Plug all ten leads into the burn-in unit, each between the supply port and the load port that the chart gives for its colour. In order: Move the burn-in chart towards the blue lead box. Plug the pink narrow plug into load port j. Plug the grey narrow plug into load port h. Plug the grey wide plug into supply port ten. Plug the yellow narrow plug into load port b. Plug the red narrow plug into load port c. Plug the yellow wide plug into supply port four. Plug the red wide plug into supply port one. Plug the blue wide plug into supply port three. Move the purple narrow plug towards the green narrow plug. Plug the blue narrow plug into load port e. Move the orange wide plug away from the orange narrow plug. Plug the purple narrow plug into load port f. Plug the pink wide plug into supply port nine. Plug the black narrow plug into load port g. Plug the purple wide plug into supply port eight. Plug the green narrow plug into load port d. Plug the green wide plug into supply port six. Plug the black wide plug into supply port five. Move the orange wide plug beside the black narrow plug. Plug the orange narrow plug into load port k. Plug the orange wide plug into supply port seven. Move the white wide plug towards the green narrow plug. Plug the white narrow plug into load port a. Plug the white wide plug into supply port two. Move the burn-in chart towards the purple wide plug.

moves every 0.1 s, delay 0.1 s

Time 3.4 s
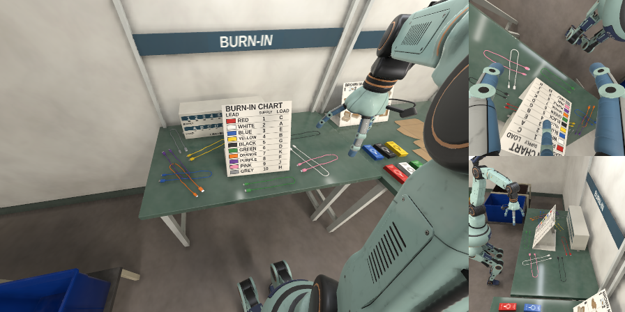C546 R585578347500600500405500470142t500418647i571541647m429541647e548511268

hold
B501499500
B504495498
B508490496
B512485495
B516480494
B519476492
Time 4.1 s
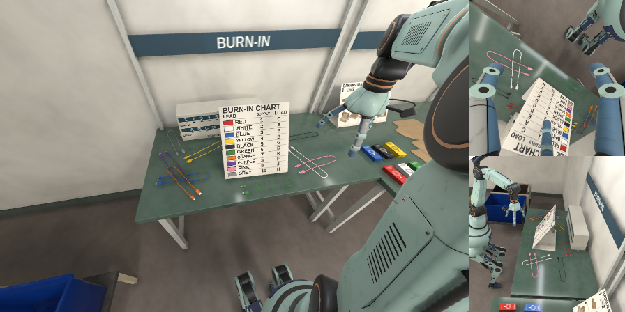C546 R585578347500600500405500470142t500418647i571541647m429541647e548511268

B522472491
B524470490
B527467489
B528465488
B529463488
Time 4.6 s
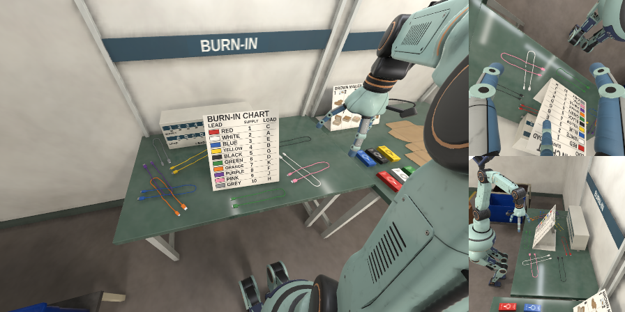C546 R585578347500600500405500470142t500418647i571541647m429541647e548511268

B529464488
B528464488
B528465488
B527467489
B525468490
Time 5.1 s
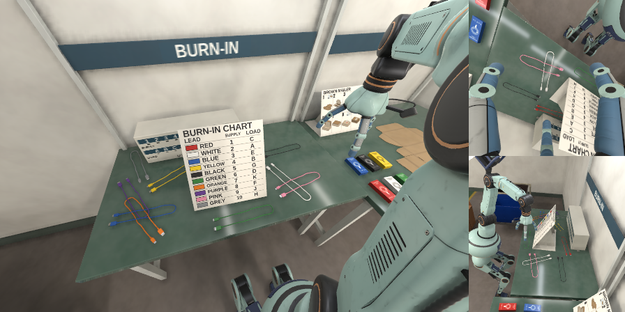C546 R585578347500600500405500470142t500418647i571541647m429541647e548511268

B523471490
B521474491
B517479493
B514483495
B510488496
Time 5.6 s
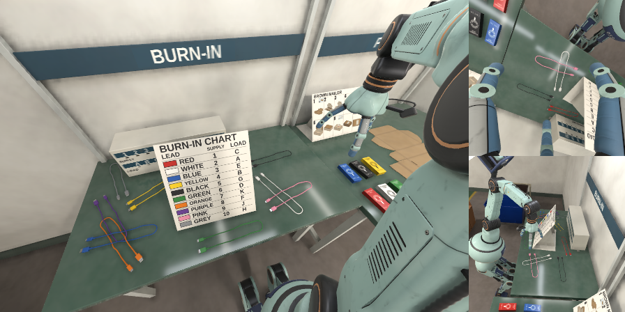C546 R585578346500600500405500470142t500418647i571541647m429541647e548511267

B506492497
hold
hold
hold
hold
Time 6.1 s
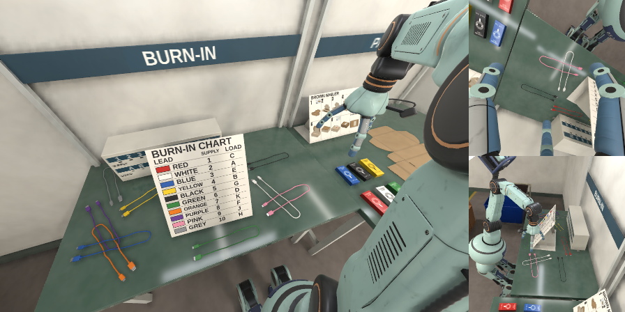C546 R585578347500600500405500470142t500418647i571541647m429541647e548511268

hold
R502513504500499500500t500507500i494497500m506497500
R504527507500498500500t500512500i490494500m510494500
R507539509501497499500t500511500i490494500m510494500
R508547510501495499500t500509499i491495499m509495499
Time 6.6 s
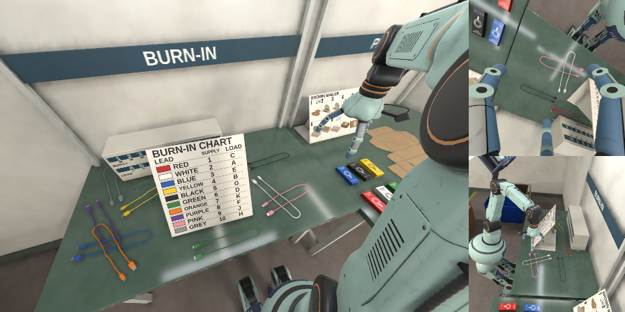C546 R586584348500600500405500468133t500425647i565537647m435537647e549511270

R509552510501495499500t500506500i491495500m509495500
R510555511501495499500t500505500i490495500m510495500
R509554512501496499500t500505500i490494500m510494500
R507551513501496499500t500507500i490494500m510494500
R506550512501495498500t500508500i490494500m510494500
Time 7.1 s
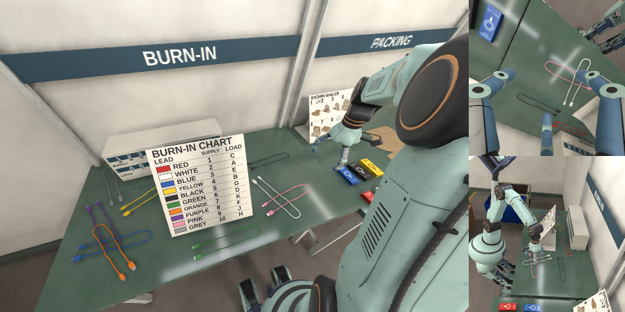C546 R591612354501600501408501460103t500437647i550529647m450529647e555516282

R507551511501495498500t500508500i490494500m510494500
R509549511501495498500t500508500i490494500m510494500
R510545510501496499500t500509500i490494500m510494500
R508536508501497499500t500509500i489494500m511494500
R506525505501498499500t500511500i489494500m511494500
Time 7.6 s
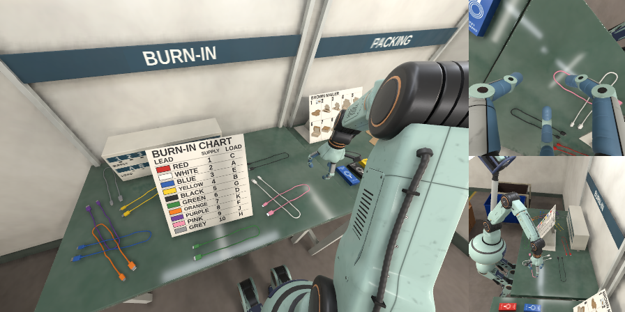C546 R595640360503600501412504452071t500450647i535520647m465520647e561526296

R503512502t500512500i489494500m511494500
Rt500512500i489494500m511494500
R500500500t500513500i489493500m511493500
Rt500513500i489493500m511493500
Rt500513499i494497499m506497499
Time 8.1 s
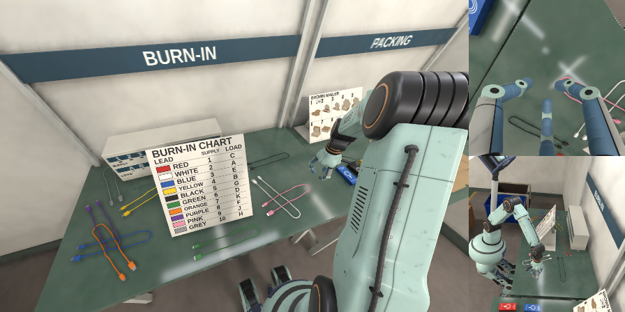C546 R597646362504600502413505451034t500468647i519511647m481511647e563529300

R500501500t500506500i494497499m506497499
R500511499t500505500i495497500m505497500
R501523498500499500500t500505500i496497500m504497500
R502530498t500505500i495497500m505497500
R501531499t500505500i495497500m505497500
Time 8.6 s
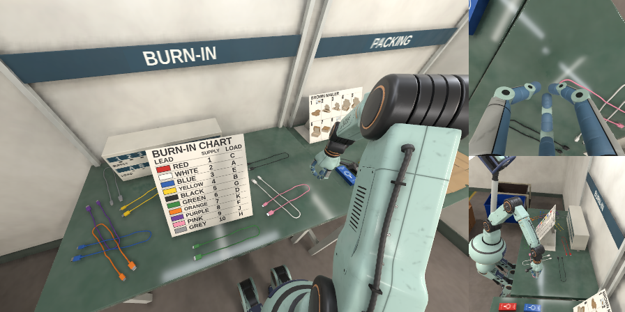C546 R597651361504600502414505450010t500482647i509505647m491505647e564531302

R499526498t500505500i495497500m505498500
R498519497t500505500i496498499m504498499
R495512496t500505500
R490508494t500505500
R486503492t500506500
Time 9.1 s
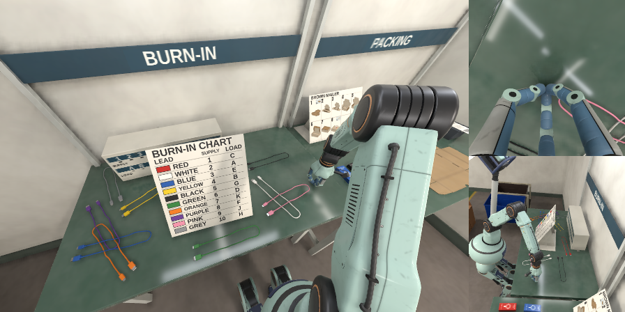C546 R596664360504600502414505450001t500489647i506503648m493503648e566537307

R484500491t500503499i496499498m504499498
R484500490t500507496i490495494m511495494
R484500490t500514491i479489486m521489486
R483500491t500521486i471484477m529484477
R483500492t500522486i470483475m530483475
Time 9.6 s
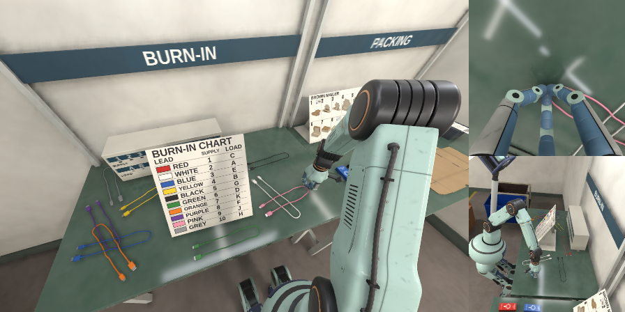C546 R589665355504600502414505450000t500492647i506503648m494503648e562534305

R484499491i470483475
R486499491500500500500
R491499495
R497500498
hold
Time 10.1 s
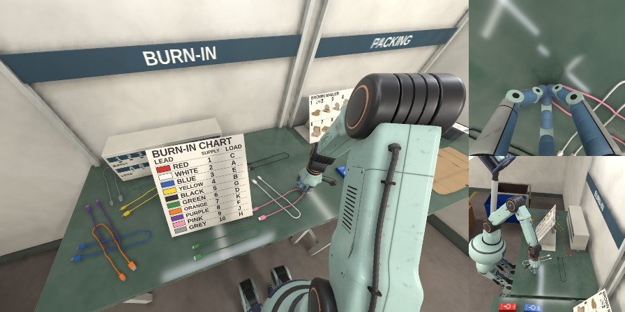C546 R580664351505600503414505450000t500493646i505502647m495502647e558531303

hold
R504494503
R508486505t500512492i480489484m520490484
R508475505t500490499i504503497m496503497
R505466504t500479500i524515500m476515500
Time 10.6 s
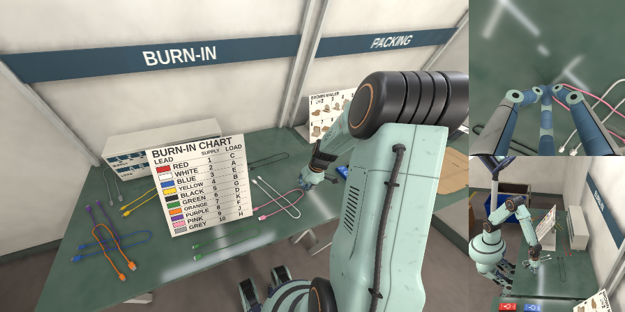C546 R582660352504600502414505450000t500492646i505502647m495502647e558530301

R504468502t500476501i521513500m479514500
R505475502t500481501i520512501m480512501
R503487501
R501496500
hold
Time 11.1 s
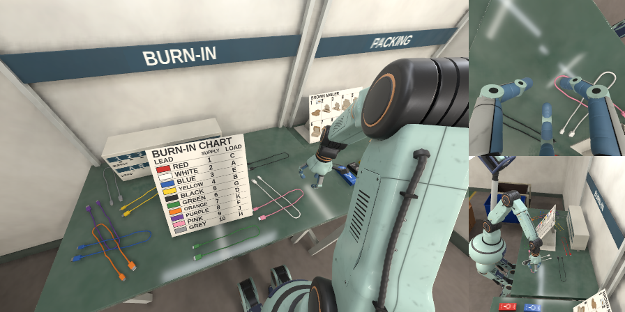C546 R584647353504600503414505450052t500465646i529517647m471517646e557524294

hold
hold
R500497501e500496501
R500489502e501488502
R500480502e501480501
R500475502e500475499
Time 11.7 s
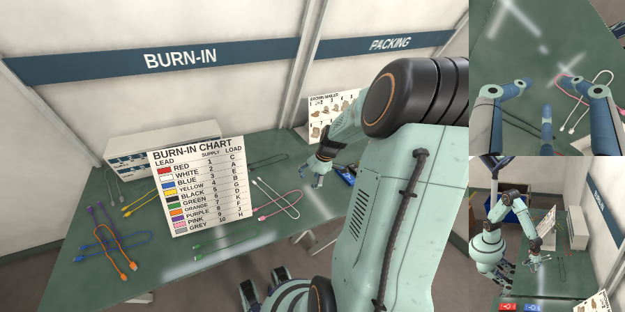C546 R584647354504600503414505450054t500465646i530517647m469518647e557525295

R499474501e500474499
R499477501501500500500e501475501
R500479501e502475502
R500480501e503476504
R500481500e504476505
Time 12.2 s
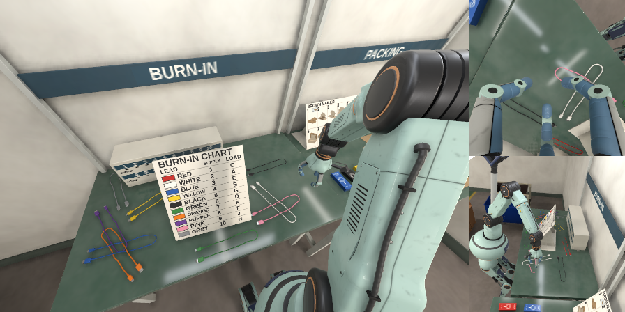C546 R584646355504600504414506450054t500465646i530517647m469518647e557524295

R500487498499500500500e505478507
R501494497e505485507
R502500497
hold
hold
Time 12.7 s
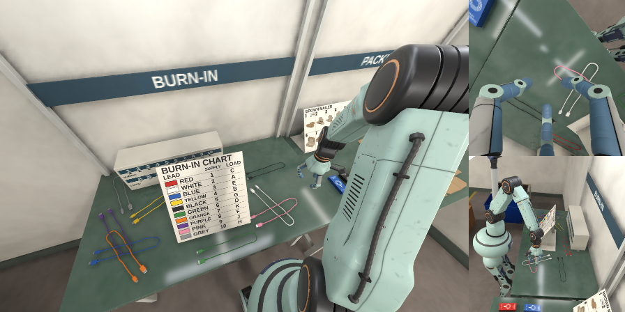C546 R584650354504600503414505450054t500465646i530517647m469518647e559522298

R500497500500500500500
R499499502
R492496503500501500500
R481489502500503500500
R468482501500505500500
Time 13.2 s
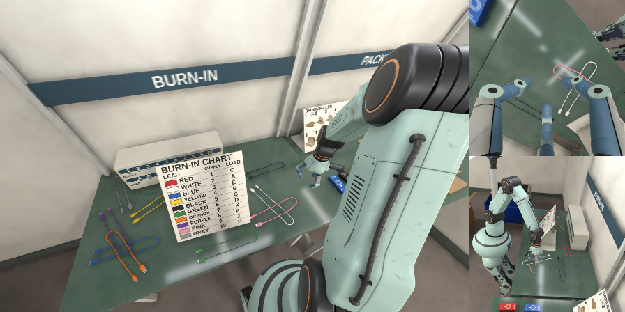C546 R582648355504600503413505451054t500465646i530517647m469518647e558522298

R456477501499507501500
R450474501499508501500
R451473500499508501500
R452473500499508502500
R451472500499509502500
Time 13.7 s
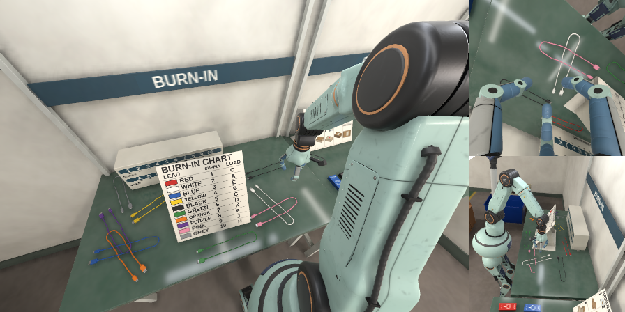C546 R557634355504600501407504463054t500465646i530517647m469518647e547516290

R451472500499510502500
R452471500499512502500
R453469500498515502500
R452467501498517502500
R451467501498519502500
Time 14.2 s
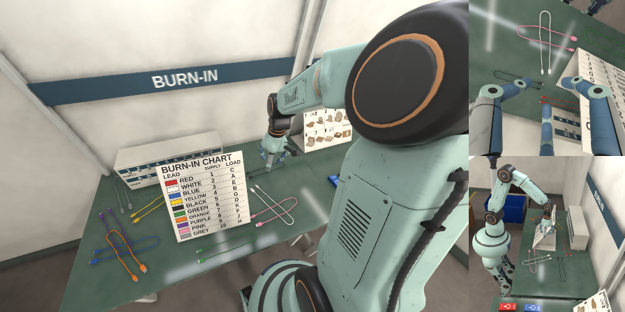C546 R531618355502600498401502486054t500465646i530517647m469518647e540512281

R451468500497521502500
R451470500496523501500
R451472500496525500500
R450475501496528499500
R449478502495530498500
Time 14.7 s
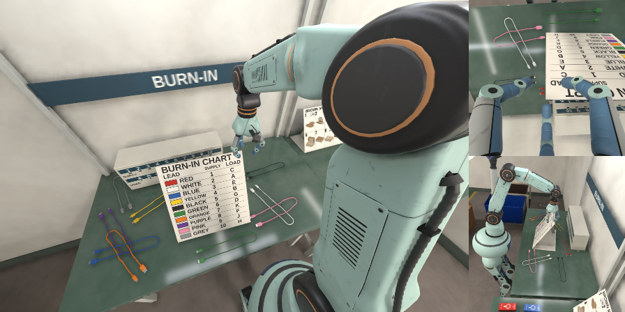C546 R504601354501600493404503529054t500465646i530517647m469518646e534513281

R446483502495534497500
R445489502495536495500
R444496501495538493500
R447505500496538492500
R457510500497533492500
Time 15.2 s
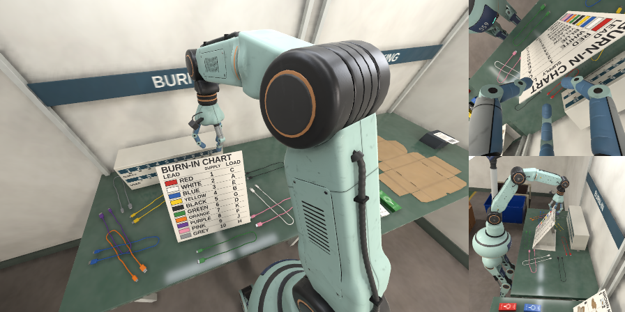C546 R474595355503599483444516581054t500465646i530517647m469518646e520520291

R469510501498524494500
R481507502499515496500
R493503501
R499501500
hold
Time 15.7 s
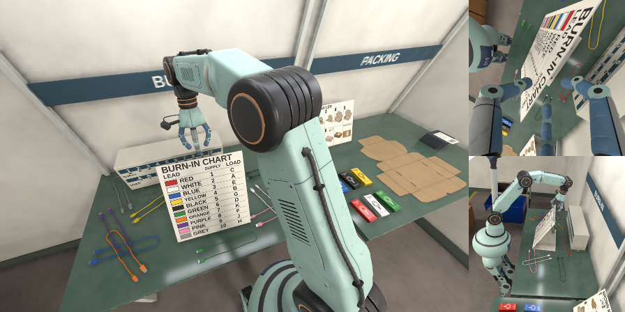C546 R462599355506598479474522594054t500465646i530517647m469518646e510529299

hold
R500511497501501501500
R501522493
R501525491
R501526492500501500500
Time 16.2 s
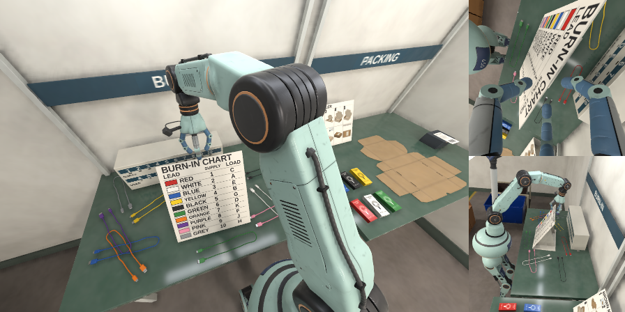C546 R463605353505598480475521595054t500465646i530517647m469518646e511528298

R501526494
R501525495
R501523495
R501519496
R500511498
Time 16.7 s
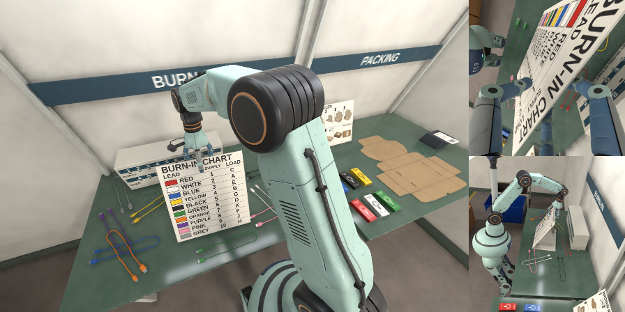C546 R463618350505598480476521595054t500465646i530517647m469518647e510528298

hold
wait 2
Rt500504500i496498500m504498500
hold
Rt500504500i496498500m504498500
Rt500504500i496498500m504498500
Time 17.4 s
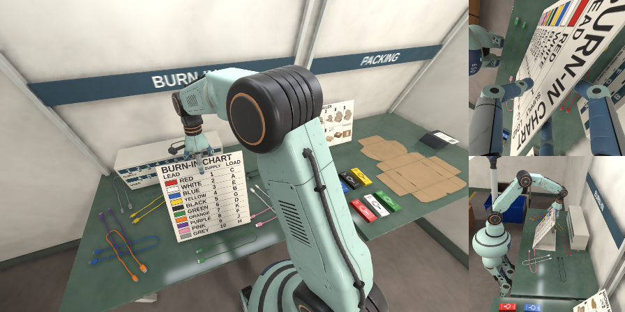C546 R463620349505598480476521595049t500468646i528516647m472516646e510528298

Rt500504500i496498500m504498500
Rt500504500i496498500m504498500
Rt500504500i496498500m504497500
Rt500504500i496497500m504497500
Rt500504500i496497500m504497500
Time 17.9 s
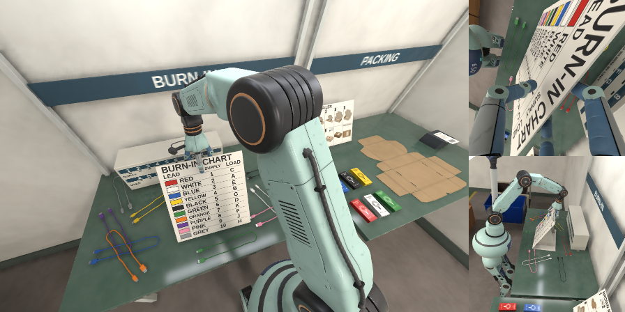C546 R463620349505598480476521595036t500474646i522513647m477513646e510528298

Rt500504500i496497500m504498500
Rt500504500i496498500m504498500
Rt500504500i496498500m504498500
Rt500504500i496498500m504498500
Rt500504500i496498500m504498500
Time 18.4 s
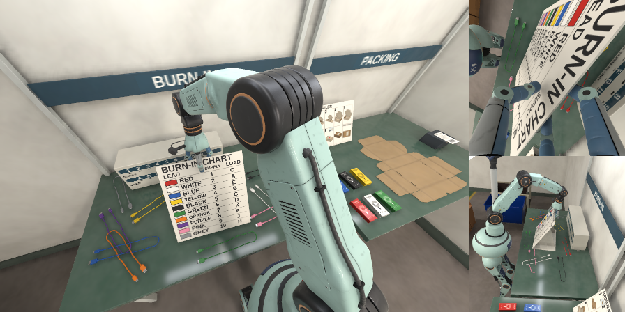C546 R463620349505598480476521595023t500480646i517509647m483510647e510528298

Rt500504500i495498500m504497500
Rt500504500i495497500m504497500
Rt500504500i495497500m505497500
Rt500504501i495497500m505498500
Rt500504501i495497500m505497500
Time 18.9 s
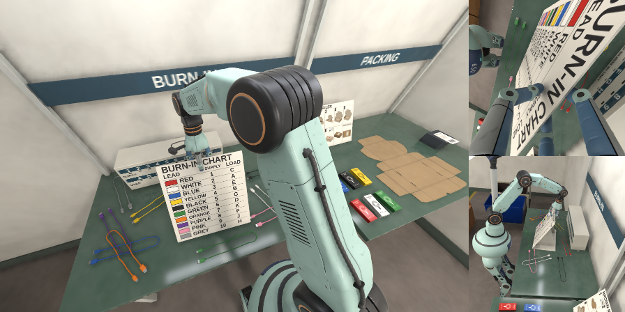C546 R463620349505598480476521595009t500487646i510506647m489506647e510528298

Rt500499500i495497500m505497500
Rt500501499i497498499m504497499
Rt500511495i489493492m511493492
Rt500519490i479487484m520488484
Rt500524486i473484477m526484477
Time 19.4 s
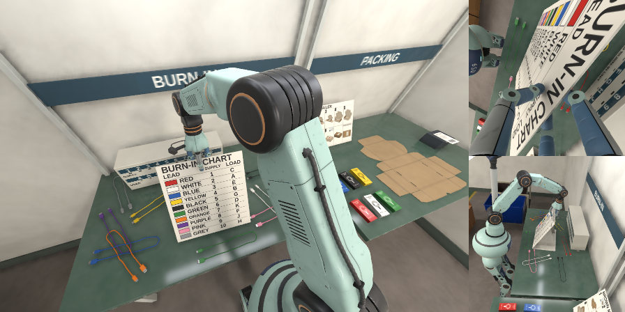C546 R463620349505598480476521595002t500488647i506504647m493504647e510528298

hold
hold
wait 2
R502497495
R504493489
R504491486
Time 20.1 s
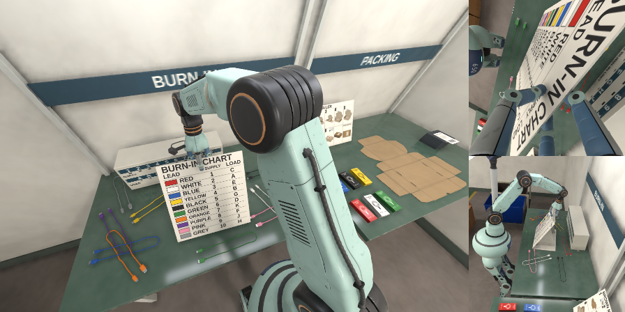C546 R463620348505598479476521595000t500491646i505504646m495504646e510528297

R504488486
R503483488
R505478491
R515476497500504500500i475484478
R528477503500508500500m525485479
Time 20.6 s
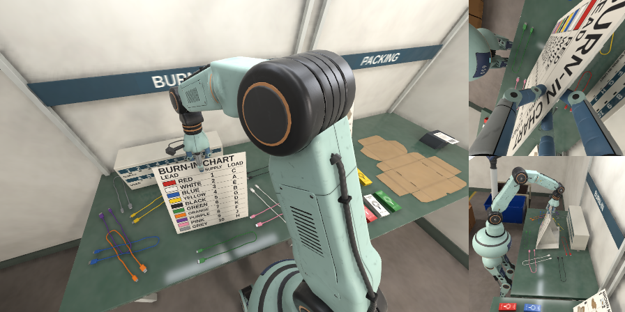C546 R466612342505598480476520595000t500491646i505504646m495504646e514522290

R540486507500511500500
R548495510500514500500t500522486
R552498511500515500500
R551498510500515499500
R550499510500515499500
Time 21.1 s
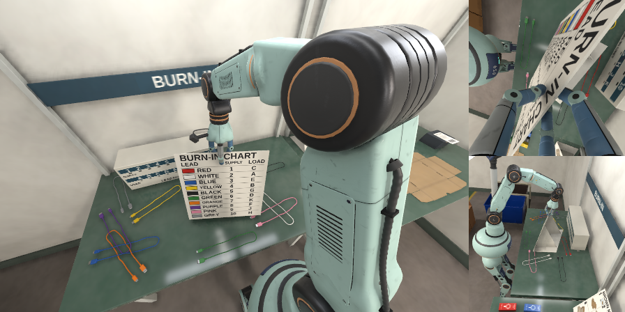C546 R488606346499598480497520598000t500490646i505503646m495504646e527516286

R551500510500515499500
R551500508500514500500
R550500508500514500500
R550500509500515499500
R550500510499515499500
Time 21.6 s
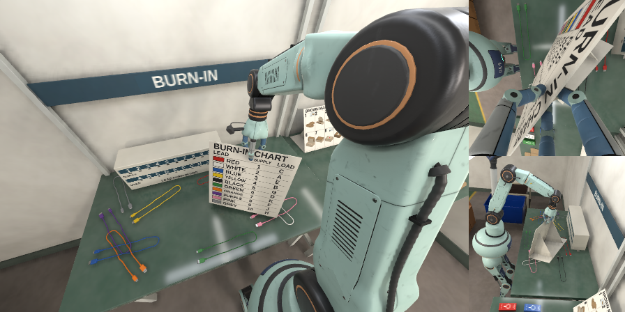C546 R515606351493598481525521595000t500490646i505503646m495504646e537513283

R551500509500515499500
R551500507500515499500
R552499507500515499500
R553498508500515499500
R553498508500515499500
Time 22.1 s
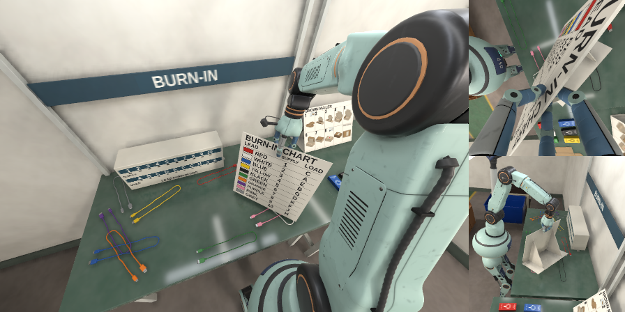C546 R543606355488598483551521583000t500490646i505503646m495504646e545514285

R552499508500514499500
R552500508500514499500
R551501507500515499500
R549500507500515499500
R551499508500515500500
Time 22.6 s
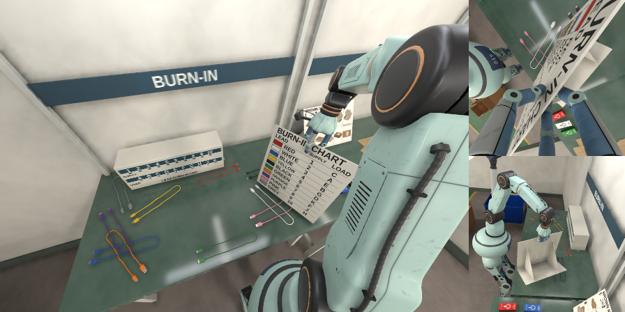C546 R572606360484598486572521566000t500490646i505503646m495504646e555517291

R551500509500515500500
R551501509500515499500
R551501508500516499500
R548502507500515499500
R537507505500511499500
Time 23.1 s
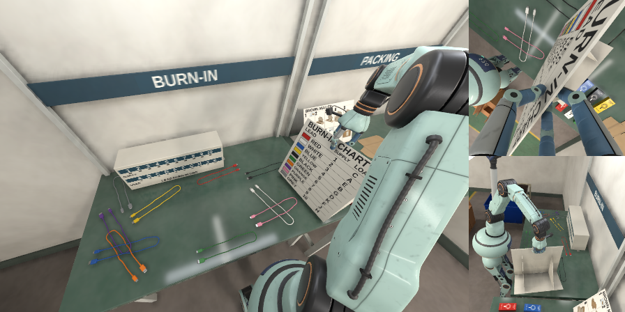C546 R600606364480598491588522541000t500490646i505503646m495504646e569524298

R524513503500507499500
R511517502
R503518500
R504515501500500500500
R508518502
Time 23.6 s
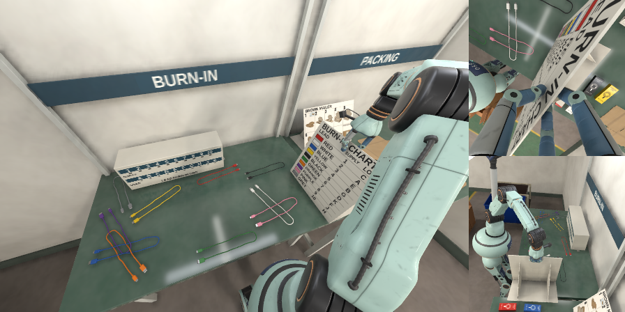C546 R613612366480598494593521530000t500491646i505504646m495504645e576529302

R511514504
R510511504
R505506503
hold
hold
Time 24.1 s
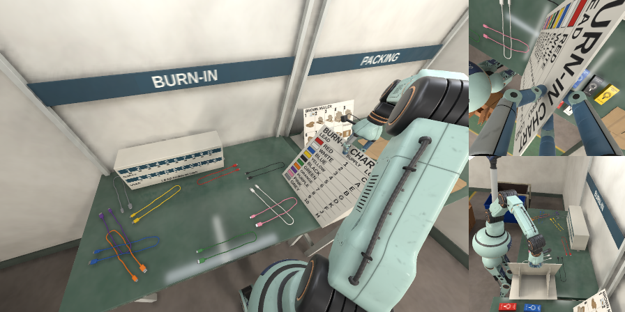C546 R618618368479598493593522530000t500491646i505504646m495505646e580534305

R500501500
R501502501
R502502501
R502503501
R502503501
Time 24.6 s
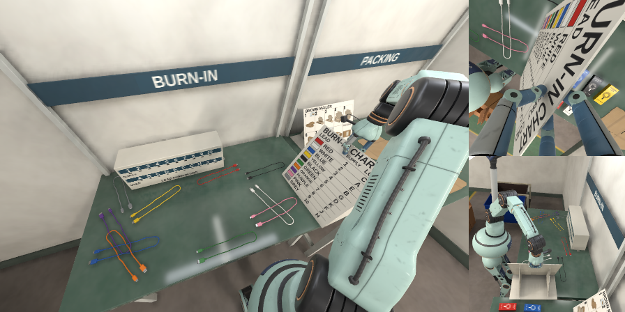C546 R618619368479598493593522530000t500491646i505504646m495505646e581534305

R502504501
R503504501
R503504502
R502503502
hold
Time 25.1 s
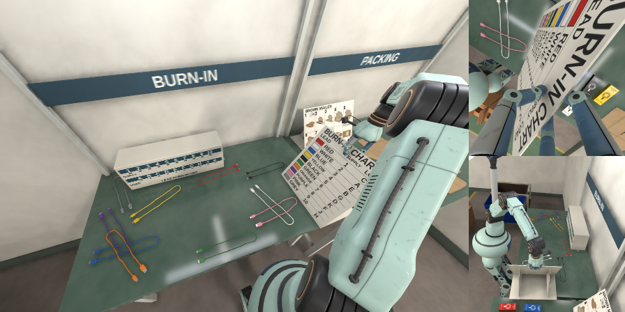C546 R620620369479598493593522530000t500492646i505504646m495505646e582536306

R500502500
hold
hold
R500499500500500500500
hold
hold
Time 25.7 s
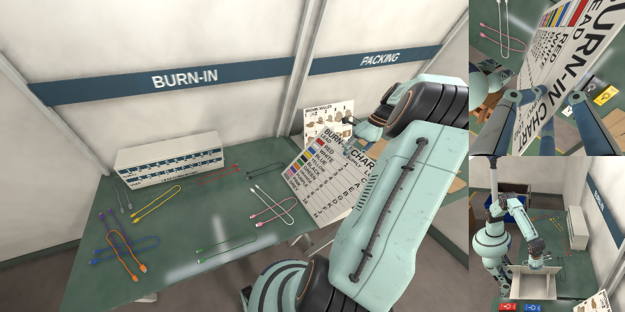C546 R620620369478597493592523531000t500492646i505505646m495505646e583537306

hold
R500501500t500517490i478486482m521486483
Rt500508496i490494494m510494494
Rt500499500i501500500m499500500
Rt500497500i502501500m498501500
Rt500496500i504502500m496502500
Rt500485500i513506499m486506499
Rt500476500i523512500m478511500
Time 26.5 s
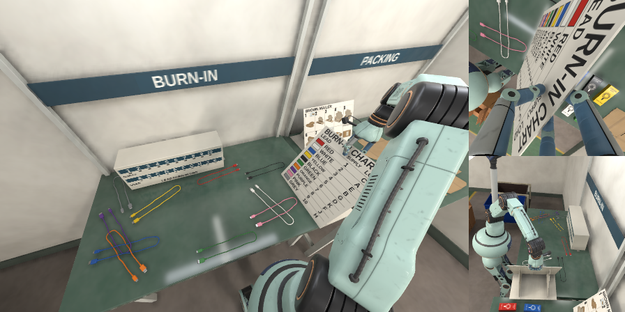C546 R620621369479597493593522531005t500489646i507506647m493507647e583536306

Rt500477500i522511500m478511500
Rt500487500
Rm493503500
hold
hold
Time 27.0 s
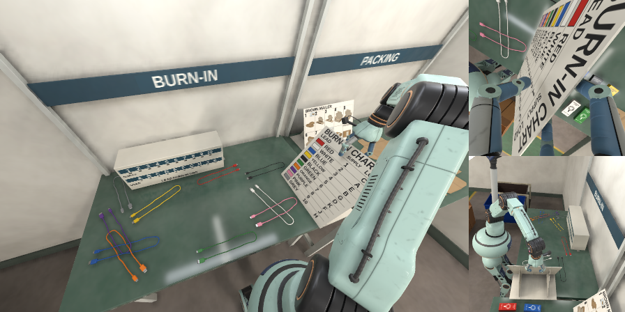C546 R620621369479598494593522531057t500463646i531518646m469519646e583536306

R500499501
R504489502500500499500
R509476503
R513466504
R515463504
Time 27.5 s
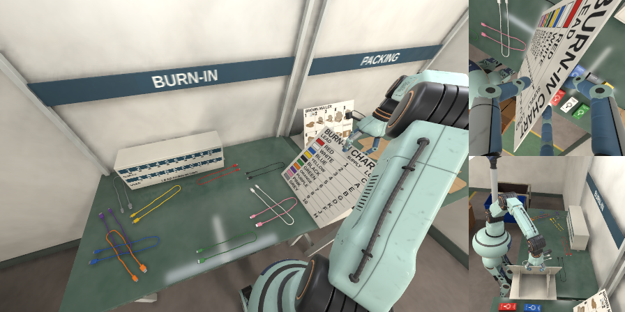C546 R623613370480598494593521531059t500462646i532519646m468519646e583536306

R514465504
R511473503
R507484502
hold
R500499500
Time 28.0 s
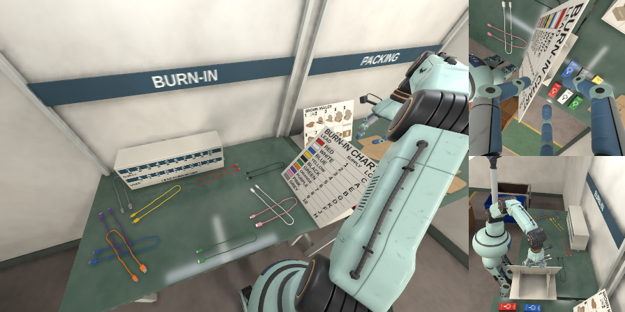C546 R629599371480598494593521531059t500462646i532519646m468519646e587540307

R500500500
hold
Rt500495502i504502502m496502502
Rt500486504i515509504m484509504
Rt500468503i525514503m475514503
Rt500465499i531518498m469518498
Rt500473496i525514496m476514496
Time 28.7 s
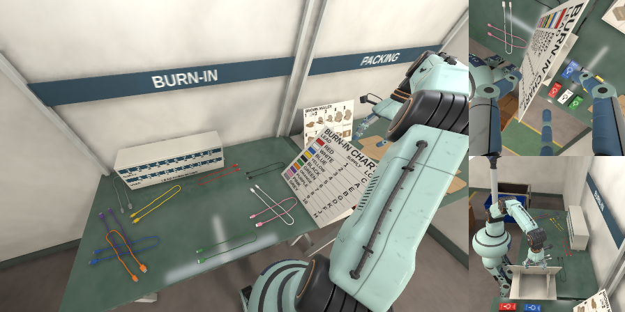C546 R629599371480598494593521531105t500438651i551530651m448530650e587541308

hold
Rt500494498
hold
Rt500499500i499499500m501500500
Rt500507502i497498501m505497501
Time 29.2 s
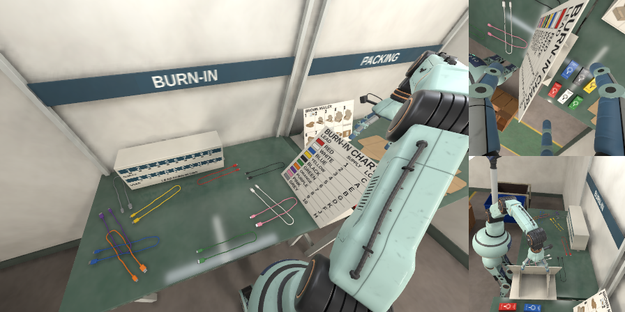C546 R629599371480598494593521531142t500418646i571541647m430541647e587541308

Rt500521507i485492505m514492505
Rt500521506i485492504m514492504
Rt500521505i485492504m515491504
Rt500526501i485491502m515491502
Rt500528498i485491501m515491501
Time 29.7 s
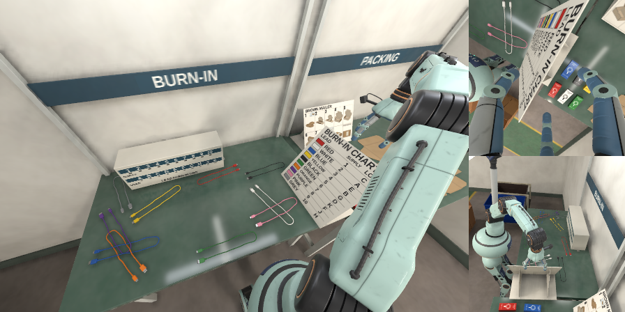C546 R629599371480598494593521531104t500444654i554531652m447531651e587541308

Rt500528496i485491501m515492501
Rt500526492i485492499m515492499
Rt500525490i485492498m514492498
Rt500524488i486492498m514492498
Rt500522485i488493498m511493498
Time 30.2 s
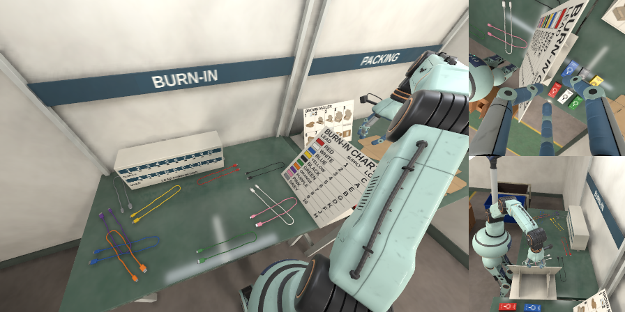C546 R629599371480598494593521531038t500489644i530518651m470518651e587541308

Rt500520483i490494498m510494498
Rt500517483i490494498m510494498
R498500500501494499500t500514486i490494498m509495498
R495501500502485499500t500512482i491494498m509495498
R488503500502473498500t500511487i492495498m508495498
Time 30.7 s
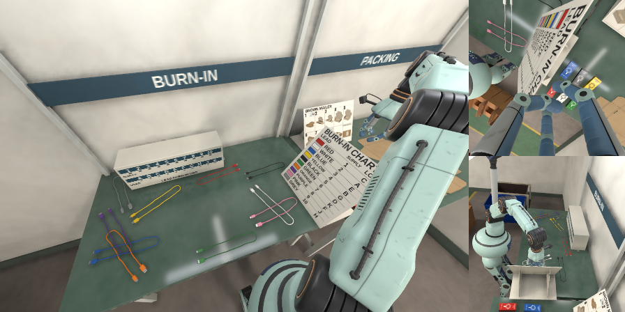C546 R628599371481598493592520534020t500517621i516510649m484510649e586540307

R480505501503462498500t500506491
R470507501503456498500t500503494
R462508501503454498500
R455510500503454498500t500500496
R450513500502455498500t500500496
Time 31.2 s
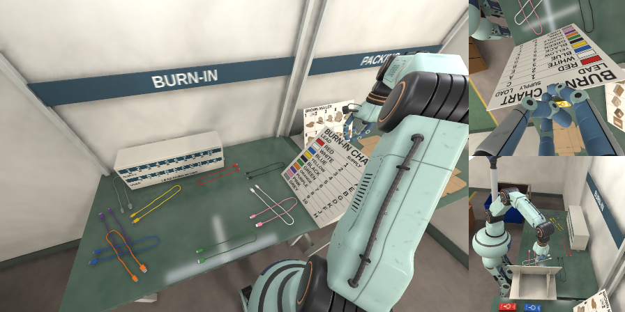C546 R613603372492599488539514591015t500527605i508505647m492505647e575532306

R446514499502456499500t500500496
R444515500501459500500t500500496
R444516500501462499500
R442517501501464499500t500500499
R444516501501467500500
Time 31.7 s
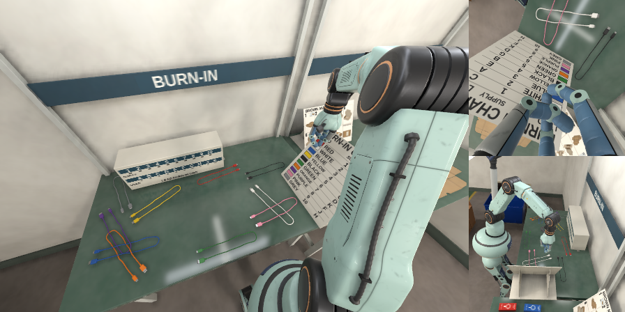C546 R586611372503599489469511594015t500527599i508505647m492505646e558522300

R445516502500469500500t500501501
R446515501500470500500t500501502
R445515501501470500500
R445515501501472500500t500500502
R445516500500473500500t500500501
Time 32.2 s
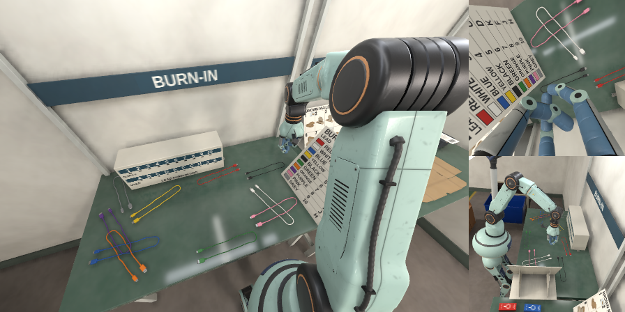C546 R553621372511599495417512555015t500528601i508505647m492505646e545520298

R445516500500474500500t500499498
R443515501500474500500
R444515501500475500500
R446516501500476499500
R445516500500476499500
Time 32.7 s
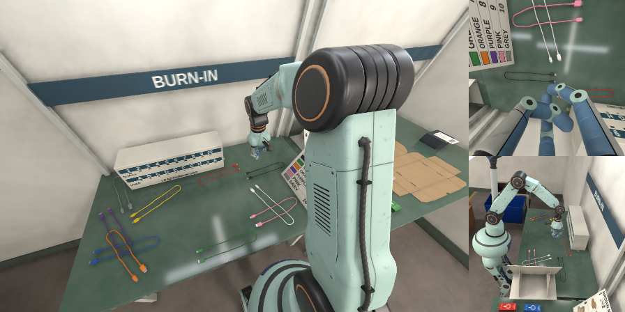C546 R522629373514599501401513509015t500527599i508505647m492505646e533522300

R444516500500476500500
R445516500500477500500t500501501
R445516501501477500500t500501502
R445516501501478500500t500501502
R445516500500478500500t500500501
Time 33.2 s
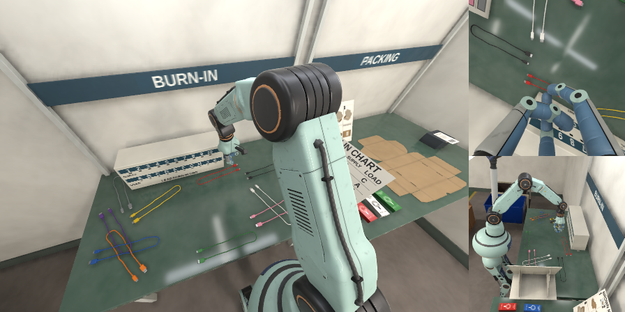C546 R491638373514599507408516465015t500528601i508505647m492505646e518529304

R446516499500479499500t500499498
R448516499500480499500
R450515500500480500500
R450514502501480500500
R457511501501483500500
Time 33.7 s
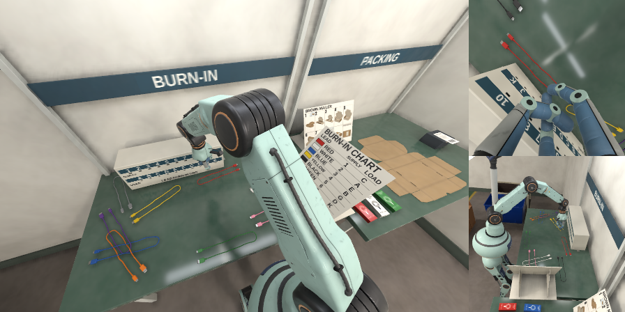C546 R461647373512599512429517432015t500527599i508505647m492505646e502540307

R467508500500488500500
R480505500500493500500t500501501
R491502500t500501502
Rt500501502
Rt500500501
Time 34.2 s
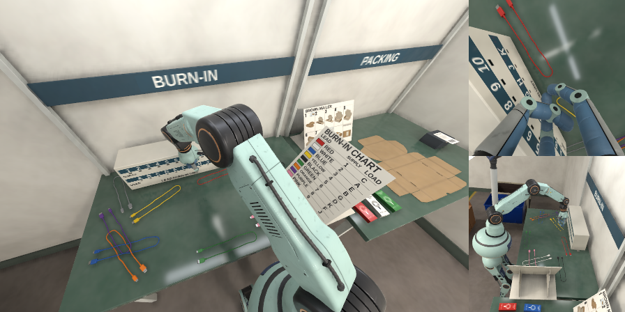C546 R449650373511598514441518421015t500528600i508505647m492505646e494548308

Rt500499498
R501504500
R502513499e502513499
R501522498e503526498
R501526497e503535497
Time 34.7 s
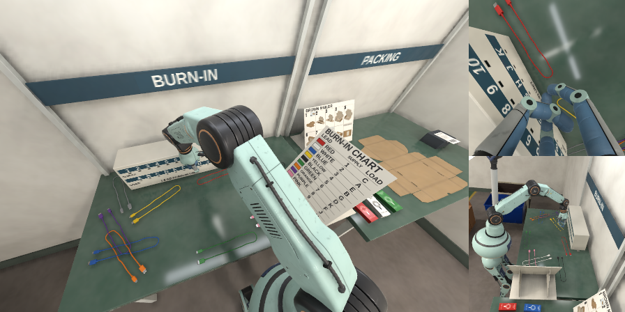C546 R449652373511598514441518421015t500527599i508505647m492505646e494549307

R500520500t500500501e503532497
R500521503t500501501e502529498
R499520505t500501502e502527498
R499517503t500501502e502526498
R499513501t500500501e502523497
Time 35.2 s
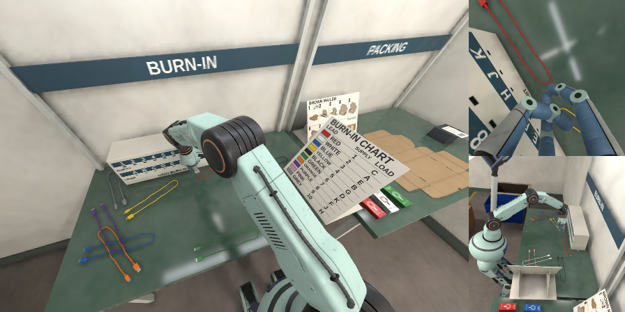C546 R450652372511598514441518421015t500528601i508505647m492505646e496552305

R499506501t500499498e502515498
hold
hold
Rt500500499
hold
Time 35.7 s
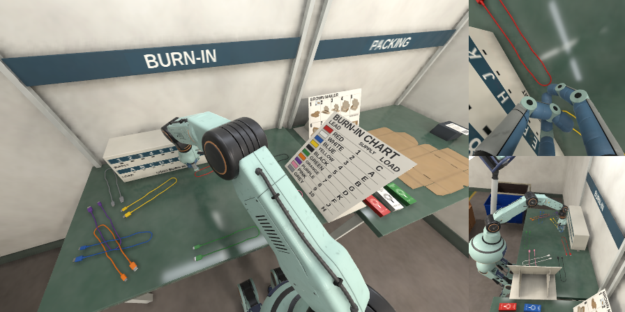C546 R449648373511598514441518421015t500527599i508505647m492505646e497553304

R500501500t500500501
R500508504
R501520510500499500500t500501502
R501528514t500501502
R501529515t500500501
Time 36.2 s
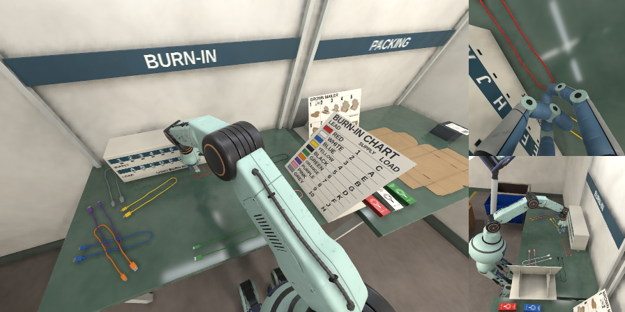C546 R449653375511598514441518421015t500528600i508505647m492505646e496557306

R501526512t500499498
R500520508
R498515503
R498513499
R495510493
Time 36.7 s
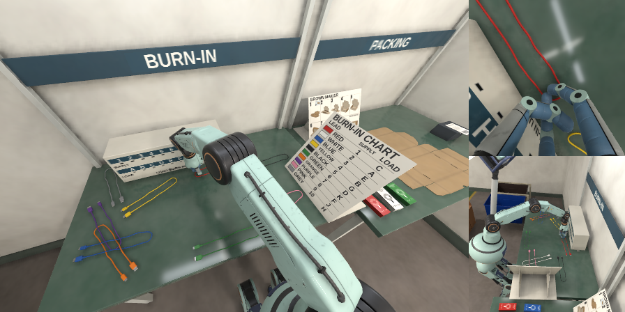C546 R449666380511598514442518421015t500527599i508505647m492505646e494567311

R491506487
R491502482t500501501
R495502479t500501502i502503501m499502501
R502502473t500501502i503504501m498504501
R510502468i504506502m498506502
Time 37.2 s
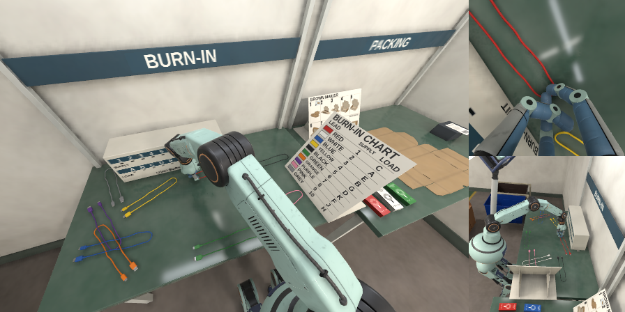C546 R446668371510598515442518421014t500528601i507503646m492503646e492565308

R514502465t500499498i506507503m498507503
R515502464i507506503m497507503
R516503464i507505504m497507503
R516503464499500500500
R517504463
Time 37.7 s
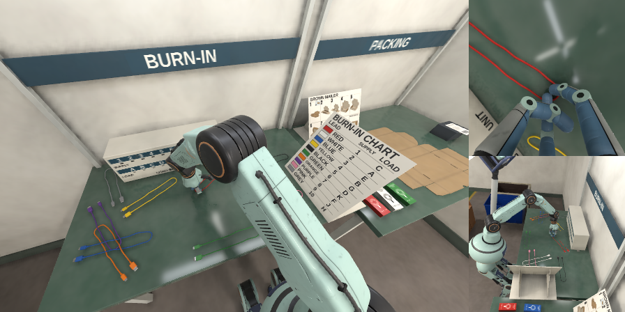C546 R453667353510598515442518421018t500527599i510507647m491506647e495550301

R518504464t500500501i498495500m502497499
R519504464i497493499m503495498
R520504465t500501501i497493498m504495497
R520502465t500501502i500497500
R520502466t500501501i503503501m502503500
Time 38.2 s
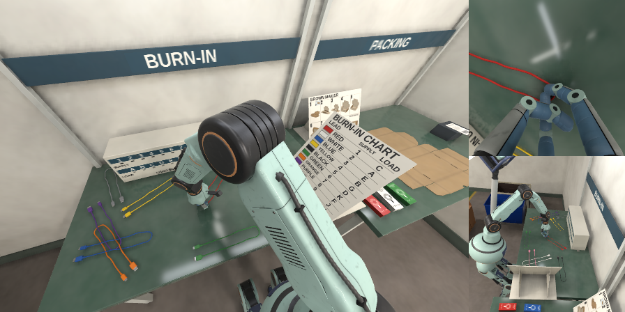C546 R463668333510598515442518421012t500528601i506499645m492501645e499538293

R519501466t500499498i503506501m500505501
R517500465i505512502
R511500465i505515503m499502501
R503501463i506515504m498502502
R491501467i506511504m497503502
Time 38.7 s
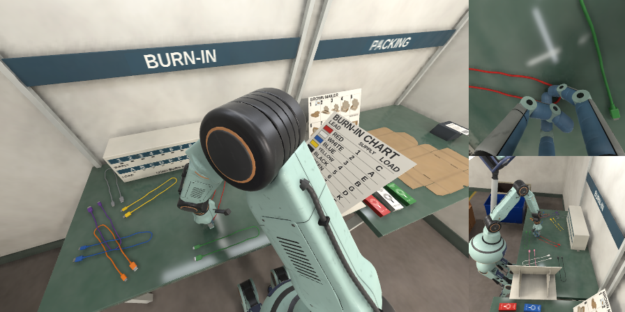C546 R471668314510598515442518421015t500527599i507508645m492504646e502531285

R478502474t500501501i505504504m497503503
R470502480i504497503m497503503
R466502485t500501502i502492502m498503502
R463503487t500500502i501491501
R462504487
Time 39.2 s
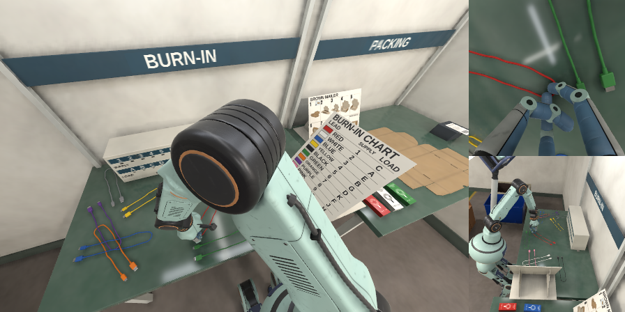C546 R457667302510598515442518421016t500528601i510502647m492505647e496532279

R462503486
R462503485t500499497i498510499m498502500
R464503486i500513500m496503501
R468502488i500513500m493505502
R478501492i502514501m492506503
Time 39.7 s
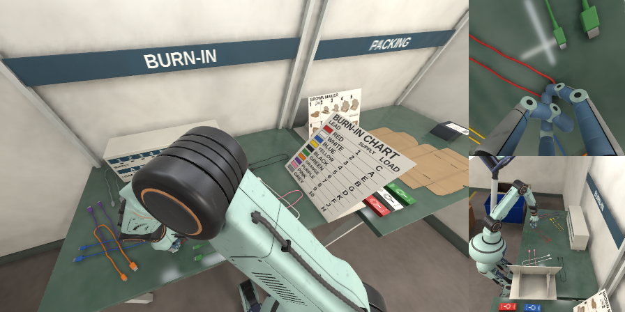C546 R440668295511598514442518421012t500527599i508503645m493503645e485538275

R490502497t500501501i503512502m492507504
Rt500501502i505506504
hold
hold
R504498505t500500501i503489502m501497501
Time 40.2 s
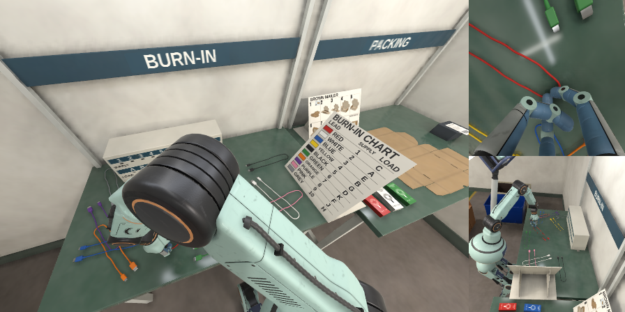C546 R434668293510598514442517421019t500528601i506512646m491507646e483540273

R510491509t500500499i501488501m502495501
R513480511t500499498i500487499
R513470511i499498499m502499499
R500501499i500504499m500502499
hold
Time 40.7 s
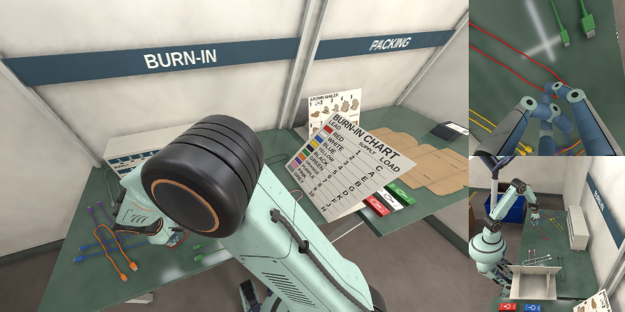C546 R439659298509599514441517421013t500527599i508500647m492503647e490534274

Rt500501501
Ri500502500
Rt500501502
Rt500501502
R501492503t500500501
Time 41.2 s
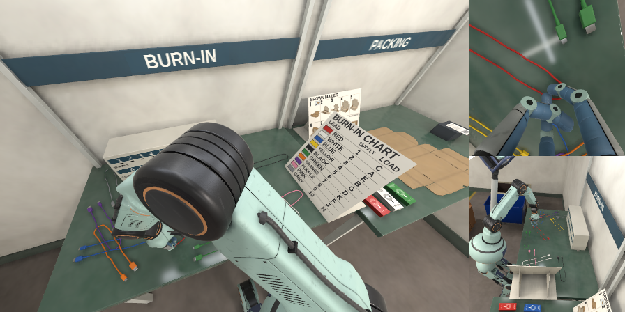C546 R437663296510598514442517421016t500528601i508505646m491505647e487536274

R504480507t500499498
R508470509
R512465510
R512468509
R509475507
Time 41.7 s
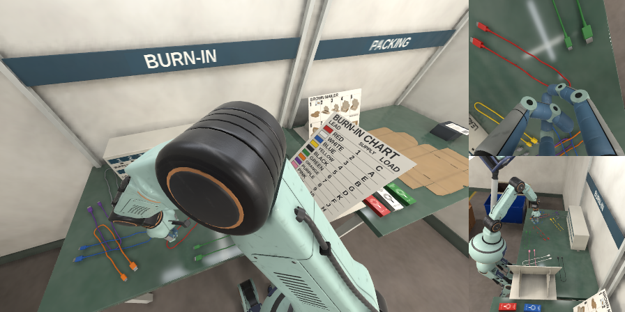C546 R441649300509599514442517421015t500527599i508505646m491505647e495529273

R505485505t500500501
R502494502
Rt500501502
Rt500501502
hold
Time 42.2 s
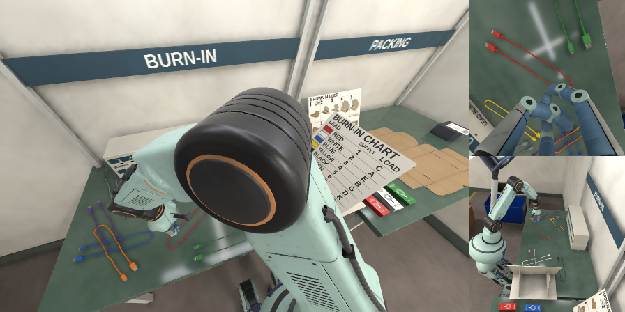C546 R444644302510598514442517421015t500528601i508505646m491505647e500525272

Rt500499498 B500501500
B501504500
B501507500
R499500500 B502511500
B503514500
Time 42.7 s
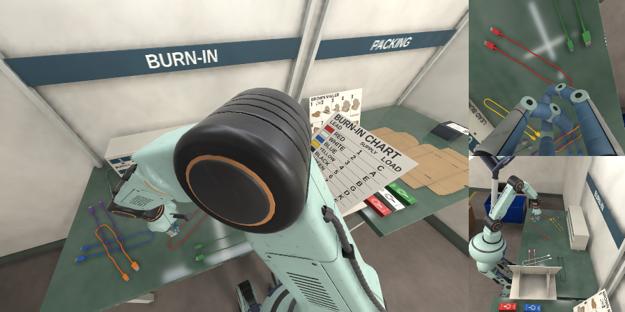C546 R443644302510598514442517421015t500527599i508505646m491505647e500526272

Rt500501501 B503517501
B504520501
Rt500501502 B504524500
B505526500
B505528501
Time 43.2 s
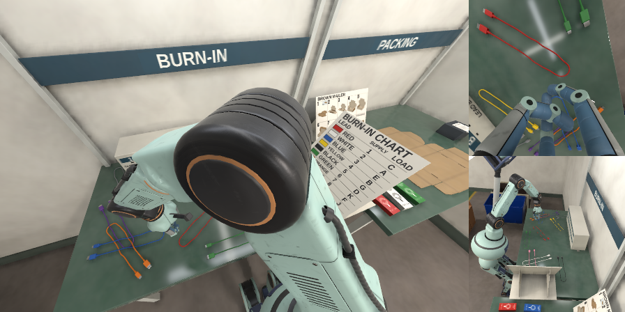C546 R443644302510598514442517421016t500528601i508505646m491505647e500525272

Rt500499498 B506530501
B506533500
Rt500499498 B506535500
B506535501
B507536501
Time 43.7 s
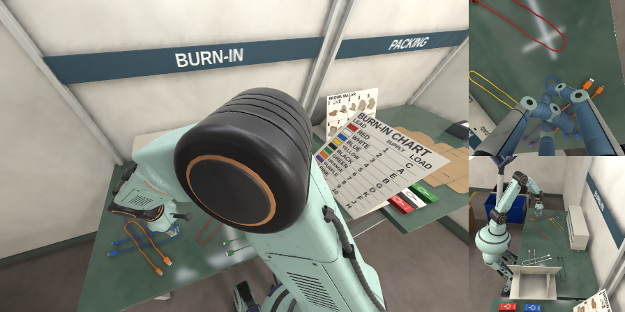C546 R444644302510598514442517421015t500527599i508505646m491505647e502525273

Rt500500501 B507538501
Rt500501501 B507539501
Rt500501502 B507539501
Rt500501502 B507538500
Rt500500501 B507537500
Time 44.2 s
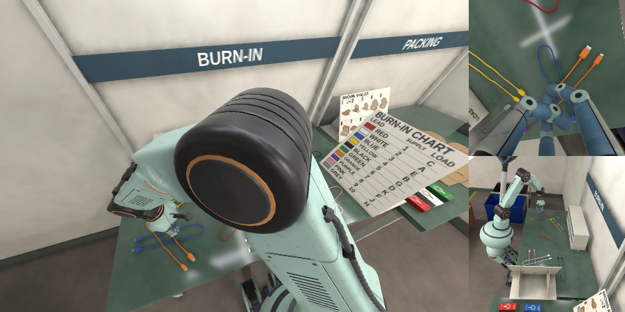C546 R444644302510598514442517421016t500528601i508505646m491505647e502525273

Rt500499498 B507537501
B507537501
B507535501
B506533500
B505531500
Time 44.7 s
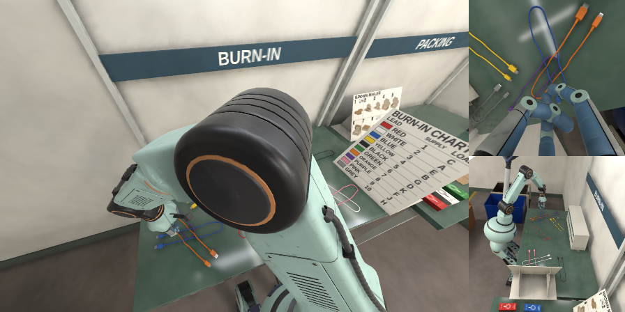C546 R444644302510598514442517421015t500527599i508505646m491505647e502525273

B505530501
Rt500501501 B505527501
Rt500501502 B505524500
Rt500501502 B504522500
Rt500500501 B504519501
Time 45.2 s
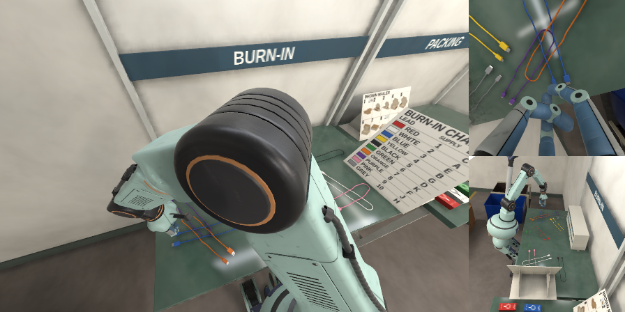C546 R444644302510598514442517421016t500528600i508505646m491505647e500525272

Rt500499498 B503516501
B502512500
B502509500
B501506500
hold
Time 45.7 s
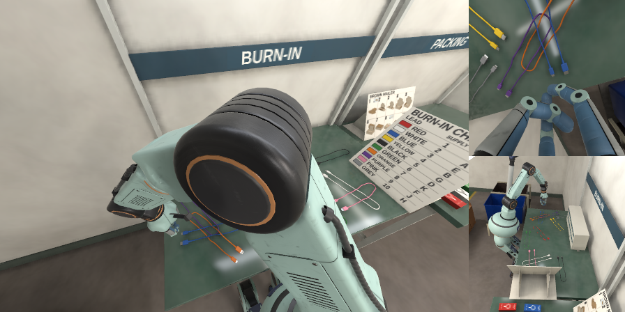C546 R444644302510598514442517421015t500527599i508505646m491505647e500525272

Rt500500501
Rt500501501
Rt500501502
Rt500501502
Rt500500501
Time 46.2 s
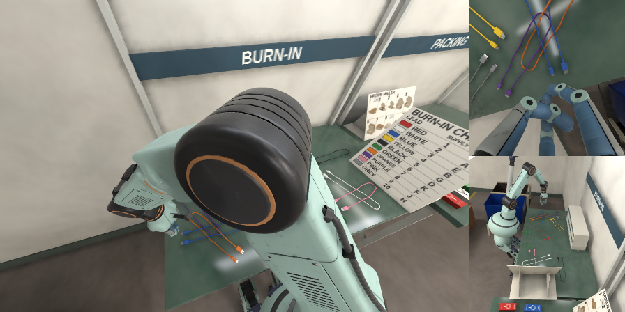C546 R444644302510598514442517421016t500528601i508505646m491505647e500525272

Rt500499498
hold
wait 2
R515500504499509499500
R531500509499519497500
R544499512498527496500t500501501
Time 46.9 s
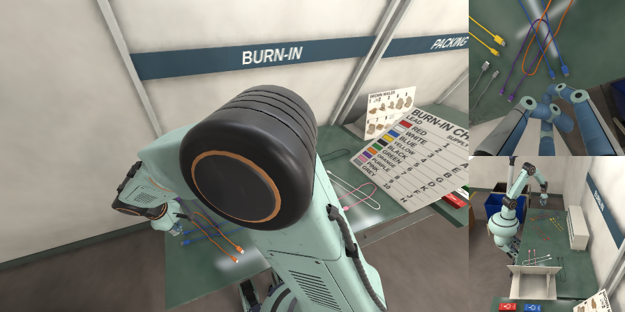C546 R448644303513598512434518427015t500527599i508505646m491505647e501525273

R551499513498532496500t500501502
R556499513498534495500t500501502
R558499513497534495500t500500501
R557500514497534495500t500499498
R557500514498534494500
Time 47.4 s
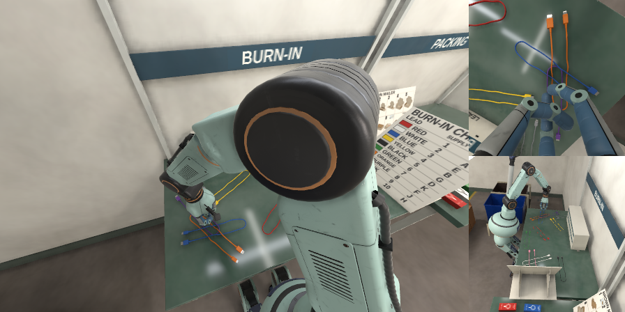C546 R478644309523597496405521477016t500528601i508505646m491505647e513521277

R555500514498534494500
R555501514497534494500
R556501514497533495500
R558500514497533495500
R558500513497533495500t500501501
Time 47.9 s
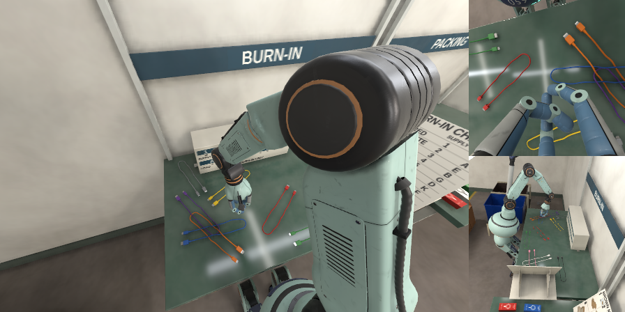C546 R509644316522594475412531537015t500527599i508505646m491505647e525519283

R556501513497533495500t500501502
R557502514497533495500t500501502
R558502514497531495500t500500501
R560502513496532495500t500499498
R559503512496531496500
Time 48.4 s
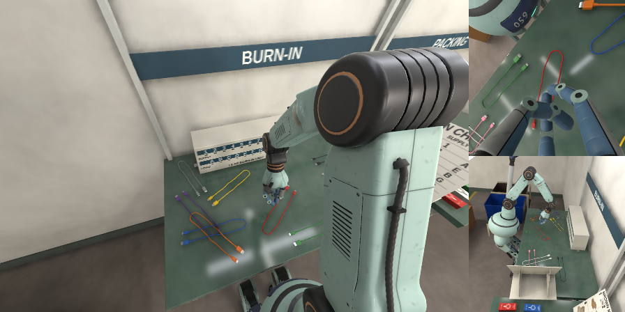C546 R541644323508591459453540579016t500528601i508505646m491505647e538521291

R559503513496531496500
R558502514496531496500
R558503513496531497500
R557505512496531497500t500500501
R556505512496530498500
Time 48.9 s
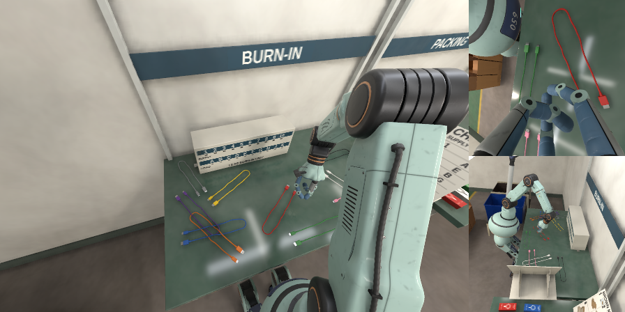C546 R569645329487587453503548588015t500527599i508505646m491505647e556529301

R557504512496530498500t500501502
R557502512496530499500t500501502
R556501512496529499500t500501501
R557502511495529500500t500499498
R556505511496529501500
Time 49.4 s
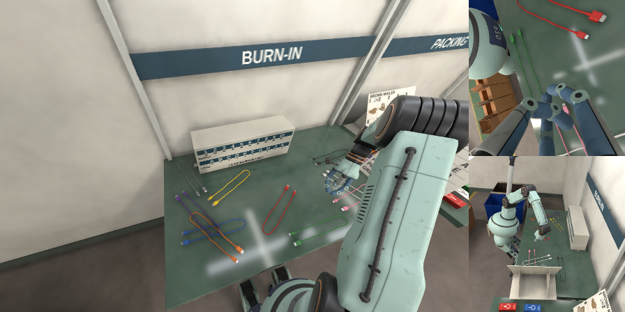C546 R603647337461584461554555564016t500528602i508505646m491505647e580542307

R553510511497528501500t500499498
R547516509497524501500
R526522505498515500500
R505524501499507500500t500500501
R497516500t500501501
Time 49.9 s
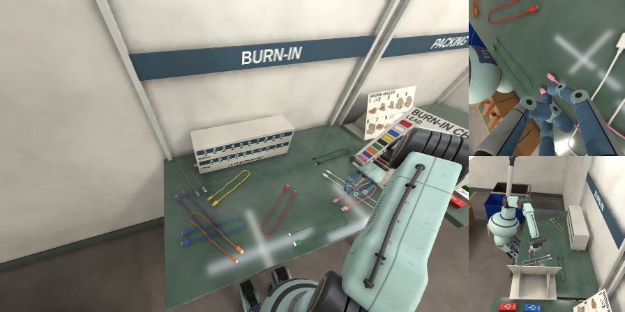C546 R624655342446581476574559533015t500527599i508505646m491505647e601560306

Rt500501502
Rt500501502
Rt500500501
R498502500t500499498
R494509498
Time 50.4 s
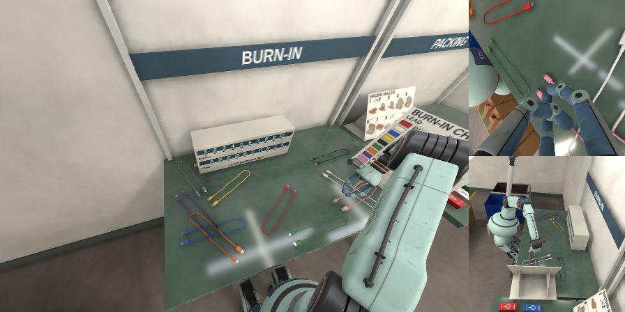C546 R624657341446581476574559532016t500528601i508505646m491505647e602562307

R489516495
R490518495
R493516496
R497513498t500500501
R499511499t500501501
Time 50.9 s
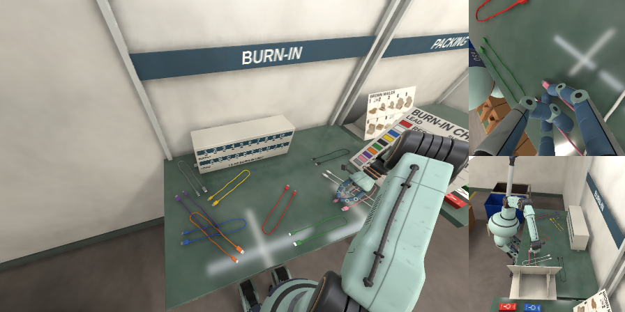C546 R620665339446581476574559532015t500527599i508505646m491505647e601563308

Rt500501502
R500502500i501500501
R500501500m500501500
Rt500499498i502501501m500502500
Ri495498497m505499498
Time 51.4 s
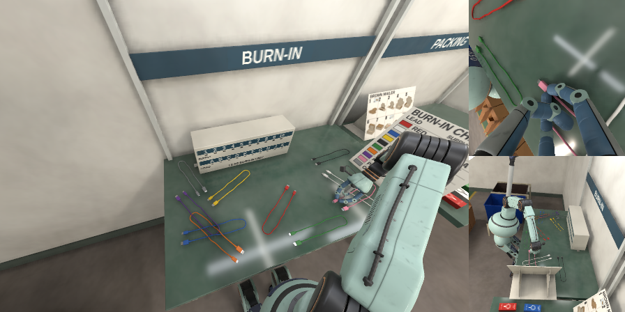C546 R620667339446581476574559532015t500528601i508504646m491504646e602564309

Ri490495493m511496493
Ri491496494m510496494
Ri493498496
Ri492500496m507500496
Rt500501501
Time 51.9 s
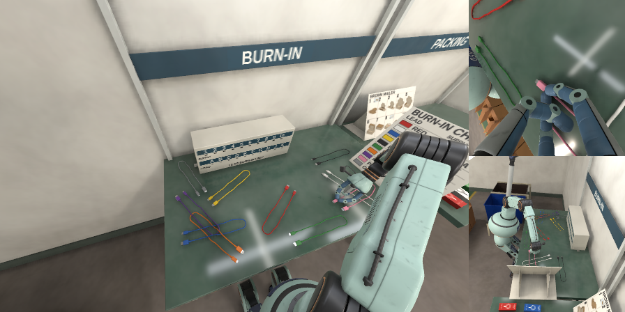C546 R620668339446581476574559532011t500527599i507501644m494502644e602564309

Rt500501502m507500497
Rt500501502i492499496
hold
hold
hold
R500496500
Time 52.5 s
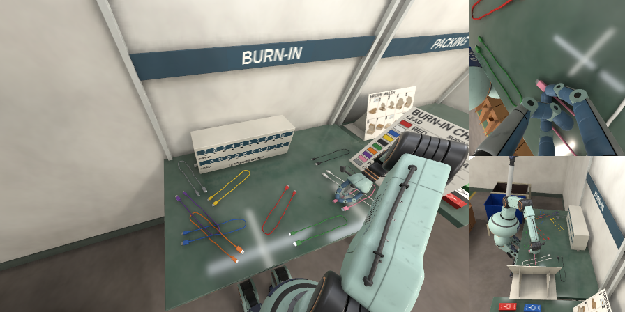C546 R620668339446581476574559532012t500528602i506502644m494502644e602564309

R500490501
R500483501
R500479500
R500480499
R500484500
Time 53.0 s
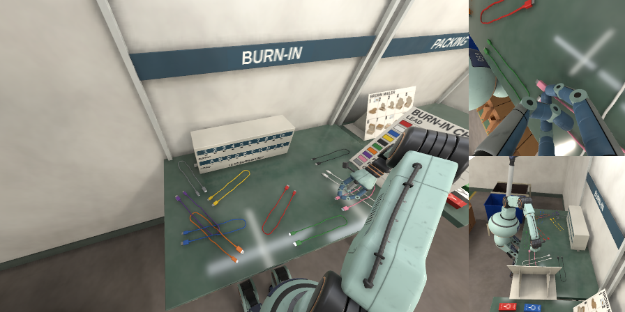C546 R620660339446581476574559532012t500529602i506502644m494502644e600560307

R500491500
hold
hold
hold
R485494501
R469488502
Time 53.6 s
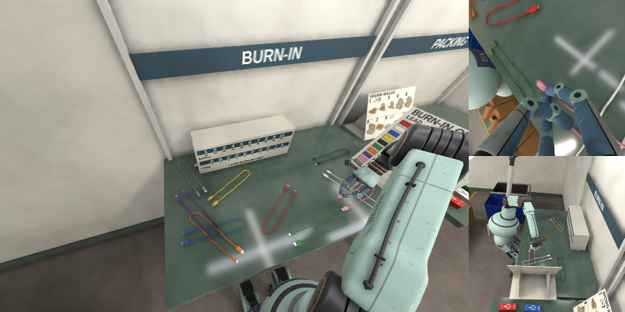C546 R620657339446581476574559532012t500529602i506502644m494502644e600558306

R457483502
R450481503
R447480502500501500500
R447481500
R446479501500501500500
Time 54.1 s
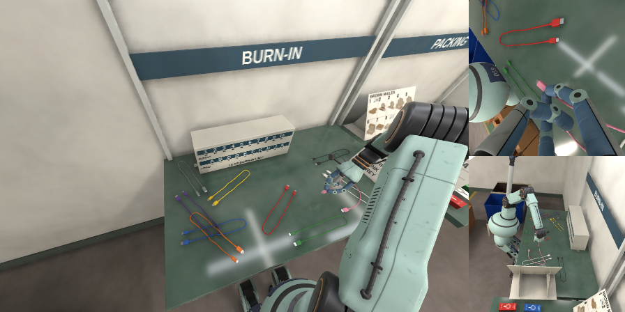C546 R597648341446581477574559532012t500529602i506502644m494502644e585543305

R449478504500504499500
R458476511501517496500
R469475518502531494500
R480480525502541493500
R487488534502547493500
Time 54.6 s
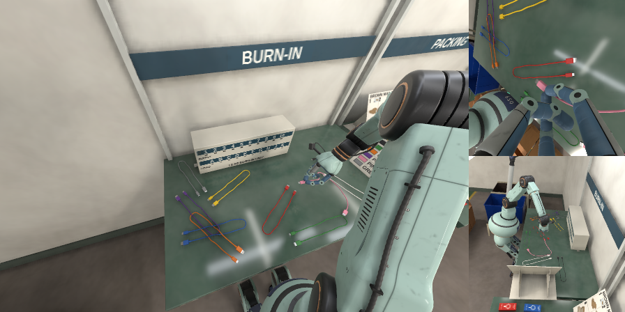C546 R572636345448585491584553513012t500529602i506502644m494502644e567527296

R490500543502548495500
R489509549502547498500
R488514549502542500500
R488517549502538501500
R489521549503535502500
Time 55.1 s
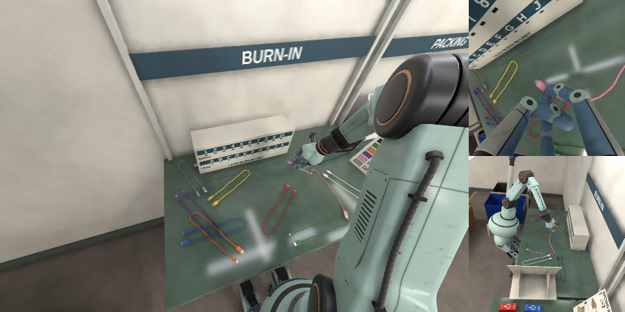C546 R565637370465588532568547444012t500529602i506502644m494502644e558523292

R490522547503532503500
R492521540502525502500
R493518532502517501500
R493515526502510501500
R494514523501506500500
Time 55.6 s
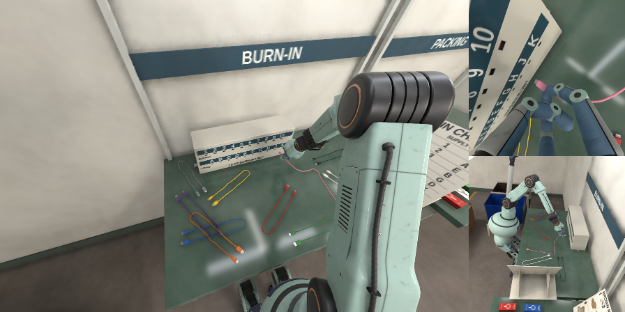C546 R560647393482586548531551420012t500529602i506502644m494502644e554531304

R495512521
R496510518501501500500
R498506510
hold
hold
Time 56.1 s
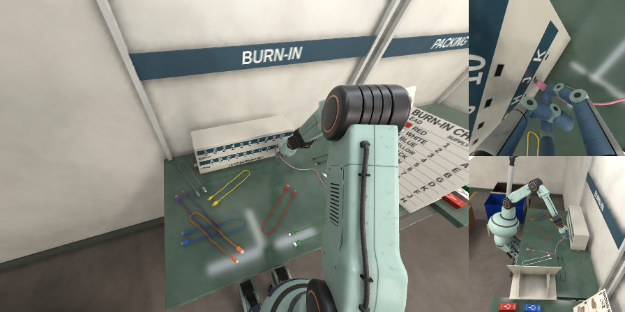C546 R558653402485586549526552418012t500529602i506502644m494502644e553538311

R500500500
hold
R499502501499501498500
R498502502498502497500
R498501504499501498500
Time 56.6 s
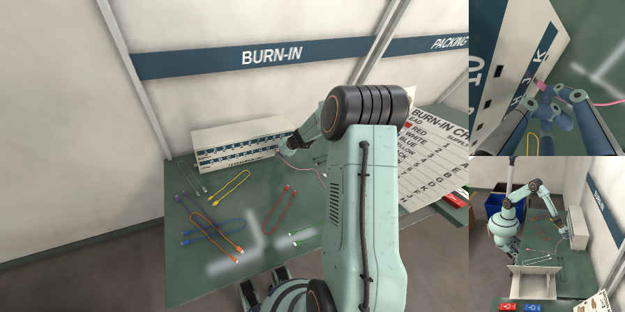C546 R558654403486586549526551418012t500529602i506502644m494502644e553539312

R499501504500500499500
R499500504
R499499503
R499499502
Rt500500501
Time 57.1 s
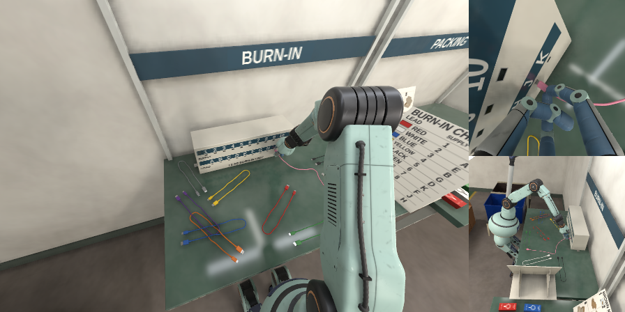C546 R557654404488587549526550417013t500529602i506504645m494504645e552539312

Ri492496495m507497496
Rt500499497
Rt500499497
R499500503
hold
R499500503
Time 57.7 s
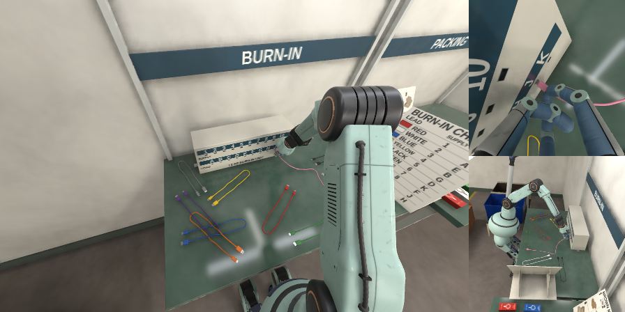C546 R557654404488587549526550417012t500528599i506504645m494505645e552539312

hold
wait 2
R500500500
R501500498
R501500496
R501500494
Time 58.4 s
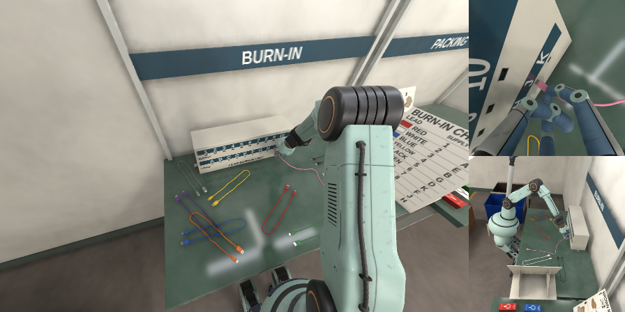C546 R557654404488587549526550417012t500527600i506504645m494504645e552539312

hold
R501499499
hold
hold
R499501501500499499500
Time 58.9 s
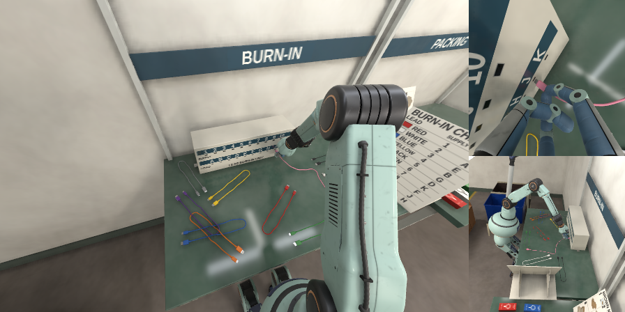C546 R558654402488587549526550418011t500528599i506502644m494502644e552538311

R499502502500499498500
R498502504
R498500505
R499499504
R499498503
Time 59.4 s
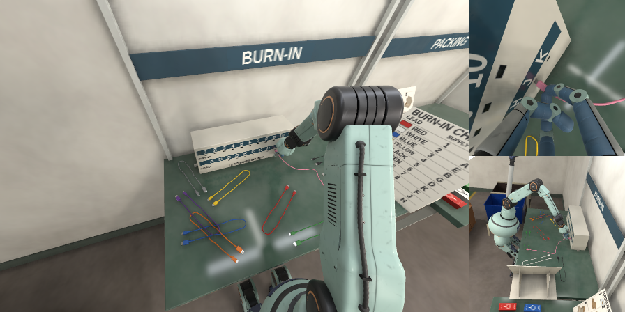C546 R557654404489587549528549418011t500527600i506503645m494503644e552539312

hold
hold
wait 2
R499500502
R499500503
hold
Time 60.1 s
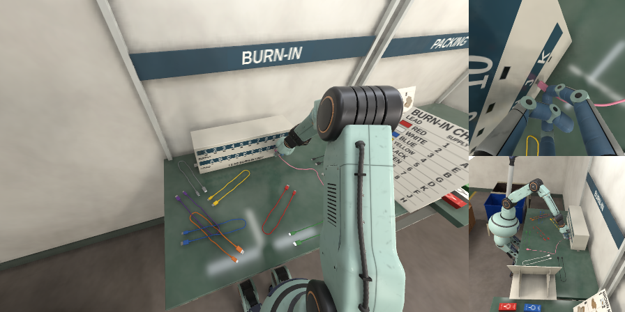C546 R557654404489587548528549418012t500528599i506504645m494505645e552539312

hold
hold
R500500500
R501500498
R501501496
R502501494
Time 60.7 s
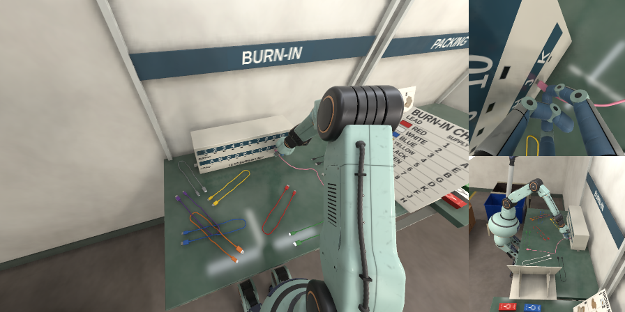C546 R557654404489587549528549418012t500528599i506503645m494504645e552539312

hold
hold
hold
R500501502499499505500
R501501503498498508500
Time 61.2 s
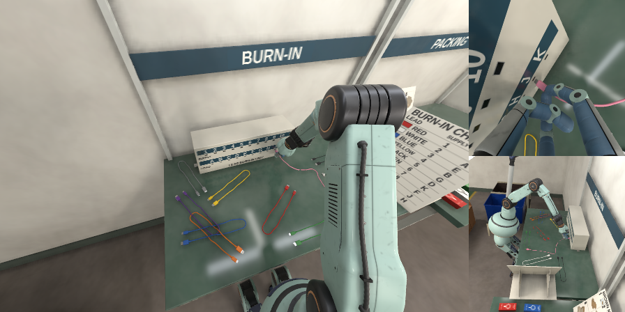C546 R558654402489587549528550418011t500527599i506502644m494502644e552538311

R501500505498499506500
R499500505
R498499504
R498498503
hold
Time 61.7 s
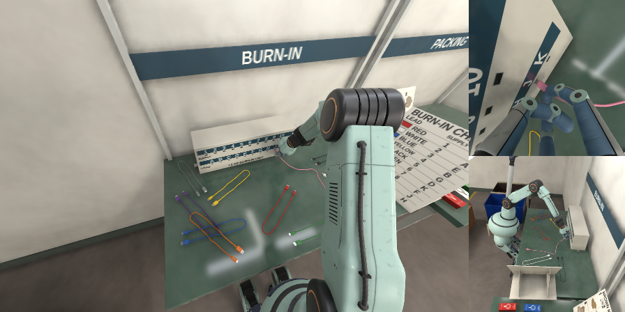C546 R557654404482587546525550417012t500528599i506503645m494504645e554540313

R499499502
R499499502
hold
hold
R498499503
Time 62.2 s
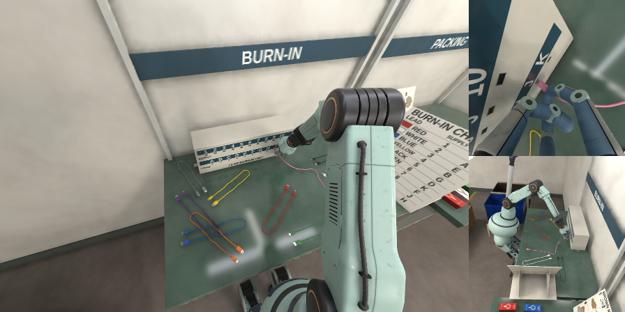C546 R557654404482587546525550417012t500527600i506504645m494504645e554540313

R498499504
R498500504
hold
hold
hold
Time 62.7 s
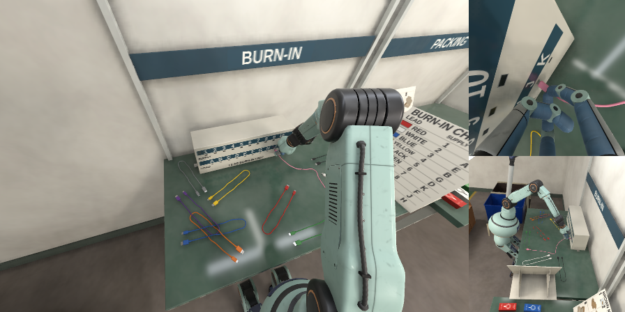C546 R557653405482587546525549417013t500528599i506505645m494505645e554541313

R498499505502500501500
R497498507504500501500
R497498508505500501500
R496498508505500501500t500501502
R497499507504500501500
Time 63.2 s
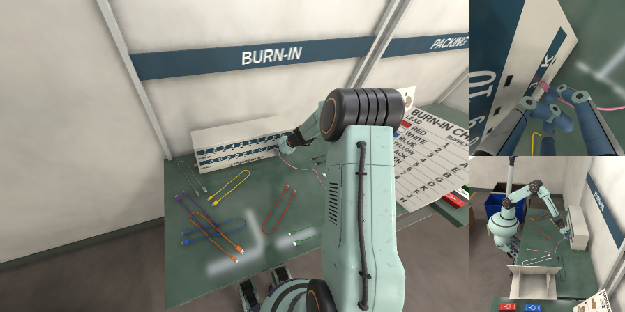C546 R557653406481585550524553419016t500527599i507508645m494508646e554541314

Rt500500499
Ri491490494
Rm507492495
hold
R499501502
R499502500
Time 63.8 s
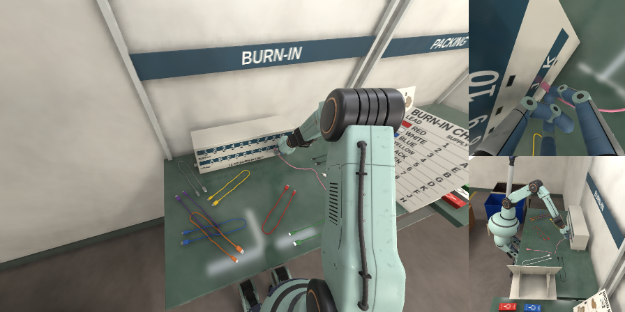C546 R556653407480583552524555420017t500528599i507509646m494509646e554540313

R500502498
R500501497t500500502
R500501498t500500503i491495495m507497496
Rt500500501i491497495m507499496
Rt500500498
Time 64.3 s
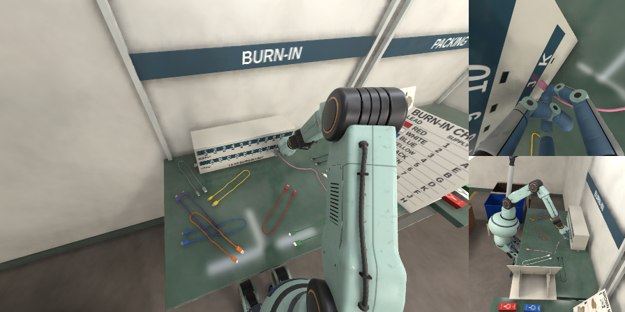C546 R557653405480583552524556421012t500528601i507502645m494502645e555540312

hold
Ri506504500m492504501
Rm494504500
Rm493503500
Rt500500501i504503501m496503502
Ri501501501m499501502
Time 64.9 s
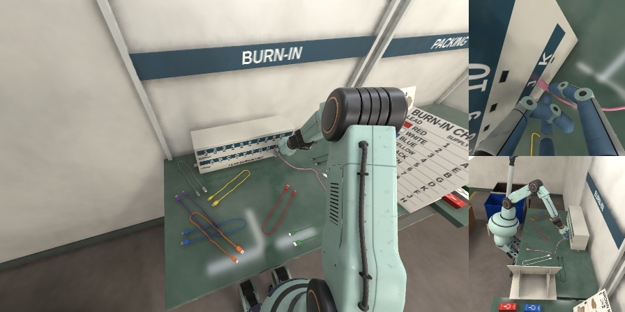C546 R557653405480583552524556421020t500528599i512506645m488506644e555540313

Rt500500502i500500502
Rt500500502m502500500
Rt500500501i499500501m501500500
Rt500500498m501500500
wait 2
R501490496
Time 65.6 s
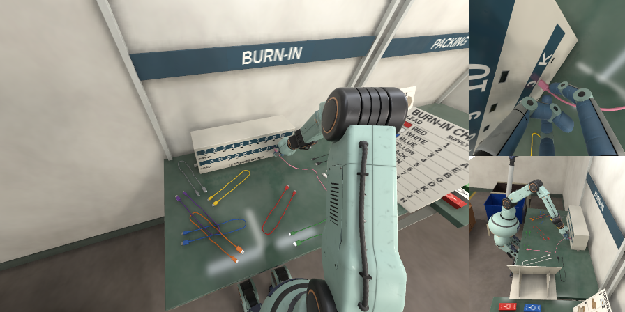C546 R557653405480583552524556421021t500528600i512507647m488507646e555540313

R503481492
R505478485t500500501
R506478479
R506481480t500500502
R505487484t500500502
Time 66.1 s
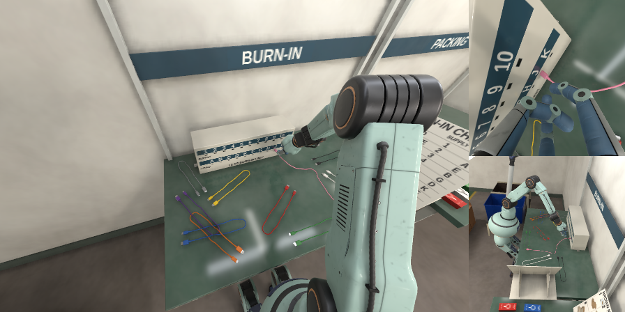C546 R559643398480583553524556421021t500528600i512507647m488507646e554532305

R503494491t500500501
Rt500500498
hold
hold
R500500500
B500504500
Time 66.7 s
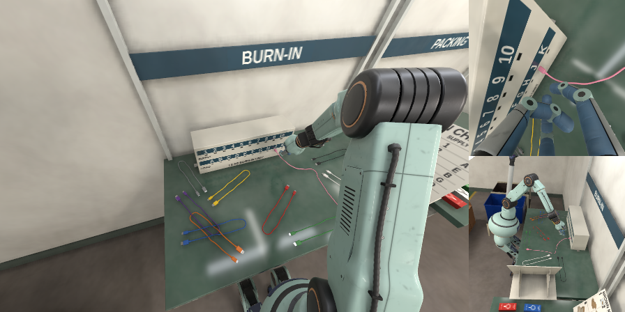C546 R560641394480583552524556421021t500528599i512507647m488507646e554529301

Rt500500501 B500511500
B499519500
Rt500500502 B499525500
Rt500500502 B499529500
Rt500500501 B499531500
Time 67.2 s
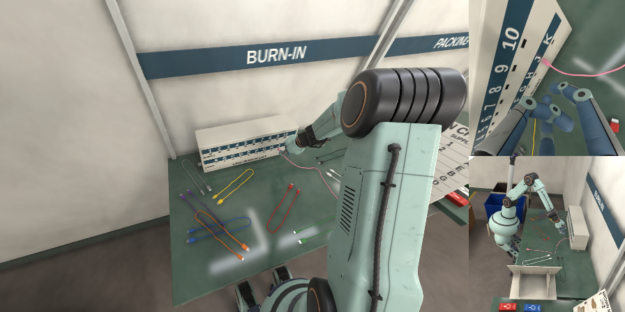C546 R560641394480583552524556421021t500528601i512507647m488507646e554529301

Rt500500498 B499531500
B500529501
B500526501
B499520500
B499513500
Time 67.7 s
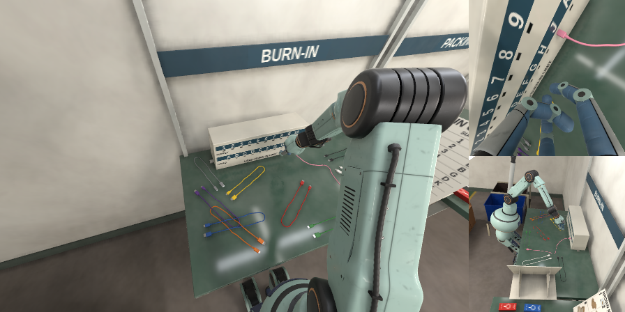C546 R560641394480583552524556421021t500528600i512507647m488507646e553529301

Rt500500501
hold
Rt500500502
Rt500500502
Rt500500501
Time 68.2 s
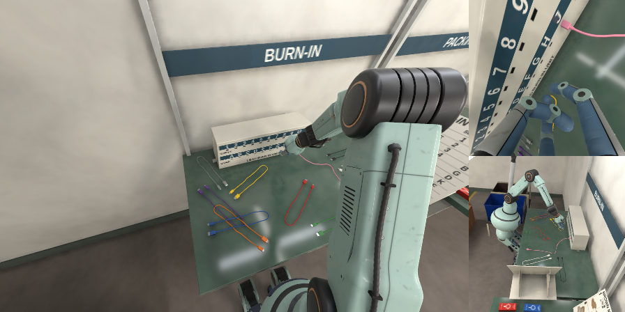C546 R560641394480583552524556421021t500528601i512507647m488507646e554529301

Rt500500498
hold
hold
hold
R494500491501491499500
R488501480502480497500t500500501
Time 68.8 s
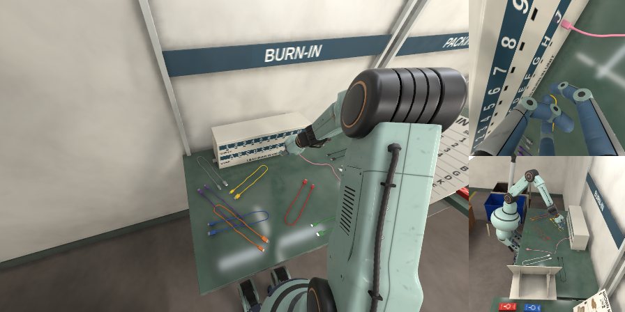C546 R560641394480583552524556421021t500528600i512507647m488507646e554529301

R482502468503469496500
R477503460503461495500t500500502
R475504458503456494500t500500502
R474504460504454494500t500500501
R473503463504454495500t500500498
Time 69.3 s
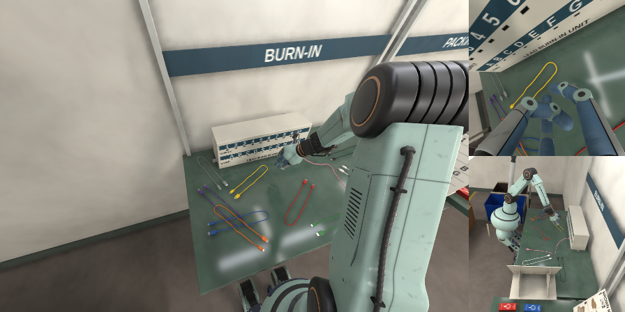C546 R548642374457583535573555459021t500528602i512507647m488507646e555526297

R470503465503454495500t500499497
R468502469503453495500
R467502475503453495500t500500499
R464503479503454495500
R461504483502454495500t500500501
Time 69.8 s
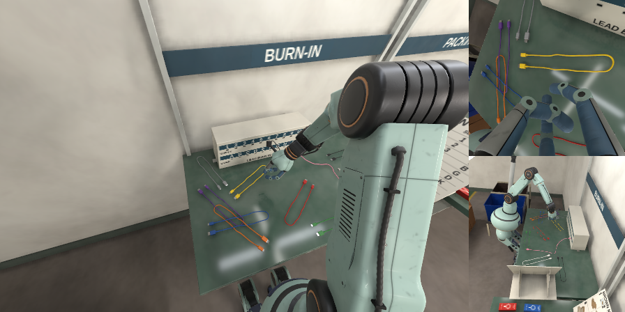C546 R530644356450587499581547536021t500527599i512507647m488507646e550526298

R458503487502454495500t500500502
R457503492501455496500
R454504498500454496500t500501502
R450505504499454495500t500501501
R447505511498455494500t500500498
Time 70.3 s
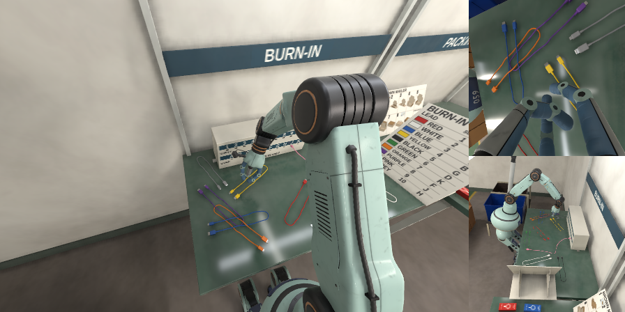C546 R507646351475591466526540588021t500528602i512507647m488507646e536532305

R447504516497457494500
R446504521496459494500
R448506523495462494500
R455511521496468494500
R464515518496474495500t500500501
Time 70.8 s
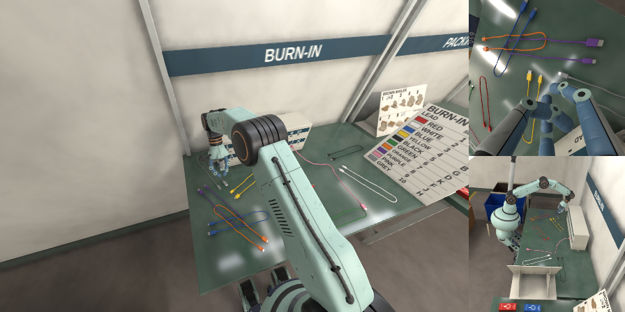C546 R480648361518588457462547579021t500528599i512507647m488507646e510558316

R477519510497482497500
R492525501499491498500t500500502
R500520497t500500502
Rt500500501
Rt500500498
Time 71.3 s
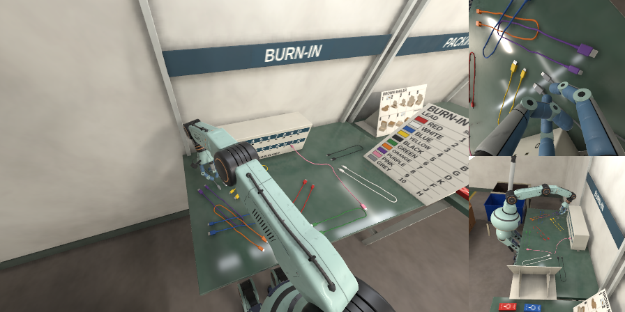C546 R472658363532585459447552567021t500528602i512507647m488507646e498581319

R500500501t500500497
hold
hold
R502505497t500500501
R505513491500501500500
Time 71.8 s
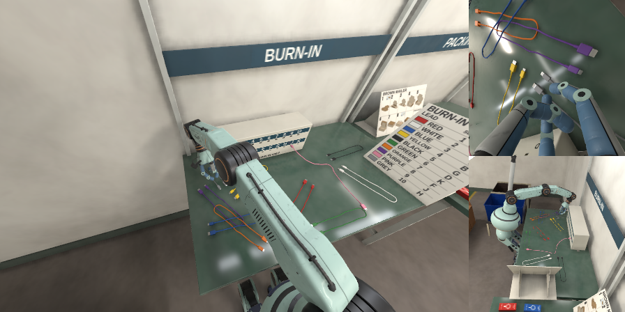C546 R472658364532586460447551568021t500528599i512507647m488507646e498581319

R506517490500502500500t500500502
R504516493
R502514497500501500500t500500502
R502512499t500500501
R501508500t500500498
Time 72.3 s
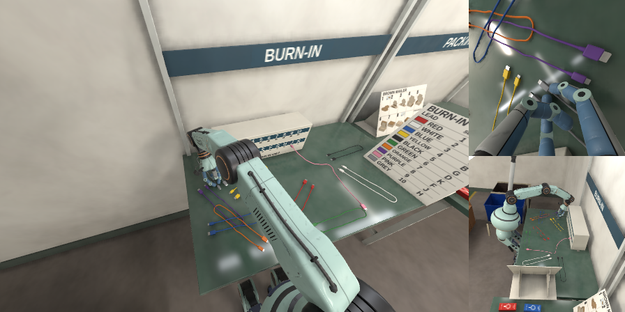C546 R474666360531586459449552569021t500528602i512507647m488507646e499579319

hold
Ri501503501m500501502
Ri501504501m500502502
Ri499504502m502501502
Rt500500501i488497495m511496495
hold
Rt500500502m509497495
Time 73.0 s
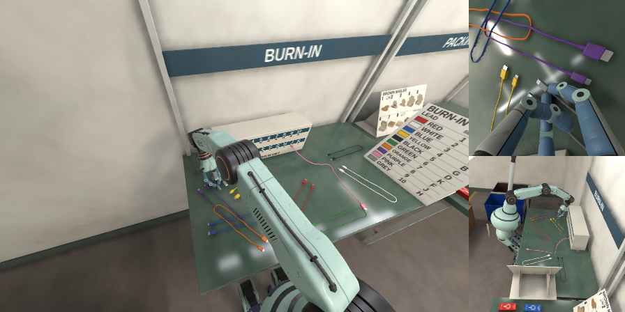C546 R474667360531586459449552569018t500528600i511505646m490505647e499580319

Rt500500502m507499497
Ri494499497
Rt500500497
hold
hold
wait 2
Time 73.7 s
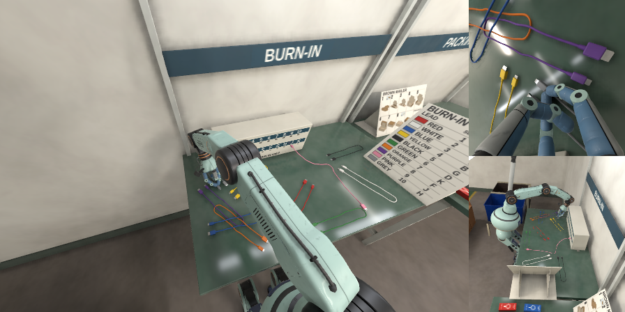C546 R474668360531586459449552569012t500528599i506504645m494503645e499580319

R500496500
R500491500
R500484499
R500479499
R500479499
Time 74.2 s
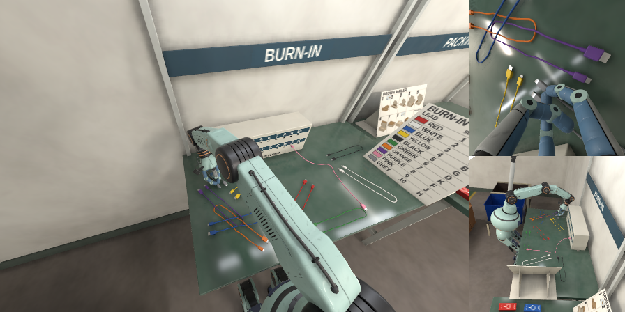C546 R475663360531586459449552569012t500528599i506504645m494503645e499577318

R501483500
R501490500
R500497500
hold
hold
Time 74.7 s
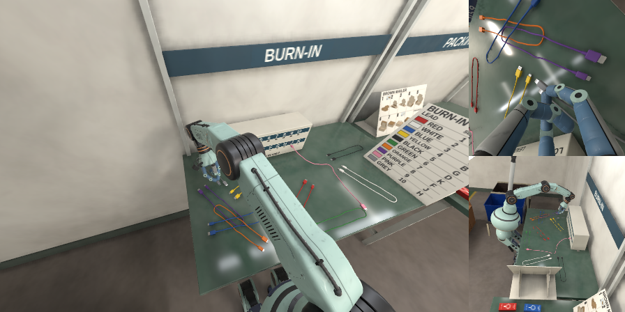C546 R475657359531586459449552569012t500528599i506504645m494503645e500572317

R510491500501508501500
R523484500503517502500
R539486500505529503500
R551492500506539503500
R558494501506545503500
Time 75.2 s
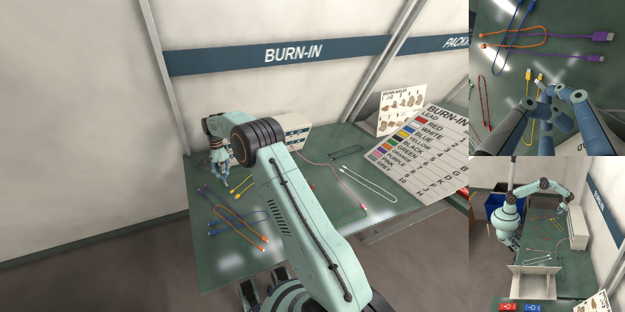C546 R487652359514589456473546585012t500528599i506504645m494503645e509560317

R558494502506548503500
R558495505505549502500
R557495507503548502500
R554496510502548502500
R554497513501549502500
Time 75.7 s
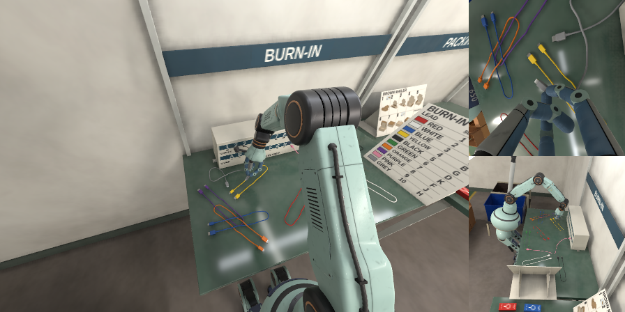C546 R517649362474592471552539576012t500528599i506504645m494503645e536540312

R552497515501548502500
R550496517500548502500
R549497520499548502500
R548498522499548503500
R546498524499549504500
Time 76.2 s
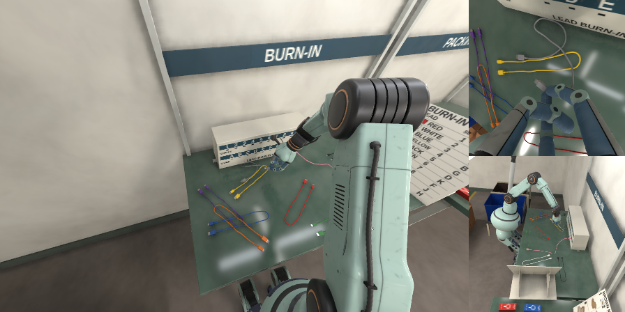C546 R545648373457590505590543504012t500528599i506504645m494503645e553534307

R544497525499549504500
R543497527499548504500
R540498528499546505500
R535500528499541505500
R528503528500534503500
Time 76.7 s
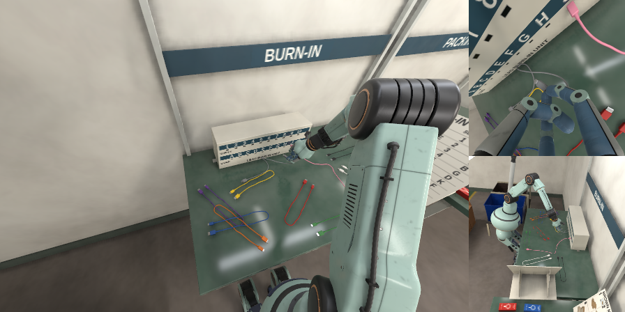C546 R567647387467587535560549436012t500528599i506504645m494503645e562534305

R515507525500522502500
R503510523501511501500
R497512522501505499500
R494513521
R494512519500500500500
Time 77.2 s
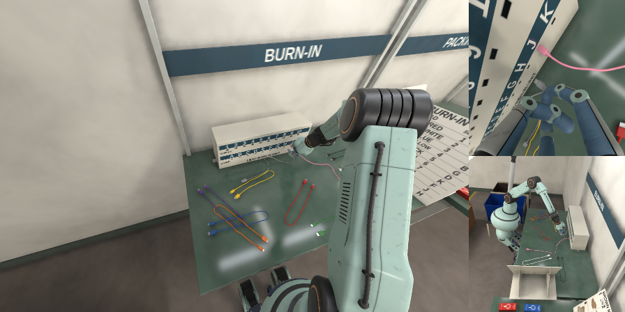C546 R575651400478586545530550419012t500528599i506504645m494503645e563540311

R495511516
R496507510
hold
hold
hold
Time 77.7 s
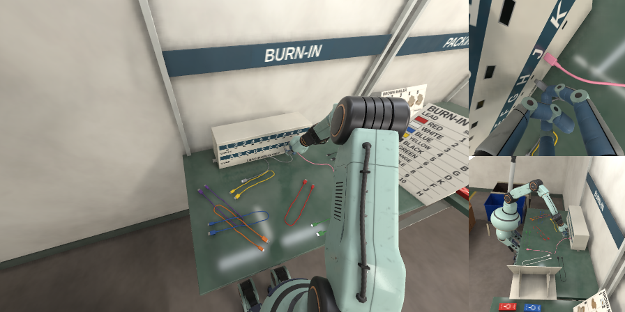C546 R573655407478587545530550419012t500528599i506504645m494503645e563546316

R499499502502501496500
R498498504503502493500
R497498505502502495500
R497499505
R499498504t500500502
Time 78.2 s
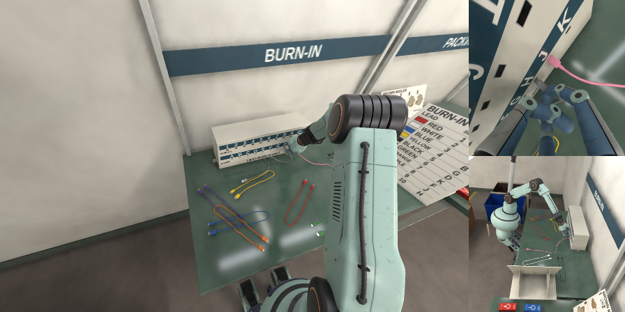C546 R572654409485586548531550419012t500528599i506504645m494503645e561544315

R499496503t500499500
Ri494497496m506497496
Ri494496496
hold
hold
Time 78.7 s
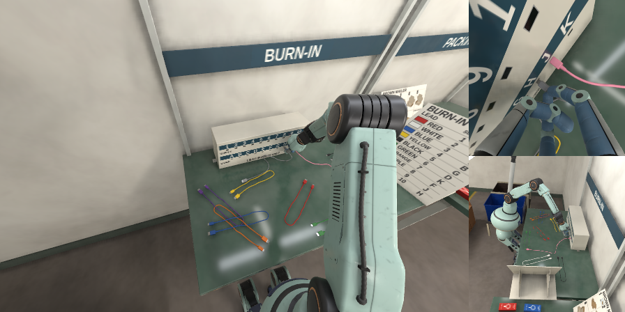C546 R572654410485586548531550419013t500527599i506506645m494505645e560544315

Rt500501501
hold
hold
hold
hold
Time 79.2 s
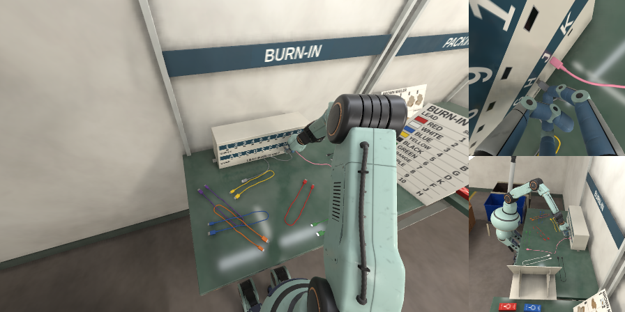C546 R572654410485586548531550419013t500528600i506506645m494505645e560544315

R499499504501500501500
R498498505503500501500
R498498506503500501500
R497498507503500501500
R497499508504500501500
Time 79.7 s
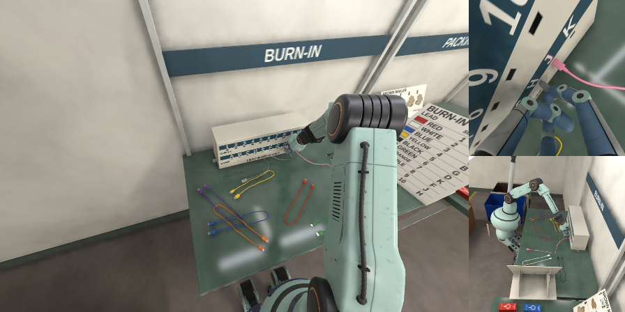C546 R571653411484585550531553421016t500528600i507508645m494507646e560544316

R497499508504500501500
Rt500500501
R498499505
Rt500500502
Rt500500501
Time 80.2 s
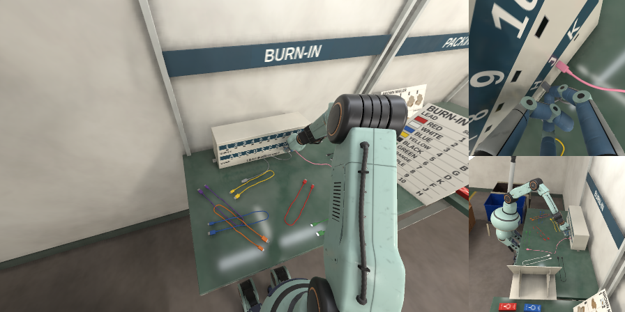C546 R571652412484583553530555422017t500528601i507509646m494508646e560544316

Rt500499498
R499501503
R500502501
R500502499
R501502497
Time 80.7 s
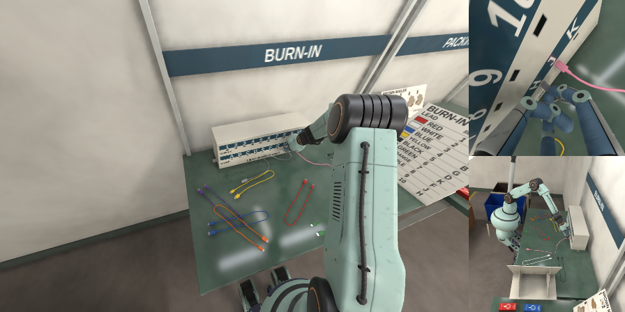C546 R571653411484583553530556423015t500527599i507507645m494506645e561544315

R501502497t500501501
Ri493498496m507498496
R500500499t500501502m507500497
hold
Ri493500497
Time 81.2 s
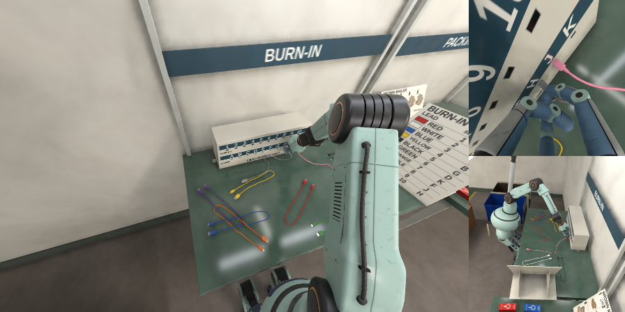C546 R572653410484583554530556423012t500528601i507504644m494503645e561544315

Rt500499498i506503500m493504501
Rm494503500
Ri506503499
Ri504502501m495503501
Ri501501502m498501502
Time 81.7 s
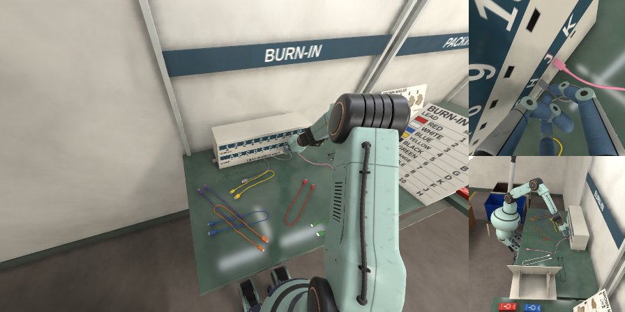C546 R572653410484583554530556423020t500527599i512507644m489506645e561544315

Ri499500502m500501501
Rt500501501i498499502m501500501
Rt500501502
Rt500501502
Rt500500502
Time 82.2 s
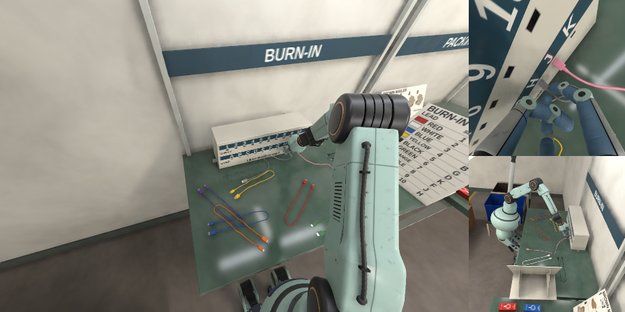C546 R572653410484583554530556423021t500528601i512507647m488507647e561544315

Rt500500501
Rt500500498
hold
R500496498
R502486493
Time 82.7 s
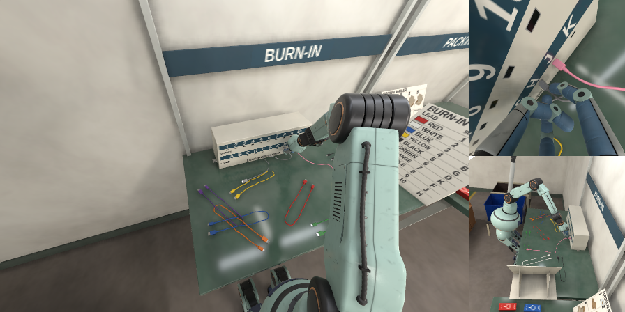C546 R572653410484583554530556423021t500528600i512507647m488507647e561544315

R503477485500499500500t500500501
R502473474500496500500
R494478468499487500500t500500502
R476489469498471499500t500500502
R460500473497459498500t500500501
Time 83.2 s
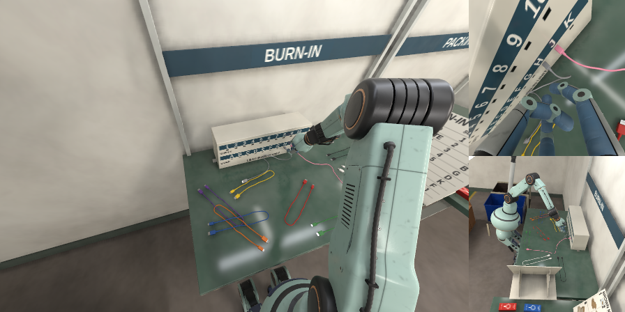C546 R570642398476583551542556428021t500528602i512507647m488507647e560534306

R453507475497455499500t500499498
R451509475497453500500t500499497
R451508476498453501500
R450508476498454502500
R449509476498455504500
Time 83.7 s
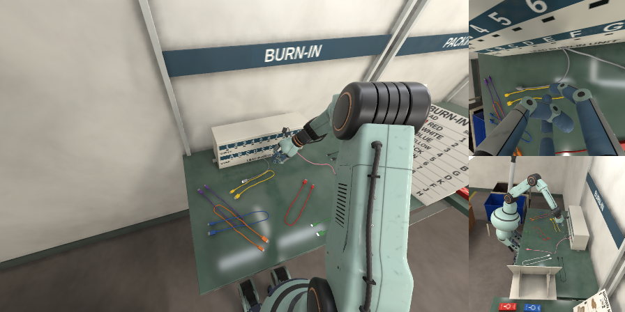C546 R543645383449585514583553483020t500527599i512506647m488507647e557536309

R451512478497457505500t500500501
R455516481497463504500
R463521484498472504500t500501502
R477523489499485503500t500501502
R490520495499494501500
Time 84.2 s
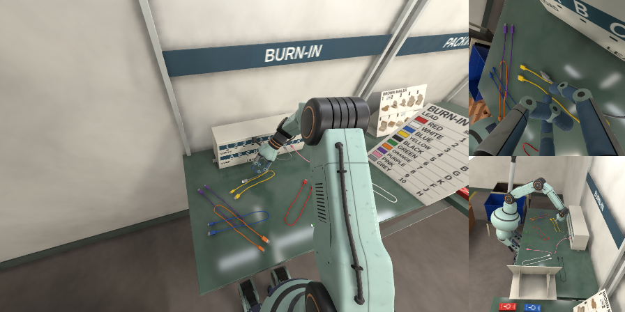C546 R520653371447581475573558535021t500528601i512506647m488507647e548547318

R497511498t500499498
hold
hold
hold
R495508496500503500500
R491516491500504500500t500501501
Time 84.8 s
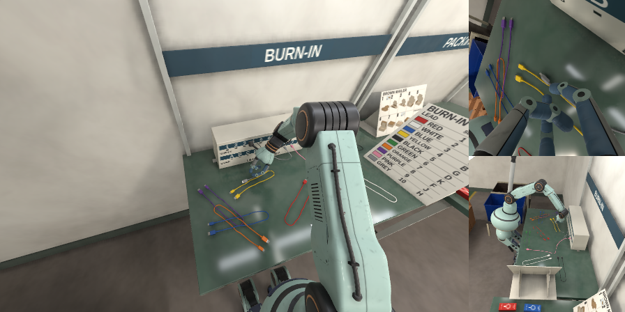C546 R518657371448581473572559536020t500527600i512506647m488507647e546551321

R492517492500503500500
R496514495501502500500t500501502
R498511498
R499510499
R499506499t500499498
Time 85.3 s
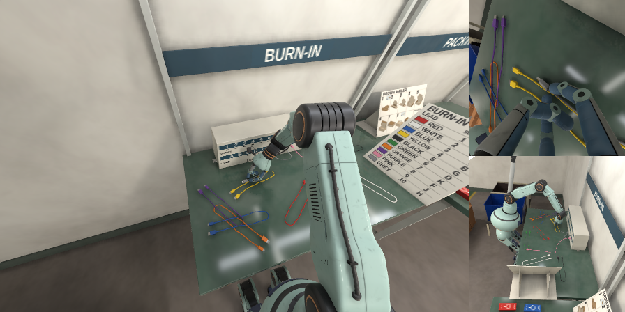C546 R515665368446581476574559533021t500528602i512506647m488507647e545552322

hold
hold
hold
Ri491495496m508495497
Ri489494495m511494495
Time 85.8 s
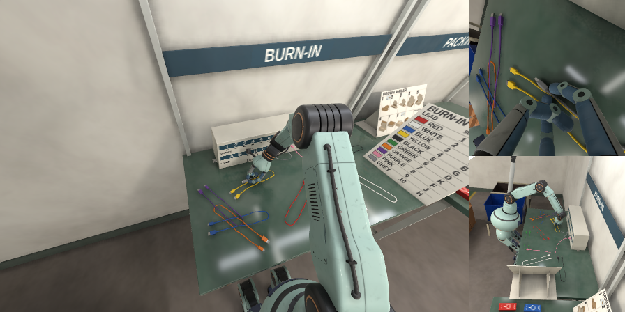C546 R515667367446581476574559533020t500527600i512506647m488507647e545553322

Rt500501501i491495495
Rt500501502i488494493m513494493
Rt500501502i486496492m513495492
Ri485498492
Rt500499498i483501491
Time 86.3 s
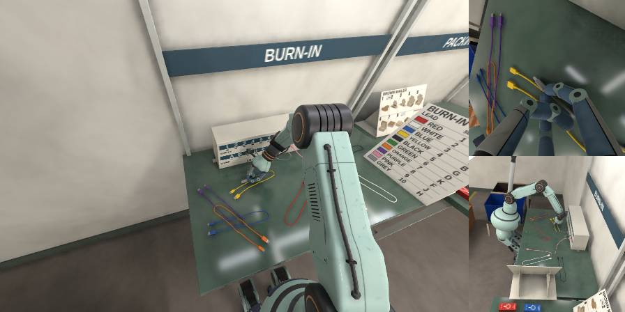C546 R515667367446581476574559533012t500528602i507500644m492501645e545553322

Ri483502491
Rt500499498i483502491
hold
hold
hold
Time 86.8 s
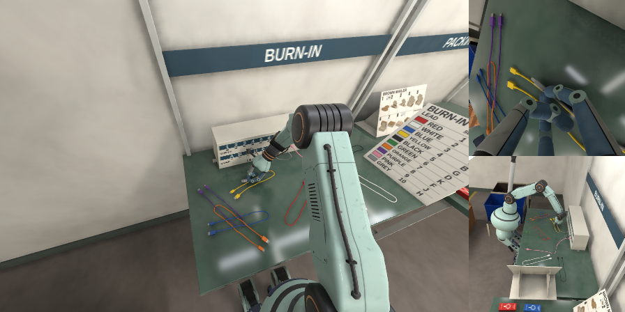C546 R515667367446581476574559533010t500527599i504502643m492500644e545553322

R500492500
R500483500t500501502i497495496
R500477499i495492495
R500477499499500500500i494490493
R500485500t500499498i490491491
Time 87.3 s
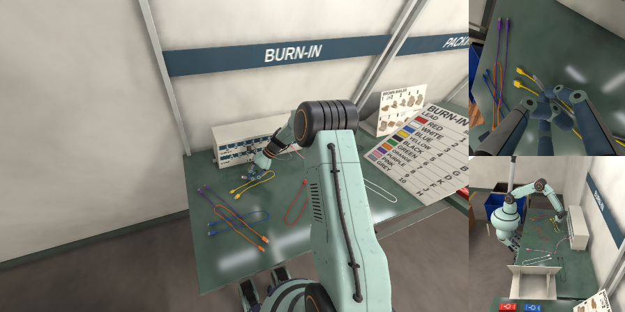C546 R515660367446581477574559533010t500528601i504501643m493498644e545549320

hold
R500500500i487496492
hold
R501500498499501500500
R503501490495505496500
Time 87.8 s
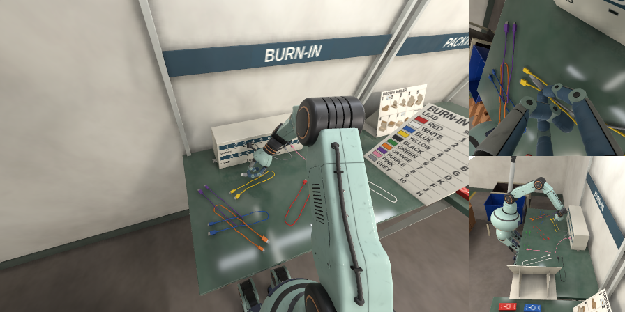C546 R515657367446581476574559533011t500527599i504499642m493496643e545547318

R505502481491509491500
R506503475489511489500
R507503473487512488500
R508502472486512488500
R508502472487512488500
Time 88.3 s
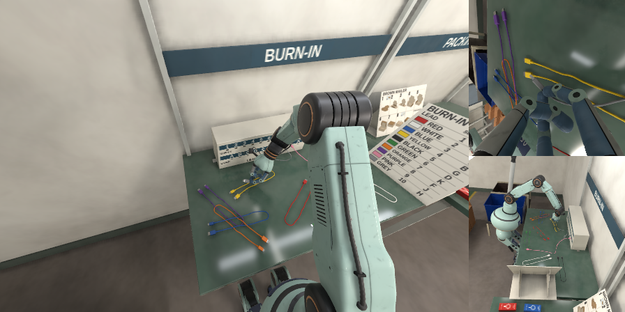C546 R518658357454584470586550510010t500527599i504499642m493496643e544543315

R508503473487512488500
R508504474486511488500
R506505478484508488500
R503507485483503488500
R500509493481497489500
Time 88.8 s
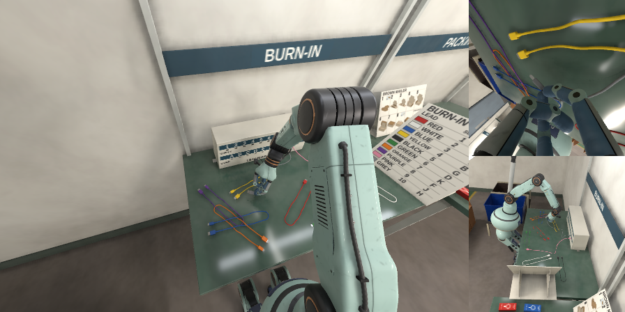C546 R522659343464584459593531482011t500527599i504499642m493496643e542541314

R498510500480493491500
R498510502482493493500
R499508502485494494500
R499504501492497497500
R500502500497499499500
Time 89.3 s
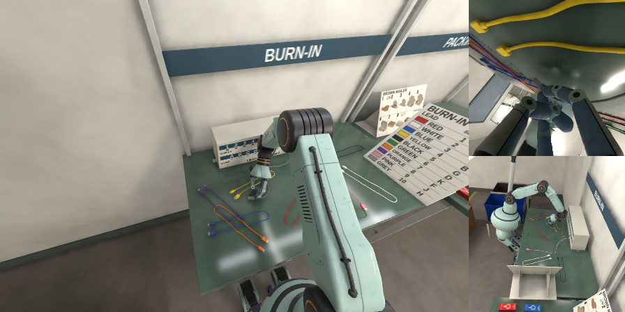C546 R523664340484568429598506484010t500527599i504499642m493496643e537558324

hold
hold
Ri509505504m492504502
Ri507504501m494503500
Rt500501501i506503500m494503500
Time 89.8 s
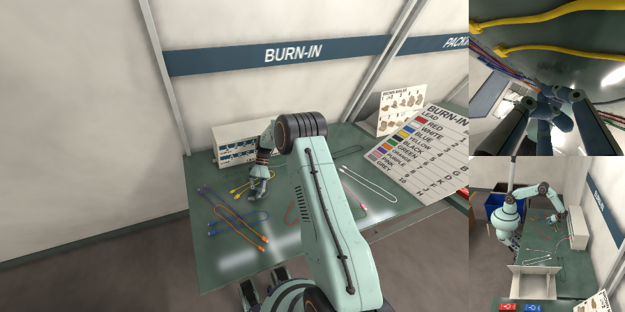C546 R523664340485566427599504484011t500527599i504499642m492497643e536560325

Ri507505501m493507501
Rt500501501i508507503m494509503
Rt500500502m496508503
Rt500500501i503504502m499505502
Rt500499498
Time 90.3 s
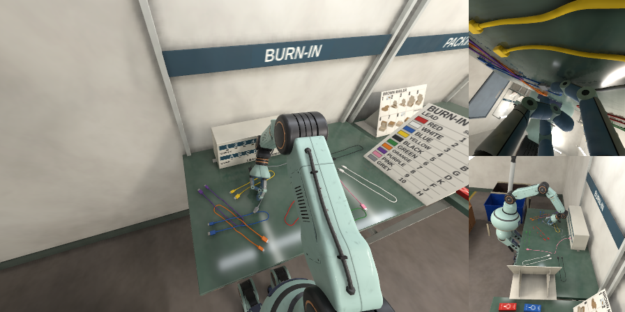C546 R523664340485567427599504484027t500528601i516508645m483507645e536560325

Ri500501501
hold
hold
R500489503501500501500
R502479505503500502500t500500501
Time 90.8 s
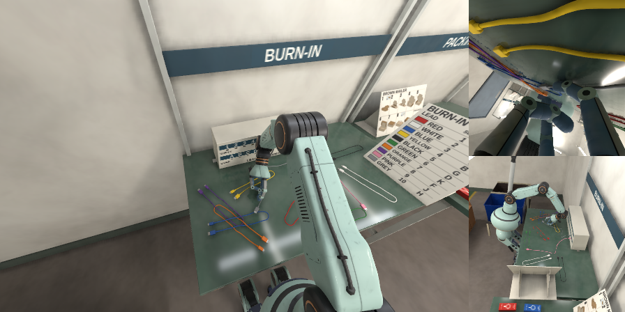C546 R523664340485567427599504484028t500527599i517510647m483509646e536560325

R504480502510500506500t500501502
R506487499517500511500
R507493497521501514500t500501502
R507496496523501515500t500500502
R508497496523500516500
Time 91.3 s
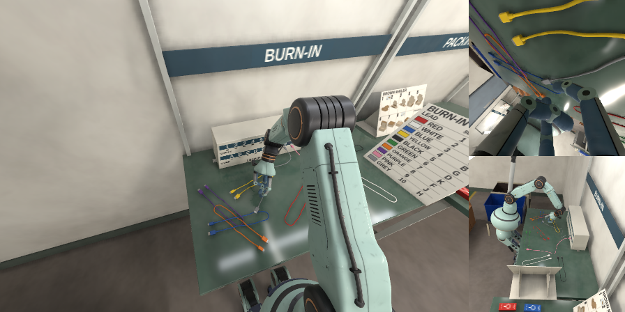C546 R524657341474578444596523487029t500528601i517510647m483509646e541545316

R508497496523500515500t500500501
R507498496523501515500
R507498495522500515500
R506499496519500512500
R504499498515500509500
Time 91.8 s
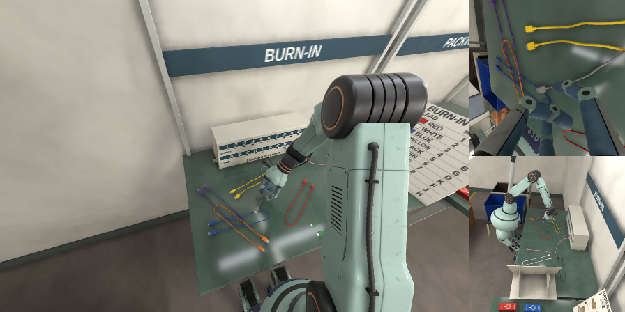C546 R527656340451584477586550501029t500528603i517510647m483509646e550531304

R502499499508500505500
hold
R500500500500500501500
hold
hold
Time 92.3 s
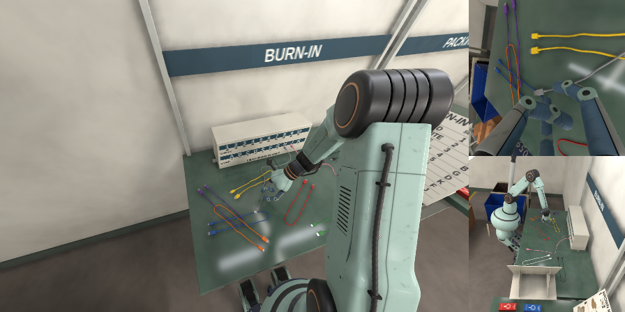C546 R529655339442581492580559511029t500528603i517510647m483509646e552529302

R499501499500490500500
R498502497501480500500
R496502496501470500500
R495503495500461500500
R495503496500459500500
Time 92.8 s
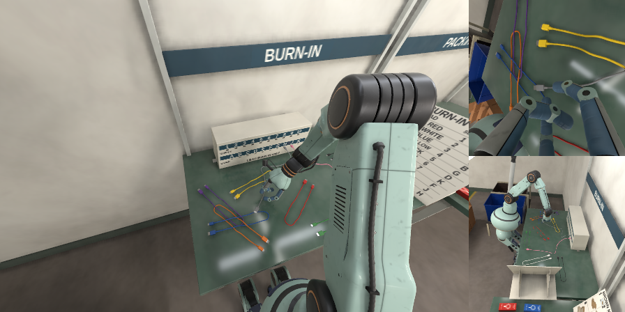C546 R528656338446581477574559533029t500528603i517510647m483509646e551532306

R495503496499462499500
R496503496499470499500
R498502497500480500500
R499501498500490500500
hold
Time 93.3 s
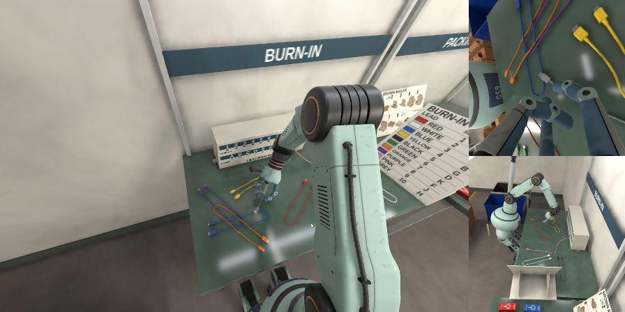C546 R527657335468581451543559568029t500528603i517510647m483509646e543539312

hold
Ri495497500m505498501
hold
hold
hold
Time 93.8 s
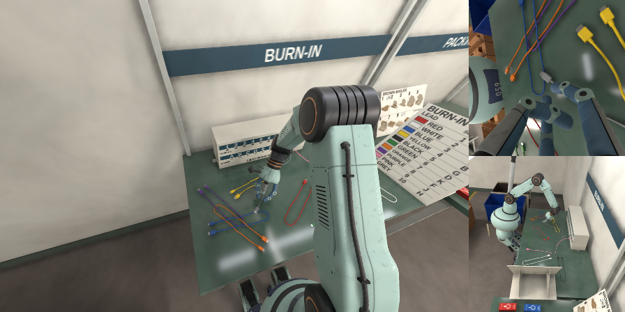C546 R527657335471581449540559571023t500528603i513507647m487507647e543539312

hold
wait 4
Rt500500498
hold
hold
R496508493500498500500
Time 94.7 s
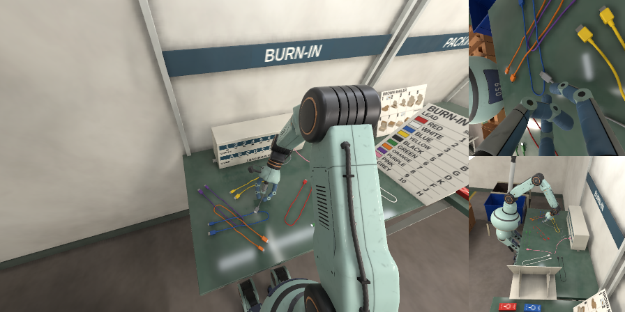C546 R527657335471581449540559571021t500528601i512507647m488507647e543539312

R493516487500496500500t500500501
R493518488
R495516493500498500500
R497513496
R498511499t500499498
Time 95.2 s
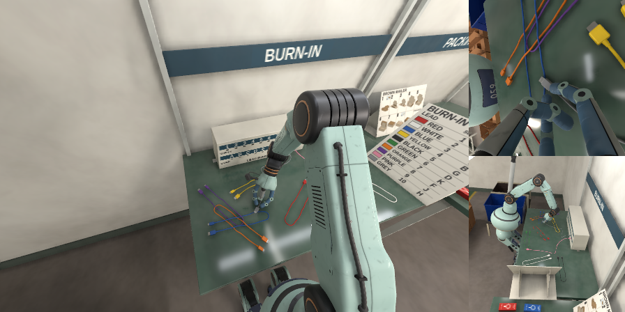C546 R524664330473581448537559572021t500528602i512507647m488507647e541542314

hold
R500502500m501500499
Ri500502501m500502500
Rm500504500
Rt500501501i494499500m506500500
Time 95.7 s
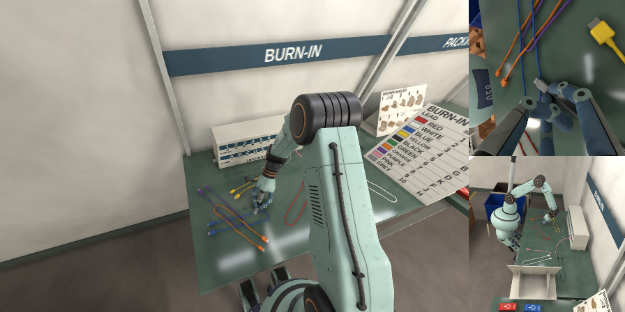C546 R523667330473581448536559572019t500527600i512506646m489506646e540544316

Ri487496494m512496494
Rt500501502i489496494m510495495
Ri492497495m508497495
Rt500499498i493500497
hold
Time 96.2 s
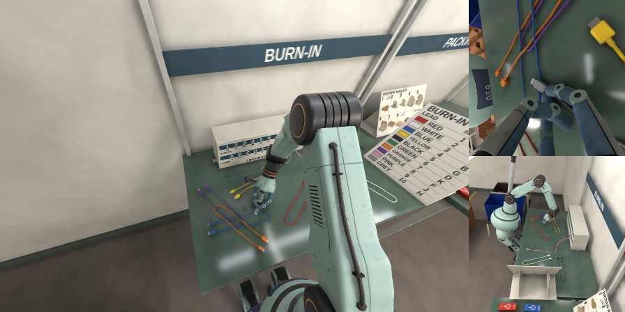C546 R523667330473581448536559572012t500528602i506502644m494503644e540544316

hold
hold
hold
hold
R500496500
R500490500
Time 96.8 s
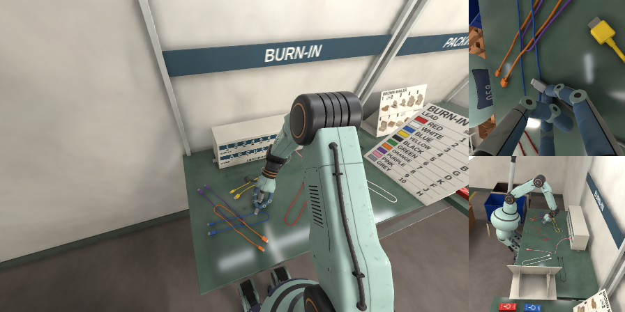C546 R523667330473581448536559572011t500527599i506503645m494504644e540544316

R500483501
R501479501
R501480500
R500483500
R499490500
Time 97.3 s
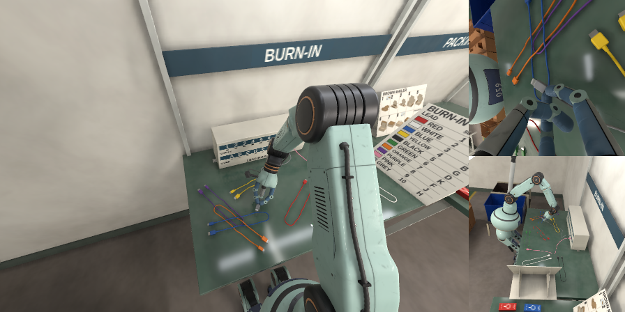C546 R524659330473581448536559573011t500527599i506503645m494504644e541538311

hold
hold
hold
R509492510501509496500
R519483520502518493500
R527475527503525491500
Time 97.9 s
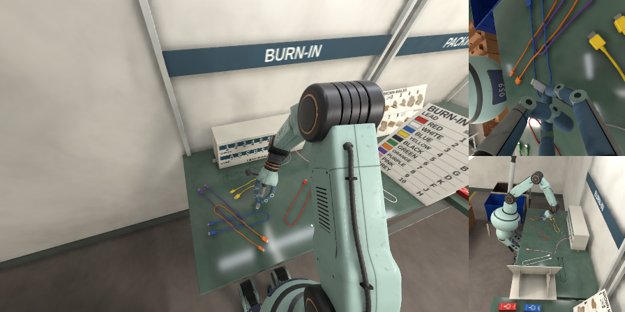C546 R525655331473582450541557571011t500527599i506503645m494504644e542536309

R532471531504529489500
R535470533504532489500
R537471534504534490500
R536474535504535491500
R536476537504536492500
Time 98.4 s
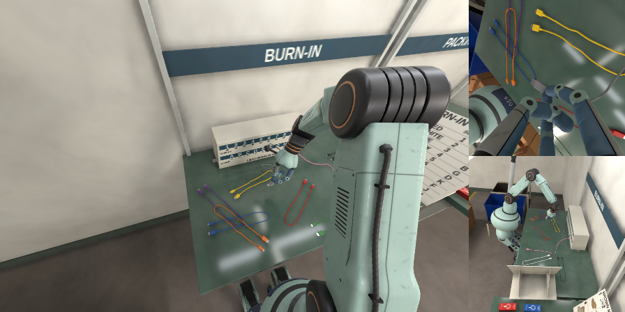C546 R540641347467589470579544543011t500527599i506503645m494504644e550528301

R536479538504537493500
R536482538504539494500
R536487539505540496500
R536491539505540497500
R539495540506541499500
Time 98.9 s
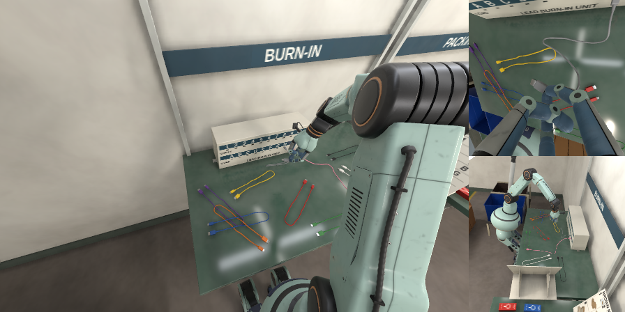C546 R562629371469595504592531474011t500527599i506503645m494504644e557526298

R540498540506540501500
R540502541507540502500
R538506541508539503500
R531508537507533503500
R523510533506526503500
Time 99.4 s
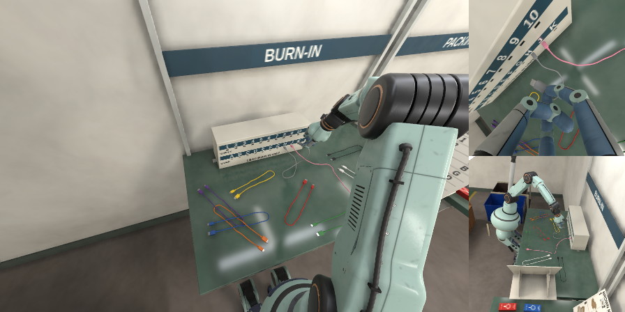C546 R584628394481592534548539421011t500527599i506503645m494504644e564532303

R512512528505517502500
R502514523503509501500
R496513520
R495512517
R497508509
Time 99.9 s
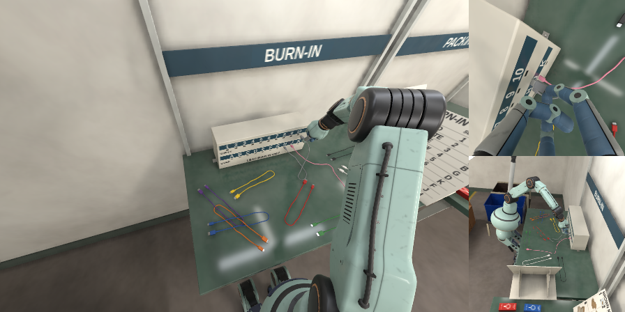C546 R591634409488589544523545414011t500527599i506503645m494504644e567540310

R498503503
hold
hold
R499500501501503498500
R498499502502505497500
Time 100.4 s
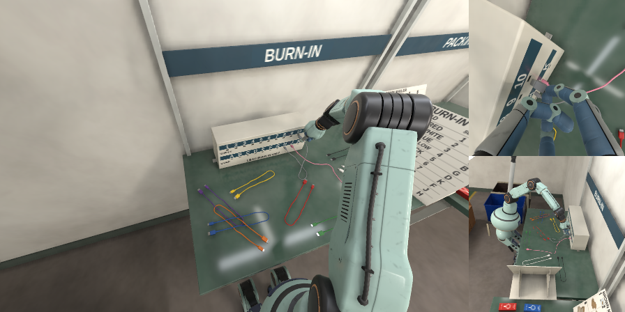C546 R590636412489589544523545414011t500527599i506503645m494504644e567542312

R497499503
R498500504500501499500
R499499504
R499496503
Rt500501503
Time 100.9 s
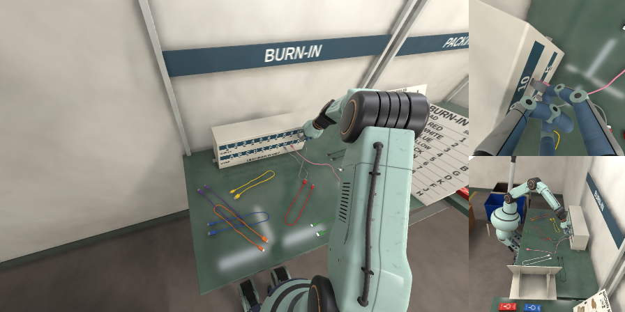C546 R589636413493589546521546414012t500527599i506504645m494505644e565542312

R499499502t500501501
Rt500500498
hold
Rt500499499m507495496
R500500500
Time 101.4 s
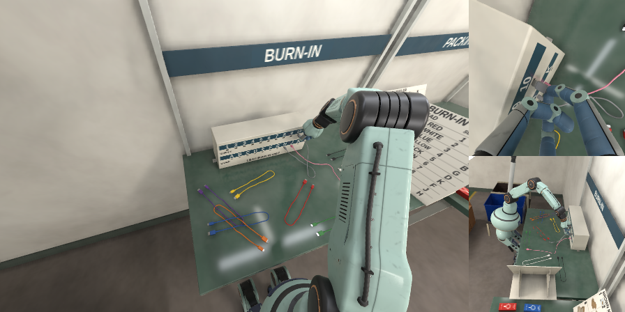C546 R589635414493589545521546413013t500528599i506505645m494506645e565542312

R501500496
R501500493
R501500495
hold
hold
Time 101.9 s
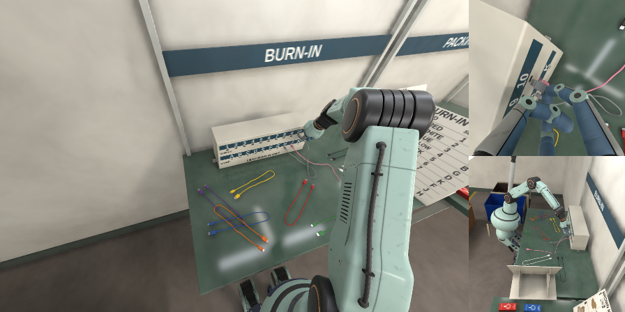C546 R589635412493589546521546414011t500527599i506503645m494504644e565540311

hold
R500502500501502497500
R500503501502502494500
R499502502501501495500
R499500503
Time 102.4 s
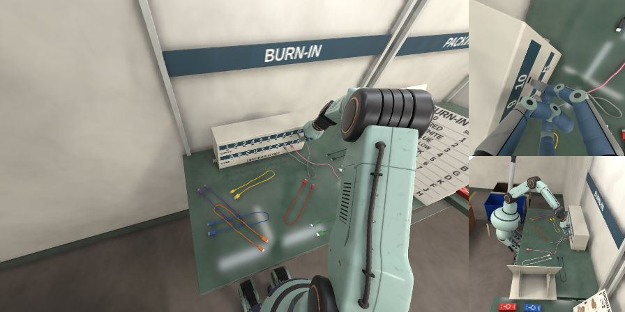C546 R590636412498588547521546414011t500527599i506503645m494504644e564540311

R499500503
R498500504
R498498504
R499496503
hold
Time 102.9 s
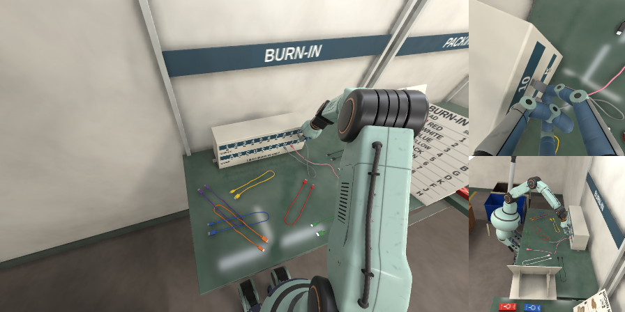C546 R589636414500588547522546414012t500527599i506504645m494505645e563540312

hold
hold
R499499503503500501500
R498498505505500502500
R497498506506500502500
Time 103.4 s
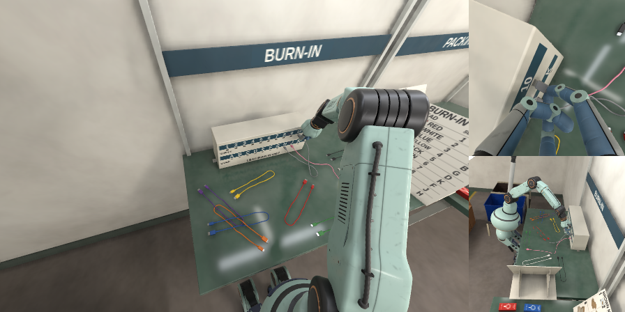C546 R589635414500588547522546414013t500527599i506505645m495506645e563540311

R497498507506500501500
R498498507506500501500
R498498508505500502500t500501501
R498499507504500501500t500501502i492494495m506490495
Rt500501502
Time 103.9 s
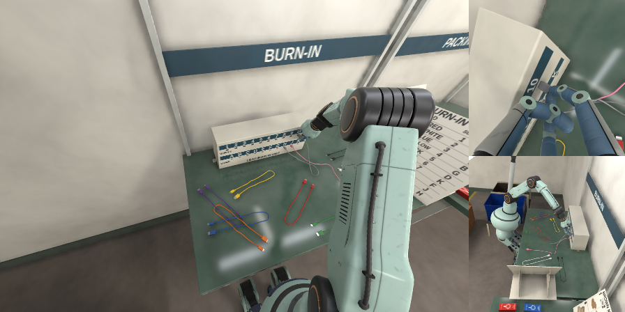C546 R588634417497583556520555419017t500527599i507508646m495510645e563539311

hold
Rt500499498
R499501504
R499501502
R500502500
R501503498
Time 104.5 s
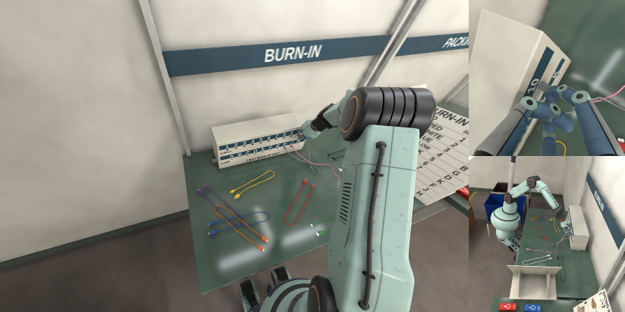C546 R588634416497582557520556420016t500527599i507508646m495510645e563539310

R501503497
R501502498
Rt500501502i492500496
Rt500501503m507497496
Rt500501501
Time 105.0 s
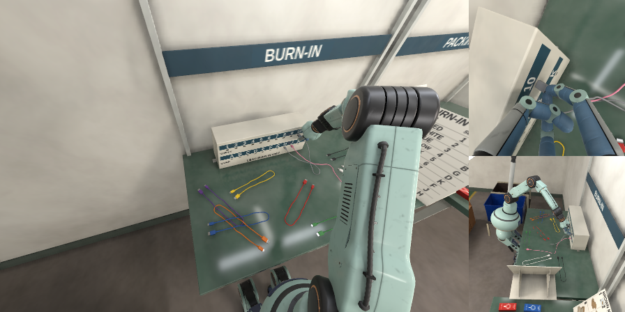C546 R588635415497582558520557420012t500527600i506503645m494504644e563538310

Rt500500498i506504500m494503500
hold
Ri506503500m494503500
Ri504502501m496502501
Ri501501502m499501502
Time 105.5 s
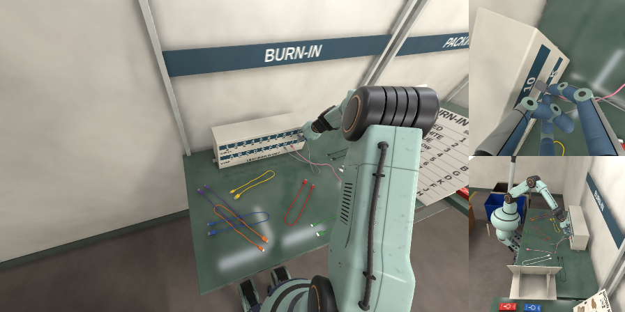C546 R589635415497582558520557420019t500528599i511506645m489507644e563538310

Rt500500501m500500502
Ri499500501
Rt500500502
Rt500500502
Rt500500502m500499500
hold
Rt500500498
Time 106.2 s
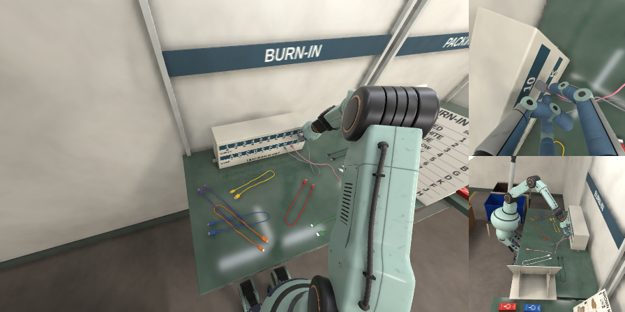C546 R588635415497582558520557420021t500528602i512507646m488507646e563538310

hold
R500499499
R501491495
R503483491
R505478484t500500501
R506479479
R506482480t500500502
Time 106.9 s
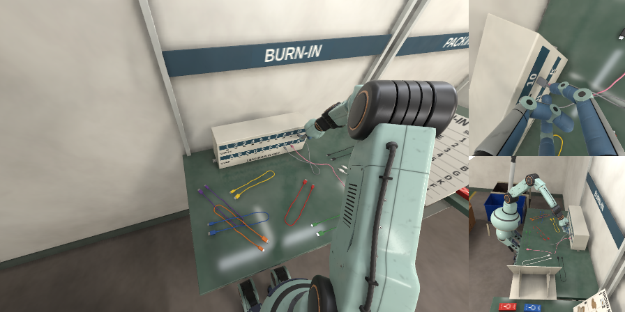C546 R590628411497582558520557420021t500528600i512507646m488507646e563533305

R505487484t500500502
R503493491499500501500t500500501
Rt500500497
hold
hold
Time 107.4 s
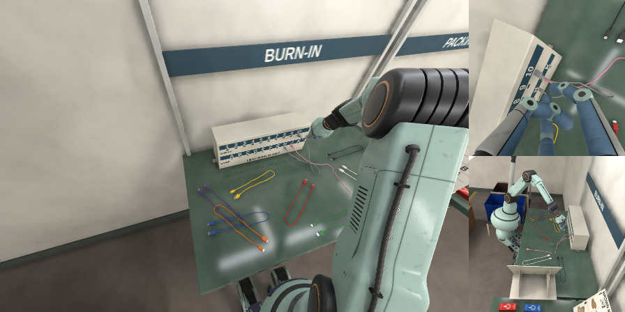C546 R592622404496582558519557420021t500528602i512507646m488507646e562528299

hold
Rt500500501 B495505500
B486513500
Rt500500501 B477521500
Rt500500502 B472526501
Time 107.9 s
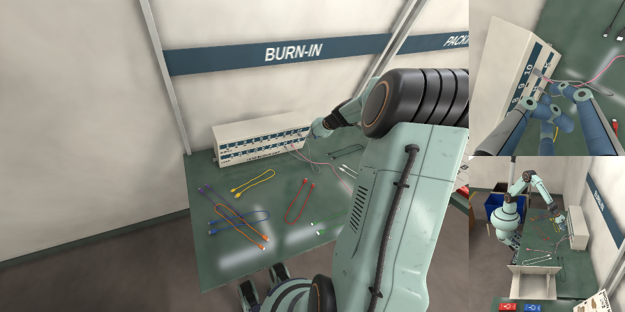C546 R591623403496582557519556420021t500528600i512507646m488507646e562528298

Rt500500502 B473526501
Rt500500501 B478521500
Rt500500498 B487513500
Rt500499497 B495505500
B498506500
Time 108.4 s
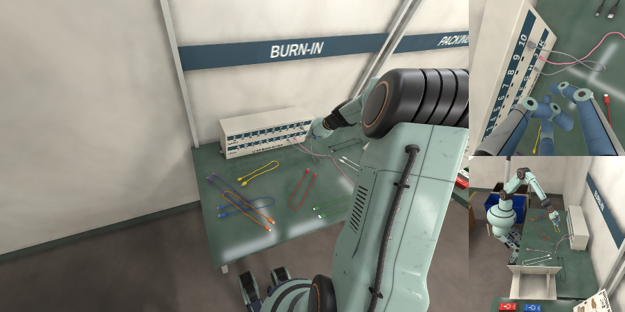C546 R592622404496582558519557420021t500528601i512507646m488507646e563528300

B495514500
B491522500
Rt500501501 B489527499
B488528499
Rt500501502 B489525500
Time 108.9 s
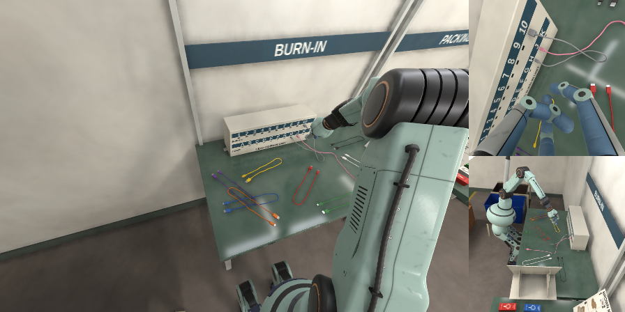C546 R592622404496582557519557420020t500527599i512507646m488507646e562528300

Rt500500502 B492518500
B496509500
Rt500499498
hold
hold
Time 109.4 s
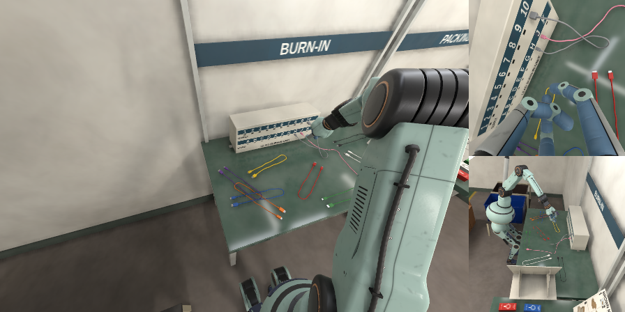C546 R592622404497582557519557420021t500528601i512507646m488507646e563528300

hold
hold
Rt500501501
hold
Rt500501502
Rt500500502
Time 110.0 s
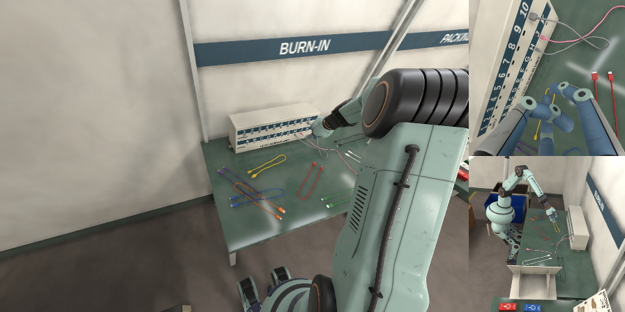C546 R592623404496582557519557420021t500528600i512507646m488507646e562528299

Rt500500501
R494499499499494499500t500499498
R484498498497484499500
R471498496495472498500
R461499493494461497500
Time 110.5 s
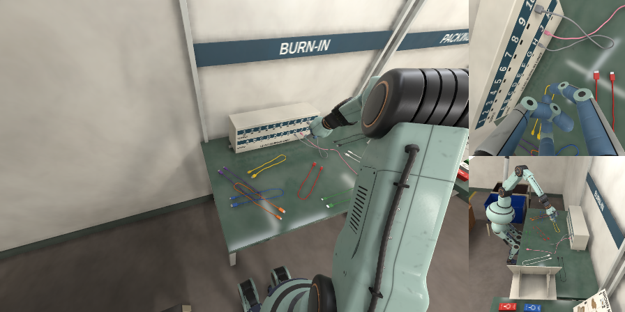C546 R588622403491583555529555422020t500527600i512507646m488507646e562528300

R454501491493454497500
R452506490494453499500
R450512490495452500500t500501501
R449516491495450501500t500501502
R449521492495451503500t500501502
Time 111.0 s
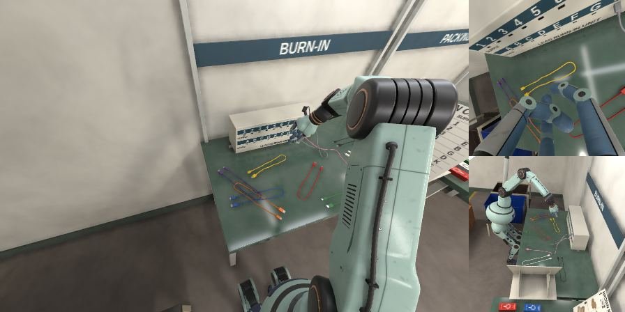C546 R563625398461589524582546465020t500527600i512507646m488507646e561535307

R449528492496452505500
R451533491496455506500t500499498
R453535490496457507500
R457537490496463507500
R462539491496470507500
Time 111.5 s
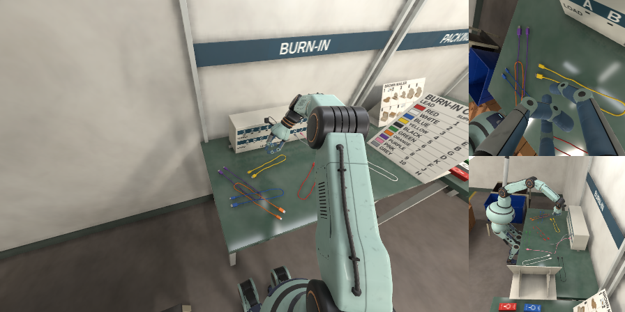C546 R538638392453586482581551530021t500528600i512507646m488507646e554557324

R473536492497480505500
R484533493499490502500t500500501
R493522495500497501500t500501501
Rt500501501
R500501500t500501502
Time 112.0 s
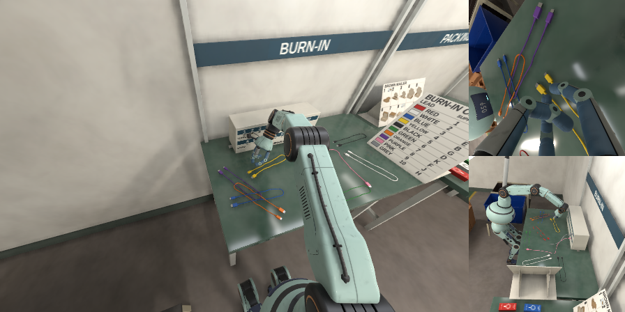C546 R523657387458581459558559556020t500528600i512507646m488507646e547575332

Rt500500501
Rt500499498
R497503497500504500500
R494508493500511500500
R493511491500513500500
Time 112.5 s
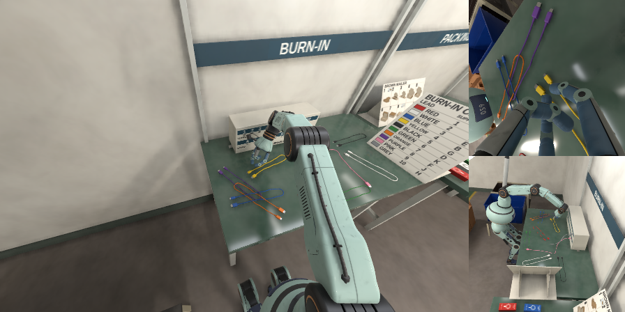C546 R523658386457581459559559556021t500528600i512507646m488507646e547574331

R494511492500511500500
R496512495500507500500t500500501
R499511498
R500511499500501500500t500501502
R500510500t500501502
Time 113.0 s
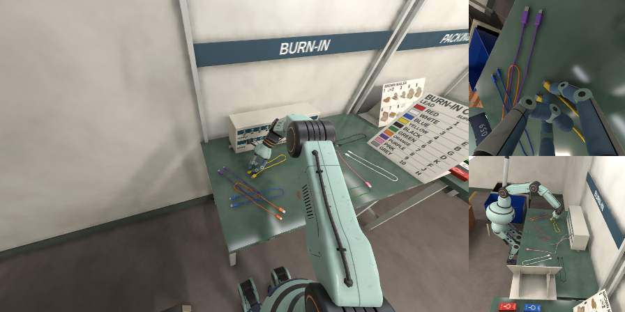C546 R519664383451581467567559544020t500527599i512507646m488507646e547569330

R500507500
Rt500499498
Ri500501501m500501501
Ri500502501m500502501
Ri499502502m502502502
Ri488495495m512496495
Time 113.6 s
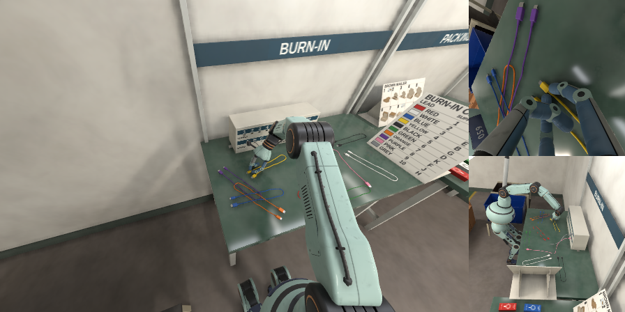C546 R519667383451581468568559544019t500527599i511506646m488506646e547570330

Rt500501501m511496495
hold
Rt500501502i494499497m506499497
hold
hold
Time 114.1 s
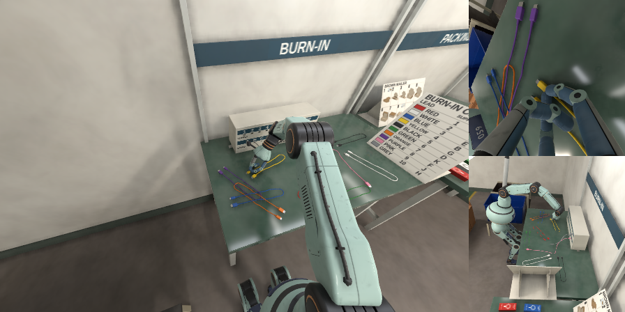C546 R519668383451581467568559544012t500528601i506503645m494503645e547570330

Rt500499498
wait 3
R500496500
R500490501
R500484501
R500479500
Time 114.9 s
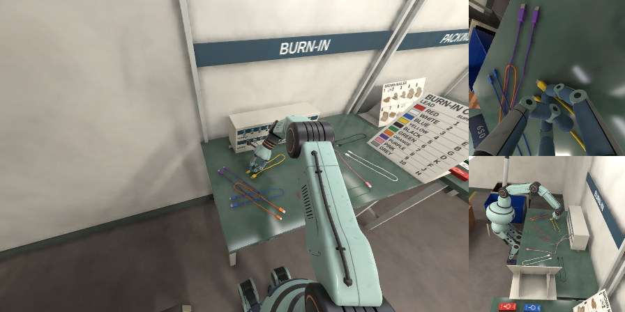C546 R519666383451581467568559544011t500527599i506503645m494503645e547569330

R500480499
R500483500
R500491500
R500496500
hold
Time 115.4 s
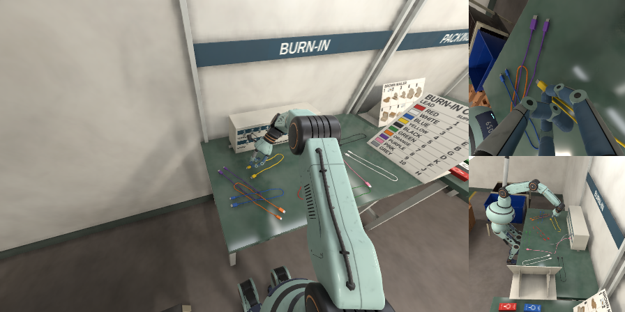C546 R519656383451581468568559544011t500527599i506503645m494503645e547563328

hold
R501485503500506498500
R503468506500514495500
R507457511500527491500
R510453517500539488500
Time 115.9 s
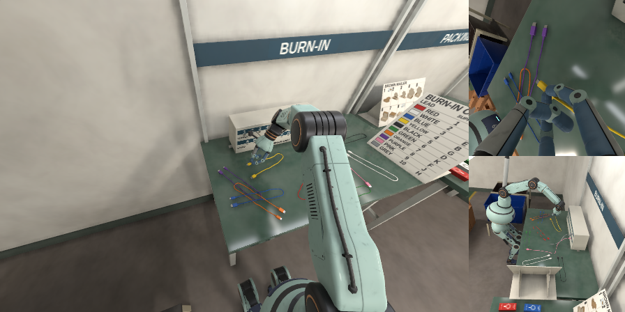C546 R520650384451582472574557537011t500527599i506503645m494503645e547558325

R511459519500545488500
R511471521500548490500
R511488522501548493500
R510503522503549496500
R510518522505549500500
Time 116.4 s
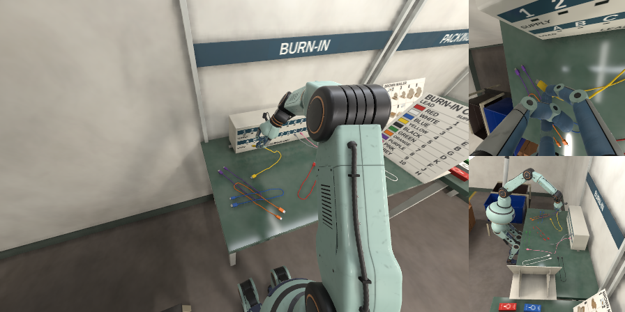C546 R526632396461591511584541465011t500527599i506503645m494503645e546538311

R510529521506547502500
R507534520506539502500
R503532519506528502500
R500527519504518502500
R497521518502510501500
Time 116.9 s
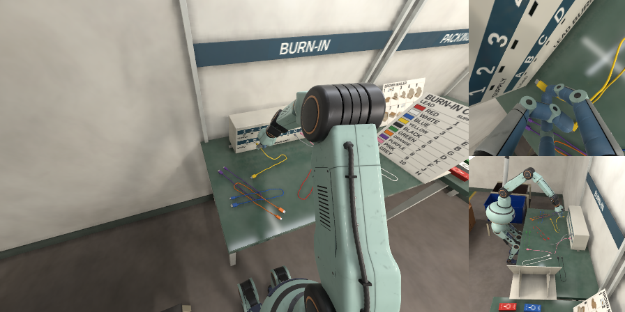C546 R531646409480588544536548420011t500527599i506503645m494503645e543539312

R494516517
R494513516
R497507510
hold
hold
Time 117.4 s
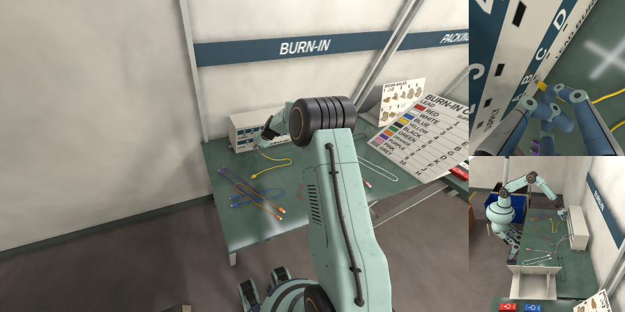C546 R529654417483587547528550418011t500527599i506503645m494503645e541547318

hold
R500502501501503499500
R500502503501505498500
R499501504
R499500504500501499500
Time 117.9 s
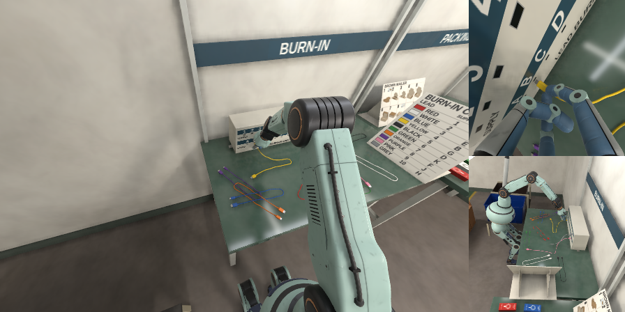C546 R529654418485586548526550418011t500527599i506503645m494503645e540547318

R500499504
R499498503
Rt500500499
R500499502
hold
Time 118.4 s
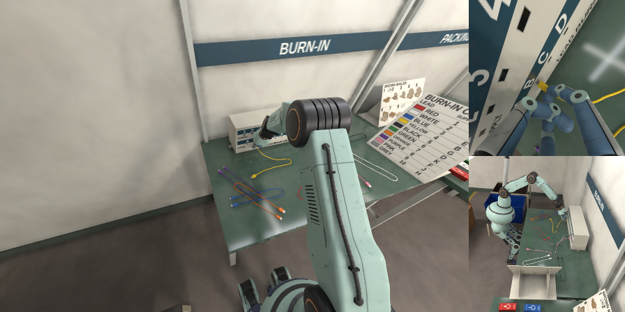C546 R529654419487587548526550417013t500527599i506505645m494505645e540548319

hold
R499499503t500500501
R499499504
Rt500501502i494496497m506496497
R500500503
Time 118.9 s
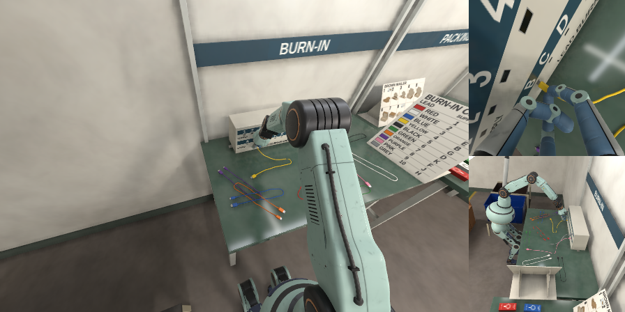C546 R529653420487587548526550417014t500527599i506506646m494506645e540548319

hold
hold
R499499505503500501500
R498498507504500502500
R497497508505500502500
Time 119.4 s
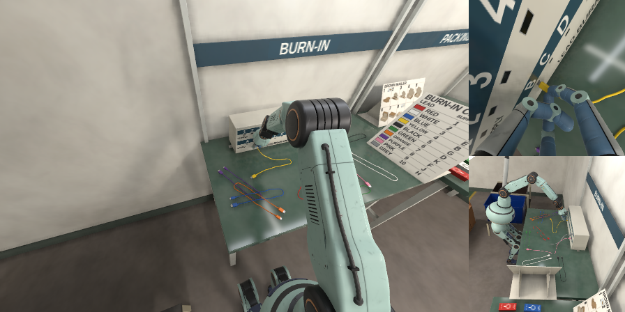C546 R529654420487586549525551418015t500528601i506507646m494508646e540548319

R497497509505500501500t500499499
hold
R498499506502500500500i494492496
Rt500500501m506492496
hold
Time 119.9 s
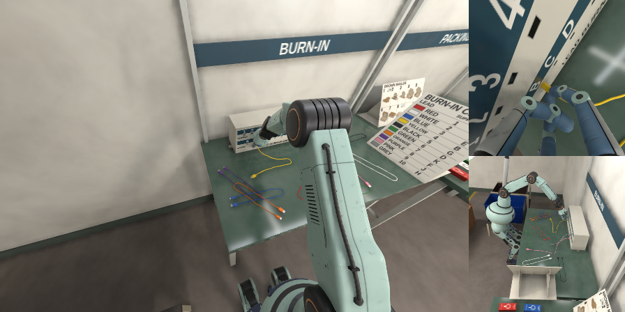C546 R528653422486584553525555420018t500527600i507510647m494510646e540548319

R499500505t500501502
R500501503t500501501
R500502500
R501502498
R502502497t500499497
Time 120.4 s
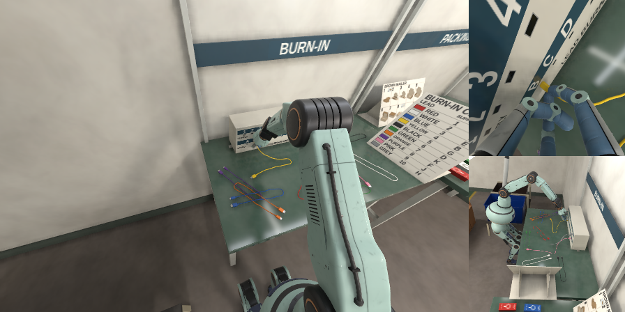C546 R528653421486583553525555420015t500528602i507506646m494506646e540548319

Rt500499498i494497497m506497497
hold
Ri495500498m507500497
Rt500500501
Rt500500502i506503500m494503500
hold
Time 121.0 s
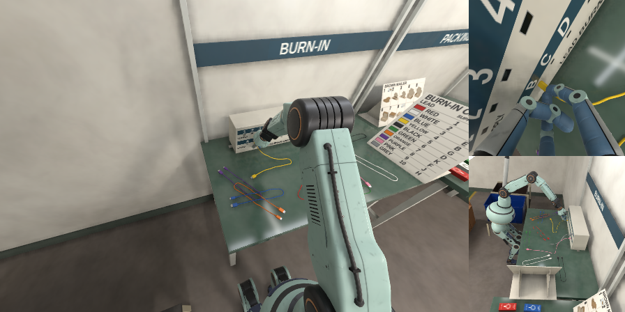C546 R529653420486583554525556421012t500528599i506503646m494504646e540547318

Ri506503500m494503500
Rt500500498i504502501m496502501
Rt500500497i501501501m499501501
Rm500500501
hold
Rt500500501
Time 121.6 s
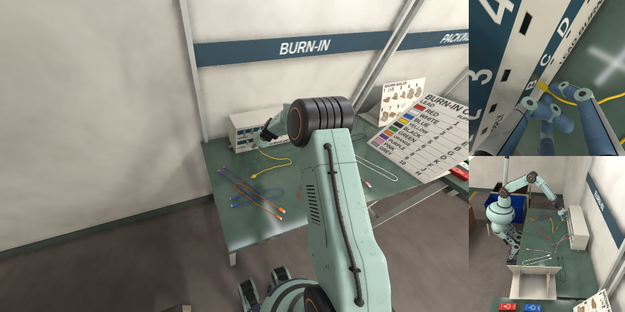C546 R529653420486583554525556421021t500528598i512507646m488507646e540547318

hold
Rt500500502
hold
Rt500501502
Rt500501502
R500499499t500500501
R502491495t500499498
R503481490
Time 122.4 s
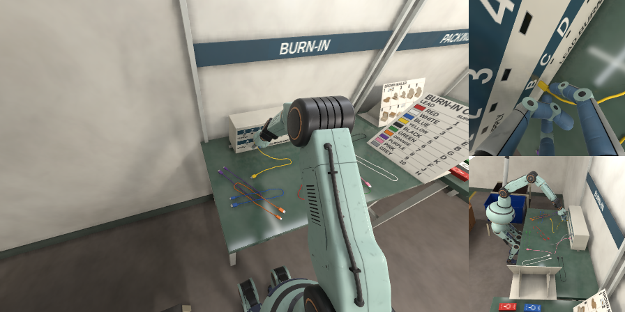C546 R529653420486583554525556421022t500528602i512507646m488507646e540547318

R505474481
R507471475t500500499
R506463480
R504457489t500500501
R502453496
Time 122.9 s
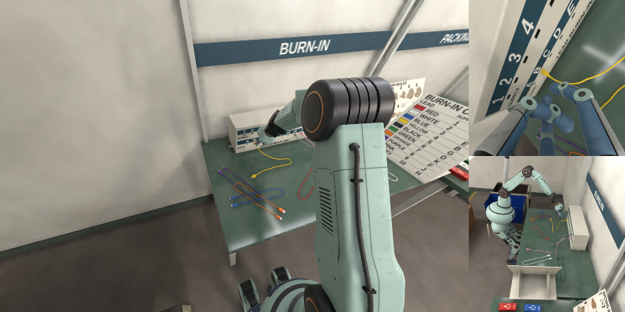C546 R532636410486583554525556421021t500528599i512507646m488507646e541534307

R501455500t500500502
R500464501t500501502
R500474501
R500486501t500500498
hold
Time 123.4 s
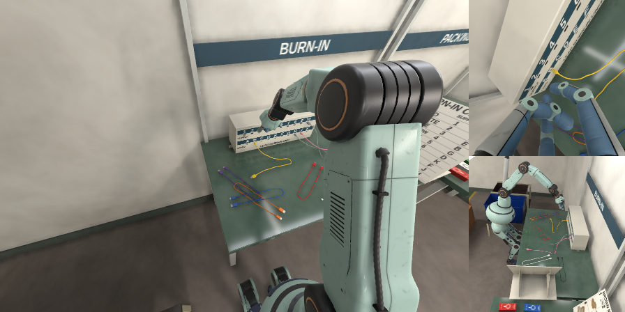C546 R532616410486583554525556421022t500528602i512507646m488507646e542526298

Rt500499498
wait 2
Rt500500501 B500499500
B500496500
Rt500501502 B500493500
R501500500t500501502 B501490500
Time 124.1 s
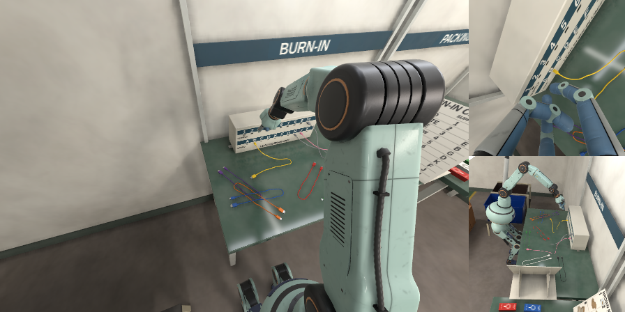C546 R532616410486583554525556421021t500528600i512507646m488507646e543526298

Rt500500501 B501488500
Rt500499498 B501485500
B501483500
B501480500
B501477500
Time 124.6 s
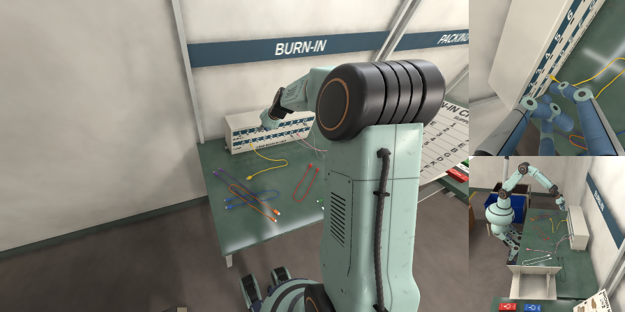C546 R532616410486583554525556421021t500528600i512507646m488507646e542526298

B501475500
B502474501
Rt500501501 B502472501
Rt500501502 B502470500
Rt500501502 B502468500
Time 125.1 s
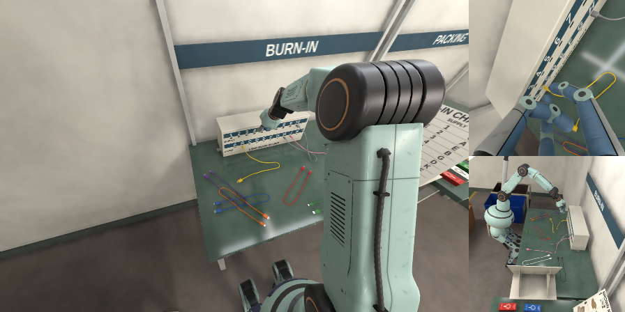C546 R532616410486583554525556421021t500527600i512507646m488507646e544526299

Rt500500501 B502466500
Rt500499498 B502464500
B502464500
B502464501
B502463501
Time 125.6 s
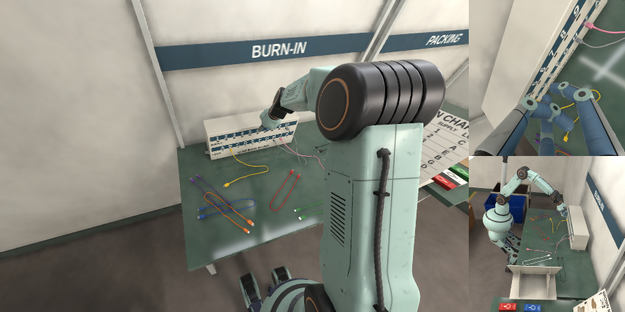C546 R532616410486583554525556421021t500528600i512507646m488507646e542526298

B502461500
Rt500500501 B502460500
Rt500501501 B502461500
Rt500501502 B502461500
B502461500
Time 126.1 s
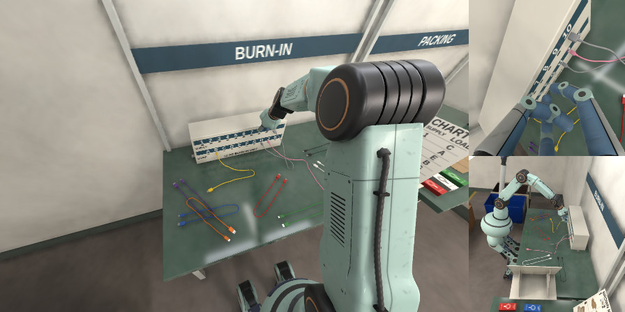C546 R532616410486583554525556421021t500528601i512507646m488507646e541526298

B502462501
Rt500499498 B502462501
B502463500
B502464500
B502464500
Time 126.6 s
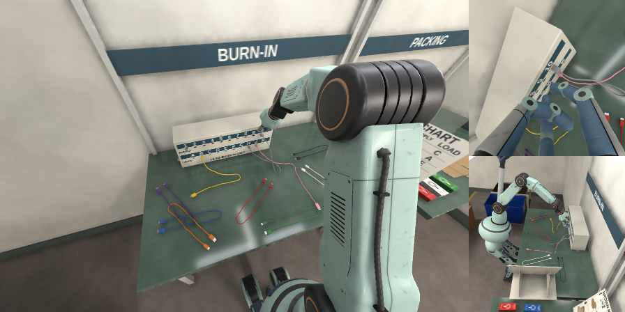C546 R532616410486583554525556421021t500528600i512507646m488507646e542526298

B502466500
B502468500
Rt500501501 B502469500
Rt500501502 B502471501
Rt500501502 B501472501
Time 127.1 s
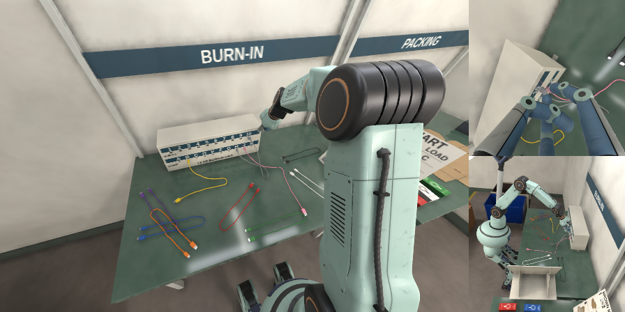C546 R532616410486583554525556421021t500527600i512507646m488507646e543526298

Rt500500501 B501475500
Rt500499498 B501478500
B501480500
B501482500
B501484500
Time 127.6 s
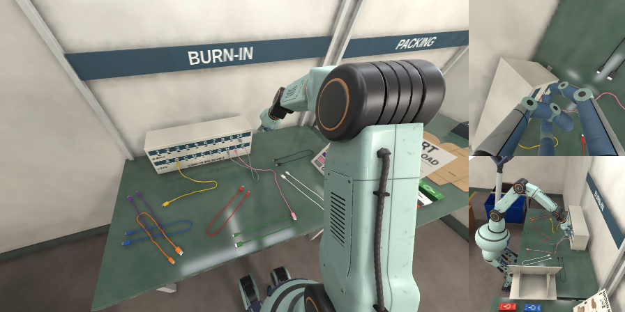C546 R532616410486583554525556421021t500528601i512507646m488507646e543526298

B501487500
Rt500500501 B501490500
Rt500501501 B501493500
Rt500501502 B500495500
Rt500501502
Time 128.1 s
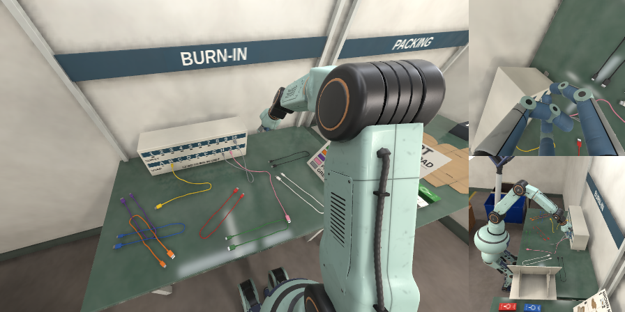C546 R532616410486583554525556421021t500528601i512507646m488507646e542526298

Rt500500501
Rt500499498
hold
hold
Rt500500499
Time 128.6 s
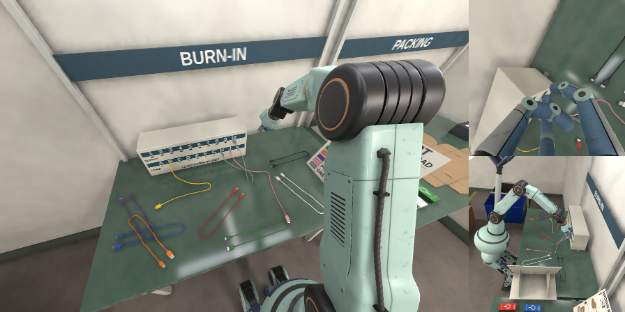C546 R532616410486583554525556421021t500528600i512507646m488507646e542526298

hold
Rt500500501
hold
Rt500501502
R500500499500499499500t500501502
R498500496499492495500
R495501491498482490500t500499498
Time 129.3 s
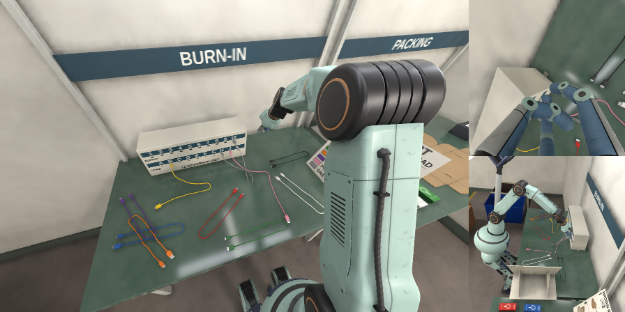C546 R532616409486583553527555421022t500528602i512507646m488507646e542526298

R493502485497472483500
R491502480497464478500t500499498
R489502478497459476500
R488503477496457476500
R489505477495456477500t500500501
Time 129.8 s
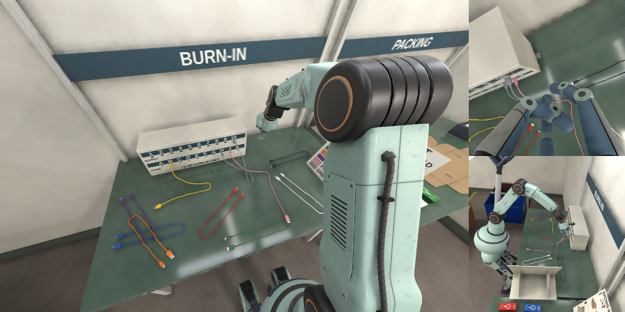C546 R528617401488590542579534449021t500527600i512507646m488507646e540524295

R489506477495456478500
R489506478495456479500t500501502
R488506478495455480500t500501502
R488507478494455481500
R489508477494455481500t500499498
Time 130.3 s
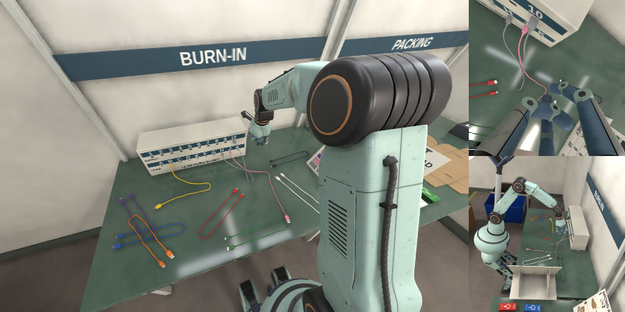C546 R521621386499596527592491537021t500528602i512507646m488507646e536523293

R489508476494454481500
R488508476494454482500
R488509476493454482500t500500499
R489510476492455482500
R489511477492455483500t500500501
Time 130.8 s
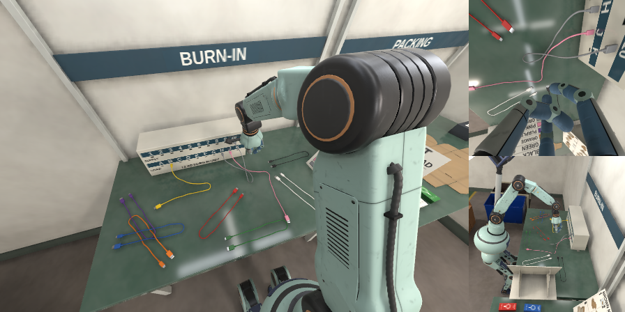C546 R516626373514597521524476594021t500527600i512507646m488507646e532521289

R489511477492454483500
R488512477491454483500t500501502
R488513477491454482500t500501502
R488513477491455482500
R488512477491455482500t500499498
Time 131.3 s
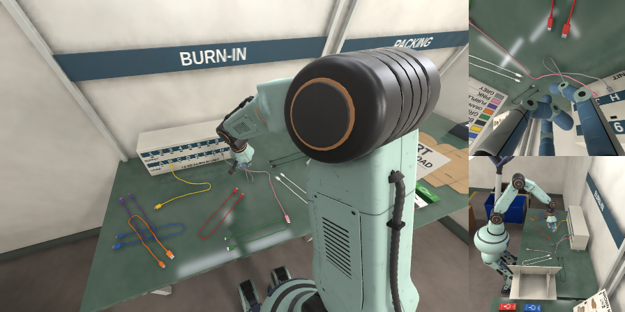C546 R510632360527593524436499577021t500528602i512507646m488507646e527520286

R488513477491456482500
R488514475490456482500
R489515475490456481500
R490517476490455480500
R490517476490456480500
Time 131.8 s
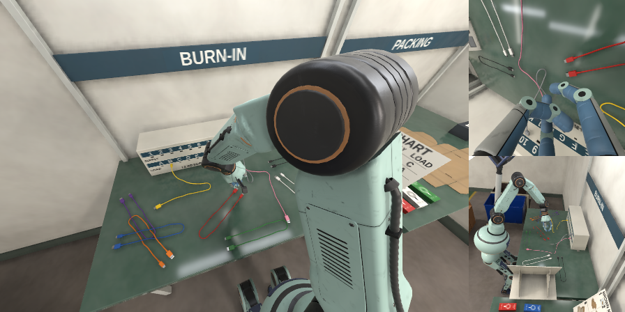C546 R504639348534588533406533509021t500527600i512507646m488507646e521520282

R489518476491457480500t500501501
R490521479492460481500t500501502
R493524483493465483500t500501502
R498527491495477489500
R502528499498490496500t500499498
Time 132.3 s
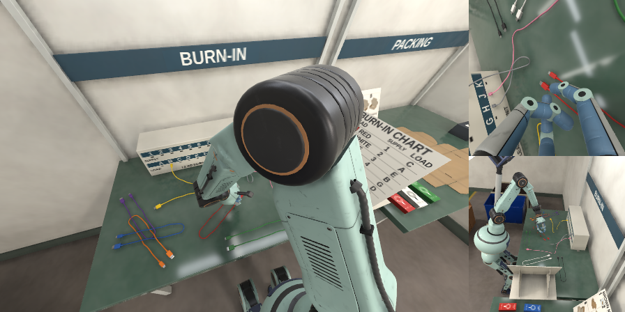C546 R499651337534581548450559436021t500528602i512507646m488507646e513523282

R502518502
R501506501500500500500
hold
hold
R505508506
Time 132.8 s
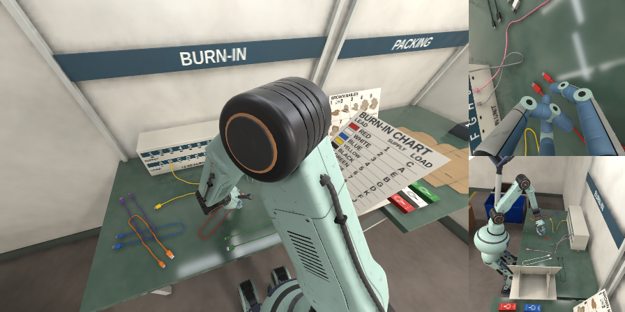C546 R499658337533581549454559433021t500527600i512507646m488507646e508528286

R509517511t500501501
R509519511t500501502
R506516508t500501502
R503513504
R501511501t500499498
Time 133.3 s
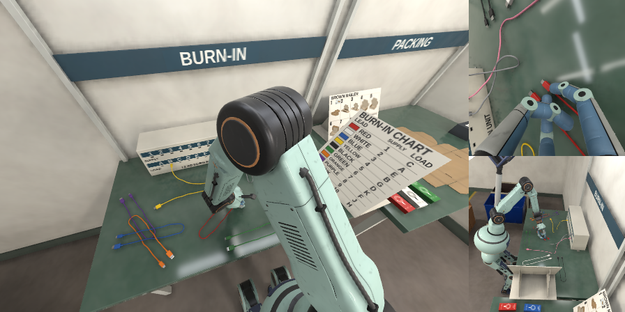C546 R503665341533581549454559433021t500528602i512507646m488507646e507533292

R500506500
hold
R500502500i500503502m500503502
Ri501505502m499505502
Ri490498497m510498497
Rt500501501i488498495m512498495
Rt500501502i490498496m510498496
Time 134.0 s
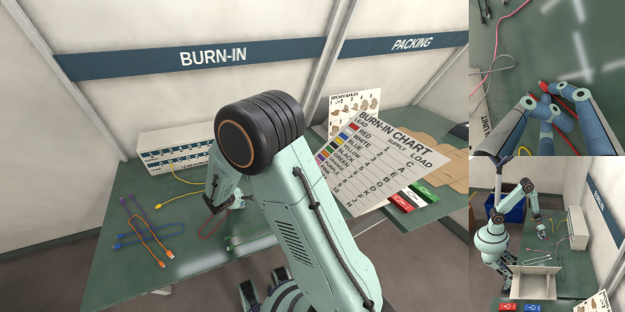C546 R503668342533581549454559434016t500527600i510505646m490505646e505535294

Rt500501503i495501499m505500499
Rt500500501m505501499
Rt500499498i496501499m504501499
hold
hold
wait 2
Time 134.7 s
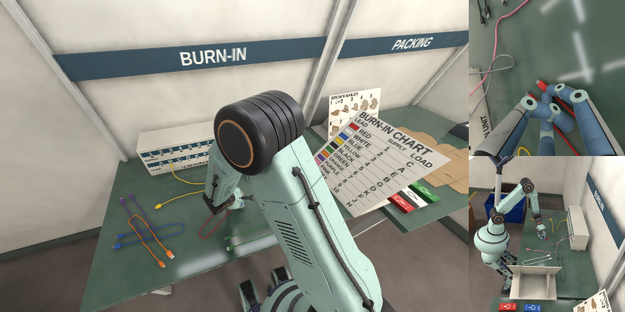C546 R503668341533581549454559434012t500527600i507504645m493504645e505535294

R500496501
R501490501
R501483501t500501501i495500498m505500498
R501478501t500501502i493499497m507499497
R500480500t500501501i492498497m508498497
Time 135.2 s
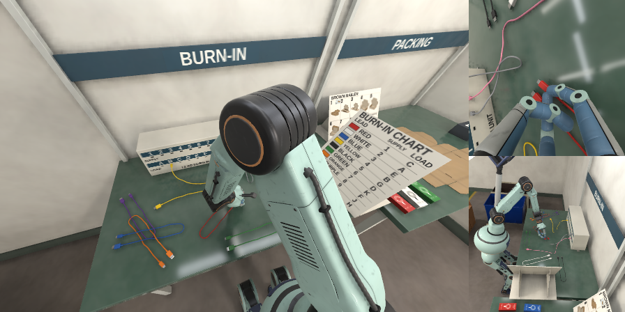C546 R503662342533581549454559433013t500528601i506505645m494505645e508532292

R500484500t500499498i491498496
R500491500m508498496
hold
hold
R500500501
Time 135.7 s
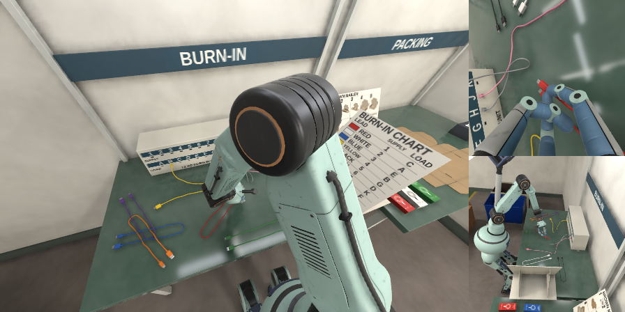C546 R503657342533581549454559433012t500527599i506504646m494504646e511527288

R498498501
R490490503499497500500
R480480506497493499500
R471471509496490499500
R464466512496488500500
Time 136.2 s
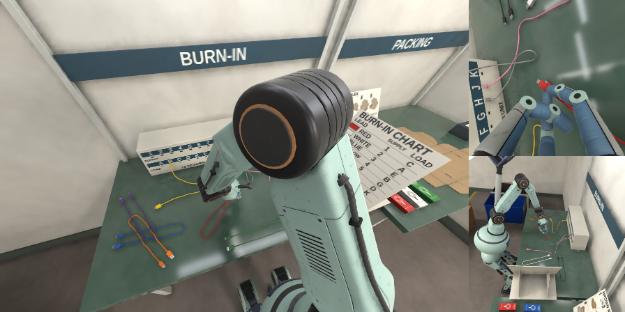C546 R497651344531582549460557429012t500527599i506504646m494504646e512525286

R459467514496486500500
R458470514496485499500
R455474515496484499500
R454479516496482500500
R452487515497480501500
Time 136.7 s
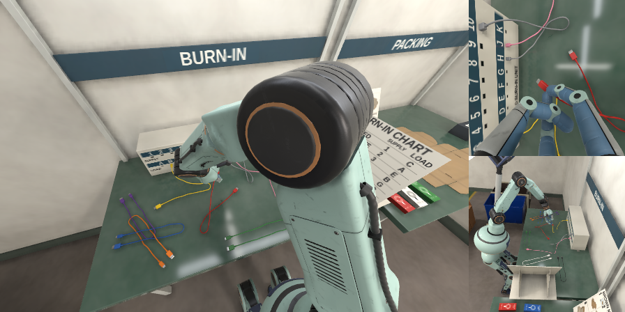C546 R473634351518585549482552416012t500527599i506504646m494504646e513522281

R451495514498480501500
R449504515499480501500
R450512516500480501500
R453520515501480501500
R459524513502482502500
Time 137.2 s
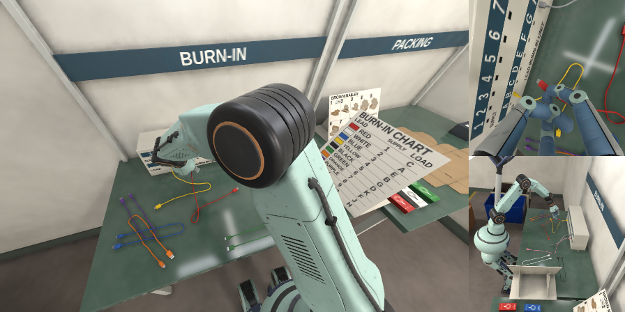C546 R446635360499587549514549414012t500527599i506504646m494504646e505529285

R467525514502486502500
R475523515502489501500
R483520517501493501500
R490517518501497501500
R494514518501499501500
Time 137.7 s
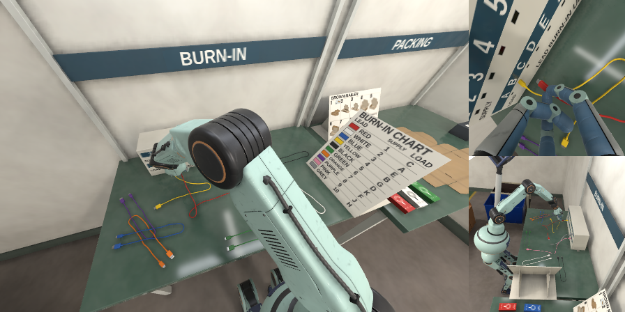C546 R431647368488586549531551419012t500527599i506504646m494504646e495542293

R495513518
R495512517
R495510514
R497506509
hold
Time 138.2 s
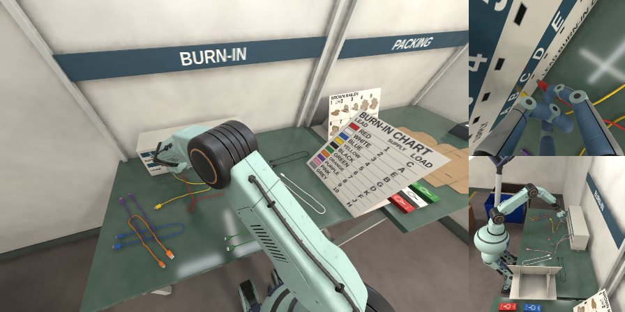C546 R428653377487586550531551420012t500527599i506504646m494504646e491551298

hold
hold
R499499503498500503500
R498499505497500505500
R498499506498500503500
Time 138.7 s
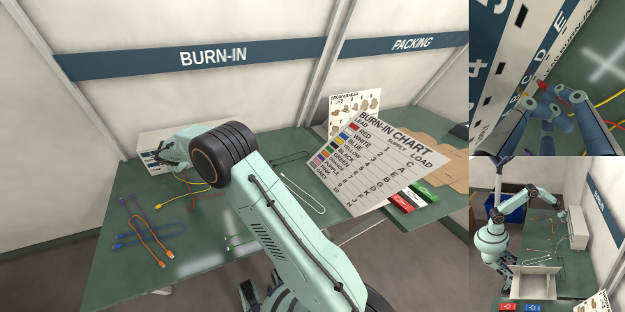C546 R427653378486586549530551419012t500527599i506504646m494504646e492552299

R498499505499500501500
R499499504
R499499503
R499499502
hold
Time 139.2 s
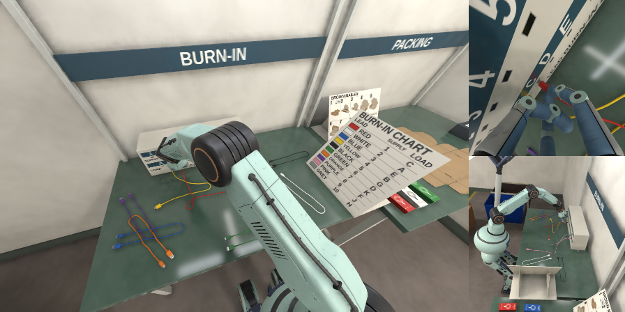C546 R426653380483587547528550418013t500527599i506506646m494505646e492553301

R500500502
hold
hold
R499500502
R499500503
hold
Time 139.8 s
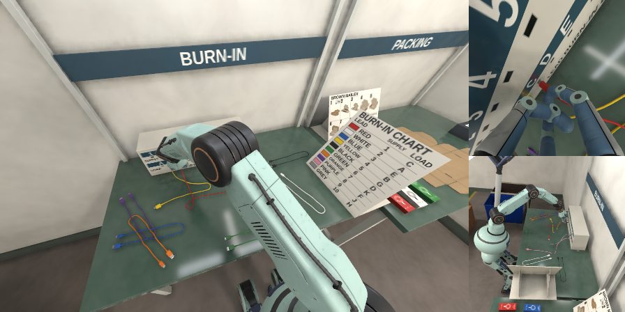C546 R426653380483587547529550418014t500527599i506507646m494506646e492553301

Rt500501501
Rt500501502
Rt500501502
R499500503
R498499505502500501500t500499498
R498499507504500501500
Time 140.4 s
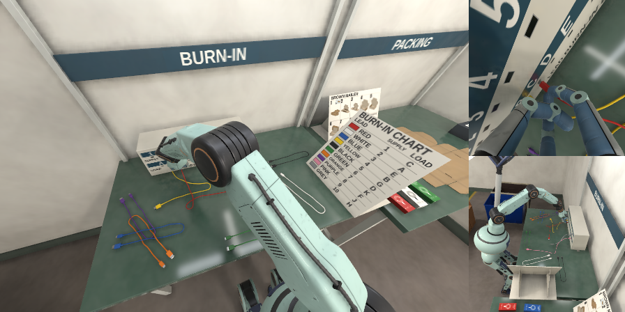C546 R426652380483587547528550418015t500528601i506507646m494507646e492553301

R498498508505500501500
R497498508505500502500
R497499507
hold
R498500505
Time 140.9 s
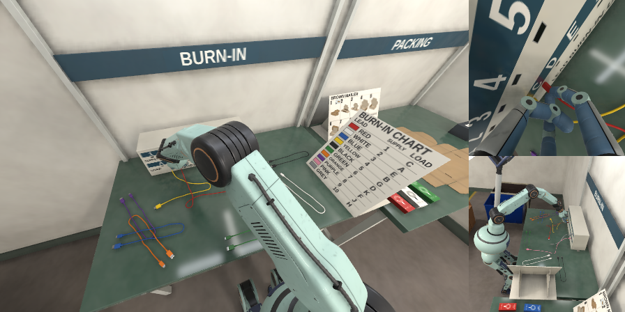C546 R426652382482583552527555421018t500527599i506510647m493510647e492553301

hold
hold
R499501502
R500502500
R501503498
R501503497
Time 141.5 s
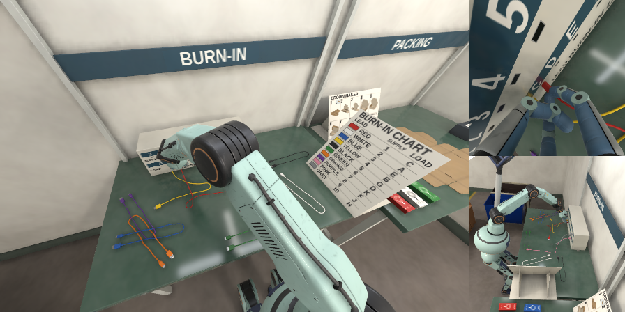C546 R426652382482583552527555421016t500527599i506509647m493509647e492553300

hold
R500500499i492498496m509498496
Rt500501501
hold
Rt500501502i506504500m494503500
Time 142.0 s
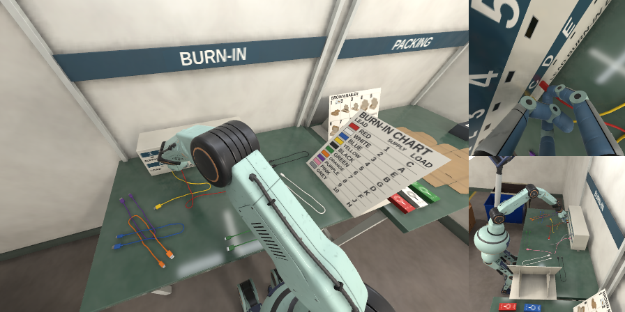C546 R426653381481583553527556422013t500528600i506505646m494505646e492552300

hold
hold
Rt500499498i504501500m496502500
Ri502499501m499500501
Rm500499500
Ri500498500
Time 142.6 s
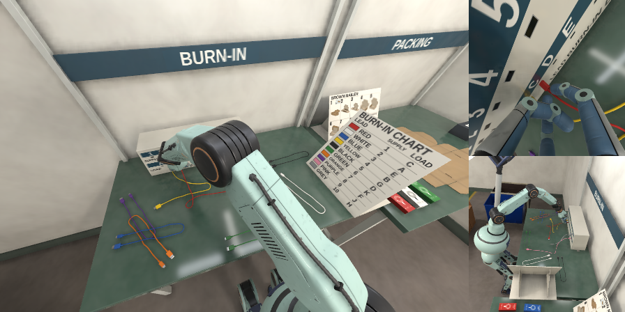C546 R426653381481583553527556422022t500527599i512508646m488508647e492552300

Ri499499500
Rt500500501i499499500
hold
Rt500501502
Rt500501502
Rt500501502
R500499499
R501490496t500499498
R503481491
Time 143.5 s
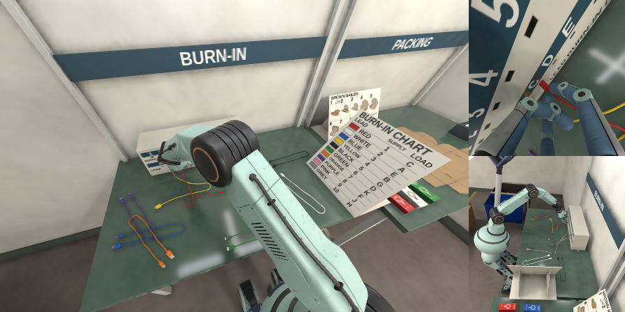C546 R426652380481583553527556422021t500528602i512507647m488507646e492552300

R506476481t500499498
R508472475
R507464480
R504457488t500500501
R502454494t500501501
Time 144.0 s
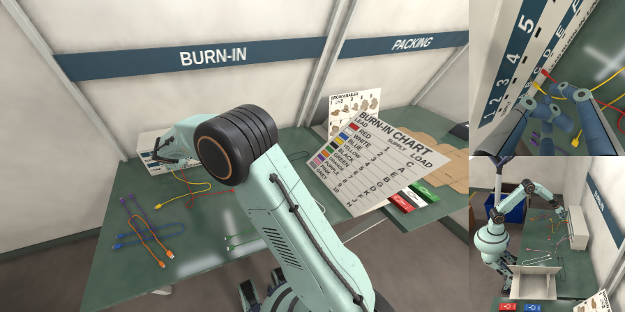C546 R429640372481583553527556422021t500527600i512507647m488507646e498539292

R501455498t500501502
R500463500t500501502
R499473500t500500501
R500486500t500499498
hold
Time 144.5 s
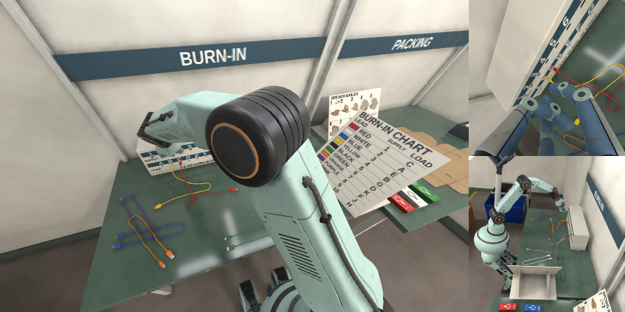C546 R430616370481583553527556422021t500528602i512507647m488507646e504530286

hold
Rt500500499
hold
Rt500500501 B500502500
B500505500
Rt500500502 B500509500
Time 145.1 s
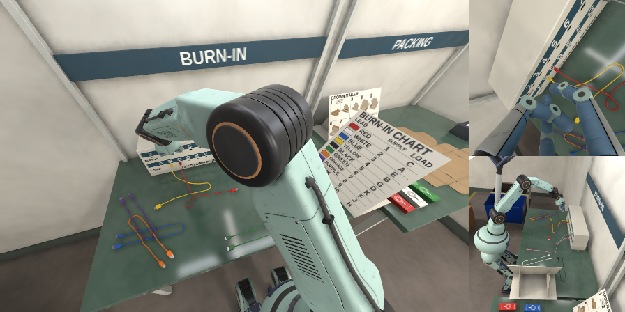C546 R430615370481583553527556422021t500528600i512507647m488507646e504530286

Rt500501502 B500513500
Rt500501501 B500517499
Rt500500498 B500520499
Rt500499497 B500523500
B500526500
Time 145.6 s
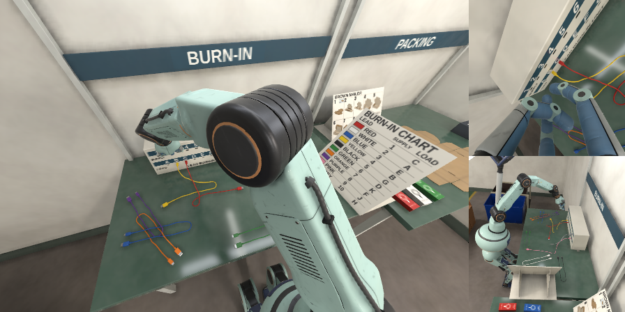C546 R430615370481583553527556422021t500528601i512507647m488507646e505530286

B500528499
B500530499
Rt500500501 B500533499
B500535499
Rt500501502 B500536499
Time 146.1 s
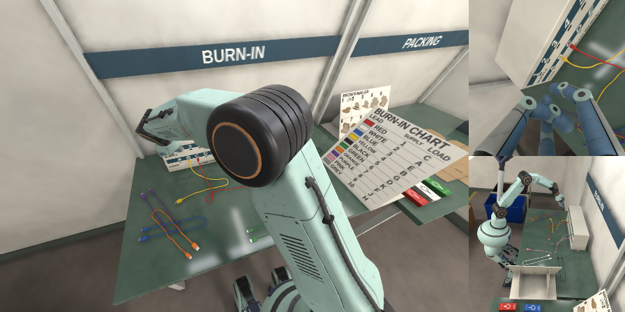C546 R430615370481583553527556422021t500527600i512507647m488507646e506530287

Rt500501502 B500537500
R500500500 B500538500
Rt500499498 B500538499
B500538499
B500537499
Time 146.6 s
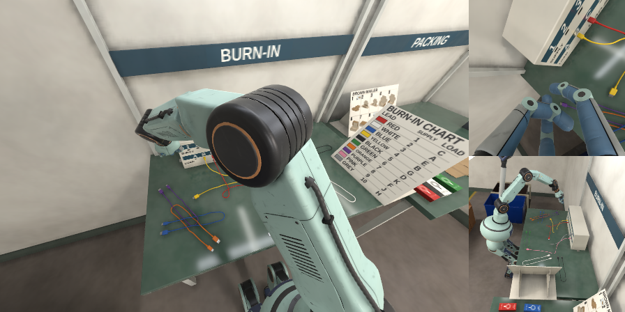C546 R430615370481583553527556422021t500528600i512507647m488507646e506530287

B501536499
B501535499
Rt500501501 B500534499
B500533499
Rt500501502 B500530500
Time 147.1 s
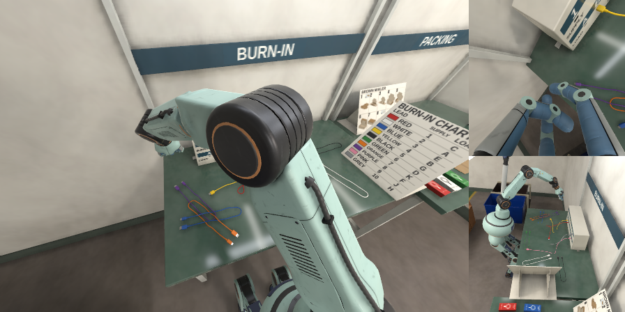C546 R430615370481583553527556422021t500528600i512507647m488507646e506530287

Rt500500502 B500527500
Rt500500501 B500524499
Rt500499498 B500521499
B500518500
B500515500
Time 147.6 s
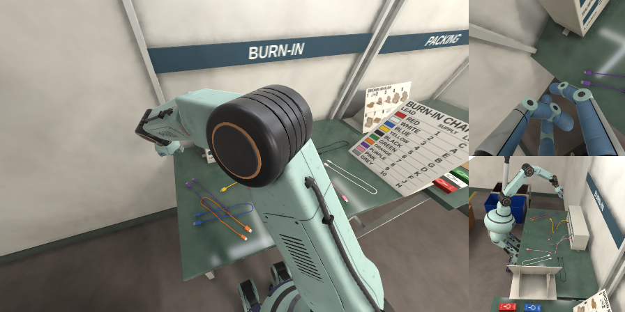C546 R430615370481583553527556422021t500528600i512507647m488507646e505530287

B500511500
B500507500
B500504500
Rt500501501
Rt500501502
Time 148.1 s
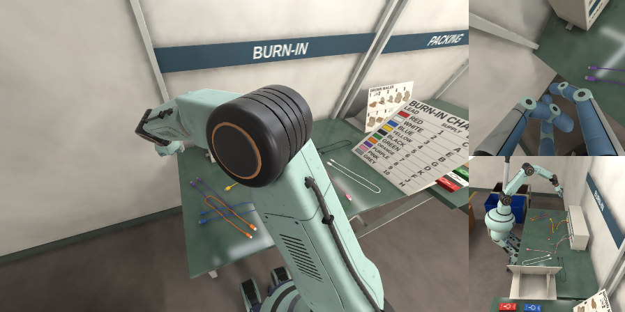C546 R430615370481583553527556422021t500527600i512507647m488507646e504530286

Rt500501502
hold
Rt500499498
hold
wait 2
R505501499497509503500
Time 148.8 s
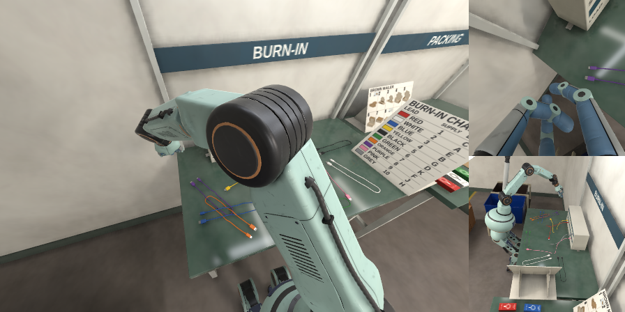C546 R430615370481583553527556422021t500527600i512507647m488507646e504530286

R511501499493520506500
R517502499489530510500t500501501
R521504499486537512500t500501502
R523505499485542513500t500501502
R523506498485543512500
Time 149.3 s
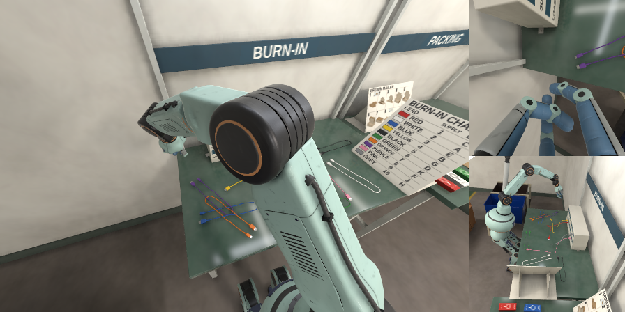C546 R438617369492590544475541412021t500528601i512507647m488507646e505530287

R524507498485544511500t500499498
R524507498486545510500
R524506499487545510500
R524507499487546509500
R524508499487546507500
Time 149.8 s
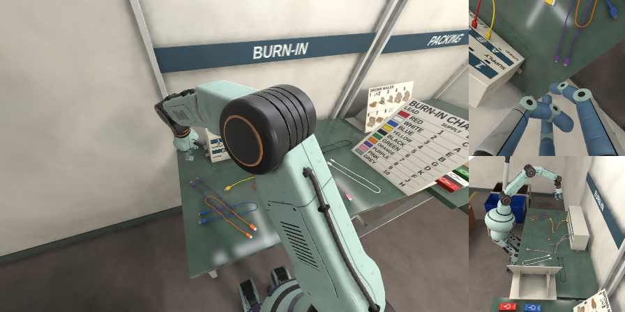C546 R452621367500598521410509458020t500527599i512507647m488507646e508532292

R524509499486546506500t500500501
R525511498487546505500t500501501
R525512498487546504500t500501502
R526512499486546504500t500501502
R527513500486546503500t500500501
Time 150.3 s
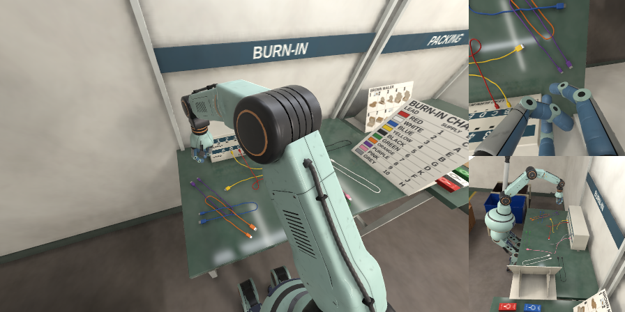C546 R465627365497600497410499544021t500528601i512507647m488507646e512535299

R527514500486545501500t500499498
R527515498485545501500t500499497
R527516498484546500500
R527516498483545499500
R527517499482544499500
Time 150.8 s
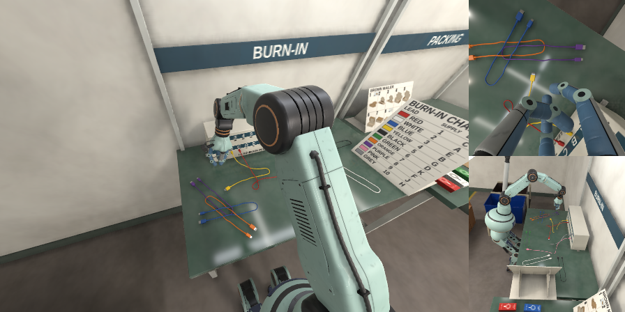C546 R480635364483596476476519595021t500527599i512507647m488507646e520537305

R527519498481544499500t500500501
R527520497480544499500t500501502
R526520496480542498500
R523525496481539498500t500501502
R518529496483533499500t500500501
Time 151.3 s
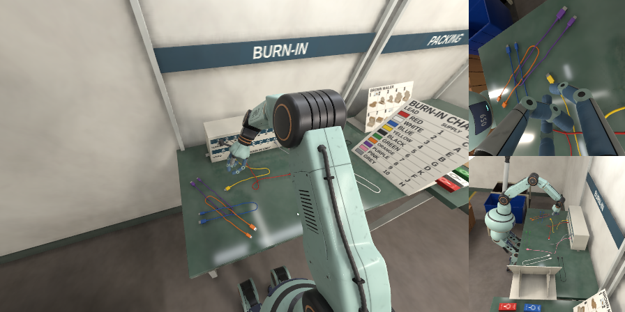C546 R494645362460585466551551569021t500528601i512507647m488507646e531542313

R508529495490519500500t500499498
R499526495496508500500
R497516497
R499505499
hold
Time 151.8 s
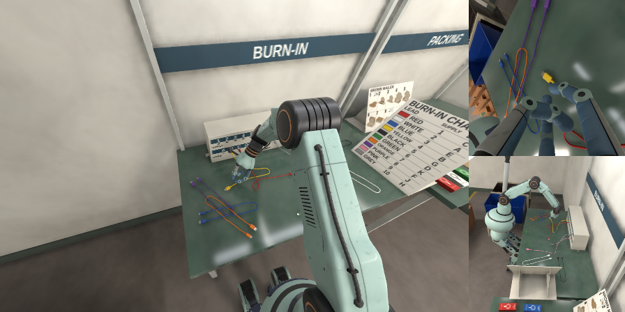C546 R496657360452581466566559546021t500527599i512507647m488507646e534548318

Rt500500501
R498501499
R494509497500498500500t500501502
R489516494500497500500t500501502
R489517495
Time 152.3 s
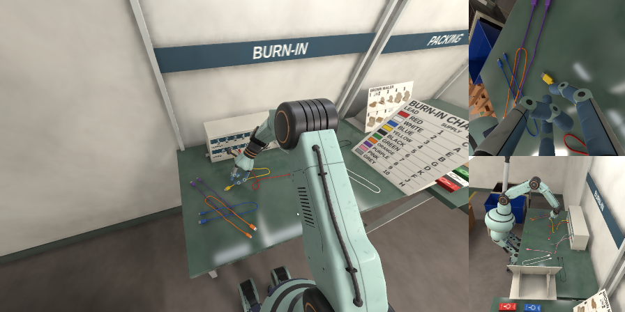C546 R494660359452581465565559548021t500528601i512507647m488507646e533549318

R493515497500499500500t500499498
R496513498500499500500
R498511499
hold
R500502500
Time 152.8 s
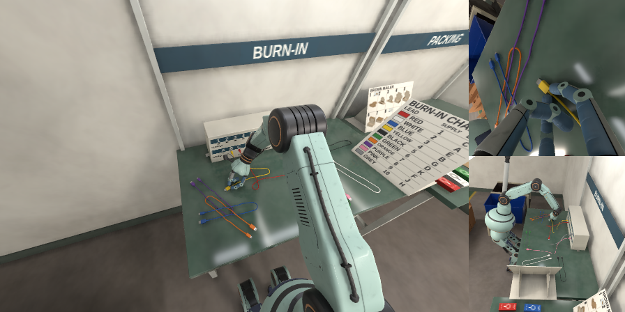C546 R491667357453581464564559549020t500527600i511506646m488507646e531553321

Rm500500501
Rt500501501
Rt500501502i491496497m509495498
Rt500501502i488494494m511494494
Rm510495495
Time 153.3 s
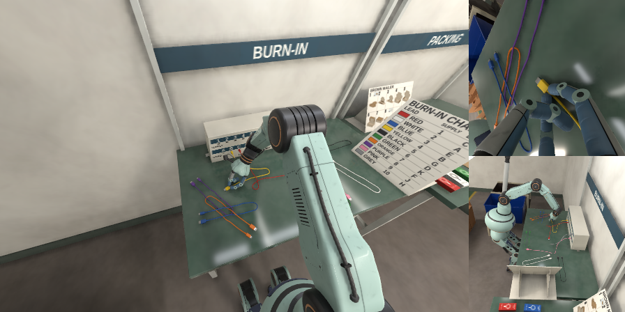C546 R491667357453581464564559549014t500528601i507504645m492504646e531554321

Rt500499498i493497496m506498496
Ri494499496m506500497
Ri494500497
Rm506501498
Ri494499497
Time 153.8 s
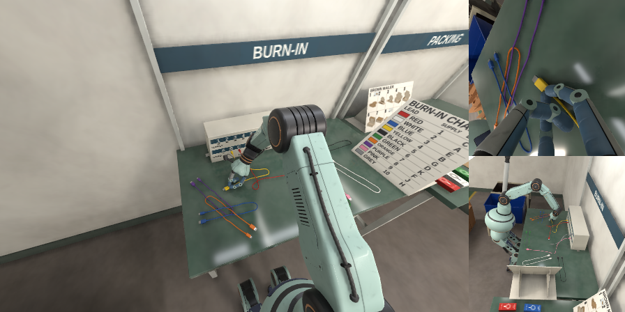C546 R491667357453581464564559549011t500527599i506502644m494501644e531554321

hold
hold
R500496501
R501490501
R501484501
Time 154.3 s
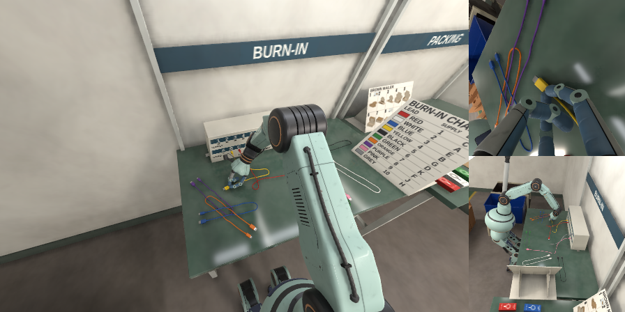C546 R491666358453581464564559549011t500527600i506502644m494502644e531553321

R500480501
R500480500
R500484499
R500491500
R500497500
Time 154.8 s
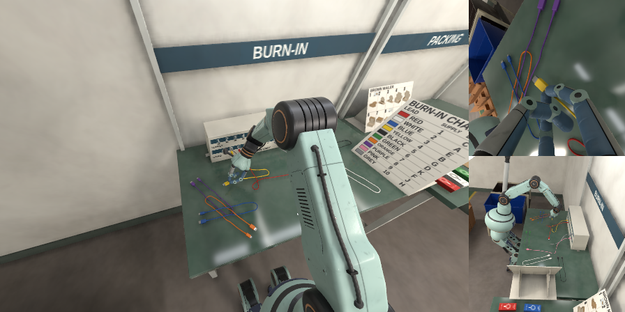C546 R491657358453581465564559549011t500527599i506502644m494502644e532547317

hold
hold
R499484499
R500467500500501499500
R504458506500509495500
R509457513499520490500
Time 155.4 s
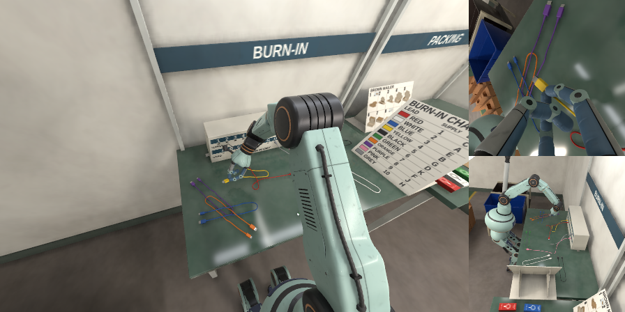C546 R491649358453581465565558549011t500527600i506502644m494502644e532543314

R514463521499531485500
R517472526500540482500
R519479528501545483500
R519484528503547487500
R519488530505548491500
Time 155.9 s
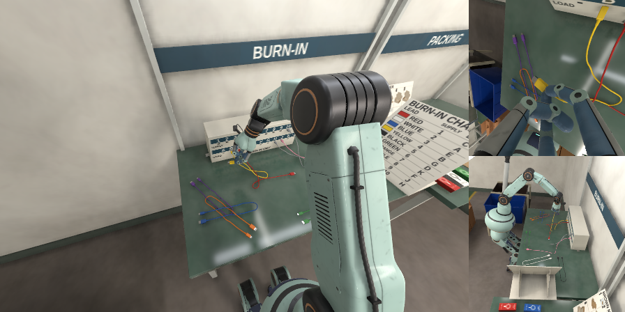C546 R499632370463592491593537497011t500527599i506502644m494502644e535530302

R518492529507548495500
R519497529509547499500
R519501528510546503500
R516505527510539505500
R511509525508529506500
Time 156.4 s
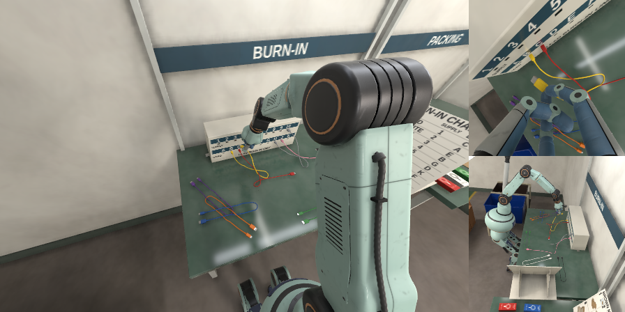C546 R510628387478593530558537428011t500527600i506502644m494502644e536525295

R505512522506518504500
R500512521504509502500
R496512519502504500500
R495511516
R497507510500500500500
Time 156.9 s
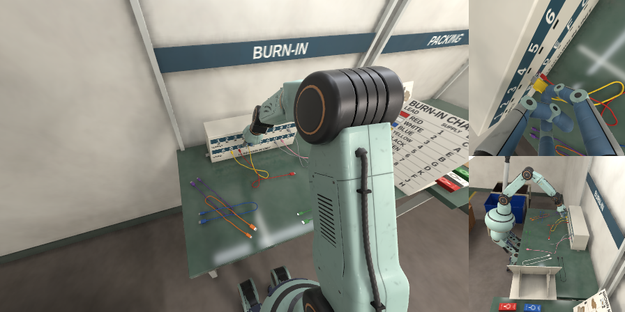C546 R513633400484588544531547417011t500527599i506502644m494502644e535529301

hold
R500500500
hold
hold
R499502501500499497500
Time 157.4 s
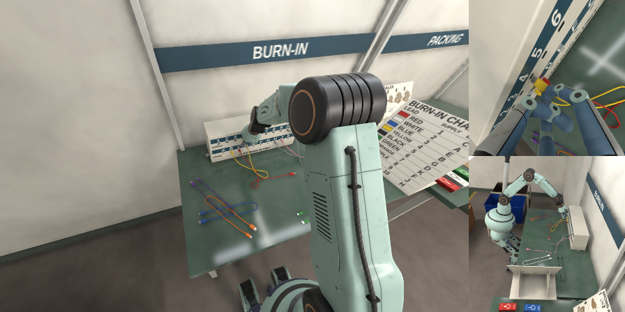C546 R512635403484588544531547417011t500527600i506502644m494502644e534531304

R498503503500499494500
R497502505500499496500
R498501505
R499498504
R499496503
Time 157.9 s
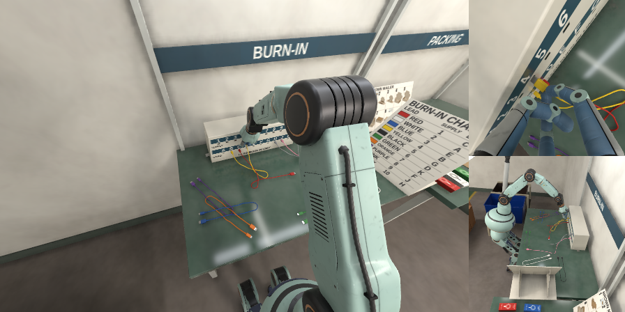C546 R511636404488589544535545418011t500527599i506503644m494503645e533533305

R499497502t500501501
hold
Rt500501502i494496496
Rt500500501
R499499502501500500500t500499498
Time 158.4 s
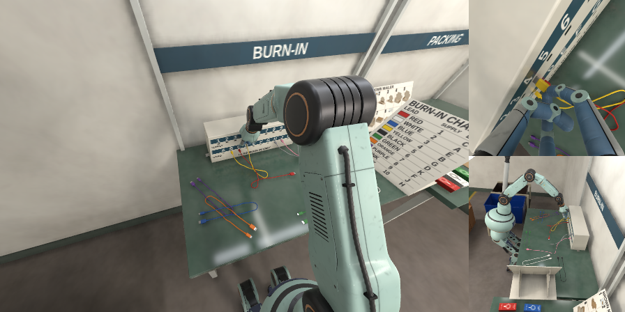C546 R511635405488589544535545418013t500528601i506505645m494504645e533533305

R499499503503500501500
R498499505505500501500
R498498506505500501500
R497497507505500502500
R497498508506500502500
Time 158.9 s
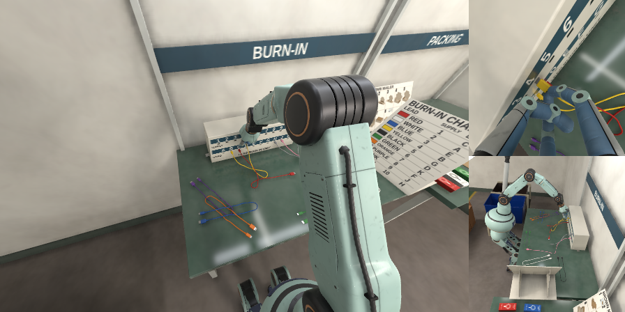C546 R511635406487587548534549420015t500527599i506507645m494507645e533533305

R497499508506500502500t500501501
R498499507t500501502m505493496
R499499505503500501500t500501502
Rt500500501
Rt500499498
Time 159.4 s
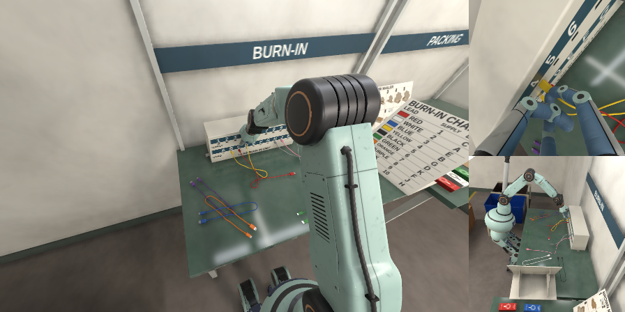C546 R510634407485583553533555423017t500528601i506509645m494509646e533532304

R498500505501500500500i495491496
R499500502
R500501500
R500502498
R500502497
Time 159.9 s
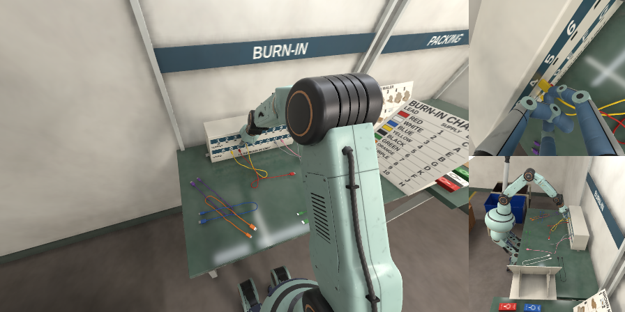C546 R510634407485583554533555423014t500527599i506507645m494506645e533532304

R500501498t500501502m505497497
R500500499i494498497m505499498
Rt500501502m505500498
Rt500500501
Rt500499498i506503500m492504501
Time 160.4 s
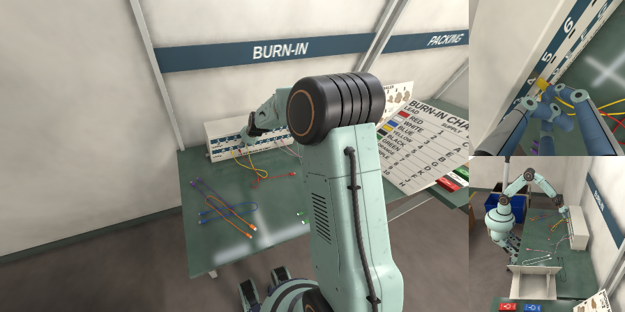C546 R511635406485583554533556424012t500528601i507503644m494503645e533531303

Rm494503500
Ri506503500m494503500
Ri504503501m496503501
Ri501501502m498501502
Rt500500501i499500502m500501502
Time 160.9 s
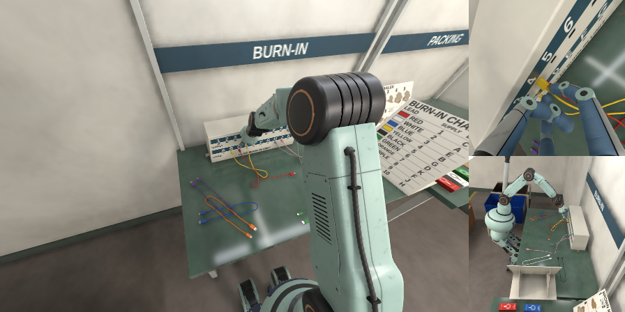C546 R510635405485583554533556424021t500527599i513507645m488507645e533531303

Rm501500501
Rt500501502
Rt500501502
Rt500501502
hold
Rt500499498
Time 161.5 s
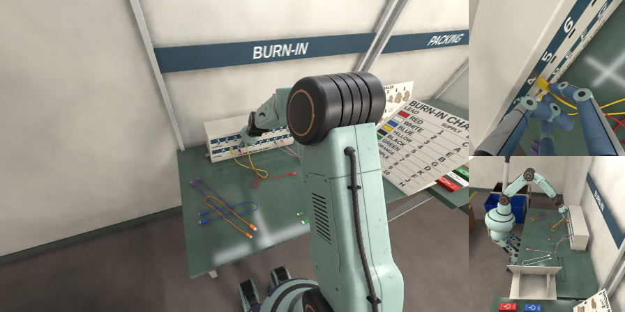C546 R510635406485583554533556424021t500528602i512507646m488507646e533531303

hold
R500498499
R502488495
R505478488
R510473477500497498500t500501501
R514474470499491494500
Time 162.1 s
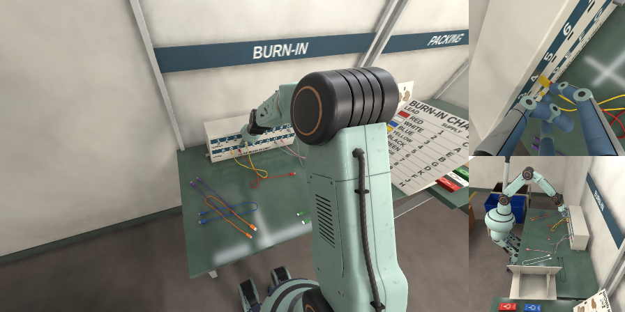C546 R511630403485582555533556424020t500527600i512507646m488507646e534528299

R516482477499479485500t500501502
R516491487498467477500t500500501
R517497494497461473500t500499498
R518499495497460473500
R517500495497460474500
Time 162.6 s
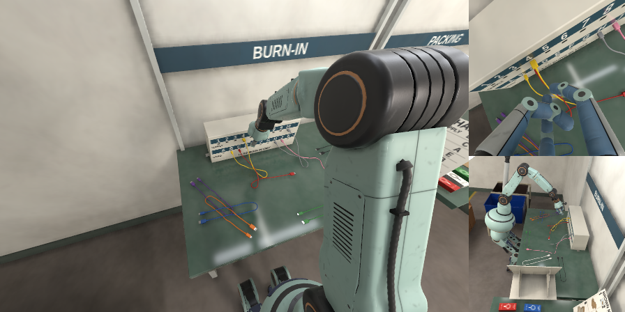C546 R520622392489588547578537449021t500528601i512507646m488507646e537521290

R515501495497459475500
R515502495496459476500
R516502494494459476500t500500501
R516503494493458477500
R516504495493458478500t500501502
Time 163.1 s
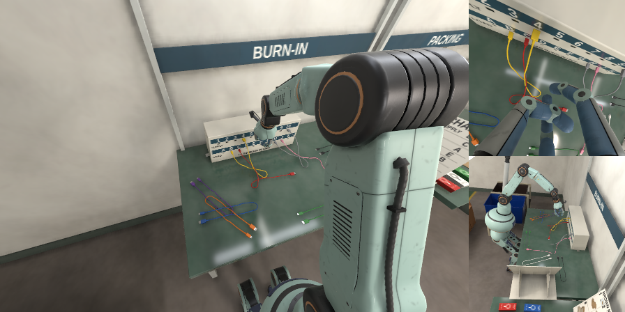C546 R528622389498593537599496513020t500527599i512507646m488507646e538522291

R517506494492458479500t500501502
R517507493491458479500
R516508494490458480500t500499498
R516508494489458480500
R516509494487458480500
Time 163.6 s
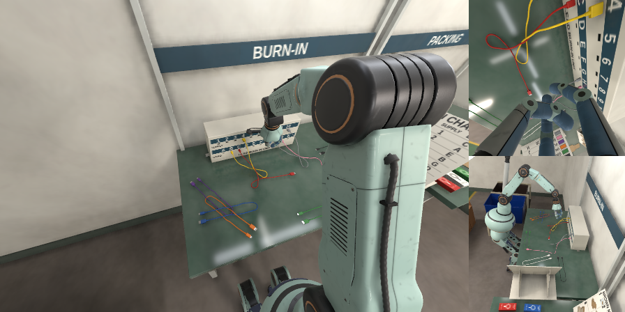C546 R539626385513596525543471586021t500528601i512507646m488507646e538523294

R516511494486458481500
R516513494485459482500
R517515493484459482500
R516516493483459483500t500501501
R515516494482459483500t500501502
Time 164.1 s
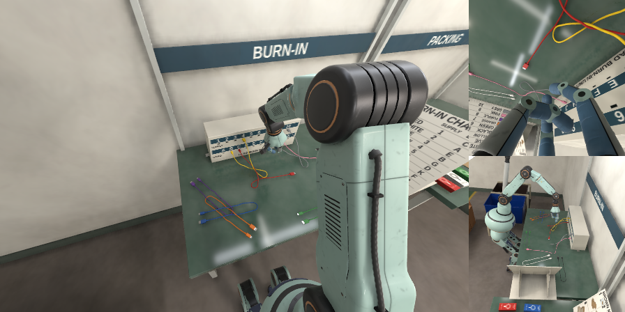C546 R549632382531594517460496591020t500527599i512507646m488507646e537526298

R515517494481460483500t500501502
R515518494480460483500
R515519495479461484500t500499498
R516521494478463484500
R516524494479467485500
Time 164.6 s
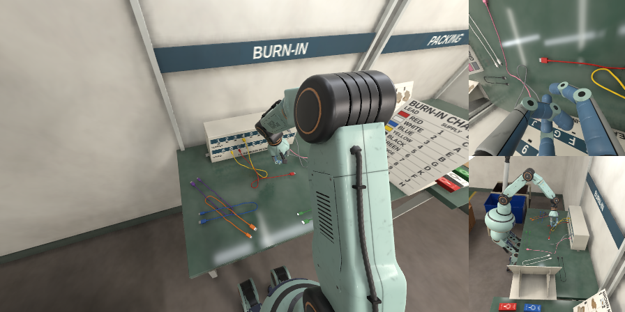C546 R558642378547587514415542531021t500528601i512507646m488507646e536531304

R514528495482472488500
R512529498489483493500
R510526500496493497500t500501501
R505514501
R501504500t500501502
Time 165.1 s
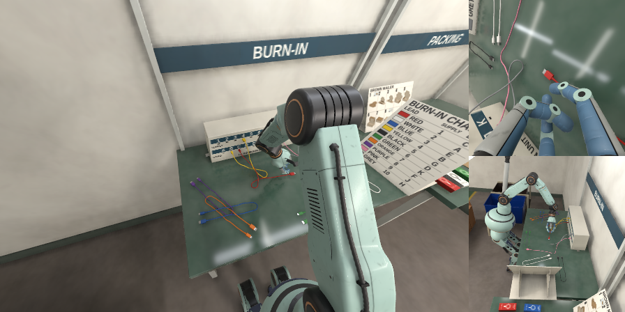C546 R565656377557581513421559482020t500527600i512507646m488507646e536540312

Rt500500502
R500500500500500500500t500500501
Rt500499498
R502501500t500499497
R508508501500501500500
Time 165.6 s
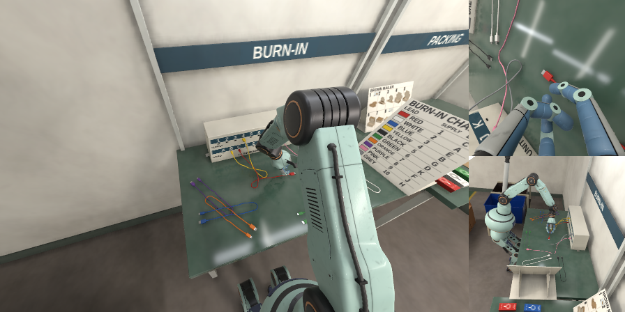C546 R566657377557581513421559482021t500528600i512507646m488507646e536540312

R513516501500502500500
R513518502500503500500
R509516502t500501501
R505514501
R502511499t500501502
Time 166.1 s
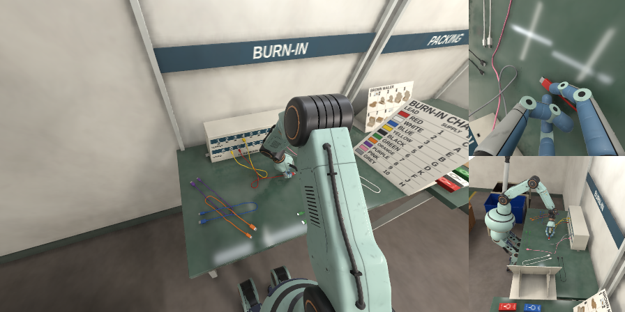C546 R571665377558581511421559484021t500528600i512507646m488507646e538545317

R500506500t500500502
R500502500t500500501
Rt500499498
Ri500502501m499501501
Ri491496497m509496497
Ri489495495m511495495
hold
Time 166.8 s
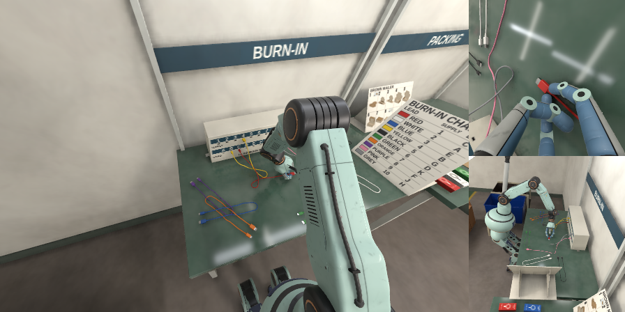C546 R572667377558581511421559484017t500527599i510506646m490506646e538547318

Rt500501501i494498497m506498497
Ri494500497
Rt500501502
Rt500500502
Rt500500501
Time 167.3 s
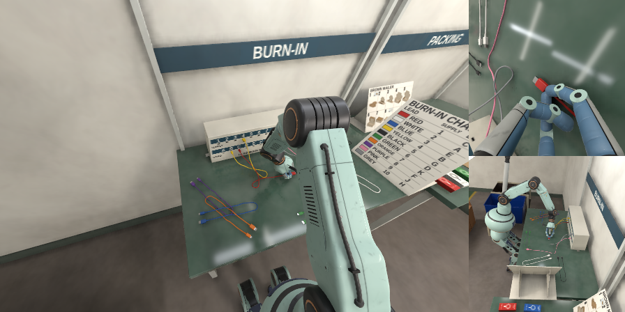C546 R572667377558581511421559484012t500528601i506503644m494503644e538547318

Rt500499498
hold
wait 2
R500496500
R500490500
R500483500
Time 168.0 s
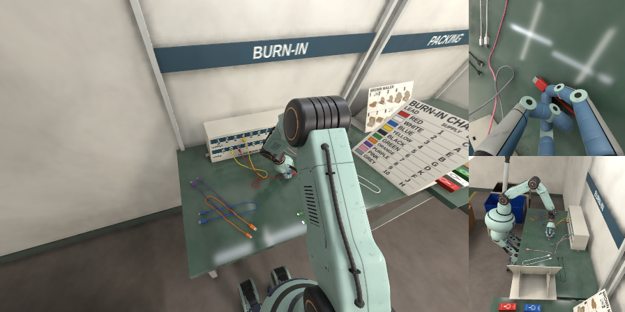C546 R572666377558581511421559484011t500527600i506503644m494503644e538547318

R500478500
R500480499
R499483499
R499491500
hold
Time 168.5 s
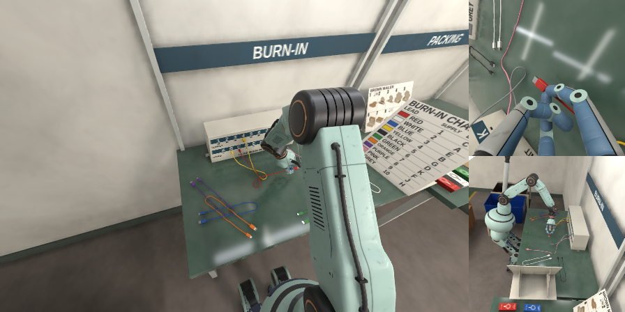C546 R571656377558581512421559484011t500527600i506503644m494503644e538540313

R500500500
hold
R498498500
R489491501498495501500
R478482502497488503500
R468474501496483504500
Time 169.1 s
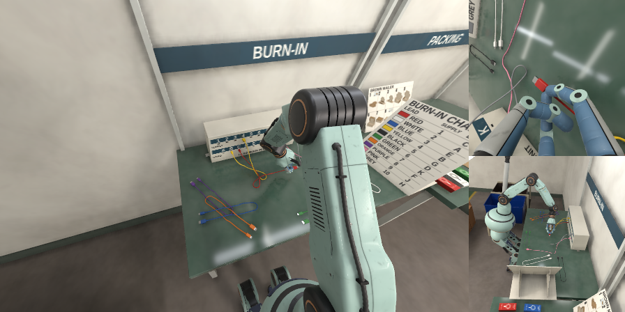C546 R569654377557581512421558481011t500527600i506503644m494503644e537539311

R461469501494479505500
R458469502494477505500
R457472501495476504500
R456473501496475504500
R456474501496474504500
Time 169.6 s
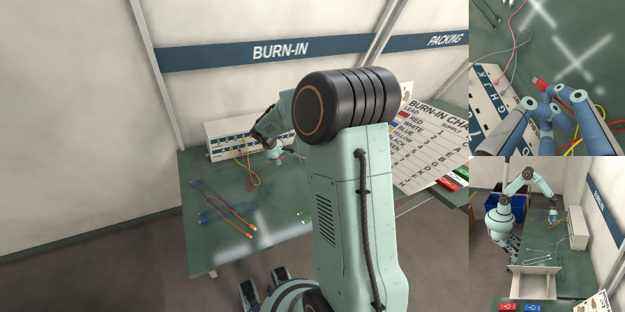C546 R548639378543587524432549446011t500527600i506503644m494503644e534527299

R454478501497473503500
R452482502498472503500
R451487502498472502500
R450491502500471502500
R449494502501471502500
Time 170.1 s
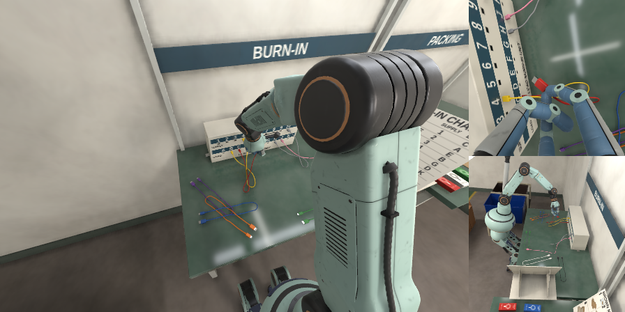C546 R524628380524590536462543418011t500527600i506503644m494503644e531522289

R448497502502470501500
R448503503504470501500
R450507504505472501500
R459510507504477500500
R468512510504483500500
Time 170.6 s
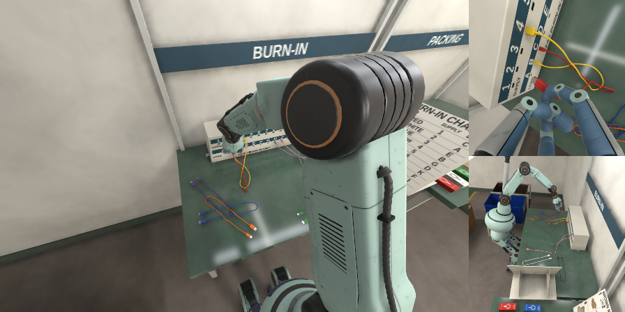C546 R495627381500588547510546412011t500527600i506503644m494503644e526522288

R477513513503490501500
R485511515501495501500
R491510516
R495509515
R497506509
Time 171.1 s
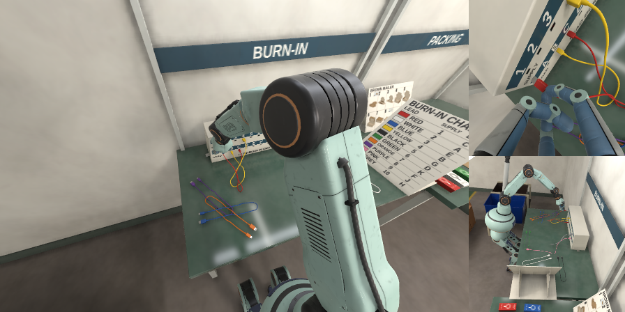C546 R480633388490586549530550419011t500527600i506503644m494503644e521529296

R499502503
hold
hold
R501501503496500503500
R501502506492499506500
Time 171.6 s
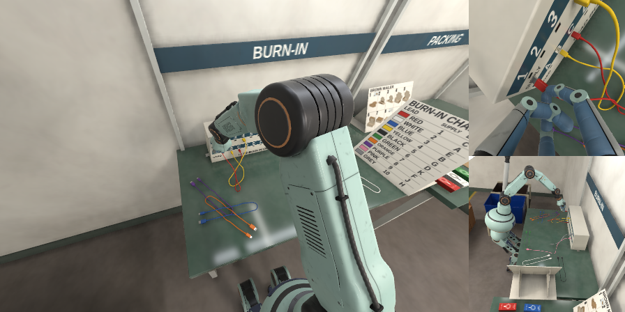C546 R479635391489586549529550419011t500527600i506503644m494503644e520530298

R500501506
R498500505
R497500504
R498500505
R499498505
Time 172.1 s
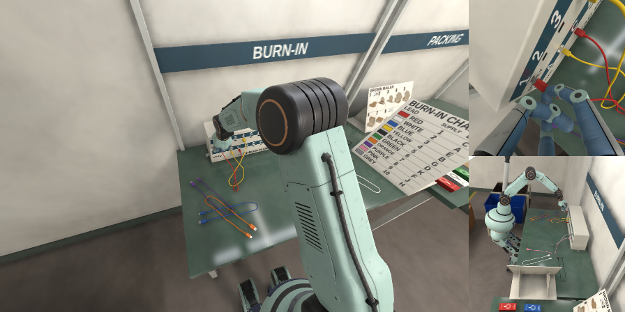C546 R479636393484589543528546415011t500527600i506503644m494503644e521533301

R500497504
hold
R499500502500500500500t500500499
R499500502
hold
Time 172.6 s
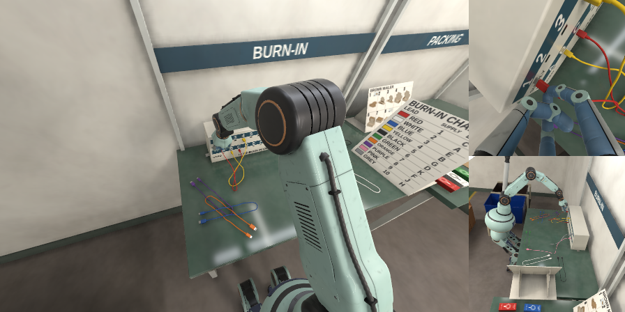C546 R478635395484589543528545415013t500527599i506505645m494505645e521533301

hold
R499499503502500501500
R499498505504500502500t500500501
R499498507506500502500
R498499507506500502500
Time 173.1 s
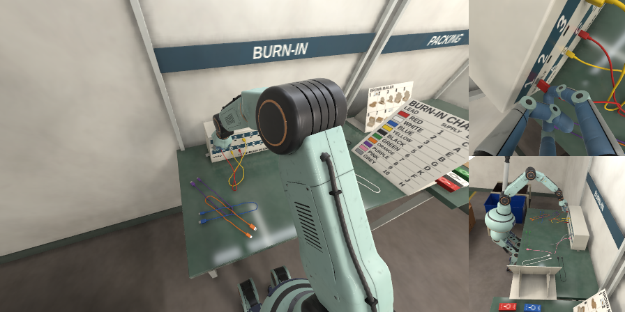C546 R478635395483588544527547416014t500527599i506507645m494507645e521533301

R498498508506500502500
R498498509506500502500
R498499507t500500499
hold
hold
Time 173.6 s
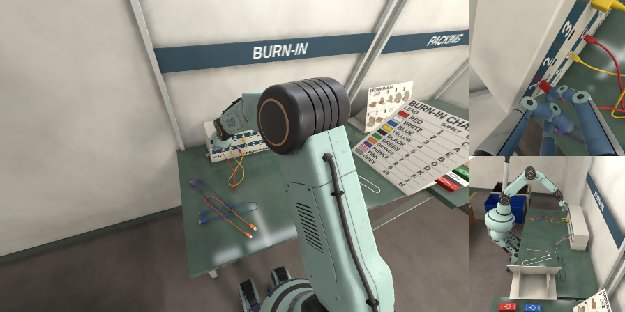C546 R478634397481584551526555420017t500527599i506510645m494510646e521532301

R499501503
R500502500m506491496
R501502498t500500501
R502502497
R501502497
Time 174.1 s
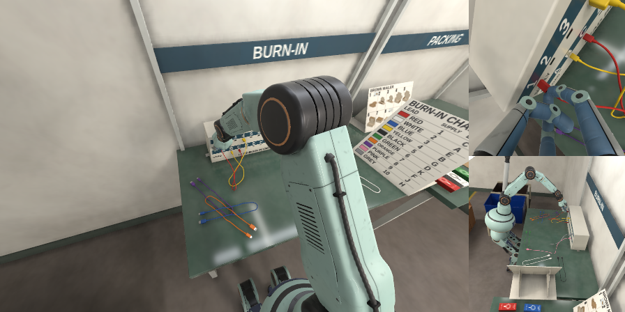C546 R478634396481583552526555421013t500527599i506505645m494505645e521532300

hold
Rt500501501
Rt500500499m506498497
Ri507504501m494504500
Ri506504500
Rm494504500
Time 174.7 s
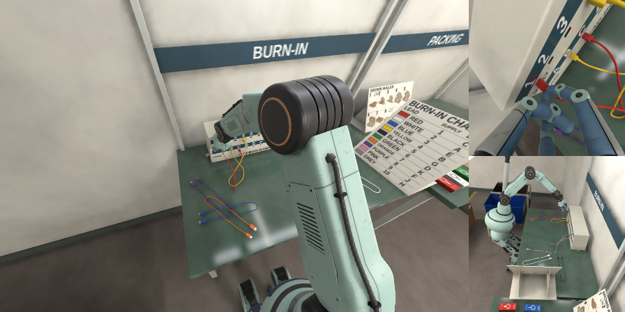C546 R478635395481583552526556421014t500527599i508505644m492504644e521531299

Ri505503501m496502501
Rt500500501i502501502m499501502
Rt500501502i500500502m500500502
hold
Rt500501502
Rt500500502i499499500
hold
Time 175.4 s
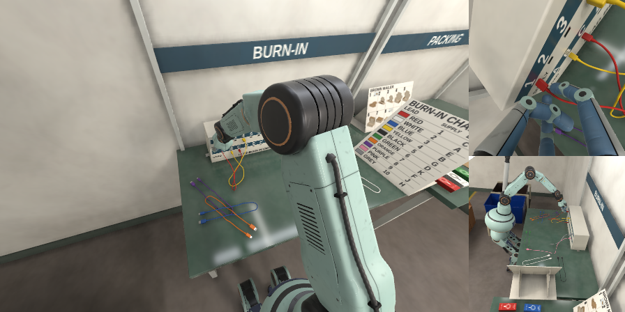C546 R478635395481583552526556421022t500528601i512507647m488507647e521531299

hold
Rt500500498
hold
R501498500
R502491497
R503483492t500500501
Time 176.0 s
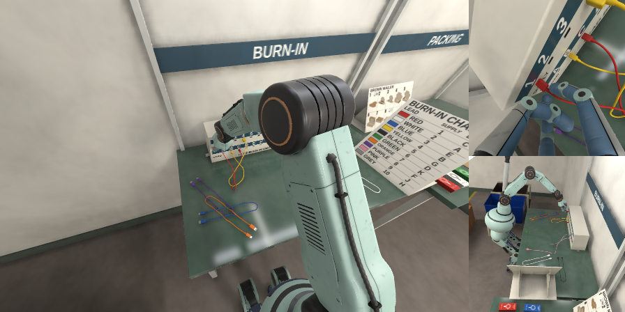C546 R479634395481583552525556421021t500528600i512507646m488507647e522531299

R504478485
R505478480t500500502
R506483480t500500501
R505487484t500500498
R502493492
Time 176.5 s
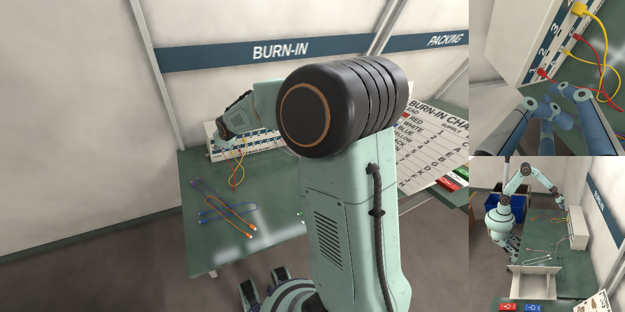C546 R481624386481583553526556421021t500528602i512507646m488507647e525523290

hold
hold
R500500500
Rt500500501
B499501500
Rt500500502 B497506500
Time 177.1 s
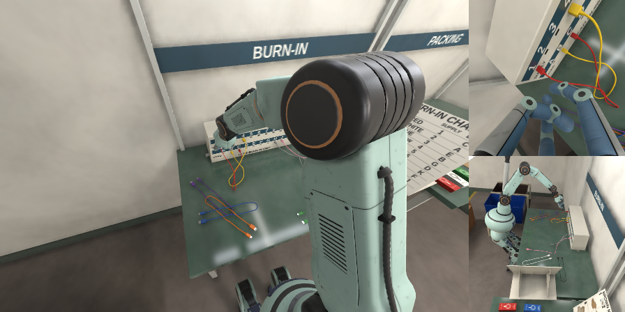C546 R482623385481583552526556421021t500528600i512507646m488507647e526522288

Rt500500502 B494513501
Rt500500501 B490520501
Rt500500497 B487525501
B485529501
B484531501
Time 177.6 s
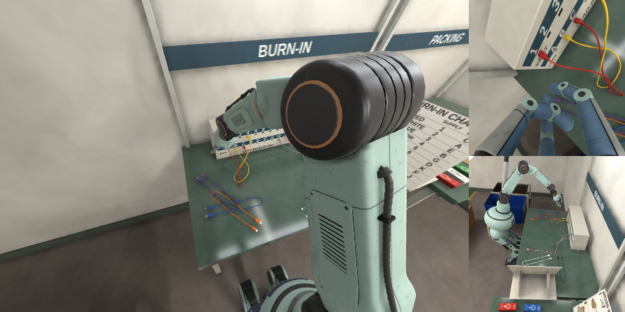C546 R482623385481583552526556421021t500528600i512507646m488507647e528522289

B483533501
Rt500500501 B483534501
B484533501
Rt500500502 B485530501
Rt500500502 B487526501
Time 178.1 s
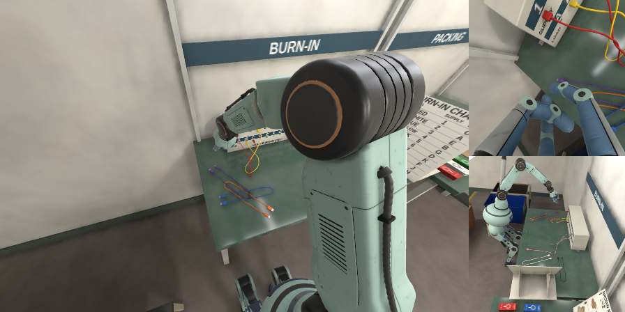C546 R482622385481583552526556421021t500528600i512507646m488507647e527522288

Rt500500502 B489522501
B492516501
Rt500499498 B495510501
Rt500499497
hold
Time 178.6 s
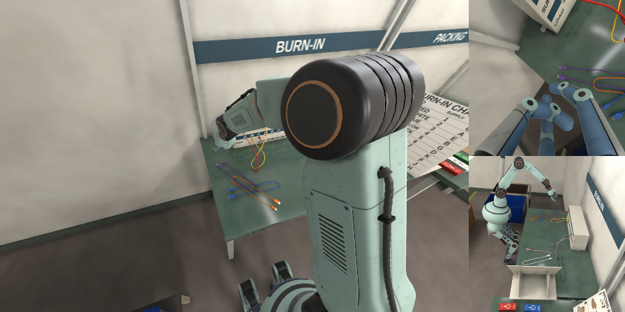C546 R482622385481583552526556421021t500528601i512507646m488507647e527522288

Rt500500499
hold
Rt500500501
Rt500500502
Rt500501502
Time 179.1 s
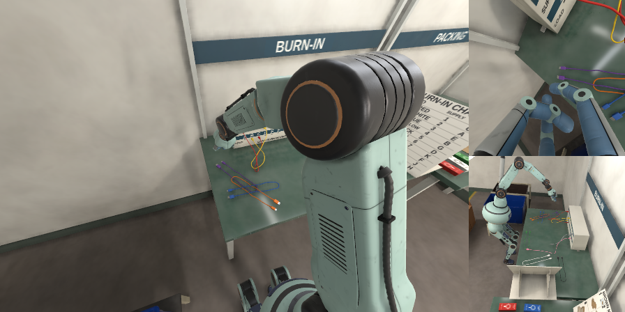C546 R482622385481583552526556421021t500527600i512507646m488507647e527522288

Rt500501502
hold
Rt500499498
R500500499499502501500
R502499497496510504500
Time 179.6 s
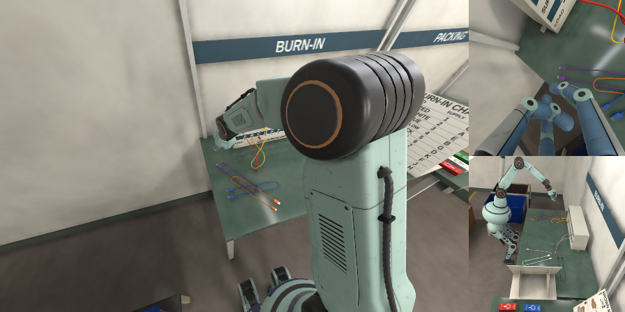C546 R482623385481583552525556421021t500528601i512507646m488507647e526522288

R504498494492519508500
R506498490488529513500
R507498488486536516500
R507498488484540517500t500501501
R507498489483543517500t500501502
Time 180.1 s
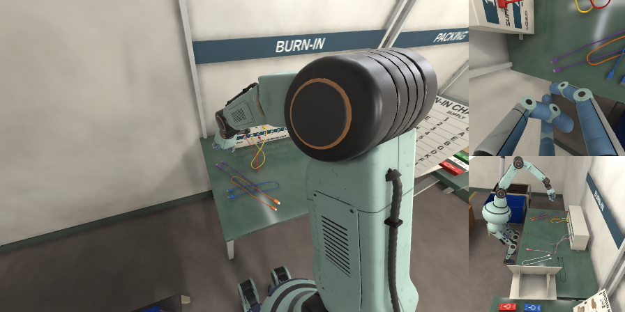C546 R485622380486589543472538412021t500527600i512507646m488507647e527521286

R507500489484543516500t500501502
R507501488485543515500
R508501488484543514500t500499498
R508502489484543513500
R508504489484544512500
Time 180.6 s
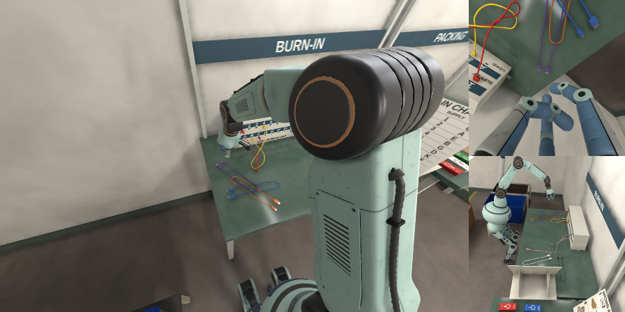C546 R489622373487596526408499460021t500528600i512507646m488507647e528520287

R509505488484545511500
R508506488484545510500
R508507488483544510500t500501501
R508508488483544509500
R508509488483544508500t500501502
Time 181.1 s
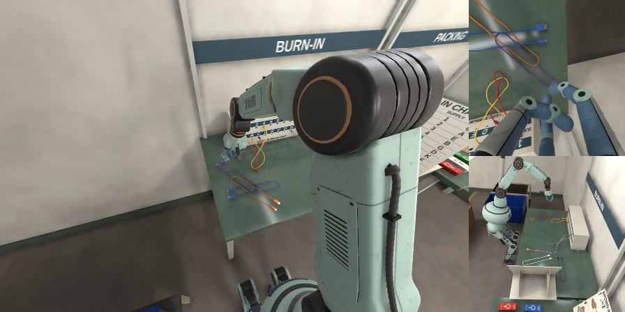C546 R493625366483598510410480538021t500527600i512507646m488507647e530521289

R508511488482545507500t500500502
R508512487481544506500t500500501
R508513487481544506500t500499498
R509515487481544506500
R509515487480543505500
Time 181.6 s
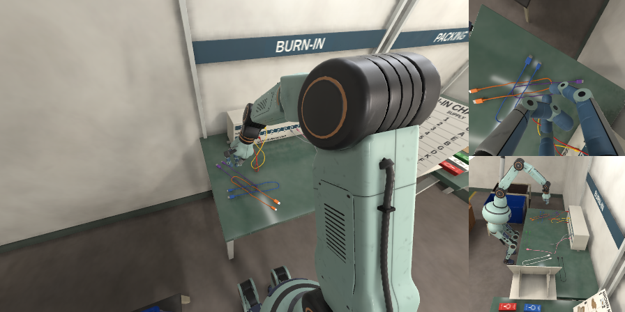C546 R497632358471595494481500598021t500528601i512507646m488507647e533523292

R509516487479543504500t500500499
R509517487478543504500
R509518487477543504500t500500501
R509519486477541504500
R509521486477540504500t500501502
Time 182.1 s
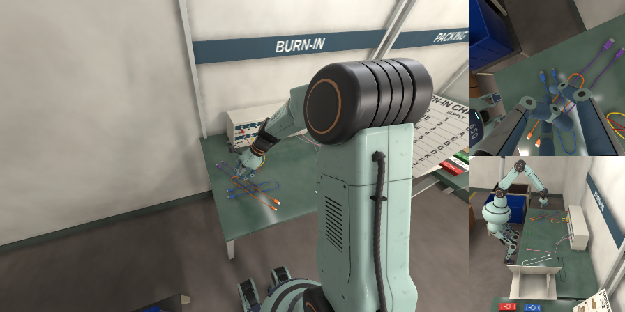C546 R502641351455588487556540573021t500528600i512507646m488507647e537525296

R507525487477537503500t500501502
R504528489481530503500
R499528493489518502500t500499498
R496524496496507501500
R496514498499502500500
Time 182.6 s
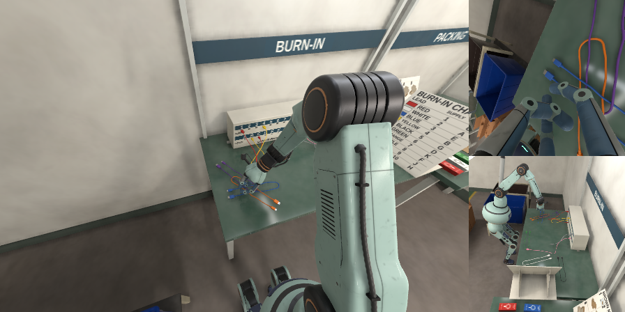C546 R503655345443581486579559519021t500528601i512507646m488507647e540531304

hold
hold
hold
R493509500500499500500t500501501
R487517499t500501502
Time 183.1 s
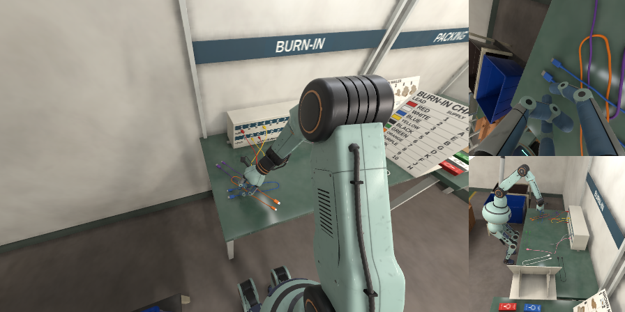C546 R502657345443581486579559518020t500527600i512507646m488507647e539533306

R487519500500499500500t500501502
R492516501
R495514500t500499498
R498511499
R500506499
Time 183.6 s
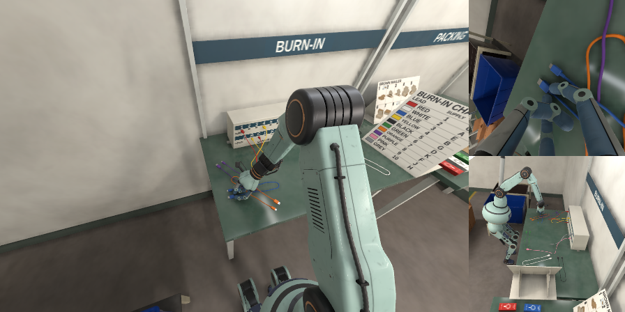C546 R497666344443581485578559519021t500528600i512507646m488507647e536539311

R500502500
Ri500501501
Ri500502501m500502501
Rt500501501i491497497m510496497
Rt500501502i488495494m511496495
Rt500501502
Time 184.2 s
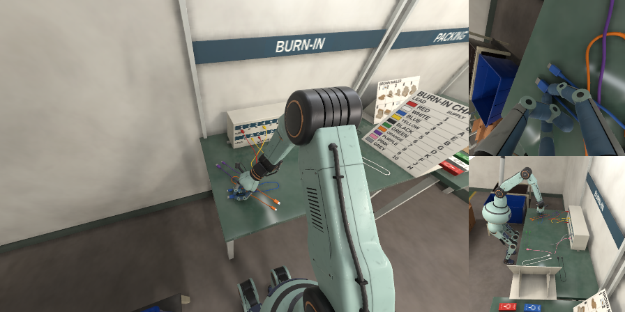C546 R497667344443581486579559519015t500528600i508505645m492505645e536540312

Ri493498496
Rt500499498i493499497m506500498
hold
hold
hold
hold
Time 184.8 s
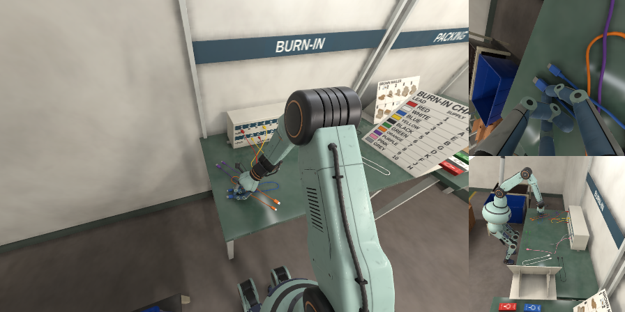C546 R497667344443581486579559519011t500527599i506503645m494503645e536540312

hold
R500496500
R500490500
R500483500
R500479500
R500480500
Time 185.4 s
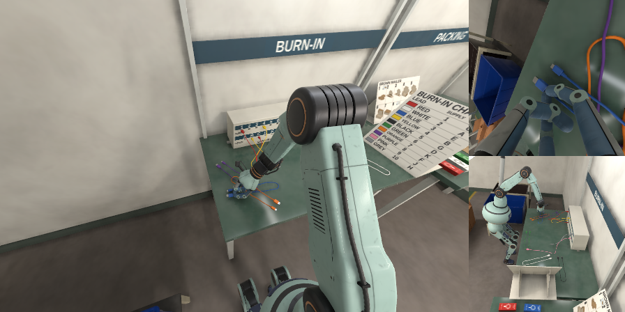C546 R497664344443581486579559519011t500527600i506503645m494503645e536537310

R500483499500499500500
R500490499
hold
hold
R508495493500496500500
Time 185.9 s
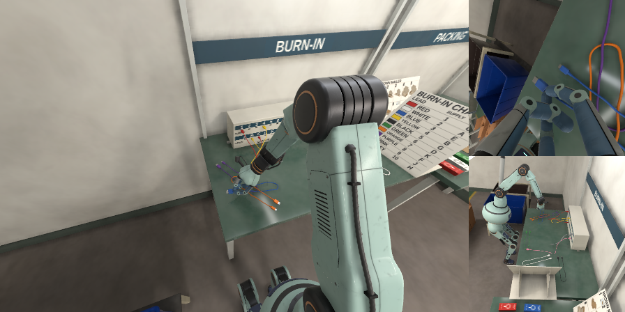C546 R497656344443581485578559520011t500527599i506503645m494503645e537533305

R516490485500491500500
R518489480500489500500
R517491480500489500500
R517493479499489500500
R518495477499489500500
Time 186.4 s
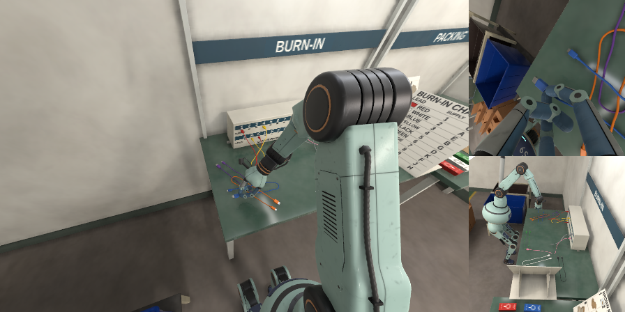C546 R504652336446581478575559532011t500527600i506503645m494503645e540529302

R519496477500489500500
R519496477500489500500
R520497479499489500500
R521498480499488499500
R523499482499488499500
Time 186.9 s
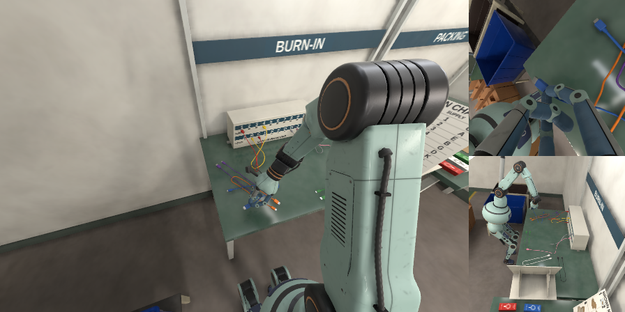C546 R515649323451581467566559546011t500527599i506503645m494503645e543526298

R524499485500488500500
R525499486500488500500
R526499486499488499500
R527500487499488499500
R528500489500489500500
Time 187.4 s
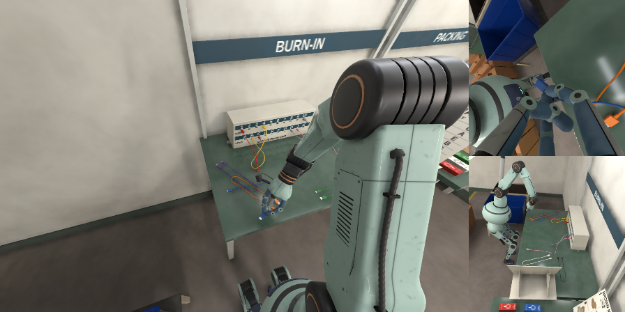C546 R528649315459581458556559559011t500527600i506503645m494503645e546524296

R529500492500489500500
R529500494500489499500
R529500497500489499500
R529500500499489499500
R530500502499489500500
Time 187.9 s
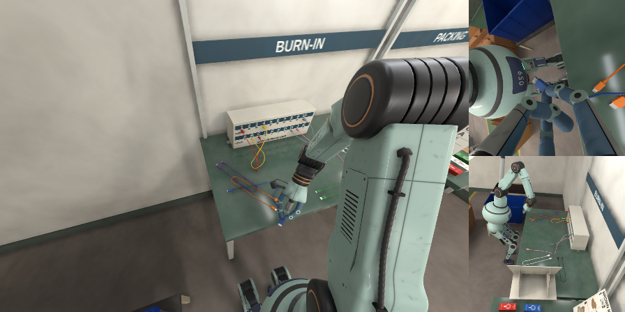C546 R545649310470581450541559570011t500527599i506503645m494503645e551525296

R530500504500490500500
R529500505500491499500
R528499506500492499500
R527499510500493499500
R526500512500493500500
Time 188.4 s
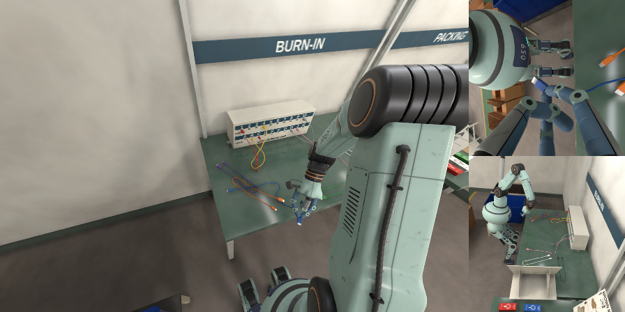C546 R562648312479581445528559576011t500527600i506503645m494503645e556527299

R525499514500494500500
R525499516500496499500
R524498518500496499500
R523499519500496500500
R522499517500497500500
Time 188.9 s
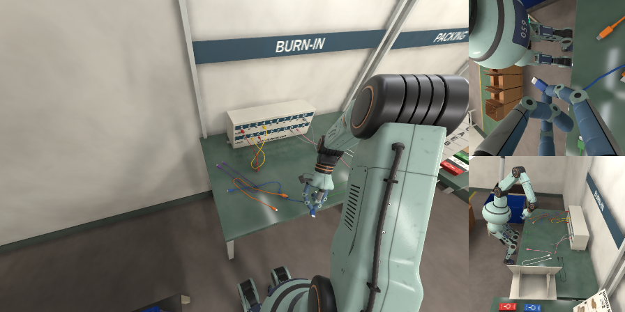C546 R575648319484581443521559578011t500527599i506503645m494503645e561532304

R519499514500498499500
R511499508
R503499503500499500500
hold
hold
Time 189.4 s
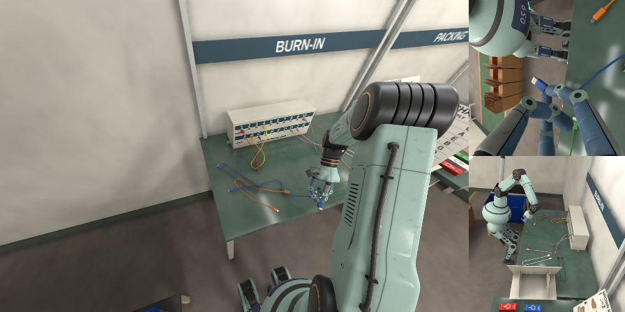C546 R584647326487581442518559579011t500527600i506503645m494503645e565536307

hold
R495504501500491500500
R489509502500482500500
R484512502500475499500
R483512502500471500500
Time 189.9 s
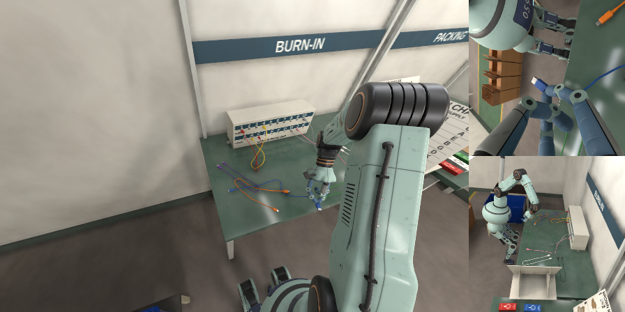C546 R582649326495581441507559580011t500527599i506503645m494503645e562536308

R484512504500469500500
R486512506501468500500
R491512509501468500500
R496511512500469500500
R499511513500469500500
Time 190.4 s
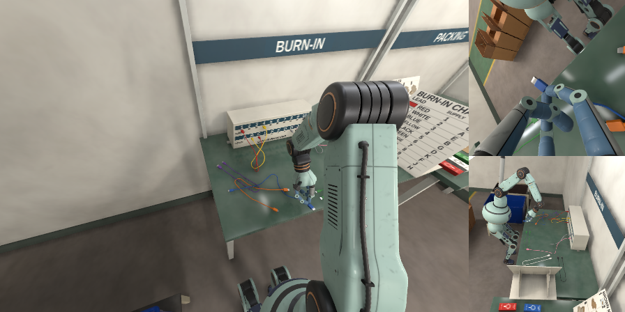C546 R576656330529581449461559571011t500527600i506503645m494503645e549536310

R501511514500469500500
R501511515500469500500
R501510515501470500500
R501508512501475500500
R501506508500482500500
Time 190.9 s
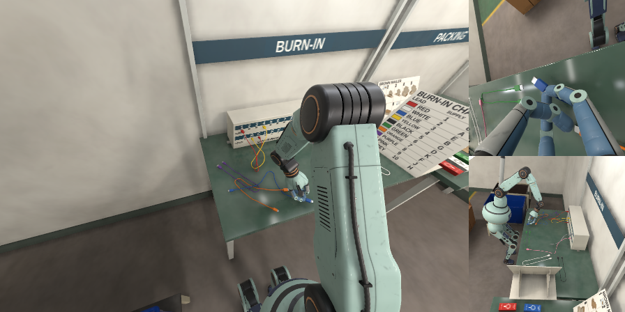C546 R577662338552581473428559537011t500527599i506503645m494503645e542537310

R501503504500491500500
hold
R500500500501500500500
hold
hold
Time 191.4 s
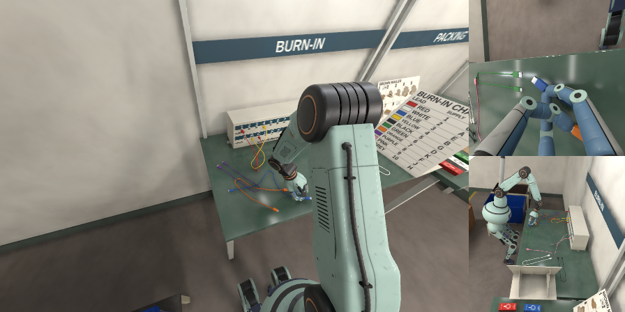C546 R577664341556581482423559524011t500527600i506503645m494503645e541537310

R493501496500501500500
R487502492500502500500
R484502491500503500500
R485503492500504500500
R487505493500504500500
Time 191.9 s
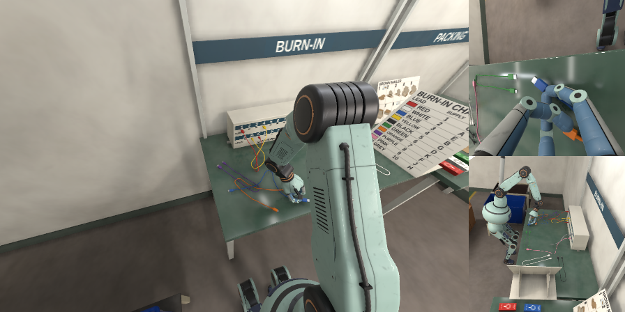C546 R573664338556581481423559526011t500527599i506503645m494503645e539537310

R490507495500505500500
R495505498
hold
R500500499
hold
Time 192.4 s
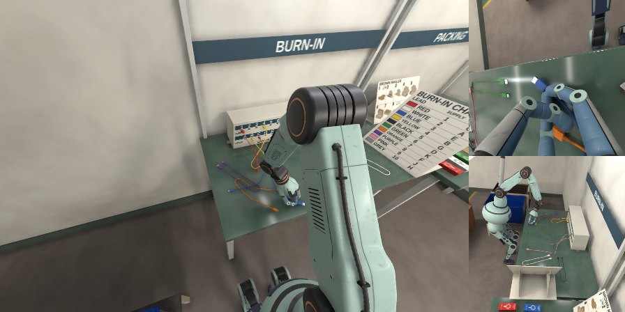C546 R568667336555581478426559531011t500527600i506503645m494503645e536538311

R500500500t500500499i507504501m493504501
Ri506503500m494504500
Ri506503500m494503500
Ri505503501m495502501
Rt500500501i502501502m498501502
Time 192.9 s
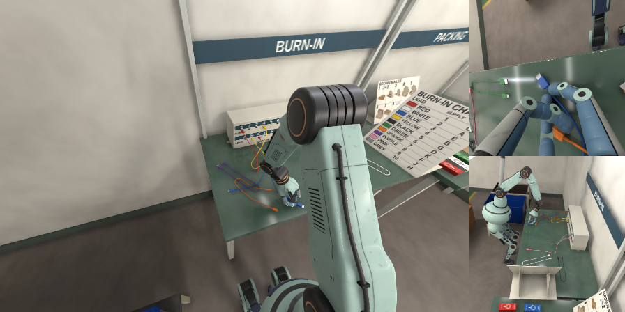C546 R568667336554581478425559531019t500527599i511506645m489506645e536538311

Rt500501502i500500502m500500502
hold
Rt500501502
Rt500500502m501500500
hold
Rt500500501
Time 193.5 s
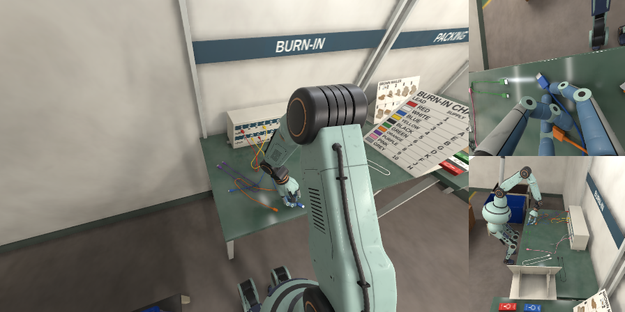C546 R568667336554581478425559531021t500528602i512507647m488507647e536538311

Rt500500499
Rt500500498
R500498500
R499490501
R496483503500497500500t500500501
R487481512500490500500t500500502
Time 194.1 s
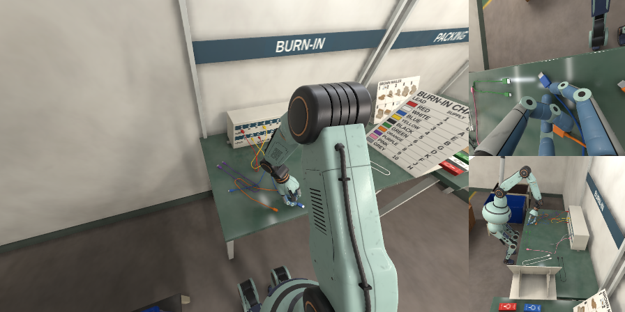C546 R568665336554581478425559531021t500528600i512507647m488507647e536537309

R478484521499483500500
R471490527499478500500
R469494528500475500500t500500498
R474497523500478500500t500500497
R481500517500484500500
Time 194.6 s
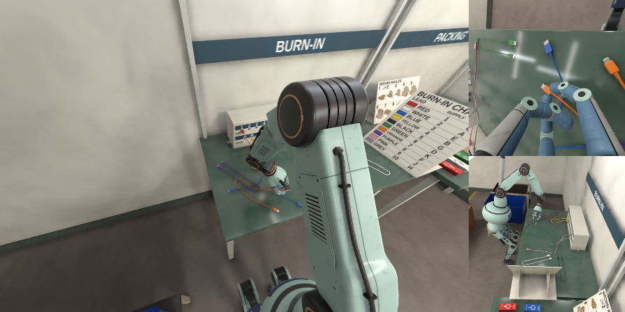C546 R554657349559581499419559501021t500528601i512507647m488507647e530533305

R490501510501491500500
Rt500500501
hold
R500500500t500500502
R501501500500501500500t500500502
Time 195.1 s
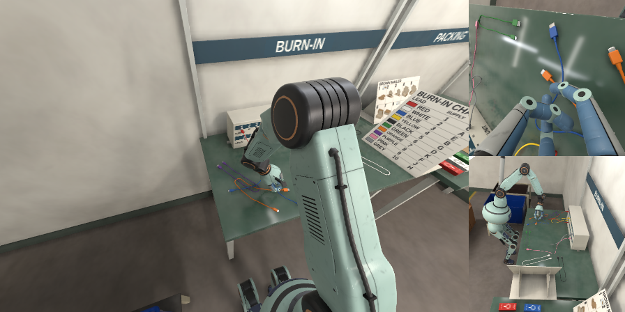C546 R551657353559581506420559492021t500528600i512507647m488507647e527534304

R508509500500503500500
R514516500500505500500
R514518500500504500500t500500498
R510516500500503501500t500499497
R506513500
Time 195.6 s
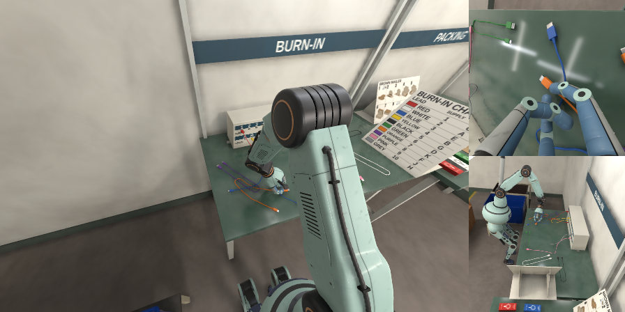C546 R555663353559581502419559497021t500528602i512507647m488507647e529538308

R503511500500501500500t500500499
R500507500
Rt500500501
Rt500500502i500503501m500503501
Ri500505501m500505501
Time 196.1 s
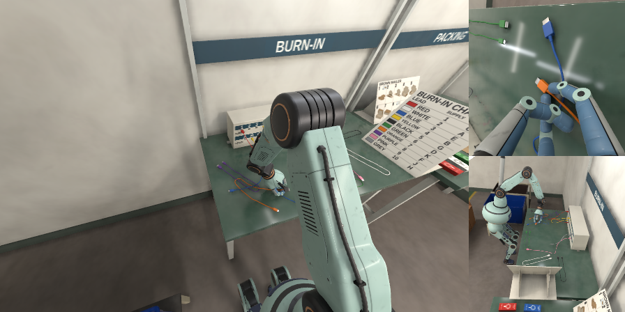C546 R557667353559581501419559498019t500528600i512505646m488505646e529541311

Ri490499497m509499497
Rt500500498i487498495m513497495
Ri490497496m510497496
Ri493499497m508499497
Ri493500497
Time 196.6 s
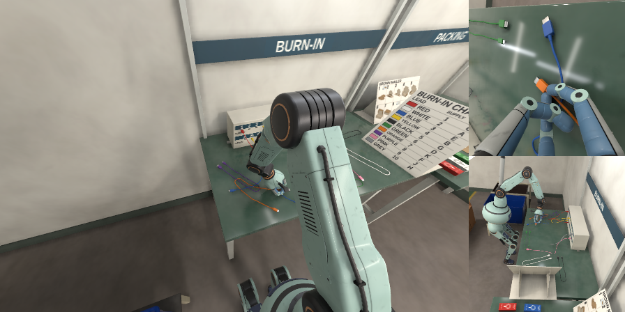C546 R557668353559581501419559498014t500528599i508504645m492504645e529541311

Rm507500497
Rt500500501
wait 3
R500495500
R500490500
R500487500
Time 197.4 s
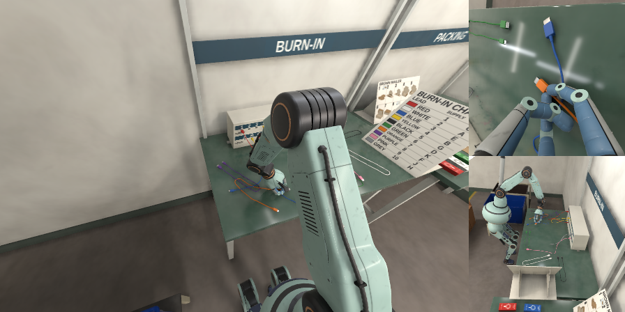C546 R557666353559581501419559498014t500528600i508504645m492504646e529540311

R500486501
R501491501
hold
R500500500
hold
R499500499500501500500
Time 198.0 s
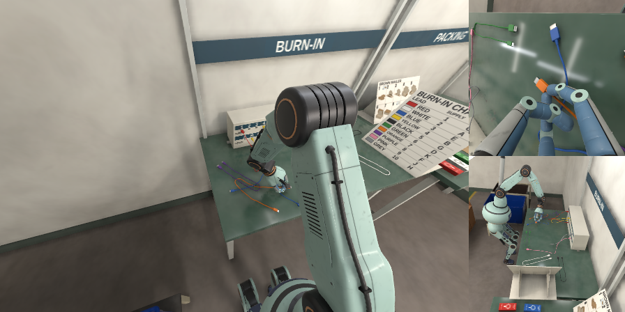C546 R557662353559581501419559498014t500528600i508504645m492504646e530537308

R493499494501509500500
R486499489501519500500
R478499483501529500500
R474499479500536500500
R475499479499535500500
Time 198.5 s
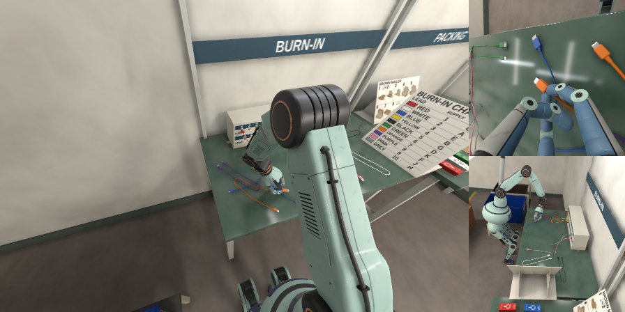C546 R551661348557581487422559520014t500528600i508504645m492504646e528538309

R480500483498529501500t500500499
R487505488499519501500
R493511493499511501500t500500501
R498513497
R500513499
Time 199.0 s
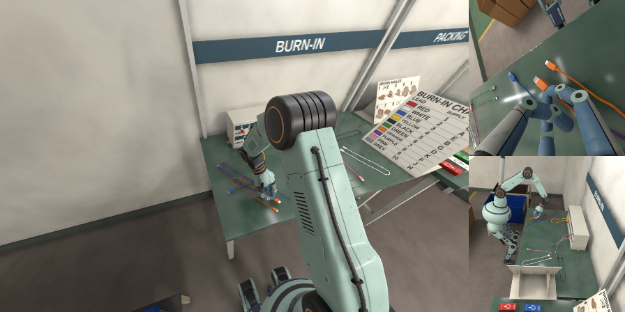C546 R541663339545581463438559552013t500528600i506505645m493504645e527543312

R500508500500501500500t500500501
R500502500
Rt500500498m507499497
hold
Ri506504500m494504500
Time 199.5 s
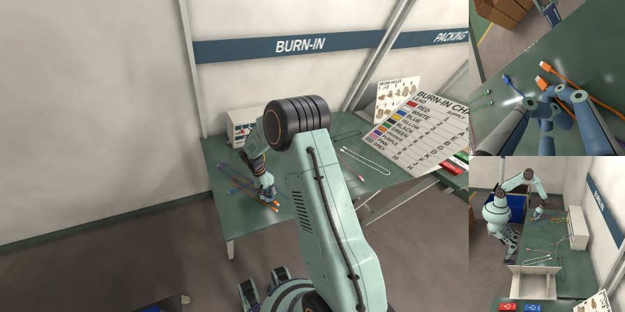C546 R541667339544581461439559553012t500528601i506505645m494504645e526545314

Rm494503500
Rm494503500
Rt500500501i504501501m496502501
Ri501499502m498500502
Rt500500502m500499502
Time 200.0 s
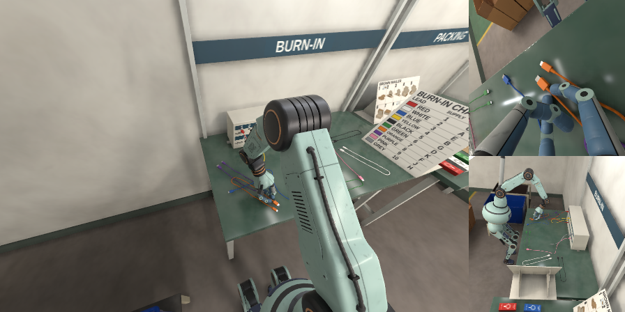C546 R541667339544581461439559553021t500528599i511508645m489508645e526545314

Rt500500502
Rt500500501
Rt500500498
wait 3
R499489501
R498477503t500500501
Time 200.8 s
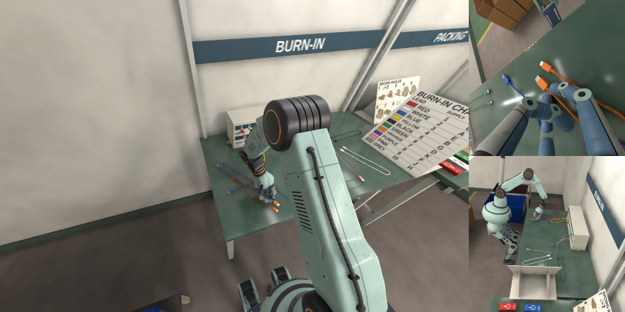C546 R541667339544581461439559553021t500528599i512507646m488507647e526545314

R493466508500499500500
R493462511t500500502
R515473506500498499500t500500502
R542490498500497499500t500500501
R552505493500496500500t500500498
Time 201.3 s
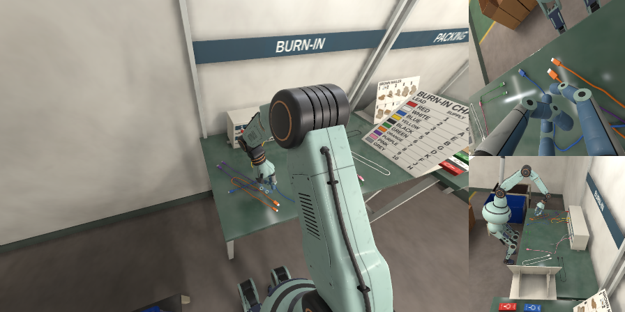C546 R540652342545581463438558552021t500528601i512507646m488507647e529537308

R548514491500496500500
R536516492500496500500
R526514494500497500500
R515508497
R505502499500499499500t500500501
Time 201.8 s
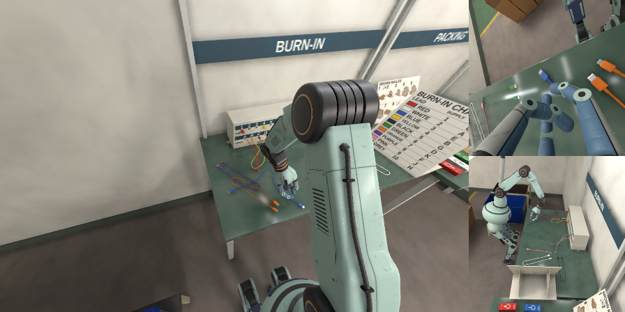C546 R564657338547581466434558548021t500528599i512507646m488507647e538536308

hold
Rt500500502
R501502499500501500500t500500502
R506509495500503500500t500500501
R511516492500505500500t500500498
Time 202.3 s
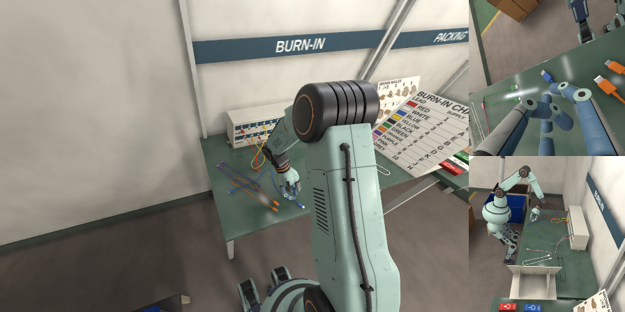C546 R566657338548581466434559547021t500528602i512507646m488507647e538536309

R510517492500505500500
R507516494500503500500
R504514497
R502511499500501500500
R500506500t500500501
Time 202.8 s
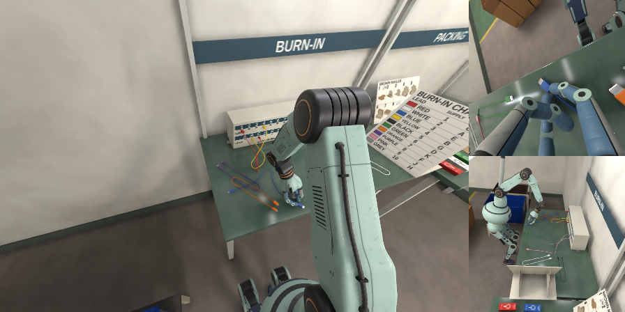C546 R570666334546581462438559551021t500528600i512507646m488507647e541541313

R500502500
Rt500500502m499502501
Ri501503502m499504501
Ri491497498m508498498
Rt500500497i489496495m513496494
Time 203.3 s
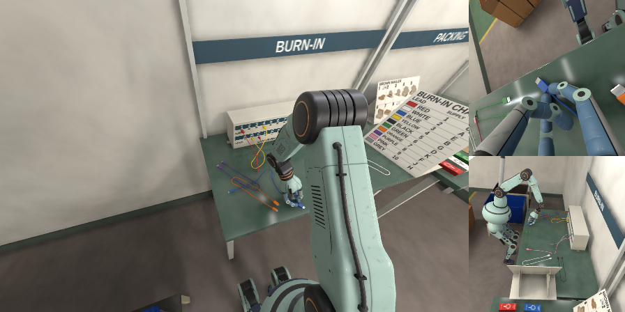C546 R570667334545581462438559552019t500528602i511505646m489505646e541542314

Ri491497496m511496495
Ri492498496
Ri494500498
Rt500500501
Rm507499496
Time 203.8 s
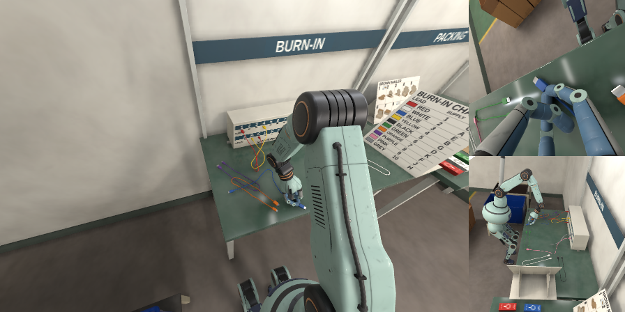C546 R570668334545581462438559552012t500528599i506503645m494503644e541542314

Rt500500502
Rt500500502
hold
hold
hold
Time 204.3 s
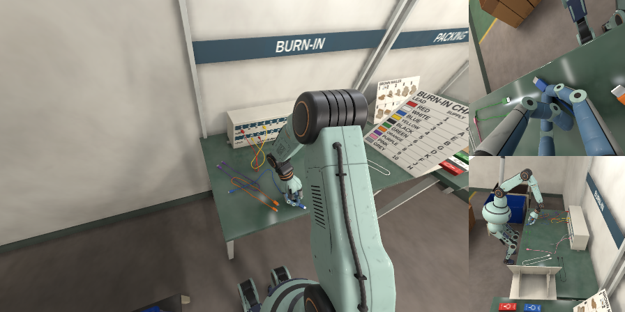C546 R570668334545581462438559552012t500528601i506503645m494503644e541542314

R500496500
R500490500
R500483500
R499478500
R499479500
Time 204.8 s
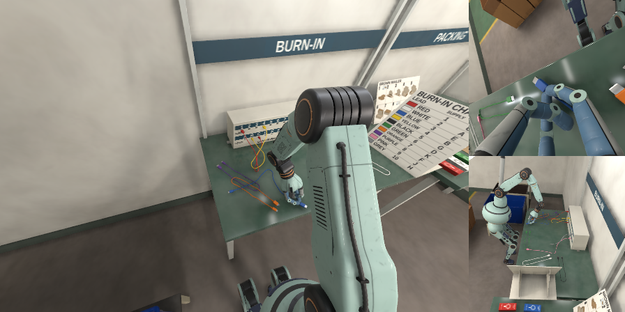C546 R570663334545581462438559552012t500528601i506503645m494503644e541539312

R500484499
R501491500
hold
R500500500
hold
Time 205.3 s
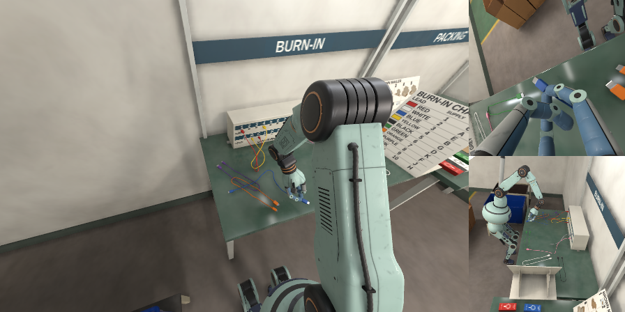C546 R570656334545581462438559552012t500528601i506503645m494503644e541535308

R499499501501501500500
R497493508506508499500
R494486516512518497500
R491478524519528496500
R489473530524536496500
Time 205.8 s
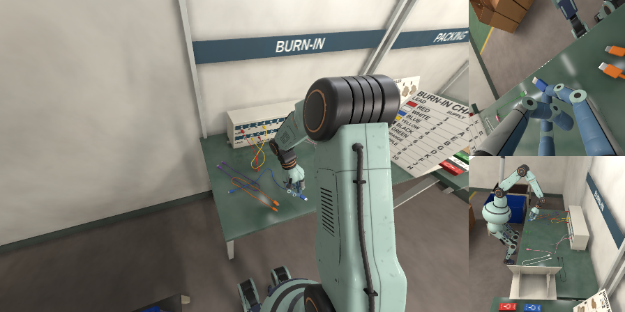C546 R568652339541584465451553570012t500528601i506503645m494503644e541533306

R487471533525541497500
R486472534525543497500
R486474535523544498500
R486476534522544500500
R486479534521544502500
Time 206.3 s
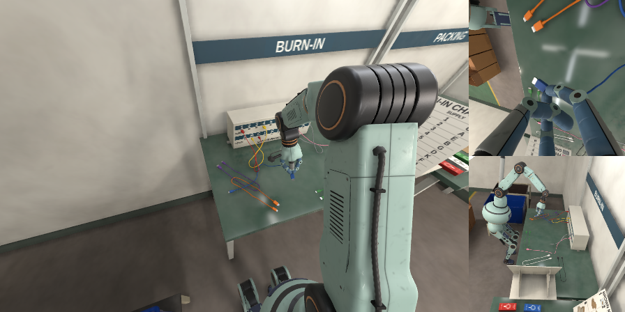C546 R561638356525594479517517597012t500528602i506503645m494503644e543527300

R486481535520545503500
R486483535519545505500
R486486534518545507500
R486488534517546509500
R486491534515546510500
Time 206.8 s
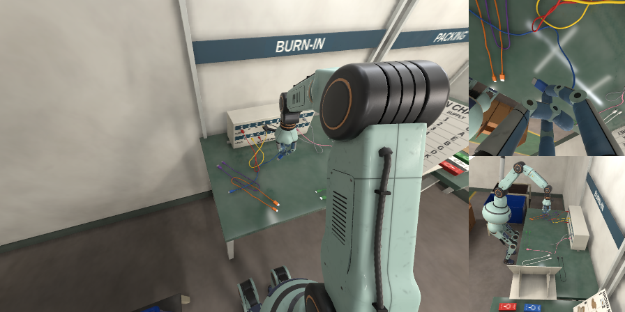C546 R552628378508600503590492542012t500528601i506503645m494503644e544526298

R486494534514546512500
R486496533514546514500
R487498533513545516500
R487500533512544517500
R486502533511544519500
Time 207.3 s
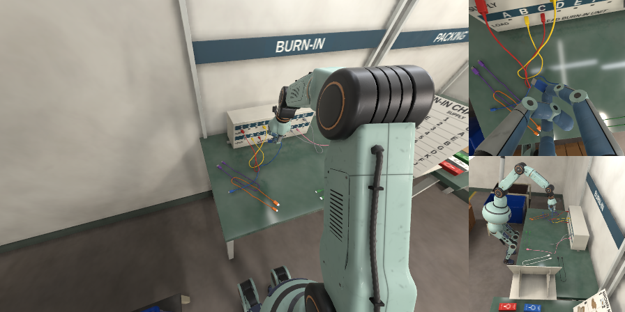C546 R544624398495596527589516457012t500528601i506503645m494504644e544528301

R485503533510543521500
R486506531509537519500
R487509528507529516500
R490511524505519511500
R493511521503510506500
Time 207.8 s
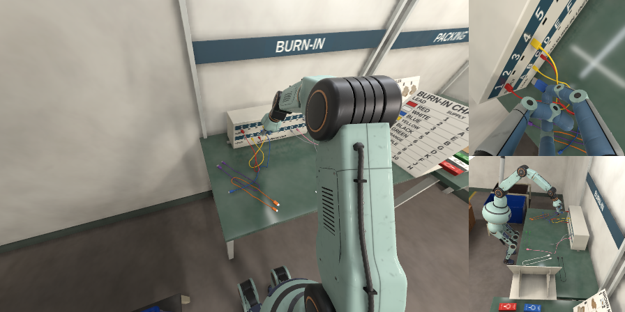C546 R536627415489588546533547418012t500528601i506503645m494504644e543533307

R493512520
R492513519501501501500
R493513519
R494512518
R497508511
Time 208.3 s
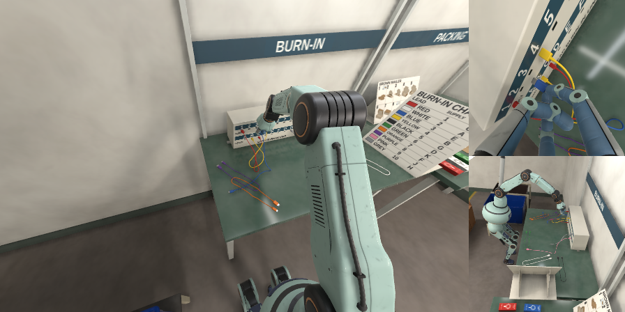C546 R532633426489587548526550417012t500528602i506503645m494504644e542543315

hold
hold
hold
R499500501500500499500
R499500502498503497500
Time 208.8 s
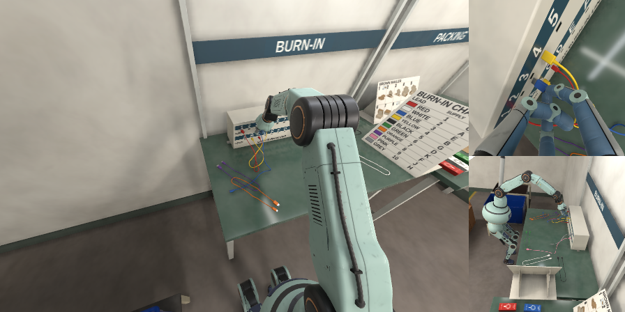C546 R532635428489587549526550417012t500528601i506503645m494504644e541546317

R499500503496505496500
R500500503
R500501502499501499500
R500500502
R499500503
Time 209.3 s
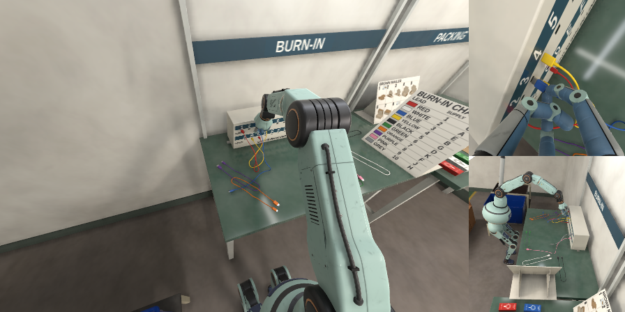C546 R532635429495589546524546414012t500528601i506503645m494504644e540548319

R499500504
R499499504
hold
hold
hold
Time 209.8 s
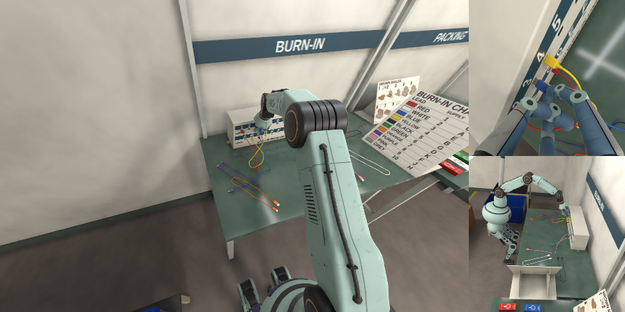C546 R531635430495589546524545414013t500528601i506504645m494505645e539550320

hold
hold
hold
hold
hold
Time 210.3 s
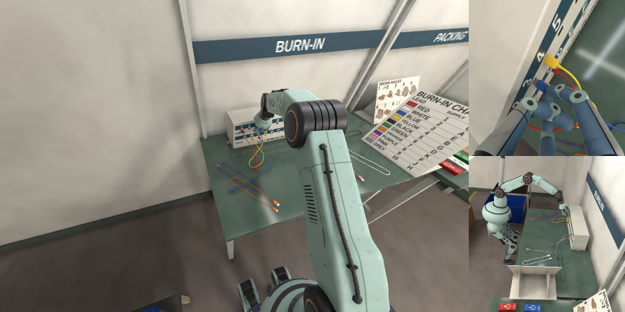C546 R531635430495589546524545414013t500528602i506504645m494505645e539550320

R499499503503500500500
R499499505505500501500
R499499505505500502500t500499498
R498499506505500502500i494496497
R497499507506500502500t500500499m507493495
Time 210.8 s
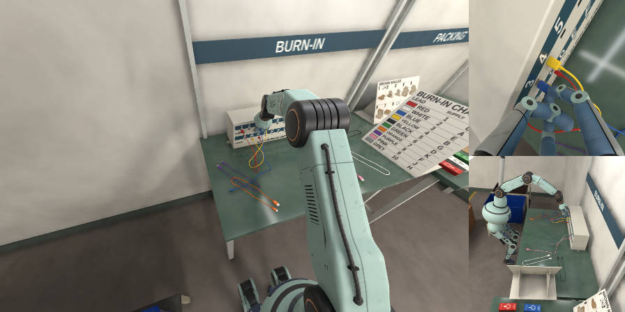C546 R531634432494586551523551417015t500528600i506507646m495508645e540549319

R497498508506500502500t500500501i494494496m506492495
Ri494493496
Rt500501502
hold
hold
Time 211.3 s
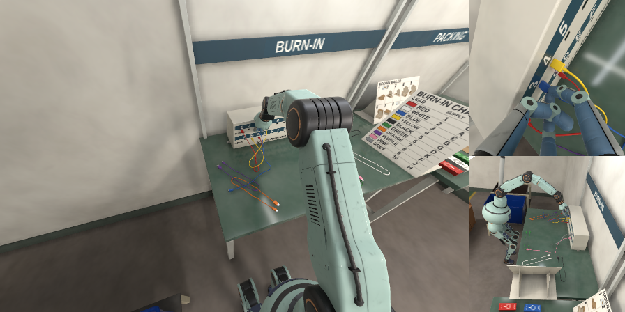C546 R531634433492583555522555420016t500528602i506508646m494509645e540548319

hold
R499501502
R500502499
R501503498
R501503497501500500500
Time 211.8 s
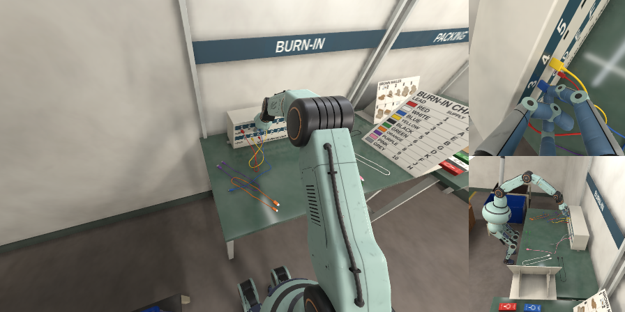C546 R531634432492583555522555420014t500529602i506505645m494506645e540547318

Ri494498497m507496496
Ri495500498m507498496
R500500499
hold
Rt500499497i507504501m493504501
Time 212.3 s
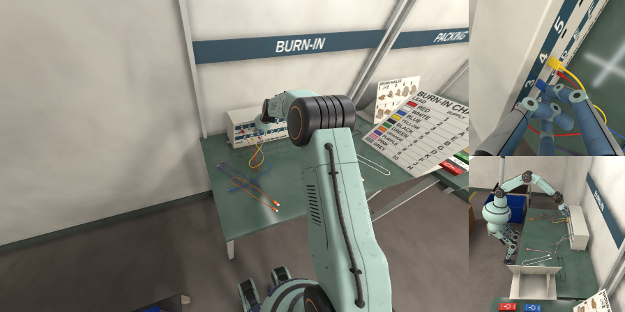C546 R531635431492583556522556420012t500529602i506502645m494503644e540546317

Rt500499498i506504500m494504500
Rt500499498m494503500
Ri505503501m495502501
Ri502502501m498501502
Rt500500501i500501501m500500502
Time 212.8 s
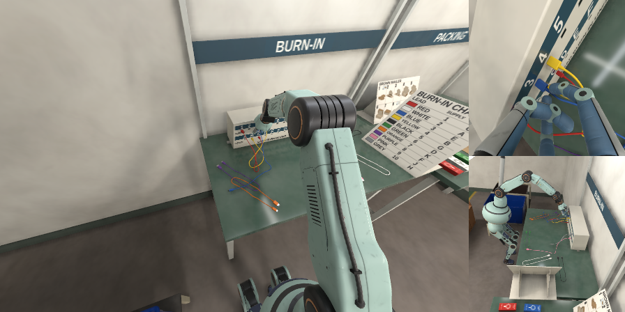C546 R531635431492583556522556420022t500528599i513506645m487507645e540546317

Ri499500501
Rt500500502m502499501
Rt500501502
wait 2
R502489495
R504477487t500499498
R504472475500498500500
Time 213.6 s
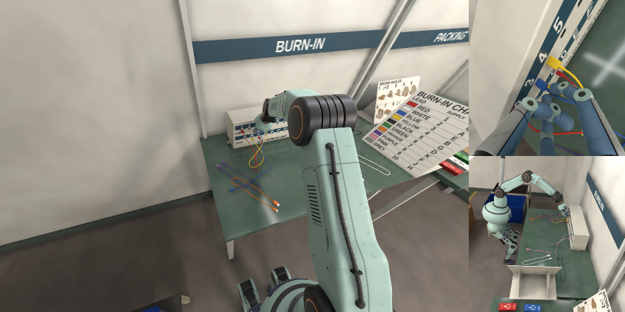C546 R532633430492583556522556420021t500529602i512507647m488506647e540544316

R500474465499494501500
R482483464497487502500
R462495468495480502500t500500501
R453507470495477502500
R452515469497478503500t500501502
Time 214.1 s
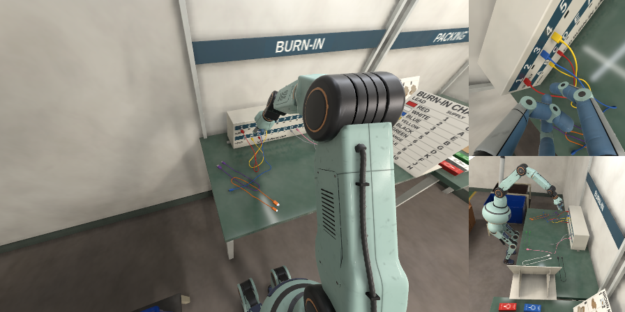C546 R524622414481584551536554424021t500528600i512507647m488506647e540531304

R455522471499480503500
R459529473500481503500
R461537475501483503500t500499498
R463541478502485503500
R467542482502488502500t500499498
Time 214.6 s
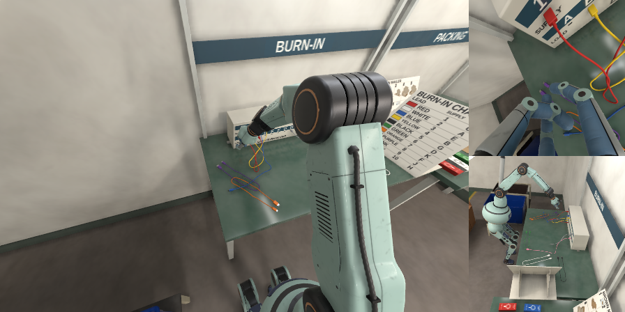C546 R502633399462584540557555439021t500529602i512507647m488506647e535532304

R471540488502490502500
R480535495
R490527501501498501500t500500501
R496516501
R499505500t500501502
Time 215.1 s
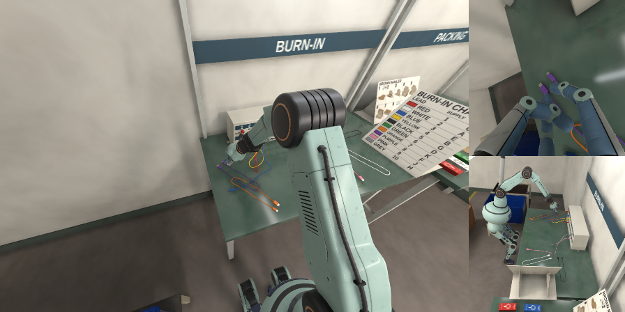C546 R487654392453581535565558451020t500527600i512507647m488506647e529542312

Rt500501502
Rt500500501
R499501501t500499498
R496509505500503500500t500499497
R492518508500506500500
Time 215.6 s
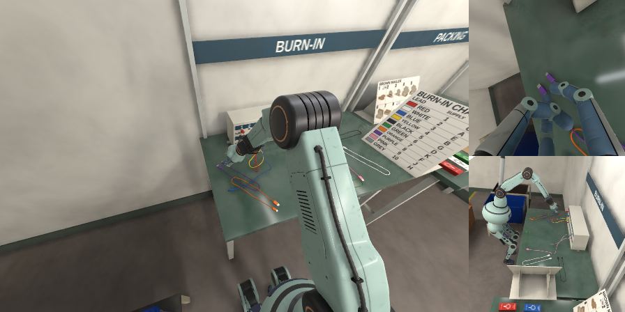C546 R486657393453581535565559452021t500528601i512507647m488506647e529543313

R492519507500506500500
R495515504500504500500
R498512502t500500501
R499511501
R499506501t500501502
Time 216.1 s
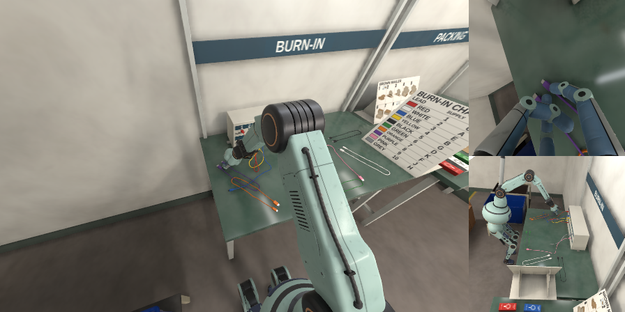C546 R483666395456581538561559447020t500527599i512507647m488506647e526549317

Rt500501502
Rm499502500
Rt500499498i500502501m499503500
Ri490496497m508497496
Ri489496495m512495494
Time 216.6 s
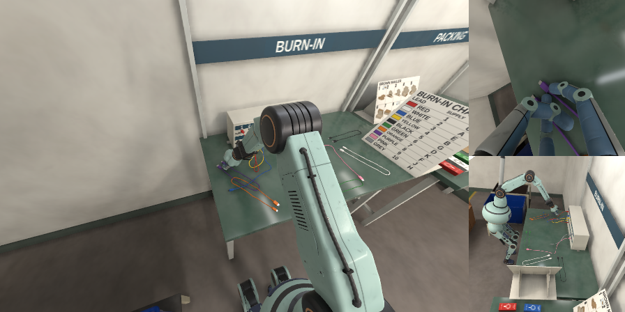C546 R483667396456581539561559447020t500528602i512506646m489506646e526550317

hold
R500500500
Ri494500497
Rt500501501
Rt500501502
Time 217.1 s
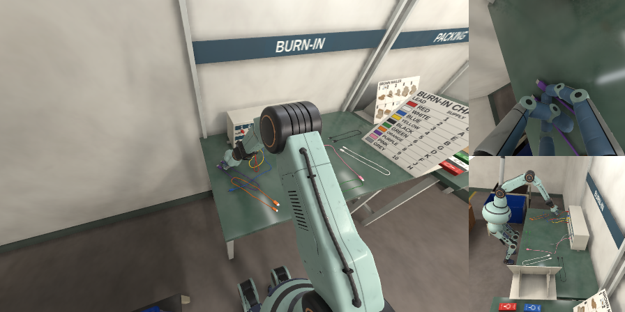C546 R483668396456581539561559447012t500527599i507502644m494503644e526550317

Rt500501502
hold
hold
hold
R500495500
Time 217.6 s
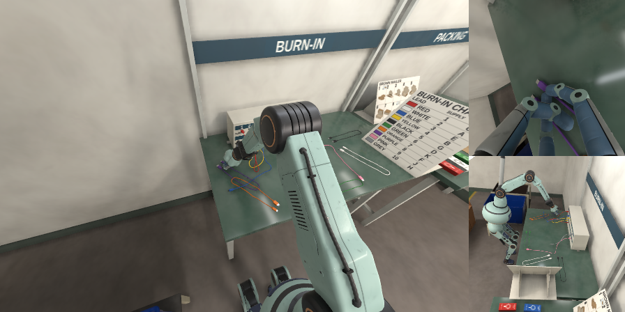C546 R483667396456581539561559447012t500528602i507502644m494503644e526550317

R500490500
R500486501
R500485501
R500491500
hold
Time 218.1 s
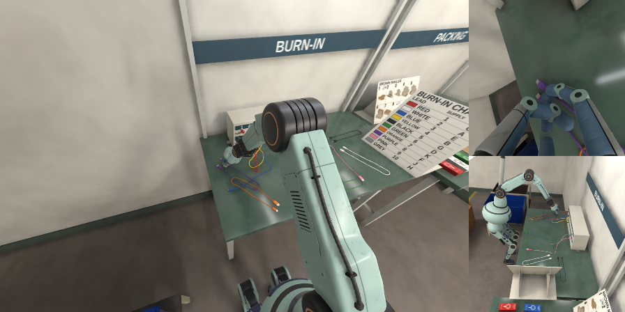C546 R483662396456581539561559447012t500528602i507502644m494503644e526547315

hold
R509490494500503500500
R518479487500506500500
R526471480500507500500
R531467477500508500500
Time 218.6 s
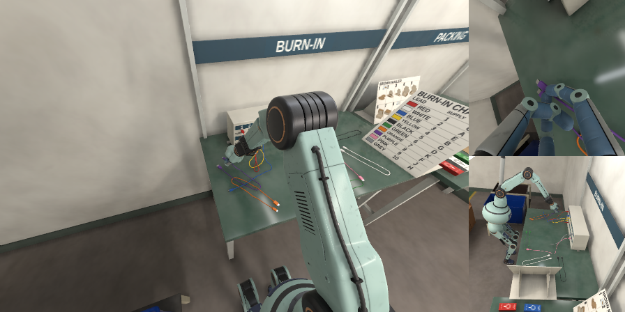C546 R487657393457581541558559444012t500528602i507502644m494503644e528541311

R533465476500509500500
R534466476499509499500
R538470477499510499500
R543476478499510500500
R548485480499509500500
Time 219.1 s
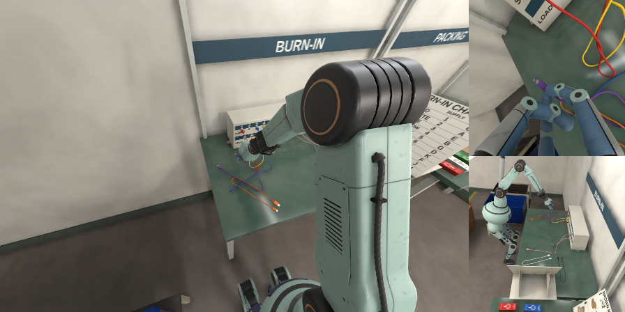C546 R506638381465581548548559435012t500528602i507502644m494503644e536523293

R550493483499508499500
R551499484500508499500
R552502485500509500500
R553502485499509500500
R553503485499508499500
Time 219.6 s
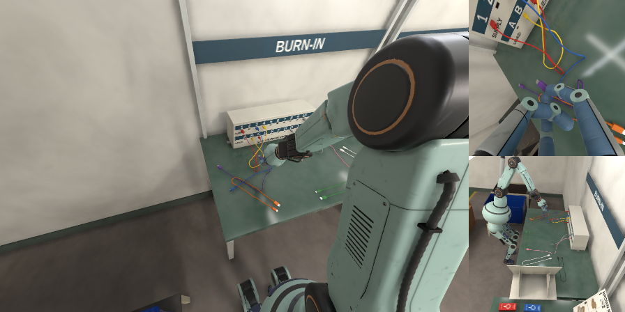C546 R533634371473580553536559428012t500528602i507502644m494503644e544517283

R551512488500509500500
R549522492500510500500
R544531496499509500500
R539535497499509500500
R533534497500509500500
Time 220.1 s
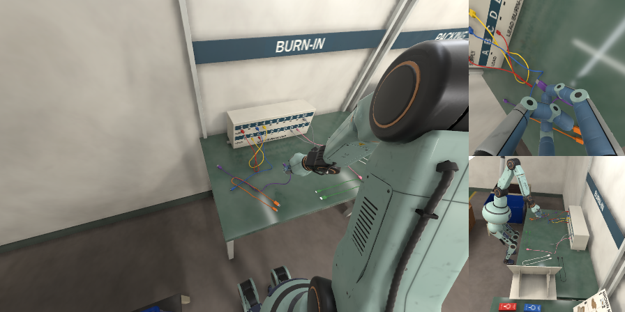C546 R561643366481581556523559423012t500528602i507502644m494503644e553519288

R529531496500509499500
R526528497500508498500
R522526498500507498500
R515521499500505499500
R507516500
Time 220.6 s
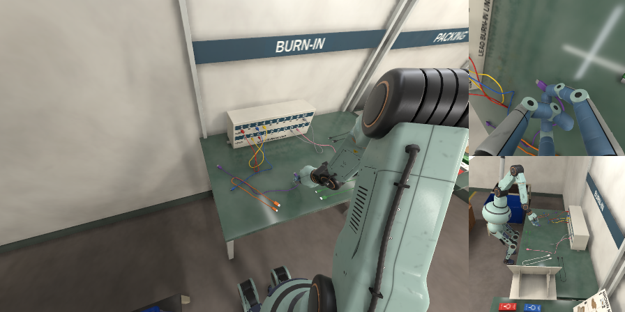C546 R577660364491581558512559420012t500528602i507502644m494503644e563529300

R502514500
R500513500
R500508500
hold
hold
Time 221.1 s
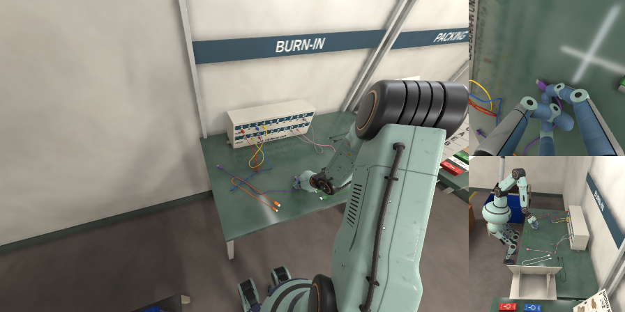C546 R579667364492581558511559420012t500528602i507502644m494503644e566534305

hold
Ri508504501m493504501
Rt500499498i506504500m494504500
Ri506503500
Rt500499498i504503502m495503502
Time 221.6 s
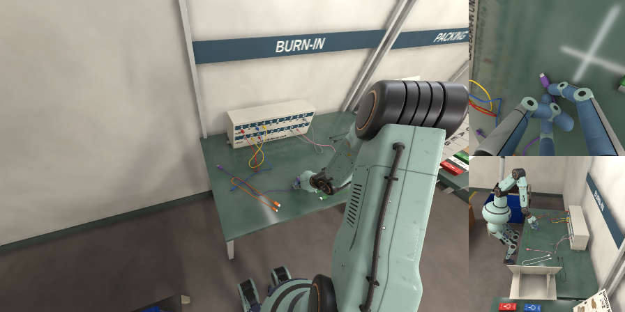C546 R579667364492581558511559420019t500528601i511505644m489506644e566534305

Ri501501502m498501502
Rm500500502
Rt500500501i498500501
Rt500501501
Rt500501501i498500500
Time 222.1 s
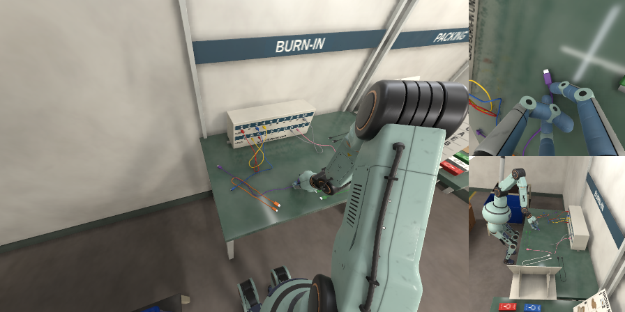C546 R579667364492581558511559420022t500527599i513507646m487507646e566534305

Rt500501502i498500500
hold
Ri500500501
Rt500499498i501500500
Ri502500500
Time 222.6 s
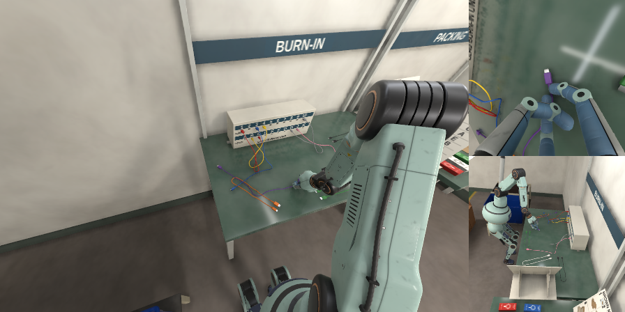C546 R579667364492581558511559420021t500528602i511506647m488507646e566534305

Ri503501499
Ri501501500
hold
Rt500500501i499500501
Ri498500501
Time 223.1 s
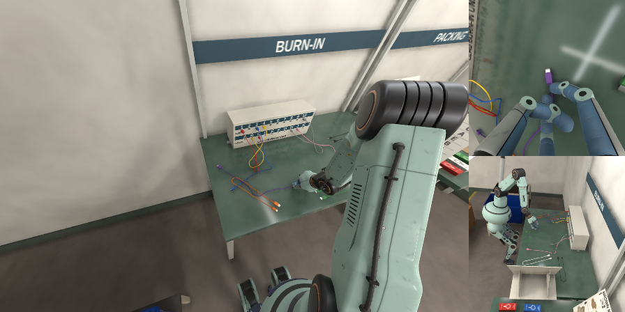C546 R579667364492581558511559420021t500527600i513507646m488507646e566534305

Rt500501502
Rt500501502i498500500
Ri499501500
Rt500499498i499502500
Ri501502499
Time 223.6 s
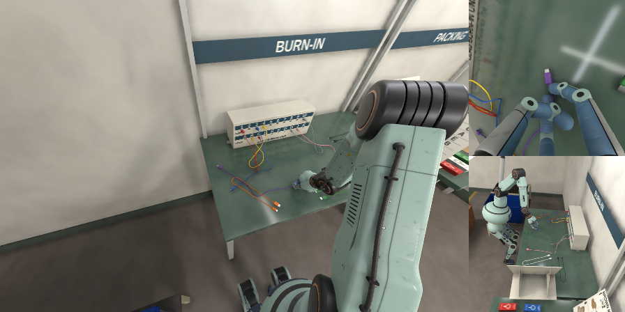C546 R579667364492581558511559420021t500528602i511506647m488507646e566534305

R500500500i502503499
R500493499t500500499
R500482498i501500501
R501472492t500500501
R501465484500499499500t500500502
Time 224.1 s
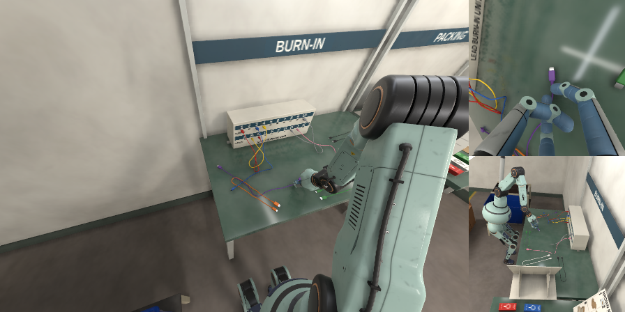C546 R579662363492581558511559420022t500528600i513508646m488507646e564532302

R488468484503488500500t500501502i499499500
R469478490506472501500t500501502
R455489498507461501500
R447495503508454501500t500499498
R443500504507451501500
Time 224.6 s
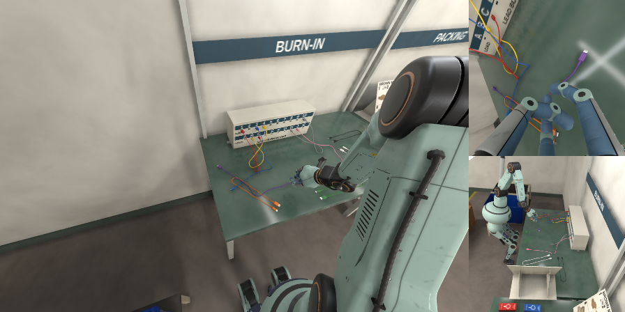C546 R564649358466576556543565438021t500528602i512507647m488507646e561523292

R442501504505451501500
R441501505503452500500
R441501506501452499500
R440501506499453497500t500501501
R440502506498454495500t500501502
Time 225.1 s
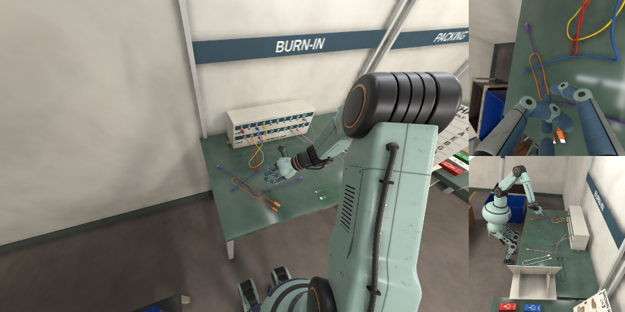C546 R531649360434574512575566499021t500527600i511507647m488507646e557531303

R441504506497457494500
R444507506497461492500
R457513503498472494500t500499498
R475521499499486497500t500499497
R489518497500495499500
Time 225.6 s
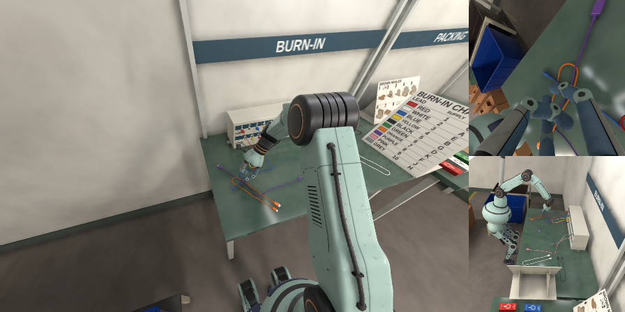C546 R504654360451581467567559546021t500528601i512507647m488507646e540544316

hold
hold
Rt500500501
Rt500501502
R497503495505500503500
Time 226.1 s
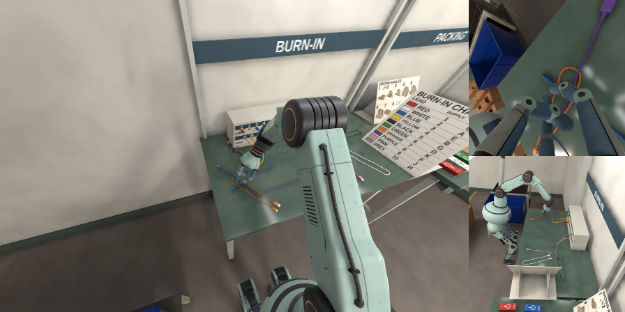C546 R502657360452581466566558547021t500527599i512507647m488507646e537547318

R493506488514498507500t500501502
R491507482521497510500t500500501
R491507479524497511500t500499498
R493507484520498509500
R497508490513499505500
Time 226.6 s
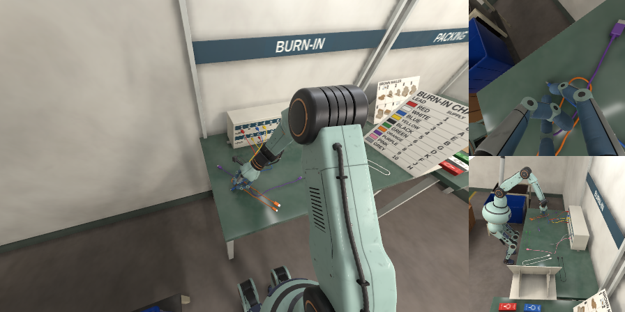C546 R498661353441580490555549567021t500528600i512507647m488507646e537539312

R499508496506499502500
R500508499
R500508500t500500501
R500508500
R499505500t500501502
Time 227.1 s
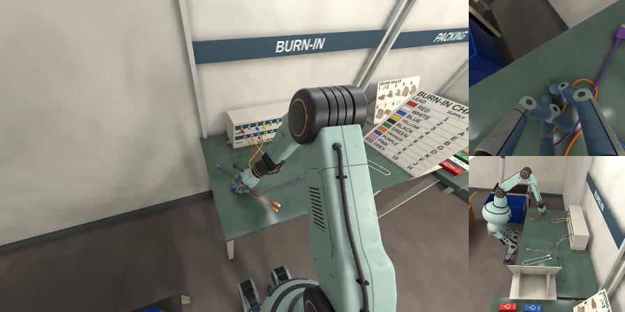C546 R497665351438579496553545572021t500527600i512507647m488507646e538539312

Rt500501502
R500502499500500500500i500502501
R500502499t500499498i500504502
Ri499506502
R498501501496500497500i499507502
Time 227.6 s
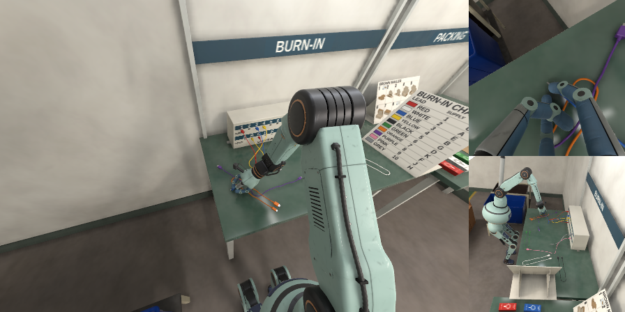C546 R497666351438578496553545572021t500528601i512505646m488507646e538540312

R496500502489500491500i498509501
R494499504483500487500i498510501
R494499505481500485500i499511501
R495500506480500483500t500501501
R495500506481500483500t500501502i504509503
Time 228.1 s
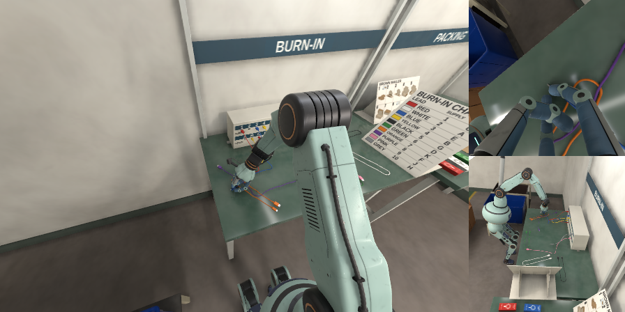C546 R496665352451585479561550562019t500527600i509507646m488507646e533542314

R496501506482500484500t500501502i508508504
R496502506484500486500i512506505
R496504506488500489500t500499498i515503505
R496505504493499494500i517501505
R497506503t500499498i517501505
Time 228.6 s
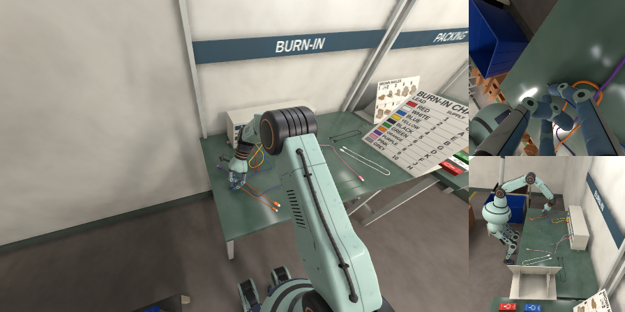C546 R494664355475584452574548546021t500528600i512506646m488507646e526554320

R497506503i504500501
R498504502i493500498
Rt500500501i490501498
Rt500501501
Rt500501502i495501499
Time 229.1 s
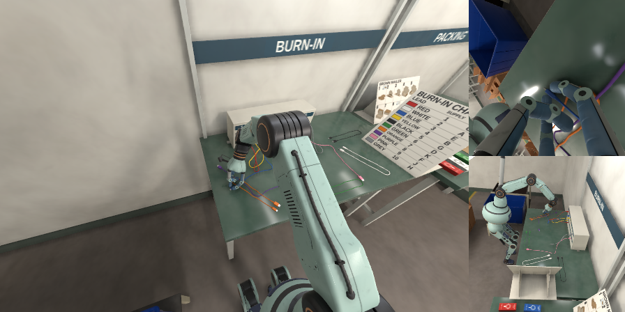C546 R493666356476584451575549546021t500527600i513507647m488507646e525558322

Rt500501502i497500499
R500497501
R500490503501501501500
R505485506503501505500t500499498m501500501
R515485508507501512500m502500501
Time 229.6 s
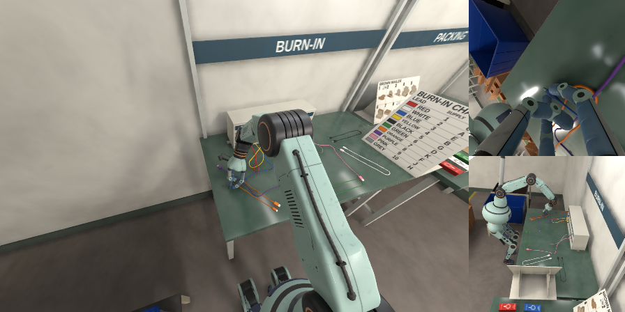C546 R493664357474584452574549546020t500528602i510507646m487507646e525557321

R520487508508501516500t500499498m503500501
R519488508508501514500
R512492506505500509500m503499499
R505496503502500505500t500500501m503499498
Rm501499498
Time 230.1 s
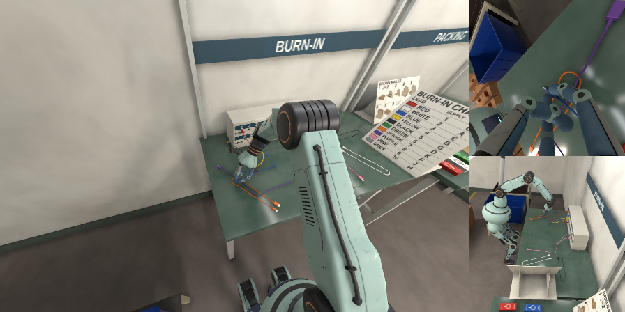C546 R500658361455581462562559552019t500527599i510507646m489507648e535550319

Rt500501502m499500498
Rt500501502m498501498
hold
R499501499
R496504492t500499497m501500501
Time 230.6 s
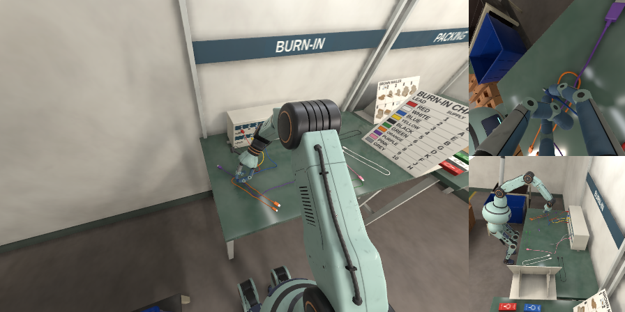C546 R500658361454581463562559552021t500528602i510507646m487507645e536550319

R491508485500499500500
R502498504500500500500
hold
Rt500500501m502499500
Rm503498500
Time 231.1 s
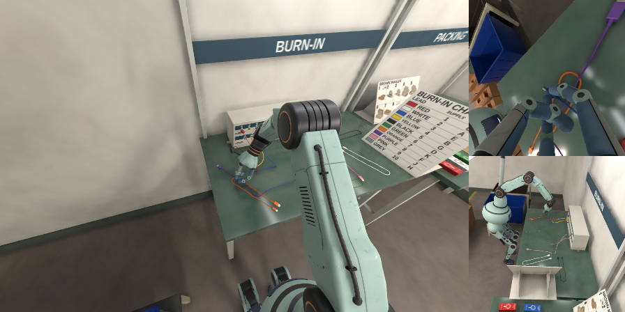C546 R500658360454581462562559551020t500527599i509507646m487507647e535550319

Rt500501502m504498500
Rt500501502i506504499
Rt500500501
Rt500499498i506504499m502499498
Ri505502500m499501499
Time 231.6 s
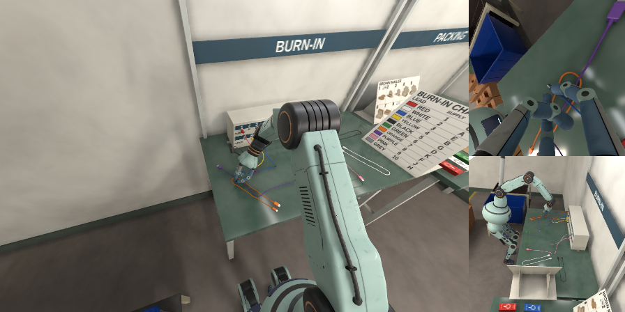C546 R500658360454581462562559551021t500528602i514510645m491506647e535550319

Ri502500501m498501500
Rm497501501
Ri499499501
hold
Rt500501501
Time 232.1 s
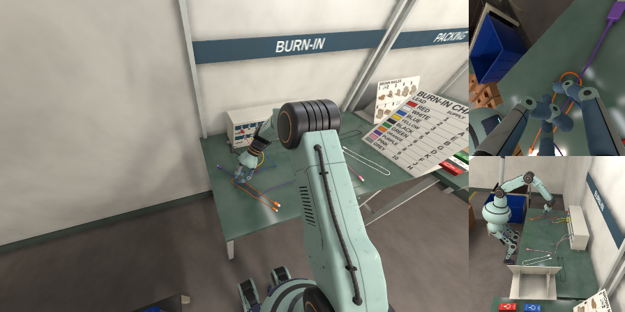C546 R500658360454581462562559551024t500527599i517510646m489506647e535550319

Rt500501502
Rt500501502
Rt500500502
Rt500500501
hold
R499502498
R497503496
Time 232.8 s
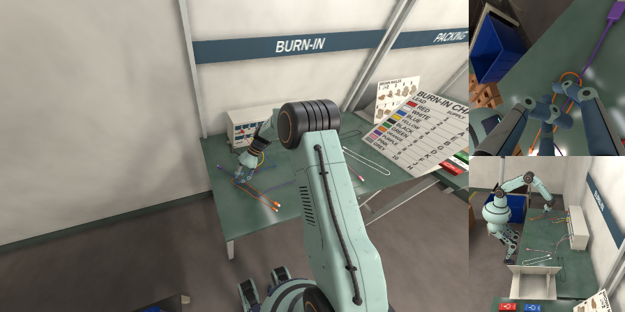C546 R500658360454581462562559551024t500528602i516510646m488506647e535550319

R497503496
R497504496
R497504496
R497504496
R497504496
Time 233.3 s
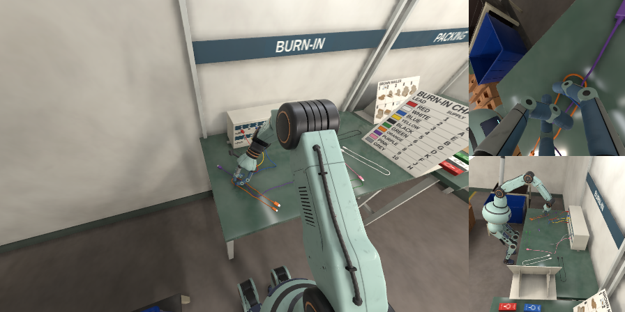C546 R499660358454581462562559551024t500528602i516510646m488506647e535550319

R497504496
R497504496
R497504496500499500500
R497504496
R497504496
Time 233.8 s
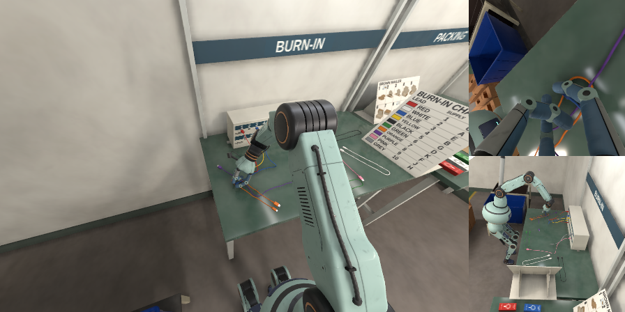C546 R497662356455581462562559552024t500528602i516510646m488506647e533550319

R498504496
R498504496
R497505497
R497505497
R497504496
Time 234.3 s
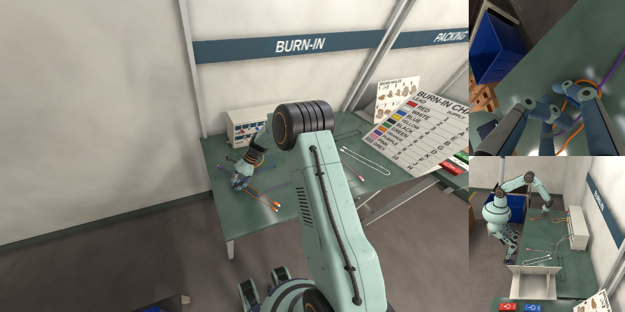C546 R495664354455581462562559552024t500528602i516510646m488506647e532550319

R497504496
R497502498
R496500501
R496499503
R497499504
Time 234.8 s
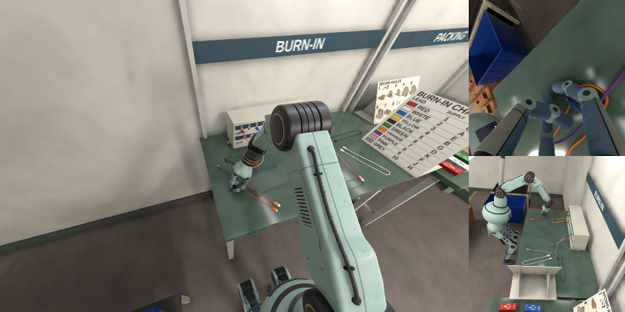C546 R494666353455581462562559552024t500528602i516510646m488506647e531551319

R497499504
R497499504
R498495503
R500490503
R507488504
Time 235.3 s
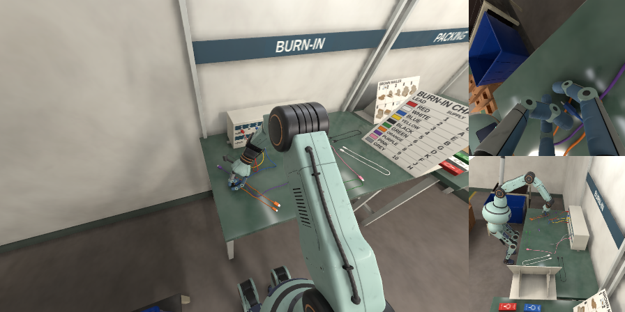C546 R492665355455581462562559552024t500528602i516510646m488506647e531551319

R515488506
R520488507
R520489508
R512494506
hold
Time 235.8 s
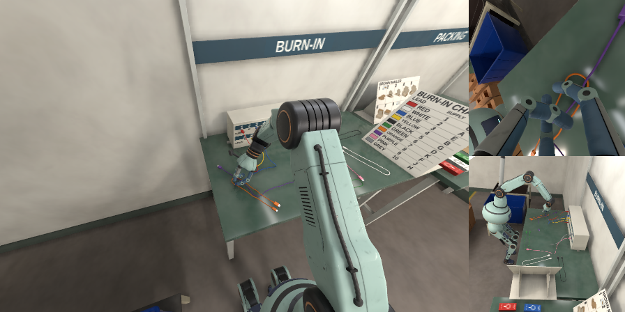C546 R500658358455581462562559552024t500528602i516510646m488506647e535548318

R500500500
hold
R501500501
R506499509
R512498517
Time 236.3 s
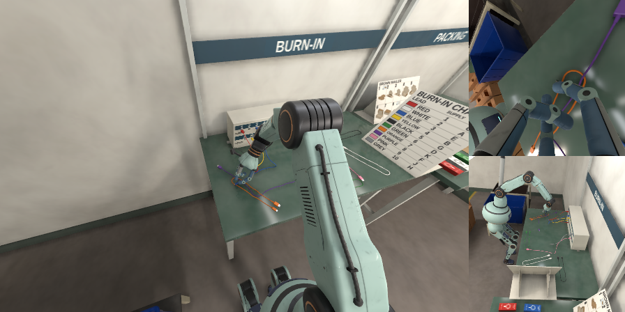C546 R501658359455581462562559552024t500528602i516510646m488506647e536549319

R514497520500501500500
R512498517
R507499510
hold
hold
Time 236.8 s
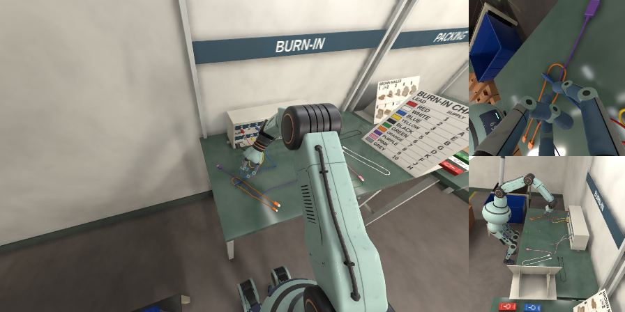C546 R507657367454581462562559551024t500528602i516510646m488506647e539553322

hold
R493508495501501499500
R488516490501502499500
R489517490500502500500
R494515494
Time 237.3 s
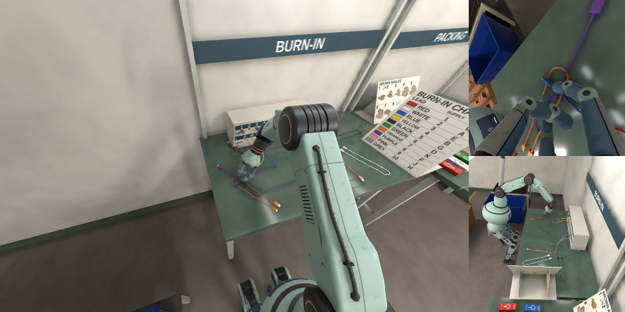C546 R504660365455581464563558551024t500528602i516510646m488506647e537553322

R497512498500501500500
R498510500
R499506500
hold
hold
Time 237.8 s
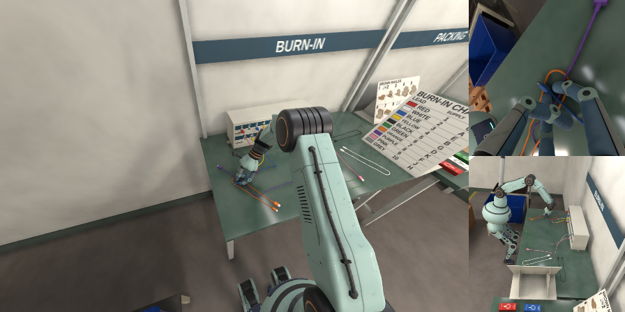C546 R502666364454581464564558550024t500528602i516510646m488506647e536556323

hold
Ri493495499m511494495
Ri492495498
Ri491495497
Ri491495497
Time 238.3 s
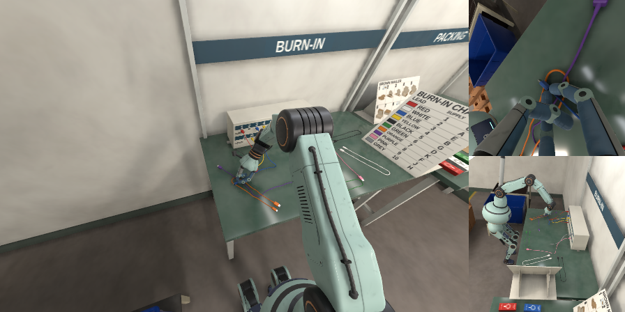C546 R502666364454581464564558550013t500528602i511506645m497501643e536556323

Ri491495496
Rt500500498
hold
hold
hold
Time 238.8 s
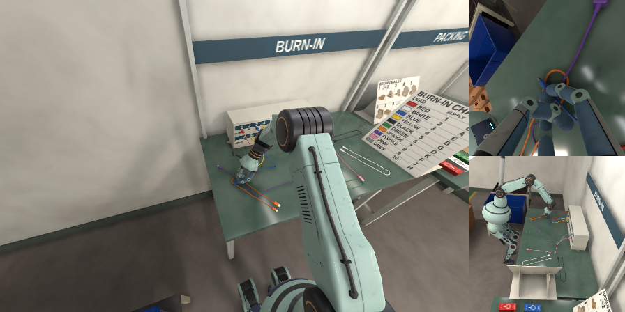C546 R502666364454581464564558550011t500528601i507503644m496499643e536556323

Ri504503502m492508504
Rt500500501
Rt500500502i504503502
hold
hold
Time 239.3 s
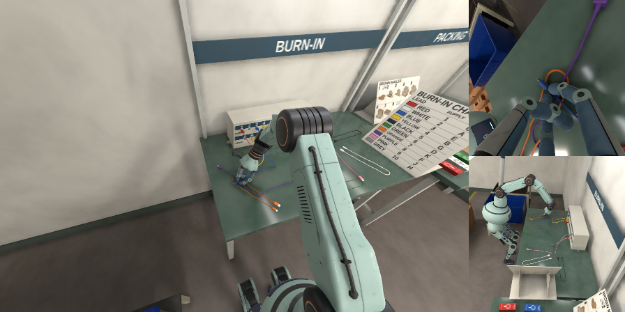C546 R502666364454581464564558550020t500528602i511506646m489506646e536556323

Rt500499497
Rt500499497
hold
hold
R499502499500502500500
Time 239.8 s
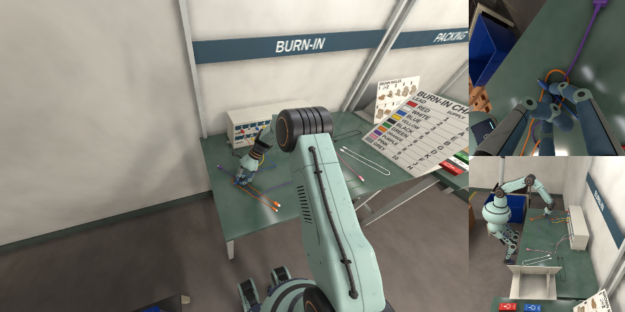C546 R502666364454581464564558550020t500527599i511507647m488507647e536556323

R497503499500503500500
R498502500500503500500t500501501
Rt500501502
Rt500501502
Rt500500502
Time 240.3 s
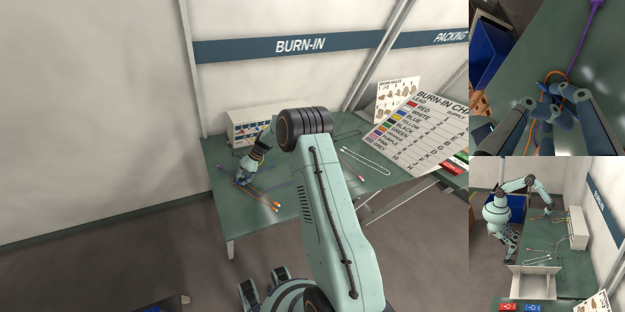C546 R501667364453581466566558547021t500528601i511507647m488507647e536555323

Rt500500501i496497500m505497500
Rt500499498i489494495m511494495
Rt500499497m511494494
Ri488494493m512494493
Ri486496492m514496492
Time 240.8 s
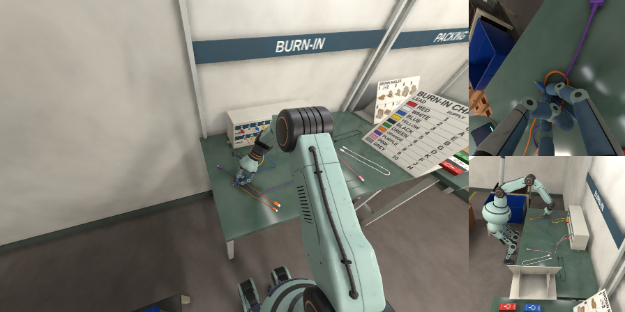C546 R501667363453581466566558547014t500527600i508502645m492502645e536555323

hold
Rt500500501i487498493m513498493
Rt500501501
Rt500501502
hold
hold
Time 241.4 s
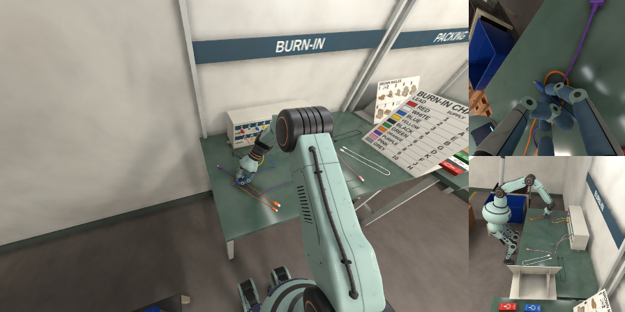C546 R501667363453581466566558547013t500528601i508501645m492501645e536555323

hold
R500494499
R499488499
R499483499
R499481500
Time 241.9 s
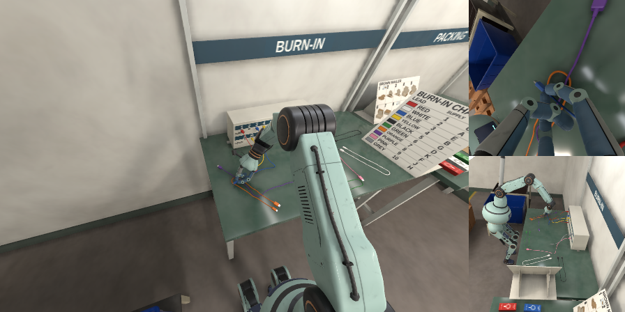C546 R501664363453581466566558547013t500528601i508501645m492501645e536554322

R500488500
hold
hold
hold
R501490492500490501500
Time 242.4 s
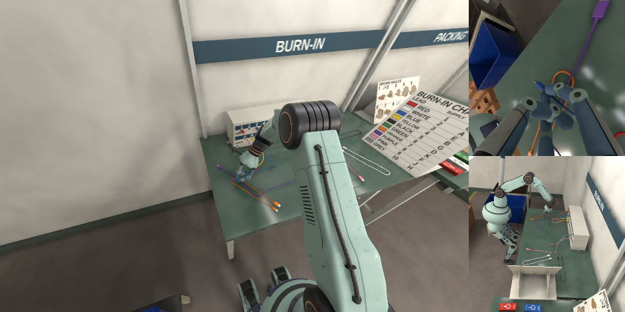C546 R501659363453581466566558547013t500528601i508501645m492501645e536550320

R501479483500480500500
R502471475500472500500
R504467469499465500500
R506467465499460500500
R507470462499459499500
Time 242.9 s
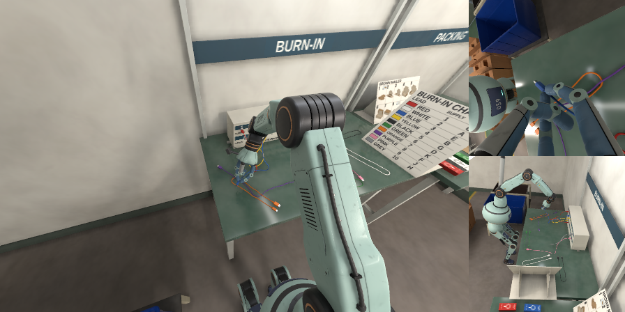C546 R503646350473581448536558573013t500528601i508501645m492501645e533544315

R507473462499460499500
R507475464499462500500
R505481472499470500500
R503487481499479499500
R501494490499489499500
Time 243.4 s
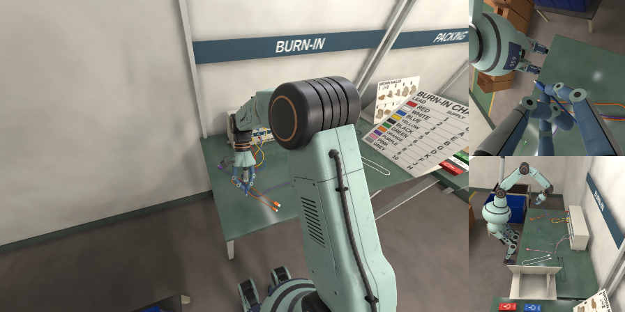C546 R508633332510581443485558580013t500528602i507501645m492501645e526533303

hold
R500500500
hold
hold
B500499500
B500496500
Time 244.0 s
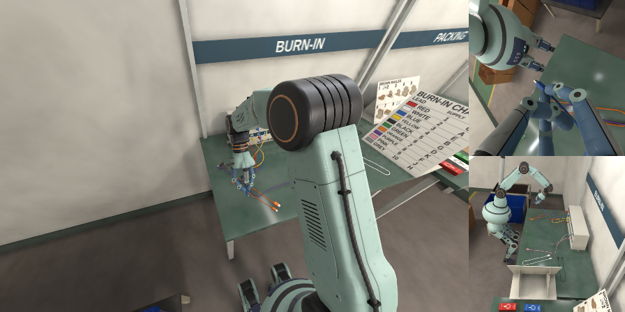C546 R508632331514581443481559578013t500528601i507501645m492501645e525531301

B501493500
B502491500
B502488500
B502485500
B502483500
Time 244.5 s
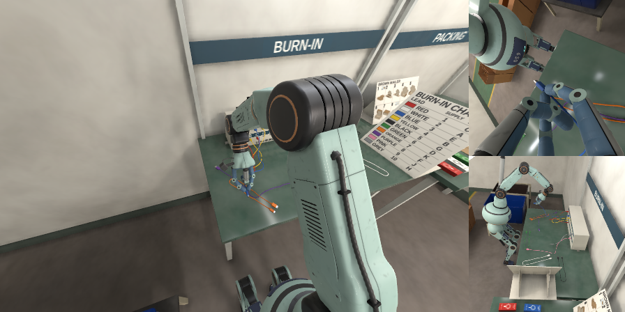C546 R508632331514581443481559578013t500528602i507501645m492501645e526531301

B502481499
B503479499
B503476500
B503474500
B504472500
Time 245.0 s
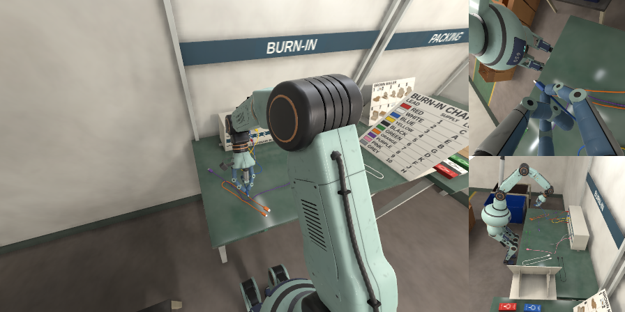C546 R508632331514581443481559578013t500528601i507501645m492501645e525531301

B504471499
B504469499
B504467500
B505465500
B505464499
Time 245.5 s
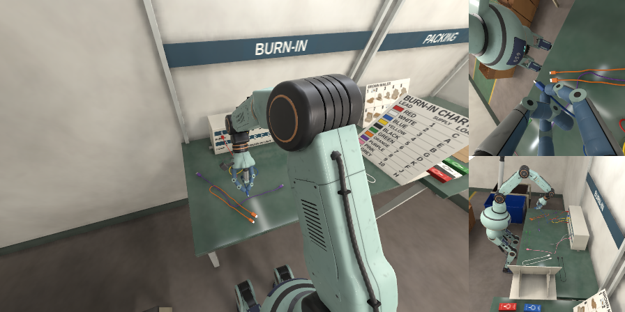C546 R508632331514581443481559578013t500528602i507501645m492501645e525531301

B505464499
B505463500
B505462500
B505461499
B505460499
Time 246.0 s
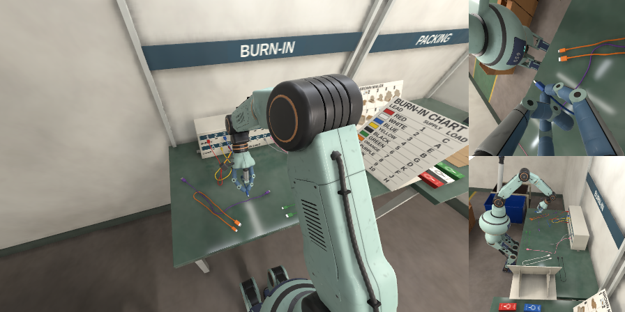C546 R508632331514581443481559578013t500528601i507501645m492501645e527531302

B505461499
B505461500
B506461500
B506461499
B505461499
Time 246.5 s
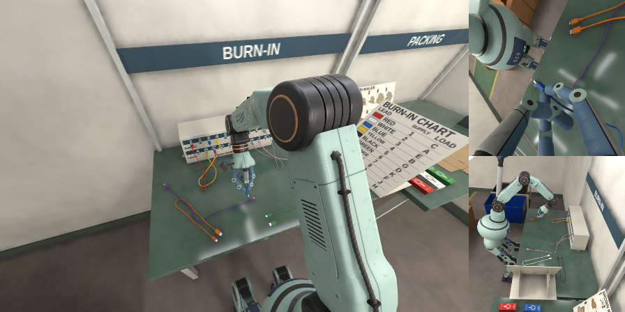C546 R508632331514581443481559578013t500528602i507501645m492501645e525531301

B505463500
B505464500
B504465499
B504466499
B504468500
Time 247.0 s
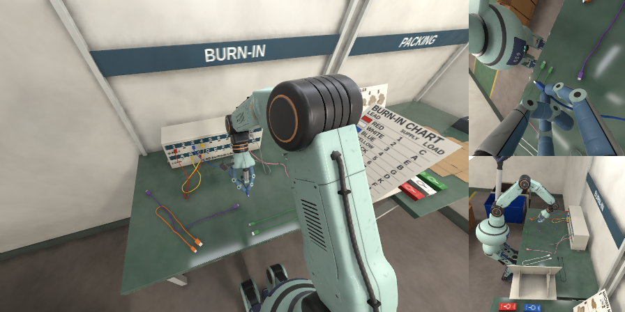C546 R508632331514581443481559578013t500528601i507501645m492501645e525531301

B504469500
B504471499
B504473499
B504474500
B503477500
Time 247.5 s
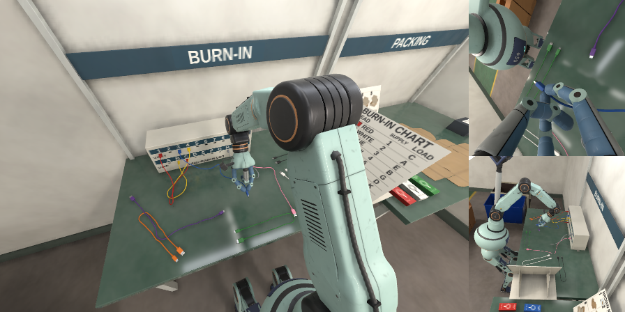C546 R508632331514581443481559578013t500528602i507501645m492501645e525531301

B503479500
B502482500
B502484500
B502486499
B502488499
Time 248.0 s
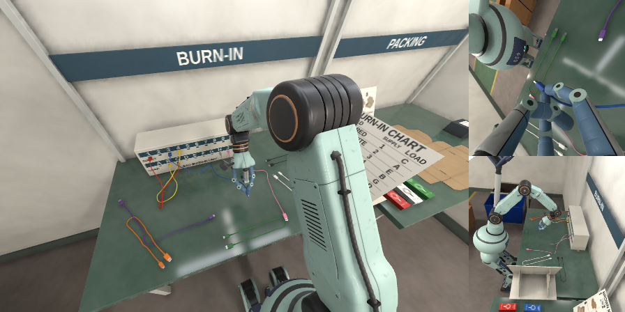C546 R508632331514581443481559578013t500528601i507501645m492501645e525531301

B501492500
B501494500
hold
hold
hold
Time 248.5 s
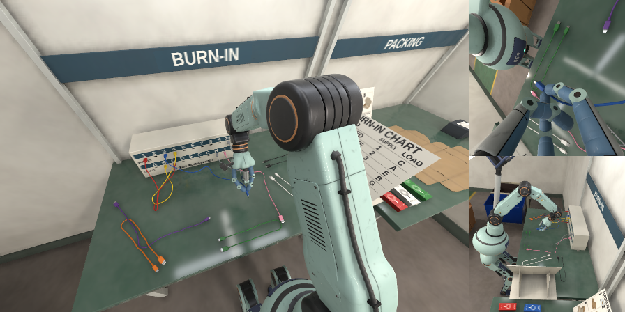C546 R508632331514581443481559578013t500528602i507501645m492501645e525531301

hold
hold
hold
R496506502499490504500
R492513504499478508500
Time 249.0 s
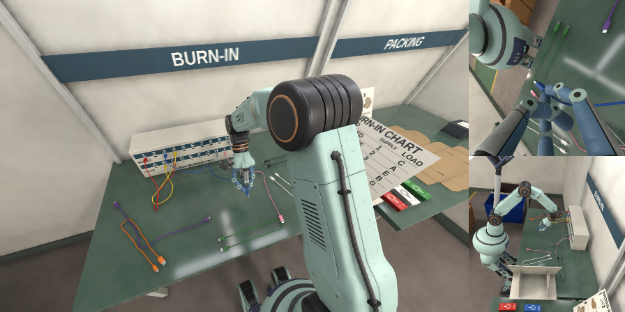C546 R508632331514581443481559578013t500528601i507501645m492501645e525531301

R488520506498468512500
R485524507498460515500
R484526507498455516500
R484526507498455516500
R485524507497462514500
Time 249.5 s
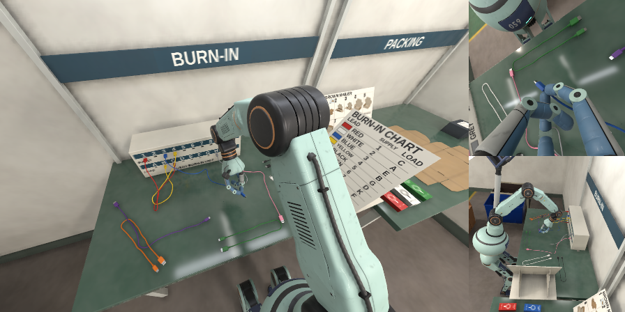C546 R502642334527583451432552551013t500528602i507501645m492501645e516537303

R487521506496469512500
R489517505496478509500
R491513504496486506500
R492512504496490504500
R493513504496491504500
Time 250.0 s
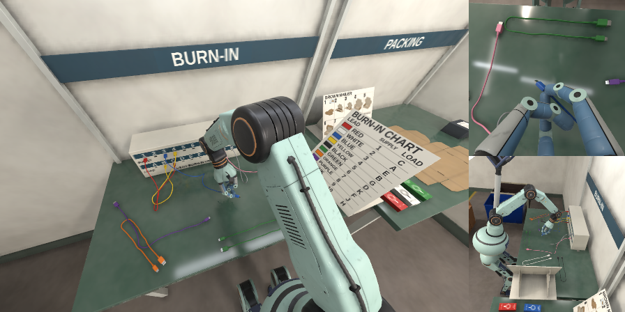C546 R495654337533587463406535498013t500528601i507501645m492501645e510543306

R493513505496492504500
R493513505495493503500
R492514504495493502500
R492514504495492503500
R492512505495492503500
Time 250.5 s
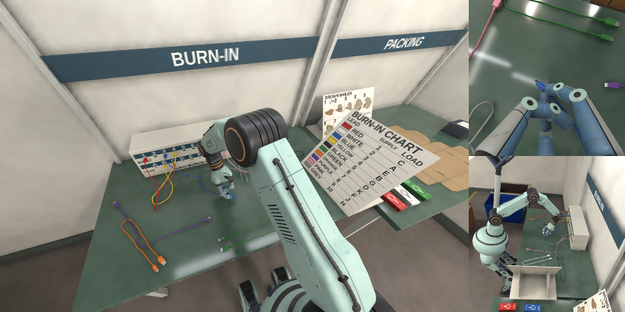C546 R491662340534585461406528479013t500528602i507501645m492501645e506551310

R493511504495493502500
R496507502497496502500
hold
hold
hold
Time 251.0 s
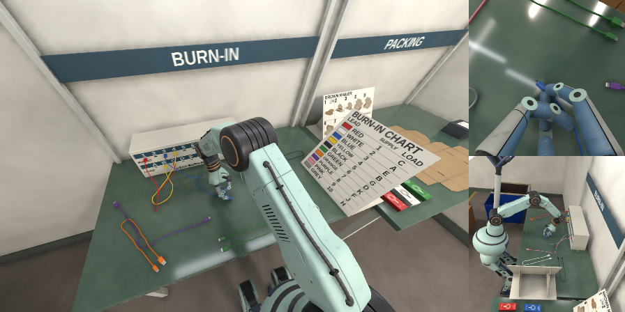C546 R488666342535584458408522468013t500528601i507501644m492501645e504558313

Ri506504501m495503500
Ri506503500m494503500
Rt500500501i506503500m494503500
Rt500500501i506504499m494504499
Rt500499497i508507501m493506501
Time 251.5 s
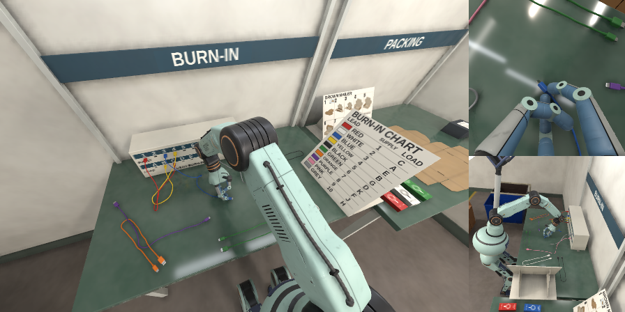C546 R488666342535584458408522468020t500528602i512503644m488503644e504558313

Rt500499497i505506502m495506502
hold
hold
Rm500502502
Rt500500501m499503503
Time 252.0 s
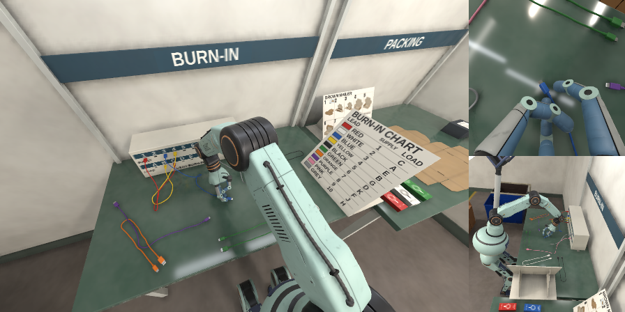C546 R488666342535584458408522468030t500527599i519510646m482509645e504558313

Rm500503502
R500501500t500501501m498504502
R500501500t500501502m497504502
R499494499500500499500t500501502m495504501
R498484499502499499500m493504501
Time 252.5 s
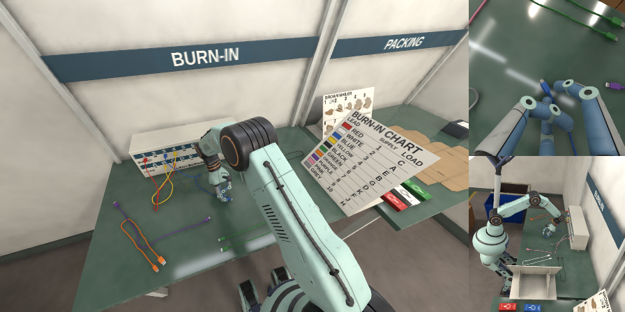C546 R488666342535584458408522468030t500528601i519510646m484510647e504557313

R492480497510496496500m497500499
R484481496519493493500m501498499
R477482494527491490500m503497499
R474483493531490488500
R477487494528490490500
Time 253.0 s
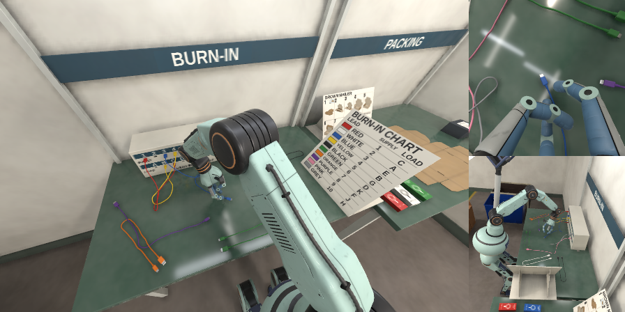C546 R482657341546587485414540468033t500529602i519510646m480512647e500547302

R483491495520492493500
R491495497512496496500m501500500
hold
hold
hold
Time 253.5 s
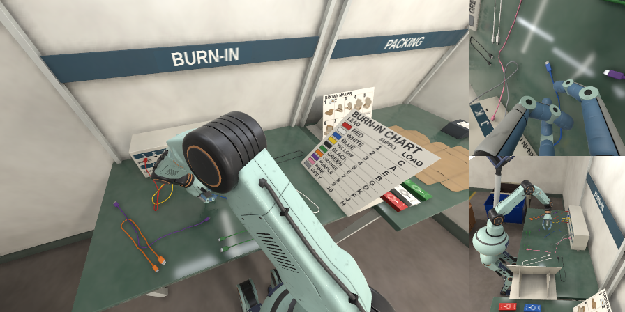C546 R475652340556581519423559475032t500529602i519510646m481511647e493543292

hold
hold
R503503503500510500500
R506506506500521500500
R510510508500530500500
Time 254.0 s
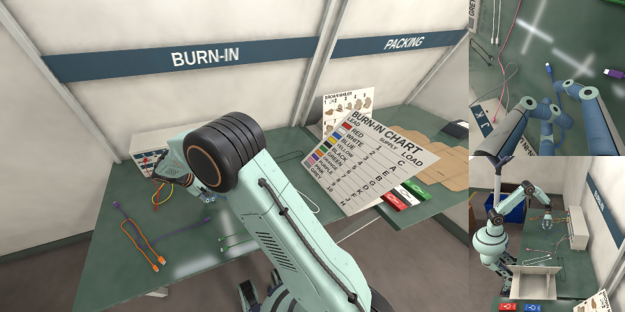C546 R475652340557581515422559480031t500529602i519510646m482511647e493544293

R512511509500535500500
R510509508499530500500
R507506505499521500500
R504503502500511500500
hold
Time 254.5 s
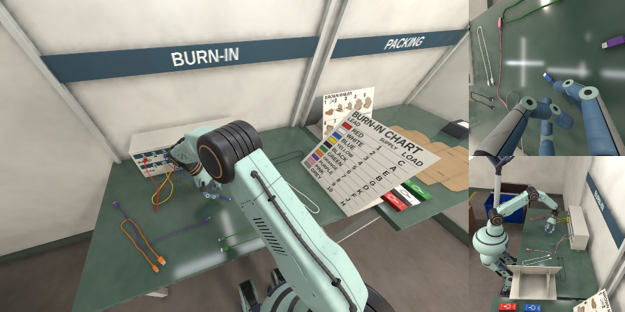C546 R480657343557581486422559520031t500529602i519510646m482511647e494555304

R500500500
hold
Ri494497501m507496500
hold
Ri494497500
hold
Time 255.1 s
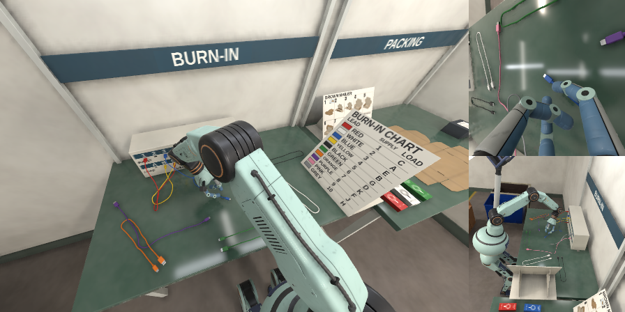C546 R481657343556581482423559524025t500529602i515508647m486508647e495555304

hold
hold
hold
hold
Rt500499498
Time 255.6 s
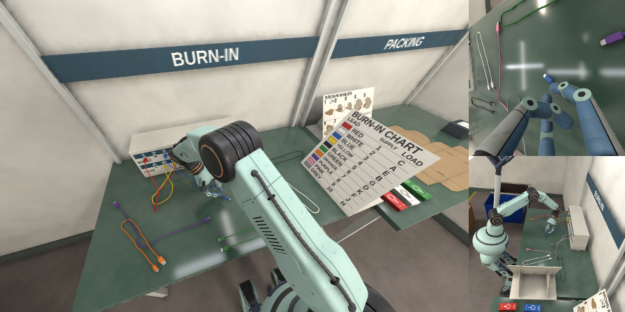C546 R481657343556581482423559524021t500528601i512507647m489507647e495555304

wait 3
R506509498
R512518496t500500501
R511519497500499500500t500501502
R507515499
R503513499
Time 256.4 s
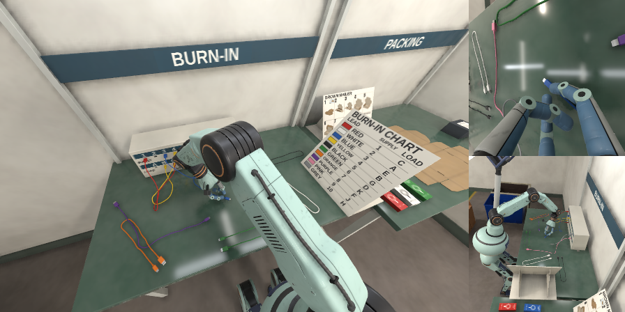C546 R484663342556581483423559524021t500528601i512507647m489507647e495556305

R501511499t500499498
R500506500
Rt500499498
Ri500502501m499502501
Ri500504501m498504501
Ri491497497m508498497
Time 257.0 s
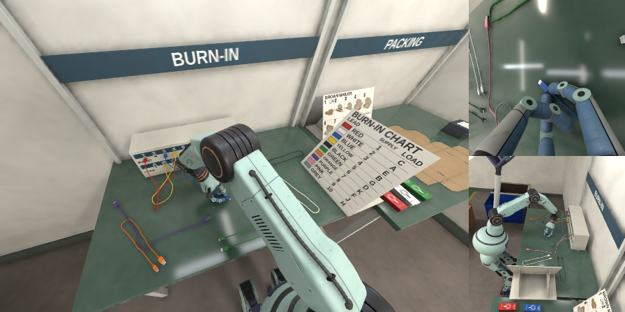C546 R485667342556581483423559524019t500527600i512505646m489505646e494558307

Rt500501501i488496495m513495494
Rt500501502i489496495
Rt500501502i492498496m508497496
Rt500500501i492500496m508499496
R500500500t500499498
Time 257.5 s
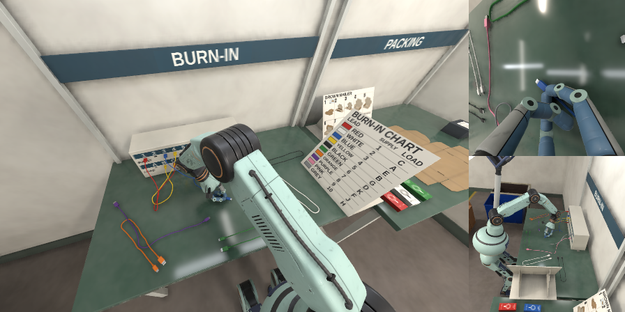C546 R485668342556581483423559524012t500528602i506503645m494503644e494558307

hold
Rt500499498
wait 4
R500495500
R500490500
R500484499
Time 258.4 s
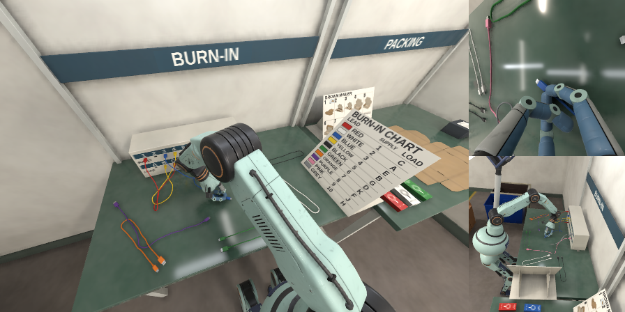C546 R485667342556581483423559524011t500527599i506503645m494503644e495558306

R500480499
R500480500
R500483500
R500490500
hold
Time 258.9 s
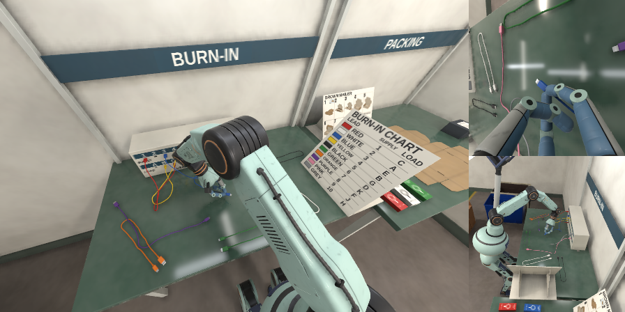C546 R485657342556581483423559524011t500527599i506503645m494503644e497552304

hold
hold
R497490500500490502500
R494478500500477504500
R491466500501465506500
R488459500501457507500
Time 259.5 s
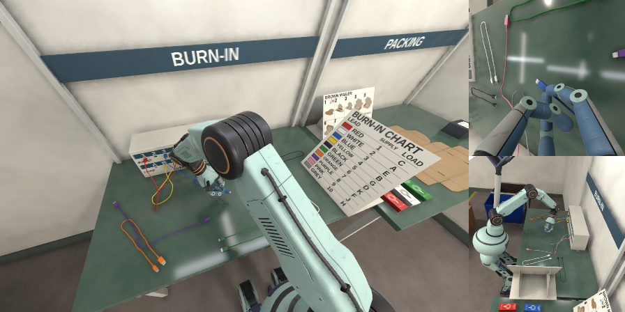C546 R484652342556583492418556510011t500527599i506503645m494503644e498546299

R484461501500453506500
R482469503500451504500
R478479505500450502500
R476487505501450501500
R472496506501450500500
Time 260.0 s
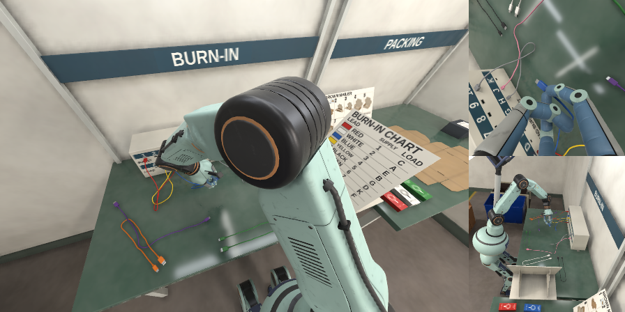C546 R474634345534587535437549440011t500527599i506503644m494503644e508526283

R469503507502450498500
R469510509503453497500
R469514511503457498500
R474517516502468499500
R480517523501480499500
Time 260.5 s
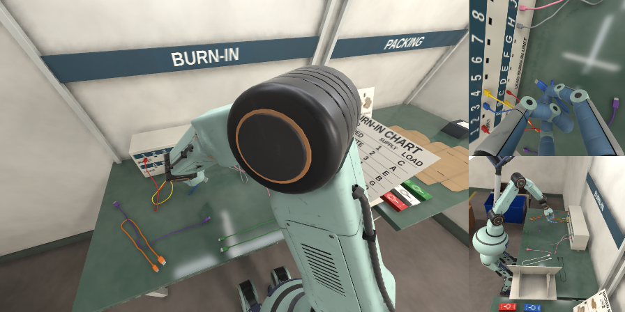C546 R458636349499585552503552415011t500527599i506503644m494503644e511523280

R485517528501490500500
R489517530
R490516530
R491515529
R492513527
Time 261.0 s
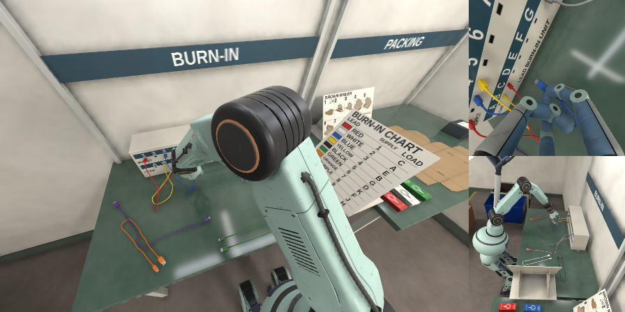C546 R448645362486585551527553420011t500527599i506503644m494503644e504533290

R493511525
R493509523
R492508522
R493508521
R494508518
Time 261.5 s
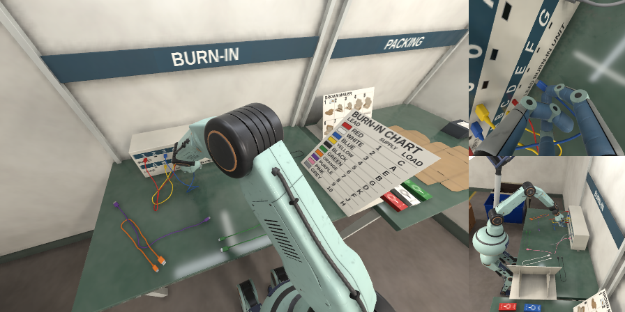C546 R443651376486585551526553419011t500527599i506503644m494503644e500543298

R497505511500499500500
R499502504
hold
hold
R501499501500502502500
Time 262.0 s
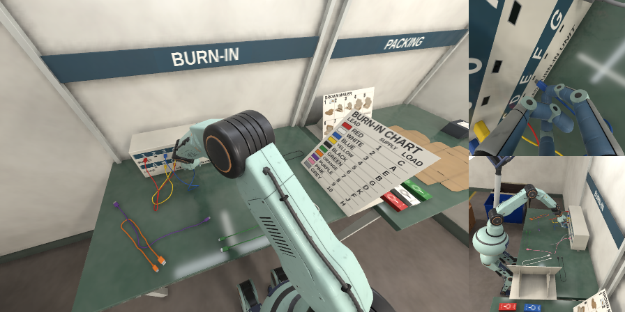C546 R441654382486585551527553420011t500527599i506503644m494503644e498547301

R501498503500503503500
R501499504
R499500505
R499500504
R499499503
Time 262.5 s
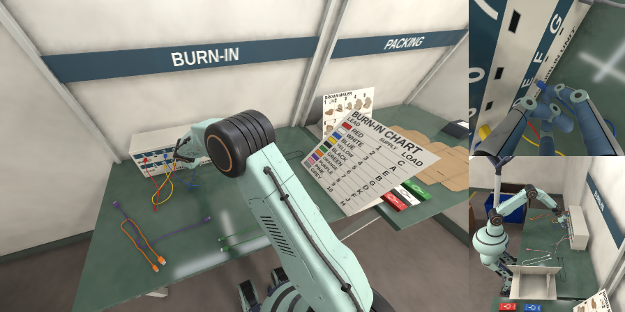C546 R441653384485584552523554419011t500527599i506503644m494503644e499548302

hold
hold
hold
R499500502
R499500503
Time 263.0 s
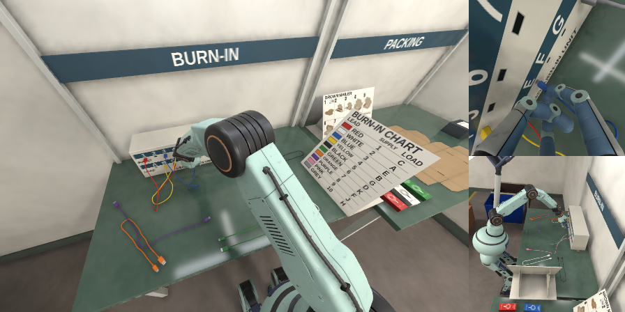C546 R441653384485584551523554419012t500527599i506505645m494505645e499548302

hold
hold
R500500500t500501503
R501500497t500501502
R501500495t500500499
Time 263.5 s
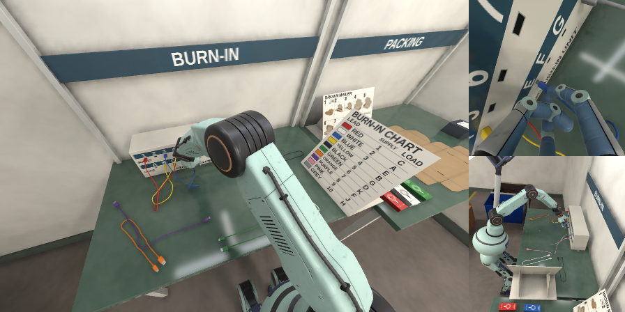C546 R441653384485584551523554419013t500528601i506505645m494505645e499548302

R501499494i492499496m508498496
R500499496m508499496
R500500498
hold
hold
R500502502498497497500
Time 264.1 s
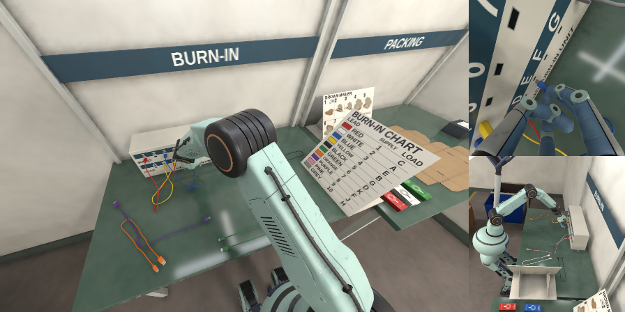C546 R442653382485584552523554419012t500527599i506504645m494504645e499546301

R499503504497494494500
R499503504497495495500
R499501503
R499500503500500500500
R499499504
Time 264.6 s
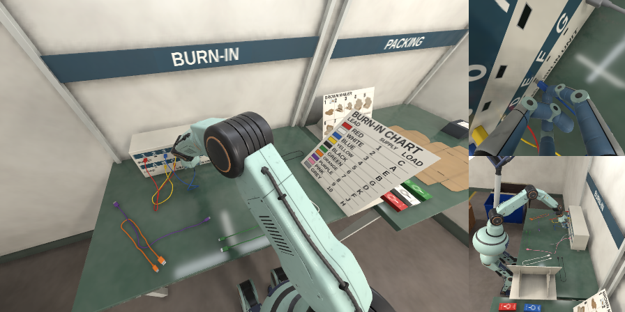C546 R441654384487587547532549419012t500527599i506504645m494504645e498549303

R499498504
R499498503
hold
hold
R499500502
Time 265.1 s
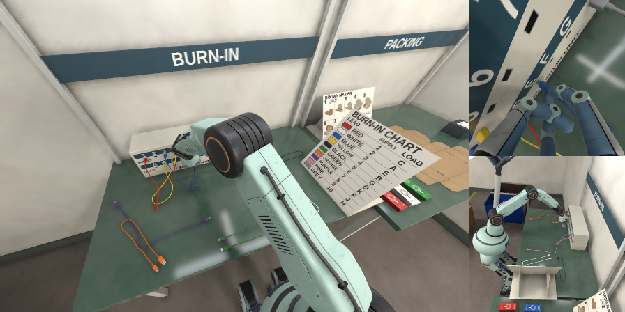C546 R441653385487587548531549419014t500527599i506506645m494506645e498550303

hold
hold
R499499503502500501500
R498498505503500501500
R498497506503500501500
R498498507503500501500
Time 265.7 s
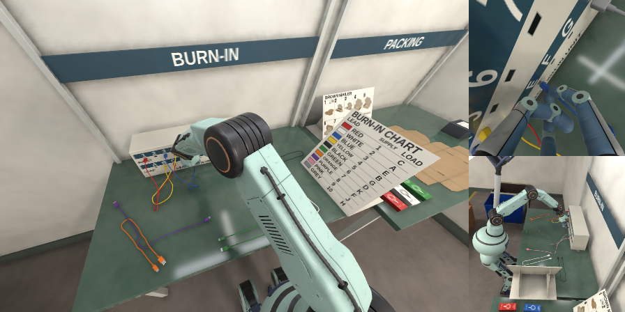C546 R441653386487586550531551420016t500527599i506509645m494509646e498549303

R498498508504500501500
R497498508504500502500i492493495
Rt500500501m509491495
hold
Rt500501502
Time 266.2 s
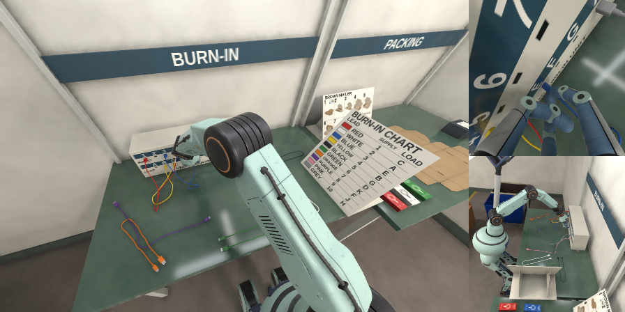C546 R440652388485584553530555422019t500528599i506511646m494511646e498549303

hold
hold
R500501502
R501503500
R502503497
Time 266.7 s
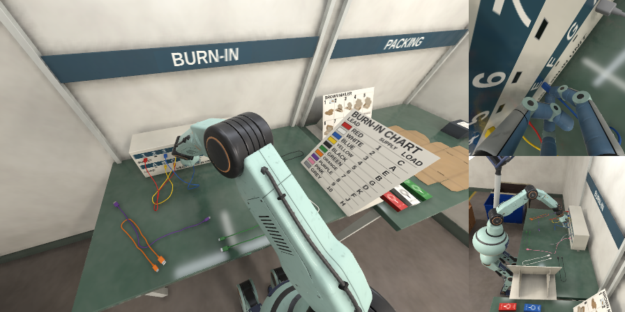C546 R440652387485583553530555422018t500529601i506509646m494509646e498549303

R503503496
hold
hold
hold
Ri506504500m494504500
Rt500500501
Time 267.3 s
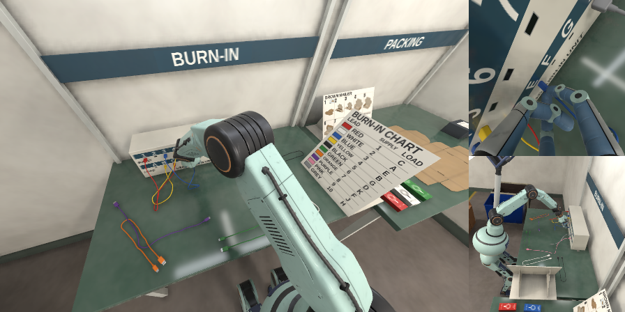C546 R441653386485583554530555422013t500529601i506505645m493504646e498548302

Ri506503500m494504500
R500500499t500499498m495503501
Ri501500502m499500501
Rt500499498i500499502m501499501
hold
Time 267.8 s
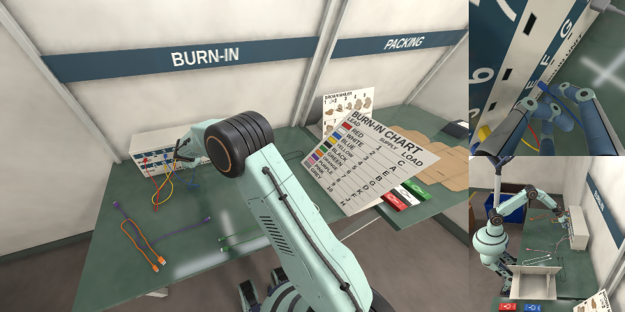C546 R441653385485583554530555422022t500528600i512508646m487508646e498548302

hold
hold
R502492494t500500501
R505485485
R509485473t500501502
R513490463t500501501
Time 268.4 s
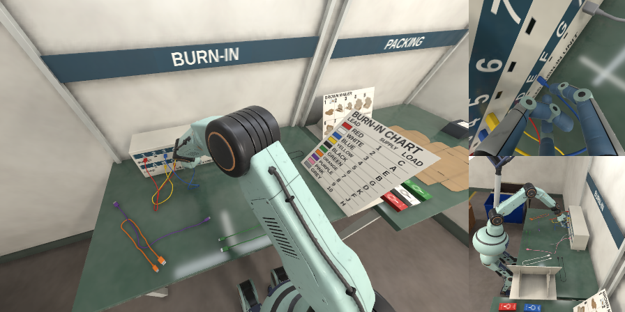C546 R443649381485583554530556422020t500527601i511507646m488507646e500544300

R514488458t500500498
R513485455499501499500
R511483451499507501500
R507483450498515503500
R496488453497528506500
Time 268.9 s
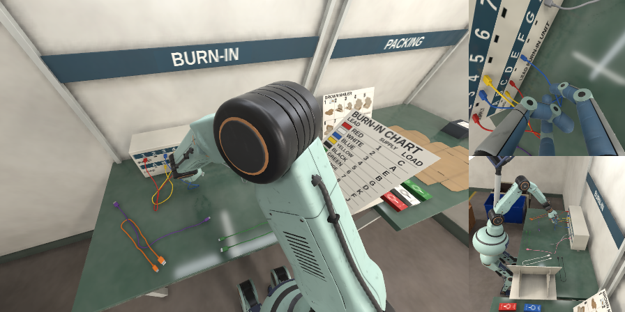C546 R449641356487583555523556420020t500528599i511507646m488507646e506529287

R486495458496540509500t500500501
R480499462495546510500t500500501
R479501462495547509500t500500502
R480501461495547508500t500501502
R480502460494548508500t500500501
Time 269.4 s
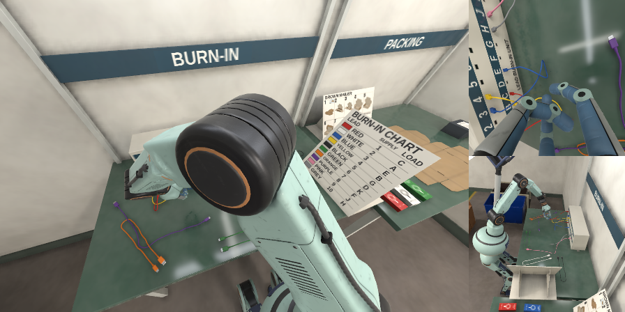C546 R442639334514587548451548427020t500528601i511507646m488507646e498529278

R479504460494548506500t500500498
R477505458494548503500
R475508457493549500500t500499498
R475511456491549498500
R475514455491547494500t500500501
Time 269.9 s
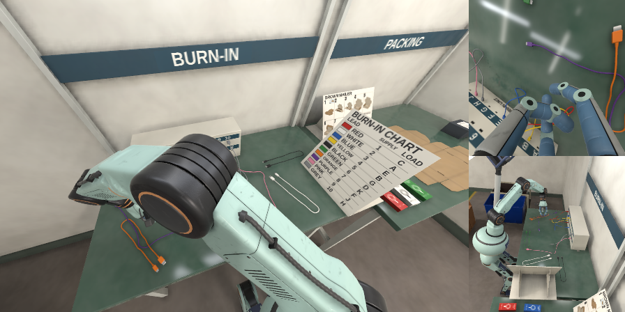C546 R431641310538591515408539492020t500528599i511507646m488507646e482542276

R476517454490545490500
R479523456490540488500
R485526462491532489500t500500501
R494527473493520493500t500500502
R500525485496508498500t500500501
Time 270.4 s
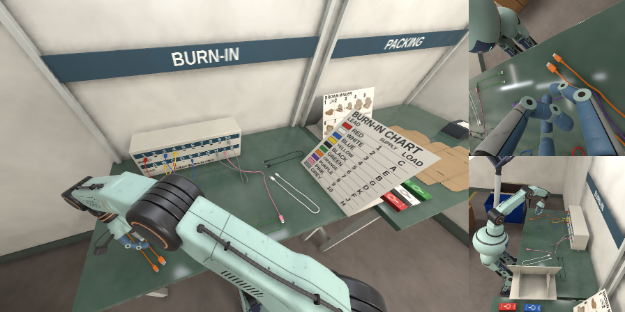C546 R421652287549582470431557545020t500528600i511507646m488507646e468567278

R502516493498503500500t500500498
hold
R500501500500500500500
R499500500
hold
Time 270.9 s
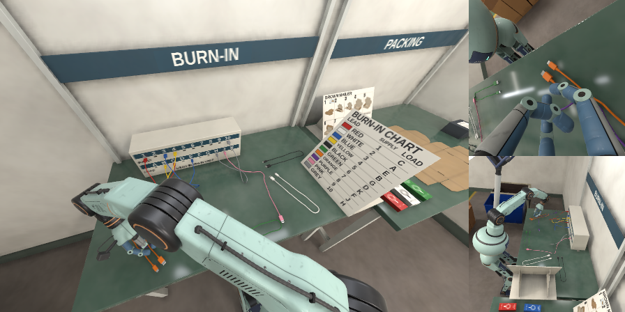C546 R422657284548581466434559547020t500528599i511507646m488507646e466571279

R501501499t500500501
R506509495500501500500
R510516492t500500502
R509517492500501500500t500500502
R505516494
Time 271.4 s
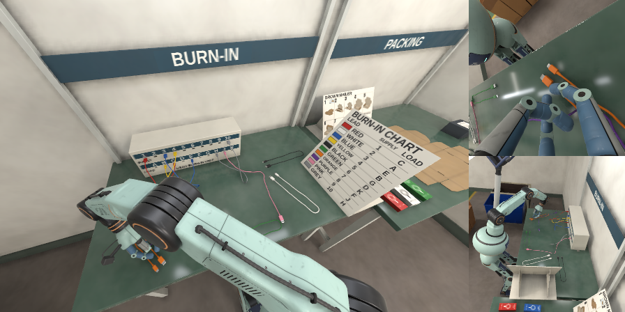C546 R424662282548581466434559547020t500528601i511507646m488507646e467570279

R503514496t500500498
R501511498
hold
R500502500
Ri501501501m500502501
Rt500500501i502502502
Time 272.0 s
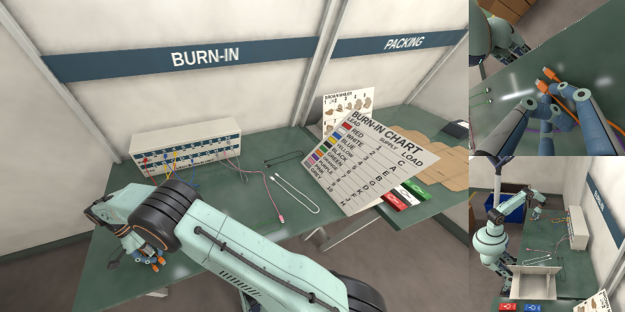C546 R425667280548581466435559548019t500528599i511506646m489506646e466571279

Ri491496497m509497498
R500501500t500500502i489495496m511496496
hold
Ri495498497
Rt500500498i494499497m505500498
hold
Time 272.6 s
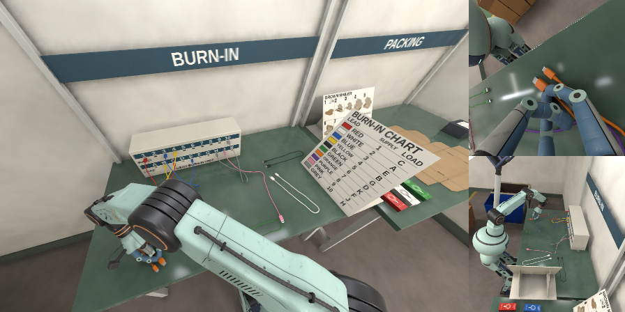C546 R426668280548581466435559548011t500528601i506502645m494503645e466572279

hold
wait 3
R500499500
hold
hold
hold
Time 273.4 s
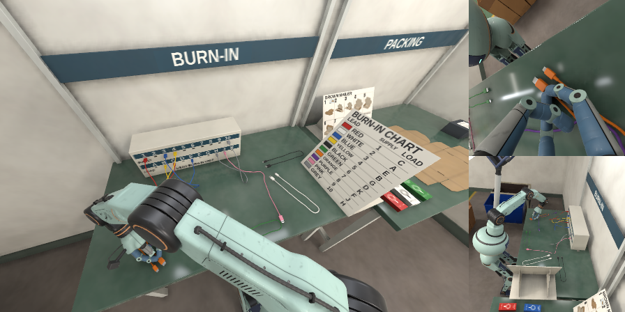C546 R426667280548581466435559548011t500528599i506502645m494503645e466571279

hold
Rt500499499i493497495m507497495
Ri490496493m510496493
Ri487496492m513495492
Rt500500501i485498491m514497491
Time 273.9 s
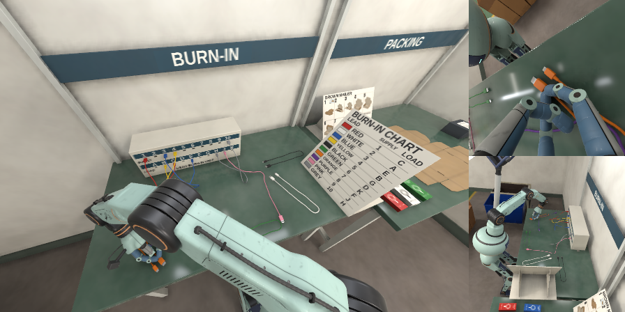C546 R426667280548581466435559548010t500527598i506501644m494501644e466571279

Ri484500491m515499491
Rt500501502i483502491m516500491
hold
hold
hold
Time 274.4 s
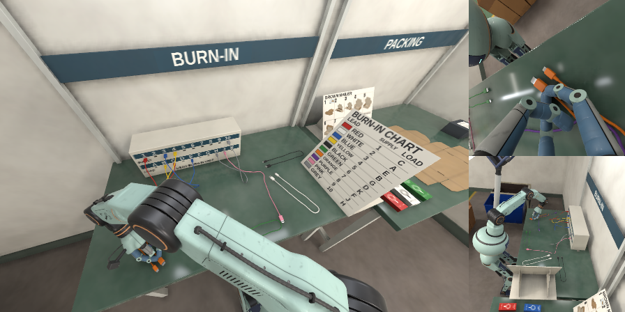C546 R426667280548581466435559548010t500528600i505502644m494502644e466571279

hold
R501495501
R501489501
R500486500
R500486499
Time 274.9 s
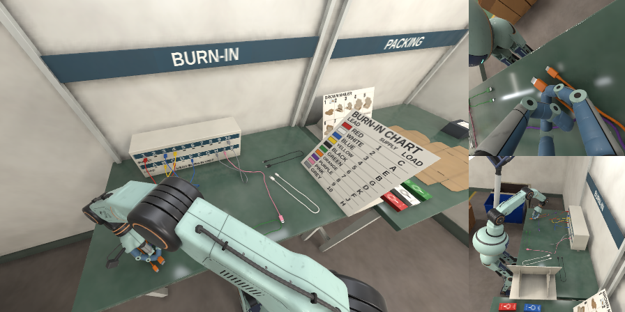C546 R426664281548581466434559548011t500528600i505502644m494502644e467570279

R500491500
R500496500
hold
hold
R506494512500493500500
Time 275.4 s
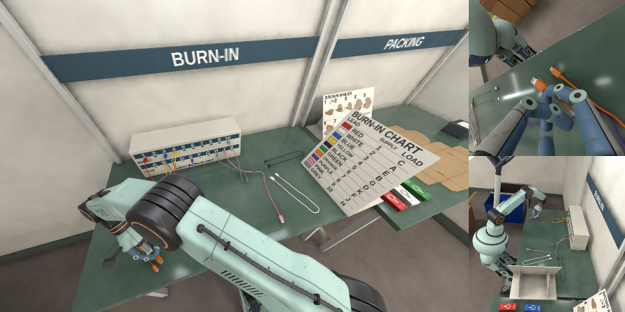C546 R426661280548581466435559548011t500528600i505502644m494502644e468567278

R512488526500485500500
R515484536500478500500
R516485542500474500500
R512496546500474500500
R508509549501475500500
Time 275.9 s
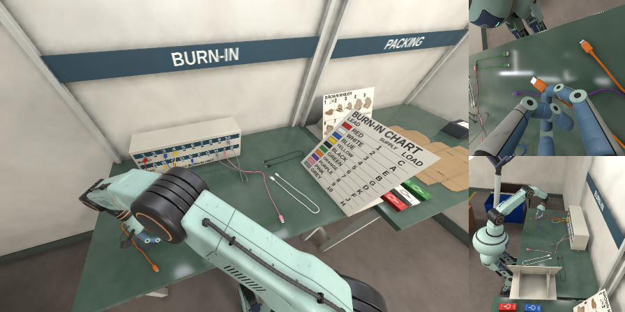C546 R433655298556581484422558522011t500528600i505502644m494502644e470564281

R505516544501478500500
R504517536501482499500
R503516523501488499500
R501515511501494500500
R500515504
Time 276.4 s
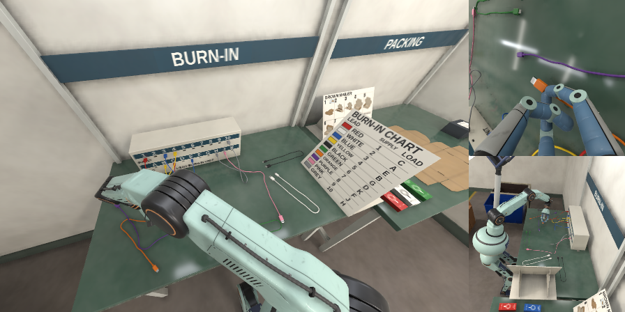C546 R435663317559581502419559497011t500528600i505502644m494502644e469571285

R500514501
R500508500
hold
hold
Rt500500499i507504501m493504501
Ri506504500m494504500
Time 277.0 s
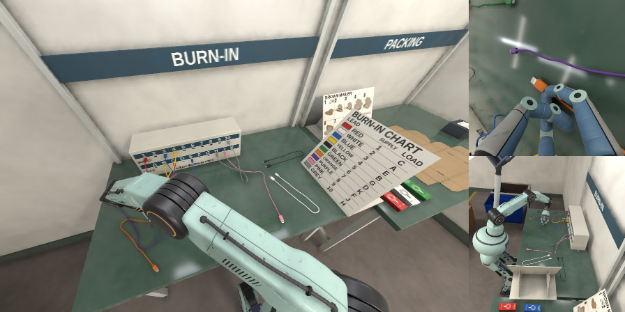C546 R435667318559581503419559496011t500528600i505502644m494502644e468575285

Rt500500501i506503500m494503500
Ri506503502m494503502
Rt500500502i503501502m498501502
Ri501500502
Rt500500498i499500501m501500501
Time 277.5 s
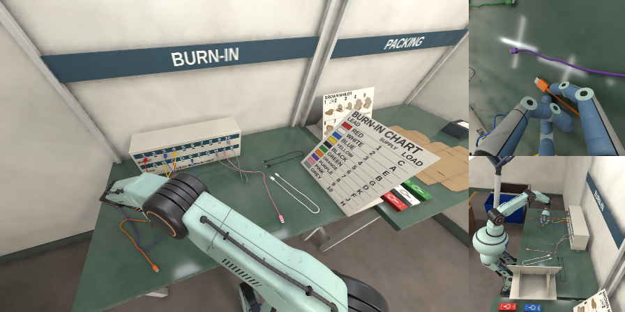C546 R435667318559581503419559496023t500528601i513507645m487507645e468574285

Rt500499497
Rm501500500
Rm501500500
hold
Rt500501501
R500499500
R500491500t500501502
R499482500t500500502
R493475500t500500502
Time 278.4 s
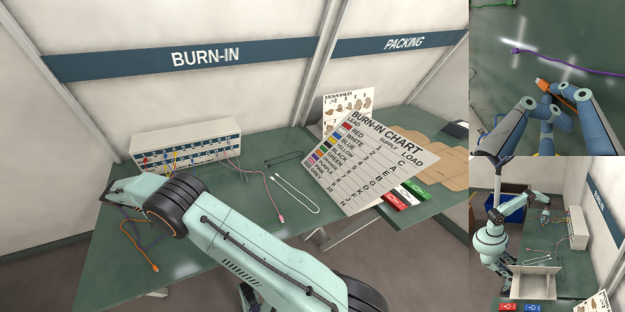C546 R435665318559581503419559496021t500528600i512507646m488507646e469573285

R490472499500499500500
R500471495501493499500t500500498
R516475491502486499500
R531488489502481499500
R541502490501478499500
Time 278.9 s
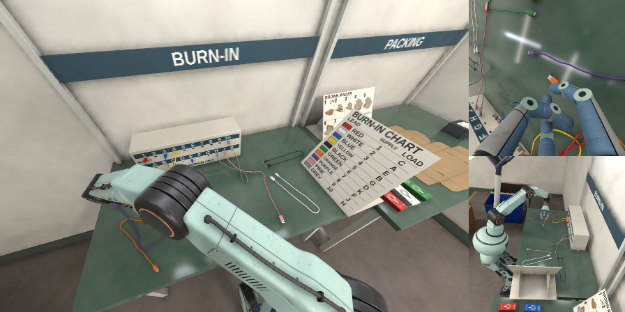C546 R436651316558581511420559489021t500528600i512507646m488507646e472561281

R541511490499479500500
R536514491498480500500t500500501
R529513492498484500500
R521511494498488500500t500500502
R511506497t500500502
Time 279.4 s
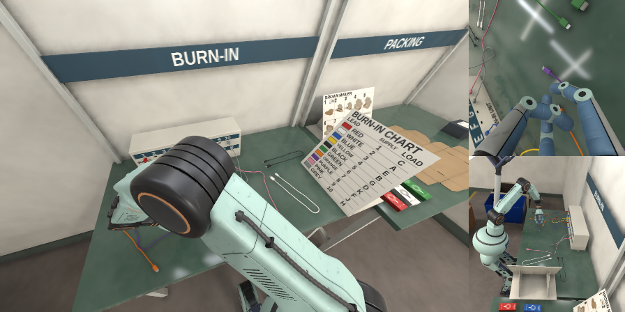C546 R456656312550581531430559459021t500528600i512507646m488507646e482542276

Rt500500501
Rt500500497
R500500500
R502502501
R507509504
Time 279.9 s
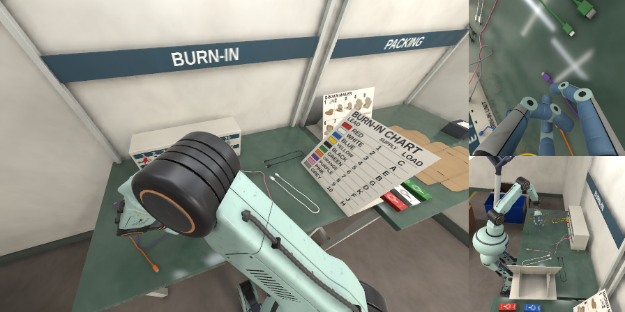C546 R459658311549581533432559455021t500528599i512507646m488507646e483541276

R511516508t500500501
R511517508500501500500
R508515505t500500502
R505513502t500500502
R502511501t500500502
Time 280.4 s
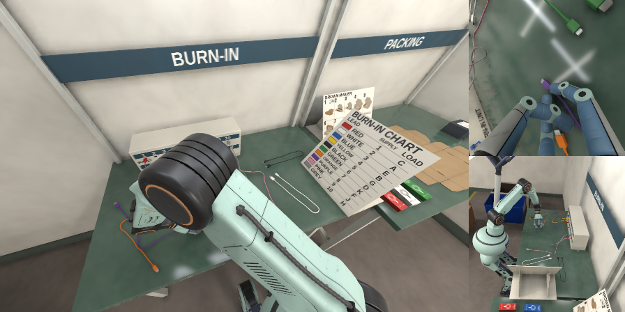C546 R463666314549581532432559456021t500528600i512507646m488507646e482544279

R500506501
R500502500t500500498
Ri500502502m499502502
Ri500504503m499503503
Ri491498498m510497497
Ri488497495m511496495
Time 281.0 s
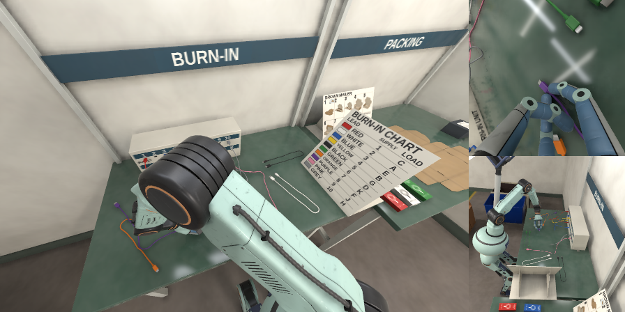C546 R463667314549581532432559456019t500528600i511505646m489505646e481546280

Rt500500501i490497496m509497496
Ri495500498m505500498
Rt500500502
Rt500500502i496501499
Rt500500501i495500499
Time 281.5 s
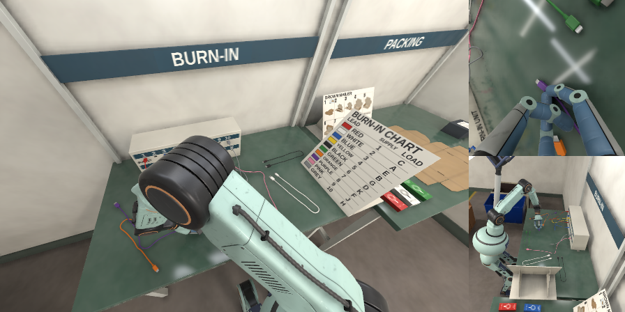C546 R464668314549581532432559456012t500528601i506503645m494503645e481546280

Rt500499498
Rt500499497
hold
hold
R500496500
R500490500
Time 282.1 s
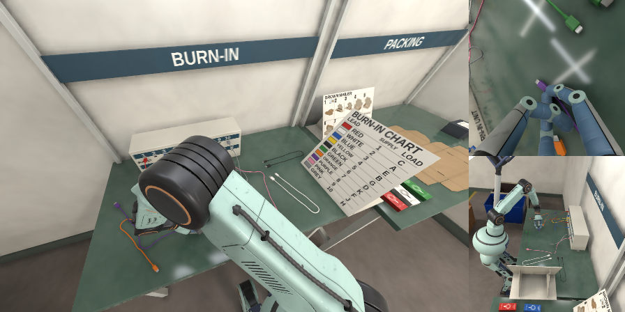C546 R464668314549581532432559456011t500527599i506503646m493503645e481546280

R500483500
R500478500
R499479500
R499483500
R499491501
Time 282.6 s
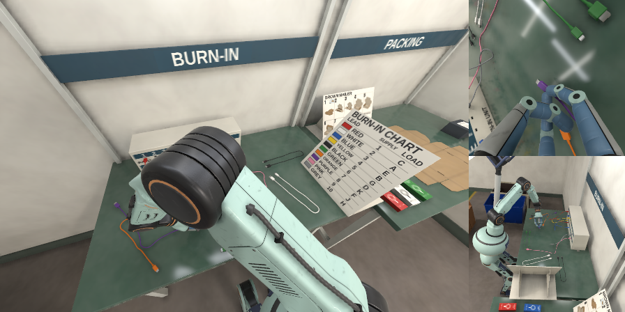C546 R463659314549581532432558456012t500527599i505504646m493504646e485540278

hold
R500500500
hold
R500497500499499500500
R501485504497491501500
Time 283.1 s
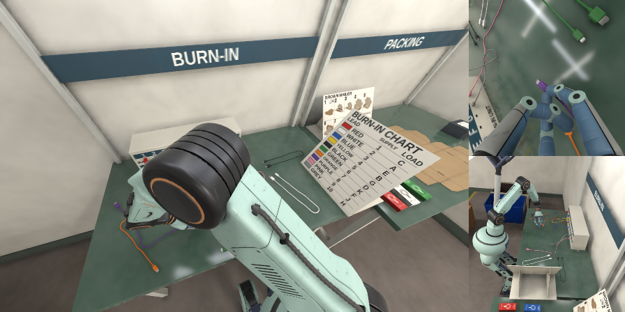C546 R463656314549581532432559455012t500527599i505504646m493504646e486539278

R501471509494482503500
R502458515492473505500
R502452523491466505500
R502460534493460504500
R502471546496456504500
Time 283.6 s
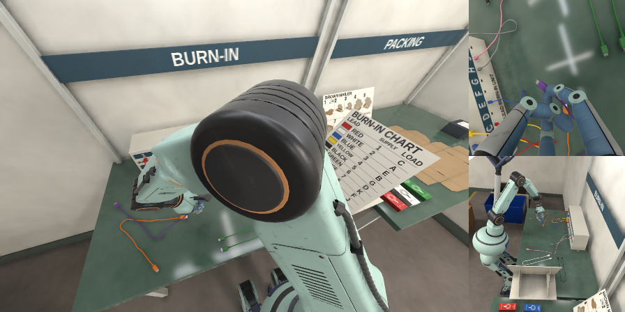C546 R463639321530588538452548426012t500527599i505504646m493504646e503524274

R501489552500457502500
R501505552504461500500
R500514548505467500500
R499517543504474500500
R497517537503483500500
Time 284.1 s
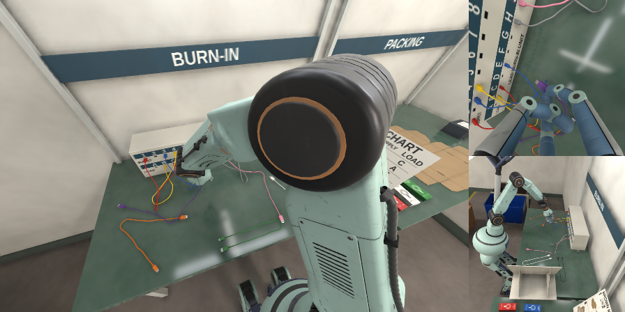C546 R463636350492588547519548414012t500527599i505504646m493504646e516520279

R495517531502491500500
R492517528
R490517527
R490516527
R491515527
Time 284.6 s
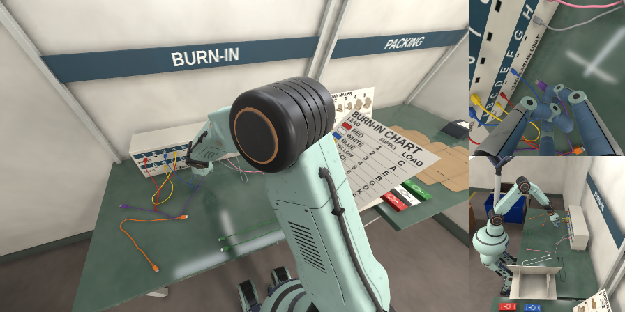C546 R459645367487587547529549418011t500527599i505504646m493504646e511529290

R492512525
R493510523
R493509522
R493508522
R493508521
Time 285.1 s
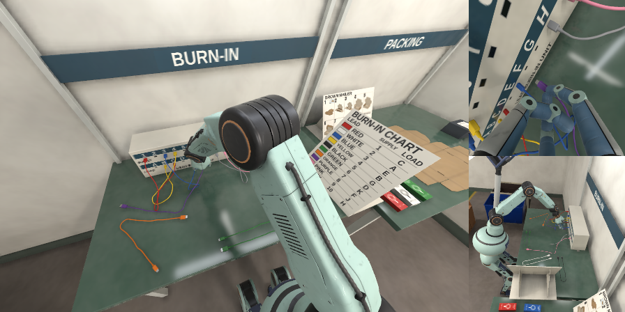C546 R454651380487587547529549418012t500527599i505504646m493504646e506539299

R494507518
R497505511
hold
R500500500501499501500
hold
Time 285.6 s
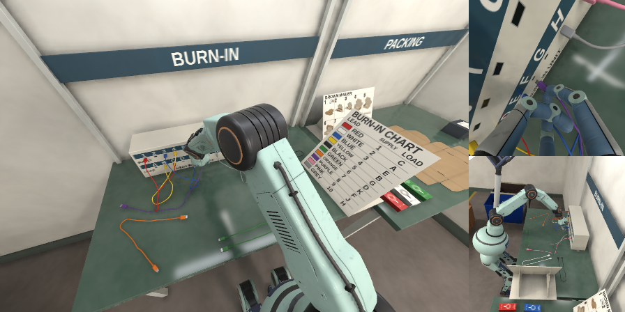C546 R452654386487587548529549418011t500527599i505504646m493504646e504545304

hold
R500499501500503502500
R501497503499505503500
R501498503
R500499502500501501500
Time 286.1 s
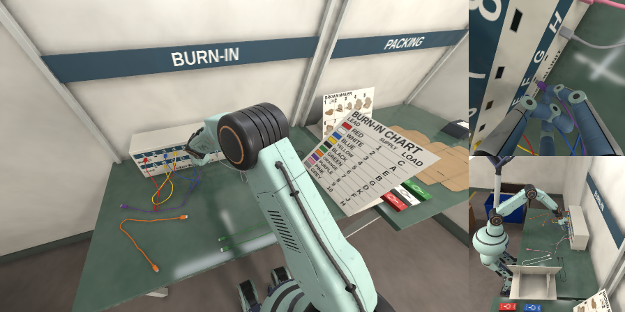C546 R453653387486587548525550417012t500527599i505504646m493504646e505545304

R499500503
R499500504
R499500504
R499499504
hold
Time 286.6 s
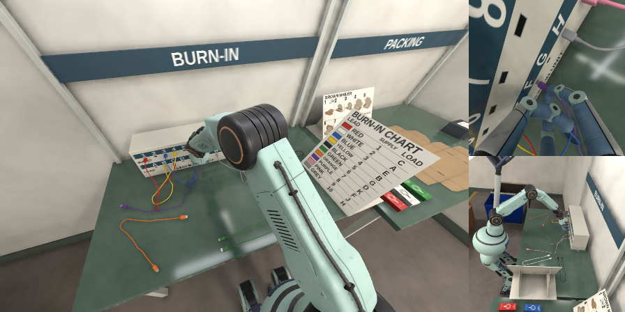C546 R452653388486587548524550417013t500527599i505505646m493506646e504546304

hold
hold
R499500503
R499499504
hold
Rt500501501
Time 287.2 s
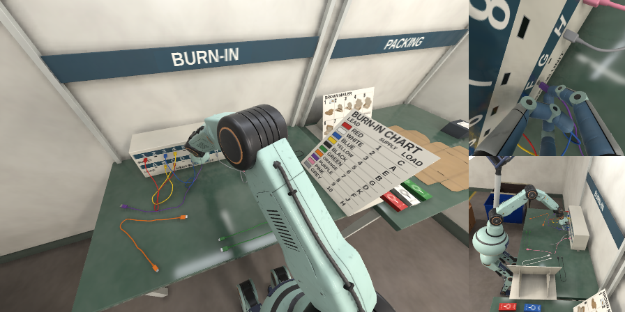C546 R452653389486587548524550417015t500527599i506507647m493508646e504546305

Rt500501502i495495497
Rt500501502
hold
R499499504502500500500t500499498
R498498506504500501500
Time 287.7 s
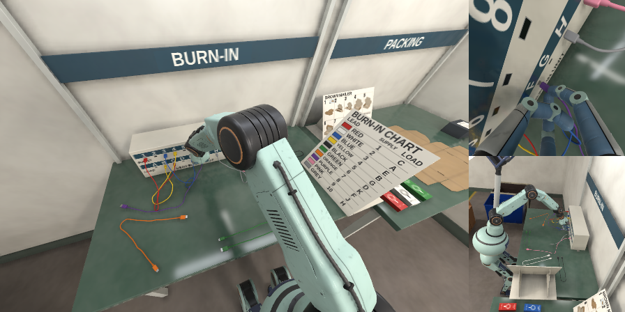C546 R452653389486587548524550417016t500528601i506507647m493508646e504546305

R498498507505500502500
R498498508505500502500
hold
Rt500500501
R498500505t500501501
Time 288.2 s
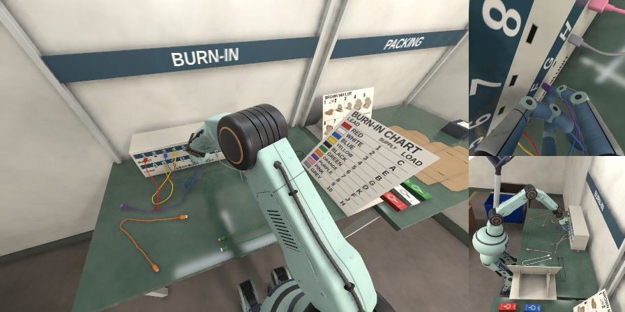C546 R452652391484583553523555420018t500527599i507509648m493510647e504546305

Rt500501502
R499500504t500501502
R499501502t500500501
R500502499
R501503497
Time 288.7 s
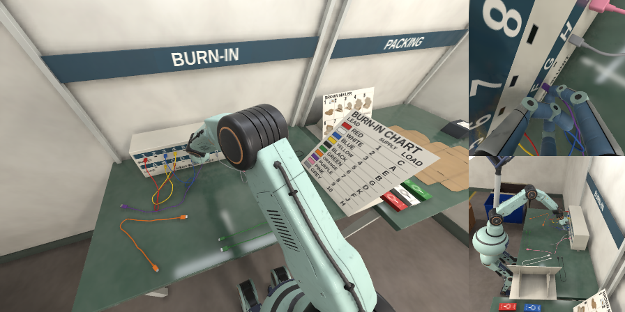C546 R452652391484583553523555420018t500528602i507508648m493509646e504546305

R501503496t500499498
R501502497
Rt500500499
R500500500
Rt500500501i493499497m507498497
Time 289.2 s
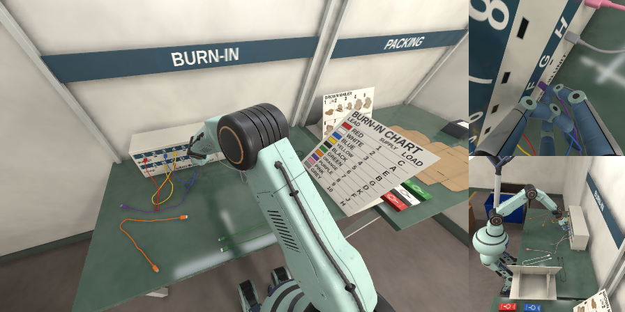C546 R452653389484583554523556420012t500527600i506503646m493505646e504545304

Ri492498497
Rt500501502i492498496
Rt500501501
Rt500500498i506503500m494504500
hold
hold
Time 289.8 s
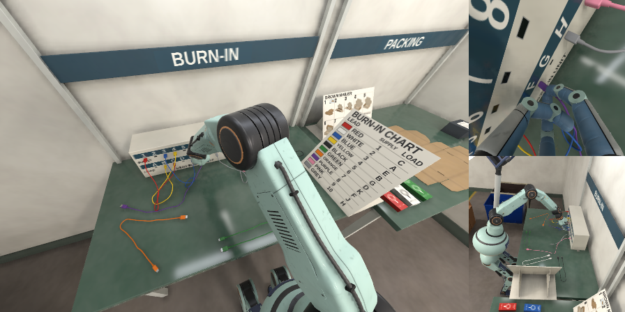C546 R452653389484583554523556420015t500528600i507504646m492506645e504545304

Ri504503501m496502501
Ri502501500m499500500
Rt500500501m500499501
hold
Rt500500502
Rt500500502m501499500
Rt500500502
hold
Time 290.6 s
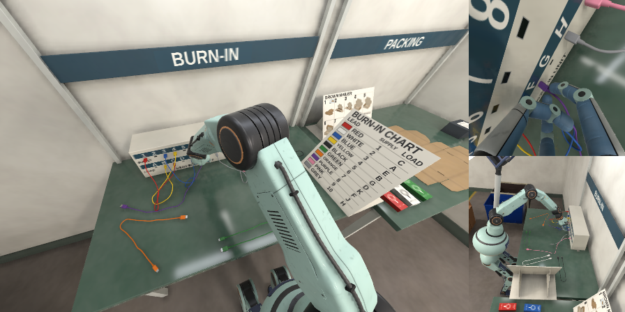C546 R452653389484583554523556420021t500528601i512507647m488507647e504545304

Rt500500498
hold
R500497499
R501487495
R503478489
R506473479t500500501
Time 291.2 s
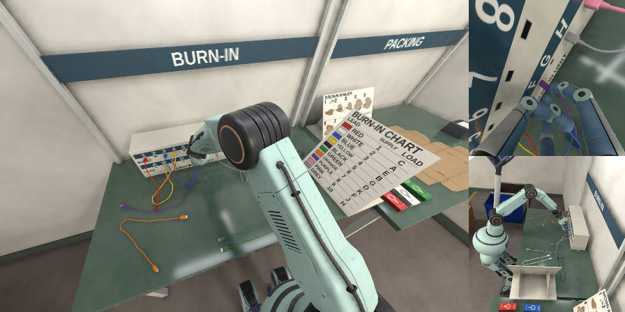C546 R452652389484583554523556420021t500528600i512507647m488507647e505543302

R507470475t500500502
R505461482
R503455490
R501455496t500500498
R500458499
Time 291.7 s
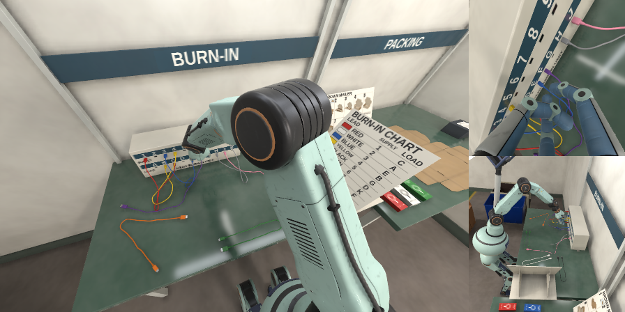C546 R455631379484583554523556421021t500528602i512507647m488507647e512529291

R500467500
R500476500
R500489500
Rt500500501
hold
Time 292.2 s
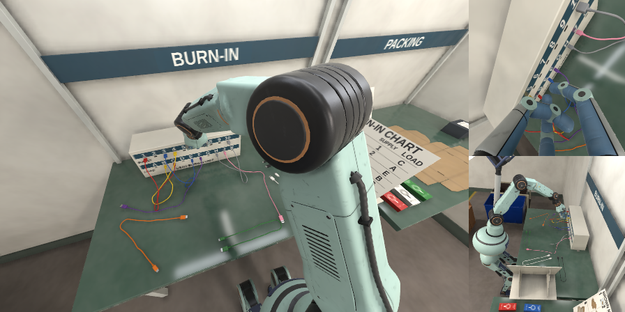C546 R455615378484583554523556420021t500528600i512507647m488507647e516524286

Rt500500502
Rt500500502
Rt500500501
Rt500500498 B500502500
Rt500500497 B500506500
R499500500 B501512500
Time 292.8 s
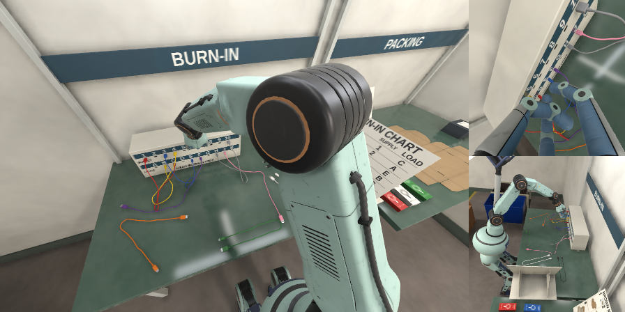C546 R455615378484583554523556420021t500528601i512507647m488507647e516524286

B501518500
B501524501
Rt500500501 B500528501
Rt500500502 B500530501
Rt500500502 B501533501
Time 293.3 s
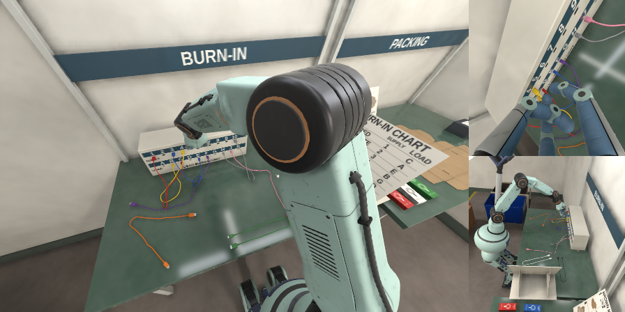C546 R455615378484583554523556420021t500528599i512507647m488507647e516524286

Rt500500502 B501534501
Rt500500501 B501535501
Rt500500498 B501534501
B501533500
B501530500
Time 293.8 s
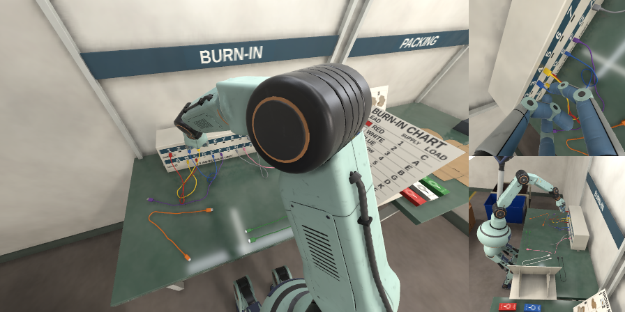C546 R455615379484583554523556420021t500528601i512507647m488507647e516524286

B501527501
B501522501
Rt500500501 B501517500
B500512500
Rt500500502 B500507500
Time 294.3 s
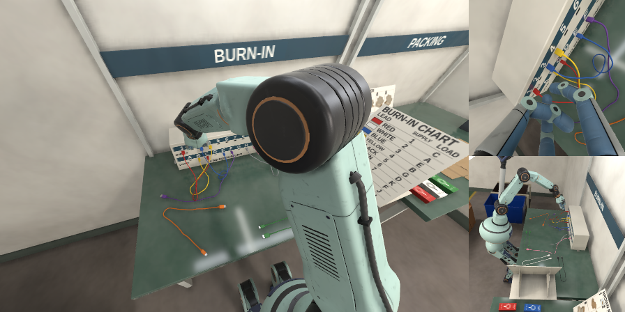C546 R455615379484583554523556420021t500528600i512507647m488507647e517524286

Rt500500502
Rt500500501
Rt500500498
hold
hold
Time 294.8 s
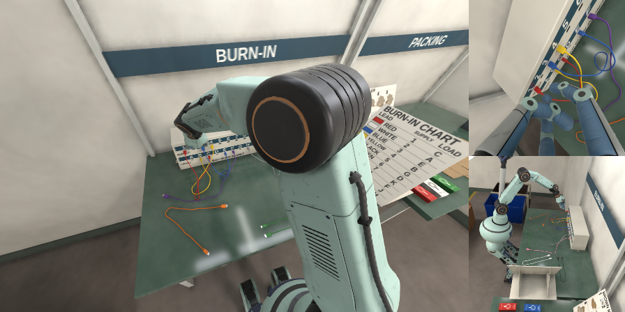C546 R455615378484583554523556420021t500528601i512507647m488507647e516524286

hold
hold
R513501496497509501500t500500501
R528503492494520502500
R541503488492528503500t500500502
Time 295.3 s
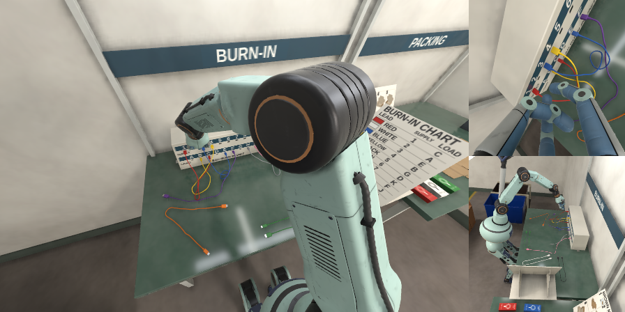C546 R459616377488584552514554417021t500528600i512506647m488507647e517524286

R550502487491533503500t500500502
R554504486491536502500t500500501
R553506486491537502500t500500498
R554508487492538502500t500499497
R555508487493538501500
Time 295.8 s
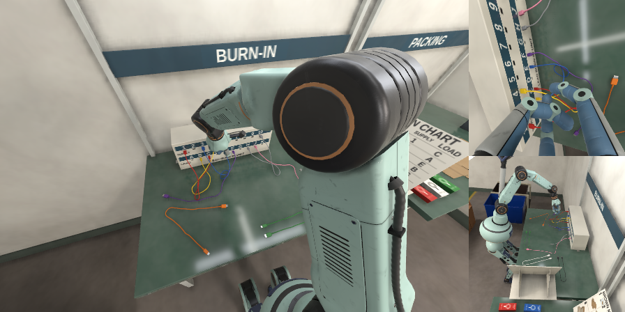C546 R488618370513592538456539419021t500528601i512507647m488507647e523520283

R554509486493537500500
R553511485494537499500
R553512486494538499500t500501501
R552513487495538498500
R553514488496538497500t500501502
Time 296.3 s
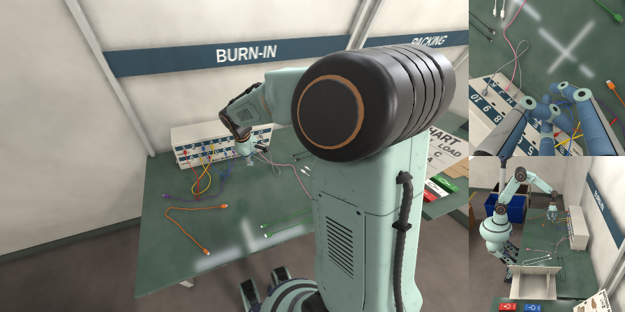C546 R518624361530595512412532464021t500528600i512507647m488507647e529520285

R552515488496537497500t500500502
R554516487496536496500t500500501
R554517487496536495500t500499498
R554518487496536494500
R553518486496535493500
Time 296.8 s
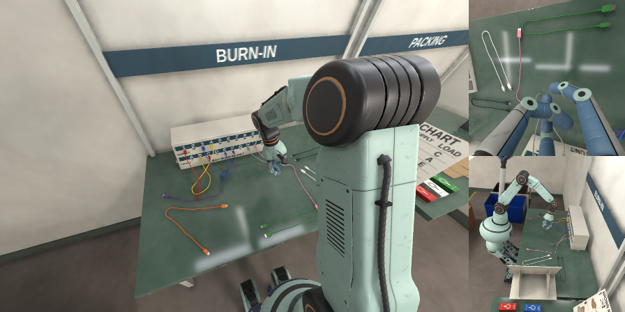C546 R547633353534592482411538526021t500528600i512507647m488507647e535524294

R554519486496535493500
R553519487496534493500
R553520487495533492500t500501501
R551522487495532491500
R544525488495528492500t500501502
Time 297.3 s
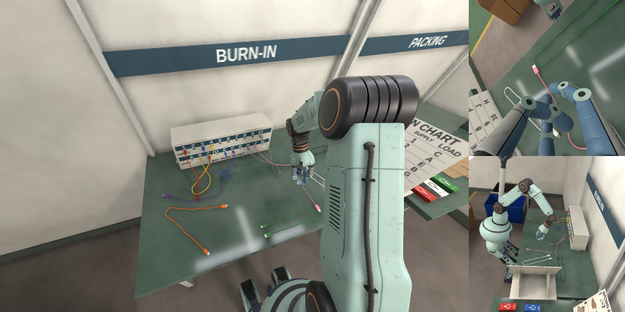C546 R576643345524585454451552570021t500528600i512507647m488507647e548533306

R536528488496522493500t500500502
R523528489498513495500t500500501
R510524492499505498500t500499498
R502515496500501499500
hold
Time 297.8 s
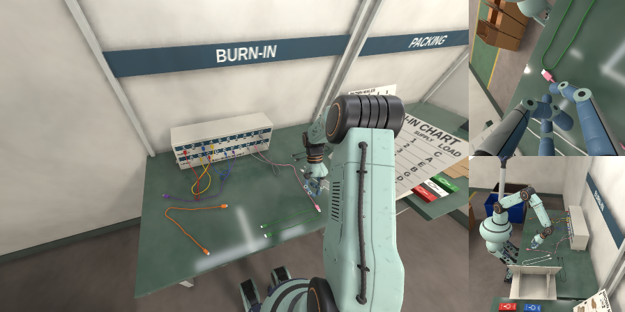C546 R590656339516581443477559577021t500528601i512507647m488507647e560545316

Rt500500499
hold
R500501499t500500501
R501508493500503500500
R503515487500505500500t500501502
R503517487500505500500t500501502
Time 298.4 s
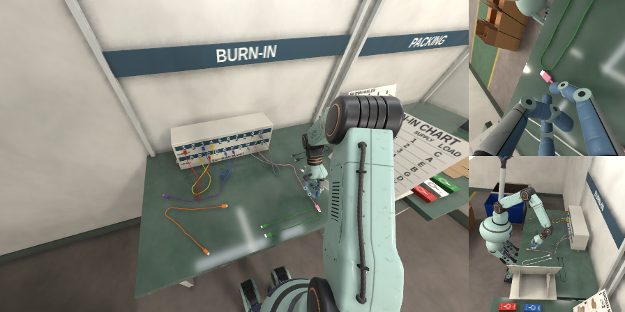C546 R590659338516581443479559578021t500527600i512507647m488507647e561546316

R502516490
R501513495500502500500t500499498
R500511498
R500507500
hold
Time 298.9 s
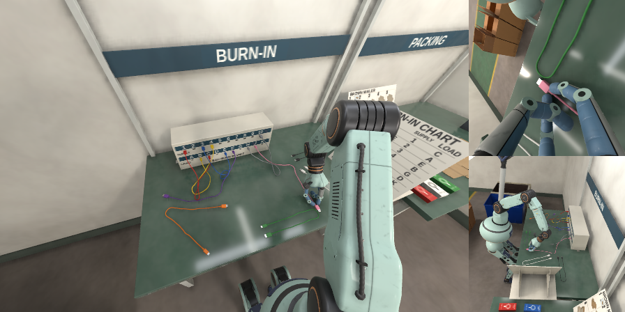C546 R591667333513581442483559579020t500528600i512506646m489506647e563549318

R500501500i500503501m499503501
Ri499505502m498505502
Rt500501501i490498497m509497496
Rt500501502i488498496m512496495
Rm511496495
Rm507498497
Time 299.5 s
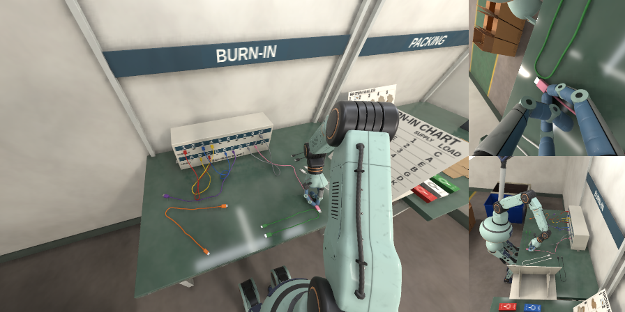C546 R591668333513581442483559579013t500528601i506504645m493504644e563549318

Rt500499498i494501498m507499497
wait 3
Ri495501498
hold
hold
R500496500
R501490500
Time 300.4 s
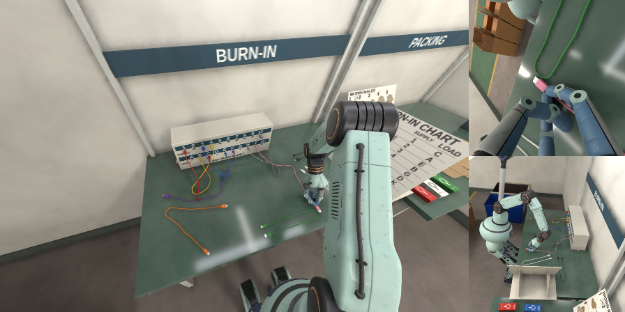C546 R591668333513581442483559579011t500527599i506504645m494503645e563549318

R501483500
R501478500
R501479499
R500484499
R500491499
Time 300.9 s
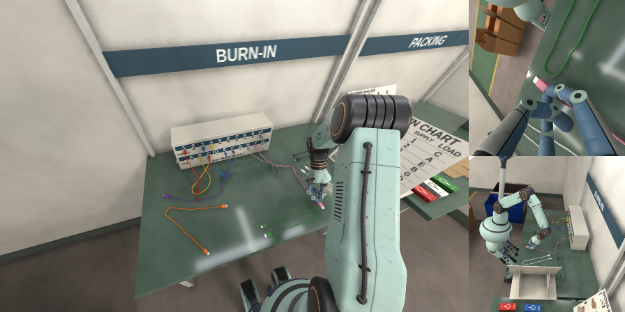C546 R591659333513581443483559579012t500527599i506504645m494504645e562544314

R500497500
hold
R500500500
R498499500
R487492503
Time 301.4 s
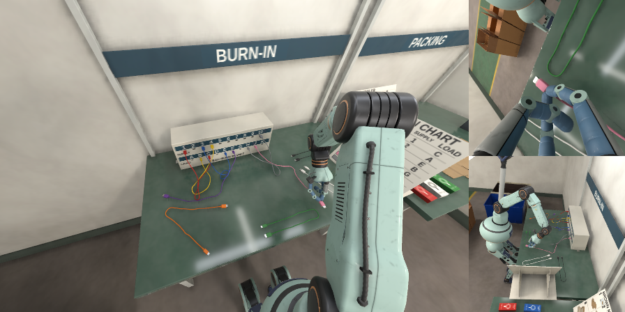C546 R591656333513581442483559579012t500527599i506504645m494504645e562542313

R474484507
R463476511
R458472514
R455471514
R455471515501502500500
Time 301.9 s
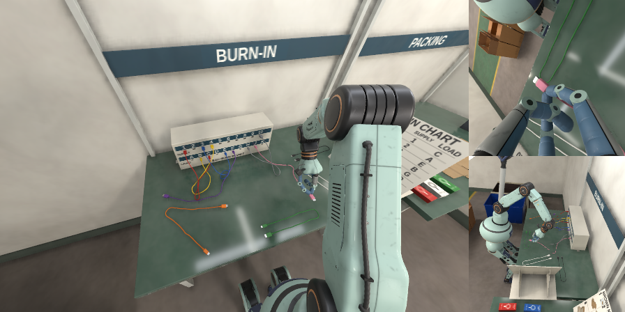C546 R576646337513581443483559579012t500527599i506504645m494504645e554537311

R460474518507512496500
R466478523513524491500
R474483525516534489500
R481488526518540489500
R484491527519543490500
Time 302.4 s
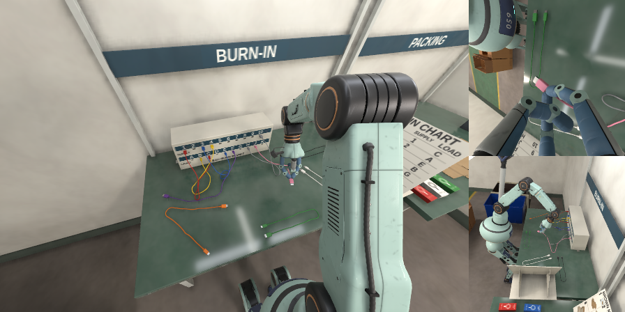C546 R555633349507589454517544588012t500527599i506504645m494504645e546531305

R485492528518545492500
R485493527517546494500
R485493526516546497500
R485493525514546500500
R485495525513547502500
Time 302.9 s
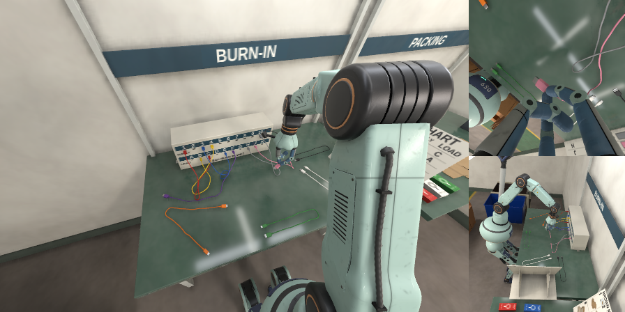C546 R546629364494599485585513551012t500527599i506504645m494504645e545526298

R485496525513547504500
R485496525512547506500
R485497524511546509500
R485498525511545511500
R485499525510545513500
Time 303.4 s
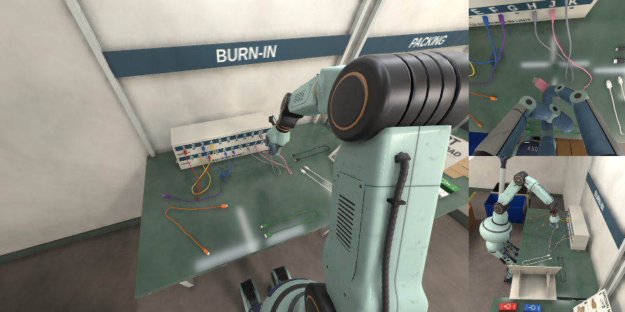C546 R537627379485597517593519468012t500527599i506504645m494504645e543522293

R485499525509544515500
R486501523508537515500
R487505521506529512500
R490508520504519508500
R492510520503510504500
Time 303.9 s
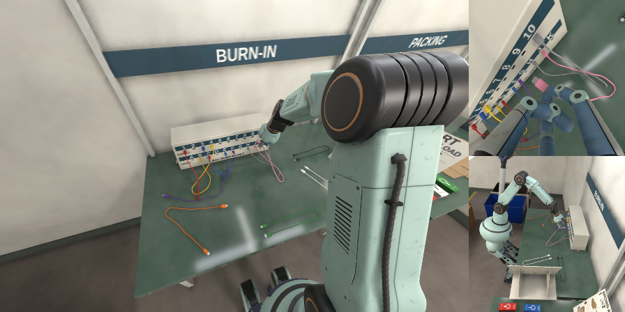C546 R529627393484589543540545420012t500527599i506504645m494504645e541523294

R494511520502504502500
R494512519
R494512518500500500500
R495511516
R497506510
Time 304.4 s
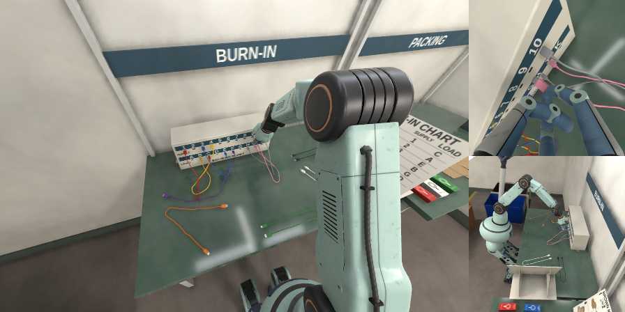C546 R525633404485588546531548418012t500527599i506504645m494504645e539530303

hold
R500500500
hold
hold
R500502502499501500500
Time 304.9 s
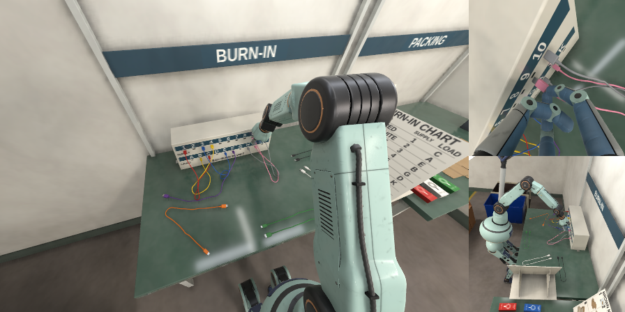C546 R524634406485587546531548418012t500527599i506504645m494504645e539532305

R501503504497502499500
R501502504
hold
R500500503
R499499504
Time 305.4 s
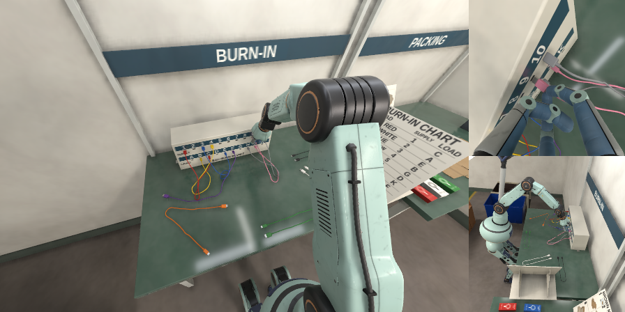C546 R525635408486589544530546416012t500527599i506504645m494504645e539534307

R499499504
R499498503
hold
R499499501
hold
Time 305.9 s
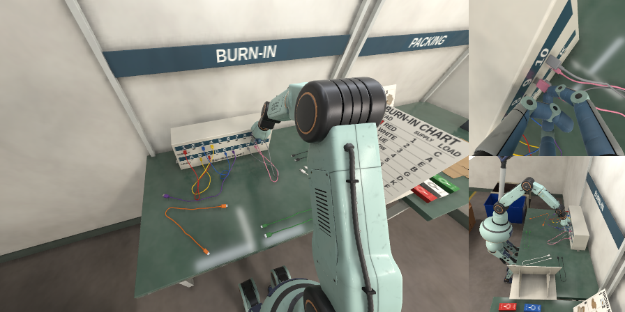C546 R524635409486589544530546416013t500527599i506506645m494506645e538534307

hold
R499500503502500501500
R498499504504500502500t500501501
R498499505505500502500
R498498506506500501500t500501502i495496497m507494496
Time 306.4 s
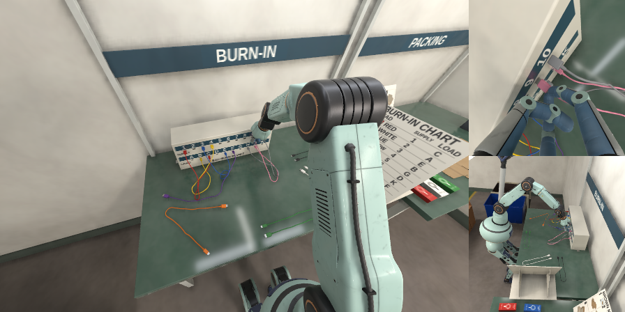C546 R524634410485587547529549418015t500528600i506508646m494507646e538534307

R498498507506500501500
R498498508506500502500
hold
Rt500499497
Rt500499498
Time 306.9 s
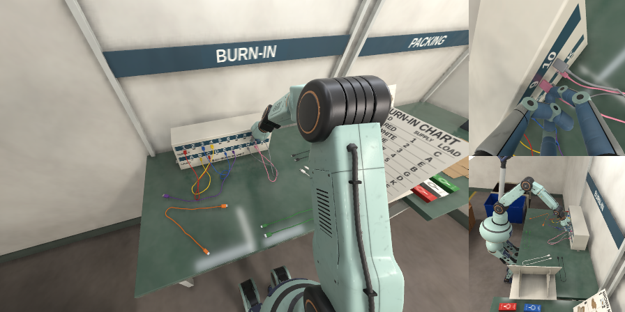C546 R523634412483583553528555422019t500528602i506510646m495510646e539533307

hold
hold
R499501502t500500501
R500502499
R501502497
R501502497
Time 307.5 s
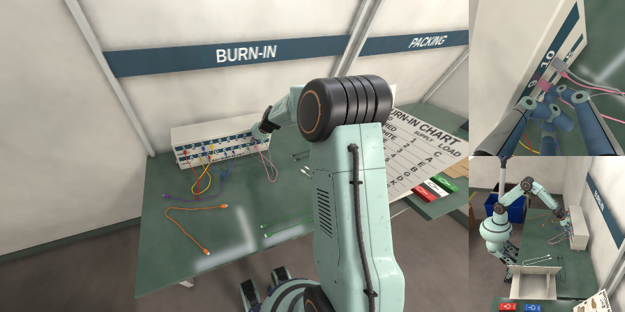C546 R523634411483583553528556422014t500528601i506507646m495506646e539533306

R501501498
hold
Rt500500498
R500499499t500500499
Ri506504500m494504500
Rt500500501
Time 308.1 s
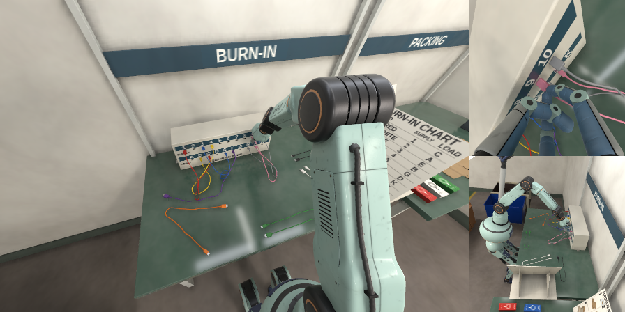C546 R524635410483583553528556422012t500528599i506504645m495503645e539533305

Ri506504500m494504500
Rt500500502i504502501m496502501
Ri501500501m498500501
hold
Rt500500498i499499501m500499501
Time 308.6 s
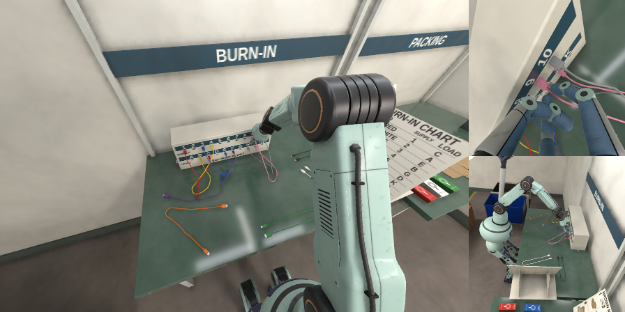C546 R524635410483583553528556422022t500528601i513508645m488507645e539532305

hold
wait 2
R501491497
R503482492t500500501
R506478484
R508475479t500500502
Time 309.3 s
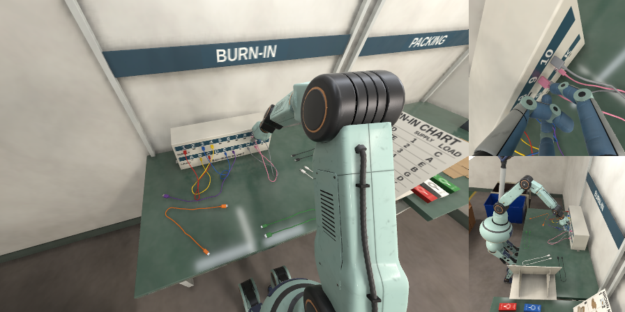C546 R524631408483583554528556422021t500528600i512507647m488507647e539530302

R507471481
R505468485t500501502
R502472491
R501478497t500500498
R500488500
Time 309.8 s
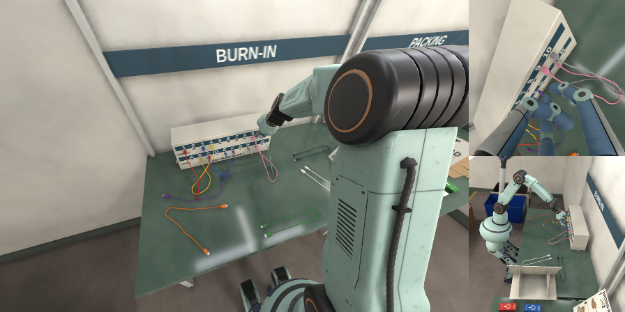C546 R527617400483582554528557422021t500528602i512507647m488507647e541520290

Rt500499498
hold
hold
Rt500500501 B501498500
B503493500
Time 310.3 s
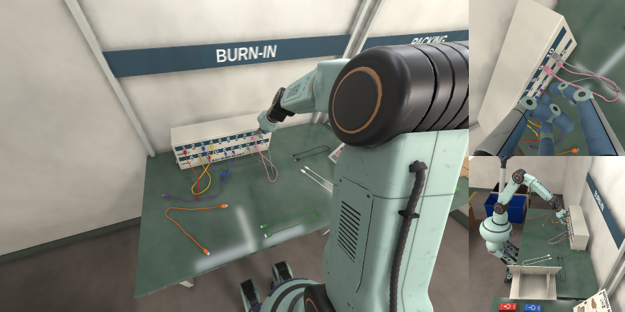C546 R527612399483583553528556422021t500528600i512507647m488507647e541520289

Rt500500502 B506487500
Rt500501502 B509480499
Rt500500501 B511475499
Rt500500498 B513470499
Rt500499497 B515468499
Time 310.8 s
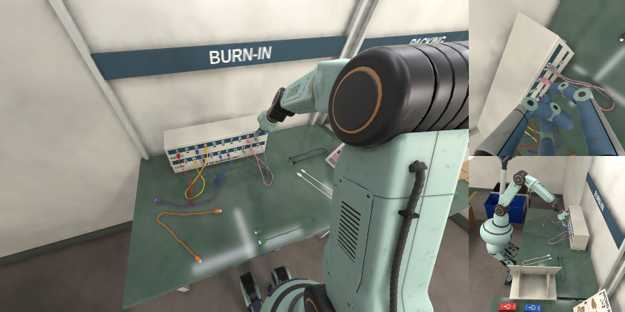C546 R527612399483583554528556422021t500528602i512507647m488507647e540520288

B516467499
B515467499
B514469499
Rt500500501 B512473500
B510478500
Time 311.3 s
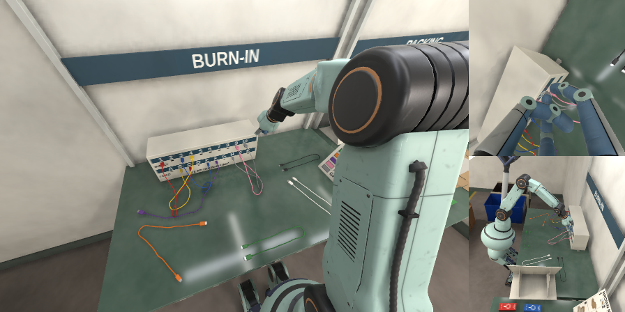C546 R527612399483583553528556422021t500527599i512507647m488507647e541520288

Rt500501502 B507483500
Rt500501502 B504490499
hold
Rt500499498
hold
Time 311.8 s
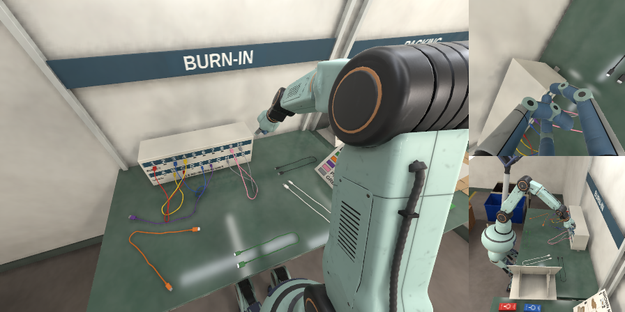C546 R527612399483583553528556422021t500528602i512507647m488507647e540520288

hold
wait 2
R500500500t500501501
hold
Rt500501502
hold
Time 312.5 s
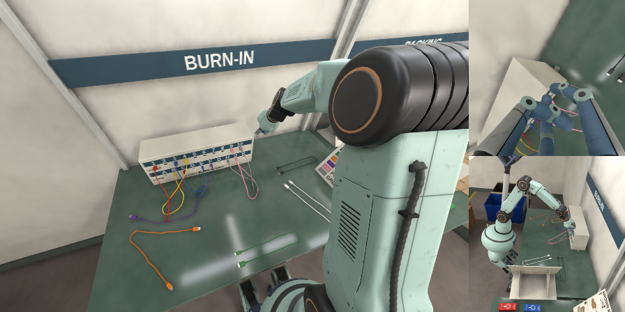C546 R527612399483583553528556422021t500528600i512507647m488507647e541520289

R502501500499498499500
R510504499497490497500t500499498
R519509498494481495500
R528514497490471493500
R534520496489464492500
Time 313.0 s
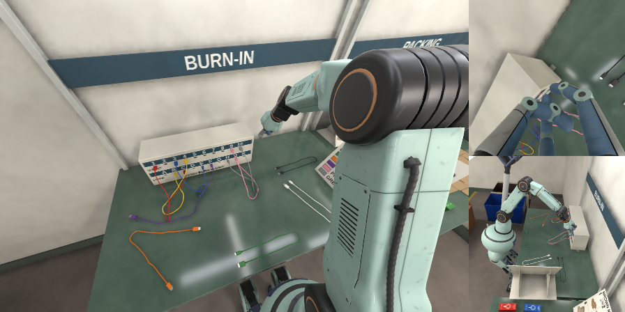C546 R530614399480585549538553424021t500528601i512507647m488506647e543521292

R537525496490460495500
R538529496492457499500t500500501
R539534496494456504500t500501501
R538538496497457508500t500501502
R538541497499458512500t500501502
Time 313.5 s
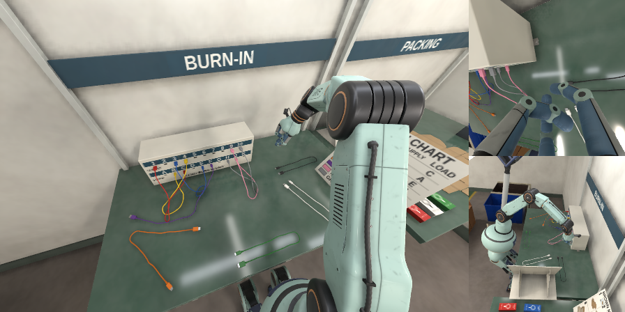C546 R549627395465593513585537464021t500527600i512507647m488506647e556538311

R534542498501461514500t500500501
R526544496502468514500t500499498
R515541494502477511500
R505534495501487506500
R498523498t500500499
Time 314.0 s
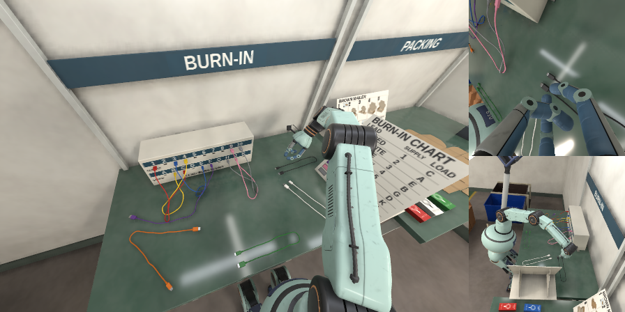C546 R567651392446582479577558528021t500528600i512507647m488506647e572572327

R497513499
Rt500500501
R500500500500500500500
Rt500501502
Rt500501502
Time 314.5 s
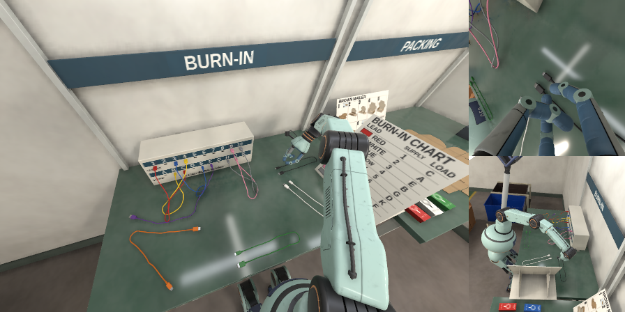C546 R566658391446581477575559531021t500528601i512507647m488506647e573577329

R497502499t500500501
R491510497500499500500t500499498
R487516497t500499497
R488517498500499500500
R492515498
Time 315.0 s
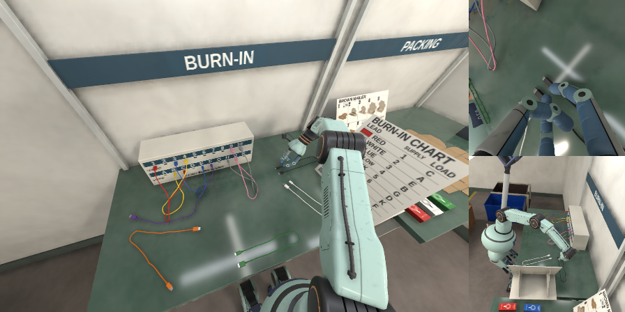C546 R562662390446581477574559532021t500527600i512507647m488506647e571577329

R495513498
R498510499t500500501
hold
R500502500t500501502m500501500
Rt500501502m500502500
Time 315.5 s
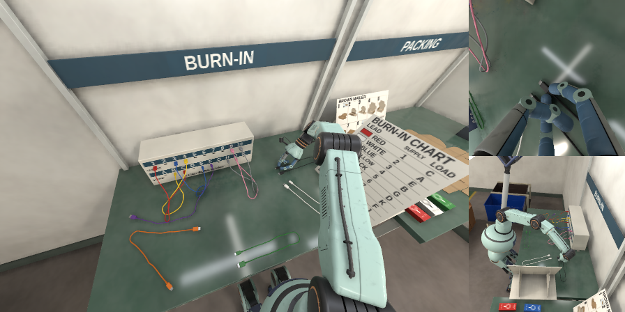C546 R560667390446581476574559532020t500528600i511506646m488506646e570579330

Ri501503502m500504501
Rt500499498i490496496m512497495
Ri489496495
Ri491496496
Ri493499497m506499497
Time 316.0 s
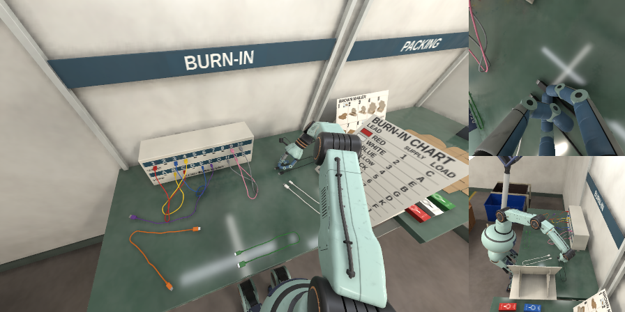C546 R560668389446581477574559532012t500527599i507503645m494504644e570579330

hold
hold
Rt500501501
Rt500501502
Rt500501502
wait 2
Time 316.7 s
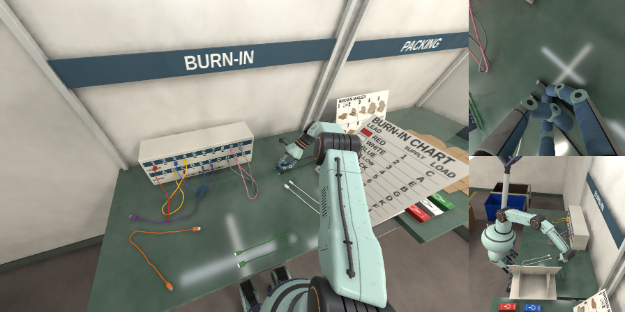C546 R560668390446581477574559532012t500528601i507503645m494504644e570579330

R500495500
R500490500
R500483500
R500479500
R500480500
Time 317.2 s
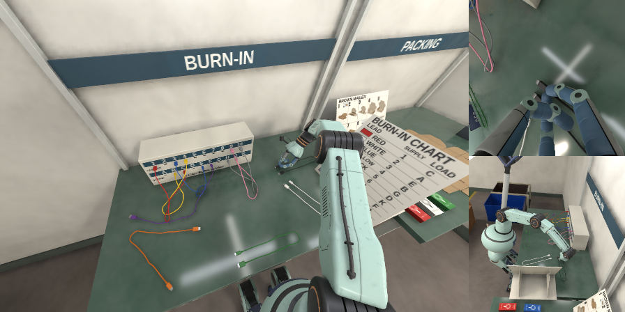C546 R560665389446581477574559532013t500529602i507503645m494504644e570576329

R500484500500499500500
R500491500
hold
hold
hold
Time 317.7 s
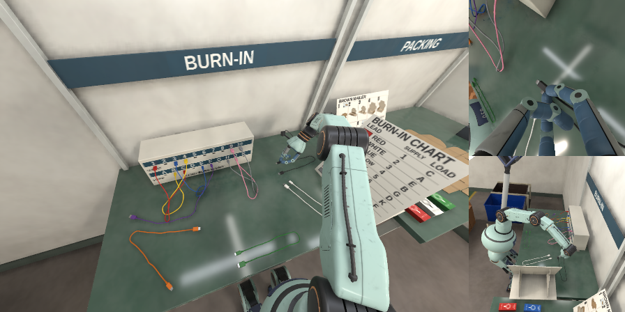C546 R560656390446581476574559533012t500528602i507503645m494504644e569572328

R503494493
R506487485
R507482480
R507481477
R506484480
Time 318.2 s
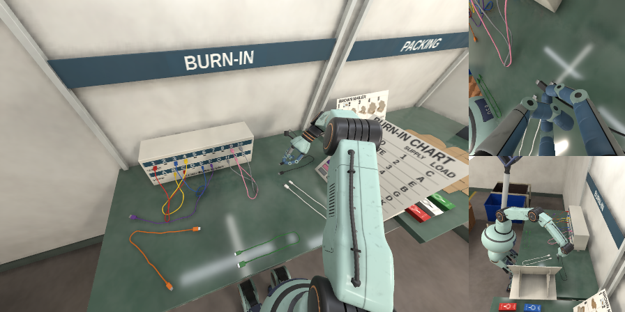C546 R563651383446581477574559533013t500529602i507503645m494504644e569564325

R505488486
R502493493
hold
hold
hold
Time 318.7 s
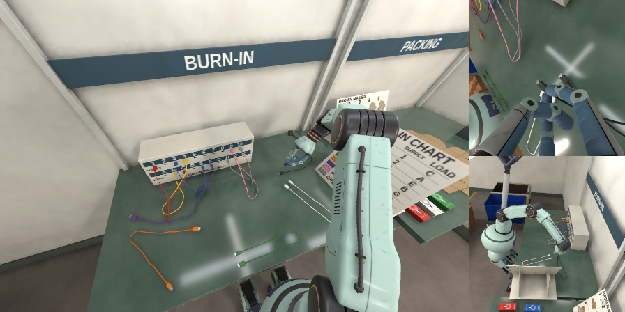C546 R564646378446581477574559533012t500528602i507503645m494504644e570555320

hold
B499502500
B498505500
B497509500
B495513500
B493517501
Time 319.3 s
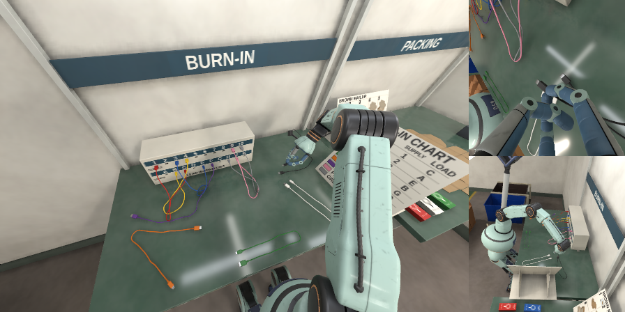C546 R564646378446581476574559533013t500529602i507503645m494504644e569556321

R500500499 B492520501
B491523501
B490526500
B490528501
B489531501
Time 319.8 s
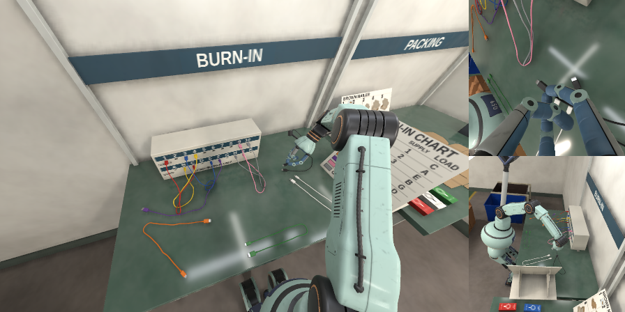C546 R564646377446581476574559533012t500528602i507503645m494504644e569556320

B487533501
B486534501
B486536501
B486537501
B486538501
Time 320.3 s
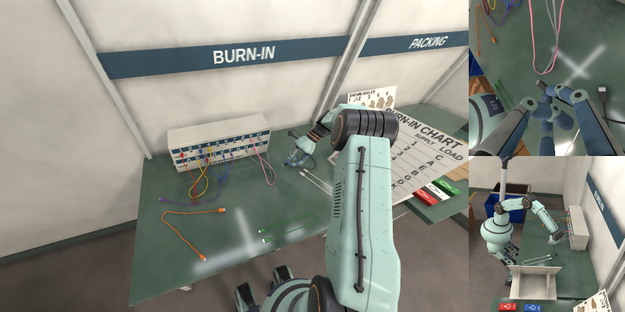C546 R564646378446581476574559533013t500529602i507503645m494504644e569556321

B486538501
B485538501
B485537501
B486537501
B487535501
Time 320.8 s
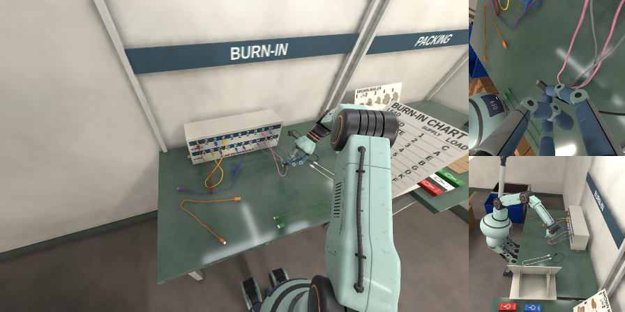C546 R564646377446581476574559533012t500528602i507503645m494504644e570556321

B487533501
B487532501
B488531501
B490528501
B491524500
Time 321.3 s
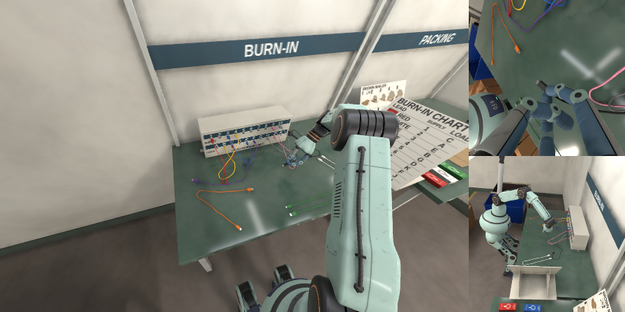C546 R564646377446581476574559533013t500529602i507503645m494504644e568556320

B492521500
B493518500
B494515501
B496512501
B497508500
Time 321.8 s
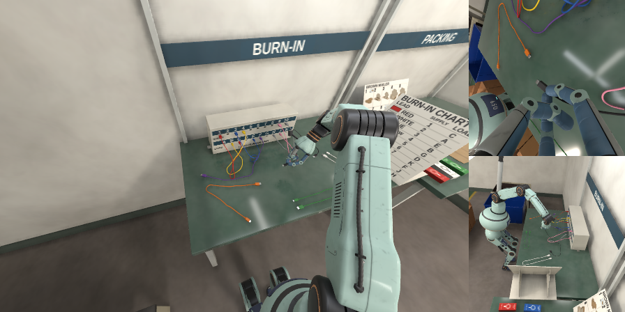C546 R564646378446581476574559533012t500528602i507503645m494504644e570556321

B498504500
hold
hold
hold
hold
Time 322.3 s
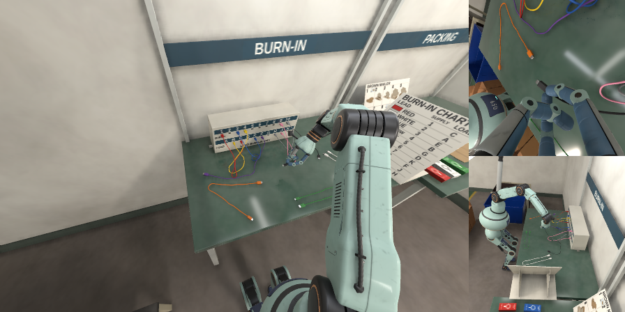C546 R564646377446581476574559533013t500529602i507503645m494504644e569556321

hold
hold
hold
R500491505500510497500
R500482511499522494500
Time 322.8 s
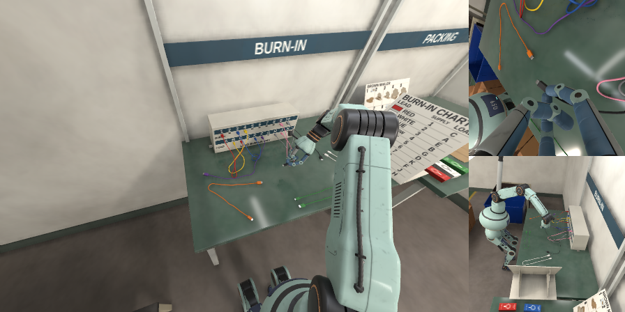C546 R564646377446581476574559533012t500528602i507503645m494504644e570556321

R500474515499532491500
R499470520499541490500
R498474521499546491500
R498484521500547494500
R497494523502549497500
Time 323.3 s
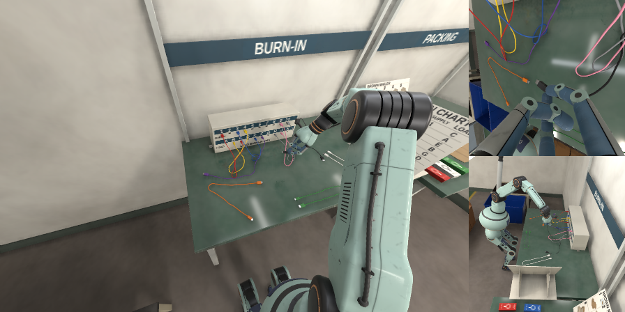C546 R564634387454589507586546478013t500529602i506503645m494504644e564539311

R497503524503549499500
R497512523503545501500
R496518523504540502500
R494520524503528502500
R492519526502517501500
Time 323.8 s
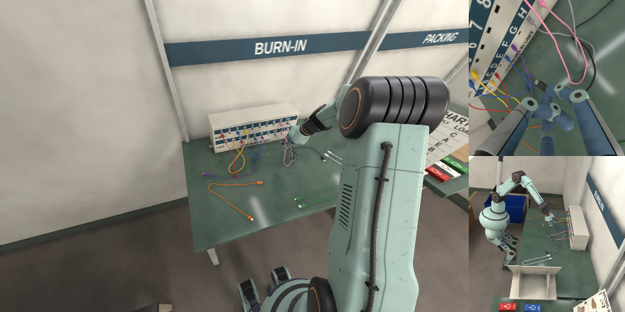C546 R563637401477588542539548422012t500528602i506503645m494504644e557533306

R491517528501508500500
R490516528
R491515528
R491514528
R491513525
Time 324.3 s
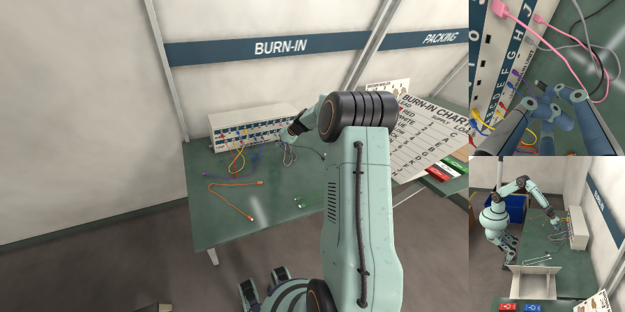C546 R559646416483587546526549417012t500529602i506503645m494504644e555544316

R492511523
R493509522
R493508521
R493508520
R494507518
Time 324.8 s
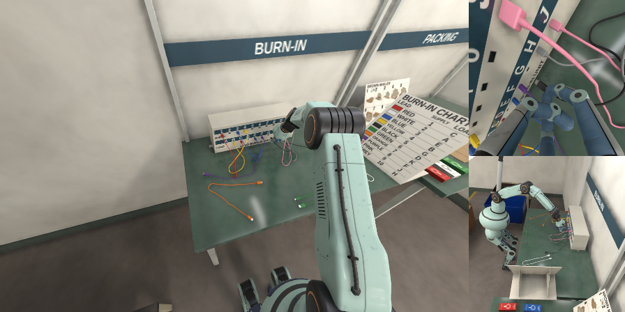C546 R555651428483587546526549417012t500528602i506503645m494504644e554557324

R496504511
R499502504501500500500
R500500500
hold
hold
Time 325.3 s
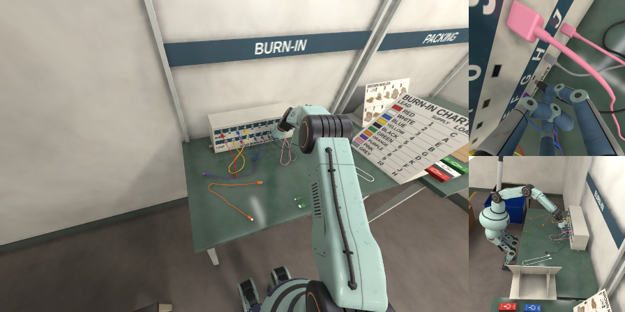C546 R553654434483587547526550417012t500529602i506503645m494504644e553562327

hold
R500502502500503499500
R499502505501504498500
R498501506501503498500
R499500505
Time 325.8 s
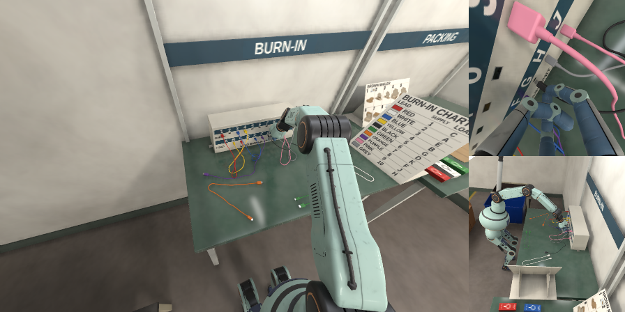C546 R553654436486587548524550417012t500528602i506503645m494504644e552563327

R499499504
R499498503
R500499503
hold
hold
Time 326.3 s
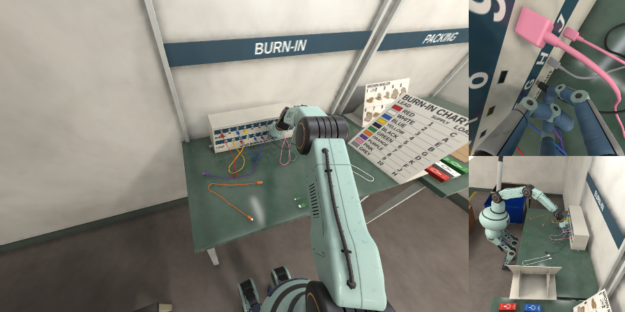C546 R552654437487587548523550417014t500529602i506505645m494506645e552564328

R499499503501500501500
R499498505503500501500t500500501
R499497507503500501500
R499497507503500501500t500499497i494495496m506494496
R498498507504500501500t500499498
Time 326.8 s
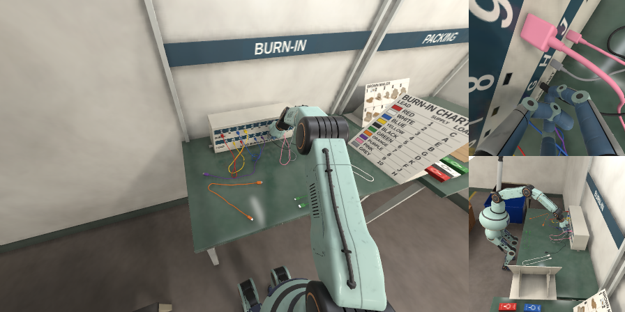C546 R552653438486585550523552418017t500528602i507508646m494509645e552564328

R498498508504500501500t500499498i493493496
hold
hold
hold
R499501502
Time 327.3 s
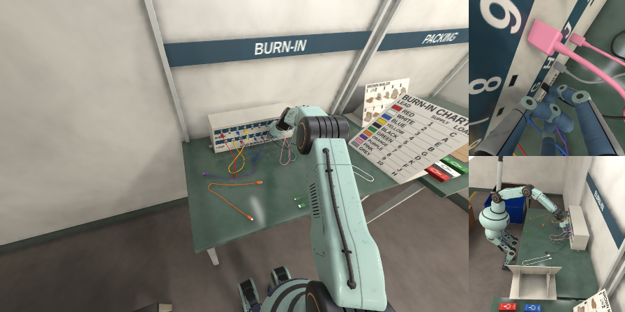C546 R552652440485584553523555420017t500527599i507509646m493510645e552564328

R500503499
R501504497
R502503496t500501501
Rt500500499i493498497m507498496
R501501499m507500497
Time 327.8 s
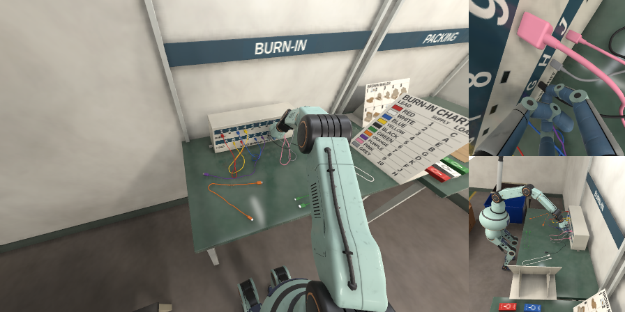C546 R552653438485583554522556420012t500528600i506503645m493504644e552562327

Ri494501498
hold
R500500499t500500501i507504502m494503500
Ri506503500
Rt500500502i506503500m494503500
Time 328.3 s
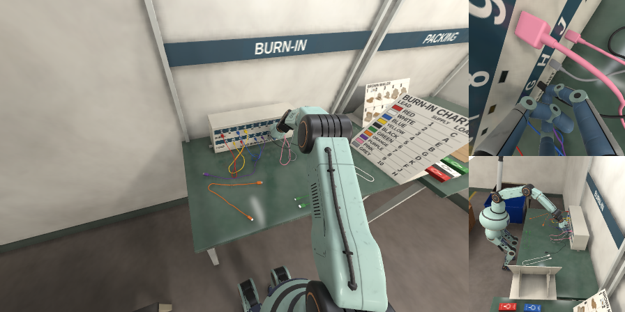C546 R552654437485583554522556420015t500527599i508504646m492505644e552562327

Rt500501502i505503501m496502501
Rt500501502i502502501m499500502
Ri500501501
Rt500499498
Rm501500500
Rt500499498m501500500
hold
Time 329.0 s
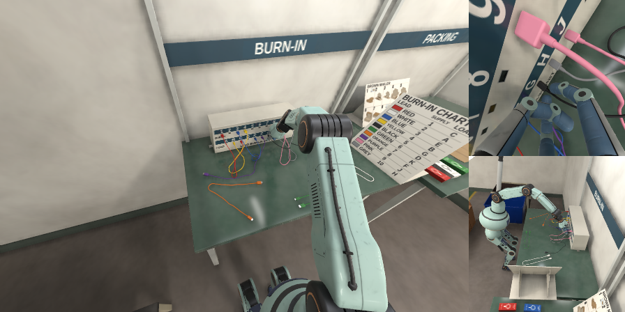C546 R552654437485583554522556420022t500528600i512507646m487507646e552562327

hold
R502492493
R505485484t500501501
R509485472t500501502
R511490462t500501502
R513489457t500500502
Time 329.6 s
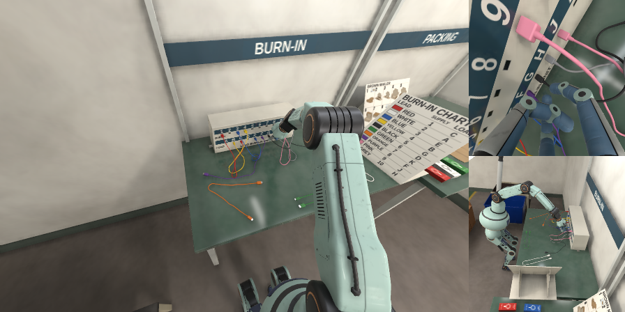C546 R555649430485583554522556420021t500528600i512507646m488507646e553553322

R513485455t500500501
R507482453499498500500t500499498
R499482452499495500500
R483487456499491500500
R467493461498487500500
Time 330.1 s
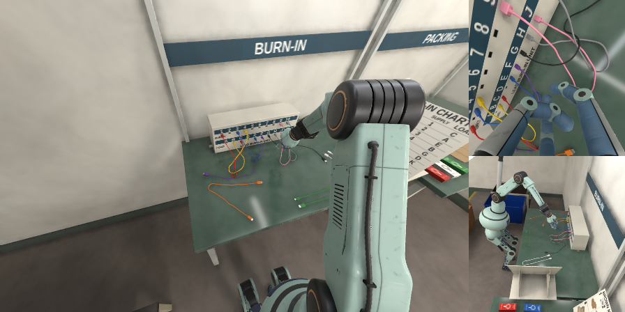C546 R559641408484583554524556421021t500528601i512507646m488507646e553533306

R458497466498484500500
R453499468498483500500
R451501470499483500500t500501501
R450503472499483501500t500501502
R447505475499482501500t500501502
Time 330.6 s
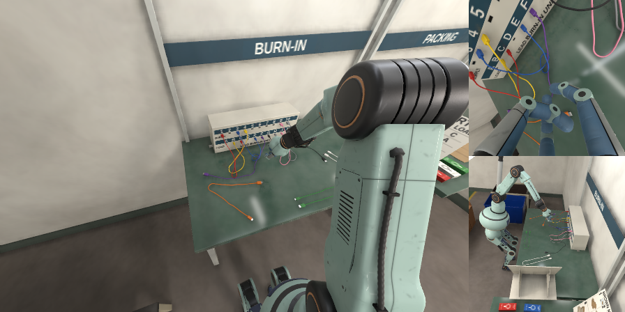C546 R536639386471584546546555430021t500528600i512507646m488507646e547524296

R446506479500482501500
R445507484500482501500t500499498
R445507488500482502500
R446508492500483502500
R445509494501483502500
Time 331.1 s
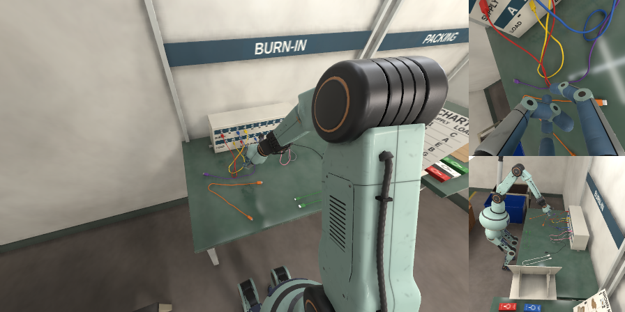C546 R506642375456583534566555449021t500528600i512507646m488507646e539525296

R445510498501483502500
R446511501501483502500
R450515503501486502500t500501501
R455520504501489502500t500501502
R469524504501493501500t500501502
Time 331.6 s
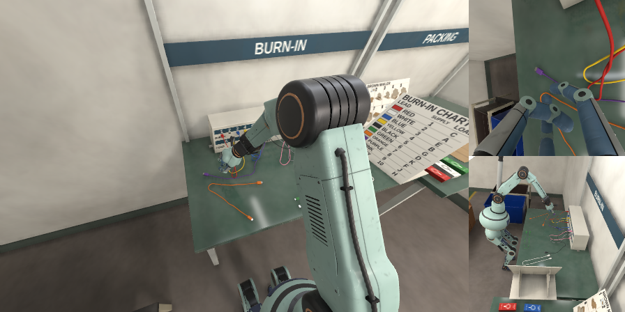C546 R477648373446582520577558472021t500528600i512507646m488507646e528533304

R485524503500497501500
R495514501t500499498
R499505501
hold
hold
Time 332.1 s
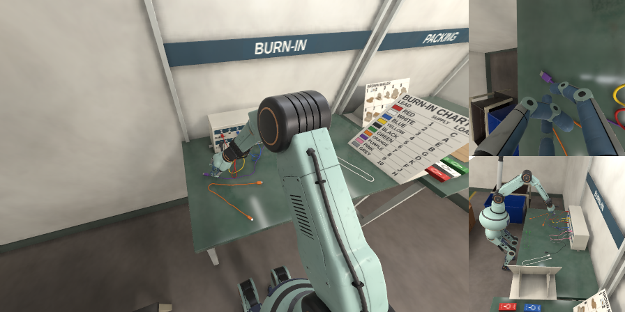C546 R468657374444581516578559477021t500528600i512507646m488507646e523541310

hold
hold
R493508502500499500500t500501501
R486516504500498500500t500501502
R486518504500498500500t500501502
R490516502t500500501
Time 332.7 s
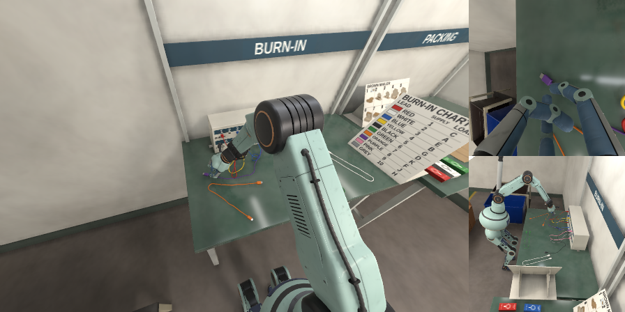C546 R465660375444581516578559478021t500528600i512507646m488507646e521545312

R494514501t500499498
R498512500
R500507500
Rm500500501
Ri500502501
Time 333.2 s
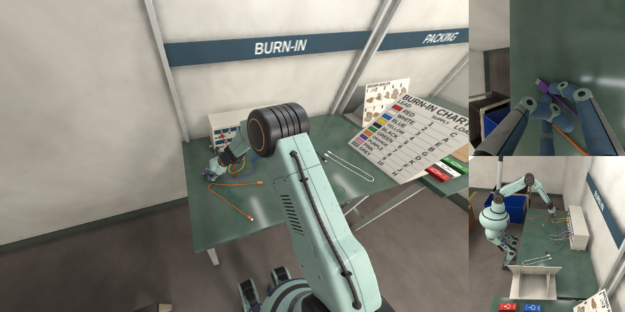C546 R462667376443581515578559479020t500527599i512506646m488506646e518550315

Rt500500501i500504502m500503502
Rt500501501i491498498m509497498
R499502500500499500500t500501502i489497496m511497496
Rt500501502i491498496m509497496
Rt500500501i495500498m506500498
Rt500499498
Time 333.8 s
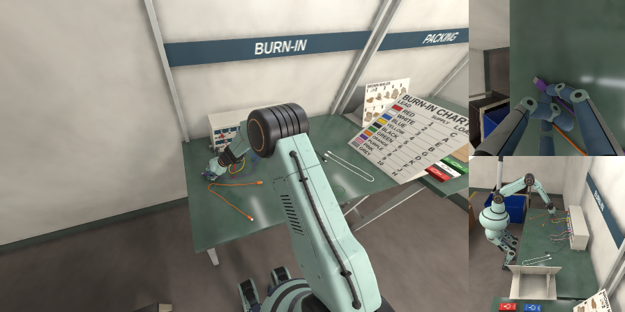C546 R462668376443581515578559480014t500528601i507504645m493503646e518550315

Ri497501499m504500498
Rt500499498m503500499
hold
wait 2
R500499500
hold
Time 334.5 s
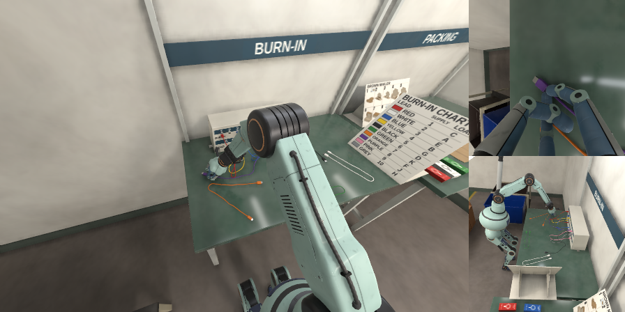C546 R462668376443581515578559480012t500527599i507504645m494503646e518550315

R500499500
Rt500501501i495499498m505499498
Rt500500499i494499497m506499497
Ri493498497m507498497
Ri494495495m506497495
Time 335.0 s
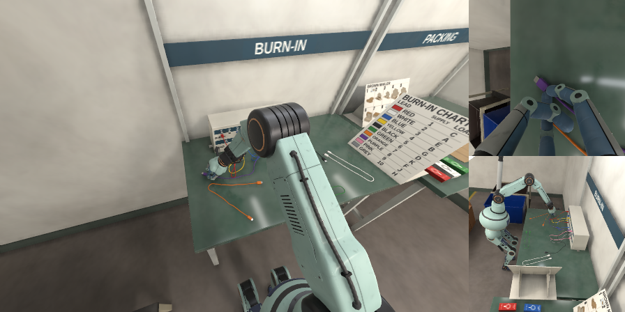C546 R462667376443581515578559480012t500527599i506504645m494503645e519550315

Ri490493492m507496494
Rt500500501i488493492m509496494
Ri487495491m513497492
Rt500501501i486497491m516500491
Rt500501502i484500491m517502491
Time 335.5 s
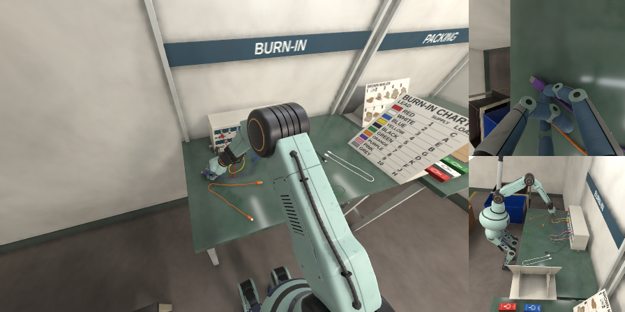C546 R462667376443581515578559480010t500527599i506500643m494499644e519550315

hold
hold
hold
hold
R499495500
R499490500
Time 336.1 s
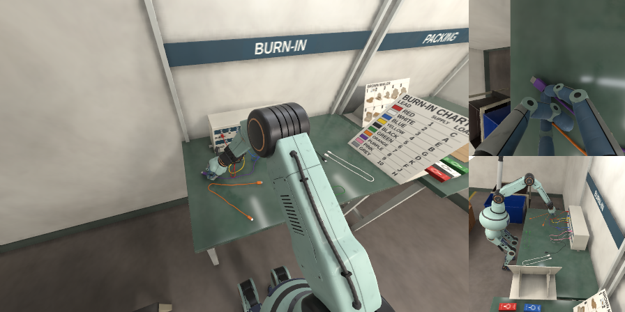C546 R462667376443581515578559480011t500528601i506501644m494501644e519550315

R499483499
R499478500
R500479500
R500484500
R500491500
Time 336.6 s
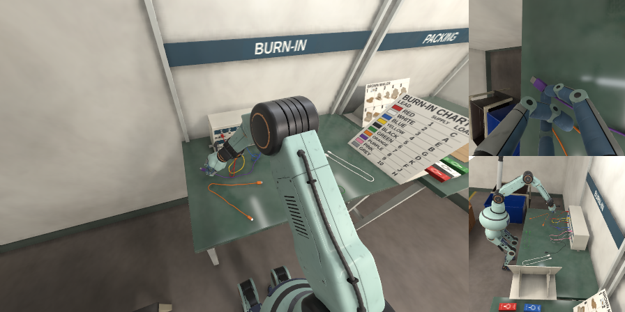C546 R461658376443581515578559480011t500528601i506502644m494501644e520544311

hold
hold
hold
R501484500
R504468500500502500500
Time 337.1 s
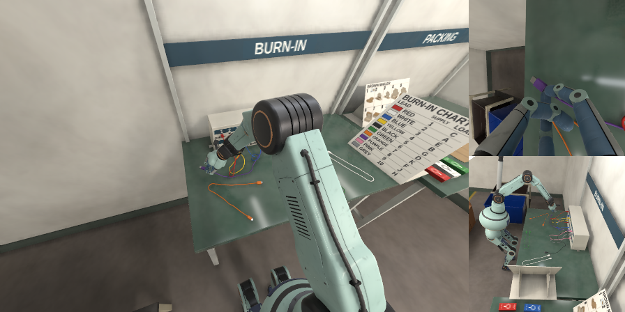C546 R461655375443581514578559480011t500528601i506502644m494501644e520543310

R519464500500508499500
R536468500499514498500
R548481500498519497500
R556493501497523496500
R559497501497524496500
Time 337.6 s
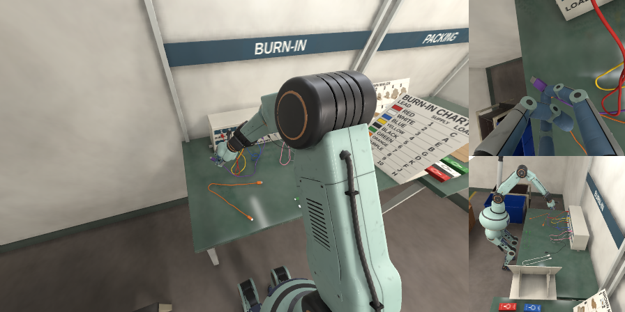C546 R479640376450583526573556460011t500528601i506502644m494501644e528530300

R558497501498524496500
R558497500498524496500t500499498i494499497m506499497
R557497499497524496500i490498495m510498495
R557498500497524496500i487497492m514498491
R557498503498524496500i485498491m515499491
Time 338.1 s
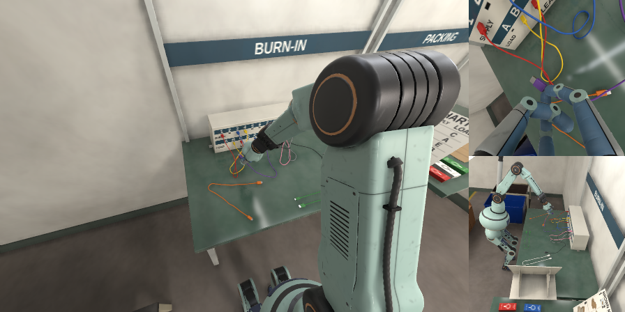C546 R511638377471587540550550429010t500527599i506501644m494501644e537522292

R554495509498521496500i485499491m516500491
R552492517498517497500i484500491m517502491
R545488531499511498500
R538486542
R534487545500501500500
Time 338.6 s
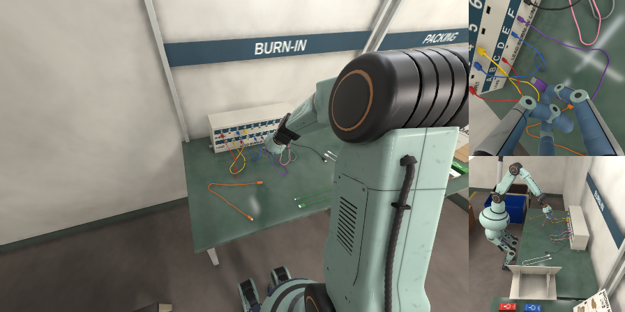C546 R539633387487589544529546416011t500527599i506503644m494503644e543521292

R533487546
R532489546
R532493547501500499500
R529498546
R523501542501501499500
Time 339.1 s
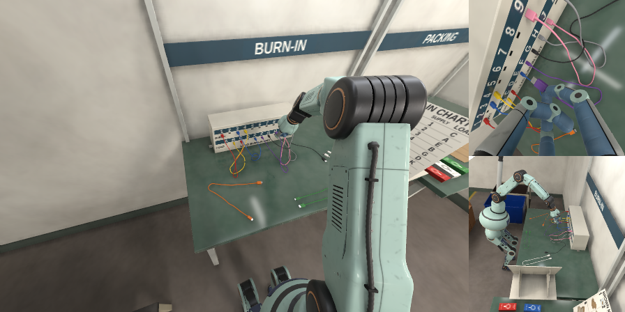C546 R557628413487589544529545416011t500527599i506503644m494503644e551533306

R513505534
R504509526501500499500
R497511521
R494511519
R495512518
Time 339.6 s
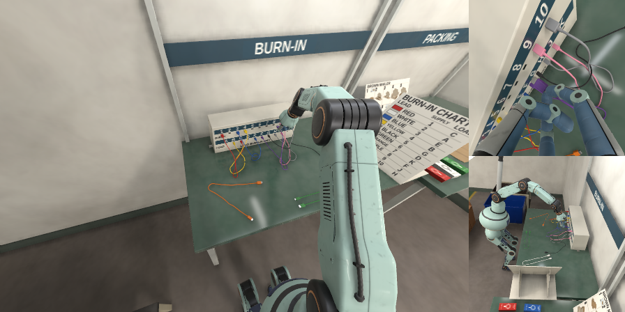C546 R561631428489589544529545416011t500527599i506503644m494503644e555548319

R495512517
R497507510
R499502503
hold
hold
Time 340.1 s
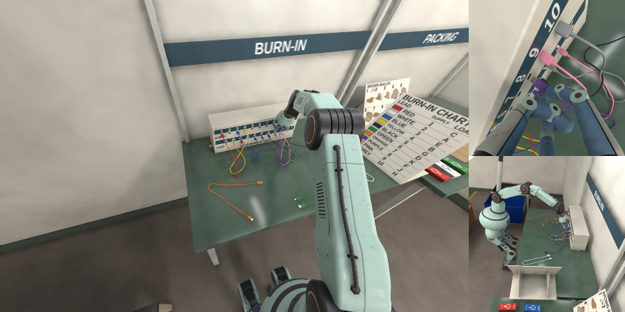C546 R559636435489589544529545416011t500527599i506503644m494503644e554557324

R498501503500499501500
R497502505499498503500
R498501506
R498500506
R498498504
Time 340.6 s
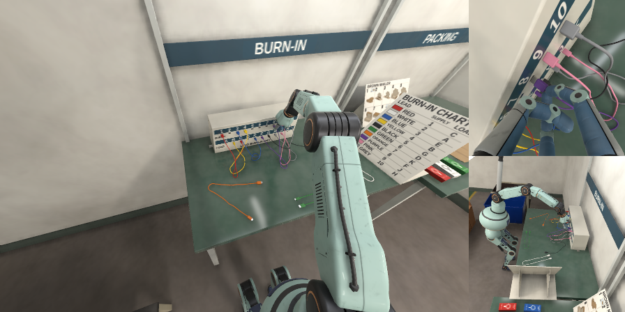C546 R558636437486589543529545416011t500527599i506504644m495503644e555560325

R498496503
hold
hold
hold
R501499497
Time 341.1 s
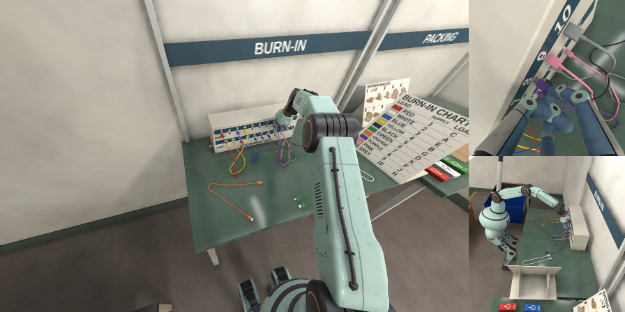C546 R558635437486589543529545416013t500527599i506506645m495506645e555561326

R502499493
R502499494
hold
hold
hold
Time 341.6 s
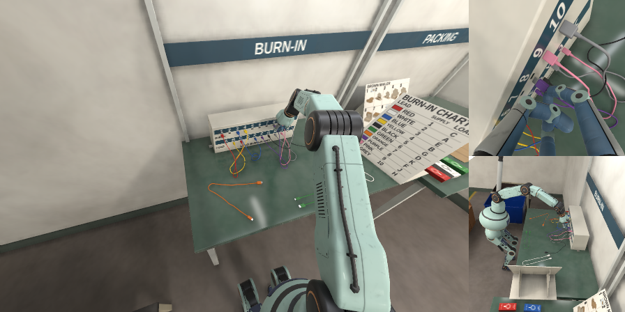C546 R558635435486589543529546416012t500527599i506506645m495505645e555558325

R500502502500498497500
R500503504501497495500
R499502505
R499500505
R500499504
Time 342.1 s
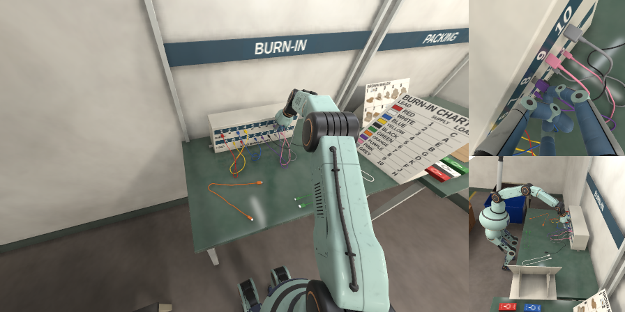C546 R558636437488589544534545417013t500527599i506506645m495505645e554560326

R499497503
hold
hold
hold
hold
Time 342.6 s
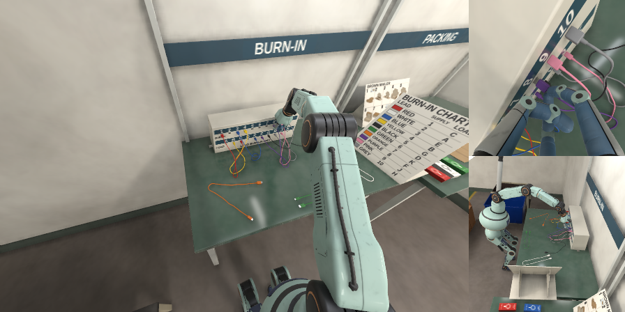C546 R558635438488589543533545417013t500527599i506506645m495506645e554561326

R499499504503500501500
R499498506505500501500
R498497507505500501500
R497498507506500502500
R497499507506500502500
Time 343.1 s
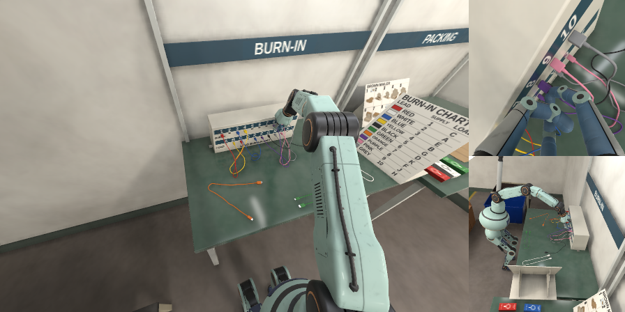C546 R558634439487587548533550420017t500527599i506510645m495510645e554560326

R497498508506500502500
hold
Rt500501501
Rt500501502m514492491
Rt500501502
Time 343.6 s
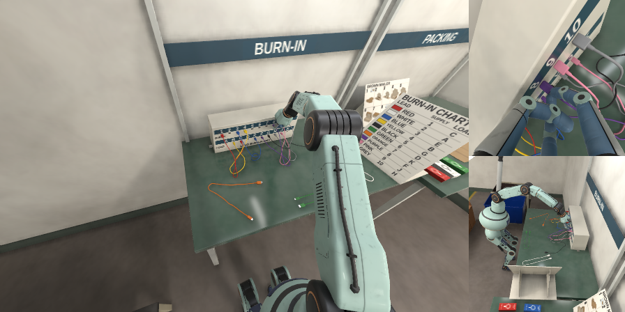C546 R557634441485584553532554422020t500528600i506512646m495512646e554558325

Ri487491491
Rt500499498
R498499505
R498498507
hold
hold
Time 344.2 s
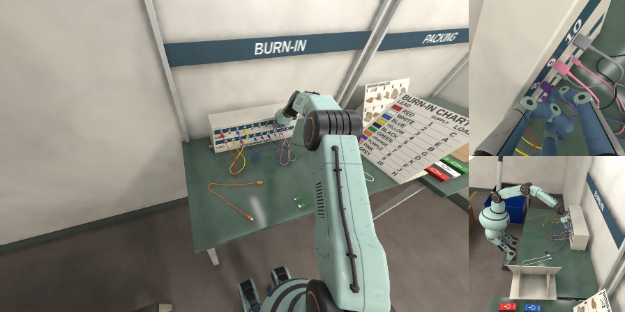C546 R557633441485584553532554422022t500527599i506514646m495514646e554558325

hold
R499501502
R500502499
R500502497
R501502496
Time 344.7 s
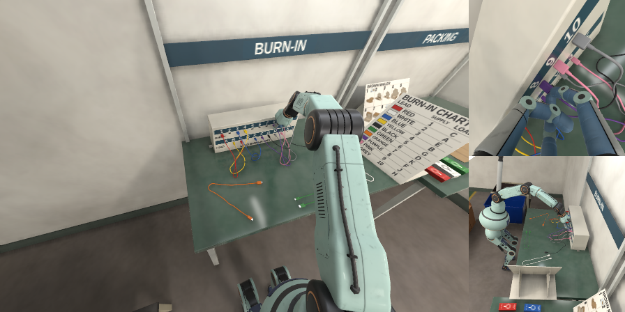C546 R557634440485583553532555423018t500527599i506510645m495510645e555557324

R501502497
R500500498
hold
hold
Ri498500497m502501498
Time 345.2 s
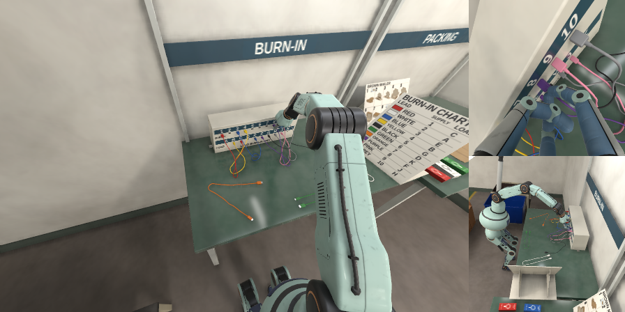C546 R558635439485583554532555423013t500527599i507506645m495506645e555556323

Ri506503500m494503500
Rt500501501
Rt500501502i506504500m494503500
Rt500501502i503501501m496501501
Ri500499502m498499502
Rt500499498i499497502m500498502
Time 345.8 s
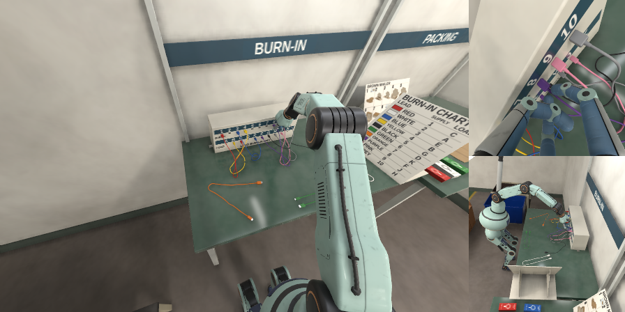C546 R558634439485583554532555423023t500528601i513510644m489509644e555555323

hold
hold
R502489494m500499500
R504477486
R508472472499498499500t500500501
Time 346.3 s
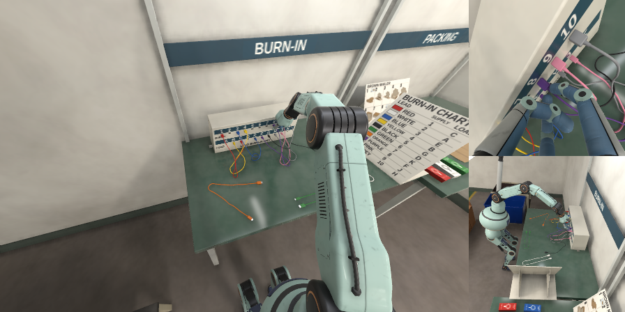C546 R558633438485583554532555423020t500527599i512507646m489507646e555554322

R511475460497494497500t500501501
R514483450493485494500t500501502
R516493445489476492500t500501502
R516500444488470492500
R515504444488468494500
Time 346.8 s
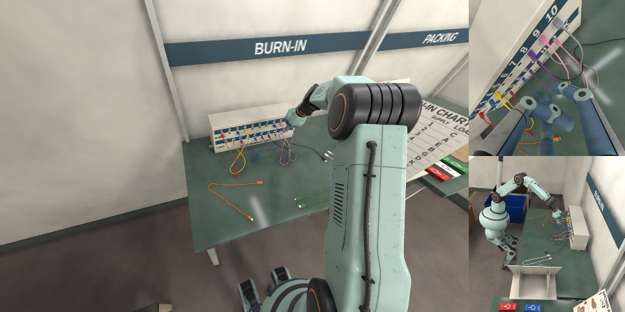C546 R564622415482588543552546428021t500528601i512507646m488507646e556536309

R515507444489469497500t500499498
R516511443490468500500t500499497
R517516444492468503500
R517520446493470505500
R516525446495471507500
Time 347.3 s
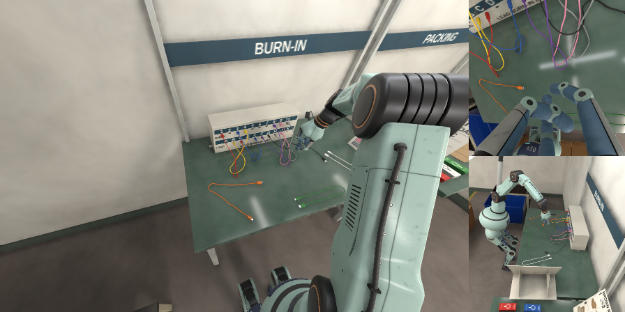C546 R571626386471594516585533459021t500528599i512507646m488507646e562531302

R516529447497472510500t500500501
R516531449499473512500t500500502
R515534451500475513500t500501502
R512536456501479513500t500501502
R508537462501482511500
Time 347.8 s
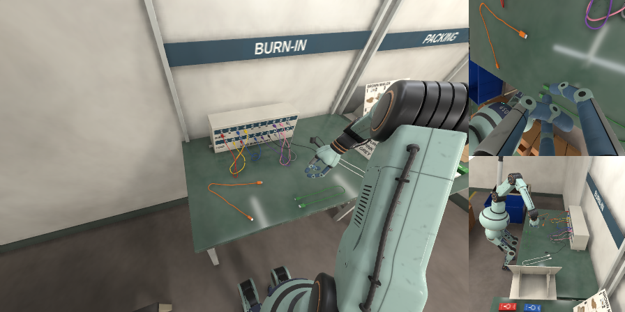C546 R580642355451587491586550508021t500528601i512507646m488507646e572535303

R502534476501489507500t500499498
R497527490500496503500
R497516496
hold
hold
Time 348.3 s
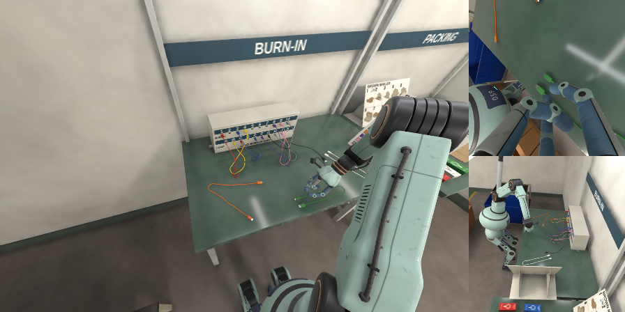C546 R581658343443581483577559524020t500527599i512507646m488507646e579543308

Rt500500501
R499501501t500501501
R493509500500499500500t500501502
R488516498t500501502
R488517498t500500501
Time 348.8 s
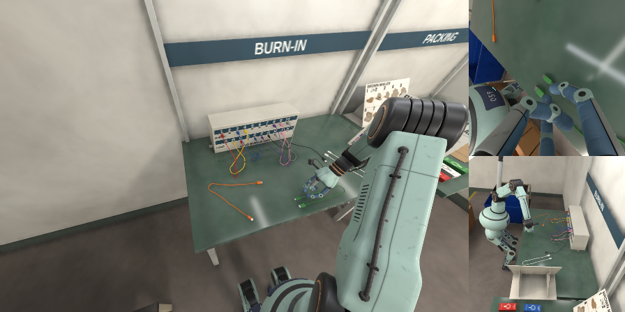C546 R579660343444581482577559524021t500528601i512507646m488507646e579544309

R491515499t500499498
R495512499t500499497
R498510499
R499506500
R499502500
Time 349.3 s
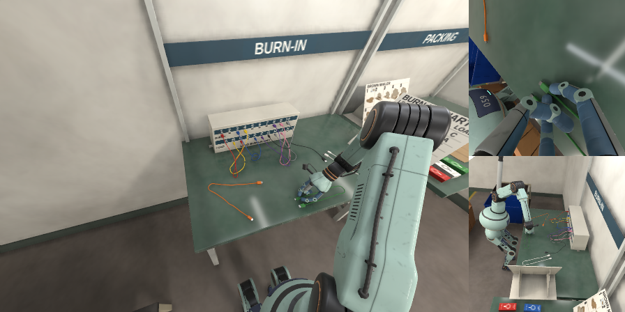C546 R575667342444581482577559524020t500527599i512506646m488506646e579547312

Rt500500501i500501501m500501501
Ri501501502m500502502
Rt500501502i494497500m506498500
R500501500t500501502i489495495m511495495
Ri490496495m509496495
Rt500499498m507497496
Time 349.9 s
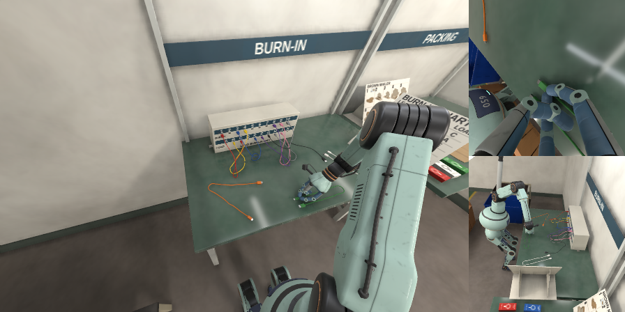C546 R575667342444581482577559524013t500528601i507504646m493504646e579547312

Rm506499497
hold
hold
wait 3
R500496500
R500490500
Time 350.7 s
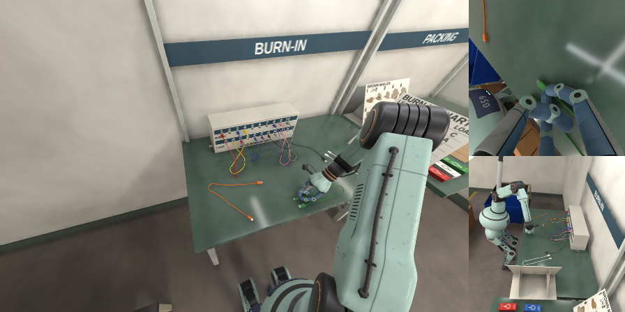C546 R575667342444581482577559524011t500527599i506502645m494503645e579547312

R500483500
R500479500
R500480501
R500484501
R500491500
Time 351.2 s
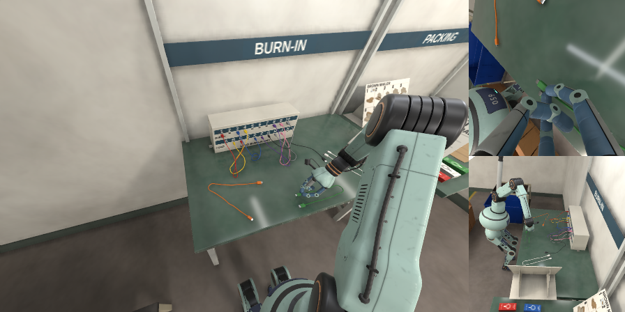C546 R575658342444581483577559524011t500527599i506502645m494503645e577542308

R500497500
hold
hold
R492489508499506496500
R483478517498513492500
R476470523498519489500
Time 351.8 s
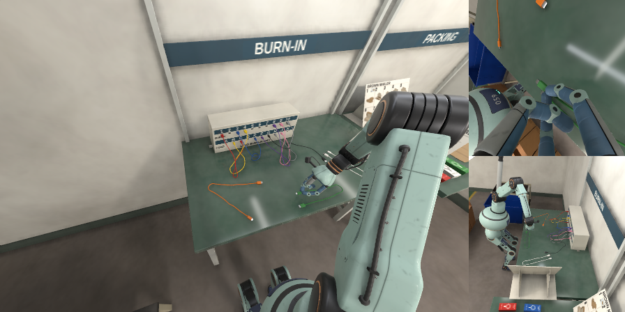C546 R574655344445582484579557521011t500527599i506502645m494503645e574539306

R473466528498523488500
R472465530498526488500
R470468531499529490500
R467473533501533492500
R466479535503535494500
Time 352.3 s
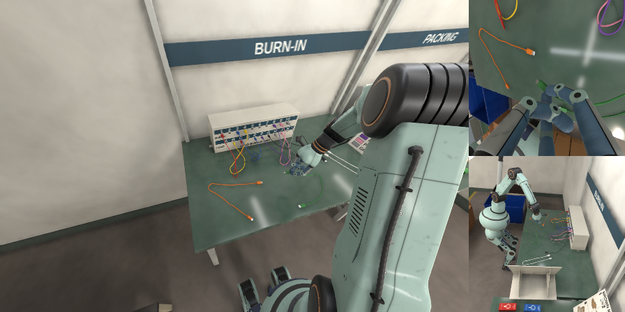C546 R560637360461592502590539480011t500527599i506502645m494503645e558525296

R464487538505537496500
R463496539507538500500
R464506537508537504500
R466514535509536506500
R470519533509531507500
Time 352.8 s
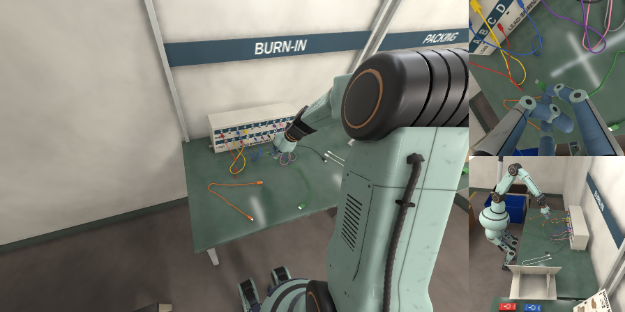C546 R540632381476592532559540429011t500527599i506502645m494503645e546522292

R474520531507524506500
R481519528505515504500
R488517526503508502500
R492516527
R492516528
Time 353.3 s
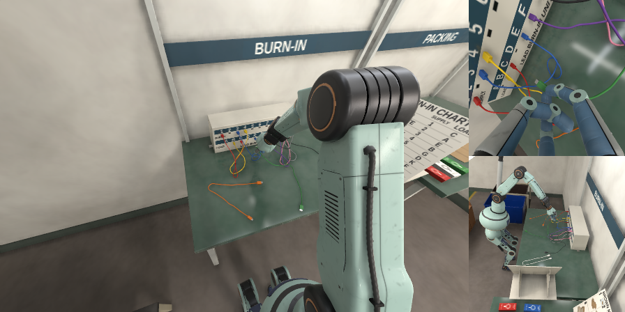C546 R528642398484586549524552418011t500527599i506502645m494503645e540530302

R492515528
R492513528
R492511525
R493510522
R494509521
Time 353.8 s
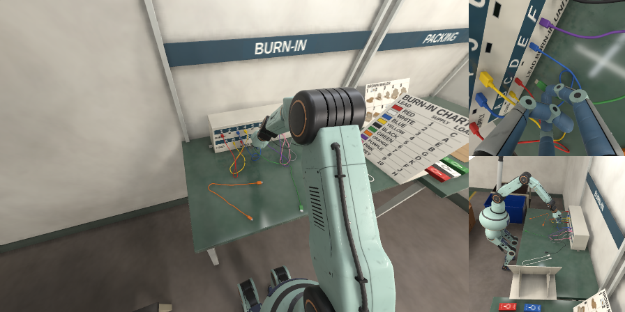C546 R524649413484586549524551418011t500527599i506502645m494503645e538542314

R494508520
R494507519
R495507518
R497504511
hold
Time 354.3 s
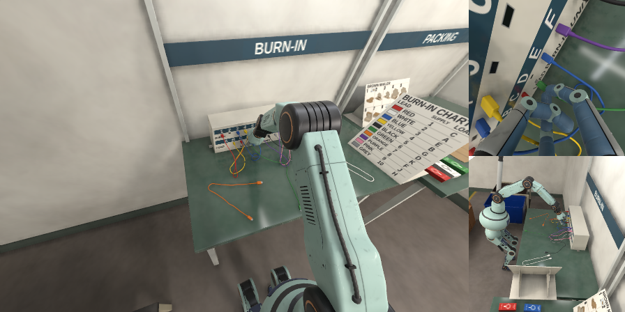C546 R521654424485586549524552418011t500527599i506502645m494503645e537552321

hold
R500500499501500500500
hold
hold
R498500502499499498500
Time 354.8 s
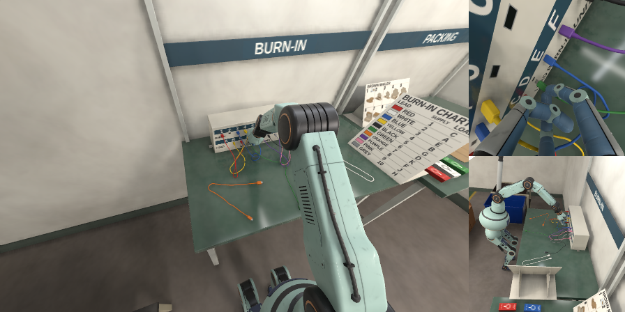C546 R520654424485585550524552418011t500527599i506502645m494503645e537552321

R497500504498498497500
R497500505498499497500
R498499505
R498498504
R498498504
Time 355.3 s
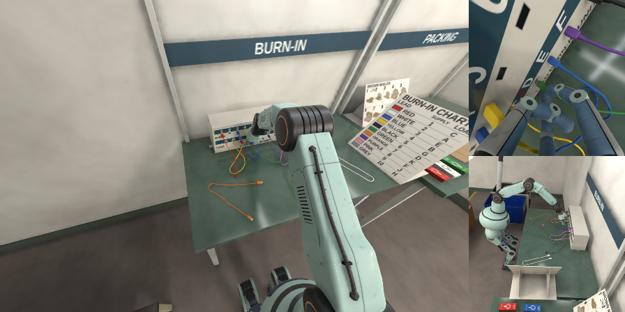C546 R519654426487587548527549417012t500527599i506503645m494504645e535554322

hold
Rt500501501
Rt500501502
Rt500501502i494495496
hold
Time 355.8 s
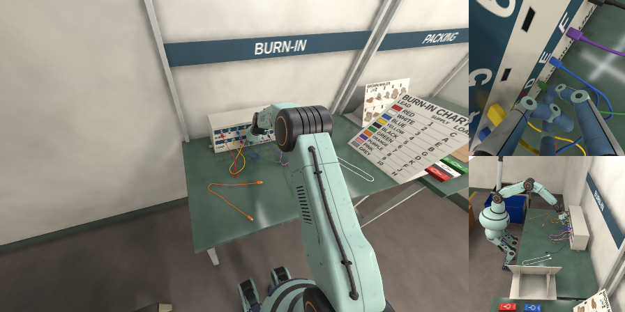C546 R519653427487587548527549417014t500528601i507506645m494506645e535555323

R499500503t500499498
R498500504
hold
hold
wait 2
R498499506503500501500
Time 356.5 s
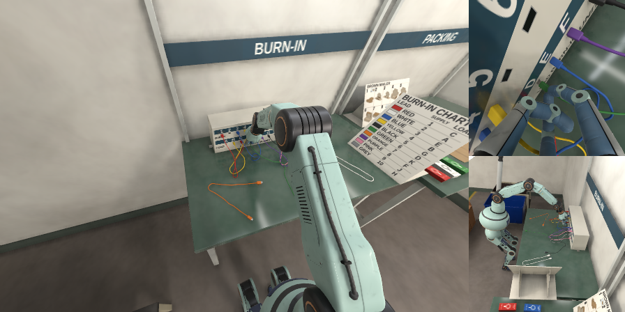C546 R519653427487587547527549417014t500527599i507506646m494506645e535555323

R498498508505500502500
R497497509505500502500t500501503
R497497509505499502500t500501501
Rt500500499
R498499506502500500500i493491495
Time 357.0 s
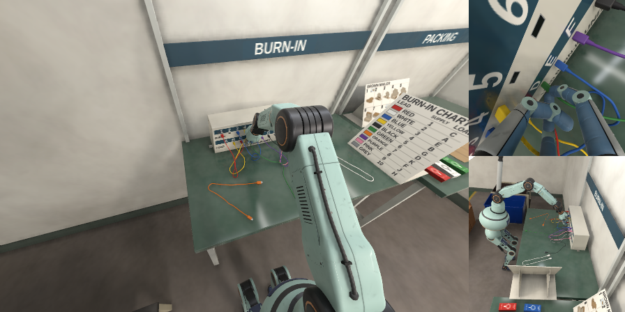C546 R518652429485584552526554420017t500528601i508509646m494508646e535555323

Ri493490495
hold
R499500505
R499501503
R500502500
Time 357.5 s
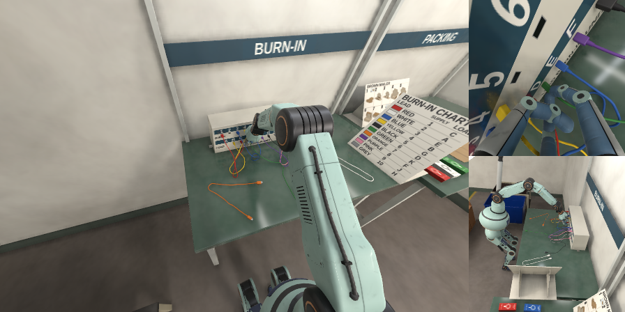C546 R518652429485584553527555421017t500527599i508509646m494509646e535554323

R500503498
R501504497t500501502
Ri493495496m505498497
Rt500500499i493498496m505500497
Rm506501498
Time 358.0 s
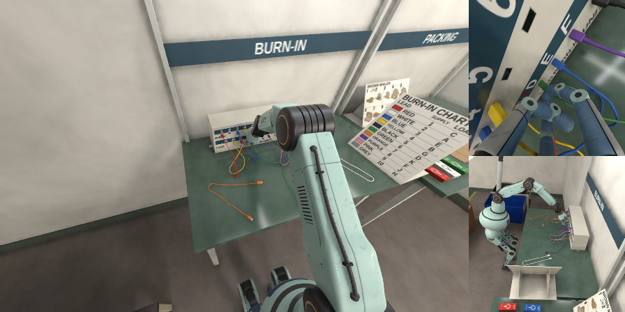C546 R519654427485583554526556421012t500528601i507503645m494503645e536553322

hold
Ri506503500m493504501
Rt500500501m494503500
Ri506503499m493502499
Rt500500502i504502501m495502501
Ri501501502m498501502
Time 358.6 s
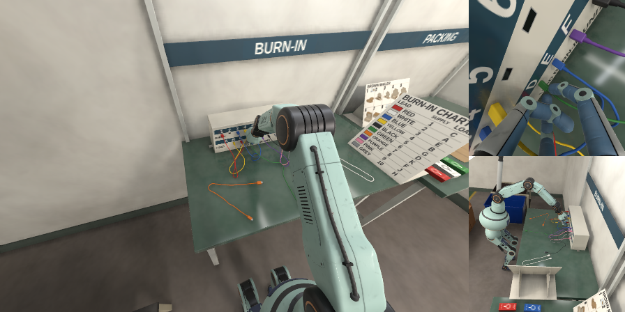C546 R519654427485583554526556421020t500528599i512506644m489506644e536553322

Rt500500502i499500502m500501502
Ri498500501
Rt500500498
hold
hold
R502492492
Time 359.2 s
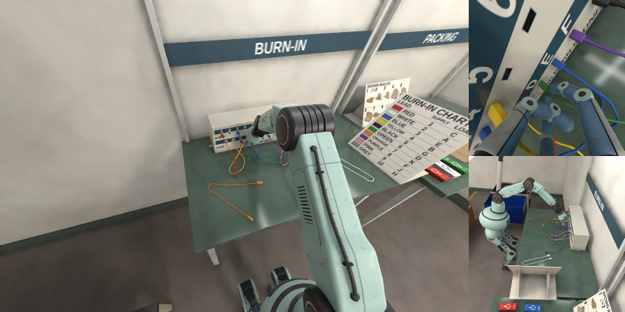C546 R519654427485583554526556421021t500528600i512507646m487507646e536553322

R505485482
R509485470t500500501
R513488460
R516487455t500500501
R517485452499499500500t500500502
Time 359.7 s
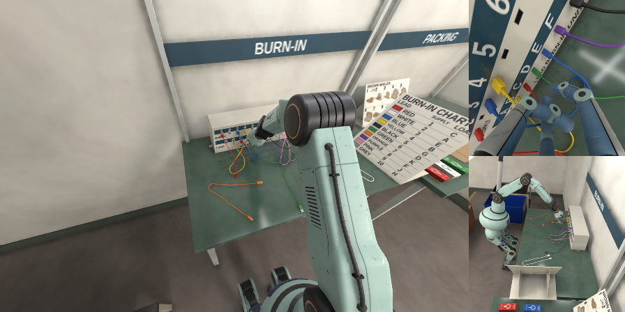C546 R522648415485583554526556422021t500528600i512507646m488507646e537541313

R519483452498491497500t500501502
R520484454498480493500
R521490462497467488500t500500498
R522496469495457485500
R522499473494453485500t500499498
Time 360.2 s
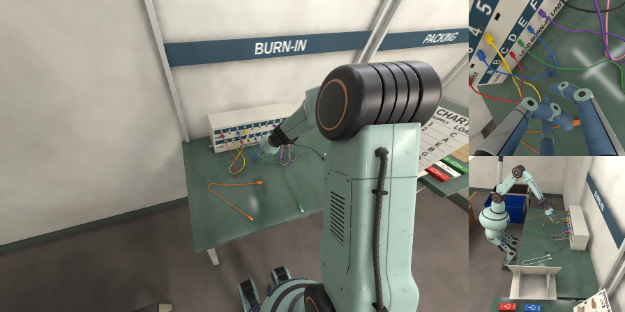C546 R532639391479586547553551432022t500529601i512507646m488507646e543526298

R522499474494451486500
R522499475495451487500
R522499475494451488500t500500501
R522501474493451490500
R522504474491451492500t500501502m501500500
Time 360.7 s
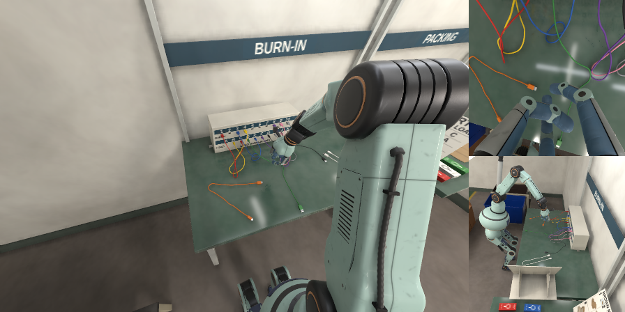C546 R544639375473595516596527502021t500528600i512507646m488507646e549525298

R522506474490451494500t500501502
R522507473489451496500t500500501
R522508472487450498500t500499498
R522509473485451500500
R523511472483453502500
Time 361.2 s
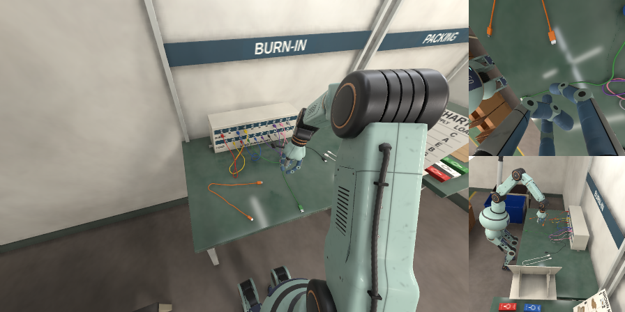C546 R556642359485596478559526576021t500528601i512507646m488507646e551530303

R523514471481454503500
R521518472481459504500
R519522474482465504500
R514526481488477502500t500501501
R508526488495490500500t500501502
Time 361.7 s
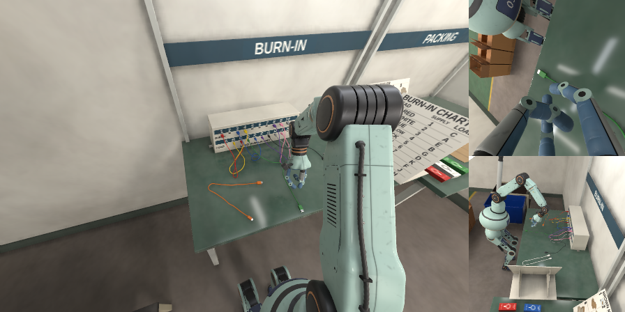C546 R568650342510584446488555583020t500528600i512507646m488507646e551540312

R503517494498497500500t500501502
R501506498t500500501
Rt500499498
hold
R500501499
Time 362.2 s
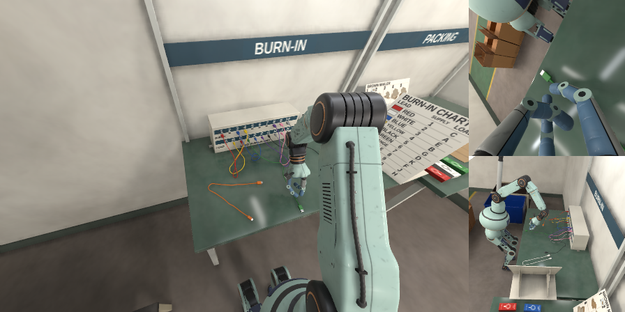C546 R570657339514581443480559578021t500528601i512507646m488507646e551544316

R501509493500502500500
R503516488500505500500
R503517488500505500500
R503516491500503500500t500500501
R502513495t500501502
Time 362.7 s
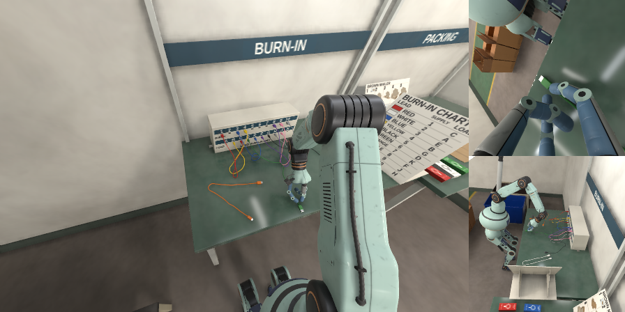C546 R571664334511581442485559579020t500528600i512507646m488507646e553545317

R501511497t500501502
R500507499
R500502500t500499498
Ri500501501m499501501
Ri500502502m499502502
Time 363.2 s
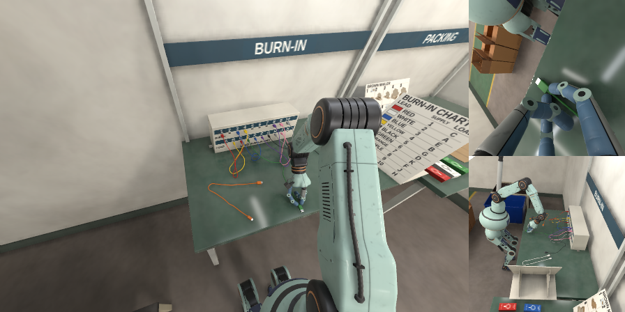C546 R572667333511581442485559579020t500528600i512506646m489506646e553548319

Ri491497498m508496498
Ri489496495m510495496
Ri490496495
Rt500501501i494498497m505498498
Rt500501502m505500498
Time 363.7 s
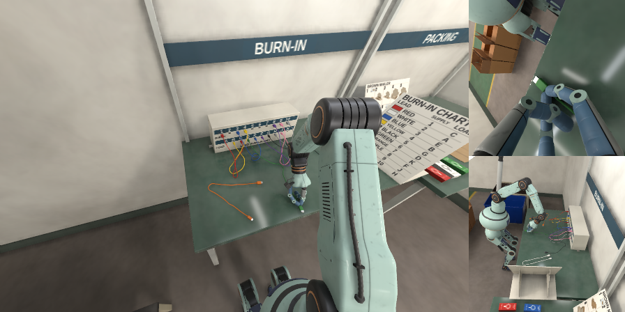C546 R572667333511581442485559579011t500527600i506503645m494502645e553548318

Rt500501502
hold
Rt500499498
Rm506500497
hold
hold
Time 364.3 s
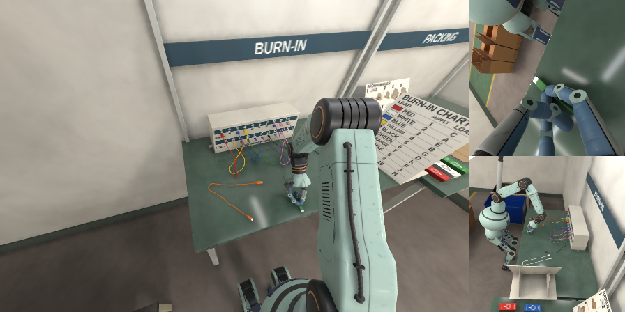C546 R572667333511581442485559579011t500527600i506503645m494503645e553547318

R500496500
R500490500
R500484500
R500479500
R500480500
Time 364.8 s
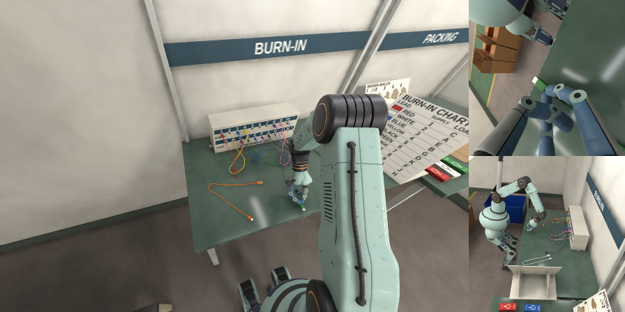C546 R572662333511581442485559579011t500527599i506503645m494503645e553545317

R499484500
R499491500
R500497501
hold
R500500500
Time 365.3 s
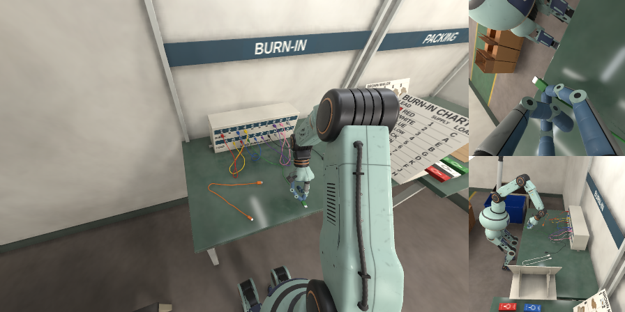C546 R572656334511581442485559579011t500527599i506503645m494503645e553541313

R498499501
R491493510
R482486522
R475481532
R470477539
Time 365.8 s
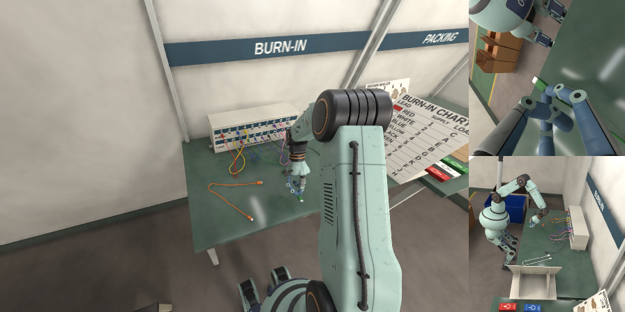C546 R566652340511581442485559579011t500527599i506503645m494503645e551541314

R469474541500501500500
R468472541501502499500
R471474541503507497500
R476477541507514495500
R485483536512526491500
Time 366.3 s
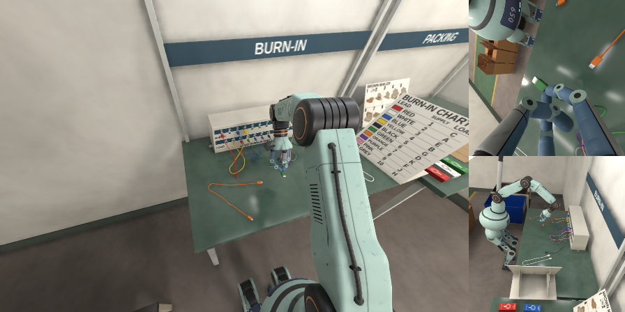C546 R549638363509583444493556582011t500527599i506503645m494503645e544548319

R492487531517538488500
R497490527518544488500
R498490526518546489500
R498491526516547492500
R498492526515547495500
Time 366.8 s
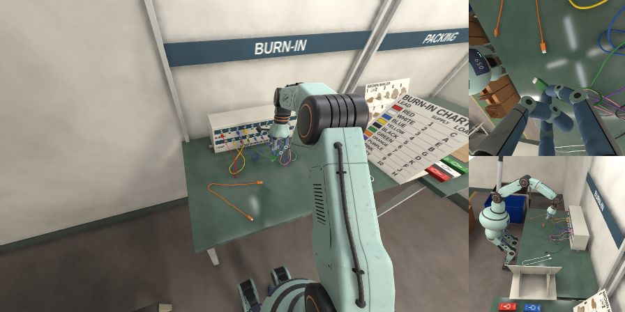C546 R545631380496595470564526573011t500527599i506503645m494503645e545545317

R499493526514548497500
R498493526513549499500
R497495526512549502500
R498497526511548504500
R498497526511548506500
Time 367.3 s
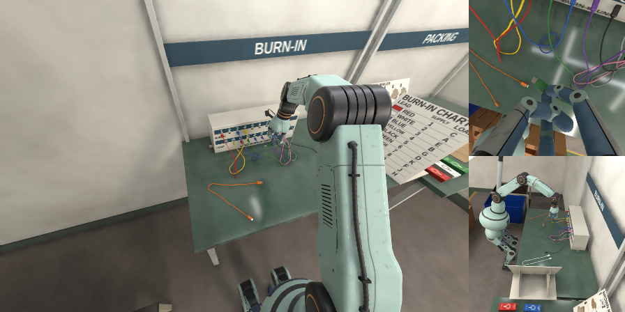C546 R543628394486599499599514506011t500527599i506503645m494503645e547539312

R498497526511548509500
R498498525510547511500
R498499524509546513500
R498501523508541513500
R498503522507534512500
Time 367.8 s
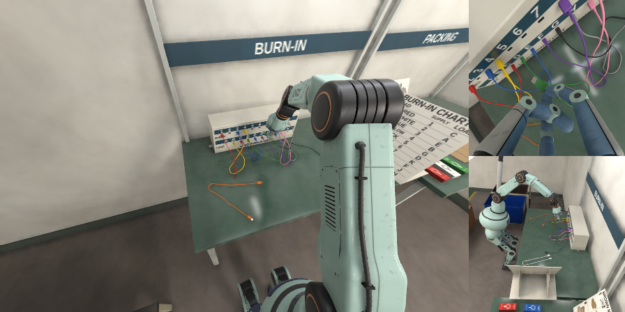C546 R541626410483592534557538427011t500527599i506503645m494503645e547535309

R496507521505522508500
R495511521503512504500
R494512521
R494513520501502500500
R495512518
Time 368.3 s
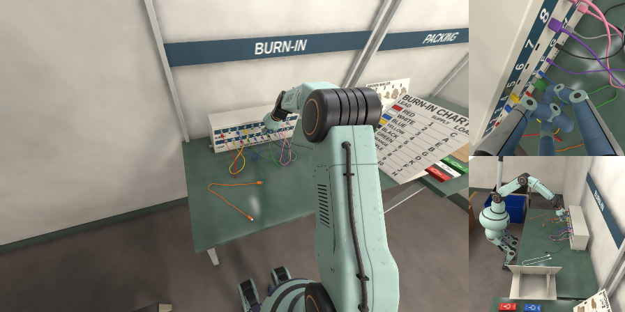C546 R539631422485588544529547417011t500527599i506503645m494503645e545541313

R495511517
R497507510
hold
hold
R500499500
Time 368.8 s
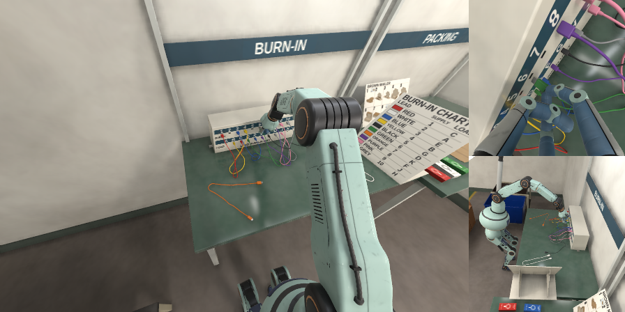C546 R537635428486588545529547417011t500527599i506503645m494503645e545548319

R500500501
R499500502499501499500
R498500504499502498500
R498501505499502499500
R499501505
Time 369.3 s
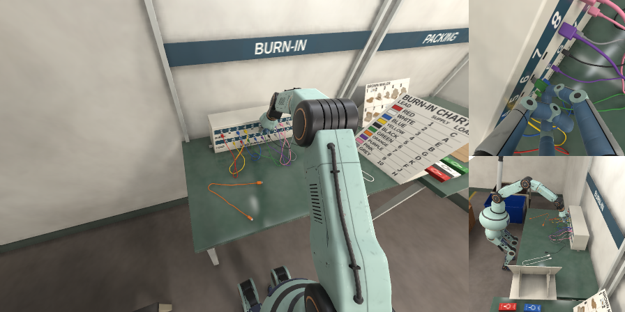C546 R537635429488589544528546416011t500527599i506503645m494503645e544549319

R499500504
R498499504
hold
Rt500501502
hold
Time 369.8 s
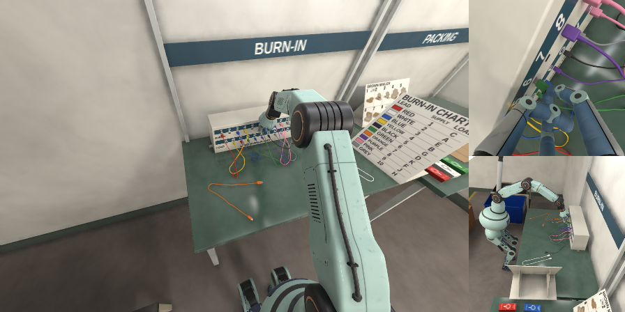C546 R536635431488589544527546415012t500527600i506505645m494505645e544551321

hold
R499499503503500501500t500499498
R498499505505500501500
R498499506505500501500i494495496
R497499507505500502500
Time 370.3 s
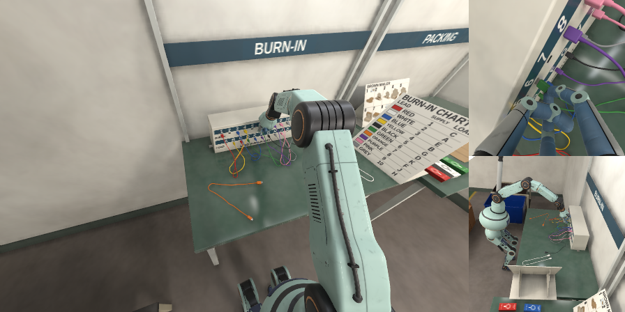C546 R536635432487587548527549417014t500527599i506507646m494507646e543550321

R497499508506500502500
R497499508506500502500
R498500506504500501500
R498499506t500501501
Rt500501502
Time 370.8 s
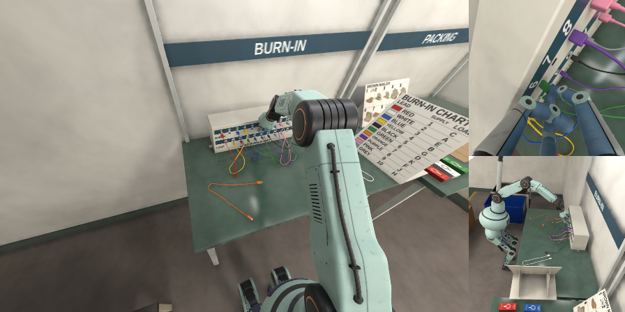C546 R535634433485583553526555421017t500527599i506510646m494510646e544549320

R498500505
Rt500500498
R499501502
R500502500m505492496
R501502497
R501502496
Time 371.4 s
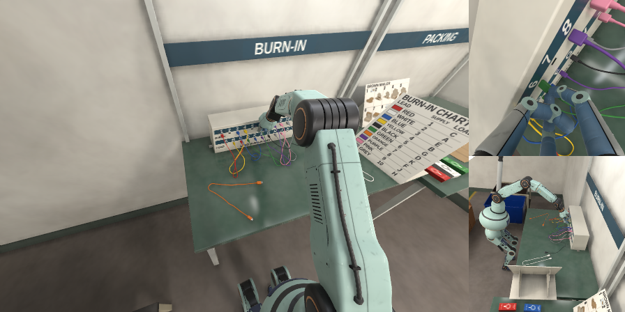C546 R535634433485583554526556421016t500528598i506508646m494508646e544548319

R501501497
Rt500500502
Rt500500503i494499497m505500498
hold
Ri508504501m493504501
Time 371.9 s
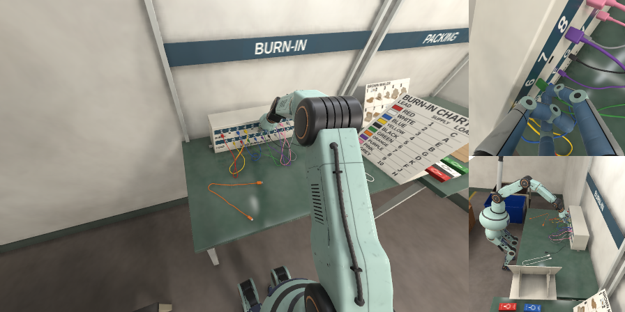C546 R536635431485583554526556421011t500528600i506503645m494503645e544547318

Rt500500498i506503500m494503500
Ri506503500m494503500
Ri504503501m496503501
Ri501501502m499501502
hold
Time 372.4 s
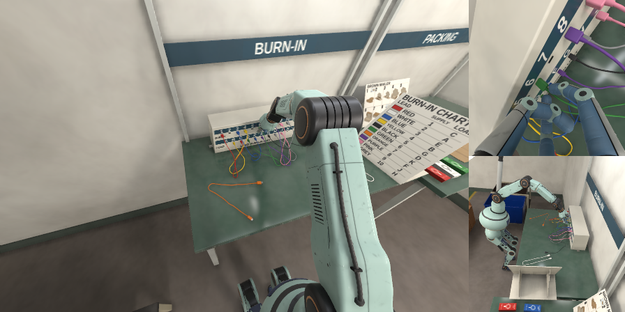C546 R536635431485583554526556421020t500528599i512506645m488506645e544547318

Rt500500501
Rm501500500
Rt500500502
Rt500500502
Rt500500502
hold
Rt500500498
R500499500t500500497
R502491496
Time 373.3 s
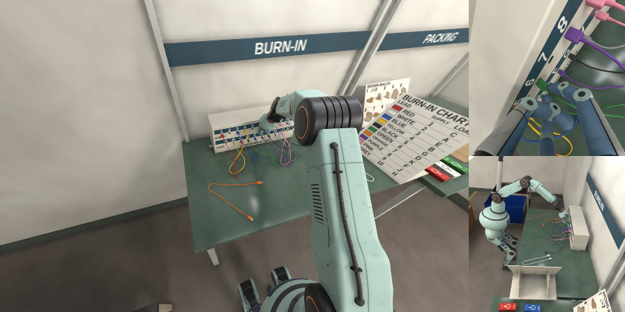C546 R536635431485583554526556421021t500528602i512507647m488507647e544547318

R504482491
R506478483t500500501
R507476478
R506470480t500500502
R505466485t500500502
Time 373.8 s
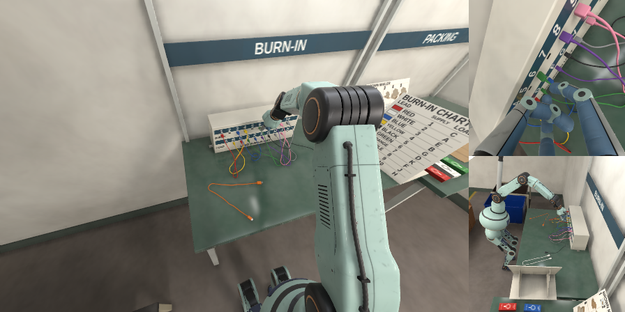C546 R538625425485582555526557422021t500528600i512507647m488507647e545538311

R503471492
R501478498
R500488500t500500498
Rt500500497
hold
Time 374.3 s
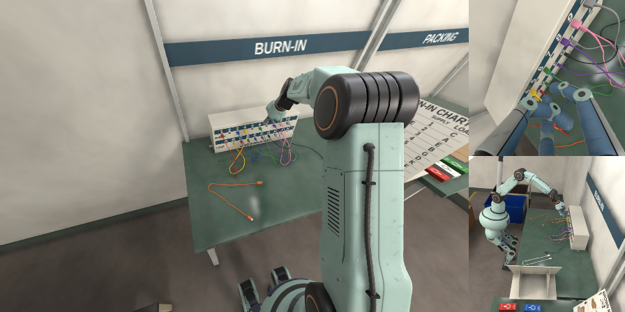C546 R540612420485583554526556421021t500528602i512507647m488507647e545531304

hold
Rt500500501
B501498500
Rt500500502 B502495500
Rt500500502 B502492500
B503489500
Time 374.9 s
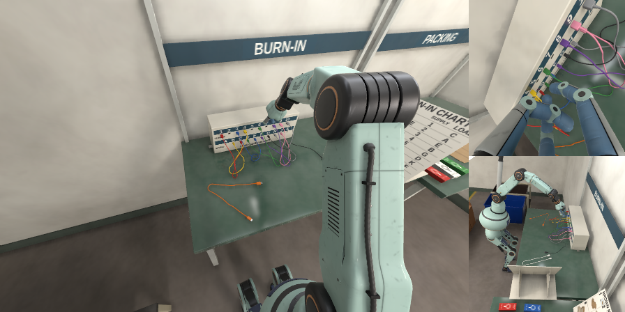C546 R540612420485583554526556421021t500528601i512507647m488507647e545531304

R500500500 B505485500
Rt500500498 B506482500
B506480500
B507477500
B508474500
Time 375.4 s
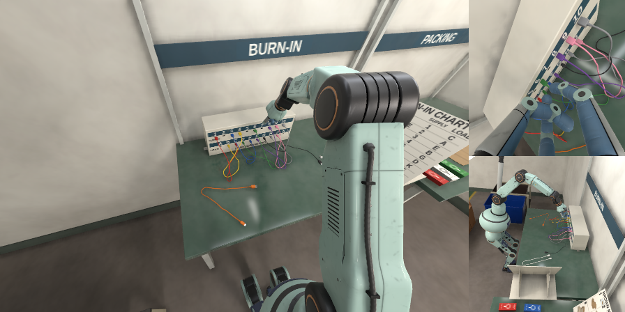C546 R540612420485583554526556421021t500528600i512507647m488507647e544531304

B509471499
Rt500500501 B510470499
B511468500
Rt500500502 B511466500
B511464500
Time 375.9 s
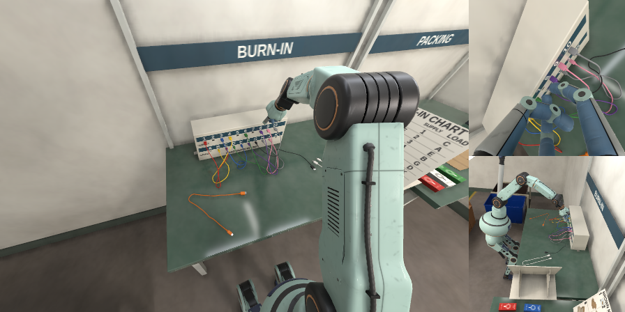C546 R540612420485583554526556421021t500528601i512507647m488507647e544531303

B512463500
Rt500500498 B512463500
B512462500
B512462500
B512461499
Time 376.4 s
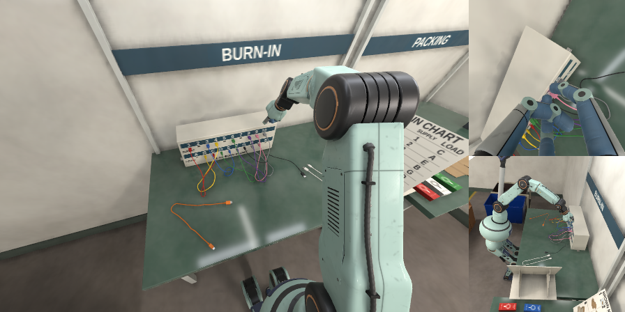C546 R540612420485583554526556421021t500528600i512507647m488507647e543531303

B512462499
Rt500500501 B512463500
B512463500
Rt500500502 B511464500
B511466500
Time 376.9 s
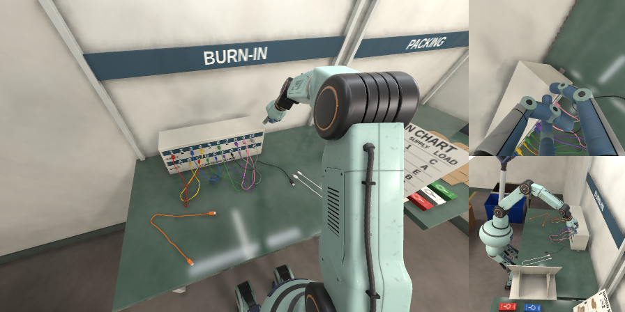C546 R540612420485583554526556421021t500528601i512507647m488507647e543531303

B511468500
Rt500500498 B510469500
Rt500499497 B509471500
B508473499
B508476499
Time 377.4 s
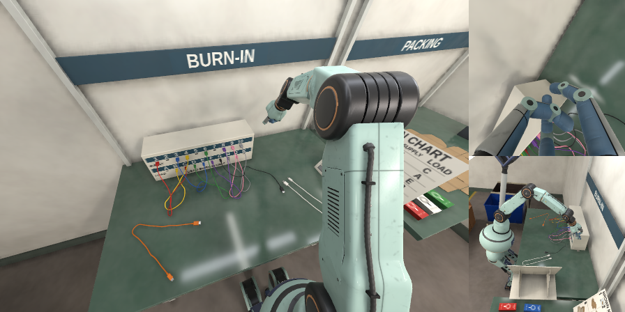C546 R540612420485583554526556421021t500528600i512507647m488507647e545531304

B507479500
Rt500501501 B506482500
Rt500501502 B505485500
Rt500501502 B504487500
Rt500500502 B503490500
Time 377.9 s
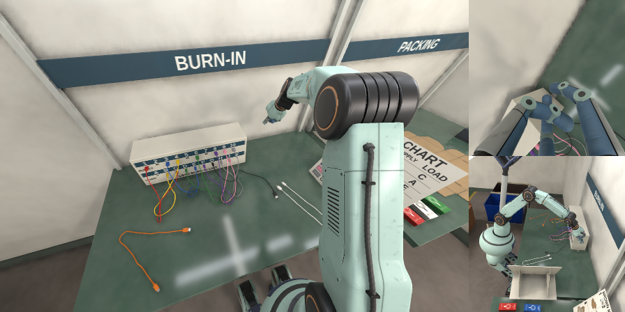C546 R539612420485583554526556421021t500528601i512507647m488507647e544531304

Rt500500501 B502494500
Rt500499498
hold
hold
hold
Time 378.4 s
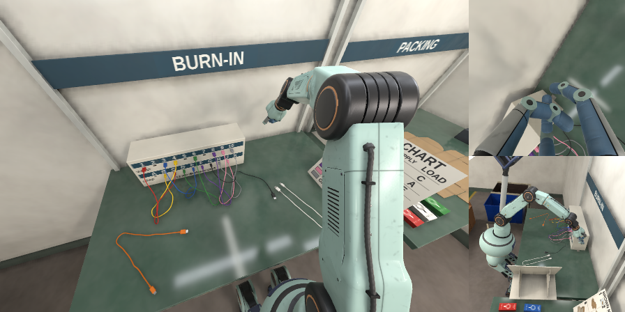C546 R540612420485583554526556421021t500527600i512507647m488507647e545531305

hold
Rt500501501
hold
Rt500501502
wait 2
R500502494498492496500t500499498
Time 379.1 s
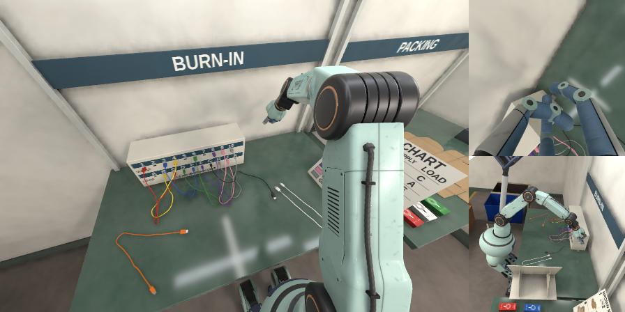C546 R540612420485583554526556421022t500528602i512507647m488507647e545531305

R500504487496482491500
R500506480493472486500
R500509475491465484500
R500510472491461484500
R500511471490458485500t500500501
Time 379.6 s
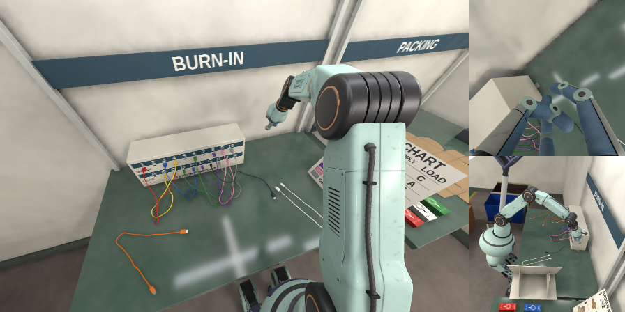C546 R539614413483589542558544431021t500527600i512507647m488507647e546531304

R499512470489457486500t500501501
R499514470489456488500t500501502
R500515470489456491500
R501515470488455493500
R502517470487455495500t500499498
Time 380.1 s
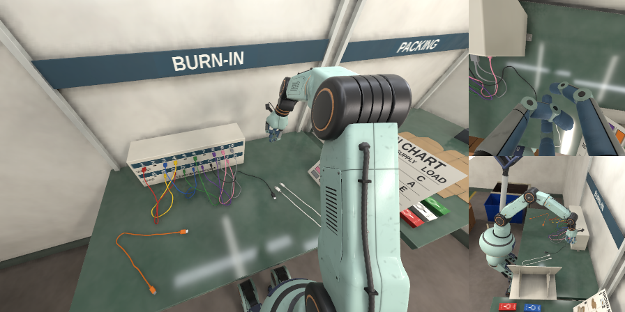C546 R539621396486598512599515493021t500528602i512507647m488507647e545533306

R502519470486456498500
R501520469486455500500
R500521469485455502500
R500522470484457504500
R499524470483458506500t500500501
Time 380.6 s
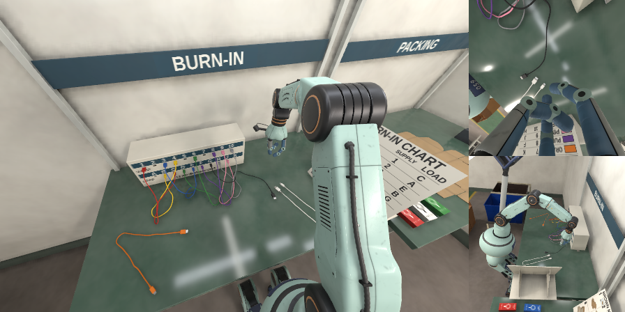C546 R541632376496597476565520573021t500527600i512507647m488507647e543538311

R498525470482458509500t500501501
R498526470481460510500t500501502
R499530472482466510500
R500533475485473509500
R501531482491484506500t500499498
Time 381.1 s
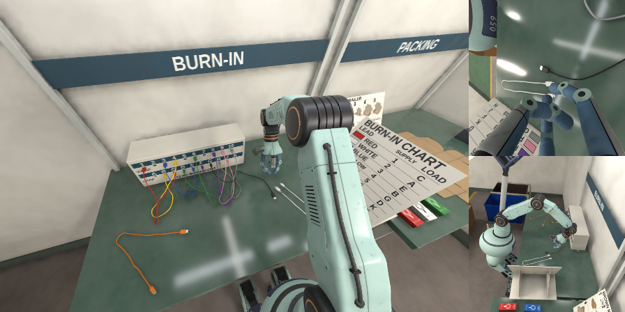C546 R541646359511585448495553585021t500528602i512507647m488507647e539548318

R502525489497494502500
R501515495
hold
hold
hold
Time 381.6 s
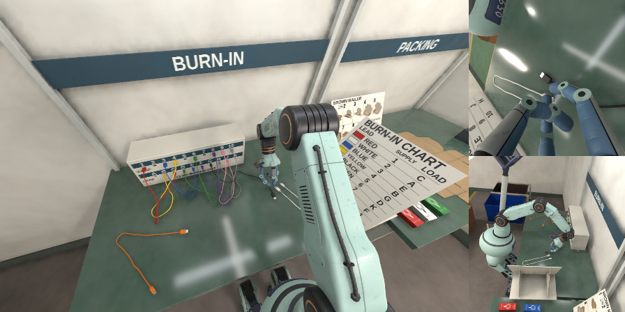C546 R541657354515581443480559578021t500527600i512507647m488507647e537553321

R503509493t500501501
R506517487t500501502
R505518489t500501502
R503515493
R502513496t500499498
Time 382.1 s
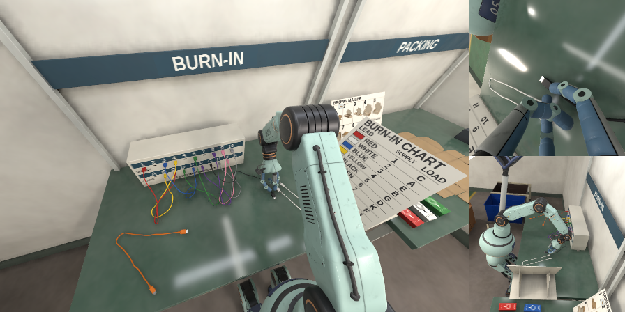C546 R543663350514581443480559578021t500528602i512507647m488507647e538553322

R502510499
R501506500
hold
Rm498503502
Ri499501500m497506503
Rt500501501i490495496m510498497
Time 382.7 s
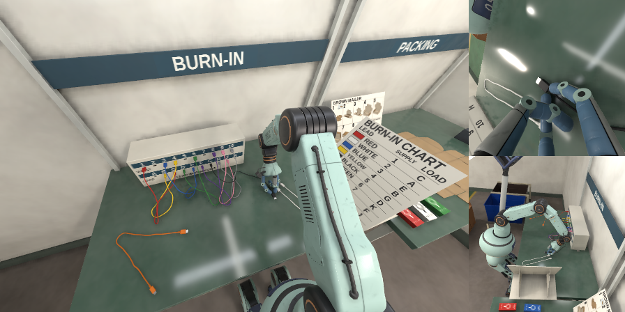C546 R544667349515581443480559579019t500527600i512506647m489505646e538555323

Rt500501502i488494495m512498496
Rt500500501i490494495
Rt500499498i491495495
Ri487495492
Ri486496492
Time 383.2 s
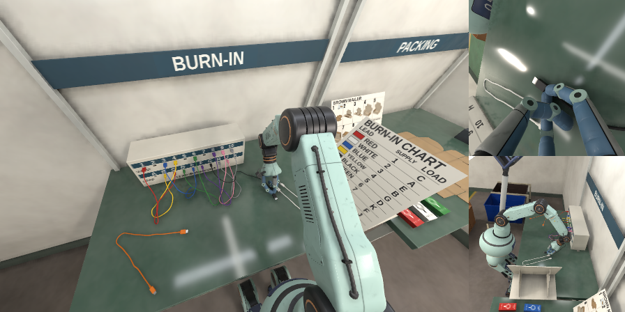C546 R544667349515581443480559578011t500528601i507502645m495503645e538555323

Ri485498492m507500497
Ri485499491
Rt500501501i484500491
hold
hold
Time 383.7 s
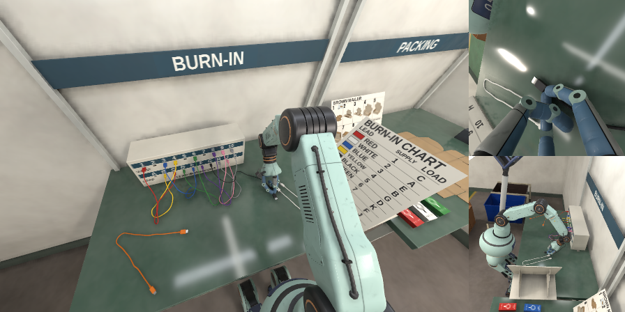C546 R544667349514581443480559578011t500527599i505503645m493503645e538555323

R500496500
R500491501
R500484501
R501479500
R501479500t500499499i499495498
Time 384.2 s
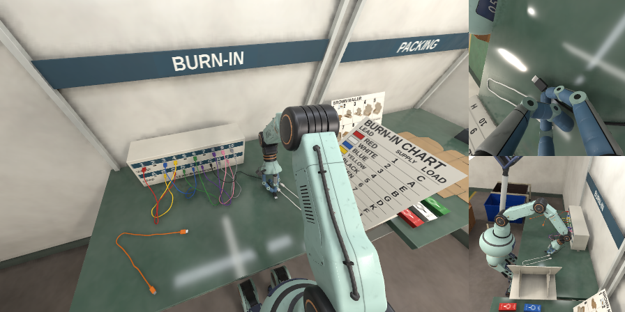C546 R544664349514581443480559579011t500528600i501505643m492502646e538553322

R501484500
R500505500
Rt500500501
hold
Rt500501502
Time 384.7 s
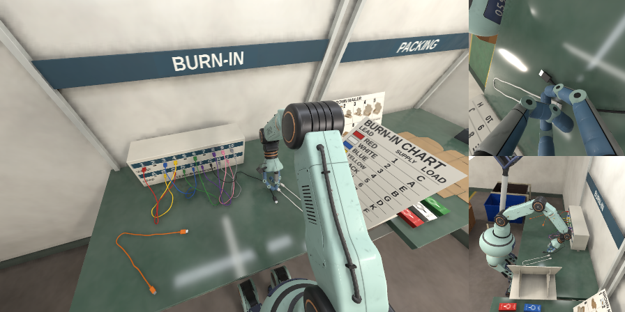C546 R544660349514581443480559578010t500527599i505502644m493502645e538551320

Rt500501502
Rt500500501i508506503m493505501
Rt500499498
hold
hold
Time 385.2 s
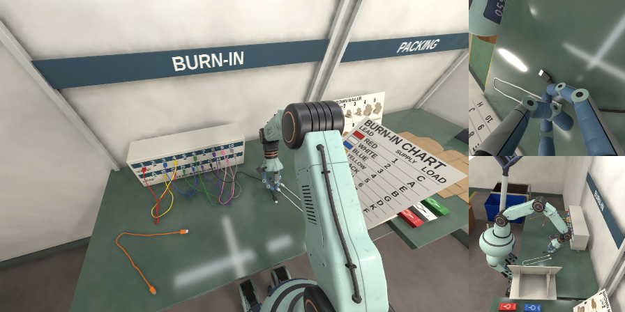C546 R544660349514581443480559578018t500528601i510505646m490506646e538551320

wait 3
Rt500501501
Rt500501502
Rt500501502
Rt500500502
Rt500500501
hold
R499499502
R497497507
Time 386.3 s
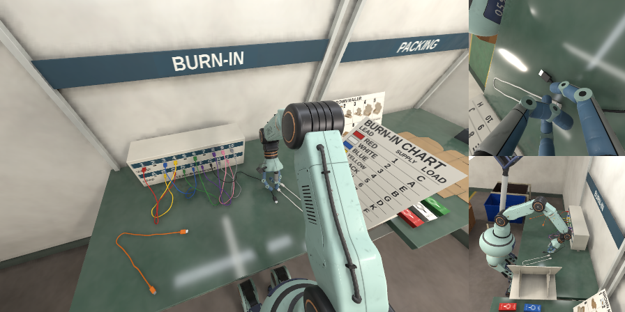C546 R544660349514581443480559578023t500528602i513507647m487507646e538551320

R495495512t500500499
R495494513
R497495510t500500501
R498498505t500500501
hold
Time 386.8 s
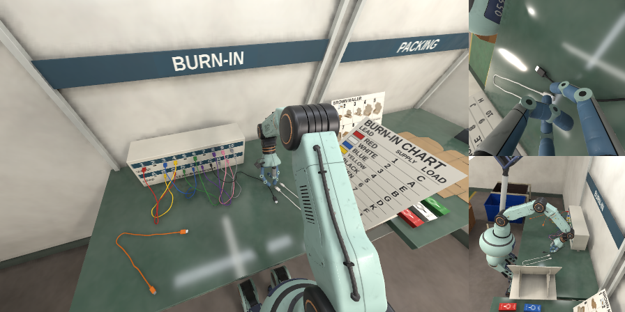C546 R542657354515581443480559578023t500528602i513507647m487507646e538553322

R500500500
hold
R501501497
R504505487t500500499
R506509478501501500500
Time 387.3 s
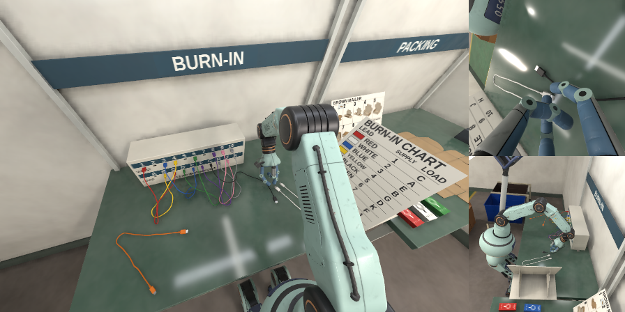C546 R542658354514581443480559578023t500528602i513507647m487507646e537553322

R506511476t500500501
R504511481500501500500t500500501
R502512490
R501512497
R501512499
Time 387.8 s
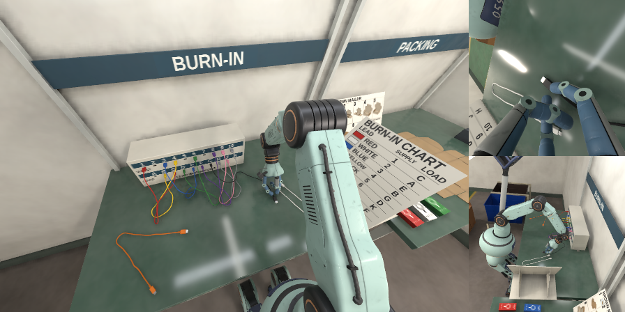C546 R544663344514581443481558579023t500528603i513507647m487507646e539550320

R500510500
R500506500t500500499
Ri500501500
Ri501503501m499503501
Rt500500501i501505502m499504502
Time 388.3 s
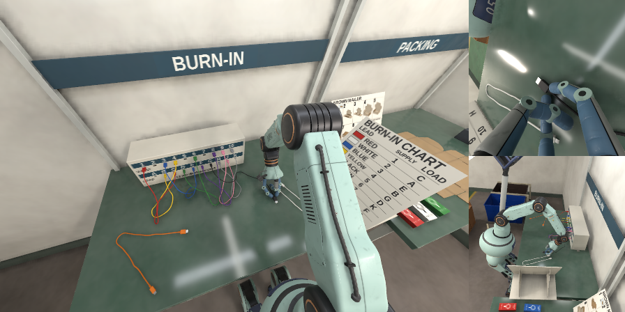C546 R544667344514581443481558579022t500528602i513506646m487506646e539552321

Ri490498498m509498499
Rt500500498i489497496m510497497
hold
Ri493498497m506499497
Rm505500498
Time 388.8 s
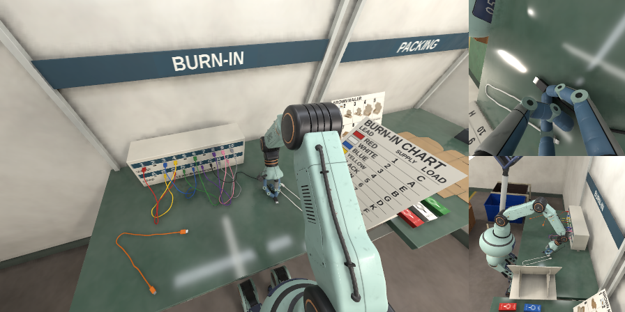C546 R544668344514581443481558579013t500528600i506504644m493504645e539552321

Rt500500501i494500498
Rm504501499
hold
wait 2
R500500500
R500499500
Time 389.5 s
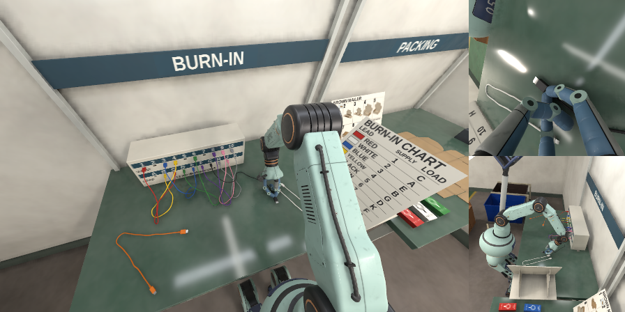C546 R544668344514581443481558579012t500528601i505504645m493504645e539552321

hold
hold
hold
Ri493493494m509494493
Ri490490492m510493493
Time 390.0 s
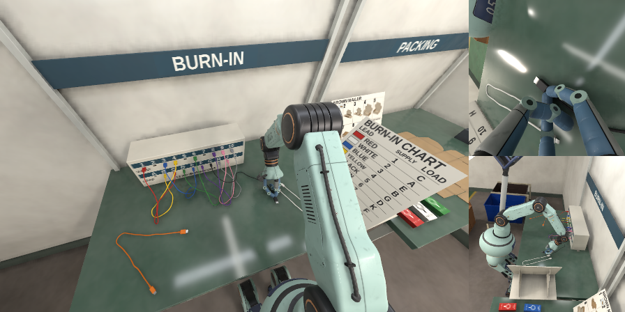C546 R544667344514581443481558579013t500528601i505505645m493504645e539552321

Rt500500501i490490491
Ri488494491
Rt500499498i485498491
Ri483502491
hold
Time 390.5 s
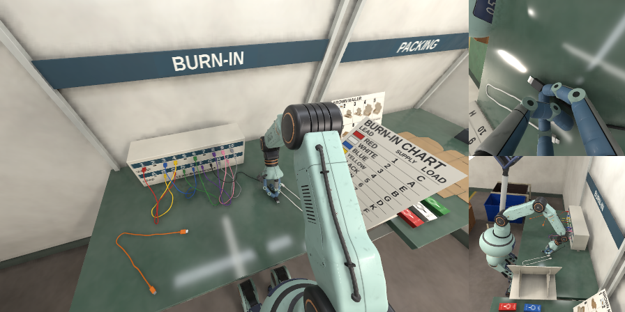C546 R544667344514581443481558579011t500528600i505498643m494498643e539552321

hold
hold
Ri495500498
Rt500501501i493499496
Rt500501502i491499495
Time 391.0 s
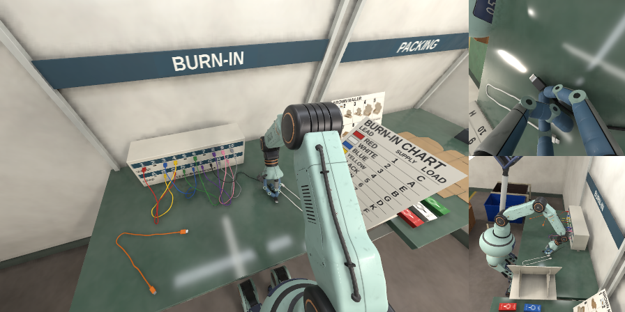C546 R544667344514581443481558579010t500527599i504501643m493499644e539552321

Ri503504500m492504501
Ri506506502m494504500
Rt500499498i507506502m494503500
Ri509504504m496504502
Ri505501502m499504502
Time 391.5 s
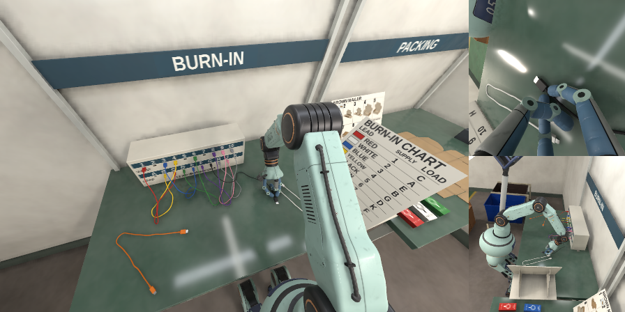C546 R544667344514581443481558579019t500528600i509507644m487502644e539552321

Ri502500501m501504502
Ri500500502m502502501
hold
Rt500501501
Rt500501502
Rt500501502i501502501
Rt500500502i502503500
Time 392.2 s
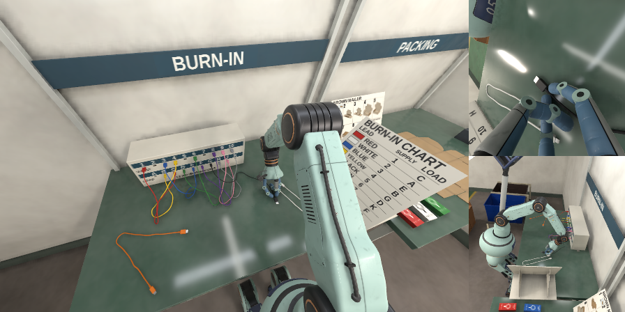C546 R544667344514581443481558579020t500528600i511506647m488506646e539552321

Rt500500501
Rt500499498i502504500
R500501500t500499497i502504500
R500502501i502504501
R500502501
R500502500i501504503m500501501
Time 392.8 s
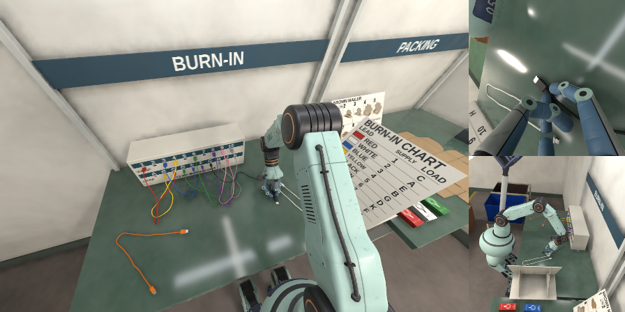C546 R544667344514581443481558579020t500527599i512507645m488505646e539552321

Rt500501501i499503503
Ri498503502m500502502
Rt500501502i491498499m510498498
Ri488497495m512497495
Ri491497496m509498496
Rt500499498i496500498m505500498
Ri496501499
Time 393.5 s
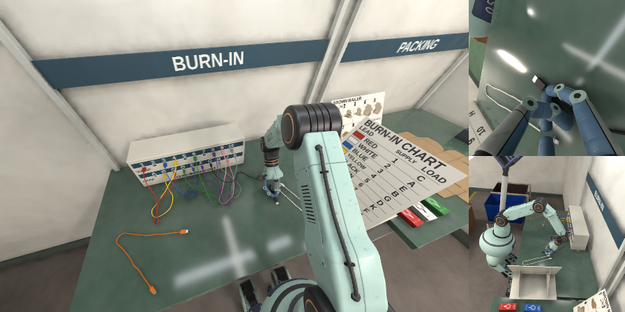C546 R544668344514581443481558579013t500528601i506503645m493503645e538552321

hold
Ri497501499m504500499
Ri498501500m503500499
Rm503500500
Rt500501501i499501501m502500500
Rt500501501i501501501m501500500
Rt500501502i502502501m499501500
Rt500500501i503502502m499501501
Rt500499499m498501502
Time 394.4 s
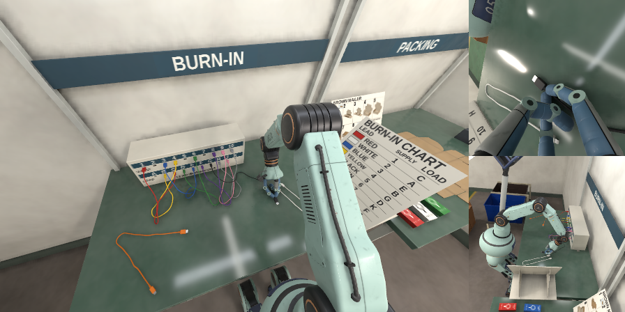C546 R544668344514581443481558579013t500528600i506503646m493503646e539552321

Rt500499498i504502503m497501502
R500500499i505502503m496502502
Ri506503503m496502502
Ri506503503m496502502
Ri506503503m496502502
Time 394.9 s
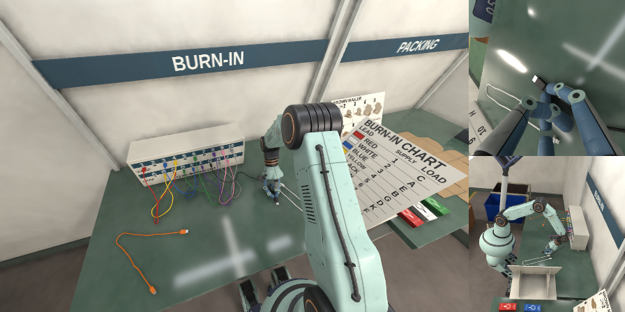C546 R544667344514581443481558579015t500527599i508503648m491503647e539552321

Rt500500501i506503503m495502502
R500501500t500501502i497502499m503501499
Rt500501502i491501495m511499494
Ri491501496
Rt500499498
Ri496500498m505500498
Ri495500497
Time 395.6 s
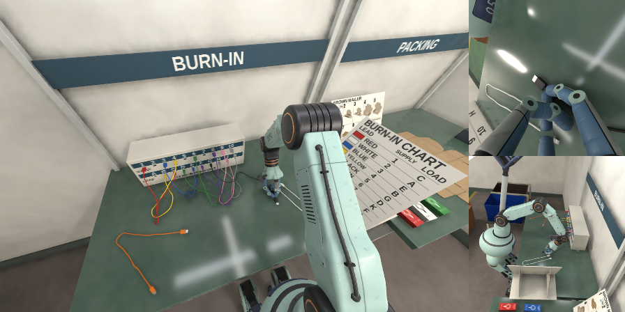C546 R545668344514581443481558579011t500528601i506503646m495503645e539552321

Ri494500497
hold
Ri494500497m506499497
Rt500501501
Rt500501502
Rt500501502i494500497
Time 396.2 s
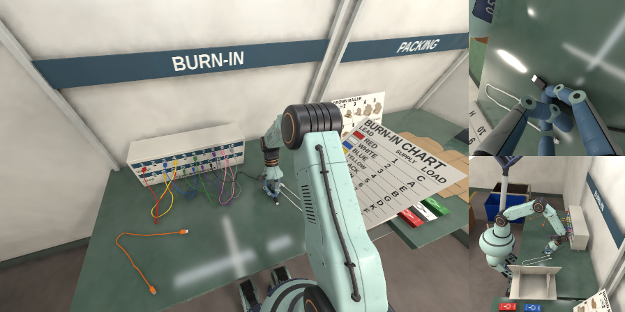C546 R545668344514581443481558579010t500527599i505503645m495503645e538552321

hold
Rt500499498
Ri507504500m494505500
Ri508504501m493505501
Rm493504502
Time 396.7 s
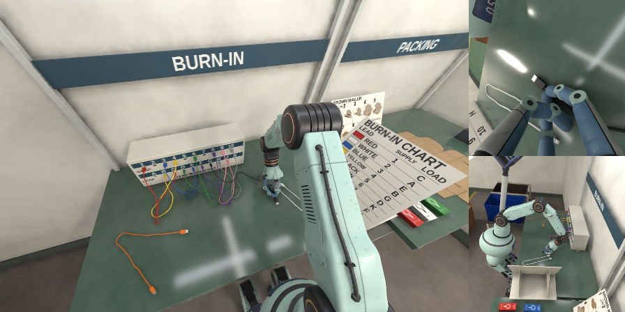C546 R545668344514581443481558579012t500527600i506504645m494503645e539552321

Ri505502502
Ri507503504m494503503
Rt500501501i508505504m492505503
Rt500501502i509506505m490507504
Rt500501502i509508504m490508503
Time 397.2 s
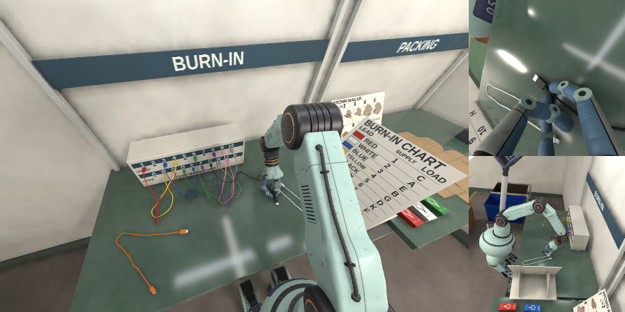C546 R545667344514581443481558579021t500527599i513506646m487506646e539552321

Ri508509503m492509503
Rt500499498i507510503m494509503
hold
hold
hold
R498492506
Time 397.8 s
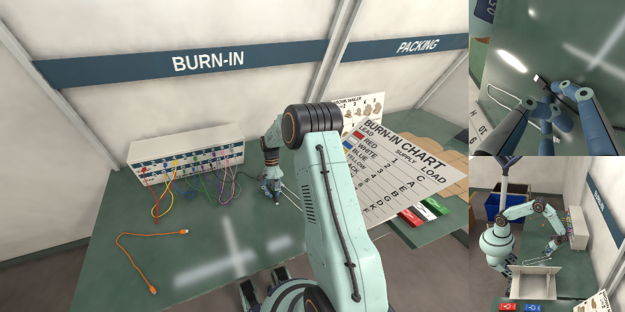C546 R545667344514581443481558579025t500527599i515508647m484508647e539552321

R497481511
R497477512t500501501i495495498m505495498
R497480511t500501502
R501506496t500501502
Rt500500502
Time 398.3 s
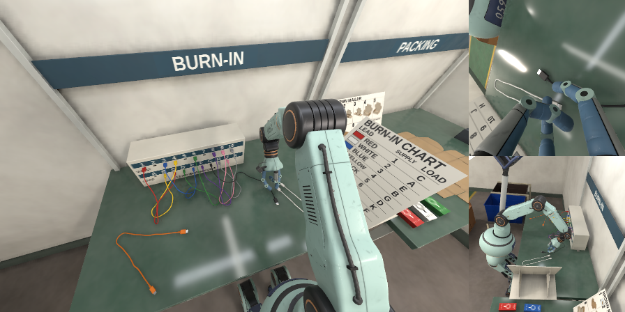C546 R543658349514581444481558579028t500528600i516510648m484510648e538549320

hold
Rt500500501
hold
R499498502
R498490507
R498486510
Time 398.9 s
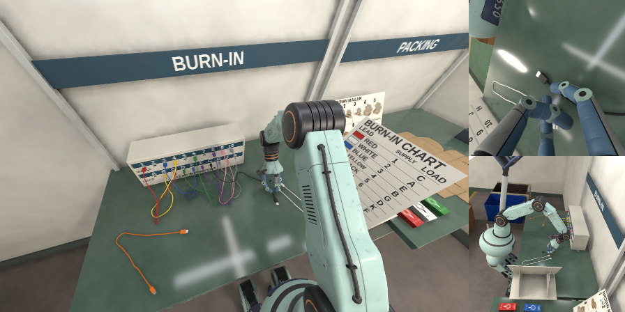C546 R544661347514581443481558579024t500528602i513508647m486508647e538550320

R499491507
R500498502499500500500
R500500500
hold
R501502497
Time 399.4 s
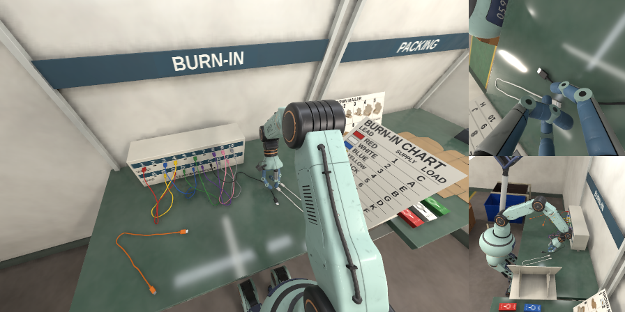C546 R543658350514581443481559579024t500528602i513508647m486508647e538550320

R503509489500501500500
R504515483500502500500
R504517484500502500500
R503516488500502500500
R502514493
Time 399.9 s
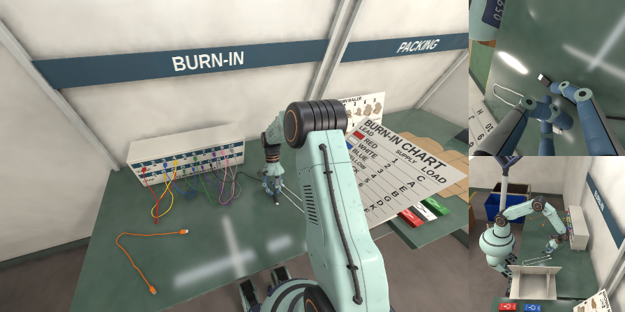C546 R544662345513581442483559579024t500528602i513508647m486508647e539550320

R501511497
R501506499
Ri501502500
R500502499i501505501m499504502
Ri502507501m499505502
Ri489498496m510498497
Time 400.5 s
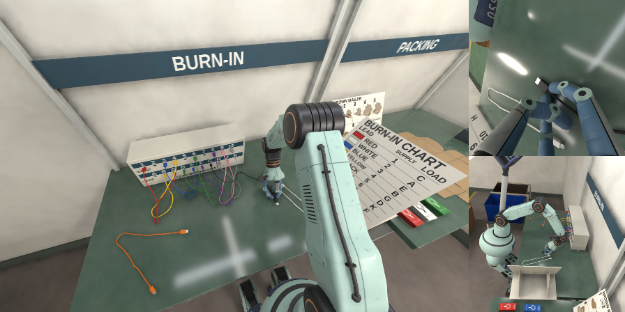C546 R545667342512581442484559579021t500528602i513506646m487506646e539551321

Ri488497496m511498497
Rt500499497i491497497m508498497
Ri493499498m506499498
Rm506500498
Rm507500498
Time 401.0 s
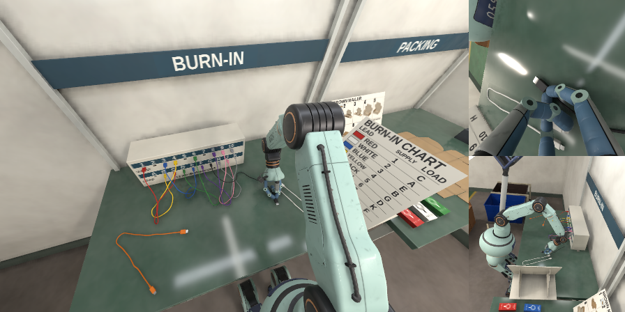C546 R545668342512581442484559579012t500528600i506504644m493504645e539552321

hold
hold
hold
hold
hold
R500496500
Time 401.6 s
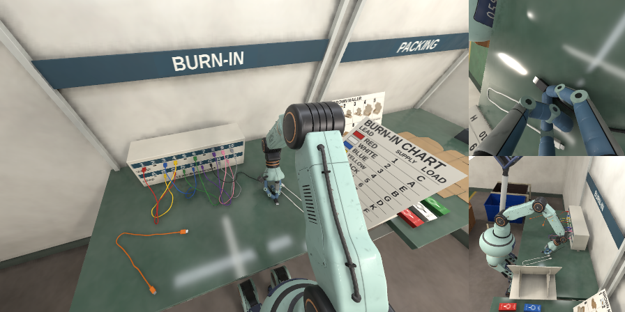C546 R545668342512581442484559579012t500527600i506504645m494504645e539552321

R500491500
R500484500
R500478500
R500479499
R500484499
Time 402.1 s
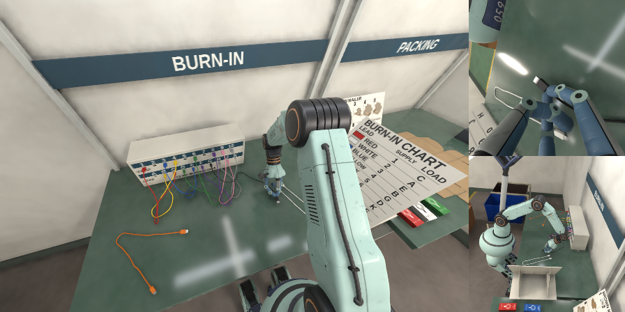C546 R545661342512581443484559579012t500527599i506505645m494504645e539547318

R500491500
R500497500
hold
hold
R487495495
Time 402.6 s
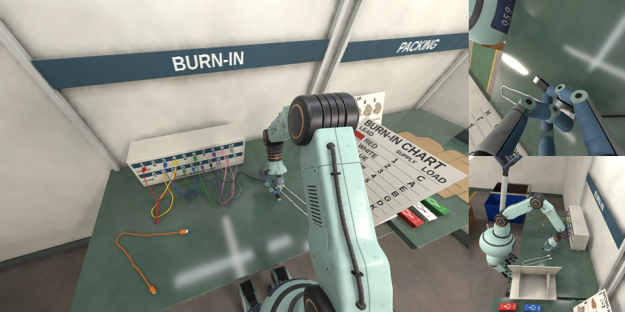C546 R545656342512581442484559579012t500527599i506505645m494504645e540544316

R473488489
R462483484
R456480481
R453478480
R451478480
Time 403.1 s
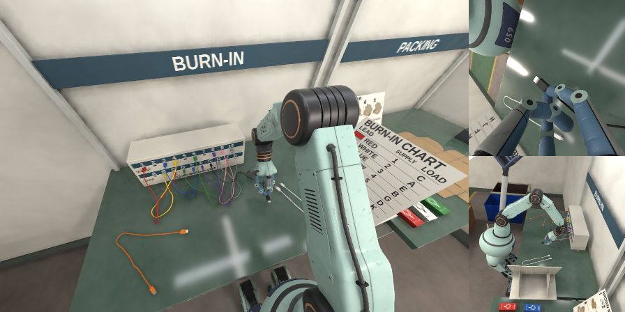C546 R532651336512581443484559579012t500527599i506505645m494504645e533538310

R451480481
R450480482500499501500
R450480486501492504500
R451480493504483507500
R459484502506471512500
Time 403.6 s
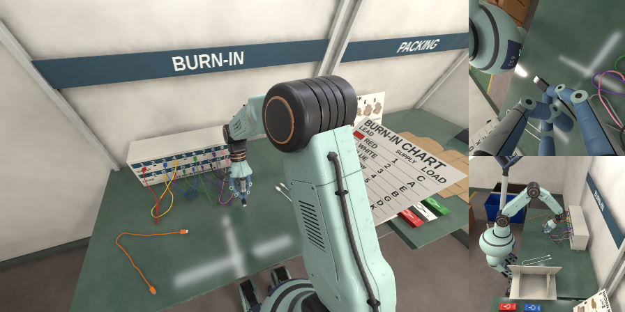C546 R502638325514582445478557579012t500527600i506505645m494504645e522531300

R468488510508462515500
R472491513508458515500
R473491513508456514500
R473492513508454512500
R474492513508454510500
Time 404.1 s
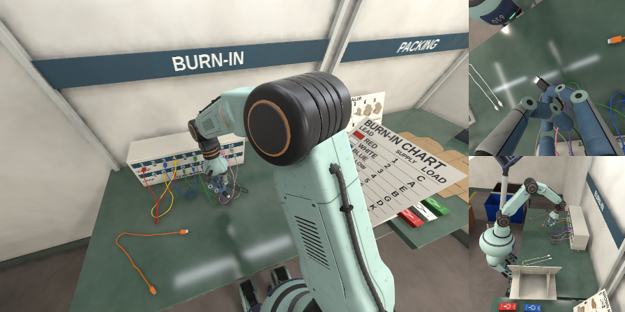C546 R484632331522593471419535547012t500527599i506505645m494504645e515528291

R474493513508454509500
R475494512507453507500
R475495512507453505500t500501501
R475496512508453503500t500501502
R476496512508453502500
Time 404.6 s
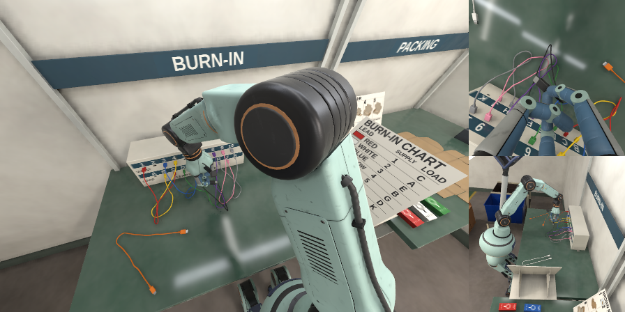C546 R469628339519598504408519467012t500528600i506505645m494504645e513525284

R476496512509453501500t500499498
R476498512509454499500
R476499512510454498500
R477500511511454497500
R478499511511455496500
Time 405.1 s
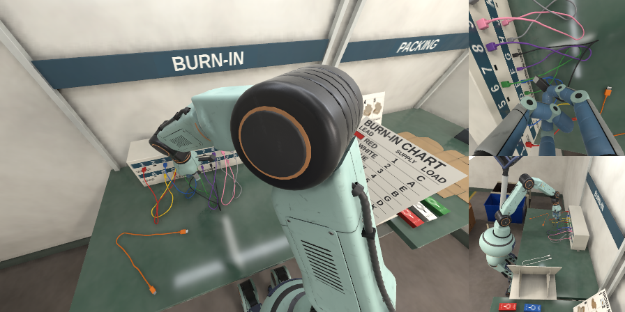C546 R455627346504595531466530411012t500527599i506505645m494504645e512523281

R480501512510462496500
R482503515509470497500
R486507517506480498500
R490510518503489500500
R493511519
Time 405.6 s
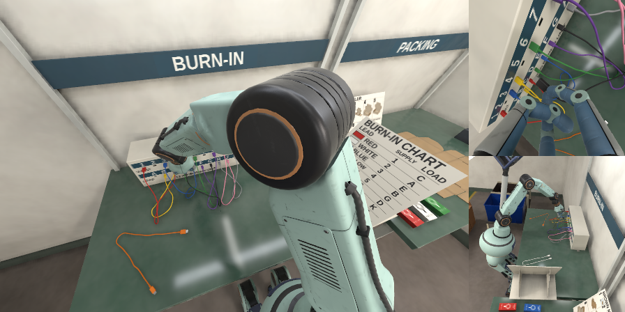C546 R444628354486589543528545415012t500527599i506505645m494504645e510524282

R494512519501499500500
R494512518
R495511517
R497506510
R499502503
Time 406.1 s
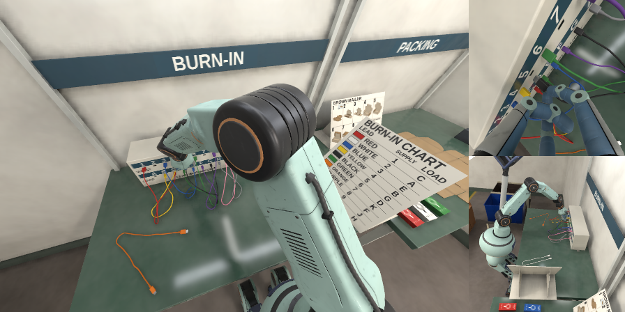C546 R441634363484589543531546417012t500527599i506505645m494504645e506531289

hold
hold
R501501501499497501500
R502501503499494501500
R501501504
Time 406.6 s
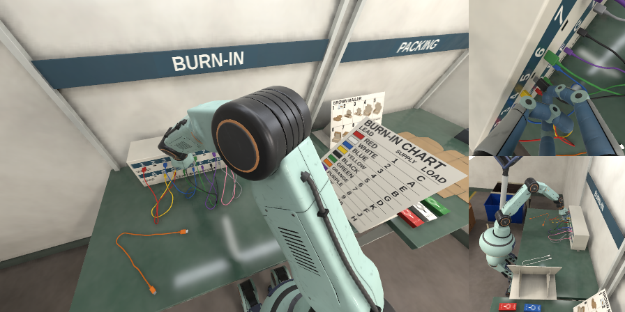C546 R440635365483589543533546417012t500527599i506505645m494504645e506532290

R500501504500498501500
R499500504
R499498503
hold
hold
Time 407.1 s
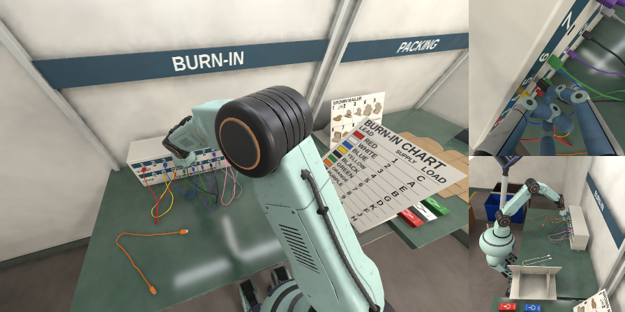C546 R440635367480589542536546419013t500527599i506506645m494505646e506532291

hold
R499500503502501500500
R499499505504501501500
R498499506505500502500
R497499507506500502500
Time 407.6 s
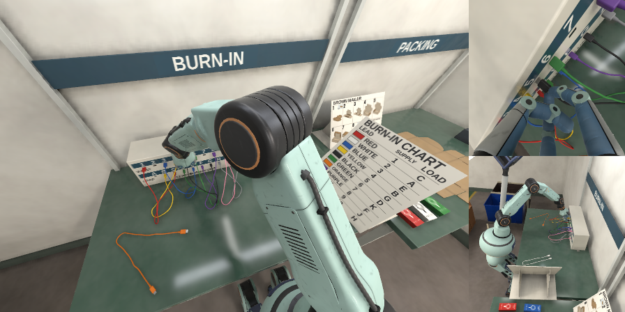C546 R440635368480587545535549420016t500527599i506509646m494508646e506532291

R497499508506500502500
R497499508506500502500t500500499i495492496m505492496
R497499508i495490496
Ri496488496m504489496
Rt500500501
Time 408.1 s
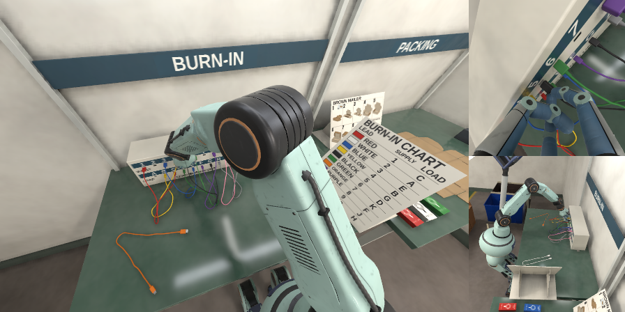C546 R439634370478583551534555424020t500527598i506513646m494512646e506532291

Ri497491497m504491497
R498500504
R499501502
R500501499
R501501497501500501500
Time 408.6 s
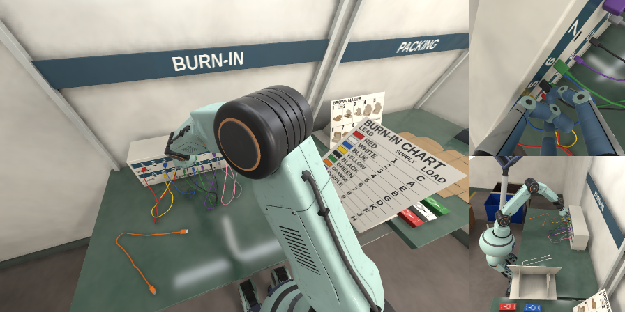C546 R439635369478583551534556424017t500527599i506510646m494509646e506532290

R502502496
Rt500500499i497497498m504498498
Ri496500498m504501498
R500500499
Rt500500501
Ri506504500m494504500
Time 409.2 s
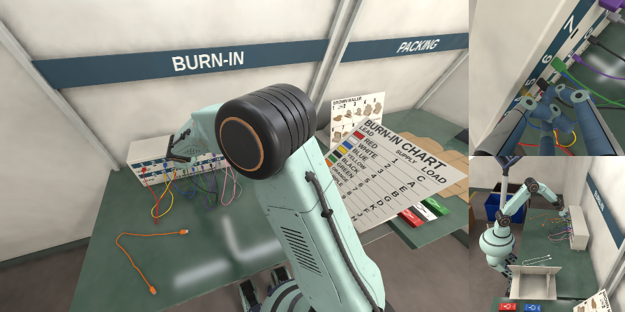C546 R440635368477582552533557425012t500527598i506505645m494504645e506531289

Rt500501502m494503500
Rt500501502i506503500m494503500
Rt500501502i504501501m496502501
Ri501499502m499500502
Rt500499498
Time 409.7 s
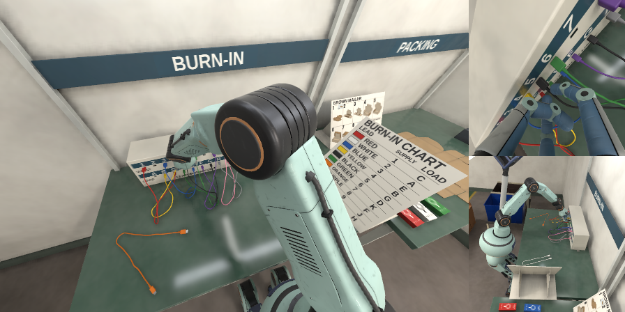C546 R440635368477582552533557425022t500528601i512508645m488507645e506531289

Ri499499501
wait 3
R502489495t500501501
R504477488
R505472476499502500500t500501502
R505475466498507500500t500500502
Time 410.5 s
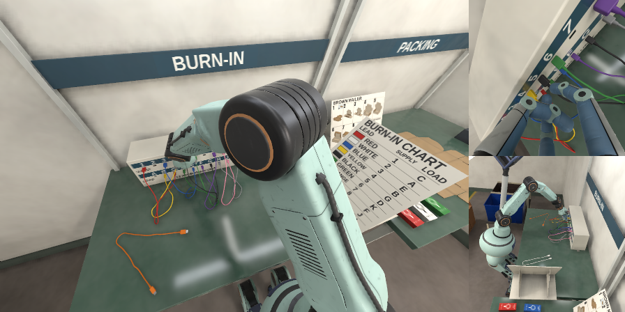C546 R441630365477582552533557425021t500528600i512507646m488507647e509528286

R501483461494521501500t500500502
R495492458489535502500
R490499456488542502500t500500498
R488505456489545501500
R488512455492546499500
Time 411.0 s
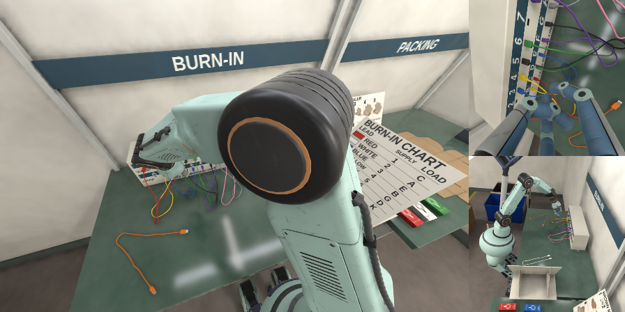C546 R441622344497588547493546412021t500528602i512507646m488507647e508523277

R488518454494547497500
R488525454497546494500
R488531454500545492500t500500501
R488535457503541490500
R489538460504537489500t500500502
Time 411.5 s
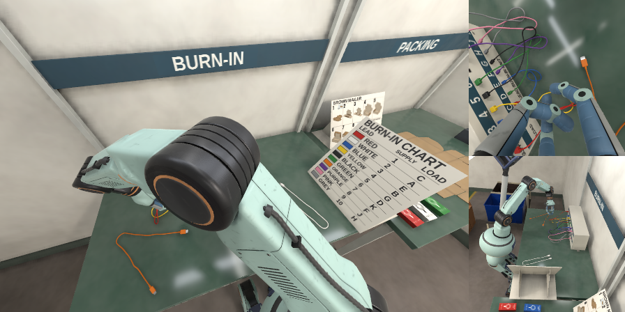C546 R436633318535590525429543445021t500528600i512507646m488507647e487538276

R492542466505531490500
R496542475505524492500
R501535486502514495500t500500498
R504527495500505498500t500499497
R503515500500501500500
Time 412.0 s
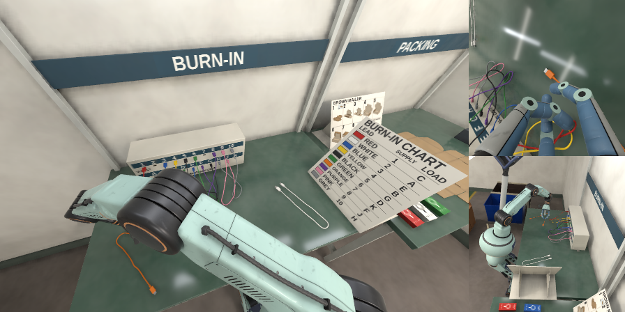C546 R433652302558581509420558488021t500528602i512507646m488507647e470560276

Rt500500499
R500500500
Rt500500501
R501501500t500500502
R508509501500502500500
R514516502500503500500t500501502
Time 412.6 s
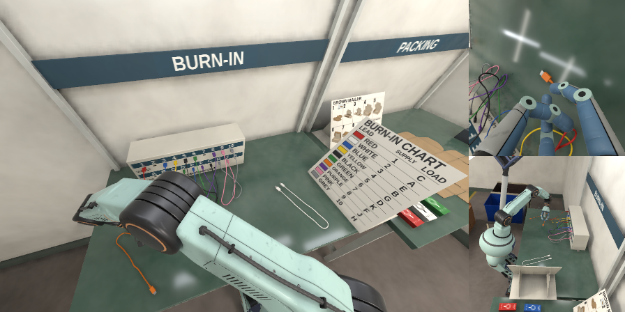C546 R434658302558581508420559489021t500528600i512507646m488507647e469562276

R514517502500503500500
R510515502t500500498
R505514501
R502511500
R501507500
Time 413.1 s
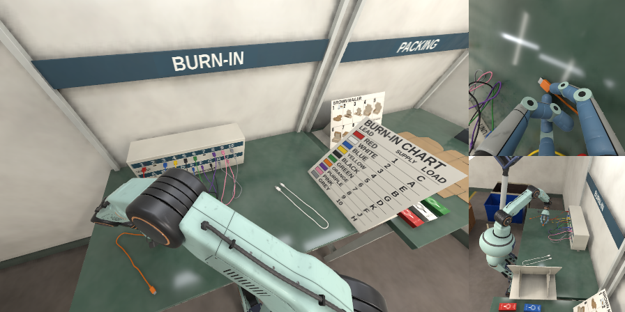C546 R440666303559581505420559493021t500528600i512507646m488507647e469563279

Rm500501500
Rt500500501i500503502m499503501
Ri501504503m499505502
Rt500500502i490497497m510498497
Rt500500502i488497495m512497495
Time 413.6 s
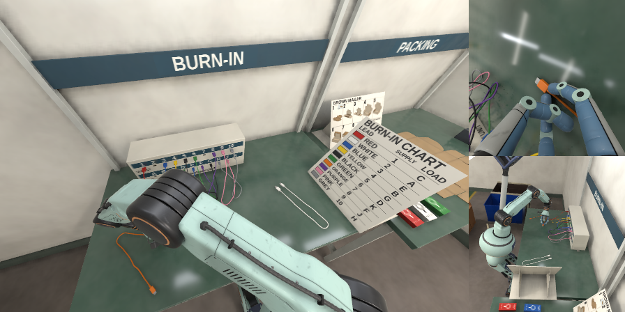C546 R440667303559581505419559493018t500528600i510505646m489505646e469564279

Rt500500501i491498496m509497496
Rt500500498i494500498m505500498
Rt500500497i496502499m503501499
Ri496501499
hold
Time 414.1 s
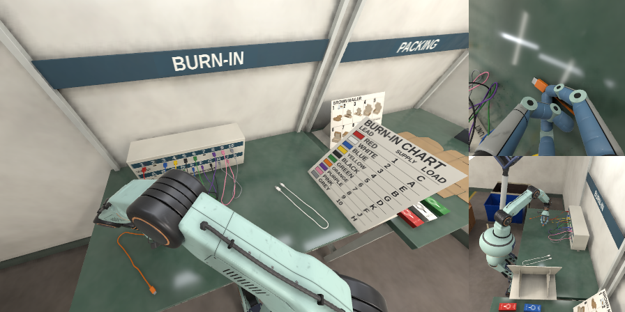C546 R440668303559581505420559493012t500528600i506503645m494503645e469564279

Rm502501500
Rt500500501i496501500m501501500
hold
hold
R500500500
hold
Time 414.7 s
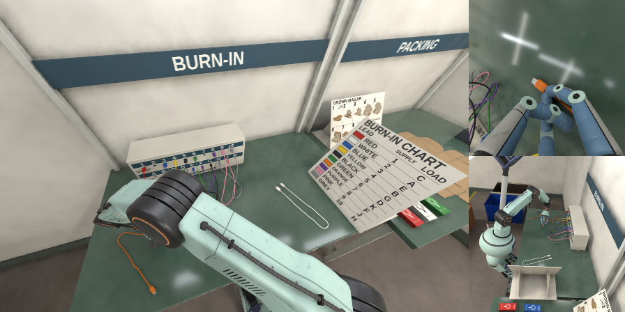C546 R440668303559581505420559493012t500528600i505503646m493504645e469564279

hold
hold
Rt500499499i497497496m510495493
Rm511494493
Ri496497496
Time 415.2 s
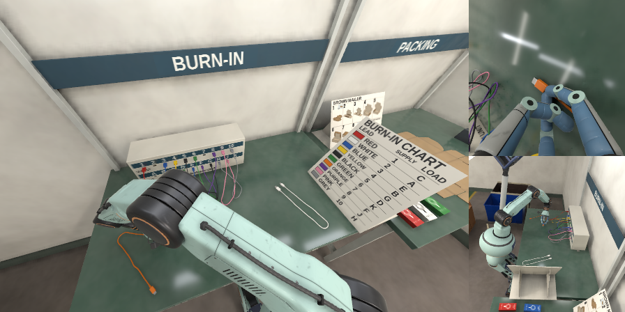C546 R440668303559581505420559493012t500528600i505503646m493504645e469564279

Ri491499494
Rt500501502i487500493
Ri483502491
hold
hold
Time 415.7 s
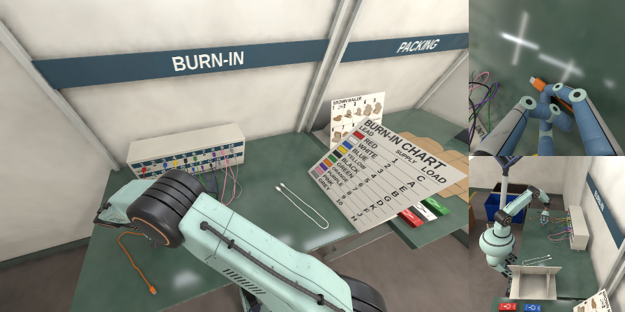C546 R440668303559581505420559493010t500528601i506500644m494500644e469564279

Rt500500498i493499496
Rt500499498i490497494
Ri487496492
Ri486497491
Ri500503498m493504501
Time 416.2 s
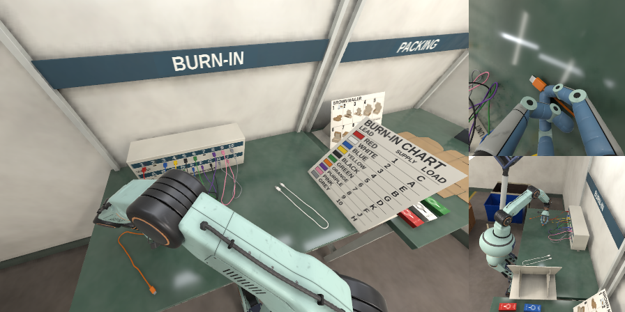C546 R440668303559581505420559493010t500527599i505501643m493500644e469564279

Rt500501501i504506500m494504500
Ri505506501m495505500
Rt500501502i510505504m495505502
Rt500500502i506502503m499503502
Rt500500501i503500503m500502502
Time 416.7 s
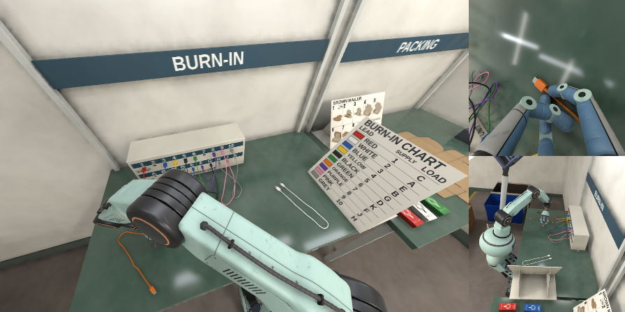C546 R440668303559581505420559493019t500528600i509507644m487504644e469564279

R500500500t500499498i501499502m502501502
Ri500499502m504501501
Ri501500502m505502501
Ri502501502m504503501
Ri503503502m501504501
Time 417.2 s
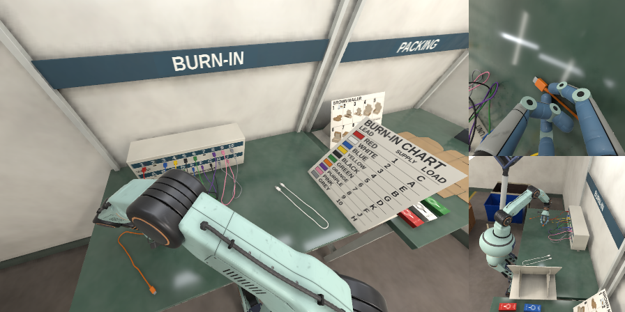C546 R440667303559581505420559493018t500527599i511505646m489505646e469564279

Ri504505502m497505501
hold
hold
R500502500
R500503500
hold
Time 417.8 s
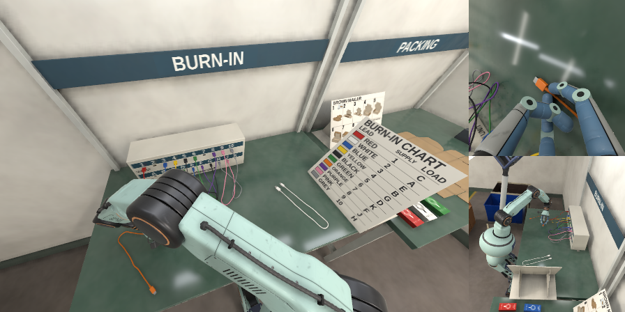C546 R440667303559581505420559493018t500527599i511505647m491507646e469564279

Rt500500499i501502500m495499501
Ri502504500m493499501
Ri502505500m490499502
Rt500500501i491498496m507496497
Ri488498496m512496496
Rt500501502
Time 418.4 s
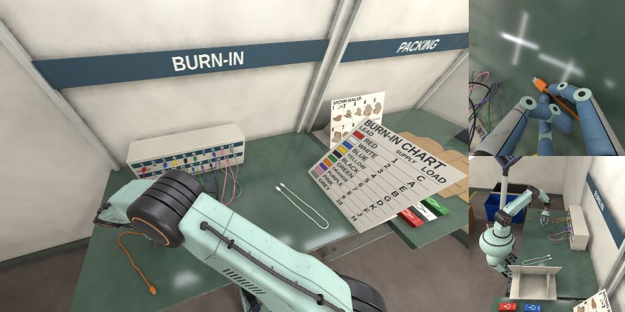C546 R440668303559581505420559493016t500527599i508505644m489502645e469564279

Ri494499498
Rt500501502i494499497m506499497
Rt500500501i492499497
Rt500499498i491499496
hold
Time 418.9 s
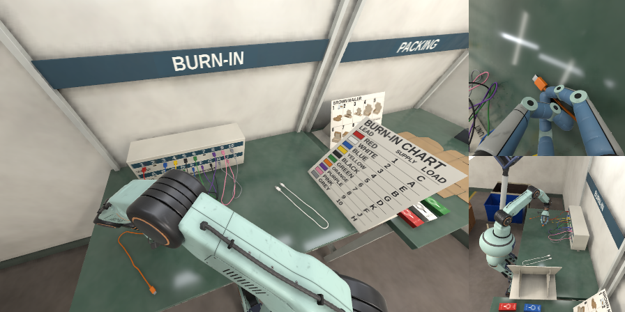C546 R440668303559581505420559493011t500528601i503504643m492501644e469564279

Ri493499496
hold
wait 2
R500496501
R500491501
R500484500
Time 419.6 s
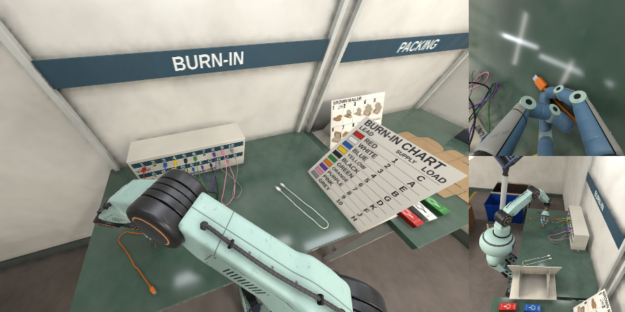C546 R440667303559581505420559493010t500527599i503504643m492500644e469564279

R500479500
R500479500
R501483500
R500490500
hold
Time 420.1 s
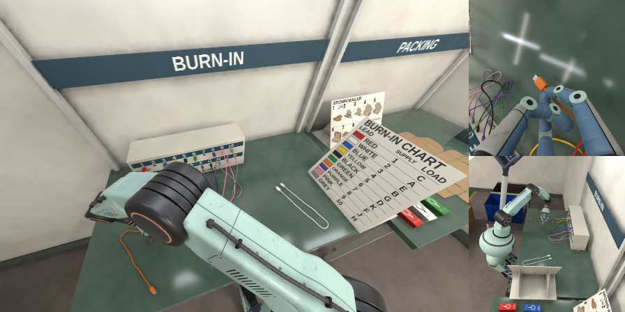C546 R440658303558581506419559493010t500527599i503504643m492500644e472558278

hold
hold
R506489508500493502500
R511478517499484505500
R515468525499477508500
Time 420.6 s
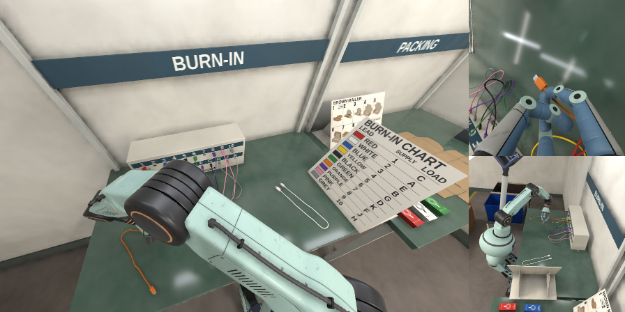C546 R440656303558581506419559491010t500527599i503504643m492500644e474555278

R517463530499472508500
R519461533499467507500
R521464535500464505500
R522467538502460503500
R523471540503457501500
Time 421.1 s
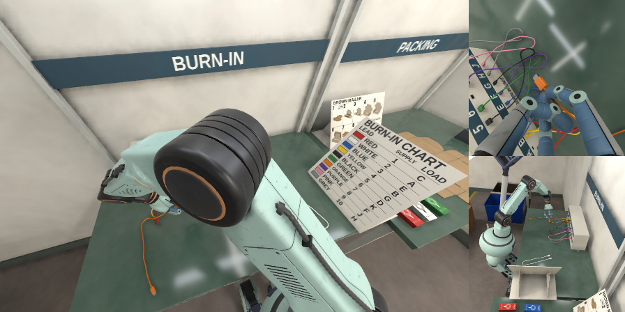C546 R450636322534588532431547445010t500527599i503504643m492500644e495531276

R524478542504455499500
R525486543505454497500
R524493543506454495500
R522499541507457494500
R517504536507465495500
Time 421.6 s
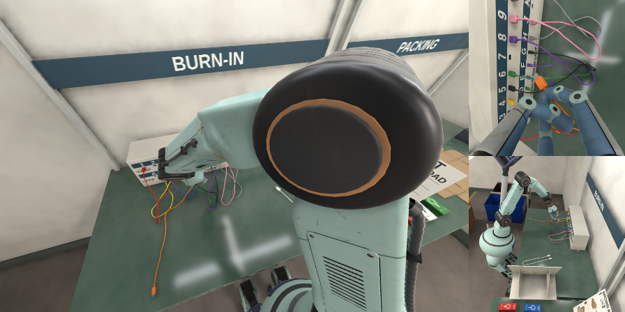C546 R462626346499585553497553415010t500527599i503504643m492500644e518518274

R511508530505474496500
R505510526503483497500
R500511523502491498500
R496512520
R495512519
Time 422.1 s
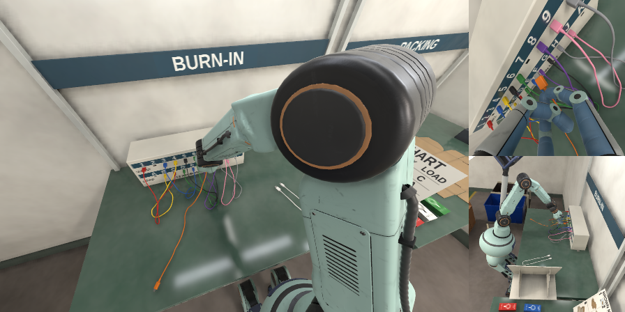C546 R467630360481582554536558427010t500527599i502504643m492500644e521519281

R494511518
R495509516t500501501
R497505509
R499501503t500501502
hold
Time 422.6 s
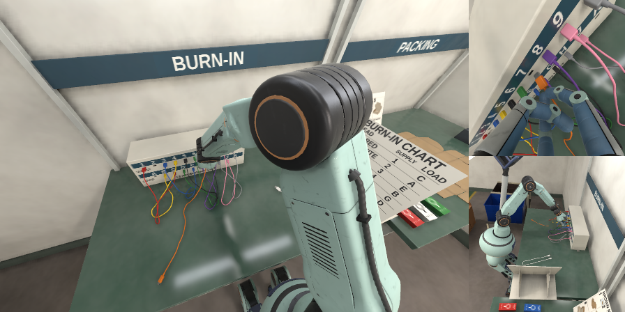C546 R464636370481581555537558427011t500528600i502504643m492500644e517525287

hold
R500500500500499500500t500499498
R500500501499495500500
R500499502497491500500
R501499503496490500500
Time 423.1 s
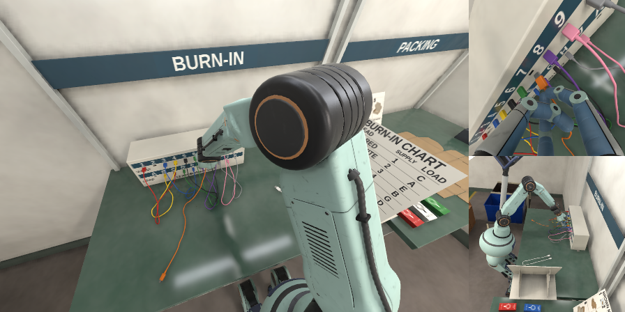C546 R464636370480581554538558428011t500528600i502504643m492500644e517525288

R500499503496490500500
R500500500500500500500t500500501
hold
Rt500501502
Rt500501502
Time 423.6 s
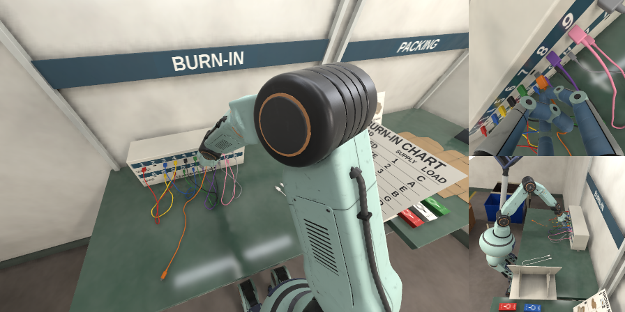C546 R464635371475583549545555430011t500527600i502504643m492500644e519525289

hold
Rt500499498
R500500501499497500500
R500499503498493500500
R499499504498493500500
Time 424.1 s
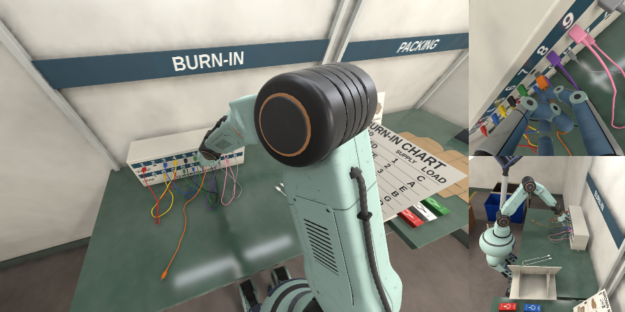C546 R464635371474584549546555430011t500527600i502504643m492500644e519525289

R500501499501503500500
Rt500501501
hold
Rt500501502
hold
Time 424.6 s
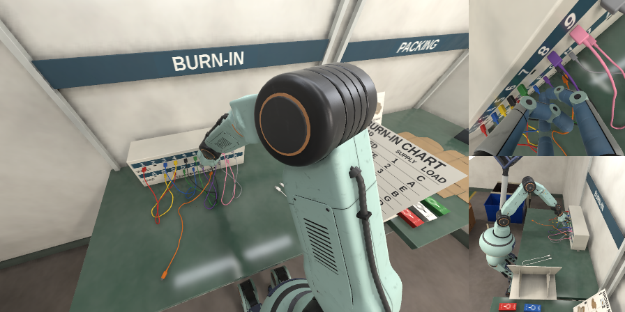C546 R464635371474584548546555430011t500528600i502504643m492500644e519525289

R500499500499499500500
R500498502498496500500t500499498
R499497503498494500500
hold
hold
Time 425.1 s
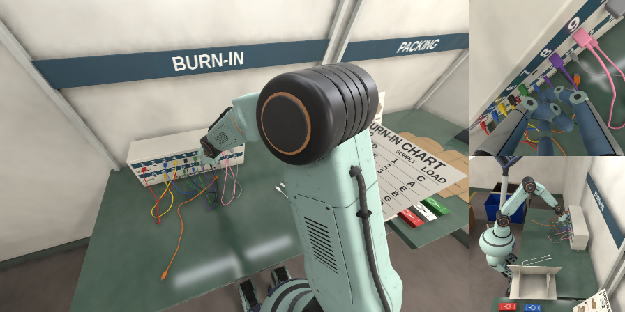C546 R464635371472585545550553432011t500528600i502504643m492500644e520525289

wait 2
Rt500501501
Rt500501502i504499503m499506502
Rt500501502i509502502m495508501
Ri508502501
Rt500499498i507503500m494505500
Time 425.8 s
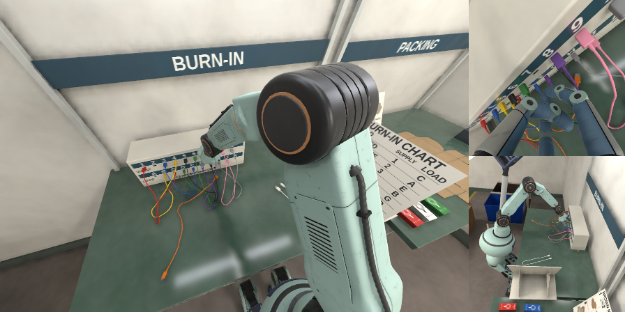C546 R463635371471585545550553432015t500528601i506504645m490504645e520525289

Ri508505501m492505501
Ri509505502
hold
hold
hold
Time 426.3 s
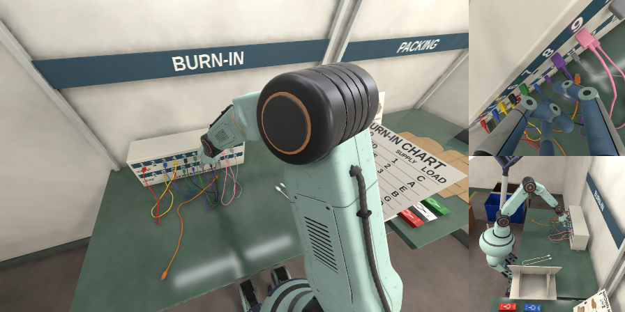C546 R463635371471585545550553432029t500527599i517510646m481510646e520525289

Rt500501501
hold
Rt500501502
Rt500500502
hold
Rt500500501
R500497499
R502488496499504500500
R503480491499509500500
R504478483500515500500
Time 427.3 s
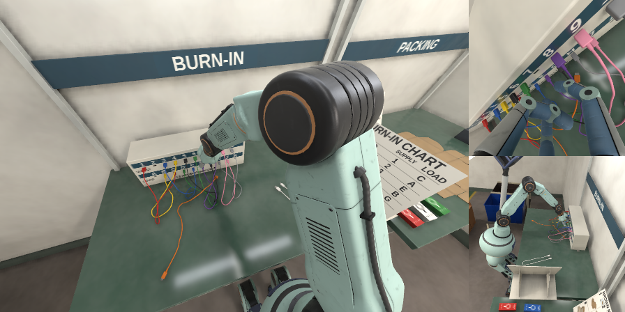C546 R464633371472585545550553431032t500528603i519511646m480511646e520524288

R506478478500520500500
R506481479500519500500
R504485483500516500500
R502492490500510500500
hold
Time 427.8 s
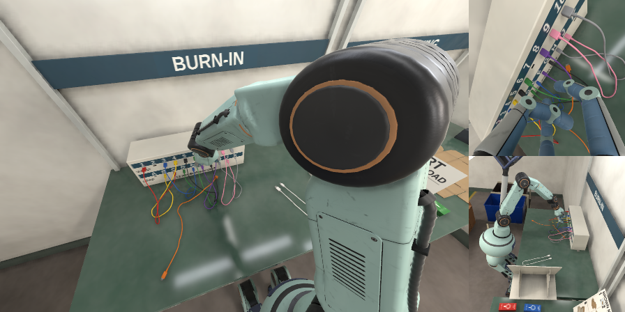C546 R467621361487585552525553419033t500528602i519511647m480511646e523517277

hold
hold
hold
B500502500
B499505500
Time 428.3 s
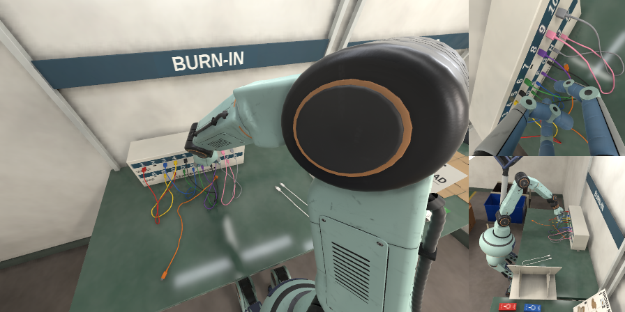C546 R467621360489585552522553418033t500528602i519511647m480511646e523517277

B498509500
B498512500
B498516500
B497520500
B496523500
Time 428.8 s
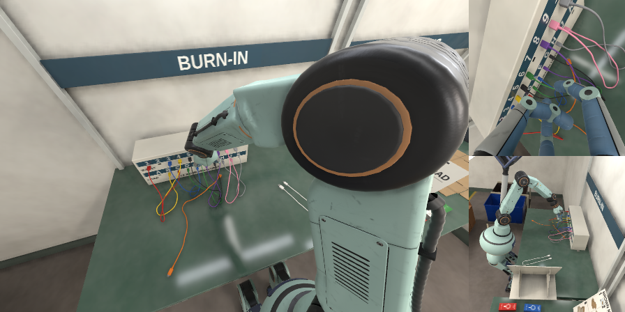C546 R467621360488585552522553418032t500528603i519511647m480511646e523517277

B496525500
B495528499
B495531499
B495533500
B494534500
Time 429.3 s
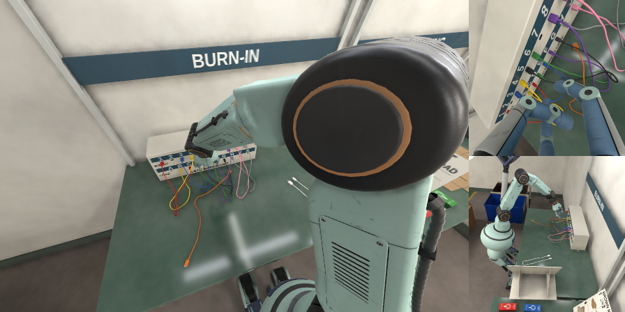C546 R467621360488585552522553418033t500528603i519511647m480511646e523517276

B494536500
B494537500
B494537500
B494538499
B494538499
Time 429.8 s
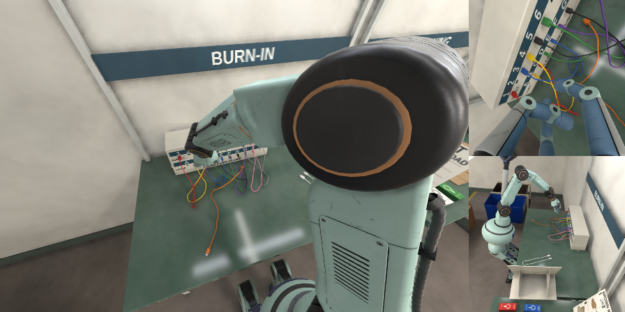C546 R467621360488585552522553418033t500528602i519511647m480511646e523517277

B494538500
R500500500 B494536500
B494536500
B494534500
B495532499
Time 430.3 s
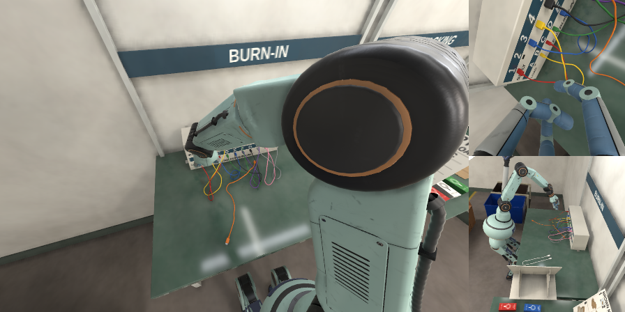C546 R467621360488585552522553418033t500528602i519511647m480511646e525517278

B495530499
B495528500
B496524500
B497521500
B497518500
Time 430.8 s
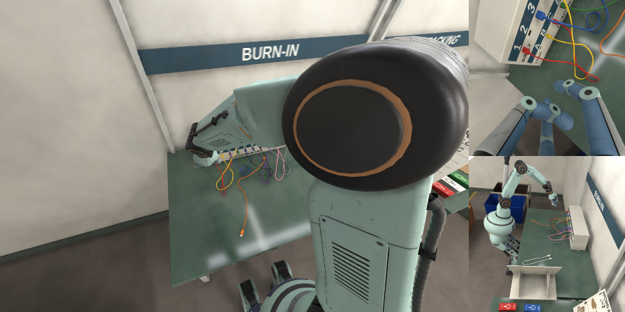C546 R467621360489585552522553418033t500528603i519511647m480511646e524517277

B497515500
B498512500
B499508500
B500504500
hold
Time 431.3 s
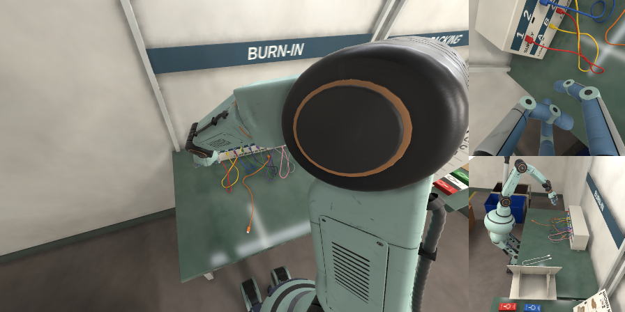C546 R467621360489585552522553418033t500528602i519511647m480511646e524517277

hold
hold
hold
R504500496497510502500
R509499492494521505500
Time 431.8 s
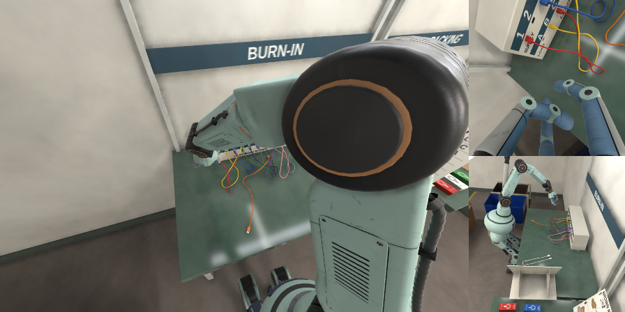C546 R468621360489585552521553418033t500528602i519511647m480511646e523517277

R514499487492531507500
R517500484489539508500
R518501483488544509500
R518502483489546508500
R519503482489547507500
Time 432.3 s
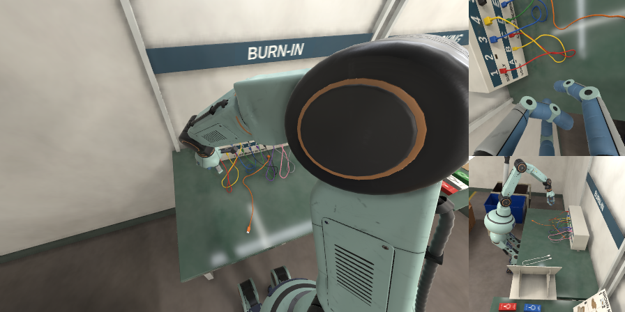C546 R477621352507593537455536418033t500528603i519511647m480511646e524516276

R520504482489547506500
R521506482490548505500
R521508482490548503500
R522510483490547502500
R522512483490548500500
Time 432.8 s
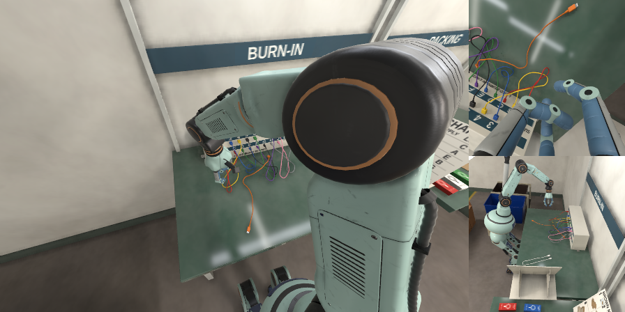C546 R487624342517598510405519474033t500528603i519511647m480511646e524517278

R522514482490548499500
R521515483490547498500
R522517483489547496500
R522519483489547495500
R523520482488546494500
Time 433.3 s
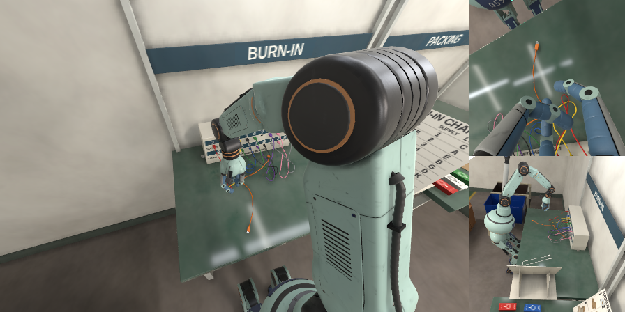C546 R500632330512596473426527562033t500528602i519511647m480511646e526520285

R523521481487545493500
R523523481486545492500
R523525481486545491500
R520528482487539491500
R516530483488532493500
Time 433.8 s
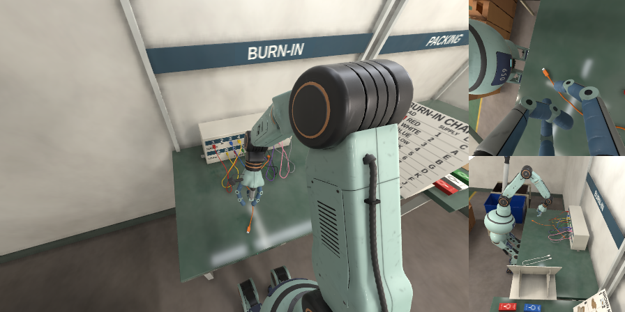C546 R512645319491585448501552585033t500528602i519511647m480511646e531525295

R508531486493520496500
R502528490497508498500
R500516495
hold
R500500500501500500500
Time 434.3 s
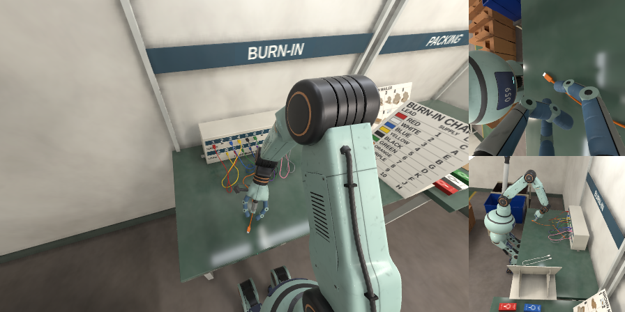C546 R515658313482580443526559576033t500528603i519511647m480511646e534533305

hold
Ri493496500m506497501
hold
Rm507496500
hold
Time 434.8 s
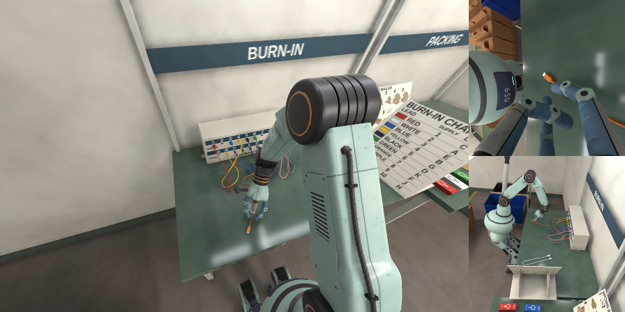C546 R515658313481581444526559577025t500528602i514508647m485509647e533532304

hold
hold
hold
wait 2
Rt500500498
hold
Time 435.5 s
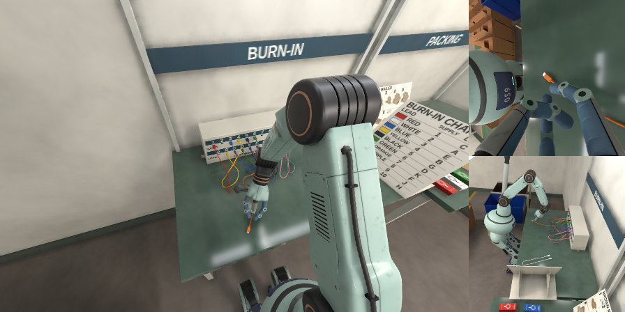C546 R515658313481581444526559577021t500528601i512507646m488507647e533532304

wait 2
R497508494t500500501
R495517488
R495518489t500500502
R496516493t500500501
R498513496t500499498
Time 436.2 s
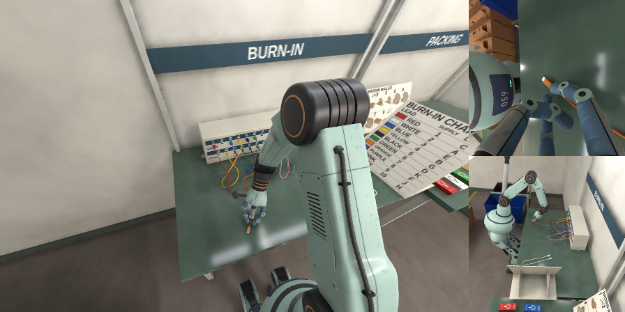C546 R513663310482581444526559577021t500528602i512507646m488507647e532535307

R499510498
R500506500t500499498
R500502500t500500499m500501500
Ri500502501m500503501
Ri500504502m499505501
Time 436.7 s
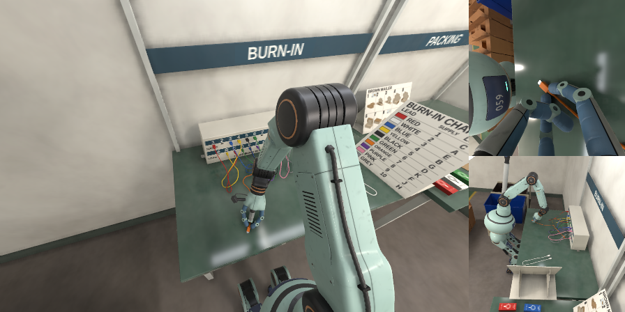C546 R512667309482581444525559577019t500528600i512505646m489505646e531537309

Rt500500501i491498498m509499497
R500501500t500500502i489498496m512497495
Rt500501503i492498497
Rt500500501i493499497
Rt500500498m507499497
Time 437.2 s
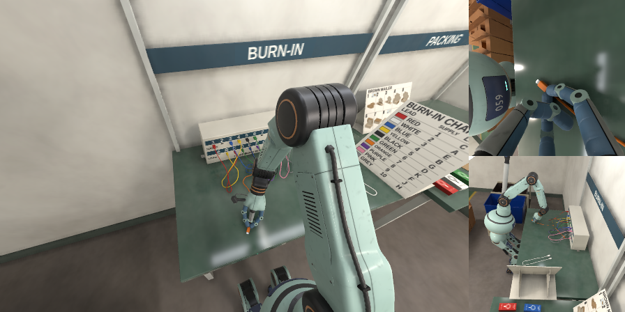C546 R512668308482581444526559577013t500528602i507504645m494504644e531538309

R500500500500499500500t500499497
hold
hold
hold
hold
R500495500
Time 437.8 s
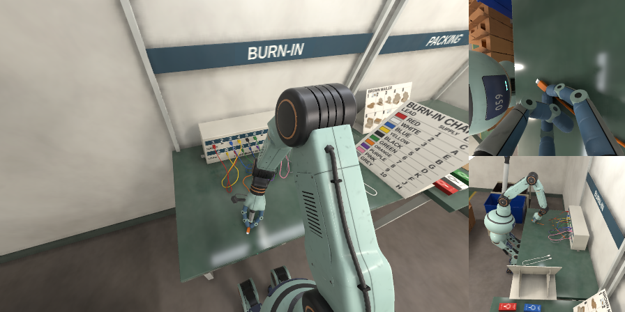C546 R512668309482581444525559577012t500527599i507504645m494504645e531538309

R499490501
R499484501
R500479500
R500479499
R500483499
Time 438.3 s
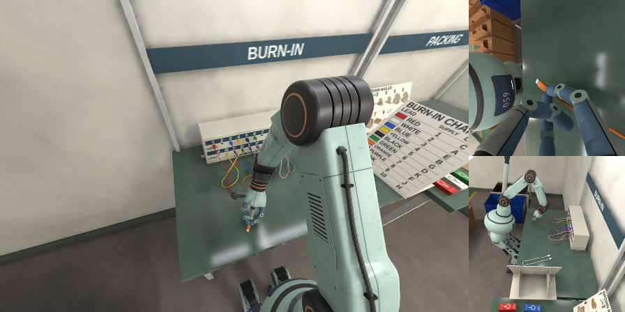C546 R512661309482581444525559577012t500527599i506504645m494504645e532533305

R500491500
R500497500
hold
hold
R501487506499505501500
R501472513497510502500
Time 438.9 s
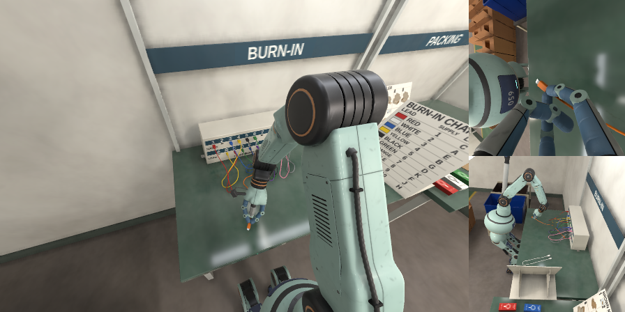C546 R512656309482581444525559577012t500527599i506504645m494504645e532530301

R501463517496512502500
R499460518496513502500
R498458519496514502500
R499457520496514503500
R500459519496513503500
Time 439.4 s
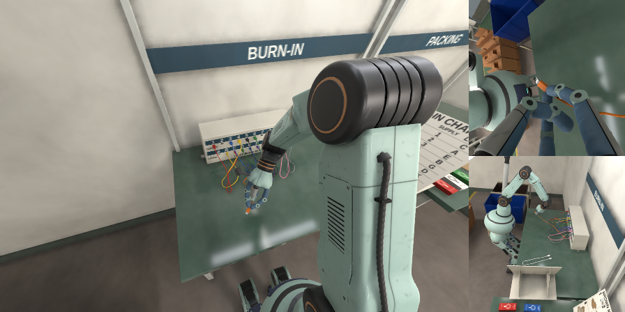C546 R512636317467577445539564566012t500527599i506504645m494504645e538524294

R500461517496513502500
R499464515497511502500
R500466514497510503500
R500468514497509503500
R501469514498509502500
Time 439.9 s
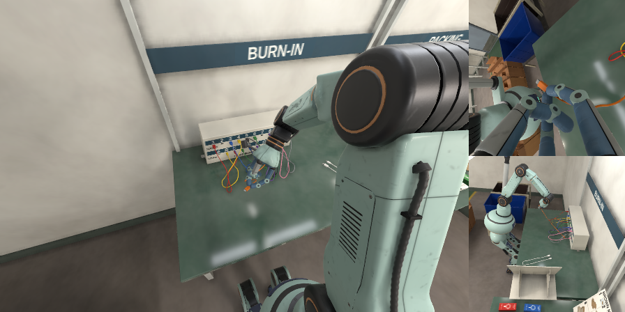C546 R511617326453572450549569553012t500527599i506504645m494504645e542519288

R501468513498509502500
R501467513498509503500
R502468514498509503500
R502470514498509503500
R501470512498509503500
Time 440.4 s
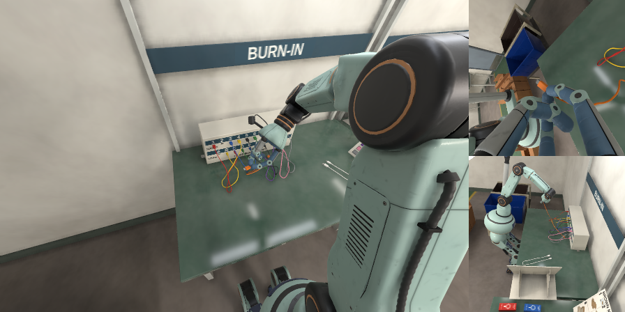C546 R512597335440568457555573540012t500527599i506504645m494504645e544517283

R501469511498509502500
R502473509498508502500
R502477507499507503500
R502482505499506502500
R501485503499505502500
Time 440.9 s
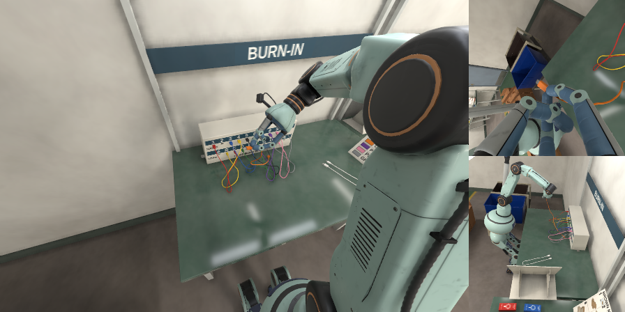C546 R512583340432564465557576530012t500527599i506504645m494504645e545515280

R501486502499505502500
R502486502499505502500
R502486502499505502500
R501485501499505502500
R501485501500505502500
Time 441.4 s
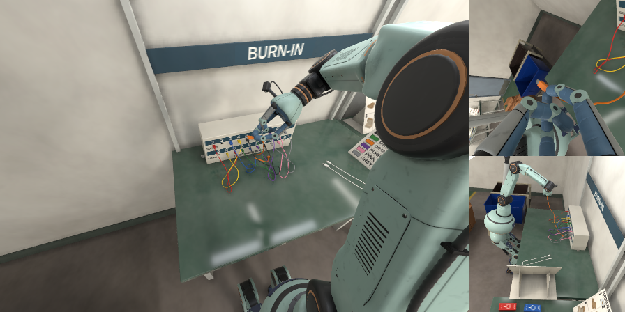C546 R513573342426561471557579522012t500527599i506504645m494504645e546514277

R501484501500506502500
R502485501499506502500
R502485501499505502500
R501485501499505501500
R500486501500505501500
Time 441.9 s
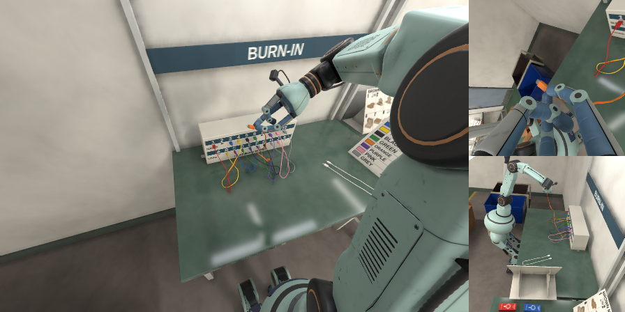C546 R514565343422558479556581515012t500527599i506504645m494504645e546512272

R500492501500503501500
hold
R500500500
hold
hold
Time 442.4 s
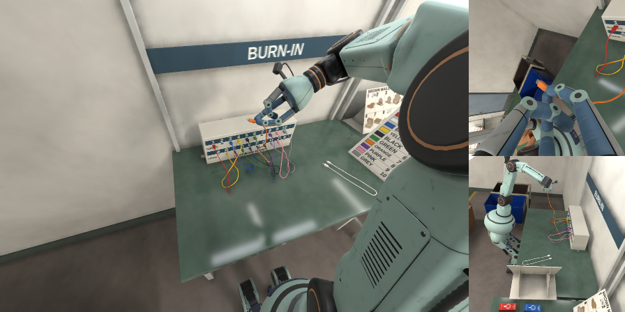C546 R514561343420557482556582512012t500527599i506504645m494504645e546511270

hold
hold
hold
hold
hold
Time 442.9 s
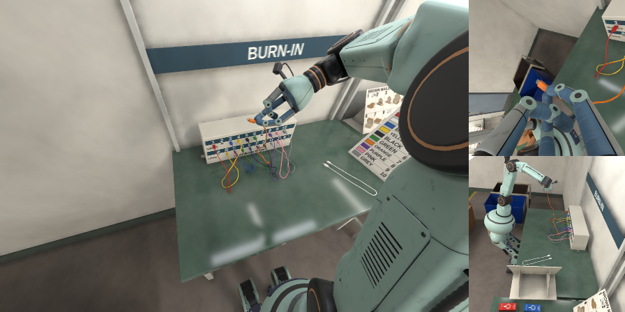C546 R514561343420557482556582513012t500527599i506504645m494504645e546511270

hold
hold
hold
hold
R504491502500505502500
R508482503500510503500
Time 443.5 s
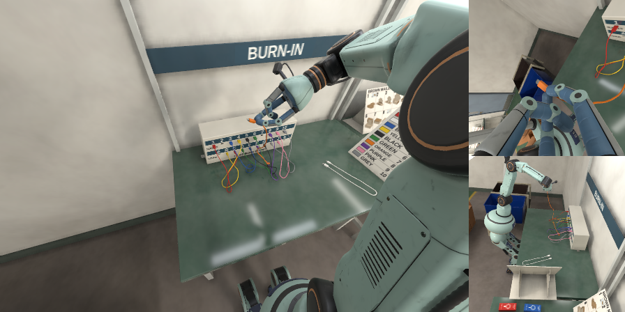C546 R514561343420557482556582513012t500527599i506504645m494504645e546511270

R511477503500512503500
R510477503500512504500
R509476503500513504500
R508476503500513504500
R506477500500513504500
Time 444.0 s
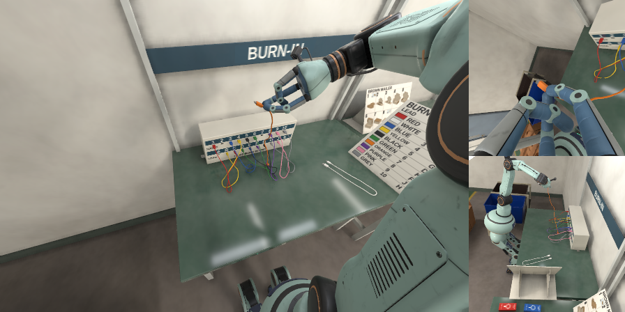C546 R519549345414552500552586501012t500527599i506504645m494504645e545509263

R505478498500514504500
R504479496501514504500
R504479495501514504500
R503480494501514504500
R502485496501510503500
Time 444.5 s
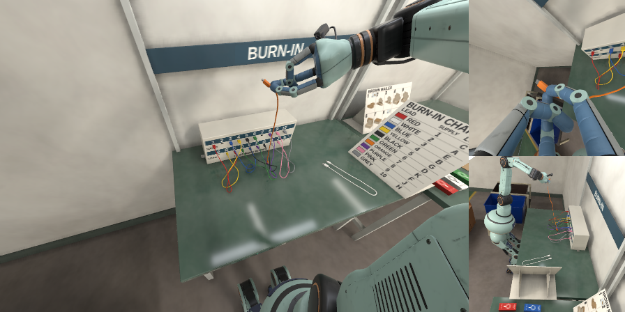C546 R521538345414546521545589490012t500527599i506504645m494504645e540507251

R501493498
hold
hold
hold
hold
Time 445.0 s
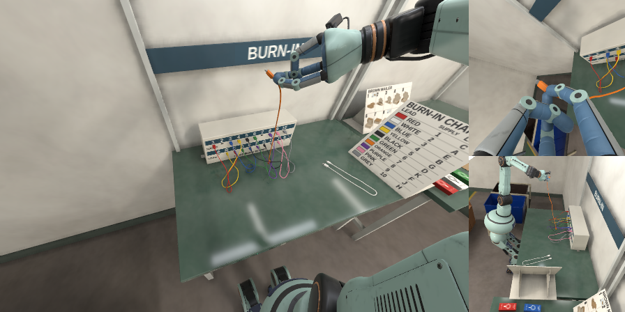C546 R522532344415543532540590485012t500527599i506504645m494504645e538507246

R506499510499501499500
R511499520499503499500
R513500525500503499500
R513499524500503499500
R513499523500503499500
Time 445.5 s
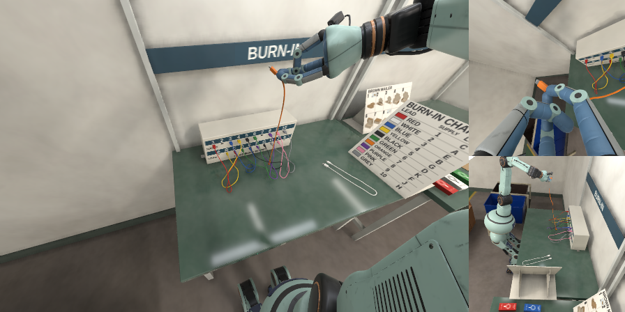C546 R526532351417544534541590484012t500527599i506504645m494504645e540507252

R514499522500503499500
R514499523499503499500
R513498524499504499500
R513498524500504500500
R512498523500503500500
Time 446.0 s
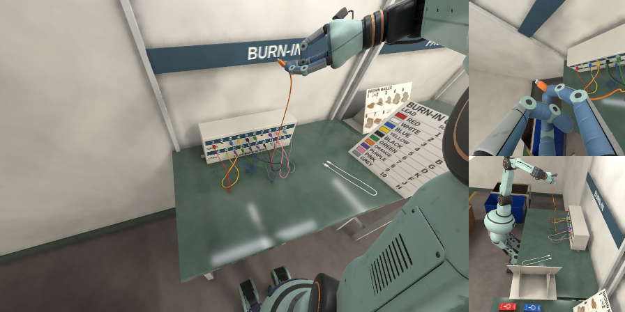C546 R533532363419546537542589480012t500527599i506504645m494504645e546509263

R511499522500503499500
R509500520500503499500
R506500518501503500500
R504499517501503500500
R503499517500503500500
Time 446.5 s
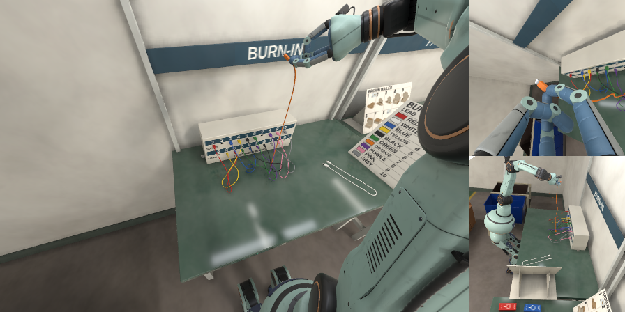C546 R539531376422547541542588478012t500527599i506504645m494504645e551512272

R502499517
R502499517500502500500
R503499518500503500500
R503499517501503501500
R503499517501503501500
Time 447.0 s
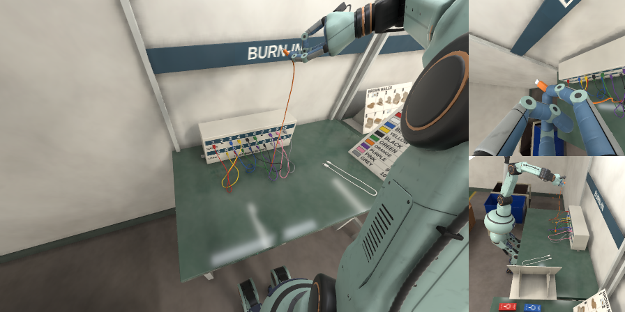C546 R540530386424548544541588475012t500527599i506504645m494504645e554515279

R503499518500503500500
R503500518500502500500
R503500518500502500500
R503497517501503500500
R502491512501503501500
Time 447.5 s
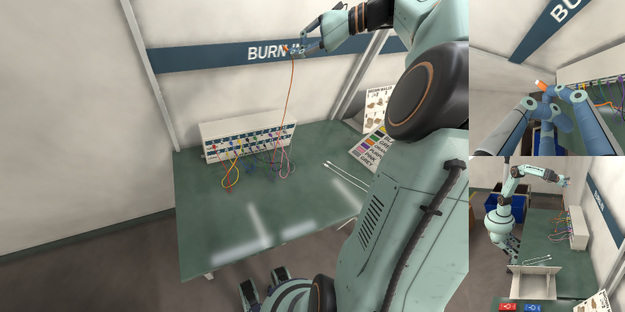C546 R542530396426548548540588474012t500527599i506504645m494504645e557519287

R502486507501502501500
R501482503501502501500
R500480501501502501500
R500479500501502502500
R500479501
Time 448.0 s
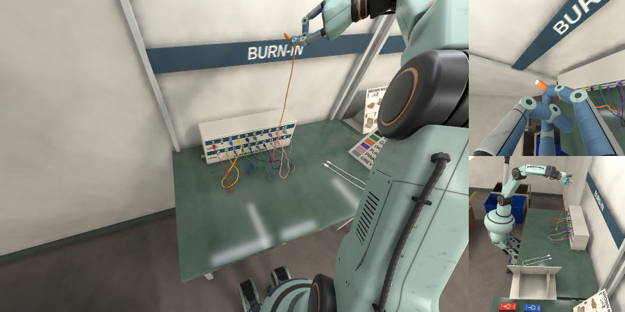C546 R543522399428546551538589473012t500527599i506504645m494504645e559521290

R500479501501501501500
R500480502501501501500
R499481501501502502500
R499482500
R499489500
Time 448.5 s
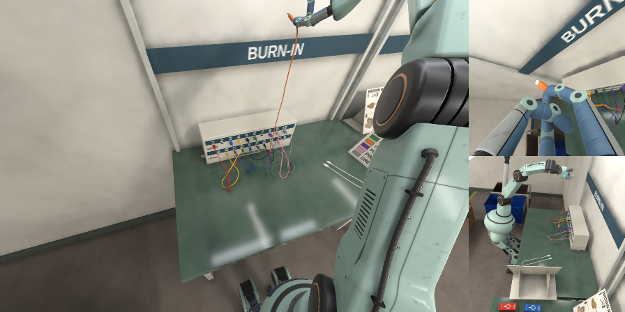C546 R543512400428544554535590473012t500527599i506504645m494504645e561524294

R500497501
hold
R500500500501500500500
hold
hold
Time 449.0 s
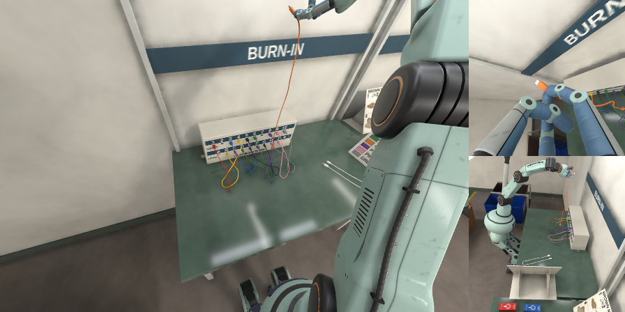C546 R543508400428543555534590474012t500527599i506504645m494504645e562525295

hold
hold
hold
hold
hold
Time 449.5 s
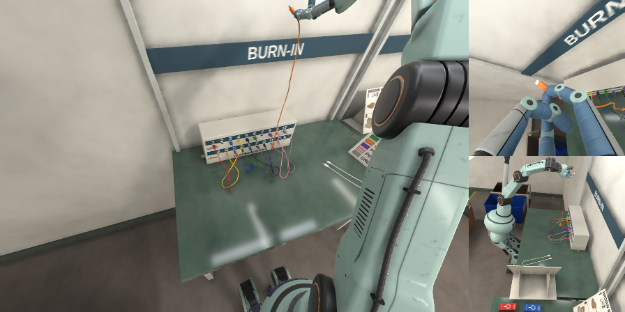C546 R543508400428543555534590474012t500527599i506504645m494504645e562525295

hold
hold
hold
hold
hold
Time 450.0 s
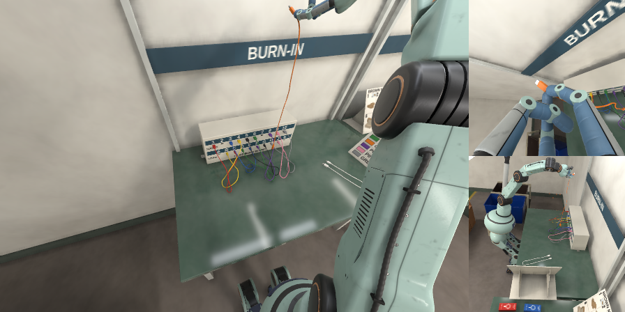C546 R543508400428543555534590474012t500527599i506504645m494504645e562525295

hold
hold
hold
hold
hold
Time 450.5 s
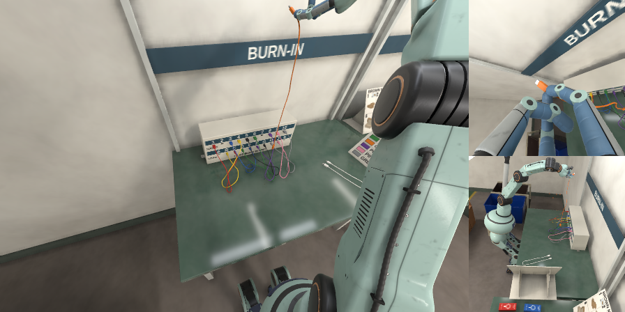C546 R543508400428543555534590474012t500527599i506504645m494504645e562525295

hold
hold
hold
R494501487499497499500
R487502474499494498500
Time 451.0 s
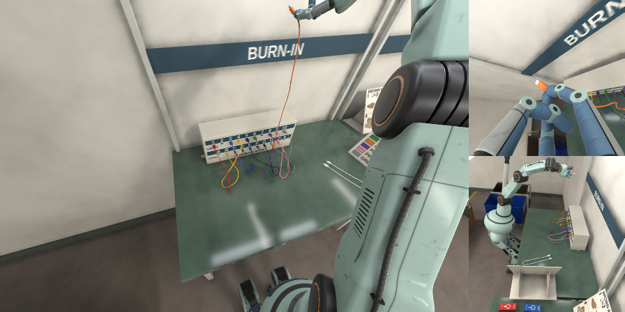C546 R543508400428543555534590474012t500527599i506504645m494504645e562525295

R483502468499492497500
R482503467498491497500
R483503467497491497500
R483503466498491496500
R483504467498491496500
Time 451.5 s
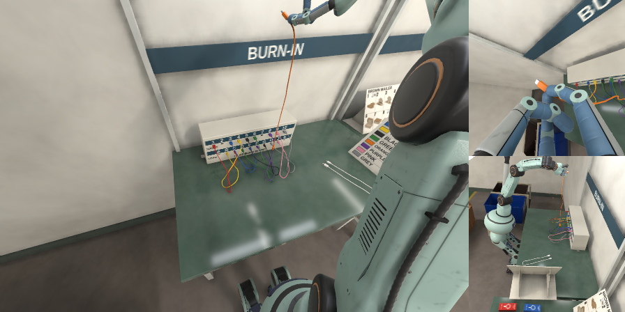C546 R534510383423547543541588477012t500527599i506504645m494504645e555516282

R483504469498491497500
R484506472498491497500
R485507474498491496500
R486509475498492496500
R488510476499493497500
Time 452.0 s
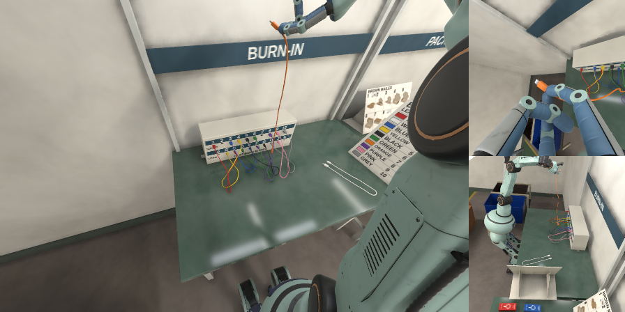C546 R525513366420553529550585483012t500527599i506504645m494504645e549512272

R489511477499493497500
R489512477499492497500
R488512478499493497500
R488512477499493497500
R488512477499493497500
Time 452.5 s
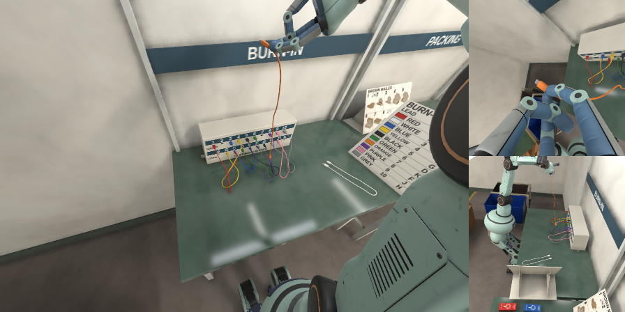C546 R518519353420558518557582488012t500527599i506504645m494504645e545509262

R489512477499493497500
R489512478499492497500
R489512480499493497500
R489513480500494497500
R490514480500494497500
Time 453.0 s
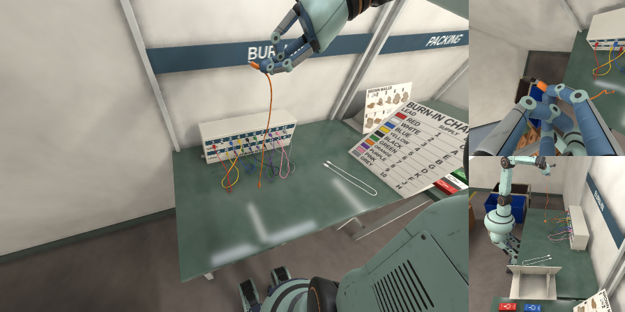C546 R512526340422562506562578495012t500527599i506504645m494504645e542508254

R494515486499496497500
R497517493499498498500
R500518498
R501518501500501499500
R501518501500501498500
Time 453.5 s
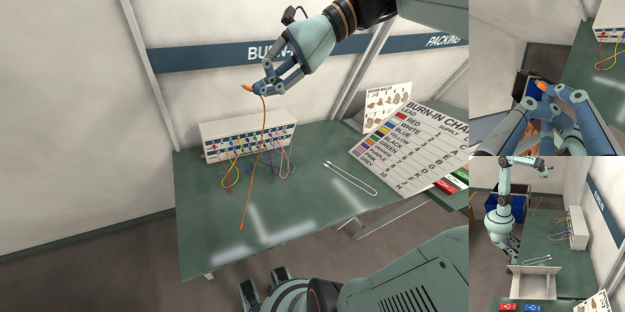C546 R509535334424565501565576499012t500527599i506504645m494504645e541507248

R502518501500501498500
R503518502500502498500
R504519503500504498500
R508522505500506498500
R512526507500508498500
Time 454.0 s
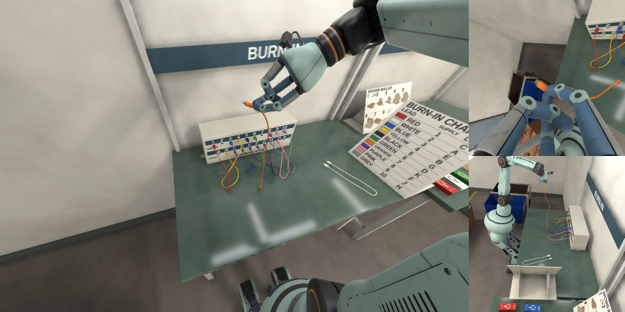C546 R510545335426567503567574497012t500527599i506504645m494504645e541507247

R513528509500508497500
R514529510499509497500
R514528510499509497500
R513527510500510497500
R514527511500510497500
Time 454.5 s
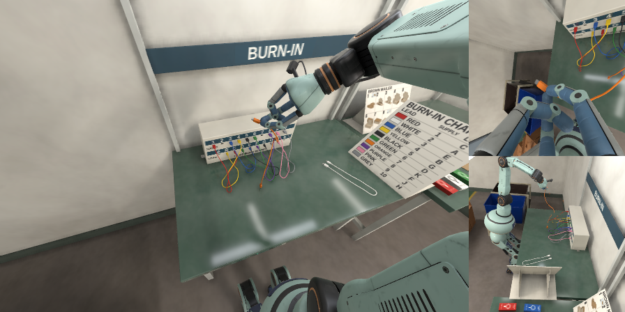C546 R517561340430570514568571485012t500527599i506504645m494504645e540507247

R516529513499511497500
R518532515499513497500
R520534515499513496500
R522535515498514496500
R522535515498514496500
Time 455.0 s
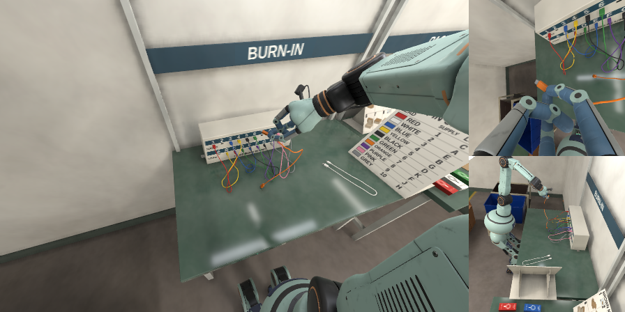C546 R526576347437573526567568470012t500527599i506504645m494504645e541507251

R522535515499514496500
R521534516499514497500
R517529515499513497500
R513522512499510497500
R507512506
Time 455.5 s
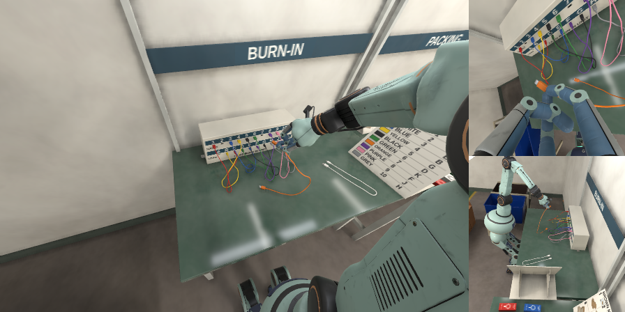C546 R539597357451578539560563450012t500527599i506504645m494504645e544508259

R502504502500502499500
hold
hold
hold
hold
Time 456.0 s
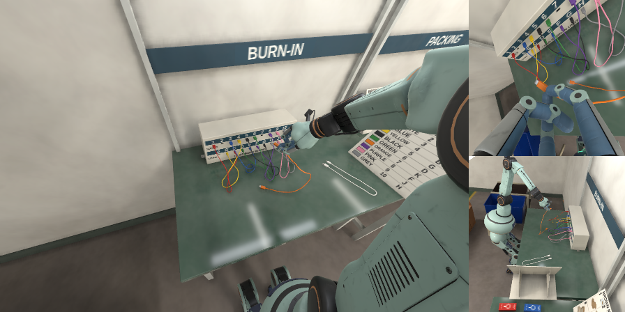C546 R541600359455579541558561447012t500527599i506504645m494504645e544509261

R511508507499503500500
R522517516499507499500
R530525523498510498500
R535529526497511497500
R538531528498512497500
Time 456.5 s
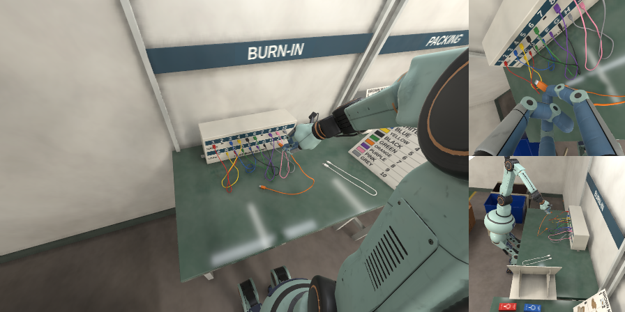C546 R549607365459580543554559441012t500527599i506504645m494504645e547511269

R538531528498513497500
R540531527498513497500
R540532526498512497500
R539532525499512497500
R538532525499513497500
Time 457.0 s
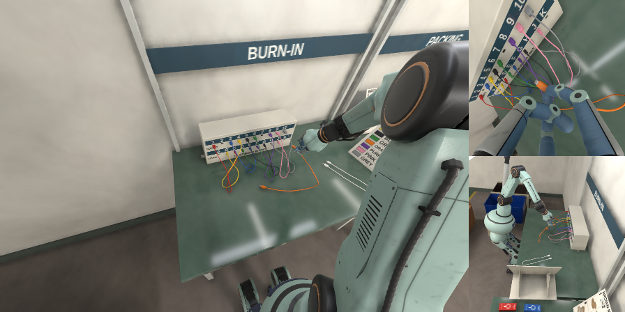C546 R571624380473584547542554427012t500527599i506504645m494504645e557520288

R534530526499512497500
R529528527499510497500
R517524527499507498500
R504520527500504499500
R496517528
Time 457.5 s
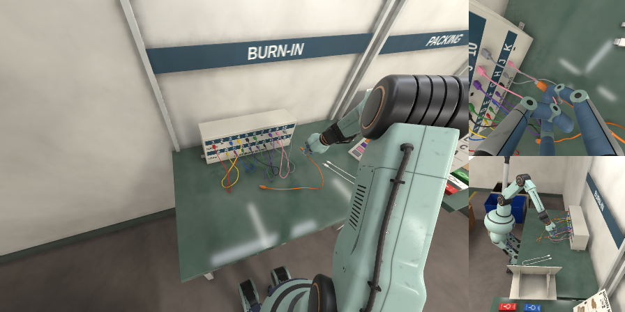C546 R587639393485587548530550419012t500527599i506504645m494504645e565532303

R492515529
R491515529
R490515527
R490512523
R489509520
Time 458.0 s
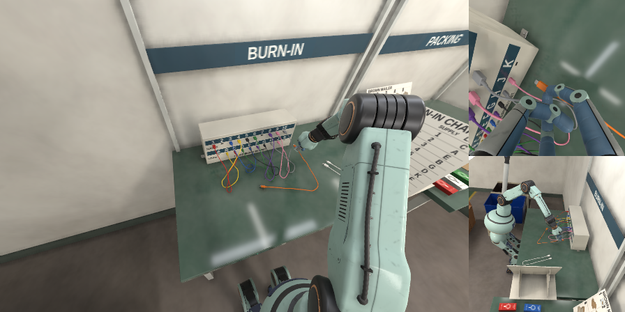C546 R584649408487587548528550418012t500527599i506504645m495504645e565544314

R489508520
R489507520
R488507519
R490507517
R493504510
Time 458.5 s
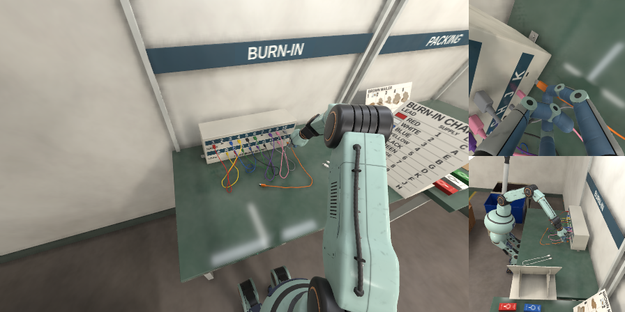C546 R578654421487587548528550418012t500527599i506504645m495504645e564553321

R498501503
hold
hold
hold
R500498502500503502500
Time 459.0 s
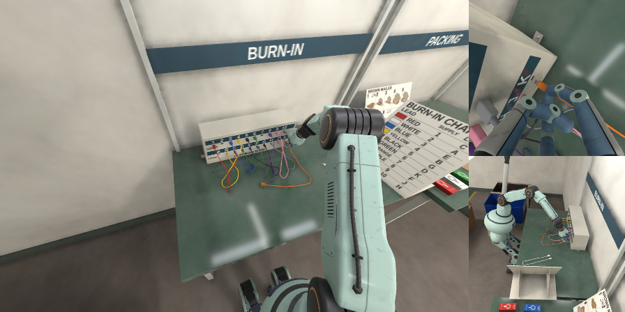C546 R576655423487586548528550418012t500527599i506504645m495504645e563555322

R500497503499506503500
R500498502499505502500
R500499502
R499499503
R499500504
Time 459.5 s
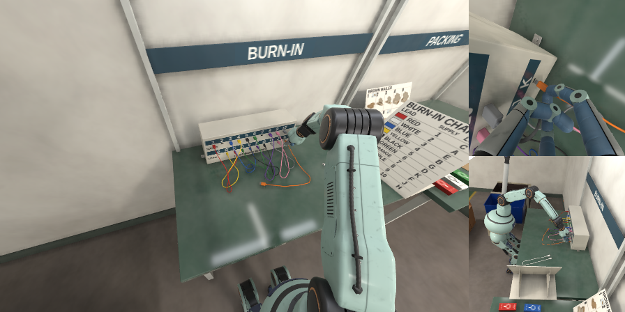C546 R576654424487587548522550416012t500527599i506504645m495504645e563556322

R499499504
R499497504
Rt500501501
Rt500501502i494497496m506496496
Rt500501502
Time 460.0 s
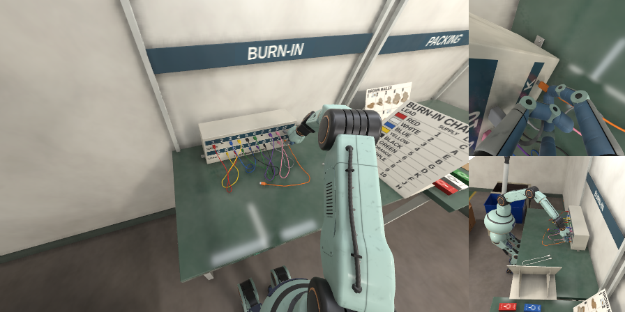C546 R576653426487587548522550416014t500528599i506506646m495507645e563557323

Rt500500501
Rt500499498
hold
hold
R499499503501500501500
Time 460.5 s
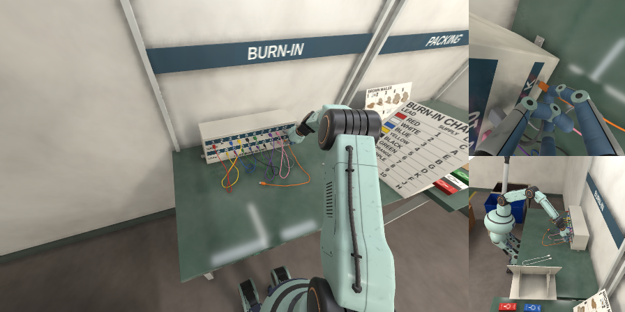C546 R576653426487587548522550416014t500527599i506506645m495507645e563557323

R499499505502500501500
R499498506503500501500
R498498507504500501500
R498498507504500501500
R498498507504500501500
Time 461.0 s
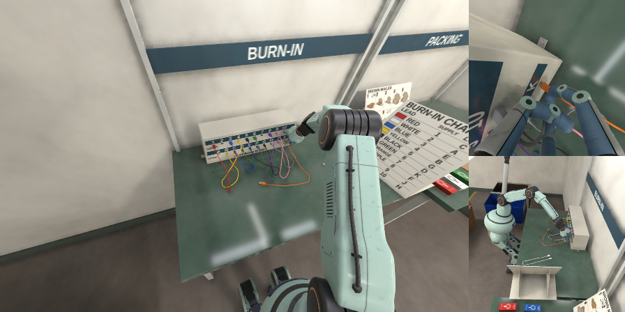C546 R575653427486585551521553418017t500527599i507508646m494509645e563557323

R498499507
hold
hold
hold
R500501501
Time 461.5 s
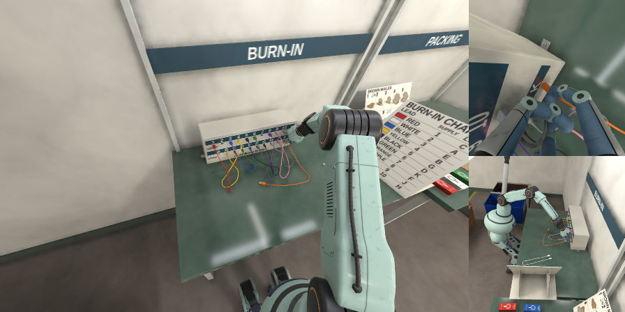C546 R575652428485583553521555419018t500527599i507509646m494510646e563556323

R500502498
R501503497
R501502496
R501501497
Rt500501503
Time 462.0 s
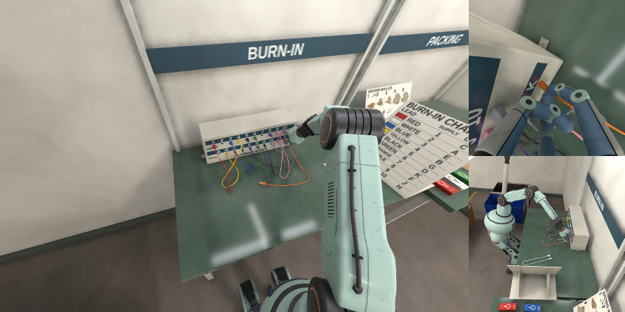C546 R575653426485583554521556420012t500527599i507503645m494504644e563555322

Rt500501502i493500497m506499497
Rt500500499
Ri506504500m493504501
Ri506503500m494504500
Ri506503500
R500500500i504502501m495502501
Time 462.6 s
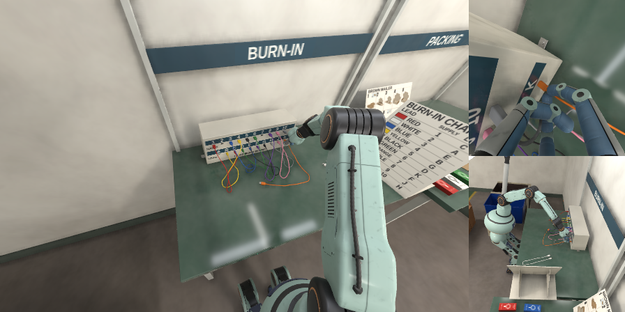C546 R575653426485583554521556420015t500528599i508504644m492505644e563555322

Rt500500501i501501502m498500502
Rm500500502
Rt500500502i499500501m501499501
Rt500501502
Rt500501502
hold
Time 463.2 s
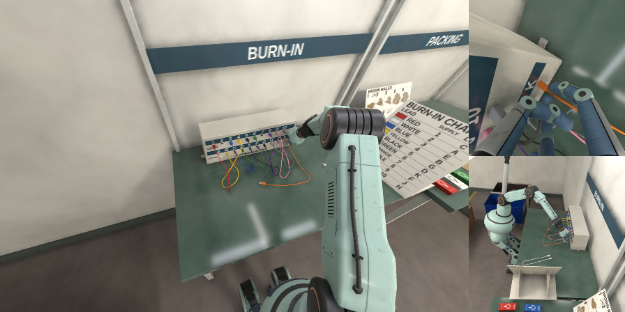C546 R575653426485583554521556420022t500528601i512507646m488507646e563555322

hold
Rt500499498
hold
R500499499
R502492493
R504485484t500500501
R508486471
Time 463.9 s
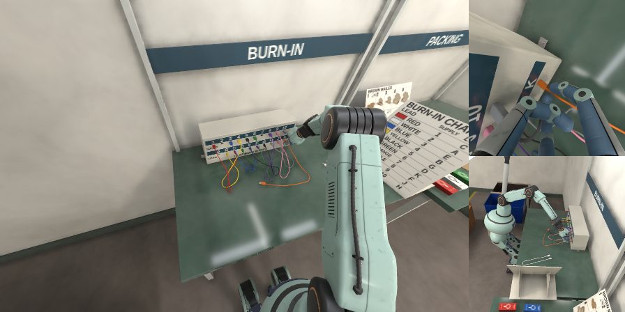C546 R576653426485583554521556420021t500528600i512507646m488507646e563554321

R513490461t500501502
R515489456
R514486453500499500500t500500498
R506482451499494500500
R496481450498487499500
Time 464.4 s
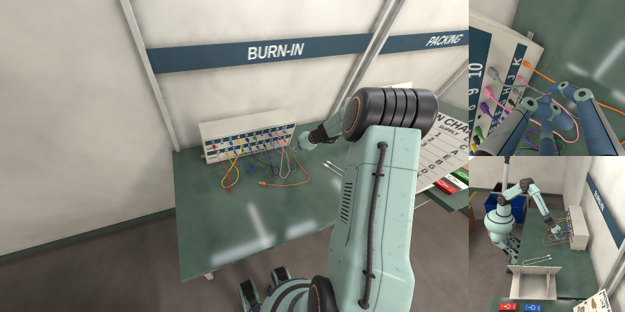C546 R582645404485582555521557420022t500528602i512507646m488507646e564538309

R479488455497477498500
R463498461496468499500
R456504464497464500500t500500501
R456508465499463501500
R457513464500463502500t500500502
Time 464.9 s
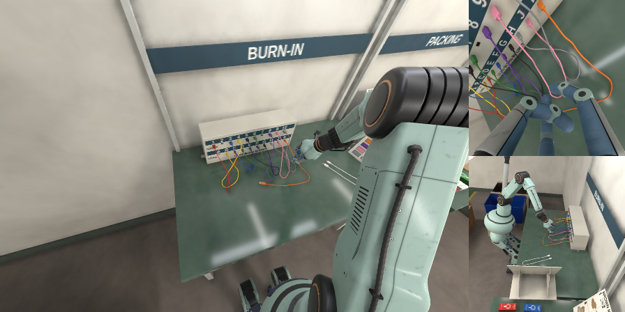C546 R569640380465585541555553436021t500528600i512507646m488507646e561527298

R460517465501465503500t500500502
R463523470501469504500
R467528476501475504500t500500498
R477530486501484503500
R487526495500493502500
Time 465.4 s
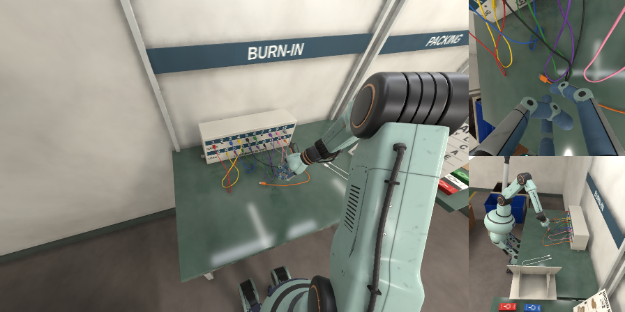C546 R549649363446582517579557476021t500528602i512507646m488507646e560531303

R494515499
R498505500
hold
R500500500t500500501
R499501500t500500502
R493508501500499500500t500500502
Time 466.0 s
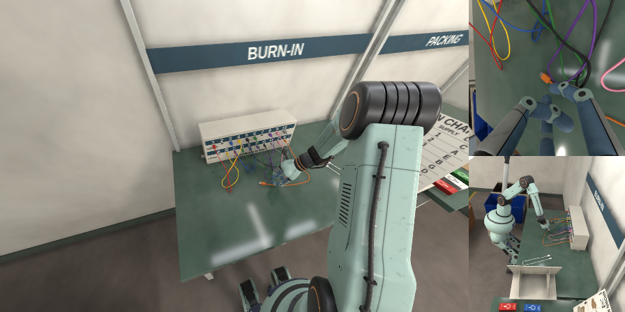C546 R543658361442581512579559484021t500528600i512507646m488507646e560536308

R487515502500498500500
R487517503500498500500t500500498
R490516502500498500500
R495513501
R497510500
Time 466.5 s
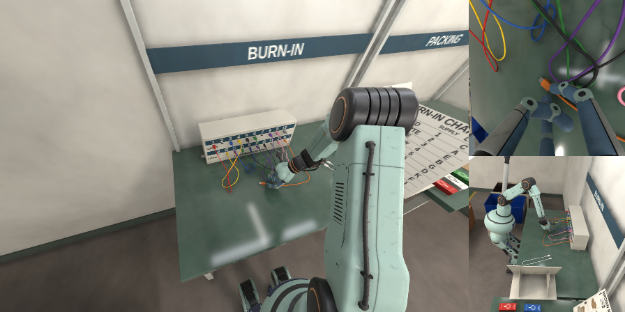C546 R538665362442581510580559487021t500528600i512507646m488507646e558540312

R499506499
Rt500500501
Ri500501501m500501501
Rt500500502i499502501m500502501
Rt500500502i491497497m509496497
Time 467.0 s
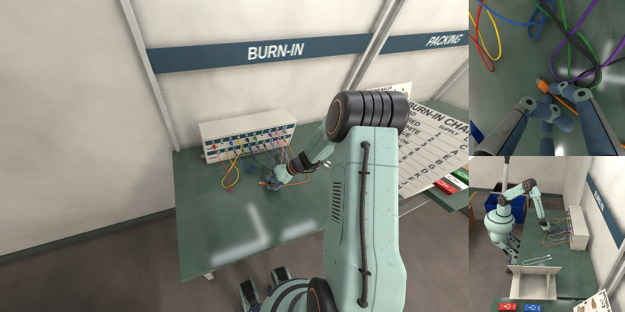C546 R537667361442581510580559487020t500528600i512506646m488506646e558542314

Rt500500501i488496495m512496495
Rt500500497
hold
Ri494499497
hold
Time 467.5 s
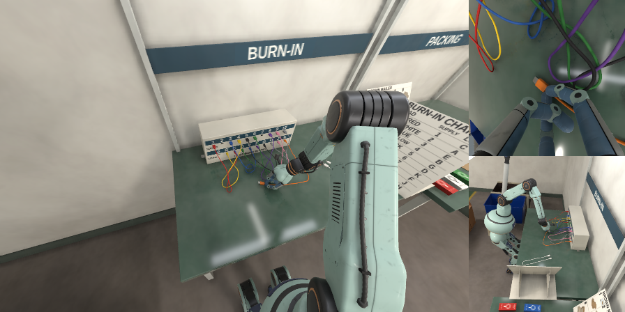C546 R537667361442581510580559487012t500528599i506503644m494503644e558542314

Rt500500501
hold
Rt500500502
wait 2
R500496500
R499490500
R499483500
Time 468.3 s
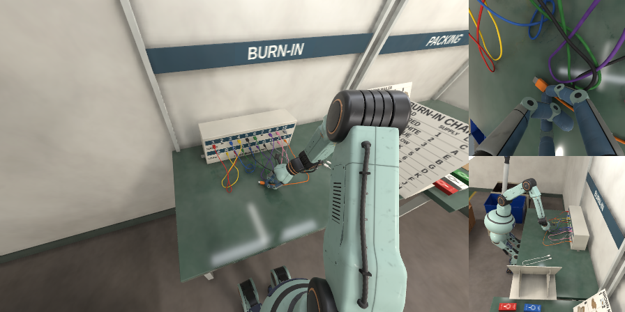C546 R537667361442581510580559487012t500528601i506503644m494503645e558541313

R499479500
R499479501
R499483501
R500491501
hold
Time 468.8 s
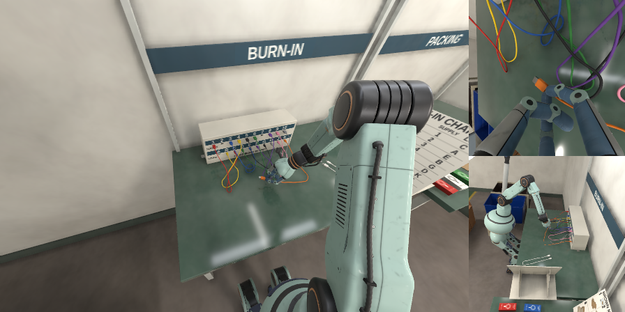C546 R537656362442581510580559487012t500528601i506503644m494503645e556535308

R500500500
hold
R500498501500501500500
R501486507498505498500
R502472513495511495500
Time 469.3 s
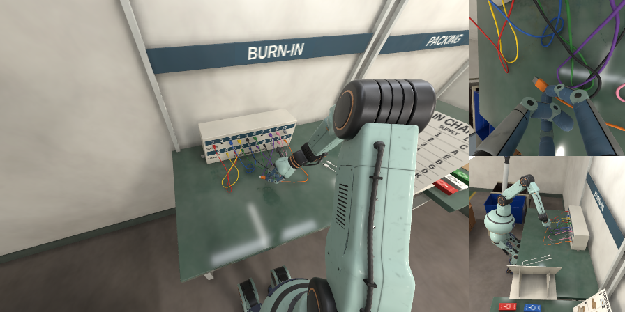C546 R537655362442581510580558485012t500528601i506503644m494503645e556535307

R502461521493517493500
R503456527492521492500
R505455532494526491500
R505458535496531492500
R505467540499538494500
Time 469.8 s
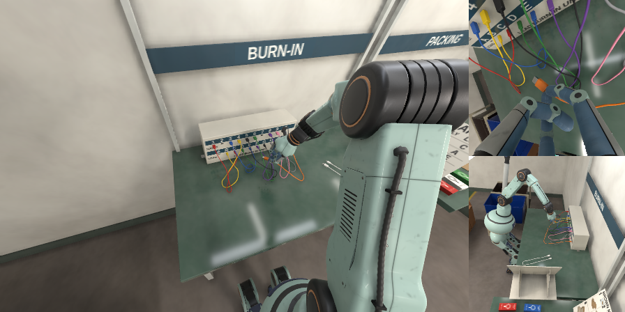C546 R539636375458589517576545453012t500528601i506503644m494503645e551525297

R505478544502542496500
R503492540505536499500
R501504533506526501500
R499510527505516501500
R496512523503508501500
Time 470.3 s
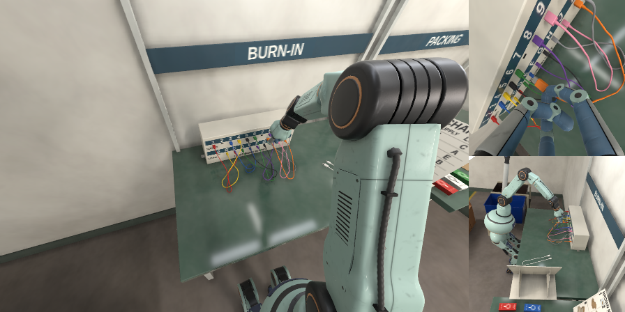C546 R542627398482589542532545417012t500528601i506503644m494503645e546525297

R495514520
R494515519
R494514518
R494512516
R497507509
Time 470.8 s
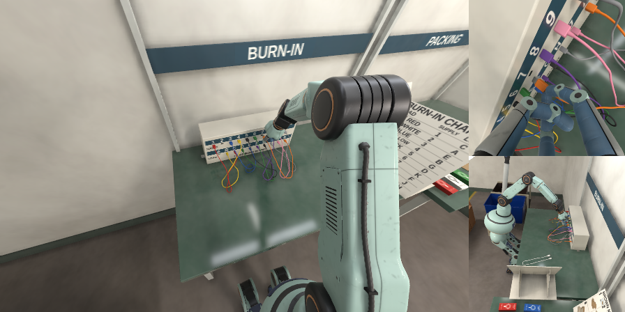C546 R539634409483588544528547416012t500528601i506503644m494503645e545533306

R499503503500501500500
hold
hold
R499500500501499496500
R498499501501499493500
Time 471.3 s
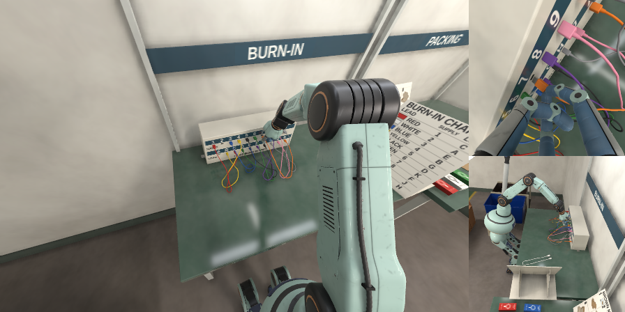C546 R538635411484588544528547416012t500528601i506503644m494503645e545535308

R497499503501499494500
R498500504
R499500503
R499499503
R499499502
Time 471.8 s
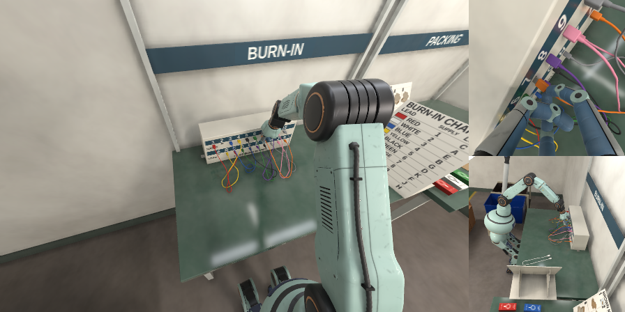C546 R537635412490589545532546417012t500528601i506504645m494504645e543535309

hold
hold
R498500503502500501500
R498499505504500502500
R498499506505500502500t500499498
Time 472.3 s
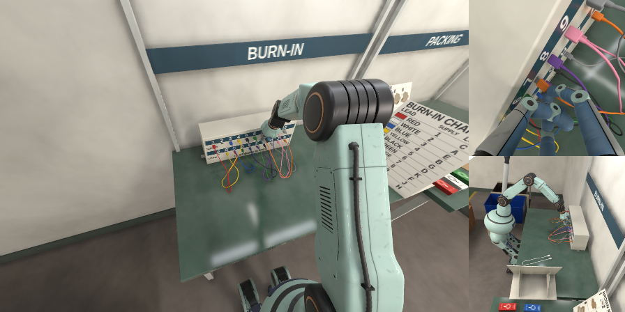C546 R537634413489588546532547418014t500528601i506506645m494506645e543535309

R498499507506500502500i494495496m506495496
R498498508506500502500i495494496m506494496
R498498509506500501500i495492496m505492496
R498499508504500501500t500501501
Rm504492496
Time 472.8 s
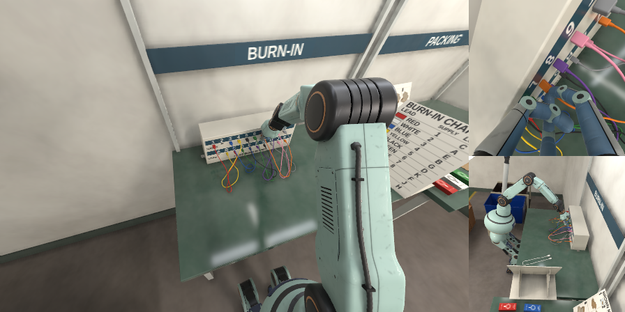C546 R536634415487584553531554422016t500527599i506509645m494508645e543535308

hold
hold
R499501502
R500502499
R501502497t500499498
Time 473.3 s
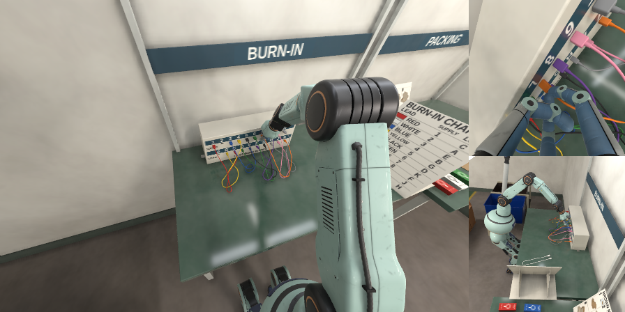C546 R537634414487583554530555422015t500528600i506508645m494507645e543534308

R501502497t500499499i495495497m505495497
R501501498i495498497m505498497
Rm505500498
R500500499t500500501i494500498
hold
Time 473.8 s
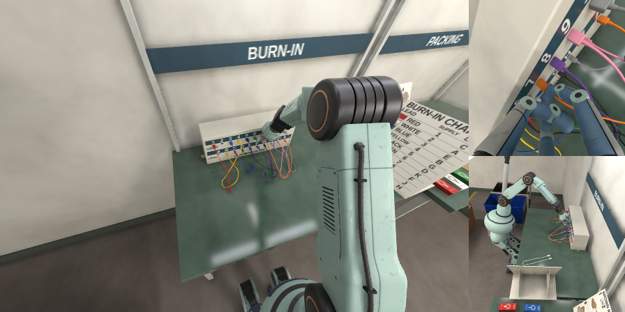C546 R537635413486583555530556423011t500527599i506503644m494503644e544534307

Rt500501502i507504501m493504501
Rt500501502i506503500m494503500
Ri506503500m494503500
Rt500500498i505503501m496502501
Ri502501502m499501502
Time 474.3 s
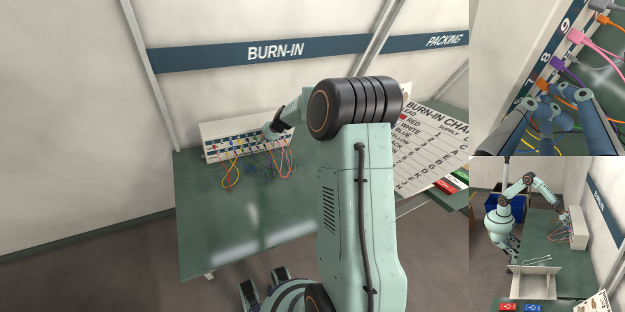C546 R537635413486583555530556423020t500528602i512506645m488506644e544534307

Rt500499498i500500502
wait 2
Rt500500501i499500500m501500500
hold
Rt500501502
Rt500501502
Rt500501502
R500498499t500500501
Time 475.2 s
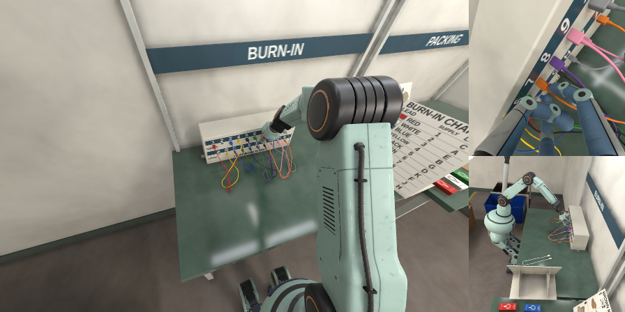C546 R537635413486583555530556423021t500528602i512507647m488507646e544534307

R501489494t500499498
R504479488
R510472479
R518473472499499500500
R534481475496498499500
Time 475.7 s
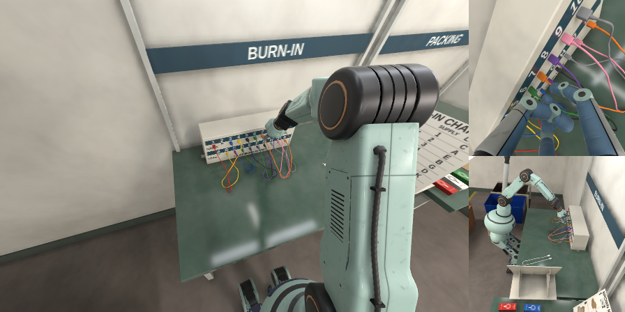C546 R540625406486582555530556423021t500528600i512507647m488507646e544528300

R549490483494497498500t500500501
R556497488494495499500t500501501
R557501489495495500500t500501502
R556505489496495500500
R556508489497495501500
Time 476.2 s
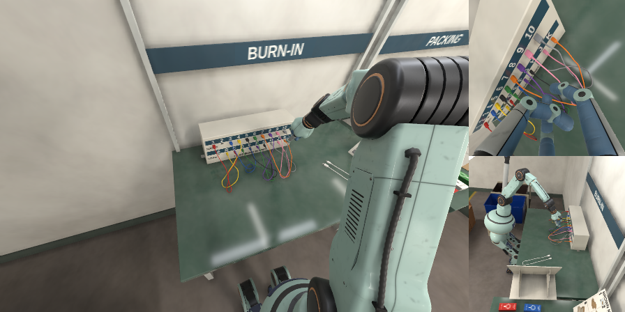C546 R568622397483587546537549421021t500528602i512507647m488507646e553524295

R556511490497495502500t500499498
R555513491498495502500
R554517490500495502500
R554521489502495502500
R553524489503495502500
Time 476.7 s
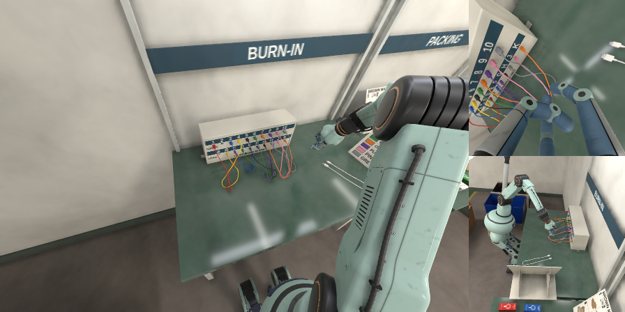C546 R595628392476588542542548423021t500528600i512507647m488507646e569531300

R552526490503495503500t500500501
R551527490504495503500
R548528489505495502500t500501502
R542532491505496501500t500501502
R534535495504497501500t500501501
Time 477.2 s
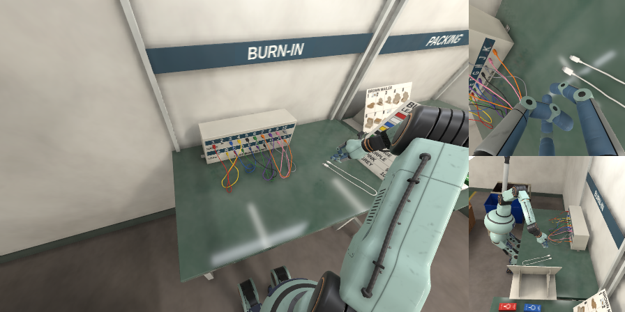C546 R625644385467583545547556432021t500528602i512507647m488507646e590546304

R519532501503498501500t500499498
R506526504
R499514503t500499498
R499504501
hold
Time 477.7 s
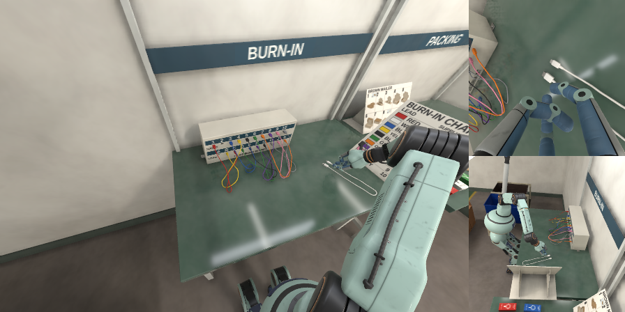C546 R632657386465581547548559435021t500527600i512507647m488507646e600559307

Rt500500501
R499502501t500501501
R497509506500498500500t500501502
R495517511500496500500t500501502
R495518511500496500500t500500501
R496516508500497500500t500499498
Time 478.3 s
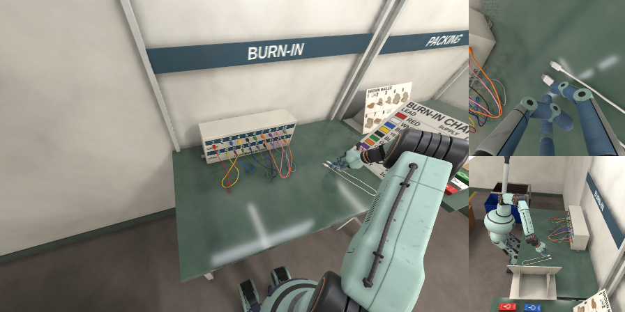C546 R631661388464581546550559437021t500528602i512507647m488507646e600563309

R498513504
R500510501
R500506500500500500500
hold
hold
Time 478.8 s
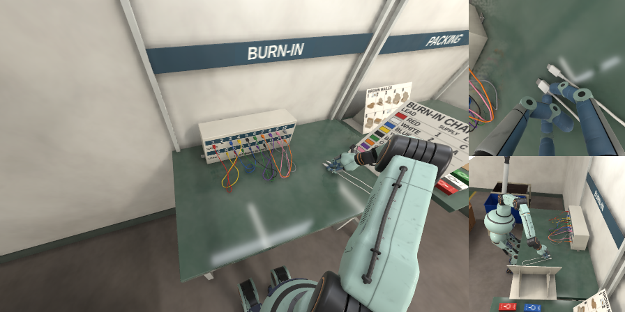C546 R630667390462581545552559438020t500527600i512507647m488507646e601569311

Rt500501501i489494494m510494495
Rt500501502
Rt500501502i491495495m509495496
Rt500500501
Rt500499498
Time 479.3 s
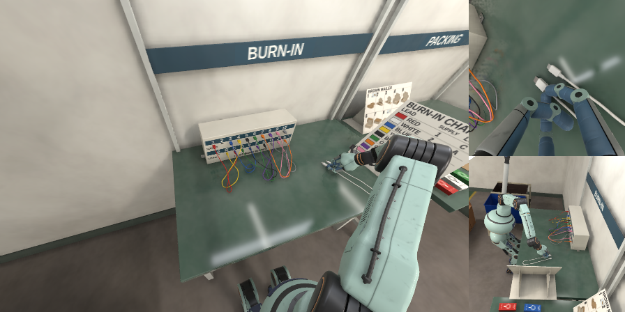C546 R630667390462581545552559438012t500528602i507502644m493502644e601569311

hold
Rt500499498
Ri493500497
hold
hold
R500495500
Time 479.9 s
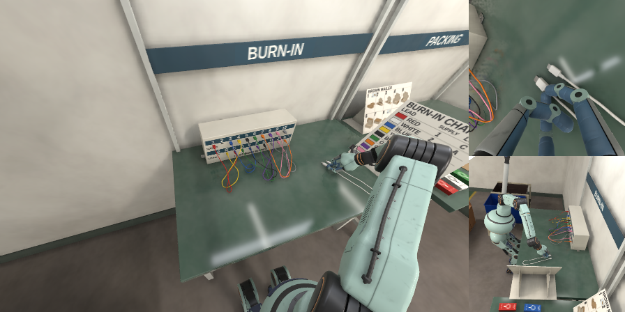C546 R630667390462581545552559438011t500527599i507502644m493502644e601569311

R500490500
R500487500
R500486500
R500491500
hold
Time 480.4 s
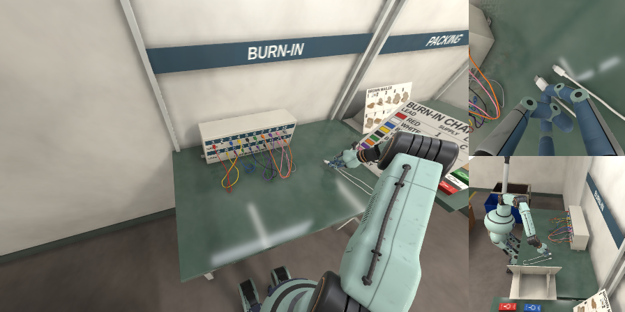C546 R630661390462581545552559438011t500527600i507502644m493502644e600566310

R500500500
hold
R498499498500499500500
R490494488500496500500
R480489478500492500500
R470483469500488500500
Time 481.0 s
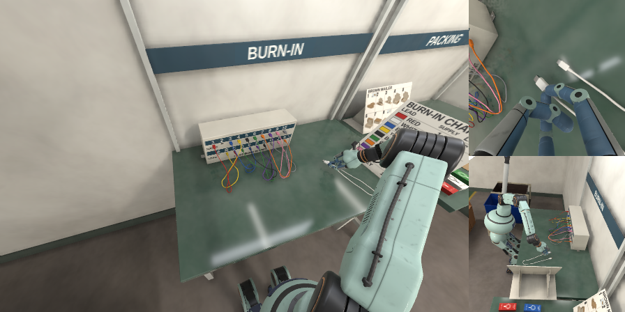C546 R626660387460581543555559440011t500527599i507502644m493502644e599563309

R464480463500486500500
R462480461500486500500
R462481461499485501500
R460483461499484501500
R458487462499485500500
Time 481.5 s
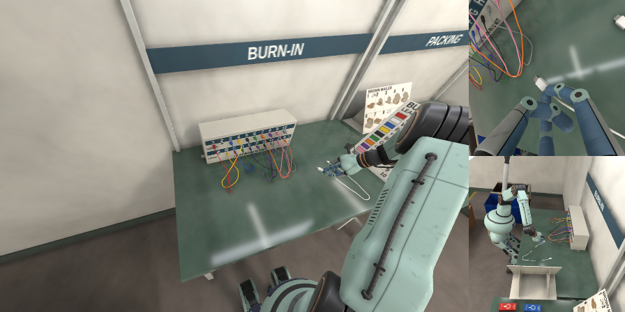C546 R609650368452581534567559455011t500527599i507502644m493502644e590543302

R456492463499485500500
R454497464499484501500
R453500464499484501500
R453501465499485501500
R452504466499485500500
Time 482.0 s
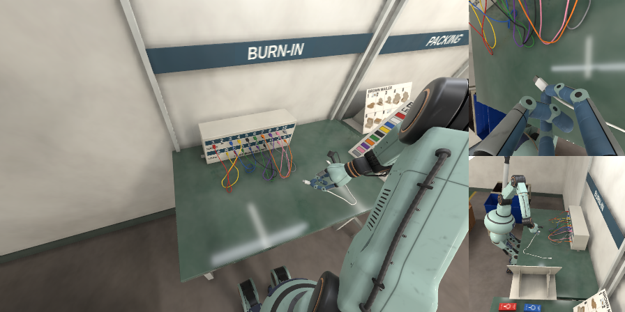C546 R582647346444581518578559477011t500527599i507502644m493502644e577531296

R451507468499484500500
R450512471499483501500
R450517474499482501500
R452519479500483500500
R456518484500484500500
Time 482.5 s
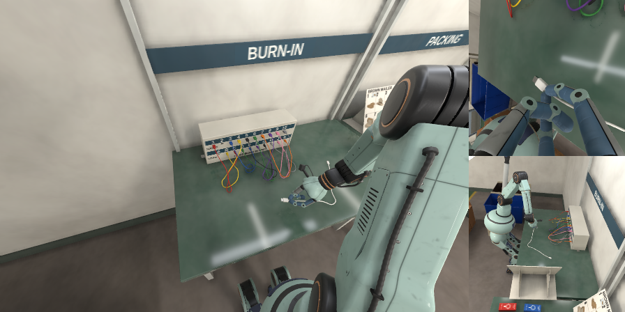C546 R554653329441581499581559501011t500527599i507502644m493502644e566526296

R459517485500485500500
R465516486500487501500
R476516490500491501500
R488515495500495500500
R496514498
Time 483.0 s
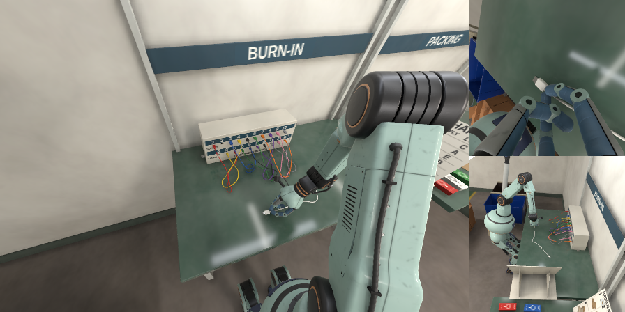C546 R537662322443581486579559520011t500527599i507502644m493502644e558530302

R499514499
R500509500500500500500
hold
hold
hold
Ri507504501m493504501
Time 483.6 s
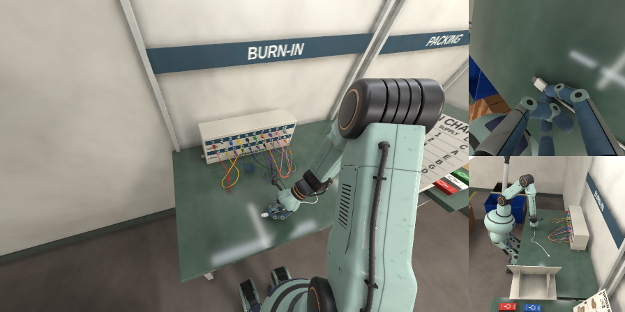C546 R536667321443581485578559521011t500527599i506502644m494502644e558534307

Ri506503500m494503500
Ri506503500m494503500
Rt500501501i504503502m496503502
Ri501502502m499502502
Rt500501502i500501502
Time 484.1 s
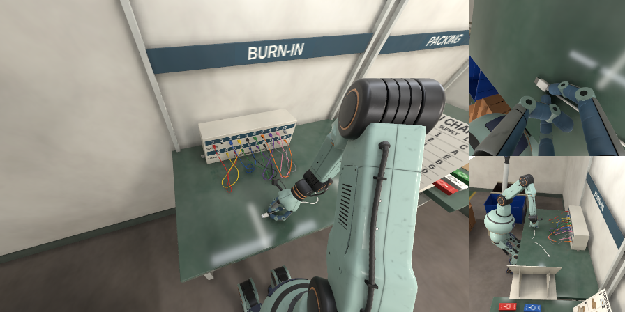C546 R536667321443581485578559521020t500527600i512506644m488505644e558534306

Rt500500501i499500501
Rt500499498m501500501
hold
hold
R501489500
R503477501m500501500
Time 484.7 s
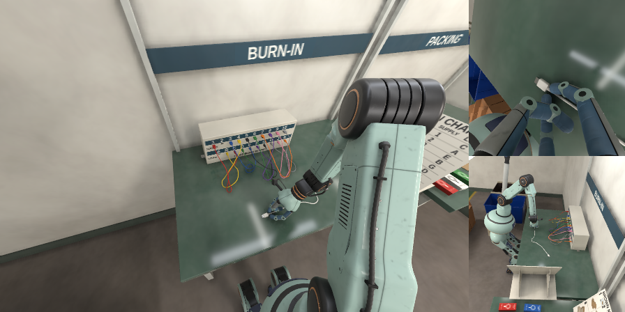C546 R536667321443581485578559520020t500527599i512507646m488506647e558534306

R512467501500501500500t500500501
R521463504499503499500
R531463513499514496500t500501502
R537465522499526493500t500501502
R541470526500534491500t500501503
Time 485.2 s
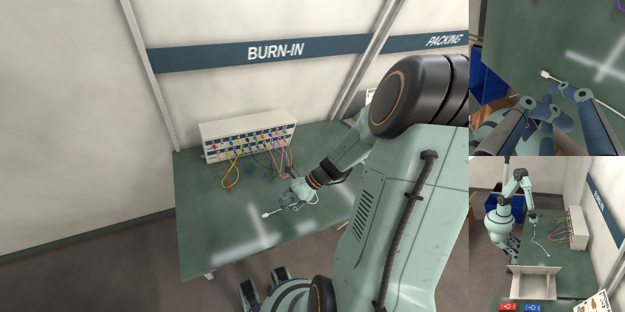C546 R547648326445583494583555508021t500528601i512507646m488507647e558523293

R543475529500540491500t500500501
R545478530500543492500t500499498
R546479530501544494500
R545481532502546496500
R545485535504548497500t500500499
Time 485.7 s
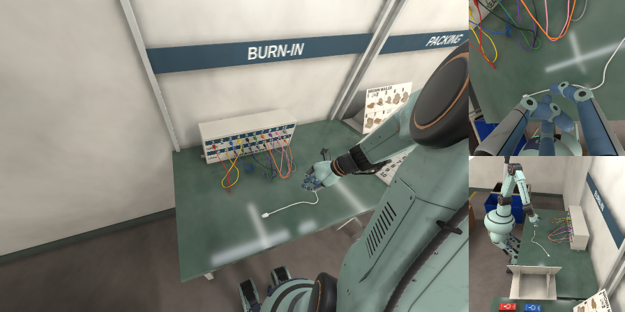C546 R572635343467590530570544444021t500527600i512507646m488507647e557515279

R545489535506548499500
R546491534507548501500t500500501
R544494533508546503500
R539497532509543503500t500501502
R531498525508534502500t500501502
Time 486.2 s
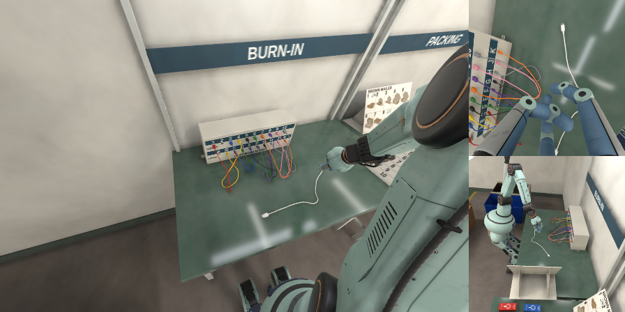C546 R598629362503584554501554416021t500528601i512507646m488507647e557515279

R522499517505523502500t500500501
R512499508503512501500t500499498
Rt500499497
R500499501
hold
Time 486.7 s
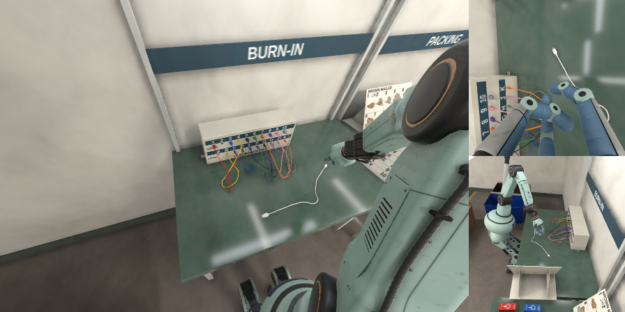C546 R606628368517581556476559423021t500527600i512507646m488507647e559517283

hold
Rt500500501
Rt500501502 B501497500
B503492500
Rt500501502 B505486500
Rt500500501 B506480500
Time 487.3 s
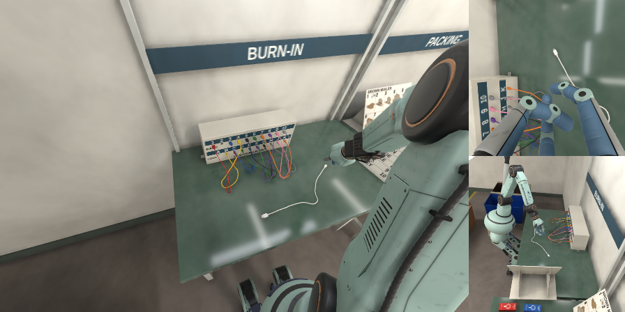C546 R606628369517581556476559423021t500528601i512507646m488507647e560517283

Rt500499498 B507475500
B509471499
B510469499
B511467500
B511465500
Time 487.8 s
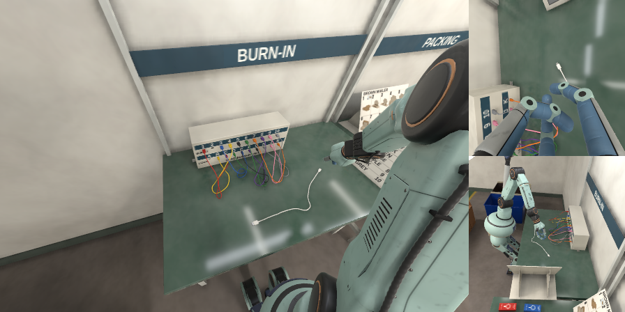C546 R606628369517581556476559423021t500527599i512507646m488507647e559517283

Rt500500501 B511465500
B511466500
Rt500501502 B510467499
Rt500501502 B509470499
B508474500
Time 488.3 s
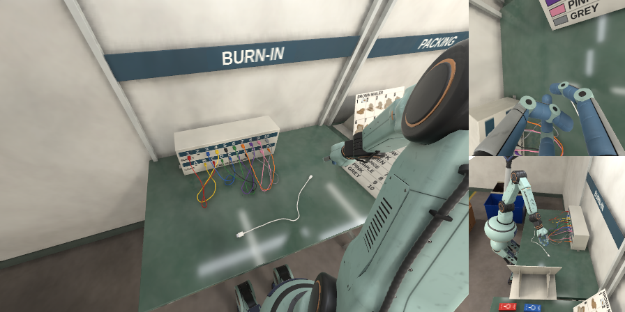C546 R606628369517581556476559423021t500528601i512507646m488507647e559517282

Rt500499498 B507478500
Rt500499497 B506483500
B504489500
B502495500
hold
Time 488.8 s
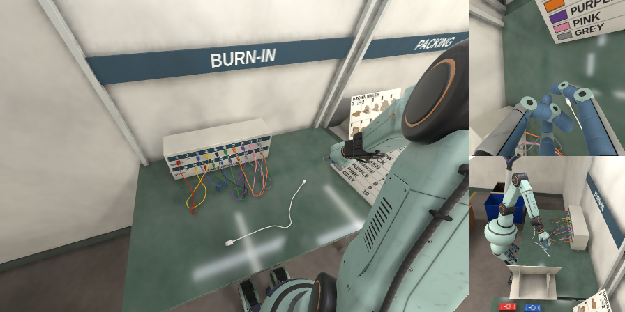C546 R606629369517581556476559423021t500527599i512507646m488507647e559517283

Rt500500501
Rt500501502
hold
Rt500501503
Rt500500501
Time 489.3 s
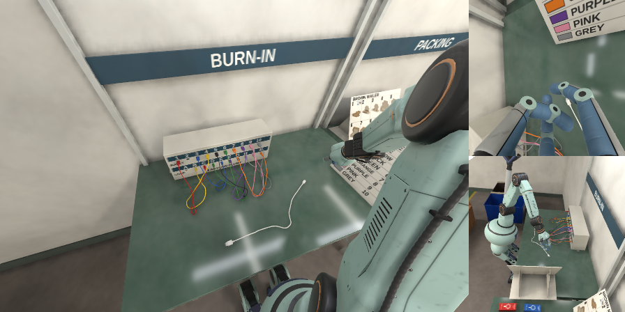C546 R606628369517581556476559423021t500528601i512507646m488507647e559517283

Rt500499498
hold
hold
R500500500499499499500
R499499499497491496500
R497497499493482491500
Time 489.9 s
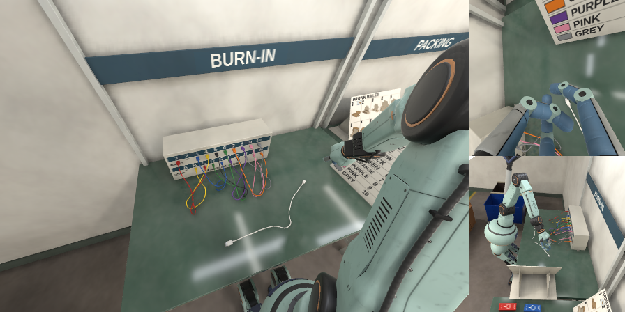C546 R606628369517581556479558421021t500527600i512507646m488507647e559517283

R495495499489472486500t500501501
R494494498486464482500t500501502
R494495498485460481500
R494496498484458481500
R493497497485458482500t500499498
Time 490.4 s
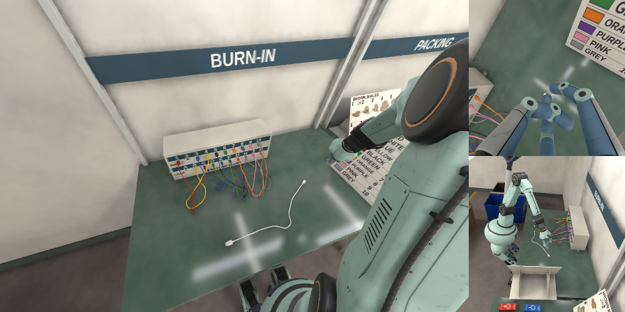C546 R603626367511589544546535418021t500528602i512507646m488507647e558517282

R493498497485458482500
R493499498485456482500
R493500499485457484500
R492501498485457484500
R492502498486456485500t500500501
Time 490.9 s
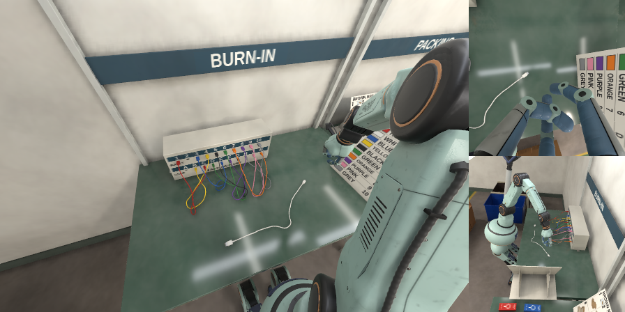C546 R599625366512595529595496470021t500527599i512507646m488507647e557518284

R492503498486456486500
R493504498486456486500t500501502
R492505498485456486500t500501502
R492506498485456486500
R492508497485456486500t500499498
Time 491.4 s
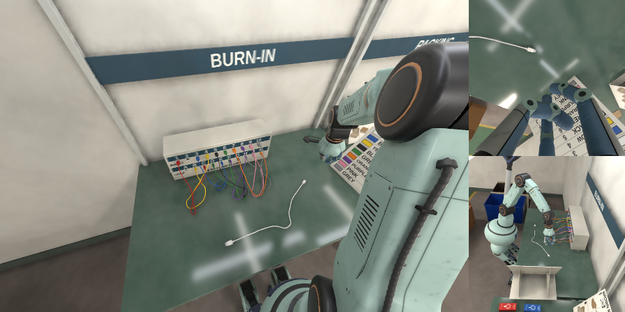C546 R595627364523596515573473563021t500528602i512507646m488507647e554519287

R492509497485456487500t500499497
R491510498485456487500
R491511497485456487500
R491512497484456487500
R492512497485456487500t500500501
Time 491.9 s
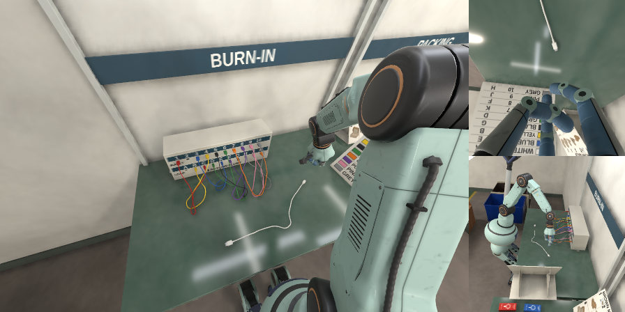C546 R591633362536593512494489599021t500527599i512507646m488507647e551520289

R492514497485456487500t500501502
R492515496484456487500
R492516497484456487500t500501502
R493517497485456487500t500500501
R493517496486456486500t500499498
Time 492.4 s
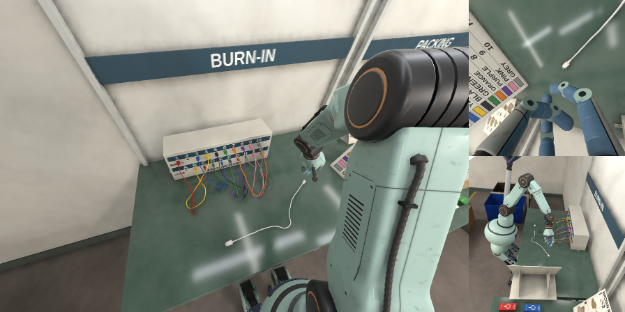C546 R587641361545587520423526559021t500528602i512507646m488507647e548521291

R493518496486456486500
R493519496486456486500
R493520496486456485500
R493521496487458486500
R494519497489462487500t500500501
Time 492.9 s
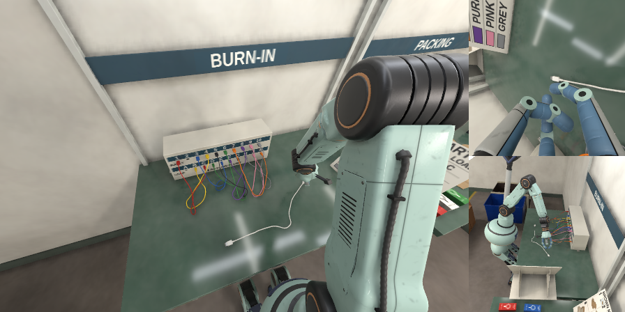C546 R583651359544582536420554475021t500527599i512507646m488507647e547523295

R496515498492470490500
R497510499495479493500t500501502
R498505500497489496500t500501502
R499501500
Rt500499498
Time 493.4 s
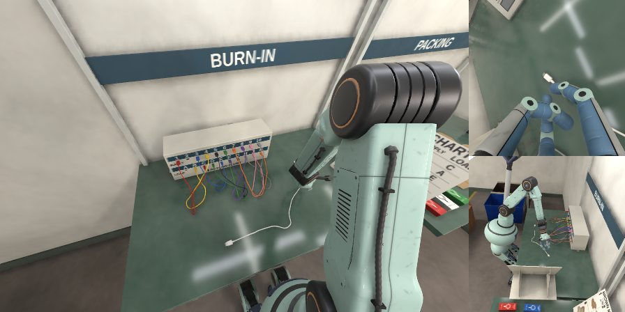C546 R581657359540581543446559440021t500528602i512507646m488507647e548526299

hold
R501501501
R506508505
R510516508
R509518508t500501501
R506515505500501500500
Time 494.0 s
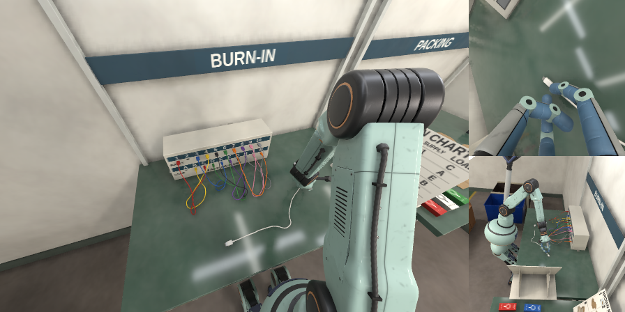C546 R584662361539581543446559440021t500527600i512507646m488507647e549529302

R503513502t500501502
R501511501
R500507501
Rt500499498
Ri500501501
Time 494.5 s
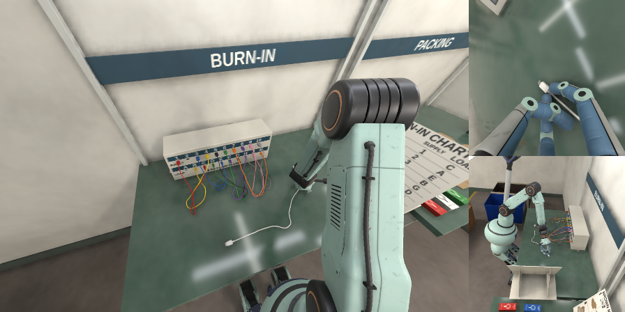C546 R585667362540581543445559440020t500528601i512506646m489506646e551534308

Ri500502502m498503502
Ri492497499m508497498
Ri490496496m511495495
Ri491497496
Rt500501501m506498497
Rt500501502i494500498
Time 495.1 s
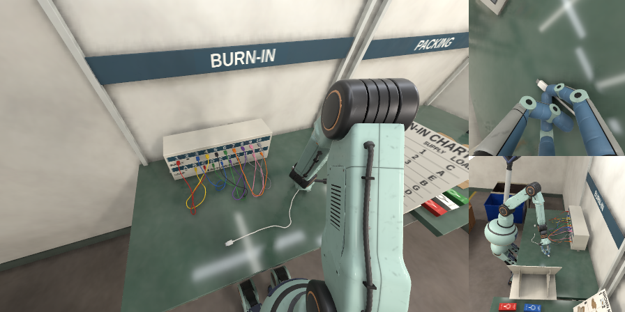C546 R585668362540581543445559440012t500527600i507503645m494503645e551535308

Rt500501502
Rt500500501i495500498
Rt500499498
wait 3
R500499500
R500498500
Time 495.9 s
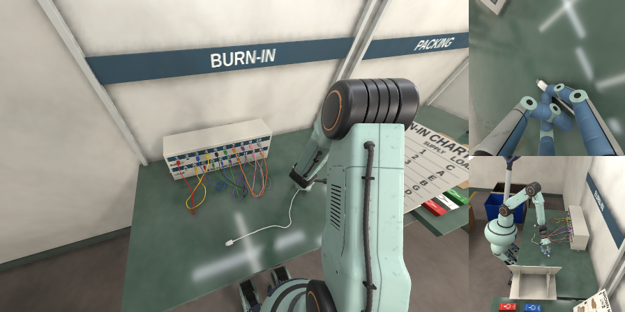C546 R585668362540581543445559440012t500527600i506503645m494503645e551535308

hold
hold
hold
Rt500501501i492496494m509496494
Rt500500499i489495493m512494492
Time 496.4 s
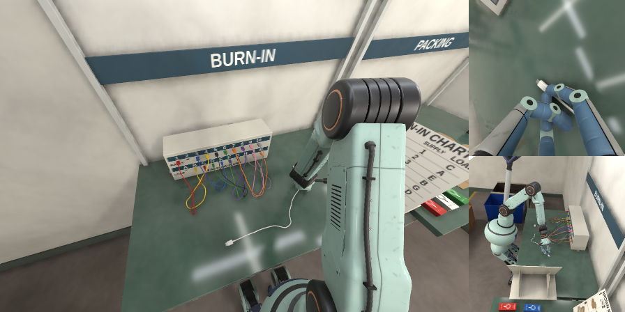C546 R585667362540581543445559440011t500527600i506503645m494503645e551534308

Ri487495491m513495491
Ri485498491m514497491
Ri484500491m516500491
Ri483502491m517502491
hold
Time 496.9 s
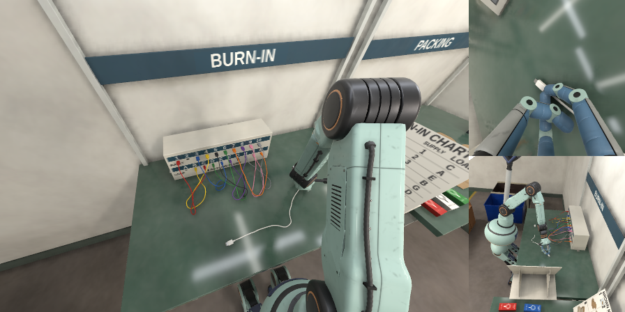C546 R585667362540581543445559440010t500527599i506500644m494500644e551534308

hold
hold
R500496500
R499491500
R499484500
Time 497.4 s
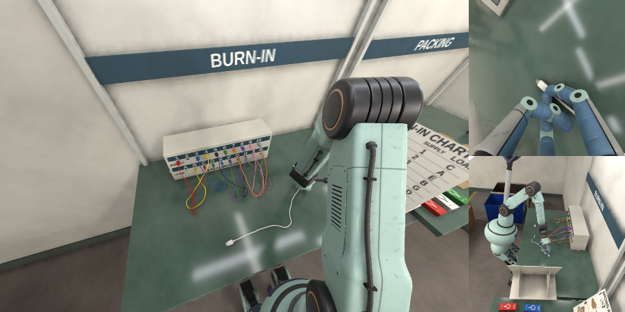C546 R585666362540581543445559440011t500527599i506503644m494503644e551534307

R500479500
R501479501
R501483501
R500491500
R500497500
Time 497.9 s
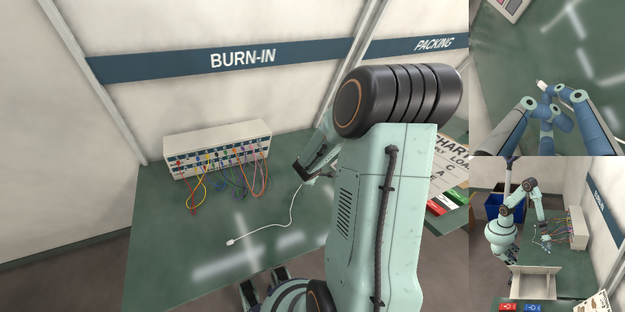C546 R585656362540581543445559440011t500527599i506503644m494503644e550527300

hold
hold
R486497493
R471494486
R459492480
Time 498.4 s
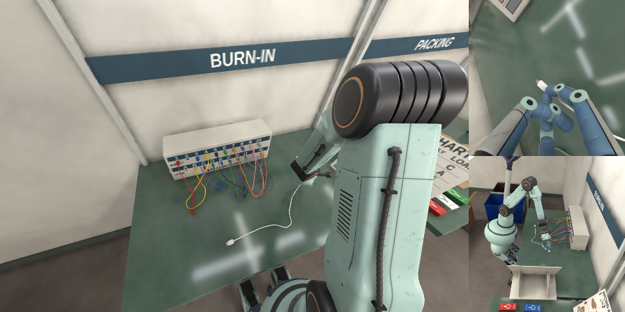C546 R580655360540581543445559440011t500527599i506503644m494503644e548526298

R453492478
R450491476
R451491476
R450490476
R448489476
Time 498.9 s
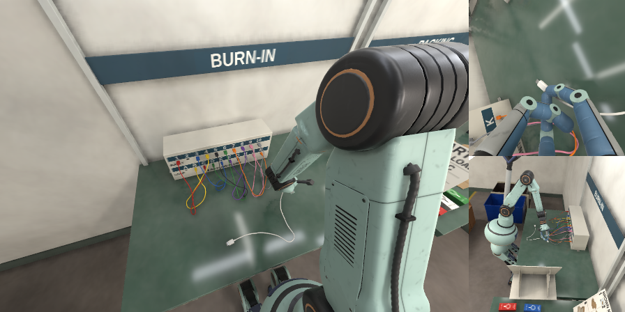C546 R555650348540581544445559441011t500527599i506503644m494503644e537520288

R449489476
R449489477
R449490477
R450491477
R449490477
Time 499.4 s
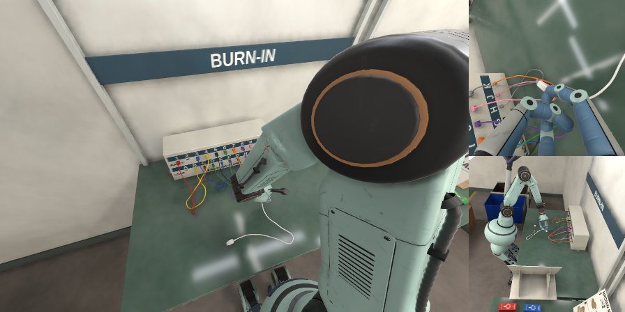C546 R527644335540580544446559441011t500527599i506503644m494503644e528516277

R448489476
R447488478499497501500
R447488482499494501500
R447487490498486502500
R447485499496477502500
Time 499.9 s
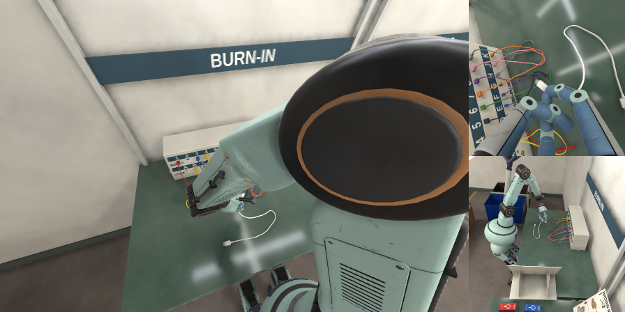C546 R498637323536581546450559436011t500527599i506503644m494504644e521516271

R448487507496470502500
R447491513497464502500
R448498517498463501500
R451506518499464500500
R456513519500467500500
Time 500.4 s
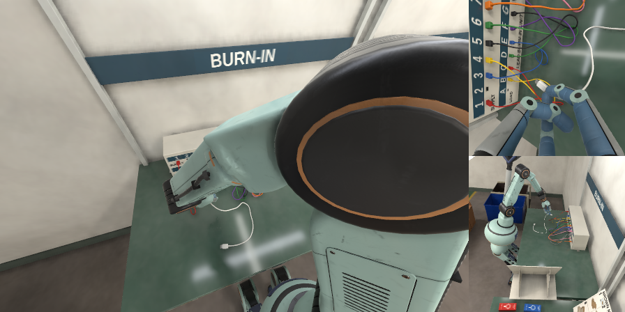C546 R469633329505584553495554416011t500527599i506503644m494504644e519515269

R462517519500472501500
R472517521500482501500
R482516524500490501500
R487516527
R490515528t500500501i494497497m506496497
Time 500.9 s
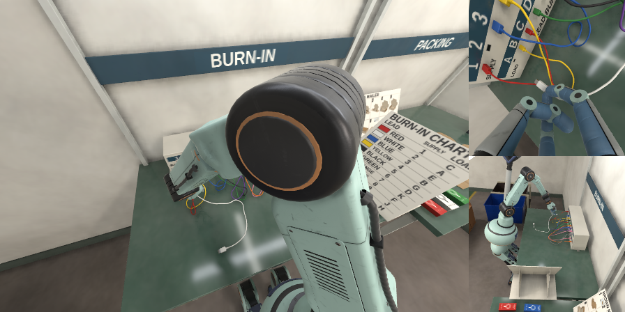C546 R452642340486585551526553419011t500527599i506503644m494504644e511522278

R490514529i490494493m510493493
R489514528t500501502i488494492m512492492
R488512523t500501502i486496491m513494491
R487510520i484500491m514498491
R486508518t500499498i483502491m516501491
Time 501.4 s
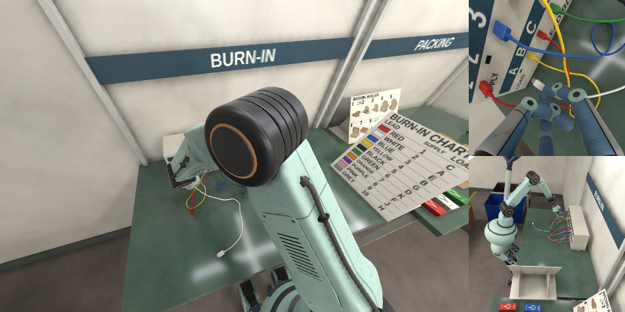C546 R446649354485585551526553419011t500528601i506498643m494499643e503531287

R485507518
R486507518
R488507516
R493504509
R497501503
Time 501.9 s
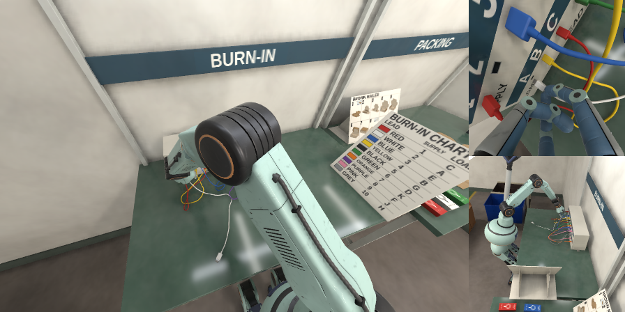C546 R439653363485585551526553419010t500527599i506501644m494501644e498539293

hold
hold
hold
R499502501500500497500
R499504502498499494500
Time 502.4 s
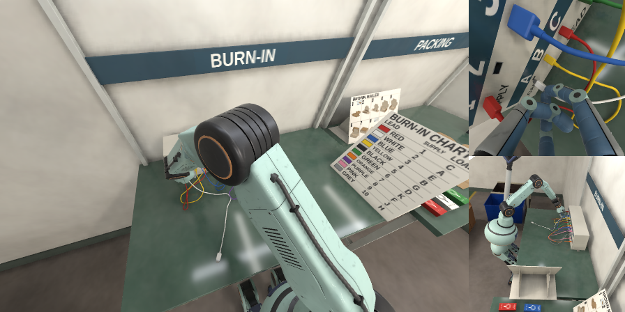C546 R438653363485585551526553419010t500527599i506501644m494501644e497540293

hold
R499501502
R499501503
R498500504
R498499504
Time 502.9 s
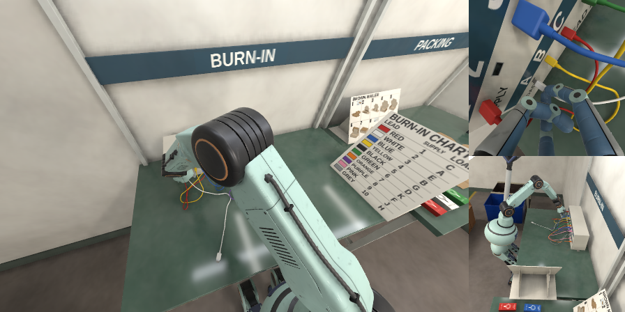C546 R438654365489586549529550419010t500527599i506501644m494501644e496542294

R499498503
R499498503
hold
Rt500501502i494496497
Rt500500499
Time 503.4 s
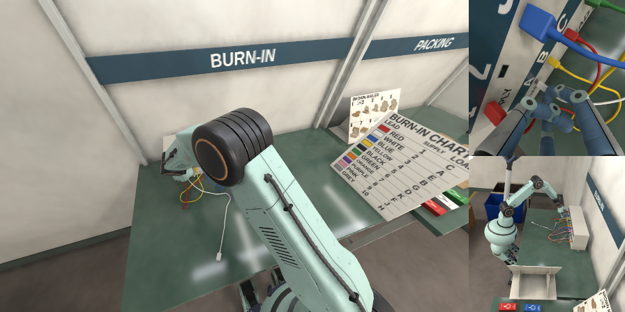C546 R438654366489586549529550419011t500527599i506504644m494504644e496542294

Ri494496496
R499500503m514496492
Rm511496493
R499500503t500500501m509496495
R499500503500500500500
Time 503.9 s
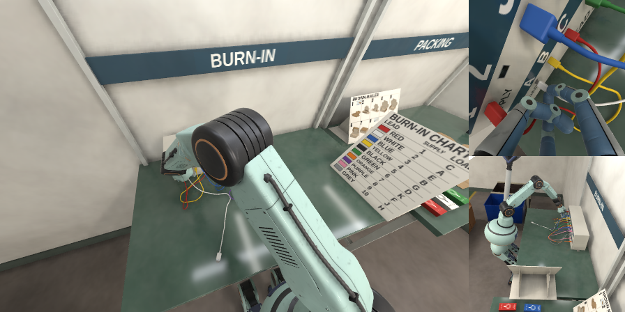C546 R437654366489586549529550419012t500527598i507504645m496505644e496543295

hold
hold
R500499500
R501499497
R501500495
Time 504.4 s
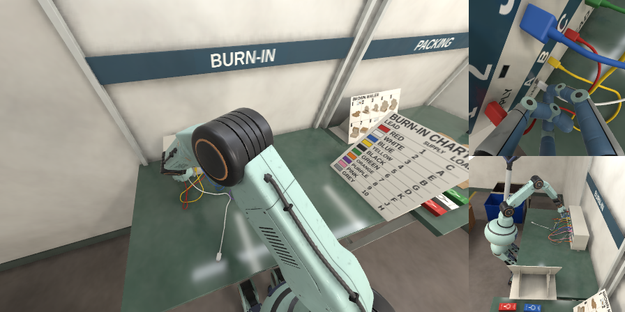C546 R438654365489586549529550418011t500527599i507503645m496504644e496542294

R502500495
R501500497
hold
hold
hold
R500503501499501500500
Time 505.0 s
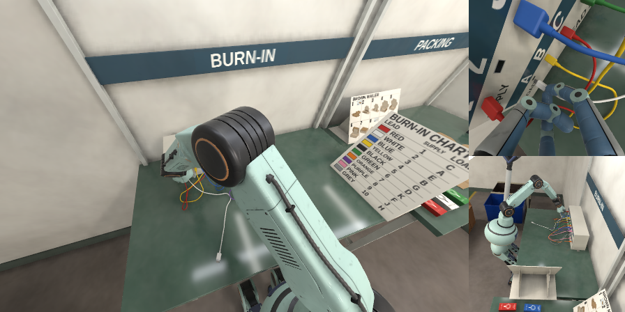C546 R438654364489586549529550419010t500527599i508502644m496503644e496541293

R499505502499502500500
R499504502
R499501502
R499500503
R499500504
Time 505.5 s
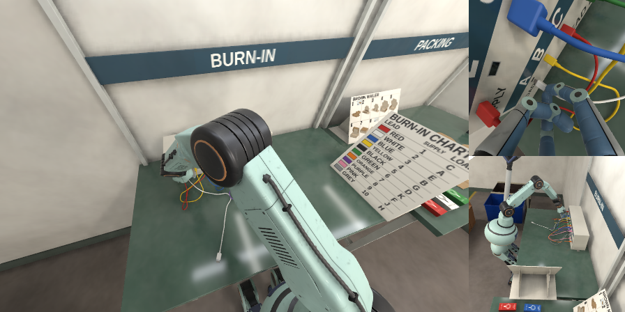C546 R438655365490587549528549418010t500527599i508501644m496503644e495543294

R499498504t500500499m508499496
R499496503i493497496m507498496
R499497502500500501500t500500501
Rm506496496
R499499502i493496496m506497497
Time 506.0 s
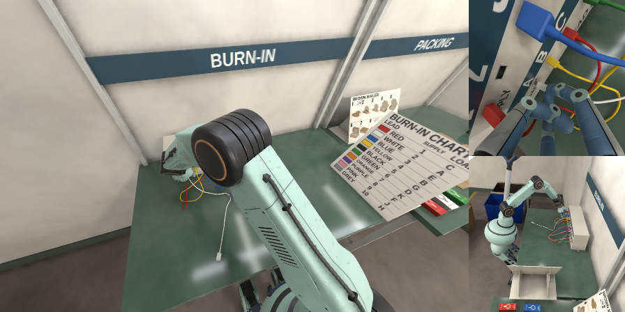C546 R437654366490587548528549417011t500527598i508503645m497505644e496543295

Rt500501502m505497497
R499499501
R501500497
R502500494
R501499495
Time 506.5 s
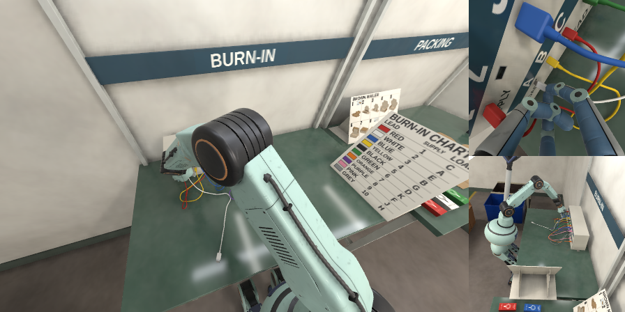C546 R438654365490587548527549417011t500528602i508501645m497503644e496542294

hold
R500500499
hold
R500501500500501500500
R500503502500505501500
R500505503500509502500
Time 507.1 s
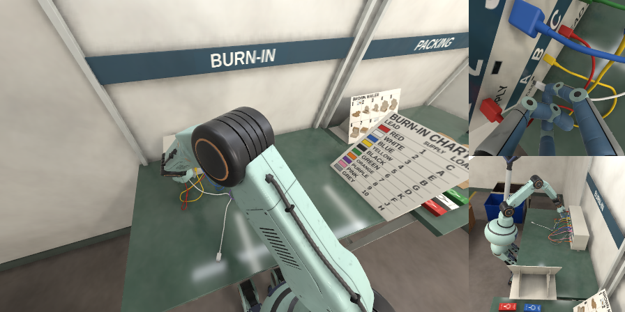C546 R438654364490587549527549417011t500528601i508500644m496503644e496542294

R500504503500507502500
hold
R499500503
R499500504
R499498503
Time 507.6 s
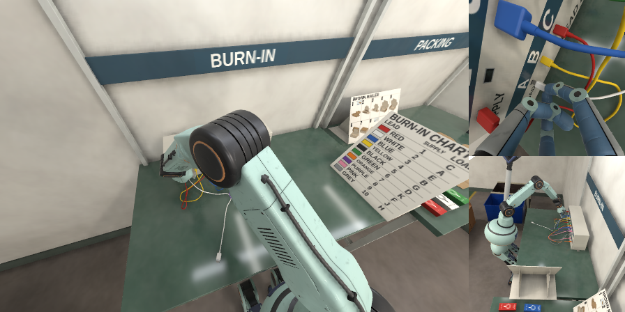C546 R438655365492587549518550415011t500528601i508500644m497502644e495544294

R499495503
R499496503
R499498502
hold
hold
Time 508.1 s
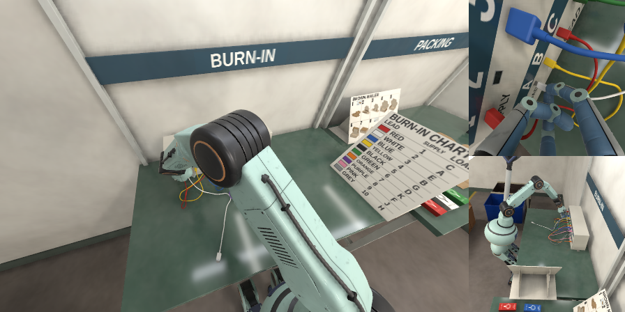C546 R438654366492587549518550415013t500528601i508502645m497505644e495543295

R499500503
hold
R499500503
hold
hold
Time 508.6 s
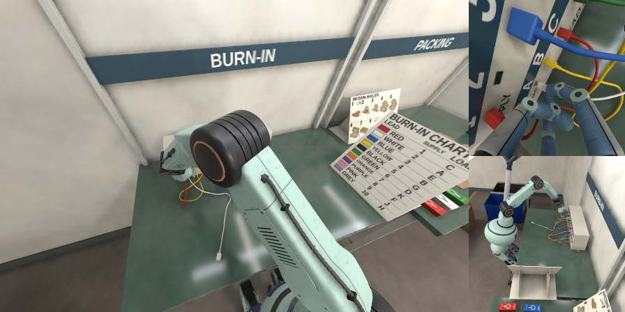C546 R438654366492587549518550415013t500528601i509502645m497506644e495544295

R498498504502500501500
R497497506503500501500
R497497506503500501500
R497497506503500501500
R497497507504500501500
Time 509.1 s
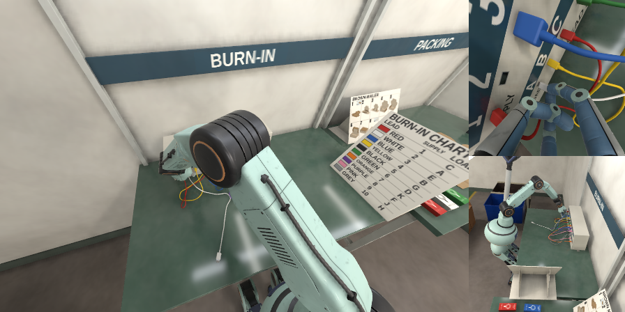C546 R437653367492586551518552416015t500528601i509504646m498508644e495544295

R496498507504499501500
R497499505
Rt500499498
R498500505501500501500t500499497i492494495m503494497
Ri492495496m504495497
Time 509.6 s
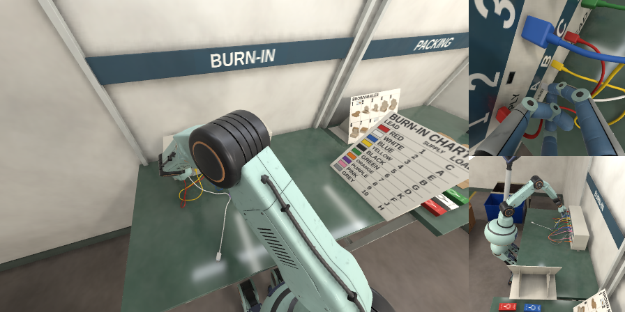C546 R437652368491583554518555418017t500528601i510505646m499510644e494543294

Ri493495496m504496497
Rm505496497
R498501502t500500501i494494496
R499503499
R500504496
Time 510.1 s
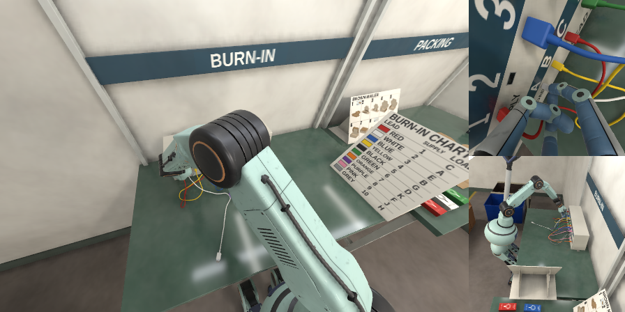C546 R437652368491583555517556419017t500527599i511505646m499511644e495543294

R501503495
Rt500501502
Rt500500499i494500498m505501498
Rm505500498
Ri494498497m505499497
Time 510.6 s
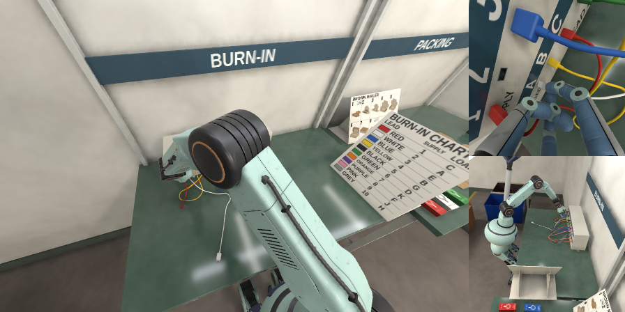C546 R437654366490583555517556419014t500528601i511500645m500507643e495543294

Ri503502500m492497503
Ri506504499m488499503
Rt500500501i505505501
Rt500501502i501504502
Ri498503502
Rt500501502
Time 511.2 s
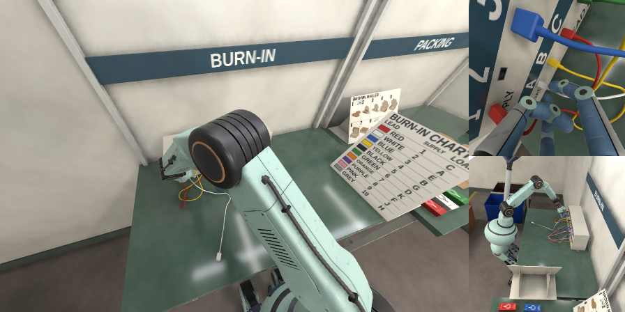C546 R437654366490583555517556419021t500528600i515504646m490507646e495543294

Rt500500501i498501500
Rt500499498
Ri499501500
hold
hold
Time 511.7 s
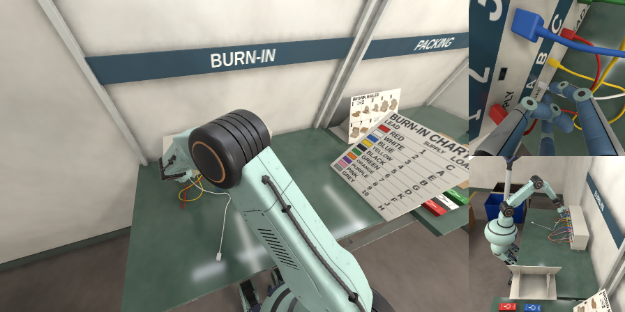C546 R437653366490583555517556419020t500527599i513506647m489507646e495543294

R503493492
R506486483t500500501
R510486471
R513490461t500501502
R515489455t500501502
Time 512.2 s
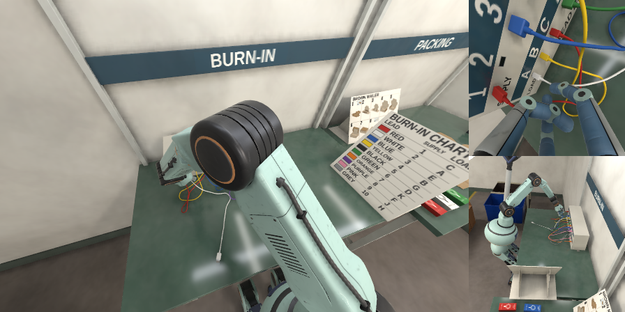C546 R440649357490583555517556419020t500527600i512507647m489507646e498537289

R515486452499502500500t500501502
R517483452497510501500t500500501
R518482456496520503500t500499498
R517488467493532506500
R516495477491543508500
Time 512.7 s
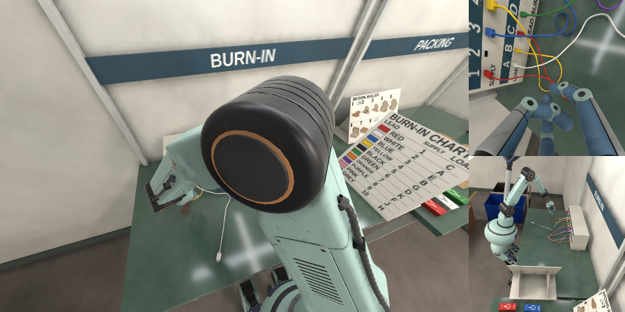C546 R449640332497584554497554416021t500528601i512507647m488507646e505524276

R516498482490548508500t500500499
R516498483491548508500
R516499482492549507500t500500501
R516501482492550505500
R516502482492550504500t500500502
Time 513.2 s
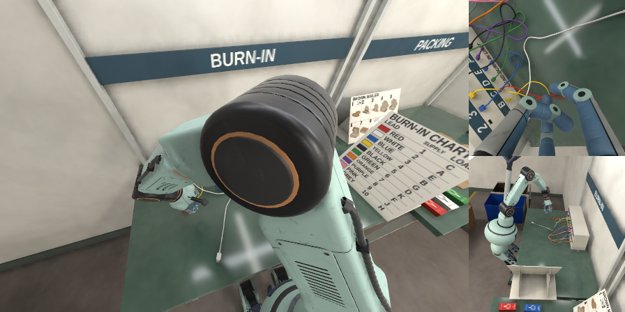C546 R458639322520592533428537441021t500528599i512507647m488507646e505524275

R517503482492550503500t500501502
R518504483492550501500t500501501
R518505483492550500500t500500498
R518506483492550498500
R518506482492549497500t500499498
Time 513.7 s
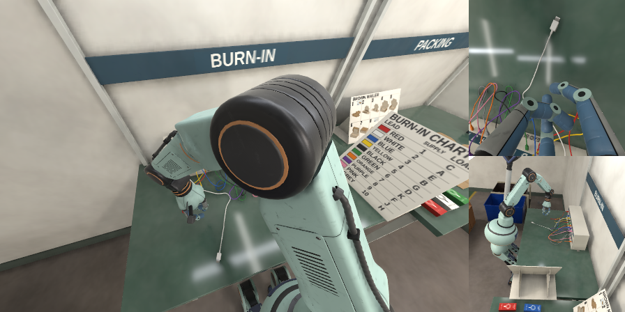C546 R468641311530595495407530520021t500528601i512507647m488507646e507525280

R518508482491549496500
R517509482490549496500
R518510482489548495500t500500501
R519511483488546494500
R519516482488543494500t500501502
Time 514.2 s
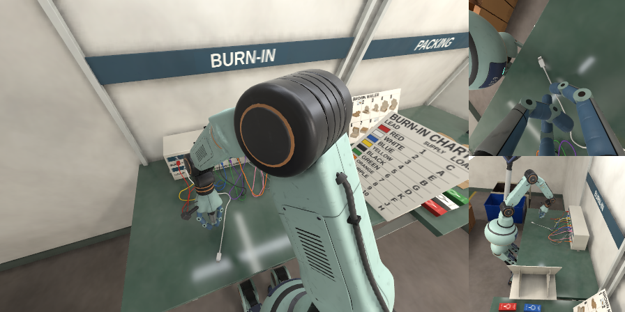C546 R479646299511588454469547582021t500528600i512507647m488507646e513526286

R516520482489537494500t500501502
R509524485493523496500
R503524490498509499500t500499498
R501516495500503500500
hold
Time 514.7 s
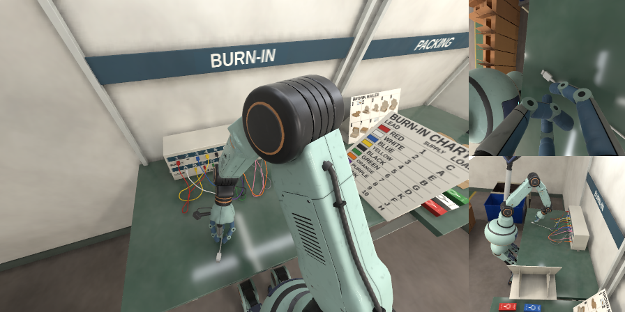C546 R484657291492581442511559580021t500528600i512507647m488507646e516530294

R500500500
hold
R499501499t500500501
R498508494t500501501
R498515488t500501502
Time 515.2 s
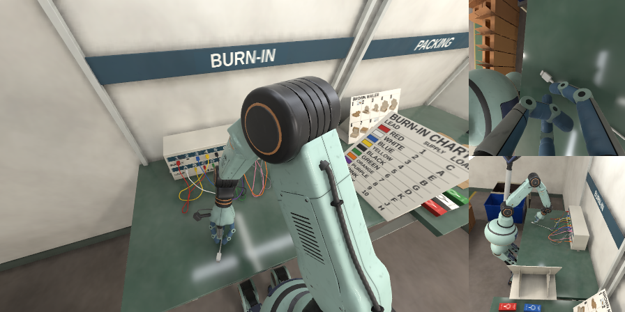C546 R484658290491581442512559580021t500527600i512507647m488507646e515530295

R498516488t500501502
R498515491t500500501
R499513495t500499498
R500511498t500499497
R500506500
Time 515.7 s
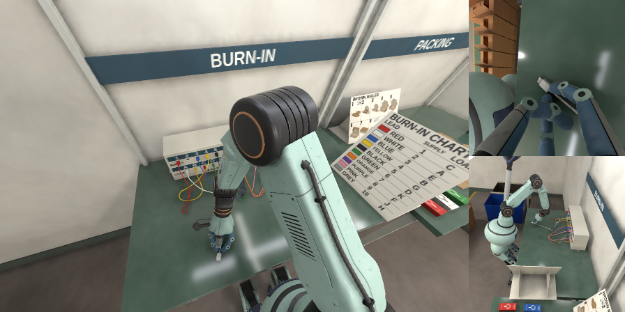C546 R483666285492581442512559580021t500528601i512507647m488507646e511535297

R500502500
hold
Rt500500501i500502500m499501501
Ri490496497m509496498
Rt500501502i488495494m510495495
Rt500501503m509495496
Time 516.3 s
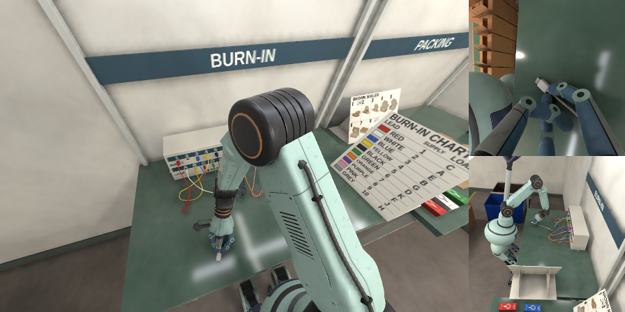C546 R483667285492581442511559580014t500528600i507505645m492505646e510536298

Rt500500501i494498496m505498497
Rt500499498i494500497m505500498
Rm505501498
hold
Rt500500499
hold
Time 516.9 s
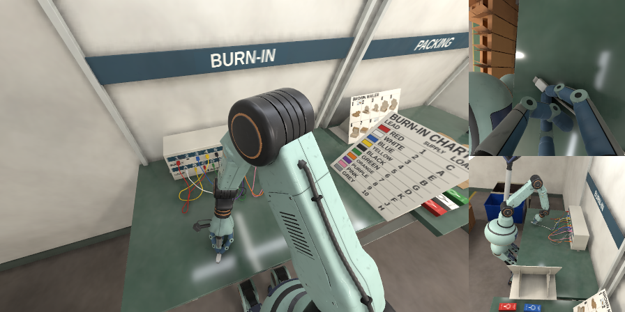C546 R483667285492581442511559580011t500527600i506503644m494503644e510536298

hold
R500496500
R500490499
R500483499
R500479500
R500480501
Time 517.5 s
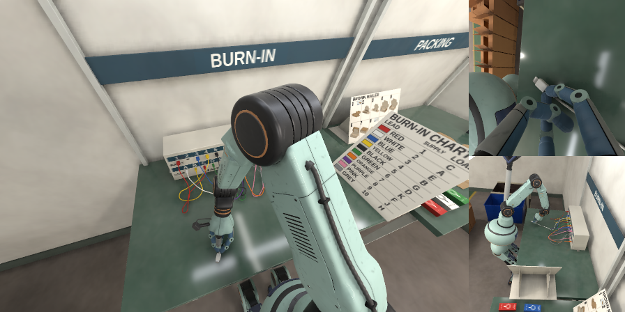C546 R483663285491581442512559580011t500527599i506503644m494503645e512533296

R500484501
R500491501
hold
hold
R500500500
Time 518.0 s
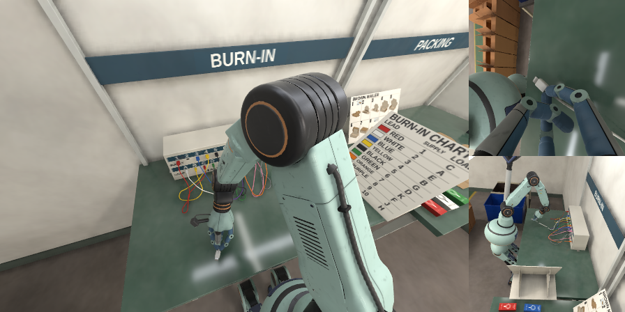C546 R483656286491581442512559580011t500527599i506503644m494503645e515528292

R500499501500499501500
R497493506503491504500
R493487513506482508500
R489479519510471512500
R487473525513463515500
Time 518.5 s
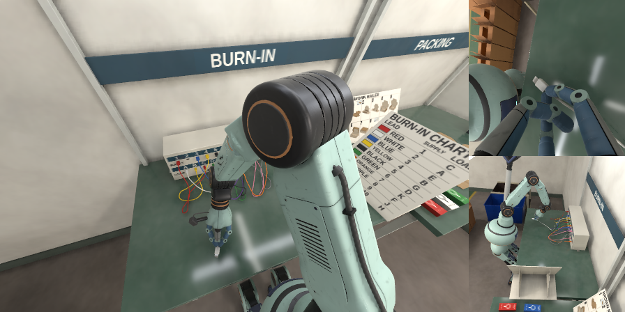C546 R481653288494583445496555583011t500527599i506503644m494503645e515527290

R485472526513459516500
R484473527513457516500
R483475527513456514500
R484477527513455513500
R484479527512454511500
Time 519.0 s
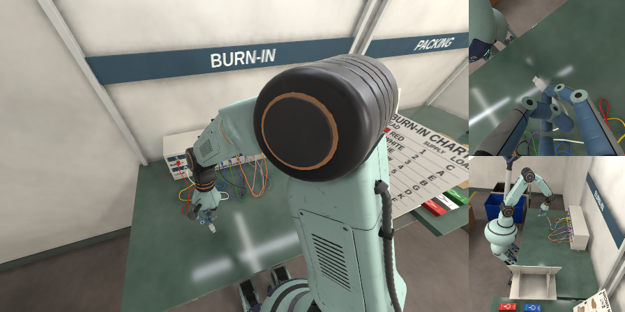C546 R474640302502593464430527566011t500527599i506503644m494503645e518521281

R484481527512454510500
R484484528513454508500
R484486528513454506500
R484488527513453504500
R485490527513453503500
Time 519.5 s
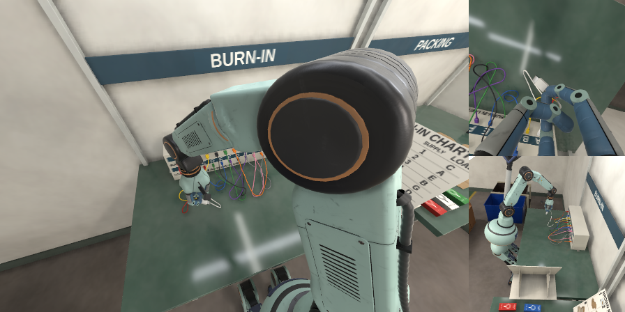C546 R466630318504599491401503489011t500527599i506503644m494503645e518519277

R486492527514454501500
R487495527514454500500
R487497527515454498500
R486499528516454496500
R485501528517454494500
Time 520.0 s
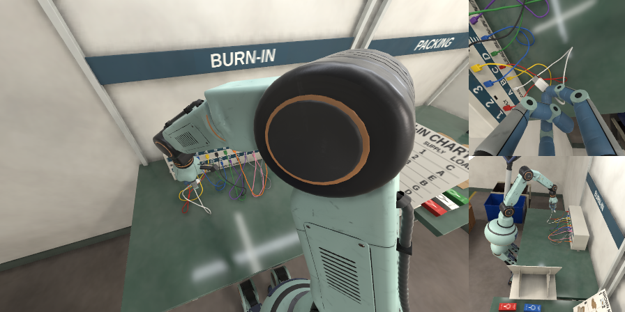C546 R457625336497598520453516413011t500527599i506503644m494503645e517519277

R485503527516457494500
R486506526514464494500
R488508525513471495500
R491510522509481497500
R493512520505490498500
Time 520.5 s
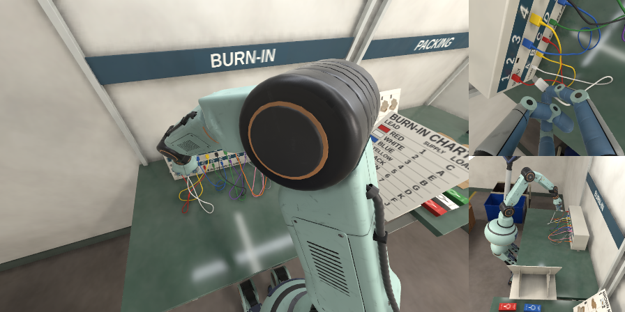C546 R449626350486591538521541411011t500527599i506504644m494503645e514522280

R494513520502496500500
R494513520
R494512519
R496511517
R498507510
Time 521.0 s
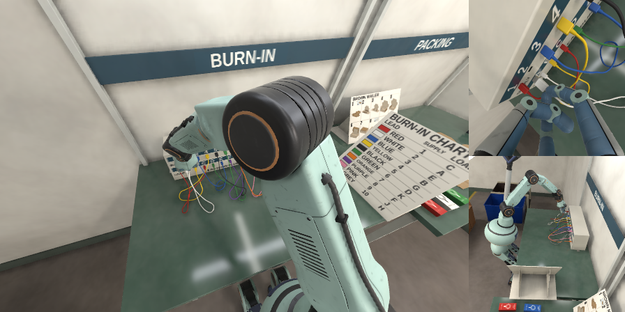C546 R445633361482589542535545418011t500527599i506504644m494503645e509528288

hold
hold
hold
R500500502500498500500
R501501505500497501500
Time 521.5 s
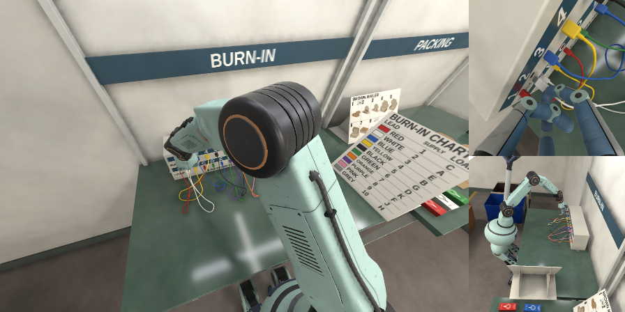C546 R444635365482589542535546418011t500527599i506504644m494503645e508530289

R501501505500498501500
R499500504
R499499503
R499499503
hold
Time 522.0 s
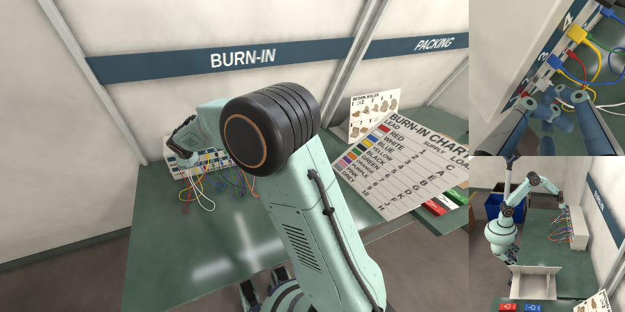C546 R444635367480589541537546419012t500527599i506505644m494504645e508531291

R500500502
hold
hold
R499500502
R499500503
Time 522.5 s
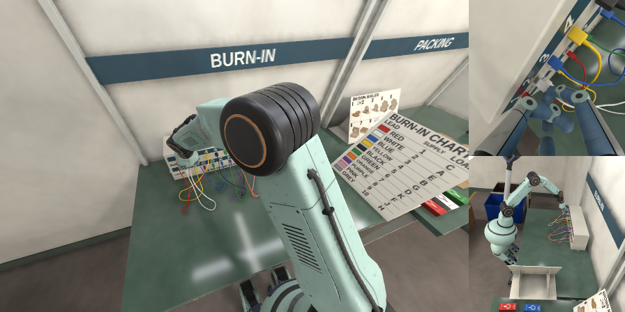C546 R444635367480589541537546419013t500527599i505506644m493505645e508531291

hold
R499500502
hold
hold
R499500503502500501500
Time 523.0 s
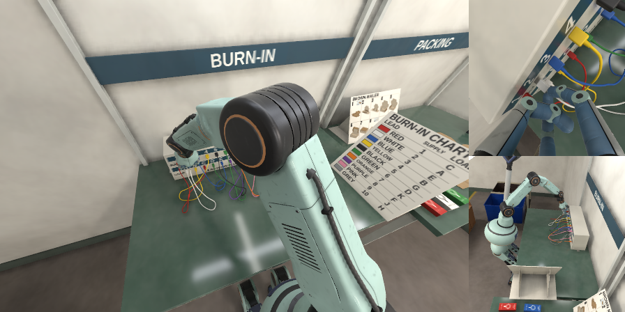C546 R443635368480589541537546419014t500527599i505507645m493506645e508531291

R498499505504500502500
R498498506506500502500t500501502
R498498506506500502500t500501503m505495497
R497499507506500502500t500500502i495493496
R497499507505500502500t500499498m505493496
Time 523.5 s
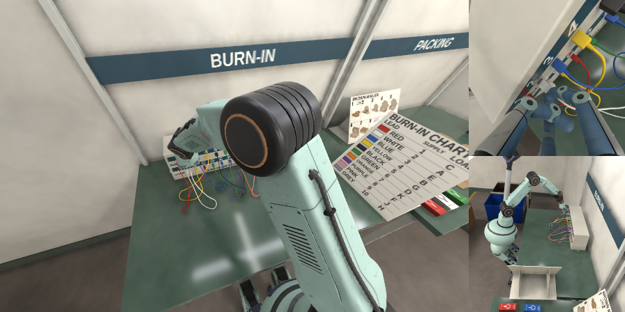C546 R443634369478586547536552422018t500528601i505510645m493509646e508530290

R497500506i496491496
R498499505502500501500
hold
hold
R497501506
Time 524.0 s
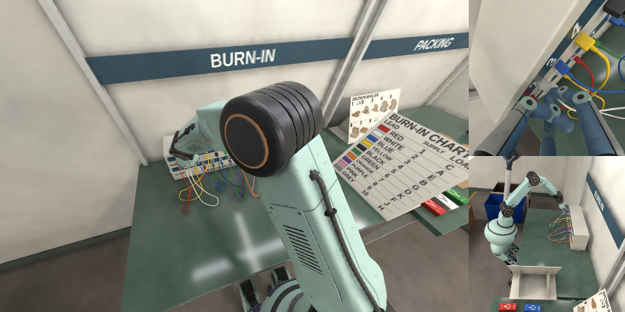C546 R443634370477583551535556425017t500527599i505510645m493509645e508530290

R497502507
hold
hold
R498502504t500501502
R499503500t500500499
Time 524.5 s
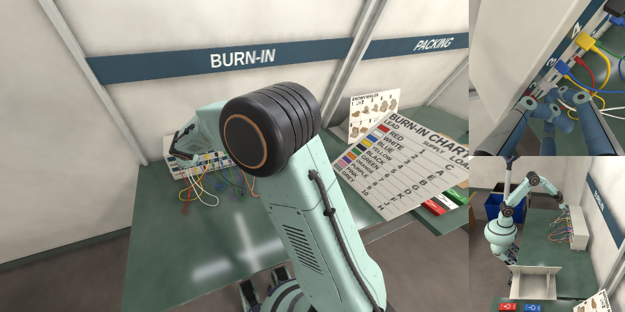C546 R442634370477583551535556425018t500527599i505511645m493509645e507531291

R500504497
R501503496t500500499i496493497m505496497
R500502497i495497497m505500498
Rt500500501i495499498m505502499
hold
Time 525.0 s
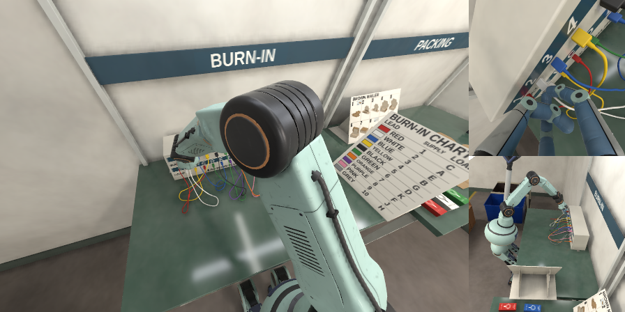C546 R443635368477583551535556425012t500528599i506504644m494503644e508530289

hold
Rt500501502i506504500m493503500
Rm494503500
Rm493502499
Rt500499498i505503501m495503501
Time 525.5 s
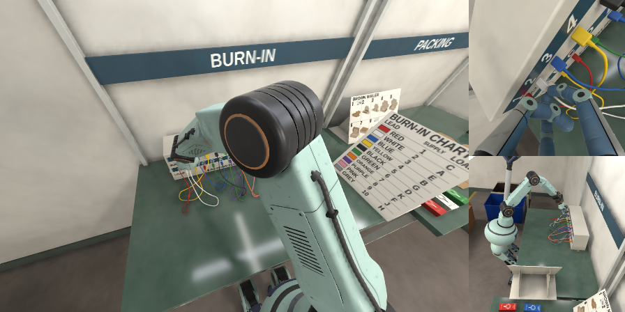C546 R443636368477583551535556425017t500528601i509506644m490505644e508530289

Ri502500502m498502502
Ri500499502m501501502
Rm502500502
hold
Rt500500501
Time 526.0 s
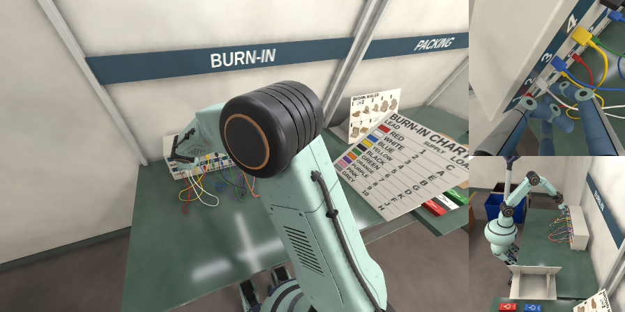C546 R443635368477583551535556425022t500527599i513507646m487507646e508530289

hold
Rt500501502
Rt500501502
R501498499t500501502
R501491496
R502483492t500499498
R504479485
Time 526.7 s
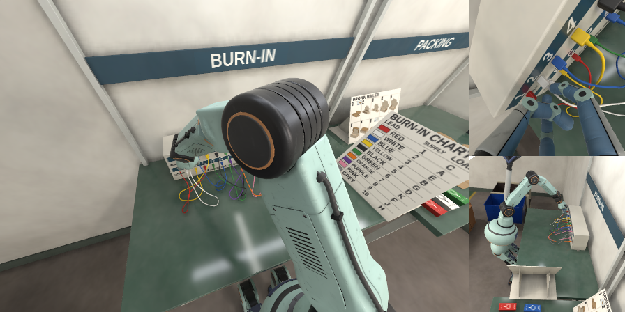C546 R443634367477583551535556425021t500528602i512507646m488507647e509529288

R507477479
R507481479
R506487483
R503493491t500500501
Rt500501501
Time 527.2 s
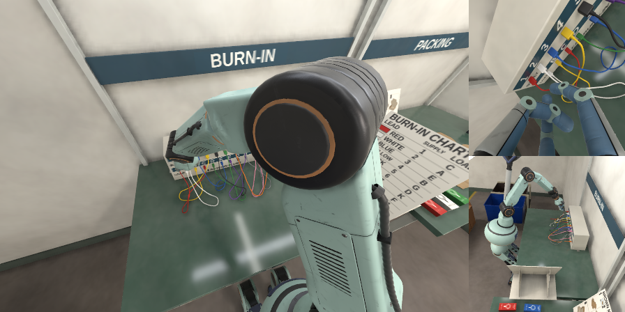C546 R446623357476582552535557425021t500527600i512507646m488507647e515521280

R500501500t500501502
Rt500501502
Rt500500501
Rt500499498 B500497500
Rt500499497 B500491500
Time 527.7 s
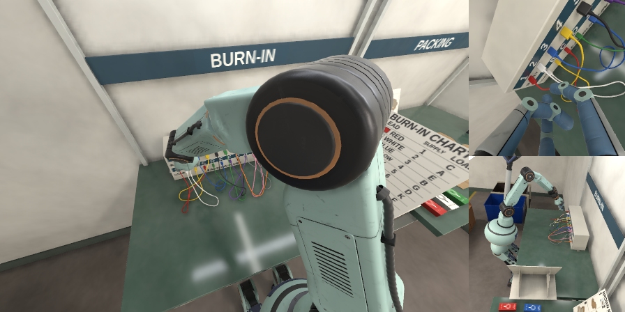C546 R446623357477583551535556425021t500528602i512507646m488507647e516521279

B499485500
B499480501
B499475501
Rt500500501 B498471501
Rt500501502 B498468501
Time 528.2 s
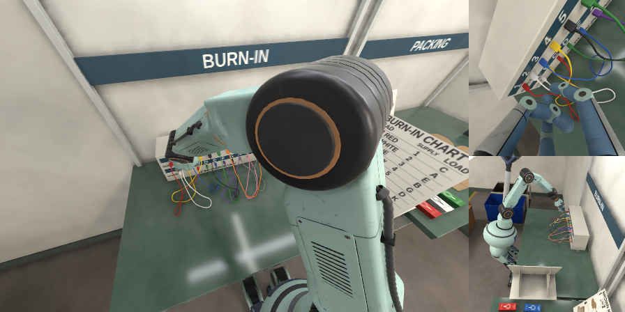C546 R447623357477583551535556425021t500527599i512507646m488507647e514521279

B498466501
Rt500501502 B499465500
Rt500500501 B499466500
Rt500499498 B498467501
B498470501
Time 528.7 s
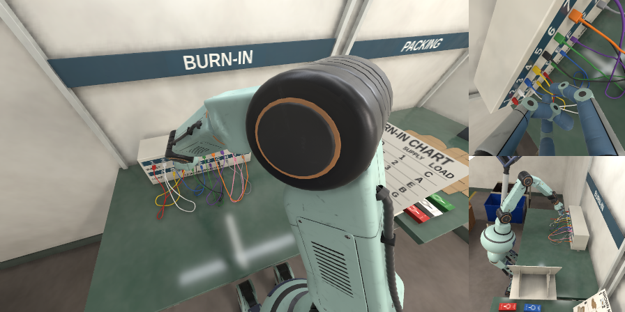C546 R446623357477583551535556425021t500528602i512507646m488507647e514521279

B499473501
R499500500 B499478501
B499482500
Rt500500501 B499488500
B500494500
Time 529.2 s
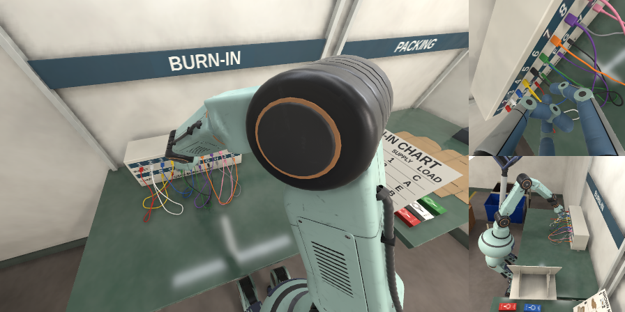C546 R446623357476583551535556425021t500528600i512507646m488507647e515521279

Rt500501502
Rt500501502
hold
Rt500499498
hold
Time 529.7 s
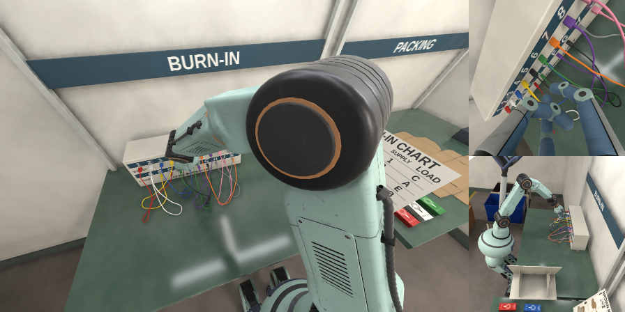C546 R446623357477583551535556425021t500528602i512507646m488507647e516521279

hold
hold
hold
B496496500
Rt500501501 B491490500
Rt500501502 B485483500
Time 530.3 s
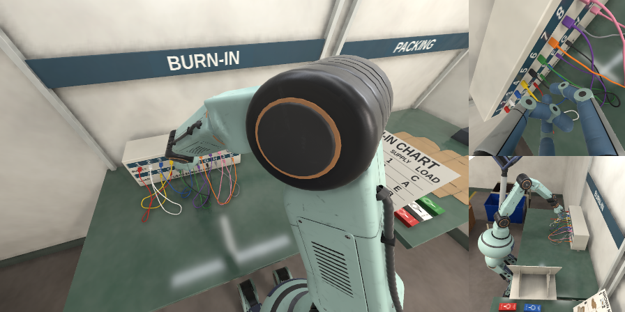C546 R447623357477583551535556425021t500527600i512507646m488507647e516521279

Rt500501502 B479476499
B475472499
Rt500499498 B472469499
B471468500
B470467500
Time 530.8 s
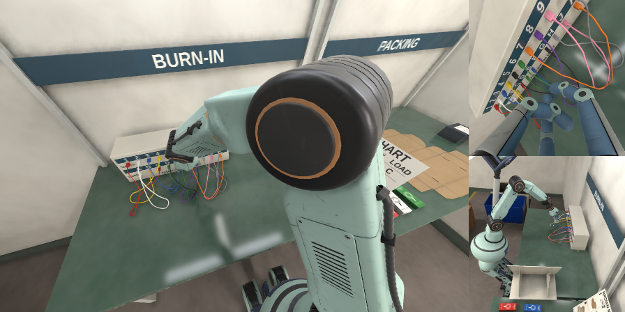C546 R446623357477583551535556425021t500528601i512507646m488507647e513521280

B471468499
B474470499
B478474500
Rt500501501 B482480500
Rt500501502 B487487499
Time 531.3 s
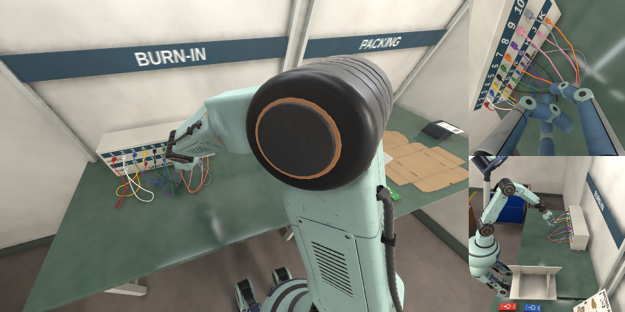C546 R446623357476583551535556425021t500527600i512507646m488507647e514521280

B493493499
hold
Rt500499498
hold
hold
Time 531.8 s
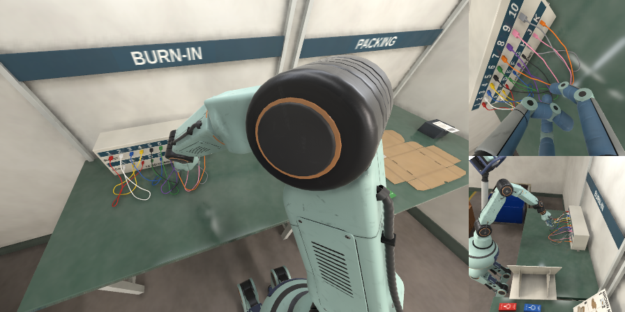C546 R446623357477583551535556425021t500528600i512507646m488507647e516521279

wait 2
Rt500501501
hold
Rt500501502
Rt500500502
R500498500t500500501
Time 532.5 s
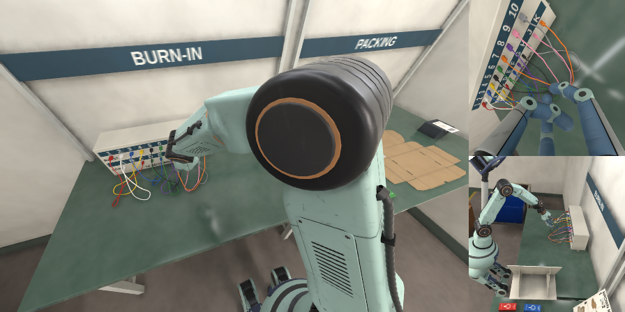C546 R446623357477583551535556425021t500528601i512507646m488507647e516521279

R500491501t500499498e500491500
R500481501e499481501
R499475502e499474500
R499473502500500500500t500500499e499474500
R499475501e499474500
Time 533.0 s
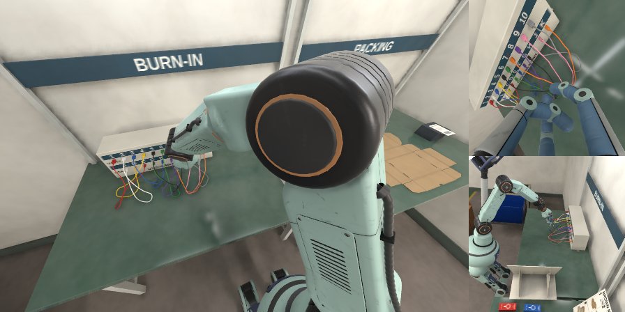C546 R446621358476582551535557425021t500527600i512507646m488507647e516521279

R500478500t500500501e497475501
R500481501500500500500e497475502
R500484500t500501502e495476502
R501492498t500501502e493479504
R501501497
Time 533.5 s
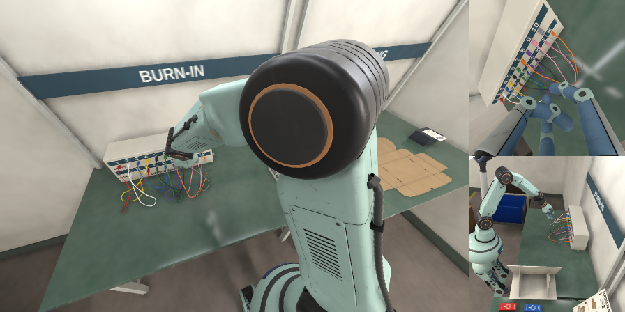C546 R446622359476582552534557426021t500528601i512507646m488507647e514519281

R500503498499500500500t500499498
hold
R501496497
hold
R504499503500501500500
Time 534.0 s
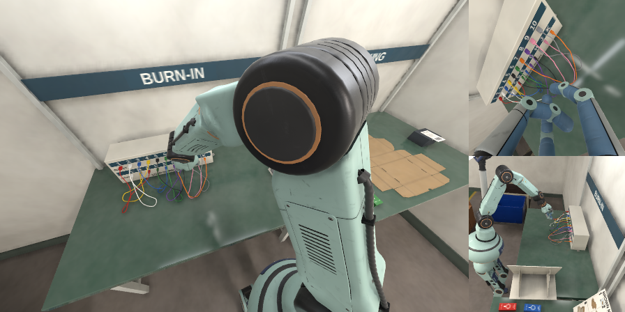C546 R446624358476582551534557425021t500527600i512507646m488507647e512518283

R517496504499505501500
R533492503499510502500t500501501
R547489505498514503500t500501502
R554487507498516504500t500501502
R556486508498517504500t500500501
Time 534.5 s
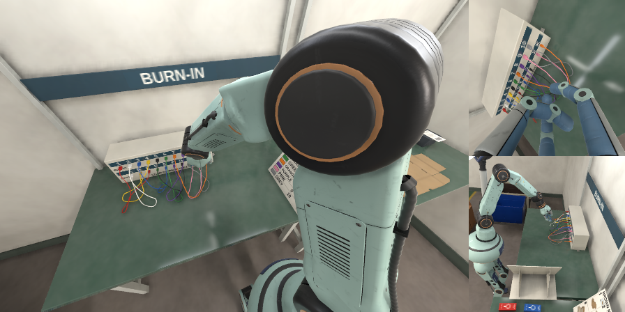C546 R459621360481583553522556420021t500528601i512507646m488507647e519515279

R556486507497518504500t500499498
R556487507497519504500
R555488506497520504500
R555488507497523505500
R555487508497528507500
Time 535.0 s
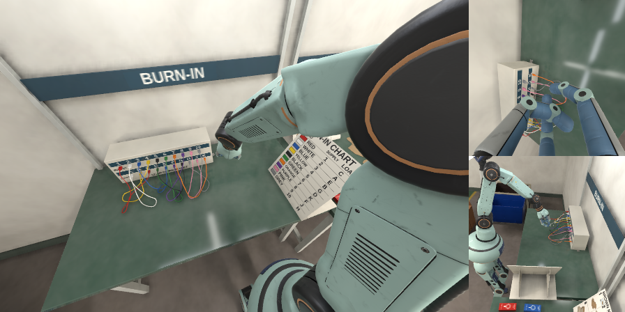C546 R490614363491584553489552416021t500527600i512507646m488507647e533510271

R554487507497534509500
R553486507497539510500t500501501
R554486507497543510500t500501502
R553487508498545511500
R550487509498546511500
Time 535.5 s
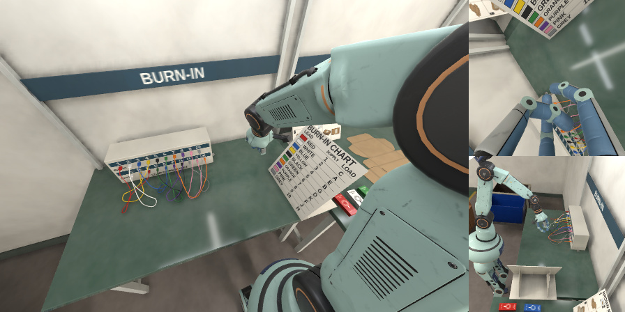C546 R524606367512588546424538447021t500528601i512507646m488507647e539508266

R548488510498547511500t500499498
R546489509499547511500
R543490507500547511500
R542491506500547510500
R541492506500547510500
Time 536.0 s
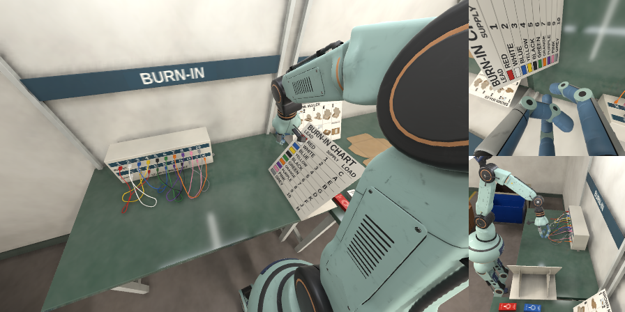C546 R548601370524593530404519519021t500527599i512507646m488507647e541509272

R540493507500547510500t500501501
R540494506500547509500
R538495506500546509500t500501502
R537496506501546509500t500500502
R536498505500546508500t500500501
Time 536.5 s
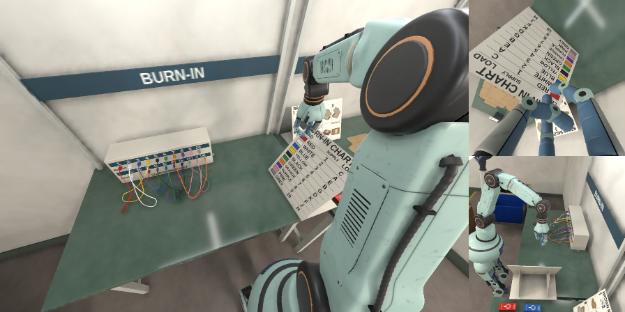C546 R570597373521597508453503588021t500528601i512507646m488507647e546513285

R537499505499547508500t500499498
R537500505499546509500
R537501505499546509500
R536501505498546509500
R534502505497546509500
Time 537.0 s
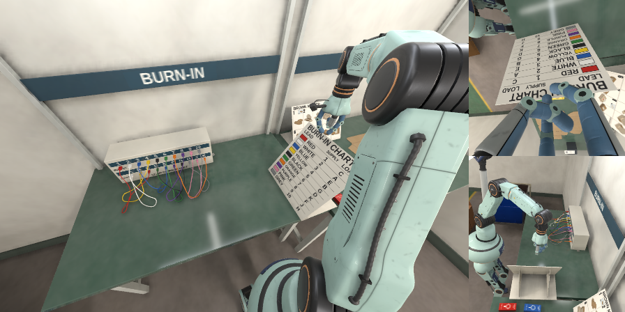C546 R591597376502600493547505588021t500527600i512507646m488507647e558521298

R532503505497543508500
R529503504497538507500t500501501
R522503502497529506500t500501502
R513502501498519504500t500501502
R506501501499509502500t500500501
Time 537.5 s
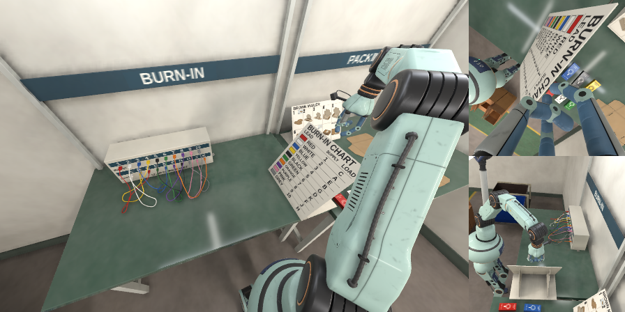C546 R605598377482598492591519537021t500528601i512507646m488507647e573532307

Rt500499498
hold
hold
Rt500499501i501501501m499500500
Rt500489521i511507505m488506504
Rt500456546i531518507m468518507
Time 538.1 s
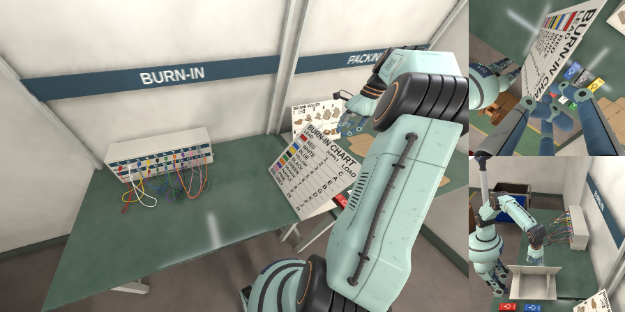C546 R606598378481598493592521533021t500527600i512507646m488507647e575533307

Rt500412546i548528502m452528502
Rt500410523i546527495m454527495
Rt500438501i531517493m470518493
Rt500471494
hold
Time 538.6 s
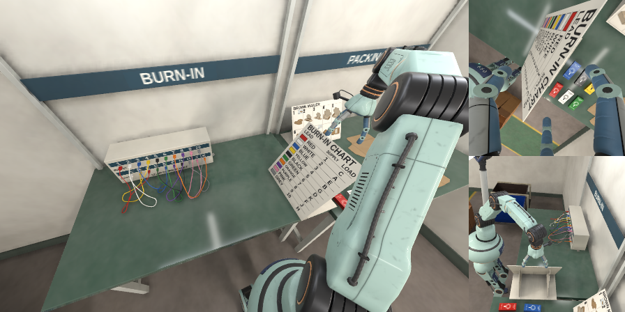C546 R606598378481598493592521533132t500429650i566538649m435538649e575533307

Rm498501499
R499503500t500507500i493497500m506496500
R497513500500501500500t500515500i490495500m510494500
R496522500i491495499m509494499
R496526500501501500500t500508499i492495499m509495499
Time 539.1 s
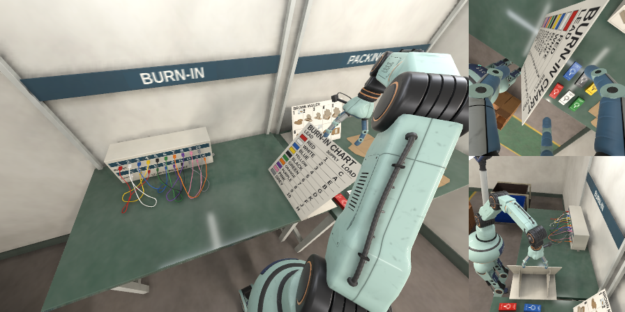C546 R606602378481598493592521533127t500430647i562536647m438536647e574533307

R496526499501501500500t500504500i491495500m509495500
R495523498t500503500i490494500m511494500
R494522498t500505500i490494500m511494500
R495521499t500506500i490494500m510494500
R497518500t500508500i490494500m510494500
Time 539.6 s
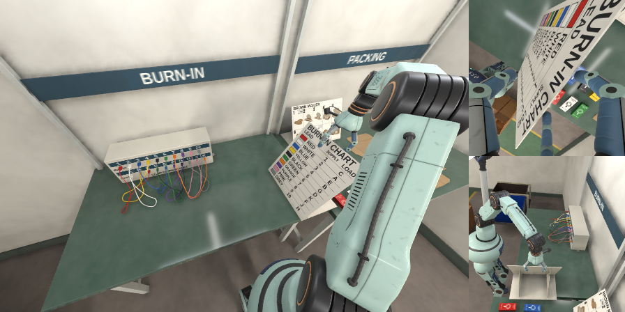C546 R603616377481598494593520532099t500439647i548528647m453527647e573533308

R499510500t500508500i490494500m510494500
Rt500508500i490494500m510494500
Rt500508500i490494500m509495500
Rt500508500i495498500m504498500
Rt500504500i495498500m505497500
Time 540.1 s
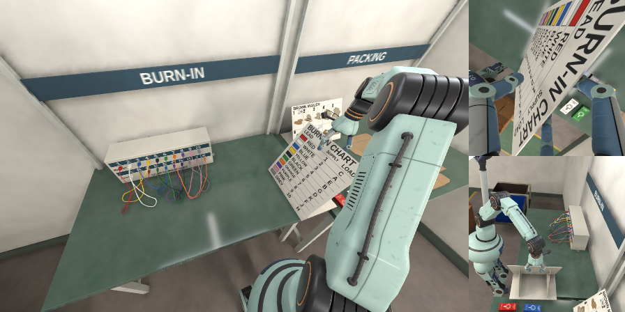C546 R602619377481598494593520532068t500451647i534519647m467519647e573533308

Rt500505500i495497500m505497500
Rt500505500
Rt500505500i495497500m505497500
Rt500506500i495497500m505497500
Rt500506500i495497500m505497500
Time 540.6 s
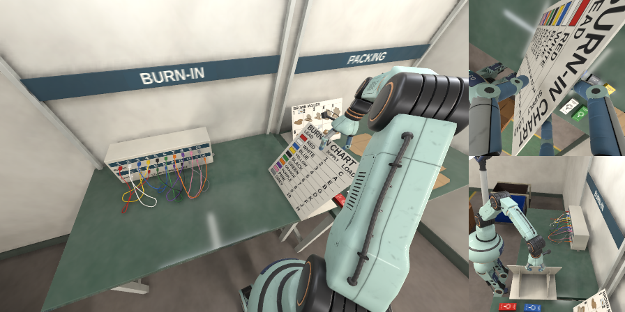C546 R602619377481598494593520532053t500459647i527516647m473515647e573533308

Rt500506500i495497500m505497500
Rt500506500i495497500m505497500
Rt500506500i495497500m505497500
Rt500506500i495497500m505497500
Rt500506500i495497500m505497500
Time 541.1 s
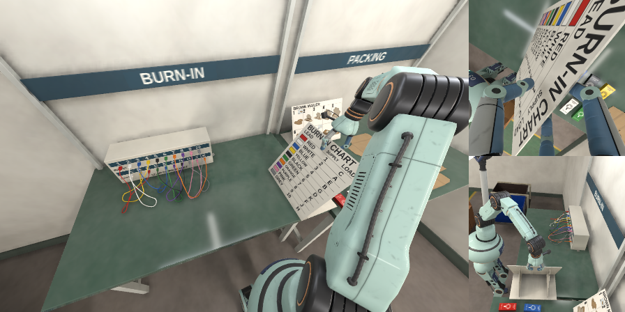C546 R602619377481598494593520532035t500469647i520511647m481511647e573533308

Rt500506500i495497500m505497500
Rt500506500i495497500m505497500
Rt500506500i495497500m505497500
Rt500506499i495497499m506497499
Rt500506499i494497499m506496499
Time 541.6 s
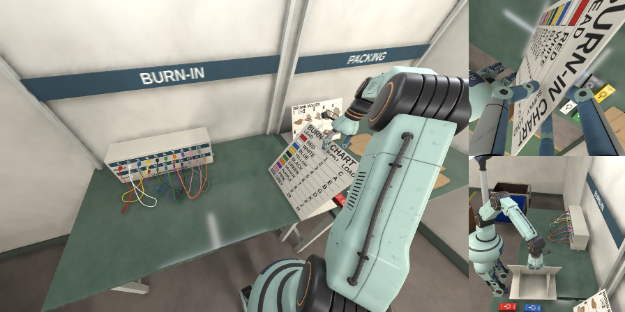C546 R602619377481598494593520532019t500478647i513508647m487508647e573533308

Rt500506500i495497500m505496500
Ri495497500m505497500
Rt500505500i495497499m505497499
Rt500505500i495497499m505497499
Rt500505500
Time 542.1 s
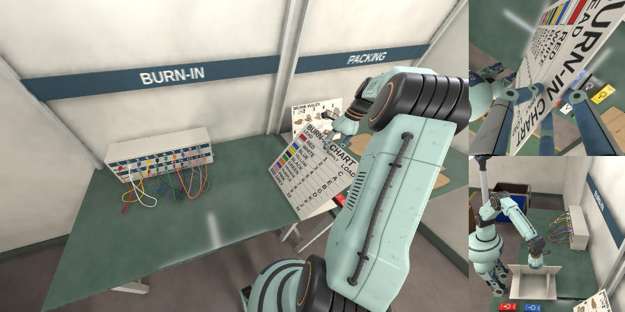C546 R602619377481598494593520532004t500486647i507504647m493504648e573533308

Rt500504498i494496496m507496496
Rt500512493i484490488m517490488
Rt500519487i475485479m526485478
Rt500521486i473485477m527484476
Rm527484477
Rt500520488i473485478
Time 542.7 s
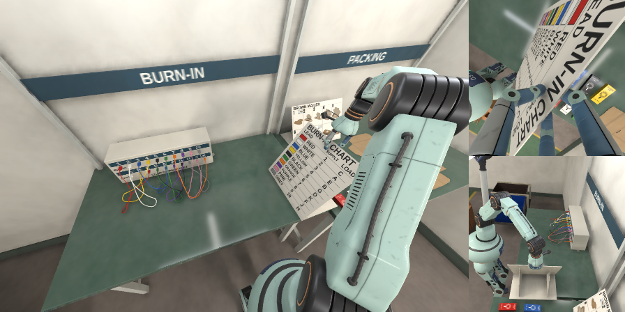C546 R602619377480598494593521532000t500490645i505503646m495503646e573533308

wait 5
R494496498
R488493496
R486490495
R487488496
R488483496
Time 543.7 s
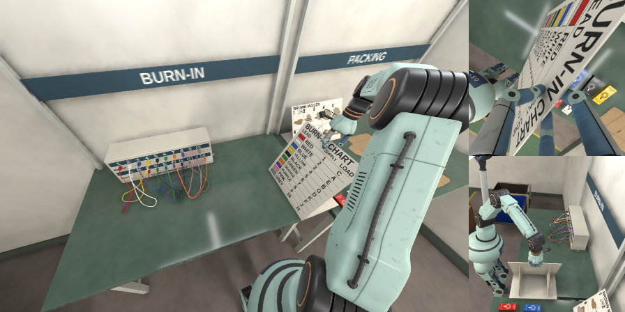C546 R598617375481598494593520532000t500490645i505503646m495503646e571530306

R488478495
R480476493499496500500
R471479490499491500500
R462488487500487500500
R456496484500485501500
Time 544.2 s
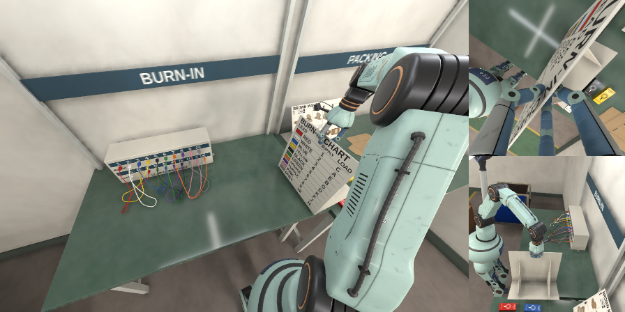C546 R588606372482598492590520538000t500489646i505502646m495502646e564524300

R453499484499484501500
R452499484499484500500
R452498483500485500500
R452498482500485501500
R451499483499484501500
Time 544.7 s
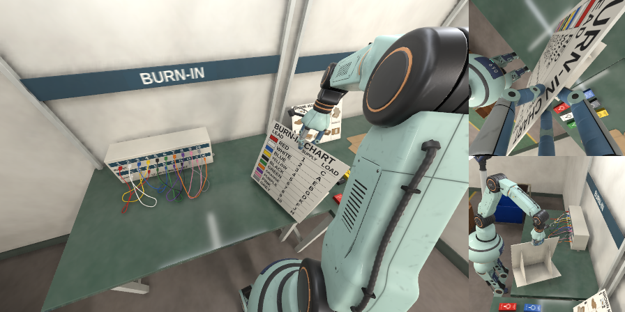C546 R562606363485598487575520563000t500489646i505502646m495502646e552516291

R452500484499484501500
R452501484499485501500
R452500483500485501500
R452500483500484501500
R452500483500485500500
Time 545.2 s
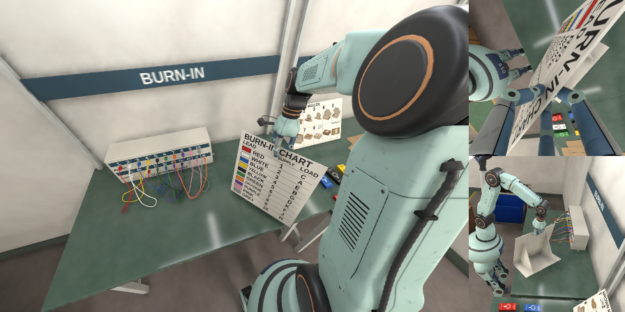C546 R535606353490598483553520582000t500489646i505502646m495502646e542513283

R452500482499485500500
R452500482499485501500
R453499483500485501500
R452498483500485501500
R452499483499485501500
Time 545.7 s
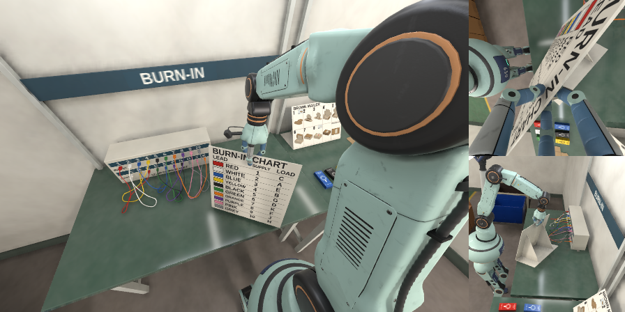C546 R509606343496598481527520594000t500489646i505502646m495502646e535512279

R452500483499485501500
R451500483499485501500
R451499482500485501500
R452499482500485501500
R452499482499485501500
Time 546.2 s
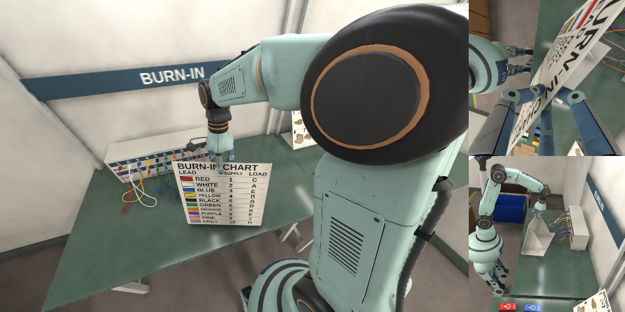C546 R485606335501598479501521598000t500489646i505502646m495502646e527513279

R452500482499485501500
R454502484500486501500
R465507488500489501500
R480513492500493500500
R492517496
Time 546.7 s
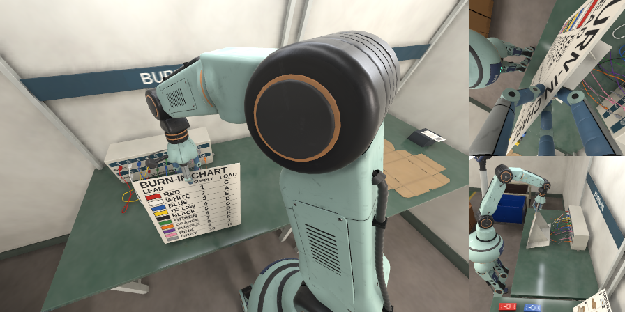C546 R458608325507598481473521594000t500489646i505502646m495502646e515517281

R498518500
R498514505499500501500
R497515509
R496515511
R497515510
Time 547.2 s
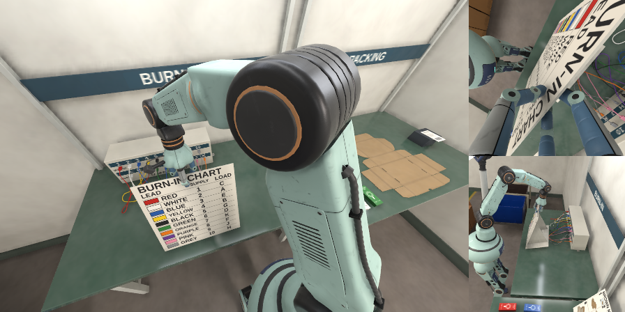C546 R455614326507598480470521593000t500491644i504503646m495503646e510520285

R499513505
Rt500517490
hold
hold
R500510497
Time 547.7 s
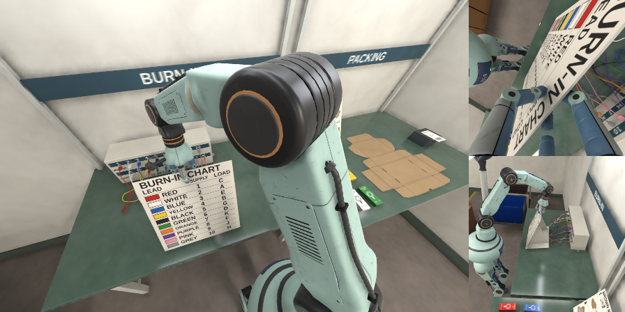C546 R454615330506598480470521593000t500492643i504505646m495505647e508522287

R500511499
R500511500
R500505502
R500502503
R500503503
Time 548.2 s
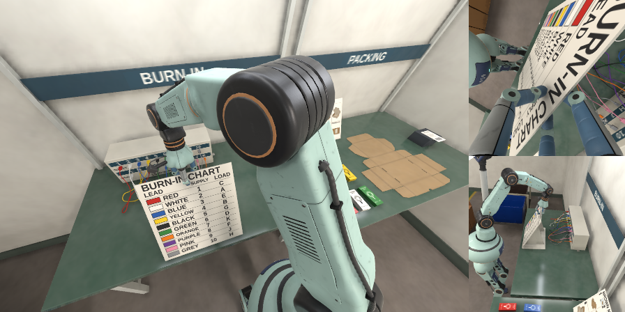C546 R454619330507598480470521593000t500492643i505505646m495504647e508523288

R499503503
R499503503
R499503502
hold
R500499500
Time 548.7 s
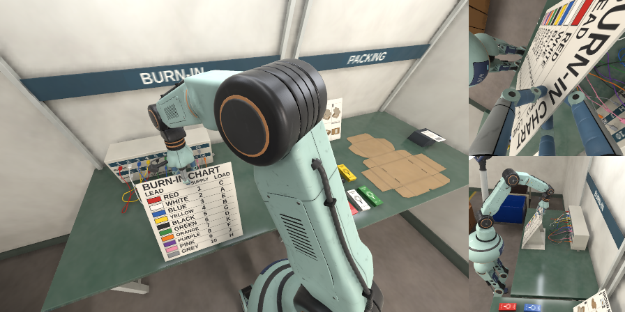C546 R453620332507598480470521593000t500492643i505505646m495504647e507524290

R500499499
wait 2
R500500500
hold
R500501500
R500501499t500509495i482488485m519488484
Rt500490501i504501496m496500496
Rt500478503i522511500m478511500
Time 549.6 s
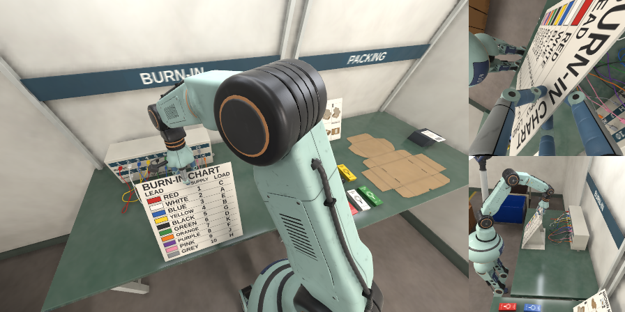C546 R453620331507598480470521593000t500492643i505505647m495505647e507524289

Rt500472503i527514501m473514501
Rt500479502i524513502m475514502
Rt500490500m487507500
Rt500497500i505503500m496503500
hold
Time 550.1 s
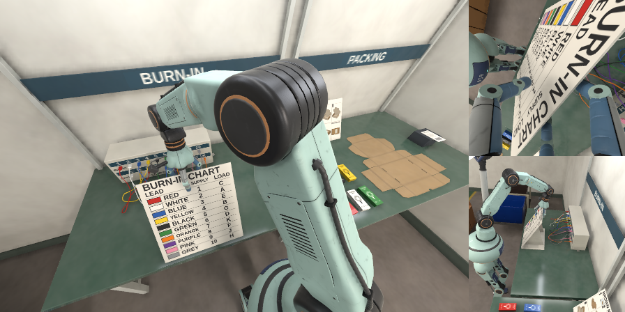C546 R453620331507598480470521593056t500463647i530518646m469518647e507524289

hold
hold
R499489504m500499500
R497475510
R495466513
R495463514
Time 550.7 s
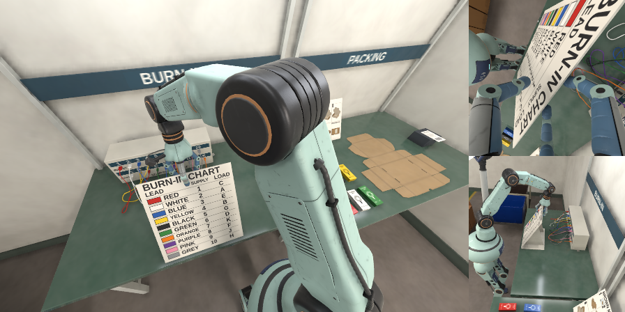C546 R452613334507598480470521593061t500462647i533519646m467519647e507524289

R495465513
R497471510
R498482506
hold
R500500500
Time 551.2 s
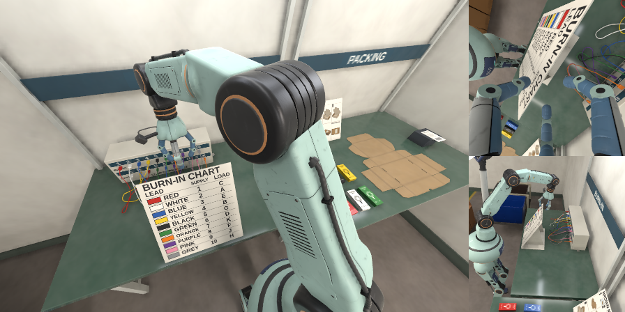C546 R450598339507598480470521593061t500462646i533519646m467519647e507525291

hold
R500500499t500496500i503502500m497502500
R504498489t500485500i514508500m487508500
R509496475t500481500i517509500m483510500
R515493462499500500500i513507500
R518492454498500500500
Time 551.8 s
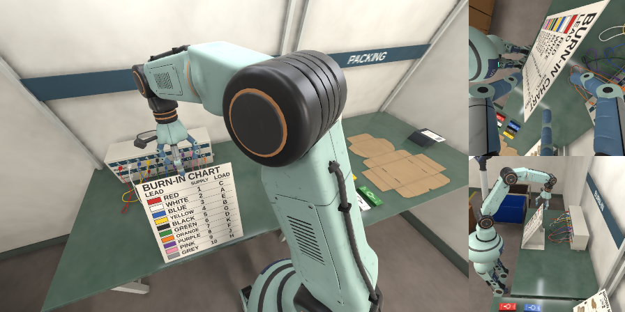C546 R452598334507598480470521593086t500448647i544525647m456525647e510522287

R517503456
R515519461498500499500
R511533468
R508542476
R507547479
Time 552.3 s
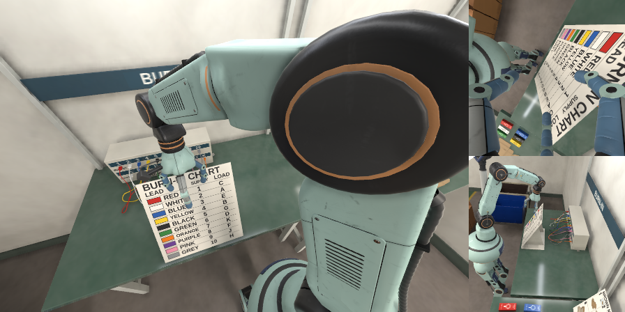C546 R461606311507597478470523593100t500442647i550529647m450529647e519513274

R508547479
R507546480
R506546481
R505545484
R504542486
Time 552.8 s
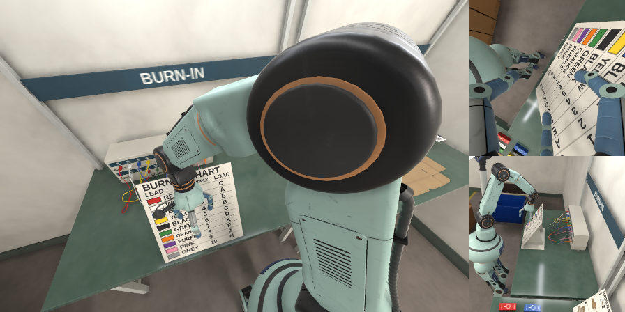C546 R465633300508597477470524592100t500442647i550529647m450529647e515515276

R504540487
R504539488
R504540489
R504541489
R503540490
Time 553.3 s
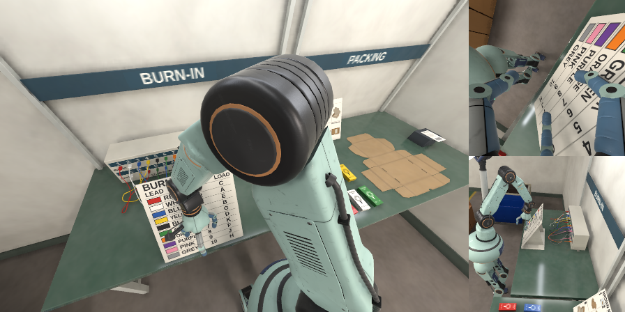C546 R467655293508597477470524592100t500442647i550529647m450529647e505521281

R503539490
R502537491
R502534493
R502527495
R501521498
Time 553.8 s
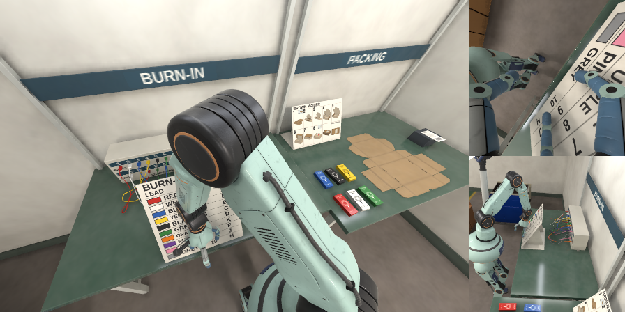C546 R468674288508597477470524592100t500442647i550529647m450529647e492533288

R501512499
R500504500
hold
hold
R499500503
R498500507
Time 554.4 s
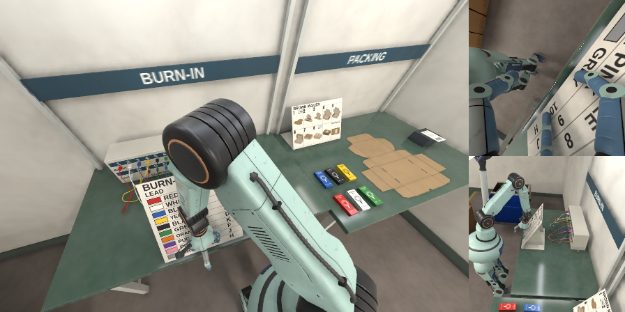C546 R468680288507597477470524592100t500442647i550529647m450529647e488537290

R497500509
R496500509i500501500
R496500509m500501500
R497500511
R495500515
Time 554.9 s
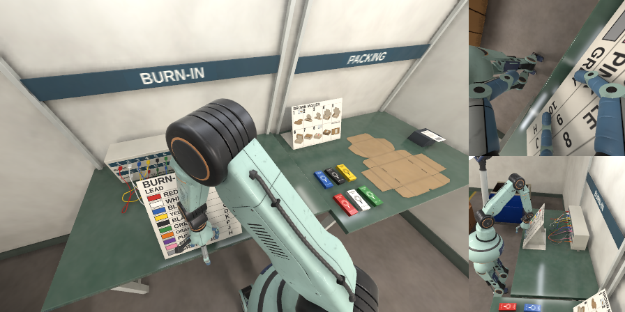C546 R467680292507597477470524592100t500442647i550528647m450529647e489538292

R494500516
R493500516
R493500515
R493500516
R493500517m500501499
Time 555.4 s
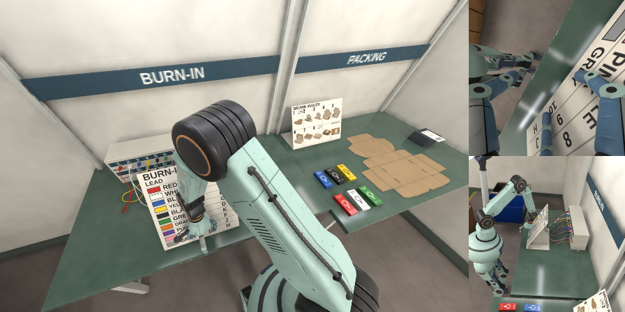C546 R464680300508597477470524592100t500442647i550528647m450529647e489540295

R493500517i500502500
R494500516
R496500514m500501500
R497500511
R498500506i501503500m500500501
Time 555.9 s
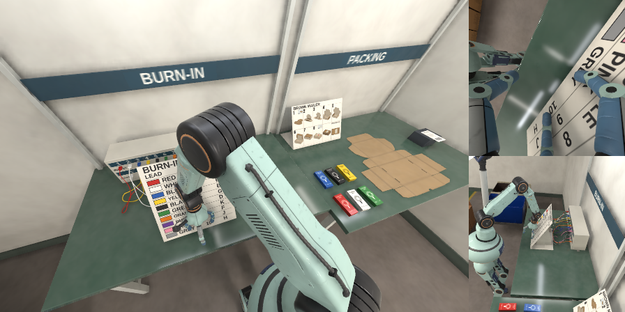C546 R460680309507597477470524592100t500442647i550528647m450529646e489543299

hold
hold
R501493493
R503485488
R503474489i500500499
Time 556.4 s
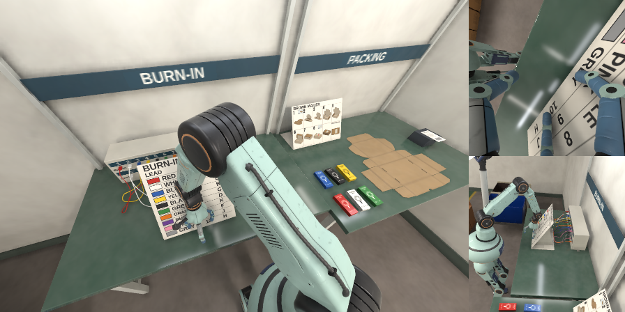C546 R460679309507597477470524592101t500442647i550530647m450529647e490542298

R503465493i500499500
R503458496
R501454498i500499500
R501454497
R501456497
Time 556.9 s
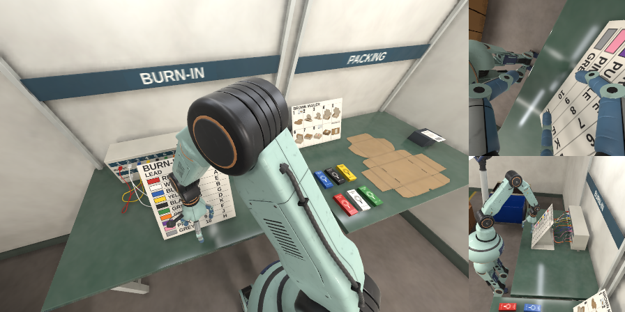C546 R461659306507597478470523593101t500442647i551530647m450529647e499528289

R501464497
R500474498
R500487500
hold
R500500500
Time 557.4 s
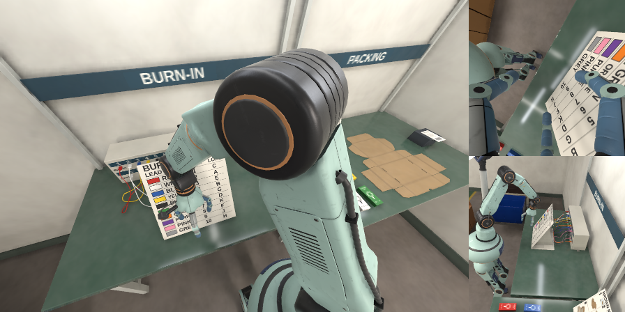C546 R462642305507597478470523593100t500442647i550529646m450529647e508520282

hold
hold
hold
hold
hold
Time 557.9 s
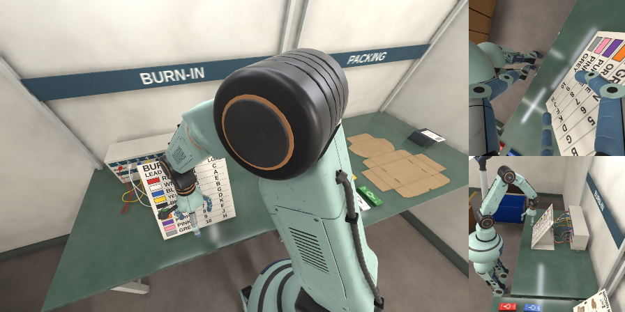C546 R462642305507597477470524592100t500442647i550529646m450529647e508520282

hold
hold
hold
hold
hold
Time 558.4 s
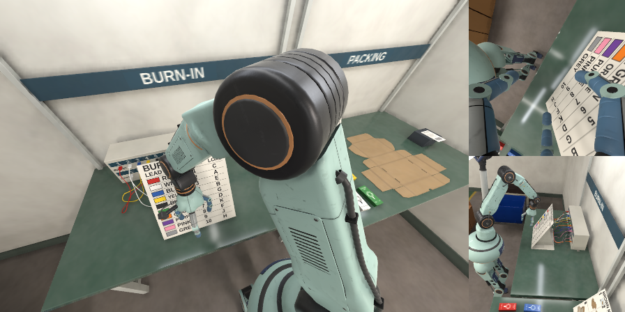C546 R462642305507597477470524592100t500442647i550529646m450529647e508520282

done
